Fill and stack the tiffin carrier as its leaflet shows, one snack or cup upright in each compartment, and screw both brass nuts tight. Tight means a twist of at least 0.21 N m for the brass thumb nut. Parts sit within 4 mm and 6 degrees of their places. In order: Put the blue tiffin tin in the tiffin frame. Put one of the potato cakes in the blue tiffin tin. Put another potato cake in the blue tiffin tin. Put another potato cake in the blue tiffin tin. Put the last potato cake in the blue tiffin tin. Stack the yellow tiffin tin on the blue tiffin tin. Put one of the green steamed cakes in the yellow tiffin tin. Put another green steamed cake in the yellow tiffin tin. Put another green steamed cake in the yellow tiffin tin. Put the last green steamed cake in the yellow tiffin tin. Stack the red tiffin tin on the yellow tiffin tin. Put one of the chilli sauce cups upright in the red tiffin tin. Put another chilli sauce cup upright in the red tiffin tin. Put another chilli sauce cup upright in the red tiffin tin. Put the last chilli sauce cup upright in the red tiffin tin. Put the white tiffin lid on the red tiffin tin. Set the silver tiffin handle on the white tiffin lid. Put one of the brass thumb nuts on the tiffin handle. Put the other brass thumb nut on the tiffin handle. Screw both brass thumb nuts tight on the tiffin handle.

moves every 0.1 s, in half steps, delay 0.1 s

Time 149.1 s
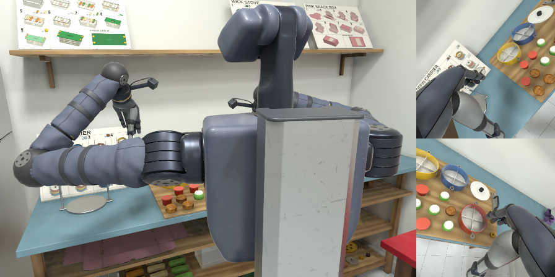C514 R537574507500600500495500600096t515488623i521606624m504606625r487607622l472604602e616548478 L434555482500600500505500400096t515512623i521394624m504394625r487393622l472396602e393558412

hold
R500496500 L500496500
R500490500e500490500 L500490500e500490500
R500478500e500478500 L500480500e499478498
R502468499e500468500 L502468499e499466498
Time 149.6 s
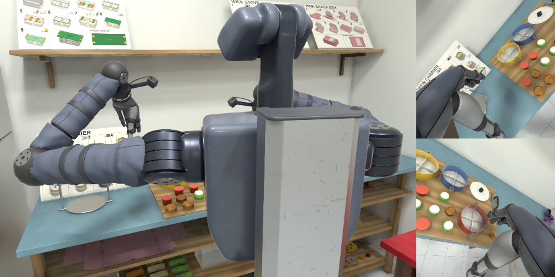C514 R537573507500600500495500600096t515488623i521606624m504606625r487607622l472604602e616548478 L434554482500600500505500400096t515512623i521394624m504394625r487393622l472396602e393558413

R501460498e500460500 L501458498e500460500
R502452499e500454500 L500450500e501456504
R500444500e498448501 L500444500e504456511
R500446500e498450501 L500446500e502454508
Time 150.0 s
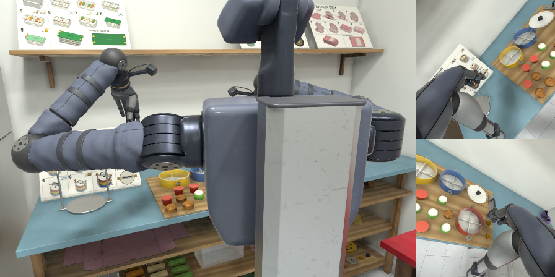C514 R537563507500600500495500600096t515488623i521606624m504606625r487607622l472604602e616539478 L434544482500600500505500400096t515512623i521394624m504394625r487393622l472396602e394550413

R500454500e500454500 L500454500e500454500
R500456500e500454500 L500456500e500454500
R500458500e500456500 L502458499e500458500
R500458500e500458500 L502458499e499456498
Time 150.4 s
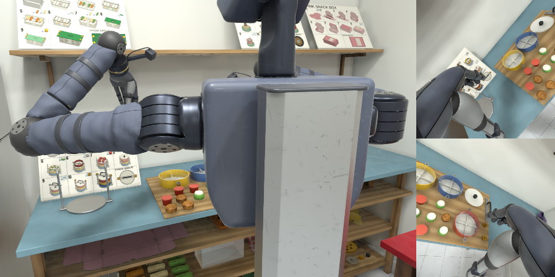C514 R537552507500600500495500600096t515488623i521606624m504606625r487607622l472604602e616529478 L434534482500600500505500400096t515512623i521394624m504394625r487393622l472396602e394540414

R500456500e500458500 L500456500e499456498
R500454500e500456500 L500454500e499454498
R500452500e500454500 L500452500e501454502
R500454500e500454500 L500454500e500454500
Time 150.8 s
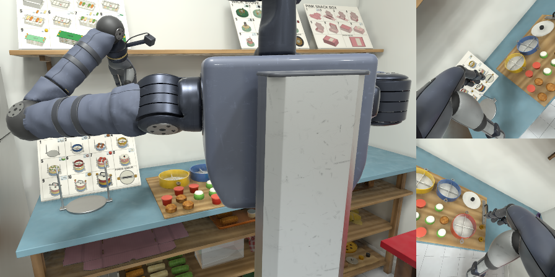C514 R537543507500600500495500600096t515488623i521606624m504606625r487607622l472604602e616519478 L434524482500600500505500400096t515512623i521394624m504394625r487393622l472396602e394530414

R500456500e500456500 L500456500e499456498
R502456499e500456500 L500456500e499456498
R501454498e502454499 L500454500e500454500
R500456500e500454500 L502456499e499456498
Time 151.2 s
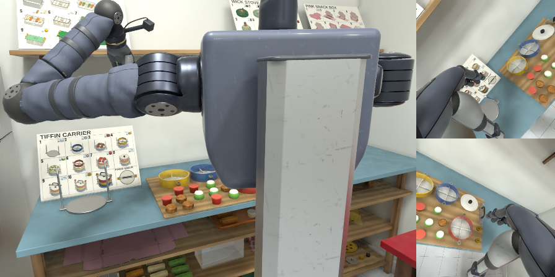C514 R537533507500600500495500600096t515488623i521606624m504606625r487607622l472604602e616509478 L434514482500600500505500400096t515512623i521394624m504394625r487393622l472396602e394520414

R500456500e500454500 L501454498e500456500
R500456500e500456500 L499456498e499454498
R500462500e500462500 L500462500e499460498
R500468500e500466500 L500468500e498462494
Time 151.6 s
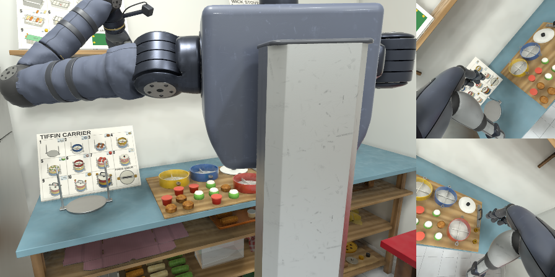C514 R537524507500600500495500600096t515488623i521606624m504606625r487607622l472604602e616500478 L434505482500600500505500400096t515512623i521394624m504394625r487393622l472396602e394511414

R500474500e502470499 L500474500e499464490
R502484499e502480499 L500482500e496476489
hold
hold
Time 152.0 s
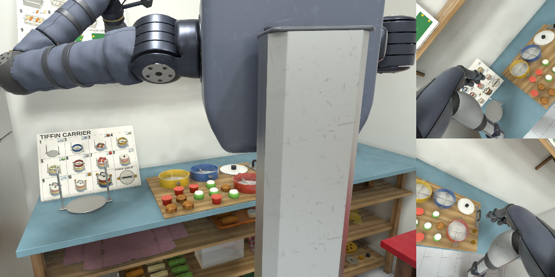C514 R537519507500600500495500600096t515488623i521606624m504606625r487607622l472604602e616493478 L434500482500600500505500400096t515512623i521394624m504394625r487393622l472396602e393503412

hold
hold
hold
R499498498
R497500497499500502500
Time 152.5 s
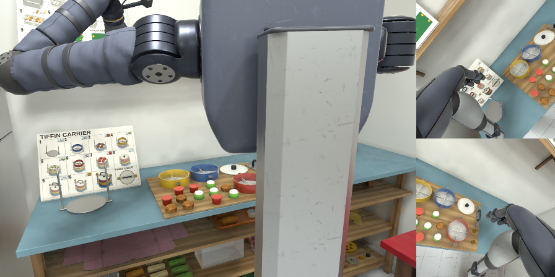C514 R537519507500600500495500600096t515488623i521606624m504606625r487607622l472604602e616493478 L434500482500600500505500400096t515512623i521394624m504394625r487393622l472396602e393503412

R491506492494500508500
R483514486488500516500
R477518480482502524500
R470522471474502531500e513534494
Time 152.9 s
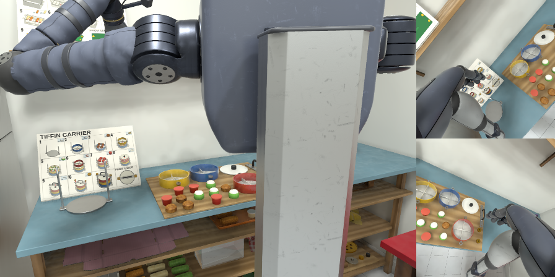C514 R535521505494600496495504600096t515488623i521606624m504606625r487607622l472604602e617496478 L434500482500600500505500400096t515512623i521394624m504394625r487393622l472396602e393503412

R462522464468504539500e514538491
R457518457462506545500e517544488
R453512450455510551500e516554485
R453500448449514558500e519564480
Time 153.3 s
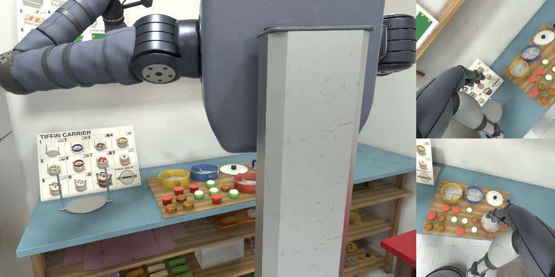C514 R526525497467591474493526596096t515488623i521606624m504606625r487607622l472604602e619504476 L434500482500600500505500400096t515512623i521394624m504394625r487393622l472396602e393503412

R454486447440518562500e521570473
R462472451430522565500e524570468
R471456459422526568500e526570461
R483442472414530568500e526572454
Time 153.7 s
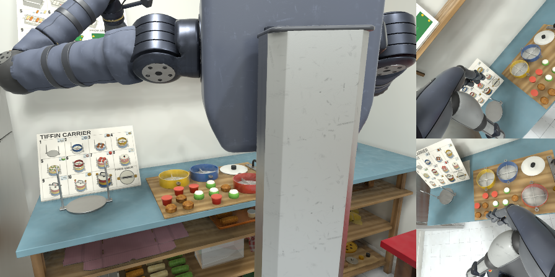C514 R515521484430549449486561578096t515488623i521606624m504606625r487607622l472604602e623518471 L434500482500600500505500400096t515512623i521394624m504394625r487393622l472396602e393503412

R501430489408532568500e527572446
R520424511400534568500e527572439
R542426533394534570500e529568432
R563436554389534569500
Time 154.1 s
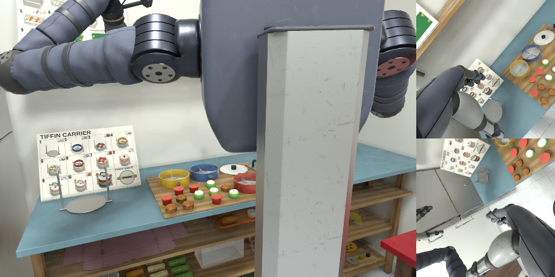C514 R514504482412475461461587531096t515488623i521606624m504606625r487607622l472604602e629533460 L434500482500600500505500400096t515512623i521394624m504394625r487393622l472396602e393503412

R585452574387532568500
R606472587385530569500
R623498594386530571500
R633526593386530573500
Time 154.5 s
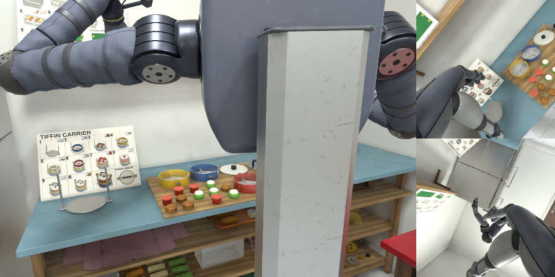C514 R531491500436428526423561479096t515488623i521606624m504606625r487607622l472604602e636544444 L434500482500600500505500400096t515512623i521394624m504394625r487393622l472396602e393503412

R641552586388530572500
R644576575394528572500
R643596559401530572500
R638610541405530571500
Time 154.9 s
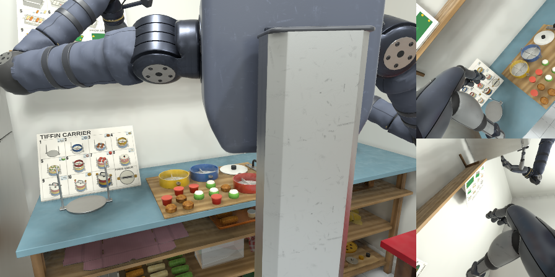C514 R562502521481456588404491475096t515488623i521606624m504606625r487607622l472604602e642550426 L434500482500600500505500400096t515512623i521394624m504394625r487393622l472396602e393503412

R628616521410532567500
R616620502417532563500
R605618487424532561500
R592612474432534557500
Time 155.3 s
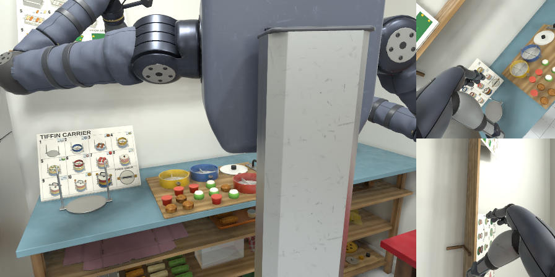C514 R591529527508520598420443519096t515488623i521606624m504606625r487607622l472604602e648548410 L434500482500600500505500400096t515512623i521394624m504394625r487393622l472396602e393503412

R579602463437534548500
R566592457444530542500
R555580456451528538500
R545568457458528534500
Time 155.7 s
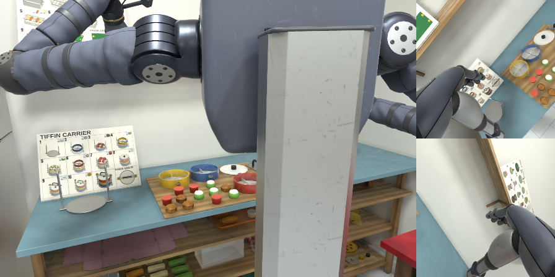C514 R609553519512566574453438563096t515488623i521606624m504606625r487607622l472604602e652544398 L434500482500600500505500400096t515512623i521394624m504394625r487393622l472396602e393503412

R536554460464524526500
R527542465470518520500
R518530471479514515500
R511522480486510510500
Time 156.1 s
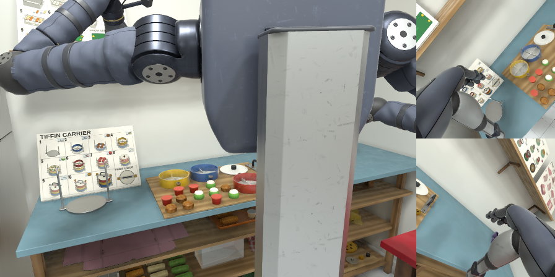C514 R617566510507586551478451584096t515488623i521606624m504606625r487607622l472604602e653541392 L434500482500600500505500400096t515512623i521394624m504394625r487393622l472396602e393503412

R505512490491506505500
R503504497
hold
hold
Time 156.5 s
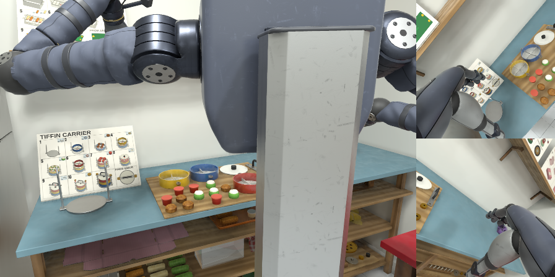C514 R618569507505589544484457589096t515488623i521606624m504606625r487607622l472604602e654541391 L434500482500600500505500400096t515512623i521394624m504394625r487393622l472396602e393503412

L501504504
L501528523500496500500
L500558546500490500500
L498588561500486500500
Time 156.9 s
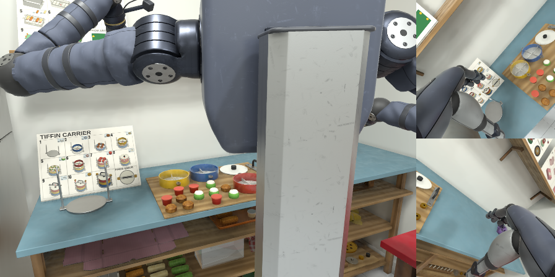C514 R618569507505589545484457589096t515488623i521606624m504606625r487607622l472604602e654541391 L434504485500600500507500400096t515512623i521394624m504394625r487393622l472396602e394504413

L495606566500482500500
L488616558500480500500
L482622545500482500500
L473624527502484499500
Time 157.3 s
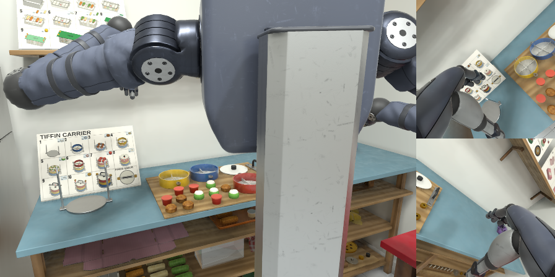C514 R618569507505589544484457589096t515488623i521606624m504606625r487607622l472604602e654541391 L433527498500600499520499402096t515512623i521394624m504394625r487393622l472396602e395512414

L462622512502488501500
L463612501502492501500
L470594497
L482554497500498500500
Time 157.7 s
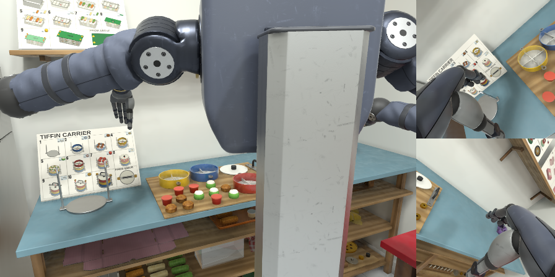C514 R618569507505589545484457589096t515488623i521606624m504606625r487607622l472604602e654541391 L426552500500600500527500404096t515512623i521394624m504394625r487393622l472396602e395515407

L496518499
hold
hold
hold
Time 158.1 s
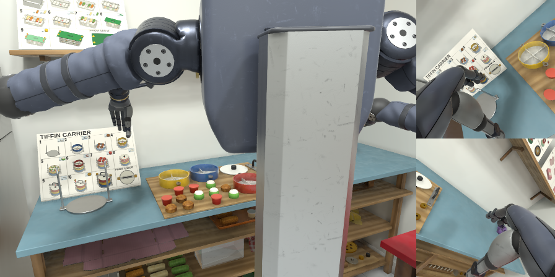C514 R618569507505589544484457589096t515488623i521606624m504606625r487607622l472604602e654541391 L424556500500600500528500404096t515512623i521394624m504394625r487393622l472396602e394515404

B507500496
B519500489
L499502504 B532499481
B543499474
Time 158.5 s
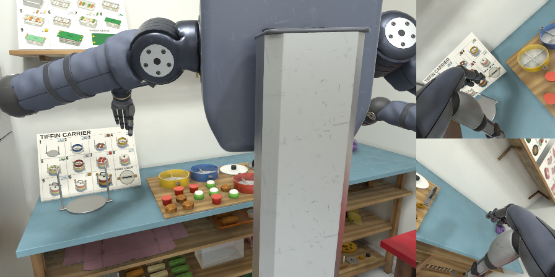C514 R621568509506589545486456589096t515488623i521606624m504606625r487607622l472604602e654541393 L426556506500600501526501403096t515512623i521394624m504394625r487393622l472396602e394515410

R503506510 L504504513 B553499469
B561498468
B565498465
B564498463
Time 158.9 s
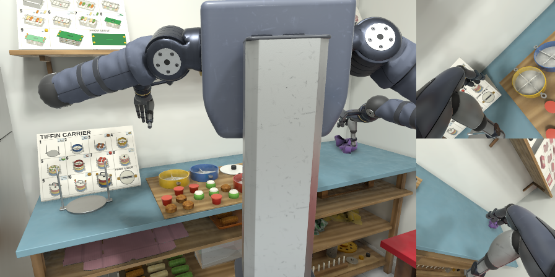C514 R633569524510589544495457590096t515488623i521606624m504606625r487607622l472604602e654541402 L439556540500600500517500401096t515512623i521394624m504394625r487393622l472396602e398516443

B560498462
B555498465
B547498471
B537499478
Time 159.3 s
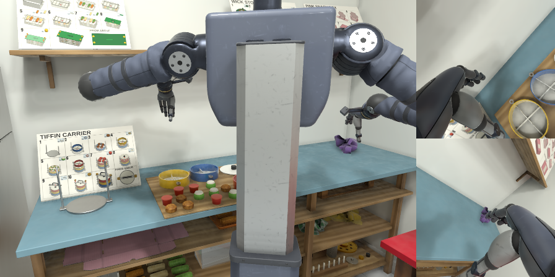C514 R647570538515590542504457590096t515488623i521606624m504606625r487607622l472604602e656541416 L457557575500600499506499400096t515512623i521394624m504394625r487393622l472396602e405516484

B525499486
R496496495 L496498493 B512500494
hold
hold
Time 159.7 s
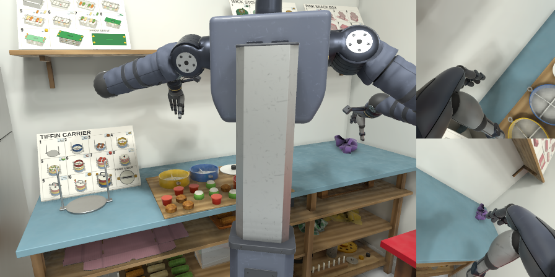C514 R653570544516590541507457590096t515488623i521606624m504606625r487607622l472604602e657541421 L463557587500600499502499400096t515512623i521394624m504394625r487393622l472396602e410516501

hold
hold
hold
hold
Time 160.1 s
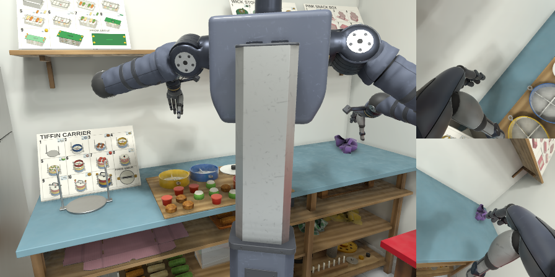C514 R652569542516589542507457590096t515488623i521606624m504606625r487607622l472604602e657541421 L463556585500600500503500400096t515512623i521394624m504394625r487393622l472396602e409515501

hold
hold
hold
Li499500500m500513500r500505501
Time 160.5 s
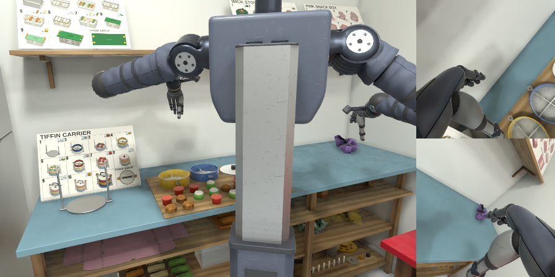C514 R652569542516589542507457590096t515488623i521606624m504606625r487607622l472604602e657541421 L463556585500600500502500400096t515512623i521394624m504394625r487393622l472396602e410515501

Li496500500m500539491r500528499l501515506
Li495500500m501557468r501560478l505546502
Li495500500m502547454r502559452l507563478
Lm502524459r504535447l506548454
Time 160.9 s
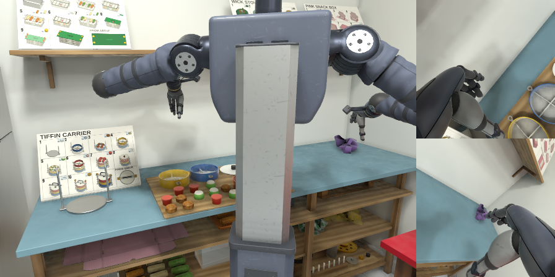C514 R652569542516589542507457590096t515488623i521606624m504606625r487607622l472604602e657541421 L463556586500600500502500400078t515512623i517395624m505444606r486440612l474427609e410515501

Ll503520458
Lr500500488l501502479
Lm500500498l500499493
Lr500500499l500499497
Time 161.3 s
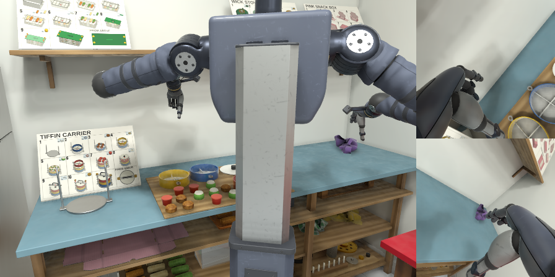C514 R652569542516589542507457590096t515488623i521606624m504606625r487607622l472604602e657541421 L463556586500600500502500400071t515512623i515395624m506457575r490460567l478462563e410515501

Ll500499497e504512501
Le510532499
Le516548497
Ll501500500e520554496
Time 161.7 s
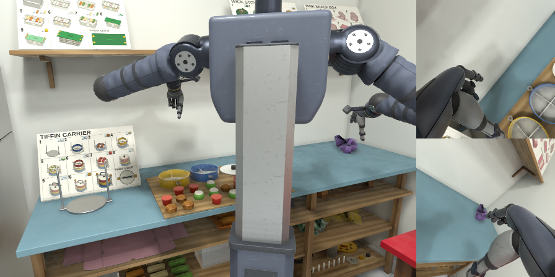C514 R652569542516589542507457590096t515488623i521606624m504606625r487607622l472604602e657541421 L463556586500600500502500400071t515512623i515395624m506457574r490460566l478461560e410518501

Le525558499
Le523550499
hold
hold
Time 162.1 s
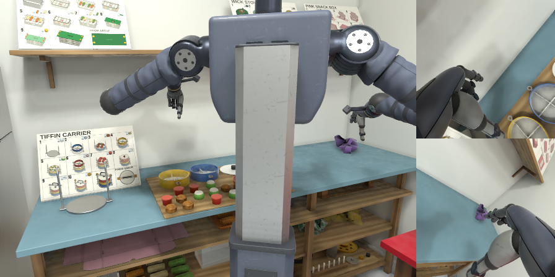C514 R652569542516589542507457590096t515488623i521606624m504606625r487607622l472604602e657541421 L463556586500600500503500400071t515512623i515395624m506457574r490460566l479461560e415530500

hold
L515530500501506502500t500498500i500504501
L529564499501510504500t500490502i500515502
L542592500499514504500t500487501i500517501
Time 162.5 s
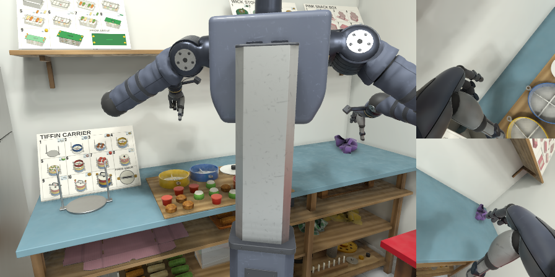C514 R652569542516589542507457590096t515488623i521606624m504606625r487607622l472604602e657541421 L465561586499600500500500400069t515511623i515397624m506457574r490460566l479461560e416532500

L547606498499518504500t500485501i500514501
L549614497502520506500t500489500i500511500
L547614498504520505500t500489500i500512500
L549612497502520506500t500488500i500511500
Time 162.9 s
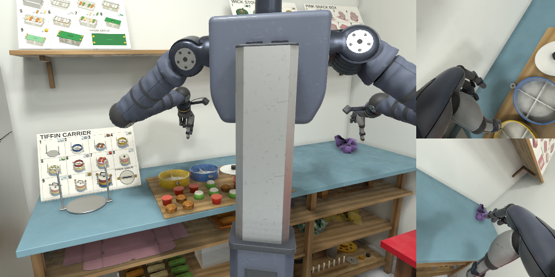C514 R652569542516589542507457590096t515488623i521606624m504606625r487607622l472604602e657541421 L475583586495600500487500401043t515494625i515416626m506457574r490460566l479461560e422542499

L549612497502520506500t500489500i500512500
L550610499504520505500t500490500i500511500
L547608498503518503500t500491500i500506500
L537594497503512503500t500491500i500505500
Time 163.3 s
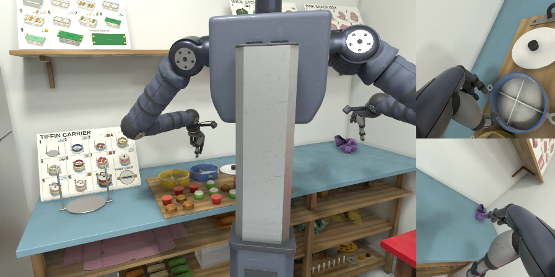C514 R652569542516589542507457590096t515488623i521606624m504606625r487607622l472604602e657541421 L485607586491600502472500404023t515482625i515431626m506457574r490460566l479461560e431552498

L522574497501508502500t500497499i500506499
L510542499t501486496i502519495m500500498r500500498l500500498
Lt500498499i500503499m500500501r500500499l500501500
L498500501502500499500t501488497i502509497m500500499r500500498l500500499
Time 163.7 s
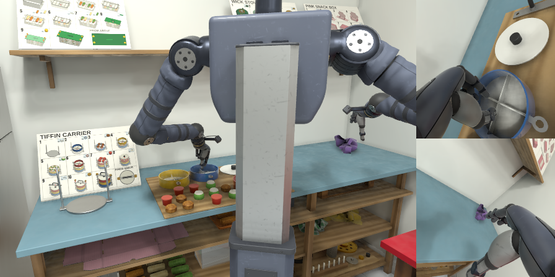C514 R652569542516589542507457590096t515488623i521606624m504606625r487607622l472604602e657541421 L490621585490599503467500406006t516471623i516443623m506457573r490460565l479461559e438558498

Lt499503502i498490502m500500501r500500501l500500501
Lt499503502i499492502
hold
hold
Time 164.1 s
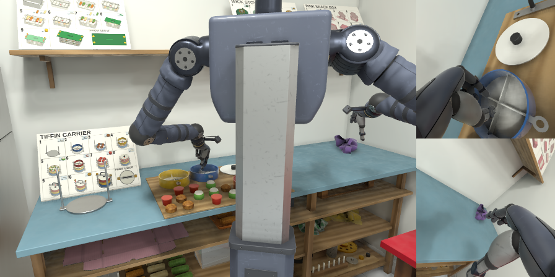C514 R652569542516589542507457590096t515488623i521606624m504606625r487607622l472604602e657541421 L490620585490599504467500406010t515471624i515436625m506457574r490460566l479461559e438558498

L502506499
L504514501
L506524500
L504530501
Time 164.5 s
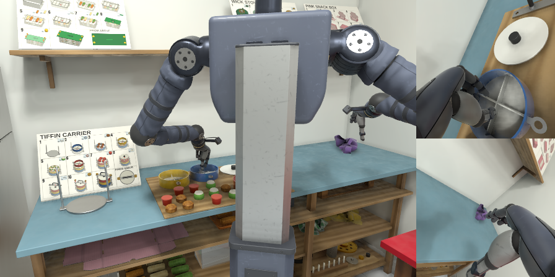C514 R652569542516589542507457590096t515488623i521606624m504606625r487607622l472604602e657541421 L490622586490599504467500406012t515473625i515434625m506457574r490460566l478461560e439558498

L504534499
L499532498
L499526498
L500518500
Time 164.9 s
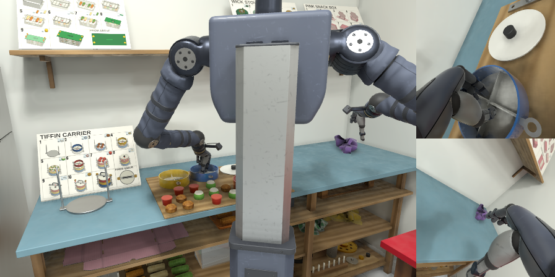C514 R652569542516589542507457590096t515488623i521606624m504606625r487607622l472604602e657541421 L490629585490599504467500406012t515473625i515434625m506457574r490460566l478461560e442560497

hold
hold
L500502500t500494500i500504500
Lt500493500
Li500505500
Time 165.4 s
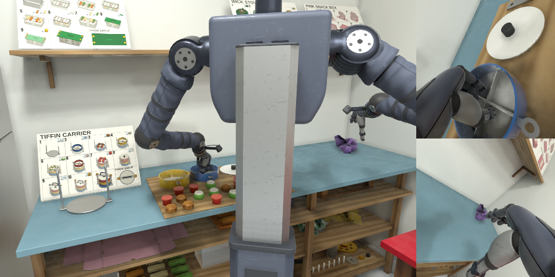C514 R652569542516589542507457590096t515488623i521606624m504606625r487607622l472604602e657541421 L491631586490599504467500406012t515472625i515435625m506457574r490460566l478461560e443561497

Lt501494500i501505500
Lt501498499i501505500
Li501505500
Lt501495499i500503499
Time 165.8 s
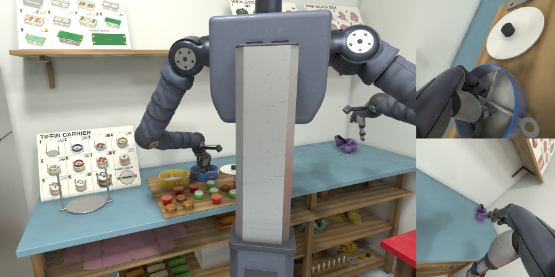C514 R652569542516589542507457590096t515488623i521606624m504606625r487607622l472604602e657541421 L491631585490599504467500406004t514468625i516440626m506457574r490460566l478461560e442561497

Lt501490498i500506498m500500499r500500499l500500499
Lt502485496i501509496m500500497r500500497l501500497
Lt502486496i501510497
L500498500t502490497i501508497m500500497r500500497
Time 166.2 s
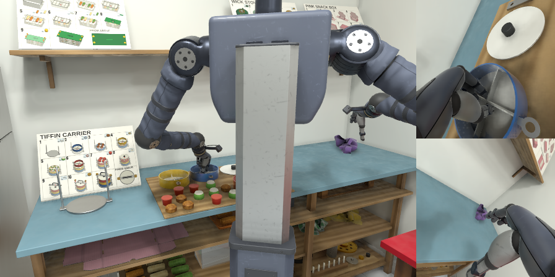C514 R652569542516589542507457590096t515488623i521606624m504606625r487607622l472604602e657541421 L491631586490599504467500406000t514464624i516443625m506457573r490460565l479461559e443561497

L500494500t502492498i501507498m500500497r500500497l501499497
L500488500t501493498i501506498m500500497
L500478500t501495499i501503499m500500497r500500497
L500464500m500500497r500499498l500499498
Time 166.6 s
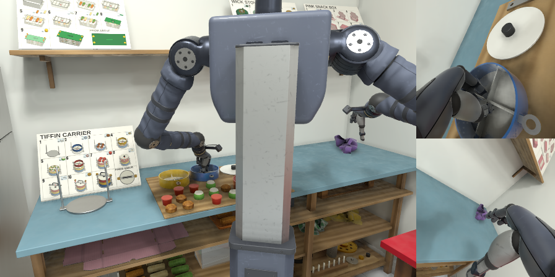C514 R652569543516589542507457590096t515488623i521606624m504606625r487607622l472604602e657541421 L491630585490599504467500406000t515464624i516443625m506456569r490460561l479460555e442561497

L500452500
L501448502i501506498
L501450502t501494498i501507498m500499499r499499499
L500468500t501492497i501508497m500499498l500500499
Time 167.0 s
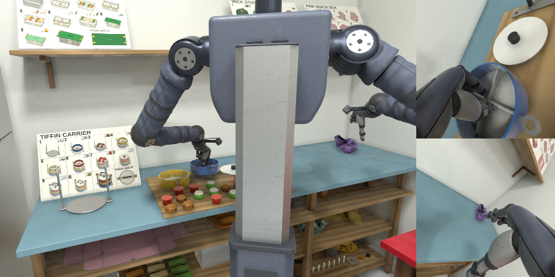C514 R652569542516589542507457590096t515488623i521606624m504606625r487607622l472604602e657541421 L491621585490599504467500406000t515464624i517442625m506456566r490459559l479459553e439559498

Lt501491497i501509497m500499498r500499498l500499499
Lt501490497i501510497m500500498r500499498l500499498
Lm500500498
L497494497500498500500i501510496r500499499
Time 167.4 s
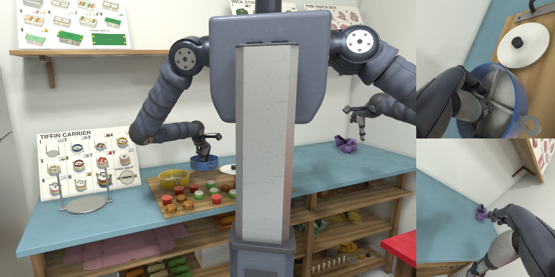C514 R652569542516589542507457590096t515488623i521606624m504606625r487607622l472604602e657541421 L490617585490599504467500406000t515463624i516443625m506455564r490458557l478458552e438558498

L473476485500488500500
L443456471501478502500
L420442458501472502500
L409436448500468500500e431452452
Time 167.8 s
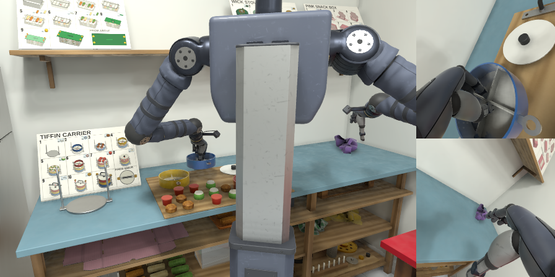C514 R653569543516589542507457590096t515488623i521606624m504606625r487607622l472604602e657541421 L485613582490599503475500403000t515463624i516444625m507455563r490457556l478458551e433556494

L402438446500464500500
L400444447500464500500
L398448446500464500500
L395452444499464502500
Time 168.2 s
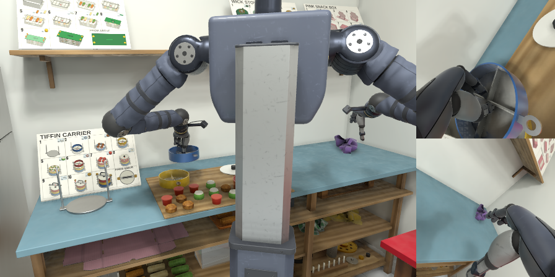C514 R652569542516589542507457590096t515488623i521606624m504606625r487607622l472604602e657541421 L464600571490599501500501400000t515463624i516444625m507455563r490457556l478458551e419545482

L394458442499466502500
L393464443501466502500
L390468442501466502500
L389472440498466501500
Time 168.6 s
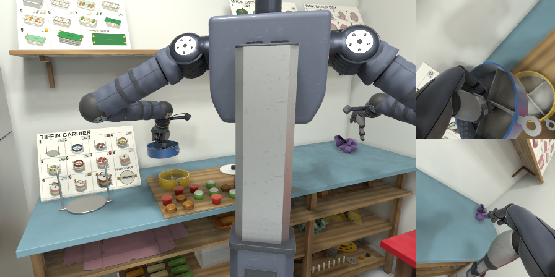C514 R652569542516589542507457590096t515488623i521606624m504606625r487607622l472604602e657541421 L442591558489599499525502403000t515463624i516444625m507455563r490457556l478458551e409530468

L388476440498466501500e521508404
L386480441499464502500e546544404
L385484439499464502500e553550415
L387488438501464502500e555548435
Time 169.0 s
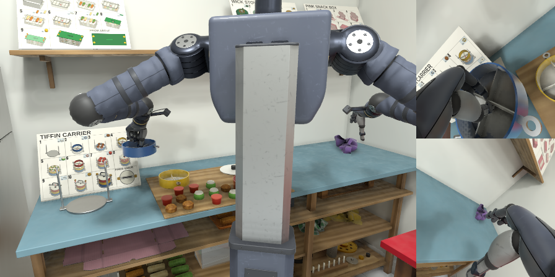C514 R652569542516589542507457590096t515488623i521606624m504606625r487607622l472604602e657541421 L418585546490599496549502413000t515463624i516444625m507455563r490457556l478458551e414531448

L386492436499464502500e544532451
L387496438499464502500e527514465
L389498440499462502500e514502477
L393504443501458502500e509504489
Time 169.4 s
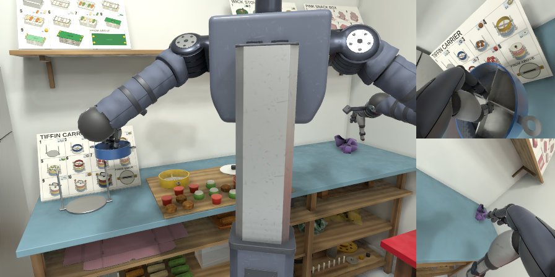C514 R652569542516589542507457590096t515488623i521606624m504606625r487607622l472604602e657541421 L395584532491599493570502428000t515463624i516444625m507455563r490457556l478458551e423538437

L400516447501454502500e509512501
L415528455499452504500e506520513
L445542471499462502500
L473550487499474502500
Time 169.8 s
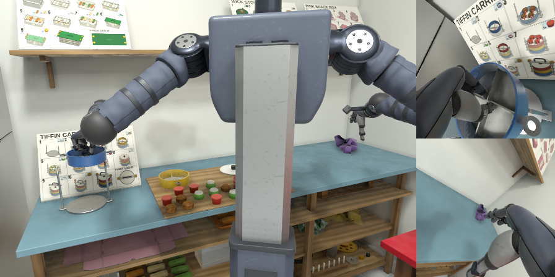C514 R652569542516589542507457590096t515488623i521606624m504606625r487607622l472604602e657541421 L374587520492599491589503455000t515463624i516444625m507455563r490457556l478458551e425540436

L491534497501486502500
hold
hold
hold
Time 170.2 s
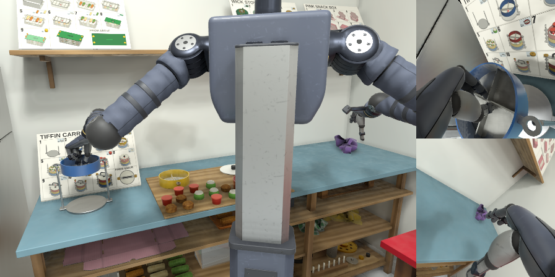C514 R652569543516589542507457590096t515488623i521606624m504606625r487607622l472604602e657541421 L370594518493599490594503466000t515463624i516444625m507455563r490457556l478458551e426544439

hold
L499500504498500499500
L498500507497502497500
L498498507498502494500
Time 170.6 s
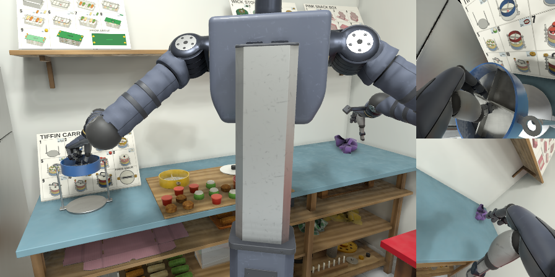C514 R652569542516589542507457590096t515488623i521606624m504606625r487607622l472604602e657541421 L370594518493599489594503466000t515463624i516444625m507455563r490457556l478458551e426544439

L499498504
hold
hold
hold
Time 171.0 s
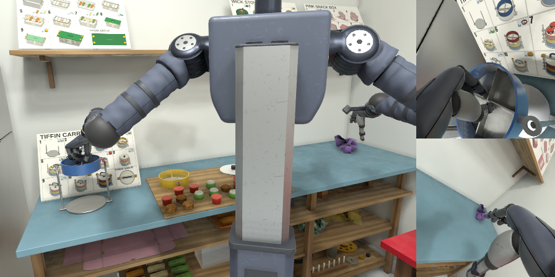C514 R652569542516589542507457590096t515488623i521606624m504606625r487607622l472604602e657541421 L370594519496599488594500465000t515463624i516444625m507455563r490457556l478458551e425543441

L500500500498500501500
L500504500
L500506500
L500506500
L500504500
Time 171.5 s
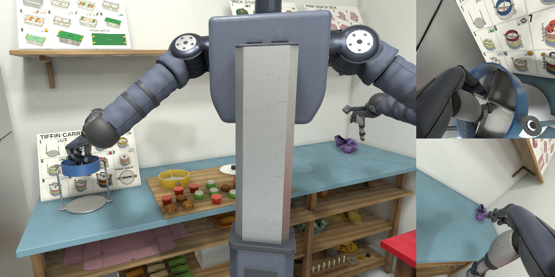C514 R652569542516589542507457590096t515488623i521606624m504606625r487607622l472604602e657541421 L370595519496599487594500465000t515463624i516444625m507455563r490457556l478458551e425544441

L501502502
L500500500
L499500498
hold
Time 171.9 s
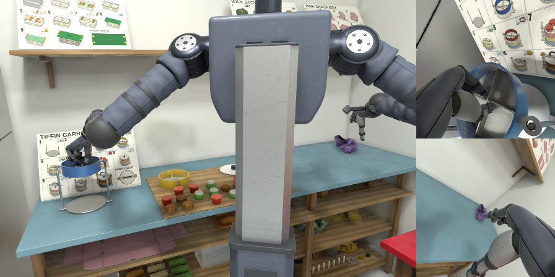C514 R652569542516589542507457590096t515488623i521606624m504606625r487607622l472604602e657541421 L369596520496599488594500465000t515463624i516444625m507455563r490457556l478458551e425544441

L501500498
L504502499
hold
L501504502
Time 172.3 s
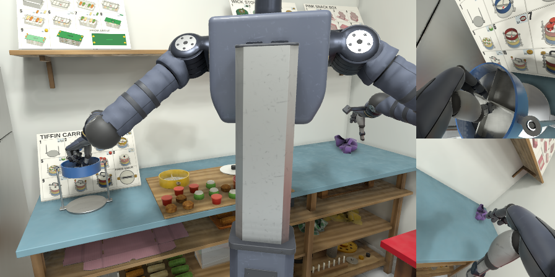C514 R652569542516589542507457590096t515488623i521606624m504606625r487607622l472604602e657541421 L370597519496599487594500465000t515463624i516444625m507455563r490457556l478458551e425544441

L498506501
hold
L500500500
hold
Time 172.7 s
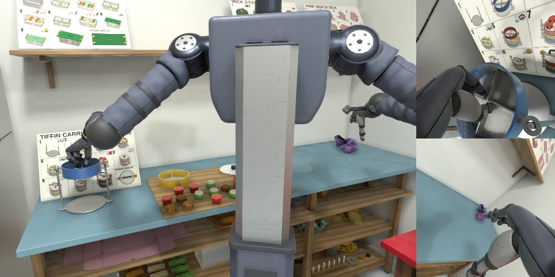C514 R652569542516589542507457590096t515488623i521606624m504606625r487607622l472604602e657541421 L369598519496599487594500465000t515463624i516444625m507455563r490457556l478458551e425545441

hold
L500510500
L500528500
L502552499
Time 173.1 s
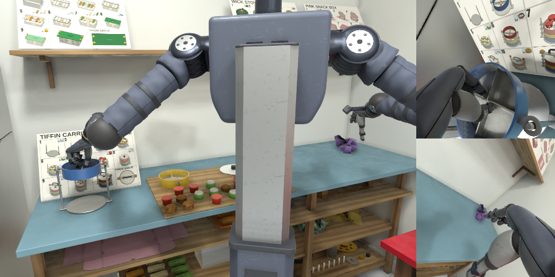C514 R652569542516589542507457590096t515488623i521606624m504606625r487607622l472604602e657541421 L369600519496599487594500465000t515463624i516444625m507455563r490457556l478458551e426545442

L502572499e512518511
L500582500
L500582500
L502582499
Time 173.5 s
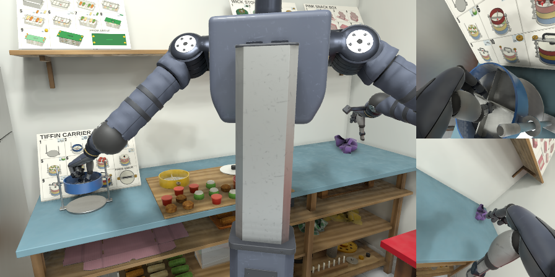C514 R652569542516589542507457590096t515488623i521606624m504606625r487607622l472604602e657541421 L369615519496599487594500465000t515463624i516444625m507455563r490457556l478458551e428549444

L502578499
L500556500
L500532500t500492498i501507498
L499514498t500497499i500502499
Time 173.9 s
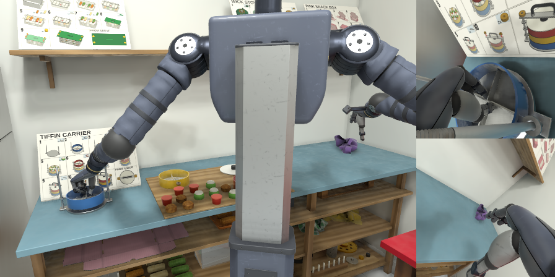C514 R652569542516589542507457590096t515488623i521606624m504606625r487607622l472604602e657541421 L369630519496599487594500465000t515463624i516444625m507455563r490457556l478458551e432555450

Lt500501500i500499500
Lt500502500i500498500
Lt500504500i499497500
Lt500504500i499496500
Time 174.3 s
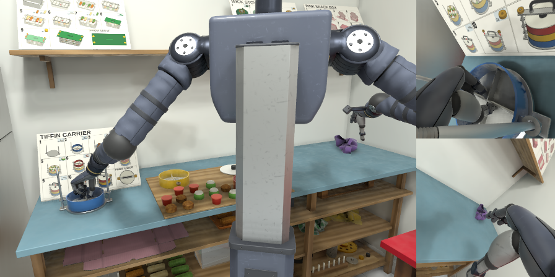C514 R652569542516589542507457590096t515488623i521606624m504606625r487607622l472604602e657541421 L370631519495599488594500465002t514465624i516442625m507455563r490457556l478458551e432555450

Lt500507500i499493500m500502503r500501502l501502502
Lt500505500i499493500m500503505r500502507l501503503
Lt501503500i500497501m500501507r500502506l500501504
Lm500500504r500501503l500501503
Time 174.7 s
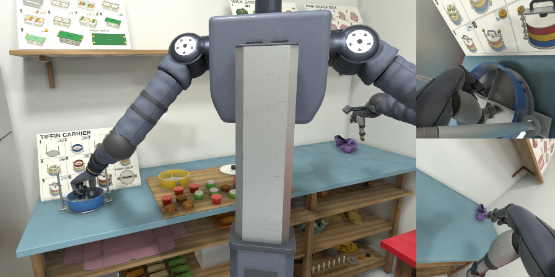C514 R652569542516589542507457590096t515488623i521606624m504606625r487607622l472604602e657541421 L370631519496599488594500465010t514472624i515435625m507458567r490459561l479461553e432555450

Li500501500m500500503r500500502
Lm500500502r500500502l500500502
Lm500500502l500500502
Lm500500502r500500502
Lm500500502r500500502l500500502
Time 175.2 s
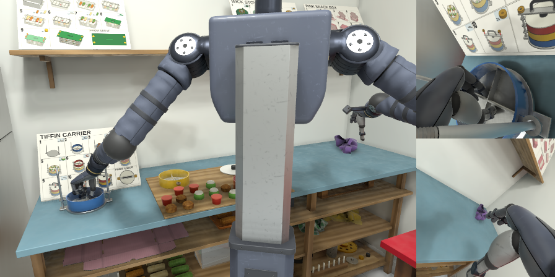C514 R652569542516589542507457590096t515488623i521606624m504606625r487607622l472604602e657541421 L370631519496599488594500465011t515472624i515435625m507458571r490460564l478461557e432555450

L500494500
L500468500m499499502l500500502
L502438499500502500500e482474474
L513410500502508499500l501500501
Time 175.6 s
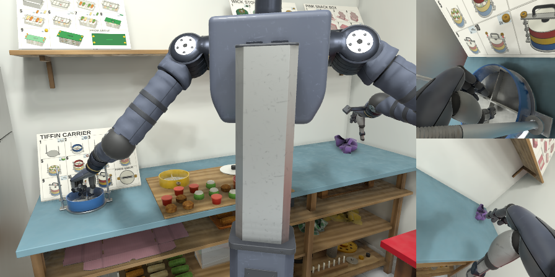C514 R652569542516589542507457590096t515488623i521606624m504606625r487607622l472604602e657541421 L369626519495599488594500465011t515472624i515435625m506457573r490460566l478461559e432555449

L525396499503518497500
L539392498507526496500
L551394497506532494500
L562400498506536494500e511468440
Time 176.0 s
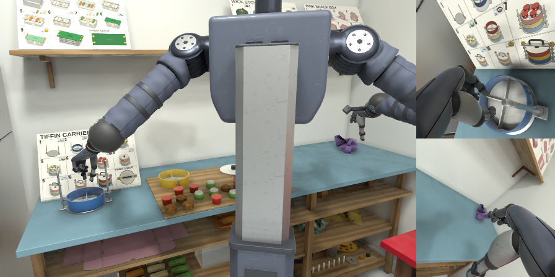C514 R652569542516589542507457590096t515488623i521606624m504606625r487607622l472604602e657541421 L376605519495600492588500452011t515472624i515435625m506457574r490460566l479461560e428546438

L570408497508540493500t500504500i500495500e535498450
L582424496508542491500t500513500i500487500e550516458
L592438495508544491500t500515500i500485500e550518464
L601458496508544491500e549518468
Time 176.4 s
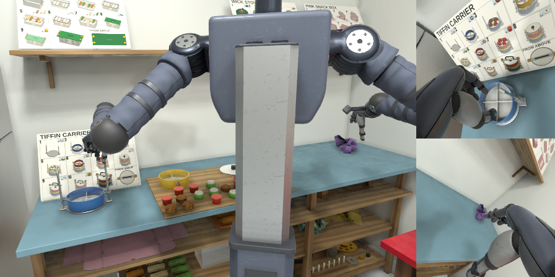C514 R652569542516589542507457590096t515488623i521606624m504606625r487607622l472604602e657541421 L392586519498600498570500429022t515479625i515427625m506457574r490460566l479461560e434543427

L606478497507544489500e555524475
L610498498505542490500e549516475
L612514497505542490500e537500472
L612530497503540489500
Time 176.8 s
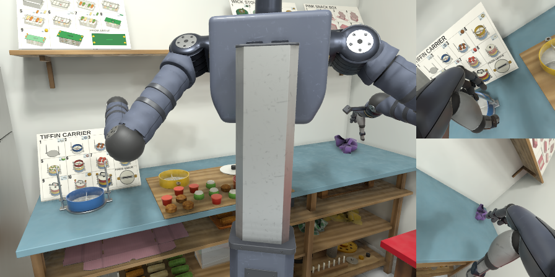C514 R652569542516589542507457590096t515488623i521606624m504606625r487607622l472604602e657541421 L415583519504600502544500410034t515487624i515419625m506457574r490460566l479461560e445547421

L608542496503538489500
L606554497503536489500e515488481
L602562498503536489500e509490487
L598568499501534491500e510502497
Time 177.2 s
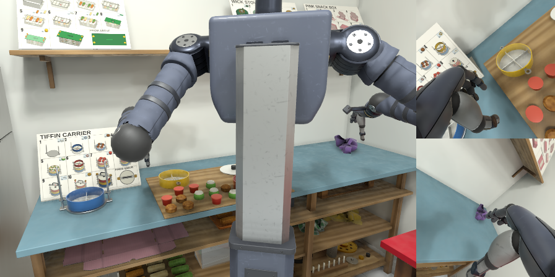C514 R652569542516589542507457590096t515488623i521606624m504606625r487607622l472604602e657541421 L439592518512599502517500402034t515487624i515419625m506457574r490460566l479461560e450545416

L596574498501532491500e511512503
L592580499501530491500
L583582498500528492500
L565576499500522494500
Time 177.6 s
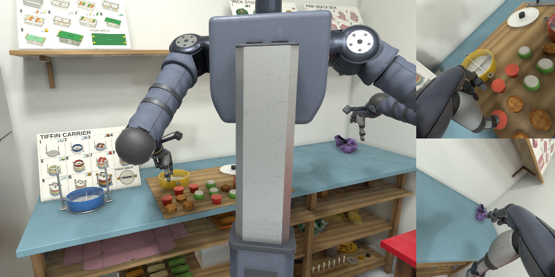C514 R652569542516589542507457590096t515488623i521606624m504606625r487607622l472604602e657541421 L459608518518598499494500400034t515487624i515419625m506457574r490460566l479461560e453547416

L544564499501514496500
L523538499499508498500
hold
hold
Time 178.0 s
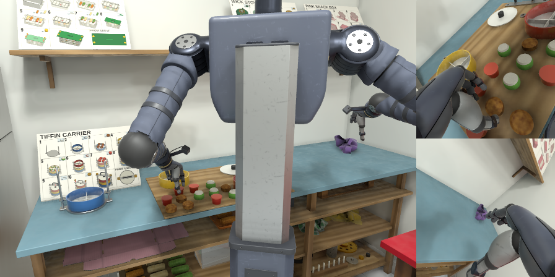C514 R652569542516589542507457590096t515488623i521606624m504606625r487607622l472604602e657541421 L467619518520598497484500401034t515487624i515419625m506457574r490460566l479461560e453551420

hold
hold
L500516500499498498500
L501534502
L501544502
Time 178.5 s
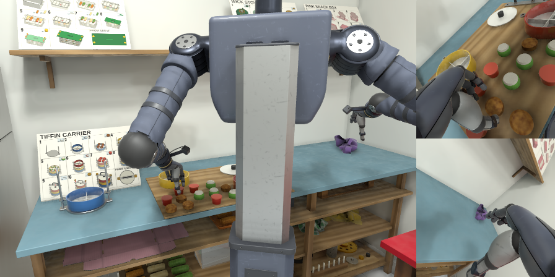C514 R652569542516589542507457590096t515488623i521606624m504606625r487607622l472604602e657541421 L467621518521598497484500401034t515487624i515419625m506457574r490460566l479461560e453551420

L501544502t500494500i500504500
L500532500t500486500i500512500
L500516500i500512500
L500506500t500499500i500502500
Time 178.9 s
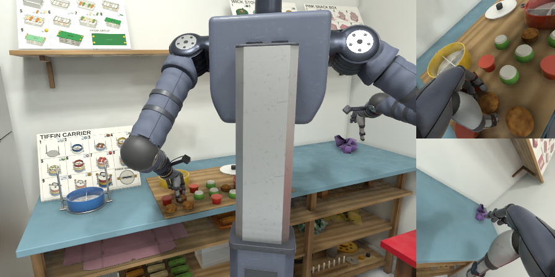C514 R652569542516589542507457590096t515488623i521606624m504606625r487607622l472604602e657541421 L467629518521598497485500401027t515482625i515423625m506457574r490460566l479461560e453554423

Lt500496499i500504499m500500499r500500498l500500499
Lm501500497r500500497l500500497
Lt500493499i500506499
Lt500494499m500500497r500500497
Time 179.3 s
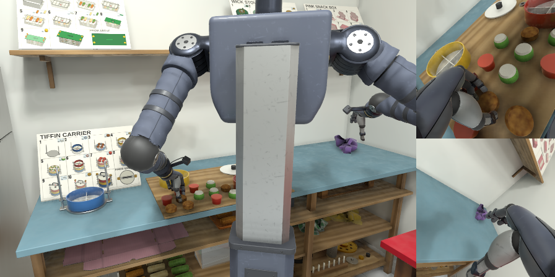C514 R652569542516589542507457590096t515488623i521606624m504606625r487607622l472604602e657541421 L467630518521598497485500401024t515480625i515425625m506457573r490460565l479461558e453554423

L499494498m500500497r500500497l500500498e508500498
L499482498m500500497l500500498
L500464500m500500497r500499498l500499498
L500450500
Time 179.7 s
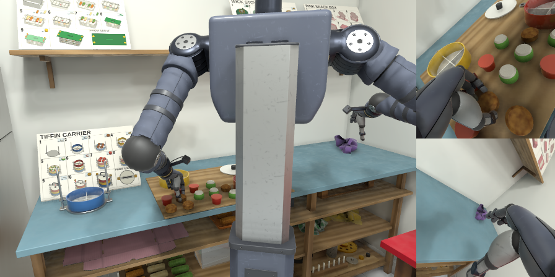C514 R652569542516589542507457590096t515488623i521606624m504606625r487607622l472604602e657541421 L467628518521598497485500401024t515480624i515425625m506457569r491460561l479461555e454553422

L500446500
L501450502m500499499r499499499l500500499
L500470500
L500490500
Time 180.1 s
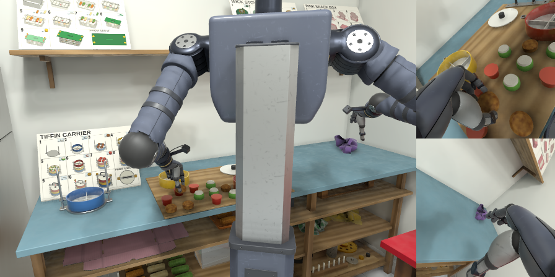C514 R652569542516589542507457590096t515488623i521606624m504606625r487607622l472604602e657541421 L467617518521598497485500401024t515480624i515425625m506457567r490459560l479460554e453551420

hold
hold
L465498500500488500500
L427496499500474500500
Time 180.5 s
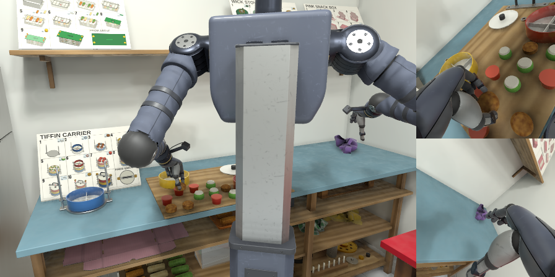C514 R652569542516589542507457590096t515488623i521606624m504606625r487607622l472604602e657541421 L467616518521598497485500401024t515480624i515425625m506456566r490458559l478460554e453550419

L400494495500464500500e507492488
L387494493500460500500e511496488
L383494492500458500500e506498494
L384494490500458500500
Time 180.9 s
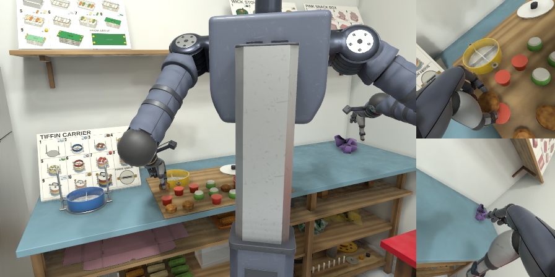C514 R652569542516589542507457590096t515488623i521606624m504606625r487607622l472604602e657541421 L448615518521598502509500400024t515480624i515425625m506456566r490458559l478460554e453549417

L385492485501458502500
L382492482501460502500
L383494479501462502500
L383492479499462502500
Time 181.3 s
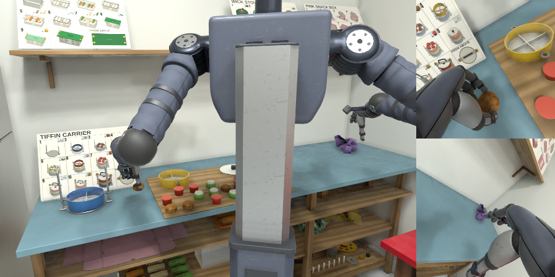C514 R652569542516589542507457590096t515488623i521606624m504606625r487607622l472604602e657541421 L423614514520598508539500408024t515480624i515425625m506456566r490458559l478460554e453548417

L383492488498458501500
L387494501500456500500
L396496521501456502500
L403496540499454502500
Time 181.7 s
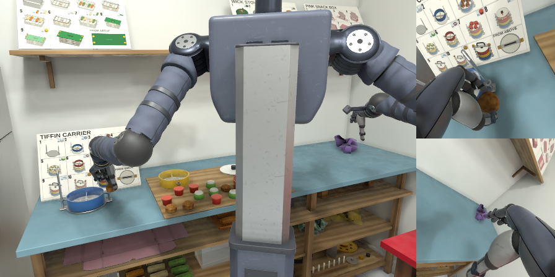C514 R652569542516589542507457590096t515488623i521606624m504606625r487607622l472604602e657541421 L398612512517598514565500424024t515480624i515425625m506456566r490458559l478460554e450551422

L414502560499452502500
L426510571499454502500
L446524563499464502500
L466532546499476502500
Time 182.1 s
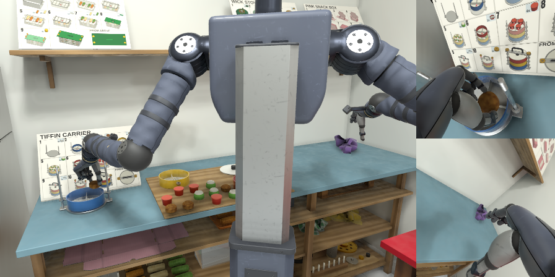C514 R652569542516589542507457590096t515488623i521606624m504606625r487607622l472604602e657541421 L379613523511598519586500450024t515480624i515425625m506456566r490458559l478460554e446560440

L486524523
hold
Lt499494499i502506500
hold
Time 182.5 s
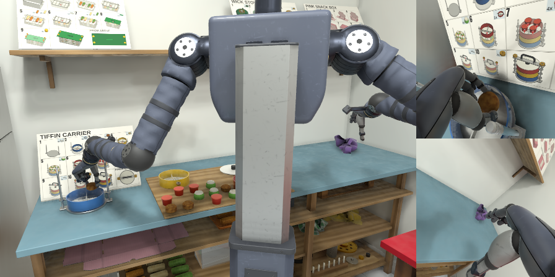C514 R652569542516589542507457590096t515488623i521606624m504606625r487607622l472604602e657541421 L374618528509598519591500459024t515480624i515425625m506456566r490458559l478460554e445564449

L501502502
L501506504
L502510506
L503520503500498500500
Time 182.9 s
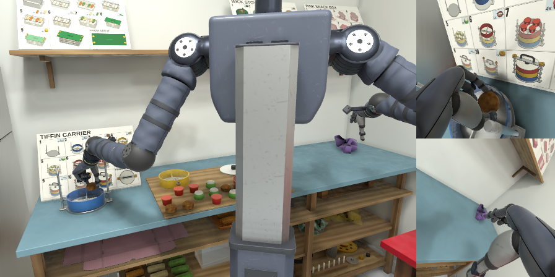C514 R652569542516589542507457590096t515488623i521606624m504606625r487607622l472604602e657541421 L374618529508598519591500459024t514480624i516425626m506456566r490458559l478460554e446564449

L502532501
L502540499
L500538500t502495499i500506499
L500530500
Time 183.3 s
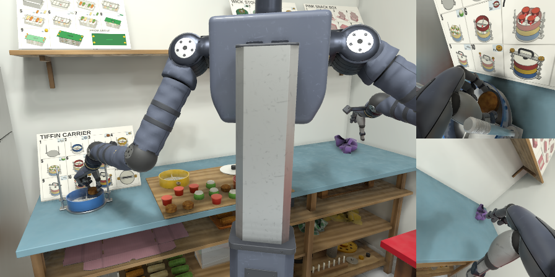C514 R652569542516589542507457590096t515488623i521606624m504606625r487607622l472604602e657541421 L374624529508598519592500460024t514480624i516425626m506456566r490458559l478460554e447565452

L500520500t501496499i499505499
Lt499498500i500501500
L500502500t499500500i501499500
Lt499502500i501497500
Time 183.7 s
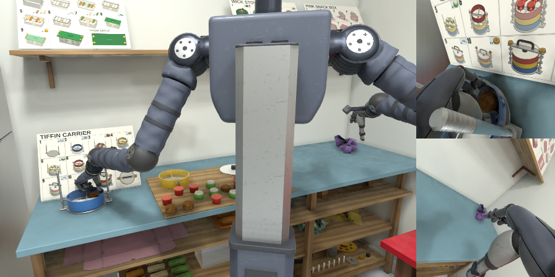C514 R652569542516589542507457590096t515488623i521606624m504606625r487607622l472604602e657541421 L374629529508598519592500460025t515481624i515426625m506456566r490458559l478460554e447566453

L500502500i501497500
hold
Lt500501500i500499500m500500501r500500501l500500501
Lt500501500m500500502r500500502l500500502
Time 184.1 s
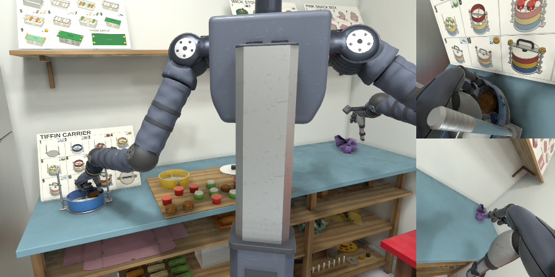C514 R652569542516589542507457590096t515488623i521606624m504606625r487607622l472604602e657541421 L374629529508598519592500460028t514482624i517422626m506456566r490458559l478460554e447566453

Li499500500m500501503r500501503
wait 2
L500468500t500502500m500500501l501501501
L500432500500502500500t500501500
L500402500500504500500m500500502r500500501
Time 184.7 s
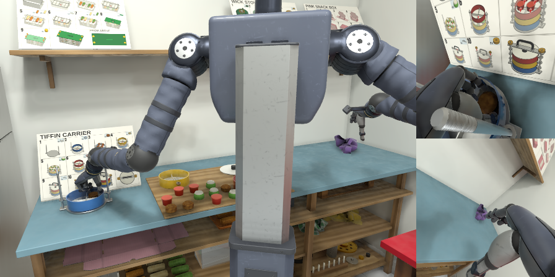C514 R652569542516589542507457590096t515488623i521606624m504606625r487607622l472604602e657541421 L374627529508598519592500460028t514483624i516422626m506457569r490459562l478460556e447566452

L499386498500508500500t501500500m500500503r500500502l500500502
L499378498500516500500m500500503
L505382496499526498500m500500503r500500502
L524398489498538499500l501500501
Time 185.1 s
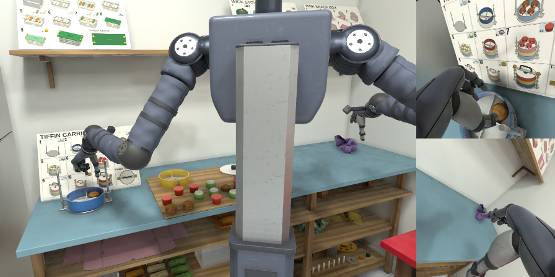C514 R652569542516589542507457590096t515488623i521606624m504606625r487607622l472604602e657541421 L374604529509598519589501454029t515484624i516422626m506457572r490459564l478461558e442561446

L545418482498548501500t500504500i499497500l501500501
L571444472500548500500r500501501
L594468465500544500500l500500501
L609488460500538500500i500499500
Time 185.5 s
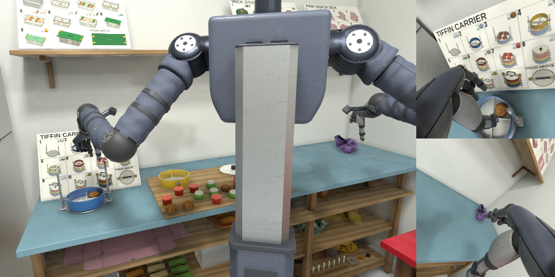C514 R652569542516589542507457590096t515488623i521606624m504606625r487607622l472604602e657541421 L384586525513598514571501429032t515486624i515420626m506457574r490459565l479461559e437552434

L615500459499534498500
L615510459499532498500
L615518460499530498500
L615526460499528498500
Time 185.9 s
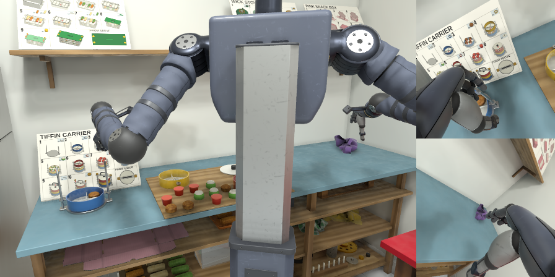C514 R652569542516589542507457590096t515488623i521606624m504606625r487607622l472604602e657541421 L408585517516598509550500413034t515487624i515419626m506457574r490460566l479461560e448549421

L613534459500530500500
L609540460500532500500
L603548462499534498500e560482463
L596558464499536498500
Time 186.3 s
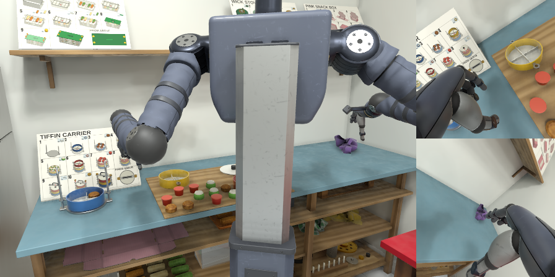C514 R652569542516589542507457590096t515488623i521606624m504606625r487607622l472604602e657541421 L432591508517598505529500404034t515487624i515419626m506457574r490460566l479461560e462545410

L589568469500538500500e515472474
L580578469500540500500e481466481
L568584471500540500500
L548578479500532500500
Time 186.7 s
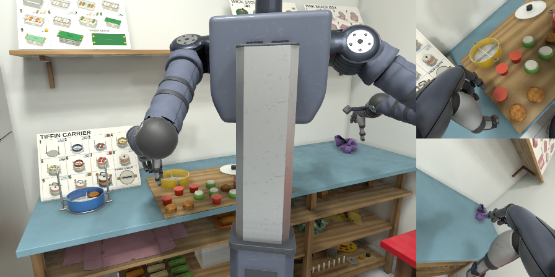C514 R653569542516589542507457590096t515488623i521606624m504606625r487607622l472604602e657541421 L452606501517599500502500400034t515487624i515419626m506457574r490460566l479461560e467540404

L529566487500522500500
L515540493
hold
hold
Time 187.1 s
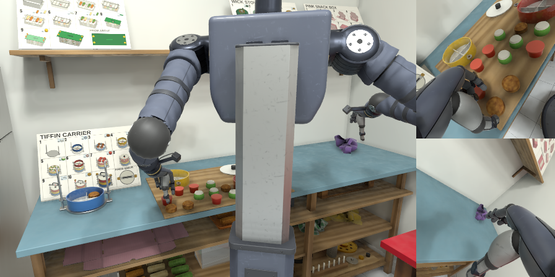C514 R652569542516589542507457590096t515488623i521606624m504606625r487607622l472604602e657541421 L459619498517599497484500401034t515487624i515419626m506457574r490460566l479461560e463540406

hold
hold
L501516502
L501534504499502498500
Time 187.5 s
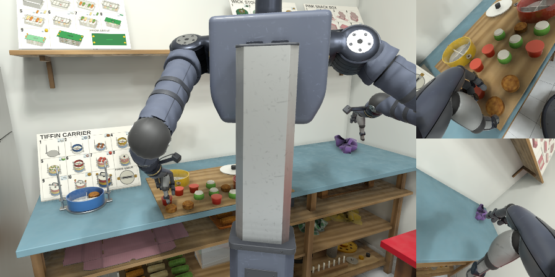C514 R652569542516589542507457590096t515488623i521606624m504606625r487607622l472604602e657541421 L459619498517599497485500401034t515487624i515419626m506457574r490460566l479461560e463540406

L501544502
L499542502t500495500i500504500
L500532500t500487500i500512500
L500518500i500512500
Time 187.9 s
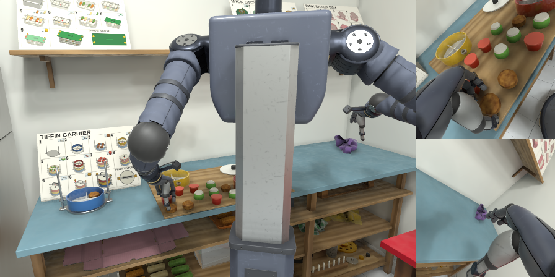C514 R652569542516589542507457590096t515488623i521606624m504606625r487607622l472604602e657541421 L460628498518598497484500401033t515487624i515420626m506457574r490460566l479461560e462544409

Lt500497500i500505500
Lt501498500i501504499m500500499r500500499l500500499
Lt500496499i501505498m500500497r500500497l501500497
Lt501493499i501508499
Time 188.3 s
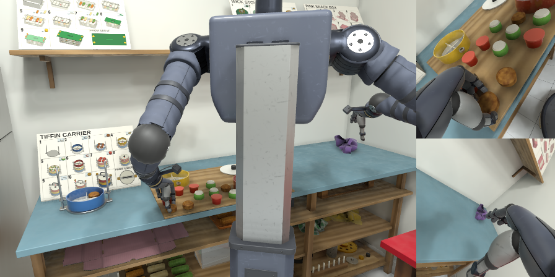C514 R653569542516589542507457590096t515488623i521606624m504606625r487607622l472604602e657541421 L460630499518598497484500401025t515481625i515426626m506457574r490460566l479461560e462545410

Lt500493499m500500497r500500497
L500494500m500500497r500500497l500500498
L500484500m500500497l500500498
L500464500e509488487
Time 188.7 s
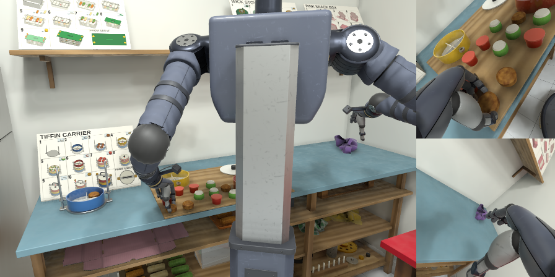C514 R652569542516589542507457590096t515488623i521606624m504606625r487607622l472604602e657541421 L460629499518598497484500401024t515481624i515427626m506457570r490460562l479461556e462545410

L500450500m500499498r500499498l500499498
L500446500
L500450500
L500470500
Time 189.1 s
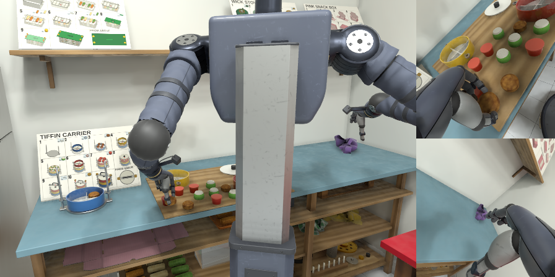C514 R652569542516589542507457590096t515488623i521606624m504606625r487607622l472604602e657541421 L459620498517598497484500401024t515481624i515427626m506456567r490460560l478460554e463541407

L500490500
Lm500500499r500499499
hold
L494500502
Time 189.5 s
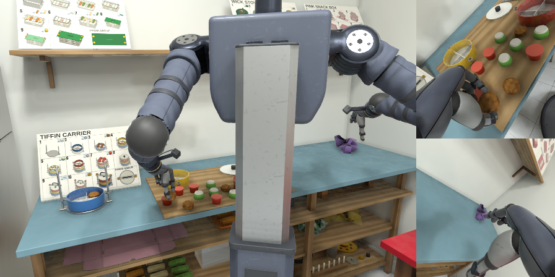C514 R652569542516589542507457590096t515488623i521606624m504606625r487607622l472604602e657541421 L460616498518598497484500401024t515481624i515427626m506456567r490459559l478460554e463539406

L462496507500502500500
L425492515500504500500
L395492518500504500500e429494528
L378492519500504500500e452514536
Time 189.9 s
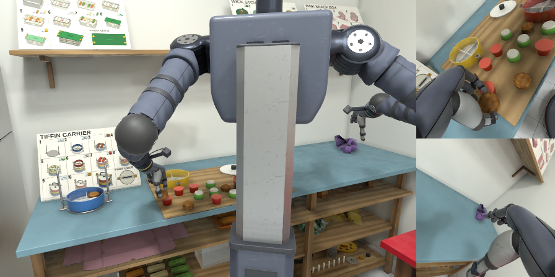C514 R653569542516589542507457590096t515488623i521606624m504606625r487607622l472604602e657541421 L449615500517598497482500402024t515481624i515427626m506456566r490459559l478460554e456539408

L373490516500504500500e476536543
L376490511500504500500e468532547
L378492512500506500500
L377494517501508502500
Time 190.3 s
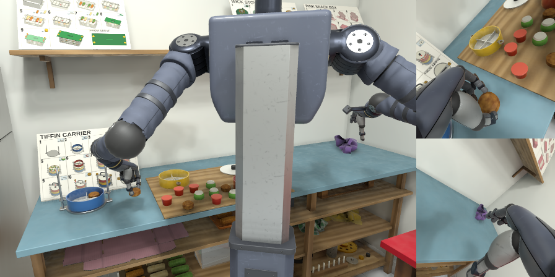C514 R653569542516589542507457590096t515488623i521606624m504606625r487607622l472604602e657541421 L422613503518598496479500402024t515481624i515427626m506456566r490459559l478460554e447544416

L376496525501512502500
L376496534499516502500
L381500543498518501500
L392508544500518500500
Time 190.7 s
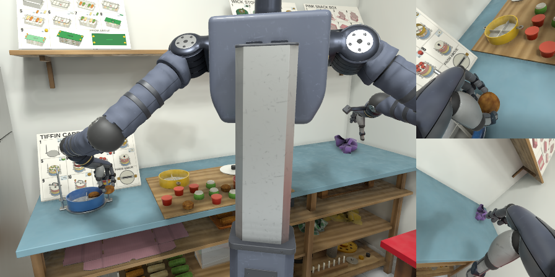C514 R652569542516589542507457590096t515488623i521606624m504606625r487607622l472604602e657541421 L395612508517598495469500405024t515481624i515427626m506456566r490459559l478460554e431543432

L416520534501514502500
L444528521499510502500
L473522508
L492508500499502502500
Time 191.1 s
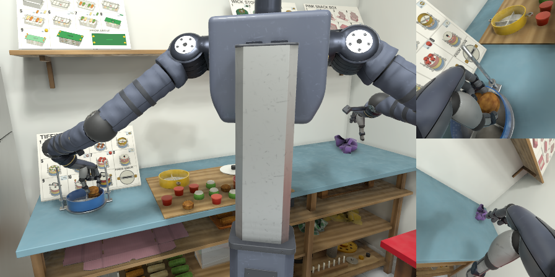C514 R652569543516589542507457590096t515488623i521606624m504606625r487607622l472604602e657541421 L379617515517598493460501408024t515481624i515427626m506456566r490459559l478460554e419543454

hold
hold
hold
hold
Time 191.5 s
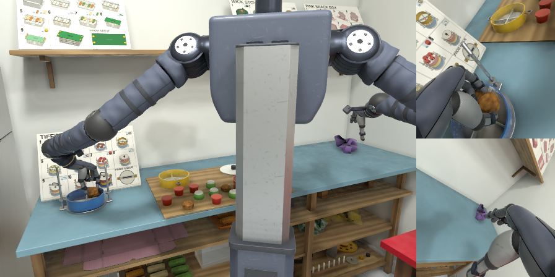C514 R652569542516589542507457590096t515488623i521606624m504606625r487607622l472604602e657541421 L379617515516598493459500409024t515481624i515427626m506456566r490459559l478460554e418542457

L502518499
L504536501
L504546501
L502544501
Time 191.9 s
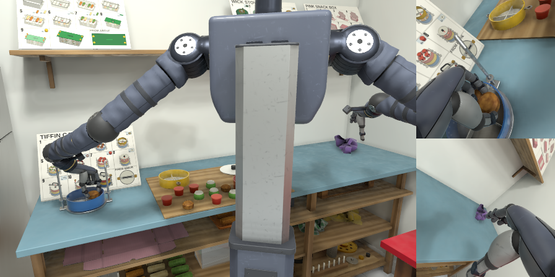C514 R652569542516589542507457590096t515488623i521606624m504606625r487607622l472604602e657541421 L380622515516598493459500409024t515481624i515427626m506456566r490459559l478460554e419544459

L500534500
L500522500t500495499i500505499
Lt500498500i500502500
L499502498t500501500i500499500
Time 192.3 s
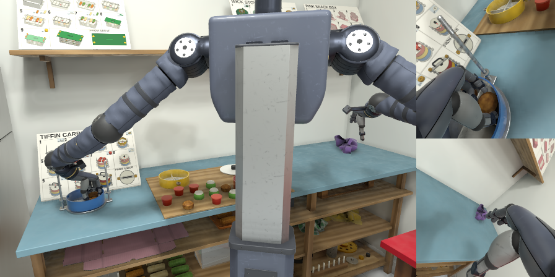C514 R652569542516589542507457590096t515488623i521606624m504606625r487607622l472604602e657541421 L380629515516598493459500409025t515481624i515427626m506456566r490459559l478460554e420546465

Lt500502500i500498500
Lt500503500i500497500
Lt500503500i500497500
Lt500501500
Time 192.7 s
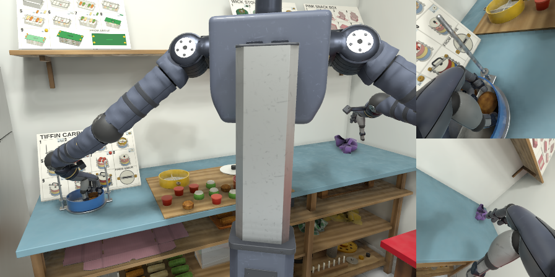C514 R652569542516589542507457590096t515488623i521606624m504606625r487607622l472604602e657541421 L380629515516598493459500409028t515483624i515424626m506456566r490459559l478460554e420546465

Lm500501503r500500502l500500502
hold
Lm500500505r500501504l501501503
Lm500500504r500501504l501501503
Lm500500504r500501504
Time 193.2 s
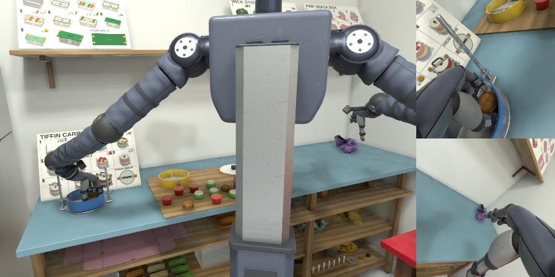C514 R652569542516589542507457590096t515488623i521606624m504606625r487607622l472604602e657541421 L380629515516598493459500409029t515484624i515422626m506456570r490459562l479460556e420546465

Ll500500502
L500494500m500500502r500500502l500500502
L500468500
L500436500i500501500
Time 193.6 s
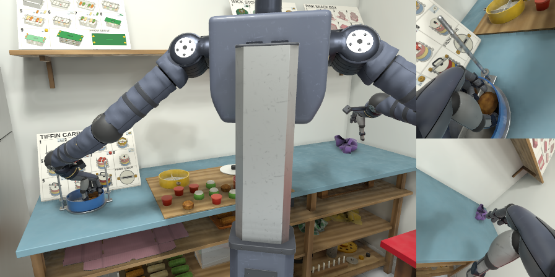C514 R652569542516589542507457590096t515488623i521606624m504606625r487607622l472604602e657541421 L380628515516598493459500409029t515484624i515422626m506457574r490460565l479461559e420546465

L500406500
L498388499e483456438
L494380500e480450450
L494382500e481452460
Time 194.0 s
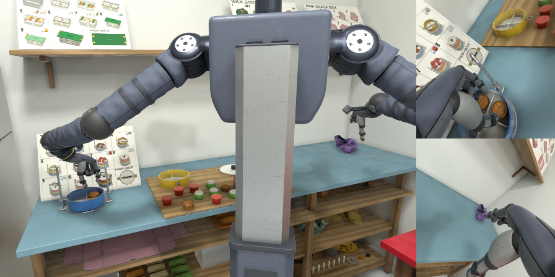C514 R652569542516589542507457590096t515488623i521606624m504606625r487607622l472604602e657541421 L379607515515599493459500409029t515484624i515423626m506457574r490460566l479461559e418540452

L507406496
L527434494502502499500t500503500i500496499
L564466489502504499500t500504500e533520452
L596492485500504500500i500496500e551536442
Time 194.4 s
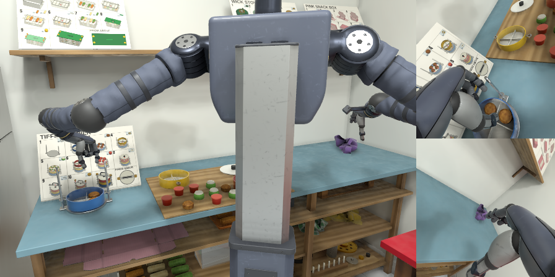C514 R652569542516589542507457590096t515488623i521606624m504606625r487607622l472604602e657541421 L383589514515599494458500409031t515485624i515421625m506457574r490460566l479461559e417533443

L615510486501504502500e558534438
L621516486501504502500e572546447
L624522487502504501500e578548453
L624526487502506501500e572534455
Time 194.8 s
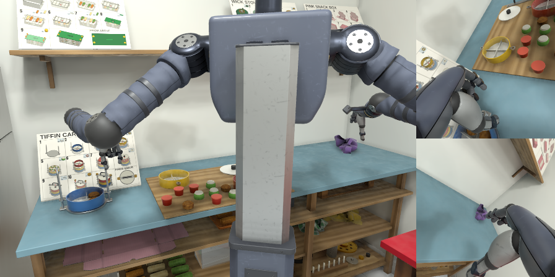C514 R652569542516589542507457590096t515488623i521606624m504606625r487607622l472604602e657541421 L407591511513599493456500410035t515488624i515418626m506457574r490460566l479461559e429541430

L621528486502506501500
L621532486502508501500
L621534486503508503500
L619538486504510505500e556504464
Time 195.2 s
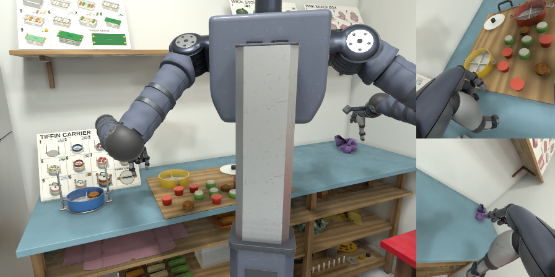C514 R652569542516589542507457590096t515488623i521606624m504606625r487607622l472604602e657541421 L434598508510599494451500413035t515488624i515418626m506457574r490460566l479461559e445547421

L619542486504512505500
L617546485504514507500
L613552486506514506500
L605558487506514506500e554506484
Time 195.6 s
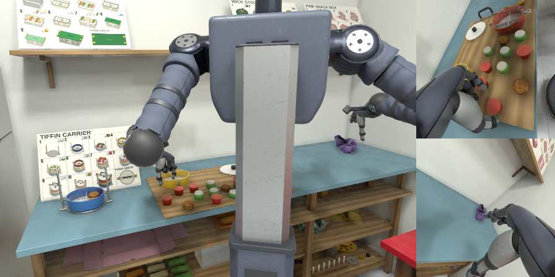C514 R652569542516589542507457590096t515488623i521606624m504606625r487607622l472604602e657541421 L459607506504600497444499417035t515488624i515418626m506457574r490460566l479461559e458548414

L583558489506512506500e515494489
L554554492504510505500e482490497
L525534494502506501500e480494502
Le492498500
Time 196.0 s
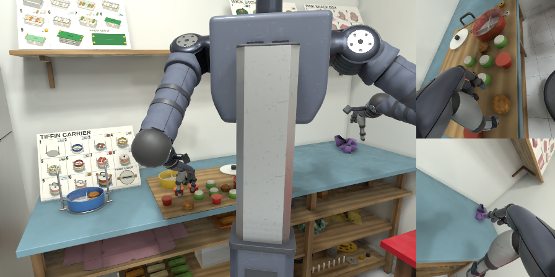C514 R653569542516589542507457590096t515488623i521606624m504606625r487607622l472604602e657541421 L475619504500600500437499422035t515488624i515418626m506457574r490460566l479461559e463548412

hold
hold
L501518502e483500507
L499536504e467500516
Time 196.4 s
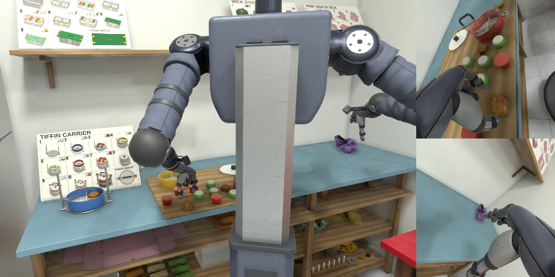C514 R653569542516589542507457590096t515488623i521606624m504606625r487607622l472604602e657541421 L475619504500600500437500422035t515488624i515418626m506457574r490460566l479461559e462548412

L499544504e462500520
L499542502t500495500i500504500e464500519
L498530501t500487500i500512500e479502513
L499516498i500512500e494502506
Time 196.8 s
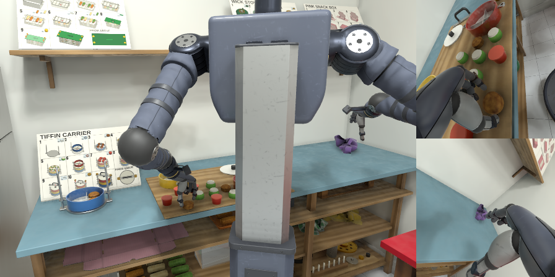C514 R652569542516589542507457590096t515488623i521606624m504606625r487607622l472604602e657541421 L475629505500600500437500422032t515486624i515420626m506457574r490460566l479461559e454548416

L501506498t500496500i500505500e499502502
Lt501497499i501505499m500500499r500500499l500500499e500500500
Lt501496499m500500497r500500497l500500497
Lt501493499i501508499
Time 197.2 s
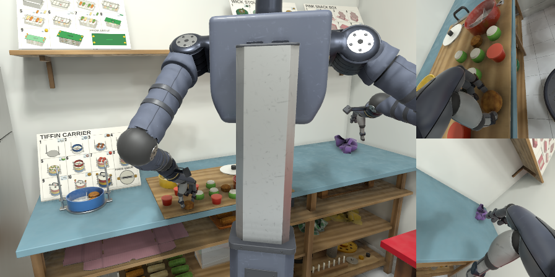C514 R653569542516589542507457590096t515488623i521606624m504606625r487607622l472604602e657541421 L475630505500600500437500422025t515481624i515426626m506457574r490460565l479461559e453548416

Lm500500497r500500497
L500494500m500500497r500500497l501499498
L500484500
L500464500m500500497r500499498l500499498
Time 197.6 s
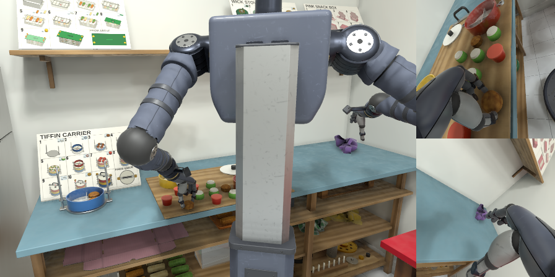C514 R652569542516589542507457590096t515488623i521606624m504606625r487607622l472604602e657541421 L475629505500600500437500422024t515481624i515426626m506457570r490460561l479460556e453548416

L500450500
L500446500
L500450500m500499499r499499499l500500499
L500470500
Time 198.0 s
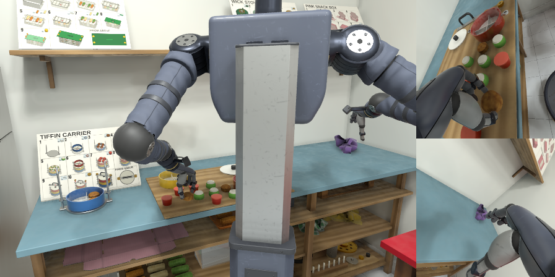C514 R652569542516589542507457590096t515488623i521606624m504606625r487607622l472604602e657541421 L475619505500600500437500422024t515481624i515427626m506457567r490459560l478460554e452544414

L500490500
hold
hold
L477492501498482501500e496488493
L454482501500466500500e505480482
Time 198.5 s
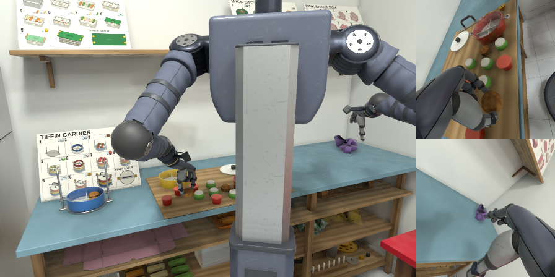C514 R652569542516589542507457590096t515488623i521606624m504606625r487607622l472604602e657541421 L475616505500600500437500422025t515481624i515427626m506456567r490458559l478460554e452543413

L434476503500456500500
L420476504500450500500
L408480505500450500500
L401484505500452500500
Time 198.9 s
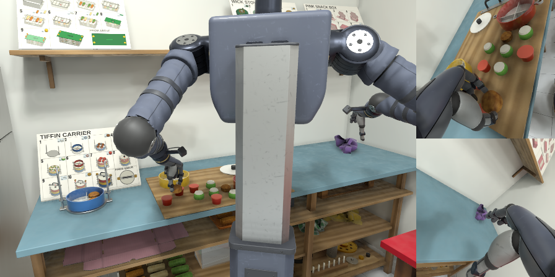C514 R652569542516589542507457590096t515488623i521606624m504606625r487607622l472604602e657541421 L462612505500600500463500407025t515481624i515427626m506456567r490458559l478460554e455540409

L393488506501454502500
L389492505501454502500e513518509
L387496505500456500500e505524517
L387498505500458500500
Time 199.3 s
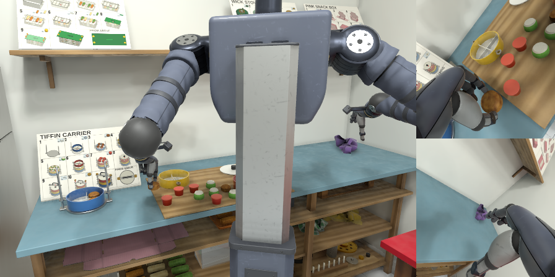C514 R652569542516589542507457590096t515488623i521606624m504606625r487607622l472604602e657541421 L439609506501600500498500400025t515481624i515427626m506456567r490458559l478460554e458541408

L387500505499458502500
L387502507499458502500
L389502507501456502500
L391502506501454502500
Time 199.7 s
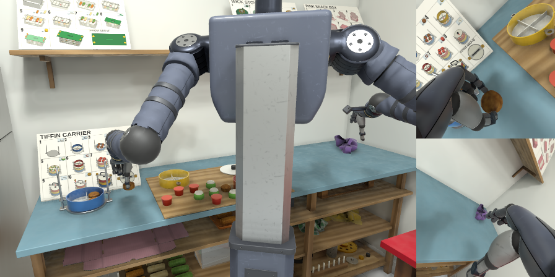C514 R652569542516589542507457590096t515488623i521606624m504606625r487607622l472604602e657541421 L415609507501600500529500404025t515481624i515427626m506456567r490458559l478460554e456547414

L395504505499452502500
L397504506499450502500
L402506507499450502500
L404510506499450502500
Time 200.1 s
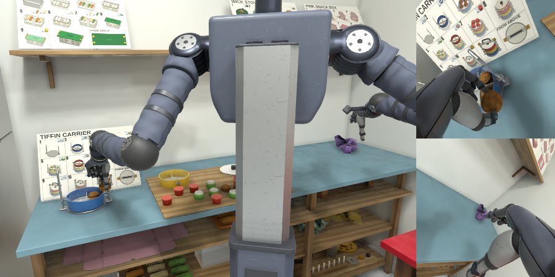C514 R652569542516589542507457590096t515488623i521606624m504606625r487607622l472604602e657541421 L392610508501600500561500420025t515481624i515427626m506456567r490458559l478460554e453555424

L406514506499450502500
L409520505499452502500
L428528505499460502500
L451532504499472502500
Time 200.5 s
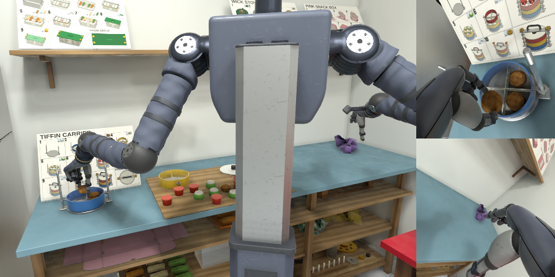C514 R652569542516589542507457590096t515488623i521606624m504606625r487607622l472604602e657541421 L371613508501600500585500448025t515481624i515427626m506456567r490458559l478460554e449562439

L476520503499486502500
L494508500
hold
L502500499500500500500
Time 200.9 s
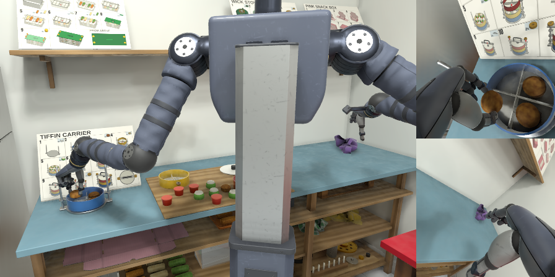C514 R652569542516589542507457590096t515488623i521606624m504606625r487607622l472604602e657541421 L365617509500600500591500459025t515481624i515427626m506456567r490458559l478460554e447564446

L501502502
L499518502
L499534504
L501542504
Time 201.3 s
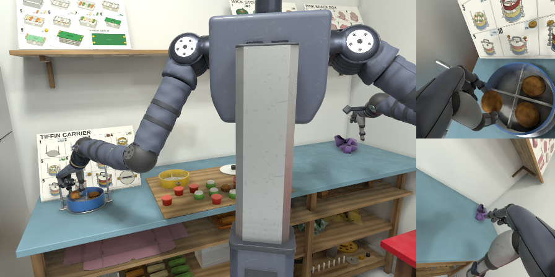C514 R652569542516589542507457590096t515488623i521606624m504606625r487607622l472604602e657541421 L365619509500600500591500459025t515481624i515427626m506456567r490458559l478460554e448564446

L501544502
L502534499
L500520500t501495499i500505499
L500510500t500498500i500502500
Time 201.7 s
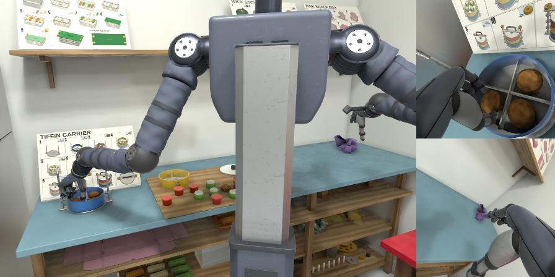C514 R652569542516589542507457590096t515488623i521606624m504606625r487607622l472604602e657541421 L365627509500600500591500459025t515481624i515427626m506456567r490458559l478460554e448565449

Lt500501500i500499500
Lt500502500i501498500
Lt500503500i500496500
Lt500503500i500497500
Lt500501500i500497500m500500502r500500501l500500501
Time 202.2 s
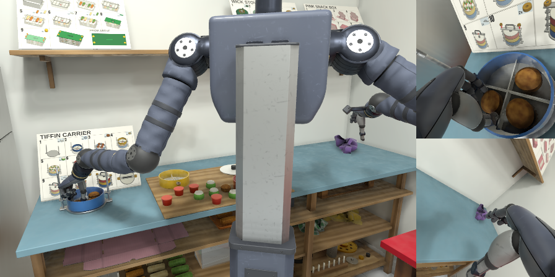C514 R652569542516589542507457590096t515488623i521606624m504606625r487607622l472604602e657541421 L365629509500600500591500459028t515483624i515424626m506456567r490458559l478460554e448566450

Lm500501503r500500502l500500502
hold
Lm500500501
Lr500501501l501501501
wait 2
L502466499
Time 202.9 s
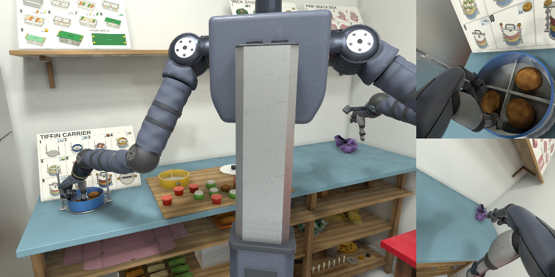C514 R652569542516589542507457590096t515488623i521606624m504606625r487607622l472604602e657541421 L365629509500600500591500459030t515484624i515422626m506456569r490459562l478460556e448566449

L506430500500504500500
L523412501498522501500m500500502r500500501l500500501
L544414501494540502500i500501500m500500503r500500502l500500502
L561420500493552504500m500500504
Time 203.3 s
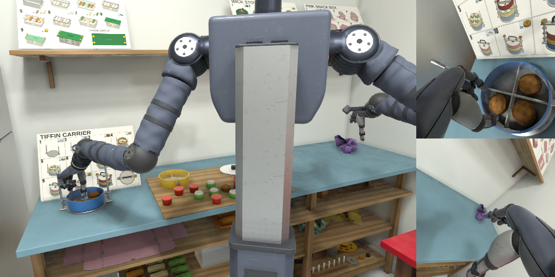C514 R652569542516589542507457590096t515488623i521606624m504606625r487607622l472604602e657541421 L367617510499600500589500453030t515484624i515421626m506456570r490459562l478461556e448563444

L568430502495556504500r500500502l500500502
L573438505495558504500r500500502
L576444508495558504500l501500501
L578450510497558505500
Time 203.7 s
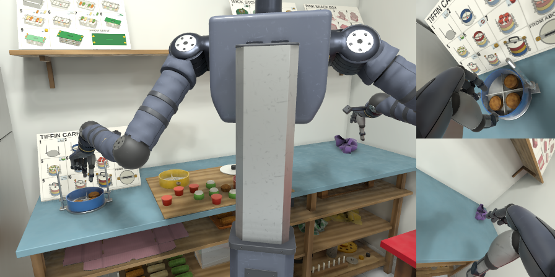C514 R652569542516589542507457590096t515488623i521606624m504606625r487607622l472604602e657541421 L381601510494600496564501423030t515484624i515422626m506456573r490459565l478461559e445554429

L581454511497558505500m500500501e492460461
L585462512497558505500e507482475
L590468514497558505500t500504500i500496500e517500486
L593474517500558506500e514500490
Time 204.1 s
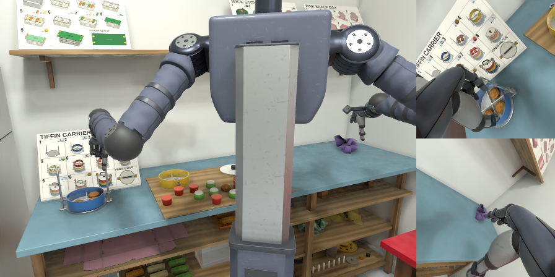C514 R652569542516589542507457590096t515488623i521606624m504606625r487607622l472604602e657541421 L398591513488599497526500403030t515484624i515422626m506456574r490459566l479461559e445546420

L596480519500556506500e517508495
L600488520500556506500e512506498
L601494521502556506500e499498498
L603500523501554504500
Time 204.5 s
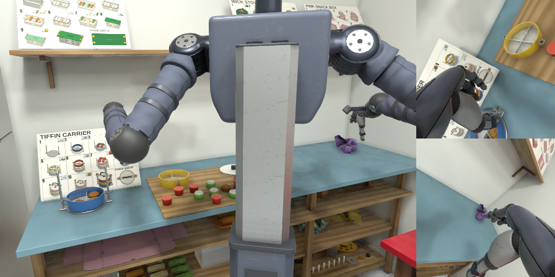C514 R652569542516589542507457590096t515488623i521606624m504606625r487607622l472604602e657541421 L418586517482598503485500401035t515488624i515418626m506456574r490459566l479461559e448547419

L604504525503552503500
L604510527504552505500
L604514527504554505500
L604518525505554503500
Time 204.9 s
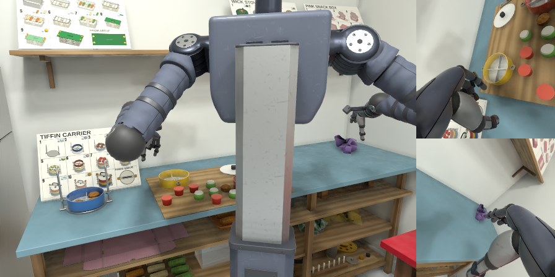C514 R652569542516589542507457590096t515488623i521606624m504606625r487607622l472604602e657541421 L440587523480597512448500415035t515488624i515418626m506456574r490459566l479461559e445546420

L602522525505552503500e478516538
L602526525505552503500e479522548
L600528526505552503500e475522556
L597534523507554502500e469520564
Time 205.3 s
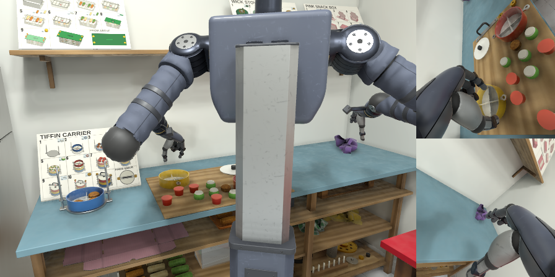C514 R652569542516589542507457590096t515488623i521606624m504606625r487607622l472604602e657541421 L463591529484596522419500441035t515488624i515418626m506456574r490459566l479461559e440549428

L594536521507554502500e464516574
L592538522506554500500
L591542522506554500500
L590546521508552498500
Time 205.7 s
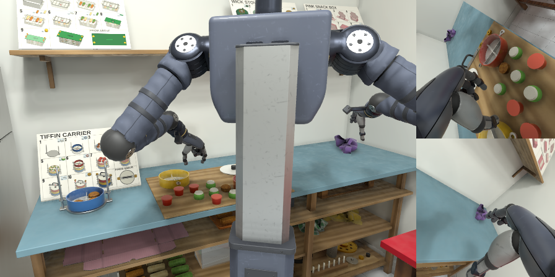C514 R652569542516589542507457590096t515488623i521606624m504606625r487607622l472604602e657541421 L484599534492595532402499478035t515488624i515418626m506456574r490459566l479461559e433554444

L587546519508552498500e513532582
L586550520508554498500e525534582
L581556519506552498500e533534582
L565558516505542496500e534528565
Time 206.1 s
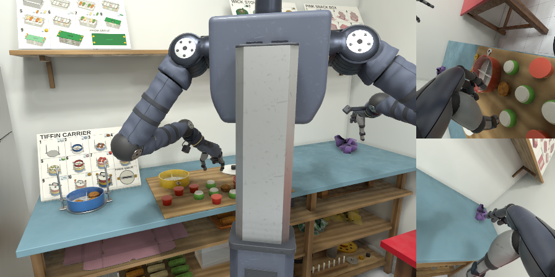C514 R652569542516589542507457590096t515488623i521606624m504606625r487607622l472604602e657541421 L503609539506593537402499517035t515488624i515418626m506456574r490459566l479461559e435560462

L547552511503532497500e531522545
L525532505501518498500
hold
hold
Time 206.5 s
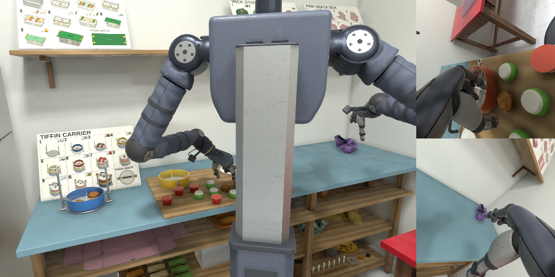C514 R652569543516589542507457590096t515488623i521606624m504606625r487607622l472604602e657541421 L514619542516591537409500541035t515488624i515418626m506456574r490459566l479461559e441565473

hold
hold
hold
L501518502
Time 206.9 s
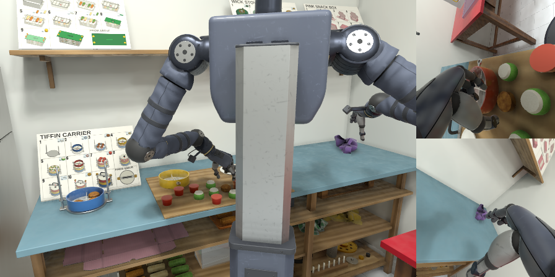C514 R652569542516589542507457590096t515488623i521606624m504606625r487607622l472604602e657541421 L514619542517591537409500541035t515488624i515418626m506456574r490459566l479461559e441565473

L501536502
L501544502
L499542502t501495500i500504500
L500530500t501487500i500512500
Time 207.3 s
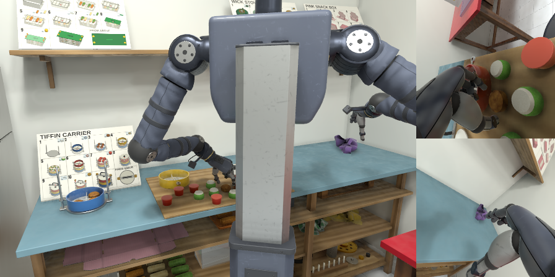C514 R652569542516589542507457590096t515488623i521606624m504606625r487607622l472604602e657541421 L514627542517591537409500541035t515488624i515418626m506456574r490459566l479461559e443566473

L500516500t500487500
L500506500t500496500i500505500
Lt501497499i501506498m500500498r500500499l500500499
L500504500t501496499m500500497r500500497l500500497
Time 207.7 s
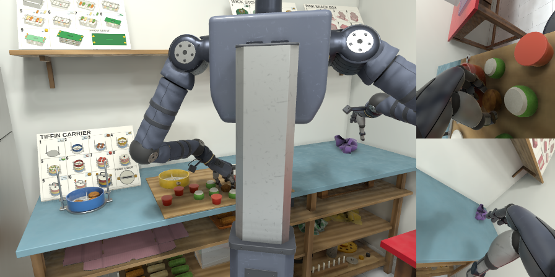C514 R652569542516589542507457590096t515488623i521606624m504606625r487607622l472604602e657541421 L514630542517591537409500541025t515481625i515425626m506456574r490459566l479461559e444567473

Lt501493499i501508499m500500497
L498500501m500500497r500500497
L498494499m500500497r500500497l501499498
L500484500
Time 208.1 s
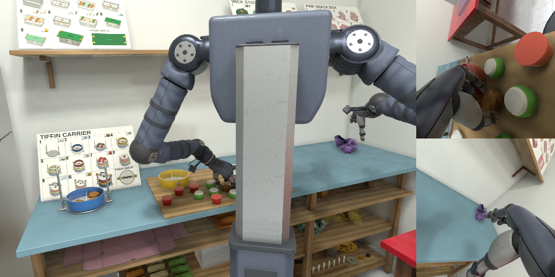C514 R652569542516589542507457590096t515488623i521606624m504606625r487607622l472604602e657541421 L514630542517591537409500541025t515481624i515426626m506456571r490459562l479461556e444567473

L500464500m500500497r500499498l500499498
L500450500
L500446500
L500450500e492494500
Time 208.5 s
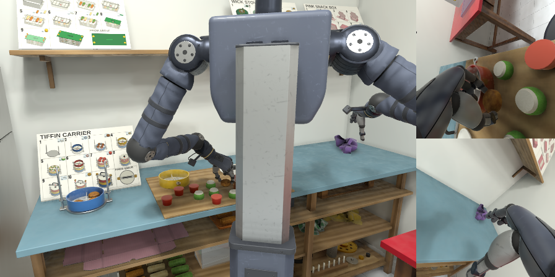C514 R652569542516589542507457590096t515488623i521606624m504606625r487607622l472604602e657541421 L514622542517591537409500541025t515481624i515426626m506456567r490459560l478459554e442565473

L500470500
L500490500
hold
hold
L461492497500490500500
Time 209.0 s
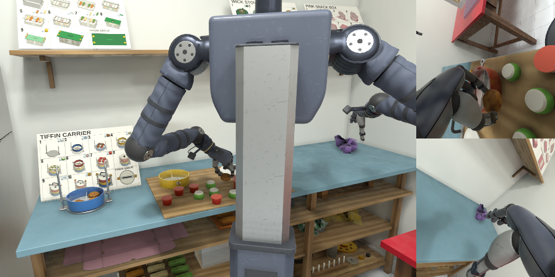C514 R652569542516589542507457590096t515488623i521606624m504606625r487607622l472604602e657541421 L514616542517591537409500541025t515481624i515426626m507456567r490459560l478459554e440565473

L421484495500478500500
L393480493500470500500e444456440
L381478495500468500500e447450435
L375476496500468500500e451446436
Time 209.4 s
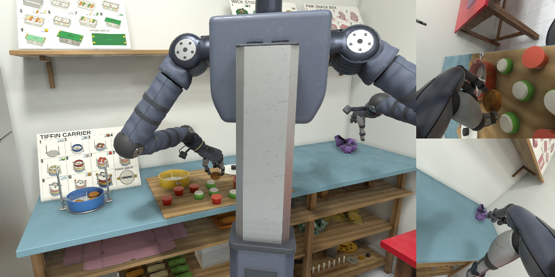C514 R652569542516589542507457590096t515488623i521606624m504606625r487607622l472604602e657541421 L500614541511591539404500528025t515481624i515426626m507456567r490459560l478459554e432559465

L376476498501468502500e458448440
L375476503501468502500e468452445
L374474505500468500500e478458450
L375474507500470500500e485466459
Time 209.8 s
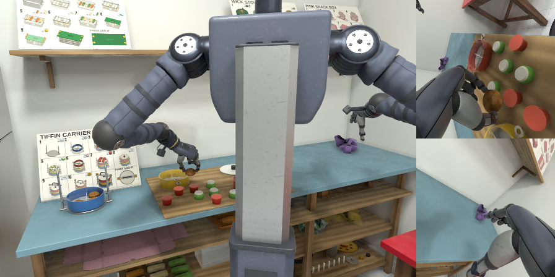C514 R652569542516589542507457590096t515488623i521606624m504606625r487607622l472604602e657541421 L473608540502591540400500504025t515481624i515426626m507456567r490459560l478459554e424548452

L376474511501470502500
L375474515501470502500
L376472519501472502500
L377474521498472501500
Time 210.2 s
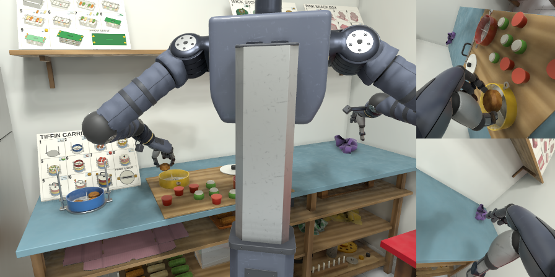C514 R652569542516589542507457590096t515488623i521606624m504606625r487607622l472604602e657541421 L445602542493591540402501482025t515481624i515426626m507456567r490459560l478459554e421541445

L375476524498472501500
L374480520501470502500
L375486515501470502500
L376494505501466502500e491492513
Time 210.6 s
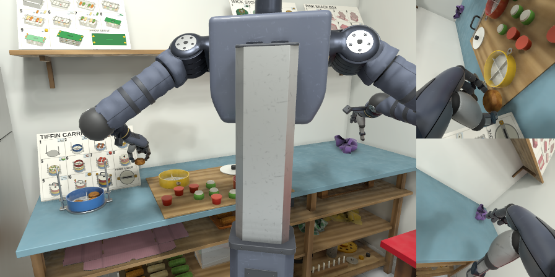C514 R652569542516589542507457590096t515488623i521606624m504606625r487607622l472604602e657541421 L418597546485592537408501462025t515481624i515426626m507456567r490459560l478459554e419539447

L378504491501462502500e494494506
L383516473501460502500
L390526461501458502500
L397536450499458502500
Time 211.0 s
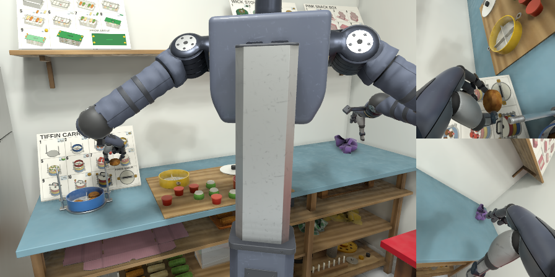C514 R652569542516589542507457590096t515488623i521606624m504606625r487607622l472604602e657541421 L391598544476591532421501439025t515481624i515426626m507456567r490459560l478459554e418539448

L403544444498458501500
L408552440501458502500
L419558439501460502500
L438560448499468502500
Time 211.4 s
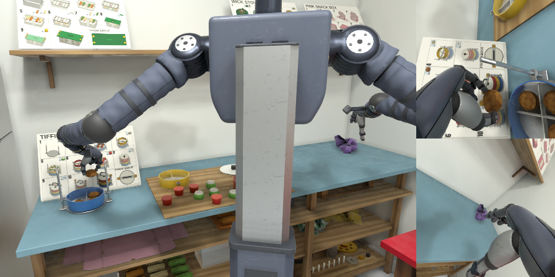C514 R652569542516589542507457590096t515488623i521606624m504606625r487607622l472604602e657541421 L369607532467592523444501417025t515481624i515426626m507456567r490459560l478459554e421542447

L460554464499478502500
L481534481
L496512495500496500500
hold
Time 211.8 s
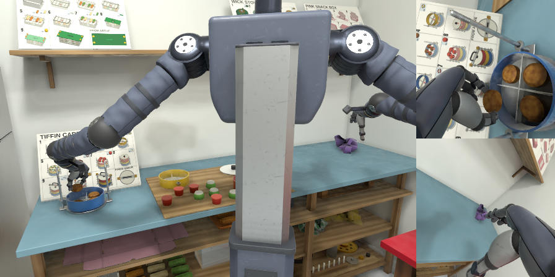C514 R652569542516589542507457590096t515488623i521606624m504606625r487607622l472604602e657541421 L360617523463591517459500409025t515481624i515426626m507456567r490459560l478459554e423546449

L502500499
L501504498
L502518499
L503532503
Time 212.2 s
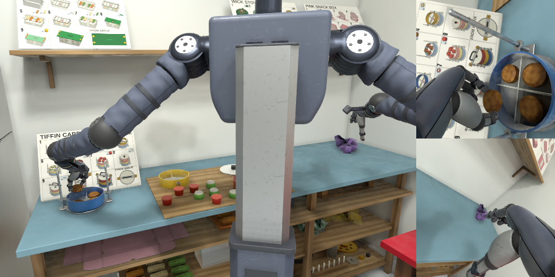C514 R652569542516589542507457590096t515488623i521606624m504606625r487607622l472604602e657541421 L360618523463591517459501409025t515481624i515426626m507456567r490459560l478459554e424547449

L503542503
L502544501
L502534499
L500520500t501495499i500505499m500500499r500500499
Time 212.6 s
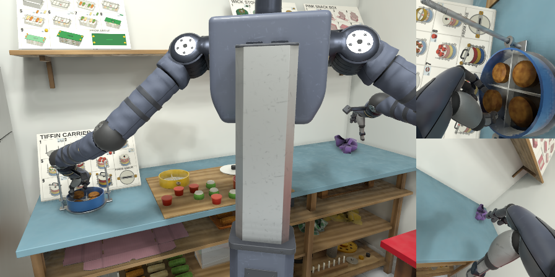C514 R652569542516589542507457590096t515488623i521606624m504606625r487607622l472604602e657541421 L360626523463592517459501409025t515481624i515426626m507456567r490459560l478459554e425550455

L499508498t500498500i500502500m500500499
L499502498t500501500i500499500m500500501r500500501
Lt500502500i501498500m500500501r500500501
Lt500504500i500497500
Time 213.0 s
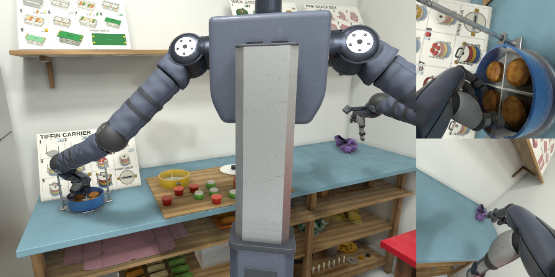C514 R652569542516589542507457590096t515488623i521606624m504606625r487607622l472604602e657541421 L360629523463591517459501409026t515482625i515426626m507456566r490459560l478459554e425551457

Li500497500
hold
Lt500504500
hold
Lt501505500
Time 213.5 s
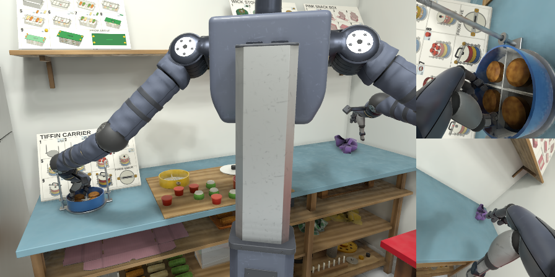C514 R652569542516589542507457590096t515488623i521606624m504606625r487607622l472604602e657541421 L360629523463591517459501409029t515483624i515422626m506456567r490459560l478459554e425551457

L500500500
hold
Lt501504500
L499494498
L500468500e492482473
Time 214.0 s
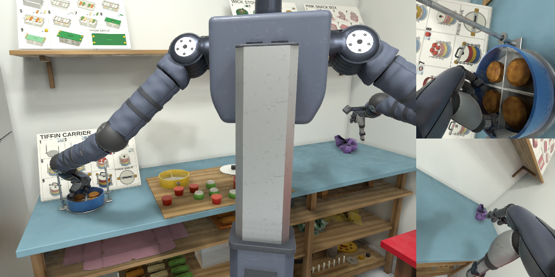C514 R652569542516589542507457590096t515488623i521606624m504606625r487607622l472604602e657541421 L360629524463591517459501409031t515485624i515422626m506456567r490459560l478459554e425551457

L504438501
L522410510t500498501m500500502r500500502l500500502
L541398519t500496500m500501505
L559398528499500498500i500501500m500501505l500500503
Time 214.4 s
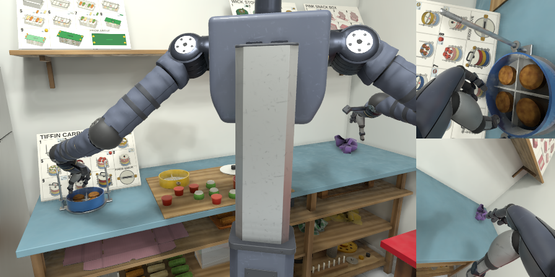C514 R652569542516589542507457590096t515488623i521606624m504606625r487607622l472604602e657541421 L362617524463591517459500409034t515488624i515422626m506456568r490459561l478459554e424546448

L571406535m500500504r500500502
L582414542499500496500r500500502e499478471
L589422544498500494500t500497500i500505499m500500502r500501504l501501503e509500487
L596438546498498492500t500489500i500507499r500501503e506506498
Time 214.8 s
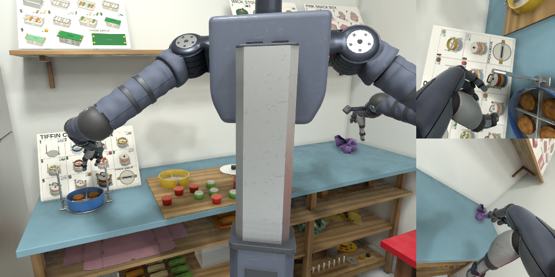C514 R652569542516589542507457590096t515488623i521606624m504606625r487607622l472604602e657541421 L377597531464592516459500409029t516484624i515423626m506456573r490459563l478460557e422537437

L601458549496498489500e497504509
L608488551494498487500t500496500i500504500
L610512552494498487500t500497500i500504500
L607532549496498487500
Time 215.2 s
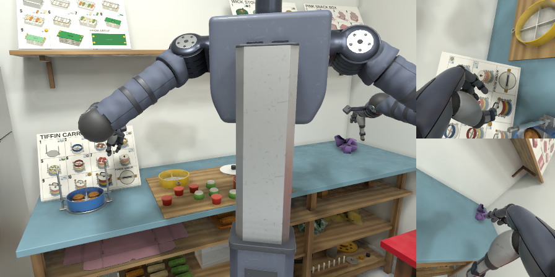C514 R653569542516589542507457590096t515488623i521606624m504606625r487607622l472604602e657541421 L398587542470595513461500408016t516475624i515429625m507457574r490460566l479461560e422539439

L604542547496498487500t499500500i500501500
L604550546496498487500t500495499i500504499m500500498r500500498l500500498
L601554544496498487500t500499500i500502500m500499500r499500500l500501500
L601558542496498489500t500497500i500502500r500500499l500500499e536554548
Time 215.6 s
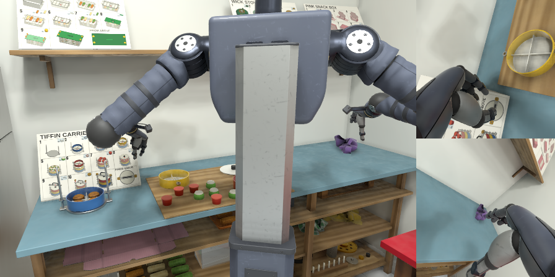C514 R652569542516589542507457590096t515488623i521606624m504606625r487607622l472604602e657541421 L421596552479597509462500407014t515474624i515432625m507457574r490460566l479461560e424546448

L599560543497498490500t500496499i500503499m500500498r500500498l500500498e544558549
L596564542497500490500t500499500i500501500m500500501r500500501l501500500e551556549
L591566539497500490500t500502500i500500501r500500501l500500501
L574564530498498492500
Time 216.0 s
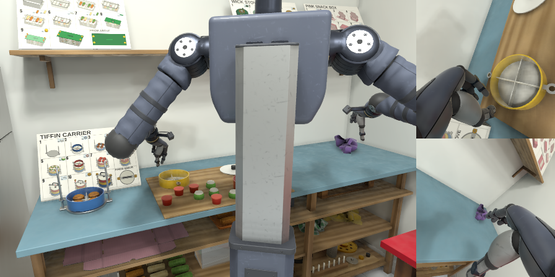C514 R652569542516589542507457590096t515488623i521606624m504606625r487607622l472604602e657541421 L443609562486599505463500407008t515470624i515435624m507456573r490460564l479461558e433558458

L552554520498498494500
L526532511
hold
hold
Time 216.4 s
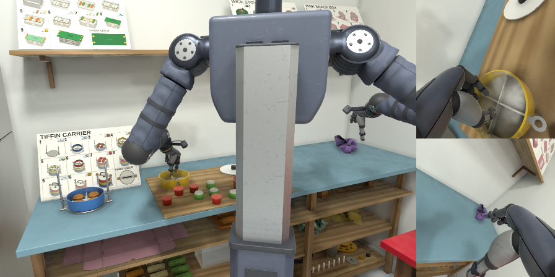C514 R653569542516589542507457590096t515488623i521606624m504606625r487607622l472604602e657541421 L455620567490599503464500407012t515473624i515434626m507456575r490460566l478461560e441564465

hold
hold
hold
L501516502
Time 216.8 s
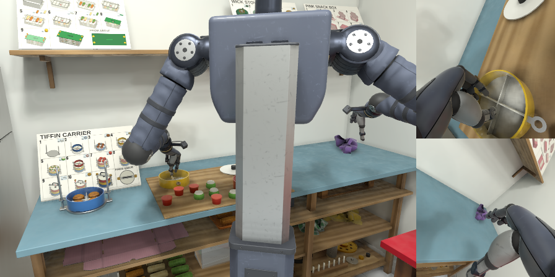C514 R652569542516589542507457590096t515488623i521606624m504606625r487607622l472604602e657541421 L455621567490599504464500407012t515473624i515434626m507456575r490460566l478461560e441565465

L501534502
L501544502
L500542500
L502532499
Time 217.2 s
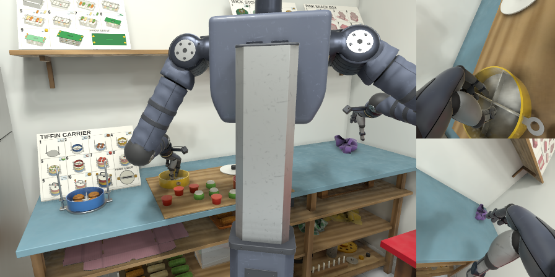C514 R652569542516589542507457590096t515488623i521606624m504606625r487607622l472604602e657541421 L455628567490599504464500407012t515473624i515434626m507456575r490460566l478461560e442565466

L500518500
L500506500
hold
Lt500497501i500505500
Lt500496501i500506500
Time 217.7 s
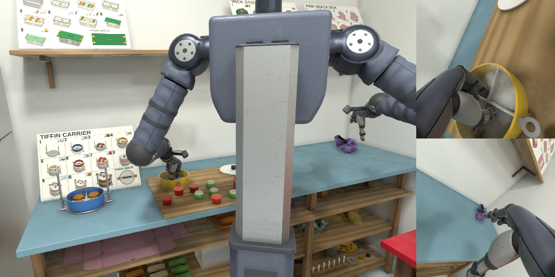C514 R652569542516589542507457590096t515488623i521606624m504606625r487607622l472604602e657541421 L455631567490599504464500407012t515473624i515434626m507456575r490460566l478461560e443566466

Lt500495500i500507500
Lt500494500i501507500
Lt500494500i501507500
Lt500497500i501508500
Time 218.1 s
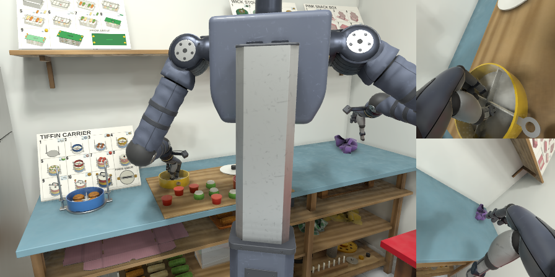C514 R652569542516589542507457590096t515488623i521606624m504606625r487607622l472604602e657541421 L455631567490599504464500407005t515468625i515440626m507456575r490460566l478461560e443566466

Lt500497499
Lt501493498i501508497m500500499r500500499l501500499
Lt502488496i502510496m500500497r500500497l501500497
Lt502485495i502510495
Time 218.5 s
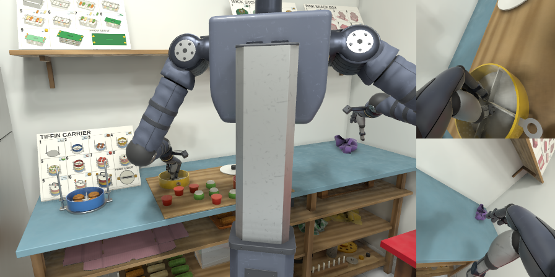C514 R652569542516589542507457590096t515488623i521606624m504606625r487607622l472604602e657541421 L455631567490599504464500407001t514467625i516445626m507456574r490460566l478461559e443566466

Lt502486496m500500497r500500497
Lt502491497i501506497m500500497r500500497l501500498
L500498500i501505498m500500497l501499498
L501494502t501495499i500504499m500500497r500500497l500500498
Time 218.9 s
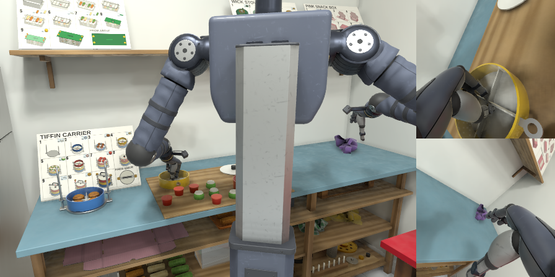C514 R652569542516589542507457590096t515488623i521606624m504606625r487607622l472604602e657541421 L455631567490599504464500407000t515466625i516446625m507456571r490460562l479461556e443566466

L501488502t501494499m500500497r500499498l500499498
L501478502
L500464500t501494498i501505498r500498499
L498452501
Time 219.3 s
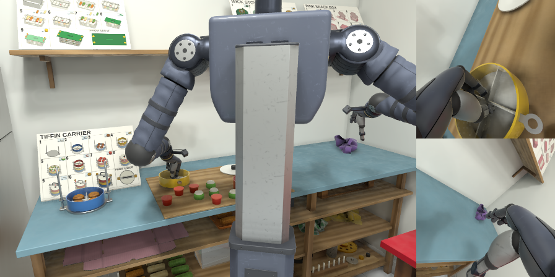C514 R652569543516589542507457590096t515488623i521606624m504606625r487607622l472604602e657541421 L455629567490599504464500407000t515465625i516444626m507456567r490459559l479460554e443566466

L498446501t501493498i501507498
L500452500t501492498i501508498m500500499
L502470499i501509497m500499498r499499498l500499499
Lt501490497i502510496m500499498l500499498
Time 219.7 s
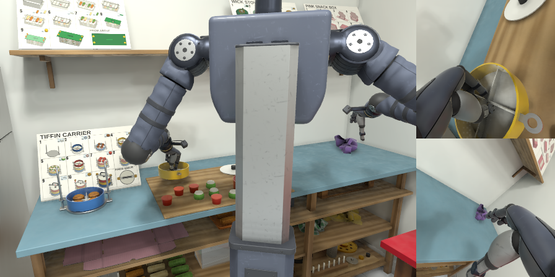C514 R652569542516589542507457590096t515488623i521606624m504606625r487607622l472604602e657541421 L455619567490599504464500407000t515465624i516444626m507456566r490458559l479459553e440564465

Lt501489496i502511495m500499498
Lt502488496i502511496m500500498r500499498
L498492501l500500499
L490462495500494500500e500498492
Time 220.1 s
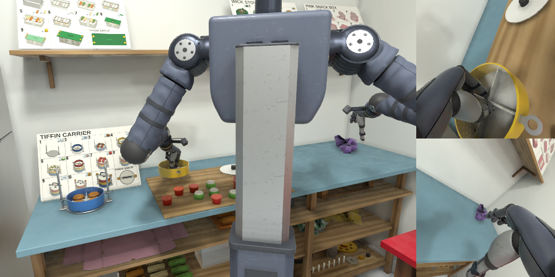C514 R652569542516589542507457590096t515488623i521606624m504606625r487607622l472604602e657541421 L455617567490599504464500407000t515465624i516445625m507455564r490457557l478458552e440564465

L478430488500484500500
L462412478500472500500
L449408472500462500500
L439410466500458500500
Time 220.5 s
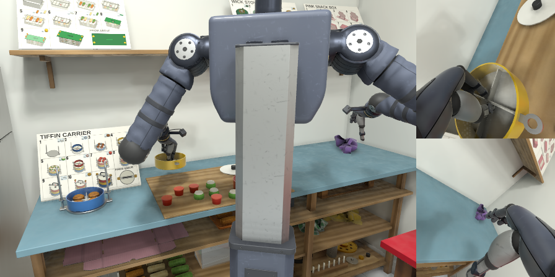C514 R652569542516589542507457590096t515488623i521606624m504606625r487607622l472604602e657541421 L450605565490599503475500403000t515464624i516445626m507455563r490457556l478458551e439563461

L433416464500456500500
L428424462498456501500
L423430459498456501500
L417438454500458500500
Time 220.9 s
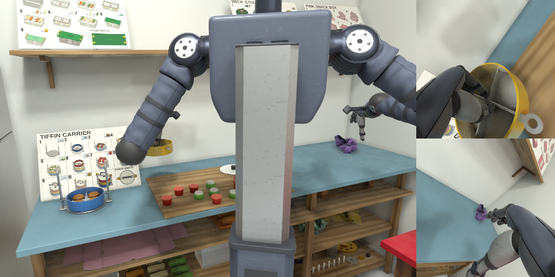C514 R652569542516589542507457590096t515488623i521606624m504606625r487607622l472604602e657541421 L436587557490599500507501400000t515464624i516445626m507455563r490457556l478458551e438561456

L410446452500458500500
L405456450498458501500
L400466447498460501500
L398482446500460500500
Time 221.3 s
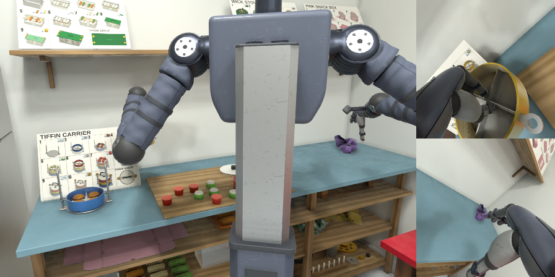C514 R652569542516589542507457590096t515488623i521606624m504606625r487607622l472604602e657541421 L418575546491600497537501407000t515464624i516445626m507455563r490457556l478458551e437560452

L397494444500460500500
L399508445500458500500
L402520446499456502500
L408532451499456502500
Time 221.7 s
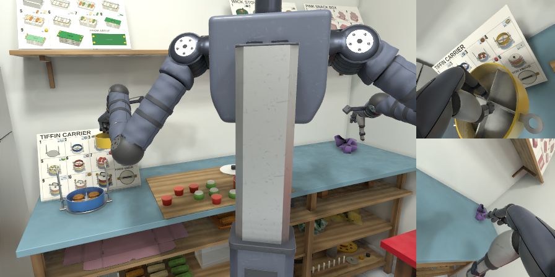C514 R652569542516589542507457590096t515488623i521606624m504606625r487607622l472604602e657541421 L396574534493600495563501422000t515464624i516445626m507455563r490457556l478458551e438559449

L411542454501456502500
L418556456501454502500
L427564460499456502500
L447564470499468502500
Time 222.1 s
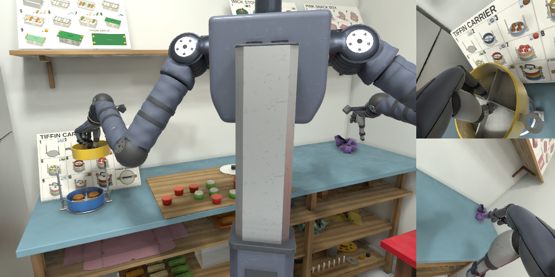C514 R652569542516589542507457590096t515488623i521606624m504606625r487607622l472604602e657541421 L377582523494600493585501447000t516464624i516445626m507455563r490457556l478458551e441561450

L468558483501480502500
L485536492500490500500
L498512499
hold
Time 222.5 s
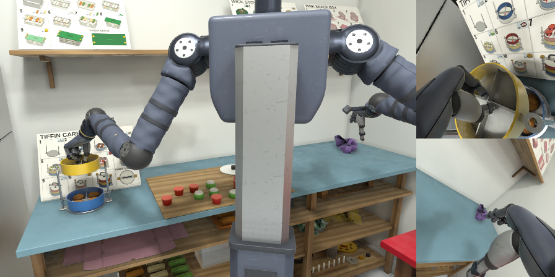C514 R652569542516589542507457590096t515488623i521606624m504606625r487607622l472604602e657541421 L369594519496600492593501462000t516464624i516445626m507455563r490457556l478458551e443564452

hold
L501500502501500504500
L501502504
L502504501
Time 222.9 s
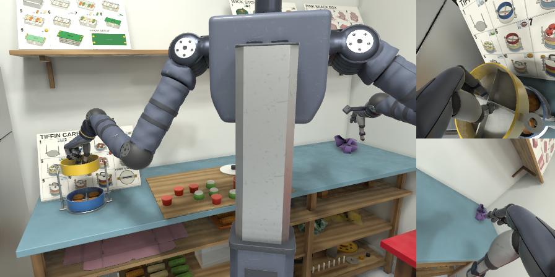C514 R652569542516589542507457590096t515488623i521606624m504606625r487607622l472604602e657541421 L369594519494600492593502462000t516464624i516445626m507455563r490457556l478458551e444564452

L502504499
L502506499
L500506500
L500504500
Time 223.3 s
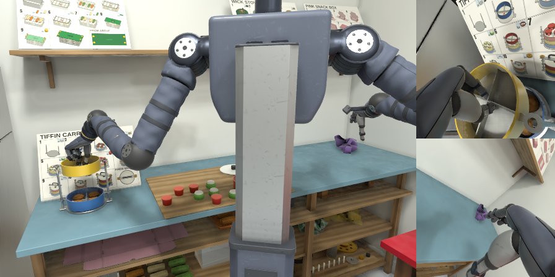C514 R652569542516589542507457590096t515488623i521606624m504606625r487607622l472604602e657541421 L369595519494599492593503462000t516464624i516445626m507455563r490457556l478458551e444564452

L501502502501502502500
L500500500
L498500499
L499500496
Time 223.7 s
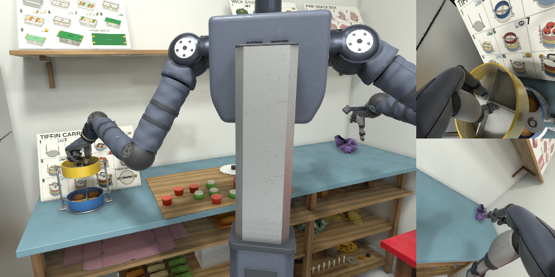C514 R652569542516589542507457590096t515488623i521606624m504606625r487607622l472604602e657541421 L369596519493599492592504462000t516464624i516445626m507455563r490457556l478458551e445564452

L501500498
L504500499
L502502501
L501504502
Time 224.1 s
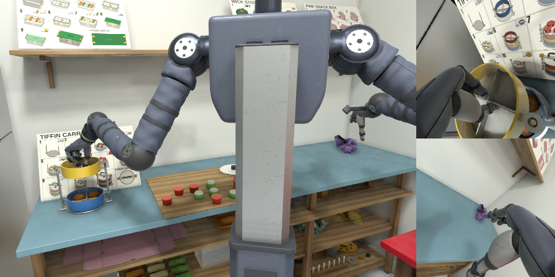C514 R652569542516589542507457590096t515488623i521606624m504606625r487607622l472604602e657541421 L369597519493599492592504462000t516464624i516445626m507455563r490457556l478458551e445565452

L500506500
L500504500
hold
hold
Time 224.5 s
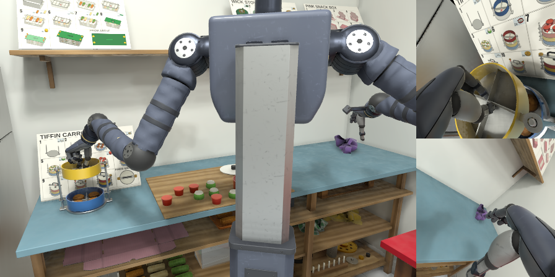C514 R652569542516589542507457590096t515488623i521606624m504606625r487607622l472604602e657541421 L369598519493599492592504462000t516464624i516445626m507455563r490457556l478458551e445565452

L500498500
L500500500
L500510500
L500526500
L502550499
L502568499
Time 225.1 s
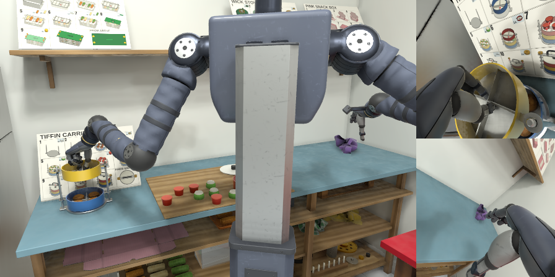C514 R652569542516589542507457590096t515488623i521606624m504606625r487607622l472604602e657541421 L369601519493599492592503462000t516464624i516445626m507455563r490457556l478458551e446565452

L500576500
L500572500
L500552500
L502532499t500492498i501508497
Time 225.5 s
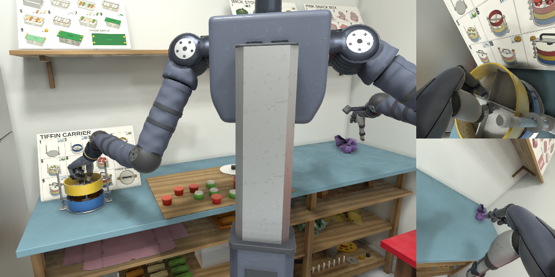C514 R652569542516589542507457590096t515488623i521606624m504606625r487607622l472604602e657541421 L369617519493599492592503462000t516464624i516445626m507455563r490457556l478458551e450567454

L502514499t500497499i500503499
Lt500501500i500499500
Lt500502500i500498500
Lt500504500i500497500
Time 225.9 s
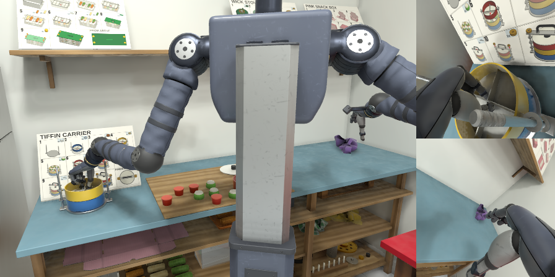C514 R653569542516589542507457590096t515488623i521606624m504606625r487607622l472604602e657541421 L369621519493599492592504462000t515465624i516444626m507455563r490457556l478458551e450568455

Lt501505500i500496500
Lt500509500i499491499m500500502r500502504l500501504
Lt500510500i499490499m500501507r500501503l500501503
Lt500510501i499494500m500501505r500502507l501502506
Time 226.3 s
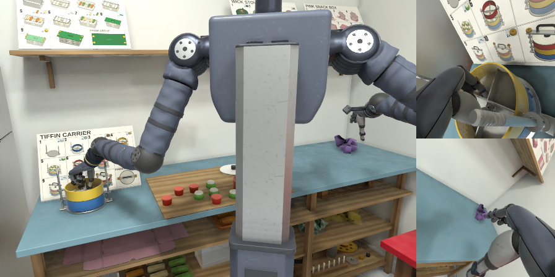C514 R652569542516589542507457590096t515488623i521606624m504606625r487607622l472604602e657541421 L369621519493599492592504462008t516470624i516437625m507455564r490458558l478459553e450568455

Lt500507501i500499501m500503505r500500504l500500503
Li500502500m500501504r500500504l500500503
Lt500504501i500502500r500500502l500500502
Lt500503501r500500502
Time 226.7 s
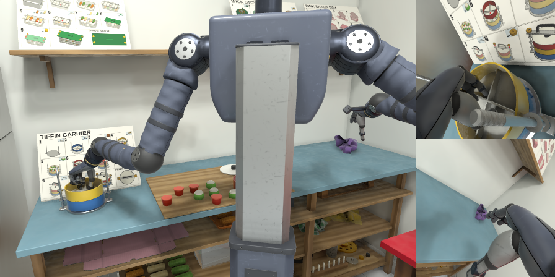C514 R652569542516589542507457590096t515488623i521606624m504606625r487607622l472604602e657541421 L369621519493599492592504462014t515476624i515434625m507458571r490459563l478460557e450568455

Lm499499502
Lt500502501r500501501l501500501
Lt500501500r500501501
hold
L500498500m500500501r500500501l500501501
L500470500t499500500
L502436499t500499500
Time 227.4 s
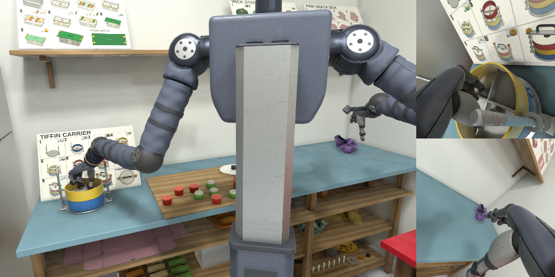C514 R652569542516589542507457590096t515488623i521606624m504606625r487607622l472604602e657541421 L369620519493599492592503462015t515476624i515434626m506457574r490460566l479461559e450568455

L512406498500506500500t500496500e482484470
L529394493501514498500
L557402489503528497500t500497500
L582420487505540494500
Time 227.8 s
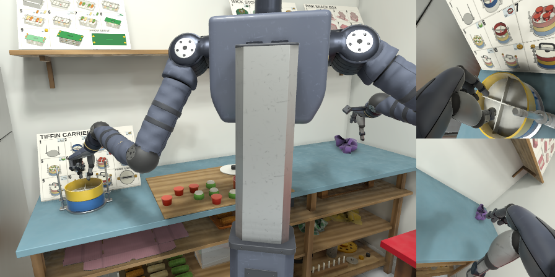C514 R652569542516589542507457590096t515488623i521606624m504606625r487607622l472604602e657541421 L372603519493599493590503457012t515473624i515434626m506457574r490460566l478461560e448565449

L598446487505544494500
L606466491506546494500t500504500i500496500
L613488495506546492500t500513500i500488500
L615504500504546493500t500515500i500485500
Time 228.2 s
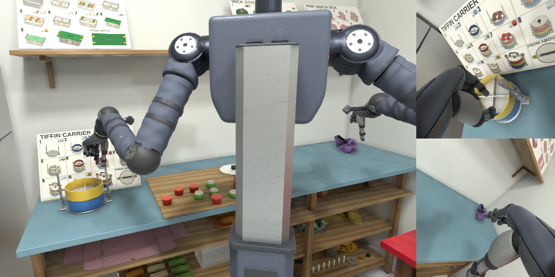C514 R652569542516589542507457590096t515488623i521606624m504606625r487607622l472604602e657541421 L392590517494600499573503432012t515473624i515434626m506457574r490460566l478461560e453561434

L617518506503544491500
L616528510503542491500
L616536510502542493500
L614540511502542493500e517484472
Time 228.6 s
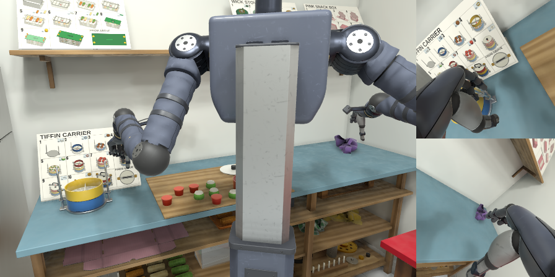C514 R652569542516589542507457590096t515488623i521606624m504606625r487607622l472604602e657541421 L417593518500600502548502412034t515487624i515419626m506457574r490460566l478461560e460558424

L613542514501540491500e487472472
L612542512501542491500e478476482
L610540512501544491500e460474491
L610538512501544491500e439474504
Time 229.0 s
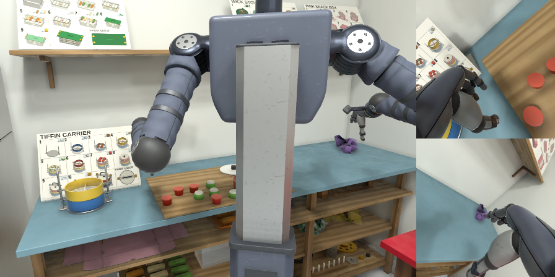C514 R653569542516589542507457590096t515488623i521606624m504606625r487607622l472604602e657541421 L442601521505600502519501402034t515487624i515419626m506457574r490460566l478461560e461553418

L610540512500544492500e445488519
L608542511497544490500
L607542513497544490500
L604542512498544492500
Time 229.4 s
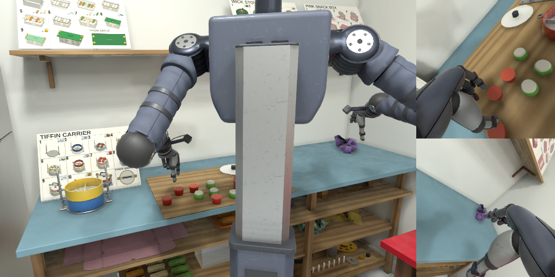C514 R652569542516589542507457590096t515488623i521606624m504606625r487607622l472604602e657541421 L465610523511599499487500401034t515487624i515419626m506457574r490460566l478461560e451551422

L585544510498536494500
L559544507499526496500
L530528503499514496500
L510510499
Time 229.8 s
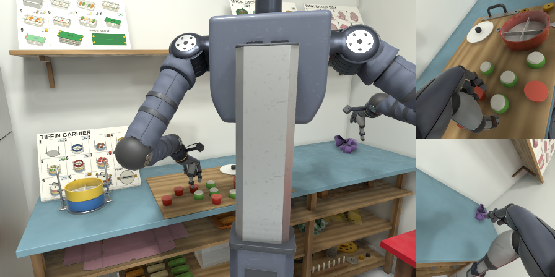C514 R652569542516589542507457590096t515488623i521606624m504606625r487607622l472604602e657541421 L484619526514599494461500408034t515487624i515419626m506457574r490460566l478461560e447556431

hold
L500500500
L501502502
L501518502
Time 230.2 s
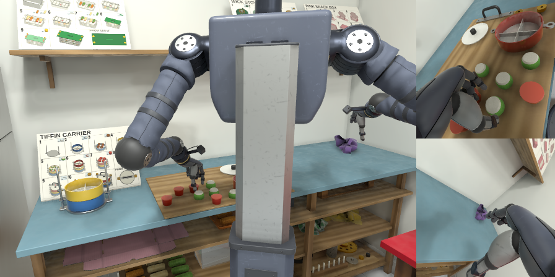C514 R652569542516589542507457590096t515488623i521606624m504606625r487607622l472604602e657541421 L485620525515599493459500409034t515487624i515419626m506457574r490460566l478461560e446557432

L501534502
L499542502
L499542502t500494500i500504500e511510507
L500530500t500486500i500512500
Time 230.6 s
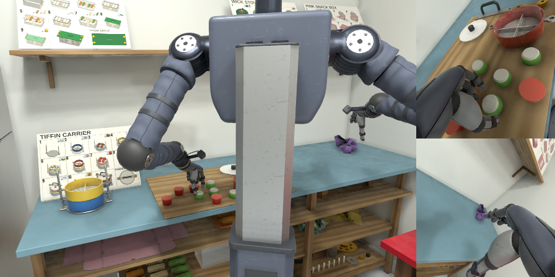C514 R652569542516589542507457590096t515488623i521606624m504606625r487607622l472604602e657541421 L485626526515599493460500409034t515487624i515419626m506457574r490460566l478461560e447558434

L500516500
L500508500t500499500i500502500
Lt500496499i500505499m500500498r500500498l500499498
Lm500500497r500500497l501500497
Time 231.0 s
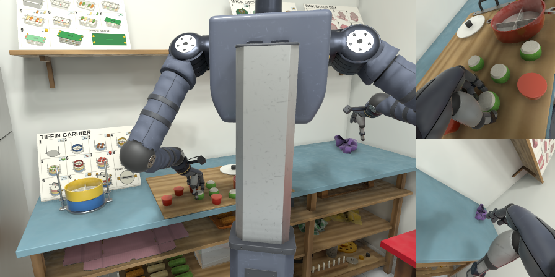C514 R652569542516589542507457590096t515488623i521606624m504606625r487607622l472604602e657541421 L485631526515599494460500409022t515479625i515426626m506457574r490460566l478461560e448559435

Lt500493499i500507499m500500497
L499500498m500500497r500500497l501499497
L499492498m500500497r500500497l500500497
L498482501t501494499m500500497
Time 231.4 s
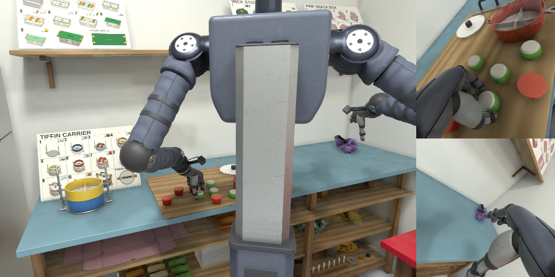C514 R652569542516589542507457590096t515488623i521606624m504606625r487607622l472604602e657541421 L485631526515599493459500409022t515479624i515427626m506457571r490460563l479461557e448559435

L499464502m500500497r500499498l500499498
L500452500
L502446499
L500450500
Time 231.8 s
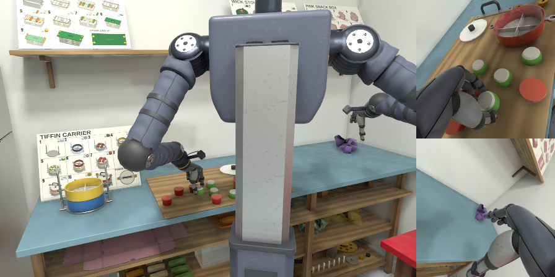C514 R652569542516589542507457590096t515488623i521606624m504606625r487607622l472604602e657541421 L485624526515599494460500409022t515479624i515427626m506457567r490459560l479460554e447558433

L500470500
L500490500500502500500
hold
hold
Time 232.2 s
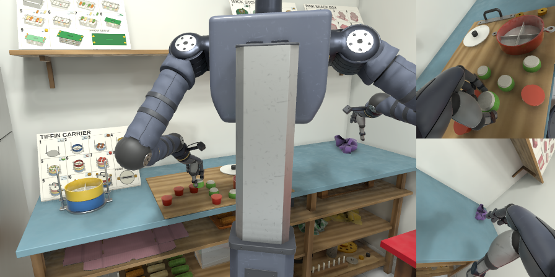C514 R652569542516589542507457590096t515488623i521606624m504606625r487607622l472604602e657541421 L485617526514599494459500409022t515479624i515427626m506457567r490459560l479459554e446556432

L463488497
L422474492e446456489
L394466489
L381466486t499494499i501506499m500499499r500499499
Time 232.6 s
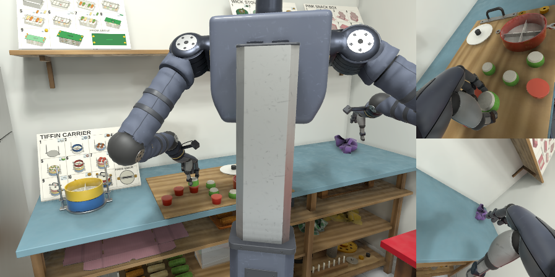C514 R653569542516589542507457590096t515488623i521606624m504606625r487607622l472604602e657541421 L477615525514599494459500409022t515479624i515427626m506457567r490459560l479459554e440552431

L376464486e435420486
L376464486e478454477
L378464483e521500473
L379466481e540532481
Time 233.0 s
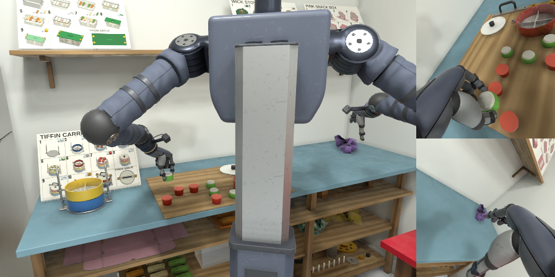C514 R652569542516589542507457590096t515488623i521606624m504606625r487607622l472604602e657541421 L451607522514599494459500409022t514479624i515427626m506456566r490458559l479459554e429538428

L380468476e528528496
L377472475e511520509
L376478471e492506515
L377484469
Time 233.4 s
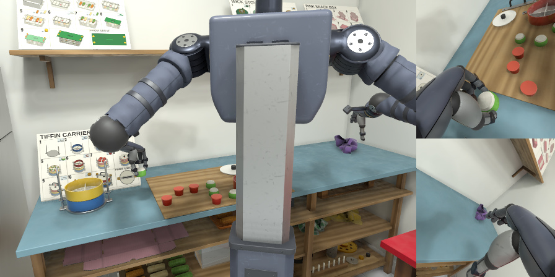C514 R653569542516589542507457590096t515488623i521606624m504606625r487607622l472604602e657541421 L425600516514599494459501409022t514479624i515427626m506456566r490458559l479459554e434543426

L376492471
L376502477
L377518500
L385532521
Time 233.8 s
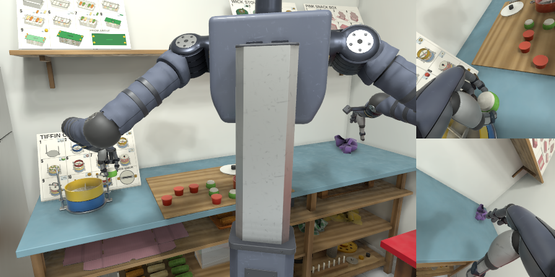C514 R652569542516589542507457590096t515488623i521606624m504606625r487607622l472604602e657541421 L398598510515599494459501409022t514479624i515427626m506456566r490458559l479459554e427540433

L416544528
L451550523499498502500
L479534513
hold
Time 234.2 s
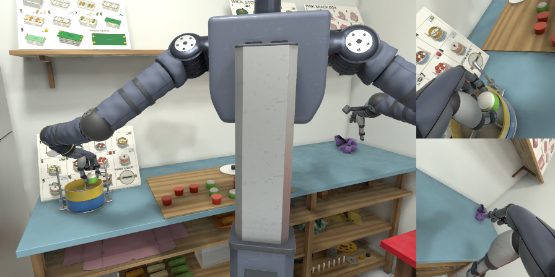C514 R652569543516589542507457590096t515488623i521606624m504606625r487607622l472604602e657541421 L380607514516599494459501409022t514479624i515427626m506456566r490458559l479459554e419541450

hold
hold
L502518499
L502538499
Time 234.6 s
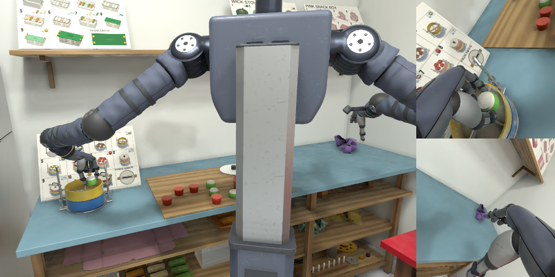C514 R653569542516589542507457590096t515488623i521606624m504606625r487607622l472604602e657541421 L379608515514599494460500409022t514479624i515427626m506456566r490458559l479459554e419541451

L502546499t502494499
L502544499
L502532499
L500520500t500496499i500504499
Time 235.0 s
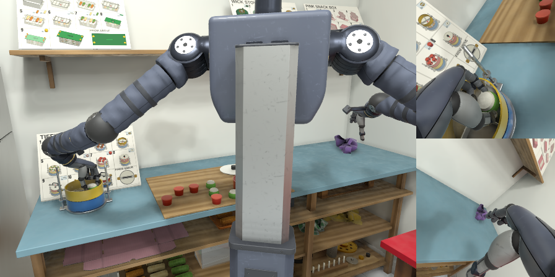C514 R652569542516589542507457590096t515488623i521606624m504606625r487607622l472604602e657541421 L379617515515599494460500409022t515479624i515427626m506456566r490458559l479459554e420544455

L500510500t499498500i500501500
L500504500t499501500i500499500
Lt500502500i500498500
Lt500502500i500498500
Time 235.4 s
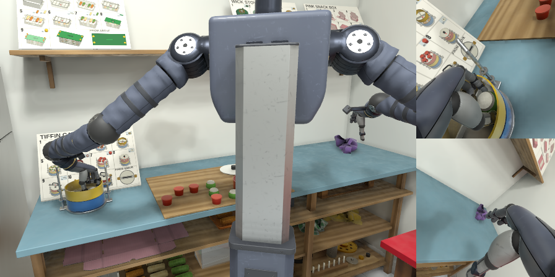C514 R652569542516589542507457590096t515488623i521606624m504606625r487607622l472604602e657541421 L380620515514599494460500409023t515480624i515426626m506456566r490458559l479459554e420545457

hold
Lt500501500m500500501r500500501l500500501
Lm500501504r500502503
Lm500500506r500502504l500500503
Lm500500506
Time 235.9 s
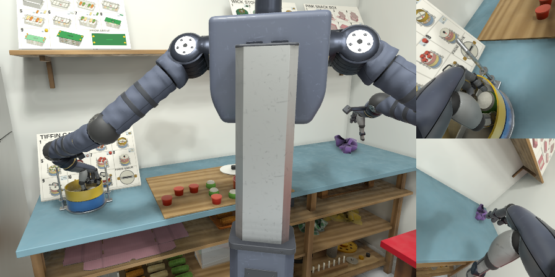C514 R652569542516589542507457590096t515488623i521606624m504606625r487607622l472604602e657541421 L380620515514599494460500409026t515481624i515424626m506456568r490459561l479459554e420545457

Lm500500504r500501503
L500494500i500501500m500500502r500500502l500500502
L500468500m500500501r500500502
L502436499m500500501r500500502
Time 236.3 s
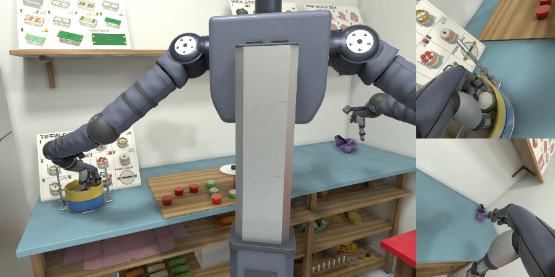C514 R652569542516589542507457590096t515488623i521606624m504606625r487607622l472604602e657541421 L380618515514599494460500408026t515482624i515424626m506456573r490460564l478459557e420545456

L511408496l500501501e491466444
L527394492l501501502
L556398491499500498500
L582414496499500496500
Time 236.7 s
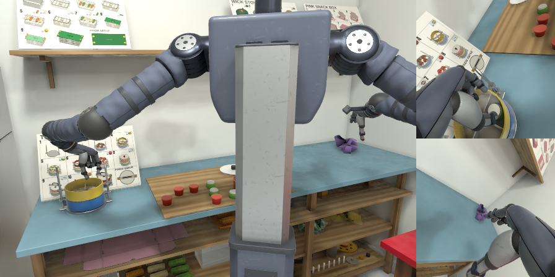C514 R652569542516589542507457590096t515488623i521606624m504606625r487607622l472604602e657541421 L383599514514599494460500409026t515482624i515425626m506457574r490460566l479460559e419539445

L604436506e541518448
L615454519e543530464
L618470531
L618480537499500496500t500504500i500496500
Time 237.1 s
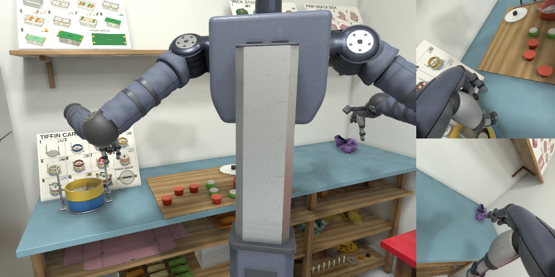C514 R652569542516589542507457590096t515488623i521606624m504606625r487607622l472604602e657541421 L406586516515599493460500408026t515482624i515425626m506457574r490460566l479460560e427540433

L617490541t500506500i500494500
L618494545
L619498547501502498500
L617504548
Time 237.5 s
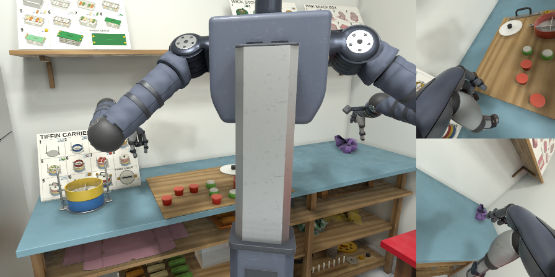C514 R652569542516589542507457590096t515488623i521606624m504606625r487607622l472604602e657541421 L431584525516598492460499409034t514487624i515419626m506457574r490460566l479460560e430544432

L616510550499500496500
L616514550
L613518549
L613524547e525546553
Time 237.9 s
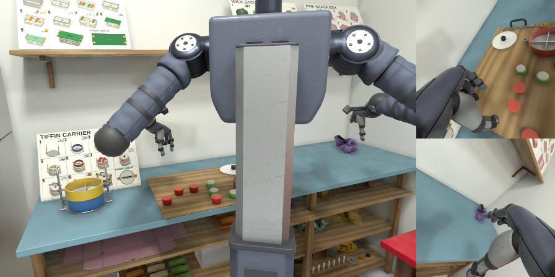C514 R652569542516589542507457590096t515488623i521606624m504606625r487607622l472604602e657541421 L456586536517598491459499409034t514487624i515419626m506457574r490460566l479460560e431549440

L612532543501500498500e538554555
L611542541e548554554
L604556539e554552548
L597568535e562548539
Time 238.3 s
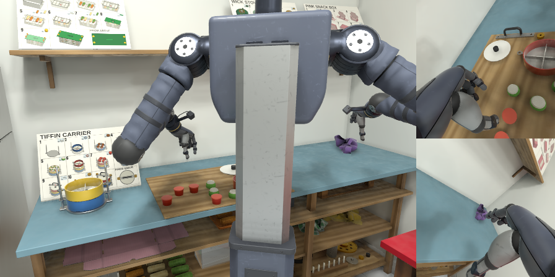C514 R652569542516589542507457590096t515488623i521606624m504606625r487607622l472604602e657541421 L480594546518598491459500409034t514487624i515419626m506457574r490460566l479460560e437560452

L582586527e565542526
L565596522499500498500e559532515
L539592511e544520505
L516578505
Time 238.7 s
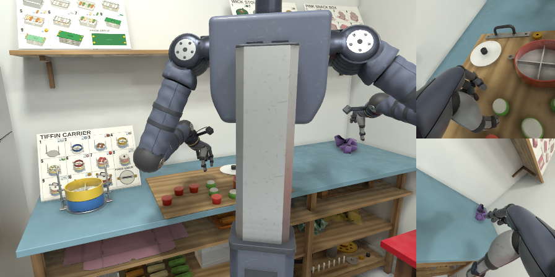C514 R653569542516589542507457590096t515488623i521606624m504606625r487607622l472604602e657541421 L497612552519598491459499409034t514487624i515419626m506457574r490460566l479460560e450569460

L504548499
L499516498
hold
hold
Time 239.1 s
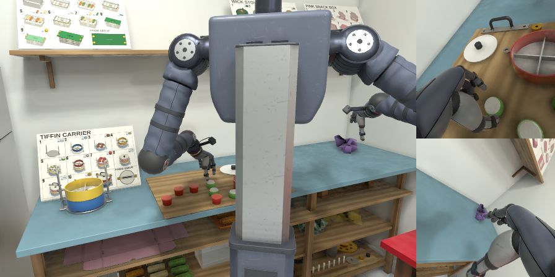C514 R652569542516589542507457590096t515488623i521606624m504606625r487607622l472604602e657541421 L498620553519598491459500409034t514487624i515419626m506457574r490460566l479460560e454570460

hold
hold
hold
L498500501
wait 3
L501518502
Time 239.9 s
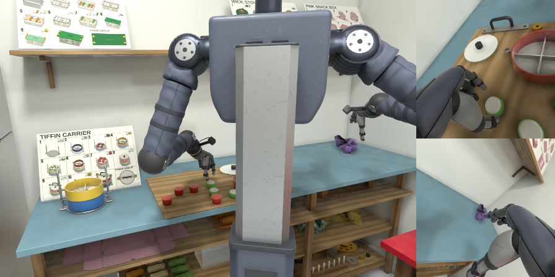C514 R652569542516589542507457590096t515488623i521606624m504606625r487607622l472604602e657541421 L497620553519598491459500409034t514487624i515419626m506457574r490460566l479460560e454570460

L503534503
L503544503
L501542502t500494500i500504500
L500532500t500486500i500512500
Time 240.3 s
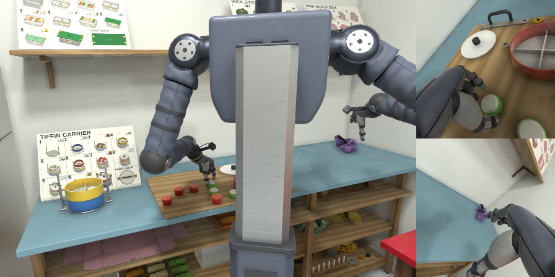C514 R652569542516589542507457590096t515488623i521606624m504606625r487607622l472604602e657541421 L498628553519598491459500409034t514487624i515419626m506457574r490460566l479460560e455571460

L501518498i500512500
Lt500498500i500502500
L499504498t501496499i501505499m500500498r500499498l500500498
Lm500500497r500500497
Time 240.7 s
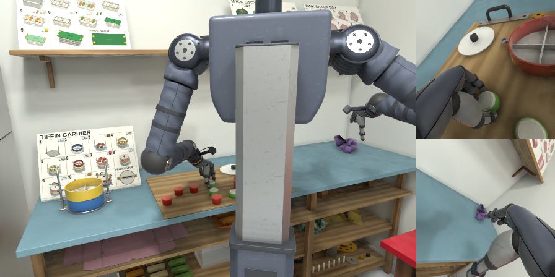C514 R652569542516589542507457590096t515488623i521606624m504606625r487607622l472604602e657541421 L498631553519598491459500409023t514479625i515425626m506457574r490460566l479460560e455571461

Lt501494499i501507499m500500497l500500497
L500500500m500500497r500500497
L499494498m500500497r500500497l500500498
L499484498m500500497l500500498
L500464500m500500497r499499498l500500498
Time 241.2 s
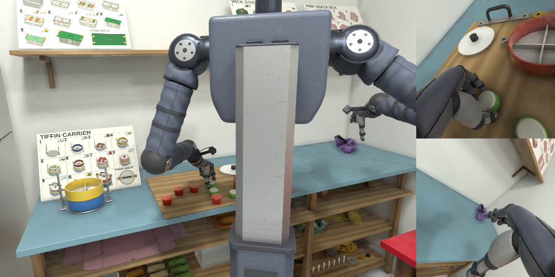C514 R652569542516589542507457590096t515488623i521606624m504606625r487607622l472604602e657541421 L498630553519598491459500409022t515479624i515427625m506456570r491460562l479460556e455571461

L501450502
L500446500
L500450500r500499499l500499499
L498468501
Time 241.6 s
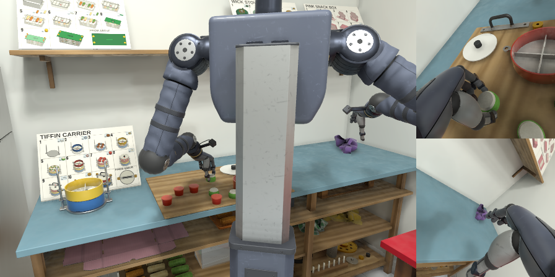C514 R652569542516589542507457590096t515488623i521606624m504606625r487607622l472604602e657541421 L498621553519598491459500409022t515479624i515427625m506456567r490459560l479460555e454570460

hold
hold
hold
hold
L467490493502488499500e499496477
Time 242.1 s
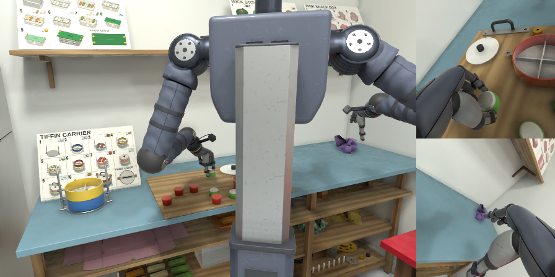C514 R652569542516589542507457590096t515488623i521606624m504606625r487607622l472604602e657541421 L498617553519598491459500409022t515479624i515427625m506456567r490459559l478459554e453570460

L429478488502476499500e489488457
L403472484500468500500e480480450
L390468483500466500500e478478450
L384468483500464500500
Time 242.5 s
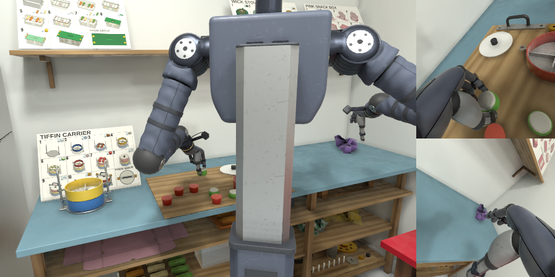C514 R653569542516589542507457590096t515488623i521606624m504606625r487607622l472604602e657541421 L485614551520598495473500404022t515479624i515427625m506456567r490459559l478459554e451568453

L385466485498464501500
L385466487498464501500
L385466487501464502500
L384464490501464502500
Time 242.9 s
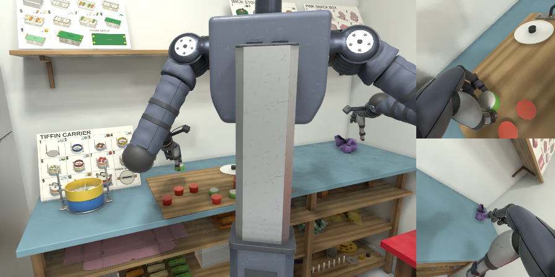C514 R652569542516589542507457590096t515488623i521606624m504606625r487607622l472604602e657541421 L460606548521598500500500400022t515479624i515427625m506456567r490459559l478459554e446563444

L384464491500466500500
L385464493498466501500
L383462494498466501500
L384462496500468500500e482492510
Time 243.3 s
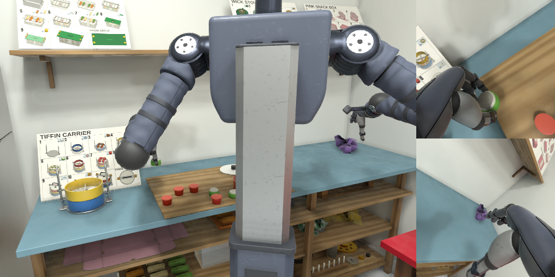C514 R652569542516589542507457590096t515488623i521606624m504606625r487607622l472604602e657541421 L435598545521598506526500403022t515479624i515427625m506456567r490459559l478459554e443559441

L384464498501468502500
L384466498501468502500
L384470496501466502500
L384480490498462501500
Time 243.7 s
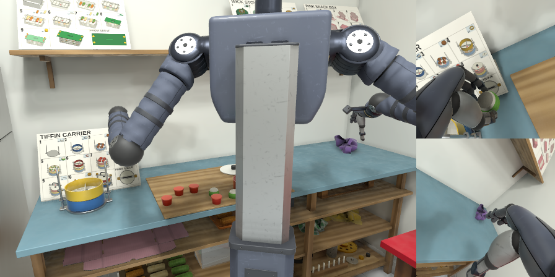C514 R652569542516589542507457590096t515488623i521606624m504606625r487607622l472604602e657541421 L410591544519598511548500412022t515479624i515427625m506456567r490459559l478459554e438557443

L388492482498458501500
L398514468501456502500
L414534457501454502500
L432558450499454502500
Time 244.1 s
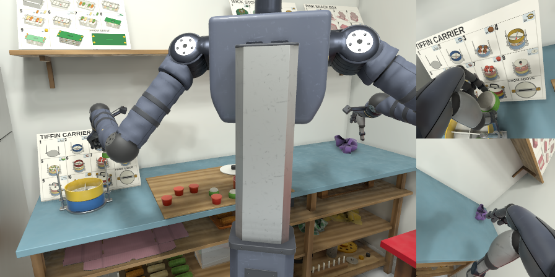C514 R652569542516589542507457590096t515488623i521606624m504606625r487607622l472604602e657541421 L386589540515598515572500431022t515479624i515427625m506456567r490459559l478459554e435557447

L448572447499456502500
L468576457501466502500
L485566471500480500500
L496540487498490501500
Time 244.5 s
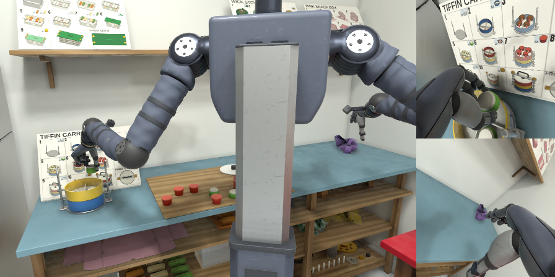C514 R652569542516589542507457590096t515488623i521606624m504606625r487607622l472604602e657541421 L374603530510598519590500456022t515479624i515427625m506456567r490459559l478459554e443562448

L499516496
hold
hold
hold
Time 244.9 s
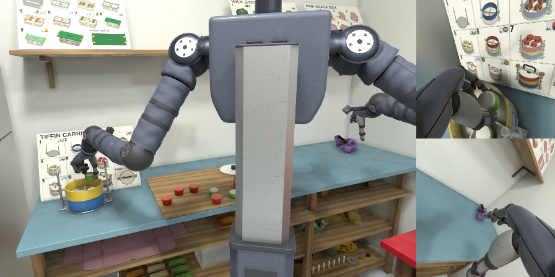C514 R652569542516589542507457590096t515488623i521606624m504606625r487607622l472604602e657541421 L373608528509598519591500460022t515479624i515427625m506456567r490459559l478459554e445564449

hold
L502516501
L505534503
L502544501
L500544500
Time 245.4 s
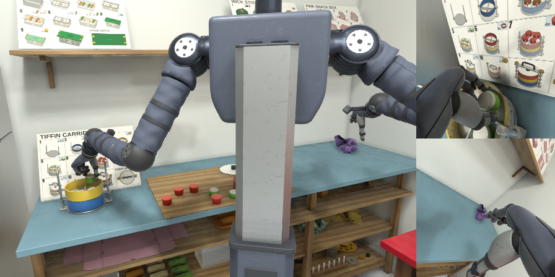C514 R652569542516589542507457590096t515488623i521606624m504606625r487607622l472604602e657541421 L374612529509598519591500459022t515479624i515427625m506456567r490459559l478459554e446564449

L500534500
L502522499t501495499i500504499
L502510499t500498500i500501500
L500502500t500501500i500499500
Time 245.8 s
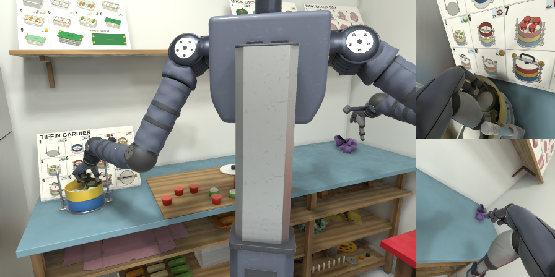C514 R652569542516589542507457590096t515488623i521606624m504606625r487607622l472604602e657541421 L374619529509598519591500459022t515479624i515427625m506456567r490459559l478459554e447565451

Lt500503500i500498500
Lt500502500
hold
hold
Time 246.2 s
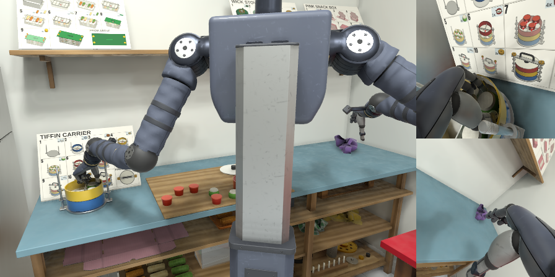C514 R652569542516589542507457590096t515488623i521606624m504606625r487607622l472604602e657541421 L374619529509598519591500459025t515481624i515425625m506456567r490459559l478459554e447565451

hold
hold
Lt499501500
L501500498
Lt499502500
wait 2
L500468500
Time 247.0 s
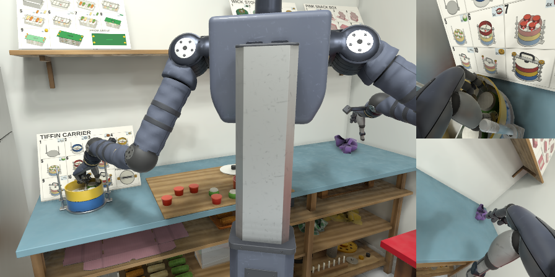C514 R652569542516589542507457590096t515488623i521606624m504606625r487607622l472604602e657541421 L374619529509598519591500460026t515481624i515424625m506456567r490459559l478459554e447565451

L501434502500502500500
L502408512501508502500t500501500m500500502r500500501l500500501
L508402525498518501500m500500504r500501503l501501503
L520422544494534502500t500499500m500500505r500501505l501502503
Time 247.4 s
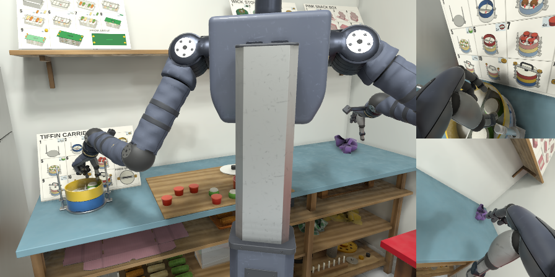C514 R652569542516589542507457590096t515488623i521606624m504606625r487607622l472604602e657541421 L374607529508598519590501457027t514482624i515424625m506456567r490459560l478459554e445564449

L534454557493546504500m500500505r500501505l501501504
L554484559494552506500r500500502l500501502
L572498551494554506500m500500502r500500502l500500502
L587504538495552506500
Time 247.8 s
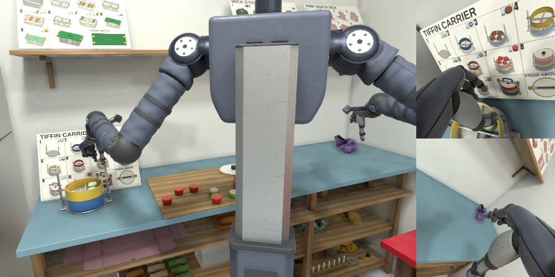C514 R652569542516589542507457590096t515488623i521606624m504606625r487607622l472604602e657541421 L381596540510599511573500432026t515482624i515424625m506457573r490460565l479461558e436558449

L599504530495548506500t500504500i500496500
L607504522497546505500t500506500i500494500
L613504515497544505500i500495500
L616506510497542505500
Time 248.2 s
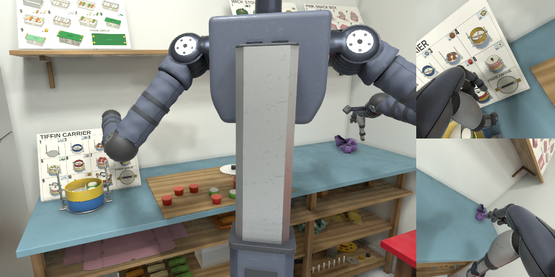C514 R652569542516589542507457590096t515488623i521606624m504606625r487607622l472604602e657541421 L402597547508600504544500410030t515484624i515421625m506457574r490460566l479461559e434556448

L619508505497542505500
L619508499499540504500
L620508495500538506500
L620508490500538506500
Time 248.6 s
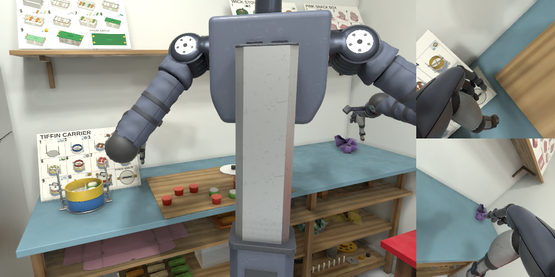C514 R652569542516589542507457590096t515488623i521606624m504606625r487607622l472604602e657541421 L427598549503600500514500401034t514487624i515419625m506457574r490460566l479461559e436556445

L620510488499538504500
L618514483501538504500
L617516479501538504500
L618518474502538506500
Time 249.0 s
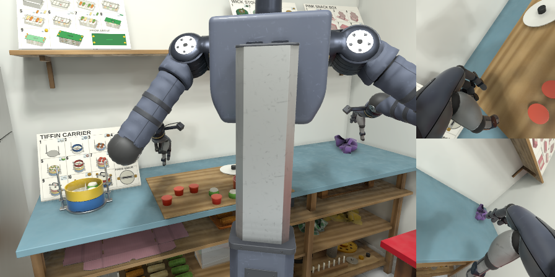C514 R652569542516589542507457590096t515488623i521606624m504606625r487607622l472604602e657541421 L453601546498600500486500401034t514487624i515419625m506457574r490460566l479461559e438557444

L616520471502536506500
L613526465501536504500
L610532464503536503500
L605542461503536503500
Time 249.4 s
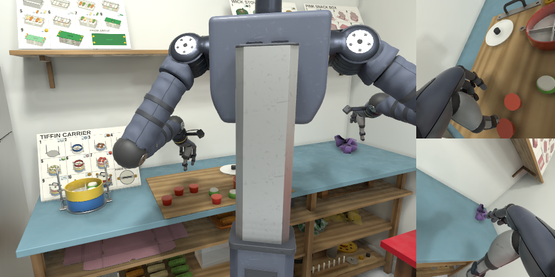C514 R652569542516589542507457590096t515488623i521606624m504606625r487607622l472604602e657541421 L478605540494600502459500409034t514487624i515419625m506457574r490460566l479461559e441560444

L597550460503532503500
L572558468502524501500
L545558478502516501500
L520538490
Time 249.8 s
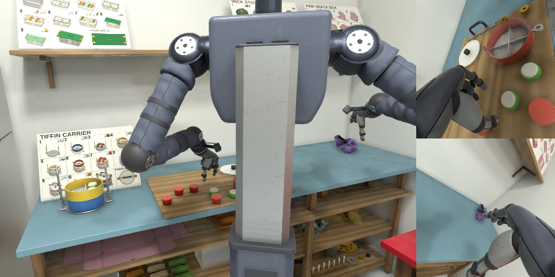C514 R652569542516589542507457590096t515488623i521606624m504606625r487607622l472604602e657541421 L498616533492599506440500420034t514487624i515419625m506457574r490460566l479461559e447563443

hold
hold
hold
hold
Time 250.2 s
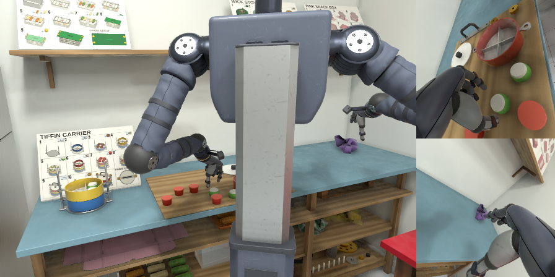C514 R652569542516589542507457590096t515488623i521606624m504606625r487607622l472604602e657541421 L500620532492599507437500422034t514487624i515419625m506457574r490460566l479461559e448563443

L500516500
L501534502498500501500
L501544504
L501542502t501494500i500504500
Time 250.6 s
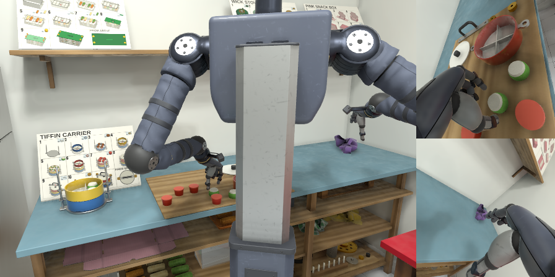C514 R652569542516589542507457590096t515488623i521606624m504606625r487607622l472604602e657541421 L500624532492599506437500422034t514487624i515419625m506457574r490460566l479461559e449564443

L500532500t501487500i500512500
L500518500t500487500i500512500
Lt500499500i500502500
Lt500496499i500504499m500500499r500500499l500500499
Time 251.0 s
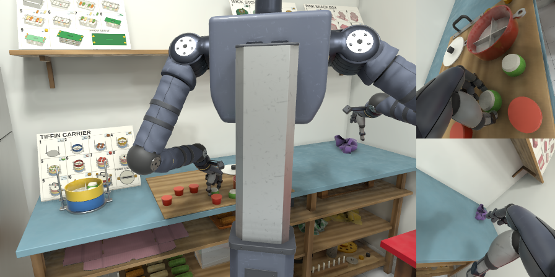C514 R652569542516589542507457590096t515488623i521606624m504606625r487607622l472604602e657541421 L501631533492599506437500422022t515479625i515426626m506457574r490460566l479461559e450565444

Li501504499m500500497r500500497l501500497
Lt501493499i501506499
L500500500t501494499m500500497r500500497
L500492500m500500497r500500497l500499498
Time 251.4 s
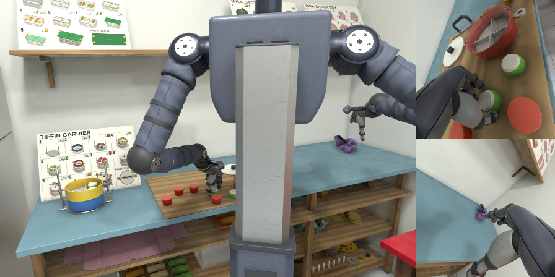C514 R652569542516589542507457590096t515488623i521606624m504606625r487607622l472604602e657541421 L501631533492599506437500422022t515479624i515427625m506457571r490460563l479461557e450565444

L500482500m500500497
L500466500m500500497r500499498l500499498e498496494
L500450500e496494493
L500446500e493494496
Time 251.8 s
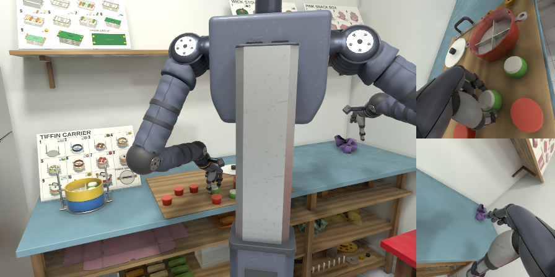C514 R652569542516589542507457590096t515488623i521606624m504606625r487607622l472604602e657541421 L500627533492599506437500422022t515479624i515427625m506457568r490460561l479460555e450564444

L500452500m500499499r499499498e491496499
L500470500e494498500
Le498498501
hold
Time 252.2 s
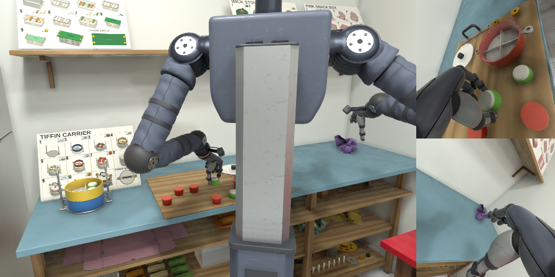C514 R652569542516589542507457590096t515488623i521606624m504606625r487607622l472604602e657541421 L501617532492599506437500422022t515479624i515427625m506456566r490459559l479460554e448563443

hold
hold
hold
L465490494499488498500
L428480489500474500500
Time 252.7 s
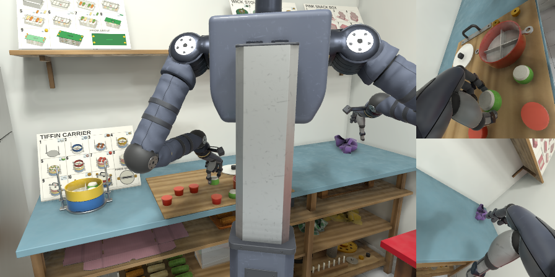C514 R652569542516589542507457590096t515488623i521606624m504606625r487607622l472604602e657541421 L501617532492599506437500422022t515479624i515427625m506456566r490458559l479460554e448563443

L403472484500462500500
L394470482500458500500e503466434
L388468482500456500500
L388468482501456502500
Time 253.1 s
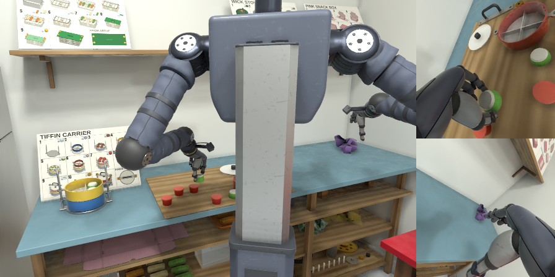C514 R652569542516589542507457590096t515488623i521606624m504606625r487607622l472604602e657541421 L482612529491600504458500409022t515479624i515427625m506456566r490458559l479460554e446556432

L388468482501456502500
L388468482500456500500
L388468482500456500500
L388470482499456502500
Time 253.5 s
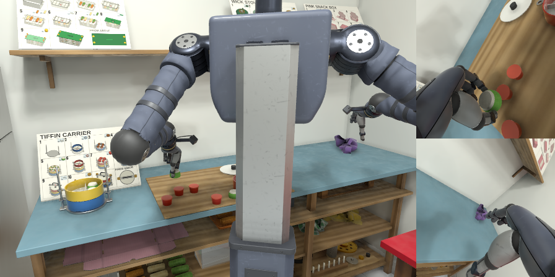C514 R652569542516589542507457590096t515488623i521606624m504606625r487607622l472604602e657541421 L458605525491600501490500401022t515479624i515427625m506456566r490458559l479460554e447549422

L387470480499456502500
L388472482501456502500
L385476481501456502500
L385480481499454502500
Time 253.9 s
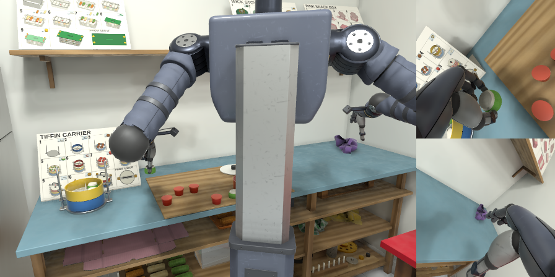C514 R652569542516589542507457590096t515488623i521606624m504606625r487607622l472604602e657541421 L434599520491600498522500402022t515479624i515427625m506456566r490458559l479460554e449546418

L386486483498454501500
L384490483500456500500
L384498483501456502500
L384506483499456502500
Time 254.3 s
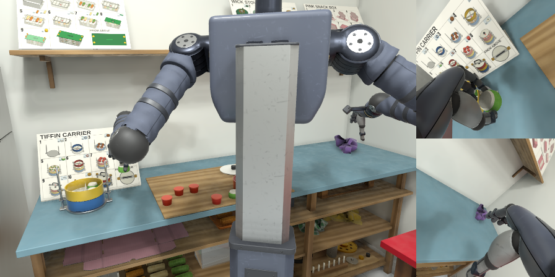C514 R652569542516589542507457590096t515488623i521606624m504606625r487607622l472604602e657541421 L409595516492600495553500415022t515479624i515427625m506456566r490458559l479460554e447548420

L385512485499456502500
L385518487501456502500
L387530486501456502500
L393538487499458502500
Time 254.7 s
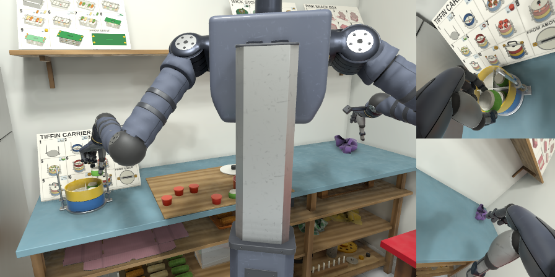C514 R652569542516589542507457590096t515488623i521606624m504606625r487607622l472604602e657541421 L384597512494600493578500437022t515479624i515427625m506456566r490458559l479460554e444553429

L417544490499468502500
L444546494499478502500
L472530498
hold
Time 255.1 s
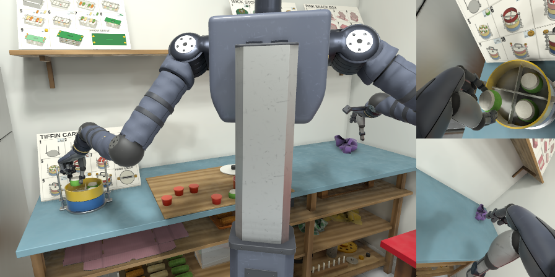C514 R652569542516589542507457590096t515488623i521606624m504606625r487607622l472604602e657541421 L366607509496600491591500458022t515479624i515427625m506456566r490458559l479460554e440557439

L502500501501500502500
hold
L500504500
L501520502
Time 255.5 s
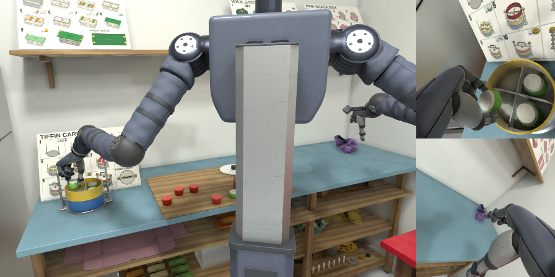C514 R652569542516589542507457590096t515488623i521606624m504606625r487607622l472604602e657541421 L365608509496600491591500459022t515479624i515427625m506456566r490458559l479460554e440557440

L505536503
L505544503
L502544501
L500534500
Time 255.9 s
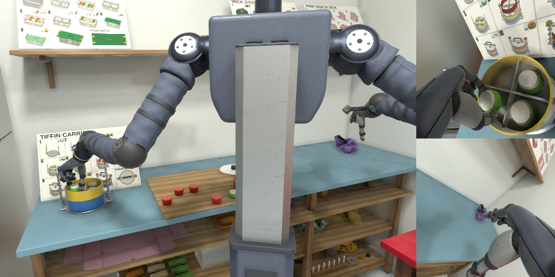C514 R652569542516589542507457590096t515488623i521606624m504606625r487607622l472604602e657541421 L366614509496599491591500459022t515479624i515427625m506456566r490458559l479460554e442559442

L499522498t501496500i500504500
L500510500t500499500i500501500
Lt500501500i500499500e495496497
Lt500502500i500499500
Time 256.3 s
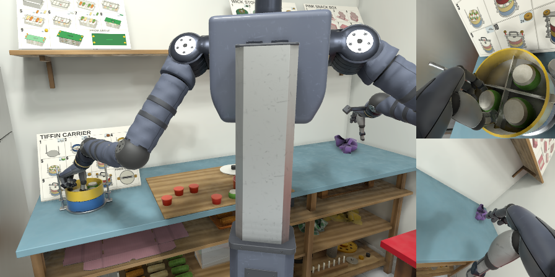C514 R652569542516589542507457590096t515488623i521606624m504606625r487607622l472604602e657541421 L366619509495599491591500459023t515479624i515426626m506456566r490458559l479460554e443560443

hold
hold
L500468500
L502438499500502500500
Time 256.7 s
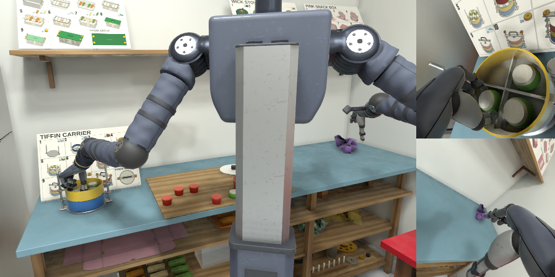C514 R652569542516589542507457590096t515488623i521606624m504606625r487607622l472604602e657541421 L366620509496599491591500459024t515480624i515425626m506456566r490458559l479460554e442560443

L511432496498516501500t500501500m500500502r500500502l500500501
L527444492496534501500t500501500m500501505l500500503
L552462492494546502500m500500505
L576478496495552504500m500500505r500500502l500500503
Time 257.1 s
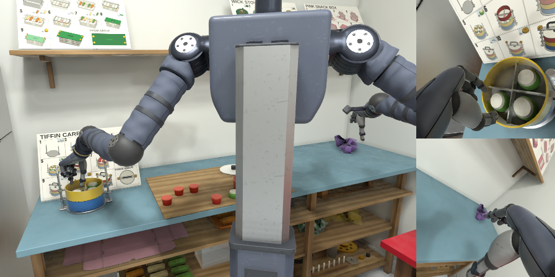C514 R652569542516589542507457590096t515488623i521606624m504606625r487607622l472604602e657541421 L368607509494599490586500448025t515481624i515425626m506456568r490459560l478460555e440554436

L592492501497554503500r500500502
L602498504497552503500m500500503r500500502
L607502507497550503500r500500502l501500501
L609504506499550502500r500500502e523480459
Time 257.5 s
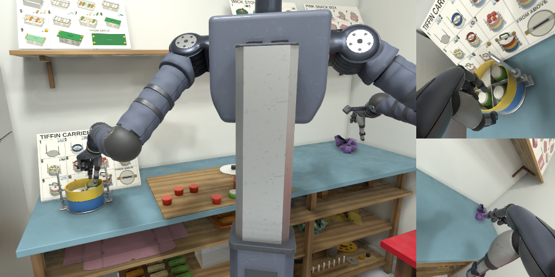C514 R652569542516589542507457590096t515488623i521606624m504606625r487607622l472604602e657541421 L386604509486599490560500420025t515481624i515425626m506456573r490459563l478460558e443547423

L611506506499548502500e532490467
L613506507499548502500t500504500i500496500l500501501e525486472
L612508510499548502500t500507500i500494500r500501501
L612510510499548502500t500506500
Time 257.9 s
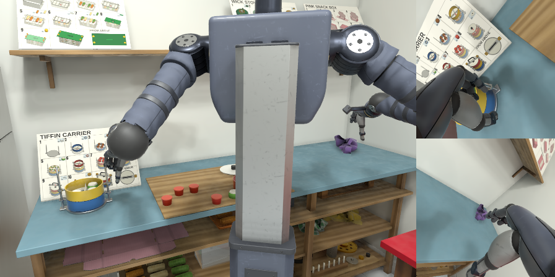C514 R652569542516589542507457590096t515488623i521606624m504606625r487607622l472604602e657541421 L410604511481598495528500404026t515482624i515424626m506456574r490459564l479460559e449544415

L612510510501546504500r500501501
L612508510501546504500
L611508508501546504500
L612510510501548504500
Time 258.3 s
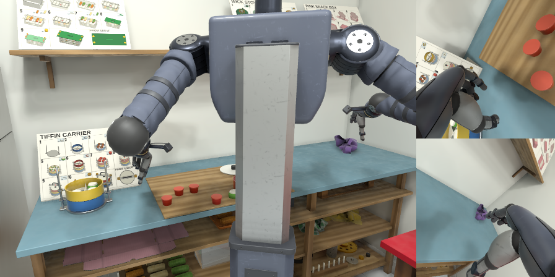C514 R652569542516589542507457590096t515488623i521606624m504606625r487607622l472604602e657541421 L434606513476597502493500400035t515487624i515419626m506456574r490460566l478461559e450540412

L612510510501548502500
L610510510501546502500
L610512510501546504500
L610510510503546503500
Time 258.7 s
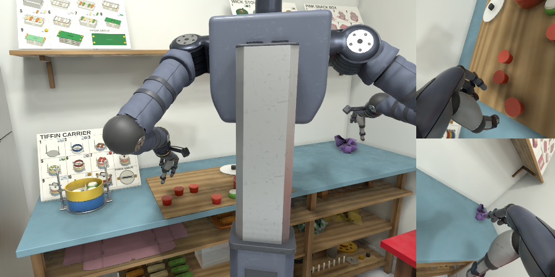C514 R652569542516589542507457590096t515488623i521606624m504606625r487607622l472604602e657541421 L458608516475596511459500409035t515488624i515419626m506456574r490460566l478461559e447540414

L608510511502548501500
L606512511502548501500e481534548
L604512512503548503500
L604512512505548503500
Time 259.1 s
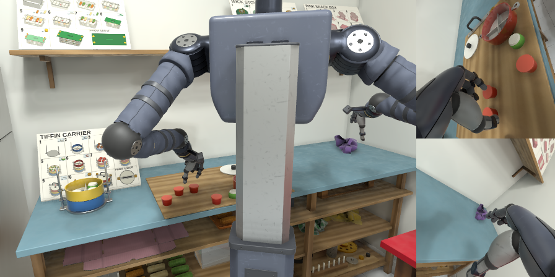C514 R652569542516589542507457590096t515488623i521606624m504606625r487607622l472604602e657541421 L481610519478595521430500429035t515488624i515419626m506456574r490460566l478461559e443547422

L603514515504550501500
L601516515502550501500
L595520517504550501500
L591524516504550499500e497538593
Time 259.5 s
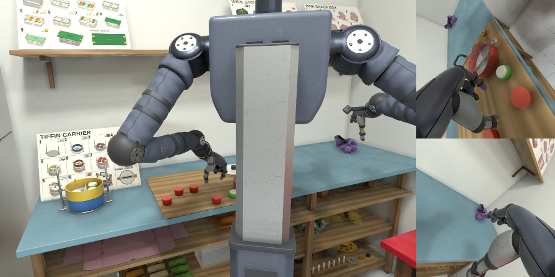C514 R652569542516589542507457590096t515488623i521606624m504606625r487607622l472604602e657541421 L504613523485594531409499458035t515488624i515419626m506456574r490460566l478461559e441556437

L571532514502542499500e504530580
L549534510502530499500e505520563
L525524507502516499500e500510535
Le498504513
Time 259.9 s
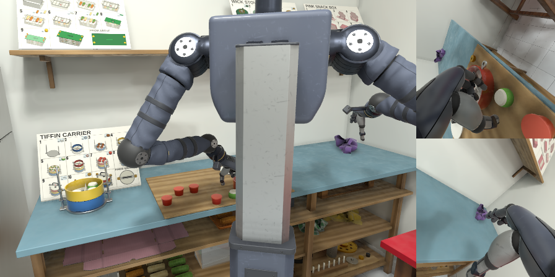C514 R653569542516589542507457590096t515488623i521606624m504606625r487607622l472604602e657541421 L520619526495593537401499488035t515488624i515419626m506456574r490460566l478461559e441563454

L500502500499500498500
hold
L500502500
L502516501
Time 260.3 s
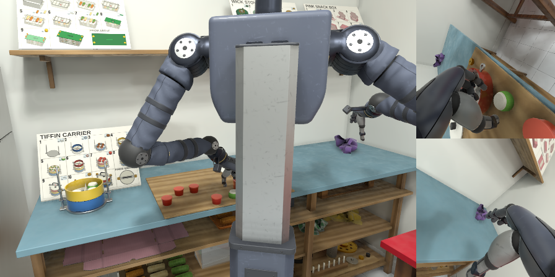C514 R652569542516589542507457590096t515488623i521606624m504606625r487607622l472604602e657541421 L521621526496593537401500490035t515488624i515419626m506456574r490460566l478461559e441563456

L503534503
L502542501499498498500
L502542499t500495500i500504500
L500530500t500487500i500512500
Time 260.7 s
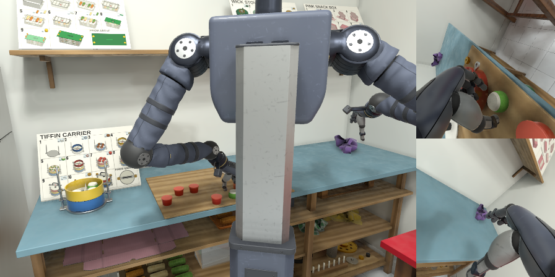C514 R652569542516589542507457590096t515488623i521606624m504606625r487607622l472604602e657541421 L522627526496593537401500489035t515488624i515419626m506456574r490460566l478461559e442564456

L501518502i500512500
Lt500499500i500502500
Lt501496499i501505499m500500498r500500499l501500499
L498504499m500500497r500500497l501500497
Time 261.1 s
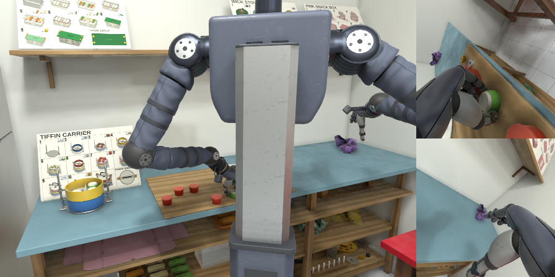C514 R652569542516589542507457590096t515488623i521606624m504606625r487607622l472604602e657541421 L522631527497593537401501489024t515481625i515426626m506456574r490460566l478461559e443565457

Lt501493499i501507499
L498500499i500506499m500500497r500500497
L499494498m500500497r500500497l500500498
L500484500m500500497l500499498
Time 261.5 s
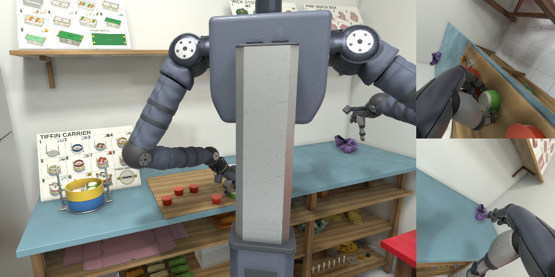C514 R652569542516589542507457590096t515488623i521606624m504606625r487607622l472604602e657541421 L522631527497593537401501489023t515479624i515427626m506456571r490460562l479461556e443565457

L501464502m500500497r500499498
L500450500
L500446500
L500450500
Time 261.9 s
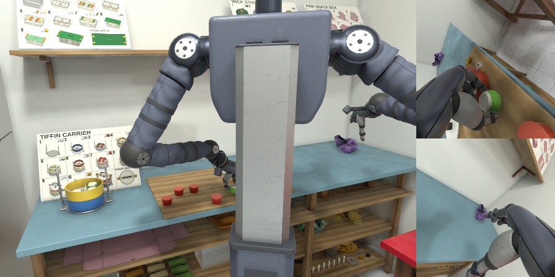C514 R652569542516589542507457590096t515488623i521606624m504606625r487607622l472604602e657541421 L522623526497593537401501489023t515479624i515427625m506456567r490459560l478460555e442564456

L500468500e499498496
Lm500500499r500499499l500499499e503500497
hold
hold
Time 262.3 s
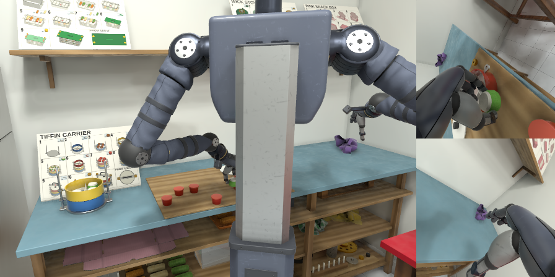C514 R652569542516589542507457590096t515488623i521606624m504606625r487607622l472604602e657541421 L522617527497593537401501489023t515479624i515427625m506456566r490458559l478459554e441563456

hold
L465482517500494500500
L429462534500488500500
L403450544500484500500e434452510
L391448546500482500500e431442507
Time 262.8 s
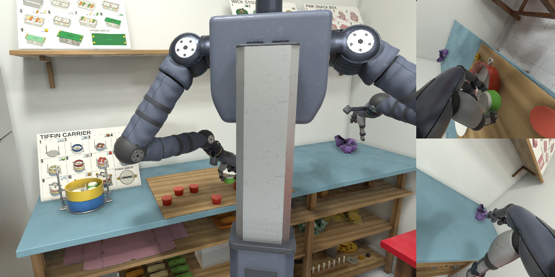C514 R653569542516589542507457590096t515488623i521606624m504606625r487607622l472604602e657541421 L515614530495593537401501485023t515479624i515427625m506456566r490458559l478459554e435560457

L384450546500482500500e427430508
L384452544500480500500
L381456543501480502500
L378460539501480502500e443414499
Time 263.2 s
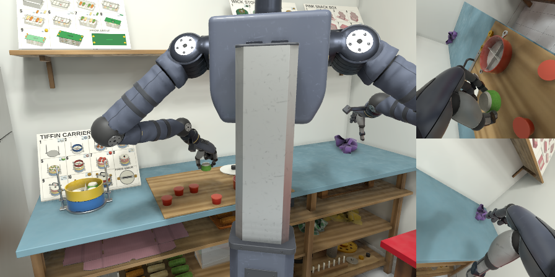C514 R652569542516589542507457590096t515488623i521606624m504606625r487607622l472604602e657541421 L490603539491593535404501471023t515479624i515427625m506456566r490458559l478459554e420545458

L375468534501480502500e455418489
L373474529501480502500e466424483
L370478525501480502500e488458468
L369482521501478502500e517510447
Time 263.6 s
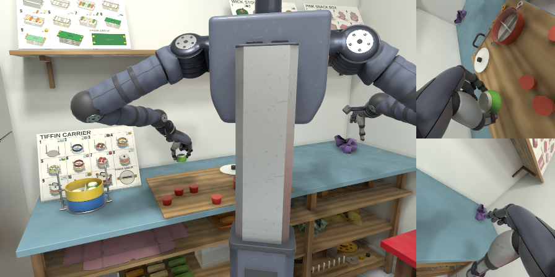C514 R652569542516589542507457590096t515488623i521606624m504606625r487607622l472604602e657541421 L463595546485593534409501458023t515479624i515427625m506456566r490458559l478459554e409526457

L366488514501478502500e536544441
L366494507501478502500e542554454
L366500501500478500500e529536470
L367504495498476501500e514514483
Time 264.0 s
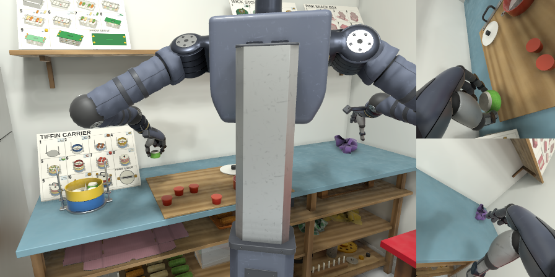C514 R652569542516589542507457590096t515488623i521606624m504606625r487607622l472604602e657541421 L434592549480593531417501444023t515479624i515427625m506456566r490458559l478459554e415532446

L368508486499476502500e507504488
L370510477501474502500e505502490
L372514466501474502500t499495499i501506499
L374516459498474501500
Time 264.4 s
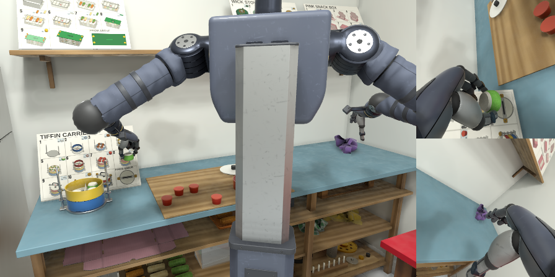C514 R652569542516589542507457590096t515488623i521606624m504606625r487607622l472604602e657541421 L405594546475593527429501430023t515479624i515427625m506456566r490458559l478459554e417534443

L378520451498472501500
L383524446501472502500
L388532440501472502500
L395538438499472502500
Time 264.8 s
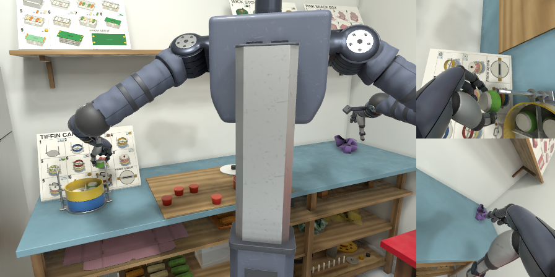C514 R652569542516589542507457590096t515488623i521606624m504606625r487607622l472604602e657541421 L379598535470593521444501417023t514480624i515428625m506456566r490458559l478459554e419536442

L419544447499478502500
L445544463499484502500
L472528483
L493510496
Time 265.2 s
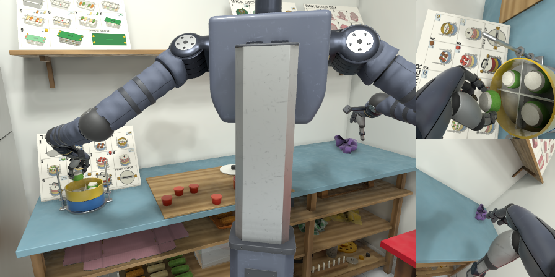C514 R652569542516589542507457590096t515488623i521606624m504606625r487607622l472604602e657541421 L361607523467593516458500409023t514480624i515428625m506456566r490458559l478459554e420540445

Lt501494499
hold
hold
L502504501
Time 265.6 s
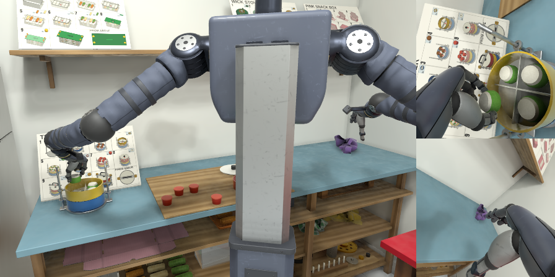C514 R652569542516589542507457590096t515488623i521606624m504606625r487607622l472604602e657541421 L360608523466593515459500409023t514479624i515428625m506456566r490458559l478459554e420540445

L504510501e500500500
L504520501e502504506
L502530501e504512513
L502538501e507518517
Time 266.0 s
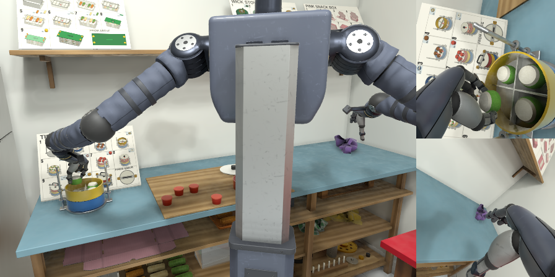C514 R652569542516589542507457590096t515488623i521606624m504606625r487607622l472604602e657541421 L361610523466593515459500409023t515479624i515428625m506456566r490458559l478459554e420541446

L500540500
L500530500
L500520500t501496499i501504499
Lt500499500i500501500
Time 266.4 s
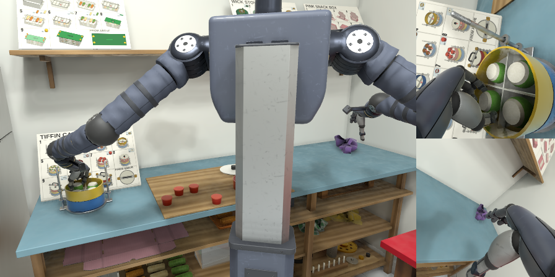C514 R652569542516589542507457590096t515488623i521606624m504606625r487607622l472604602e657541421 L361618523466593515459500409023t515479624i515428625m506456566r490458559l478459554e422544450

L500502500t500501500i500499500
Lt500502500i500498500
hold
hold
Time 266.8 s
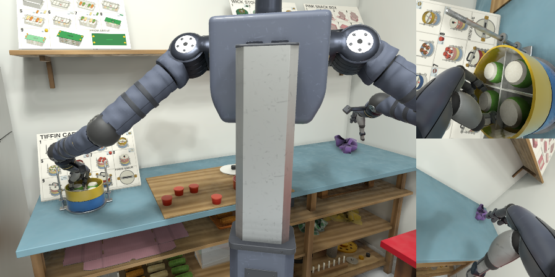C514 R652569542516589542507457590096t515488623i521606624m504606625r487607622l472604602e657541421 L361619523466593515459500409024t514480624i515426625m506456566r490458559l478459554e422545451

Lt501502500
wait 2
L501468498
L506432498t501502500i500498500
L524404503499506498500m500500502r500500502l500500501
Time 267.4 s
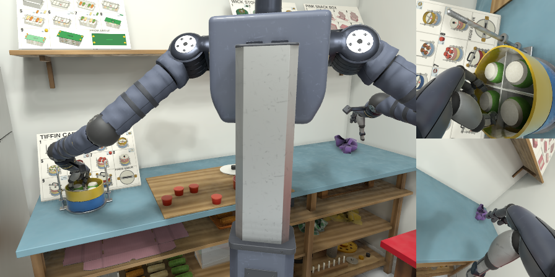C514 R652569543516589542507457590096t515488623i521606624m504606625r487607622l472604602e657541421 L361617523466593515459500409026t515482624i515426625m506456566r490458559l478459554e422544449

L546396507501514496500t500500501m500501505r500500503
L572400509499524496500m500500506r500499503l501502503e503474455
L590414512496528495500m500500505r500500502l501502504e517500468
L601428515496532495500i500501500m500500503r500500502e524522482
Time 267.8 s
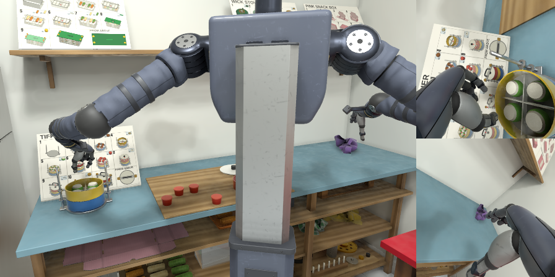C514 R652569542516589542507457590096t515488623i521606624m504606625r487607622l472604602e657541421 L370596524469593518450500413027t515482625i515424625m506457571r490458562l478459555e421536438

L607440515496534493500m500500502e520520490
L615452515496534493500r500500502l500500502e510504491
L620464516496536493500e508508498
L622480515494536494500r500501501e511522509
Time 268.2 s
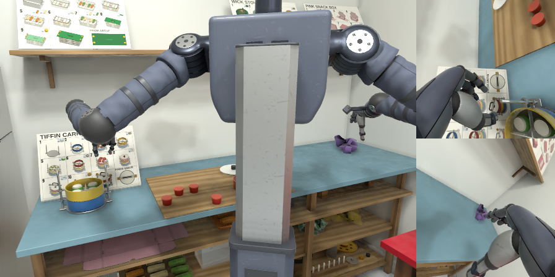C514 R652569542516589542507457590096t515488623i521606624m504606625r487607622l472604602e657541421 L393582528477595522431499427026t515482625i515425625m506456574r490458564l479461559e424538435

L624490516494536494500t500495499i500504500r500502501
L625498520494536494500t500494499
L625506520494536495500t500494500i500504500r500501501
L625512518494534495500i500504500
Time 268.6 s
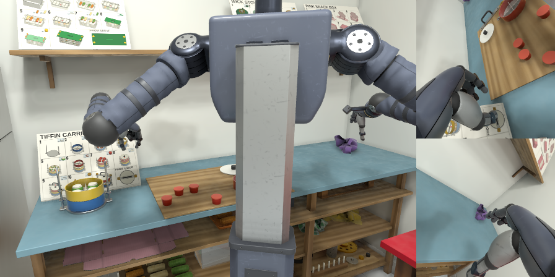C514 R652569542516589542507457590096t515488623i521606624m504606625r487607622l472604602e657541421 L420580532486596522415499448021t515479624i515428625m506456574r490460566l479461560e425541437

L626518516494534495500t500497500i500504500
L627522518496532495500t500497500i500504500
L625526518495530497500t500496499i500503499m500500499r500500499l500500499
L623530519495530497500t500498500i500502500m500500501r500499500l501500500
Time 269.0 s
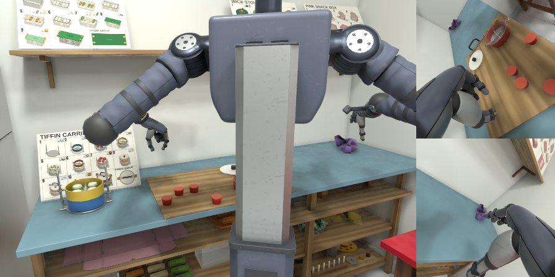C514 R652569542516589542507457590096t515488623i521606624m504606625r487607622l472604602e657541421 L447583536493598521404499470015t515474624i515432625m506456574r490460566l479461560e423543444

L623532519495528497500t500497499i500503499m500500499r500500499l500500499
L624534516495528497500t500496499i500504499m500500497r500500497l500500498
L624536516497526497500t500499500i499500500m499500500r500500501l500500501e520540586
L623538519498526499500t500497500i500502500m500500499r500500499l500500499e538552584
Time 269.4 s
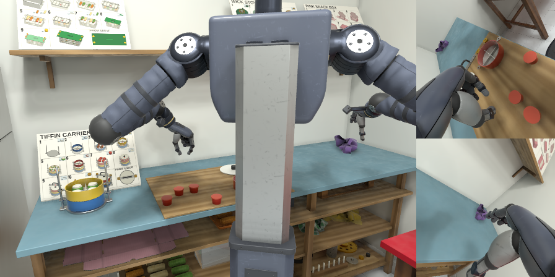C514 R652569542517589542507457590096t515488623i521606624m504606625r487607622l472604602e657541421 L474590539498598517400499491010t515471624i516436624m507456573r490460565l479461559e421546460

L623540519496524499500t500503501i500498501m500500502r500500502l500500501e557558583
L623542519496524499500e570558579
L623544519496522499500m500500502e581556573
L622546517498522499500e588550567
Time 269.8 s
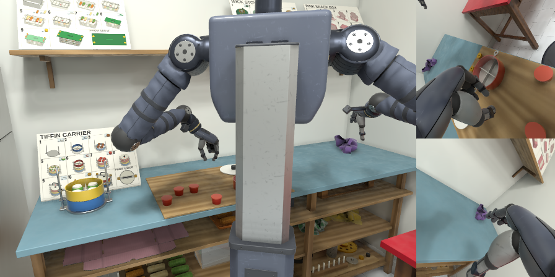C514 R652569542517589542507457590096t515488623i521606624m504606625r487607622l472604602e657541421 L500599543501599514400499510010t515471624i516435625m506457573r490460565l478461559e432558478

L620548517498522499500e594542561
L618552516498520499500e597536556
L611556514498518499500e594526548
L587560511498514501500e580518534
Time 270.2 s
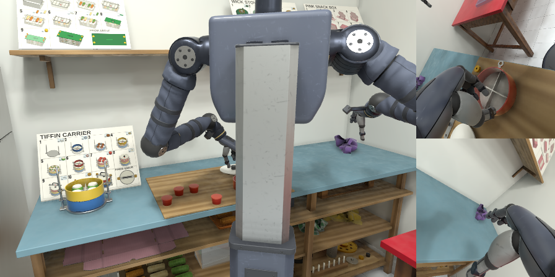C514 R652569542516589542507457590096t515488623i521606624m504606625r487607622l472604602e657541421 L526609547503599511403500525012t515472624i516434625m506457574r490460566l478461559e452568492

L559554509500510500500
L528534504
L508510500
hold
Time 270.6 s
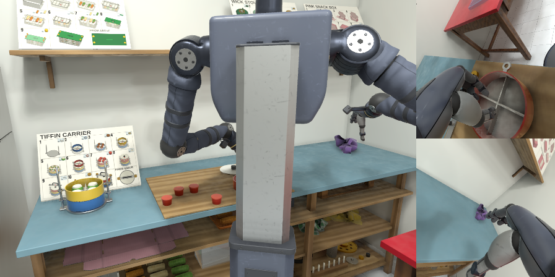C514 R653569542516589542507457590096t515488623i521606624m504606625r487607622l472604602e657541421 L540620549503599510406500533012t515472624i516434625m506457574r490460566l478461559e464570498

hold
hold
hold
L499500502
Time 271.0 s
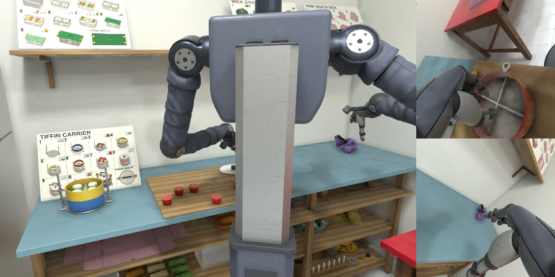C514 R652569542516589542507457590096t515488623i521606624m504606625r487607622l472604602e657541421 L540620549503599510406500533012t515472624i516434625m506457574r490460566l478461559e464570497

hold
hold
hold
L502518501498500501500
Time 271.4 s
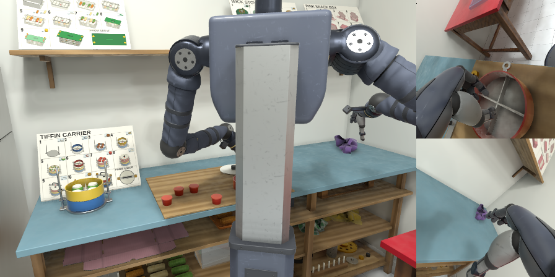C514 R652569542516589542507457590096t515488623i521606624m504606625r487607622l472604602e657541421 L540620550503599510406500533012t515472624i516434625m506457574r490460566l478461559e464570498

L503536503
L502544501
L502542499
L501530498
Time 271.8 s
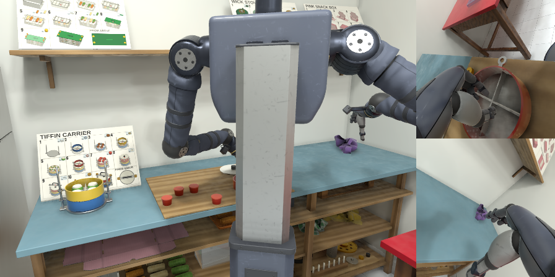C514 R652569542516589542507457590096t515488623i521606624m504606625r487607622l472604602e657541421 L541628550503600509406500533012t515472624i516434625m506457574r490460566l478461559e466571498

L500518500
L500508500500502500500
hold
hold
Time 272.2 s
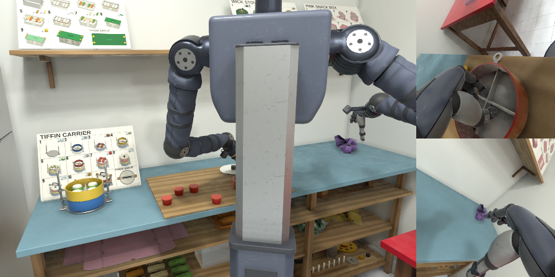C514 R652569542516589542507457590096t515488623i521606624m504606625r487607622l472604602e657541421 L541631550503600509406500534012t515473624i516434625m506457574r490460566l478461559e467571498

Lt500495500i500503500
Li500504500
Lt500494500
Lt500495500i500504500
Lt500495500i500504500
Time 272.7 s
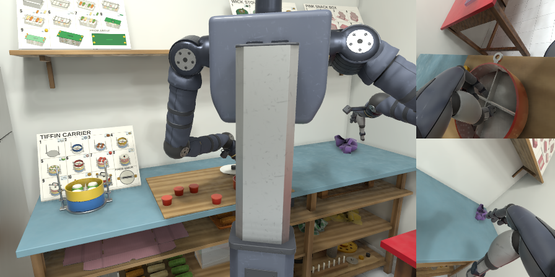C514 R652569542516589542507457590096t515488623i521606624m504606625r487607622l472604602e657541421 L541631550503600509406500534006t515469625i516438625m506457574r490460566l478461559e467571498

Lt500495500i500504500
Lt500494499i500505500
Lt500494499i500505500
Lt500497499i500501499
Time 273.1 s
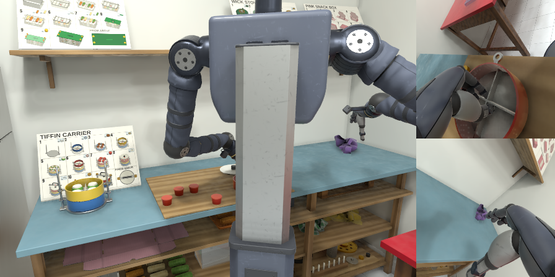C514 R652569542516589542507457590096t515488623i521606624m504606625r487607622l472604602e657541421 L541631550503600509406500534001t515465625i516442626m506456574r490460566l478461559e467571498

Lt501493498i501505498m500500499r500500499
L498500501t502489496i502508496m500500497r500500497l501500497
L498496501t502487496i502510497
L500488500i502510496m500500497r500500497
L500478500t501489497m500500497r500500497l501499498
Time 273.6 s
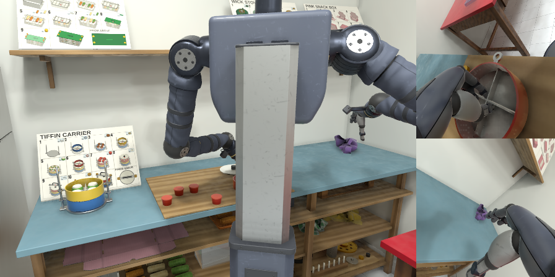C514 R652569542516589542507457590096t515488623i521606624m504606625r487607622l472604602e657541421 L541631550503600509406500534000t515463624i517443625m506456572r490460563l479461557e467571498

L500466500t501490497i501511496m500500497l501499498
L500452500m500500497r500500497l500500498
L500446500m500500497r500500497l500500498
L500450500
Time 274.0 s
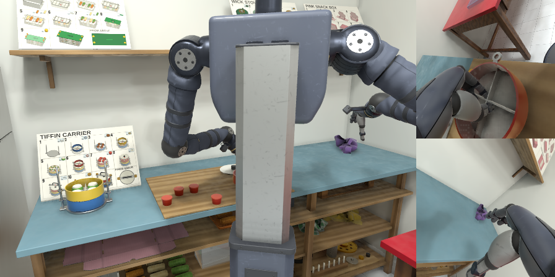C514 R652569542516589542507457590096t515488623i521606624m504606625r487607622l472604602e657541421 L541622550503600509406500534000t515463624i516443625m507456568r491460560l479460554e465570498

L500470500m500500497r500499498l500499498
hold
L500498500m500500497r499499498l500499498
hold
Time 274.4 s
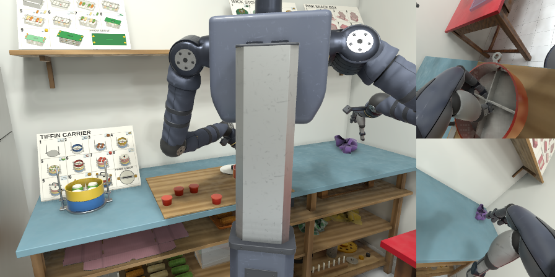C514 R652569542516589542507457590096t515488623i521606624m504606625r487607622l472604602e657541421 L540617550503600509406500534000t515463624i516443625m507456565r491459558l479459552e464570499

L496496499500498500500
L475482495500484500500m500499499r500498499l500499499
L451466492500468500500
L429454486500458500500e441500437
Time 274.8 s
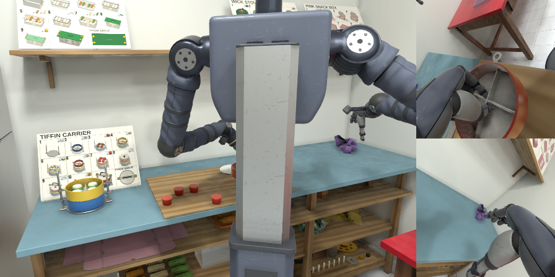C514 R653569543516589542507457590096t515488623i521606624m504606625r487607622l472604602e657541421 L537615550502600509403500526000t515463624i516443625m507455563r490458556l478458551e462570498

L413450483500454500500
L402452482500452500500
L399454483500454500500
L396456482500458500500e435470424
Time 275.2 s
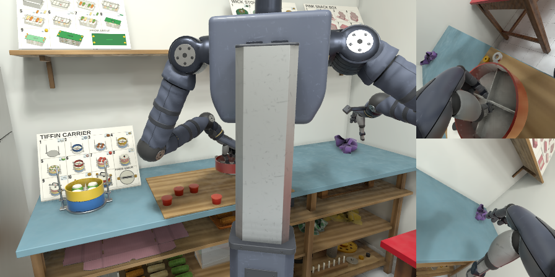C514 R652569542516589542507457590096t515488623i521606624m504606625r487607622l472604602e657541421 L518605546500600510400500492000t515463624i516443625m507455563r490457556l478458550e448568483

L392458483500462500500e439464423
L385462481501466502500e441458424
L383466481499468502500e445452423
L381470480498470501500e454448424
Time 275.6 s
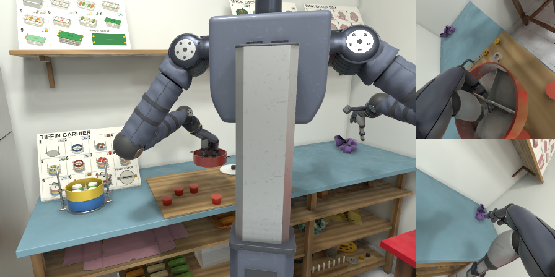C514 R652569542516589542507457590096t515488623i521606624m504606625r487607622l472604602e657541421 L494596541497599510406501465000t515463624i516443625m507455563r490457556l478458550e434560466

L379474481500474500500e464448423
L378478479501478502500e473452427
L379478481499480502500e484458434
L377480479499480502500
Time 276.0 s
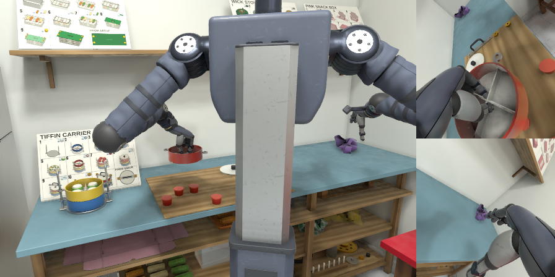C514 R652569542516589542507457590096t515488623i521606624m504606625r487607622l472604602e657541421 L468590537495599509415501448000t515463624i516443625m507455563r490457556l478458550e426549449

L375484480498482501500
L375486480498482501500
L375488480500484500500
L375488480501484502500
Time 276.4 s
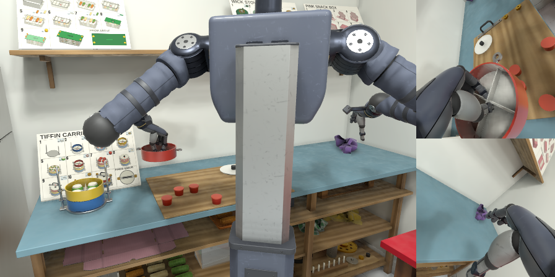C514 R652569542516589542507457590096t515488623i521606624m504606625r487607622l472604602e657541421 L441586532494600508423500436000t515463624i516443625m507455563r490457556l478458550e425542438

L375490480501484502500
L375490480498486501500
L374492478498486501500
L375494480499484502500
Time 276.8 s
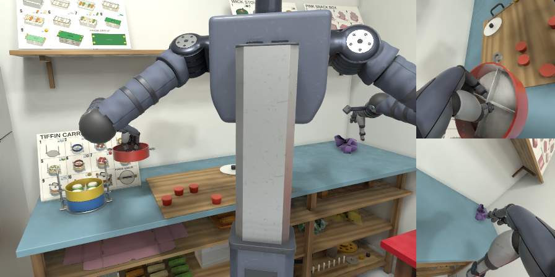C514 R652569542516589542507457590096t515488623i521606624m504606625r487607622l472604602e657541421 L414584527494600507430501428000t515463624i516443625m507455563r490457556l478458550e424538435

L377496479501482502500
L377498479501478502500
L379502481498474501500
L386514483498468501500
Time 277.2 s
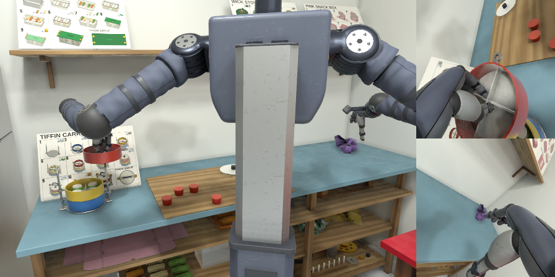C514 R652569542516589542507457590096t515488623i521606624m504606625r487607622l472604602e657541421 L387584522493600506442501419000t515463624i516443625m507455563r490457556l478458550e421536438

L401526484499464502500
L436542488499470502500
L469550495501478502500
L491534499501488502500
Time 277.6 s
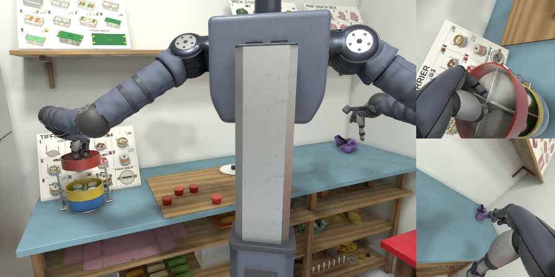C514 R652569542516589542507457590096t515488623i521606624m504606625r487607622l472604602e657541421 L370591519492600504461500408000t515463624i516443625m507455563r490457556l478458550e419537443

L500512500
hold
hold
L502498501
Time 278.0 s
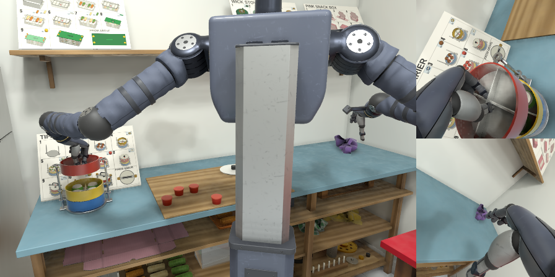C514 R652569542516589542507457590096t515488623i521606624m504606625r487607622l472604602e657541421 L369594519491600504465500407000t515463624i516443625m507455563r490457556l478458550e420539444

L503498503
L503500503
L502502501
L502504499
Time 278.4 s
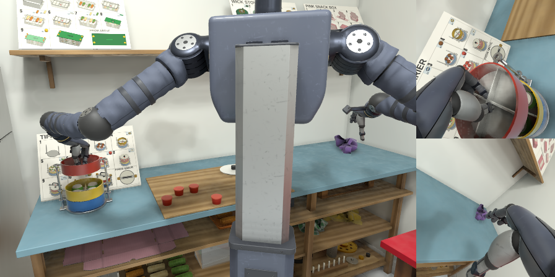C514 R652569542516589542507457590096t515488623i521606624m504606625r487607622l472604602e657541421 L369594519491600504464500407000t515463624i516443625m507455563r490457556l478458550e420539444

L500506500
L501504502
L501502502
L498500501
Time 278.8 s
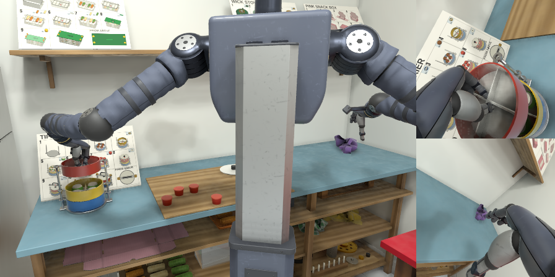C514 R652569542516589542507457590096t515488623i521606624m504606625r487607622l472604602e657541421 L370596519491600504464500407000t515463624i516443625m507455563r490457556l478458550e420539444

L498500499
L501500498
L503502497
hold
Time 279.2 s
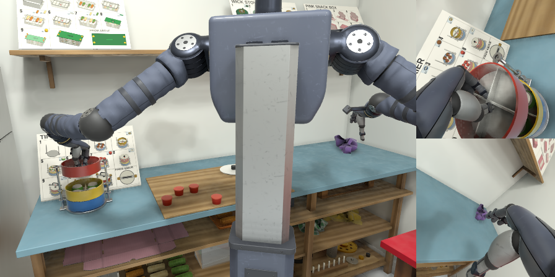C514 R652569542516589542507457590096t515488623i521606624m504606625r487607622l472604602e657541421 L370596519491600504464500407000t515463624i516443625m507455563r490457556l478458550e420539445

L502502501
L501504502e498496499
L500506500
L499504498
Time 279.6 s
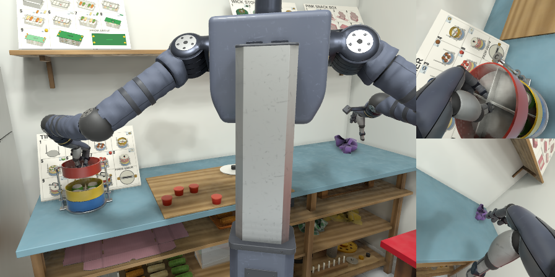C514 R652569542516589542507457590096t515488623i521606624m504606625r487607622l472604602e657541421 L370597519491600504464500407000t515463624i516443625m507455563r490457556l478458550e420539444

L500500500
hold
hold
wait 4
L502510499
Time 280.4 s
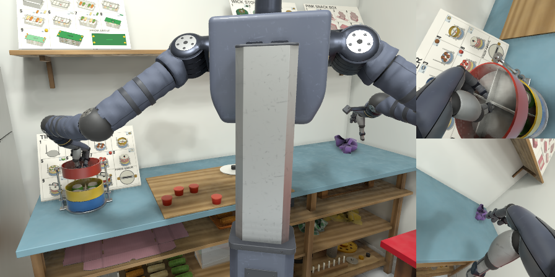C514 R652569542516589542507457590096t515488623i521606624m504606625r487607622l472604602e657541421 L370598519491600504464500407000t515463624i516443625m507455563r490457556l478458550e420539444

L502524499t503490497i502510497
L499540498
L499550498
L500542500
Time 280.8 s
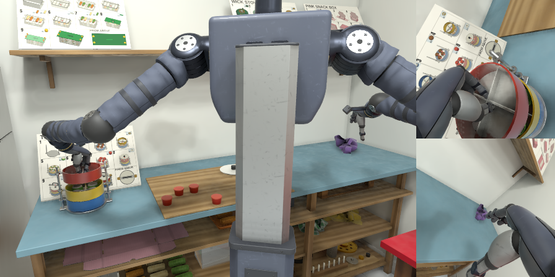C514 R652569542516589542507457590096t515488623i521606624m504606625r487607622l472604602e657541421 L370604519491600504464500407000t516463624i517443625m507455563r490457556l478458550e421541446

L500528500t501492497i501507497
L502512499t500497499i500502499
L502504499t500501500i500499500
Lt500502500i500498500
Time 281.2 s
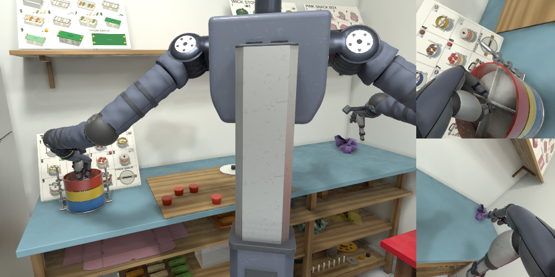C514 R652569542516589542507457590096t515488623i521606624m504606625r487607622l472604602e657541421 L370610519491600504464500407000t516464624i517443625m507455563r490457556l478458550e422544449

Lt500503500i500497500
Lt500504500i499496500
Lt500507500i499493500m500502503r500500503l500502504
Li499495500m500503505r500501504l500501503
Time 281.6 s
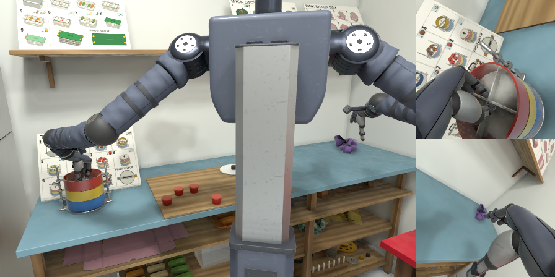C514 R652569542516589542507457590096t515488623i521606624m504606625r487607622l472604602e657541421 L370610519491600504464500407005t515467624i516439625m507455563r490457556l478458551e422544449

Lt500503500m500501507r500502507l501502506
Lr500501504l500501502
Lm500500504r500500504l500500502
Lm500500502r500500502l500500502
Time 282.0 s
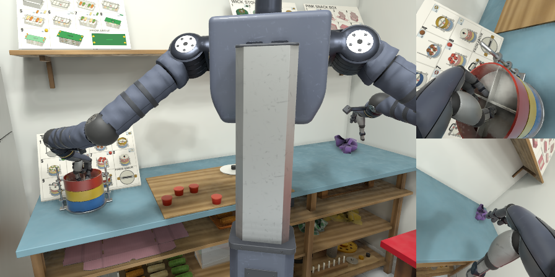C514 R652569542516589542507457590096t515488623i521606624m504606625r487607622l472604602e657541421 L370610519491600504464500407011t515472624i516435625m507457570r490459562l478460556e422544449

Lm499500502r500500502
Lm499500502r500500502
Lr500500502l500500502
L500494500m500499502r500501501
L500468500r500501501
L502440499l501501501
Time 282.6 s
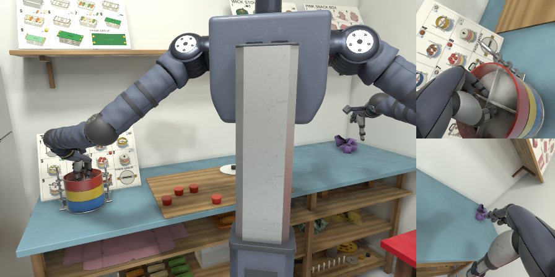C514 R652569542516589542507457590096t515488623i521606624m504606625r487607622l472604602e657541421 L370609519491600504464500407011t515472624i516434625m506457573r490459566l478460559e422544448

L511420496498502492500
L527416494495504485500
L560430492492504481500e496472466
L591452489492504481500e511484455
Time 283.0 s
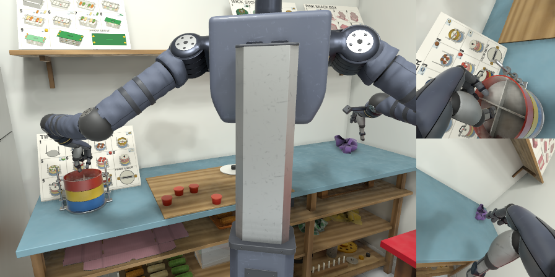C514 R652569542516589542507457590096t515488623i521606624m504606625r487607622l472604602e657541421 L373594518496600502463501407011t515472624i516434625m506456574r490460566l479461560e420538444

L611474487493504483500e530508453
L620488488493502485500t499505500i499496500e547534461
L625500491495502489500t499513500i499487500
L624506494497502490500t500515500i500485500
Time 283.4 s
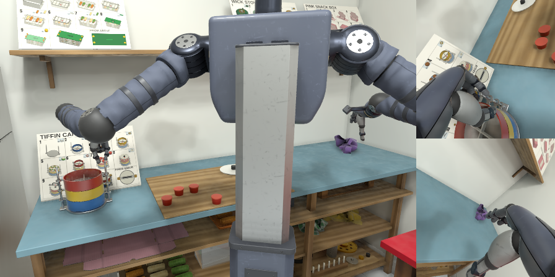C514 R652569542516589542507457590096t515488623i521606624m504606625r487607622l472604602e657541421 L395587516507600497461500408012t515472625i515434625m506456574r490460566l479461560e426539434

L621512492498502492500
L621514492498502492500i500495500
L621520492498500492500
L621528492498500494500t500501500
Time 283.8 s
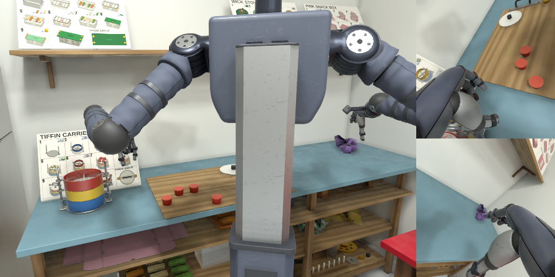C514 R652569542516589542507457590096t515488623i521606624m504606625r487607622l472604602e657541421 L422589515512599494460500408034t515487625i515419625m506456574r490460566l479461560e436544426

L615540492498502494500
L603554494
L577578497
L550594499e538524501
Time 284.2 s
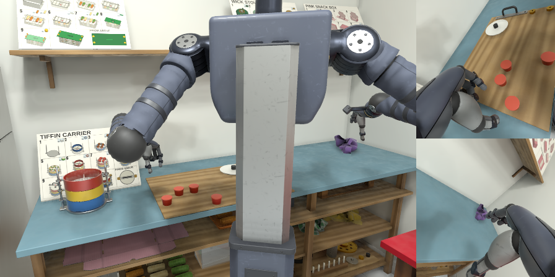C514 R653569542516589542507457590096t515488623i521606624m504606625r487607622l472604602e657541421 L446598513516598493459500409035t515488625i515419625m506456574r490460566l479461560e447548420

L523592499e512514507
L506576500e499506509
L500544500
hold
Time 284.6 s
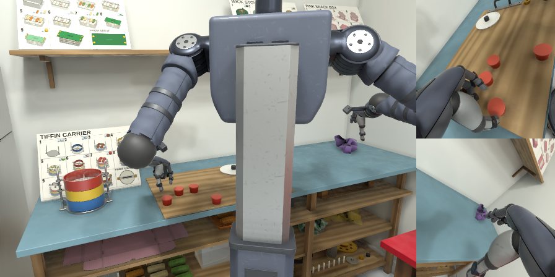C514 R652569542516589542507457590096t515488623i521606624m504606625r487607622l472604602e657541421 L453616514516598493459500409035t515488625i515419625m506456574r490460566l479461560e452552422

L499500498
hold
L500500500
hold
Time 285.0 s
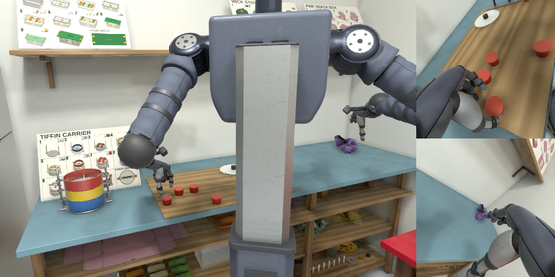C514 R653569542516589542507457590096t515488623i521606624m504606625r487607622l472604602e657541421 L453618513516598493459500409035t515488625i515419625m506456574r490460566l479461560e452552422

hold
L498502501
hold
hold
hold
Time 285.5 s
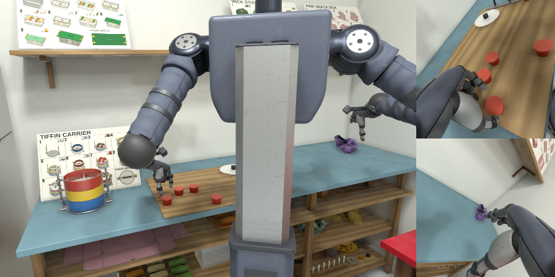C514 R652569542516589542507457590096t515488623i521606624m504606625r487607622l472604602e657541421 L453618514516598493459500409035t515488625i515419625m506456574r490460566l479461560e452552422

L501516502
L501534502
L501544502
L500542500t500496500i500504500
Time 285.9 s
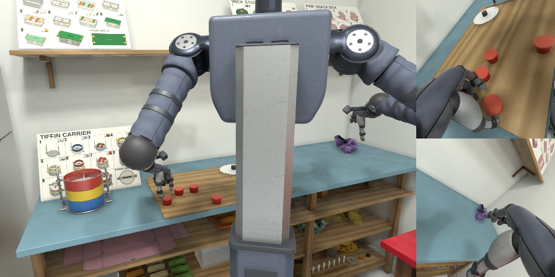C514 R652569542516589542507457590096t515488623i521606624m504606625r487607622l472604602e657541421 L453623514516598493459500409035t515488625i515419625m506456574r490460566l479461560e452553423

L500530500t500488500i500512500
L502518499t500488500i500512500
Lt500489500i500507500
Lt500499499i501503499m500500499r500500499l500500499
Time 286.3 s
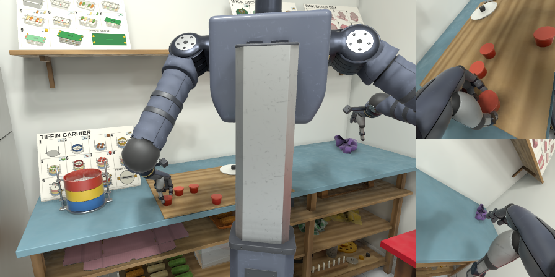C514 R652569542516589542507457590096t515488623i521606624m504606625r487607622l472604602e657541421 L453629514516598493459500409024t515480625i515426626m506456574r490460566l479461560e453555425

Lt500498499i501504499m500500497r500500497l500500497
Lt500494499i501508499
Li500508499m500500497r500500497l501500497
L498492501t501492499m500500497r500500497l501499497
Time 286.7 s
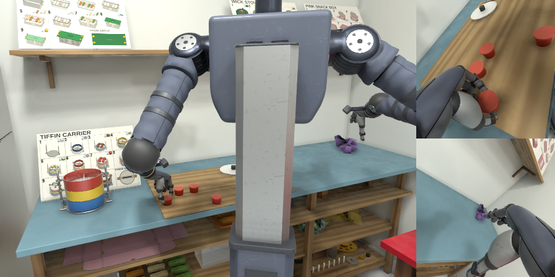C514 R652569542516589542507457590096t515488623i521606624m504606625r487607622l472604602e657541421 L453629514516598493459500409024t515481625i515427625m506456571r490460564l479461557e453555425

L500482500m500500497r500500497
L500464500t501493499m500500497r500499498
L500450500
L500446500m500500498r499499499l500499499
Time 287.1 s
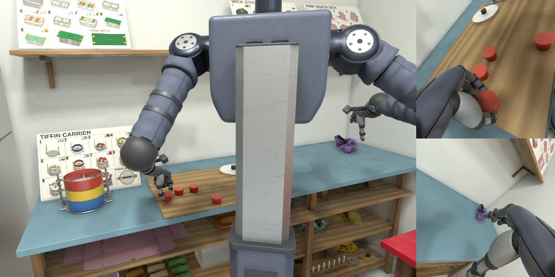C514 R652569542516589542507457590096t515488623i521606624m504606625r487607622l472604602e657541421 L453623514516598493459500409023t515480625i515427625m506456568r491460561l479460555e452554424

L500450500
L500470500
hold
Lt500493499r500499499
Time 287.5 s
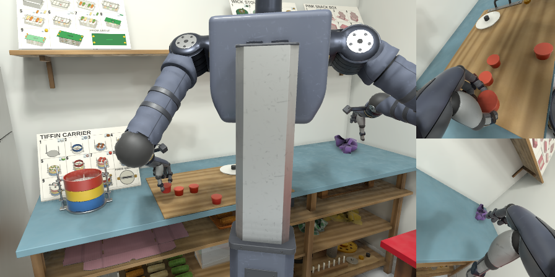C514 R652569542516589542507457590096t515488623i521606624m504606625r487607622l472604602e657541421 L453615514516598493459500409023t515480625i515427625m506456566r490459560l479459554e450551422

hold
L494496500
L467484502e487496504
L434472502
L409462503
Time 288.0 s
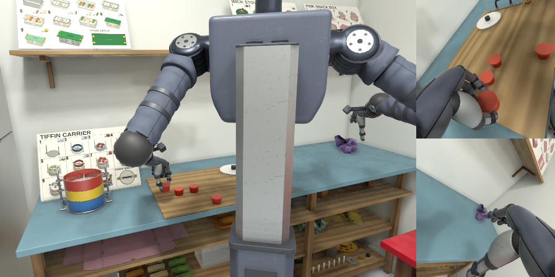C514 R653569542516589542507457590096t515488623i521606624m504606625r487607622l472604602e657541421 L450614514516598493459500409023t515480625i515427625m506456566r490458559l479459554e449550422

L394456503
L388452503
L388452503
L390456502
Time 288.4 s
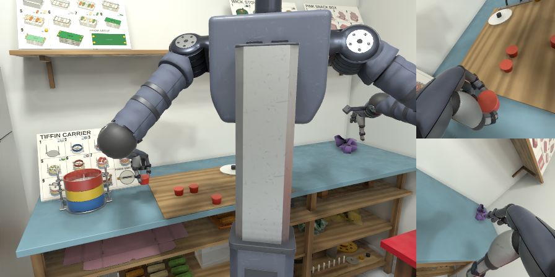C514 R652569542516589542507457590096t515488623i521606624m504606625r487607622l472604602e657541421 L429605514516598493459500409023t515480625i515427625m506456566r490458559l479459554e438545425

L388462503
L384466504
L384472504
L386478504
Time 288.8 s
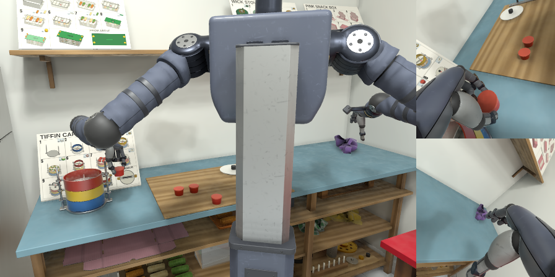C514 R652569542516589542507457590096t515488623i521606624m504606625r487607622l472604602e657541421 L405596514516598493459501409023t515480625i515427625m506456566r490458559l479459554e427540433

L392486504
L417502502
L446516502
L473516500
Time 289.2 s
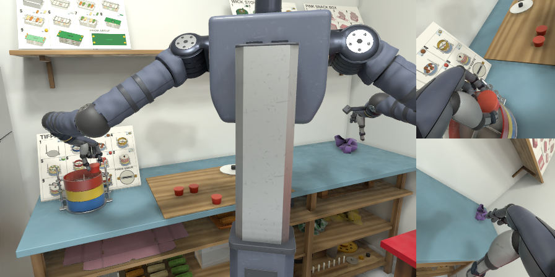C514 R652569542516589542507457590096t515488623i521606624m504606625r487607622l472604602e657541421 L382593515517598493459501409023t515480625i515427625m506456566r490458559l479459554e418536445

hold
hold
hold
hold
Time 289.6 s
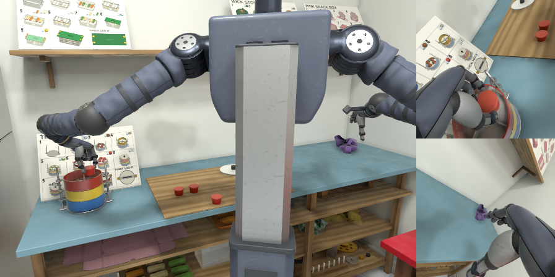C514 R652569542516589542507457590096t515488623i521606624m504606625r487607622l472604602e657541421 L379595515516598493459500409023t515480625i515427625m506456566r490458559l479459554e417536448

L500518500
L502536499
L502546501
L502544499
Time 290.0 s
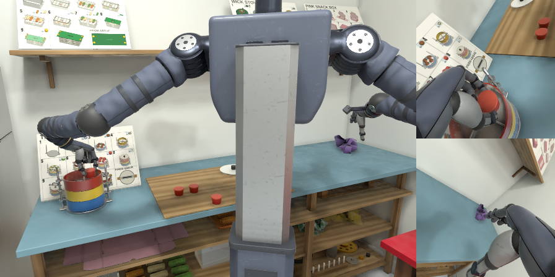C514 R652569542516589542507457590096t515488623i521606624m504606625r487607622l472604602e657541421 L379599515516598493459500409023t515480625i515427625m506456566r490458559l479459554e417537449

L500534500
L500522500t499495499i501505499
L500510500t500498500i501502500
Lt500501500i500499500
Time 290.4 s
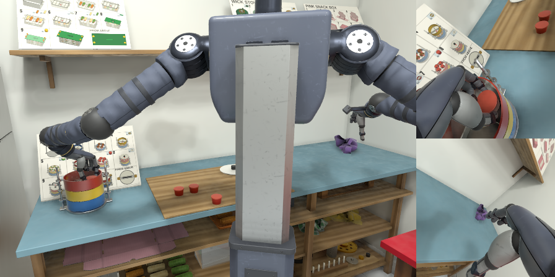C514 R652569542516589542507457590096t515488623i521606624m504606625r487607622l472604602e657541421 L379607515516598493459500409023t515480625i515427625m506456566r490458559l479459554e418540452

Lt501502500i500498500
Lt500503500i499497500
Lt500504500i499496500
Lt500503500i500496500
Li500498500m500500502r500500502l500500502
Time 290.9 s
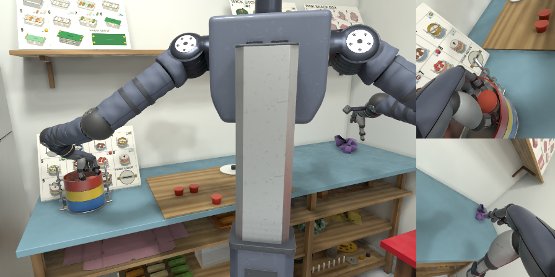C514 R652569542516589542507457590096t515488623i521606624m504606625r487607622l472604602e657541421 L379607515516598493459500409028t515483625i514424625m506456566r490458559l479459554e418540452

hold
Lm500500502
Ll500501500
Lt500502500
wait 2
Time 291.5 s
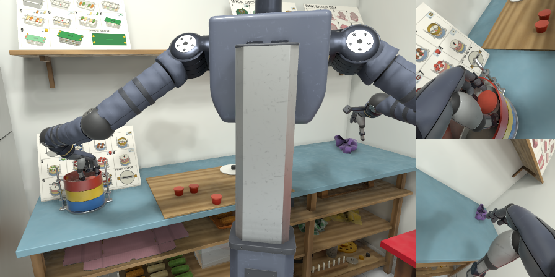C514 R652569542516589542507457590096t515488623i521606624m504606625r487607622l472604602e657541421 L379607515516598493459500409031t515485625i514422625m506456568r490459561l478460555e418540452

hold
Lt499502500
L499500498
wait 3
L500468500
L504434499
L520414496501500504500t500499500m500500502r500501502l501500502
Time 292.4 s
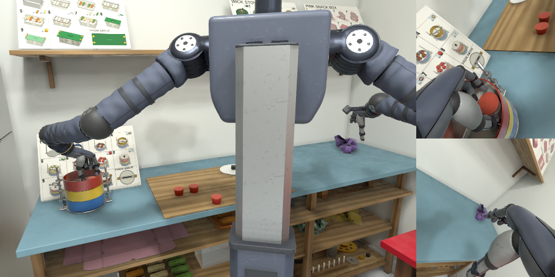C514 R652569543516589542507457590096t515488623i521606624m504606625r487607622l472604602e657541421 L379602515516598493459500409032t515487625i514422625m506456568r490459561l478460555e418540451

L543414495502500506500m500500504r500501503l501501502e510476436
L577432497504500507500t500498500m500500504r500501503l501501503e536506433
L605456501505500511500i501500500m500500503r500500502l500500502e555530435
L617474514506500513500m500500502r500500502l500500502
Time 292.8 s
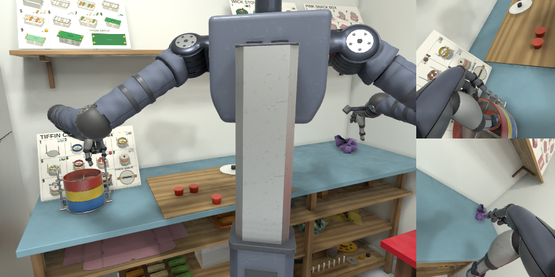C514 R652569542516589542507457590096t515488623i521606624m504606625r487607622l472604602e657541421 L391587514511599495459500409031t515485625i514422625m506456572r490460564l479461558e421536438

L621480526505500511500t500502500i500497500
L621488532507500510500t500503500i500497500m500500501
L620496536507500510500
L619506539508500512500
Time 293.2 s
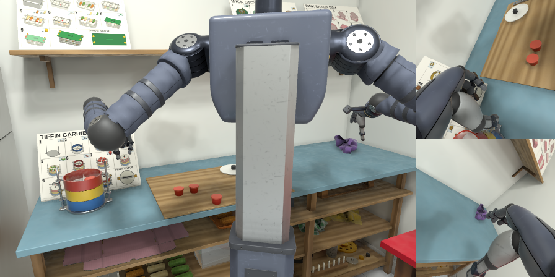C514 R652569542516589542507457590096t515488623i521606624m504606625r487607622l472604602e657541421 L416583520501600499459500409034t515487625i515419625m506457574r490460566l479461559e432542428

L619516539506500513500
L616530536506500513500
L611544533508502512500e552550511
L602562527507502510500
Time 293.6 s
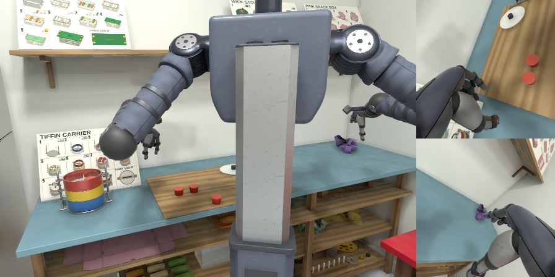C514 R652569542516589542507457590096t515488623i521606624m504606625r487607622l472604602e657541421 L441588529491599503460499409035t515488625i515419625m506456574r490460566l479461559e439548428

L593576524505500511500
L577590518505500511500
L560598513505500509500e547526502
L537594505e521512502
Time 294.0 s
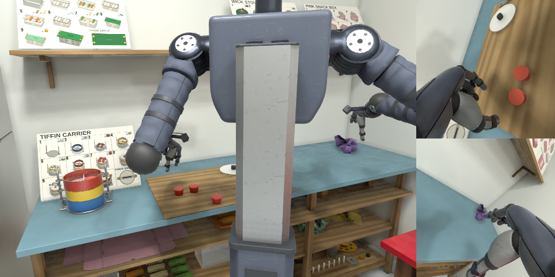C514 R653569542516589542507457590096t515488623i521606624m504606625r487607622l472604602e657541421 L459605534483598507459500409035t515488625i515419625m506456574r490460566l479461559e453559431

L518576503502500501500e501504504
L504544501e494498502
hold
hold
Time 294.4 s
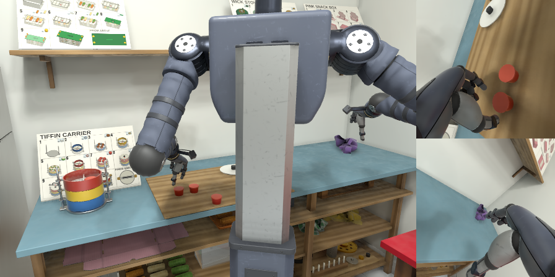C514 R652569542516589542507457590096t515488623i521606624m504606625r487607622l472604602e657541421 L463618535481598509459500409035t515488625i515419625m506456574r490460566l479461559e455561431

L499500498
L500502500
L500518500
L501534502
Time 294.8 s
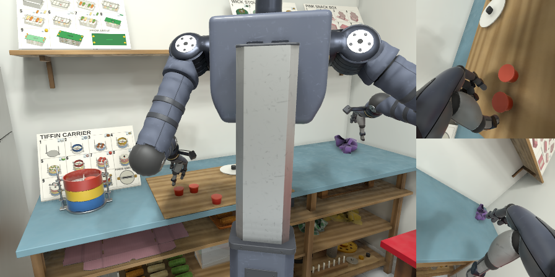C514 R653569542516589542507457590096t515488623i521606624m504606625r487607622l472604602e657541421 L463619535481598509459500409035t515488625i515419625m506456574r490460566l479461559e455561431

L501544502
L501542502499500502500t500495500i500504500
L500530500t500487500i500512500
L500518500i500512500
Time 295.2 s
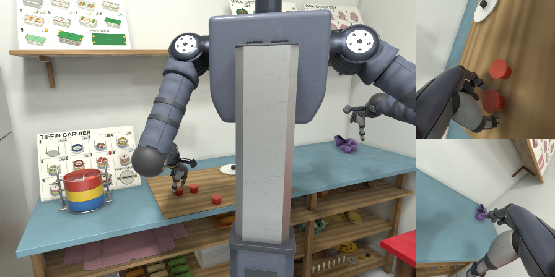C514 R652569542516589542507457590096t515488623i521606624m504606625r487607622l472604602e657541421 L463627535481598508459499409032t515486625i515421626m506456574r490460566l479461559e457562433

Lt500496500i500505500
Lt501498499i501504499m500500499r500500499l500500499
Lt501497499i501504499m500500497r500500497l500500498
Lt501493499i501507499l501500497
Lt500492499m500500497r500500497
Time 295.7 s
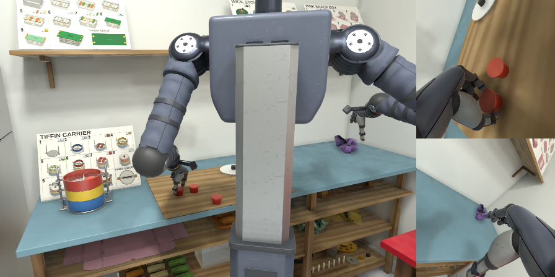C514 R652569542516589542507457590096t515488623i521606624m504606625r487607622l472604602e657541421 L463629535480598508459499409024t515481624i516427625m506456573r490460565l478461558e457563433

L500492500m500500497r500500497l501499498
L500482500m500500497l500499498
L500464500t500494499m500500497r500499498
L500450500
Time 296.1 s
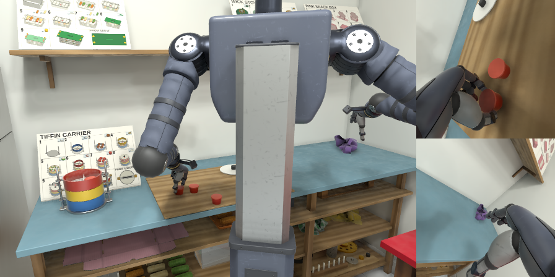C514 R652569542516589542507457590096t515488623i521606624m504606625r487607622l472604602e657541421 L463627535480598508459499409022t515479624i516427626m506456569r490460561l479460555e457562433

L500446500i500507499m500499498r500499498l500499499
L500450500
L500470500
hold
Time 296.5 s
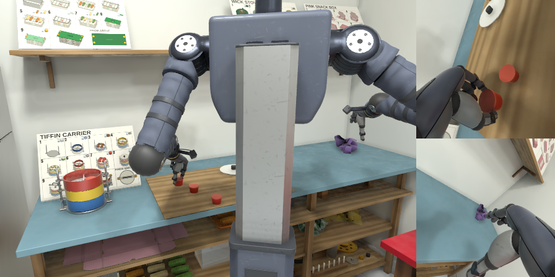C514 R652569542516589542507457590096t515488623i521606624m504606625r487607622l472604602e657541421 L463616535480598508459499409023t515480624i515427626m506456566r490458559l479459554e455561432

hold
hold
hold
L487464500e486492496
L470428497e467480495
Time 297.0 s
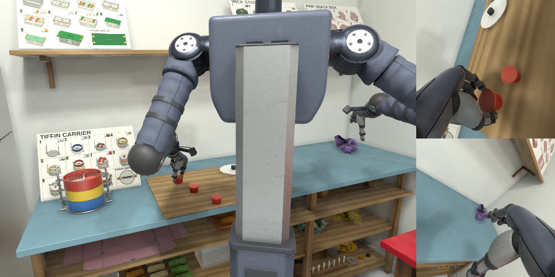C514 R652569542516589542507457590096t515488623i521606624m504606625r487607622l472604602e657541421 L463615535480598508459499409023t515480624i515427626m506455566r490458559l479459554e454560432

L446412494e446466494
L426414491e431454494
L410420492e428446491
L401428491499500498500e434440491
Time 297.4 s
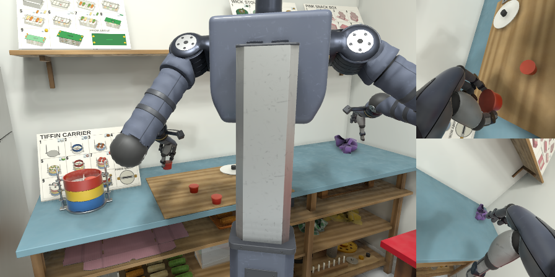C514 R652569542516589542507457590096t515488623i521606624m504606625r487607622l472604602e657541421 L450596534480598508459500409023t515480624i515427626m506455566r490458559l479459554e444554430

L394440489e445440490
L388450488500500500500e467464493
L384462490e484486501
L381472488e493502511
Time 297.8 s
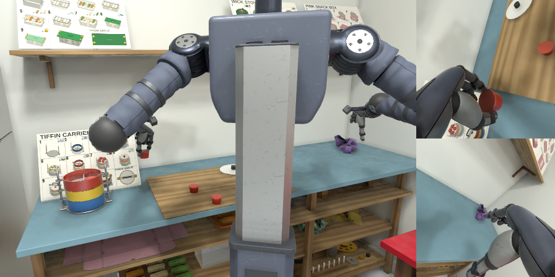C514 R652569542516589542507457590096t515488623i521606624m504606625r487607622l472604602e657541421 L427584531481598508459500409023t515480624i515427626m506455566r490458559l479459554e433543428

L379482487e492508521
L377490487e480498525
L377498487
L377506487
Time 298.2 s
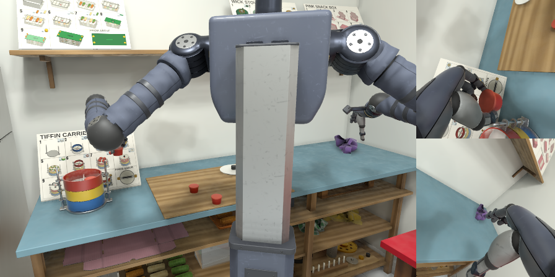C514 R652569542516589542507457590096t515488623i521606624m504606625r487607622l472604602e657541421 L401580528481598508459500409023t515480624i515427626m506455566r490458559l479459554e430543432

L379514487
L379522487
L383536488
L394546489
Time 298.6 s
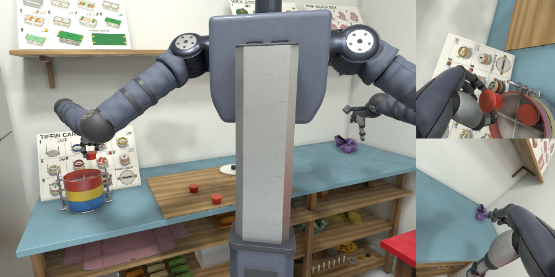C514 R652569542516589542507457590096t515488623i521606624m504606625r487607622l472604602e657541421 L374584525482598509459500409023t515480624i515427626m506455566r490458559l479459554e423540440

L424554490
L454554493
L480534498
L496512499
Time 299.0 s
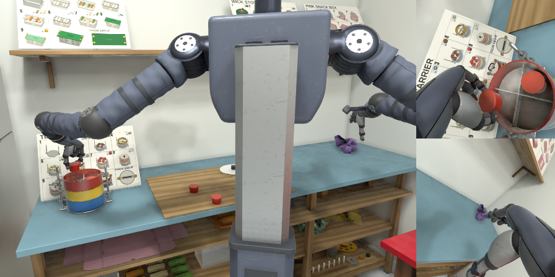C514 R652569542516589542507457590096t515488623i521606624m504606625r487607622l472604602e657541421 L360595523482598508459500409023t515480624i515427626m506455566r490458559l479459554e418539451

L502500499
hold
hold
hold
L502518499
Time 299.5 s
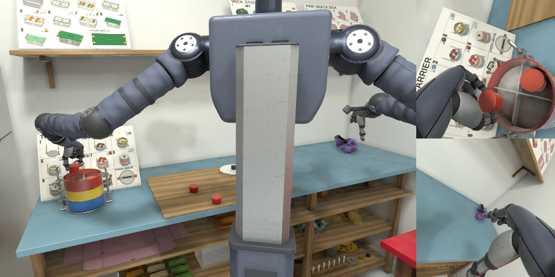C514 R652569542516589542507457590096t515488623i521606624m504606625r487607622l472604602e657541421 L360596523481598508459500409023t515480624i515427626m506455566r490458559l479459554e418540451

L502536501
L502546501
L501544502
L500534500
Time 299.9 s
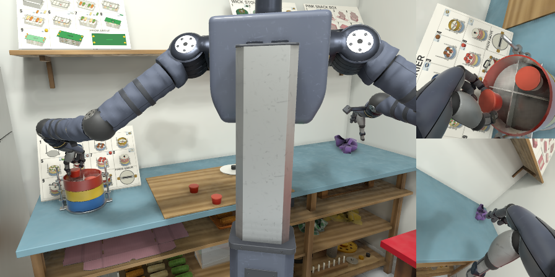C514 R652569542516589542507457590096t515488623i521606624m504606625r487607622l472604602e657541421 L360602523481598508459500409023t515480624i515427626m506455566r490458559l479459554e419542454

L500520500t500495499i501505499
L499510498t500498500i500502500
Lt500501500i500499500
Lt500502500i500498500
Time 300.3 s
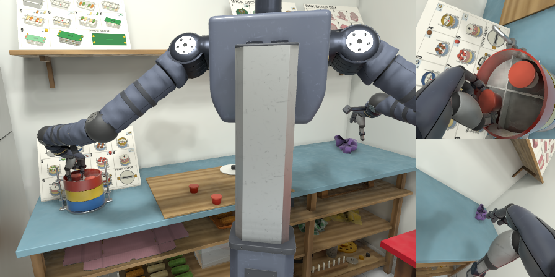C514 R652569542516589542507457590096t515488623i521606624m504606625r487607622l472604602e657541421 L360607523481598508459500409023t515480624i515427625m506455566r490458559l479459554e419543456

Lt500503500i500497500
Lt500504500i500496500
hold
Lt500502500i500497500m500501503r500500502l500500502
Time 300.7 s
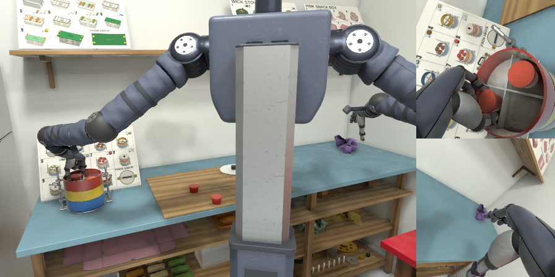C514 R652569542516589542507457590096t515488623i521606624m504606625r487607622l472604602e657541421 L360607523481598508459500409028t515483624i515424626m506455566r490458559l479459554e419543456

Li500499500m500501505r500502503
hold
Lr500500502l500500501
Lr500500501
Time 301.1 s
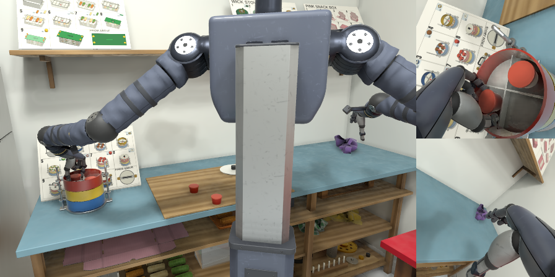C514 R652569542516589542507457590096t515488623i521606624m504606625r487607622l472604602e657541421 L360607523481598508459500409030t515484624i515422626m506456571r490460562l478459556e419543456

Lr500499501l500501501
Lt501501500r500500501
hold
L500494500l501500501
L502470499
L506440500
L530424503499500496500m500500502r500500502l500501501
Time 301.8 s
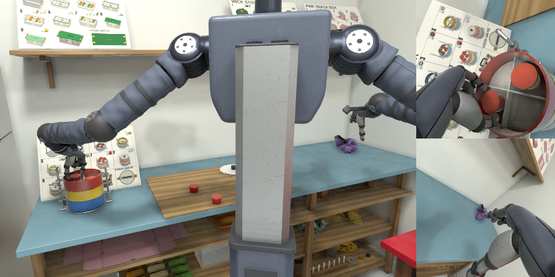C514 R652569542516589542507457590096t515488623i521606624m504606625r487607622l472604602e657541421 L360603523481598508459500409031t515485624i515422626m506456571r490460563l479460557e419543455

L559422509498500492500
L586430513496500489500m500500502l500500501e508486450
L603442515494500487500t499500500m500500502r500500501l500500501
L613454515494500487500
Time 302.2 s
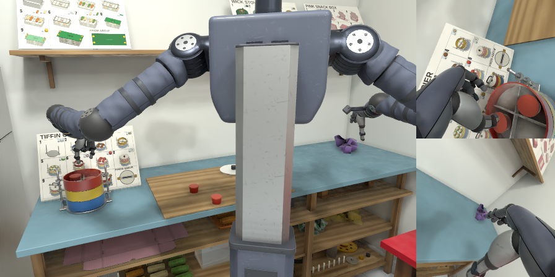C514 R652569542516589542507457590096t515488623i521606624m504606625r487607622l472604602e657541421 L374587525486599506459500409031t515485624i515422626m506456573r490460565l479461558e420540445

L618464518496500487500t500502500i500497500
L620474517496500487500
L620484517494500487500t500502500
L620494517494500487500
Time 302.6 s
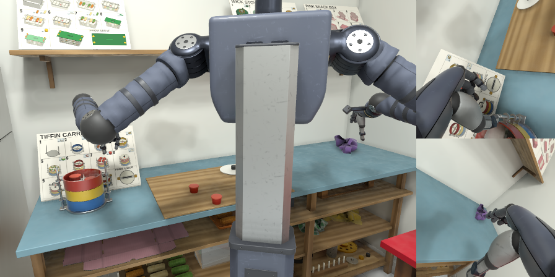C514 R652569542516589542507457590096t515488623i521606624m504606625r487607622l472604602e657541421 L400580529495600502459500409034t515487624i515419626m506457574r490460566l478461559e424540438

L623500519496500487500
L623508519496500489500
L620516517495500489500
L618526518495500489500
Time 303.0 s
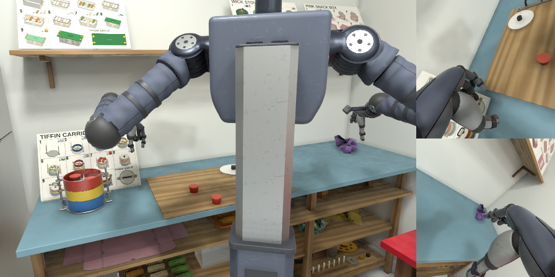C514 R652569542516589542507457590096t515488623i521606624m504606625r487607622l472604602e657541421 L427581533503600498460500409034t515487624i515419626m506457574r490460566l478461559e427543436

L616536517496500489500
L613546515496500489500
L609556515496500489500
L603566515497500490500
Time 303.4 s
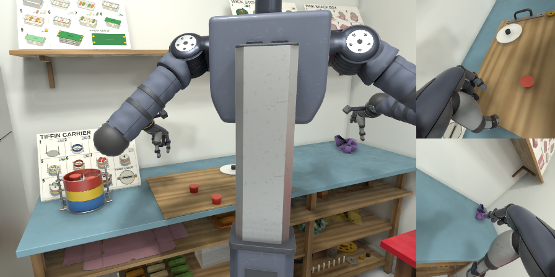C514 R652569542516589542507457590096t515488623i521606624m504606625r487607622l472604602e657541421 L452589537511599495460499408034t515487624i515419626m506457574r490460566l478461559e431549439

L596574514497500490500
L590582512497500490500
L578588510498500492500
L557584508498500494500
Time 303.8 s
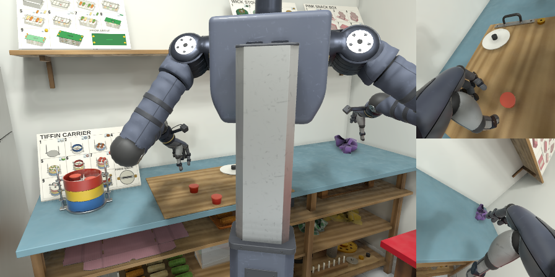C514 R652569542516589542507457590096t515488623i521606624m504606625r487607622l472604602e657541421 L472606540517598492460500409034t515487624i515419626m506457574r490460566l478461559e439558444

L533570505
L513540500
L504514499e512506498
Le508502498
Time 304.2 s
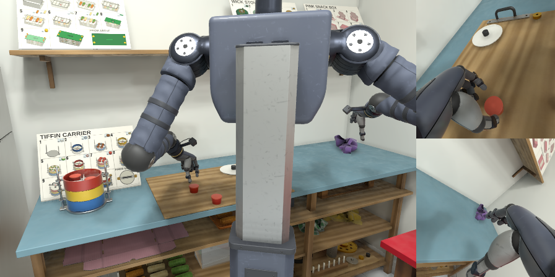C514 R652569542516589542507457590096t515488623i521606624m504606625r487607622l472604602e657541421 L479618541519598491459500409034t515487624i515419626m506457574r490460566l478461559e446563446

hold
hold
hold
L499516502
L499534502500502500500
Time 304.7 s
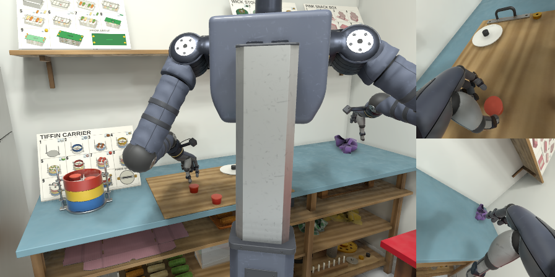C514 R652569542516589542507457590096t515488623i521606624m504606625r487607622l472604602e657541421 L479618541519598492460500409034t515487624i515419626m506457574r490460566l478461559e447564446

L501544502
L501542502t500495500i500504500
L500530500t500488500i500512500
L500516500t500488500i500512500
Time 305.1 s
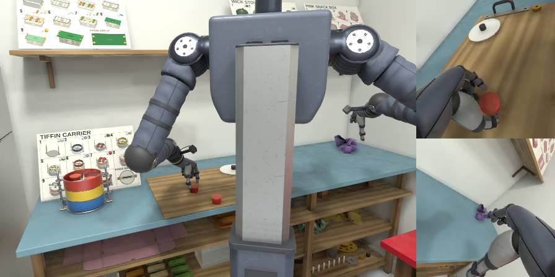C514 R652569542516589542507457590096t515488623i521606624m504606625r487607622l472604602e657541421 L479627542519598491459500409033t515487624i515419626m506457574r490460566l478461559e448565448

L500508500t500499500i500502500
Lt500497499i501504499m500500498r500500499l501500499
Lt500496499i501505499m500500497r500500497l501500497
Lt501493499i501507499m500500497
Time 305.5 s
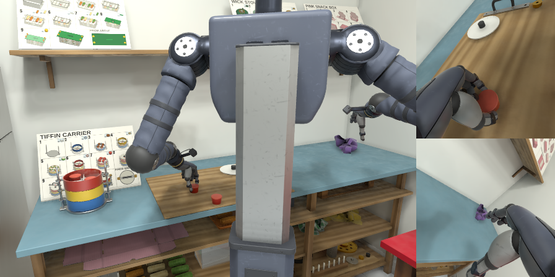C514 R652569542516589542507457590096t515488623i521606624m504606625r487607622l472604602e657541421 L479629542519598491459500409025t515481624i515426626m506456574r490460565l479461559e448565448

L500498500m500500497r500500497
L500492500m500500497r500500497l500499498
L500482500m500500497
L500464500m500500497r499499498l500499498
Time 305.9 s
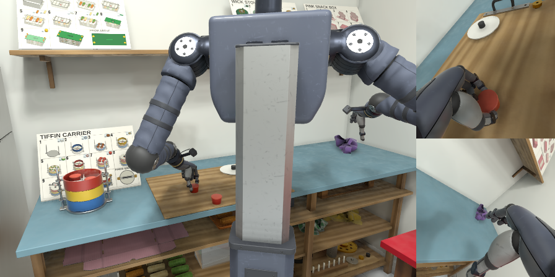C514 R652569542516589542507457590096t515488623i521606624m504606625r487607622l472604602e657541421 L479628542519598491459500409023t515480624i515427625m506456570r491460562l479461556e448565448

L500450500e494496494
L500444500e494496494
L500450500
L500470500
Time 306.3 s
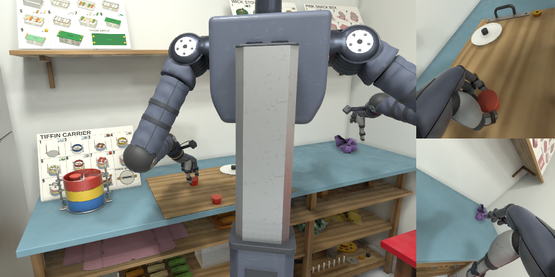C514 R652569542516589542507457590096t515488623i521606624m504606625r487607622l472604602e657541421 L479619542519598492459500409023t515480624i515427625m506456567r490459560l479460554e447564447

hold
L500500500
hold
L496496499500498500500
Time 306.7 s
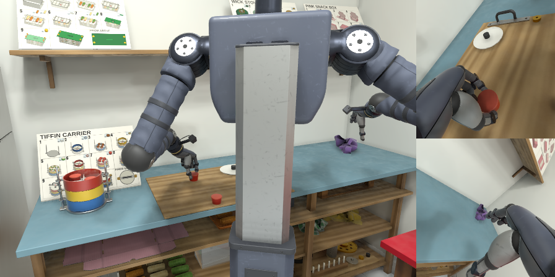C514 R652569542516589542507457590096t515488623i521606624m504606625r487607622l472604602e657541421 L479615542519598491459500409023t515480624i515427625m506456567r490459560l479460554e446563446

L472480496500488500500
L443462492500474500500
L422446490500466500500
L410438488500460500500
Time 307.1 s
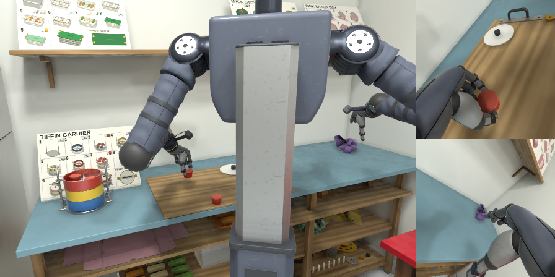C514 R652569542516589542507457590096t515488623i521606624m504606625r487607622l472604602e657541421 L471610541520598494471500404023t515480624i515427625m506456567r490459560l479460554e445562443

L406436487500458500500e503484463
L405436489500460500500e504486472
L405436489500460500500
L405438489498460501500m500499499r500499499
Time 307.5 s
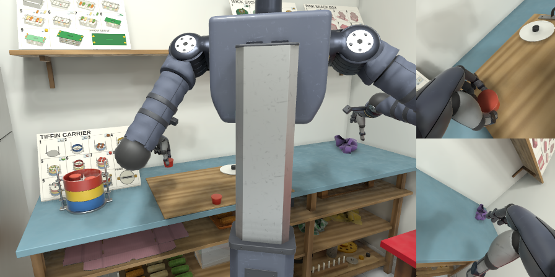C514 R652569542516589542507457590096t515488623i521606624m504606625r487607622l472604602e657541421 L450596538521598501501500400023t515480624i515427625m506456567r490459560l479460554e445558435

L402440488498460501500
L400440489501460502500
L400442487501460502500
L398446487500462500500
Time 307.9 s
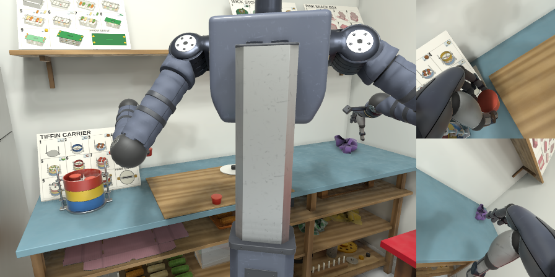C514 R652569542516589542507457590096t515488623i521606624m504606625r487607622l472604602e657541421 L429583535520598507531500405023t515480624i515427625m506455566r490458559l479460554e443555433

L394456489500462500500
L392470489498460501500
L391490487498458501500
L393510487501456502500
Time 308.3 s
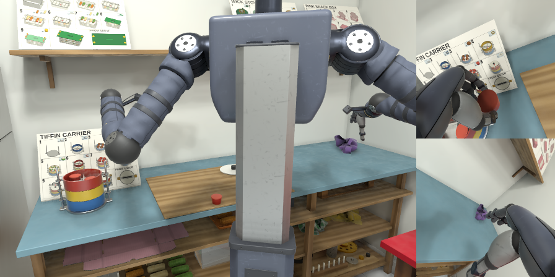C514 R652569542516589542507457590096t515488623i521606624m504606625r487607622l472604602e657541421 L406574532518598512557500418023t515480624i515427625m506455566r490458559l479460554e439553435

L398530487501454502500
L404544488498454501500
L411558490499454502500
L420570491501458502500
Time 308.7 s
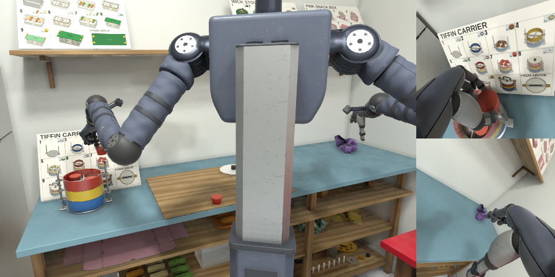C514 R652569542516589542507457590096t515488623i521606624m504606625r487607622l472604602e657541421 L385581529513598517581499441023t515480624i515427625m506455566r490458559l479460554e438556440

L444572494501470502500
L467564495499482502500
L487538498499490502500
hold
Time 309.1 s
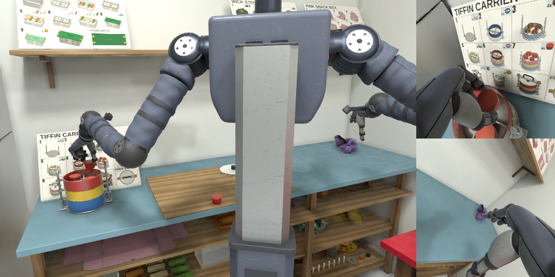C514 R652569542516589542507457590096t515488623i521606624m504606625r487607622l472604602e657541421 L374595528509598519591499459023t515480624i515427625m506455566r490458559l479460554e441560446

L500502500
hold
hold
L501518502
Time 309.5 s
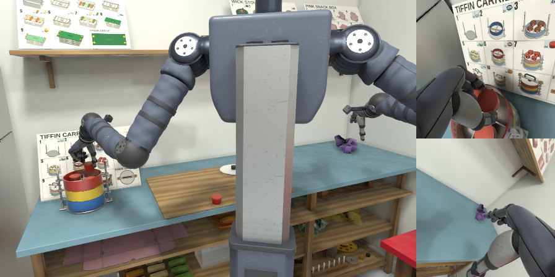C514 R652569542516589542507457590096t515488623i521606624m504606625r487607622l472604602e657541421 L373596528509598519591500460023t515480624i515427625m506455566r490458559l479460554e442561447

L503536503
L502544501
L501544502
L500534500
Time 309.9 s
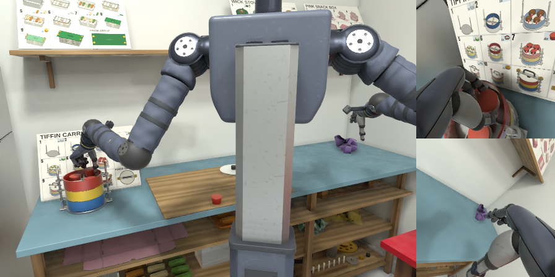C514 R652569542516589542507457590096t515488623i521606624m504606625r487607622l472604602e657541421 L374603528509598519591500459023t515480624i515427625m506455566r490458559l479460554e443562447

L500522500t501496499i500504499
Lt500499500i500501500
L500502500t500501500i500499500
Lt500502500i500498500
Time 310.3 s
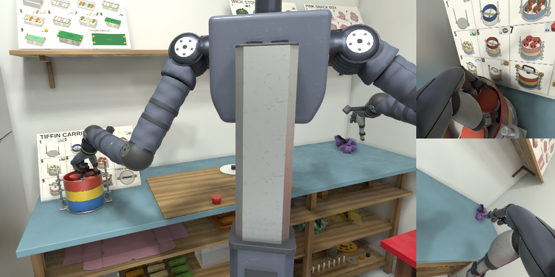C514 R652569542516589542507457590096t515488623i521606624m504606625r487607622l472604602e657541421 L374607529509598519591500459024t515480624i515426625m506455566r490458559l479460554e445563448

Lt500503500i500497500
Lt500504500i500497500
Lt500503500i500497500
Lm500501504r500501503l500501502
Lm500501505r500502503
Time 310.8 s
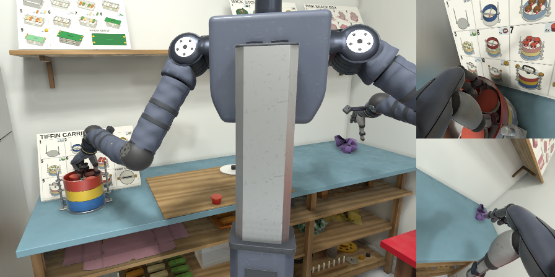C514 R652569542516589542507457590096t515488623i521606624m504606625r487607622l472604602e657541421 L374607528509598519591500459030t515484624i515423625m506455566r490458559l479460554e445563448

Lr500501503l500501502
Ll500500502
hold
Lt499501500
L500496500l501500500
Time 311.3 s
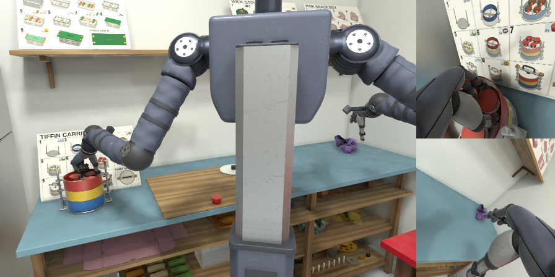C514 R652569542516589542507457590096t515488623i521606624m504606625r487607622l472604602e657541421 L374607529509598519591500459030t515484624i515422625m506456571r490460563l478461557e445563448

L500470500
L503442503500504500500r500500501
L510434520498520501500m500500502r500500502l500500501
L520442538494538502500l500500502
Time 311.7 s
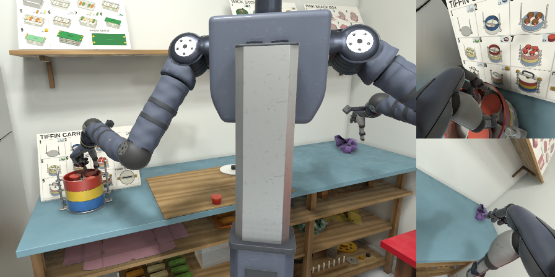C514 R652569542516589542507457590096t515488623i521606624m504606625r487607622l472604602e657541421 L374599529509598519590500457031t515485624i515422625m506456571r490460563l479461557e443562447

L534454548495550504500m500500502r500500502
L546468549495554504500
L559478543495554506500m500500501r500500501
L572484537495554506500r500500501l500500501
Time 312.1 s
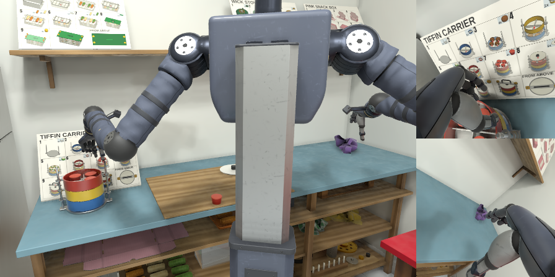C514 R652569542516589542507457590096t515488623i521606624m504606625r487607622l472604602e657541421 L382590539511599511569500427031t515485624i515422625m506456573r490460565l478461559e434555447

L585490531497554505500m500500501
L593496524497552505500
L600502518497550505500
L604508512497550505500t500503500i500497500
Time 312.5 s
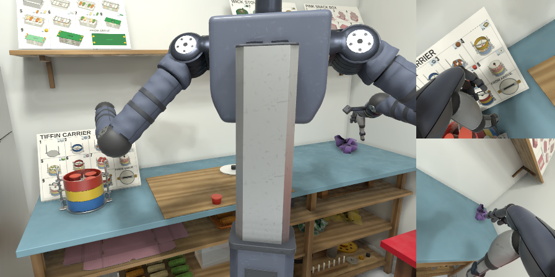C514 R652569542516589542507457590096t515488623i521606624m504606625r487607622l472604602e657541421 L401589545509600504535500406031t515485624i515422625m506457574r490460566l478461560e430552446

L609510506499548504500
L611512501501546504500
L613514495501544504500
L615516492499544504500
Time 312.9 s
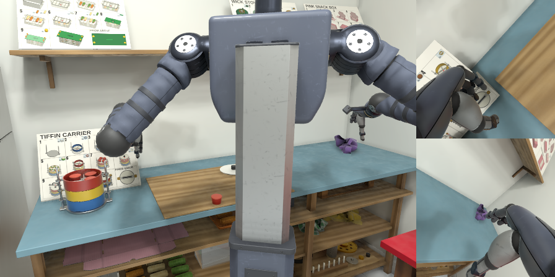C514 R652569542516589542507457590096t515488623i521606624m504606625r487607622l472604602e657541421 L424591546505600500501500400034t515487624i515419625m506457574r490460566l478461560e430551444

L614518488499544504500
L610520485501544504500
L611522479503544503500
L611522472503544503500
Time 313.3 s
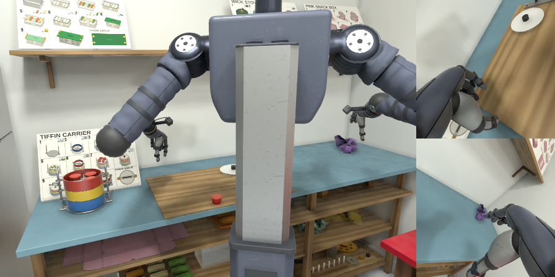C514 R652569542516589542507457590096t515488623i521606624m504606625r487607622l472604602e657541421 L448595544501600499468500405035t515488624i515419625m506457574r490460566l478461560e431551443

L607522467503544503500
L603524462504544505500
L601526454503544503500
L599528449503544503500
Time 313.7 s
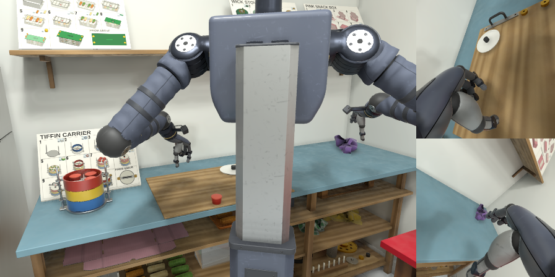C514 R652569542516589542507457590096t515488623i521606624m504606625r487607622l472604602e657541421 L471600537497600502439500421035t515488624i515419625m506457574r490460566l478461560e431551443

L593532442503544503500e505504496
L588534438505544503500e509506495
L584538432504544501500e508504493
L576544433504542501500
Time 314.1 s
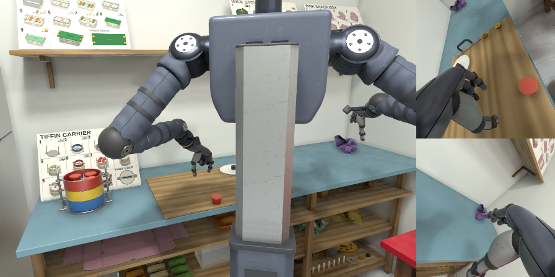C514 R652569542516589542507457590096t515488623i521606624m504606625r487607622l472604602e657541421 L491607524495600506417500445035t515488624i515419625m506457574r490460566l478461560e432552442

L556552445504532501500
L536552462502520499500
L517534480500510500500
hold
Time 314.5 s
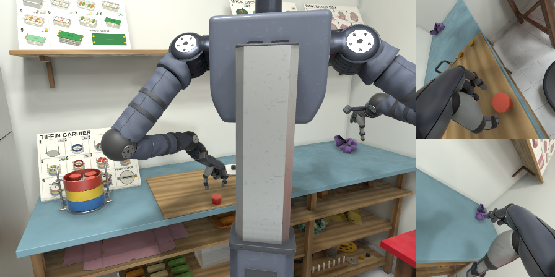C514 R652569542516589542507457590096t515488623i521606624m504606625r487607622l472604602e657541421 L502618514496599509407500463035t515488624i515419625m506457574r490460566l478461560e434553441

L500500500
hold
L500502500
L501518502
L501534504
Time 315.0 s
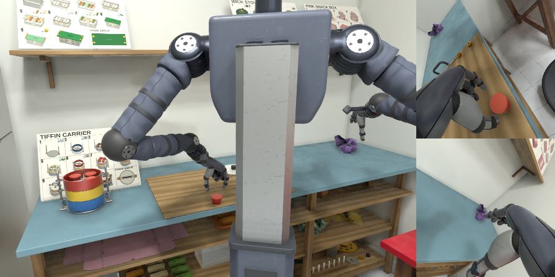C514 R652569542516589542507457590096t515488623i521606624m504606625r487607622l472604602e657541421 L503619514496599510407500464035t515488624i515419625m506457574r490460566l478461560e434553442

L501542504
L501542502t501495500i500504500
L500532500t501487500i500512500
L500518500i500512500
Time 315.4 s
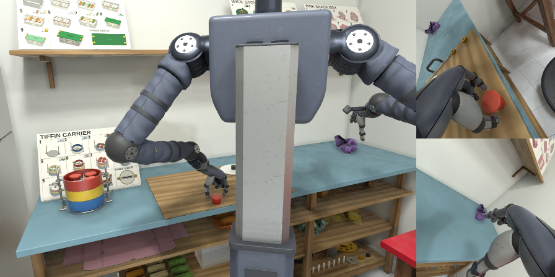C514 R652569542516589542507457590096t515488623i521606624m504606625r487607622l472604602e657541421 L503627515496599509407500464032t515485624i515421625m506457574r490460566l478461560e436555443

Lt500497500i500505500
Lt500498499i501503499m500500499r500500499l501500499
L500500500500502500500t500497499i501504499m500500497r500500497l501500497
Lt500493499i500506499
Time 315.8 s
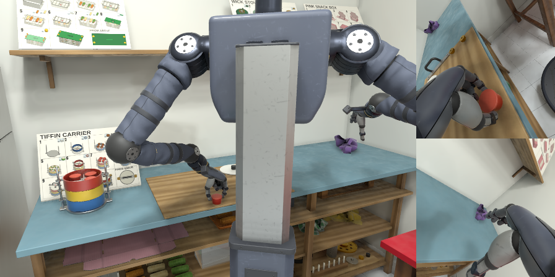C514 R652569542516589542507457590096t515488623i521606624m504606625r487607622l472604602e657541421 L503629515496599509407500464024t515481624i515426625m506456574r490460566l479461559e436556444

Li500506499m500500497r500500497
Lm500500497r500500497l500500498
L500492500m500500497l500500498
L500482500m500500497r500499497l500500498e501498491
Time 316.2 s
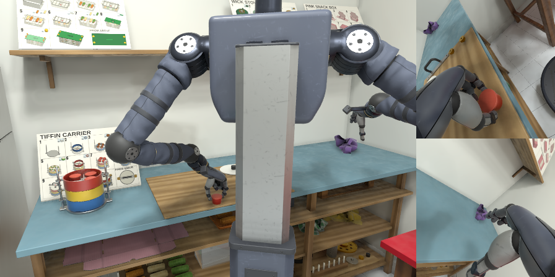C514 R652569542516589542507457590096t515488623i521606624m504606625r487607622l472604602e657541421 L503629515496599509406500465023t515480624i515427625m506456570r490460562l479460556e436556444

L500464500
L500450500m500499498l500499499
L500446500
L500452500
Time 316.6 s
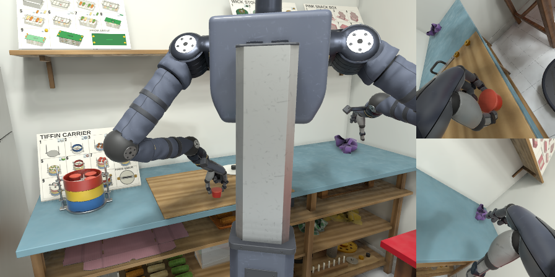C514 R652569542516589542507457590096t515488623i521606624m504606625r487607622l472604602e657541421 L503620515496599510406500465023t515480624i515427625m506456567r490459560l478460554e435554443

L500470500
hold
hold
hold
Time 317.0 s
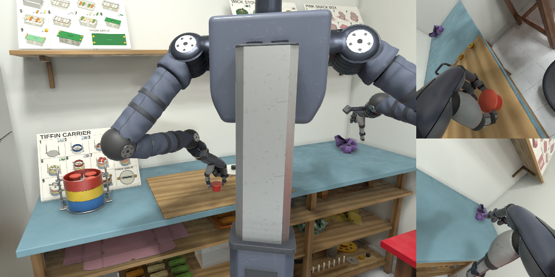C514 R652569542516589542507457590096t515488623i521606624m504606625r487607622l472604602e657541421 L503615515496599509406500465024t515480624i515427625m506455566r490459559l478460554e434553443

L468494499500484500500
L435488499500466500500e495464443
L411484496500456500500e499452427
L398482496500452500500e506450423
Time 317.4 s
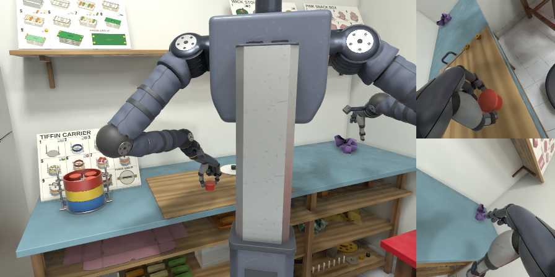C514 R652569543516589542507457590096t515488623i521606624m504606625r487607622l472604602e657541421 L494614515495600509413500450024t515480624i515427625m506455566r490459559l478460554e433549437

L394480497500450500500e513452427
L395480499501448502500e521458433
L395480499501448502500e527466439
L393478497501448502500
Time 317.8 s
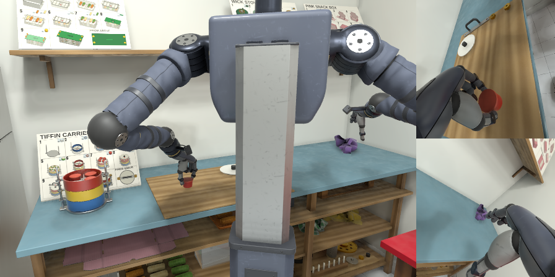C514 R652569542516589542507457590096t515488623i521606624m504606625r487607622l472604602e657541421 L472609513493600506438500422024t515480624i515427625m506455566r490459559l478460554e435539422

L393476497501448502500
L393474499501448502500e565510459
L395476499501448502500e577530470
L394476497501448502500e558528484
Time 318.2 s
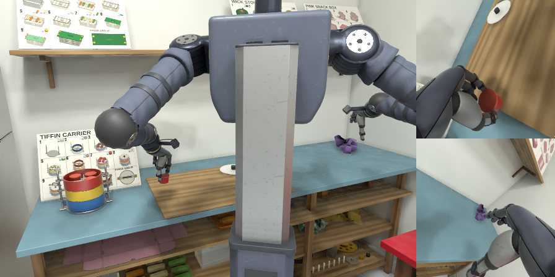C514 R652569542516589542507457590096t515488623i521606624m504606625r487607622l472604602e657541421 L448604513491600503471501404024t515480624i515427625m506455566r490459559l478460554e443536412

L394474497498448501500e533524498
L393474499498448501500
L393476499501448502500
L393478499501448502500
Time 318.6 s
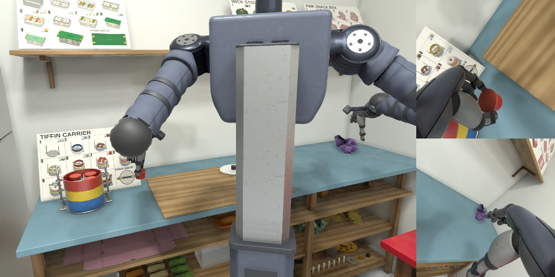C514 R652569542516589542507457590096t515488623i521606624m504606625r487607622l472604602e657541421 L426599511490600499509500400024t515480624i515427625m506455566r490459559l478460554e452541411

L395478499501448502500
L395478499499448502500
L395482499498448501500
L394484501500448500500
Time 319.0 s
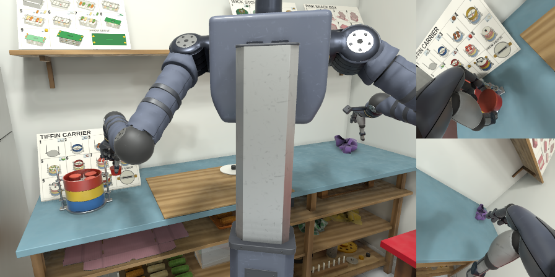C514 R653569542516589542507457590096t515488623i521606624m504606625r487607622l472604602e657541421 L403594510491599495546500411024t515480624i515427625m506455566r490459559l478460554e452547417

L394488501501448502500
L396490501499448502500
L397496498498446501500
L401502499498448501500
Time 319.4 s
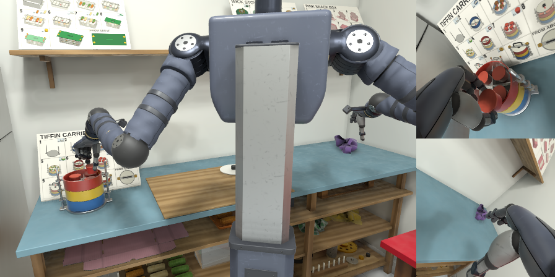C514 R652569542516589542507457590096t515488623i521606624m504606625r487607622l472604602e657541421 L381592509494600493576500435024t515480624i515427625m506455566r490459559l478460554e446554428

L418516500499458502500
L442526501499470502500
L469520501499484502500
hold
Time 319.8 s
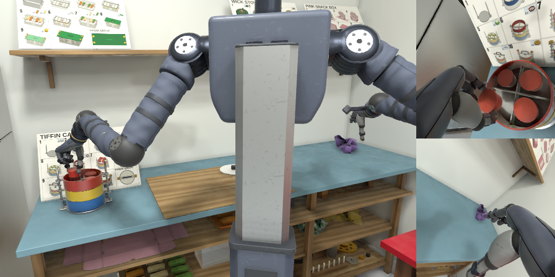C514 R652569542516589542507457590096t515488623i521606624m504606625r487607622l472604602e657541421 L365595509497600491591499459023t515480624i515427625m506455566r490459559l478460554e440557440

hold
hold
hold
hold
L501502502
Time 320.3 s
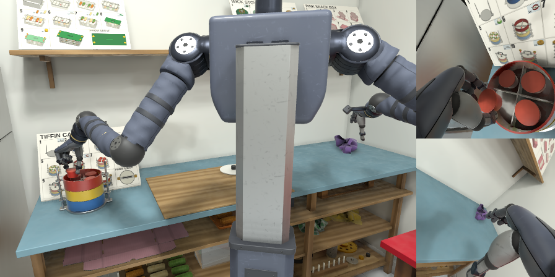C514 R652569542516589542507457590096t515488623i521606624m504606625r487607622l472604602e657541421 L365595509496599490591500459023t515480624i515427625m506455566r490459559l478460554e440558441

hold
hold
hold
L501518502
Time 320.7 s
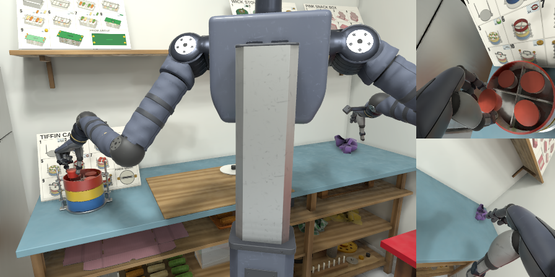C514 R652569542516589542507457590096t515488623i521606624m504606625r487607622l472604602e657541421 L365596509496599490591500459023t515480624i515427625m506455566r490459559l478460554e440558442

L501536502
L502544501
L500542500
L500534500
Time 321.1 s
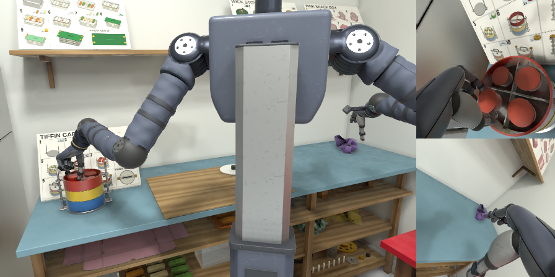C514 R652569542516589542507457590096t515488623i521606624m504606625r487607622l472604602e657541421 L365603509496599490591500459023t515480624i515427625m506455566r490459559l478460554e442559443

L500522500t501495500i501504500
Lt500498500i500501500
Lt500501500i500499500
Lt500502500i500498500
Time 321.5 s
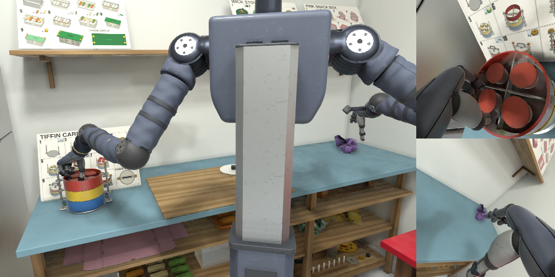C514 R652569542516589542507457590096t515488623i521606624m504606625r487607622l472604602e657541421 L365607510496599490591500459024t515480624i515426626m506455566r490459559l478460554e443560443

Lt500504500i500497500
hold
hold
Li500499500m500501502r500500502l500500502
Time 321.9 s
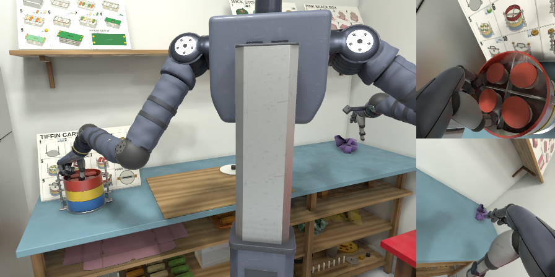C514 R652569542516589542507457590096t515488623i521606624m504606625r487607622l472604602e657541421 L365607510496599490591500459030t515484624i515423625m506455566r490459559l478460554e443560443

Lm500501503
hold
Lm500500502r500501501l500501501
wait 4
L501500498
hold
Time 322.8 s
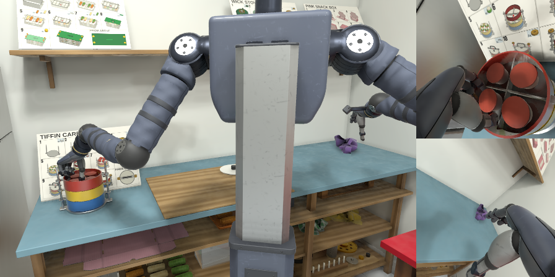C514 R652569542516589542507457590096t515488623i521606624m504606625r487607622l472604602e657541421 L365607509496599490591500459030t515484624i515423625m506456570r490460562l478461556e443560443

hold
hold
L501468502
L507438504502502499500
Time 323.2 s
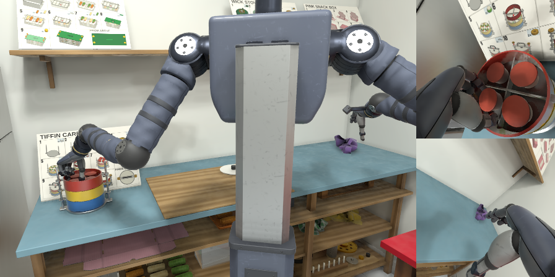C514 R652569542516589542507457590096t515488623i521606624m504606625r487607622l472604602e657541421 L366607509496599490591500459030t515484624i515422625m506456570r490460562l478461556e443560443

L531426518502512499500m500500501r500500501
L561434534499522498500m500500502r500500502l501500502
L586446547499530498500i500499500m500500503
L599458556501534498500m500500503r500500502e502494485
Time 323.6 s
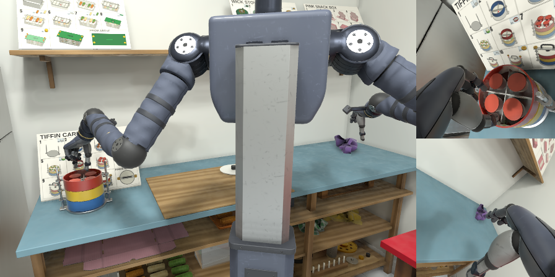C514 R652569542516589542507457590096t515488623i521606624m504606625r487607622l472604602e657541421 L374592514495599491586500449030t515484624i515422625m506456571r490460563l478461557e442558440

L606472558501536498500r500500502l500500502
L608482559501536498500
L609492561503536497500
L609498561503536497500
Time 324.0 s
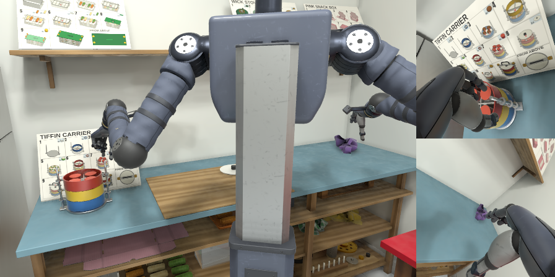C514 R652569542516589542507457590096t515488623i521606624m504606625r487607622l472604602e657541421 L397586527494600494570500429030t515484624i515422625m506456574r490460565l478461560e442558439

L609508561501534498500
L609516561501534498500t500499500i500501500
L607524561501534498500t500494499i500506499m500500499r500500499l501500499
L606528560501532498500t500499500i500501500m500500501r500500501l501500500
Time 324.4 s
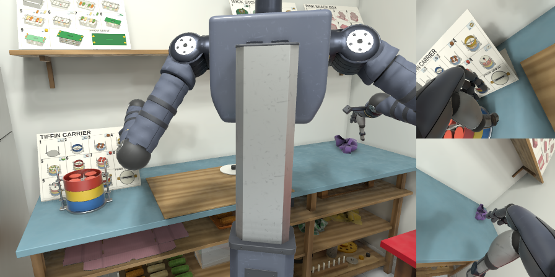C514 R652569542516589542507457590096t515488623i521606624m504606625r487607622l472604602e657541421 L420588541493600497549500413029t515484624i515422625m506456574r490460566l478461560e444561443

L606530560501532496500
L606530558501532496500m500500501r500500501
L606530558501532498500
L606530560501534498500
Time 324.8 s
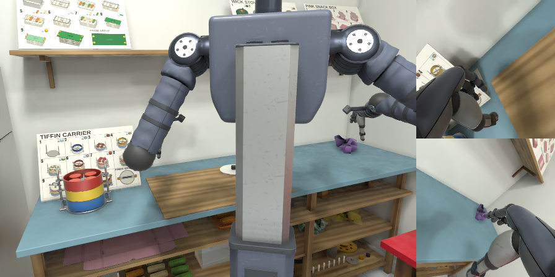C514 R652569542516589542507457590096t515488623i521606624m504606625r487607622l472604602e657541421 L443595554495600498527500404028t515483624i515423625m506456575r490460566l479461560e445565452

L606530560501534498500
L606528560501532496500
L606528560501534496500
L606526560501534498500
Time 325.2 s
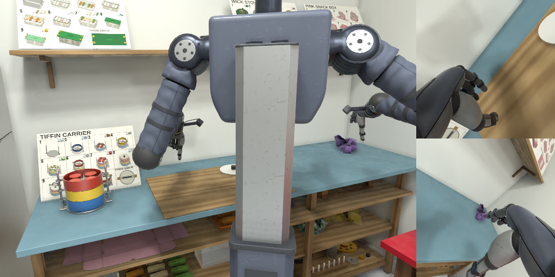C514 R652569542516589542507457590096t515488623i521606624m504606625r487607622l472604602e657541421 L466601567496600500503500400028t515483624i515423625m506456575r490460566l479461560e448569465

L606526560501534498500
L606524560499534496500
L606524560499534496500
L606524560501534496500
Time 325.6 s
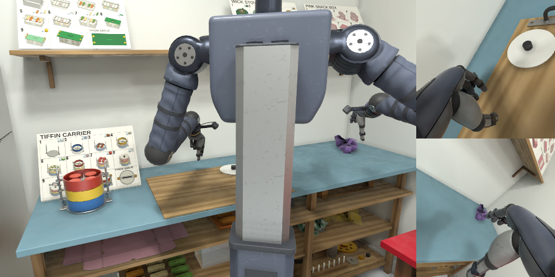C514 R652569542516589542507457590096t515488623i521606624m504606625r487607622l472604602e657541421 L488606580497600500477499403028t515483624i515423625m506456575r490460566l479461560e454571481

L608524559501534496500
L606526560499534498500
L606528558499534498500
L601530557501534496500
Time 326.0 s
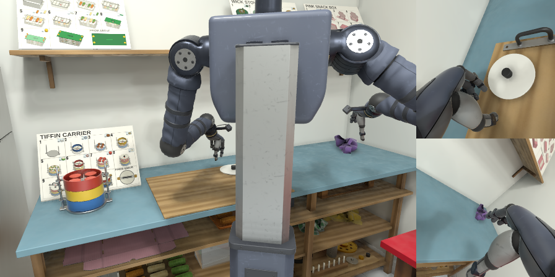C514 R652569542516589542507457590096t515488623i521606624m504606625r487607622l472604602e657541421 L511612593498600500453499412028t515483624i515423625m506456575r490460566l479461560e464570499

L584532548501528496500
L563532535501520498500
L535520519499510498500
hold
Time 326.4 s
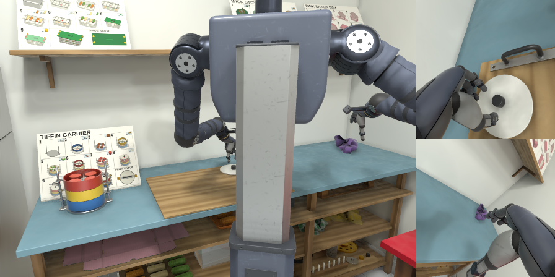C514 R653569543516589542507457590096t515488623i521606624m504606625r487607622l472604602e657541421 L528619603499600500437499422028t515483624i515423625m506456575r490460566l479461560e475565513

L500500500501500498500
hold
hold
L501518502
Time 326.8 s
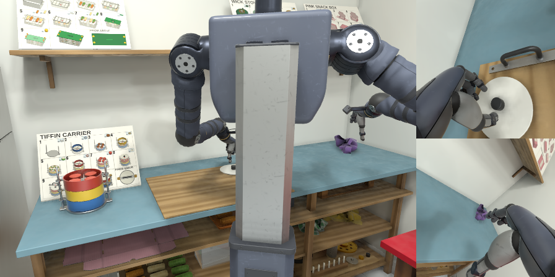C514 R652569542516589542507457590096t515488623i521606624m504606625r487607622l472604602e657541421 L528619603500600500437500422028t515483624i515423625m506456575r490460566l479461560e477565514

L502536501e502496508
L502544501e497494511
L498542501e501494510
L498532501e506498505
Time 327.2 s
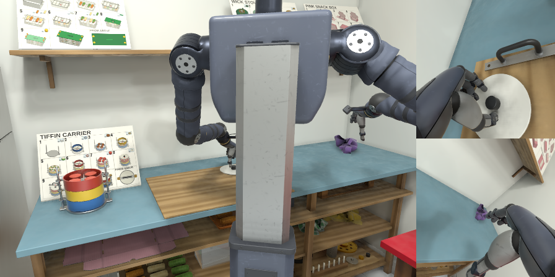C514 R653569542516589542507457590096t515488623i521606624m504606625r487607622l472604602e657541421 L528626603500600500437500422028t515483624i515423625m506456575r490460566l479461560e477564516

L500516500
L502506499
hold
hold
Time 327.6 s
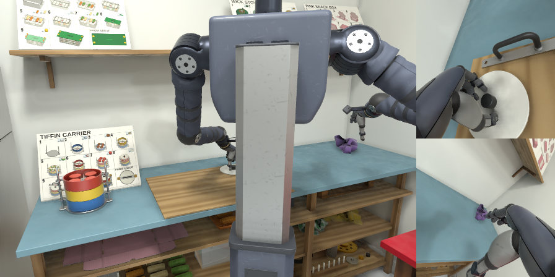C514 R652569542516589542507457590096t515488623i521606624m504606625r487607622l472604602e657541421 L529629604501600500437500422028t515483624i515423625m506456575r490460566l479461560e478563516

Lt500495500i500504500
Lt500487500i500512500
hold
Lt500488500i501513500
Lt500499499i500503499
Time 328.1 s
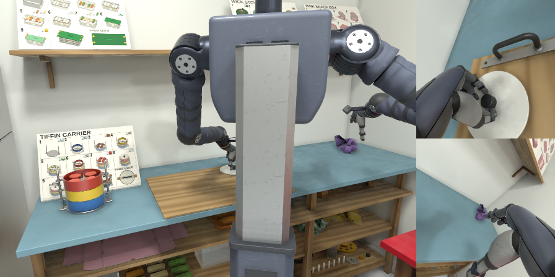C514 R652569542516589542507457590096t515488623i521606624m504606625r487607622l472604602e657541421 L529629603501600500437500422015t515474625i515431626m506456574r490460566l479461560e478563516

L498504501t501495498i501506498m500500498r500500498l500500499
Lt502489496i502511496m500500497r500500497l500500497
Lt501487496i502512496m500500497
Lt501486497i502513497m500500497r500500497l501500497
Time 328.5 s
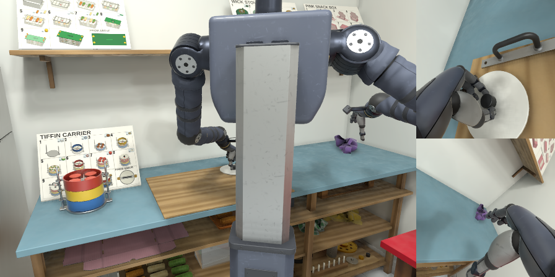C514 R652569542516589542507457590096t515488623i521606624m504606625r487607622l472604602e657541421 L529629604501600500437500422012t515473624i516435625m506456572r490460564l479461558e478564516

Lm500500497r500500497l501500498
L500500500m500500497l500500498
L500496500m500500497r500500497l500500498
L498490501t500489497i501510497m500500497l500500498
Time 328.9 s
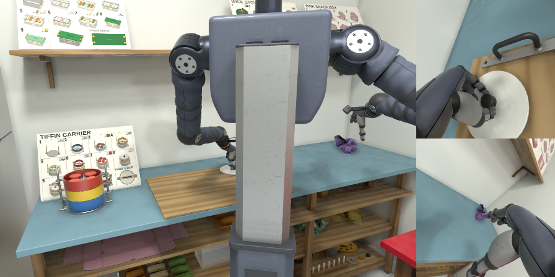C514 R652569542516589542507457590096t515488623i521606624m504606625r487607622l472604602e657541421 L529629603500600500437500422011t515472624i516435625m507456569r491460561l479461555e478564516

L498480501t500494498i500506498m500500497r500500497l500499498
L500464500t500496499i500505499m500500497r499499498l500499498
L502452499m500499498
L502446499t501494499i501506499r499498500l500499499
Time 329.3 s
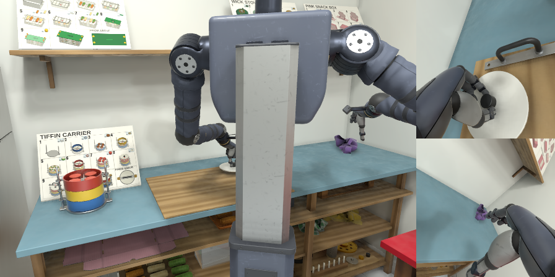C514 R652569542516589542507457590096t515488623i521606624m504606625r487607622l472604602e657541421 L528624603500600500437500422012t515473624i515434625m507456565r490460558l479460553e476564516

L500452500t501492498i501507498r500498499
L498470501t501491498i501509498m500500499l500499499
Lt501489497i501510497r500499498
Lt501488497i501511497
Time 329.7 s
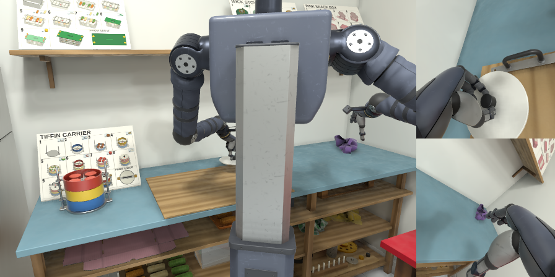C514 R652569542516589542507457590096t515488623i521606624m504606625r487607622l472604602e657541421 L528616603500600500437500422012t515472624i515434625m507455564r490458557l478459552e474563516

Lt501487496i502513496r500499499
L500492500
L493460498t501486496i502514496m500499499
L477426492
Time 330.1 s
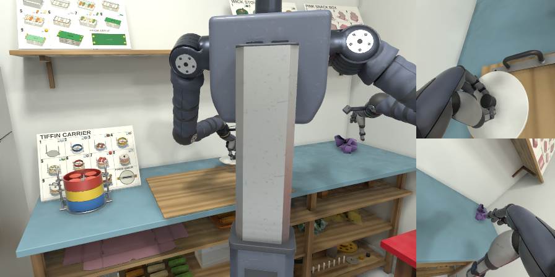C514 R652569542516589542507457590096t515488623i521606624m504606625r487607622l472604602e657541421 L528615603500600500437500422012t515472624i515435625m507455563r490457556l478458551e474563516

L451410484
L425412475
L406422466
L396436461
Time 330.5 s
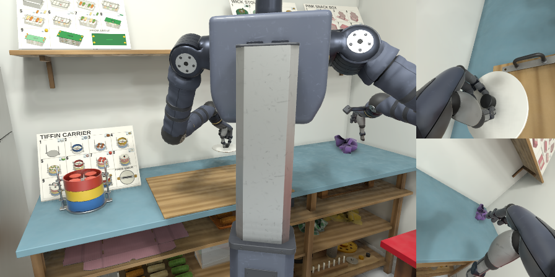C514 R653569542516589542507457590096t515488623i521606624m504606625r487607622l472604602e657541421 L516596599500600501437501422012t515472624i515435625m507454563r490457556l478458551e463562514

L389448459
L387456457
L384466456
L382472455e419472441
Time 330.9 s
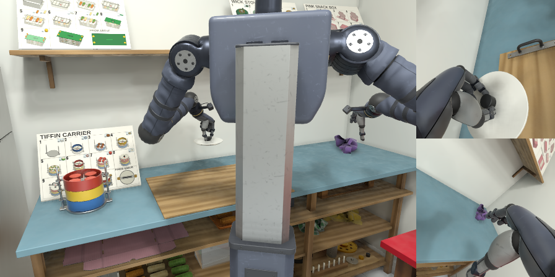C514 R652569542516589542507457590096t515488623i521606624m504606625r487607622l472604602e657541421 L493586590500600501437501422012t515472624i515435625m507454563r490457556l478458551e444559505

L381476453498500499500e426470435
L380480451e429464432
L380482451e437462429
L380486451e447464430
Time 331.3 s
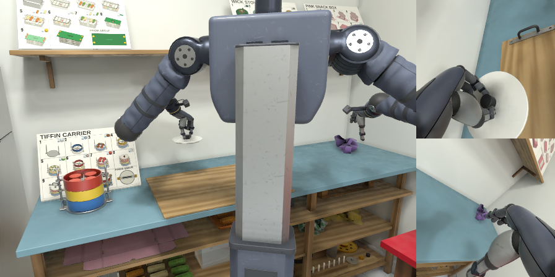C514 R652569542516589542507457590096t515488623i521606624m504606625r487607622l472604602e657541421 L468581580501600500437501422012t515472624i515435625m507454563r490457556l478458551e428552491

L382488450e460470431
L382490450e472476435
L382492448
L380494449
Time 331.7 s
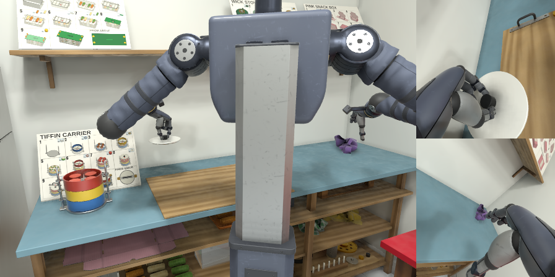C514 R652569542516589542507457590096t515488623i521606624m504606625r487607622l472604602e657541421 L443578569501600500437501422012t515472624i515435625m507454563r490457556l478458551e420546476

L381496446
L381496446
L382498444
L382500444
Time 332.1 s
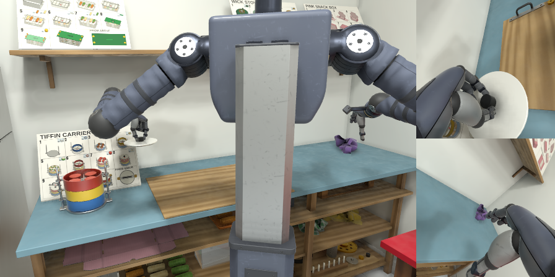C514 R652569542516589542507457590096t515488623i521606624m504606625r487607622l472604602e657541421 L418577557501600500437501422012t515472624i515435625m507455563r490457556l478458551e417543466

L384500441
L385500439500500500500
L386502435
L388502430
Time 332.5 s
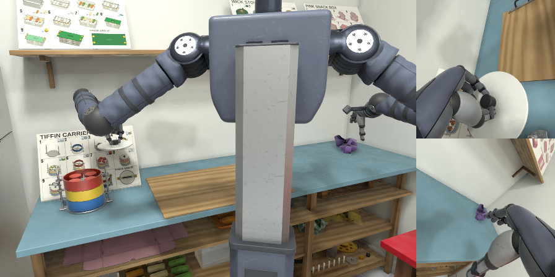C514 R652569542516589542507457590096t515488623i521606624m504606625r487607622l472604602e657541421 L394577544502600501437502422012t515472624i515435625m507455562r490457556l478458551e416540461

L395504423498500501500
L404510419
L429528419
L457544429
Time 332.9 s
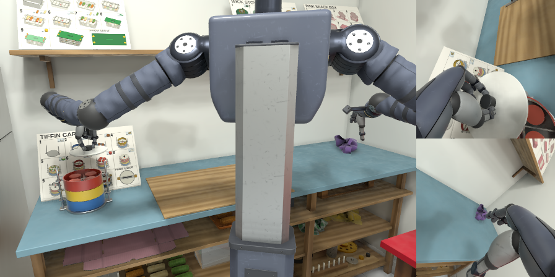C514 R652569542516589542507457590096t515488623i521606624m504606625r487607622l472604602e657541421 L373579528502600501437502422012t515472624i515435625m507455562r490457556l478458551e413535460

L483560451
L496562474
L501542489
hold
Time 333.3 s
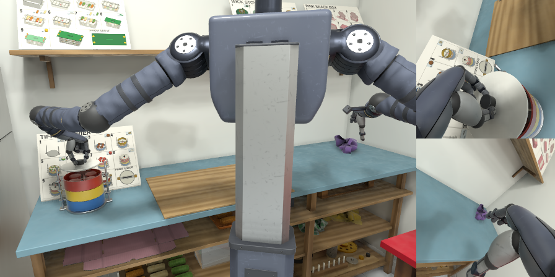C514 R652569542516589542507457590096t515488623i521606624m504606625r487607622l472604602e657541421 L369591518502600500437501422012t515472624i515435625m507455562r490457556l478458551e414537459

hold
hold
hold
hold
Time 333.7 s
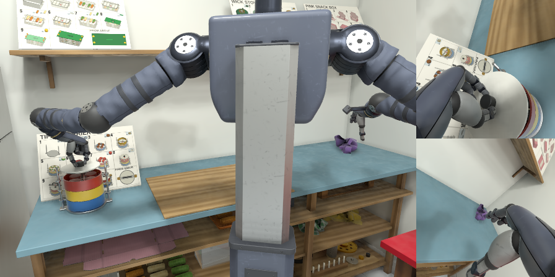C514 R652569542516589542507457590096t515488623i521606624m504606625r487607622l472604602e657541421 L369591518502600500437501422012t515472624i515435625m507455562r490457556l478458551e414537459

L502512501
L505524503
L504530501502500499500
L502528499
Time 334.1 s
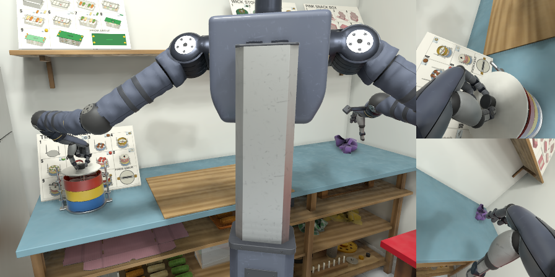C514 R652569542516589542507457590096t515488623i521606624m504606625r487607622l472604602e657541421 L370595519502600500437501422012t515472624i515435625m507455562r490457556l478458551e415538459

L502522499
L500514500t501490498i502511497
L500506500t500497499i500504499
L500502500t500501500i500499500
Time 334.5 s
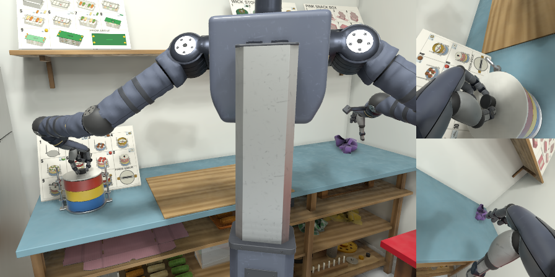C514 R652569542516589542507457590096t515488623i521606624m504606625r487607622l472604602e657541421 L370599519502600501437502422012t515472624i515435625m507455562r490457556l478458551e416539461

Lt500502500i500498500
Lt500503500i500496500
Lt500504500i500496500
Lt500506500i500493500m500501505r500502503l500501501
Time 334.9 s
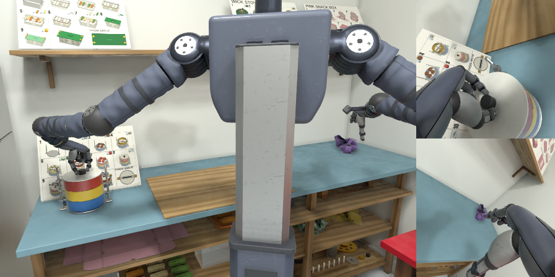C514 R652569542516589542507457590096t515488623i521606624m504606625r487607622l472604602e657541421 L370599519502600501437502422017t515475624i515432625m507455562r490457556l478458551e416540461

Lm500502507r500503504l501502505
Lm500502507r500502506l500501504
Lm499501507l500501503
Lr500500503l500500502
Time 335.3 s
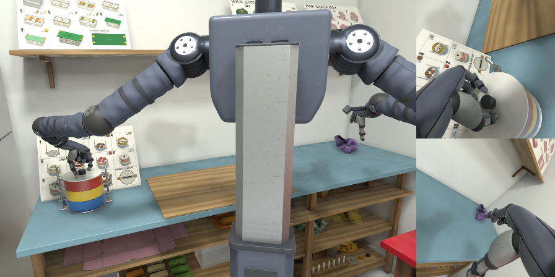C514 R652569542516589542507457590096t515488623i521606624m504606625r487607622l472604602e657541421 L370599519502600501437502422024t515480624i515426625m507457570r490460561l478460555e416540461

Lr500500502
Lr500500502l500500502
Lm500499501r500500502
Lr500500502l500500502
L500494500r500500502
L504470501l501500501
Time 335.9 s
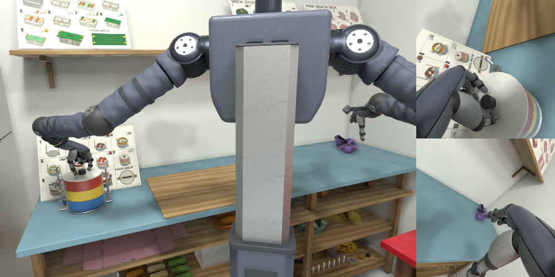C514 R652569542516589542507457590096t515488623i521606624m504606625r487607622l472604602e657541421 L370599519502600501437502422024t515481624i515425625m506456574r490460565l478460558e416540461

L514442506e497488470
L546430519500504500500l501501501
L579432532500506500500
L600442540500506500500
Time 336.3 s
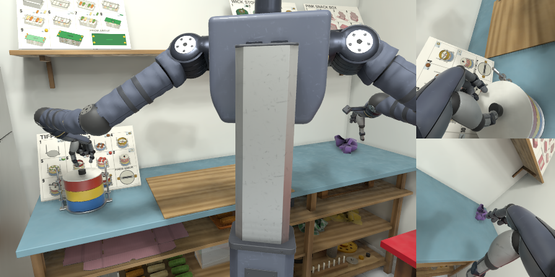C514 R652569542516589542507457590096t515488623i521606624m504606625r487607622l472604602e657541421 L374589521501600501436501423025t515481624i515425625m506456574r490460566l479460559e416538455

L610454544500508500500
L615468546499508498500
L616476550499508498500
L618482550501508498500
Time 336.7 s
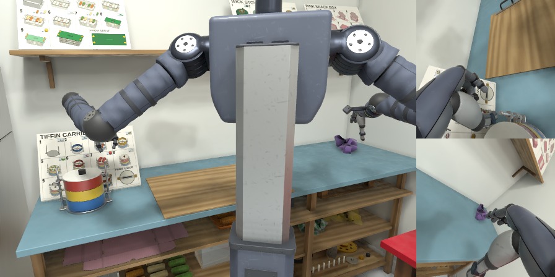C514 R653569542516589542507457590096t515488623i521606624m504606625r487607622l472604602e657541421 L397579530500600500432500426025t515481624i515425625m506456574r490460566l479461560e420542450

L620488549501508498500
L620494549500508500500
L618496552500508500500t500496500i500504500
L618500552501508498500t500497500i500503500l500500499
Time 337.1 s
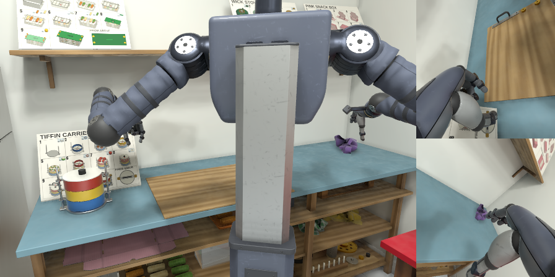C514 R652569542516589542507457590096t515488623i521606624m504606625r487607622l472604602e657541421 L422576541500600500428500431025t515481624i515425625m506456574r490460566l479461560e422546453

L618506550501508498500t501492499i501508499m500500498r500500498l500499498
L618510550502508499500t501500500i500501500m501500500r500500499l500499500
L618510550502508499500t500495499i500506499m500500499l500500499
L618512550500508500500t499503501i499498501m500500502r500500501l500501501
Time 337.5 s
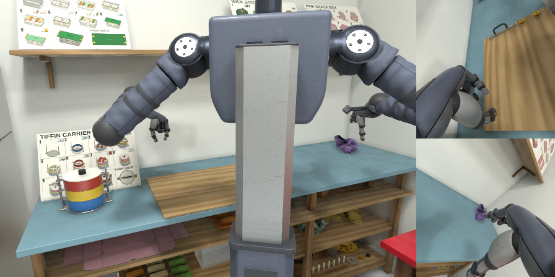C514 R652569542517589542507457590096t515488623i521606624m504606625r487607622l472604602e657541421 L447577552500600500424500435016t515475624i516431625m506456573r490460565l479460559e422548463

L618516552500508500500t500497500i500504500m499500500r499500500
L618518552501508498500t500502501i500498501m500500501r500500501l500500501
L616520550501508498500i500499500
L616522550502508499500e560536580
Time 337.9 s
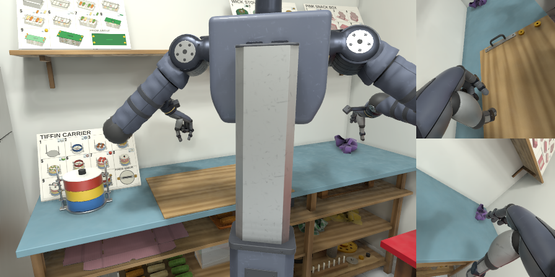C514 R652569542517589542507457590096t515488623i521606624m504606625r487607622l472604602e657541421 L473580563500600499420500440015t515475624i515432625m506456574r490460566l479461559e424551480

L616524550502508499500e574540578
L618526550502508499500
L618530550502508499500
L616532550502508499500
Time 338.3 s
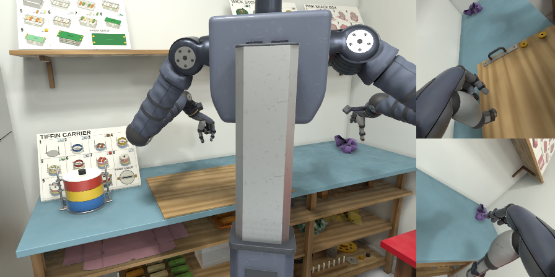C514 R652569542516589542507457590096t515488623i521606624m504606625r487607622l472604602e657541421 L498585573501600499417500445018t515476624i515430625m506456574r490460566l478461560e438558497

L614532551500508500500
L613534549500508500500
L615538548502508501500
L613542547502508501500
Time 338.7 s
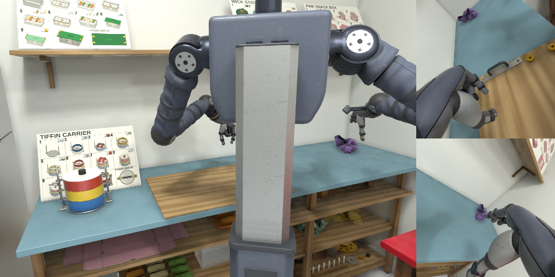C514 R652569542517589542507457590096t515488623i521606624m504606625r487607622l472604602e657541421 L522591584501600499413500450018t515476624i515430625m506456574r490460566l478461560e457562511

L611544548502508499500
L610550546502508499500
L603556544502508499500e590468548
L580558534502506501500e572468538
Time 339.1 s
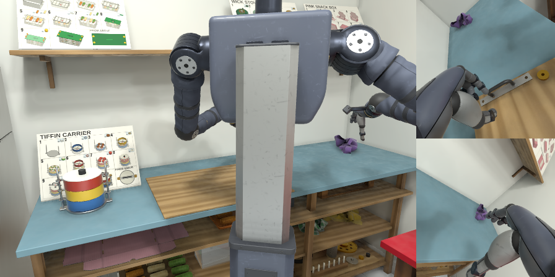C514 R652569542517589542507457590096t515488623i521606624m504606625r487607622l472604602e657541421 L546601594501600499411500455018t515476624i515430625m506456574r490460566l478461560e478559522

L551556524502504501500
L524536511
L505514503
hold
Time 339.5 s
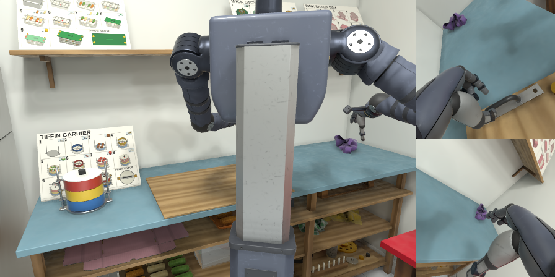C514 R653569542516589542507457590096t515488623i521606624m504606625r487607622l472604602e657541421 L559611600500600499409500458018t515476624i515430625m506456574r490460566l478461560e491554528

hold
hold
hold
L501502502
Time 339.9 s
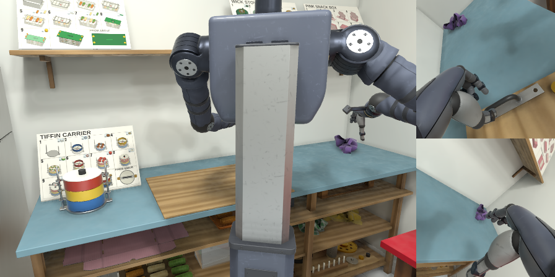C514 R652569542516589542507457590096t515488623i521606624m504606625r487607622l472604602e657541421 L559611600500600500409500458018t515476624i515430625m506456574r490460566l478461560e491554528

hold
hold
hold
L501516502
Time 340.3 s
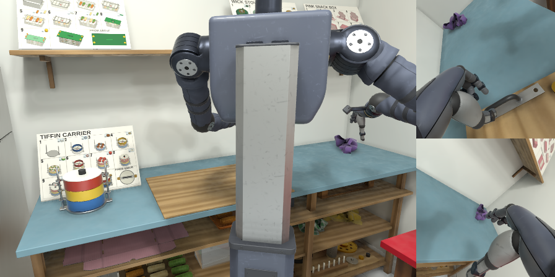C514 R652569542516589542507457590096t515488623i521606624m504606625r487607622l472604602e657541421 L559611600500600500409500458018t515476624i515430625m506456574r490460566l478461560e491554528

L502534501
L502544501
L501542502
L500530500
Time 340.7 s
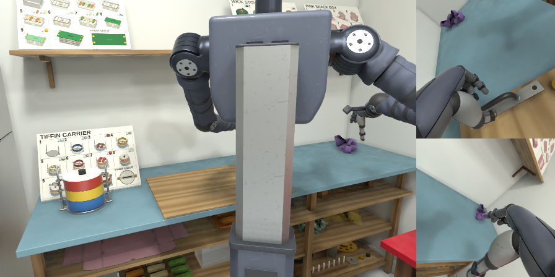C514 R652569542516589542507457590096t515488623i521606624m504606625r487607622l472604602e657541421 L559619601500600500409500458018t515476624i515430625m506456574r490460566l478461560e494554528

L500516500
L500506500
hold
hold
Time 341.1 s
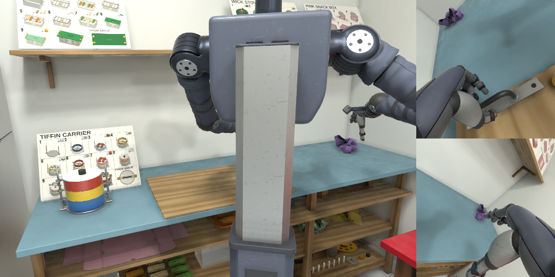C514 R652569542516589542507457590096t515488623i521606624m504606625r487607622l472604602e657541421 L559622601500600500409500458018t515476624i515430625m506456574r490460566l478461560e496553528

Lt500495500i500505500
hold
Lt500495500i500505500
Lt500495500i500505500
Lt500496500i500505500
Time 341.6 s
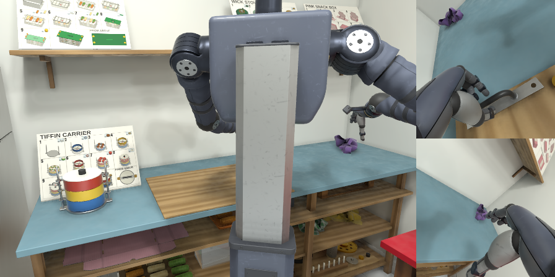C514 R652569542516589542507457590096t515488623i521606624m504606625r487607622l472604602e657541421 L559622601500600500409500458011t515471624i516435626m506456574r490460566l478461560e496553528

Lt500496500i500506500
Lt500495500i501506500
Lt500495500i501506500
Lt499500500i501506500
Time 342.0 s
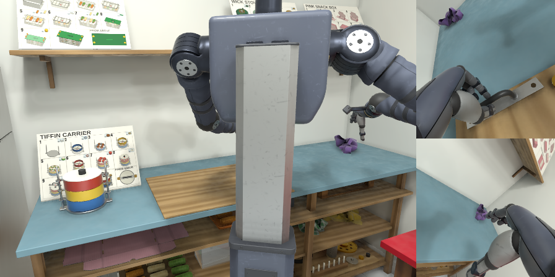C514 R652569542516589542507457590096t515488623i521606624m504606625r487607622l472604602e657541421 L559622601500600500409500458003t515467625i516441626m506456574r490460566l478461560e496553528

Lt500498499i500502499
L500502500t500493498i500506498m500500499r500500499l500500499
Lt501488496i501509496m500500497r500500497l501500497
Lt501487496i502511496
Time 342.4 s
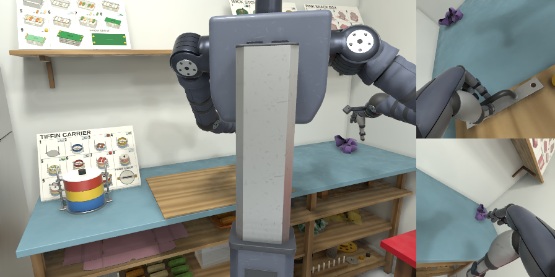C514 R653569542516589542507457590096t515488623i521606624m504606625r487607622l472604602e657541421 L559622601500600500409500458001t515466625i516443626m506456574r490460566l478461559e496553528

Li502511496m500500497r500500497
L500498500m500500497r500500497l501500497
Lm500500497r500500497
Lm500500497r500500497
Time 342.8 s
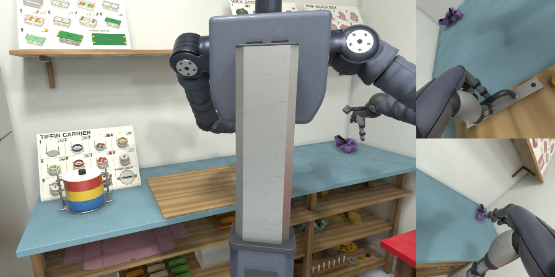C514 R652569542516589542507457590096t515488623i521606624m504606625r487607622l472604602e657541421 L559622601500600500409500458000t515465624i516444625m506456570r490460562l479461556e496553528

Lm500500497r500500497l500500498
hold
Lm500500497r500499497l500499498
hold
hold
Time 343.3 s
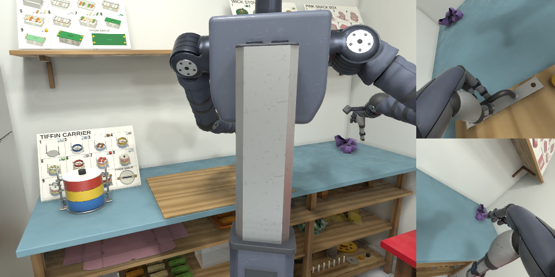C514 R652569542516589542507457590096t515488623i521606624m504606625r487607622l472604602e657541421 L559622601500600500409500458000t515465624i516444625m506456566r491460558l479460553e496553528

Lm500499498r499499499l500499499
L499496498
hold
Lm500500499r500498499l500499499
hold
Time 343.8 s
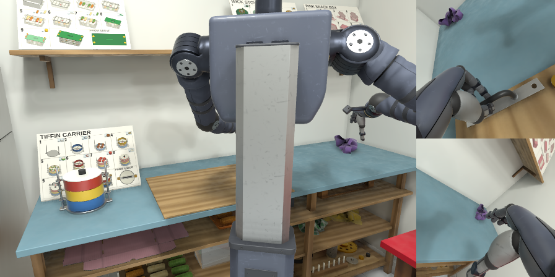C514 R652569542516589542507457590096t515488623i521606624m504606625r487607622l472604602e657541421 L559622600500600500409500458001t515465624i516444625m506455563r490459557l479459551e495553528

hold
L500494500
L500490500
L500486500500502500500
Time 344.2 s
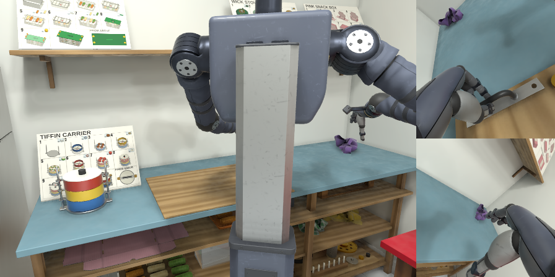C514 R652569542516589542507457590096t515488623i521606624m504606625r487607622l472604602e657541421 L559622600500600500409500458001t515465624i516444625m506455563r490457556l478458551e495553528

L500480500
L500464500
L499452498
L500446500
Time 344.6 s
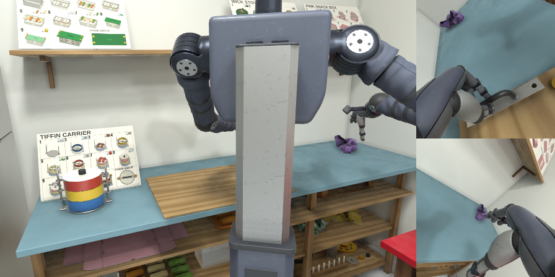C514 R653569542516589542507457590096t515488623i521606624m504606625r487607622l472604602e657541421 L559617600500600500409500459001t515465624i516444625m506455563r490457556l478458551e494554528

L500450500
L500468500
hold
L500498500
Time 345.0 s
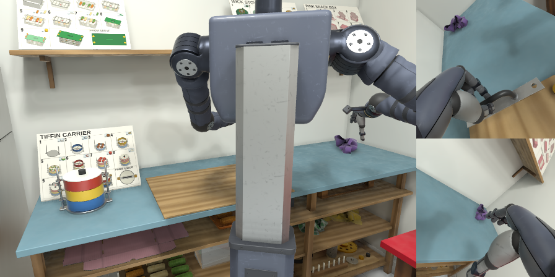C514 R652569542516589542507457590096t515488623i521606624m504606625r487607622l472604602e657541421 L559608600500600500409500459001t515465624i516444625m506455563r490457556l478458551e490554529

hold
L495496497500498500500
L464490484500492500500
L428484470500484500500
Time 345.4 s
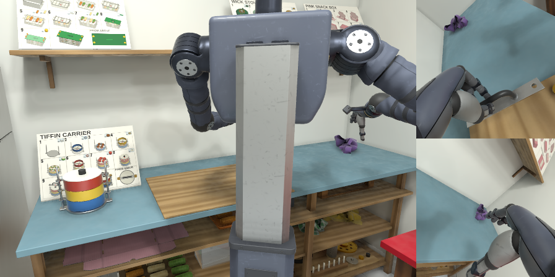C514 R653569543516589542507457590096t515488623i521606624m504606625r487607622l472604602e657541421 L559608600500600500409500459001t515465624i516444625m506455563r490457556l478458551e490554528

L400480460500478500500
L387474453499474498500
L382472450498474501500
L385472452498474501500
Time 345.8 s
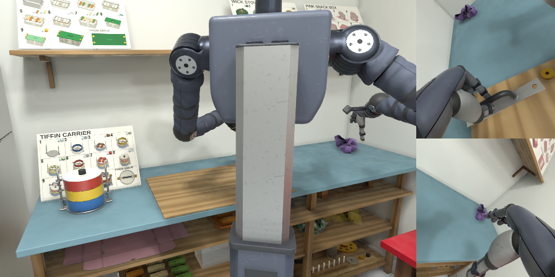C514 R652569542516589542507457590096t515488623i521606624m504606625r487607622l472604602e657541421 L540604592501600500416501445001t515465624i516444625m506455563r490457556l478458551e471562518

L385472454498474501500
L385470452498472501500
L385468452498472501500
L383468452498472501500
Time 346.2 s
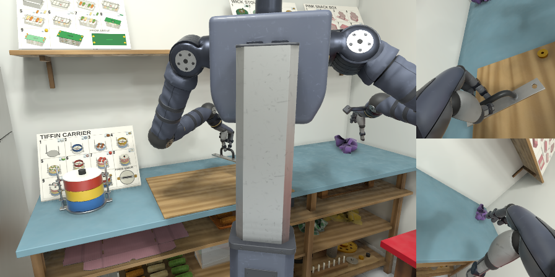C514 R653569543516589542507457590096t515488623i521606624m504606625r487607622l472604602e657541421 L515598582500600500429500430001t515465624i516444625m506455563r490457556l478458551e450563503

L383468454498472501500
L385466454498472501500t503488497e428470422
L385466454500472500500e435466417
L385466454500472500500e439460416
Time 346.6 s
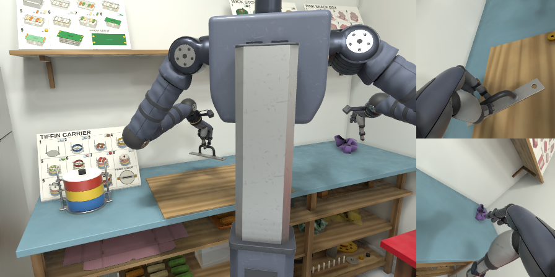C514 R652569542516589542507457590096t515488623i521606624m504606625r487607622l472604602e657541421 L491591571501600500445500417001t515465624i516444625m506455563r490457556l478458551e433558486

L385466454498472501500e447458416
L383468452498472501500e461460414
L383470452498472501500
L383472452498472501500
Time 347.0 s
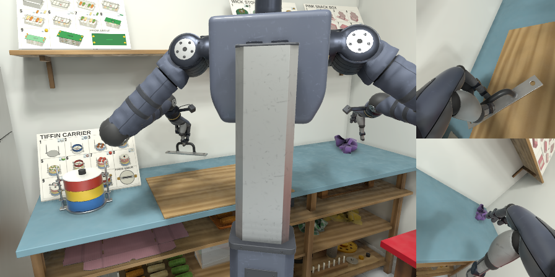C514 R652569542516589542507457590096t515488623i521606624m504606625r487607622l472604602e657541421 L467584560501600500463501407001t516465625i516443626m506455563r490457556l478458551e422549467

L381476453499472502500
L379478453499470502500
L378482451498470501500
L378484451498472501500
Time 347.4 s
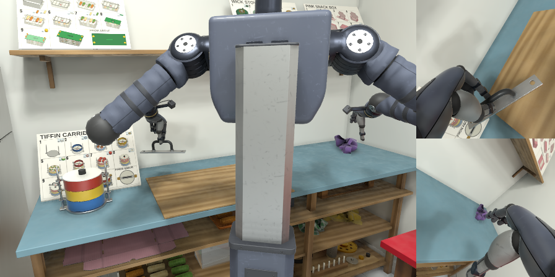C514 R652569542516589542507457590096t515488623i521606624m504606625r487607622l472604602e657541421 L442578550501600500483500401001t516465625i516443626m506455563r490457556l478458551e422544449

L378486450500472500500t501488496i502512496
L378488450500472500500
L380490449498474501500
L380490451499474502500
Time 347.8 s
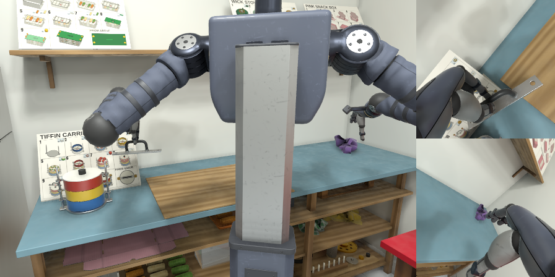C514 R652569542516589542507457590096t515488623i521606624m504606625r487607622l472604602e657541421 L416575539502600500504500400001t516465625i516443626m506455563r490457556l478458551e425541437

L381492453501472502500
L383496452500474500500
L382498450498474501500
L387502453499474502500
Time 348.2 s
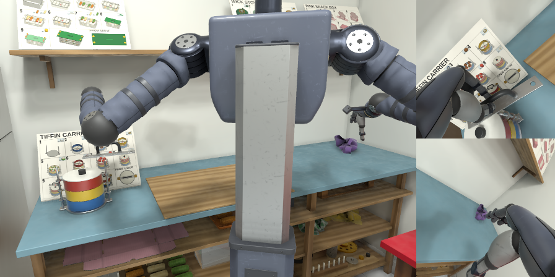C514 R652569542516589542507457590096t515488623i521606624m504606625r487607622l472604602e657541421 L391574528502600500523500403001t516465625i516443626m506455563r490457556l478458551e426539433

L407508462501480502500
L430512471501486502500
L462508485501492502500
hold
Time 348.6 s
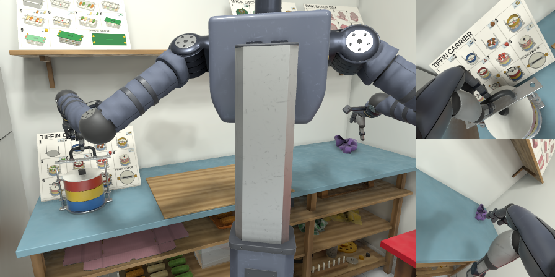C514 R652569542516589542507457590096t515488623i521606624m504606625r487607622l472604602e657541421 L371576519502600500537500407001t516465625i516443626m506455563r490457556l478458551e425538434

hold
hold
hold
Lt500489496
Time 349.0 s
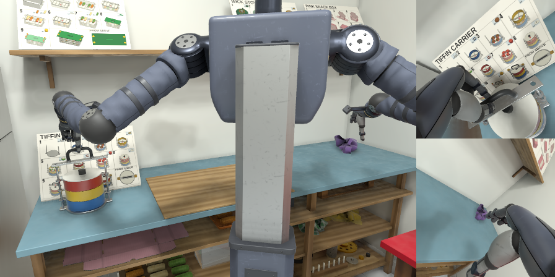C514 R652569542516589542507457590096t515488623i521606624m504606625r487607622l472604602e657541421 L369577519501600501538500408001t516465625i516443626m506455563r490457556l478458551e425539434

hold
L502500499
hold
hold
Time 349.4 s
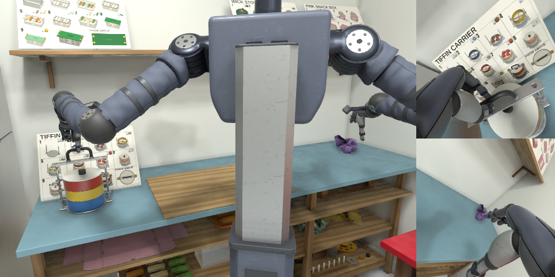C514 R652569542516589542507457590096t515488623i521606624m504606625r487607622l472604602e657541421 L369577519501600500538500408001t515465624i516443626m506455563r490457556l478458551e425539434

hold
L501498502498498499500
L499498504495498497500
L499502502
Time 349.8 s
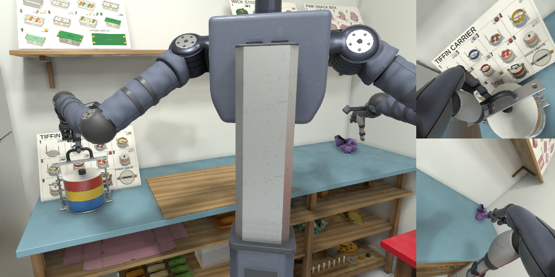C514 R652569542516589542507457590096t515488623i521606624m504606625r487607622l472604602e657541421 L369577519501600500539499408001t515465624i516443626m506455563r490457556l478458551e425538434

L500504500
L502506499
L502506499
L501506502
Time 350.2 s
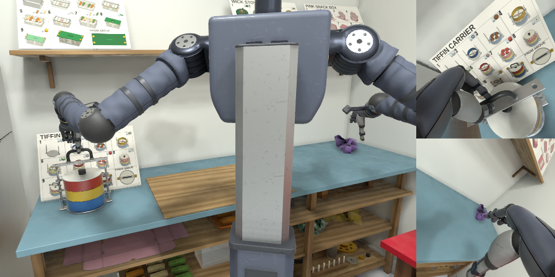C514 R652569542516589542507457590096t515488623i521606624m504606625r487607622l472604602e657541421 L369578519502600498539498408001t515465624i516443626m506455563r490457556l478458551e424538435

L501504502
L500502500
L499502498
L499502496
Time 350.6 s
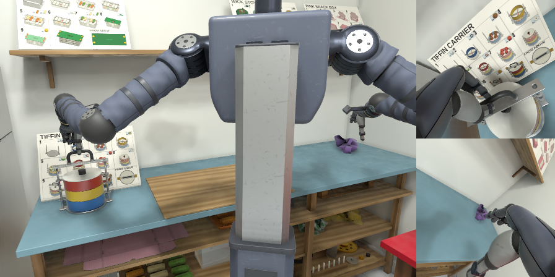C514 R652569542516589542507457590096t515488623i521606624m504606625r487607622l472604602e657541421 L369580519502600498539498408001t515465624i516443626m506455563r490457556l478458551e424539435

L501500498
L504500499
L504502501
L501502502
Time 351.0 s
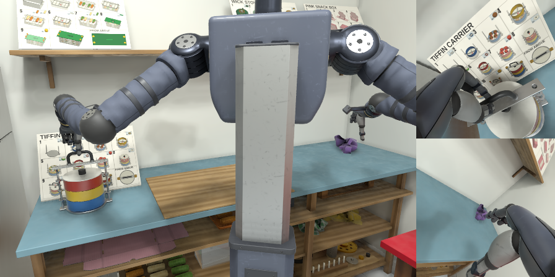C514 R652569542516589542507457590096t515488623i521606624m504606625r487607622l472604602e657541421 L369580519502600498539498408001t515465624i516443626m506455563r490457556l478458551e425539435

L498502501
L500502500
Lt503489497
hold
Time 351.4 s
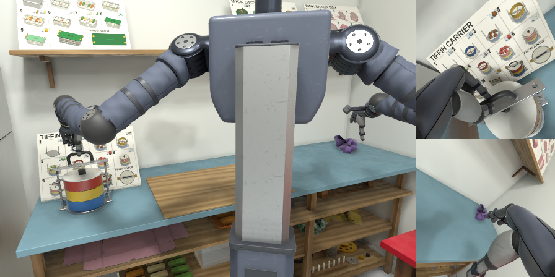C514 R652569542516589542507457590096t515488623i521606624m504606625r487607622l472604602e657541421 L369581519502600498539498408001t515465624i516443626m506455563r490457556l478458551e425539435

hold
L504508499499498504500
L506516498500498508500
L506518500
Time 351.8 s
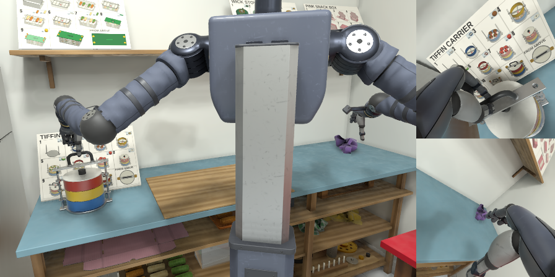C514 R652569542516589542507457590096t515488623i521606624m504606625r487607622l472604602e657541421 L369582519501600498540498408001t515465624i517444626m506455563r490457556l478458551e425540435

L502514501501500504500t502492498i501507497
L501510502t500499500i499500500
Lt499504500i499495501
Lt499506500i499494501
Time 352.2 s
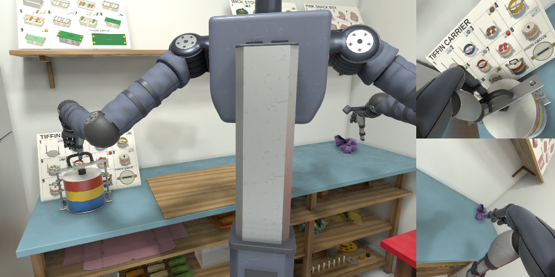C514 R652569542516589542507457590096t515488623i521606624m504606625r487607622l472604602e657541421 L369585519498600499540500408000t516461624i517448624m506455563r490457556l478458551e427541434

Lt499506501i500494501
Lt500506501i500494501
Lt500510500i499488500m500501505r500502504l500502504
L499500498i499490500m500501504r500501504l500501503
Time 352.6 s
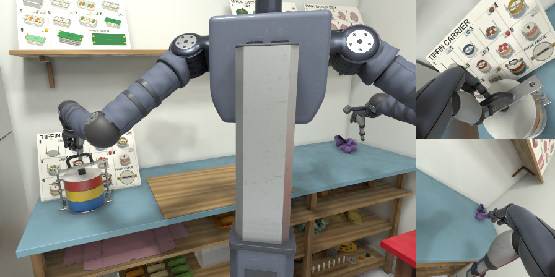C514 R653569542516589542507457590096t515488623i521606624m504606625r487607622l472604602e657541421 L370585519497600499540500408005t515468625i516441626m506455563r490457556l478458551e427541435

Lm500501508r500502507l501502506
Lt500502500m500500504l500501503
Lm500499504r500500503l500500502
Lm500500502r500500502l500500502
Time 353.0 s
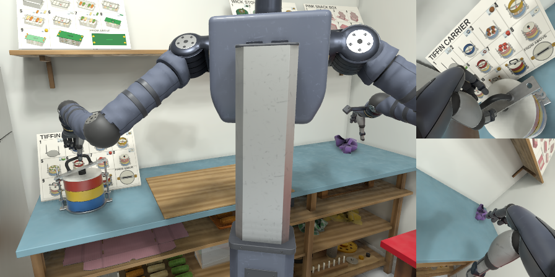C514 R652569542516589542507457590096t515488623i521606624m504606625r487607622l472604602e657541421 L370585519497600499540500408017t515476624i515431626m507457570r490459563l479461556e427541434

Lt500499500m500500502r500500502
Lm500500502
Lm500500502r500500502l500500502
L500500500499500498500
L495498497504502493500
L490498495508504485500m500500501l501500500
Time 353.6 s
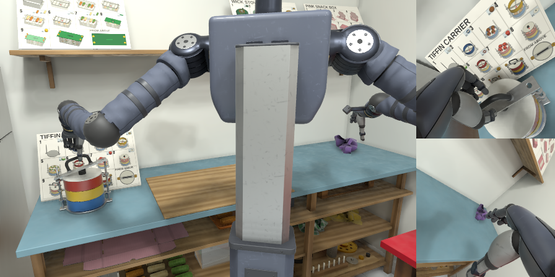C514 R652569542516589542507457590096t515488623i521606624m504606625r487607622l472604602e657541421 L370585519499600499540500408017t515476624i515431626m507456573r490459566l478461559e427541434

L487500491508506477500
L484500490510508472500
L485498492511508474500
L488498493508506479500
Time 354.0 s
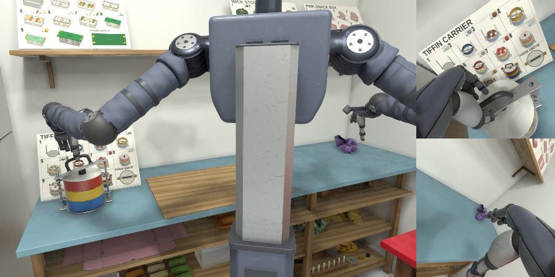C514 R652569542516589542507457590096t515488623i521606624m504606625r487607622l472604602e657541421 L367585517516599506535500406017t515476624i515431626m507456574r490459566l479461559e424541437

L493498496504506486500
L497498497501504491500
hold
hold
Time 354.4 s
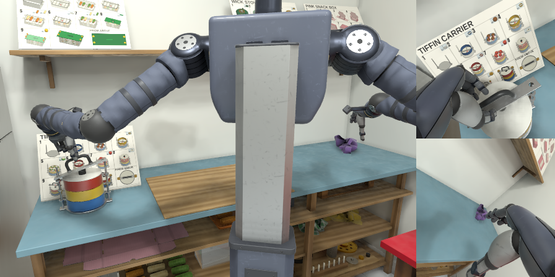C514 R652569542516589542507457590096t515488623i521606624m504606625r487607622l472604602e657541421 L366584517526596508532500405017t515476624i515431626m507456574r490459566l479461559e422540441

hold
Lt500496500i500506500
L500502500
Lt500496500i500506500
Lt500496500i500506500
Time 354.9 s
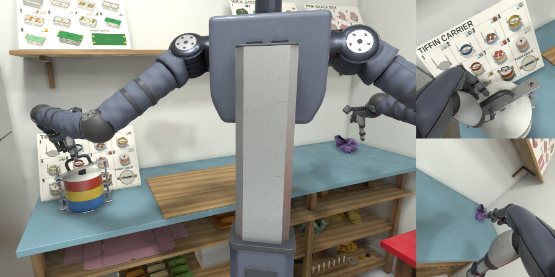C514 R652569542516589542507457590096t515488623i521606624m504606625r487607622l472604602e657541421 L366584517526596508532499405011t515472624i515435626m507456574r490459566l479461559e422540441

Li500506500
Lt500496500i501506500
Lt500496500i501507500
Lt500496500i501506500
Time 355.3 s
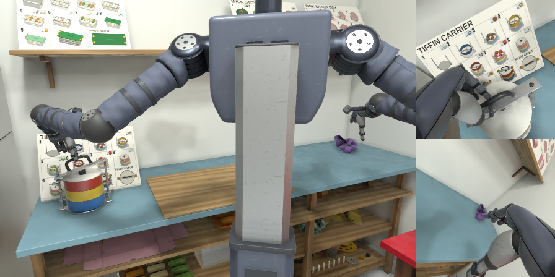C514 R652569542516589542507457590096t515488623i521606624m504606625r487607622l472604602e657541421 L366584517526596508532499405004t515469624i516442626m507456574r490459566l479461559e422540441

Lt499500500
Lt500496499i501506498m500500499r500500499
Lt501491497i502509496m500500497r500500497l500500498
Lt501487496i501511495
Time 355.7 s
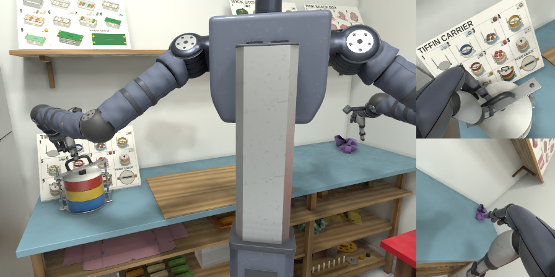C514 R652569542516589542507457590096t515488623i521606624m504606625r487607622l472604602e657541421 L366584517526596508532499405003t515469625i516445626m507456574r490459566l479461559e422540441

Li501510496m500500497r500500497l500500497
Lt501487497i502512496m500500497r500500497
Lm500500497l501499498
Lm500500497r500500497l501499498
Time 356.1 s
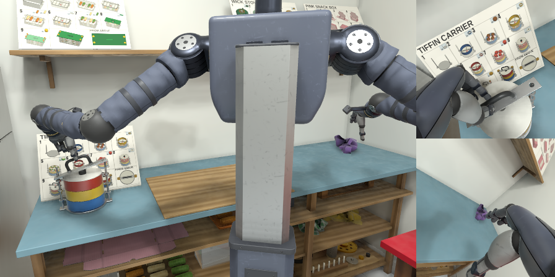C514 R652569542516589542507457590096t515488623i521606624m504606625r487607622l472604602e657541421 L366585517526596508532499405001t515467624i516445626m507456570r490459562l479460556e422540441

hold
Lt501489496m500500497r500500497l500500498
hold
L500498500m500500497r500499497l500500498
L501496502498504501500
L501494504496504499500
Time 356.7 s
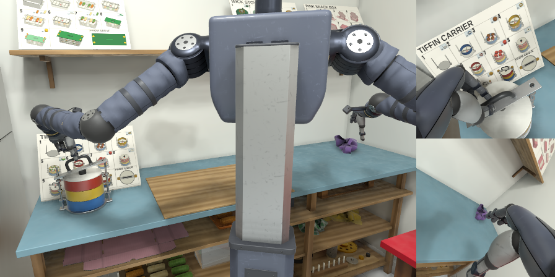C514 R652569542516589542507457590096t515488623i521606624m504606625r487607622l472604602e657541421 L366584517526596508532499405001t515467624i517445626m507456565r491459558l479460553e422540441

L499490504496502499500m500499498r499499499l500499499
L501486504494498502500
L504486505493498504500
L506488506492498507500
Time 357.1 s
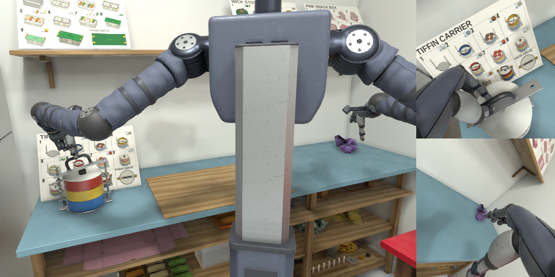C514 R652569542516589542507457590096t515488623i521606624m504606625r487607622l472604602e657541421 L366583517526597504531496405001t515467624i517445626m507455563r490458557l479459552e420538442

L507486508490496507500
L507488508490496507500
L506490506492498507500
L506490506494498506500
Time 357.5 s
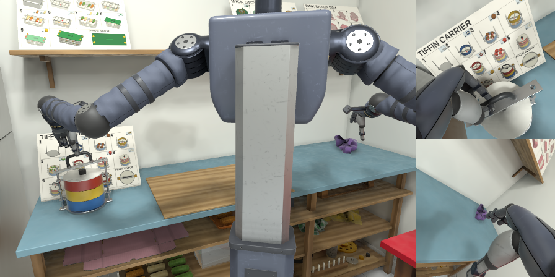C514 R652569542516589542507457590096t515488623i521606624m504606625r487607622l472604602e657541421 L367581519521598498534491406001t515466624i517445626m507455563r490458556l478459551e419536441

L504490505493498504500
L503494503494500502500
hold
hold
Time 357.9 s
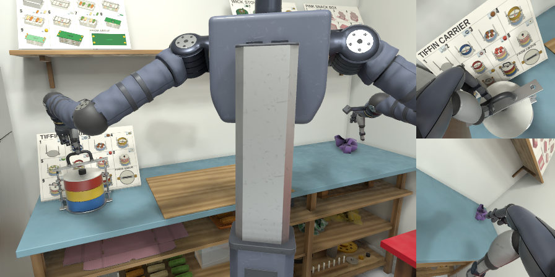C514 R652569542516589542507457590096t515488623i521606624m504606625r487607622l472604602e657541421 L368580520518598493535487407001t515466624i517445626m507455563r490458556l478459551e418534441

hold
L500498500500498500500
L499498502501494502500t502489497r500499499
hold
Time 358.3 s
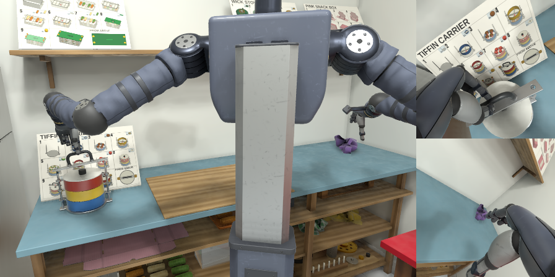C514 R652569542516589542507457590096t515488623i521606624m504606625r487607622l472604602e657541421 L368580520518598493535487407001t515466624i517445626m507455563r490458556l478459551e418534441

L502498501
L502500501499500502500
L502502501497500505500
L504502501497500505500e507514502
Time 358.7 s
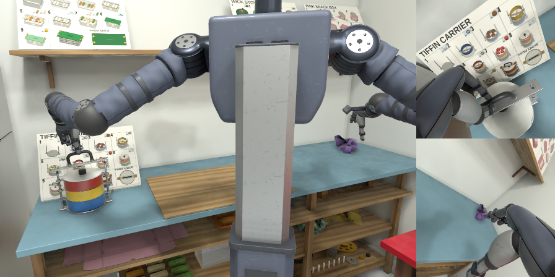C514 R652569542516589542507457590096t515488623i521606624m504606625r487607622l472604602e657541421 L368580520516598493537487408001t516467624i517445626m507455563r490457556l478459551e418534441

L504502501497500505500e511520503
L504504501498500507500
L504504501498500507500
L502504499
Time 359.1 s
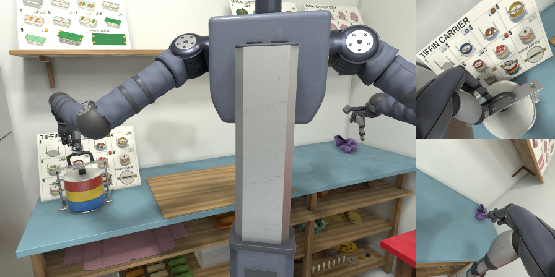C514 R652569542516589542507457590096t515488623i521606624m504606625r487607622l472604602e657541421 L369581520512599491538487408001t516467624i517445626m507455563r490457556l478459551e420537441

L502502499
hold
hold
L500498500
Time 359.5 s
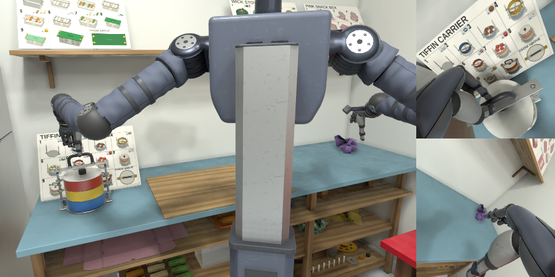C514 R652569542516589542507457590096t515488623i521606624m504606625r487607622l472604602e657541421 L369582520511599491538487408001t516467624i517445626m507455563r490457556l478459551e420537441

hold
hold
L502502501499500502500t503488496
L502506501
L502508499499500502500
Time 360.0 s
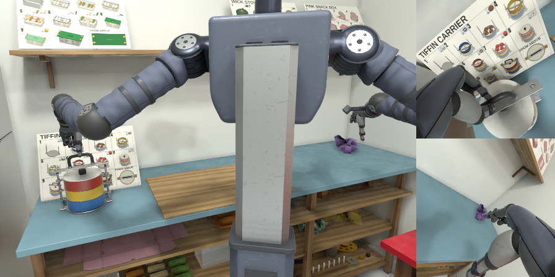C514 R652569542516589542507457590096t515488623i521606624m504606625r487607622l472604602e657541421 L369583521510599490538487408001t516467624i517445626m507455563r490457556l478459551e420537441

L502508499499500502500
L502506499
L502506499501500502500t502492498i501510497
Lt500497499i500503499
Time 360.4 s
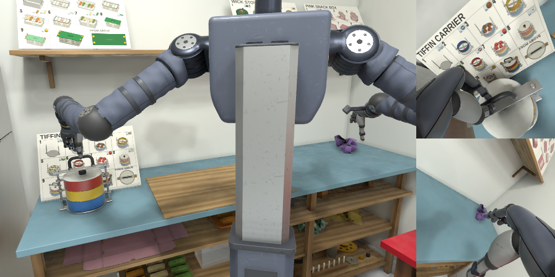C514 R652569542516589542507457590096t515488623i521606624m504606625r487607622l472604602e657541421 L369584520508599490538487409001t516466624i517445626m507455563r490457556l478459551e421538440

Lt500501500i500499500
Lt500502500i500497500
Lt500503500i500496500
Lt501503500i500495500
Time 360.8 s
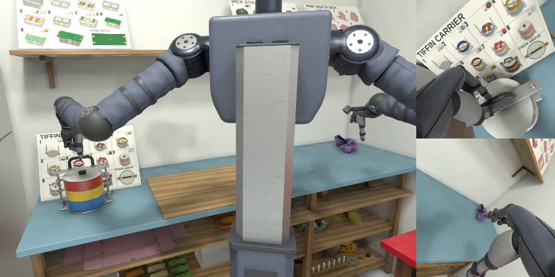C514 R652569542516589542507457590096t515488623i521606624m504606625r487607622l472604602e657541421 L369585520508599490538488408005t516469624i517443626m507455563r490457556l478459551e421538440

Lt500511500i499487500m500501505r500502504l500501502
Lt500508500i499489499m500501504r500501504l500502505
Lt499503500m500501508r500502507l500501504
Lm500500506
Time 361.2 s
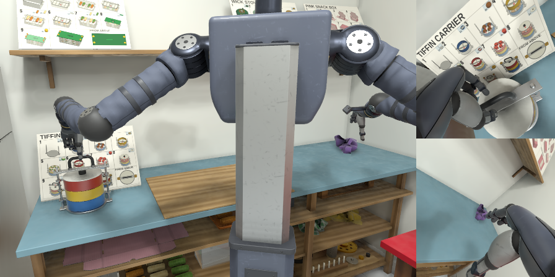C514 R652569542516589542507457590096t515488623i521606624m504606625r487607622l472604602e657541421 L369585520508599490538488409019t516478624i516432626m507456567r490459559l478460554e421538440

Li499500500m499500506r500500504l500500502
Lr500500502
Lm500500502r500500502
Lr500500502l501500502
Lm500500501r500500502
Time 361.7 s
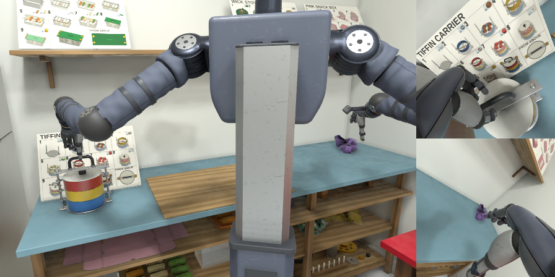C514 R652569542516589542507457590096t515488623i521606624m504606625r487607622l472604602e657541421 L369585520508599490538488409017t515476624i515430625m506457573r490460565l478460557e421538440

L500496500
L504478501l500501501
L514458504
L546460513500502500500
L580474522
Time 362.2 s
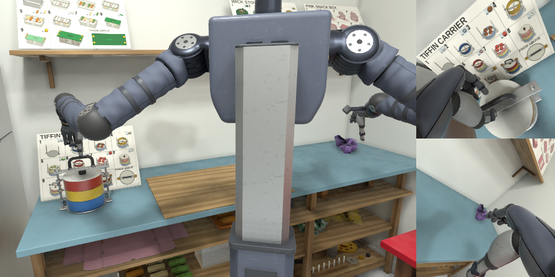C514 R652569542516589542507457590096t515488623i521606624m504606625r487607622l472604602e657541421 L370580521508599490538488409017t515476624i515430625m506457574r490460566l478461559e421537439

L606488526500504500500
L620496530499506498500
L623504533501506498500
L623508533501508498500
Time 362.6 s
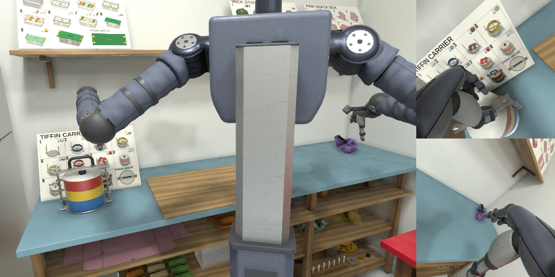C514 R652569542516589542507457590096t515488623i521606624m504606625r487607622l472604602e657541421 L391577526507599490536488407017t515476624i515430625m506457574r490460566l478461559e424540436

L623510531501510498500
L623512531501510498500
L623516531501510498500
L625518531501512498500t500504500i500496500
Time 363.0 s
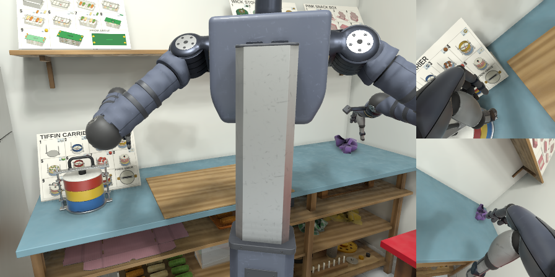C514 R652569542516589542507457590096t515488623i521606624m504606625r487607622l472604602e657541421 L418579534507599490530489405017t515476624i515430625m506457574r490460566l478461559e427544437

L622520530503516497500t500507500i500493500
L622522530503518497500
L622524530503518497500
L622524530503518497500
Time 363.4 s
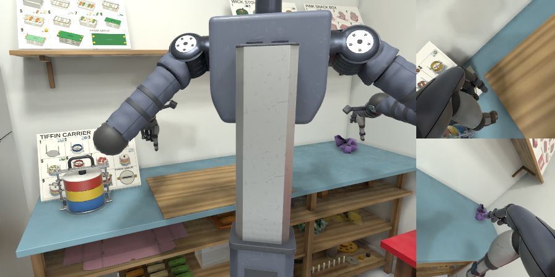C514 R652569542516589542507457590096t515488623i521606624m504606625r487607622l472604602e657541421 L444583541508599491519490402026t515481624i515425625m506457574r490460566l478461559e429550444

L621526528503520497500
L621528526503520497500
L619530526503522495500
L619530526503524495500
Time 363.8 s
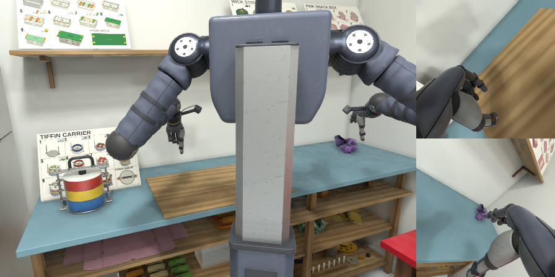C514 R652569542516589542507457590096t515488623i521606624m504606625r487607622l472604602e657541421 L470589547508599492505492400027t515483624i515424625m506457574r490460566l478461559e434558456

L621530526503524495500
L621530526503524495500
L621530526503524495500
L620530524503526495500
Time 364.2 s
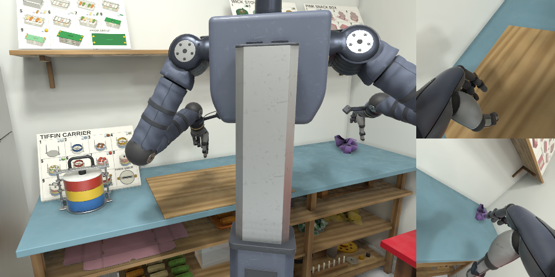C514 R652569542516589542507457590096t515488623i521606624m504606625r487607622l472604602e657541421 L496595553509599492487493401027t515483624i515424625m506457574r490460566l478461559e444567469

L620530524503526495500
L620530524503526495500
L620530524503526495500
L620530522502526493500
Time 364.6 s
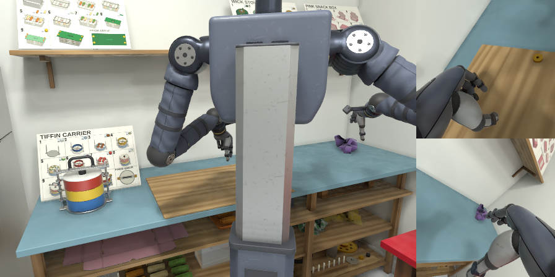C514 R652569542516589542507457590096t515488623i521606624m504606625r487607622l472604602e657541421 L522602559510599492468495405027t515483624i515424625m506457574r490460566l478461559e458572481

L618532522502526493500
L618534522500528494500e559494562
L615540521500526494500e547482578
L609548521500524494500e533472586
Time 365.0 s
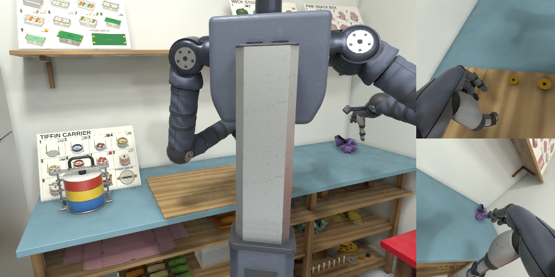C514 R653569542516589542507457590096t515488623i521606624m504606625r487607622l472604602e657541421 L548608564512599490450498414027t515483624i515424625m506457574r490460566l478461559e472573493

L581556517501518496500e527476569
L550556512501512496500e526486536
L522536504
L506512498
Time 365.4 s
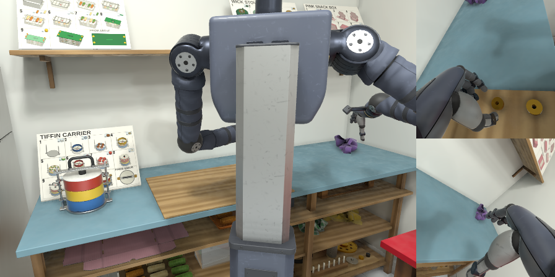C514 R653569543516589542507457590096t515488623i521606624m504606625r487607622l472604602e657541421 L566619568513599489437499422027t515483624i515423625m506457574r490460566l478461559e480569508

hold
hold
hold
hold
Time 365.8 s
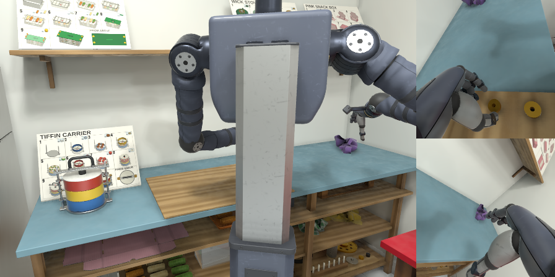C514 R652569542516589542507457590096t515488623i521606624m504606625r487607622l472604602e657541421 L567621568514598489437500422027t515483624i515423625m506457574r490460566l478461559e480569508

L498502501
hold
L498500501
hold
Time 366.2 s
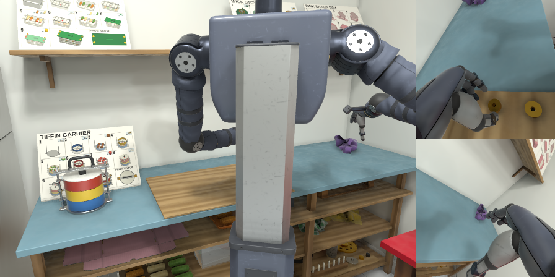C514 R652569542516589542507457590096t515488623i521606624m504606625r487607622l472604602e657541421 L567621568514598489437500422027t515483624i515423625m506457574r490460566l478461559e480569507

hold
L501518504
L501536504
L501544504
L501542502
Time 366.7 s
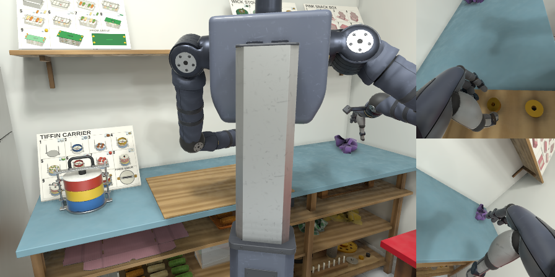C514 R652569542516589542507457590096t515488623i521606624m504606625r487607622l472604602e657541421 L567625569514598489437500422027t515483624i515423625m506457574r490460566l478461559e481569507

L500530500
L500518500
hold
hold
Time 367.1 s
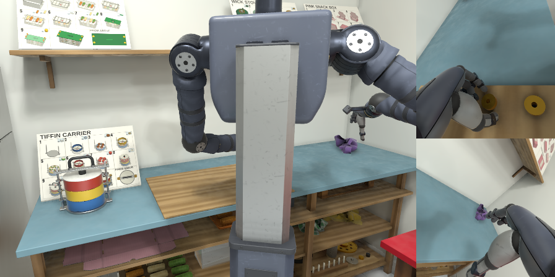C514 R652569542516589542507457590096t515488623i521606624m504606625r487607622l472604602e657541421 L567632569514598489437500422027t515483624i515423625m506457574r490460566l478461559e483569507

Lt500495500i500504500
Lt500487500i500512500
Lt500487500i500512500
Lt500488500i501512500
Lt500497499i500504499r500500499
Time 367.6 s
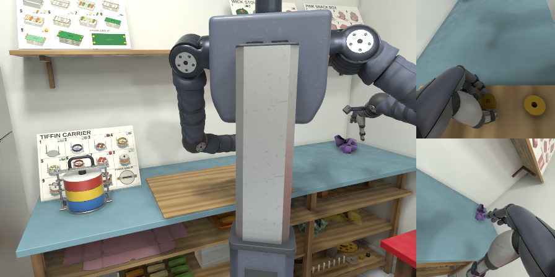C514 R652569542516589542507457590096t515488623i521606624m504606625r487607622l472604602e657541421 L567632569514598489437500422014t515474625i515433626m506457574r490460566l478461559e483569507

Lt500493498i501507498m500500498r500500498l501499498
Lt500489496i501511496m500500497r500500497
L500502500m500500497r500500497l501499497
Lt500487497i501511497m500500497r500500497
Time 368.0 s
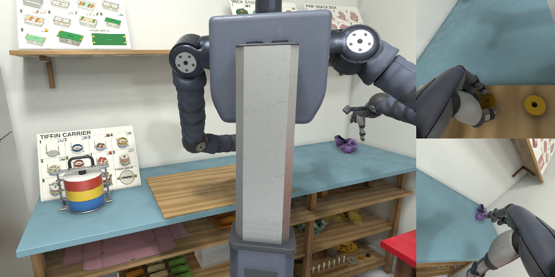C514 R652569542516589542507457590096t515488623i521606624m504606625r487607622l472604602e657541421 L567632569514598489437500422012t515473624i515435625m506457572r490460565l479460558e483569507

Lt501488497m500500497r500500497l500500498
Lm500500497r500500497l500500498
hold
Li502511497m500500497r500500497l500499498
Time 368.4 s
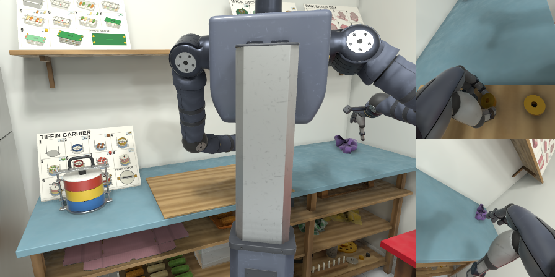C514 R652569542516589542507457590096t515488623i521606624m504606625r487607622l472604602e657541421 L567632569514598489437500422012t515473624i515435625m506456568r490460561l479460555e483569507

hold
Lm500500497r500499497l500499498
L500500500
L500492500m500499498l500499498
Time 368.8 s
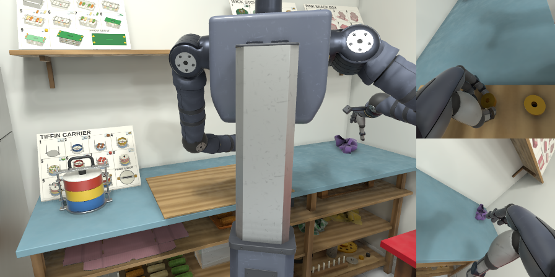C514 R652569542516589542507457590096t515488623i521606624m504606625r487607622l472604602e657541421 L567632569514598489437500422012t515473624i515435625m506456565r490459558l478459553e483569507

L500482500m500499498r500499499
L500464500
L498450501
L500444500r499499499
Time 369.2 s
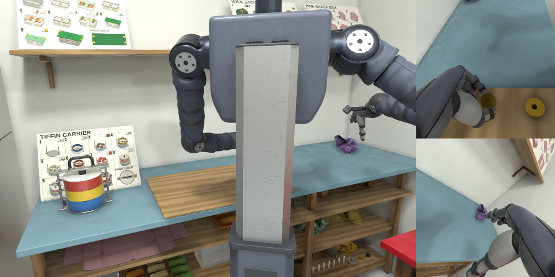C514 R653569542516589542507457590096t515488623i521606624m504606625r487607622l472604602e657541421 L567627569514598489437500422012t515473624i515435625m506455563r490458557l478458551e482569507

L500450500
L500470500
hold
hold
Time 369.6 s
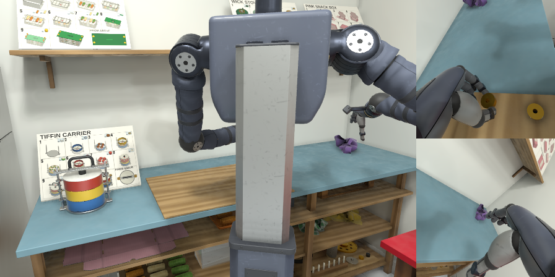C514 R652569542516589542507457590096t515488623i521606624m504606625r487607622l472604602e657541421 L567618569514598489437500422012t515473624i515435625m506455563r490457556l478458551e480568508

hold
L491462497
L477422494
L453402491
L433400487498498501500
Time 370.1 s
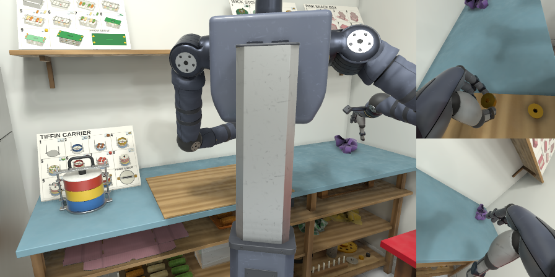C514 R653569542516589542507457590096t515488623i521606624m504606625r487607622l472604602e657541421 L565610569514598489437500422012t515473624i515435625m506455563r490457556l478458551e477568509

L419402483498498501500
L413408481500498500500
L406416479498496501500e416474499
L401422476498496501500
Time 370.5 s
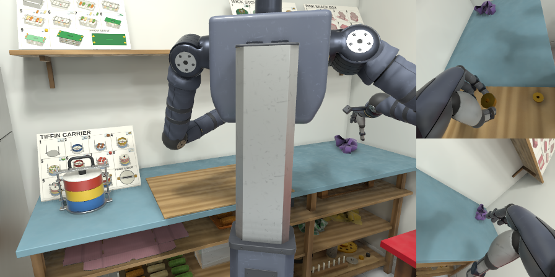C514 R652569542516589542507457590096t515488623i521606624m504606625r487607622l472604602e657541421 L549590565514598490439501421012t515473624i515435625m506455563r490457556l478458551e463565508

L394428476498496501500
L392434475498496501500
L388440476498496501500
L384448475498496501500
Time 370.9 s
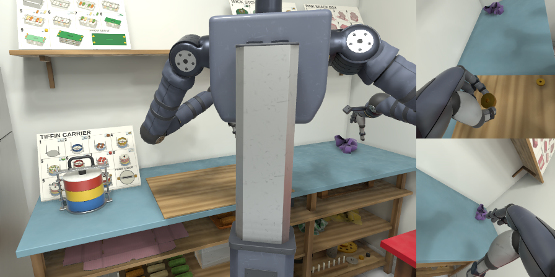C514 R652569542516589542507457590096t515488623i521606624m504606625r487607622l472604602e657541421 L527574560515598490441501419012t515473624i515435625m506455563r490457556l478458551e443558505

L379460472498494501500
L379468472498494501500e395422423
L385478474500494500500e411422414
L394486476500496500500e432432408
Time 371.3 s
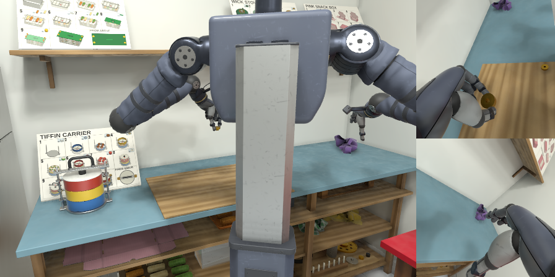C514 R652569542516589542507457590096t515488623i521606624m504606625r487607622l472604602e657541421 L502565554515598490445500417012t515473624i515435625m506455563r490457556l478458551e421543492

L394494476498496501500e461460399
L388498476498494501500e489494390
L379506474501494502500e507512387
L374512472501494502500
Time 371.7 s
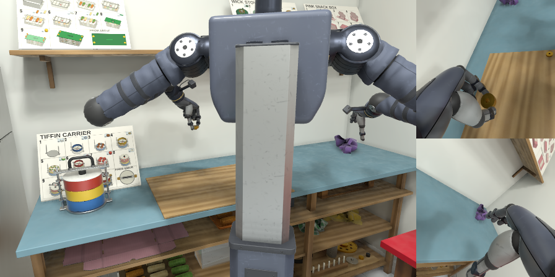C514 R652569542516589542507457590096t515488623i521606624m504606625r487607622l472604602e657541421 L479563548516598491448500415012t515473624i515435625m506455563r490457556l478458551e412535470

L372516472498494501500
L372520472498494501500
L375524474499494502500
L375528474499494502500
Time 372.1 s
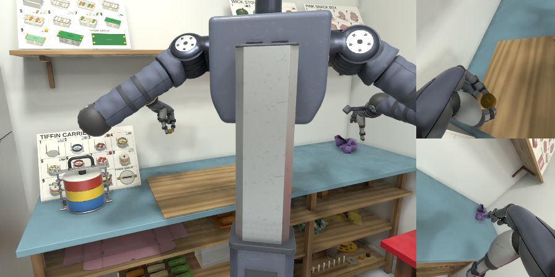C514 R652569542516589542507457590096t515488623i521606624m504606625r487607622l472604602e657541421 L452566542516598492452501412012t515473624i515435625m506455563r490457556l478458551e417538450

L374530472498496501500
L376530471500496500500
L379532472500496500500
L379534472498494501500
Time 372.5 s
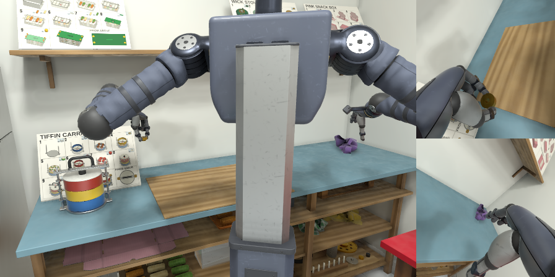C514 R652569542516589542507457590096t515488623i521606624m504606625r487607622l472604602e657541421 L426572536516598492455500411012t515473624i515435625m506455563r490457556l478458551e420538443

L381538474
L384542475501496502500e488490516
L399546479501496502500
L426546483
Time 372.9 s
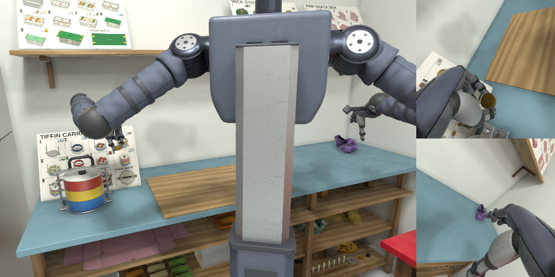C514 R652569542516589542507457590096t515488623i521606624m504606625r487607622l472604602e657541421 L400580530517598493458501409012t515473624i515435625m506455563r490457556l478458551e419537445

L455536491499498502500
L482518495
hold
hold
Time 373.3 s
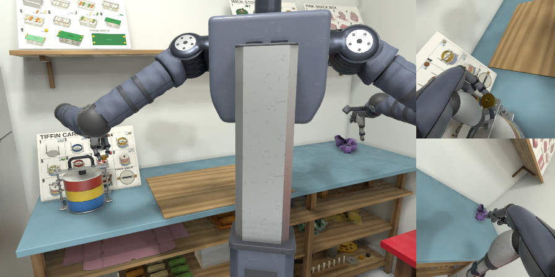C514 R652569542516589542507457590096t515488623i521606624m504606625r487607622l472604602e657541421 L389588527517598493460500409012t515473624i515435625m506455563r490457556l478458551e417537448

hold
hold
L501504502
L502508501
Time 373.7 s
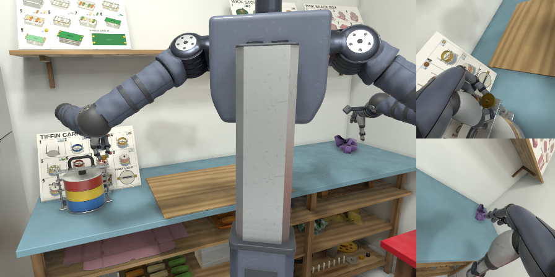C514 R652569542516589542507457590096t515488623i521606624m504606625r487607622l472604602e657541421 L389588527516598493460500409012t515473624i515435625m506455563r490457556l478458551e417537448

L502508501
L502508501
L500506500
hold
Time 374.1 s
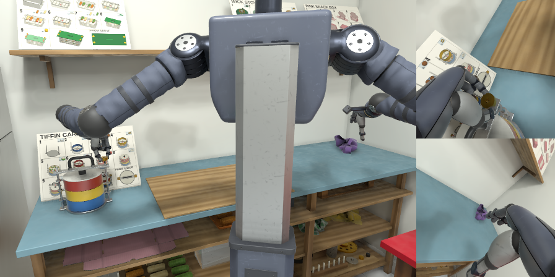C514 R652569542516589542507457590096t515488623i521606624m504606625r487607622l472604602e657541421 L390589527516598493460500409012t515473624i515435625m506455563r490457556l478458551e418538449

L499502498
L501504498
hold
L502504499
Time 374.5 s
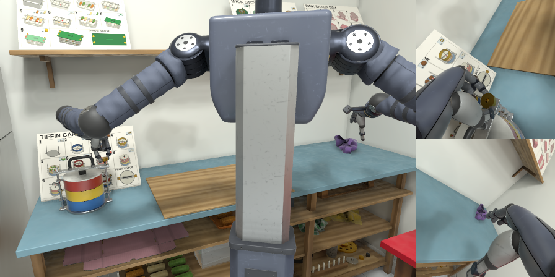C514 R652569542516589542507457590096t515488623i521606624m504606625r487607622l472604602e657541421 L390590527516598493460500409012t516472624i515434625m506455563r490457556l478458551e418538449

L500504500
L498506501t501492498i501509498
Lt500497499i500503499
Lt500501500i500499500
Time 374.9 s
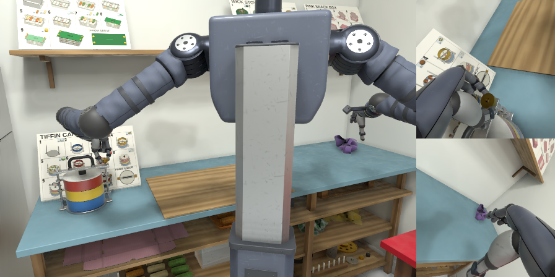C514 R652569542516589542507457590096t515488623i521606624m504606625r487607622l472604602e657541421 L390591527516598493460500409012t516472624i515434625m506455563r490457556l478458551e418539449

Lt500502500i500498500
Lt500503500i500497500
Lt500504500i500496500
hold
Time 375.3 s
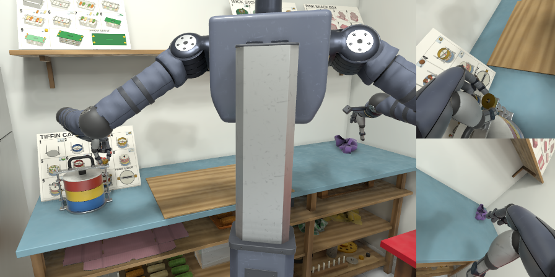C514 R652569542516589542507457590096t515488623i521606624m504606625r487607622l472604602e657541421 L390591527516598493460500409016t516475624i515432625m506455563r490457556l478458551e418539449

Lm500501504r500502502l500501501
Li500499500m500501507r500502506l501502505
Lt500501500m500502507r500500505l500501503
Lm500500506r500500504l501502506
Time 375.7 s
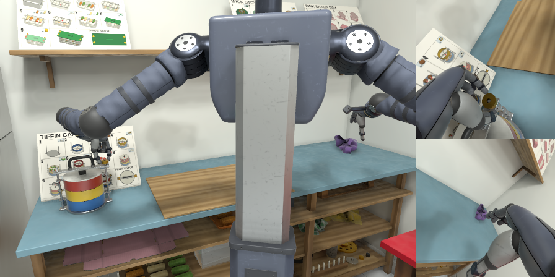C514 R652569542516589542507457590096t515488623i521606624m504606625r487607622l472604602e657541421 L390591527516598493460500409020t515478624i515429625m506456567r490459558l478459552e418539449

Lm500500502r500500502
Lm500500502r500500502l501501504
Lm500500502r500500502
Lr500500502
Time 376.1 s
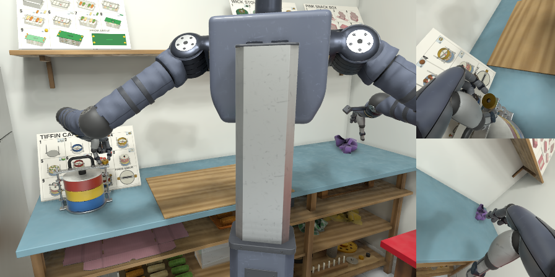C514 R652569542516589542507457590096t515488623i521606624m504606625r487607622l472604602e657541421 L390591527516598493460500409020t515478624i515428625m506457572r490459563l479461559e418539449

L502500499m500499502r500500502l500500501
hold
Lr500501501
Lr500501501
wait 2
L511472501500502500500
L526446503500504500500
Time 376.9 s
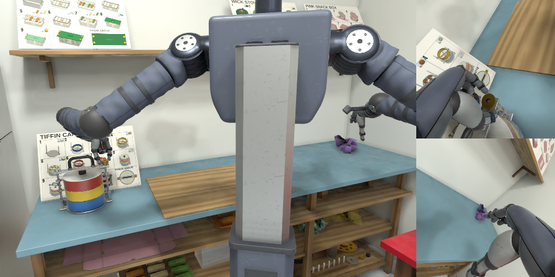C514 R652569542516589542507457590096t515488623i521606624m504606625r487607622l472604602e657541421 L390591527516598493460500409021t515478624i515428625m506456574r490460566l478461560e418539449

L562444506500512500500
L601458509500518500500
L622474515500520500500e510502478
L628488515499522498500e508504485
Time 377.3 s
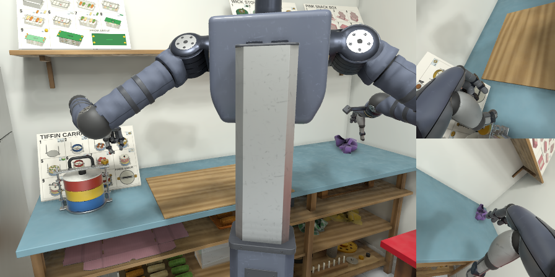C514 R652569542516589542507457590096t515488623i521606624m504606625r487607622l472604602e657541421 L406580529514599491451500413021t515478624i515428625m506456574r490460566l478461560e419538444

L630498515499522498500e507508496
L630502515499520498500
L631506516501520498500
L632512516501520498500
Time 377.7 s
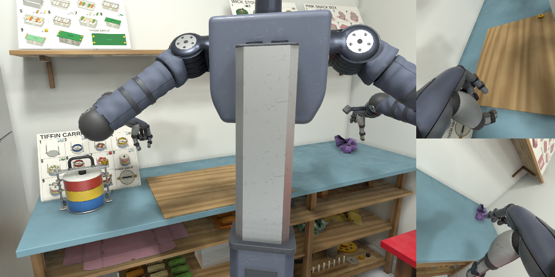C514 R652569542516589542507457590096t515488623i521606624m504606625r487607622l472604602e657541421 L434580532513598489438499422021t515478624i515428625m506456574r490460566l478461560e420539443

L632516514499520498500
L630518515500520500500t500504500i500496500
L628522515502518499500
L628526515501518498500
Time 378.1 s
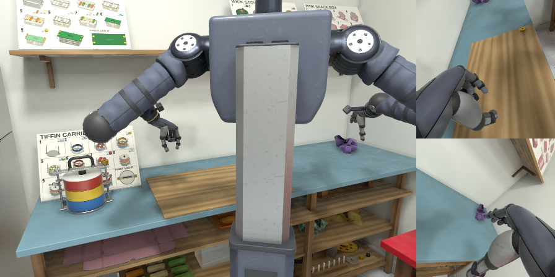C514 R652569542516589542507457590096t515488623i521606624m504606625r487607622l472604602e657541421 L462583535511598487427499432023t515480624i515426625m506456574r490460566l478461560e420542449

L628528515501516498500
L626530516500516500500
L626534516500514500500e544556574
L626536516502514499500e565566568
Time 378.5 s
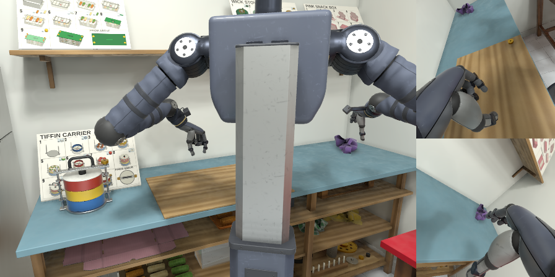C514 R652569542517589542507457590096t515488623i521606624m504606625r487607622l472604602e657541421 L489589539510598485419499441027t515482624i515424625m506456574r490460566l478461560e422548464

L628536515501514498500e578566562
L626536514502514499500e585562560
L626538514502512499500e592556553
L626540514502510499500e597548550
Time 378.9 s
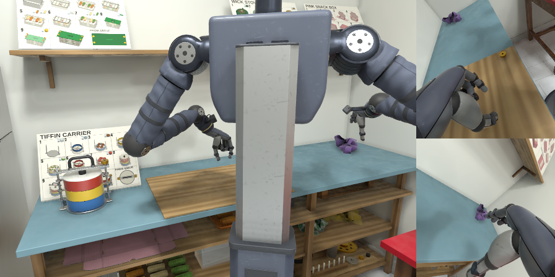C514 R652569542516589542507457590096t515488623i521606624m504606625r487607622l472604602e657541421 L516597542508598484413500450027t515482624i515424625m506456574r490460566l478461560e437562478

L626540516500510500500e599538545
L626540514500510500500e601530542
L624542514502510499500e601524536
L621544513501508498500
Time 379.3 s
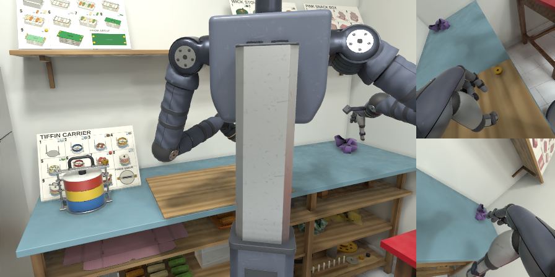C514 R652569542517589542507457590096t515488623i521606624m504606625r487607622l472604602e657541421 L543606546507598483410499457027t515482624i515424625m506456574r490460566l478461560e459571489

L621546513501508498500e584502550
L617550512502508499500e565486568
L591552512502506499500e556484554
L564548510
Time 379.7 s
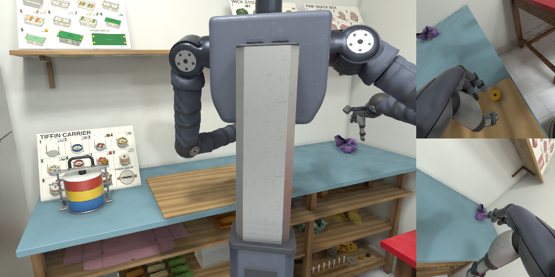C514 R653569542516589542507457590096t515488623i521606624m504606625r487607622l472604602e657541421 L568616549506598483407499463027t515482624i515424625m506456574r490460566l478461560e477571501

L532532503500502500500
L508512500
hold
hold
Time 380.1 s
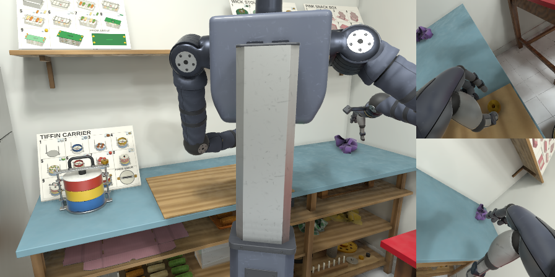C514 R653569542516589542507457590096t515488623i521606624m504606625r487607622l472604602e657541421 L575621549505598483406499465027t515482624i515424625m506456574r490460566l478461560e485570505

hold
hold
L501500502
hold
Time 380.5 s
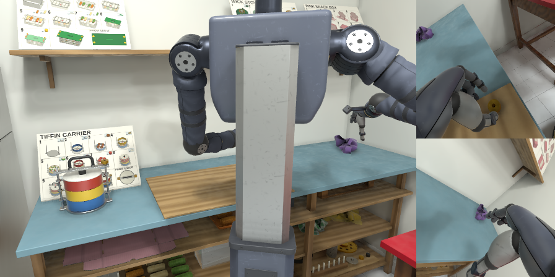C514 R652569542516589542507457590096t515488623i521606624m504606625r487607622l472604602e657541421 L575621550506598483407499464027t515482624i515424625m506456574r490460566l478461560e484570504

hold
L498500501
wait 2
L501518502501500498500
L502536501
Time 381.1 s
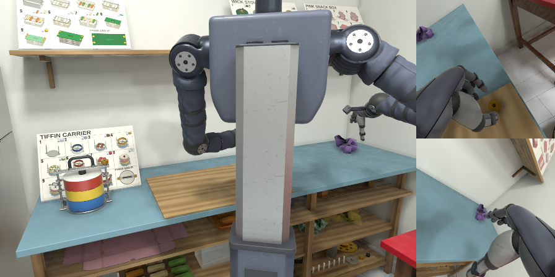C514 R652569542516589542507457590096t515488623i521606624m504606625r487607622l472604602e657541421 L575621550506598484407500464027t515482624i515424625m506456574r490460566l478461560e484570505

L502544501
L501542502
L500532500
L500518500
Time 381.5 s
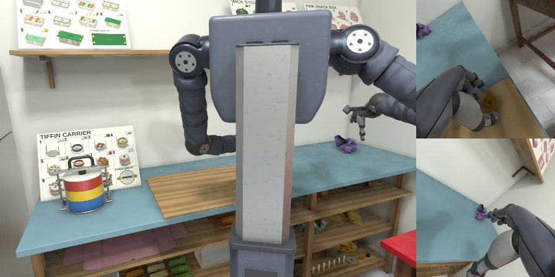C514 R653569542516589542507457590096t515488623i521606624m504606625r487607622l472604602e657541421 L575631550507598484407500464027t515482624i515424625m506456574r490460566l478461560e486570504

L500508500
hold
hold
Lt500496500i500504500
Lt500488500i500512500
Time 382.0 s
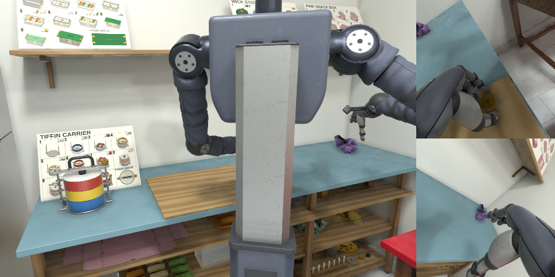C514 R652569542516589542507457590096t515488623i521606624m504606625r487607622l472604602e657541421 L575632550507598484407501464027t515482624i515424625m506456574r490460566l478461560e487570504

Li500512500
Lt499489500i500512500
Lt500501500i500502500
Lt500497499i501506498m500500499r500500499l500500499
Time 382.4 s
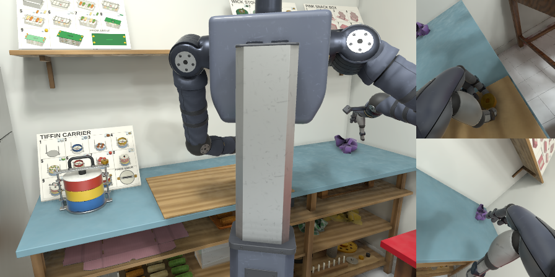C514 R652569542516589542507457590096t515488623i521606624m504606625r487607622l472604602e657541421 L575632550507598484407501464015t515475625i515433626m506456574r490460566l478461560e487570504

Lt501492498i502510497m500500497r500500497l501500497
Lt501489497i502512496
Li501510497m500500497r500500497l501499497
L499500498t500488497i501511497m500500497r500500497l501499497
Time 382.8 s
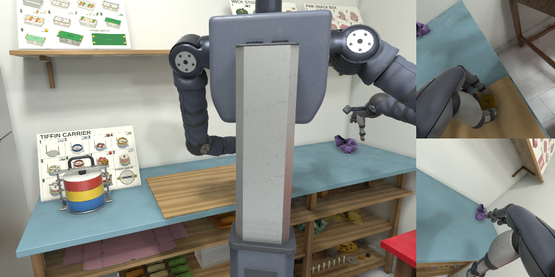C514 R652569542516589542507457590096t515488623i521606624m504606625r487607622l472604602e657541421 L575632550507598484407500464014t515475624i516435625m507456572r490460563l479461557e487570504

L500494500m500500497
L500482500t501488498m500500497r500500497l500500498
L500464500m500500497r500499497l500500498
L500450500
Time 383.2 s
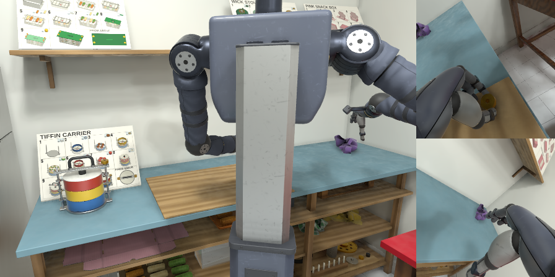C514 R653569542516589542507457590096t515488623i521606624m504606625r487607622l472604602e657541421 L575629550507598484407500464014t515475624i515435625m507456568r490460560l479460554e486570504

L500444500t501488497i502512497m500500497r500499498l500499498
L500450500
L500470500m500500497r500499498
hold
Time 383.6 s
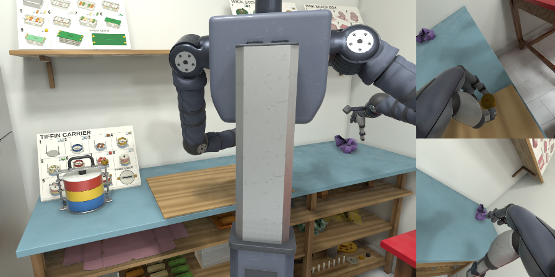C514 R652569542516589542507457590096t515488623i521606624m504606625r487607622l472604602e657541421 L575619550507598484407501464014t515474624i515434626m507456565r490459557l478459552e484570505

Lm500499498r500499499l500499499
L500498500
L500498500 B500500501
Lr499499499 B498500506
B493500515
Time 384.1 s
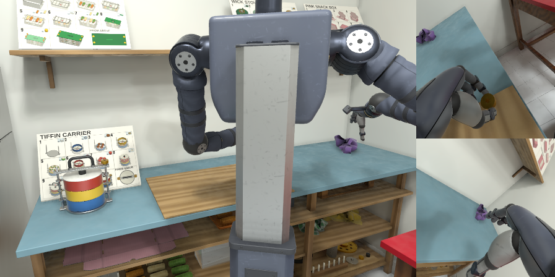C514 R652569542516589542507457590096t515488623i521606624m504606625r487607622l472604602e657541421 L575618550507598484407501464014t515474624i515434626m507455563r490458556l478458551e484570505

B488500526
R497498497 L497498497 B483500538
B478499549
R496498499 L496498499500498500500 B474499559
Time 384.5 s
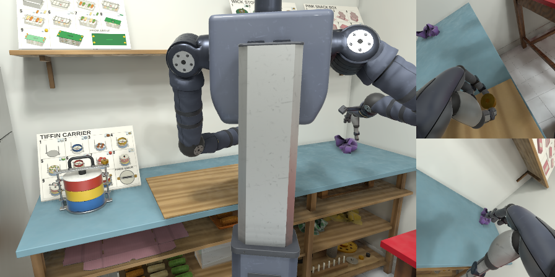C514 R645570545514589543502457590096t515488623i521606624m504606625r487607622l472604602e657541424 L568618548508598484409500459014t515474624i515434626m507455563r490457556l478458551e479570497

B471498567
B468498574
B465497579
R499498498 B463497582
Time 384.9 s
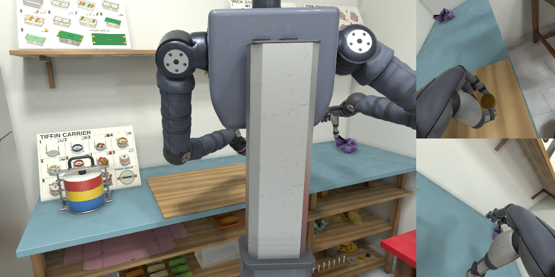C514 R623569551506589544486457589096t515488623i521606624m504606625r487607622l472604602e657541435 L546618540510598486418500442014t515474624i515434626m507455563r490457556l478458551e469570474

R499498498 B462496584
B461496585
R500500500 L500500500 B461496583
B462496579
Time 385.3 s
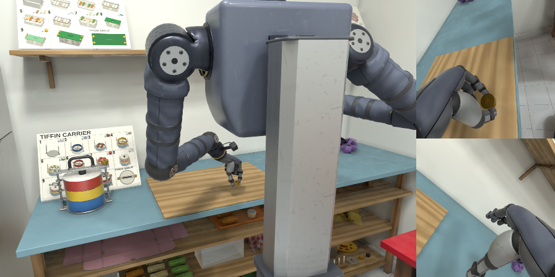C514 R593569553495589545465457583096t515488623i521606624m504606625r487607622l472604602e654541448 L521618524514598489435500424014t515474624i515434626m507455563r490457556l478458551e462570441

B464497576
B467497570
B470497564
B473497556
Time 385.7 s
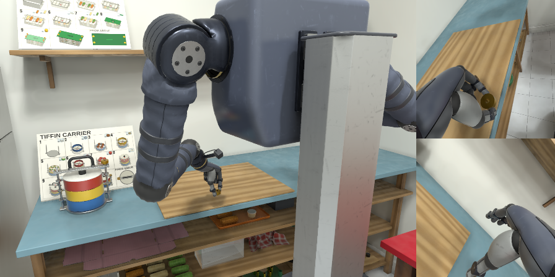C514 R565569548485589542447457573096t515488623i521606624m504606625r487607622l472604602e648541460 L501618503516598492454501411014t515474624i515434626m507455563r490457556l478458551e463570409

L501500502 B477498546
R502500501 B481498536
L502500501 B486499527
R503502503 B491499517
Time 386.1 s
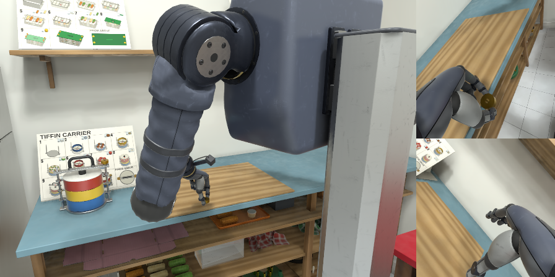C514 R548569541479589540436457564096t515488623i521606624m504606625r487607622l472604602e643541466 L491618487517598495467501405014t515474624i515434626m507455563r490457556l478458551e467570388

R503502503 L501500504 B497499508
B505499504
B517499506
R497502503 B529499512
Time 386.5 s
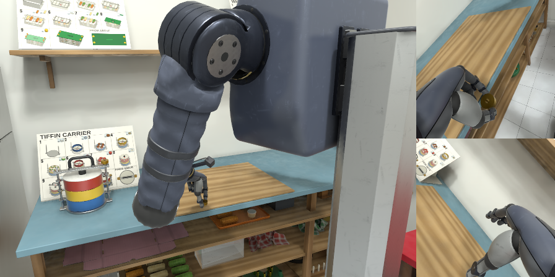C514 R545569539478589539435457562096t515488623i521606624m504606625r487607622l472604602e642541467 L490618484517598495470501405014t515474624i515434626m507455563r490457556l478458551e468570385

B541500518
B550500522
B558501523
R496502501 B563501524
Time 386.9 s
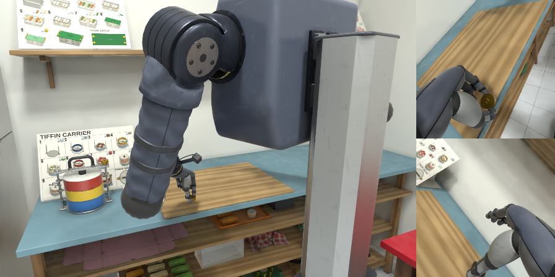C514 R530569552476589538433456560096t515488623i521606624m504606625r487607622l472604602e629541482 L477618495517598496473500404014t515474624i515434626m507455563r490457556l478458551e458570395

B565501524
Lt502488497 B567502526
B563502526
B555502520
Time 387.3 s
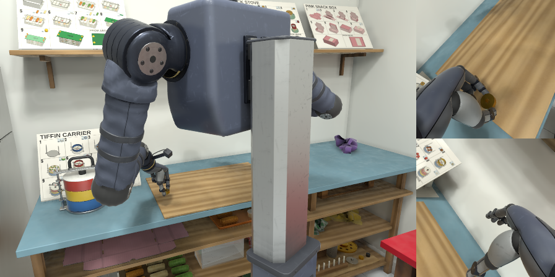C514 R498571574475590536429458556096t515488623i521606624m504606625r487607622l472604602e607540505 L449620513518598496479500402014t515474624i515434626m507455563r490457556l478458551e440571408

Lt501492498i501508498 B546502516
Lt500495499i500506499m500500501r500500501 B537502513
Lm500501502r500500502l501501501 B527501507
Lm500501503l501501502 B515501502
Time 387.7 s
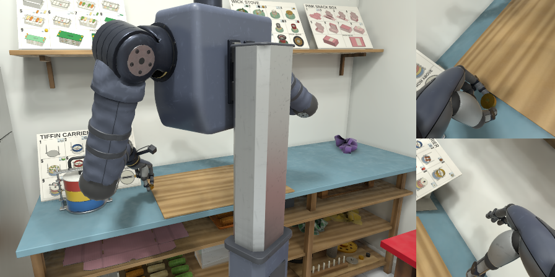C514 R480568582472589536427456551096t515488623i521606624m504606625r487607622l472604602e586541526 L434617519517599499484501401015t516474624i515434626m507455563r490457556l478458551e426570419

Lr500500502
Lm500500502
Lt500493499i501508498
hold
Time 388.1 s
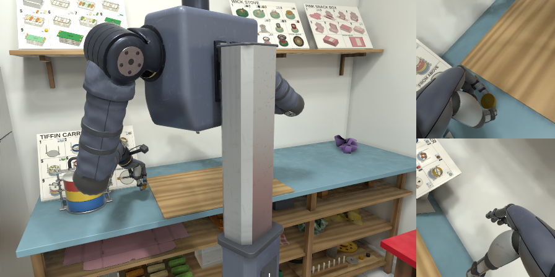C514 R473570588473590535426457552096t515488623i521606624m504606625r487607622l472604602e581541530 L428619525518598497485500401014t516475624i515434626m507456565r490458558l479459553e422570423

Lm500499500
Lm500499499r500500499
Ll500500499
hold
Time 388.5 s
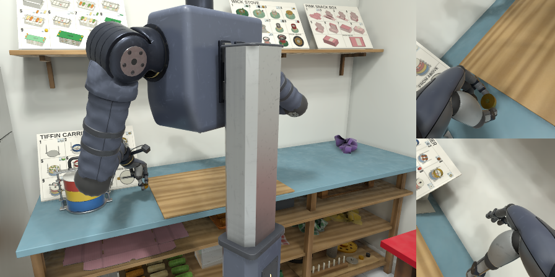C514 R475570587472589535426457552096t515488623i521606624m504606625r487607622l472604602e582541530 L429619524518598498485500401015t516475625i515434626m507455565r490458558l479459553e423570422

Lt499492498
hold
L487480500500498500500
L468450499500496500500e462486493
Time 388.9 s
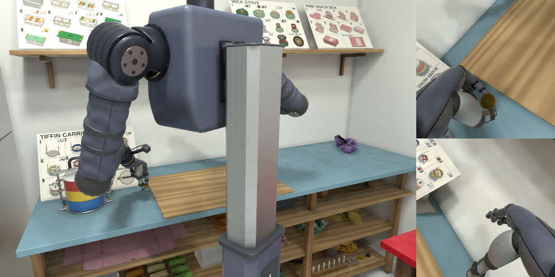C514 R475569586472589535426457552096t515488623i521606624m504606625r487607622l472604602e582541530 L429618524517598498485501401015t515475624i515434626m507455565r490458558l478459552e423570423

L450422494500494500500e441476491
L438408488500492500500e441474493
L429404486500490500500t501491498i502509498m500500499r500499499
L421406489500490500500i502510497l500499499
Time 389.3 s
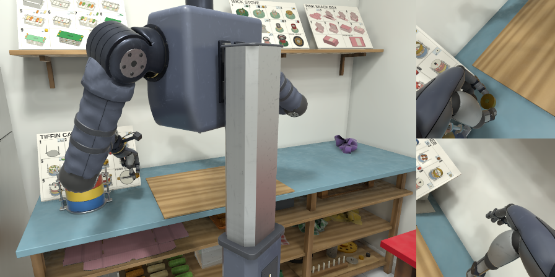C514 R475569587472589535426457552096t515488623i521606624m504606625r487607622l472604602e582541530 L420603522517599499489501401015t515475624i515434626m507455565r490458558l478459552e413566421

L417410490498490499500t501490498i502511497m500500498
L415414488498488499500t501491498i501509497r500500499
L408420486500488500500t500494499i500505499m499500500l501500500
L401428484500490500500m500500502r500501501l501501501
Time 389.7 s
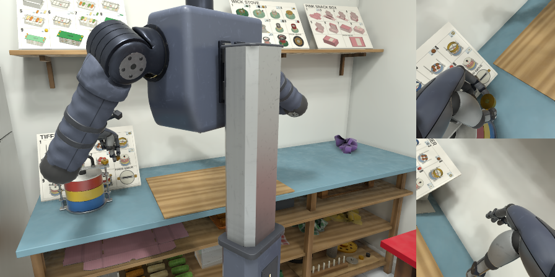C514 R475569587472589535426457552096t515488623i521606624m504606625r487607622l472604602e582541530 L402584520517598500497500400014t515475624i516435625m507455563r490457557l478458551e403559420

L394444482500490500500t500495499m500501503r500501502l501501502
L388460482500488500500
L384484483500488500500
L382508484498490501500
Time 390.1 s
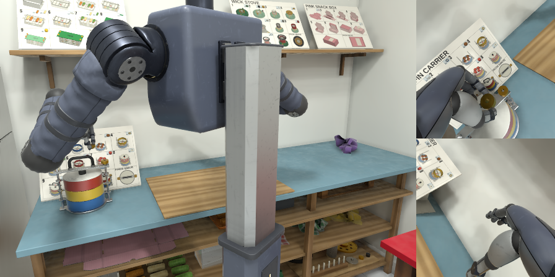C514 R475569587472589535426457552096t515488623i521606624m504606625r487607622l472604602e582541530 L380572516518598501506501400014t515474624i515434626m507456565r490458558l479459553e393551420

L388534482499490502500
L397554484501490502500t500493498i501508498
L421566487501492502500t500492498i501509498m500499499
L451566492t500491498i501511497m500499498r500499498l500499499
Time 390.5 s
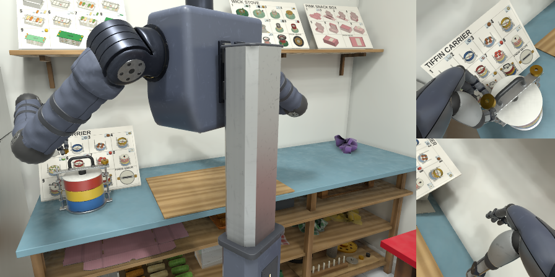C514 R475569587472589535426457552096t515488623i521606624m504606625r487607622l472604602e582541530 L356578512517598502513500401014t515474624i515434626m507456566r490458558l479459553e389546421

L479546498501498502500t501490498i502512497
L496520499t501489498i502512497l500499498
Lm500500499
L502500499t500492498i501508498
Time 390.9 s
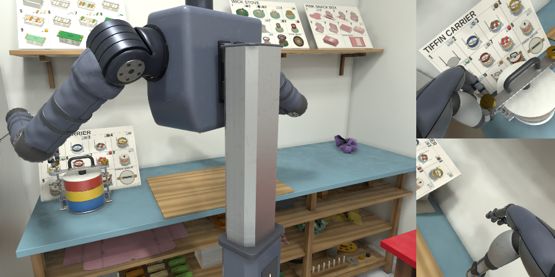C514 R475569587472589535426457552096t515488623i521606624m504606625r487607622l472604602e582541530 L349587511517598503515500401014t515474624i515435625m507455564r490457557l478458552e389546422

Lt500495499i500505499m500500501l500500501
L499504502m500500502r500501501l501501502
L499508504i501505499r500501502
L500508506m500500502
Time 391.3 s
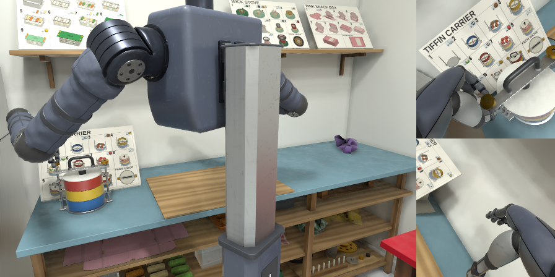C514 R475569587472589535426457552096t515488623i521606624m504606625r487607622l472604602e582541530 L349588511517599503515500401015t515475624i515434626m507455564r490457557l478458552e390546422

L499508504
L498508501
hold
L499502498
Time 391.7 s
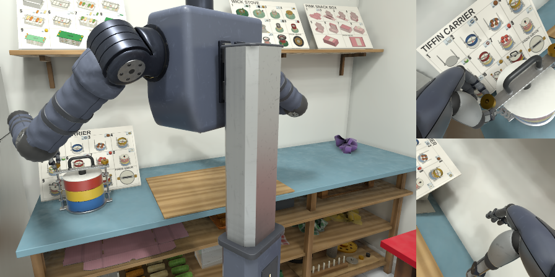C514 R475569587472589535426457552096t515488623i521606624m504606625r487607622l472604602e582541530 L349590512517599503515500401015t515475624i515434626m507456566r490458558l479459553e390546424

L501502498
L503502497
hold
L500502500
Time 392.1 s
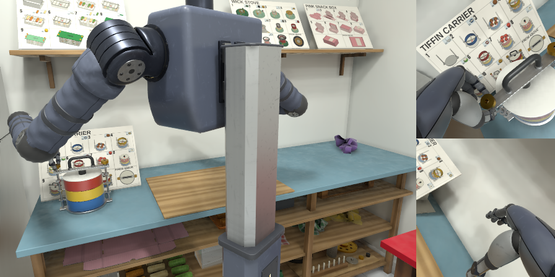C514 R475569587472589535426457552096t515488623i521606624m504606625r487607622l472604602e582541530 L349590511517599503515500401015t515475624i515434626m507455566r490458558l479459553e390547423

L500506500t501495499m500500501r500500501l500500501
L500506500t500498499i500503499
Lt500501500i500499500m500500499r500500499l500500499
Lt500502500i500498500m500500499r500500499l500500499
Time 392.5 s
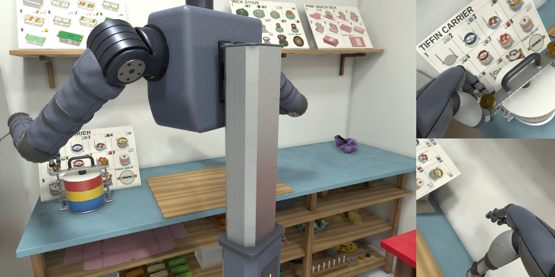C514 R475569587472589535426457552096t515488623i521606624m504606625r487607622l472604602e582541530 L349591511517599503515500401015t515475624i515434626m507456567r490458559l478459554e390547423

Lt500503500i500497500
Lt500504500i500496500
Lt500503500i500495500m500500501r500500501l501500501
Lt500501500m500501504r500501504l500500502
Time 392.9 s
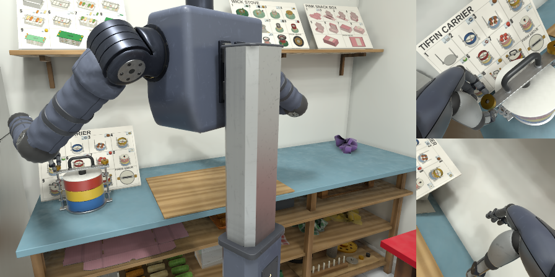C514 R475569587472589535426457552096t515488623i521606624m504606625r487607622l472604602e582541530 L349591511517599503515500401020t515478624i515431626m507456566r490458558l478459553e390547423

Li500498500m499500506l500500503
Lm499500506r500501505l500500503
Lm500500504r500501504l500500503
Li500501499m500500502r500500502
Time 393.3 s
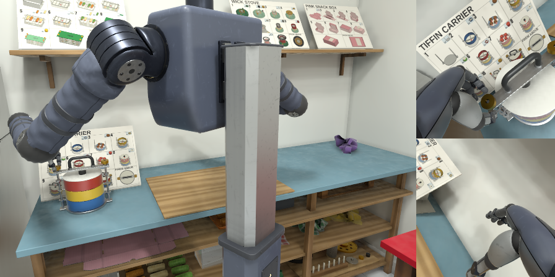C514 R475569587472589535426457552096t515488623i521606624m504606625r487607622l472604602e582541530 L349591511517599503515500401022t515479624i515427626m506456571r490459562l478459556e390547423

Lm500500502r500500502
Li500501500l501502502
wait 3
L501498502
hold
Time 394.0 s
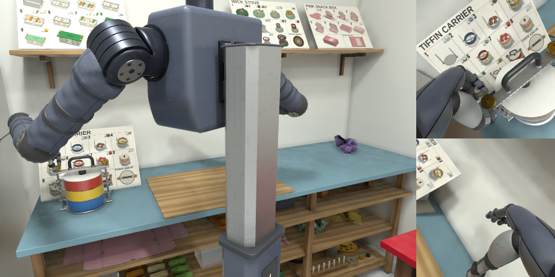C514 R475569587472589535426457552096t515488623i521606624m504606625r487607622l472604602e582541530 L349591511517599503515500401022t515479624i515428626m506456574r490460566l479461559e390547423

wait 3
Ri501500500r500489501l500498501
Ri502500500m501500500r500458494l502476507
Rm502500500r502436467l506446496
Ri502500500m502500500r503448447l507438468
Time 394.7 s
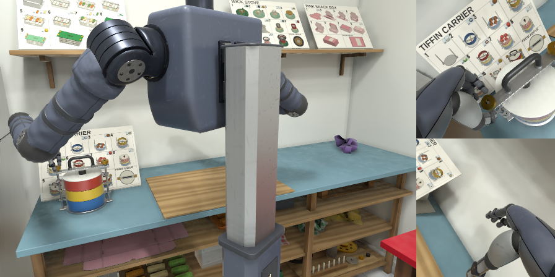C514 R475569587472589535426457552096t515488623i522605624m504606625r487591622l472598605e582541530 L349591512517599503515500401022t515479624i515428626m506456574r490460566l479461559e390547424

Rr502475456l504461454
Rl502488463
Rl500501483
Rr500501495l501501494
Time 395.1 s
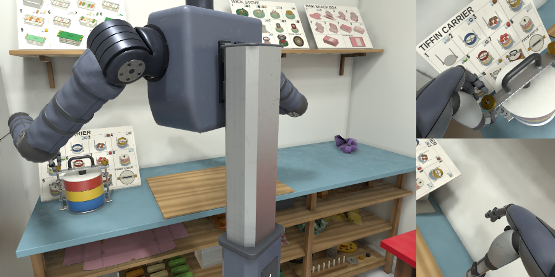C514 R475569587472589535426457552096t515488623i524605624m506606625r490539571l478538565e582541530 L349591512517599503515500401022t515479624i515428626m506456574r490460566l479461559e390547424

Rr501500498l500500498 Lt500501500i500498500m500500501
Rr500500498 Lt500509502i501489502m499500513
Rr500500499 Lt500521501i502478501m498484536
Rr500501498 Lt500527499i504475499m499454547
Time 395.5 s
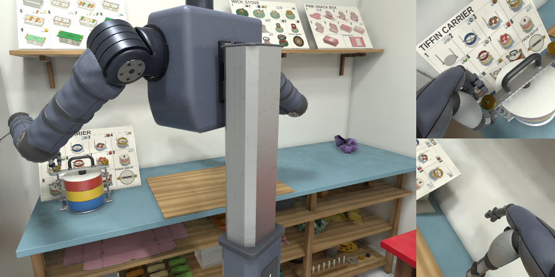C514 R475569587472589535426457552096t515488623i524605624m506606625r490539568l478539560e582541530 L349591512517599503515500401025t515481625i516424626m506457577r490460566l479461559e390547424

Lt500525497i507479497m499441536
Li506487497m502458515
Lm502477502
Lm502491500
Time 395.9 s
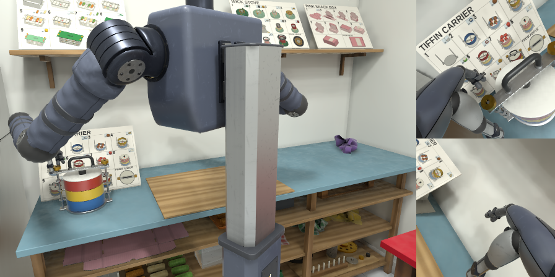C514 R475569587472589535426457552096t515488623i524605624m506606625r490540566l478539560e582541530 L349591512517599503515500401096t515511623i522397625m505403626r490460566l479461559e390547424

hold
R498500499t500502501i500496501m500497500 Lt500493502i500504502m500502500
R479500487496494499500t500510501i500486501m500489500 L501500498t500484502i500516502m500511500
R455500470491488497500t500511501i500486501m500488500 Lt500484501
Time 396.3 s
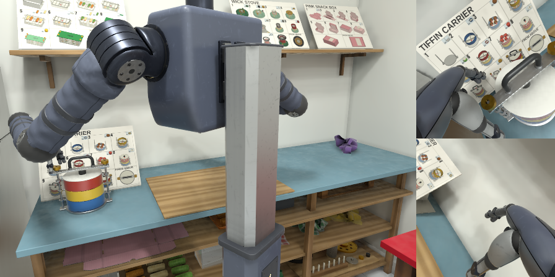C514 R475569587472589535426457552096t515488623i524604625m506606625r490540566l478539560e582541530 L349591512517599503515500401096t515512623i523395624m507395626r490460566l479461559e390547424

R430500455488484493500t500513501i500489500m500488500 Lt500488500m500511500
R412502443485478492500t500512500i500490500m500488500 Lt500491499i501508499m500511499
R403506438483476493500t500513500i500489500m500488500 L502502499t500487500i501509500m500511500
R400506434483476491500t500512500i500489500m500488500 L501500498t500486500i500510500m500512500
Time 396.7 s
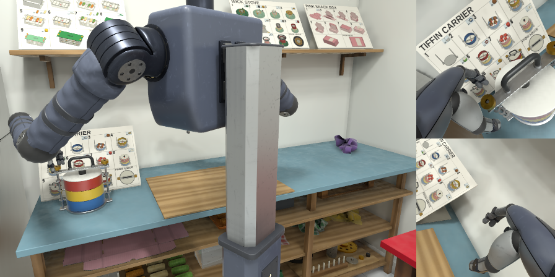C514 R461570577473593524419464546072t515503625i524588626m506591625r490540566l478539560e573542539 L349591511517599503515500401068t515494624i523412626m507409625r490460566l479461559e390547423

R400506432483478491500t500511500i500489500m500488500 L501500498t500488500i500511500m500512500
R400506432485478492500t500510500i500493500m500488500 L501500498500498500500t500492500i500511500m500512500
R400510432487480491500t500509500i500494500m500495500 L502500499500488500500t500499500i500502500m500502500
R400512432487480491500t500502500i500496500m500496500 L499500498500474500500t500502500i500503500m500501500
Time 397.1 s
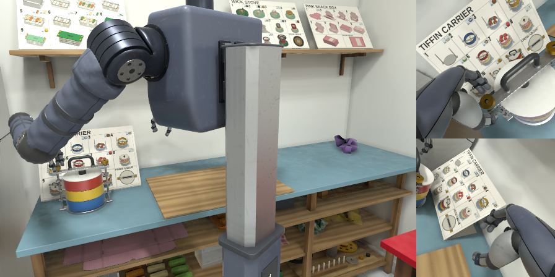C514 R440572562477597508410475535043t515517625i524575626m506575625r490540566l478539560e552550545 L350591511516599503516500401039t515479624i524425626m506424625r490460566l479461559e391548423

R400514432487480491500t500503500 L499500498500454500500t500501500i500503500m500501500
R400514434487480491500t500504499i500496499m500496499r500500499l501500499 L501500498500438500500t501495499i500506499m500505499r500500499l500499499
R400516434488478489500t500501500i500500499m500499500r499500500 L504500499500426500500t500499500i500502500m500501500r499500500l500500501
R402518434488478489500t500501500i500501500 L504500499500416500500t500495499i500502499m500502499l500499500
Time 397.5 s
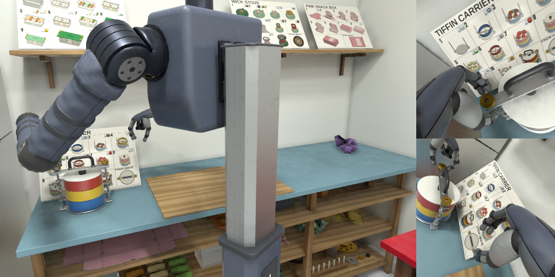C514 R419575547484599496404485523034t515522624i524570626m506571625r490540566l478539560e527555545 L349591511515599508546500411036t515479624i524430626m506427625r490460566l479461559e394552418

R402522434488480489500 L502500501500410500500t500500501i500499500m500501500l500500501
R405526437488480489500 L502500501500410500500t500498500i500501500
R421530447491482490500r501500500 L502500501500416500500t500495499i499502499m500503499r500500498l500500498
R442532461493488492500 L502500499498426501500t500501500i500499500m500500501r501500500l501500500e517500541
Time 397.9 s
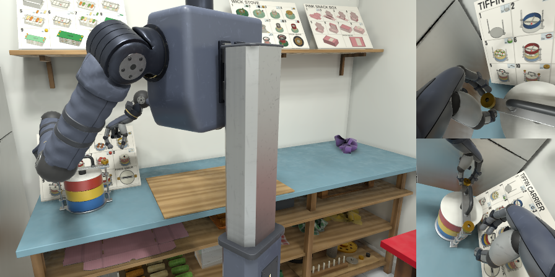C514 R398580532495599486400496508033t515523624i524571625m506571625r489540566l479539559e502554541 L350591511508598516590500456032t515477624i524430625m506429625r490460566l479461560e403560421

R468524478497494497500 L502498499498452501500t500502500e494488523
R489510493 L500498500498480501500r500500501l500500501
L502500499
hold
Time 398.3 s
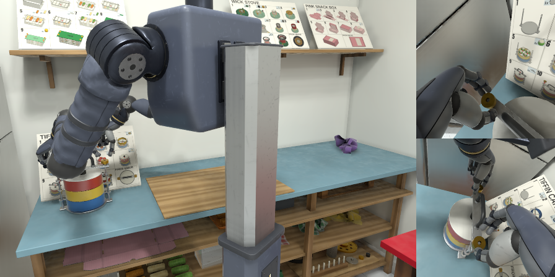C514 R390585526500598483400500502033t515523624i524571625m506571625r491540566l479539559e493552537 L349591511501598518600500491033t515477624i524430625m507429626r490460566l479461559e405559427

hold
hold
hold
R499500502
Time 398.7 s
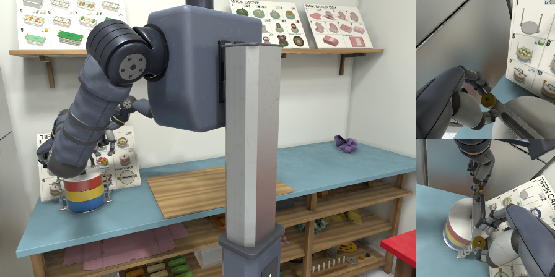C514 R390585527499599483400500502033t515523624i524571625m506571625r491540566l479539559e493553537 L350591511501599517600500491033t515477624i524430625m507429626r490460566l478461559e405559427

hold
hold
hold
hold
L500500500e522512512
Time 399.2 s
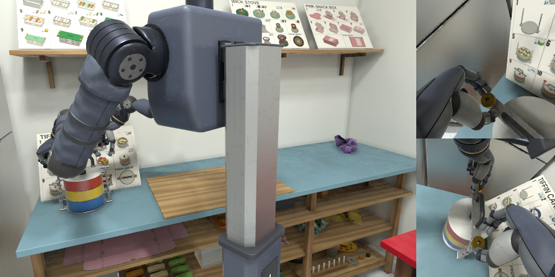C514 R390585527499599483400500502033t515523624i524571625m506571625r491540566l479539559e493552537 L350591511502599517600500491033t515477624i524429625m507429626r490460566l478461559e405559427

Le541518523
Le546518526
Le541514525
hold
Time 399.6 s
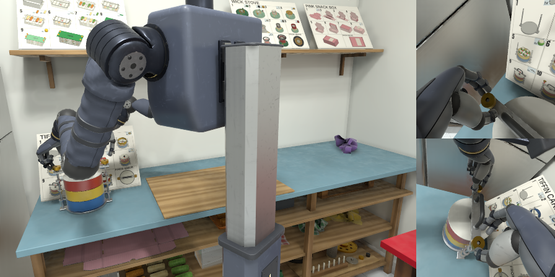C514 R390585527499599483400500502033t515523624i524571625m506571625r491540566l479539559e493552537 L350591511502598517600500491033t515477624i524429625m507429626r490460566l478461559e411562431

hold
Lm500501499
hold
hold
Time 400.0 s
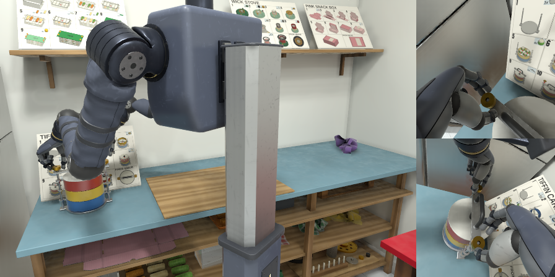C514 R390585527499599483400500502033t515523624i524571625m506571625r491540566l479539559e493552537 L350591511502598517600500491033t515477624i524429625m506429625r490460566l478461559e414563433

R502512499 L500502500
R500524500 Le492498494
R500530500 L498504499
R500528500 L498504499e486496490
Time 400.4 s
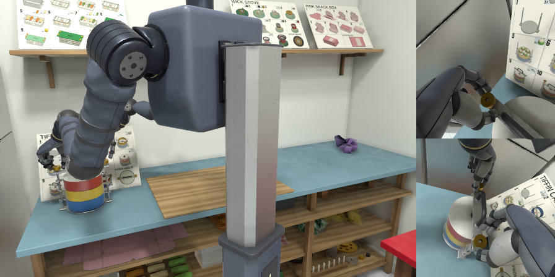C514 R390588527499599483400500502033t515523624i524571625m506571625r491540566l479539559e493553537 L349591511501599517600500491033t515477624i524429625m506429625r490460566l478461559e414563432

R500522500 Le486496490
R500514500t500504500i500495500m500496500 Lt500497500i500504500m500503500e486496490
Rt500505500m500495500 Lt500496500i500505500m500504500
Rt500505500i500494500m500495500 L500500500m500504500e487496491
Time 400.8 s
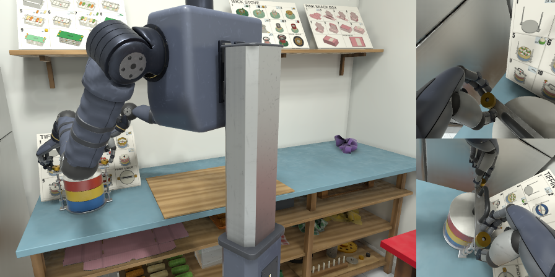C514 R390592527499599483400500502029t515525624i524569626m506569625r491540566l479539559e494554536 L349592511501599517600500491030t515476624i524431625m506431625r490460566l478461559e411562430

R500500500t500501500i500499500m500499500 Lt500496500i499500500m500504500e489496493
Rt501514496i499493498m500494497r500500499l500500499 Lt500497500i500499500m500499500
Rt502527491i498488496m500488495r500500497l500500498 Lt500501500i500501500m499500500
Rt503531488i498485495m500486494l501500497 Lt501490497i499507498m500505498r500500499l501500499
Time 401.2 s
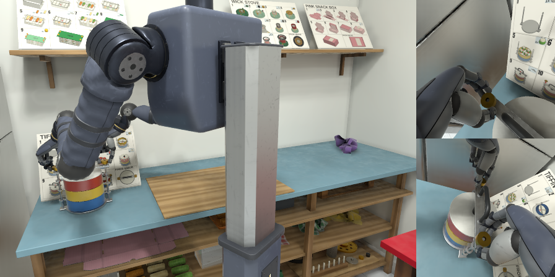C514 R390592527499599483400500502023t515528624i524565625m506566625r491540565l479539559e494554536 L349592511501599517600500491025t515473624i524432625m506433625r490460566l478461559e409561429

Rt502528489r500500497 Lt501484495i499510497m500509497r500500497l501500497
R500498500500504500500t502525491i498487496m499487495r500500497l501501497 L500500500500504500500
R500498500500524500500t501519494i498491497m499490497 L500500500500522500500t502482494i499511497m499509497r500500497e480496475
R500500500500548500500t500516495i499492498m499491497r499500497l500500498 L500500500500548500500t502478493i498513497m499510496r500500497l501500498e476496461
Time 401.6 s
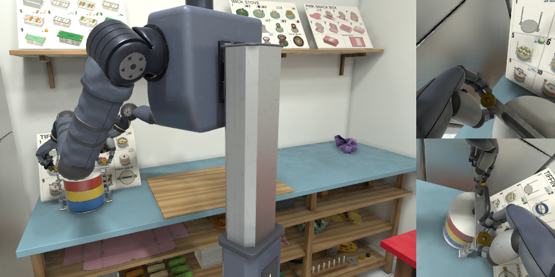C514 R390592527499598483400500505021t516529624i524564625m506565625r491540562l480539555e494555535 L349592511502599517599500488021t515471623i524434625m506435625r490460563l479461557e409561429

R502500499500576500500t500514496i499493498m500493498r499500497l500500498 L500500500500578500500t503475491i498514496m499512495l501499498
R502500499500598500500t500512497i499494499l500500498 L500500500500600500500t503472489i498516495m500513495r500500497l500499498
R502500499500606500500t501513497r500501498l500501498 L500500500502604499500t503472488i497517494m500514494r500500497l500500498
R502500499501602498500t502514496i499494498r500501498e457516421 L501500502501602498500t503473489i497518494m500515494l500500498
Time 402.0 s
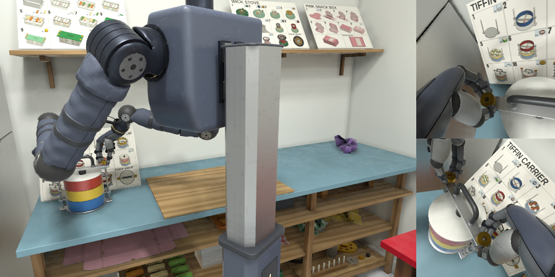C514 R390592527489598486420500560022t514528624i524564625m506566625r490540559l479540553e495561526 L349592511511599512575500434020t515469623i525434625m505435624r490460560l479460554e401558419

R502500499501600498500l500501499e444490454 L501500502501600498500t502476491i497517495m500513495r500499497l500499498
R502502499499600498500t503513497i499495499m500493498r500501499l500501499e433466485 L502500501501598498500t502478493i498515496m501512496l500499498
R502500499502590499500t501507499i499497500m500496499e430456496 L502500501500590500500t501488497i499508498m501506498r500500499l500500499
R502500499502574499500t500501500i500499500m500499500r500500501l500499500e438456496 L504502501500576500500t500499500i500501500m500501500r500501501l500501501
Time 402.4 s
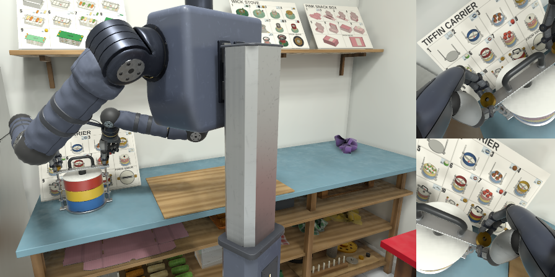C514 R390592527483598496481501598022t515528624i524564625m506566625r490541557l478541551e484560515 L349592511517599502513500401020t515470624i524434626m506435625r490459557l478459552e390548421

R502500501501542498500t500499500i500502500m500502500l500499501e461464510 L506500500499542498500t501501500i500498500m499499500
R502500501499492498500t500498500i500503500m500503500e499478544 L506500498499492498500t501502500i500497500m499498500
R503500503500450500500t500497500i500505500m500504500e534490571 L506502498500450500500t501502499i499496499m500496499r500500501e519548454
R505500503500420500500t500497500i500504500m500504500 L505502496500422500500t501502500i500496500
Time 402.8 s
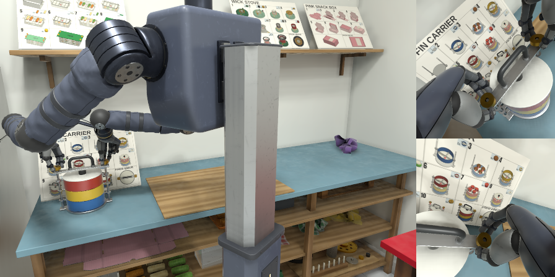C514 R390592527483598500497499600027t514525625i524566625m506568625r490541558l478540552e477553519 L349592511517599500497500400025t515473624i524432626m505433625r490460558l478460553e388541429

R502498501498404499500t499497499i500503500m500502500 L503498497500406500500t500502500i500498500m500497500
R502500499498400499500i500502500 L502498499500402500500t500501500m500499500e541552464
R498500501498398501500t500499500r500500503l501499503 L500500500500402500500
R498500501498396501500t501500500r500500504 L502502499500400500500
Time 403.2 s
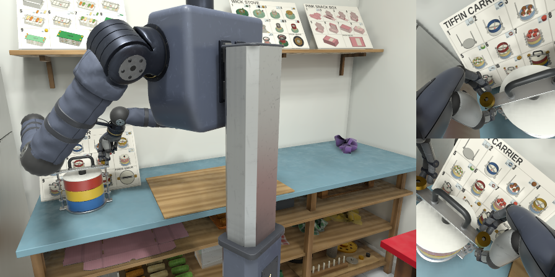C514 R390593527488599489435500576033t514522624i524570625m506571625r490541558l478540552e489552535 L349592511514598510560500420030t515475624i524429625m505429625r490460559l478460553e395553417

R498498501498396501500i500499500m500499500r500500508l501499507 L502500501499398502500t500501501i500501500m501499501r500500504l501501504
R501498502499408502500t501505500i500495500m500495500 L502500501498408501500t500498501i500505500m501503501r500499507l501501507e545520551
R499496502499426502500m500495500r500500504 L501500502498426501500t500497501
R498496501499466502500i500495500m500495500l500500501 L500500500498468501500t500496500i500505500m500505500l500500503
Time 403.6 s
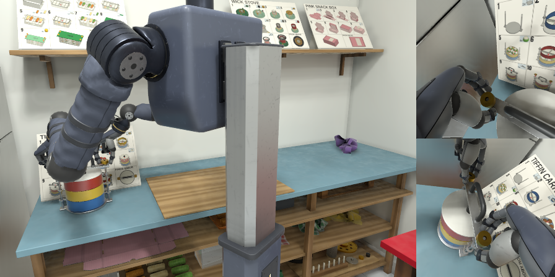C514 R391593527498599484401501517029t515524624i524568626m506568626r490541566l479539559e494544547 L349592511504598517597500477028t515474624i524431626m506430625r490460564l479461558e406561424

R499498498499516502500t500504500i500500499m500500499 L499502498498518501500t500499500i499501500m500501500
R503500495501556502500t500505499i499496499m500497499 L499502498500558500500t501490497i499505498m500505498r500500499l500500499
R503498495500582500500t501514496i499492498m500492497r500500497l500500498 L499500498500582500500t502479493i498510497m500509496r500500497l500500497e451478448
R501498498500596500500t503522493i498486497m499486495l501500497 L500498500500596500500t502472489i498514495m500513494l501500497
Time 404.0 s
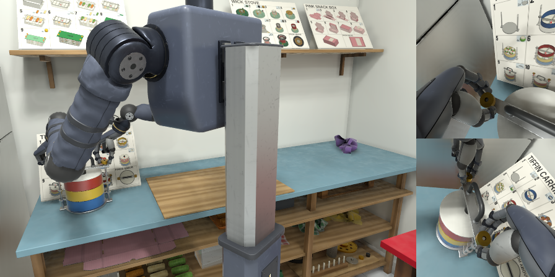C514 R390593527495599484406500534024t515528624i524566625m506568626r490540566l479539560e495545546 L349593511507599516591500459022t516471624i524434625m506433625r490460565l479461559e405560423

R500498500501600502500t504527490i497484495m499482493r500500497 L498498501500600500500t501472489i498515495m500514494r500500497
R501498498502600501500t504526490i497486495m499484493r500500497l501501497e452526431 L498498501501598498500i498515495r500500497l501499497
R501498498502598499500t503526491m500485494r500500497 L500498500501598498500
R501498498499598498500t502520494i499489497m500489496l500500498e428500428 L500498500502598499500t501476491i498513497m499512496l500500498
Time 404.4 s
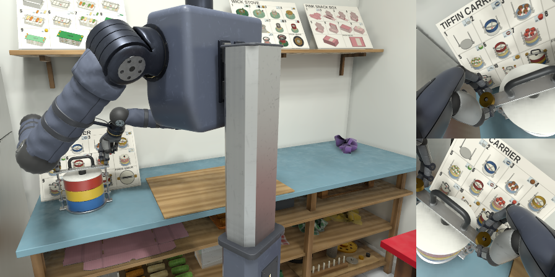C514 R390593527484598492453500588020t515529624i523564625m505565625r490540562l479539556e489553534 L349593511516599507542499409020t516469624i524435625m506433624r490460561l479461555e393552417

R501498498499586498500t501509498i500495499m500495499r499500500l500499500e430482448 L501498502502588499500t500489497i499506499m500506499l500501500
R501498498502568499500t500500499i500501500m500501500r500500502l500500501e439468471 L501498502502570499500t500501500i500499500m501500500r500500501l500500502
R500498500502526499500t500499500i499502500m500502500l500500502e470470505 L502498501500528500500t500502500i500498500m501498500l500500502
R500498500502478499500t500498500i499503500m500503500 L504498499500478500500t500503500i500497500m500497500
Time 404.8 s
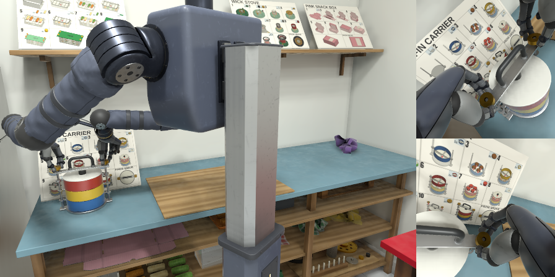C514 R390593527482598501507500600024t515527624i524565625m506566626r490540562l479539556e476550523 L349592511517599498486501401023t516471624i523434625m507432625r491460561l479461556e387541429

R502498501500440500500t501497500i500504500m500504500e541496559 L503498497500440500500i500497500m500497500e521552445
R502498501499418498500 L503498497500418500500
R501498502499406498500i500504500r500500501 L502498499500408500500
R501500502498402501500i500502500l500500501 L500500500500404500500
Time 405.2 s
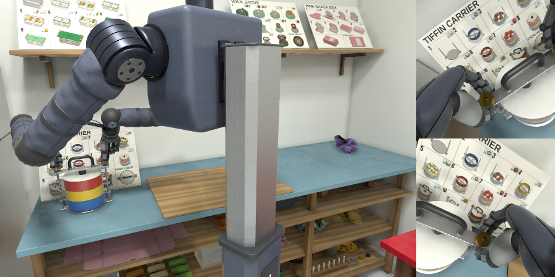C514 R390592527485599494462499593031t515524624i524569625m506570626r490540563l479539557e482548533 L349592511516599505532500405028t516473624i524430625m507429625r491460562l479461556e391548420

R501500502498400501500r500500502l500500502 L502500501500402500500t500502500r500500501e547546496
R498500501498400501500 L502500501500402500500t500503500i500501500m500502500
R498498501498400501500t500501501i500498500m501498500r500500502l500500502 L502500501500402500500t499500500m500501500r499500504l500500503
R499498502499412502500t500504501i500495500m501495500 L502500501498412501500t499497500i500504500m500504500
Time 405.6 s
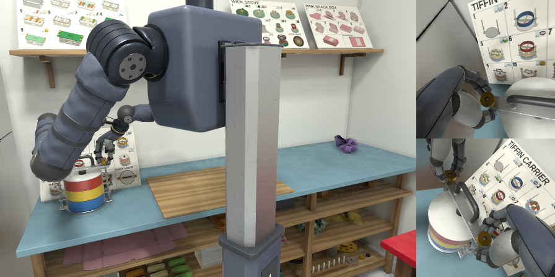C514 R390593527494599485410501544032t515524624i524570625m506570626r491540565l479539559e492543547 L349592511509598515587500450029t516475624i524431625m507430625r491460563l479461557e400558418

R499496502499432502500t500504500i500495500m500495500 L502502499498430501500i500504500m500504500e527506546
R498498501499474502500t500502500i500499500m500499500 L500502500498474501500t499497500i500504500m500504500r500500501
R499500498498520501500t500510497i499495498m500495497r500500499l500500499 L500502500498522501500t500499500i500501500m499501500
R503498495500558500500t501519494i499491497m500491496r500500497l501500497 L499500498500560500500t502484495i499507498m499506497r500500498l500500499
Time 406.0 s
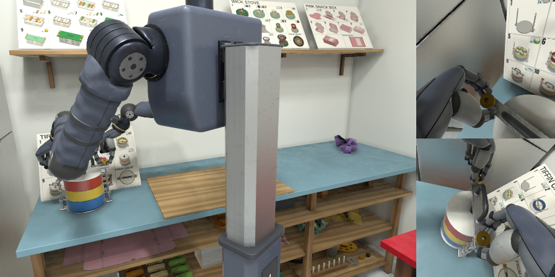C514 R390593527498599483401500511026t515527625i524567626m506567626r491540566l479539560e493536552 L349592511503598517598500482024t515473624i524434625m507433625r490460566l479461559e406560426

R503498495500582500500t503526490i498487496m499488495 L499500498500582500500t503470489i498513496m499512495r500500497l501500497
R499498496501592502500t505528489i498484495m499486494r500500497 L499500498500592500500t503468486i498516494m500515493
R499496498501594502500r499500497l501500498e465536448 L498500499499594498500t502469487i498516494m500516494r500500497
R498496499500596500500t506528489i498483495m500486495l500500498 L498500501501596498500t501471488r500500497l501500498
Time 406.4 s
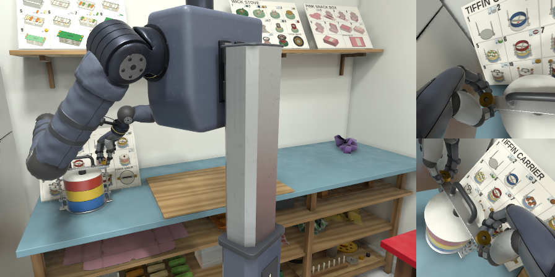C514 R391593527489598487424500565020t513531623i524566625m506565624r491540563l479539557e493544545 L349593511511599512571500430019t517469623i524435625m506433624r490460563l479461557e398556417

R498496499502596499500t506526490i497485495m500487495r500500497l500500498 L498498501501596498500t501473489i498515495m499515494l500500498
R498496499502594499500t506525491i498487496m500490496r500501497l500500498e433510424 L498500501501594498500t500475490i498513496m499513495r500500497l500500498
R498498499502586499500t503513496i499494498m500495498r500500499l500500499 L498500501502586499500t500487496i499506498m500507498r500500499
R498498499502572499500t500501500i501500500m499500500r500500502l500500501e441484449 L501500502502572499500t501500500i499500500m501500500r500500501l500500501
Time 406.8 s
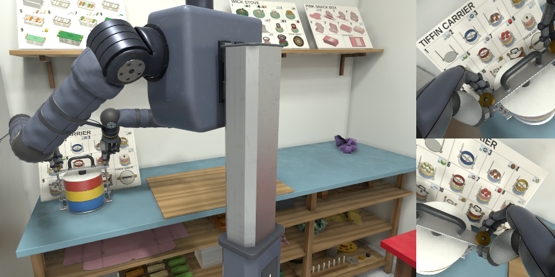C514 R390593527483598497483500599020t513529624i524565625m506564624r490541559l479539554e482549531 L349593511517599501511500401019t516469624i524435625m506433625r490460560l479461554e389546421

R498496501502536499500t500499500i500502500m500502500r500500502e462472491 Lt500501500i500499500m501499500
R499496502502488499500t500498500i500503500m500503500e498472534 L502500499499488498500t500503500i500498500m500498500
R501498502500446500500t501497500i500504500m500503500 L504500499500446500500t500503500i500497500m500496500e520550450
R501500502499418498500i500502500m500503500 L504498499500420500500i500497500e539570444
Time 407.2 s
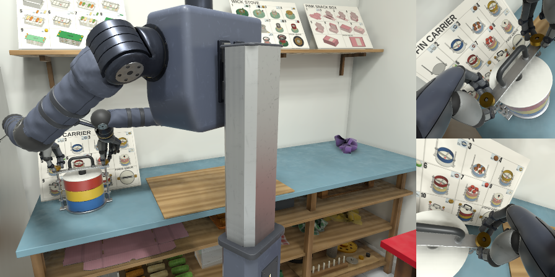C514 R390592527482598500496499600026t512526624i524568625m506567625r490540561l479539555e475545528 L349593511517598499498500400025t516472624i524433625m507431625r490460561l478461556e387541428

R501500502499404498500i500501500 L504496499500406500500
R501498502498400499500t501498500r500500502l501500502 L502498499501402502500i500500499
R501500502498398499500i500501500 L500500500501402502500i500501500e550546493
R499500502498400501500t501498500i499501500m500501500l500500502 L501500502500404500500m500502500
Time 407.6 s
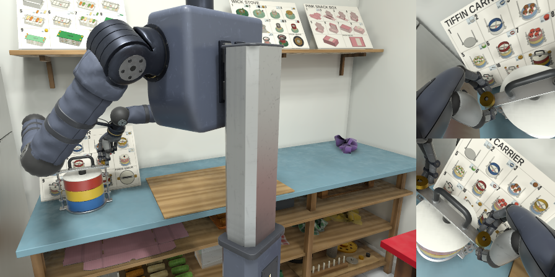C514 R390593527488599489434500575030t513524624i525569625m506569625r490540562l479539556e487542543 L349592511513599511562500421029t517474624i524431625m507428625r490460561l478461556e395554417

R498500501498402501500t501499500r500500502l500500502 L502500501500404500500
R499498502499412502500t501505500i499496500m501496500r500500503l500500502 L502500501498412501500t498497500i499504500m500504500r500500505l500500504e539518545
R499496502499428502500t501505500m501496500l500500502 L502500501498428501500m500504500e514500538
R498496501499450502500i500496500 L500502500498452501500i500504500m500504500e497492524
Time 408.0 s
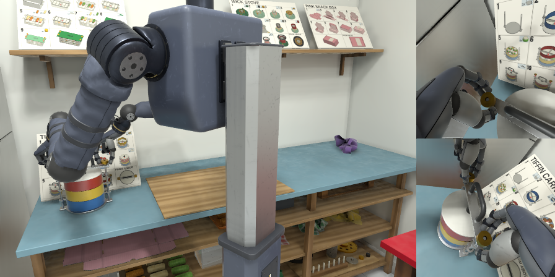C514 R391593527498599483402501518028t514525624i523568625m506568625r490540565l479539559e492534553 L349592511504598517597500476026t516473624i524432625m507431625r490460564l478461558e406561424

Rt500499500i500501500m500501500 L500502500498478501500t500502500i500499500m500501500
R499498498t501513496i499494498m499495498r500500499l500500499 Lt502487497i499505499m499505499r500499499l501500499
Rt503527490i498487496m499488495r500500497l501500497 L501500498t504472490i498512496m499511495r500500497l501500497
Rt505536484i498482494m499482493 Lt505463484i498518494m499516493
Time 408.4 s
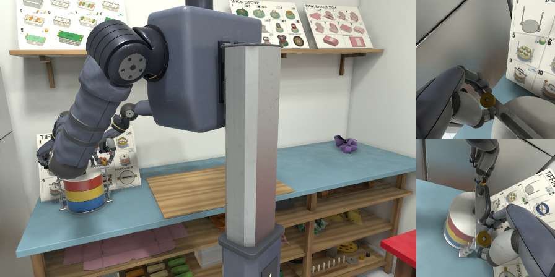C514 R390593527500598483400500502023t515529623i523566625m506567625r490541565l478539559e491531554 L349592511501599517600501492022t515471624i524434625m506433625r490460566l479461559e406560427

Rt505534485i498482494r500500497l501501497 Lt504467486r500500497
Rt505534485i498482494r500500497l501501497 Lt503469487r500500497l501500498
R497496497t505533486 Lt502471488i497515495m500514494l501499498
Rt504530488i498484495m500486494r500500497l500500498 Lt501474490i497513496m500513495r500500497l500499498
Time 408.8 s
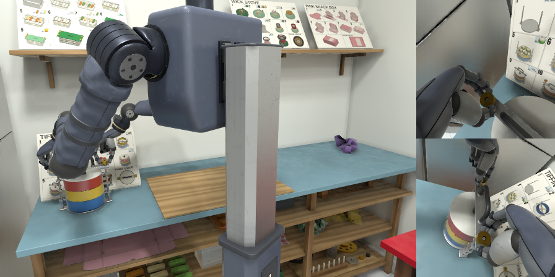C514 R390593527499598482400500502020t514530623i523565625m506565624r490541561l479540555e492531554 L349593511501599517600500491020t516470624i525435625m506434624r490460562l479461556e406560427

Rt504527490i498487496m500488495r500500497l500500498 L499498498t501477491i498512496m500511496r500500497l500500498
Rt503524491i498489496m500490496l500500498 Lt501479493i498511497m499510497l500500498
Rt503522493i499490497m500491497r499501498l500501498 Lt500481494i498510497m499509497r500499497l500499498
R499496496500502500500t503519494i499491497m500492497 L499498498502504499500t500483494i498509497m499508497l500499498
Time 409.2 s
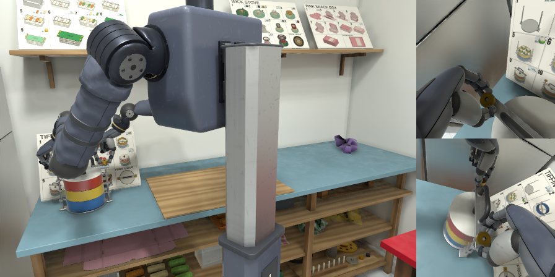C514 R390593527500598482400500502021t514529624i523565625m506565624r491540558l479540553e491531554 L349592511501599517600500491020t516470624i524435625m506434625r490460559l479460553e406560427

R499498496500522500500t503518494i499492498r500501499l500501499 L499500498502524499500t500484495i499509498
R501498496500546500500t503518495m500493497r500501499l500501499 L499500498500546500500i499508498m500507497r499499499l500499499
R501498496502572499500t503518495 L499500498500572500500t500482495i499509498m500508498
R501498496502590499500t504519494i499491497m500491496r500501499 L498500499500590500500t500482494m500508497r500498499
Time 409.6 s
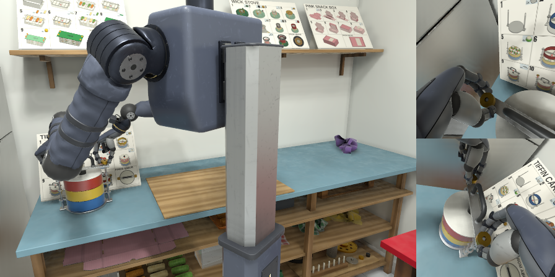C514 R390593527496598483403501525022t514529624i523566625m506566625r490542557l478542551e492533554 L349592511505599516595500468021t515470624i524435625m506434625r490459557l478459551e403559423

R499498496501598502500 L498500499502596499500
R499498498501598502500 L498500499501596498500
R499498498500596500500t505521493i499490497m499490496r499501499 L500500500501594498500t500484495
R499498498502594499500t505522492i498489497 L500500500502594499500e458446527
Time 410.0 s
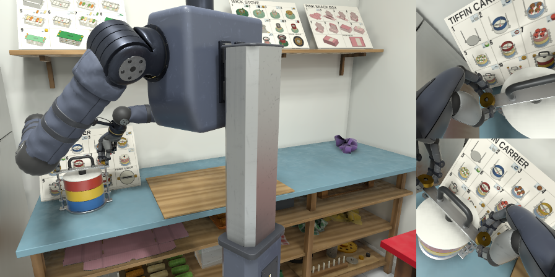C514 R390593527486598489442501582021t514529624i524565625m507566624r490542556l478542551e488543544 L349592511514599508552500415021t515470624i524435625m506433625r490457556l478458551e393552416

R499496498502590499500t504519494i498491498m499491497 L500500500502592499500t501486496i499508498m500508498
R499498498502580499500t502508498i499496499m500496499r501500500e438500435 L500500500499580498500t501494499i499503499m500503499
R499498498502564499500t500499500i501500500m501501500e445484456 L501500502499564498500t500501500i500499500m500499500
R500498500502522499500t500498500i501502500m501502500 L502500501502522499500t500502500i500498500m500498500
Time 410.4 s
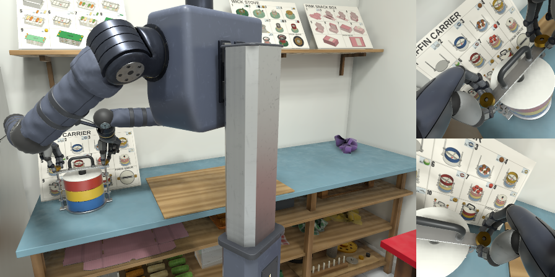C514 R390593527483598499499500600022t514529624i523566625m506566625r490543556l478542551e476546529 L349592511517599498493500400022t515470624i524434625m506433625r490457556l478458551e386541425

R501498502502476499500t500497500i500503500m501503500 L504500499500474500500t500503500i500497500m500497500
R501498502500438500500t501497500i500503500m500503500e542492556 L505500496500438500500t500502500i500496500m500496500e522554441
R501498502500418500500i500501500 L504498499500416500500e536564441
R503500503500408500500 L500500500501406502500
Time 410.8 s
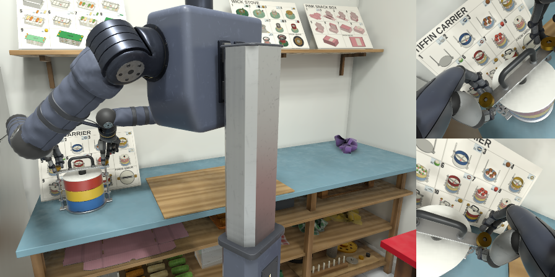C514 R390592526483599496476500597029t513525624i524569625m507570625r491543556l478542551e477544533 L349593511517598503517500401029t515474624i524431625m506429625r490457556l478458551e388544423

R503502503500406500500t501498500i500501500r499498504l500498504 L500500500501406502500
R501500502498406501500l500499503 L502500501500406500500t500502500m500501500r500501502l500501502
R500500500498404501500r499498507l500498506 L502500501500406500500r500501504l500502503e551542522
R499500502500404500500i499500500r500499505l501498505 L502498501500406500500t500499500i500501500r500502509l500502506
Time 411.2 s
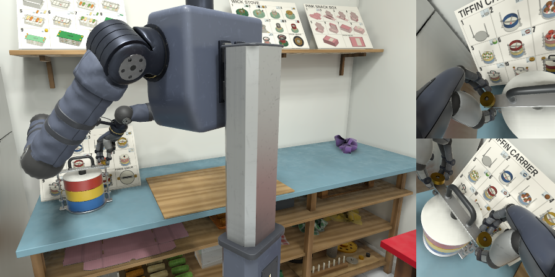C514 R390592526490599486420500559032t514523624i524570625m506570625r490541559l478540554e489540547 L349593511511598513576500435031t515475624i524430625m506429625r490458557l478459552e396555416

R499500504500416500500t501504500i500495500m500496500r500500506l501499505 L502500501498416501500t500496500i500505500m500504500r500502508l501502507
R499498504498432501500 L502500501498430501500m500504500e532508549
R499500502498470501500m500496500r500500502 L500502500498468501500t500496500i500505500m500504500
R500500500498518501500t500503500i500498500m500501500 L500502500498516501500t500501500i500501500m500504500e483492486
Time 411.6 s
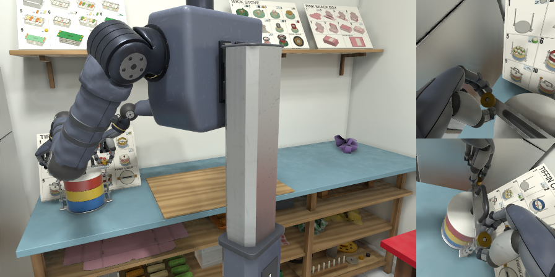C514 R390592527499599483400500508026t515526624i524566625m506568625r490540566l479539559e491531554 L349592511502598518599500486025t515473624i524433626m506432625r491460566l479461559e406560425

R501502498500556500500t500507499i499496499m500497499e507536483 L499502498498558501500t502486496i499507498m500506498r500499499l500500499
R501502498500582500500t502521494i498489497m499490496r500500497l500500498 L499502498500584500500t503473490i498513495m500511495r500500497l500500497
R502500499500596500500t504533486i497483494m499483493 L500500500499596498500t503469487i498516494m500513494l501500497
R500500500500598500500m499483493r500500497l501500497 L498500501499598498500t502472489m500512495r500500497
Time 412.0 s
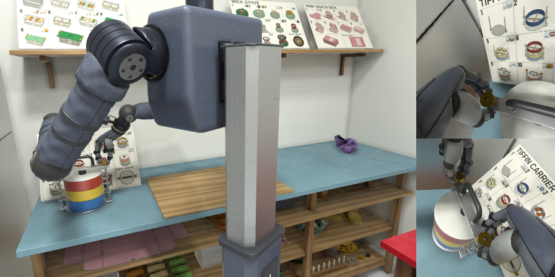C514 R390592526492598485413500550020t515530623i524564625m506567625r490540565l479539559e492537551 L349593511509599514583500444021t516470624i524434625m506434624r491460564l479461558e400558418

R501498502502598499500t504530488i498483494m499482493r500500497l501501497e452532439 L499500502502596499500i497517495m500513495r500500497l501499497
R502498501502596499500t503527489i498485495m500483494 L501498502502594499500i497516495
R502498501502596499500t502524491i498487496m500486495r500500497l500500498 L501500502501594498500t501475491i497514496m499512496r499500497
R502498499502586499500t501513496i498494498m500493497r500500499e437504429 L501500502501586498500t501487496i499507498m500506498r500500499
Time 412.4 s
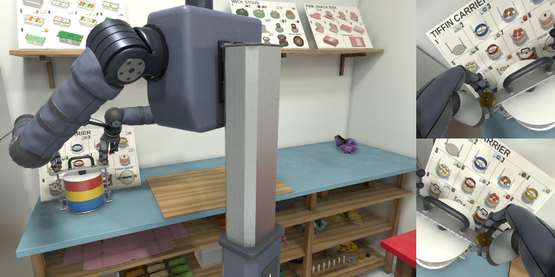C514 R390592527483598494467500594019t516530624i524562625m506566625r490540561l479540555e483545538 L349593511516599504527500404020t516470624i524435625m507434624r491460561l479460555e390548417

R504500499502570499500t500501500i500501500m499500500r500500501l500500501e442486449 L502498501502572499500t500499500i501500500m500501500r500500501l500501501
Rt500499500i500502500m499502500 Lt500501500i500498500m500499500
R504498499499488498500t500498500i500503500m500503500r500500502e504490520 L504500501500490500500t500503500i500497500m500498500
R502498501500446500500t500498500i500504500m500504500 L506500498498446501500t500503500i500496500m500496500r500500501e519550452
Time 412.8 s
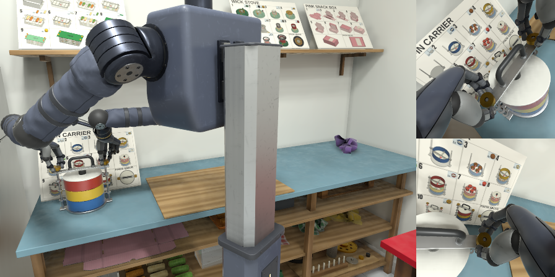C514 R390593527483598501505500600023t516528624i524564625m505567625r490540562l479540556e473544527 L349593511517599498488500401024t515472624i525433625m506433625r491460561l479461555e386539429

R502498501500418500500t500497500 L506498498500418500500i500498500e539570444
R502500501498404501500m500500499 L502496499500406500500t500502500i500499500m500498500
R501500502498400501500t499499499i500501500 L500498500500402500500
R498500501498398501500t499498500i500502500m500499500r500500501l500500501 L500500500501402502500e548548492
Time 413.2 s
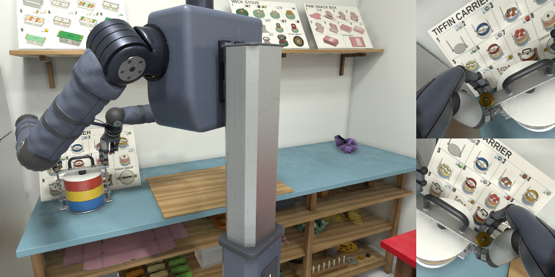C514 R390593527486599491449500586029t516525624i524568625m506570625r490540562l479540556e483542540 L349592511515599507547499411030t515475624i525431625m506429625r491460562l479461555e393551419

R498498501500400500500m500501501r500500502l500499502 L502500499501404502500t500502500m500501500r500500502l500500502
R500498500498402501500i500502500l500499503 L502500501500404500500i499499500l500500503
R500498500498412501500t500504500i500496500m501496500r500500503 L501500502500412500500t500496500i499505500m500504500r499500504l500500504
R498496501499426502500 L502500501498428501500t500496500m500504500e529506546
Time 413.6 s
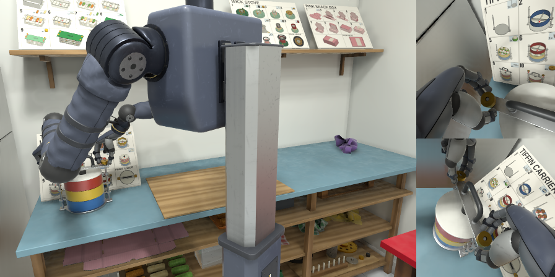C514 R390593526496599484405501531032t515523624i524570625m506570625r490540564l479539558e491535552 L349592511507598517593500463031t515476624i524430625m506429625r491460564l479461558e403560421

R498496501499462502500m500495500 Li500505500m500504500
R498498499499512502500t500503500i500497500m500501500 L500502500498512501500t500497501i499500500m500504501
R501500496499554502500t500505499i499497499m500497499e511540482 L499502498498556501500t500494499i499504499m500503499r500499500l500500499
R503500495501580502500t502519494i498491497m500490496r500500498l500500498 L499500498500582500500t502479493i498511496m500509496r500499498l500500498
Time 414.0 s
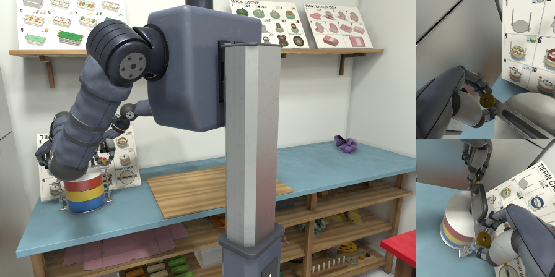C514 R390593527497599483402501519025t515527624i524565625m506568625r490540566l478539559e491531554 L349593511504599517597500475024t515473625i524433626m506433626r490460566l479461560e406560425

R501498498500594500500t504531488i497485495m499483493r500500497l501500497 L500500500502594499500t503470487i498518494m499513493r500500497l501500497
R500498500500600500500t504531487i498483494m499481492 L501500502502598499500t502475490i498517495m500512495r500500497
R500498500502600501500m499481492r500500497l501501497e450532440 L501498502499600498500t502475491i498518495m500512496r500500497l501499497
R502498499502598501500t503529488i498486495m499483493r500500497 L501498502499598498500r500500497
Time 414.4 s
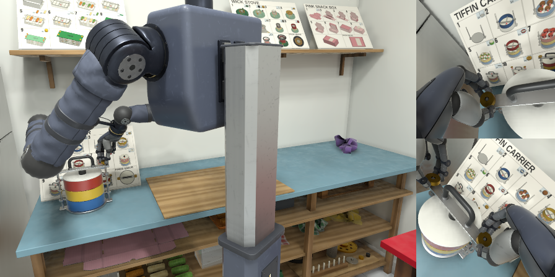C514 R390593526487598488436501577020t515530623i524563625m506566625r490540563l479539556e489542545 L349593511513599510559500419020t515469623i524434625m506435624r490460563l479461557e396555416

R502498499502596499500t503526490i497488496m499485494l500501498e432514429 L502498501501596498500t503478492i498517495m499511496r500500497l500500498
R502498499499588498500t501514496i499494498m500492497r500500499 L502498501502588499500t502488497i499508498m500506498r500500499
R501498498502572499500t499500500i501500500m501500500r500500502l500499501e442488447 L504498501502572499500t501500500i499500500m500500499r500500502l500500501
Rt499499500i501501500m501502500r500500502l500499501 Lt500501500i499498500m500498500r500500502
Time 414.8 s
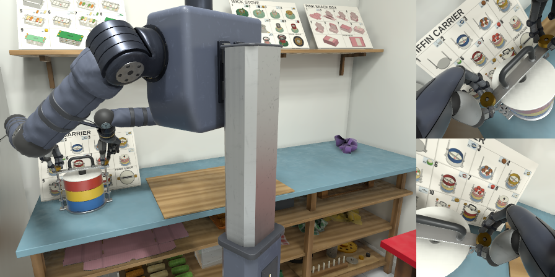C514 R390593527483598499497501600021t516529624i524563625m506566625r490540561l479540554e477545531 L349593511517599499497500400021t514470624i525434626m506434625r490460561l479461555e388544425

R502498499500486500500t500498500i500503500m500503500e504488520 L506498500499488498500t500502500i500497500m500497500
R502498501500446500500t500497500i500504500m500504500l500500501 L506500498500448500500t500503500i500496500m500496500e516544451
R502498501500420500500 L504500499500422500500
R502498501500408500500m500501500 L504498499500410500500
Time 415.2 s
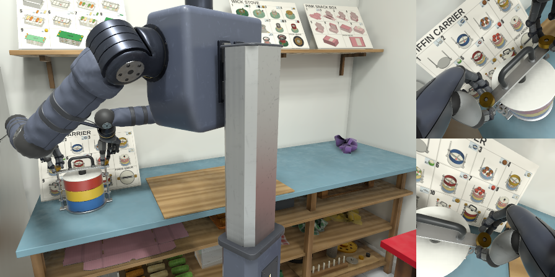C514 R390593527483598497482499598028t515526624i525566625m507570625r490540563l479539556e476543533 L349593511517599502512500401028t514473624i524430626m506430625r490460562l479460556e388544424

R501500502500404500500t500498500i500502500r500500501l501500501 L502498499500406500500t501502500e536548462
R500500500498404501500i499502500r500500502l500500502 L502500501500406500500r500500501l500500501
R500500500498404501500i499503500 L502500501500406500500m500501500
R500498500498404501500r500500502l500500502 L502500501501406502500t500502500r500500502l500500502
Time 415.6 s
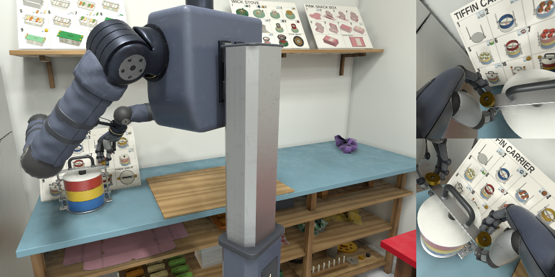C514 R390593526490599487423500564031t515524624i524569625m507570625r490540564l479539557e488539547 L349593511512598512573500431031t515475624i524429626m506429625r490460563l479461556e396555416

R498498501498410501500t500504500i500497500m500495500l500500502 L502500499501410502500t500496501i500507500m500504501r500500503l500500503
R498496501499424502500i500497500 L500500500498424501500t500496500i500507499
R496496501499454502500m499500500 L501500502498454501500t500496500i500506499m500504500e512500534
R499498498499502502500t500503501i500497501m500501500 L500502500498502501500m500501499
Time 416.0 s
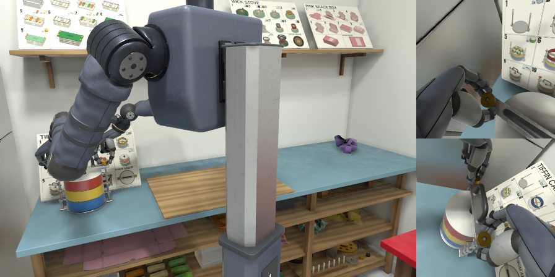C514 R390593527499599483400500510026t515527624i524567625m507568626r490540566l478539559e491531554 L349592511502598518599501484025t515473624i524433626m506432626r490460566l478461559e406560424

R501500496500546500500t500499501 L499502498498548499500t501489497i499507498m500505498r500500499l501500499
R503500495500576500500t500502499i499500500m500498499e505554469 L499500498499578498500t503478493i498512497m500509497r500500497l501500497
R501498498500592500500t501517495i499493498m500491497r500501498l501500498 L499500498499592498500t503470488i497517495m500514495
R500500500501598502500t503529489i498488495m499485494r500500497 L500500500500596500500t503472489r500500497
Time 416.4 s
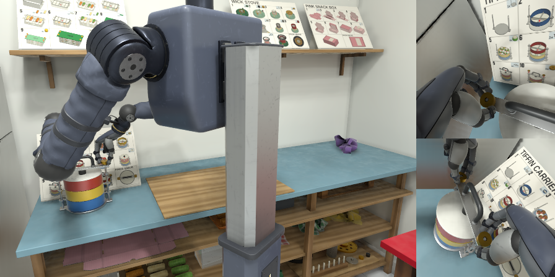C514 R390593526493598484411501545025t515528624i524567626m506569625r490540566l478539560e492535552 L349593511509599514586500448021t516470624i524434626m506434625r490460564l479461558e401558420

R500498500502598501500t503530488i498485495m499484494l501500497e454530445 L500500500502596499500t502474490i497518494r500500497l501500498
R501498502502596499500t504529488r500500497 L500500500501596498500t502476491i498516495m500512495l501500498
R501498502502594499500m499484494r500500497l501500497e434512434 L501500502499596498500t502479492i498514495m500511496r500500497l500500498
R502498501502590499500t502519494i499492498m500490497r500500499l500500499 L502500501499590498500t501487496i498509498m500506498r500500499
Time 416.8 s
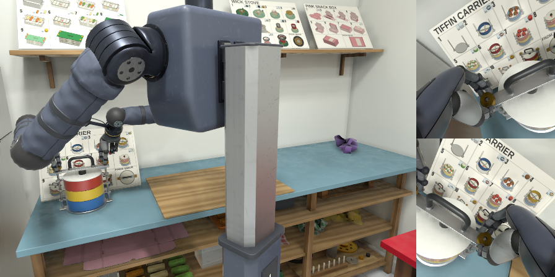C514 R390593526484598493462501593019t515531624i523564624m506567625r491540562l479539556e484544540 L349593511516599505532500405020t515469624i525435626m506434625r490460561l479460555e391549417

R502498501502576499500t500505499i500498500m500498500r500500501l500500501 L502500501501576498500t500497500i499502500m500502500r500500501l500500501
R502498501500550500500t499499500i500502500m501502500r500500502e460486464 L504498501502550499500t500501500i499499500m500499500
R502498501500502500500t499498500i500503500m500503500e491478513 L504498499500504500500t500502500i500498500m500498500
R502498501502456499500t500498499i500504499m500504499e525486547 L504500499498458501500t500502500i500496500m500497500e512536459
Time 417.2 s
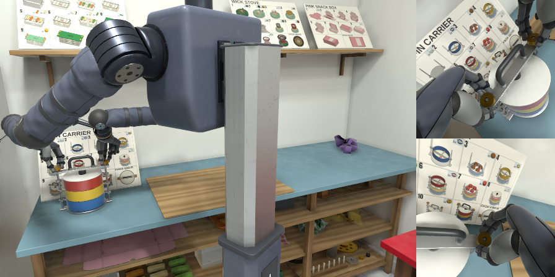C514 R390592527482598501507500600023t515528624i524565625m506568625r491540563l479539557e473544528 L349593511517599498487500401024t515472624i524433626m506432625r490460562l479460556e386540429

R504500501500424500500i500503500m500503500 L506500498500426500500t500503500i500496500m500496500e535568443
R502500501499406498500m500501500 L504498499500408500500
R502500501499400498500m500499500 L502498499500402500500t500503500r500500501l500500501e545556461
R500500500498398501500t499501500 L501498502501402502500m500501500r500500502l500500502
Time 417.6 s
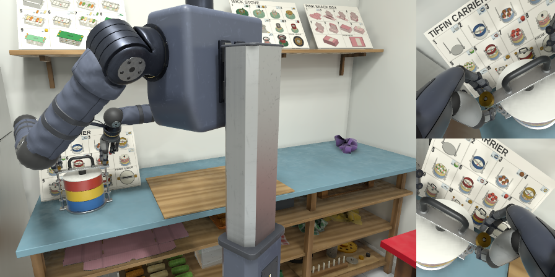C514 R390592527485599493453500588029t516526623i524569625m506571625r491540563l479539557e481541540 L349593511516599507542499409031t515475624i524429626m506428625r490460562l479460556e392550419

R500500500498398501500 L501500502501402502500t500502500
R499500498498400501500 L501500502501404502500r500500502l500500502
R500498500498408501500t499498501i500497501m500496501r499500503l500500503 L502500501500410500500t500496500i499507499m500504500r500500503l500500502
R500496500499422502500t500497501 L502500501498424501500m500504500e531510547
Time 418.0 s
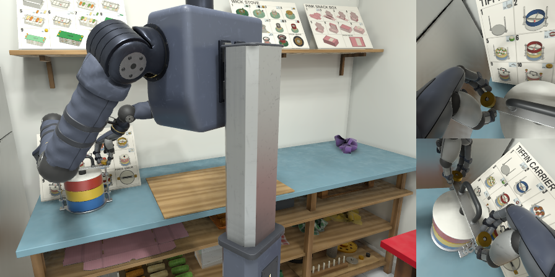C514 R390593527495599485407501536028t515526624i524568625m506570625r491540563l479539557e490534552 L349593511507598516591500459032t515476624i524429626m506430625r490460564l479461558e403559420

R498496499497442503500i500496500m500496500 L500500500498444501500m500504500e508496533
R498498499499468502500t501505499i500498499m500498499 L500500500498470501500t500497500i499500500m500499500
Rt502518495i499493497m500493496r500501498l500500498 Lt501495499i499503499m500503499r500499499
Rt503530490i498488496m500488495r500500497 Lt502480494i499510497m500509496r500500498l500500498
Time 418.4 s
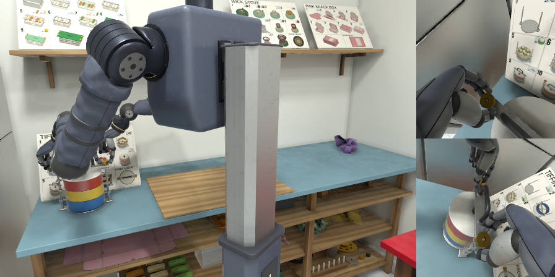C514 R390593527500599483400501502025t515525624i524565625m506566625r490540566l479539560e490528555 L349593511501598518600500491025t515473624i523433625m506431625r490460566l479461559e406560427

R501496498t503532488i498486495m500486494l501500497 Lt504468487i498518494m500516493r500500497
R499496498498506501500t503531488i498484495m499485494r500500497l501501497 L500498500500508500500t503471488m500514494r500500497l501500497
R501498498500528500500m499484494r500500497 L499498498500528500500t502478493i498514496m500511497r500500497
R501498496500552500500t503529488i498485495m499485494l501500498 L499498498500552500500t502480493i498513496m500510497r500500497l501499498
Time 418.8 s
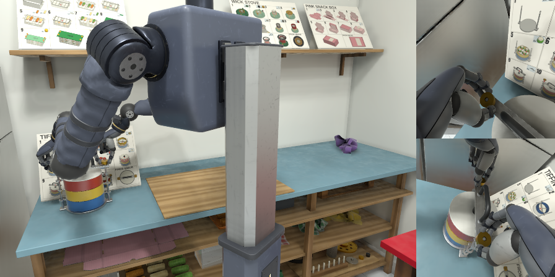C514 R390593527499598483400500506020t515529624i524563625m506565624r490540562l479540556e490528555 L349593511502599517599500487020t515470623i524435625m506434624r491460563l479460557e406560427

R501498498500576500500t503526490i498488496m500487495r500500497l500500498e508556470 L499500498500576500500t502478492r500500497l500500498
R501498498500590500500t503521493i498491497m500489496l500500498 L500500500500592500500r500500497l500500498
R501498498501596502500t503518495i498492498m500491497r500501497l500500498 L500500500502596499500t502479492r500500497l500500498
R501498498502596501500t503515496i499493498m500492497l500501498e454530447 L500500500501596498500t502481494i497512497m500509497l500499498
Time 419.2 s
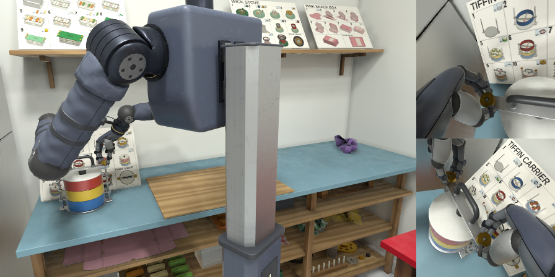C514 R390593527490598485419501559020t514529624i524563625m506565625r490540559l479540554e491538550 L349593511510599512576500435020t515470624i525435625m506434625r491460560l479460554e399557418

R501498498502596499500t503513496i499494498m500493497r500501498l500501498 L501500502501596498500t502482494r499499498l500499498
R501498498501596498500t503512497i499494498e433514433 L501500502501594498500t501484495i498511497m500508497l500499498e458446534
R501498498499592498500t502508498i499496499m500495498 L502500499502590499500t501488497i499508498m500506499r500499499l500500499
R501498498502578499500t500502500i500499500m500498500l500500501 L502500501502578499500t500496499i500502499m500502499r501500500l500500501
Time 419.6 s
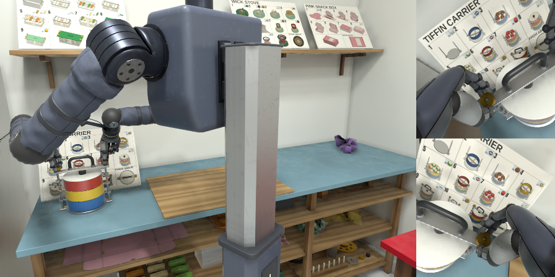C514 R390593527483598496477500597021t514528624i524564625m506566625r490541557l478541552e481544537 L349593511517599503517500401021t515470624i524434626m506434625r490459557l478459552e389546419

R501498498502554499500t500499500i500501500m500501500r500500501e455490457 L504500501500554500500t500501500i500499500m500499500r501501501
R501498498501506498500t500498500i500502500m500502500 L504500499500508500500t500502500i500497500m500498500r500501501
R502500499499462498500t500497500i500504500m500503500 L504500499500462500500t501503500i500496500m500496500
R504500501500430500500t500496500i500505500m500504500e550494562 L506500498500430500500t501503500i500496500m500496500e527560439
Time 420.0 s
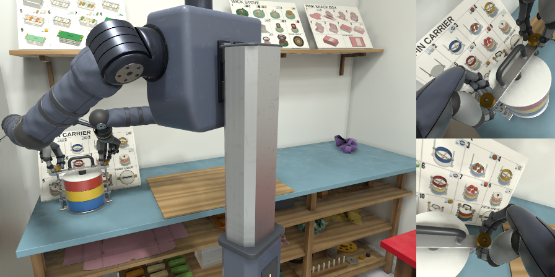C514 R390593527483599500500500600025t514526624i524565625m506567625r490541558l478541553e473543529 L349593511517598499493500400025t514473624i525432626m506432625r491460558l478459553e386540429

R502500501500412500500t501497500i500504500r500500502l500500502 L503498497500412500500e540566446
R501500504500406500500i500503500r500501504l501497503 L499498498501406502500t500502500m501500500r500500502l501501502
R501500502498404501500r500499506l501498504 L500498500501406502500t500502500i499500500r500500503l501502503
R500500500498404501500l501499503e548464561 L501498502501406502500r500500503
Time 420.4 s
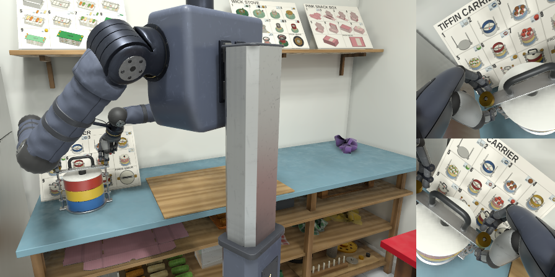C514 R390593527486599490441500580033t515523624i524570625m506571625r490541560l478539555e484540543 L349593511515598509554500416031t515475624i525429626m506429625r491460559l479460554e393552417

R500500500498404501500r500498503l500500502 L500500500498406501500m500501500l500500502
R501500502499406498500t500503500i500497500m500497500r500500503l500500503 L500498500498406501500t500498501i500504500m500502501r499499505l500500504
R499498502498420501500t500505500i500496500m500495500 L502498501499418502500t500496501i500505500m500504501
R497496503499440502500i500496500m500495500 L502500501499438502500t500496500i500506500m500505500e526506542
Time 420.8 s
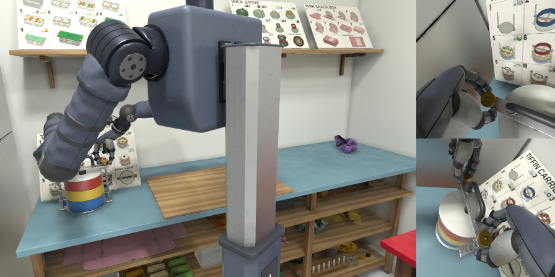C514 R390593526497599484403501524031t515524624i524569625m506570625r490540565l479539558e491532553 L349593511506598517595500469030t515476624i524431626m507430625r490460564l479461558e403559421

R499498502499484502500t500504500i500496500m500499500 L500500500498484501500t500499500i500501500m500501500
R499500498500530500500i500499500m500498499 L499500498498530501500t500493498i499504499m499504498r500500499l500500499
R501500496500566500500t501515496i499494498m500492497r500500498l500501499e506546477 L499500498500568500500t501484495i499508497m499508496r500500497l500500497
R501500498500588500500t503526490i498488496m500486494r500500497l501500497 L499500498500588500500t502475491i498513496m499513495
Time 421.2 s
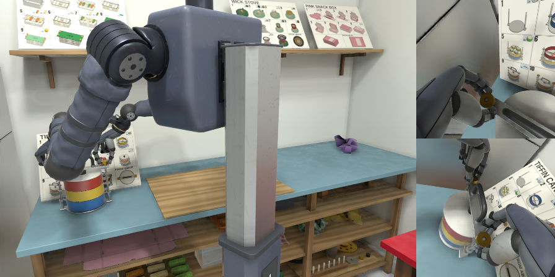C514 R390593527496599483403500524025t514527624i524566625m506568625r490540566l479539559e491530555 L349593511505599516595500469023t516471624i524434626m506432625r490460565l479461559e404560424

R502500499501598502500t505531487i498486495m499483493 L498498499500596500500t502475490i498514495m500514494r500500497l501499497
R500498500501598502500t504529488i498485495m499482493r500500497l501501497e461538447 L498498501502596499500t501474489i498515495m500515494r500500497l501499498
R500498500500596500500t503527490i498486496m499483494r500500497l501501497e445520444 L498498501502594499500l501499498
R500498500502594499500t503526490i498488496m500485494 L498498501501594498500t501475490r500500497l500500498
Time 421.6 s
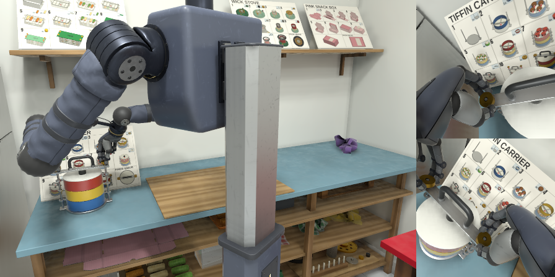C514 R390593527486598489441500581020t515530624i524564624m506566625r490540563l479540556e488541546 L349593511514599509554500416019t517469623i524435625m506433624r490460561l479460555e394553416

R501498498502594499500t502521493i499491498m500488496r500500498l500500498 L498498501501594498500t501479492i498512496m500512495l500500498
R501498498501584498500t501509497i500496499m500495498r499500500l500500501e438506429 L501498502502584499500t500491498i499505499m500505499r500500499l501500500
R501498498499564498500t500500499i500501500m500501500r500500501e447490449 L502496501502566499500t500501500i500499500m500499500r500500502l500500501
R502498499499522498500t500499500i500502500m499502500r500500502 L502496501500522500500t500502500i500498500m500498500r500500502
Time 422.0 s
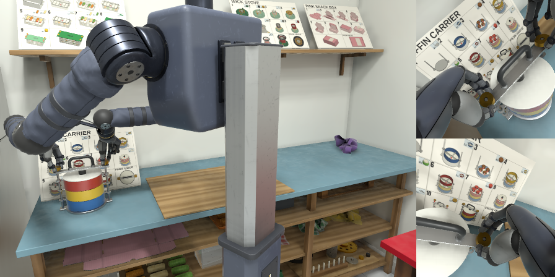C514 R390593527483598500500500600022t515529624i524564625m506567625r490540561l479540555e475544531 L349593511517599499493500400021t516470624i524435625m506433625r490460559l479460554e387542426

R502498499500474500500t500498500i500503500m499503500 L502498499500474500500t500502500i500497500m500497500l500500501
R502498501500436500500t500497500i500504500m500503500e543494558 L506498498500436500500t500502500i500497500m500497500e527560444
R502498501500414500500i500502500 L503498497500414500500e543574443
R501500502500404500500t500497500i500502500r500500501l500500501 L502500499501404502500
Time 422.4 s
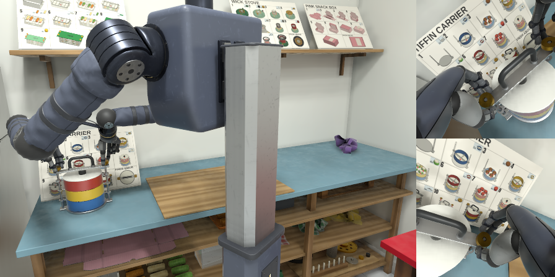C514 R390593527483599496476500597028t515526624i524568625m506570625r490540562l479540556e477542535 L350593511517598503517500402027t516473624i524431625m506429625r490460561l479460555e389545424

R501502502500400500500i500502500r500500502l500500502e559470570 L500500500501402502500
R499500502500400500500l500499502 L500500500500402500500t500501500m500502500l500500501
R500500500498404501500r500500502l500499502 L502500501500404500500t499503500i500499500m500501500r500500502l500500502
R500500500498408501500t500501501i500499501m500498500r500500502l500499502 L502500501498408501500t499500501i499501501r500500505l500501504
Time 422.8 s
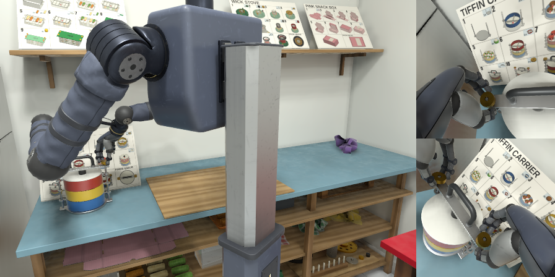C514 R390593526491599487418500557032t515524624i524570625m506571625r491540564l479539558e488536549 L349593511511598514578500438028t516474624i524431625m506430625r490460561l478460556e399557417

R499498502498418501500t500504501i500496501m500495500 L502500499498420501500t499497501i499499501m501504501
R497498503498434501500i500495500m500495500e493458519 L500500500499434502500i500499500e529506546
R498498501499474502500t500505500i499495500m500499500 L500502500498474501500t500496500m500504501
R499498498499522502500t500505499i499497499m500497499 L500500500498522501500t500492498i500506499m500503499
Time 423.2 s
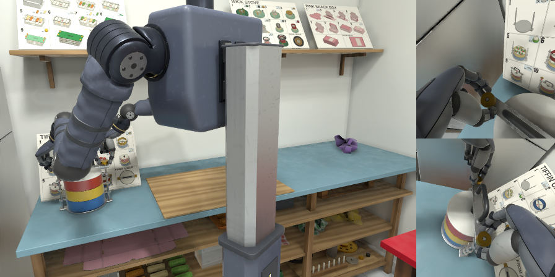C514 R390593527499599483400500507025t515526625i524566626m506567626r491540566l479539559e490528555 L349593511502598518599501486026t515472625i524430626m507432626r490460566l478461559e408561426

R503500495500560500500t501513496i499494498m500495497r500500497l500501498e509544483 L500500500498562501500t502480493i499513497m499509496r500500497l501500498
R501500498500584500500t502518494i499491497m500491496l501500497 L499500498500584500500t503470487i498517495m499514493
R499498498500596500500t503517494m500490496l501501497 L498500499501596498500t502473489i498513496r500500497l501499497
R499498498500600500500t504520493i498489496m500488496r500500497l501501497 L498498501501600498500t501475490r500500497
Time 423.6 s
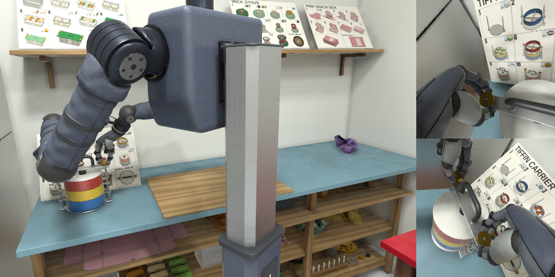C514 R390593527491598485414500552022t514530624i524565625m506567625r491540563l479539557e491534552 L350593511510599514582500442020t517468624i524434625m506433625r490460563l479461557e402559420

R499498498502600499500t504521492i498488496e446528441 L498498501502598499500t501476491l501500498
R499498498502598499500t504524492i498487496m499487496r500500497l500500498 L498498501502596499500t500476491m500513495r500500497l500500498
R499496498502596499500t504522493i498488497m499488496l500500498e432512427 L498498501500596500500t500480493i499510497m500511496
R499496498502584499500t502510498i499495499m500495499r500500499l500500499 L501498502500584500500t500491497i499505499m500505498r500500499
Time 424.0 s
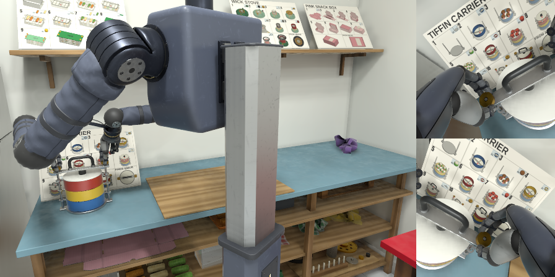C514 R390593527483598494470500595021t514529624i525564625m506566625r491540560l479540554e482542540 L349593511516599504524500403020t517469624i523434625m505433625r490460560l479460555e391549419

R501498498502568499500t500500499i500501500m501501500r500500501l500500501e448494445 L501498502502568499500t500501500i500499500m500499500r500500502l500500501
R502498499500526500500t500499500i500503500m501503500 L502498501501528498500t500501500i500498500m500498500r500500502
R500498500500478500500t500498500i500503500m500503500 L502498499500478500500t500502500i500497500m500497500
R501498502500440500500t500498500i500503500m500503500r500500501e539492553 L501498498498440501500t500502500i500496500m500496500e520550444
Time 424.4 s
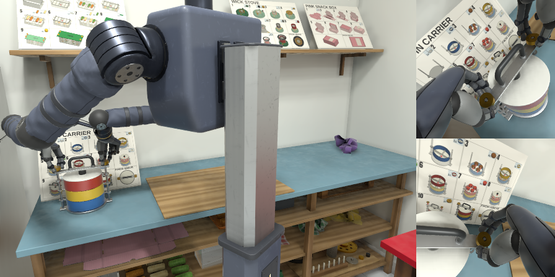C514 R390593527483598500503500600025t514527624i525566625m506568625r491540561l479540555e472542530 L349593511517598498490500401024t517472624i524433625m505432625r490460562l479460555e387540430

R502498501500418500500 L504498499500418500500
R502500501500408500500t500498500m500500499r500500501l500500501 L502500499500408500500i500499500m500499500
R501500502500406500500t501498500i499501500r500500502l500500502e557472568 L502500499501406502500t500502500i500501500m500501500l501500501
R499500502500406500500t501498500i499502500m501500500l500499502 L502500501501406502500t499503500r500500502l500500502e546546492
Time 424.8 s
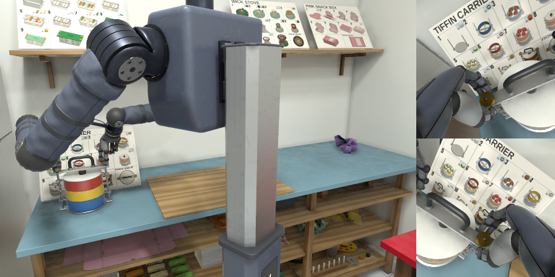C514 R390593526485599491446500584029t514525624i525569625m506570625r491540562l479540555e483540542 L349593511515599508548499412029t517473624i523430625m505429625r490460562l479460556e392551418

R499500502498406501500m500501501r499500503l500499503 L502500501500408500500t499503500i500500501m501501500l500501502
R500500500498406499500 L502500501500408500500t499503500r500500502l500501502
R501498502498414501500t500504500i500495500m500496500r499500503l500500502 L502500501500414500500t499496500i500504500m501504500r500500503l500501502
R499496502499428502500i500495500m500495500e498456520 L502502499498428501500i500506500e531508545
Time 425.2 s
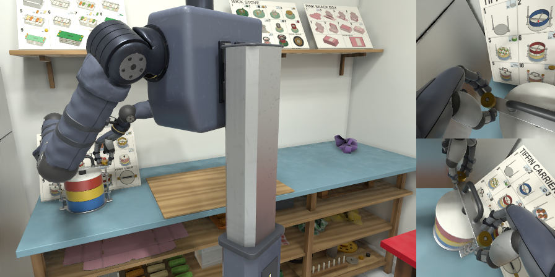C514 R390593526496599484405501531032t515524624i524571625m506571625r490540565l478539559e490532553 L349593511506598517592500462031t516476624i524430626m506430625r490460564l479461558e402559420

R497498503499460502500i500495500m500495500 L500502500498460501500m500504500
R498498501500508500500t500503501i500499500m500501500 L500502500498508501500t500501500i500501500m500499500
R501500496500550500500t501505499i499497499m500498499r500501499e509534487 L499502498498550499500t501488497i499505498m500505498r500500499l501499499
R503500495500580500500t502519494i498490497m499491496r500501498l501500498e506560471 L499500498499580498500t503474491i498511496m500511496r500500497l501499498
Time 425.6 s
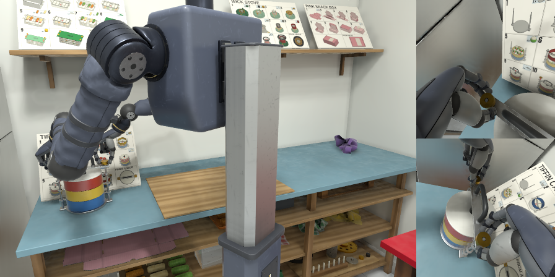C514 R390593527498599483402501517025t514527625i524566626m506568626r490540566l478539559e490527556 L349593511504599517597500476025t515474624i524434626m506432625r490460566l478461559e406560425

R501500498501594502500t505531487i498484494m499484493r500500497 L500500500502594499500t503467487i498517494m499516494l501499497
R499500502501598502500t504528489m499483493r500500497l501501497 L500498500502596499500t503469487i498518494r500500497
R501498502500598500500i498485495m500483493r500500497e452528446 L501498502500596500500t503470488i498519494r500500497l500500498
R501498502502596499500t503526490i498487496m500484494r500500497l501500498 L501498502499596498500t502473489i497518494m500514495r500500497l500500498
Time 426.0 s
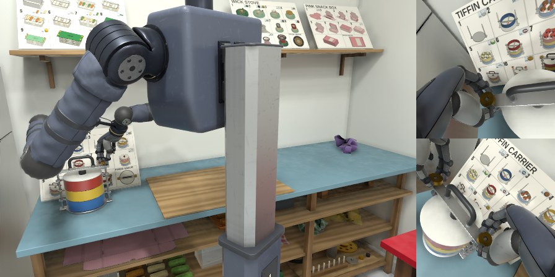C514 R390593526487598488433500575019t515531623i524563624m506567625r490540563l479540557e489539548 L349593511513599510561500421020t516469623i524434625m505435624r490460563l479460556e396555416

R502498501502596499500t503525491i498488497m500485495r500500497l500500498e433514433 L501500502501596498500t502475490i498516495m500512495r500500497l500500498
R502498499502590499500t501515495i499493498m499492497r500500499 L502500501501590498500t501485496i499509498m500507498r500500499
R502498499502574499500t500503499i500499499m499499499r500500501l500500501 L502498501502576499500t500497500i500502500m500501500r500500501l500500501
R504498499500544500500t500499500i500502500m499501500e465492467 L504498501502546499500t500501500i500499500m500499500
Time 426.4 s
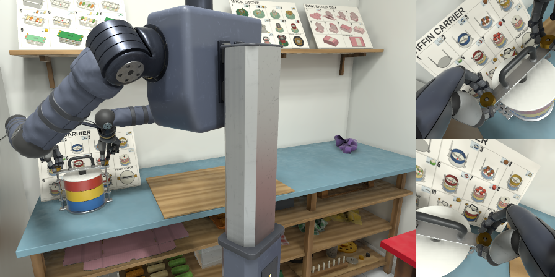C514 R390593527483598499495500600020t515530624i524563625m506566625r490540561l479540555e476542534 L349593511517599500499500400021t515470624i524434626m505434625r491460560l479460554e388544424

R504498501500496500500t500498500i500503500m500503500 L504500499500496500500t500502500i500497500m500498500
R502498501500454500500t500497500i500504500m500503500 L506500498498454501500t500503499i500496499m500497499r500500501e516540455
R502500501500424500500m500503500 L506498498500424500500i500496500m500497500e537568443
R502500501500406500500i500502500m500501500 L502498499500406500500i500498500m500497500
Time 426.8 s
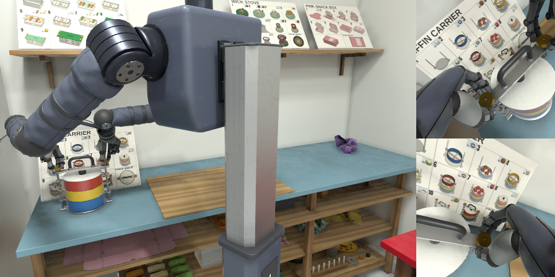C514 R390593527483598497485500599027t515526624i525567625m506570625r490540562l479540556e475541534 L349593511517599501509499400027t515473624i524430625m505431624r491460562l479460555e388544425

R501500502500400500500e563472575 L500498500500400500500e545558463
R501498502500398500500t500498500i499501500r500500502l500500501 L500498500501402502500
R498498501498400501500i499502500l500500502 L502500499501404502500t500502501m500501500l500500501
R499498498498404501500r500500502e530456543 L500498500501406502500r500500502l500500502
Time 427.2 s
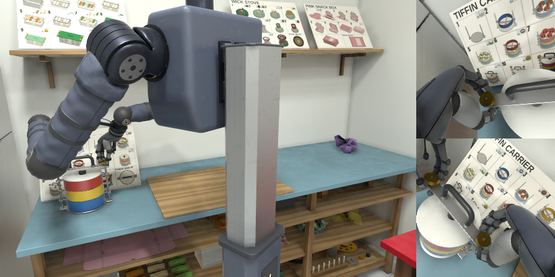C514 R390593527490599487423500564030t515525624i524568625m506570625r490540563l478540557e487536549 L349593511512598512572500431030t515474623i524429625m505429625r491460562l479460556e398556418

R500498500498412501500t500504501i500497501m500495500r500500502l500499503 L502498501501414502500t500498501i500505500m501504501r499500504l500501504
R498498501499424502500t500504501i500497501r500500502 L502498501498426501500t500496501e523504541
R498498501499444502500i500496500m500495500 L502502501498444501500t500495500i500505500m501504500e499492530
R498496499499470502500t500502499i500499499m500499499 L498502501498470501500t500498499i499502499m500501499
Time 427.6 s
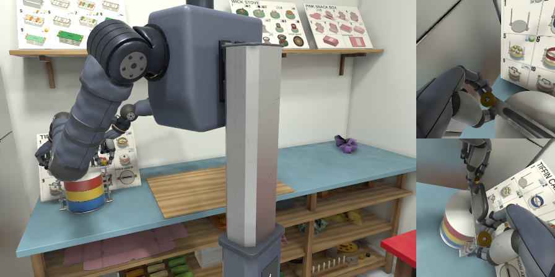C514 R390593527499599483401501510025t515527625i524567626m506567626r490540566l478539560e490527556 L349593511503598517599500483026t515473625i524432626m506432626r490460566l478461559e407561425

Rt501509497i499496499m500496498r500501499l501501498 L499500498t501491497i499505498m500505498r500499499l501500499
Rt501519494i499493498m500493497r500500497 Lt502483495i499508498m500508497r500500497l501500497
R500498500t502527491i499489497m500489496l501501497 Lt503474491i498512497m499512496
R500498500500506500500t503529488i499487495m500486494r500500497 L500498500500508500500t504469487i498516495m499515494r500500497
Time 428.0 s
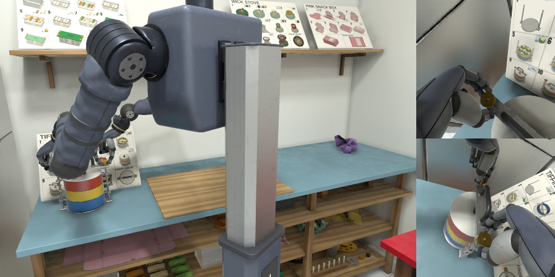C514 R390593527500598483400500502021t515529624i523564625m506566625r490540564l479540558e489525556 L349593511501598517600500491022t515471624i524434625m507434625r490460564l479461558e406560427

R500498500500528500500t502529489i498487496m499485495r500500497l501500498 L500498500500528500500t504471488m499514494r500500497l501499497
R499500498500552500500t502526490i498488496m499486495r500500497l500500498 L498500501500552500500i498517494m500514494
R501500498500574500500t502524491i498489497m499487495r500500497l500500498e505554475 L498500501500576500500t503473490i497516495m500513495r500500497
R500500500500590500500t502521493i499491498m500489496r500500497l500500498 L498500501502590499500t502476492i497514496m500511496r500499497l500500498
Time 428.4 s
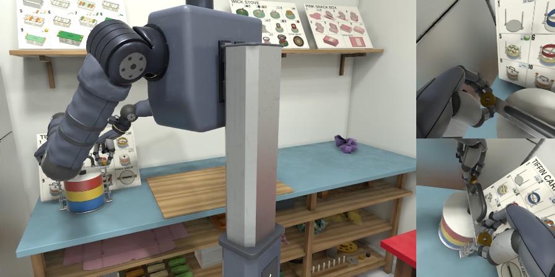C514 R390593526495598483404500528020t515530624i524563624m506566625r490540561l479540555e490528555 L349593511506599516594500465020t515470624i524434625m506435624r490460561l479460555e403559423

R500498500500598500500t502518494i499493498m500490496l500501498 L501500502501596498500t502479493i498512497m500510497l500500498
R502500499502598499500t502516495i499494498m500492497r500501497l500501498e454532447 L501500502499596498500t502482494i499511497m500509497r500499497l500500498
R502500499502594499500t502514496i499495498m500493497l500501498 L501500502502594499500t502484495i499510497m500508497l500499498
R502498499502592499500t501512497i499496499m500494498l500501498e436514436 L502500501502592499500t501486496m500507497r500499498e461448531
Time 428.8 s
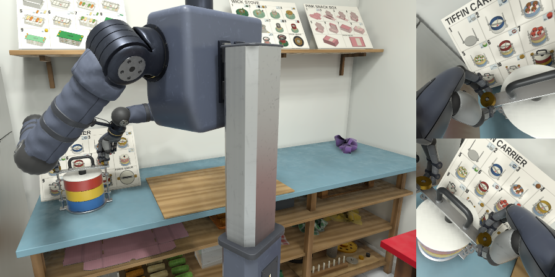C514 R390593526485598490445500584020t515529624i524563625m506566625r490541558l478541553e486538546 L349593511515599508549500413020t515470624i524434625m506435625r490459558l479460552e393552416

R502498499499590498500t501509498i499497500m500495499 L502500501499588498500t501490497i499507498m500505498
R502498499499578498500t500503500i500499500m500498500l500500501 L504500501499576498500t500496499i500502499m500502499r500500501l500500501
R504500499501556498500t500500499i500501500m500501500r500500501e455494455 L504500501502558499500t500501500i500499500m500499500l500501501
R504500499502510499500t500499500i500502500m500502500 L506500500500512500500t500502500i500498500m500498500
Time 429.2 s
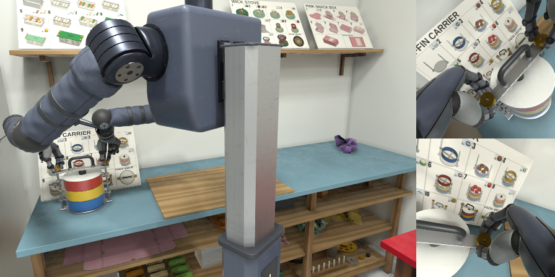C514 R390593527483598500503501600022t514528625i524564625m506566626r490541557l478541552e474541532 L349593511517599499492500400022t514471624i524433625m506434625r490459557l478459552e386541426

R502500499500466500500t501498500i500504500m500504500 L506500498498466501500t501503500i500497500m500497500
R502498501500432500500t500497500i500504500m500504500e545490559 L506500498500432500500t501503500i500495500m500496500e526558440
R502498501500412500500t500497500m500502500 L504498499500414500500i500497500m500497500e539564442
R502500501500406500500 L499498498501406502500
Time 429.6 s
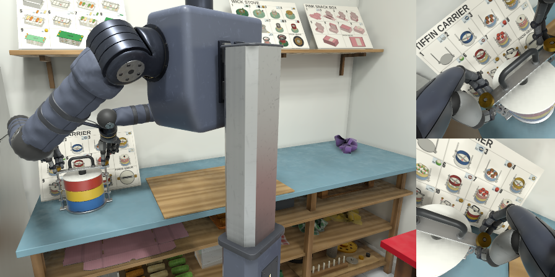C514 R390593527483599496474499596029t515525624i524568625m506571626r490541558l478541553e476540537 L350593511517598503520500402030t515475624i524429625m506430625r490459558l478460552e388545422

R501500502500404500500t500498500i500501500r500500502l501499502 L500498500501406502500
R500500500498404501500i500501500r500500504l501499504e549464558 L502500499501406502500
R500500500498406501500i500502500r500499503l500500503 L502500501500408500500t500501500m500501500r500500503l500500503
R500500500498408501500t500502500i500499500m500498500r500499506l500499505 L501498502500410500500t500499500i499501500r500501508l501501507
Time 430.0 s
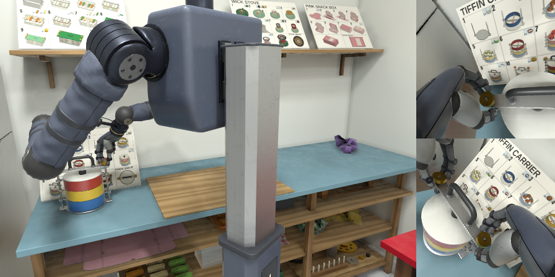C514 R390593526491599486418500557032t515523624i524569625m506570626r490541561l479540555e488534550 L349593511511598514578500438032t515475624i524429625m506429625r490459558l478460552e397555416

R498498501498418501500t500505500i500496500m500495500 L501498502499418502500t500496500i499504500m500504500
R496496501498434501500m500494500 L500500500499434502500
R498498501499474502500t500505500i500496500m500500499e494478508 L499502498498474501500i500504500m500504500e506500519
R499500498499520502500t501505499i499499500m500497499 L499500498498522501500t500497500i500504500m500504500
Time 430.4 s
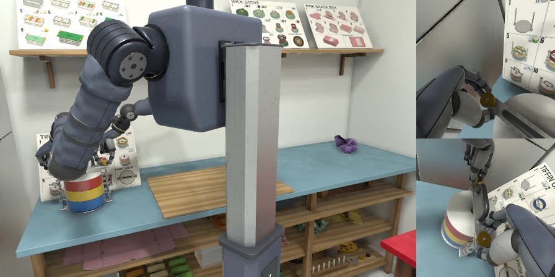C514 R390593527499599483400501508025t515527624i524566625m506567626r490540565l479539559e489525556 L349593511502598518599500486025t515473624i523432625m506432625r490460566l479461559e406560425

R501500496500560500500t502517495i499493498m500492497r500501498l500500498e510544484 L498500499498562501500t501492498i500504499m500503499
R501498496500586500500t503528490i498488496m499485495r500500497l501500497 L500500500499584498500t502479493i499509497m500508496r500499498l500499498
R501498498501596502500t504527490i498487496m499485494 L500500500499594498500t503468487i498516495m500514494r500500497l501500497
R499498498501596502500i498486496m499484494r500500497l501501497 L501500502502596499500t503469487i498517495l501500497
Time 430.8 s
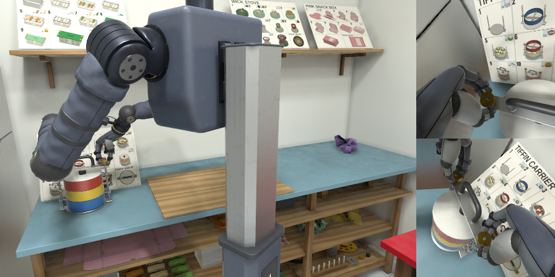C514 R390593526491599485415500552021t514530624i524564625m506567625r490540563l479539557e490532553 L349593511510599513582500442021t515469623i524433625m506434624r490460565l479461558e400558419

R500498500500596500500t503524491i498488496r500500497e448526445 L501498502502596499500t504469487i498518494m500516494r500500497l501500498
R499498498500596500500t502522492i499489497m500487495l500500498 L501498502502596499500t504470487r500500497l500500498
R499498498502596499500t502519494i499492497m500489496r500500498l500500498 L501500502499594498500t504474490i497516495m499514495
R501498498502586499500t501510497i500496499m500495498r500500499l500500499e438510429 L503498503499584498500t502487496i498507498m499507498r500500499
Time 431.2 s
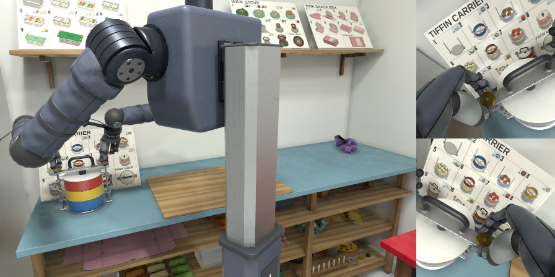C514 R390593527483598494469500595020t515529624i524563625m506566625r491540560l479540555e481539542 L349593511516599504525500403020t514469623i525434625m507434624r490460561l479461555e390548418

R501498498501570498500t500501500i500501500m500501500r500500501l500500501 L505498503502570499500t500500499i500499500m500499500r500500502l500500501
R502498499499530498500t500499500i500502500m500502500e472490477 L504498501502532499500t500501500i501498500m501498500r500500502
R502498499500482500500t501498500i500503500m500503500 L504500499500484500500t500502500i501497500m501497500
R502498501500442500500t501497500i499504500m500503500 L506500498498442501500t500502500i500496500m500496500e521552445
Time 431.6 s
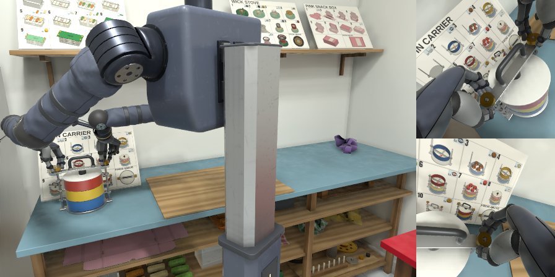C514 R389593527483599501504500600024t514527624i524565625m506568625r491540561l479540555e472540531 L349593511518598498489500401024t514472624i525432625m506432625r491460562l479461556e386539430

R504498501500418500500t501497500e555484571 L506498498500416500500i500498500e540572440
R502498501500406500500t500497500i500503500r500500501l500500501 L502498499501404502500
R501500502500400500500r500500502l500500502 L499498498501402502500t501503500r500500501l500500501
R499502502498400501500i500501500e552464561 L500500500501402502500i499500500m500501500r500500502l500500502e550548493
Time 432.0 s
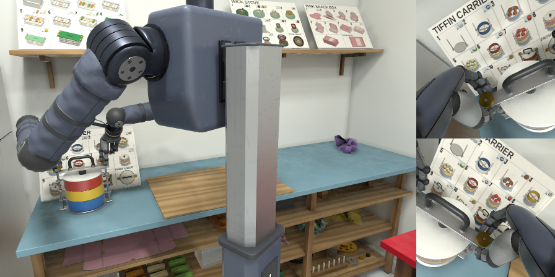C514 R390593527486599491446500584031t515524624i523569625m506571626r491540562l479540556e481537544 L350593511515598508548499412029t514473623i525429625m506429625r491460562l479461556e393551419

R499500502498404501500i500501500r500500502l500500502 L500500500501404502500
R500498500498406501500r500500502l500500502 L502498501499406502500r500500502
R500498500498416501500t500505500i500497500m501495499r499500503l500499502 L500498500499416502500t500497501i500504500m500499501r499500502l500500502
R499496502499430502500 L500498500499430502500t500497501e526506544
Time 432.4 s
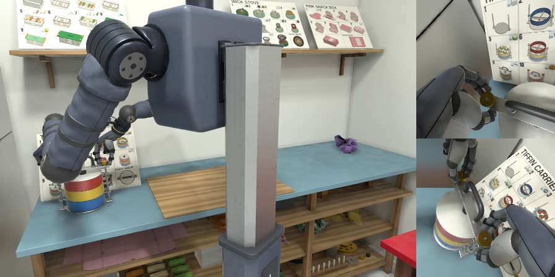C514 R390593526496599484405501530032t515523624i523570625m506571626r491540564l478540558e489529554 L350593511507598516593500463031t515476624i524429625m506430625r491460565l479461558e404560421

Ri500496500m500498500e492474509 Li500504500
R498498499498512501500t500503500i500496500m500501500 L498500499498512501500t501500500i499500500m500501500
R501500496500554500500t501506499i500498500m500497499e509538487 L498500499500554500500t501492498i499504499m500506498r500499499l501500499
R501500496500582500500t502520494i499492498m500490497r500501498l501501498 L499498496500582500500t502478493i498511497m500513496r500500497l501500497
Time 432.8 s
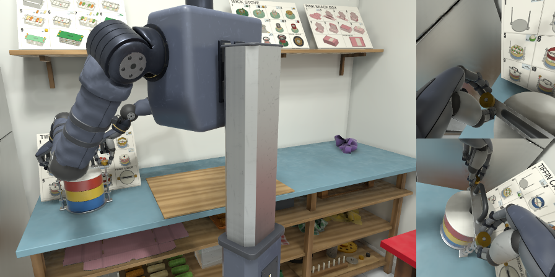C514 R390593527497598483402501518025t514527624i524566625m506569625r490540566l478539559e489524556 L349593511504599516597500474027t515473624i524432625m506429626r490460566l478461559e406561425

R499500498501596502500t504531487i498486495m499484493r500500497 L499498498500594500500t503466486i498518494m499517493
R500498500501598502500t505532486i498484494m499483493l501501497 L498498501502596499500t503467485i498519494m499518493r500500497
R500498500502596499500t505531487i498485495r500500497e453530448 L499498502501596498500t501468485r500500497l501500498
R498498501502596499500t505529488m500484494r500500497l501500498 L501498504501596498500t499468485i497520493l501499498
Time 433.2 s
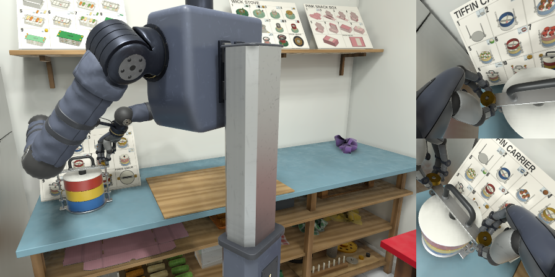C514 R390593526487598488435500576020t514531624i524565625m506567625r490540563l479540557e487536549 L349594510513599509560500420019t520468623i525433625m503433624r490460563l479461557e396555417

R498498501502596499500t504526490i497488496m500485495l500500498e435516430 L504498507501596498500t497471487i496520493m503514494r500500497l500499498
R500498500500588500500t503516495i498494498m500492497r500500499l500500499 L509498508501590498500t496484495i497512497m502507498r500500499l500500499
R502498499500574500500t500502500i500499500m500499500r500500501l500500501 L513496509501576496500t498500500i498503500m501498501r500500501l500501501
R502498499502542499500t501499500i501501500m500501500r500500502e467492466 L510496505501542498500t501502500i499500500m499494502l500500501
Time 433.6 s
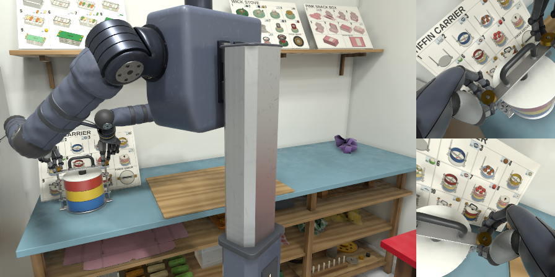C514 R390593526483599499495500600021t514530624i524565625m506567625r490540561l479540555e475540535 L348594510516599500498500400017t519467623i526431626m503438623r490460560l479460554e388544424

R502498501502492499500t501498500i501502500m500503500 L511498503499494498500t502503500i499498500m499493501l500500501
R502498501500450500500t501498500i500504500m500504500 L508500500499452498500t502502499i500496499m499494500
R502498501500424500500e552486566 L506500498500424500500i500497500e526558435
R501498502500410500500i500501500m500500499 L501500498500410500500m500499500
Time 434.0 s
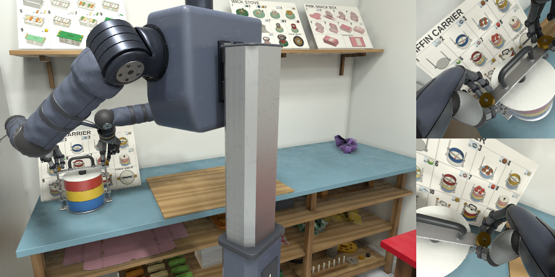C514 R390593527483599497483500599028t514527624i525568625m506571625r490540563l479540556e474538535 L349593511517598502510500401027t520472624i525429625m502431624r490460562l478460556e388544425

R501500502500406500500t500497500i499500500m500498500r500500501l500500501 L502500499500406500500t499503500m501502500r500500501l501500501
R501500502498404501500m500499500e555468563 L502500499500406500500t497504501i499501500m503501501r500500502l500500502
R501500502498406501500 L502500501500406500500t496504501m503500501r500499503l501501502
R499498502498406501500i500501500r500500501l500500501 L502500499498408501500m502499501r500500502l500500502
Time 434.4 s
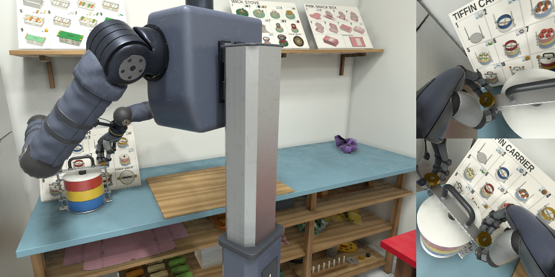C514 R390593526489599487424500565030t514524624i524569625m506570625r490540563l478540557e486533549 L349593511512598513571500430030t519475624i525429626m503431624r490460563l478460557e396554416

R498500501498410501500t501505500i500496500m500496500r500501503l501499503e512450532 L502500499498412501500t497497501i499506500m502503501r500500503l500500502
R499498502498424501500 L500500500499424502500r500500502l500500502
R497496503499448502500m500496500 L500502500498446501500t499496500i499506500m501505500
R498498501499494502500t500501500i500501500m501500500 L499502498498492501500t500496499i500502499m500502499e500498506
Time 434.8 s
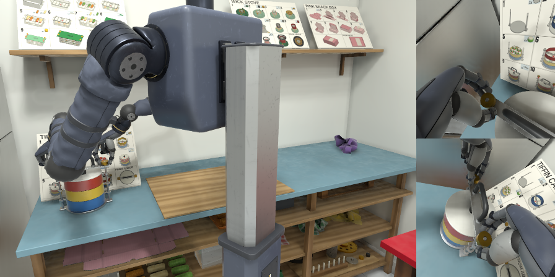C514 R390593527499599483401501511025t515527624i524567625m506568625r490540566l479539560e489524556 L349593511503598518598501481025t515473625i524434626m506432626r490460566l478461559e405560424

R501500498500538500500t501516495i499494498m500494497r500500498l500500498 L499502498498538501500t501488496i499506498m500506497r500500498l500500498e476490470
R501500496500572500500t502529489i498488496m500488495r500500497e508554479 L499502498498572501500t501480494i499509497m500509496r500500497l501500497
R499498496501592502500t504533486i498484495m499485494l501500497 L499500498499592498500t501476491i498512496m500512495
R499498498501598502500m499485494r500500497l501500497 L499500498499598498500t501475491i498513496m500513495r500500497l501499497
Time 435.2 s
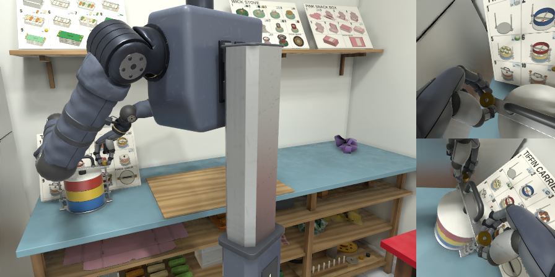C514 R391593526493598484409501542021t514530624i524566625m506567625r490540564l479539558e490528555 L349593511508599515587501452020t516470624i524435625m506434625r490460564l479461557e402558420

R498498499502596499500i498484495m499484494r500500497 L498500501501596498500r500500497
R498498501502596499500t505529488i497486495m500485494r500500497l500500497e441520443 L498500501502596499500t500478491l501500498
R498498501502596499500t505527490i497487496m500486495r500500497 L500500500502596499500t500479492i498512496m499512495r500500497l500500498
R500498500502594499500t504519494i498491498m500490497e435510430 L500500500499592498500t500485495i499508498m500508497
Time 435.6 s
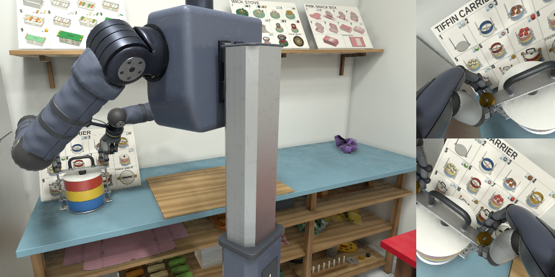C514 R390593526484598493459500591020t514530624i524564624m506567625r490540561l479539555e482537544 L349593511516599506535500406020t516469624i524435625m506433625r490460561l479460555e391550417

R502498501500580500500t501507498i500497499m499497499r500500501l500500501 L500500500499580498500t500495499i500503499m500503499r500499500l500499500
R502498501502558499500t499500500i501501500m499501500e457496455 L500500500502560499500t500501500i500499500m501500500r500500502l500500501
R502498501502512499500t499499500i501503500m500502500 L502498499502512499500t500502500i500498500m500498500
R502498501500466500500t500498500i500504500m500504500 L504500499500466500500t500503500i500497500m500497500
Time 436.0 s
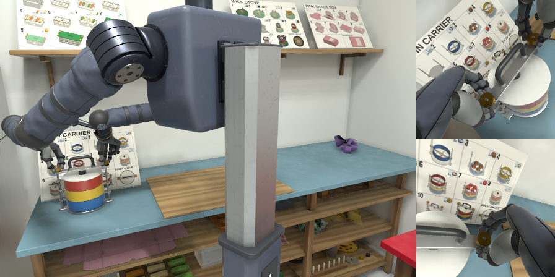C514 R390593527483598501507500600024t513528624i524565625m505567625r490540561l479539555e471538532 L349593511517599498486500401023t517471624i524434625m506433625r490460561l479460554e386539429

R502498501500430500500t500498500i500504500m500504500e547486563 L506500498498432501500t500503500i500497500m500496500e531562444
R502500501500408500500t500499499i500501500m500501500 L504498499500412500500i500497500e546570446
R501500502500400500500 L500498500500402500500i500499500
R500500500498400499500t500498500i500501500r500500502l500500502 L500498500501400502500
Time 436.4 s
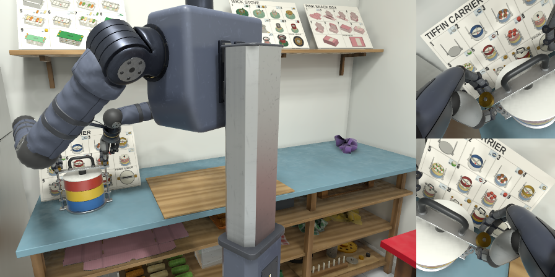C514 R390593527485599493456500590029t514525624i525569625m506571625r490540561l479539555e479535542 L349593511516598506538500408030t516474624i524430625m506428625r490460561l479460555e392550420

R499498498498400501500t501498500e549464556 L502500501501402502500t500502500m500501500r500500501l500500502
R499500498498402501500r500500502 L502500501500406500500t499502500i500499500r500500502l501501502
R500498500498406501500t501502500i499498500m501497500r500500503l500500503 L501500502500410500500t499499500i500502500m500503500r500500504l500501504
R500498500499420502500t501503501i499497501m501496501e501452523 L502500499498422501500t499497500i500499500m500504500
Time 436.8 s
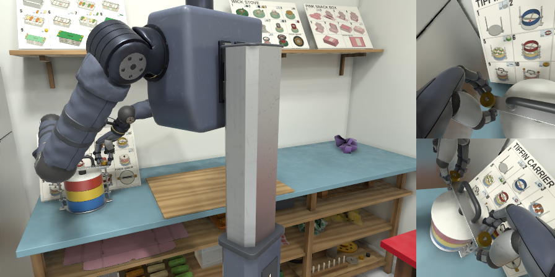C514 R390594526495599484408501539031t514524624i524570625m506570625r490540564l478539557e488528554 L349593511508598516589500455031t516476624i524430625m506429625r490460563l479461557e402559419

R498496501499436502500i499497501m500496501 L502500501498438501500m500504500e519500540
R498496501499462502500t500503500i500496500m499500500 L500500500498462501500t499497500m500504500
Ri500498500m500497499 Lm500499500
Rt501512497i499495498m500494497r500500498l501500498 Lt500501500m499500500
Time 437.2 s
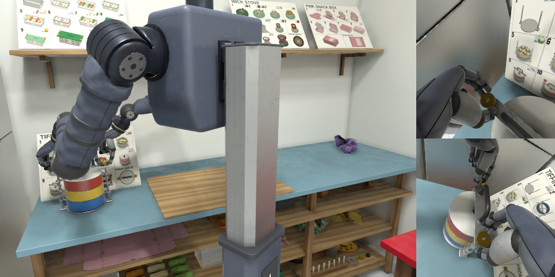C514 R390593527500599483400500502025t515526625i524566626m506567626r490540566l478539560e487520557 L349593511501598518600500491027t515473624i524429625m507433625r490460566l478461559e407560427

R499498498t502519494i499492497m500490496r500500497 Lt501488497i499506499m499506498r500499499l501500499
R499498498500502500500t502517495m500491497l501500497 L500500500500502500500t502477492i498512497m499512495r500500497l501499498
R499498498500520500500t502517495m500491497r500500497l501500497 L500500500500520500500t502478493m500511496l501499497
R501500498500544500500t501519494i499492498m500489496r500500497 L500500500500544500500t502478493m500511496r500500497
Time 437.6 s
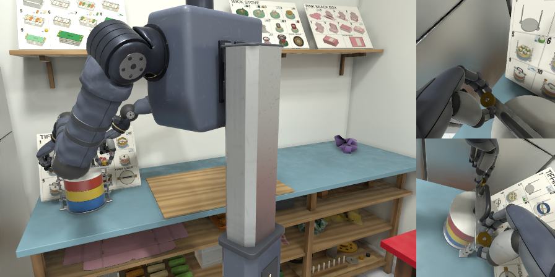C514 R390593527500598483400500504021t515529624i524564625m506566625r491540563l479539557e487520557 L349593511502598517599500489021t516470623i523434624m505434624r491460564l479461558e407560427

R501500498500570500500l500500498e513556481 L498500499500570500500t502475491i499509498m500513496r500500497l500500498e459484450
R501500498500588500500t503520494i498491498m499488496r500500497l500500498 L498500501500590500500m500513495l500500498
R502498499500596500500t504522493i498490497m499487495l500500498 L498500501500596500500t501476491r500500497l500500498
R499500498502596499500t504523492m499486494r499500497l500501498 L498500501501596498500t501474489i499511496m500514494l500499498
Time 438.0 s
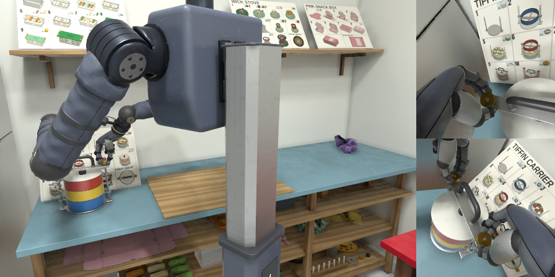C514 R390593526491598485416500555021t514529624i524564625m506566625r491540560l479539554e489530554 L349593511510599513579500439020t517469623i523433625m506434625r491460561l479460555e400557418

R499500498502596499500t504520493i499491497m499487495r499501498l500501498e448534441 L501500502501594498500t501472488i499513496m500515493r499500497l500499498
R502498499502594499500t503518494i499493498m499489496e438516440 L501500502501592498500t501471488i499514496m500517493r499499498l500499498
R502498499502592499500t503516495i499494498m500490496r500501499 L501500502501590498500t501474490i498512497m500515495
R502498499502580499500t501507498i499497499m500496498e440508435 L502500501502582499500t500488497i499505499m500507498
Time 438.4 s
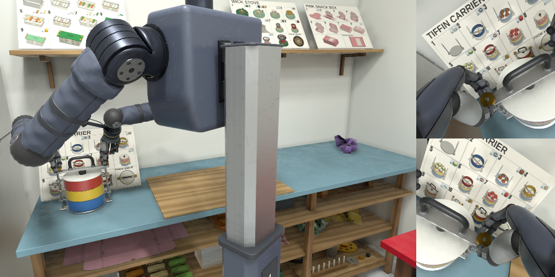C514 R390593527483598495471500596021t515529624i523563625m506565625r490541557l479540552e480537542 L349593511517599503522500403020t516469623i524434624m506434625r490460558l478459552e390548418

R503500497499566498500t499500500i500501500m500501500r500499501l500500501e450496446 L504500501502566499500t501500500i499499500m499500500r501501501l500500501
R502498499499526498500t500499500i500502500m500502500r500499501 L504500501500526500500t500502500i500498500m499499500
R502498499501478498500t500498500i500503500m500503500 L504500499498480501500t501502500i500497500m500497500
R504498501500440500500t500497500i500504500m500504500e538488555 L506500498498442501500i500497500e520552442
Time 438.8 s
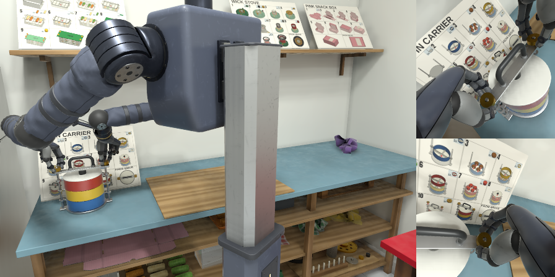C514 R390593527483599500503500600025t514527624i523565625m506567625r490540558l478540553e471537532 L349594511518598498490500401024t516472624i523432625m506432625r491460558l478459553e387539430

R502500501500418500500t500497500 L504500499501418502500t500501500i500499500e535566437
R501500504500408500500 L502500499501408502500i500502500
R501500502500404500500i500501500r500500502l500500502 L499498498500406500500m500500499
R500500500498404501500i500501500l501499504e552466559 L499498498500404500500e546546492
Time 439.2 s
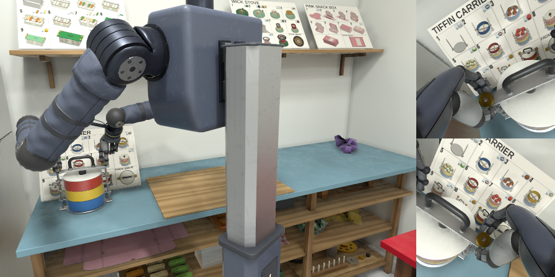C514 R390593527486599491447500584031t514524624i523569625m506571625r490540558l478540553e480534545 L350594511515599508548500412027t517473624i523432625m506430625r491460559l478459553e392551418

R500500500498406501500i500501500r500501505 L502500499501406502500
R500500500498408501500i500501500r500500504l501499504 L502500499501408502500i500501499m500501500
R500500500498414501500t501504500i500496500m500495500r500500505l500500503 L500500500498416501500t499501501i500499501m500499501r499499508l501502507
R498498501498428501500i500496500e495452516 L500500500498428501500t499493499i499503500m500502500r499499506l501502506e527506546
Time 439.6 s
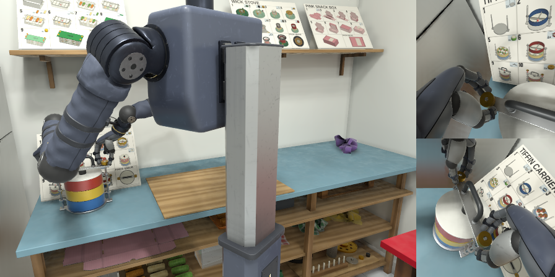C514 R390594526495599484405501532032t514524624i523570625m506571625r490540563l479539558e488526555 L349593511507598517592500462027t516473624i524432625m506430624r491460559l478459553e403560420

R496496501499460502500t500504500m501499500l500500501 L500500500498460501500t501479494i499510498m500509497r499499503l500501503
R498498501501508502500t500503500i500497500 L498500499498508501500t503466486i498518495m499517494r500500497l500500497
R501500498500550500500t501508498i500497499m500496498e510536491 L498500499500550500500t504465484i498518494m499516494r500500497l501500497
R501500498500580500500t502522493i499491497m499488496r500501498l500500498 L498500499500580500500t504465484i497518494r500500497l501499498
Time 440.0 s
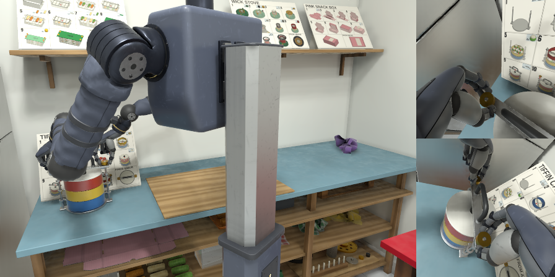C514 R390593527497599483402500517025t515528624i524566625m507569625r490540566l479539559e488521557 L350594511504599517597500476020t516469624i524435625m506433624r490460562l479461556e406560425

R500500500500594500500t504533486i498484495m499481493r500500497l501500497 L498500499500594500500t503466485r500500497l501499498
R500500500501598502500t504532486i497484494m499481492 L496500499500596500500t503469486i498516494m500514495l500500498
R500498500502596501500i498484495r500500497l501501497 L496500501500596500500t502473488i499515495m501512496r500499497l500500498
R500498500502596499500t503529488i498486495m500483493r500500497 L498500501501596498500t501475490i499513496m501510497l500500498
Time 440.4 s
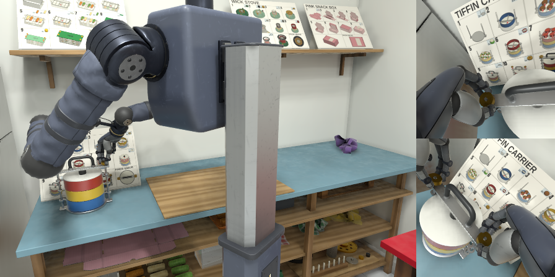C514 R390593526487598488434500575019t516531623i523564625m506567625r490540563l479539557e486532551 L349594511513599510561500421019t516468624i523434625m505434624r490460559l479460554e396555416

R500498500499596498500t502526490i498487496m500485494l500500498e435518432 L498500501501596498500t500478492i498511497m501509498r500499498l500499498
R502498499500588500500t501516495i498493498m500491497r500500499l500500499e434502436 L501500502501590498500t500486496i499507499m500505499r500500499l500500499
R502498499502574499500t500503499i499499500m499498500r500500501l500500501 L501500502502576499500t500498499i500501499m499502499r500501501l500500501
R502498499502544499500t500499500i500501500m499501500r500500502e464494465 L502500501502546499500t501501500i500499500m499500500
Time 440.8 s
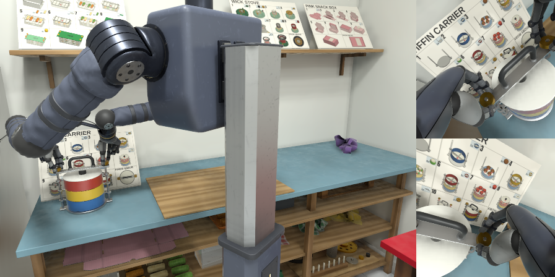C514 R390593527482598499495500600020t516530624i523564625m506567625r490540560l479540554e474537537 L349593511517599500499500400021t516469624i524434625m506433625r490459557l478460552e388544424

R502500501500496500500t500498500i500503500m499503500 L502500501500496500500t501502500i500498500m500498500
R502500501500452500500t500498500i500504500m500504500 L504500501498454501500t500503500i500497500m500496500e515540454
R502498501499422498500t500498500m500503500 L506498498500424500500i500497500e536566441
R502498501499406498500m500501500 L503498497500408500500
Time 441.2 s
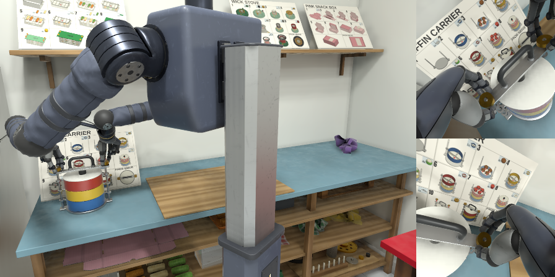C514 R390593527483598498484500599027t516527624i524567625m505570625r491540562l479540556e473536536 L349594511517599501509499400027t516472624i524432625m506430624r490460559l478460553e388544425

R501500502500402500500m500499500e562470571 L500498500501402502500t500504500r500500502l500500502e547558463
R501500502498400501500 L501498502501402502500m500501500
R500500500498402501500t500498500r500500501l500500501e546458553 L502500501501404502500m500502500
R500500500498404501500i500501500m501500500r500500502l500500502 L500500500501406502500t499501500r500500503l500500502
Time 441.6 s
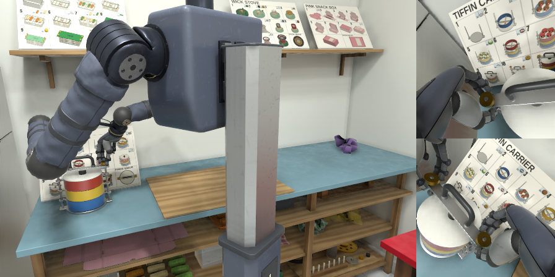C514 R390593527490599487424501564028t516526624i524569625m505570625r491540562l479540556e484530551 L349594511512598512572500431031t516476624i524430625m505429624r490460560l478460555e398556418

R500498500498410501500t499503500i500496500m501495500r500500504l500499504 L502500499500412500500t499496500i500504500m501503501r500500506l501501505
R498496501499424502500 L502498499498426501500t499497500m501503501l501501504e531510545
R498496501499450502500m501500500e490466509 L501500502498452501500t499497501i500504501m501503501
R499498496499498502500t500501500i500499500m500498499 L498500501498498501500t500497500i499499500m500505500
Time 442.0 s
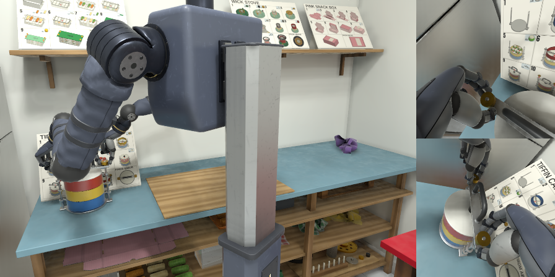C514 R390594527499599484401501511025t515527624i524567625m506568626r491540566l479539560e487521557 L349593511503598517598500482026t515474624i524433625m506432625r490460566l479461559e407561425

R501500491498540501500t501515496i499492498m500491497r500501498l500501498 L499500498500542500500t500497500
R502500493500574500500t503528490i498486496m499485494r500500497l501500497e513560481 L499502496500574500500t501491497i499505498m500505498r500500499
R501498498500592500500t504533486i498483494m499482492l501500497 L500500500500592500500t501478493i499513497m499510496r500500497l500500498
R500498500501600502500t505529488i498485495r500500497l501500497 L501500502500598500500t502469487i498519494m499515493
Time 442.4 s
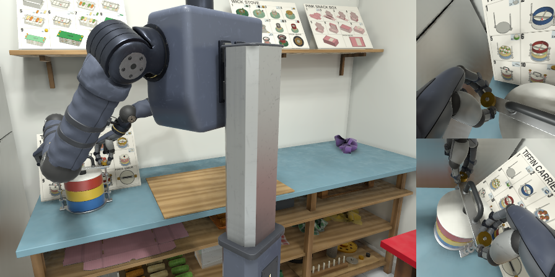C514 R390594526493599484410501544021t514530623i524565625m506567625r491540564l479539558e488525556 L349594511508599514587500450022t516471624i523433625m506434625r490460566l479461559e404560421

R500498500502600501500t505528489m500482493r500500497 L503498503501600498500r500500497l501500497
R499498498502598501500t505526490i497487496m501485494l500500498e443532438 L504498505501598498500t501471488i497519494m501515494r500500497
R499498498500596500500t504523491i498489496m501487495r499500497l500500498e433518433 L506498506501596498500t500474490m502513495r500500497l501499497
R499498498500590500500t504520493i498491497m500489496l500500498e433508431 L511498507501592498500t499478492i497518495m502510496r500500497
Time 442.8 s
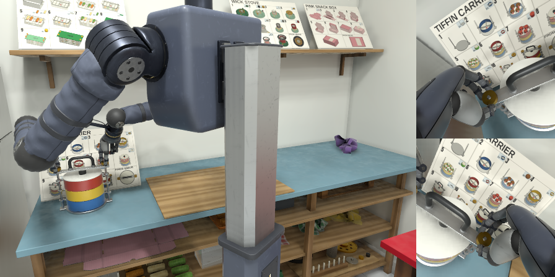C514 R390594526484599493462500592020t514530624i524564625m506566625r491540561l479539555e481535545 L347594510515599505533500405017t518467623i525432626m504438624r490460562l479461556e392551418

R501498498502576499500t504517495i498493498m500490497r500500497l500501498 L515498508501580498500t498483494i496517495m502505498r500500497l500500498
R501498498502558499500t505516495i498494498m500491497r500501497l500501498e456494451 L516498505501560498500t500488496i497515496m502499501l500500498
R504498499500532500500t505515496 L516498504501532496500t501493498i497512497m502498501r500499497l500500498
Ri499494498l500501499 Lt502496499i497510498m502496502l500499498
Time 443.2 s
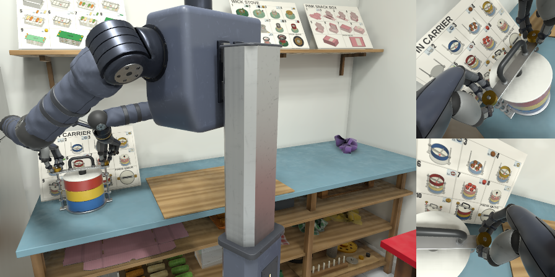C514 R390594527483599502511500599022t513529624i524564625m507567626r490540558l479540552e470536532 L347594511516599498483501401016t512468623i525433626m505440623r491460559l479460553e387539431

Rt505516496m499489496r500501499l500501499 L515498500t503498500i497508498
Rt504518495i499492498m499488496 Lt504498500m501496502r499499499l500499499
Rt504519494r500502499l500501499 Li498507498r499498499l500499499
Rt504518494 Lt505498499r499498500l500499500
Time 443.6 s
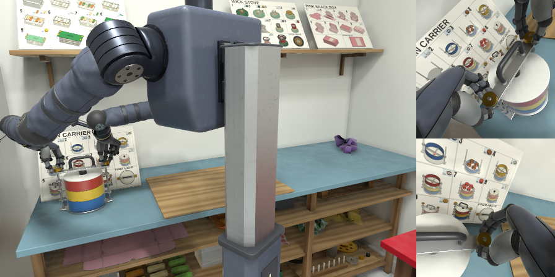C514 R390594527483599502512500599022t515529624i524564625m506568626r490541556l478541551e469535532 L348594511517599498481501402019t512470624i524433626m505438624r490459557l479459552e387538433

Li499506498r500499501l500500501
Rt504517495i499493498 Lt505495499i499506498m501500499
Lt506490498i499507498m500504498
Rt504514496i499494498m500490496 Lt505488497i499508498m500505498
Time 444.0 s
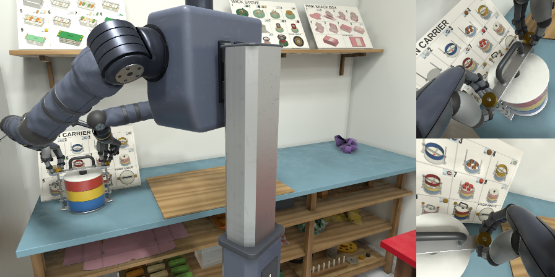C514 R390594527483599502512500599022t515529624i524564625m506568626r490543556l478542551e469535531 L349594511517599497481501402021t512472623i524435625m506436625r490458558l478459552e387538432

Rt501506499i499497500m500496499 Lt502495499i500503499m500502500
Rt500499500i500501500m500501500 L506498500498500501500t500501500i500499500m500499501
R499498498t500498500i500502500m500502500 Lt500503500i500498500m500497501
Rt500497500i500503500m500503500 L504500499t500504500i500497500m500496500
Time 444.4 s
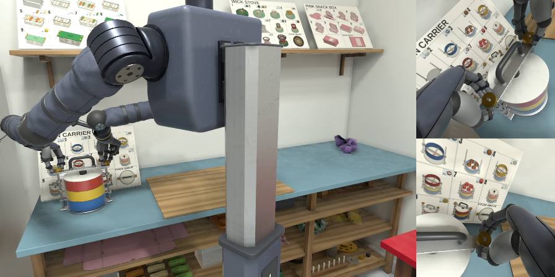C514 R390593527483599502512500599024t514528624i524566626m506569626r490543556l478542551e469535531 L349593511516599497481500402023t511472623i524434625m506436625r490458558l478459552e387538432

Rt500496500i500503500m500504500 Lt501503500i500496500m500496500
Lm500496500
Ri500502500m500501500 Lt502501500m500497500r500500502l500500502
R501500502502498499500m500499499r500497503l500499501 L502500499500498500500t502501501r500503504
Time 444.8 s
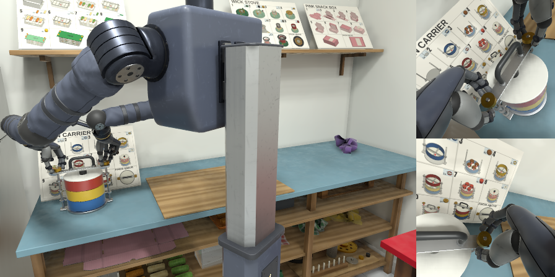C514 R390593526483599502512500599032t514525624i524569626m506573626r490543556l478542551e469535531 L349594511517599497481500402030t512476623i524430625m506431625r490458558l478459552e387538432

R502500501500482500500t501499500m500498499r500498506l501498505 L504500499500482500500t502501501r500503504l501503504
R504500501500458500500r500499505l500498504 L505500496500458500500r500501503l501502503
R505498503501434502500t501499500i500501500r500500503l501498506e546488561 L505500496500434500500t501501500r500500502l500500503e524558434
R502498501501416502500r500500502 L504498499500416500500r500500502l500499503
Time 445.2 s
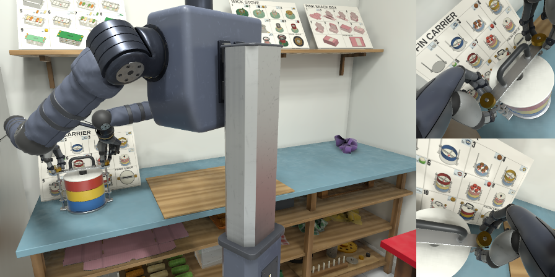C514 R390594526483599499491500600032t515524624i524570626m506571625r490541561l478540555e472535535 L350594511517599500502500400032t514477624i524429625m507429625r490460562l479461556e388543427

R502498501500408500500r500500502l501500504e560472572 L504498499500408500500r500500502l500500502
R501500502498404501500r500500502l500500502 L504500499500404500500r500500502
R499500502498402501500r500500502e551462558 L502502499500402500500r500500502l500501501e549546497
R501500502498404501500r500500502l500500501 L501500502500406500500
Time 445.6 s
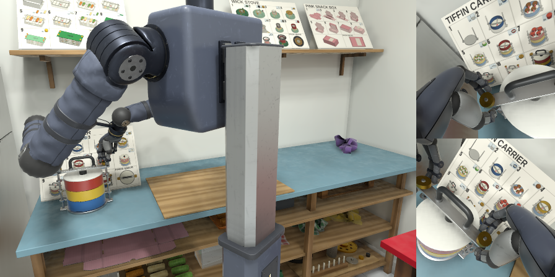C514 R391594526488599488430500572033t515523624i524571626m506571625r490541564l479539559e483530550 L350594510513599511565500424033t515477624i524429625m507429625r490460565l478461559e395554416

R501498502498408501500i500498500m500499500r500500502e517442536 L502500501500408500500i500501500m500501500
R499498502498418501500t500504500i500494500m500495500 L502500501498418501500t500495500i500505500m500505500
R496496501498432501500m500499500 L502502499498432501500e529506546
R496498501498470501500i500495500 L500502500498468501500i500505500m500505500
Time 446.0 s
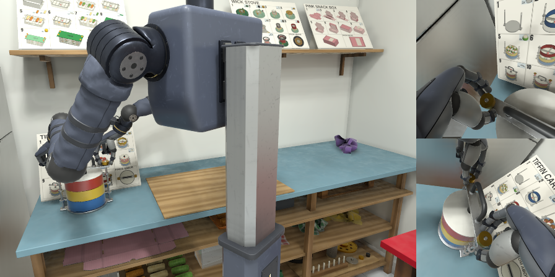C514 R391593526498599483401500516029t515525624i524567626m506570625r490540566l479539560e487519557 L350593511504598518597500477028t515475624i524432625m507432625r490460566l478461560e406561423

R499500498500518500500t500503501m500501500 L500502500498516501500t500496500i500503500m499500500
R503502495500556500500t500500501m500499500e512544492 L499502498498558501500t502486496i499507498m499507497r500499499l501499499
R501500498501582502500t501513496i498492497m500492497r500500499l500500499 L499502498499584498500t503474491i498512496m499512495r500500497l501499497
R501500502502596501500t503526490i497485495m499485495r500500497l500500497 L500502500499594498500t502471489i498515495m500515494
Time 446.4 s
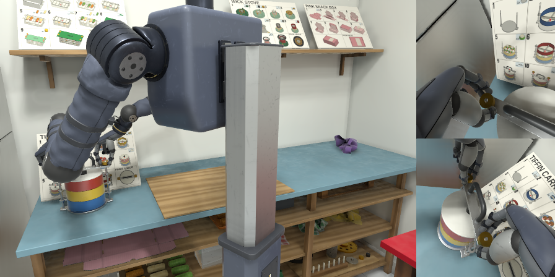C514 R391594526495598483406501534025t515528625i524565626m506571626r490540566l479539560e487520557 L350593511506599515591501459022t516472624i524435625m505433625r490460565l479461559e404560422

R501500504502600499500t503527488i497484494m499483493l501500497 L501500502501596498500t500474490i498514495r500500497
R501498504500598500500t502524490i498485495m499483494r500500497 L501500504501596498500t497475490m501513495r500500497l500500498
R504498505500596500500t501521492i498487496m500485495r500500497l501501497e444528440 L506500505501596498500t495477491i497514495m502511496l500500498
R507498504502594499500t501517494i498490497m500487496 L511500509501596498500t495481493m502507497r500500497l500499498
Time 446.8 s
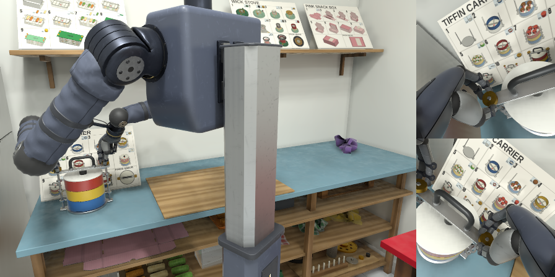C514 R390594526485598491451500587017t516533623i524561625m505569625r491540562l479539557e482532548 L348594510515599507544500410019t519469623i525433626m504437624r490460561l479460556e393552416

R509498501502586499500t501512496i499494498m500490497r499500497e441508437 L514500510501588498500t494484494i497514496m502505498r500500497l501499498
R509498501500572500500t501510497i499496499m500492498r499500497l500500498e449502444 L517498509501574498500t495486495i497514496m502501500l500499498
R508498500500548500500l500500498 L513498502500550500500t499486496i497514496m501500501r500499498l500499498
R508498498499522498500t500510498r500501497l500500498 L510498499500524500500t502486496i497513496m501502500l500500498
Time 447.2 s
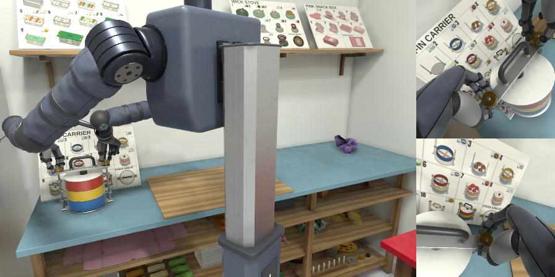C514 R390594527482598501507500600019t516531623i524561625m506569625r490540559l479540554e471534535 L349594511517599498487500401018t512469623i525434625m505438624r490460558l479459553e387541428

Rt500510497i499495498m500492497l500501498 Lt503486497i498512497m500507498r500499499l500499498
Rt499508498i499495499m500492498 Lr499499499
Rt499507498i499496499m500493498r500501499 Lt504486497i499511497m500506498
Rt500504499i499498499m500496499 Lt502492498i499506498m500503499
Rt500501500i499500500m500499500r500500501l500499501 Lt500499500i499500500m500500499r501501501l500501501
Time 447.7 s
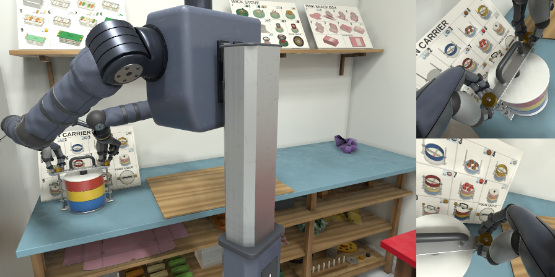C514 R390593527483598502513500599019t516531624i525561625m506568626r490542556l479541551e468534532 L349594511516599498481501402019t511471624i524435626m506438624r490458557l478458551e387539431

Rt500499500i500501500m500501500r500499501 Lt500500499i499499499m500499499
Rt500498500i500502500m500502500 Lt500502499i500498499m500497499
Rt500497499i499503499m500503499 L508500498t500503499i500497499m500497500
Rt499495500i500507499m500504499r500500502l500500502 Lt500503500i500497500m500497500
R504500499500498500500t499494500i499507499m500502499r500500504l501499502
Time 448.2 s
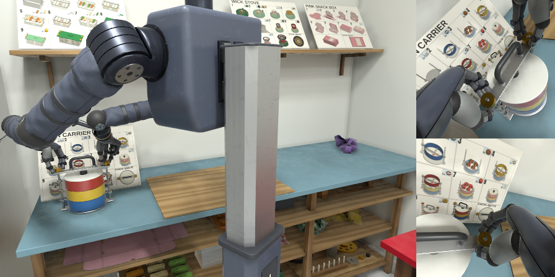C514 R390593527483599502513500599025t516528624i525566625m506571625r490541557l478540552e469534532 L350594511517599497481501402025t511473623i524431625m505434624r491459558l478459552e387539431

Rt499496501i499507500m500499500r500499503l501499505 Lm501499500
R499500502501480502500i499502500r500500502 L498500499499480498500m501499500
R499500504499444504500r500500502l500500503 L497500497498440494500
R503498503500418506500r500500502l500500502e563484577 L498500494500414494500
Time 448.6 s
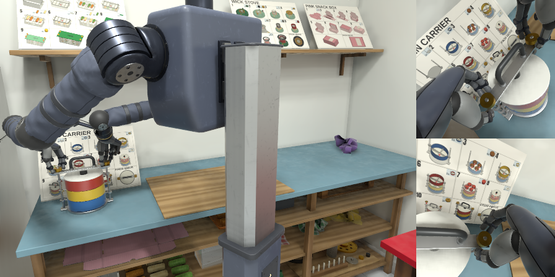C514 R390594527482598500502500600034t515523624i524572625m506571625r490540561l479539557e470535534 L350594511518598499493500400029t510475623i523430625m506432624r491459558l478459552e387540429

R505498503499412509500r500500502l500500502 L503498495502408493500t502501500r500500502l500500501
R505498503496412507500i500499501r500500502e568474571 L503498497504406493500
R501500504494410506500r500500502 L501502498504404493500m499500500
R499500502494426506500r500500502 L499500498505420494500
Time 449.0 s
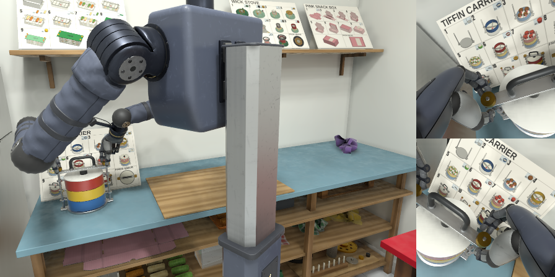C514 R391593527482597487441500581033t515523624i524571625m506571625r490540564l479539559e483531549 L350594510519597513558500418030t512476623i524430625m506431624r491459559l478459553e392551415

R499498502497460505500r500500502e524480524 L500500500504458499500
L500500500500488500500r499500501l501500501
Lt501501501m501499501r499500502l500500502
Lt502501501l501502503
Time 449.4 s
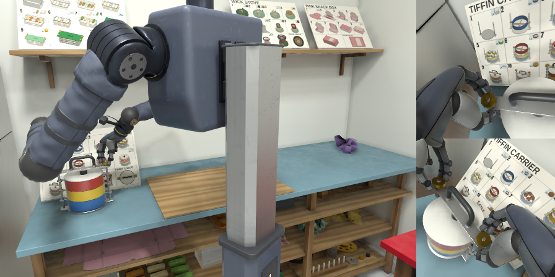C514 R391593527484597481422499563033t515523624i524570626m506571625r490540566l479539559e489527555 L350593510516597520578501437030t512476623i524430625m505431624r490459560l478459554e397556413

Lr500500502l500502503
Lm500499500r500500502l500501504
R502502501 L502500501t501500500r500500502
R502502501 L502500501r500500502
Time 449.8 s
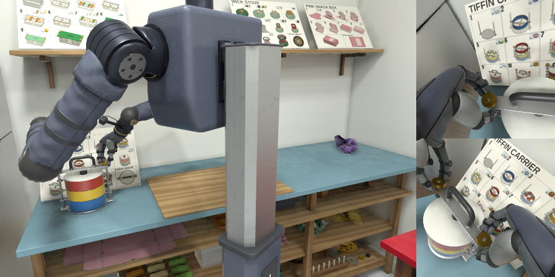C514 R391593527484597480423500563033t515523624i524570626m506571625r490540566l479539559e489527555 L350593510516597520578500437032t514477624i524430625m506429625r490460563l478461558e397556413

Lr500500502l501500501
R500500500 Lr500500502
Lr500500502
Rt500503500i500495500m500497500 Lt500497500i500502500m500503500
R500500500500498500500t500505500i500493500m500495500 Lt500496500i500509500m500510500
Rt500505500i500493500m500495500 L500500500500498500500t500496500i500504500m500504500
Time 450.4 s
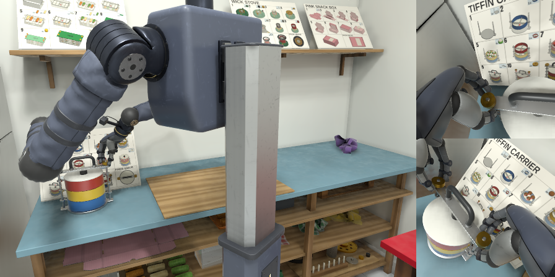C514 R391594527484597480423500563031t515524624i524570626m506571625r490540566l479539559e489527555 L350594510516597520578500437031t515476624i523430625m506429625r490460566l479461559e397556413

R500500500500502500500t500505500i500495499m500495500 L500500500500500500500t500496500i500504500m500499500
R502500499500506500500t500501500i500497499m500499500 L502502499500506500500t501494499m500504498
R502500499500518500500t501514496i499492498m500495498r500500499l500500499 L500500500500518500500t502480494i499509497m500511496r500500498l500500498
R501500498500532500500t503528490i497484495m500488495r500500497l500500498 L500500500500532500500t504468487i498517494m499518493r500500497
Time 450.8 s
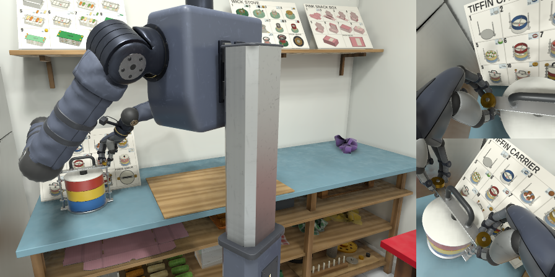C514 R391594527483597481423500564024t515526625i524565626m506566626r490540566l479539559e489527555 L350594511516597520577500436025t515473624i524434625m506432625r490460566l479461559e396555413

R501500498500544500500t504538483i496479492m499482492l501500497 L500500500500544500500t504464484i497519493m499520491l501500497
R502500499500552500500t506536484m499483492r500500497e473520473 L501500502499552498500t503464484i497519493m499520491r500500497
R502500499500556500500i497479492m499482492r500500497l501501497 L499500502499556498500r500500497l501499498
R504500499500556500500t509534485r500500497 L499500502499556498500t502465484m500518493l500500498
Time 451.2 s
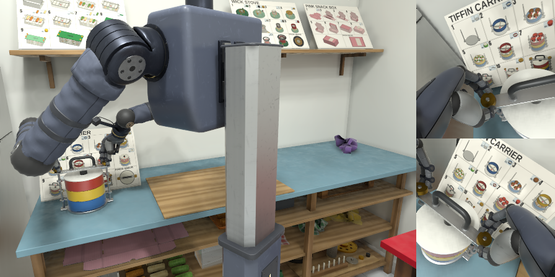C514 R391594527478597486446500584020t512529624i524564626m506566625r490540563l479539557e485532550 L350594511521597514554500416020t517471624i524435625m505435624r490460563l479461556e392551414

R504500499500554500500t509532487i497481493m499483493r500500497l500500498 L499500502500554500500t501465484m500516494r500500497l500500498
R504500499502550499500t508529489i496484494m499483493r500500497l500500498e465510461 L501498502500550500500
R506498498501536498500t506525491i496486495m499485494l500500498 L502498501500536500500t498465484m500513495r500499497l500499498
R506498500499520498500t504518494i497491497m500490496 L504500501500520500500t498474489i498515495m501509496r500500498
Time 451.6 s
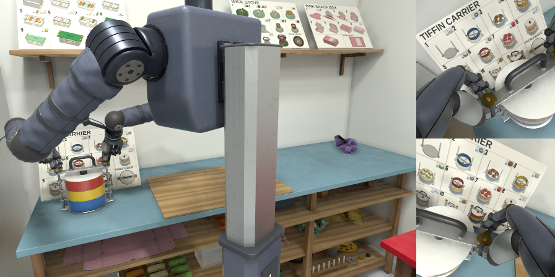C514 R391594527474596496482500598015t515532623i525560625m506565625r491540559l479540554e478535542 L349594511525597505518500402016t518469623i523436625m505439624r490460560l479460554e388544422

R506498500498510501500t500506498i499497499m500496499r500500501l500500501 L504500501500510500500t500491497i499505498m501503499r500501500l500500499
Rt499498500i501501500m500501500 Lt501503500i500499500m500498500r500501502l500501501
R504500501500478500500t499497500i501502500m500502500 L506500500500480500500t501504501i500498500m499497501
R505500503499450498500t499497500i500503500m499503500 L506500498500450500500t501504500i500497500m499496500
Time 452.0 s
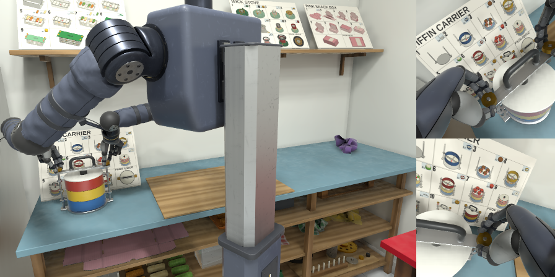C514 R391594527474596498492500600021t515529624i525562626m507567626r491540559l479540554e476536540 L349594511526597503508500400020t518471624i523434625m505438624r490460559l479460553e387542425

R503500503500424500500t499497500i500504500m500504500e549474558 L507500496498426501500t501503500i500496500m500495500e541562450
R501500504500408500500t500498500i499505500m500502500r500500504l500499504 L507500496498410501500t498501500i500498500m502496501r500500504l500500504e564576470
R501498504500414500500t501501501i498498500m500494500r499500507l500499506 L503498497500416500500t496495500i500504500m502497501r500499506l500500506e560562484
R499498502498434501500t501500500i498498500m500494500 L499498498501434502500t496495500i500504500m501498501
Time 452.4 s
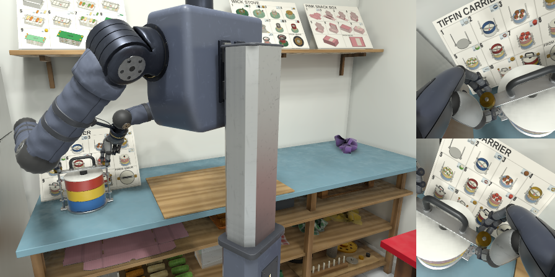C514 R391594527479597487446500584029t514525624i526567626m506570626r491540560l479539555e485531550 L350594511522597513554499416030t519476624i523430625m505432624r490460561l479461555e395554417

R498498499498460501500i499499500m500494500 L498498499501462502500t498495500i500504500
R499498496500486500500t500503499i499497499m500499499 L498500499501488502500t500501500i500499500
R501498496501510502500t501518495i499490497m500492496r500500498l500501498 L498500499500510500500t501485496i499507498m500507498r500500499l500500499
R501500496499526502500t503532489i498483495m499485493r500500497l501500497 L498500499500528500500t503474491i498512497m500513496r500500497l501500497
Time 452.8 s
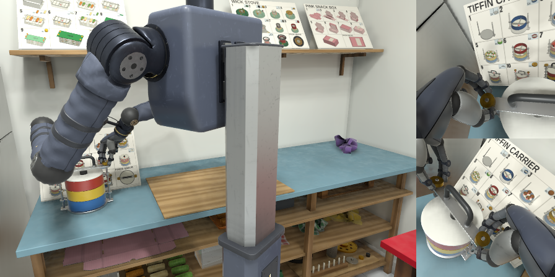C514 R391594528484597481423500564025t515526624i524566626m506566626r490540566l479539560e489527555 L350594511516597520577500437026t515473625i524434625m506430625r490459566l478461560e401559416

R501500496500540500500t505538484i497479493m499480491l501500497 L498500501500542500500t502477492m500511496
R501498496500550500500i497481493r500500497l501501497e473518473 L498500501500550500500t501474491i498514496m500510497r500500497
R501500498500556500500i496481492m499479490r500500497l501501497 L498500501500556500500r500500497l501500498
R501500498500556500500t509534485i496482493m499480491 L499498502500556500500t499473489i499514495m500509497l500500498
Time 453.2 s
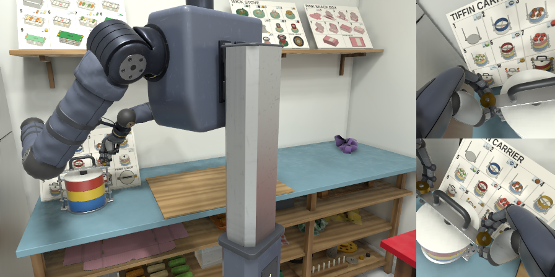C514 R391594527479597485443500582019t511530623i525563625m506566625r490540563l479539557e486531551 L350594511521597515557500418021t518470624i523434625m506434624r490460563l479461557e396555416

R501500498500554500500t510530487i496483494r500501497l500500498 L499498502502554499500t499472488i499515495m500510496r500500497l500500498
R502500499500552500500t507526490i497486496m500485494l500500498e463512461 L497498503502552499500t501469485i498516494m499514494r500500497l500500498
R504500501499542498500t507522491i498489496m500486494r500501497l500500498 L497498503500542500500t501468484i497517494m499516493l500499498
R505502503499526498500t507519494i498492497m500487495r500501497l500501498 L496498501500524500500t501469485m499515494r499499498l500499498
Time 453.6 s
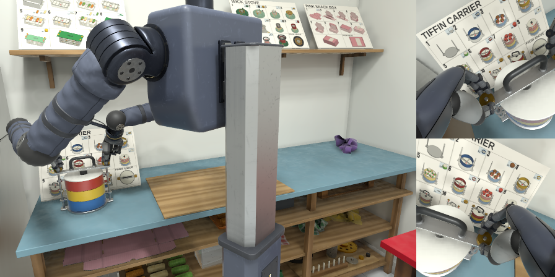C514 R391593526474596495479500598012t510534623i524559625m506564625r490541559l479540554e479535543 L350594511525597506520501402012t519465623i524438624m506436623r491459559l479461555e391548423

R506504505499514498500t507514496i498495498m500489496 L496498499500510500500t499470486i498515494m500513495l500499498
R506504505t507511498m500490497r500501498 Lt498472488i498515495m500512496r500499498
Rt504508498i498496499m500493498r500501499l499501499 Lt497477490i498513496m500510497r500499499l500499498
Rt502506499i498497500m500495499r500501499 L494500500498500501500t496481492i498508497m500509497r500499499
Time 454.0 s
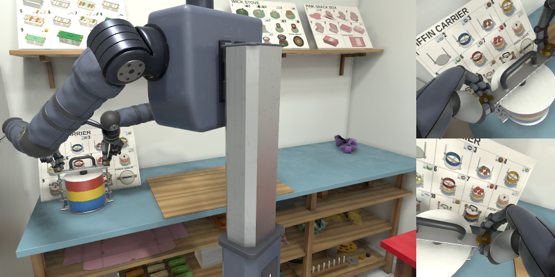C514 R391593526474596498491500600013t512534623i525559625m506563625r490542556l479541552e476536540 L350593511526597503509501400009t522463623i524441624m505437623r490458557l479459552e390545426

Rt502505499i499497499r500501500 L494502500t496485494i498507498m501509497r500499499
Rt502503499i499499499m501496499r500500502l501500501 Lt495490497i499504499m501507498r500499499l500499500
Rt502503499i499497499r500499503l501499503 Lt495491497
Rt501503499m500498499r500499502l500499501 Lt496493498i499503499m500506499
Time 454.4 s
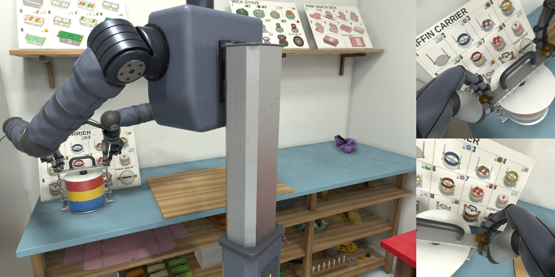C514 R391593527474597498492500600015t514532624i525561626m506562625r490543556l478542551e477536540 L351593511526597503508501400009t522463623i524442625m505436625r490457556l479458551e389545426

Rt500502500i499498500m500499500r500500499 Lt498496498i499501499m500503499
Rt500501500i499500500m499500500 Lt500499500i499500500m500500499l500501500
Rt500499500i500501500m500501500l500501499 Lt500500499i500499499m500499499
Rt500499500i500502500m500503500r500501499l500501499 Lt499501500i500498500m500498500
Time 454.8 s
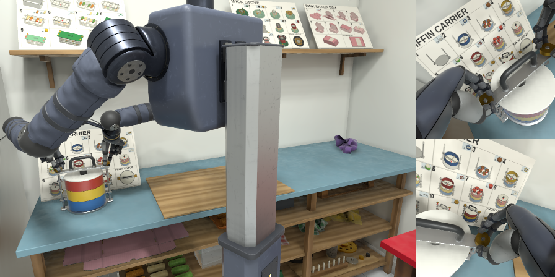C514 R391593527474597498492500600019t514529625i525563626m506563626r490542557l478541552e477536540 L351593511526597503508500400014t523466624i524440625m505434625r490457556l479458551e389545427

Rt500498499i500502499m500504500 Lt499502500i499497500m500497500
Rt500494500i499507499m500509500r500499502l501499502 Lt496510500i500491500m501493500r500500503l500500502
Rt501494499i499507498m500509500r500496504l500499503 Lt493512500i499491500m501493500r500501504l500501503
Rt501496500i498505499m501505500r500499505l501498506 Lt492511500i499492500m502494500r500502507l500502506
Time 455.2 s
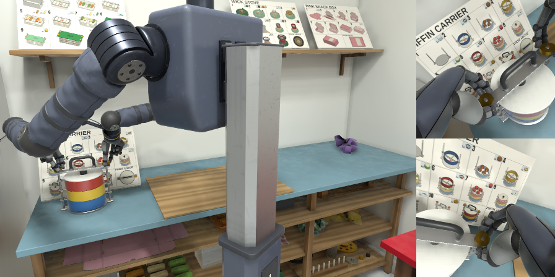C514 R392594527474597498492500600030t514524624i525569626m506569625r490542558l478541552e477536540 L350594511525597502508500400026t521471624i524432625m505428625r490457557l478459552e389545427

Rt501499500i499501500m501500500r500499503 Lt495504500i499496500m501501500r500501504
R500498500500496500500m500498500r500500502l500500503 L502498501500496500500i500500501m500504500l500500503
R501498502500466500500r500500502l500500502 L504500501500468500500i500502500r500500502l500500502e520534475
R499500504500428500500i500499500r500500502l500500502 L504502499500430500500e553572461
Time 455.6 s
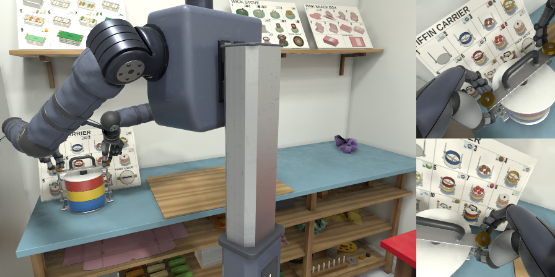C514 R391594527475597497488500599034t515522624i524572625m506571625r490540562l478540557e477536540 L350593511525597503512500401035t515478624i524428626m506428625r490458562l478460557e389545426

R502500506500406500500t500501500r500500502 L505502494500406500500t500499501r500500502l501501502e569580460
R501498504501398502500r500500502 L505498494500398500500r500500502l501500501
R501496502499420502500r500500502e541462546 L501496498501418502500l501500501
R499498502499460502500 L500498500501460502500r500501501
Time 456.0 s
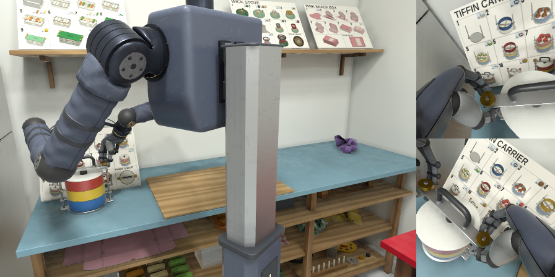C514 R392594527482597482429500571033t515523624i524571625m506571625r490541564l478539559e487530552 L350594510519596519571500430033t515477625i524429625m506429625r490459565l479461559e402559419

R496498501 Lr500501501
R498500499500498500500
L500500500500500500500
hold
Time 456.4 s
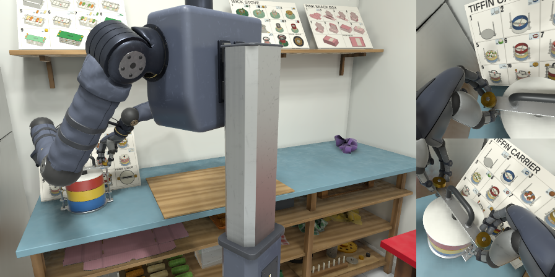C514 R391594527484597480422500563033t515523624i524571625m506571625r490541565l478539559e490527555 L350594510516597520578500437033t515477625i524429625m506429625r490460566l479461559e405561419

R502500501
hold
L498502499
hold
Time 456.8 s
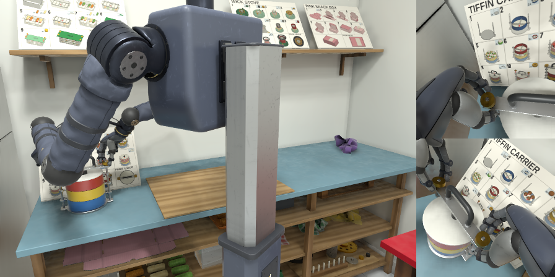C514 R391594527483597480422500563033t515523624i524571625m506571625r490541565l478539559e490527555 L350593511516597521578501437033t515477625i524429625m506429625r490460566l479461559e405561419

L499502498
hold
hold
hold
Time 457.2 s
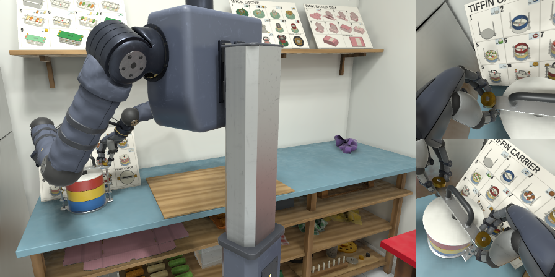C514 R391594527483597480422500563033t515523624i524571625m506571625r490541565l478539559e490527555 L350594510516597521578501437033t515477625i524429625m506429625r490460566l479461559e405561419

Rt500504500i500496500m500496500 Lt500495499i500503500m500503500
Rt500505500i500490500m500495500 L500500500500498500500t500494499i500509500m500510500
Ri500495500 L500498500500500500500t500495500i500507501
R500500500500506500500t500504500i500495500m500495500 L500498500500508500500t500497500i500499500m500501500
R502500499500520500500t500499500i499500500m500495500 L502500499500520500500t501495499i499503499m500503498
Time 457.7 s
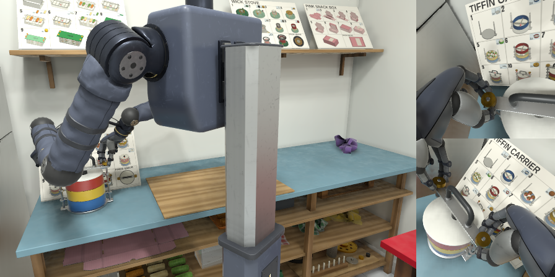C514 R391594527483597480422500563025t515526624i524565626m506567625r490541565l478539559e490527555 L349594511516597521578501437024t515473624i524434626m506433626r490460566l479461559e405561419

R503500497500534500500t501507498i499496499m500498499 L502500499500534500500t502480493i498511496m500510495r500500498l500500498
R503500495500544500500t502522493i498489496m500493496r500500498l501500498 L501500502500546500500t503468487i498519494m500517493r500500497
R501500496500552500500t504531489i498484495m500488494r500500497e470518471 L501500502499552498500t503466484i498521492m499519491l501500497
R501500496500556500500t505532487i498483494m499486494l501500497 L503500503499556498500t503467485i498520493m499519492r500500497
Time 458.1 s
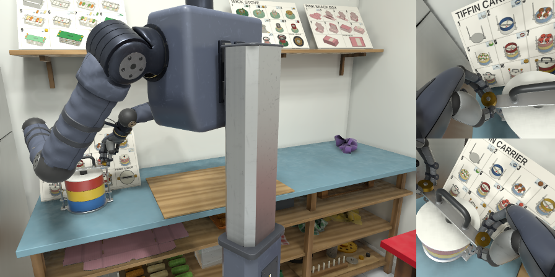C514 R391594527479597484438500579020t514529624i523564625m506564625r490541565l479539559e488531552 L349594510519597516562501421019t516469623i523435625m506434625r490460564l479461558e400558419

R499500498500556500500t507531486i498484494m499486494r500500497 L503500503500556500500r500500497l501500497
R499500498500554500500t509531486i497483493r500500497l500500498 L499500502500554500500
R497500497502548499500t511527488i496481493m500491496l500500498 L499500502499548498500t505471486i497515494r500500497l500500498
R495500497502534499500t510522491i496484495m500492497r500500497l500500498e470504470 L498500501499534498500t504472488m500516494l500500498
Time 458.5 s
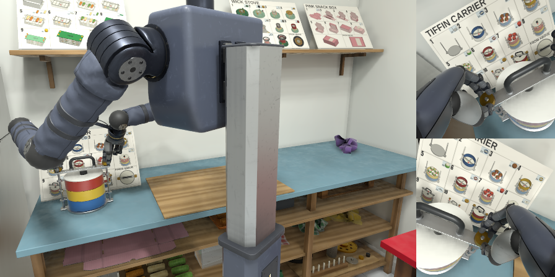C514 R392594527475597493474500597007t508537621i525561625m505557622r490541561l479539556e481535544 L350594511524597507525500403012t515465622i525439624m505437624r490460561l480461555e393550424

R494498500500520500500t509514496i497489497m500496499r500500499 L498502501500518500500t502480492i497510496m501511496
R494498500500510500500t504504499i499497498m500499500r500500501l500500501 L501502502500510500500t500494498i499504499m501502499r500500501l500500501
R494498500500500500500t501498500i500501499m500502500 L500502500499502498500t499502500i500499500m501497501r500500502
R494500500500476500500t502495501i500504500m500505501r500500502l500500502 L502502499499476498500t499505500i500497500m500494501l500500502
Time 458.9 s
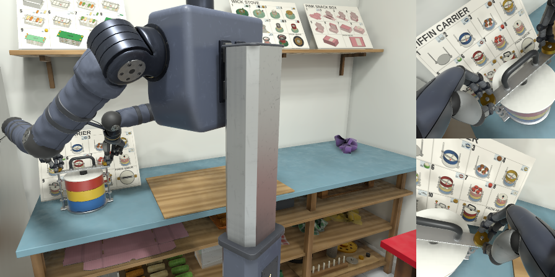C514 R392594527475597498492500600006t506538621i526562626m505556622r490541559l479539554e477536540 L350593511525597503508501400012t517466623i525438625m505439623r490460559l480461553e391546428

R494500502501448502500t504492501i500506500m501508501r500500502l500500502 L501502498498446501500t499508500i500494500m500491501r500500502l500500502e531550459
R495500504499418502500t508488502i499508500m501513502r500500502 L503502497498420501500t499509501i500492500m501490501r500500503e557570460
R495500504498402501500t510495503i498496500m502507503r500500505l500500503 L501500496500404500500t499500502i498498501m501496501r500500505l499500504
R494498502500414500500t507510500i497492499m501498501r500500503l500500502e542462550 L499500498502416501500i498499501m501498501
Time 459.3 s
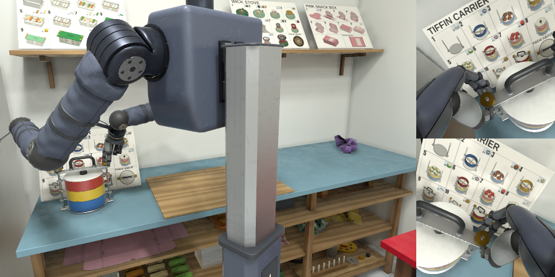C514 R392594527477597490459500591022t509529622i526568625m505564623r490540562l479539557e483534548 L350594511523597510542499409028t515474623i525432625m505430625r490460562l479461556e397555422

R496498501501440502500t505526494i497485497m500487497r500500499l500500499 L499500498502442501500i499499500l500500503
R498498499498470501500t504538484i497482493m499482492 L499500498500472500500t501494498i500504499m500502499
R500498500498494501500t503533486i498483494m500486494r500500497 L499500498498494501500t502480493i499511497m500510497r500500498l501500499
R499498498500516500500t501529489i498485495m500488496r500500497l501501498 L498500501498516501500t503472489i498516496m500514495r500500497l501500497
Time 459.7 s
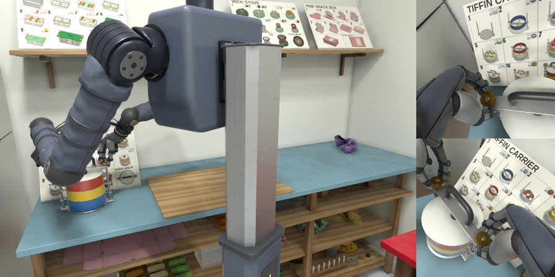C514 R391594527484597480423500564021t516529624i523565626m506564624r490540563l479539557e489528555 L350594510516597520577500436026t515471625i524431625m506428625r490460566l479461560e406562420

R499498498500532500500t501528489m500489496l501501498 L496498501500532500500t502479493i498512497m500509497
R501498498500544500500t501526490i498487495m500490496r500500497l501501498e479516479 L496498501500544500500t502476491i498513497m500510497r500500497l501500497
R501500498500552500500t503528489i498485495m500487495r500500497l500500498 L499498502500552500500t501472489i498515496m500511497r500500497
R500502500502556499500t505522492i498489497l500500498 L499500502500556500500t502471487i498515495m499513495l500500498
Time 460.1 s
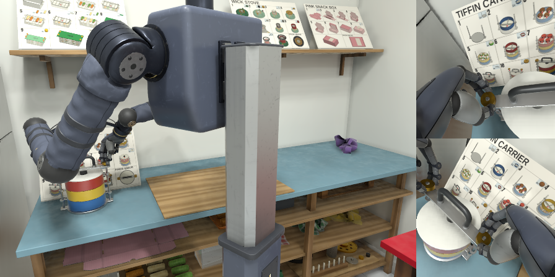C514 R391594527480597483437500578013t513534623i524562625m506562624r490540560l479540555e487531552 L350594511520597516563500422017t517466623i524435625m506433624r490460563l480461556e402559420

R501504502502556499500t505517495i497491498m500491497r500501498l500500498 L494502502500556500500t502469485i498515494m499515494r500500497l500500498
R501504502500554500500t505515495i497492498m500491497l500500498e465516461 L492504502500554500500t501469484i498516494l500500498
R501504502500550500500t505515496m500492498r499501499l500501498 L492502500500550500500t500470485m500514495r499499497l500499498
R498504501500536500500t504515495m499494498r499501499 L492500500501536498500t497473486i497512496l500499498
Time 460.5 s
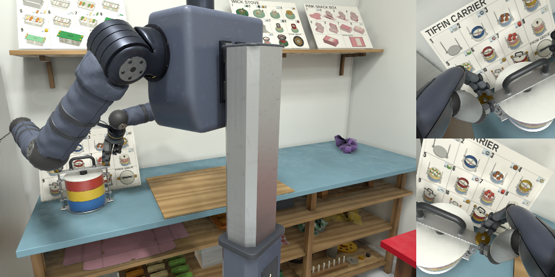C514 R392593527475597493473500596013t512534623i524563626m506562624r491541557l479540552e481535544 L351594511524597507527500404007t522461622i524441623m505436623r491460559l479461554e395551424

R498504499499520498500t504514496i499492498 L492502500499520498500t495476488i497510496m501512496
R496502499499508498500t505513496r500501499 L494502500500508500500t495479490i498509497m501511497r500499499l500499499
Rt505511497i499493498m500496499r500501499 Lt494482492i499508497m501509497
R496502501500500500500t505509498i498494498m501498500 Lt493485494i499507498m501508498r500499499
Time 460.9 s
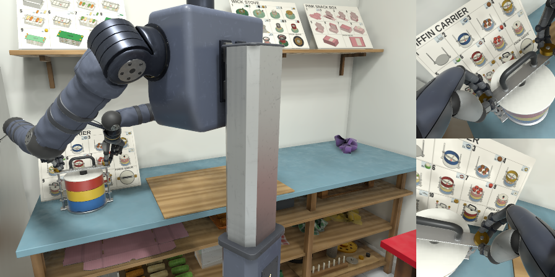C514 R392593527474597498491500600013t511534623i525563626m505561624r490542556l479541551e477537540 L351594511526597503509501400006t525460622i523441624m504435623r490459557l479460552e392547429

Rt505508498i498494498 Lt493488495i499504499m501508497r500499499l500499499
Rt504506499i499495499m500499500 Lt494491496i499503499m501506498
R494502500500502500500t501503499i500498499 L491502499498502501500t498496498i500502499m500503499
R494502500500500500500t500501500i500499500m500500499 L491502499498500501500t500499500i500500499m499500500r500501501l500501501
R494504500500478500500t500500499i500501500m500501500 L491504497500478500500t500501500i500499500m499499500
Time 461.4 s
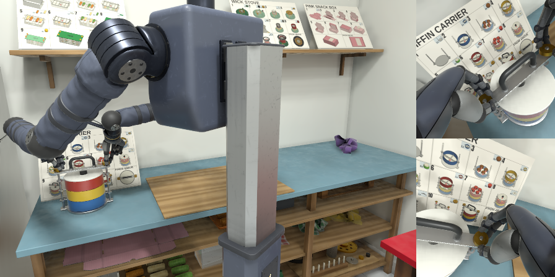C514 R392593527474597498493500600018t511531624i525565626m506562625r490543556l479541551e477537540 L351593511526597503508501400010t524462623i524440624m506433625r490457556l479459551e392546429

R494504500500448500500t501499500i499502500m500503500e532484543 L492504494500450500500t499501500i500498500m500498500e528546462
R494502502500420500500t501498500i500504500m500503500 L494504494498422501500t498501499i500497500m500497500e558568463
R495502504500402500500t505500500i499498499m501503501r500497510l500498508 L496502495498402501500t490502501i499498501m501500500r500501509l500501508e573572473
R497500503498414501500t504509498i498491498m501496499 L496500495500412500500t493487496i498507498m501508498r500501507l500501506
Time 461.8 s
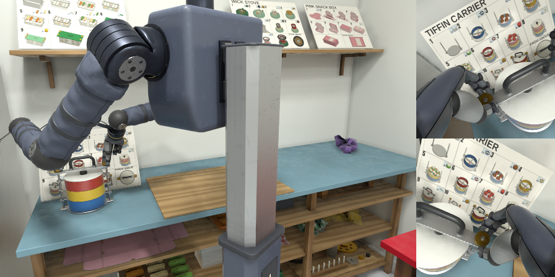C514 R392594527477597490460500592023t511528624i525567626m505565625r490543556l479541551e483533547 L351594511524597510539500408017t525465623i525436625m505430625r490458557l479460552e398555424

R498498501498438501500t504523493i497485496m500489496r500499506l500499505 L497500497500436500500t496472489i497516495m500515495r500500503l500500503
R498498499499466502500t502536486i497480494m499483493r500501498l500501498 L494502495501466502500t503462482i497520493m500519493r500500497l501499498
R498500499501492502500t502536484i497480493m499484493r500500497l501500497 L494502495501492502500t505465482i497515494m499518492r500500497
R497500497500514500500t503528488i497483494m500491496r500500497l501501498 L494504495498514501500t505467483i498513495r500500497l501499498
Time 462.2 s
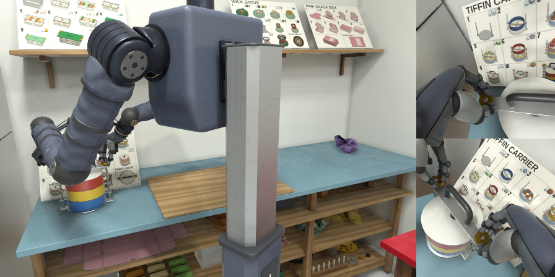C514 R392594527483597480423500564013t513534623i524562625m505560623r490541563l479540557e490528555 L351593511516597521577501436014t518464623i524440624m506432625r490459562l479460557e408563422

R494500495500530500500t507517494i497487496m501496499r500500497l500501498e485510486 L493504498498530499500t500471486i497514495m499514494r500499497l500500498
R494498495500542500500t509513496i497488496m501498500l500500498 L491502499499542498500t497474487i498514495m500511496l500500498
R496500495500552500500t510510497i498489497m501499500r500501497l500500498 L493502498500552500500t495476489i498513496m500508498r500499497l500500498
R496500495500556500500t511508498i498491497m500499500r500501497l500501498 L493502498500556500500t494478490i498512496m501506498l500500498
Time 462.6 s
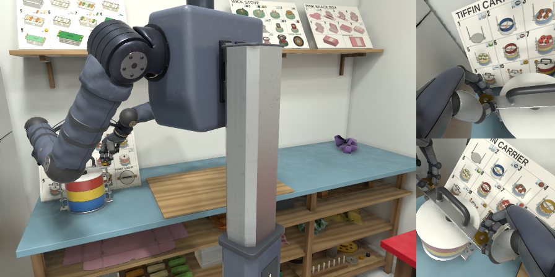C514 R392594527480597484436500577009t508537622i525563626m506558623r490541560l479541554e488530552 L350593511520597517564500423012t522464623i523438625m505435623r490459558l479460554e404560422

R496500495500558500500t511505499i498493497m500501500l500501498e461518462 L496502499500556500500t493480491i498511496m501505499
R496502495500556500500t506504500i498493499m500500501r500501498 L494504500500556500500t493483493m501503500r499499499l500499498
R494502495500552500500t505503500i498493499 L492504500500552500500t496483494i499507498m500507498
R494502494500538500500t505506499m500499500r500501500 L494502500499538498500m500508498r500499499
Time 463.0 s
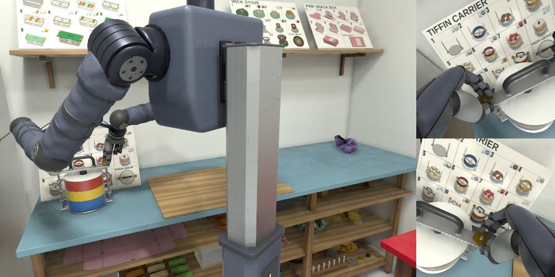C514 R392593527476597493472500596012t510535623i525564626m506559624r490542557l479541552e481535545 L350593511524597507528500404009t522462623i523440624m506435624r490458556l479459552e396553425

R494502495500522500500t506504500i499494499m500499500 L496502499499524498500t495486495i499507498m500506498
R494502495500512500500t504502500i499498499 L498504499500514500500t496494498i499503499m501502500
Rt502499500i500501500m500500499 Lt497501499i499500499m501499500
R493504498500482500500t503498500i500502499m500501499 L499504496499484498500t496502500i499499500m501497501r500500501
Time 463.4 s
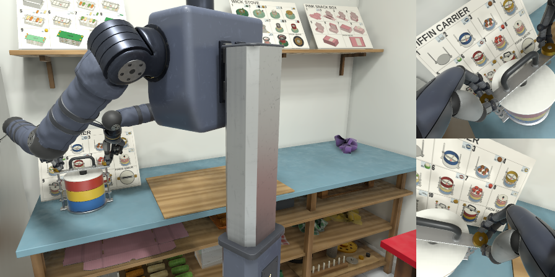C514 R392593527475597498491500600013t506534623i525563627m506560625r490543557l479541551e477537540 L350593511525597503509500400010t527462623i524438625m504436623r490457556l479459551e393547430

R493504498500454500500t503497501i500503500m500503500r500499500e530484537 L498504494499454498500t496503500i500498500m501497500
R494502500500424500500t504496501i500504500m500504501 L496504493500424500500t497503500i500497500m500497500
R494500500500404500500t509497501i499501499r500498507l500498506e557462564 L498504492500406500500t490503501i500499500m501498501r500503507l500502506e559564459
R494500500499412502500t509511498i498489497m501498500r500498508l500498507 L498502494500412500500t492486496i499508498m500507499r500502508l500502507
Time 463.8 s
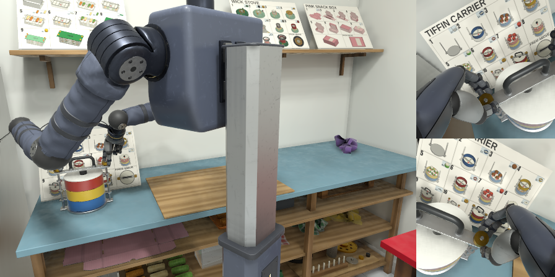C514 R392594527477597491462500592019t507531623i525568627m506562624r490542557l479541551e483534547 L350594511524597510539500408019t525467623i524434625m506430624r490457556l479459551e398554424

R494500500499436502500t506520495i497485496m500491497r500500504l500499503 L499500498500434500500t497472489i498517495m500514496r500501504l500501504
R498500499498466501500t503525492i498485496m500487495r500501498l500501498 L497500497501466502500t504463482i497521493m499519493r500499498l500499498
R497500497498490501500t501528490i497484496m500487495r500500497l501501498 Lt507463481i497518493r500500497l501499498
R496500495500512500500t501529488i497482494m500487494r500500497l501501498 L493502496500512500500t508463481m499518492r500500497l501499498
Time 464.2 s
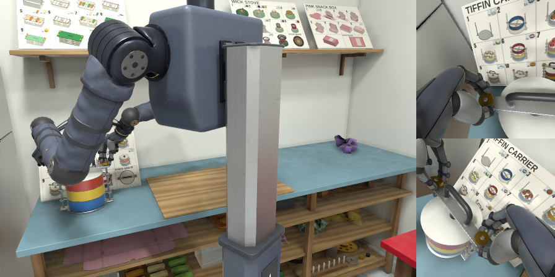C514 R392594527483597480423500564019t513530624i524566626m506563625r490541562l478540556e490528555 L351594511516597520577501436019t516468624i524436625m506431625r490459562l478460556e408563421

R498500494500530500500t501527489r500500497l501501498e488510487 L493502496499530498500t507466482i497516494m499518492r500499497l500499498
R499500496500544500500t508525490i498484495 L493502498499542498500t499468484r500499497
R499502496500552500500t510521492i498485495m499491496r500501497l500500498 L491500497498550501500t495479489m500514494l500500498
R500500494500556500500t511515495i497486496m499493498l499500498 L492502494498556501500t492487494i498508497m501511496r499499498l500499498
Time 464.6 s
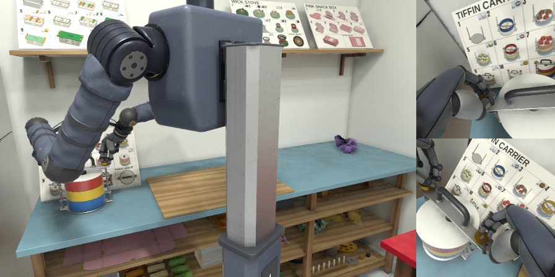C514 R392594527480597483436500577005t506541621i524563626m506558623r490541558l479541553e488530552 L350594512520597517564501423000t528448617i523445622m505438622r490458558l478459553e404560421

R500498492500558500500t512507499i497489497m500497500e461518462 L493500492500556500500t491492497i499505499m501508498
R501500491502556499500t511501501i497491497m500500501r499501499l500501499 L496500493499556498500t491497500i500504500m500505500
R498498486500552500500t509494503i499494498m501504502 L500500494501554498500t490502502i501503500m500501501
R498500486500540500500t509492504i499497499m500503501 L500502494502540499500t489505503i501502500m500499501
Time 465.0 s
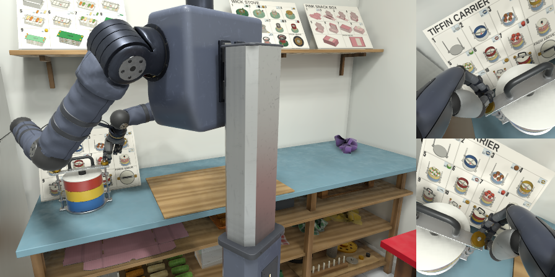C514 R392594528475597493471500596000t507547619i524561626m506556623r490542556l478541551e481535545 L350594512524597507529500404000t528446617i522445623m506442622r489457556l478458551e395552425

R496500487500524500500t508490504m500503501r500500501 L500502494500524500500t488508504i501501500m500498501
R494502487500512500500t508489505i500499500m500503501r500500502l500499502 L500502492499512498500t487510505i501500501m500497502
Rt507488505r500499503l500499503 Lt487511505r500500501l500501501
Rt507489505i500498500m500500501r500499504l501498503 L498504492t487512505i501501500m500498501r500501502l501501502
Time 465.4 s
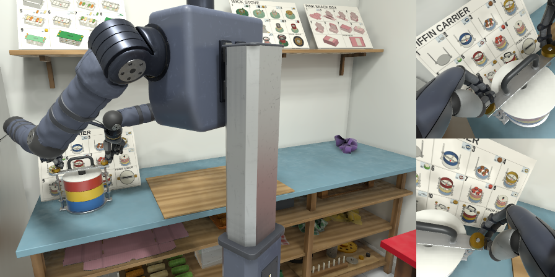C514 R392593528474597498491500600000t508547619i524560625m506560625r490542557l478542552e478537540 L350593512525597503510500400000t528448618i523442625m506440623r489457556l478458551e392547430

R494502487m500499500r500499504l501499503 L498504494t487516505i501499500r500501503l501502503
Rl501499503 L496506495t488516505r500501504l501501503
R492504488500502500500r500499503 Lt489519505i500498500m500501501r500502508l501502507
Rt506489504l500500502 Lt488519505l500501506
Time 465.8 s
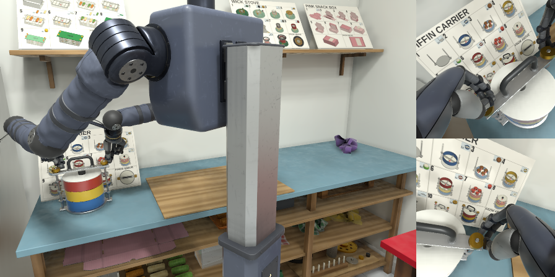C514 R393593528474597498491500600000t509546620i524560626m506560625r490541561l479540556e478537540 L351593512526597503509500400000t524452620i524440626m506438624r490458559l479460554e392547430

Lt486521505
R491506490r500500501l500500501 L490510488t485523505l500500501
R493506492r500500501 L490510488t484524504
R494506495t505489504i500501500 L493512490t483525503
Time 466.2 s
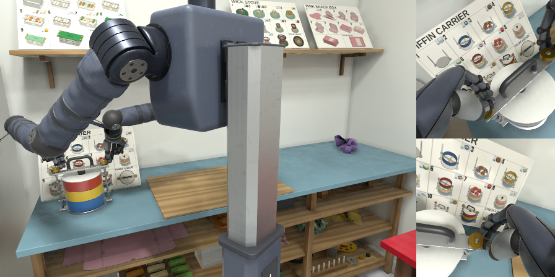C514 R393593528474597498491500600000t510545620i524559626m506560625r490540563l479540558e477537540 L351592512526597503509501400003t521457622i524439626m506439625r490460566l479461560e392547430

R498506499t505487504i500502500m500501501r500500502l500500502 L496512493t483524503
R500504500t505486504 L496510493t483524502
R502502501t505485504 L498510492t484523501
R502502501t504485504r500500501 L498510494t485521500
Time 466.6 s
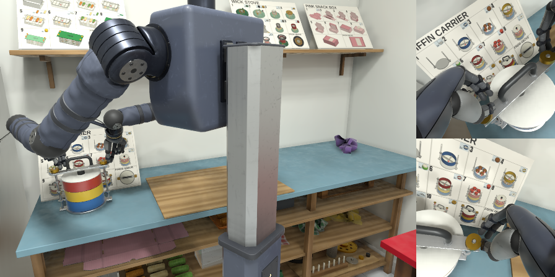C514 R393593528474597498491500600005t514541622i524560625m506561626r490540565l478539559e478537541 L352592514526597503509501400011t516466624i524439626m506439625r490460566l479461560e393547430

R504502501t503486503 L498508494t486518500
R504498501t502487502 L498504494t487515500
R502492499 L498498492t489513500
R499484498t501493501e498488507 L495488491t491510500
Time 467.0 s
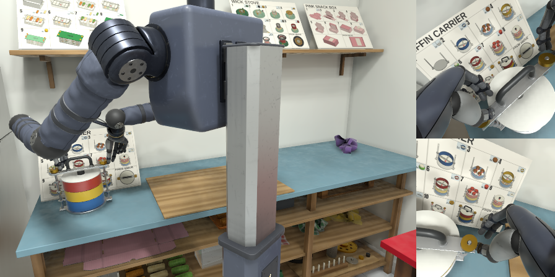C514 R395592530474597497491500600016t516530625i524561625m506561626r490540566l478540560e480537543 L354592515526597503510500400019t512474625i524439626m506439625r490460566l479461560e394548431

R497480497502492499500t500491500i500508500m500508500 L490480488501492502500t492518498i500491500m500491500
R495480497500474500500t498497499i500510500m500510500 L491478492502476501500t497512498i500490500m500490500
R494486500500452500500t498500499 L496486493500452500500t508498500
R492492500500428500500e539472547 L496492493500430500500t511490501
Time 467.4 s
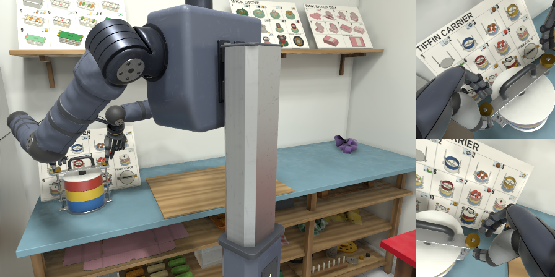C514 R394589528475597496482500598032t517520626i524567625m506567626r490540566l478540560e481534545 L352589512525597505518500402041t503489624i524432626m506433625r490460566l479461560e394549427

R491500497500416500500e542464550 L493500492500418500500t509487500
R488506495498416501500 L492506488500416500500t505492500
R488506495498434501500 L493508490500434500500
R493502498499468502500 L496504493500468500500
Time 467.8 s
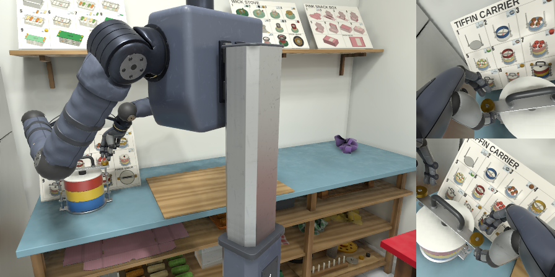C514 R392588527482597483432500574034t515522625i524571625m506571626r490540566l478540560e489528555 L350588511518597517568500427034t514479625i524429626m506430625r490460566l479461560e402559420

L499502498500492500500
R499502498500500500500
hold
hold
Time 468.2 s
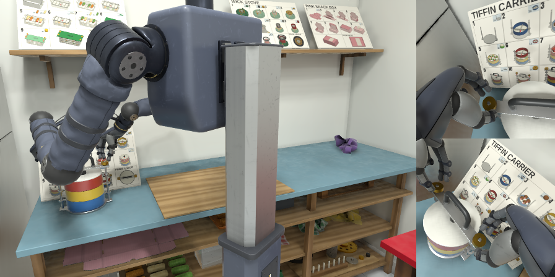C514 R391589527483597480423500563033t515522625i524571625m506571626r490540566l478540560e490527556 L350589510516597520578501437033t515477625i524429626m506430625r490460566l479461560e405561420

hold
R496500501500496500500 L498502501500496500500
R494504502500494500500 L495504497500494500500
R496512501 L497512497
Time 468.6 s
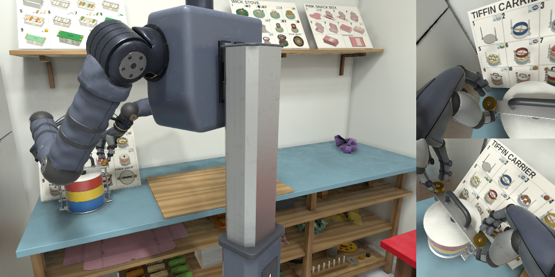C514 R391589527484597480422500562033t515522625i524571625m506571626r490540566l478540560e490527556 L350589510515597520578501438033t515477625i524429626m506430625r490460566l479461560e405561420

R500520500 L499520498
R500522500 L502522499
R500520500t500506500i500495500m500495500 L502520499t500495500i500506500m500505500
R500512500500498500500t500507500m500494500 Lt500494500
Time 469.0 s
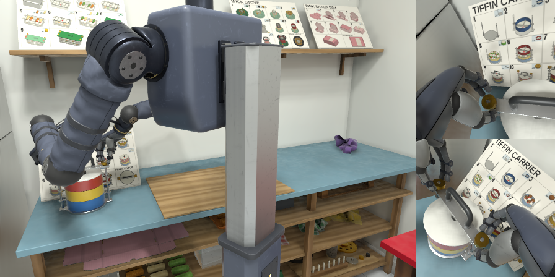C514 R390592527484597480421500561033t515522625i524571625m506571626r490540566l478540560e490528555 L349592510515597521579500439033t515477625i524429626m506430625r490460566l479461560e406562420

Rt500507500i500495500m500494500 L500504500t500494500i500507500m500505500
R500498500500502500500t500503500i500494500m500494500 Lt500496499i500502499m500502499
R500498500500508500500t500509497i499496499m500496498r500500499 Lt501492497i500503498m500503498r500499498l500500498
R502500499500520500500t502524492i498489497m500489495r500500497l501500498 Lt501488497i499505498m500506498r500500497
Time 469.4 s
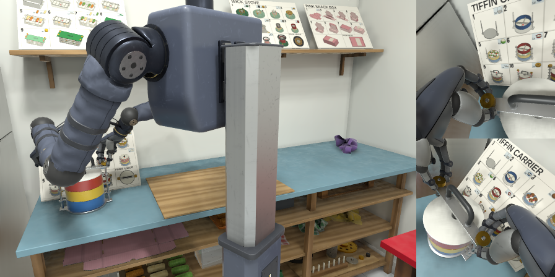C514 R390594527484597480421500561024t515527625i524566626m506566626r490540566l478540560e490529555 L349594510515597521579501439024t515473625i524435626m506433626r490460566l479461560e406562420

R501500498500532500500t504535485i497485494m499485492e488512487 Lt501488497i499506499l501500497
R501498498500544500500t504532487r500500497l501500497 Lt500487497i499506499m500507499r500500497
R502498499500552500500t506532487i498484494m499484493r500500497 Lt500486497i499507499l501499498
R502500499500556500500t508531487i498483494m500483492l501500498 Lt501485496i499507498m500508498r500499498
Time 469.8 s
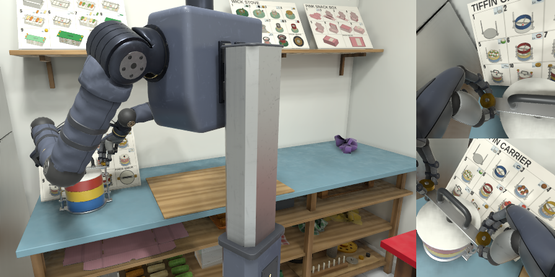C514 R390594527480597483436500577020t512530624i523565625m506565625r490540563l479540558e487532552 L349594510515597521579501439022t515472624i524436625m506434625r490460563l479461557e406562420

R502500499502558499500t509531487r500500497l500500498e463516461 Lt501484495i499507498m500508497l500499498
R502500499502556499500t511530488i497485495m499483493l500500498 Lt501482495i499508498m500509497r500499498
R504500499502550499500t514528490i497487496r500501497l500500498 Lt500484495i499507498m500508497r500499498l500500498
R501500498500534500500t510522493m499488496r500501497l500501498 Lt500489497i499504499r500499497l500500498
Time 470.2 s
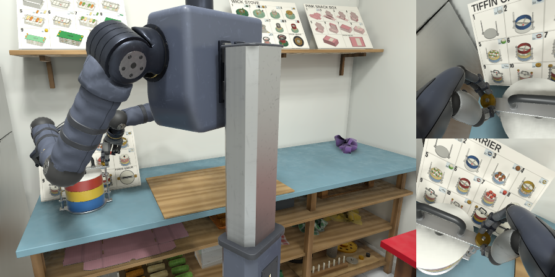C514 R391594527475597493472500596012t508535622i524561624m507563624r490540560l479540555e481536544 L349594510515597521579501439017t516469624i523439625m506434625r490459561l479460555e406562420

R499502498499518498500t510519494i498490497m499488495l500501498 Lt500491498m500507498l500499498
R495500497500508500500t508513496i498491497m500496499r500501498l500501498 Lt500492498i500503499r500499498l500499498
Rt508508498i498492498l500501498 Lt500492498i500503499r500499498
Rt508504500i499494499m500501501r500501499 L498504499499500498500t500494498i500502499m499506498l500499499
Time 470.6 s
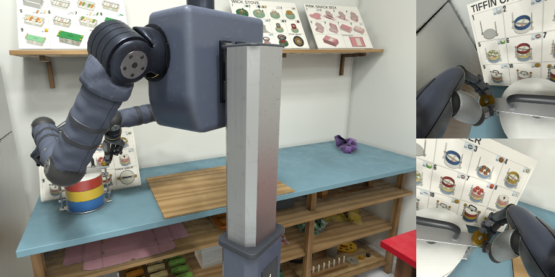C514 R392594527475597498490500599003t508540621i524562625m506555622r490541557l479541552e478538539 L350593510515597521579501439016t516468624i523439625m507434626r490458558l479459552e406562420

Rt508501501i499495499m500502501r500501499l500501499 L498504499t499495499i500501500m499505498
Rt508500501m500503501r500501500
R493502498t503501500i499498499m500501500 Lm500506498r500500501
R495502497t500501499i500499500r500499501l500499501
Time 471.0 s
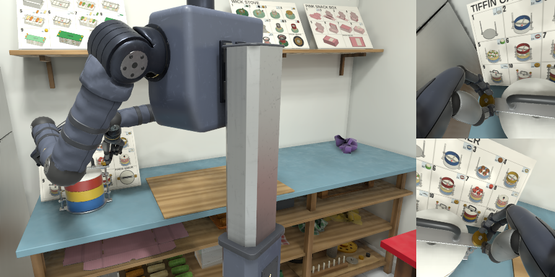C514 R392593527475597498490499600007t509538623i524562626m506556623r490543556l478542551e478538539 L350593510515597521579501439016t516468624i524439625m506434626r490457556l478458551e406562420

R499502496t500501499i500501500m500501500 Lt500497499m500503499r499500500
R499502498t500498500i500503500m500503500r500499501 L500502500t500500499i500499500m499500500r500500499
R499502498t502493501i500507500m500508501r500499502l500499502 Lt500502500i500496500m499497500r500501500l500501501
R499500498t505482501i500514499m500514501r500499505l500499504 Lt500504500i500495500m500496500
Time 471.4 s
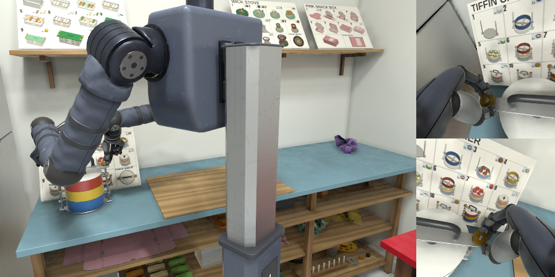C514 R392594527474597498490499599010t508537622i524564626m506558623r490542557l478541552e478538540 L349594510515597521579500439017t516469624i524439625m506434625r489457556l478458551e406562420

R499492498t506484502i500509500m500513502r500499506l500499505 L500494500t500505500i500494500m500495500r500500501l500500501
R500484500t505489501i500504500r500499506l500499505 L500484500t500510500i500491500m500490500r500500502l500500502
R506470498t503497501m500504501r500500502l500500502e500484513 L501468498i500492500m500493500r500501506l500501503
R512454492r500500502l500500502 L503452491t499506500m500497500l500501503
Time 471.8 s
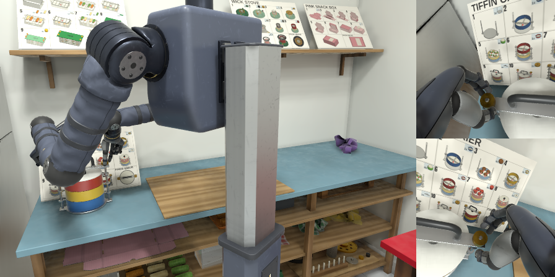C514 R392592527474597498489500599039t513520624i524575626m506572625r490540563l478539557e478538540 L349592510516597520579500439029t516474624i524432625m506428625r490458557l478459553e406562420

R523446478t501494500i500506500m500507500r500500502 L509444474t499507500i500494500m500497500l501502505
R539448463t500485500i500514500m500515500 L517446453t499514500i500487500m500489500r500500502
R550456451i500514500m500514500l501500501 L522456441t500515500i500485500m500487500r500500502
R553466448e508500506 L523466439r500500502l500500502
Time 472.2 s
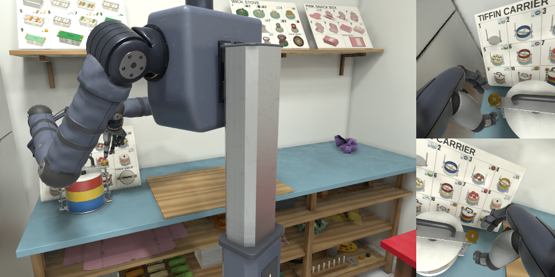C514 R397582523474597498489500599051t515514624i524581626m506580626r490540566l478539559e479535543 L352582505515597521579500439048t515485624i524422625m506421625r490459563l479461558e405562415

R549478454e505502503 L521476445t500505500r500500502
R539488463 L516486457
R526496477 L510494472r500501501
L505498488
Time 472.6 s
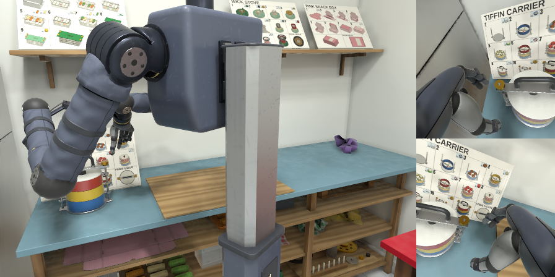C514 R407576513474597498489499599070t514504624i524589626m506589626r490540566l479539559e481536544 L356576493515597521580501439069t515496624i524411625m506411625r490459566l479461560e406564406

R501500498
hold
R500500500
hold
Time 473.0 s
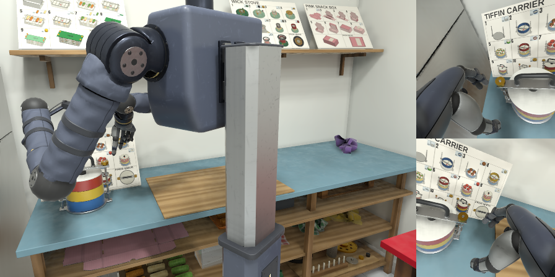C514 R408576512474597498489500599070t514504624i524589626m506589626r490540566l479539559e481536543 L357576491515597521579500439070t515496624i524411625m506411625r490460566l479461560e407564404

hold
L500498500
hold
hold
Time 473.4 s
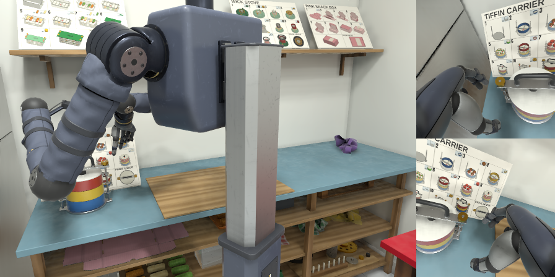C514 R408576512474597498489500599070t514504624i524589626m506589626r490540566l479539559e481536544 L357576491515597521579500439070t515496624i524411625m506411625r490460566l479461560e407564404

hold
hold
hold
hold
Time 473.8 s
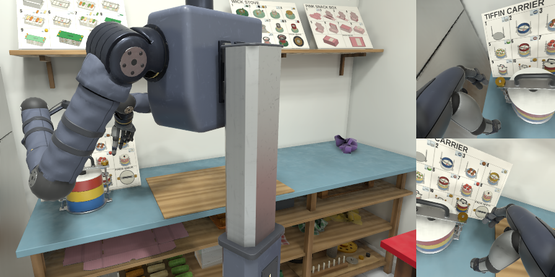C514 R408576512474597498489500599070t514504624i524589626m506589626r490540566l479539559e481536544 L357576491515597521579500439070t515496624i524411625m506411625r490460566l479461560e407564404

done
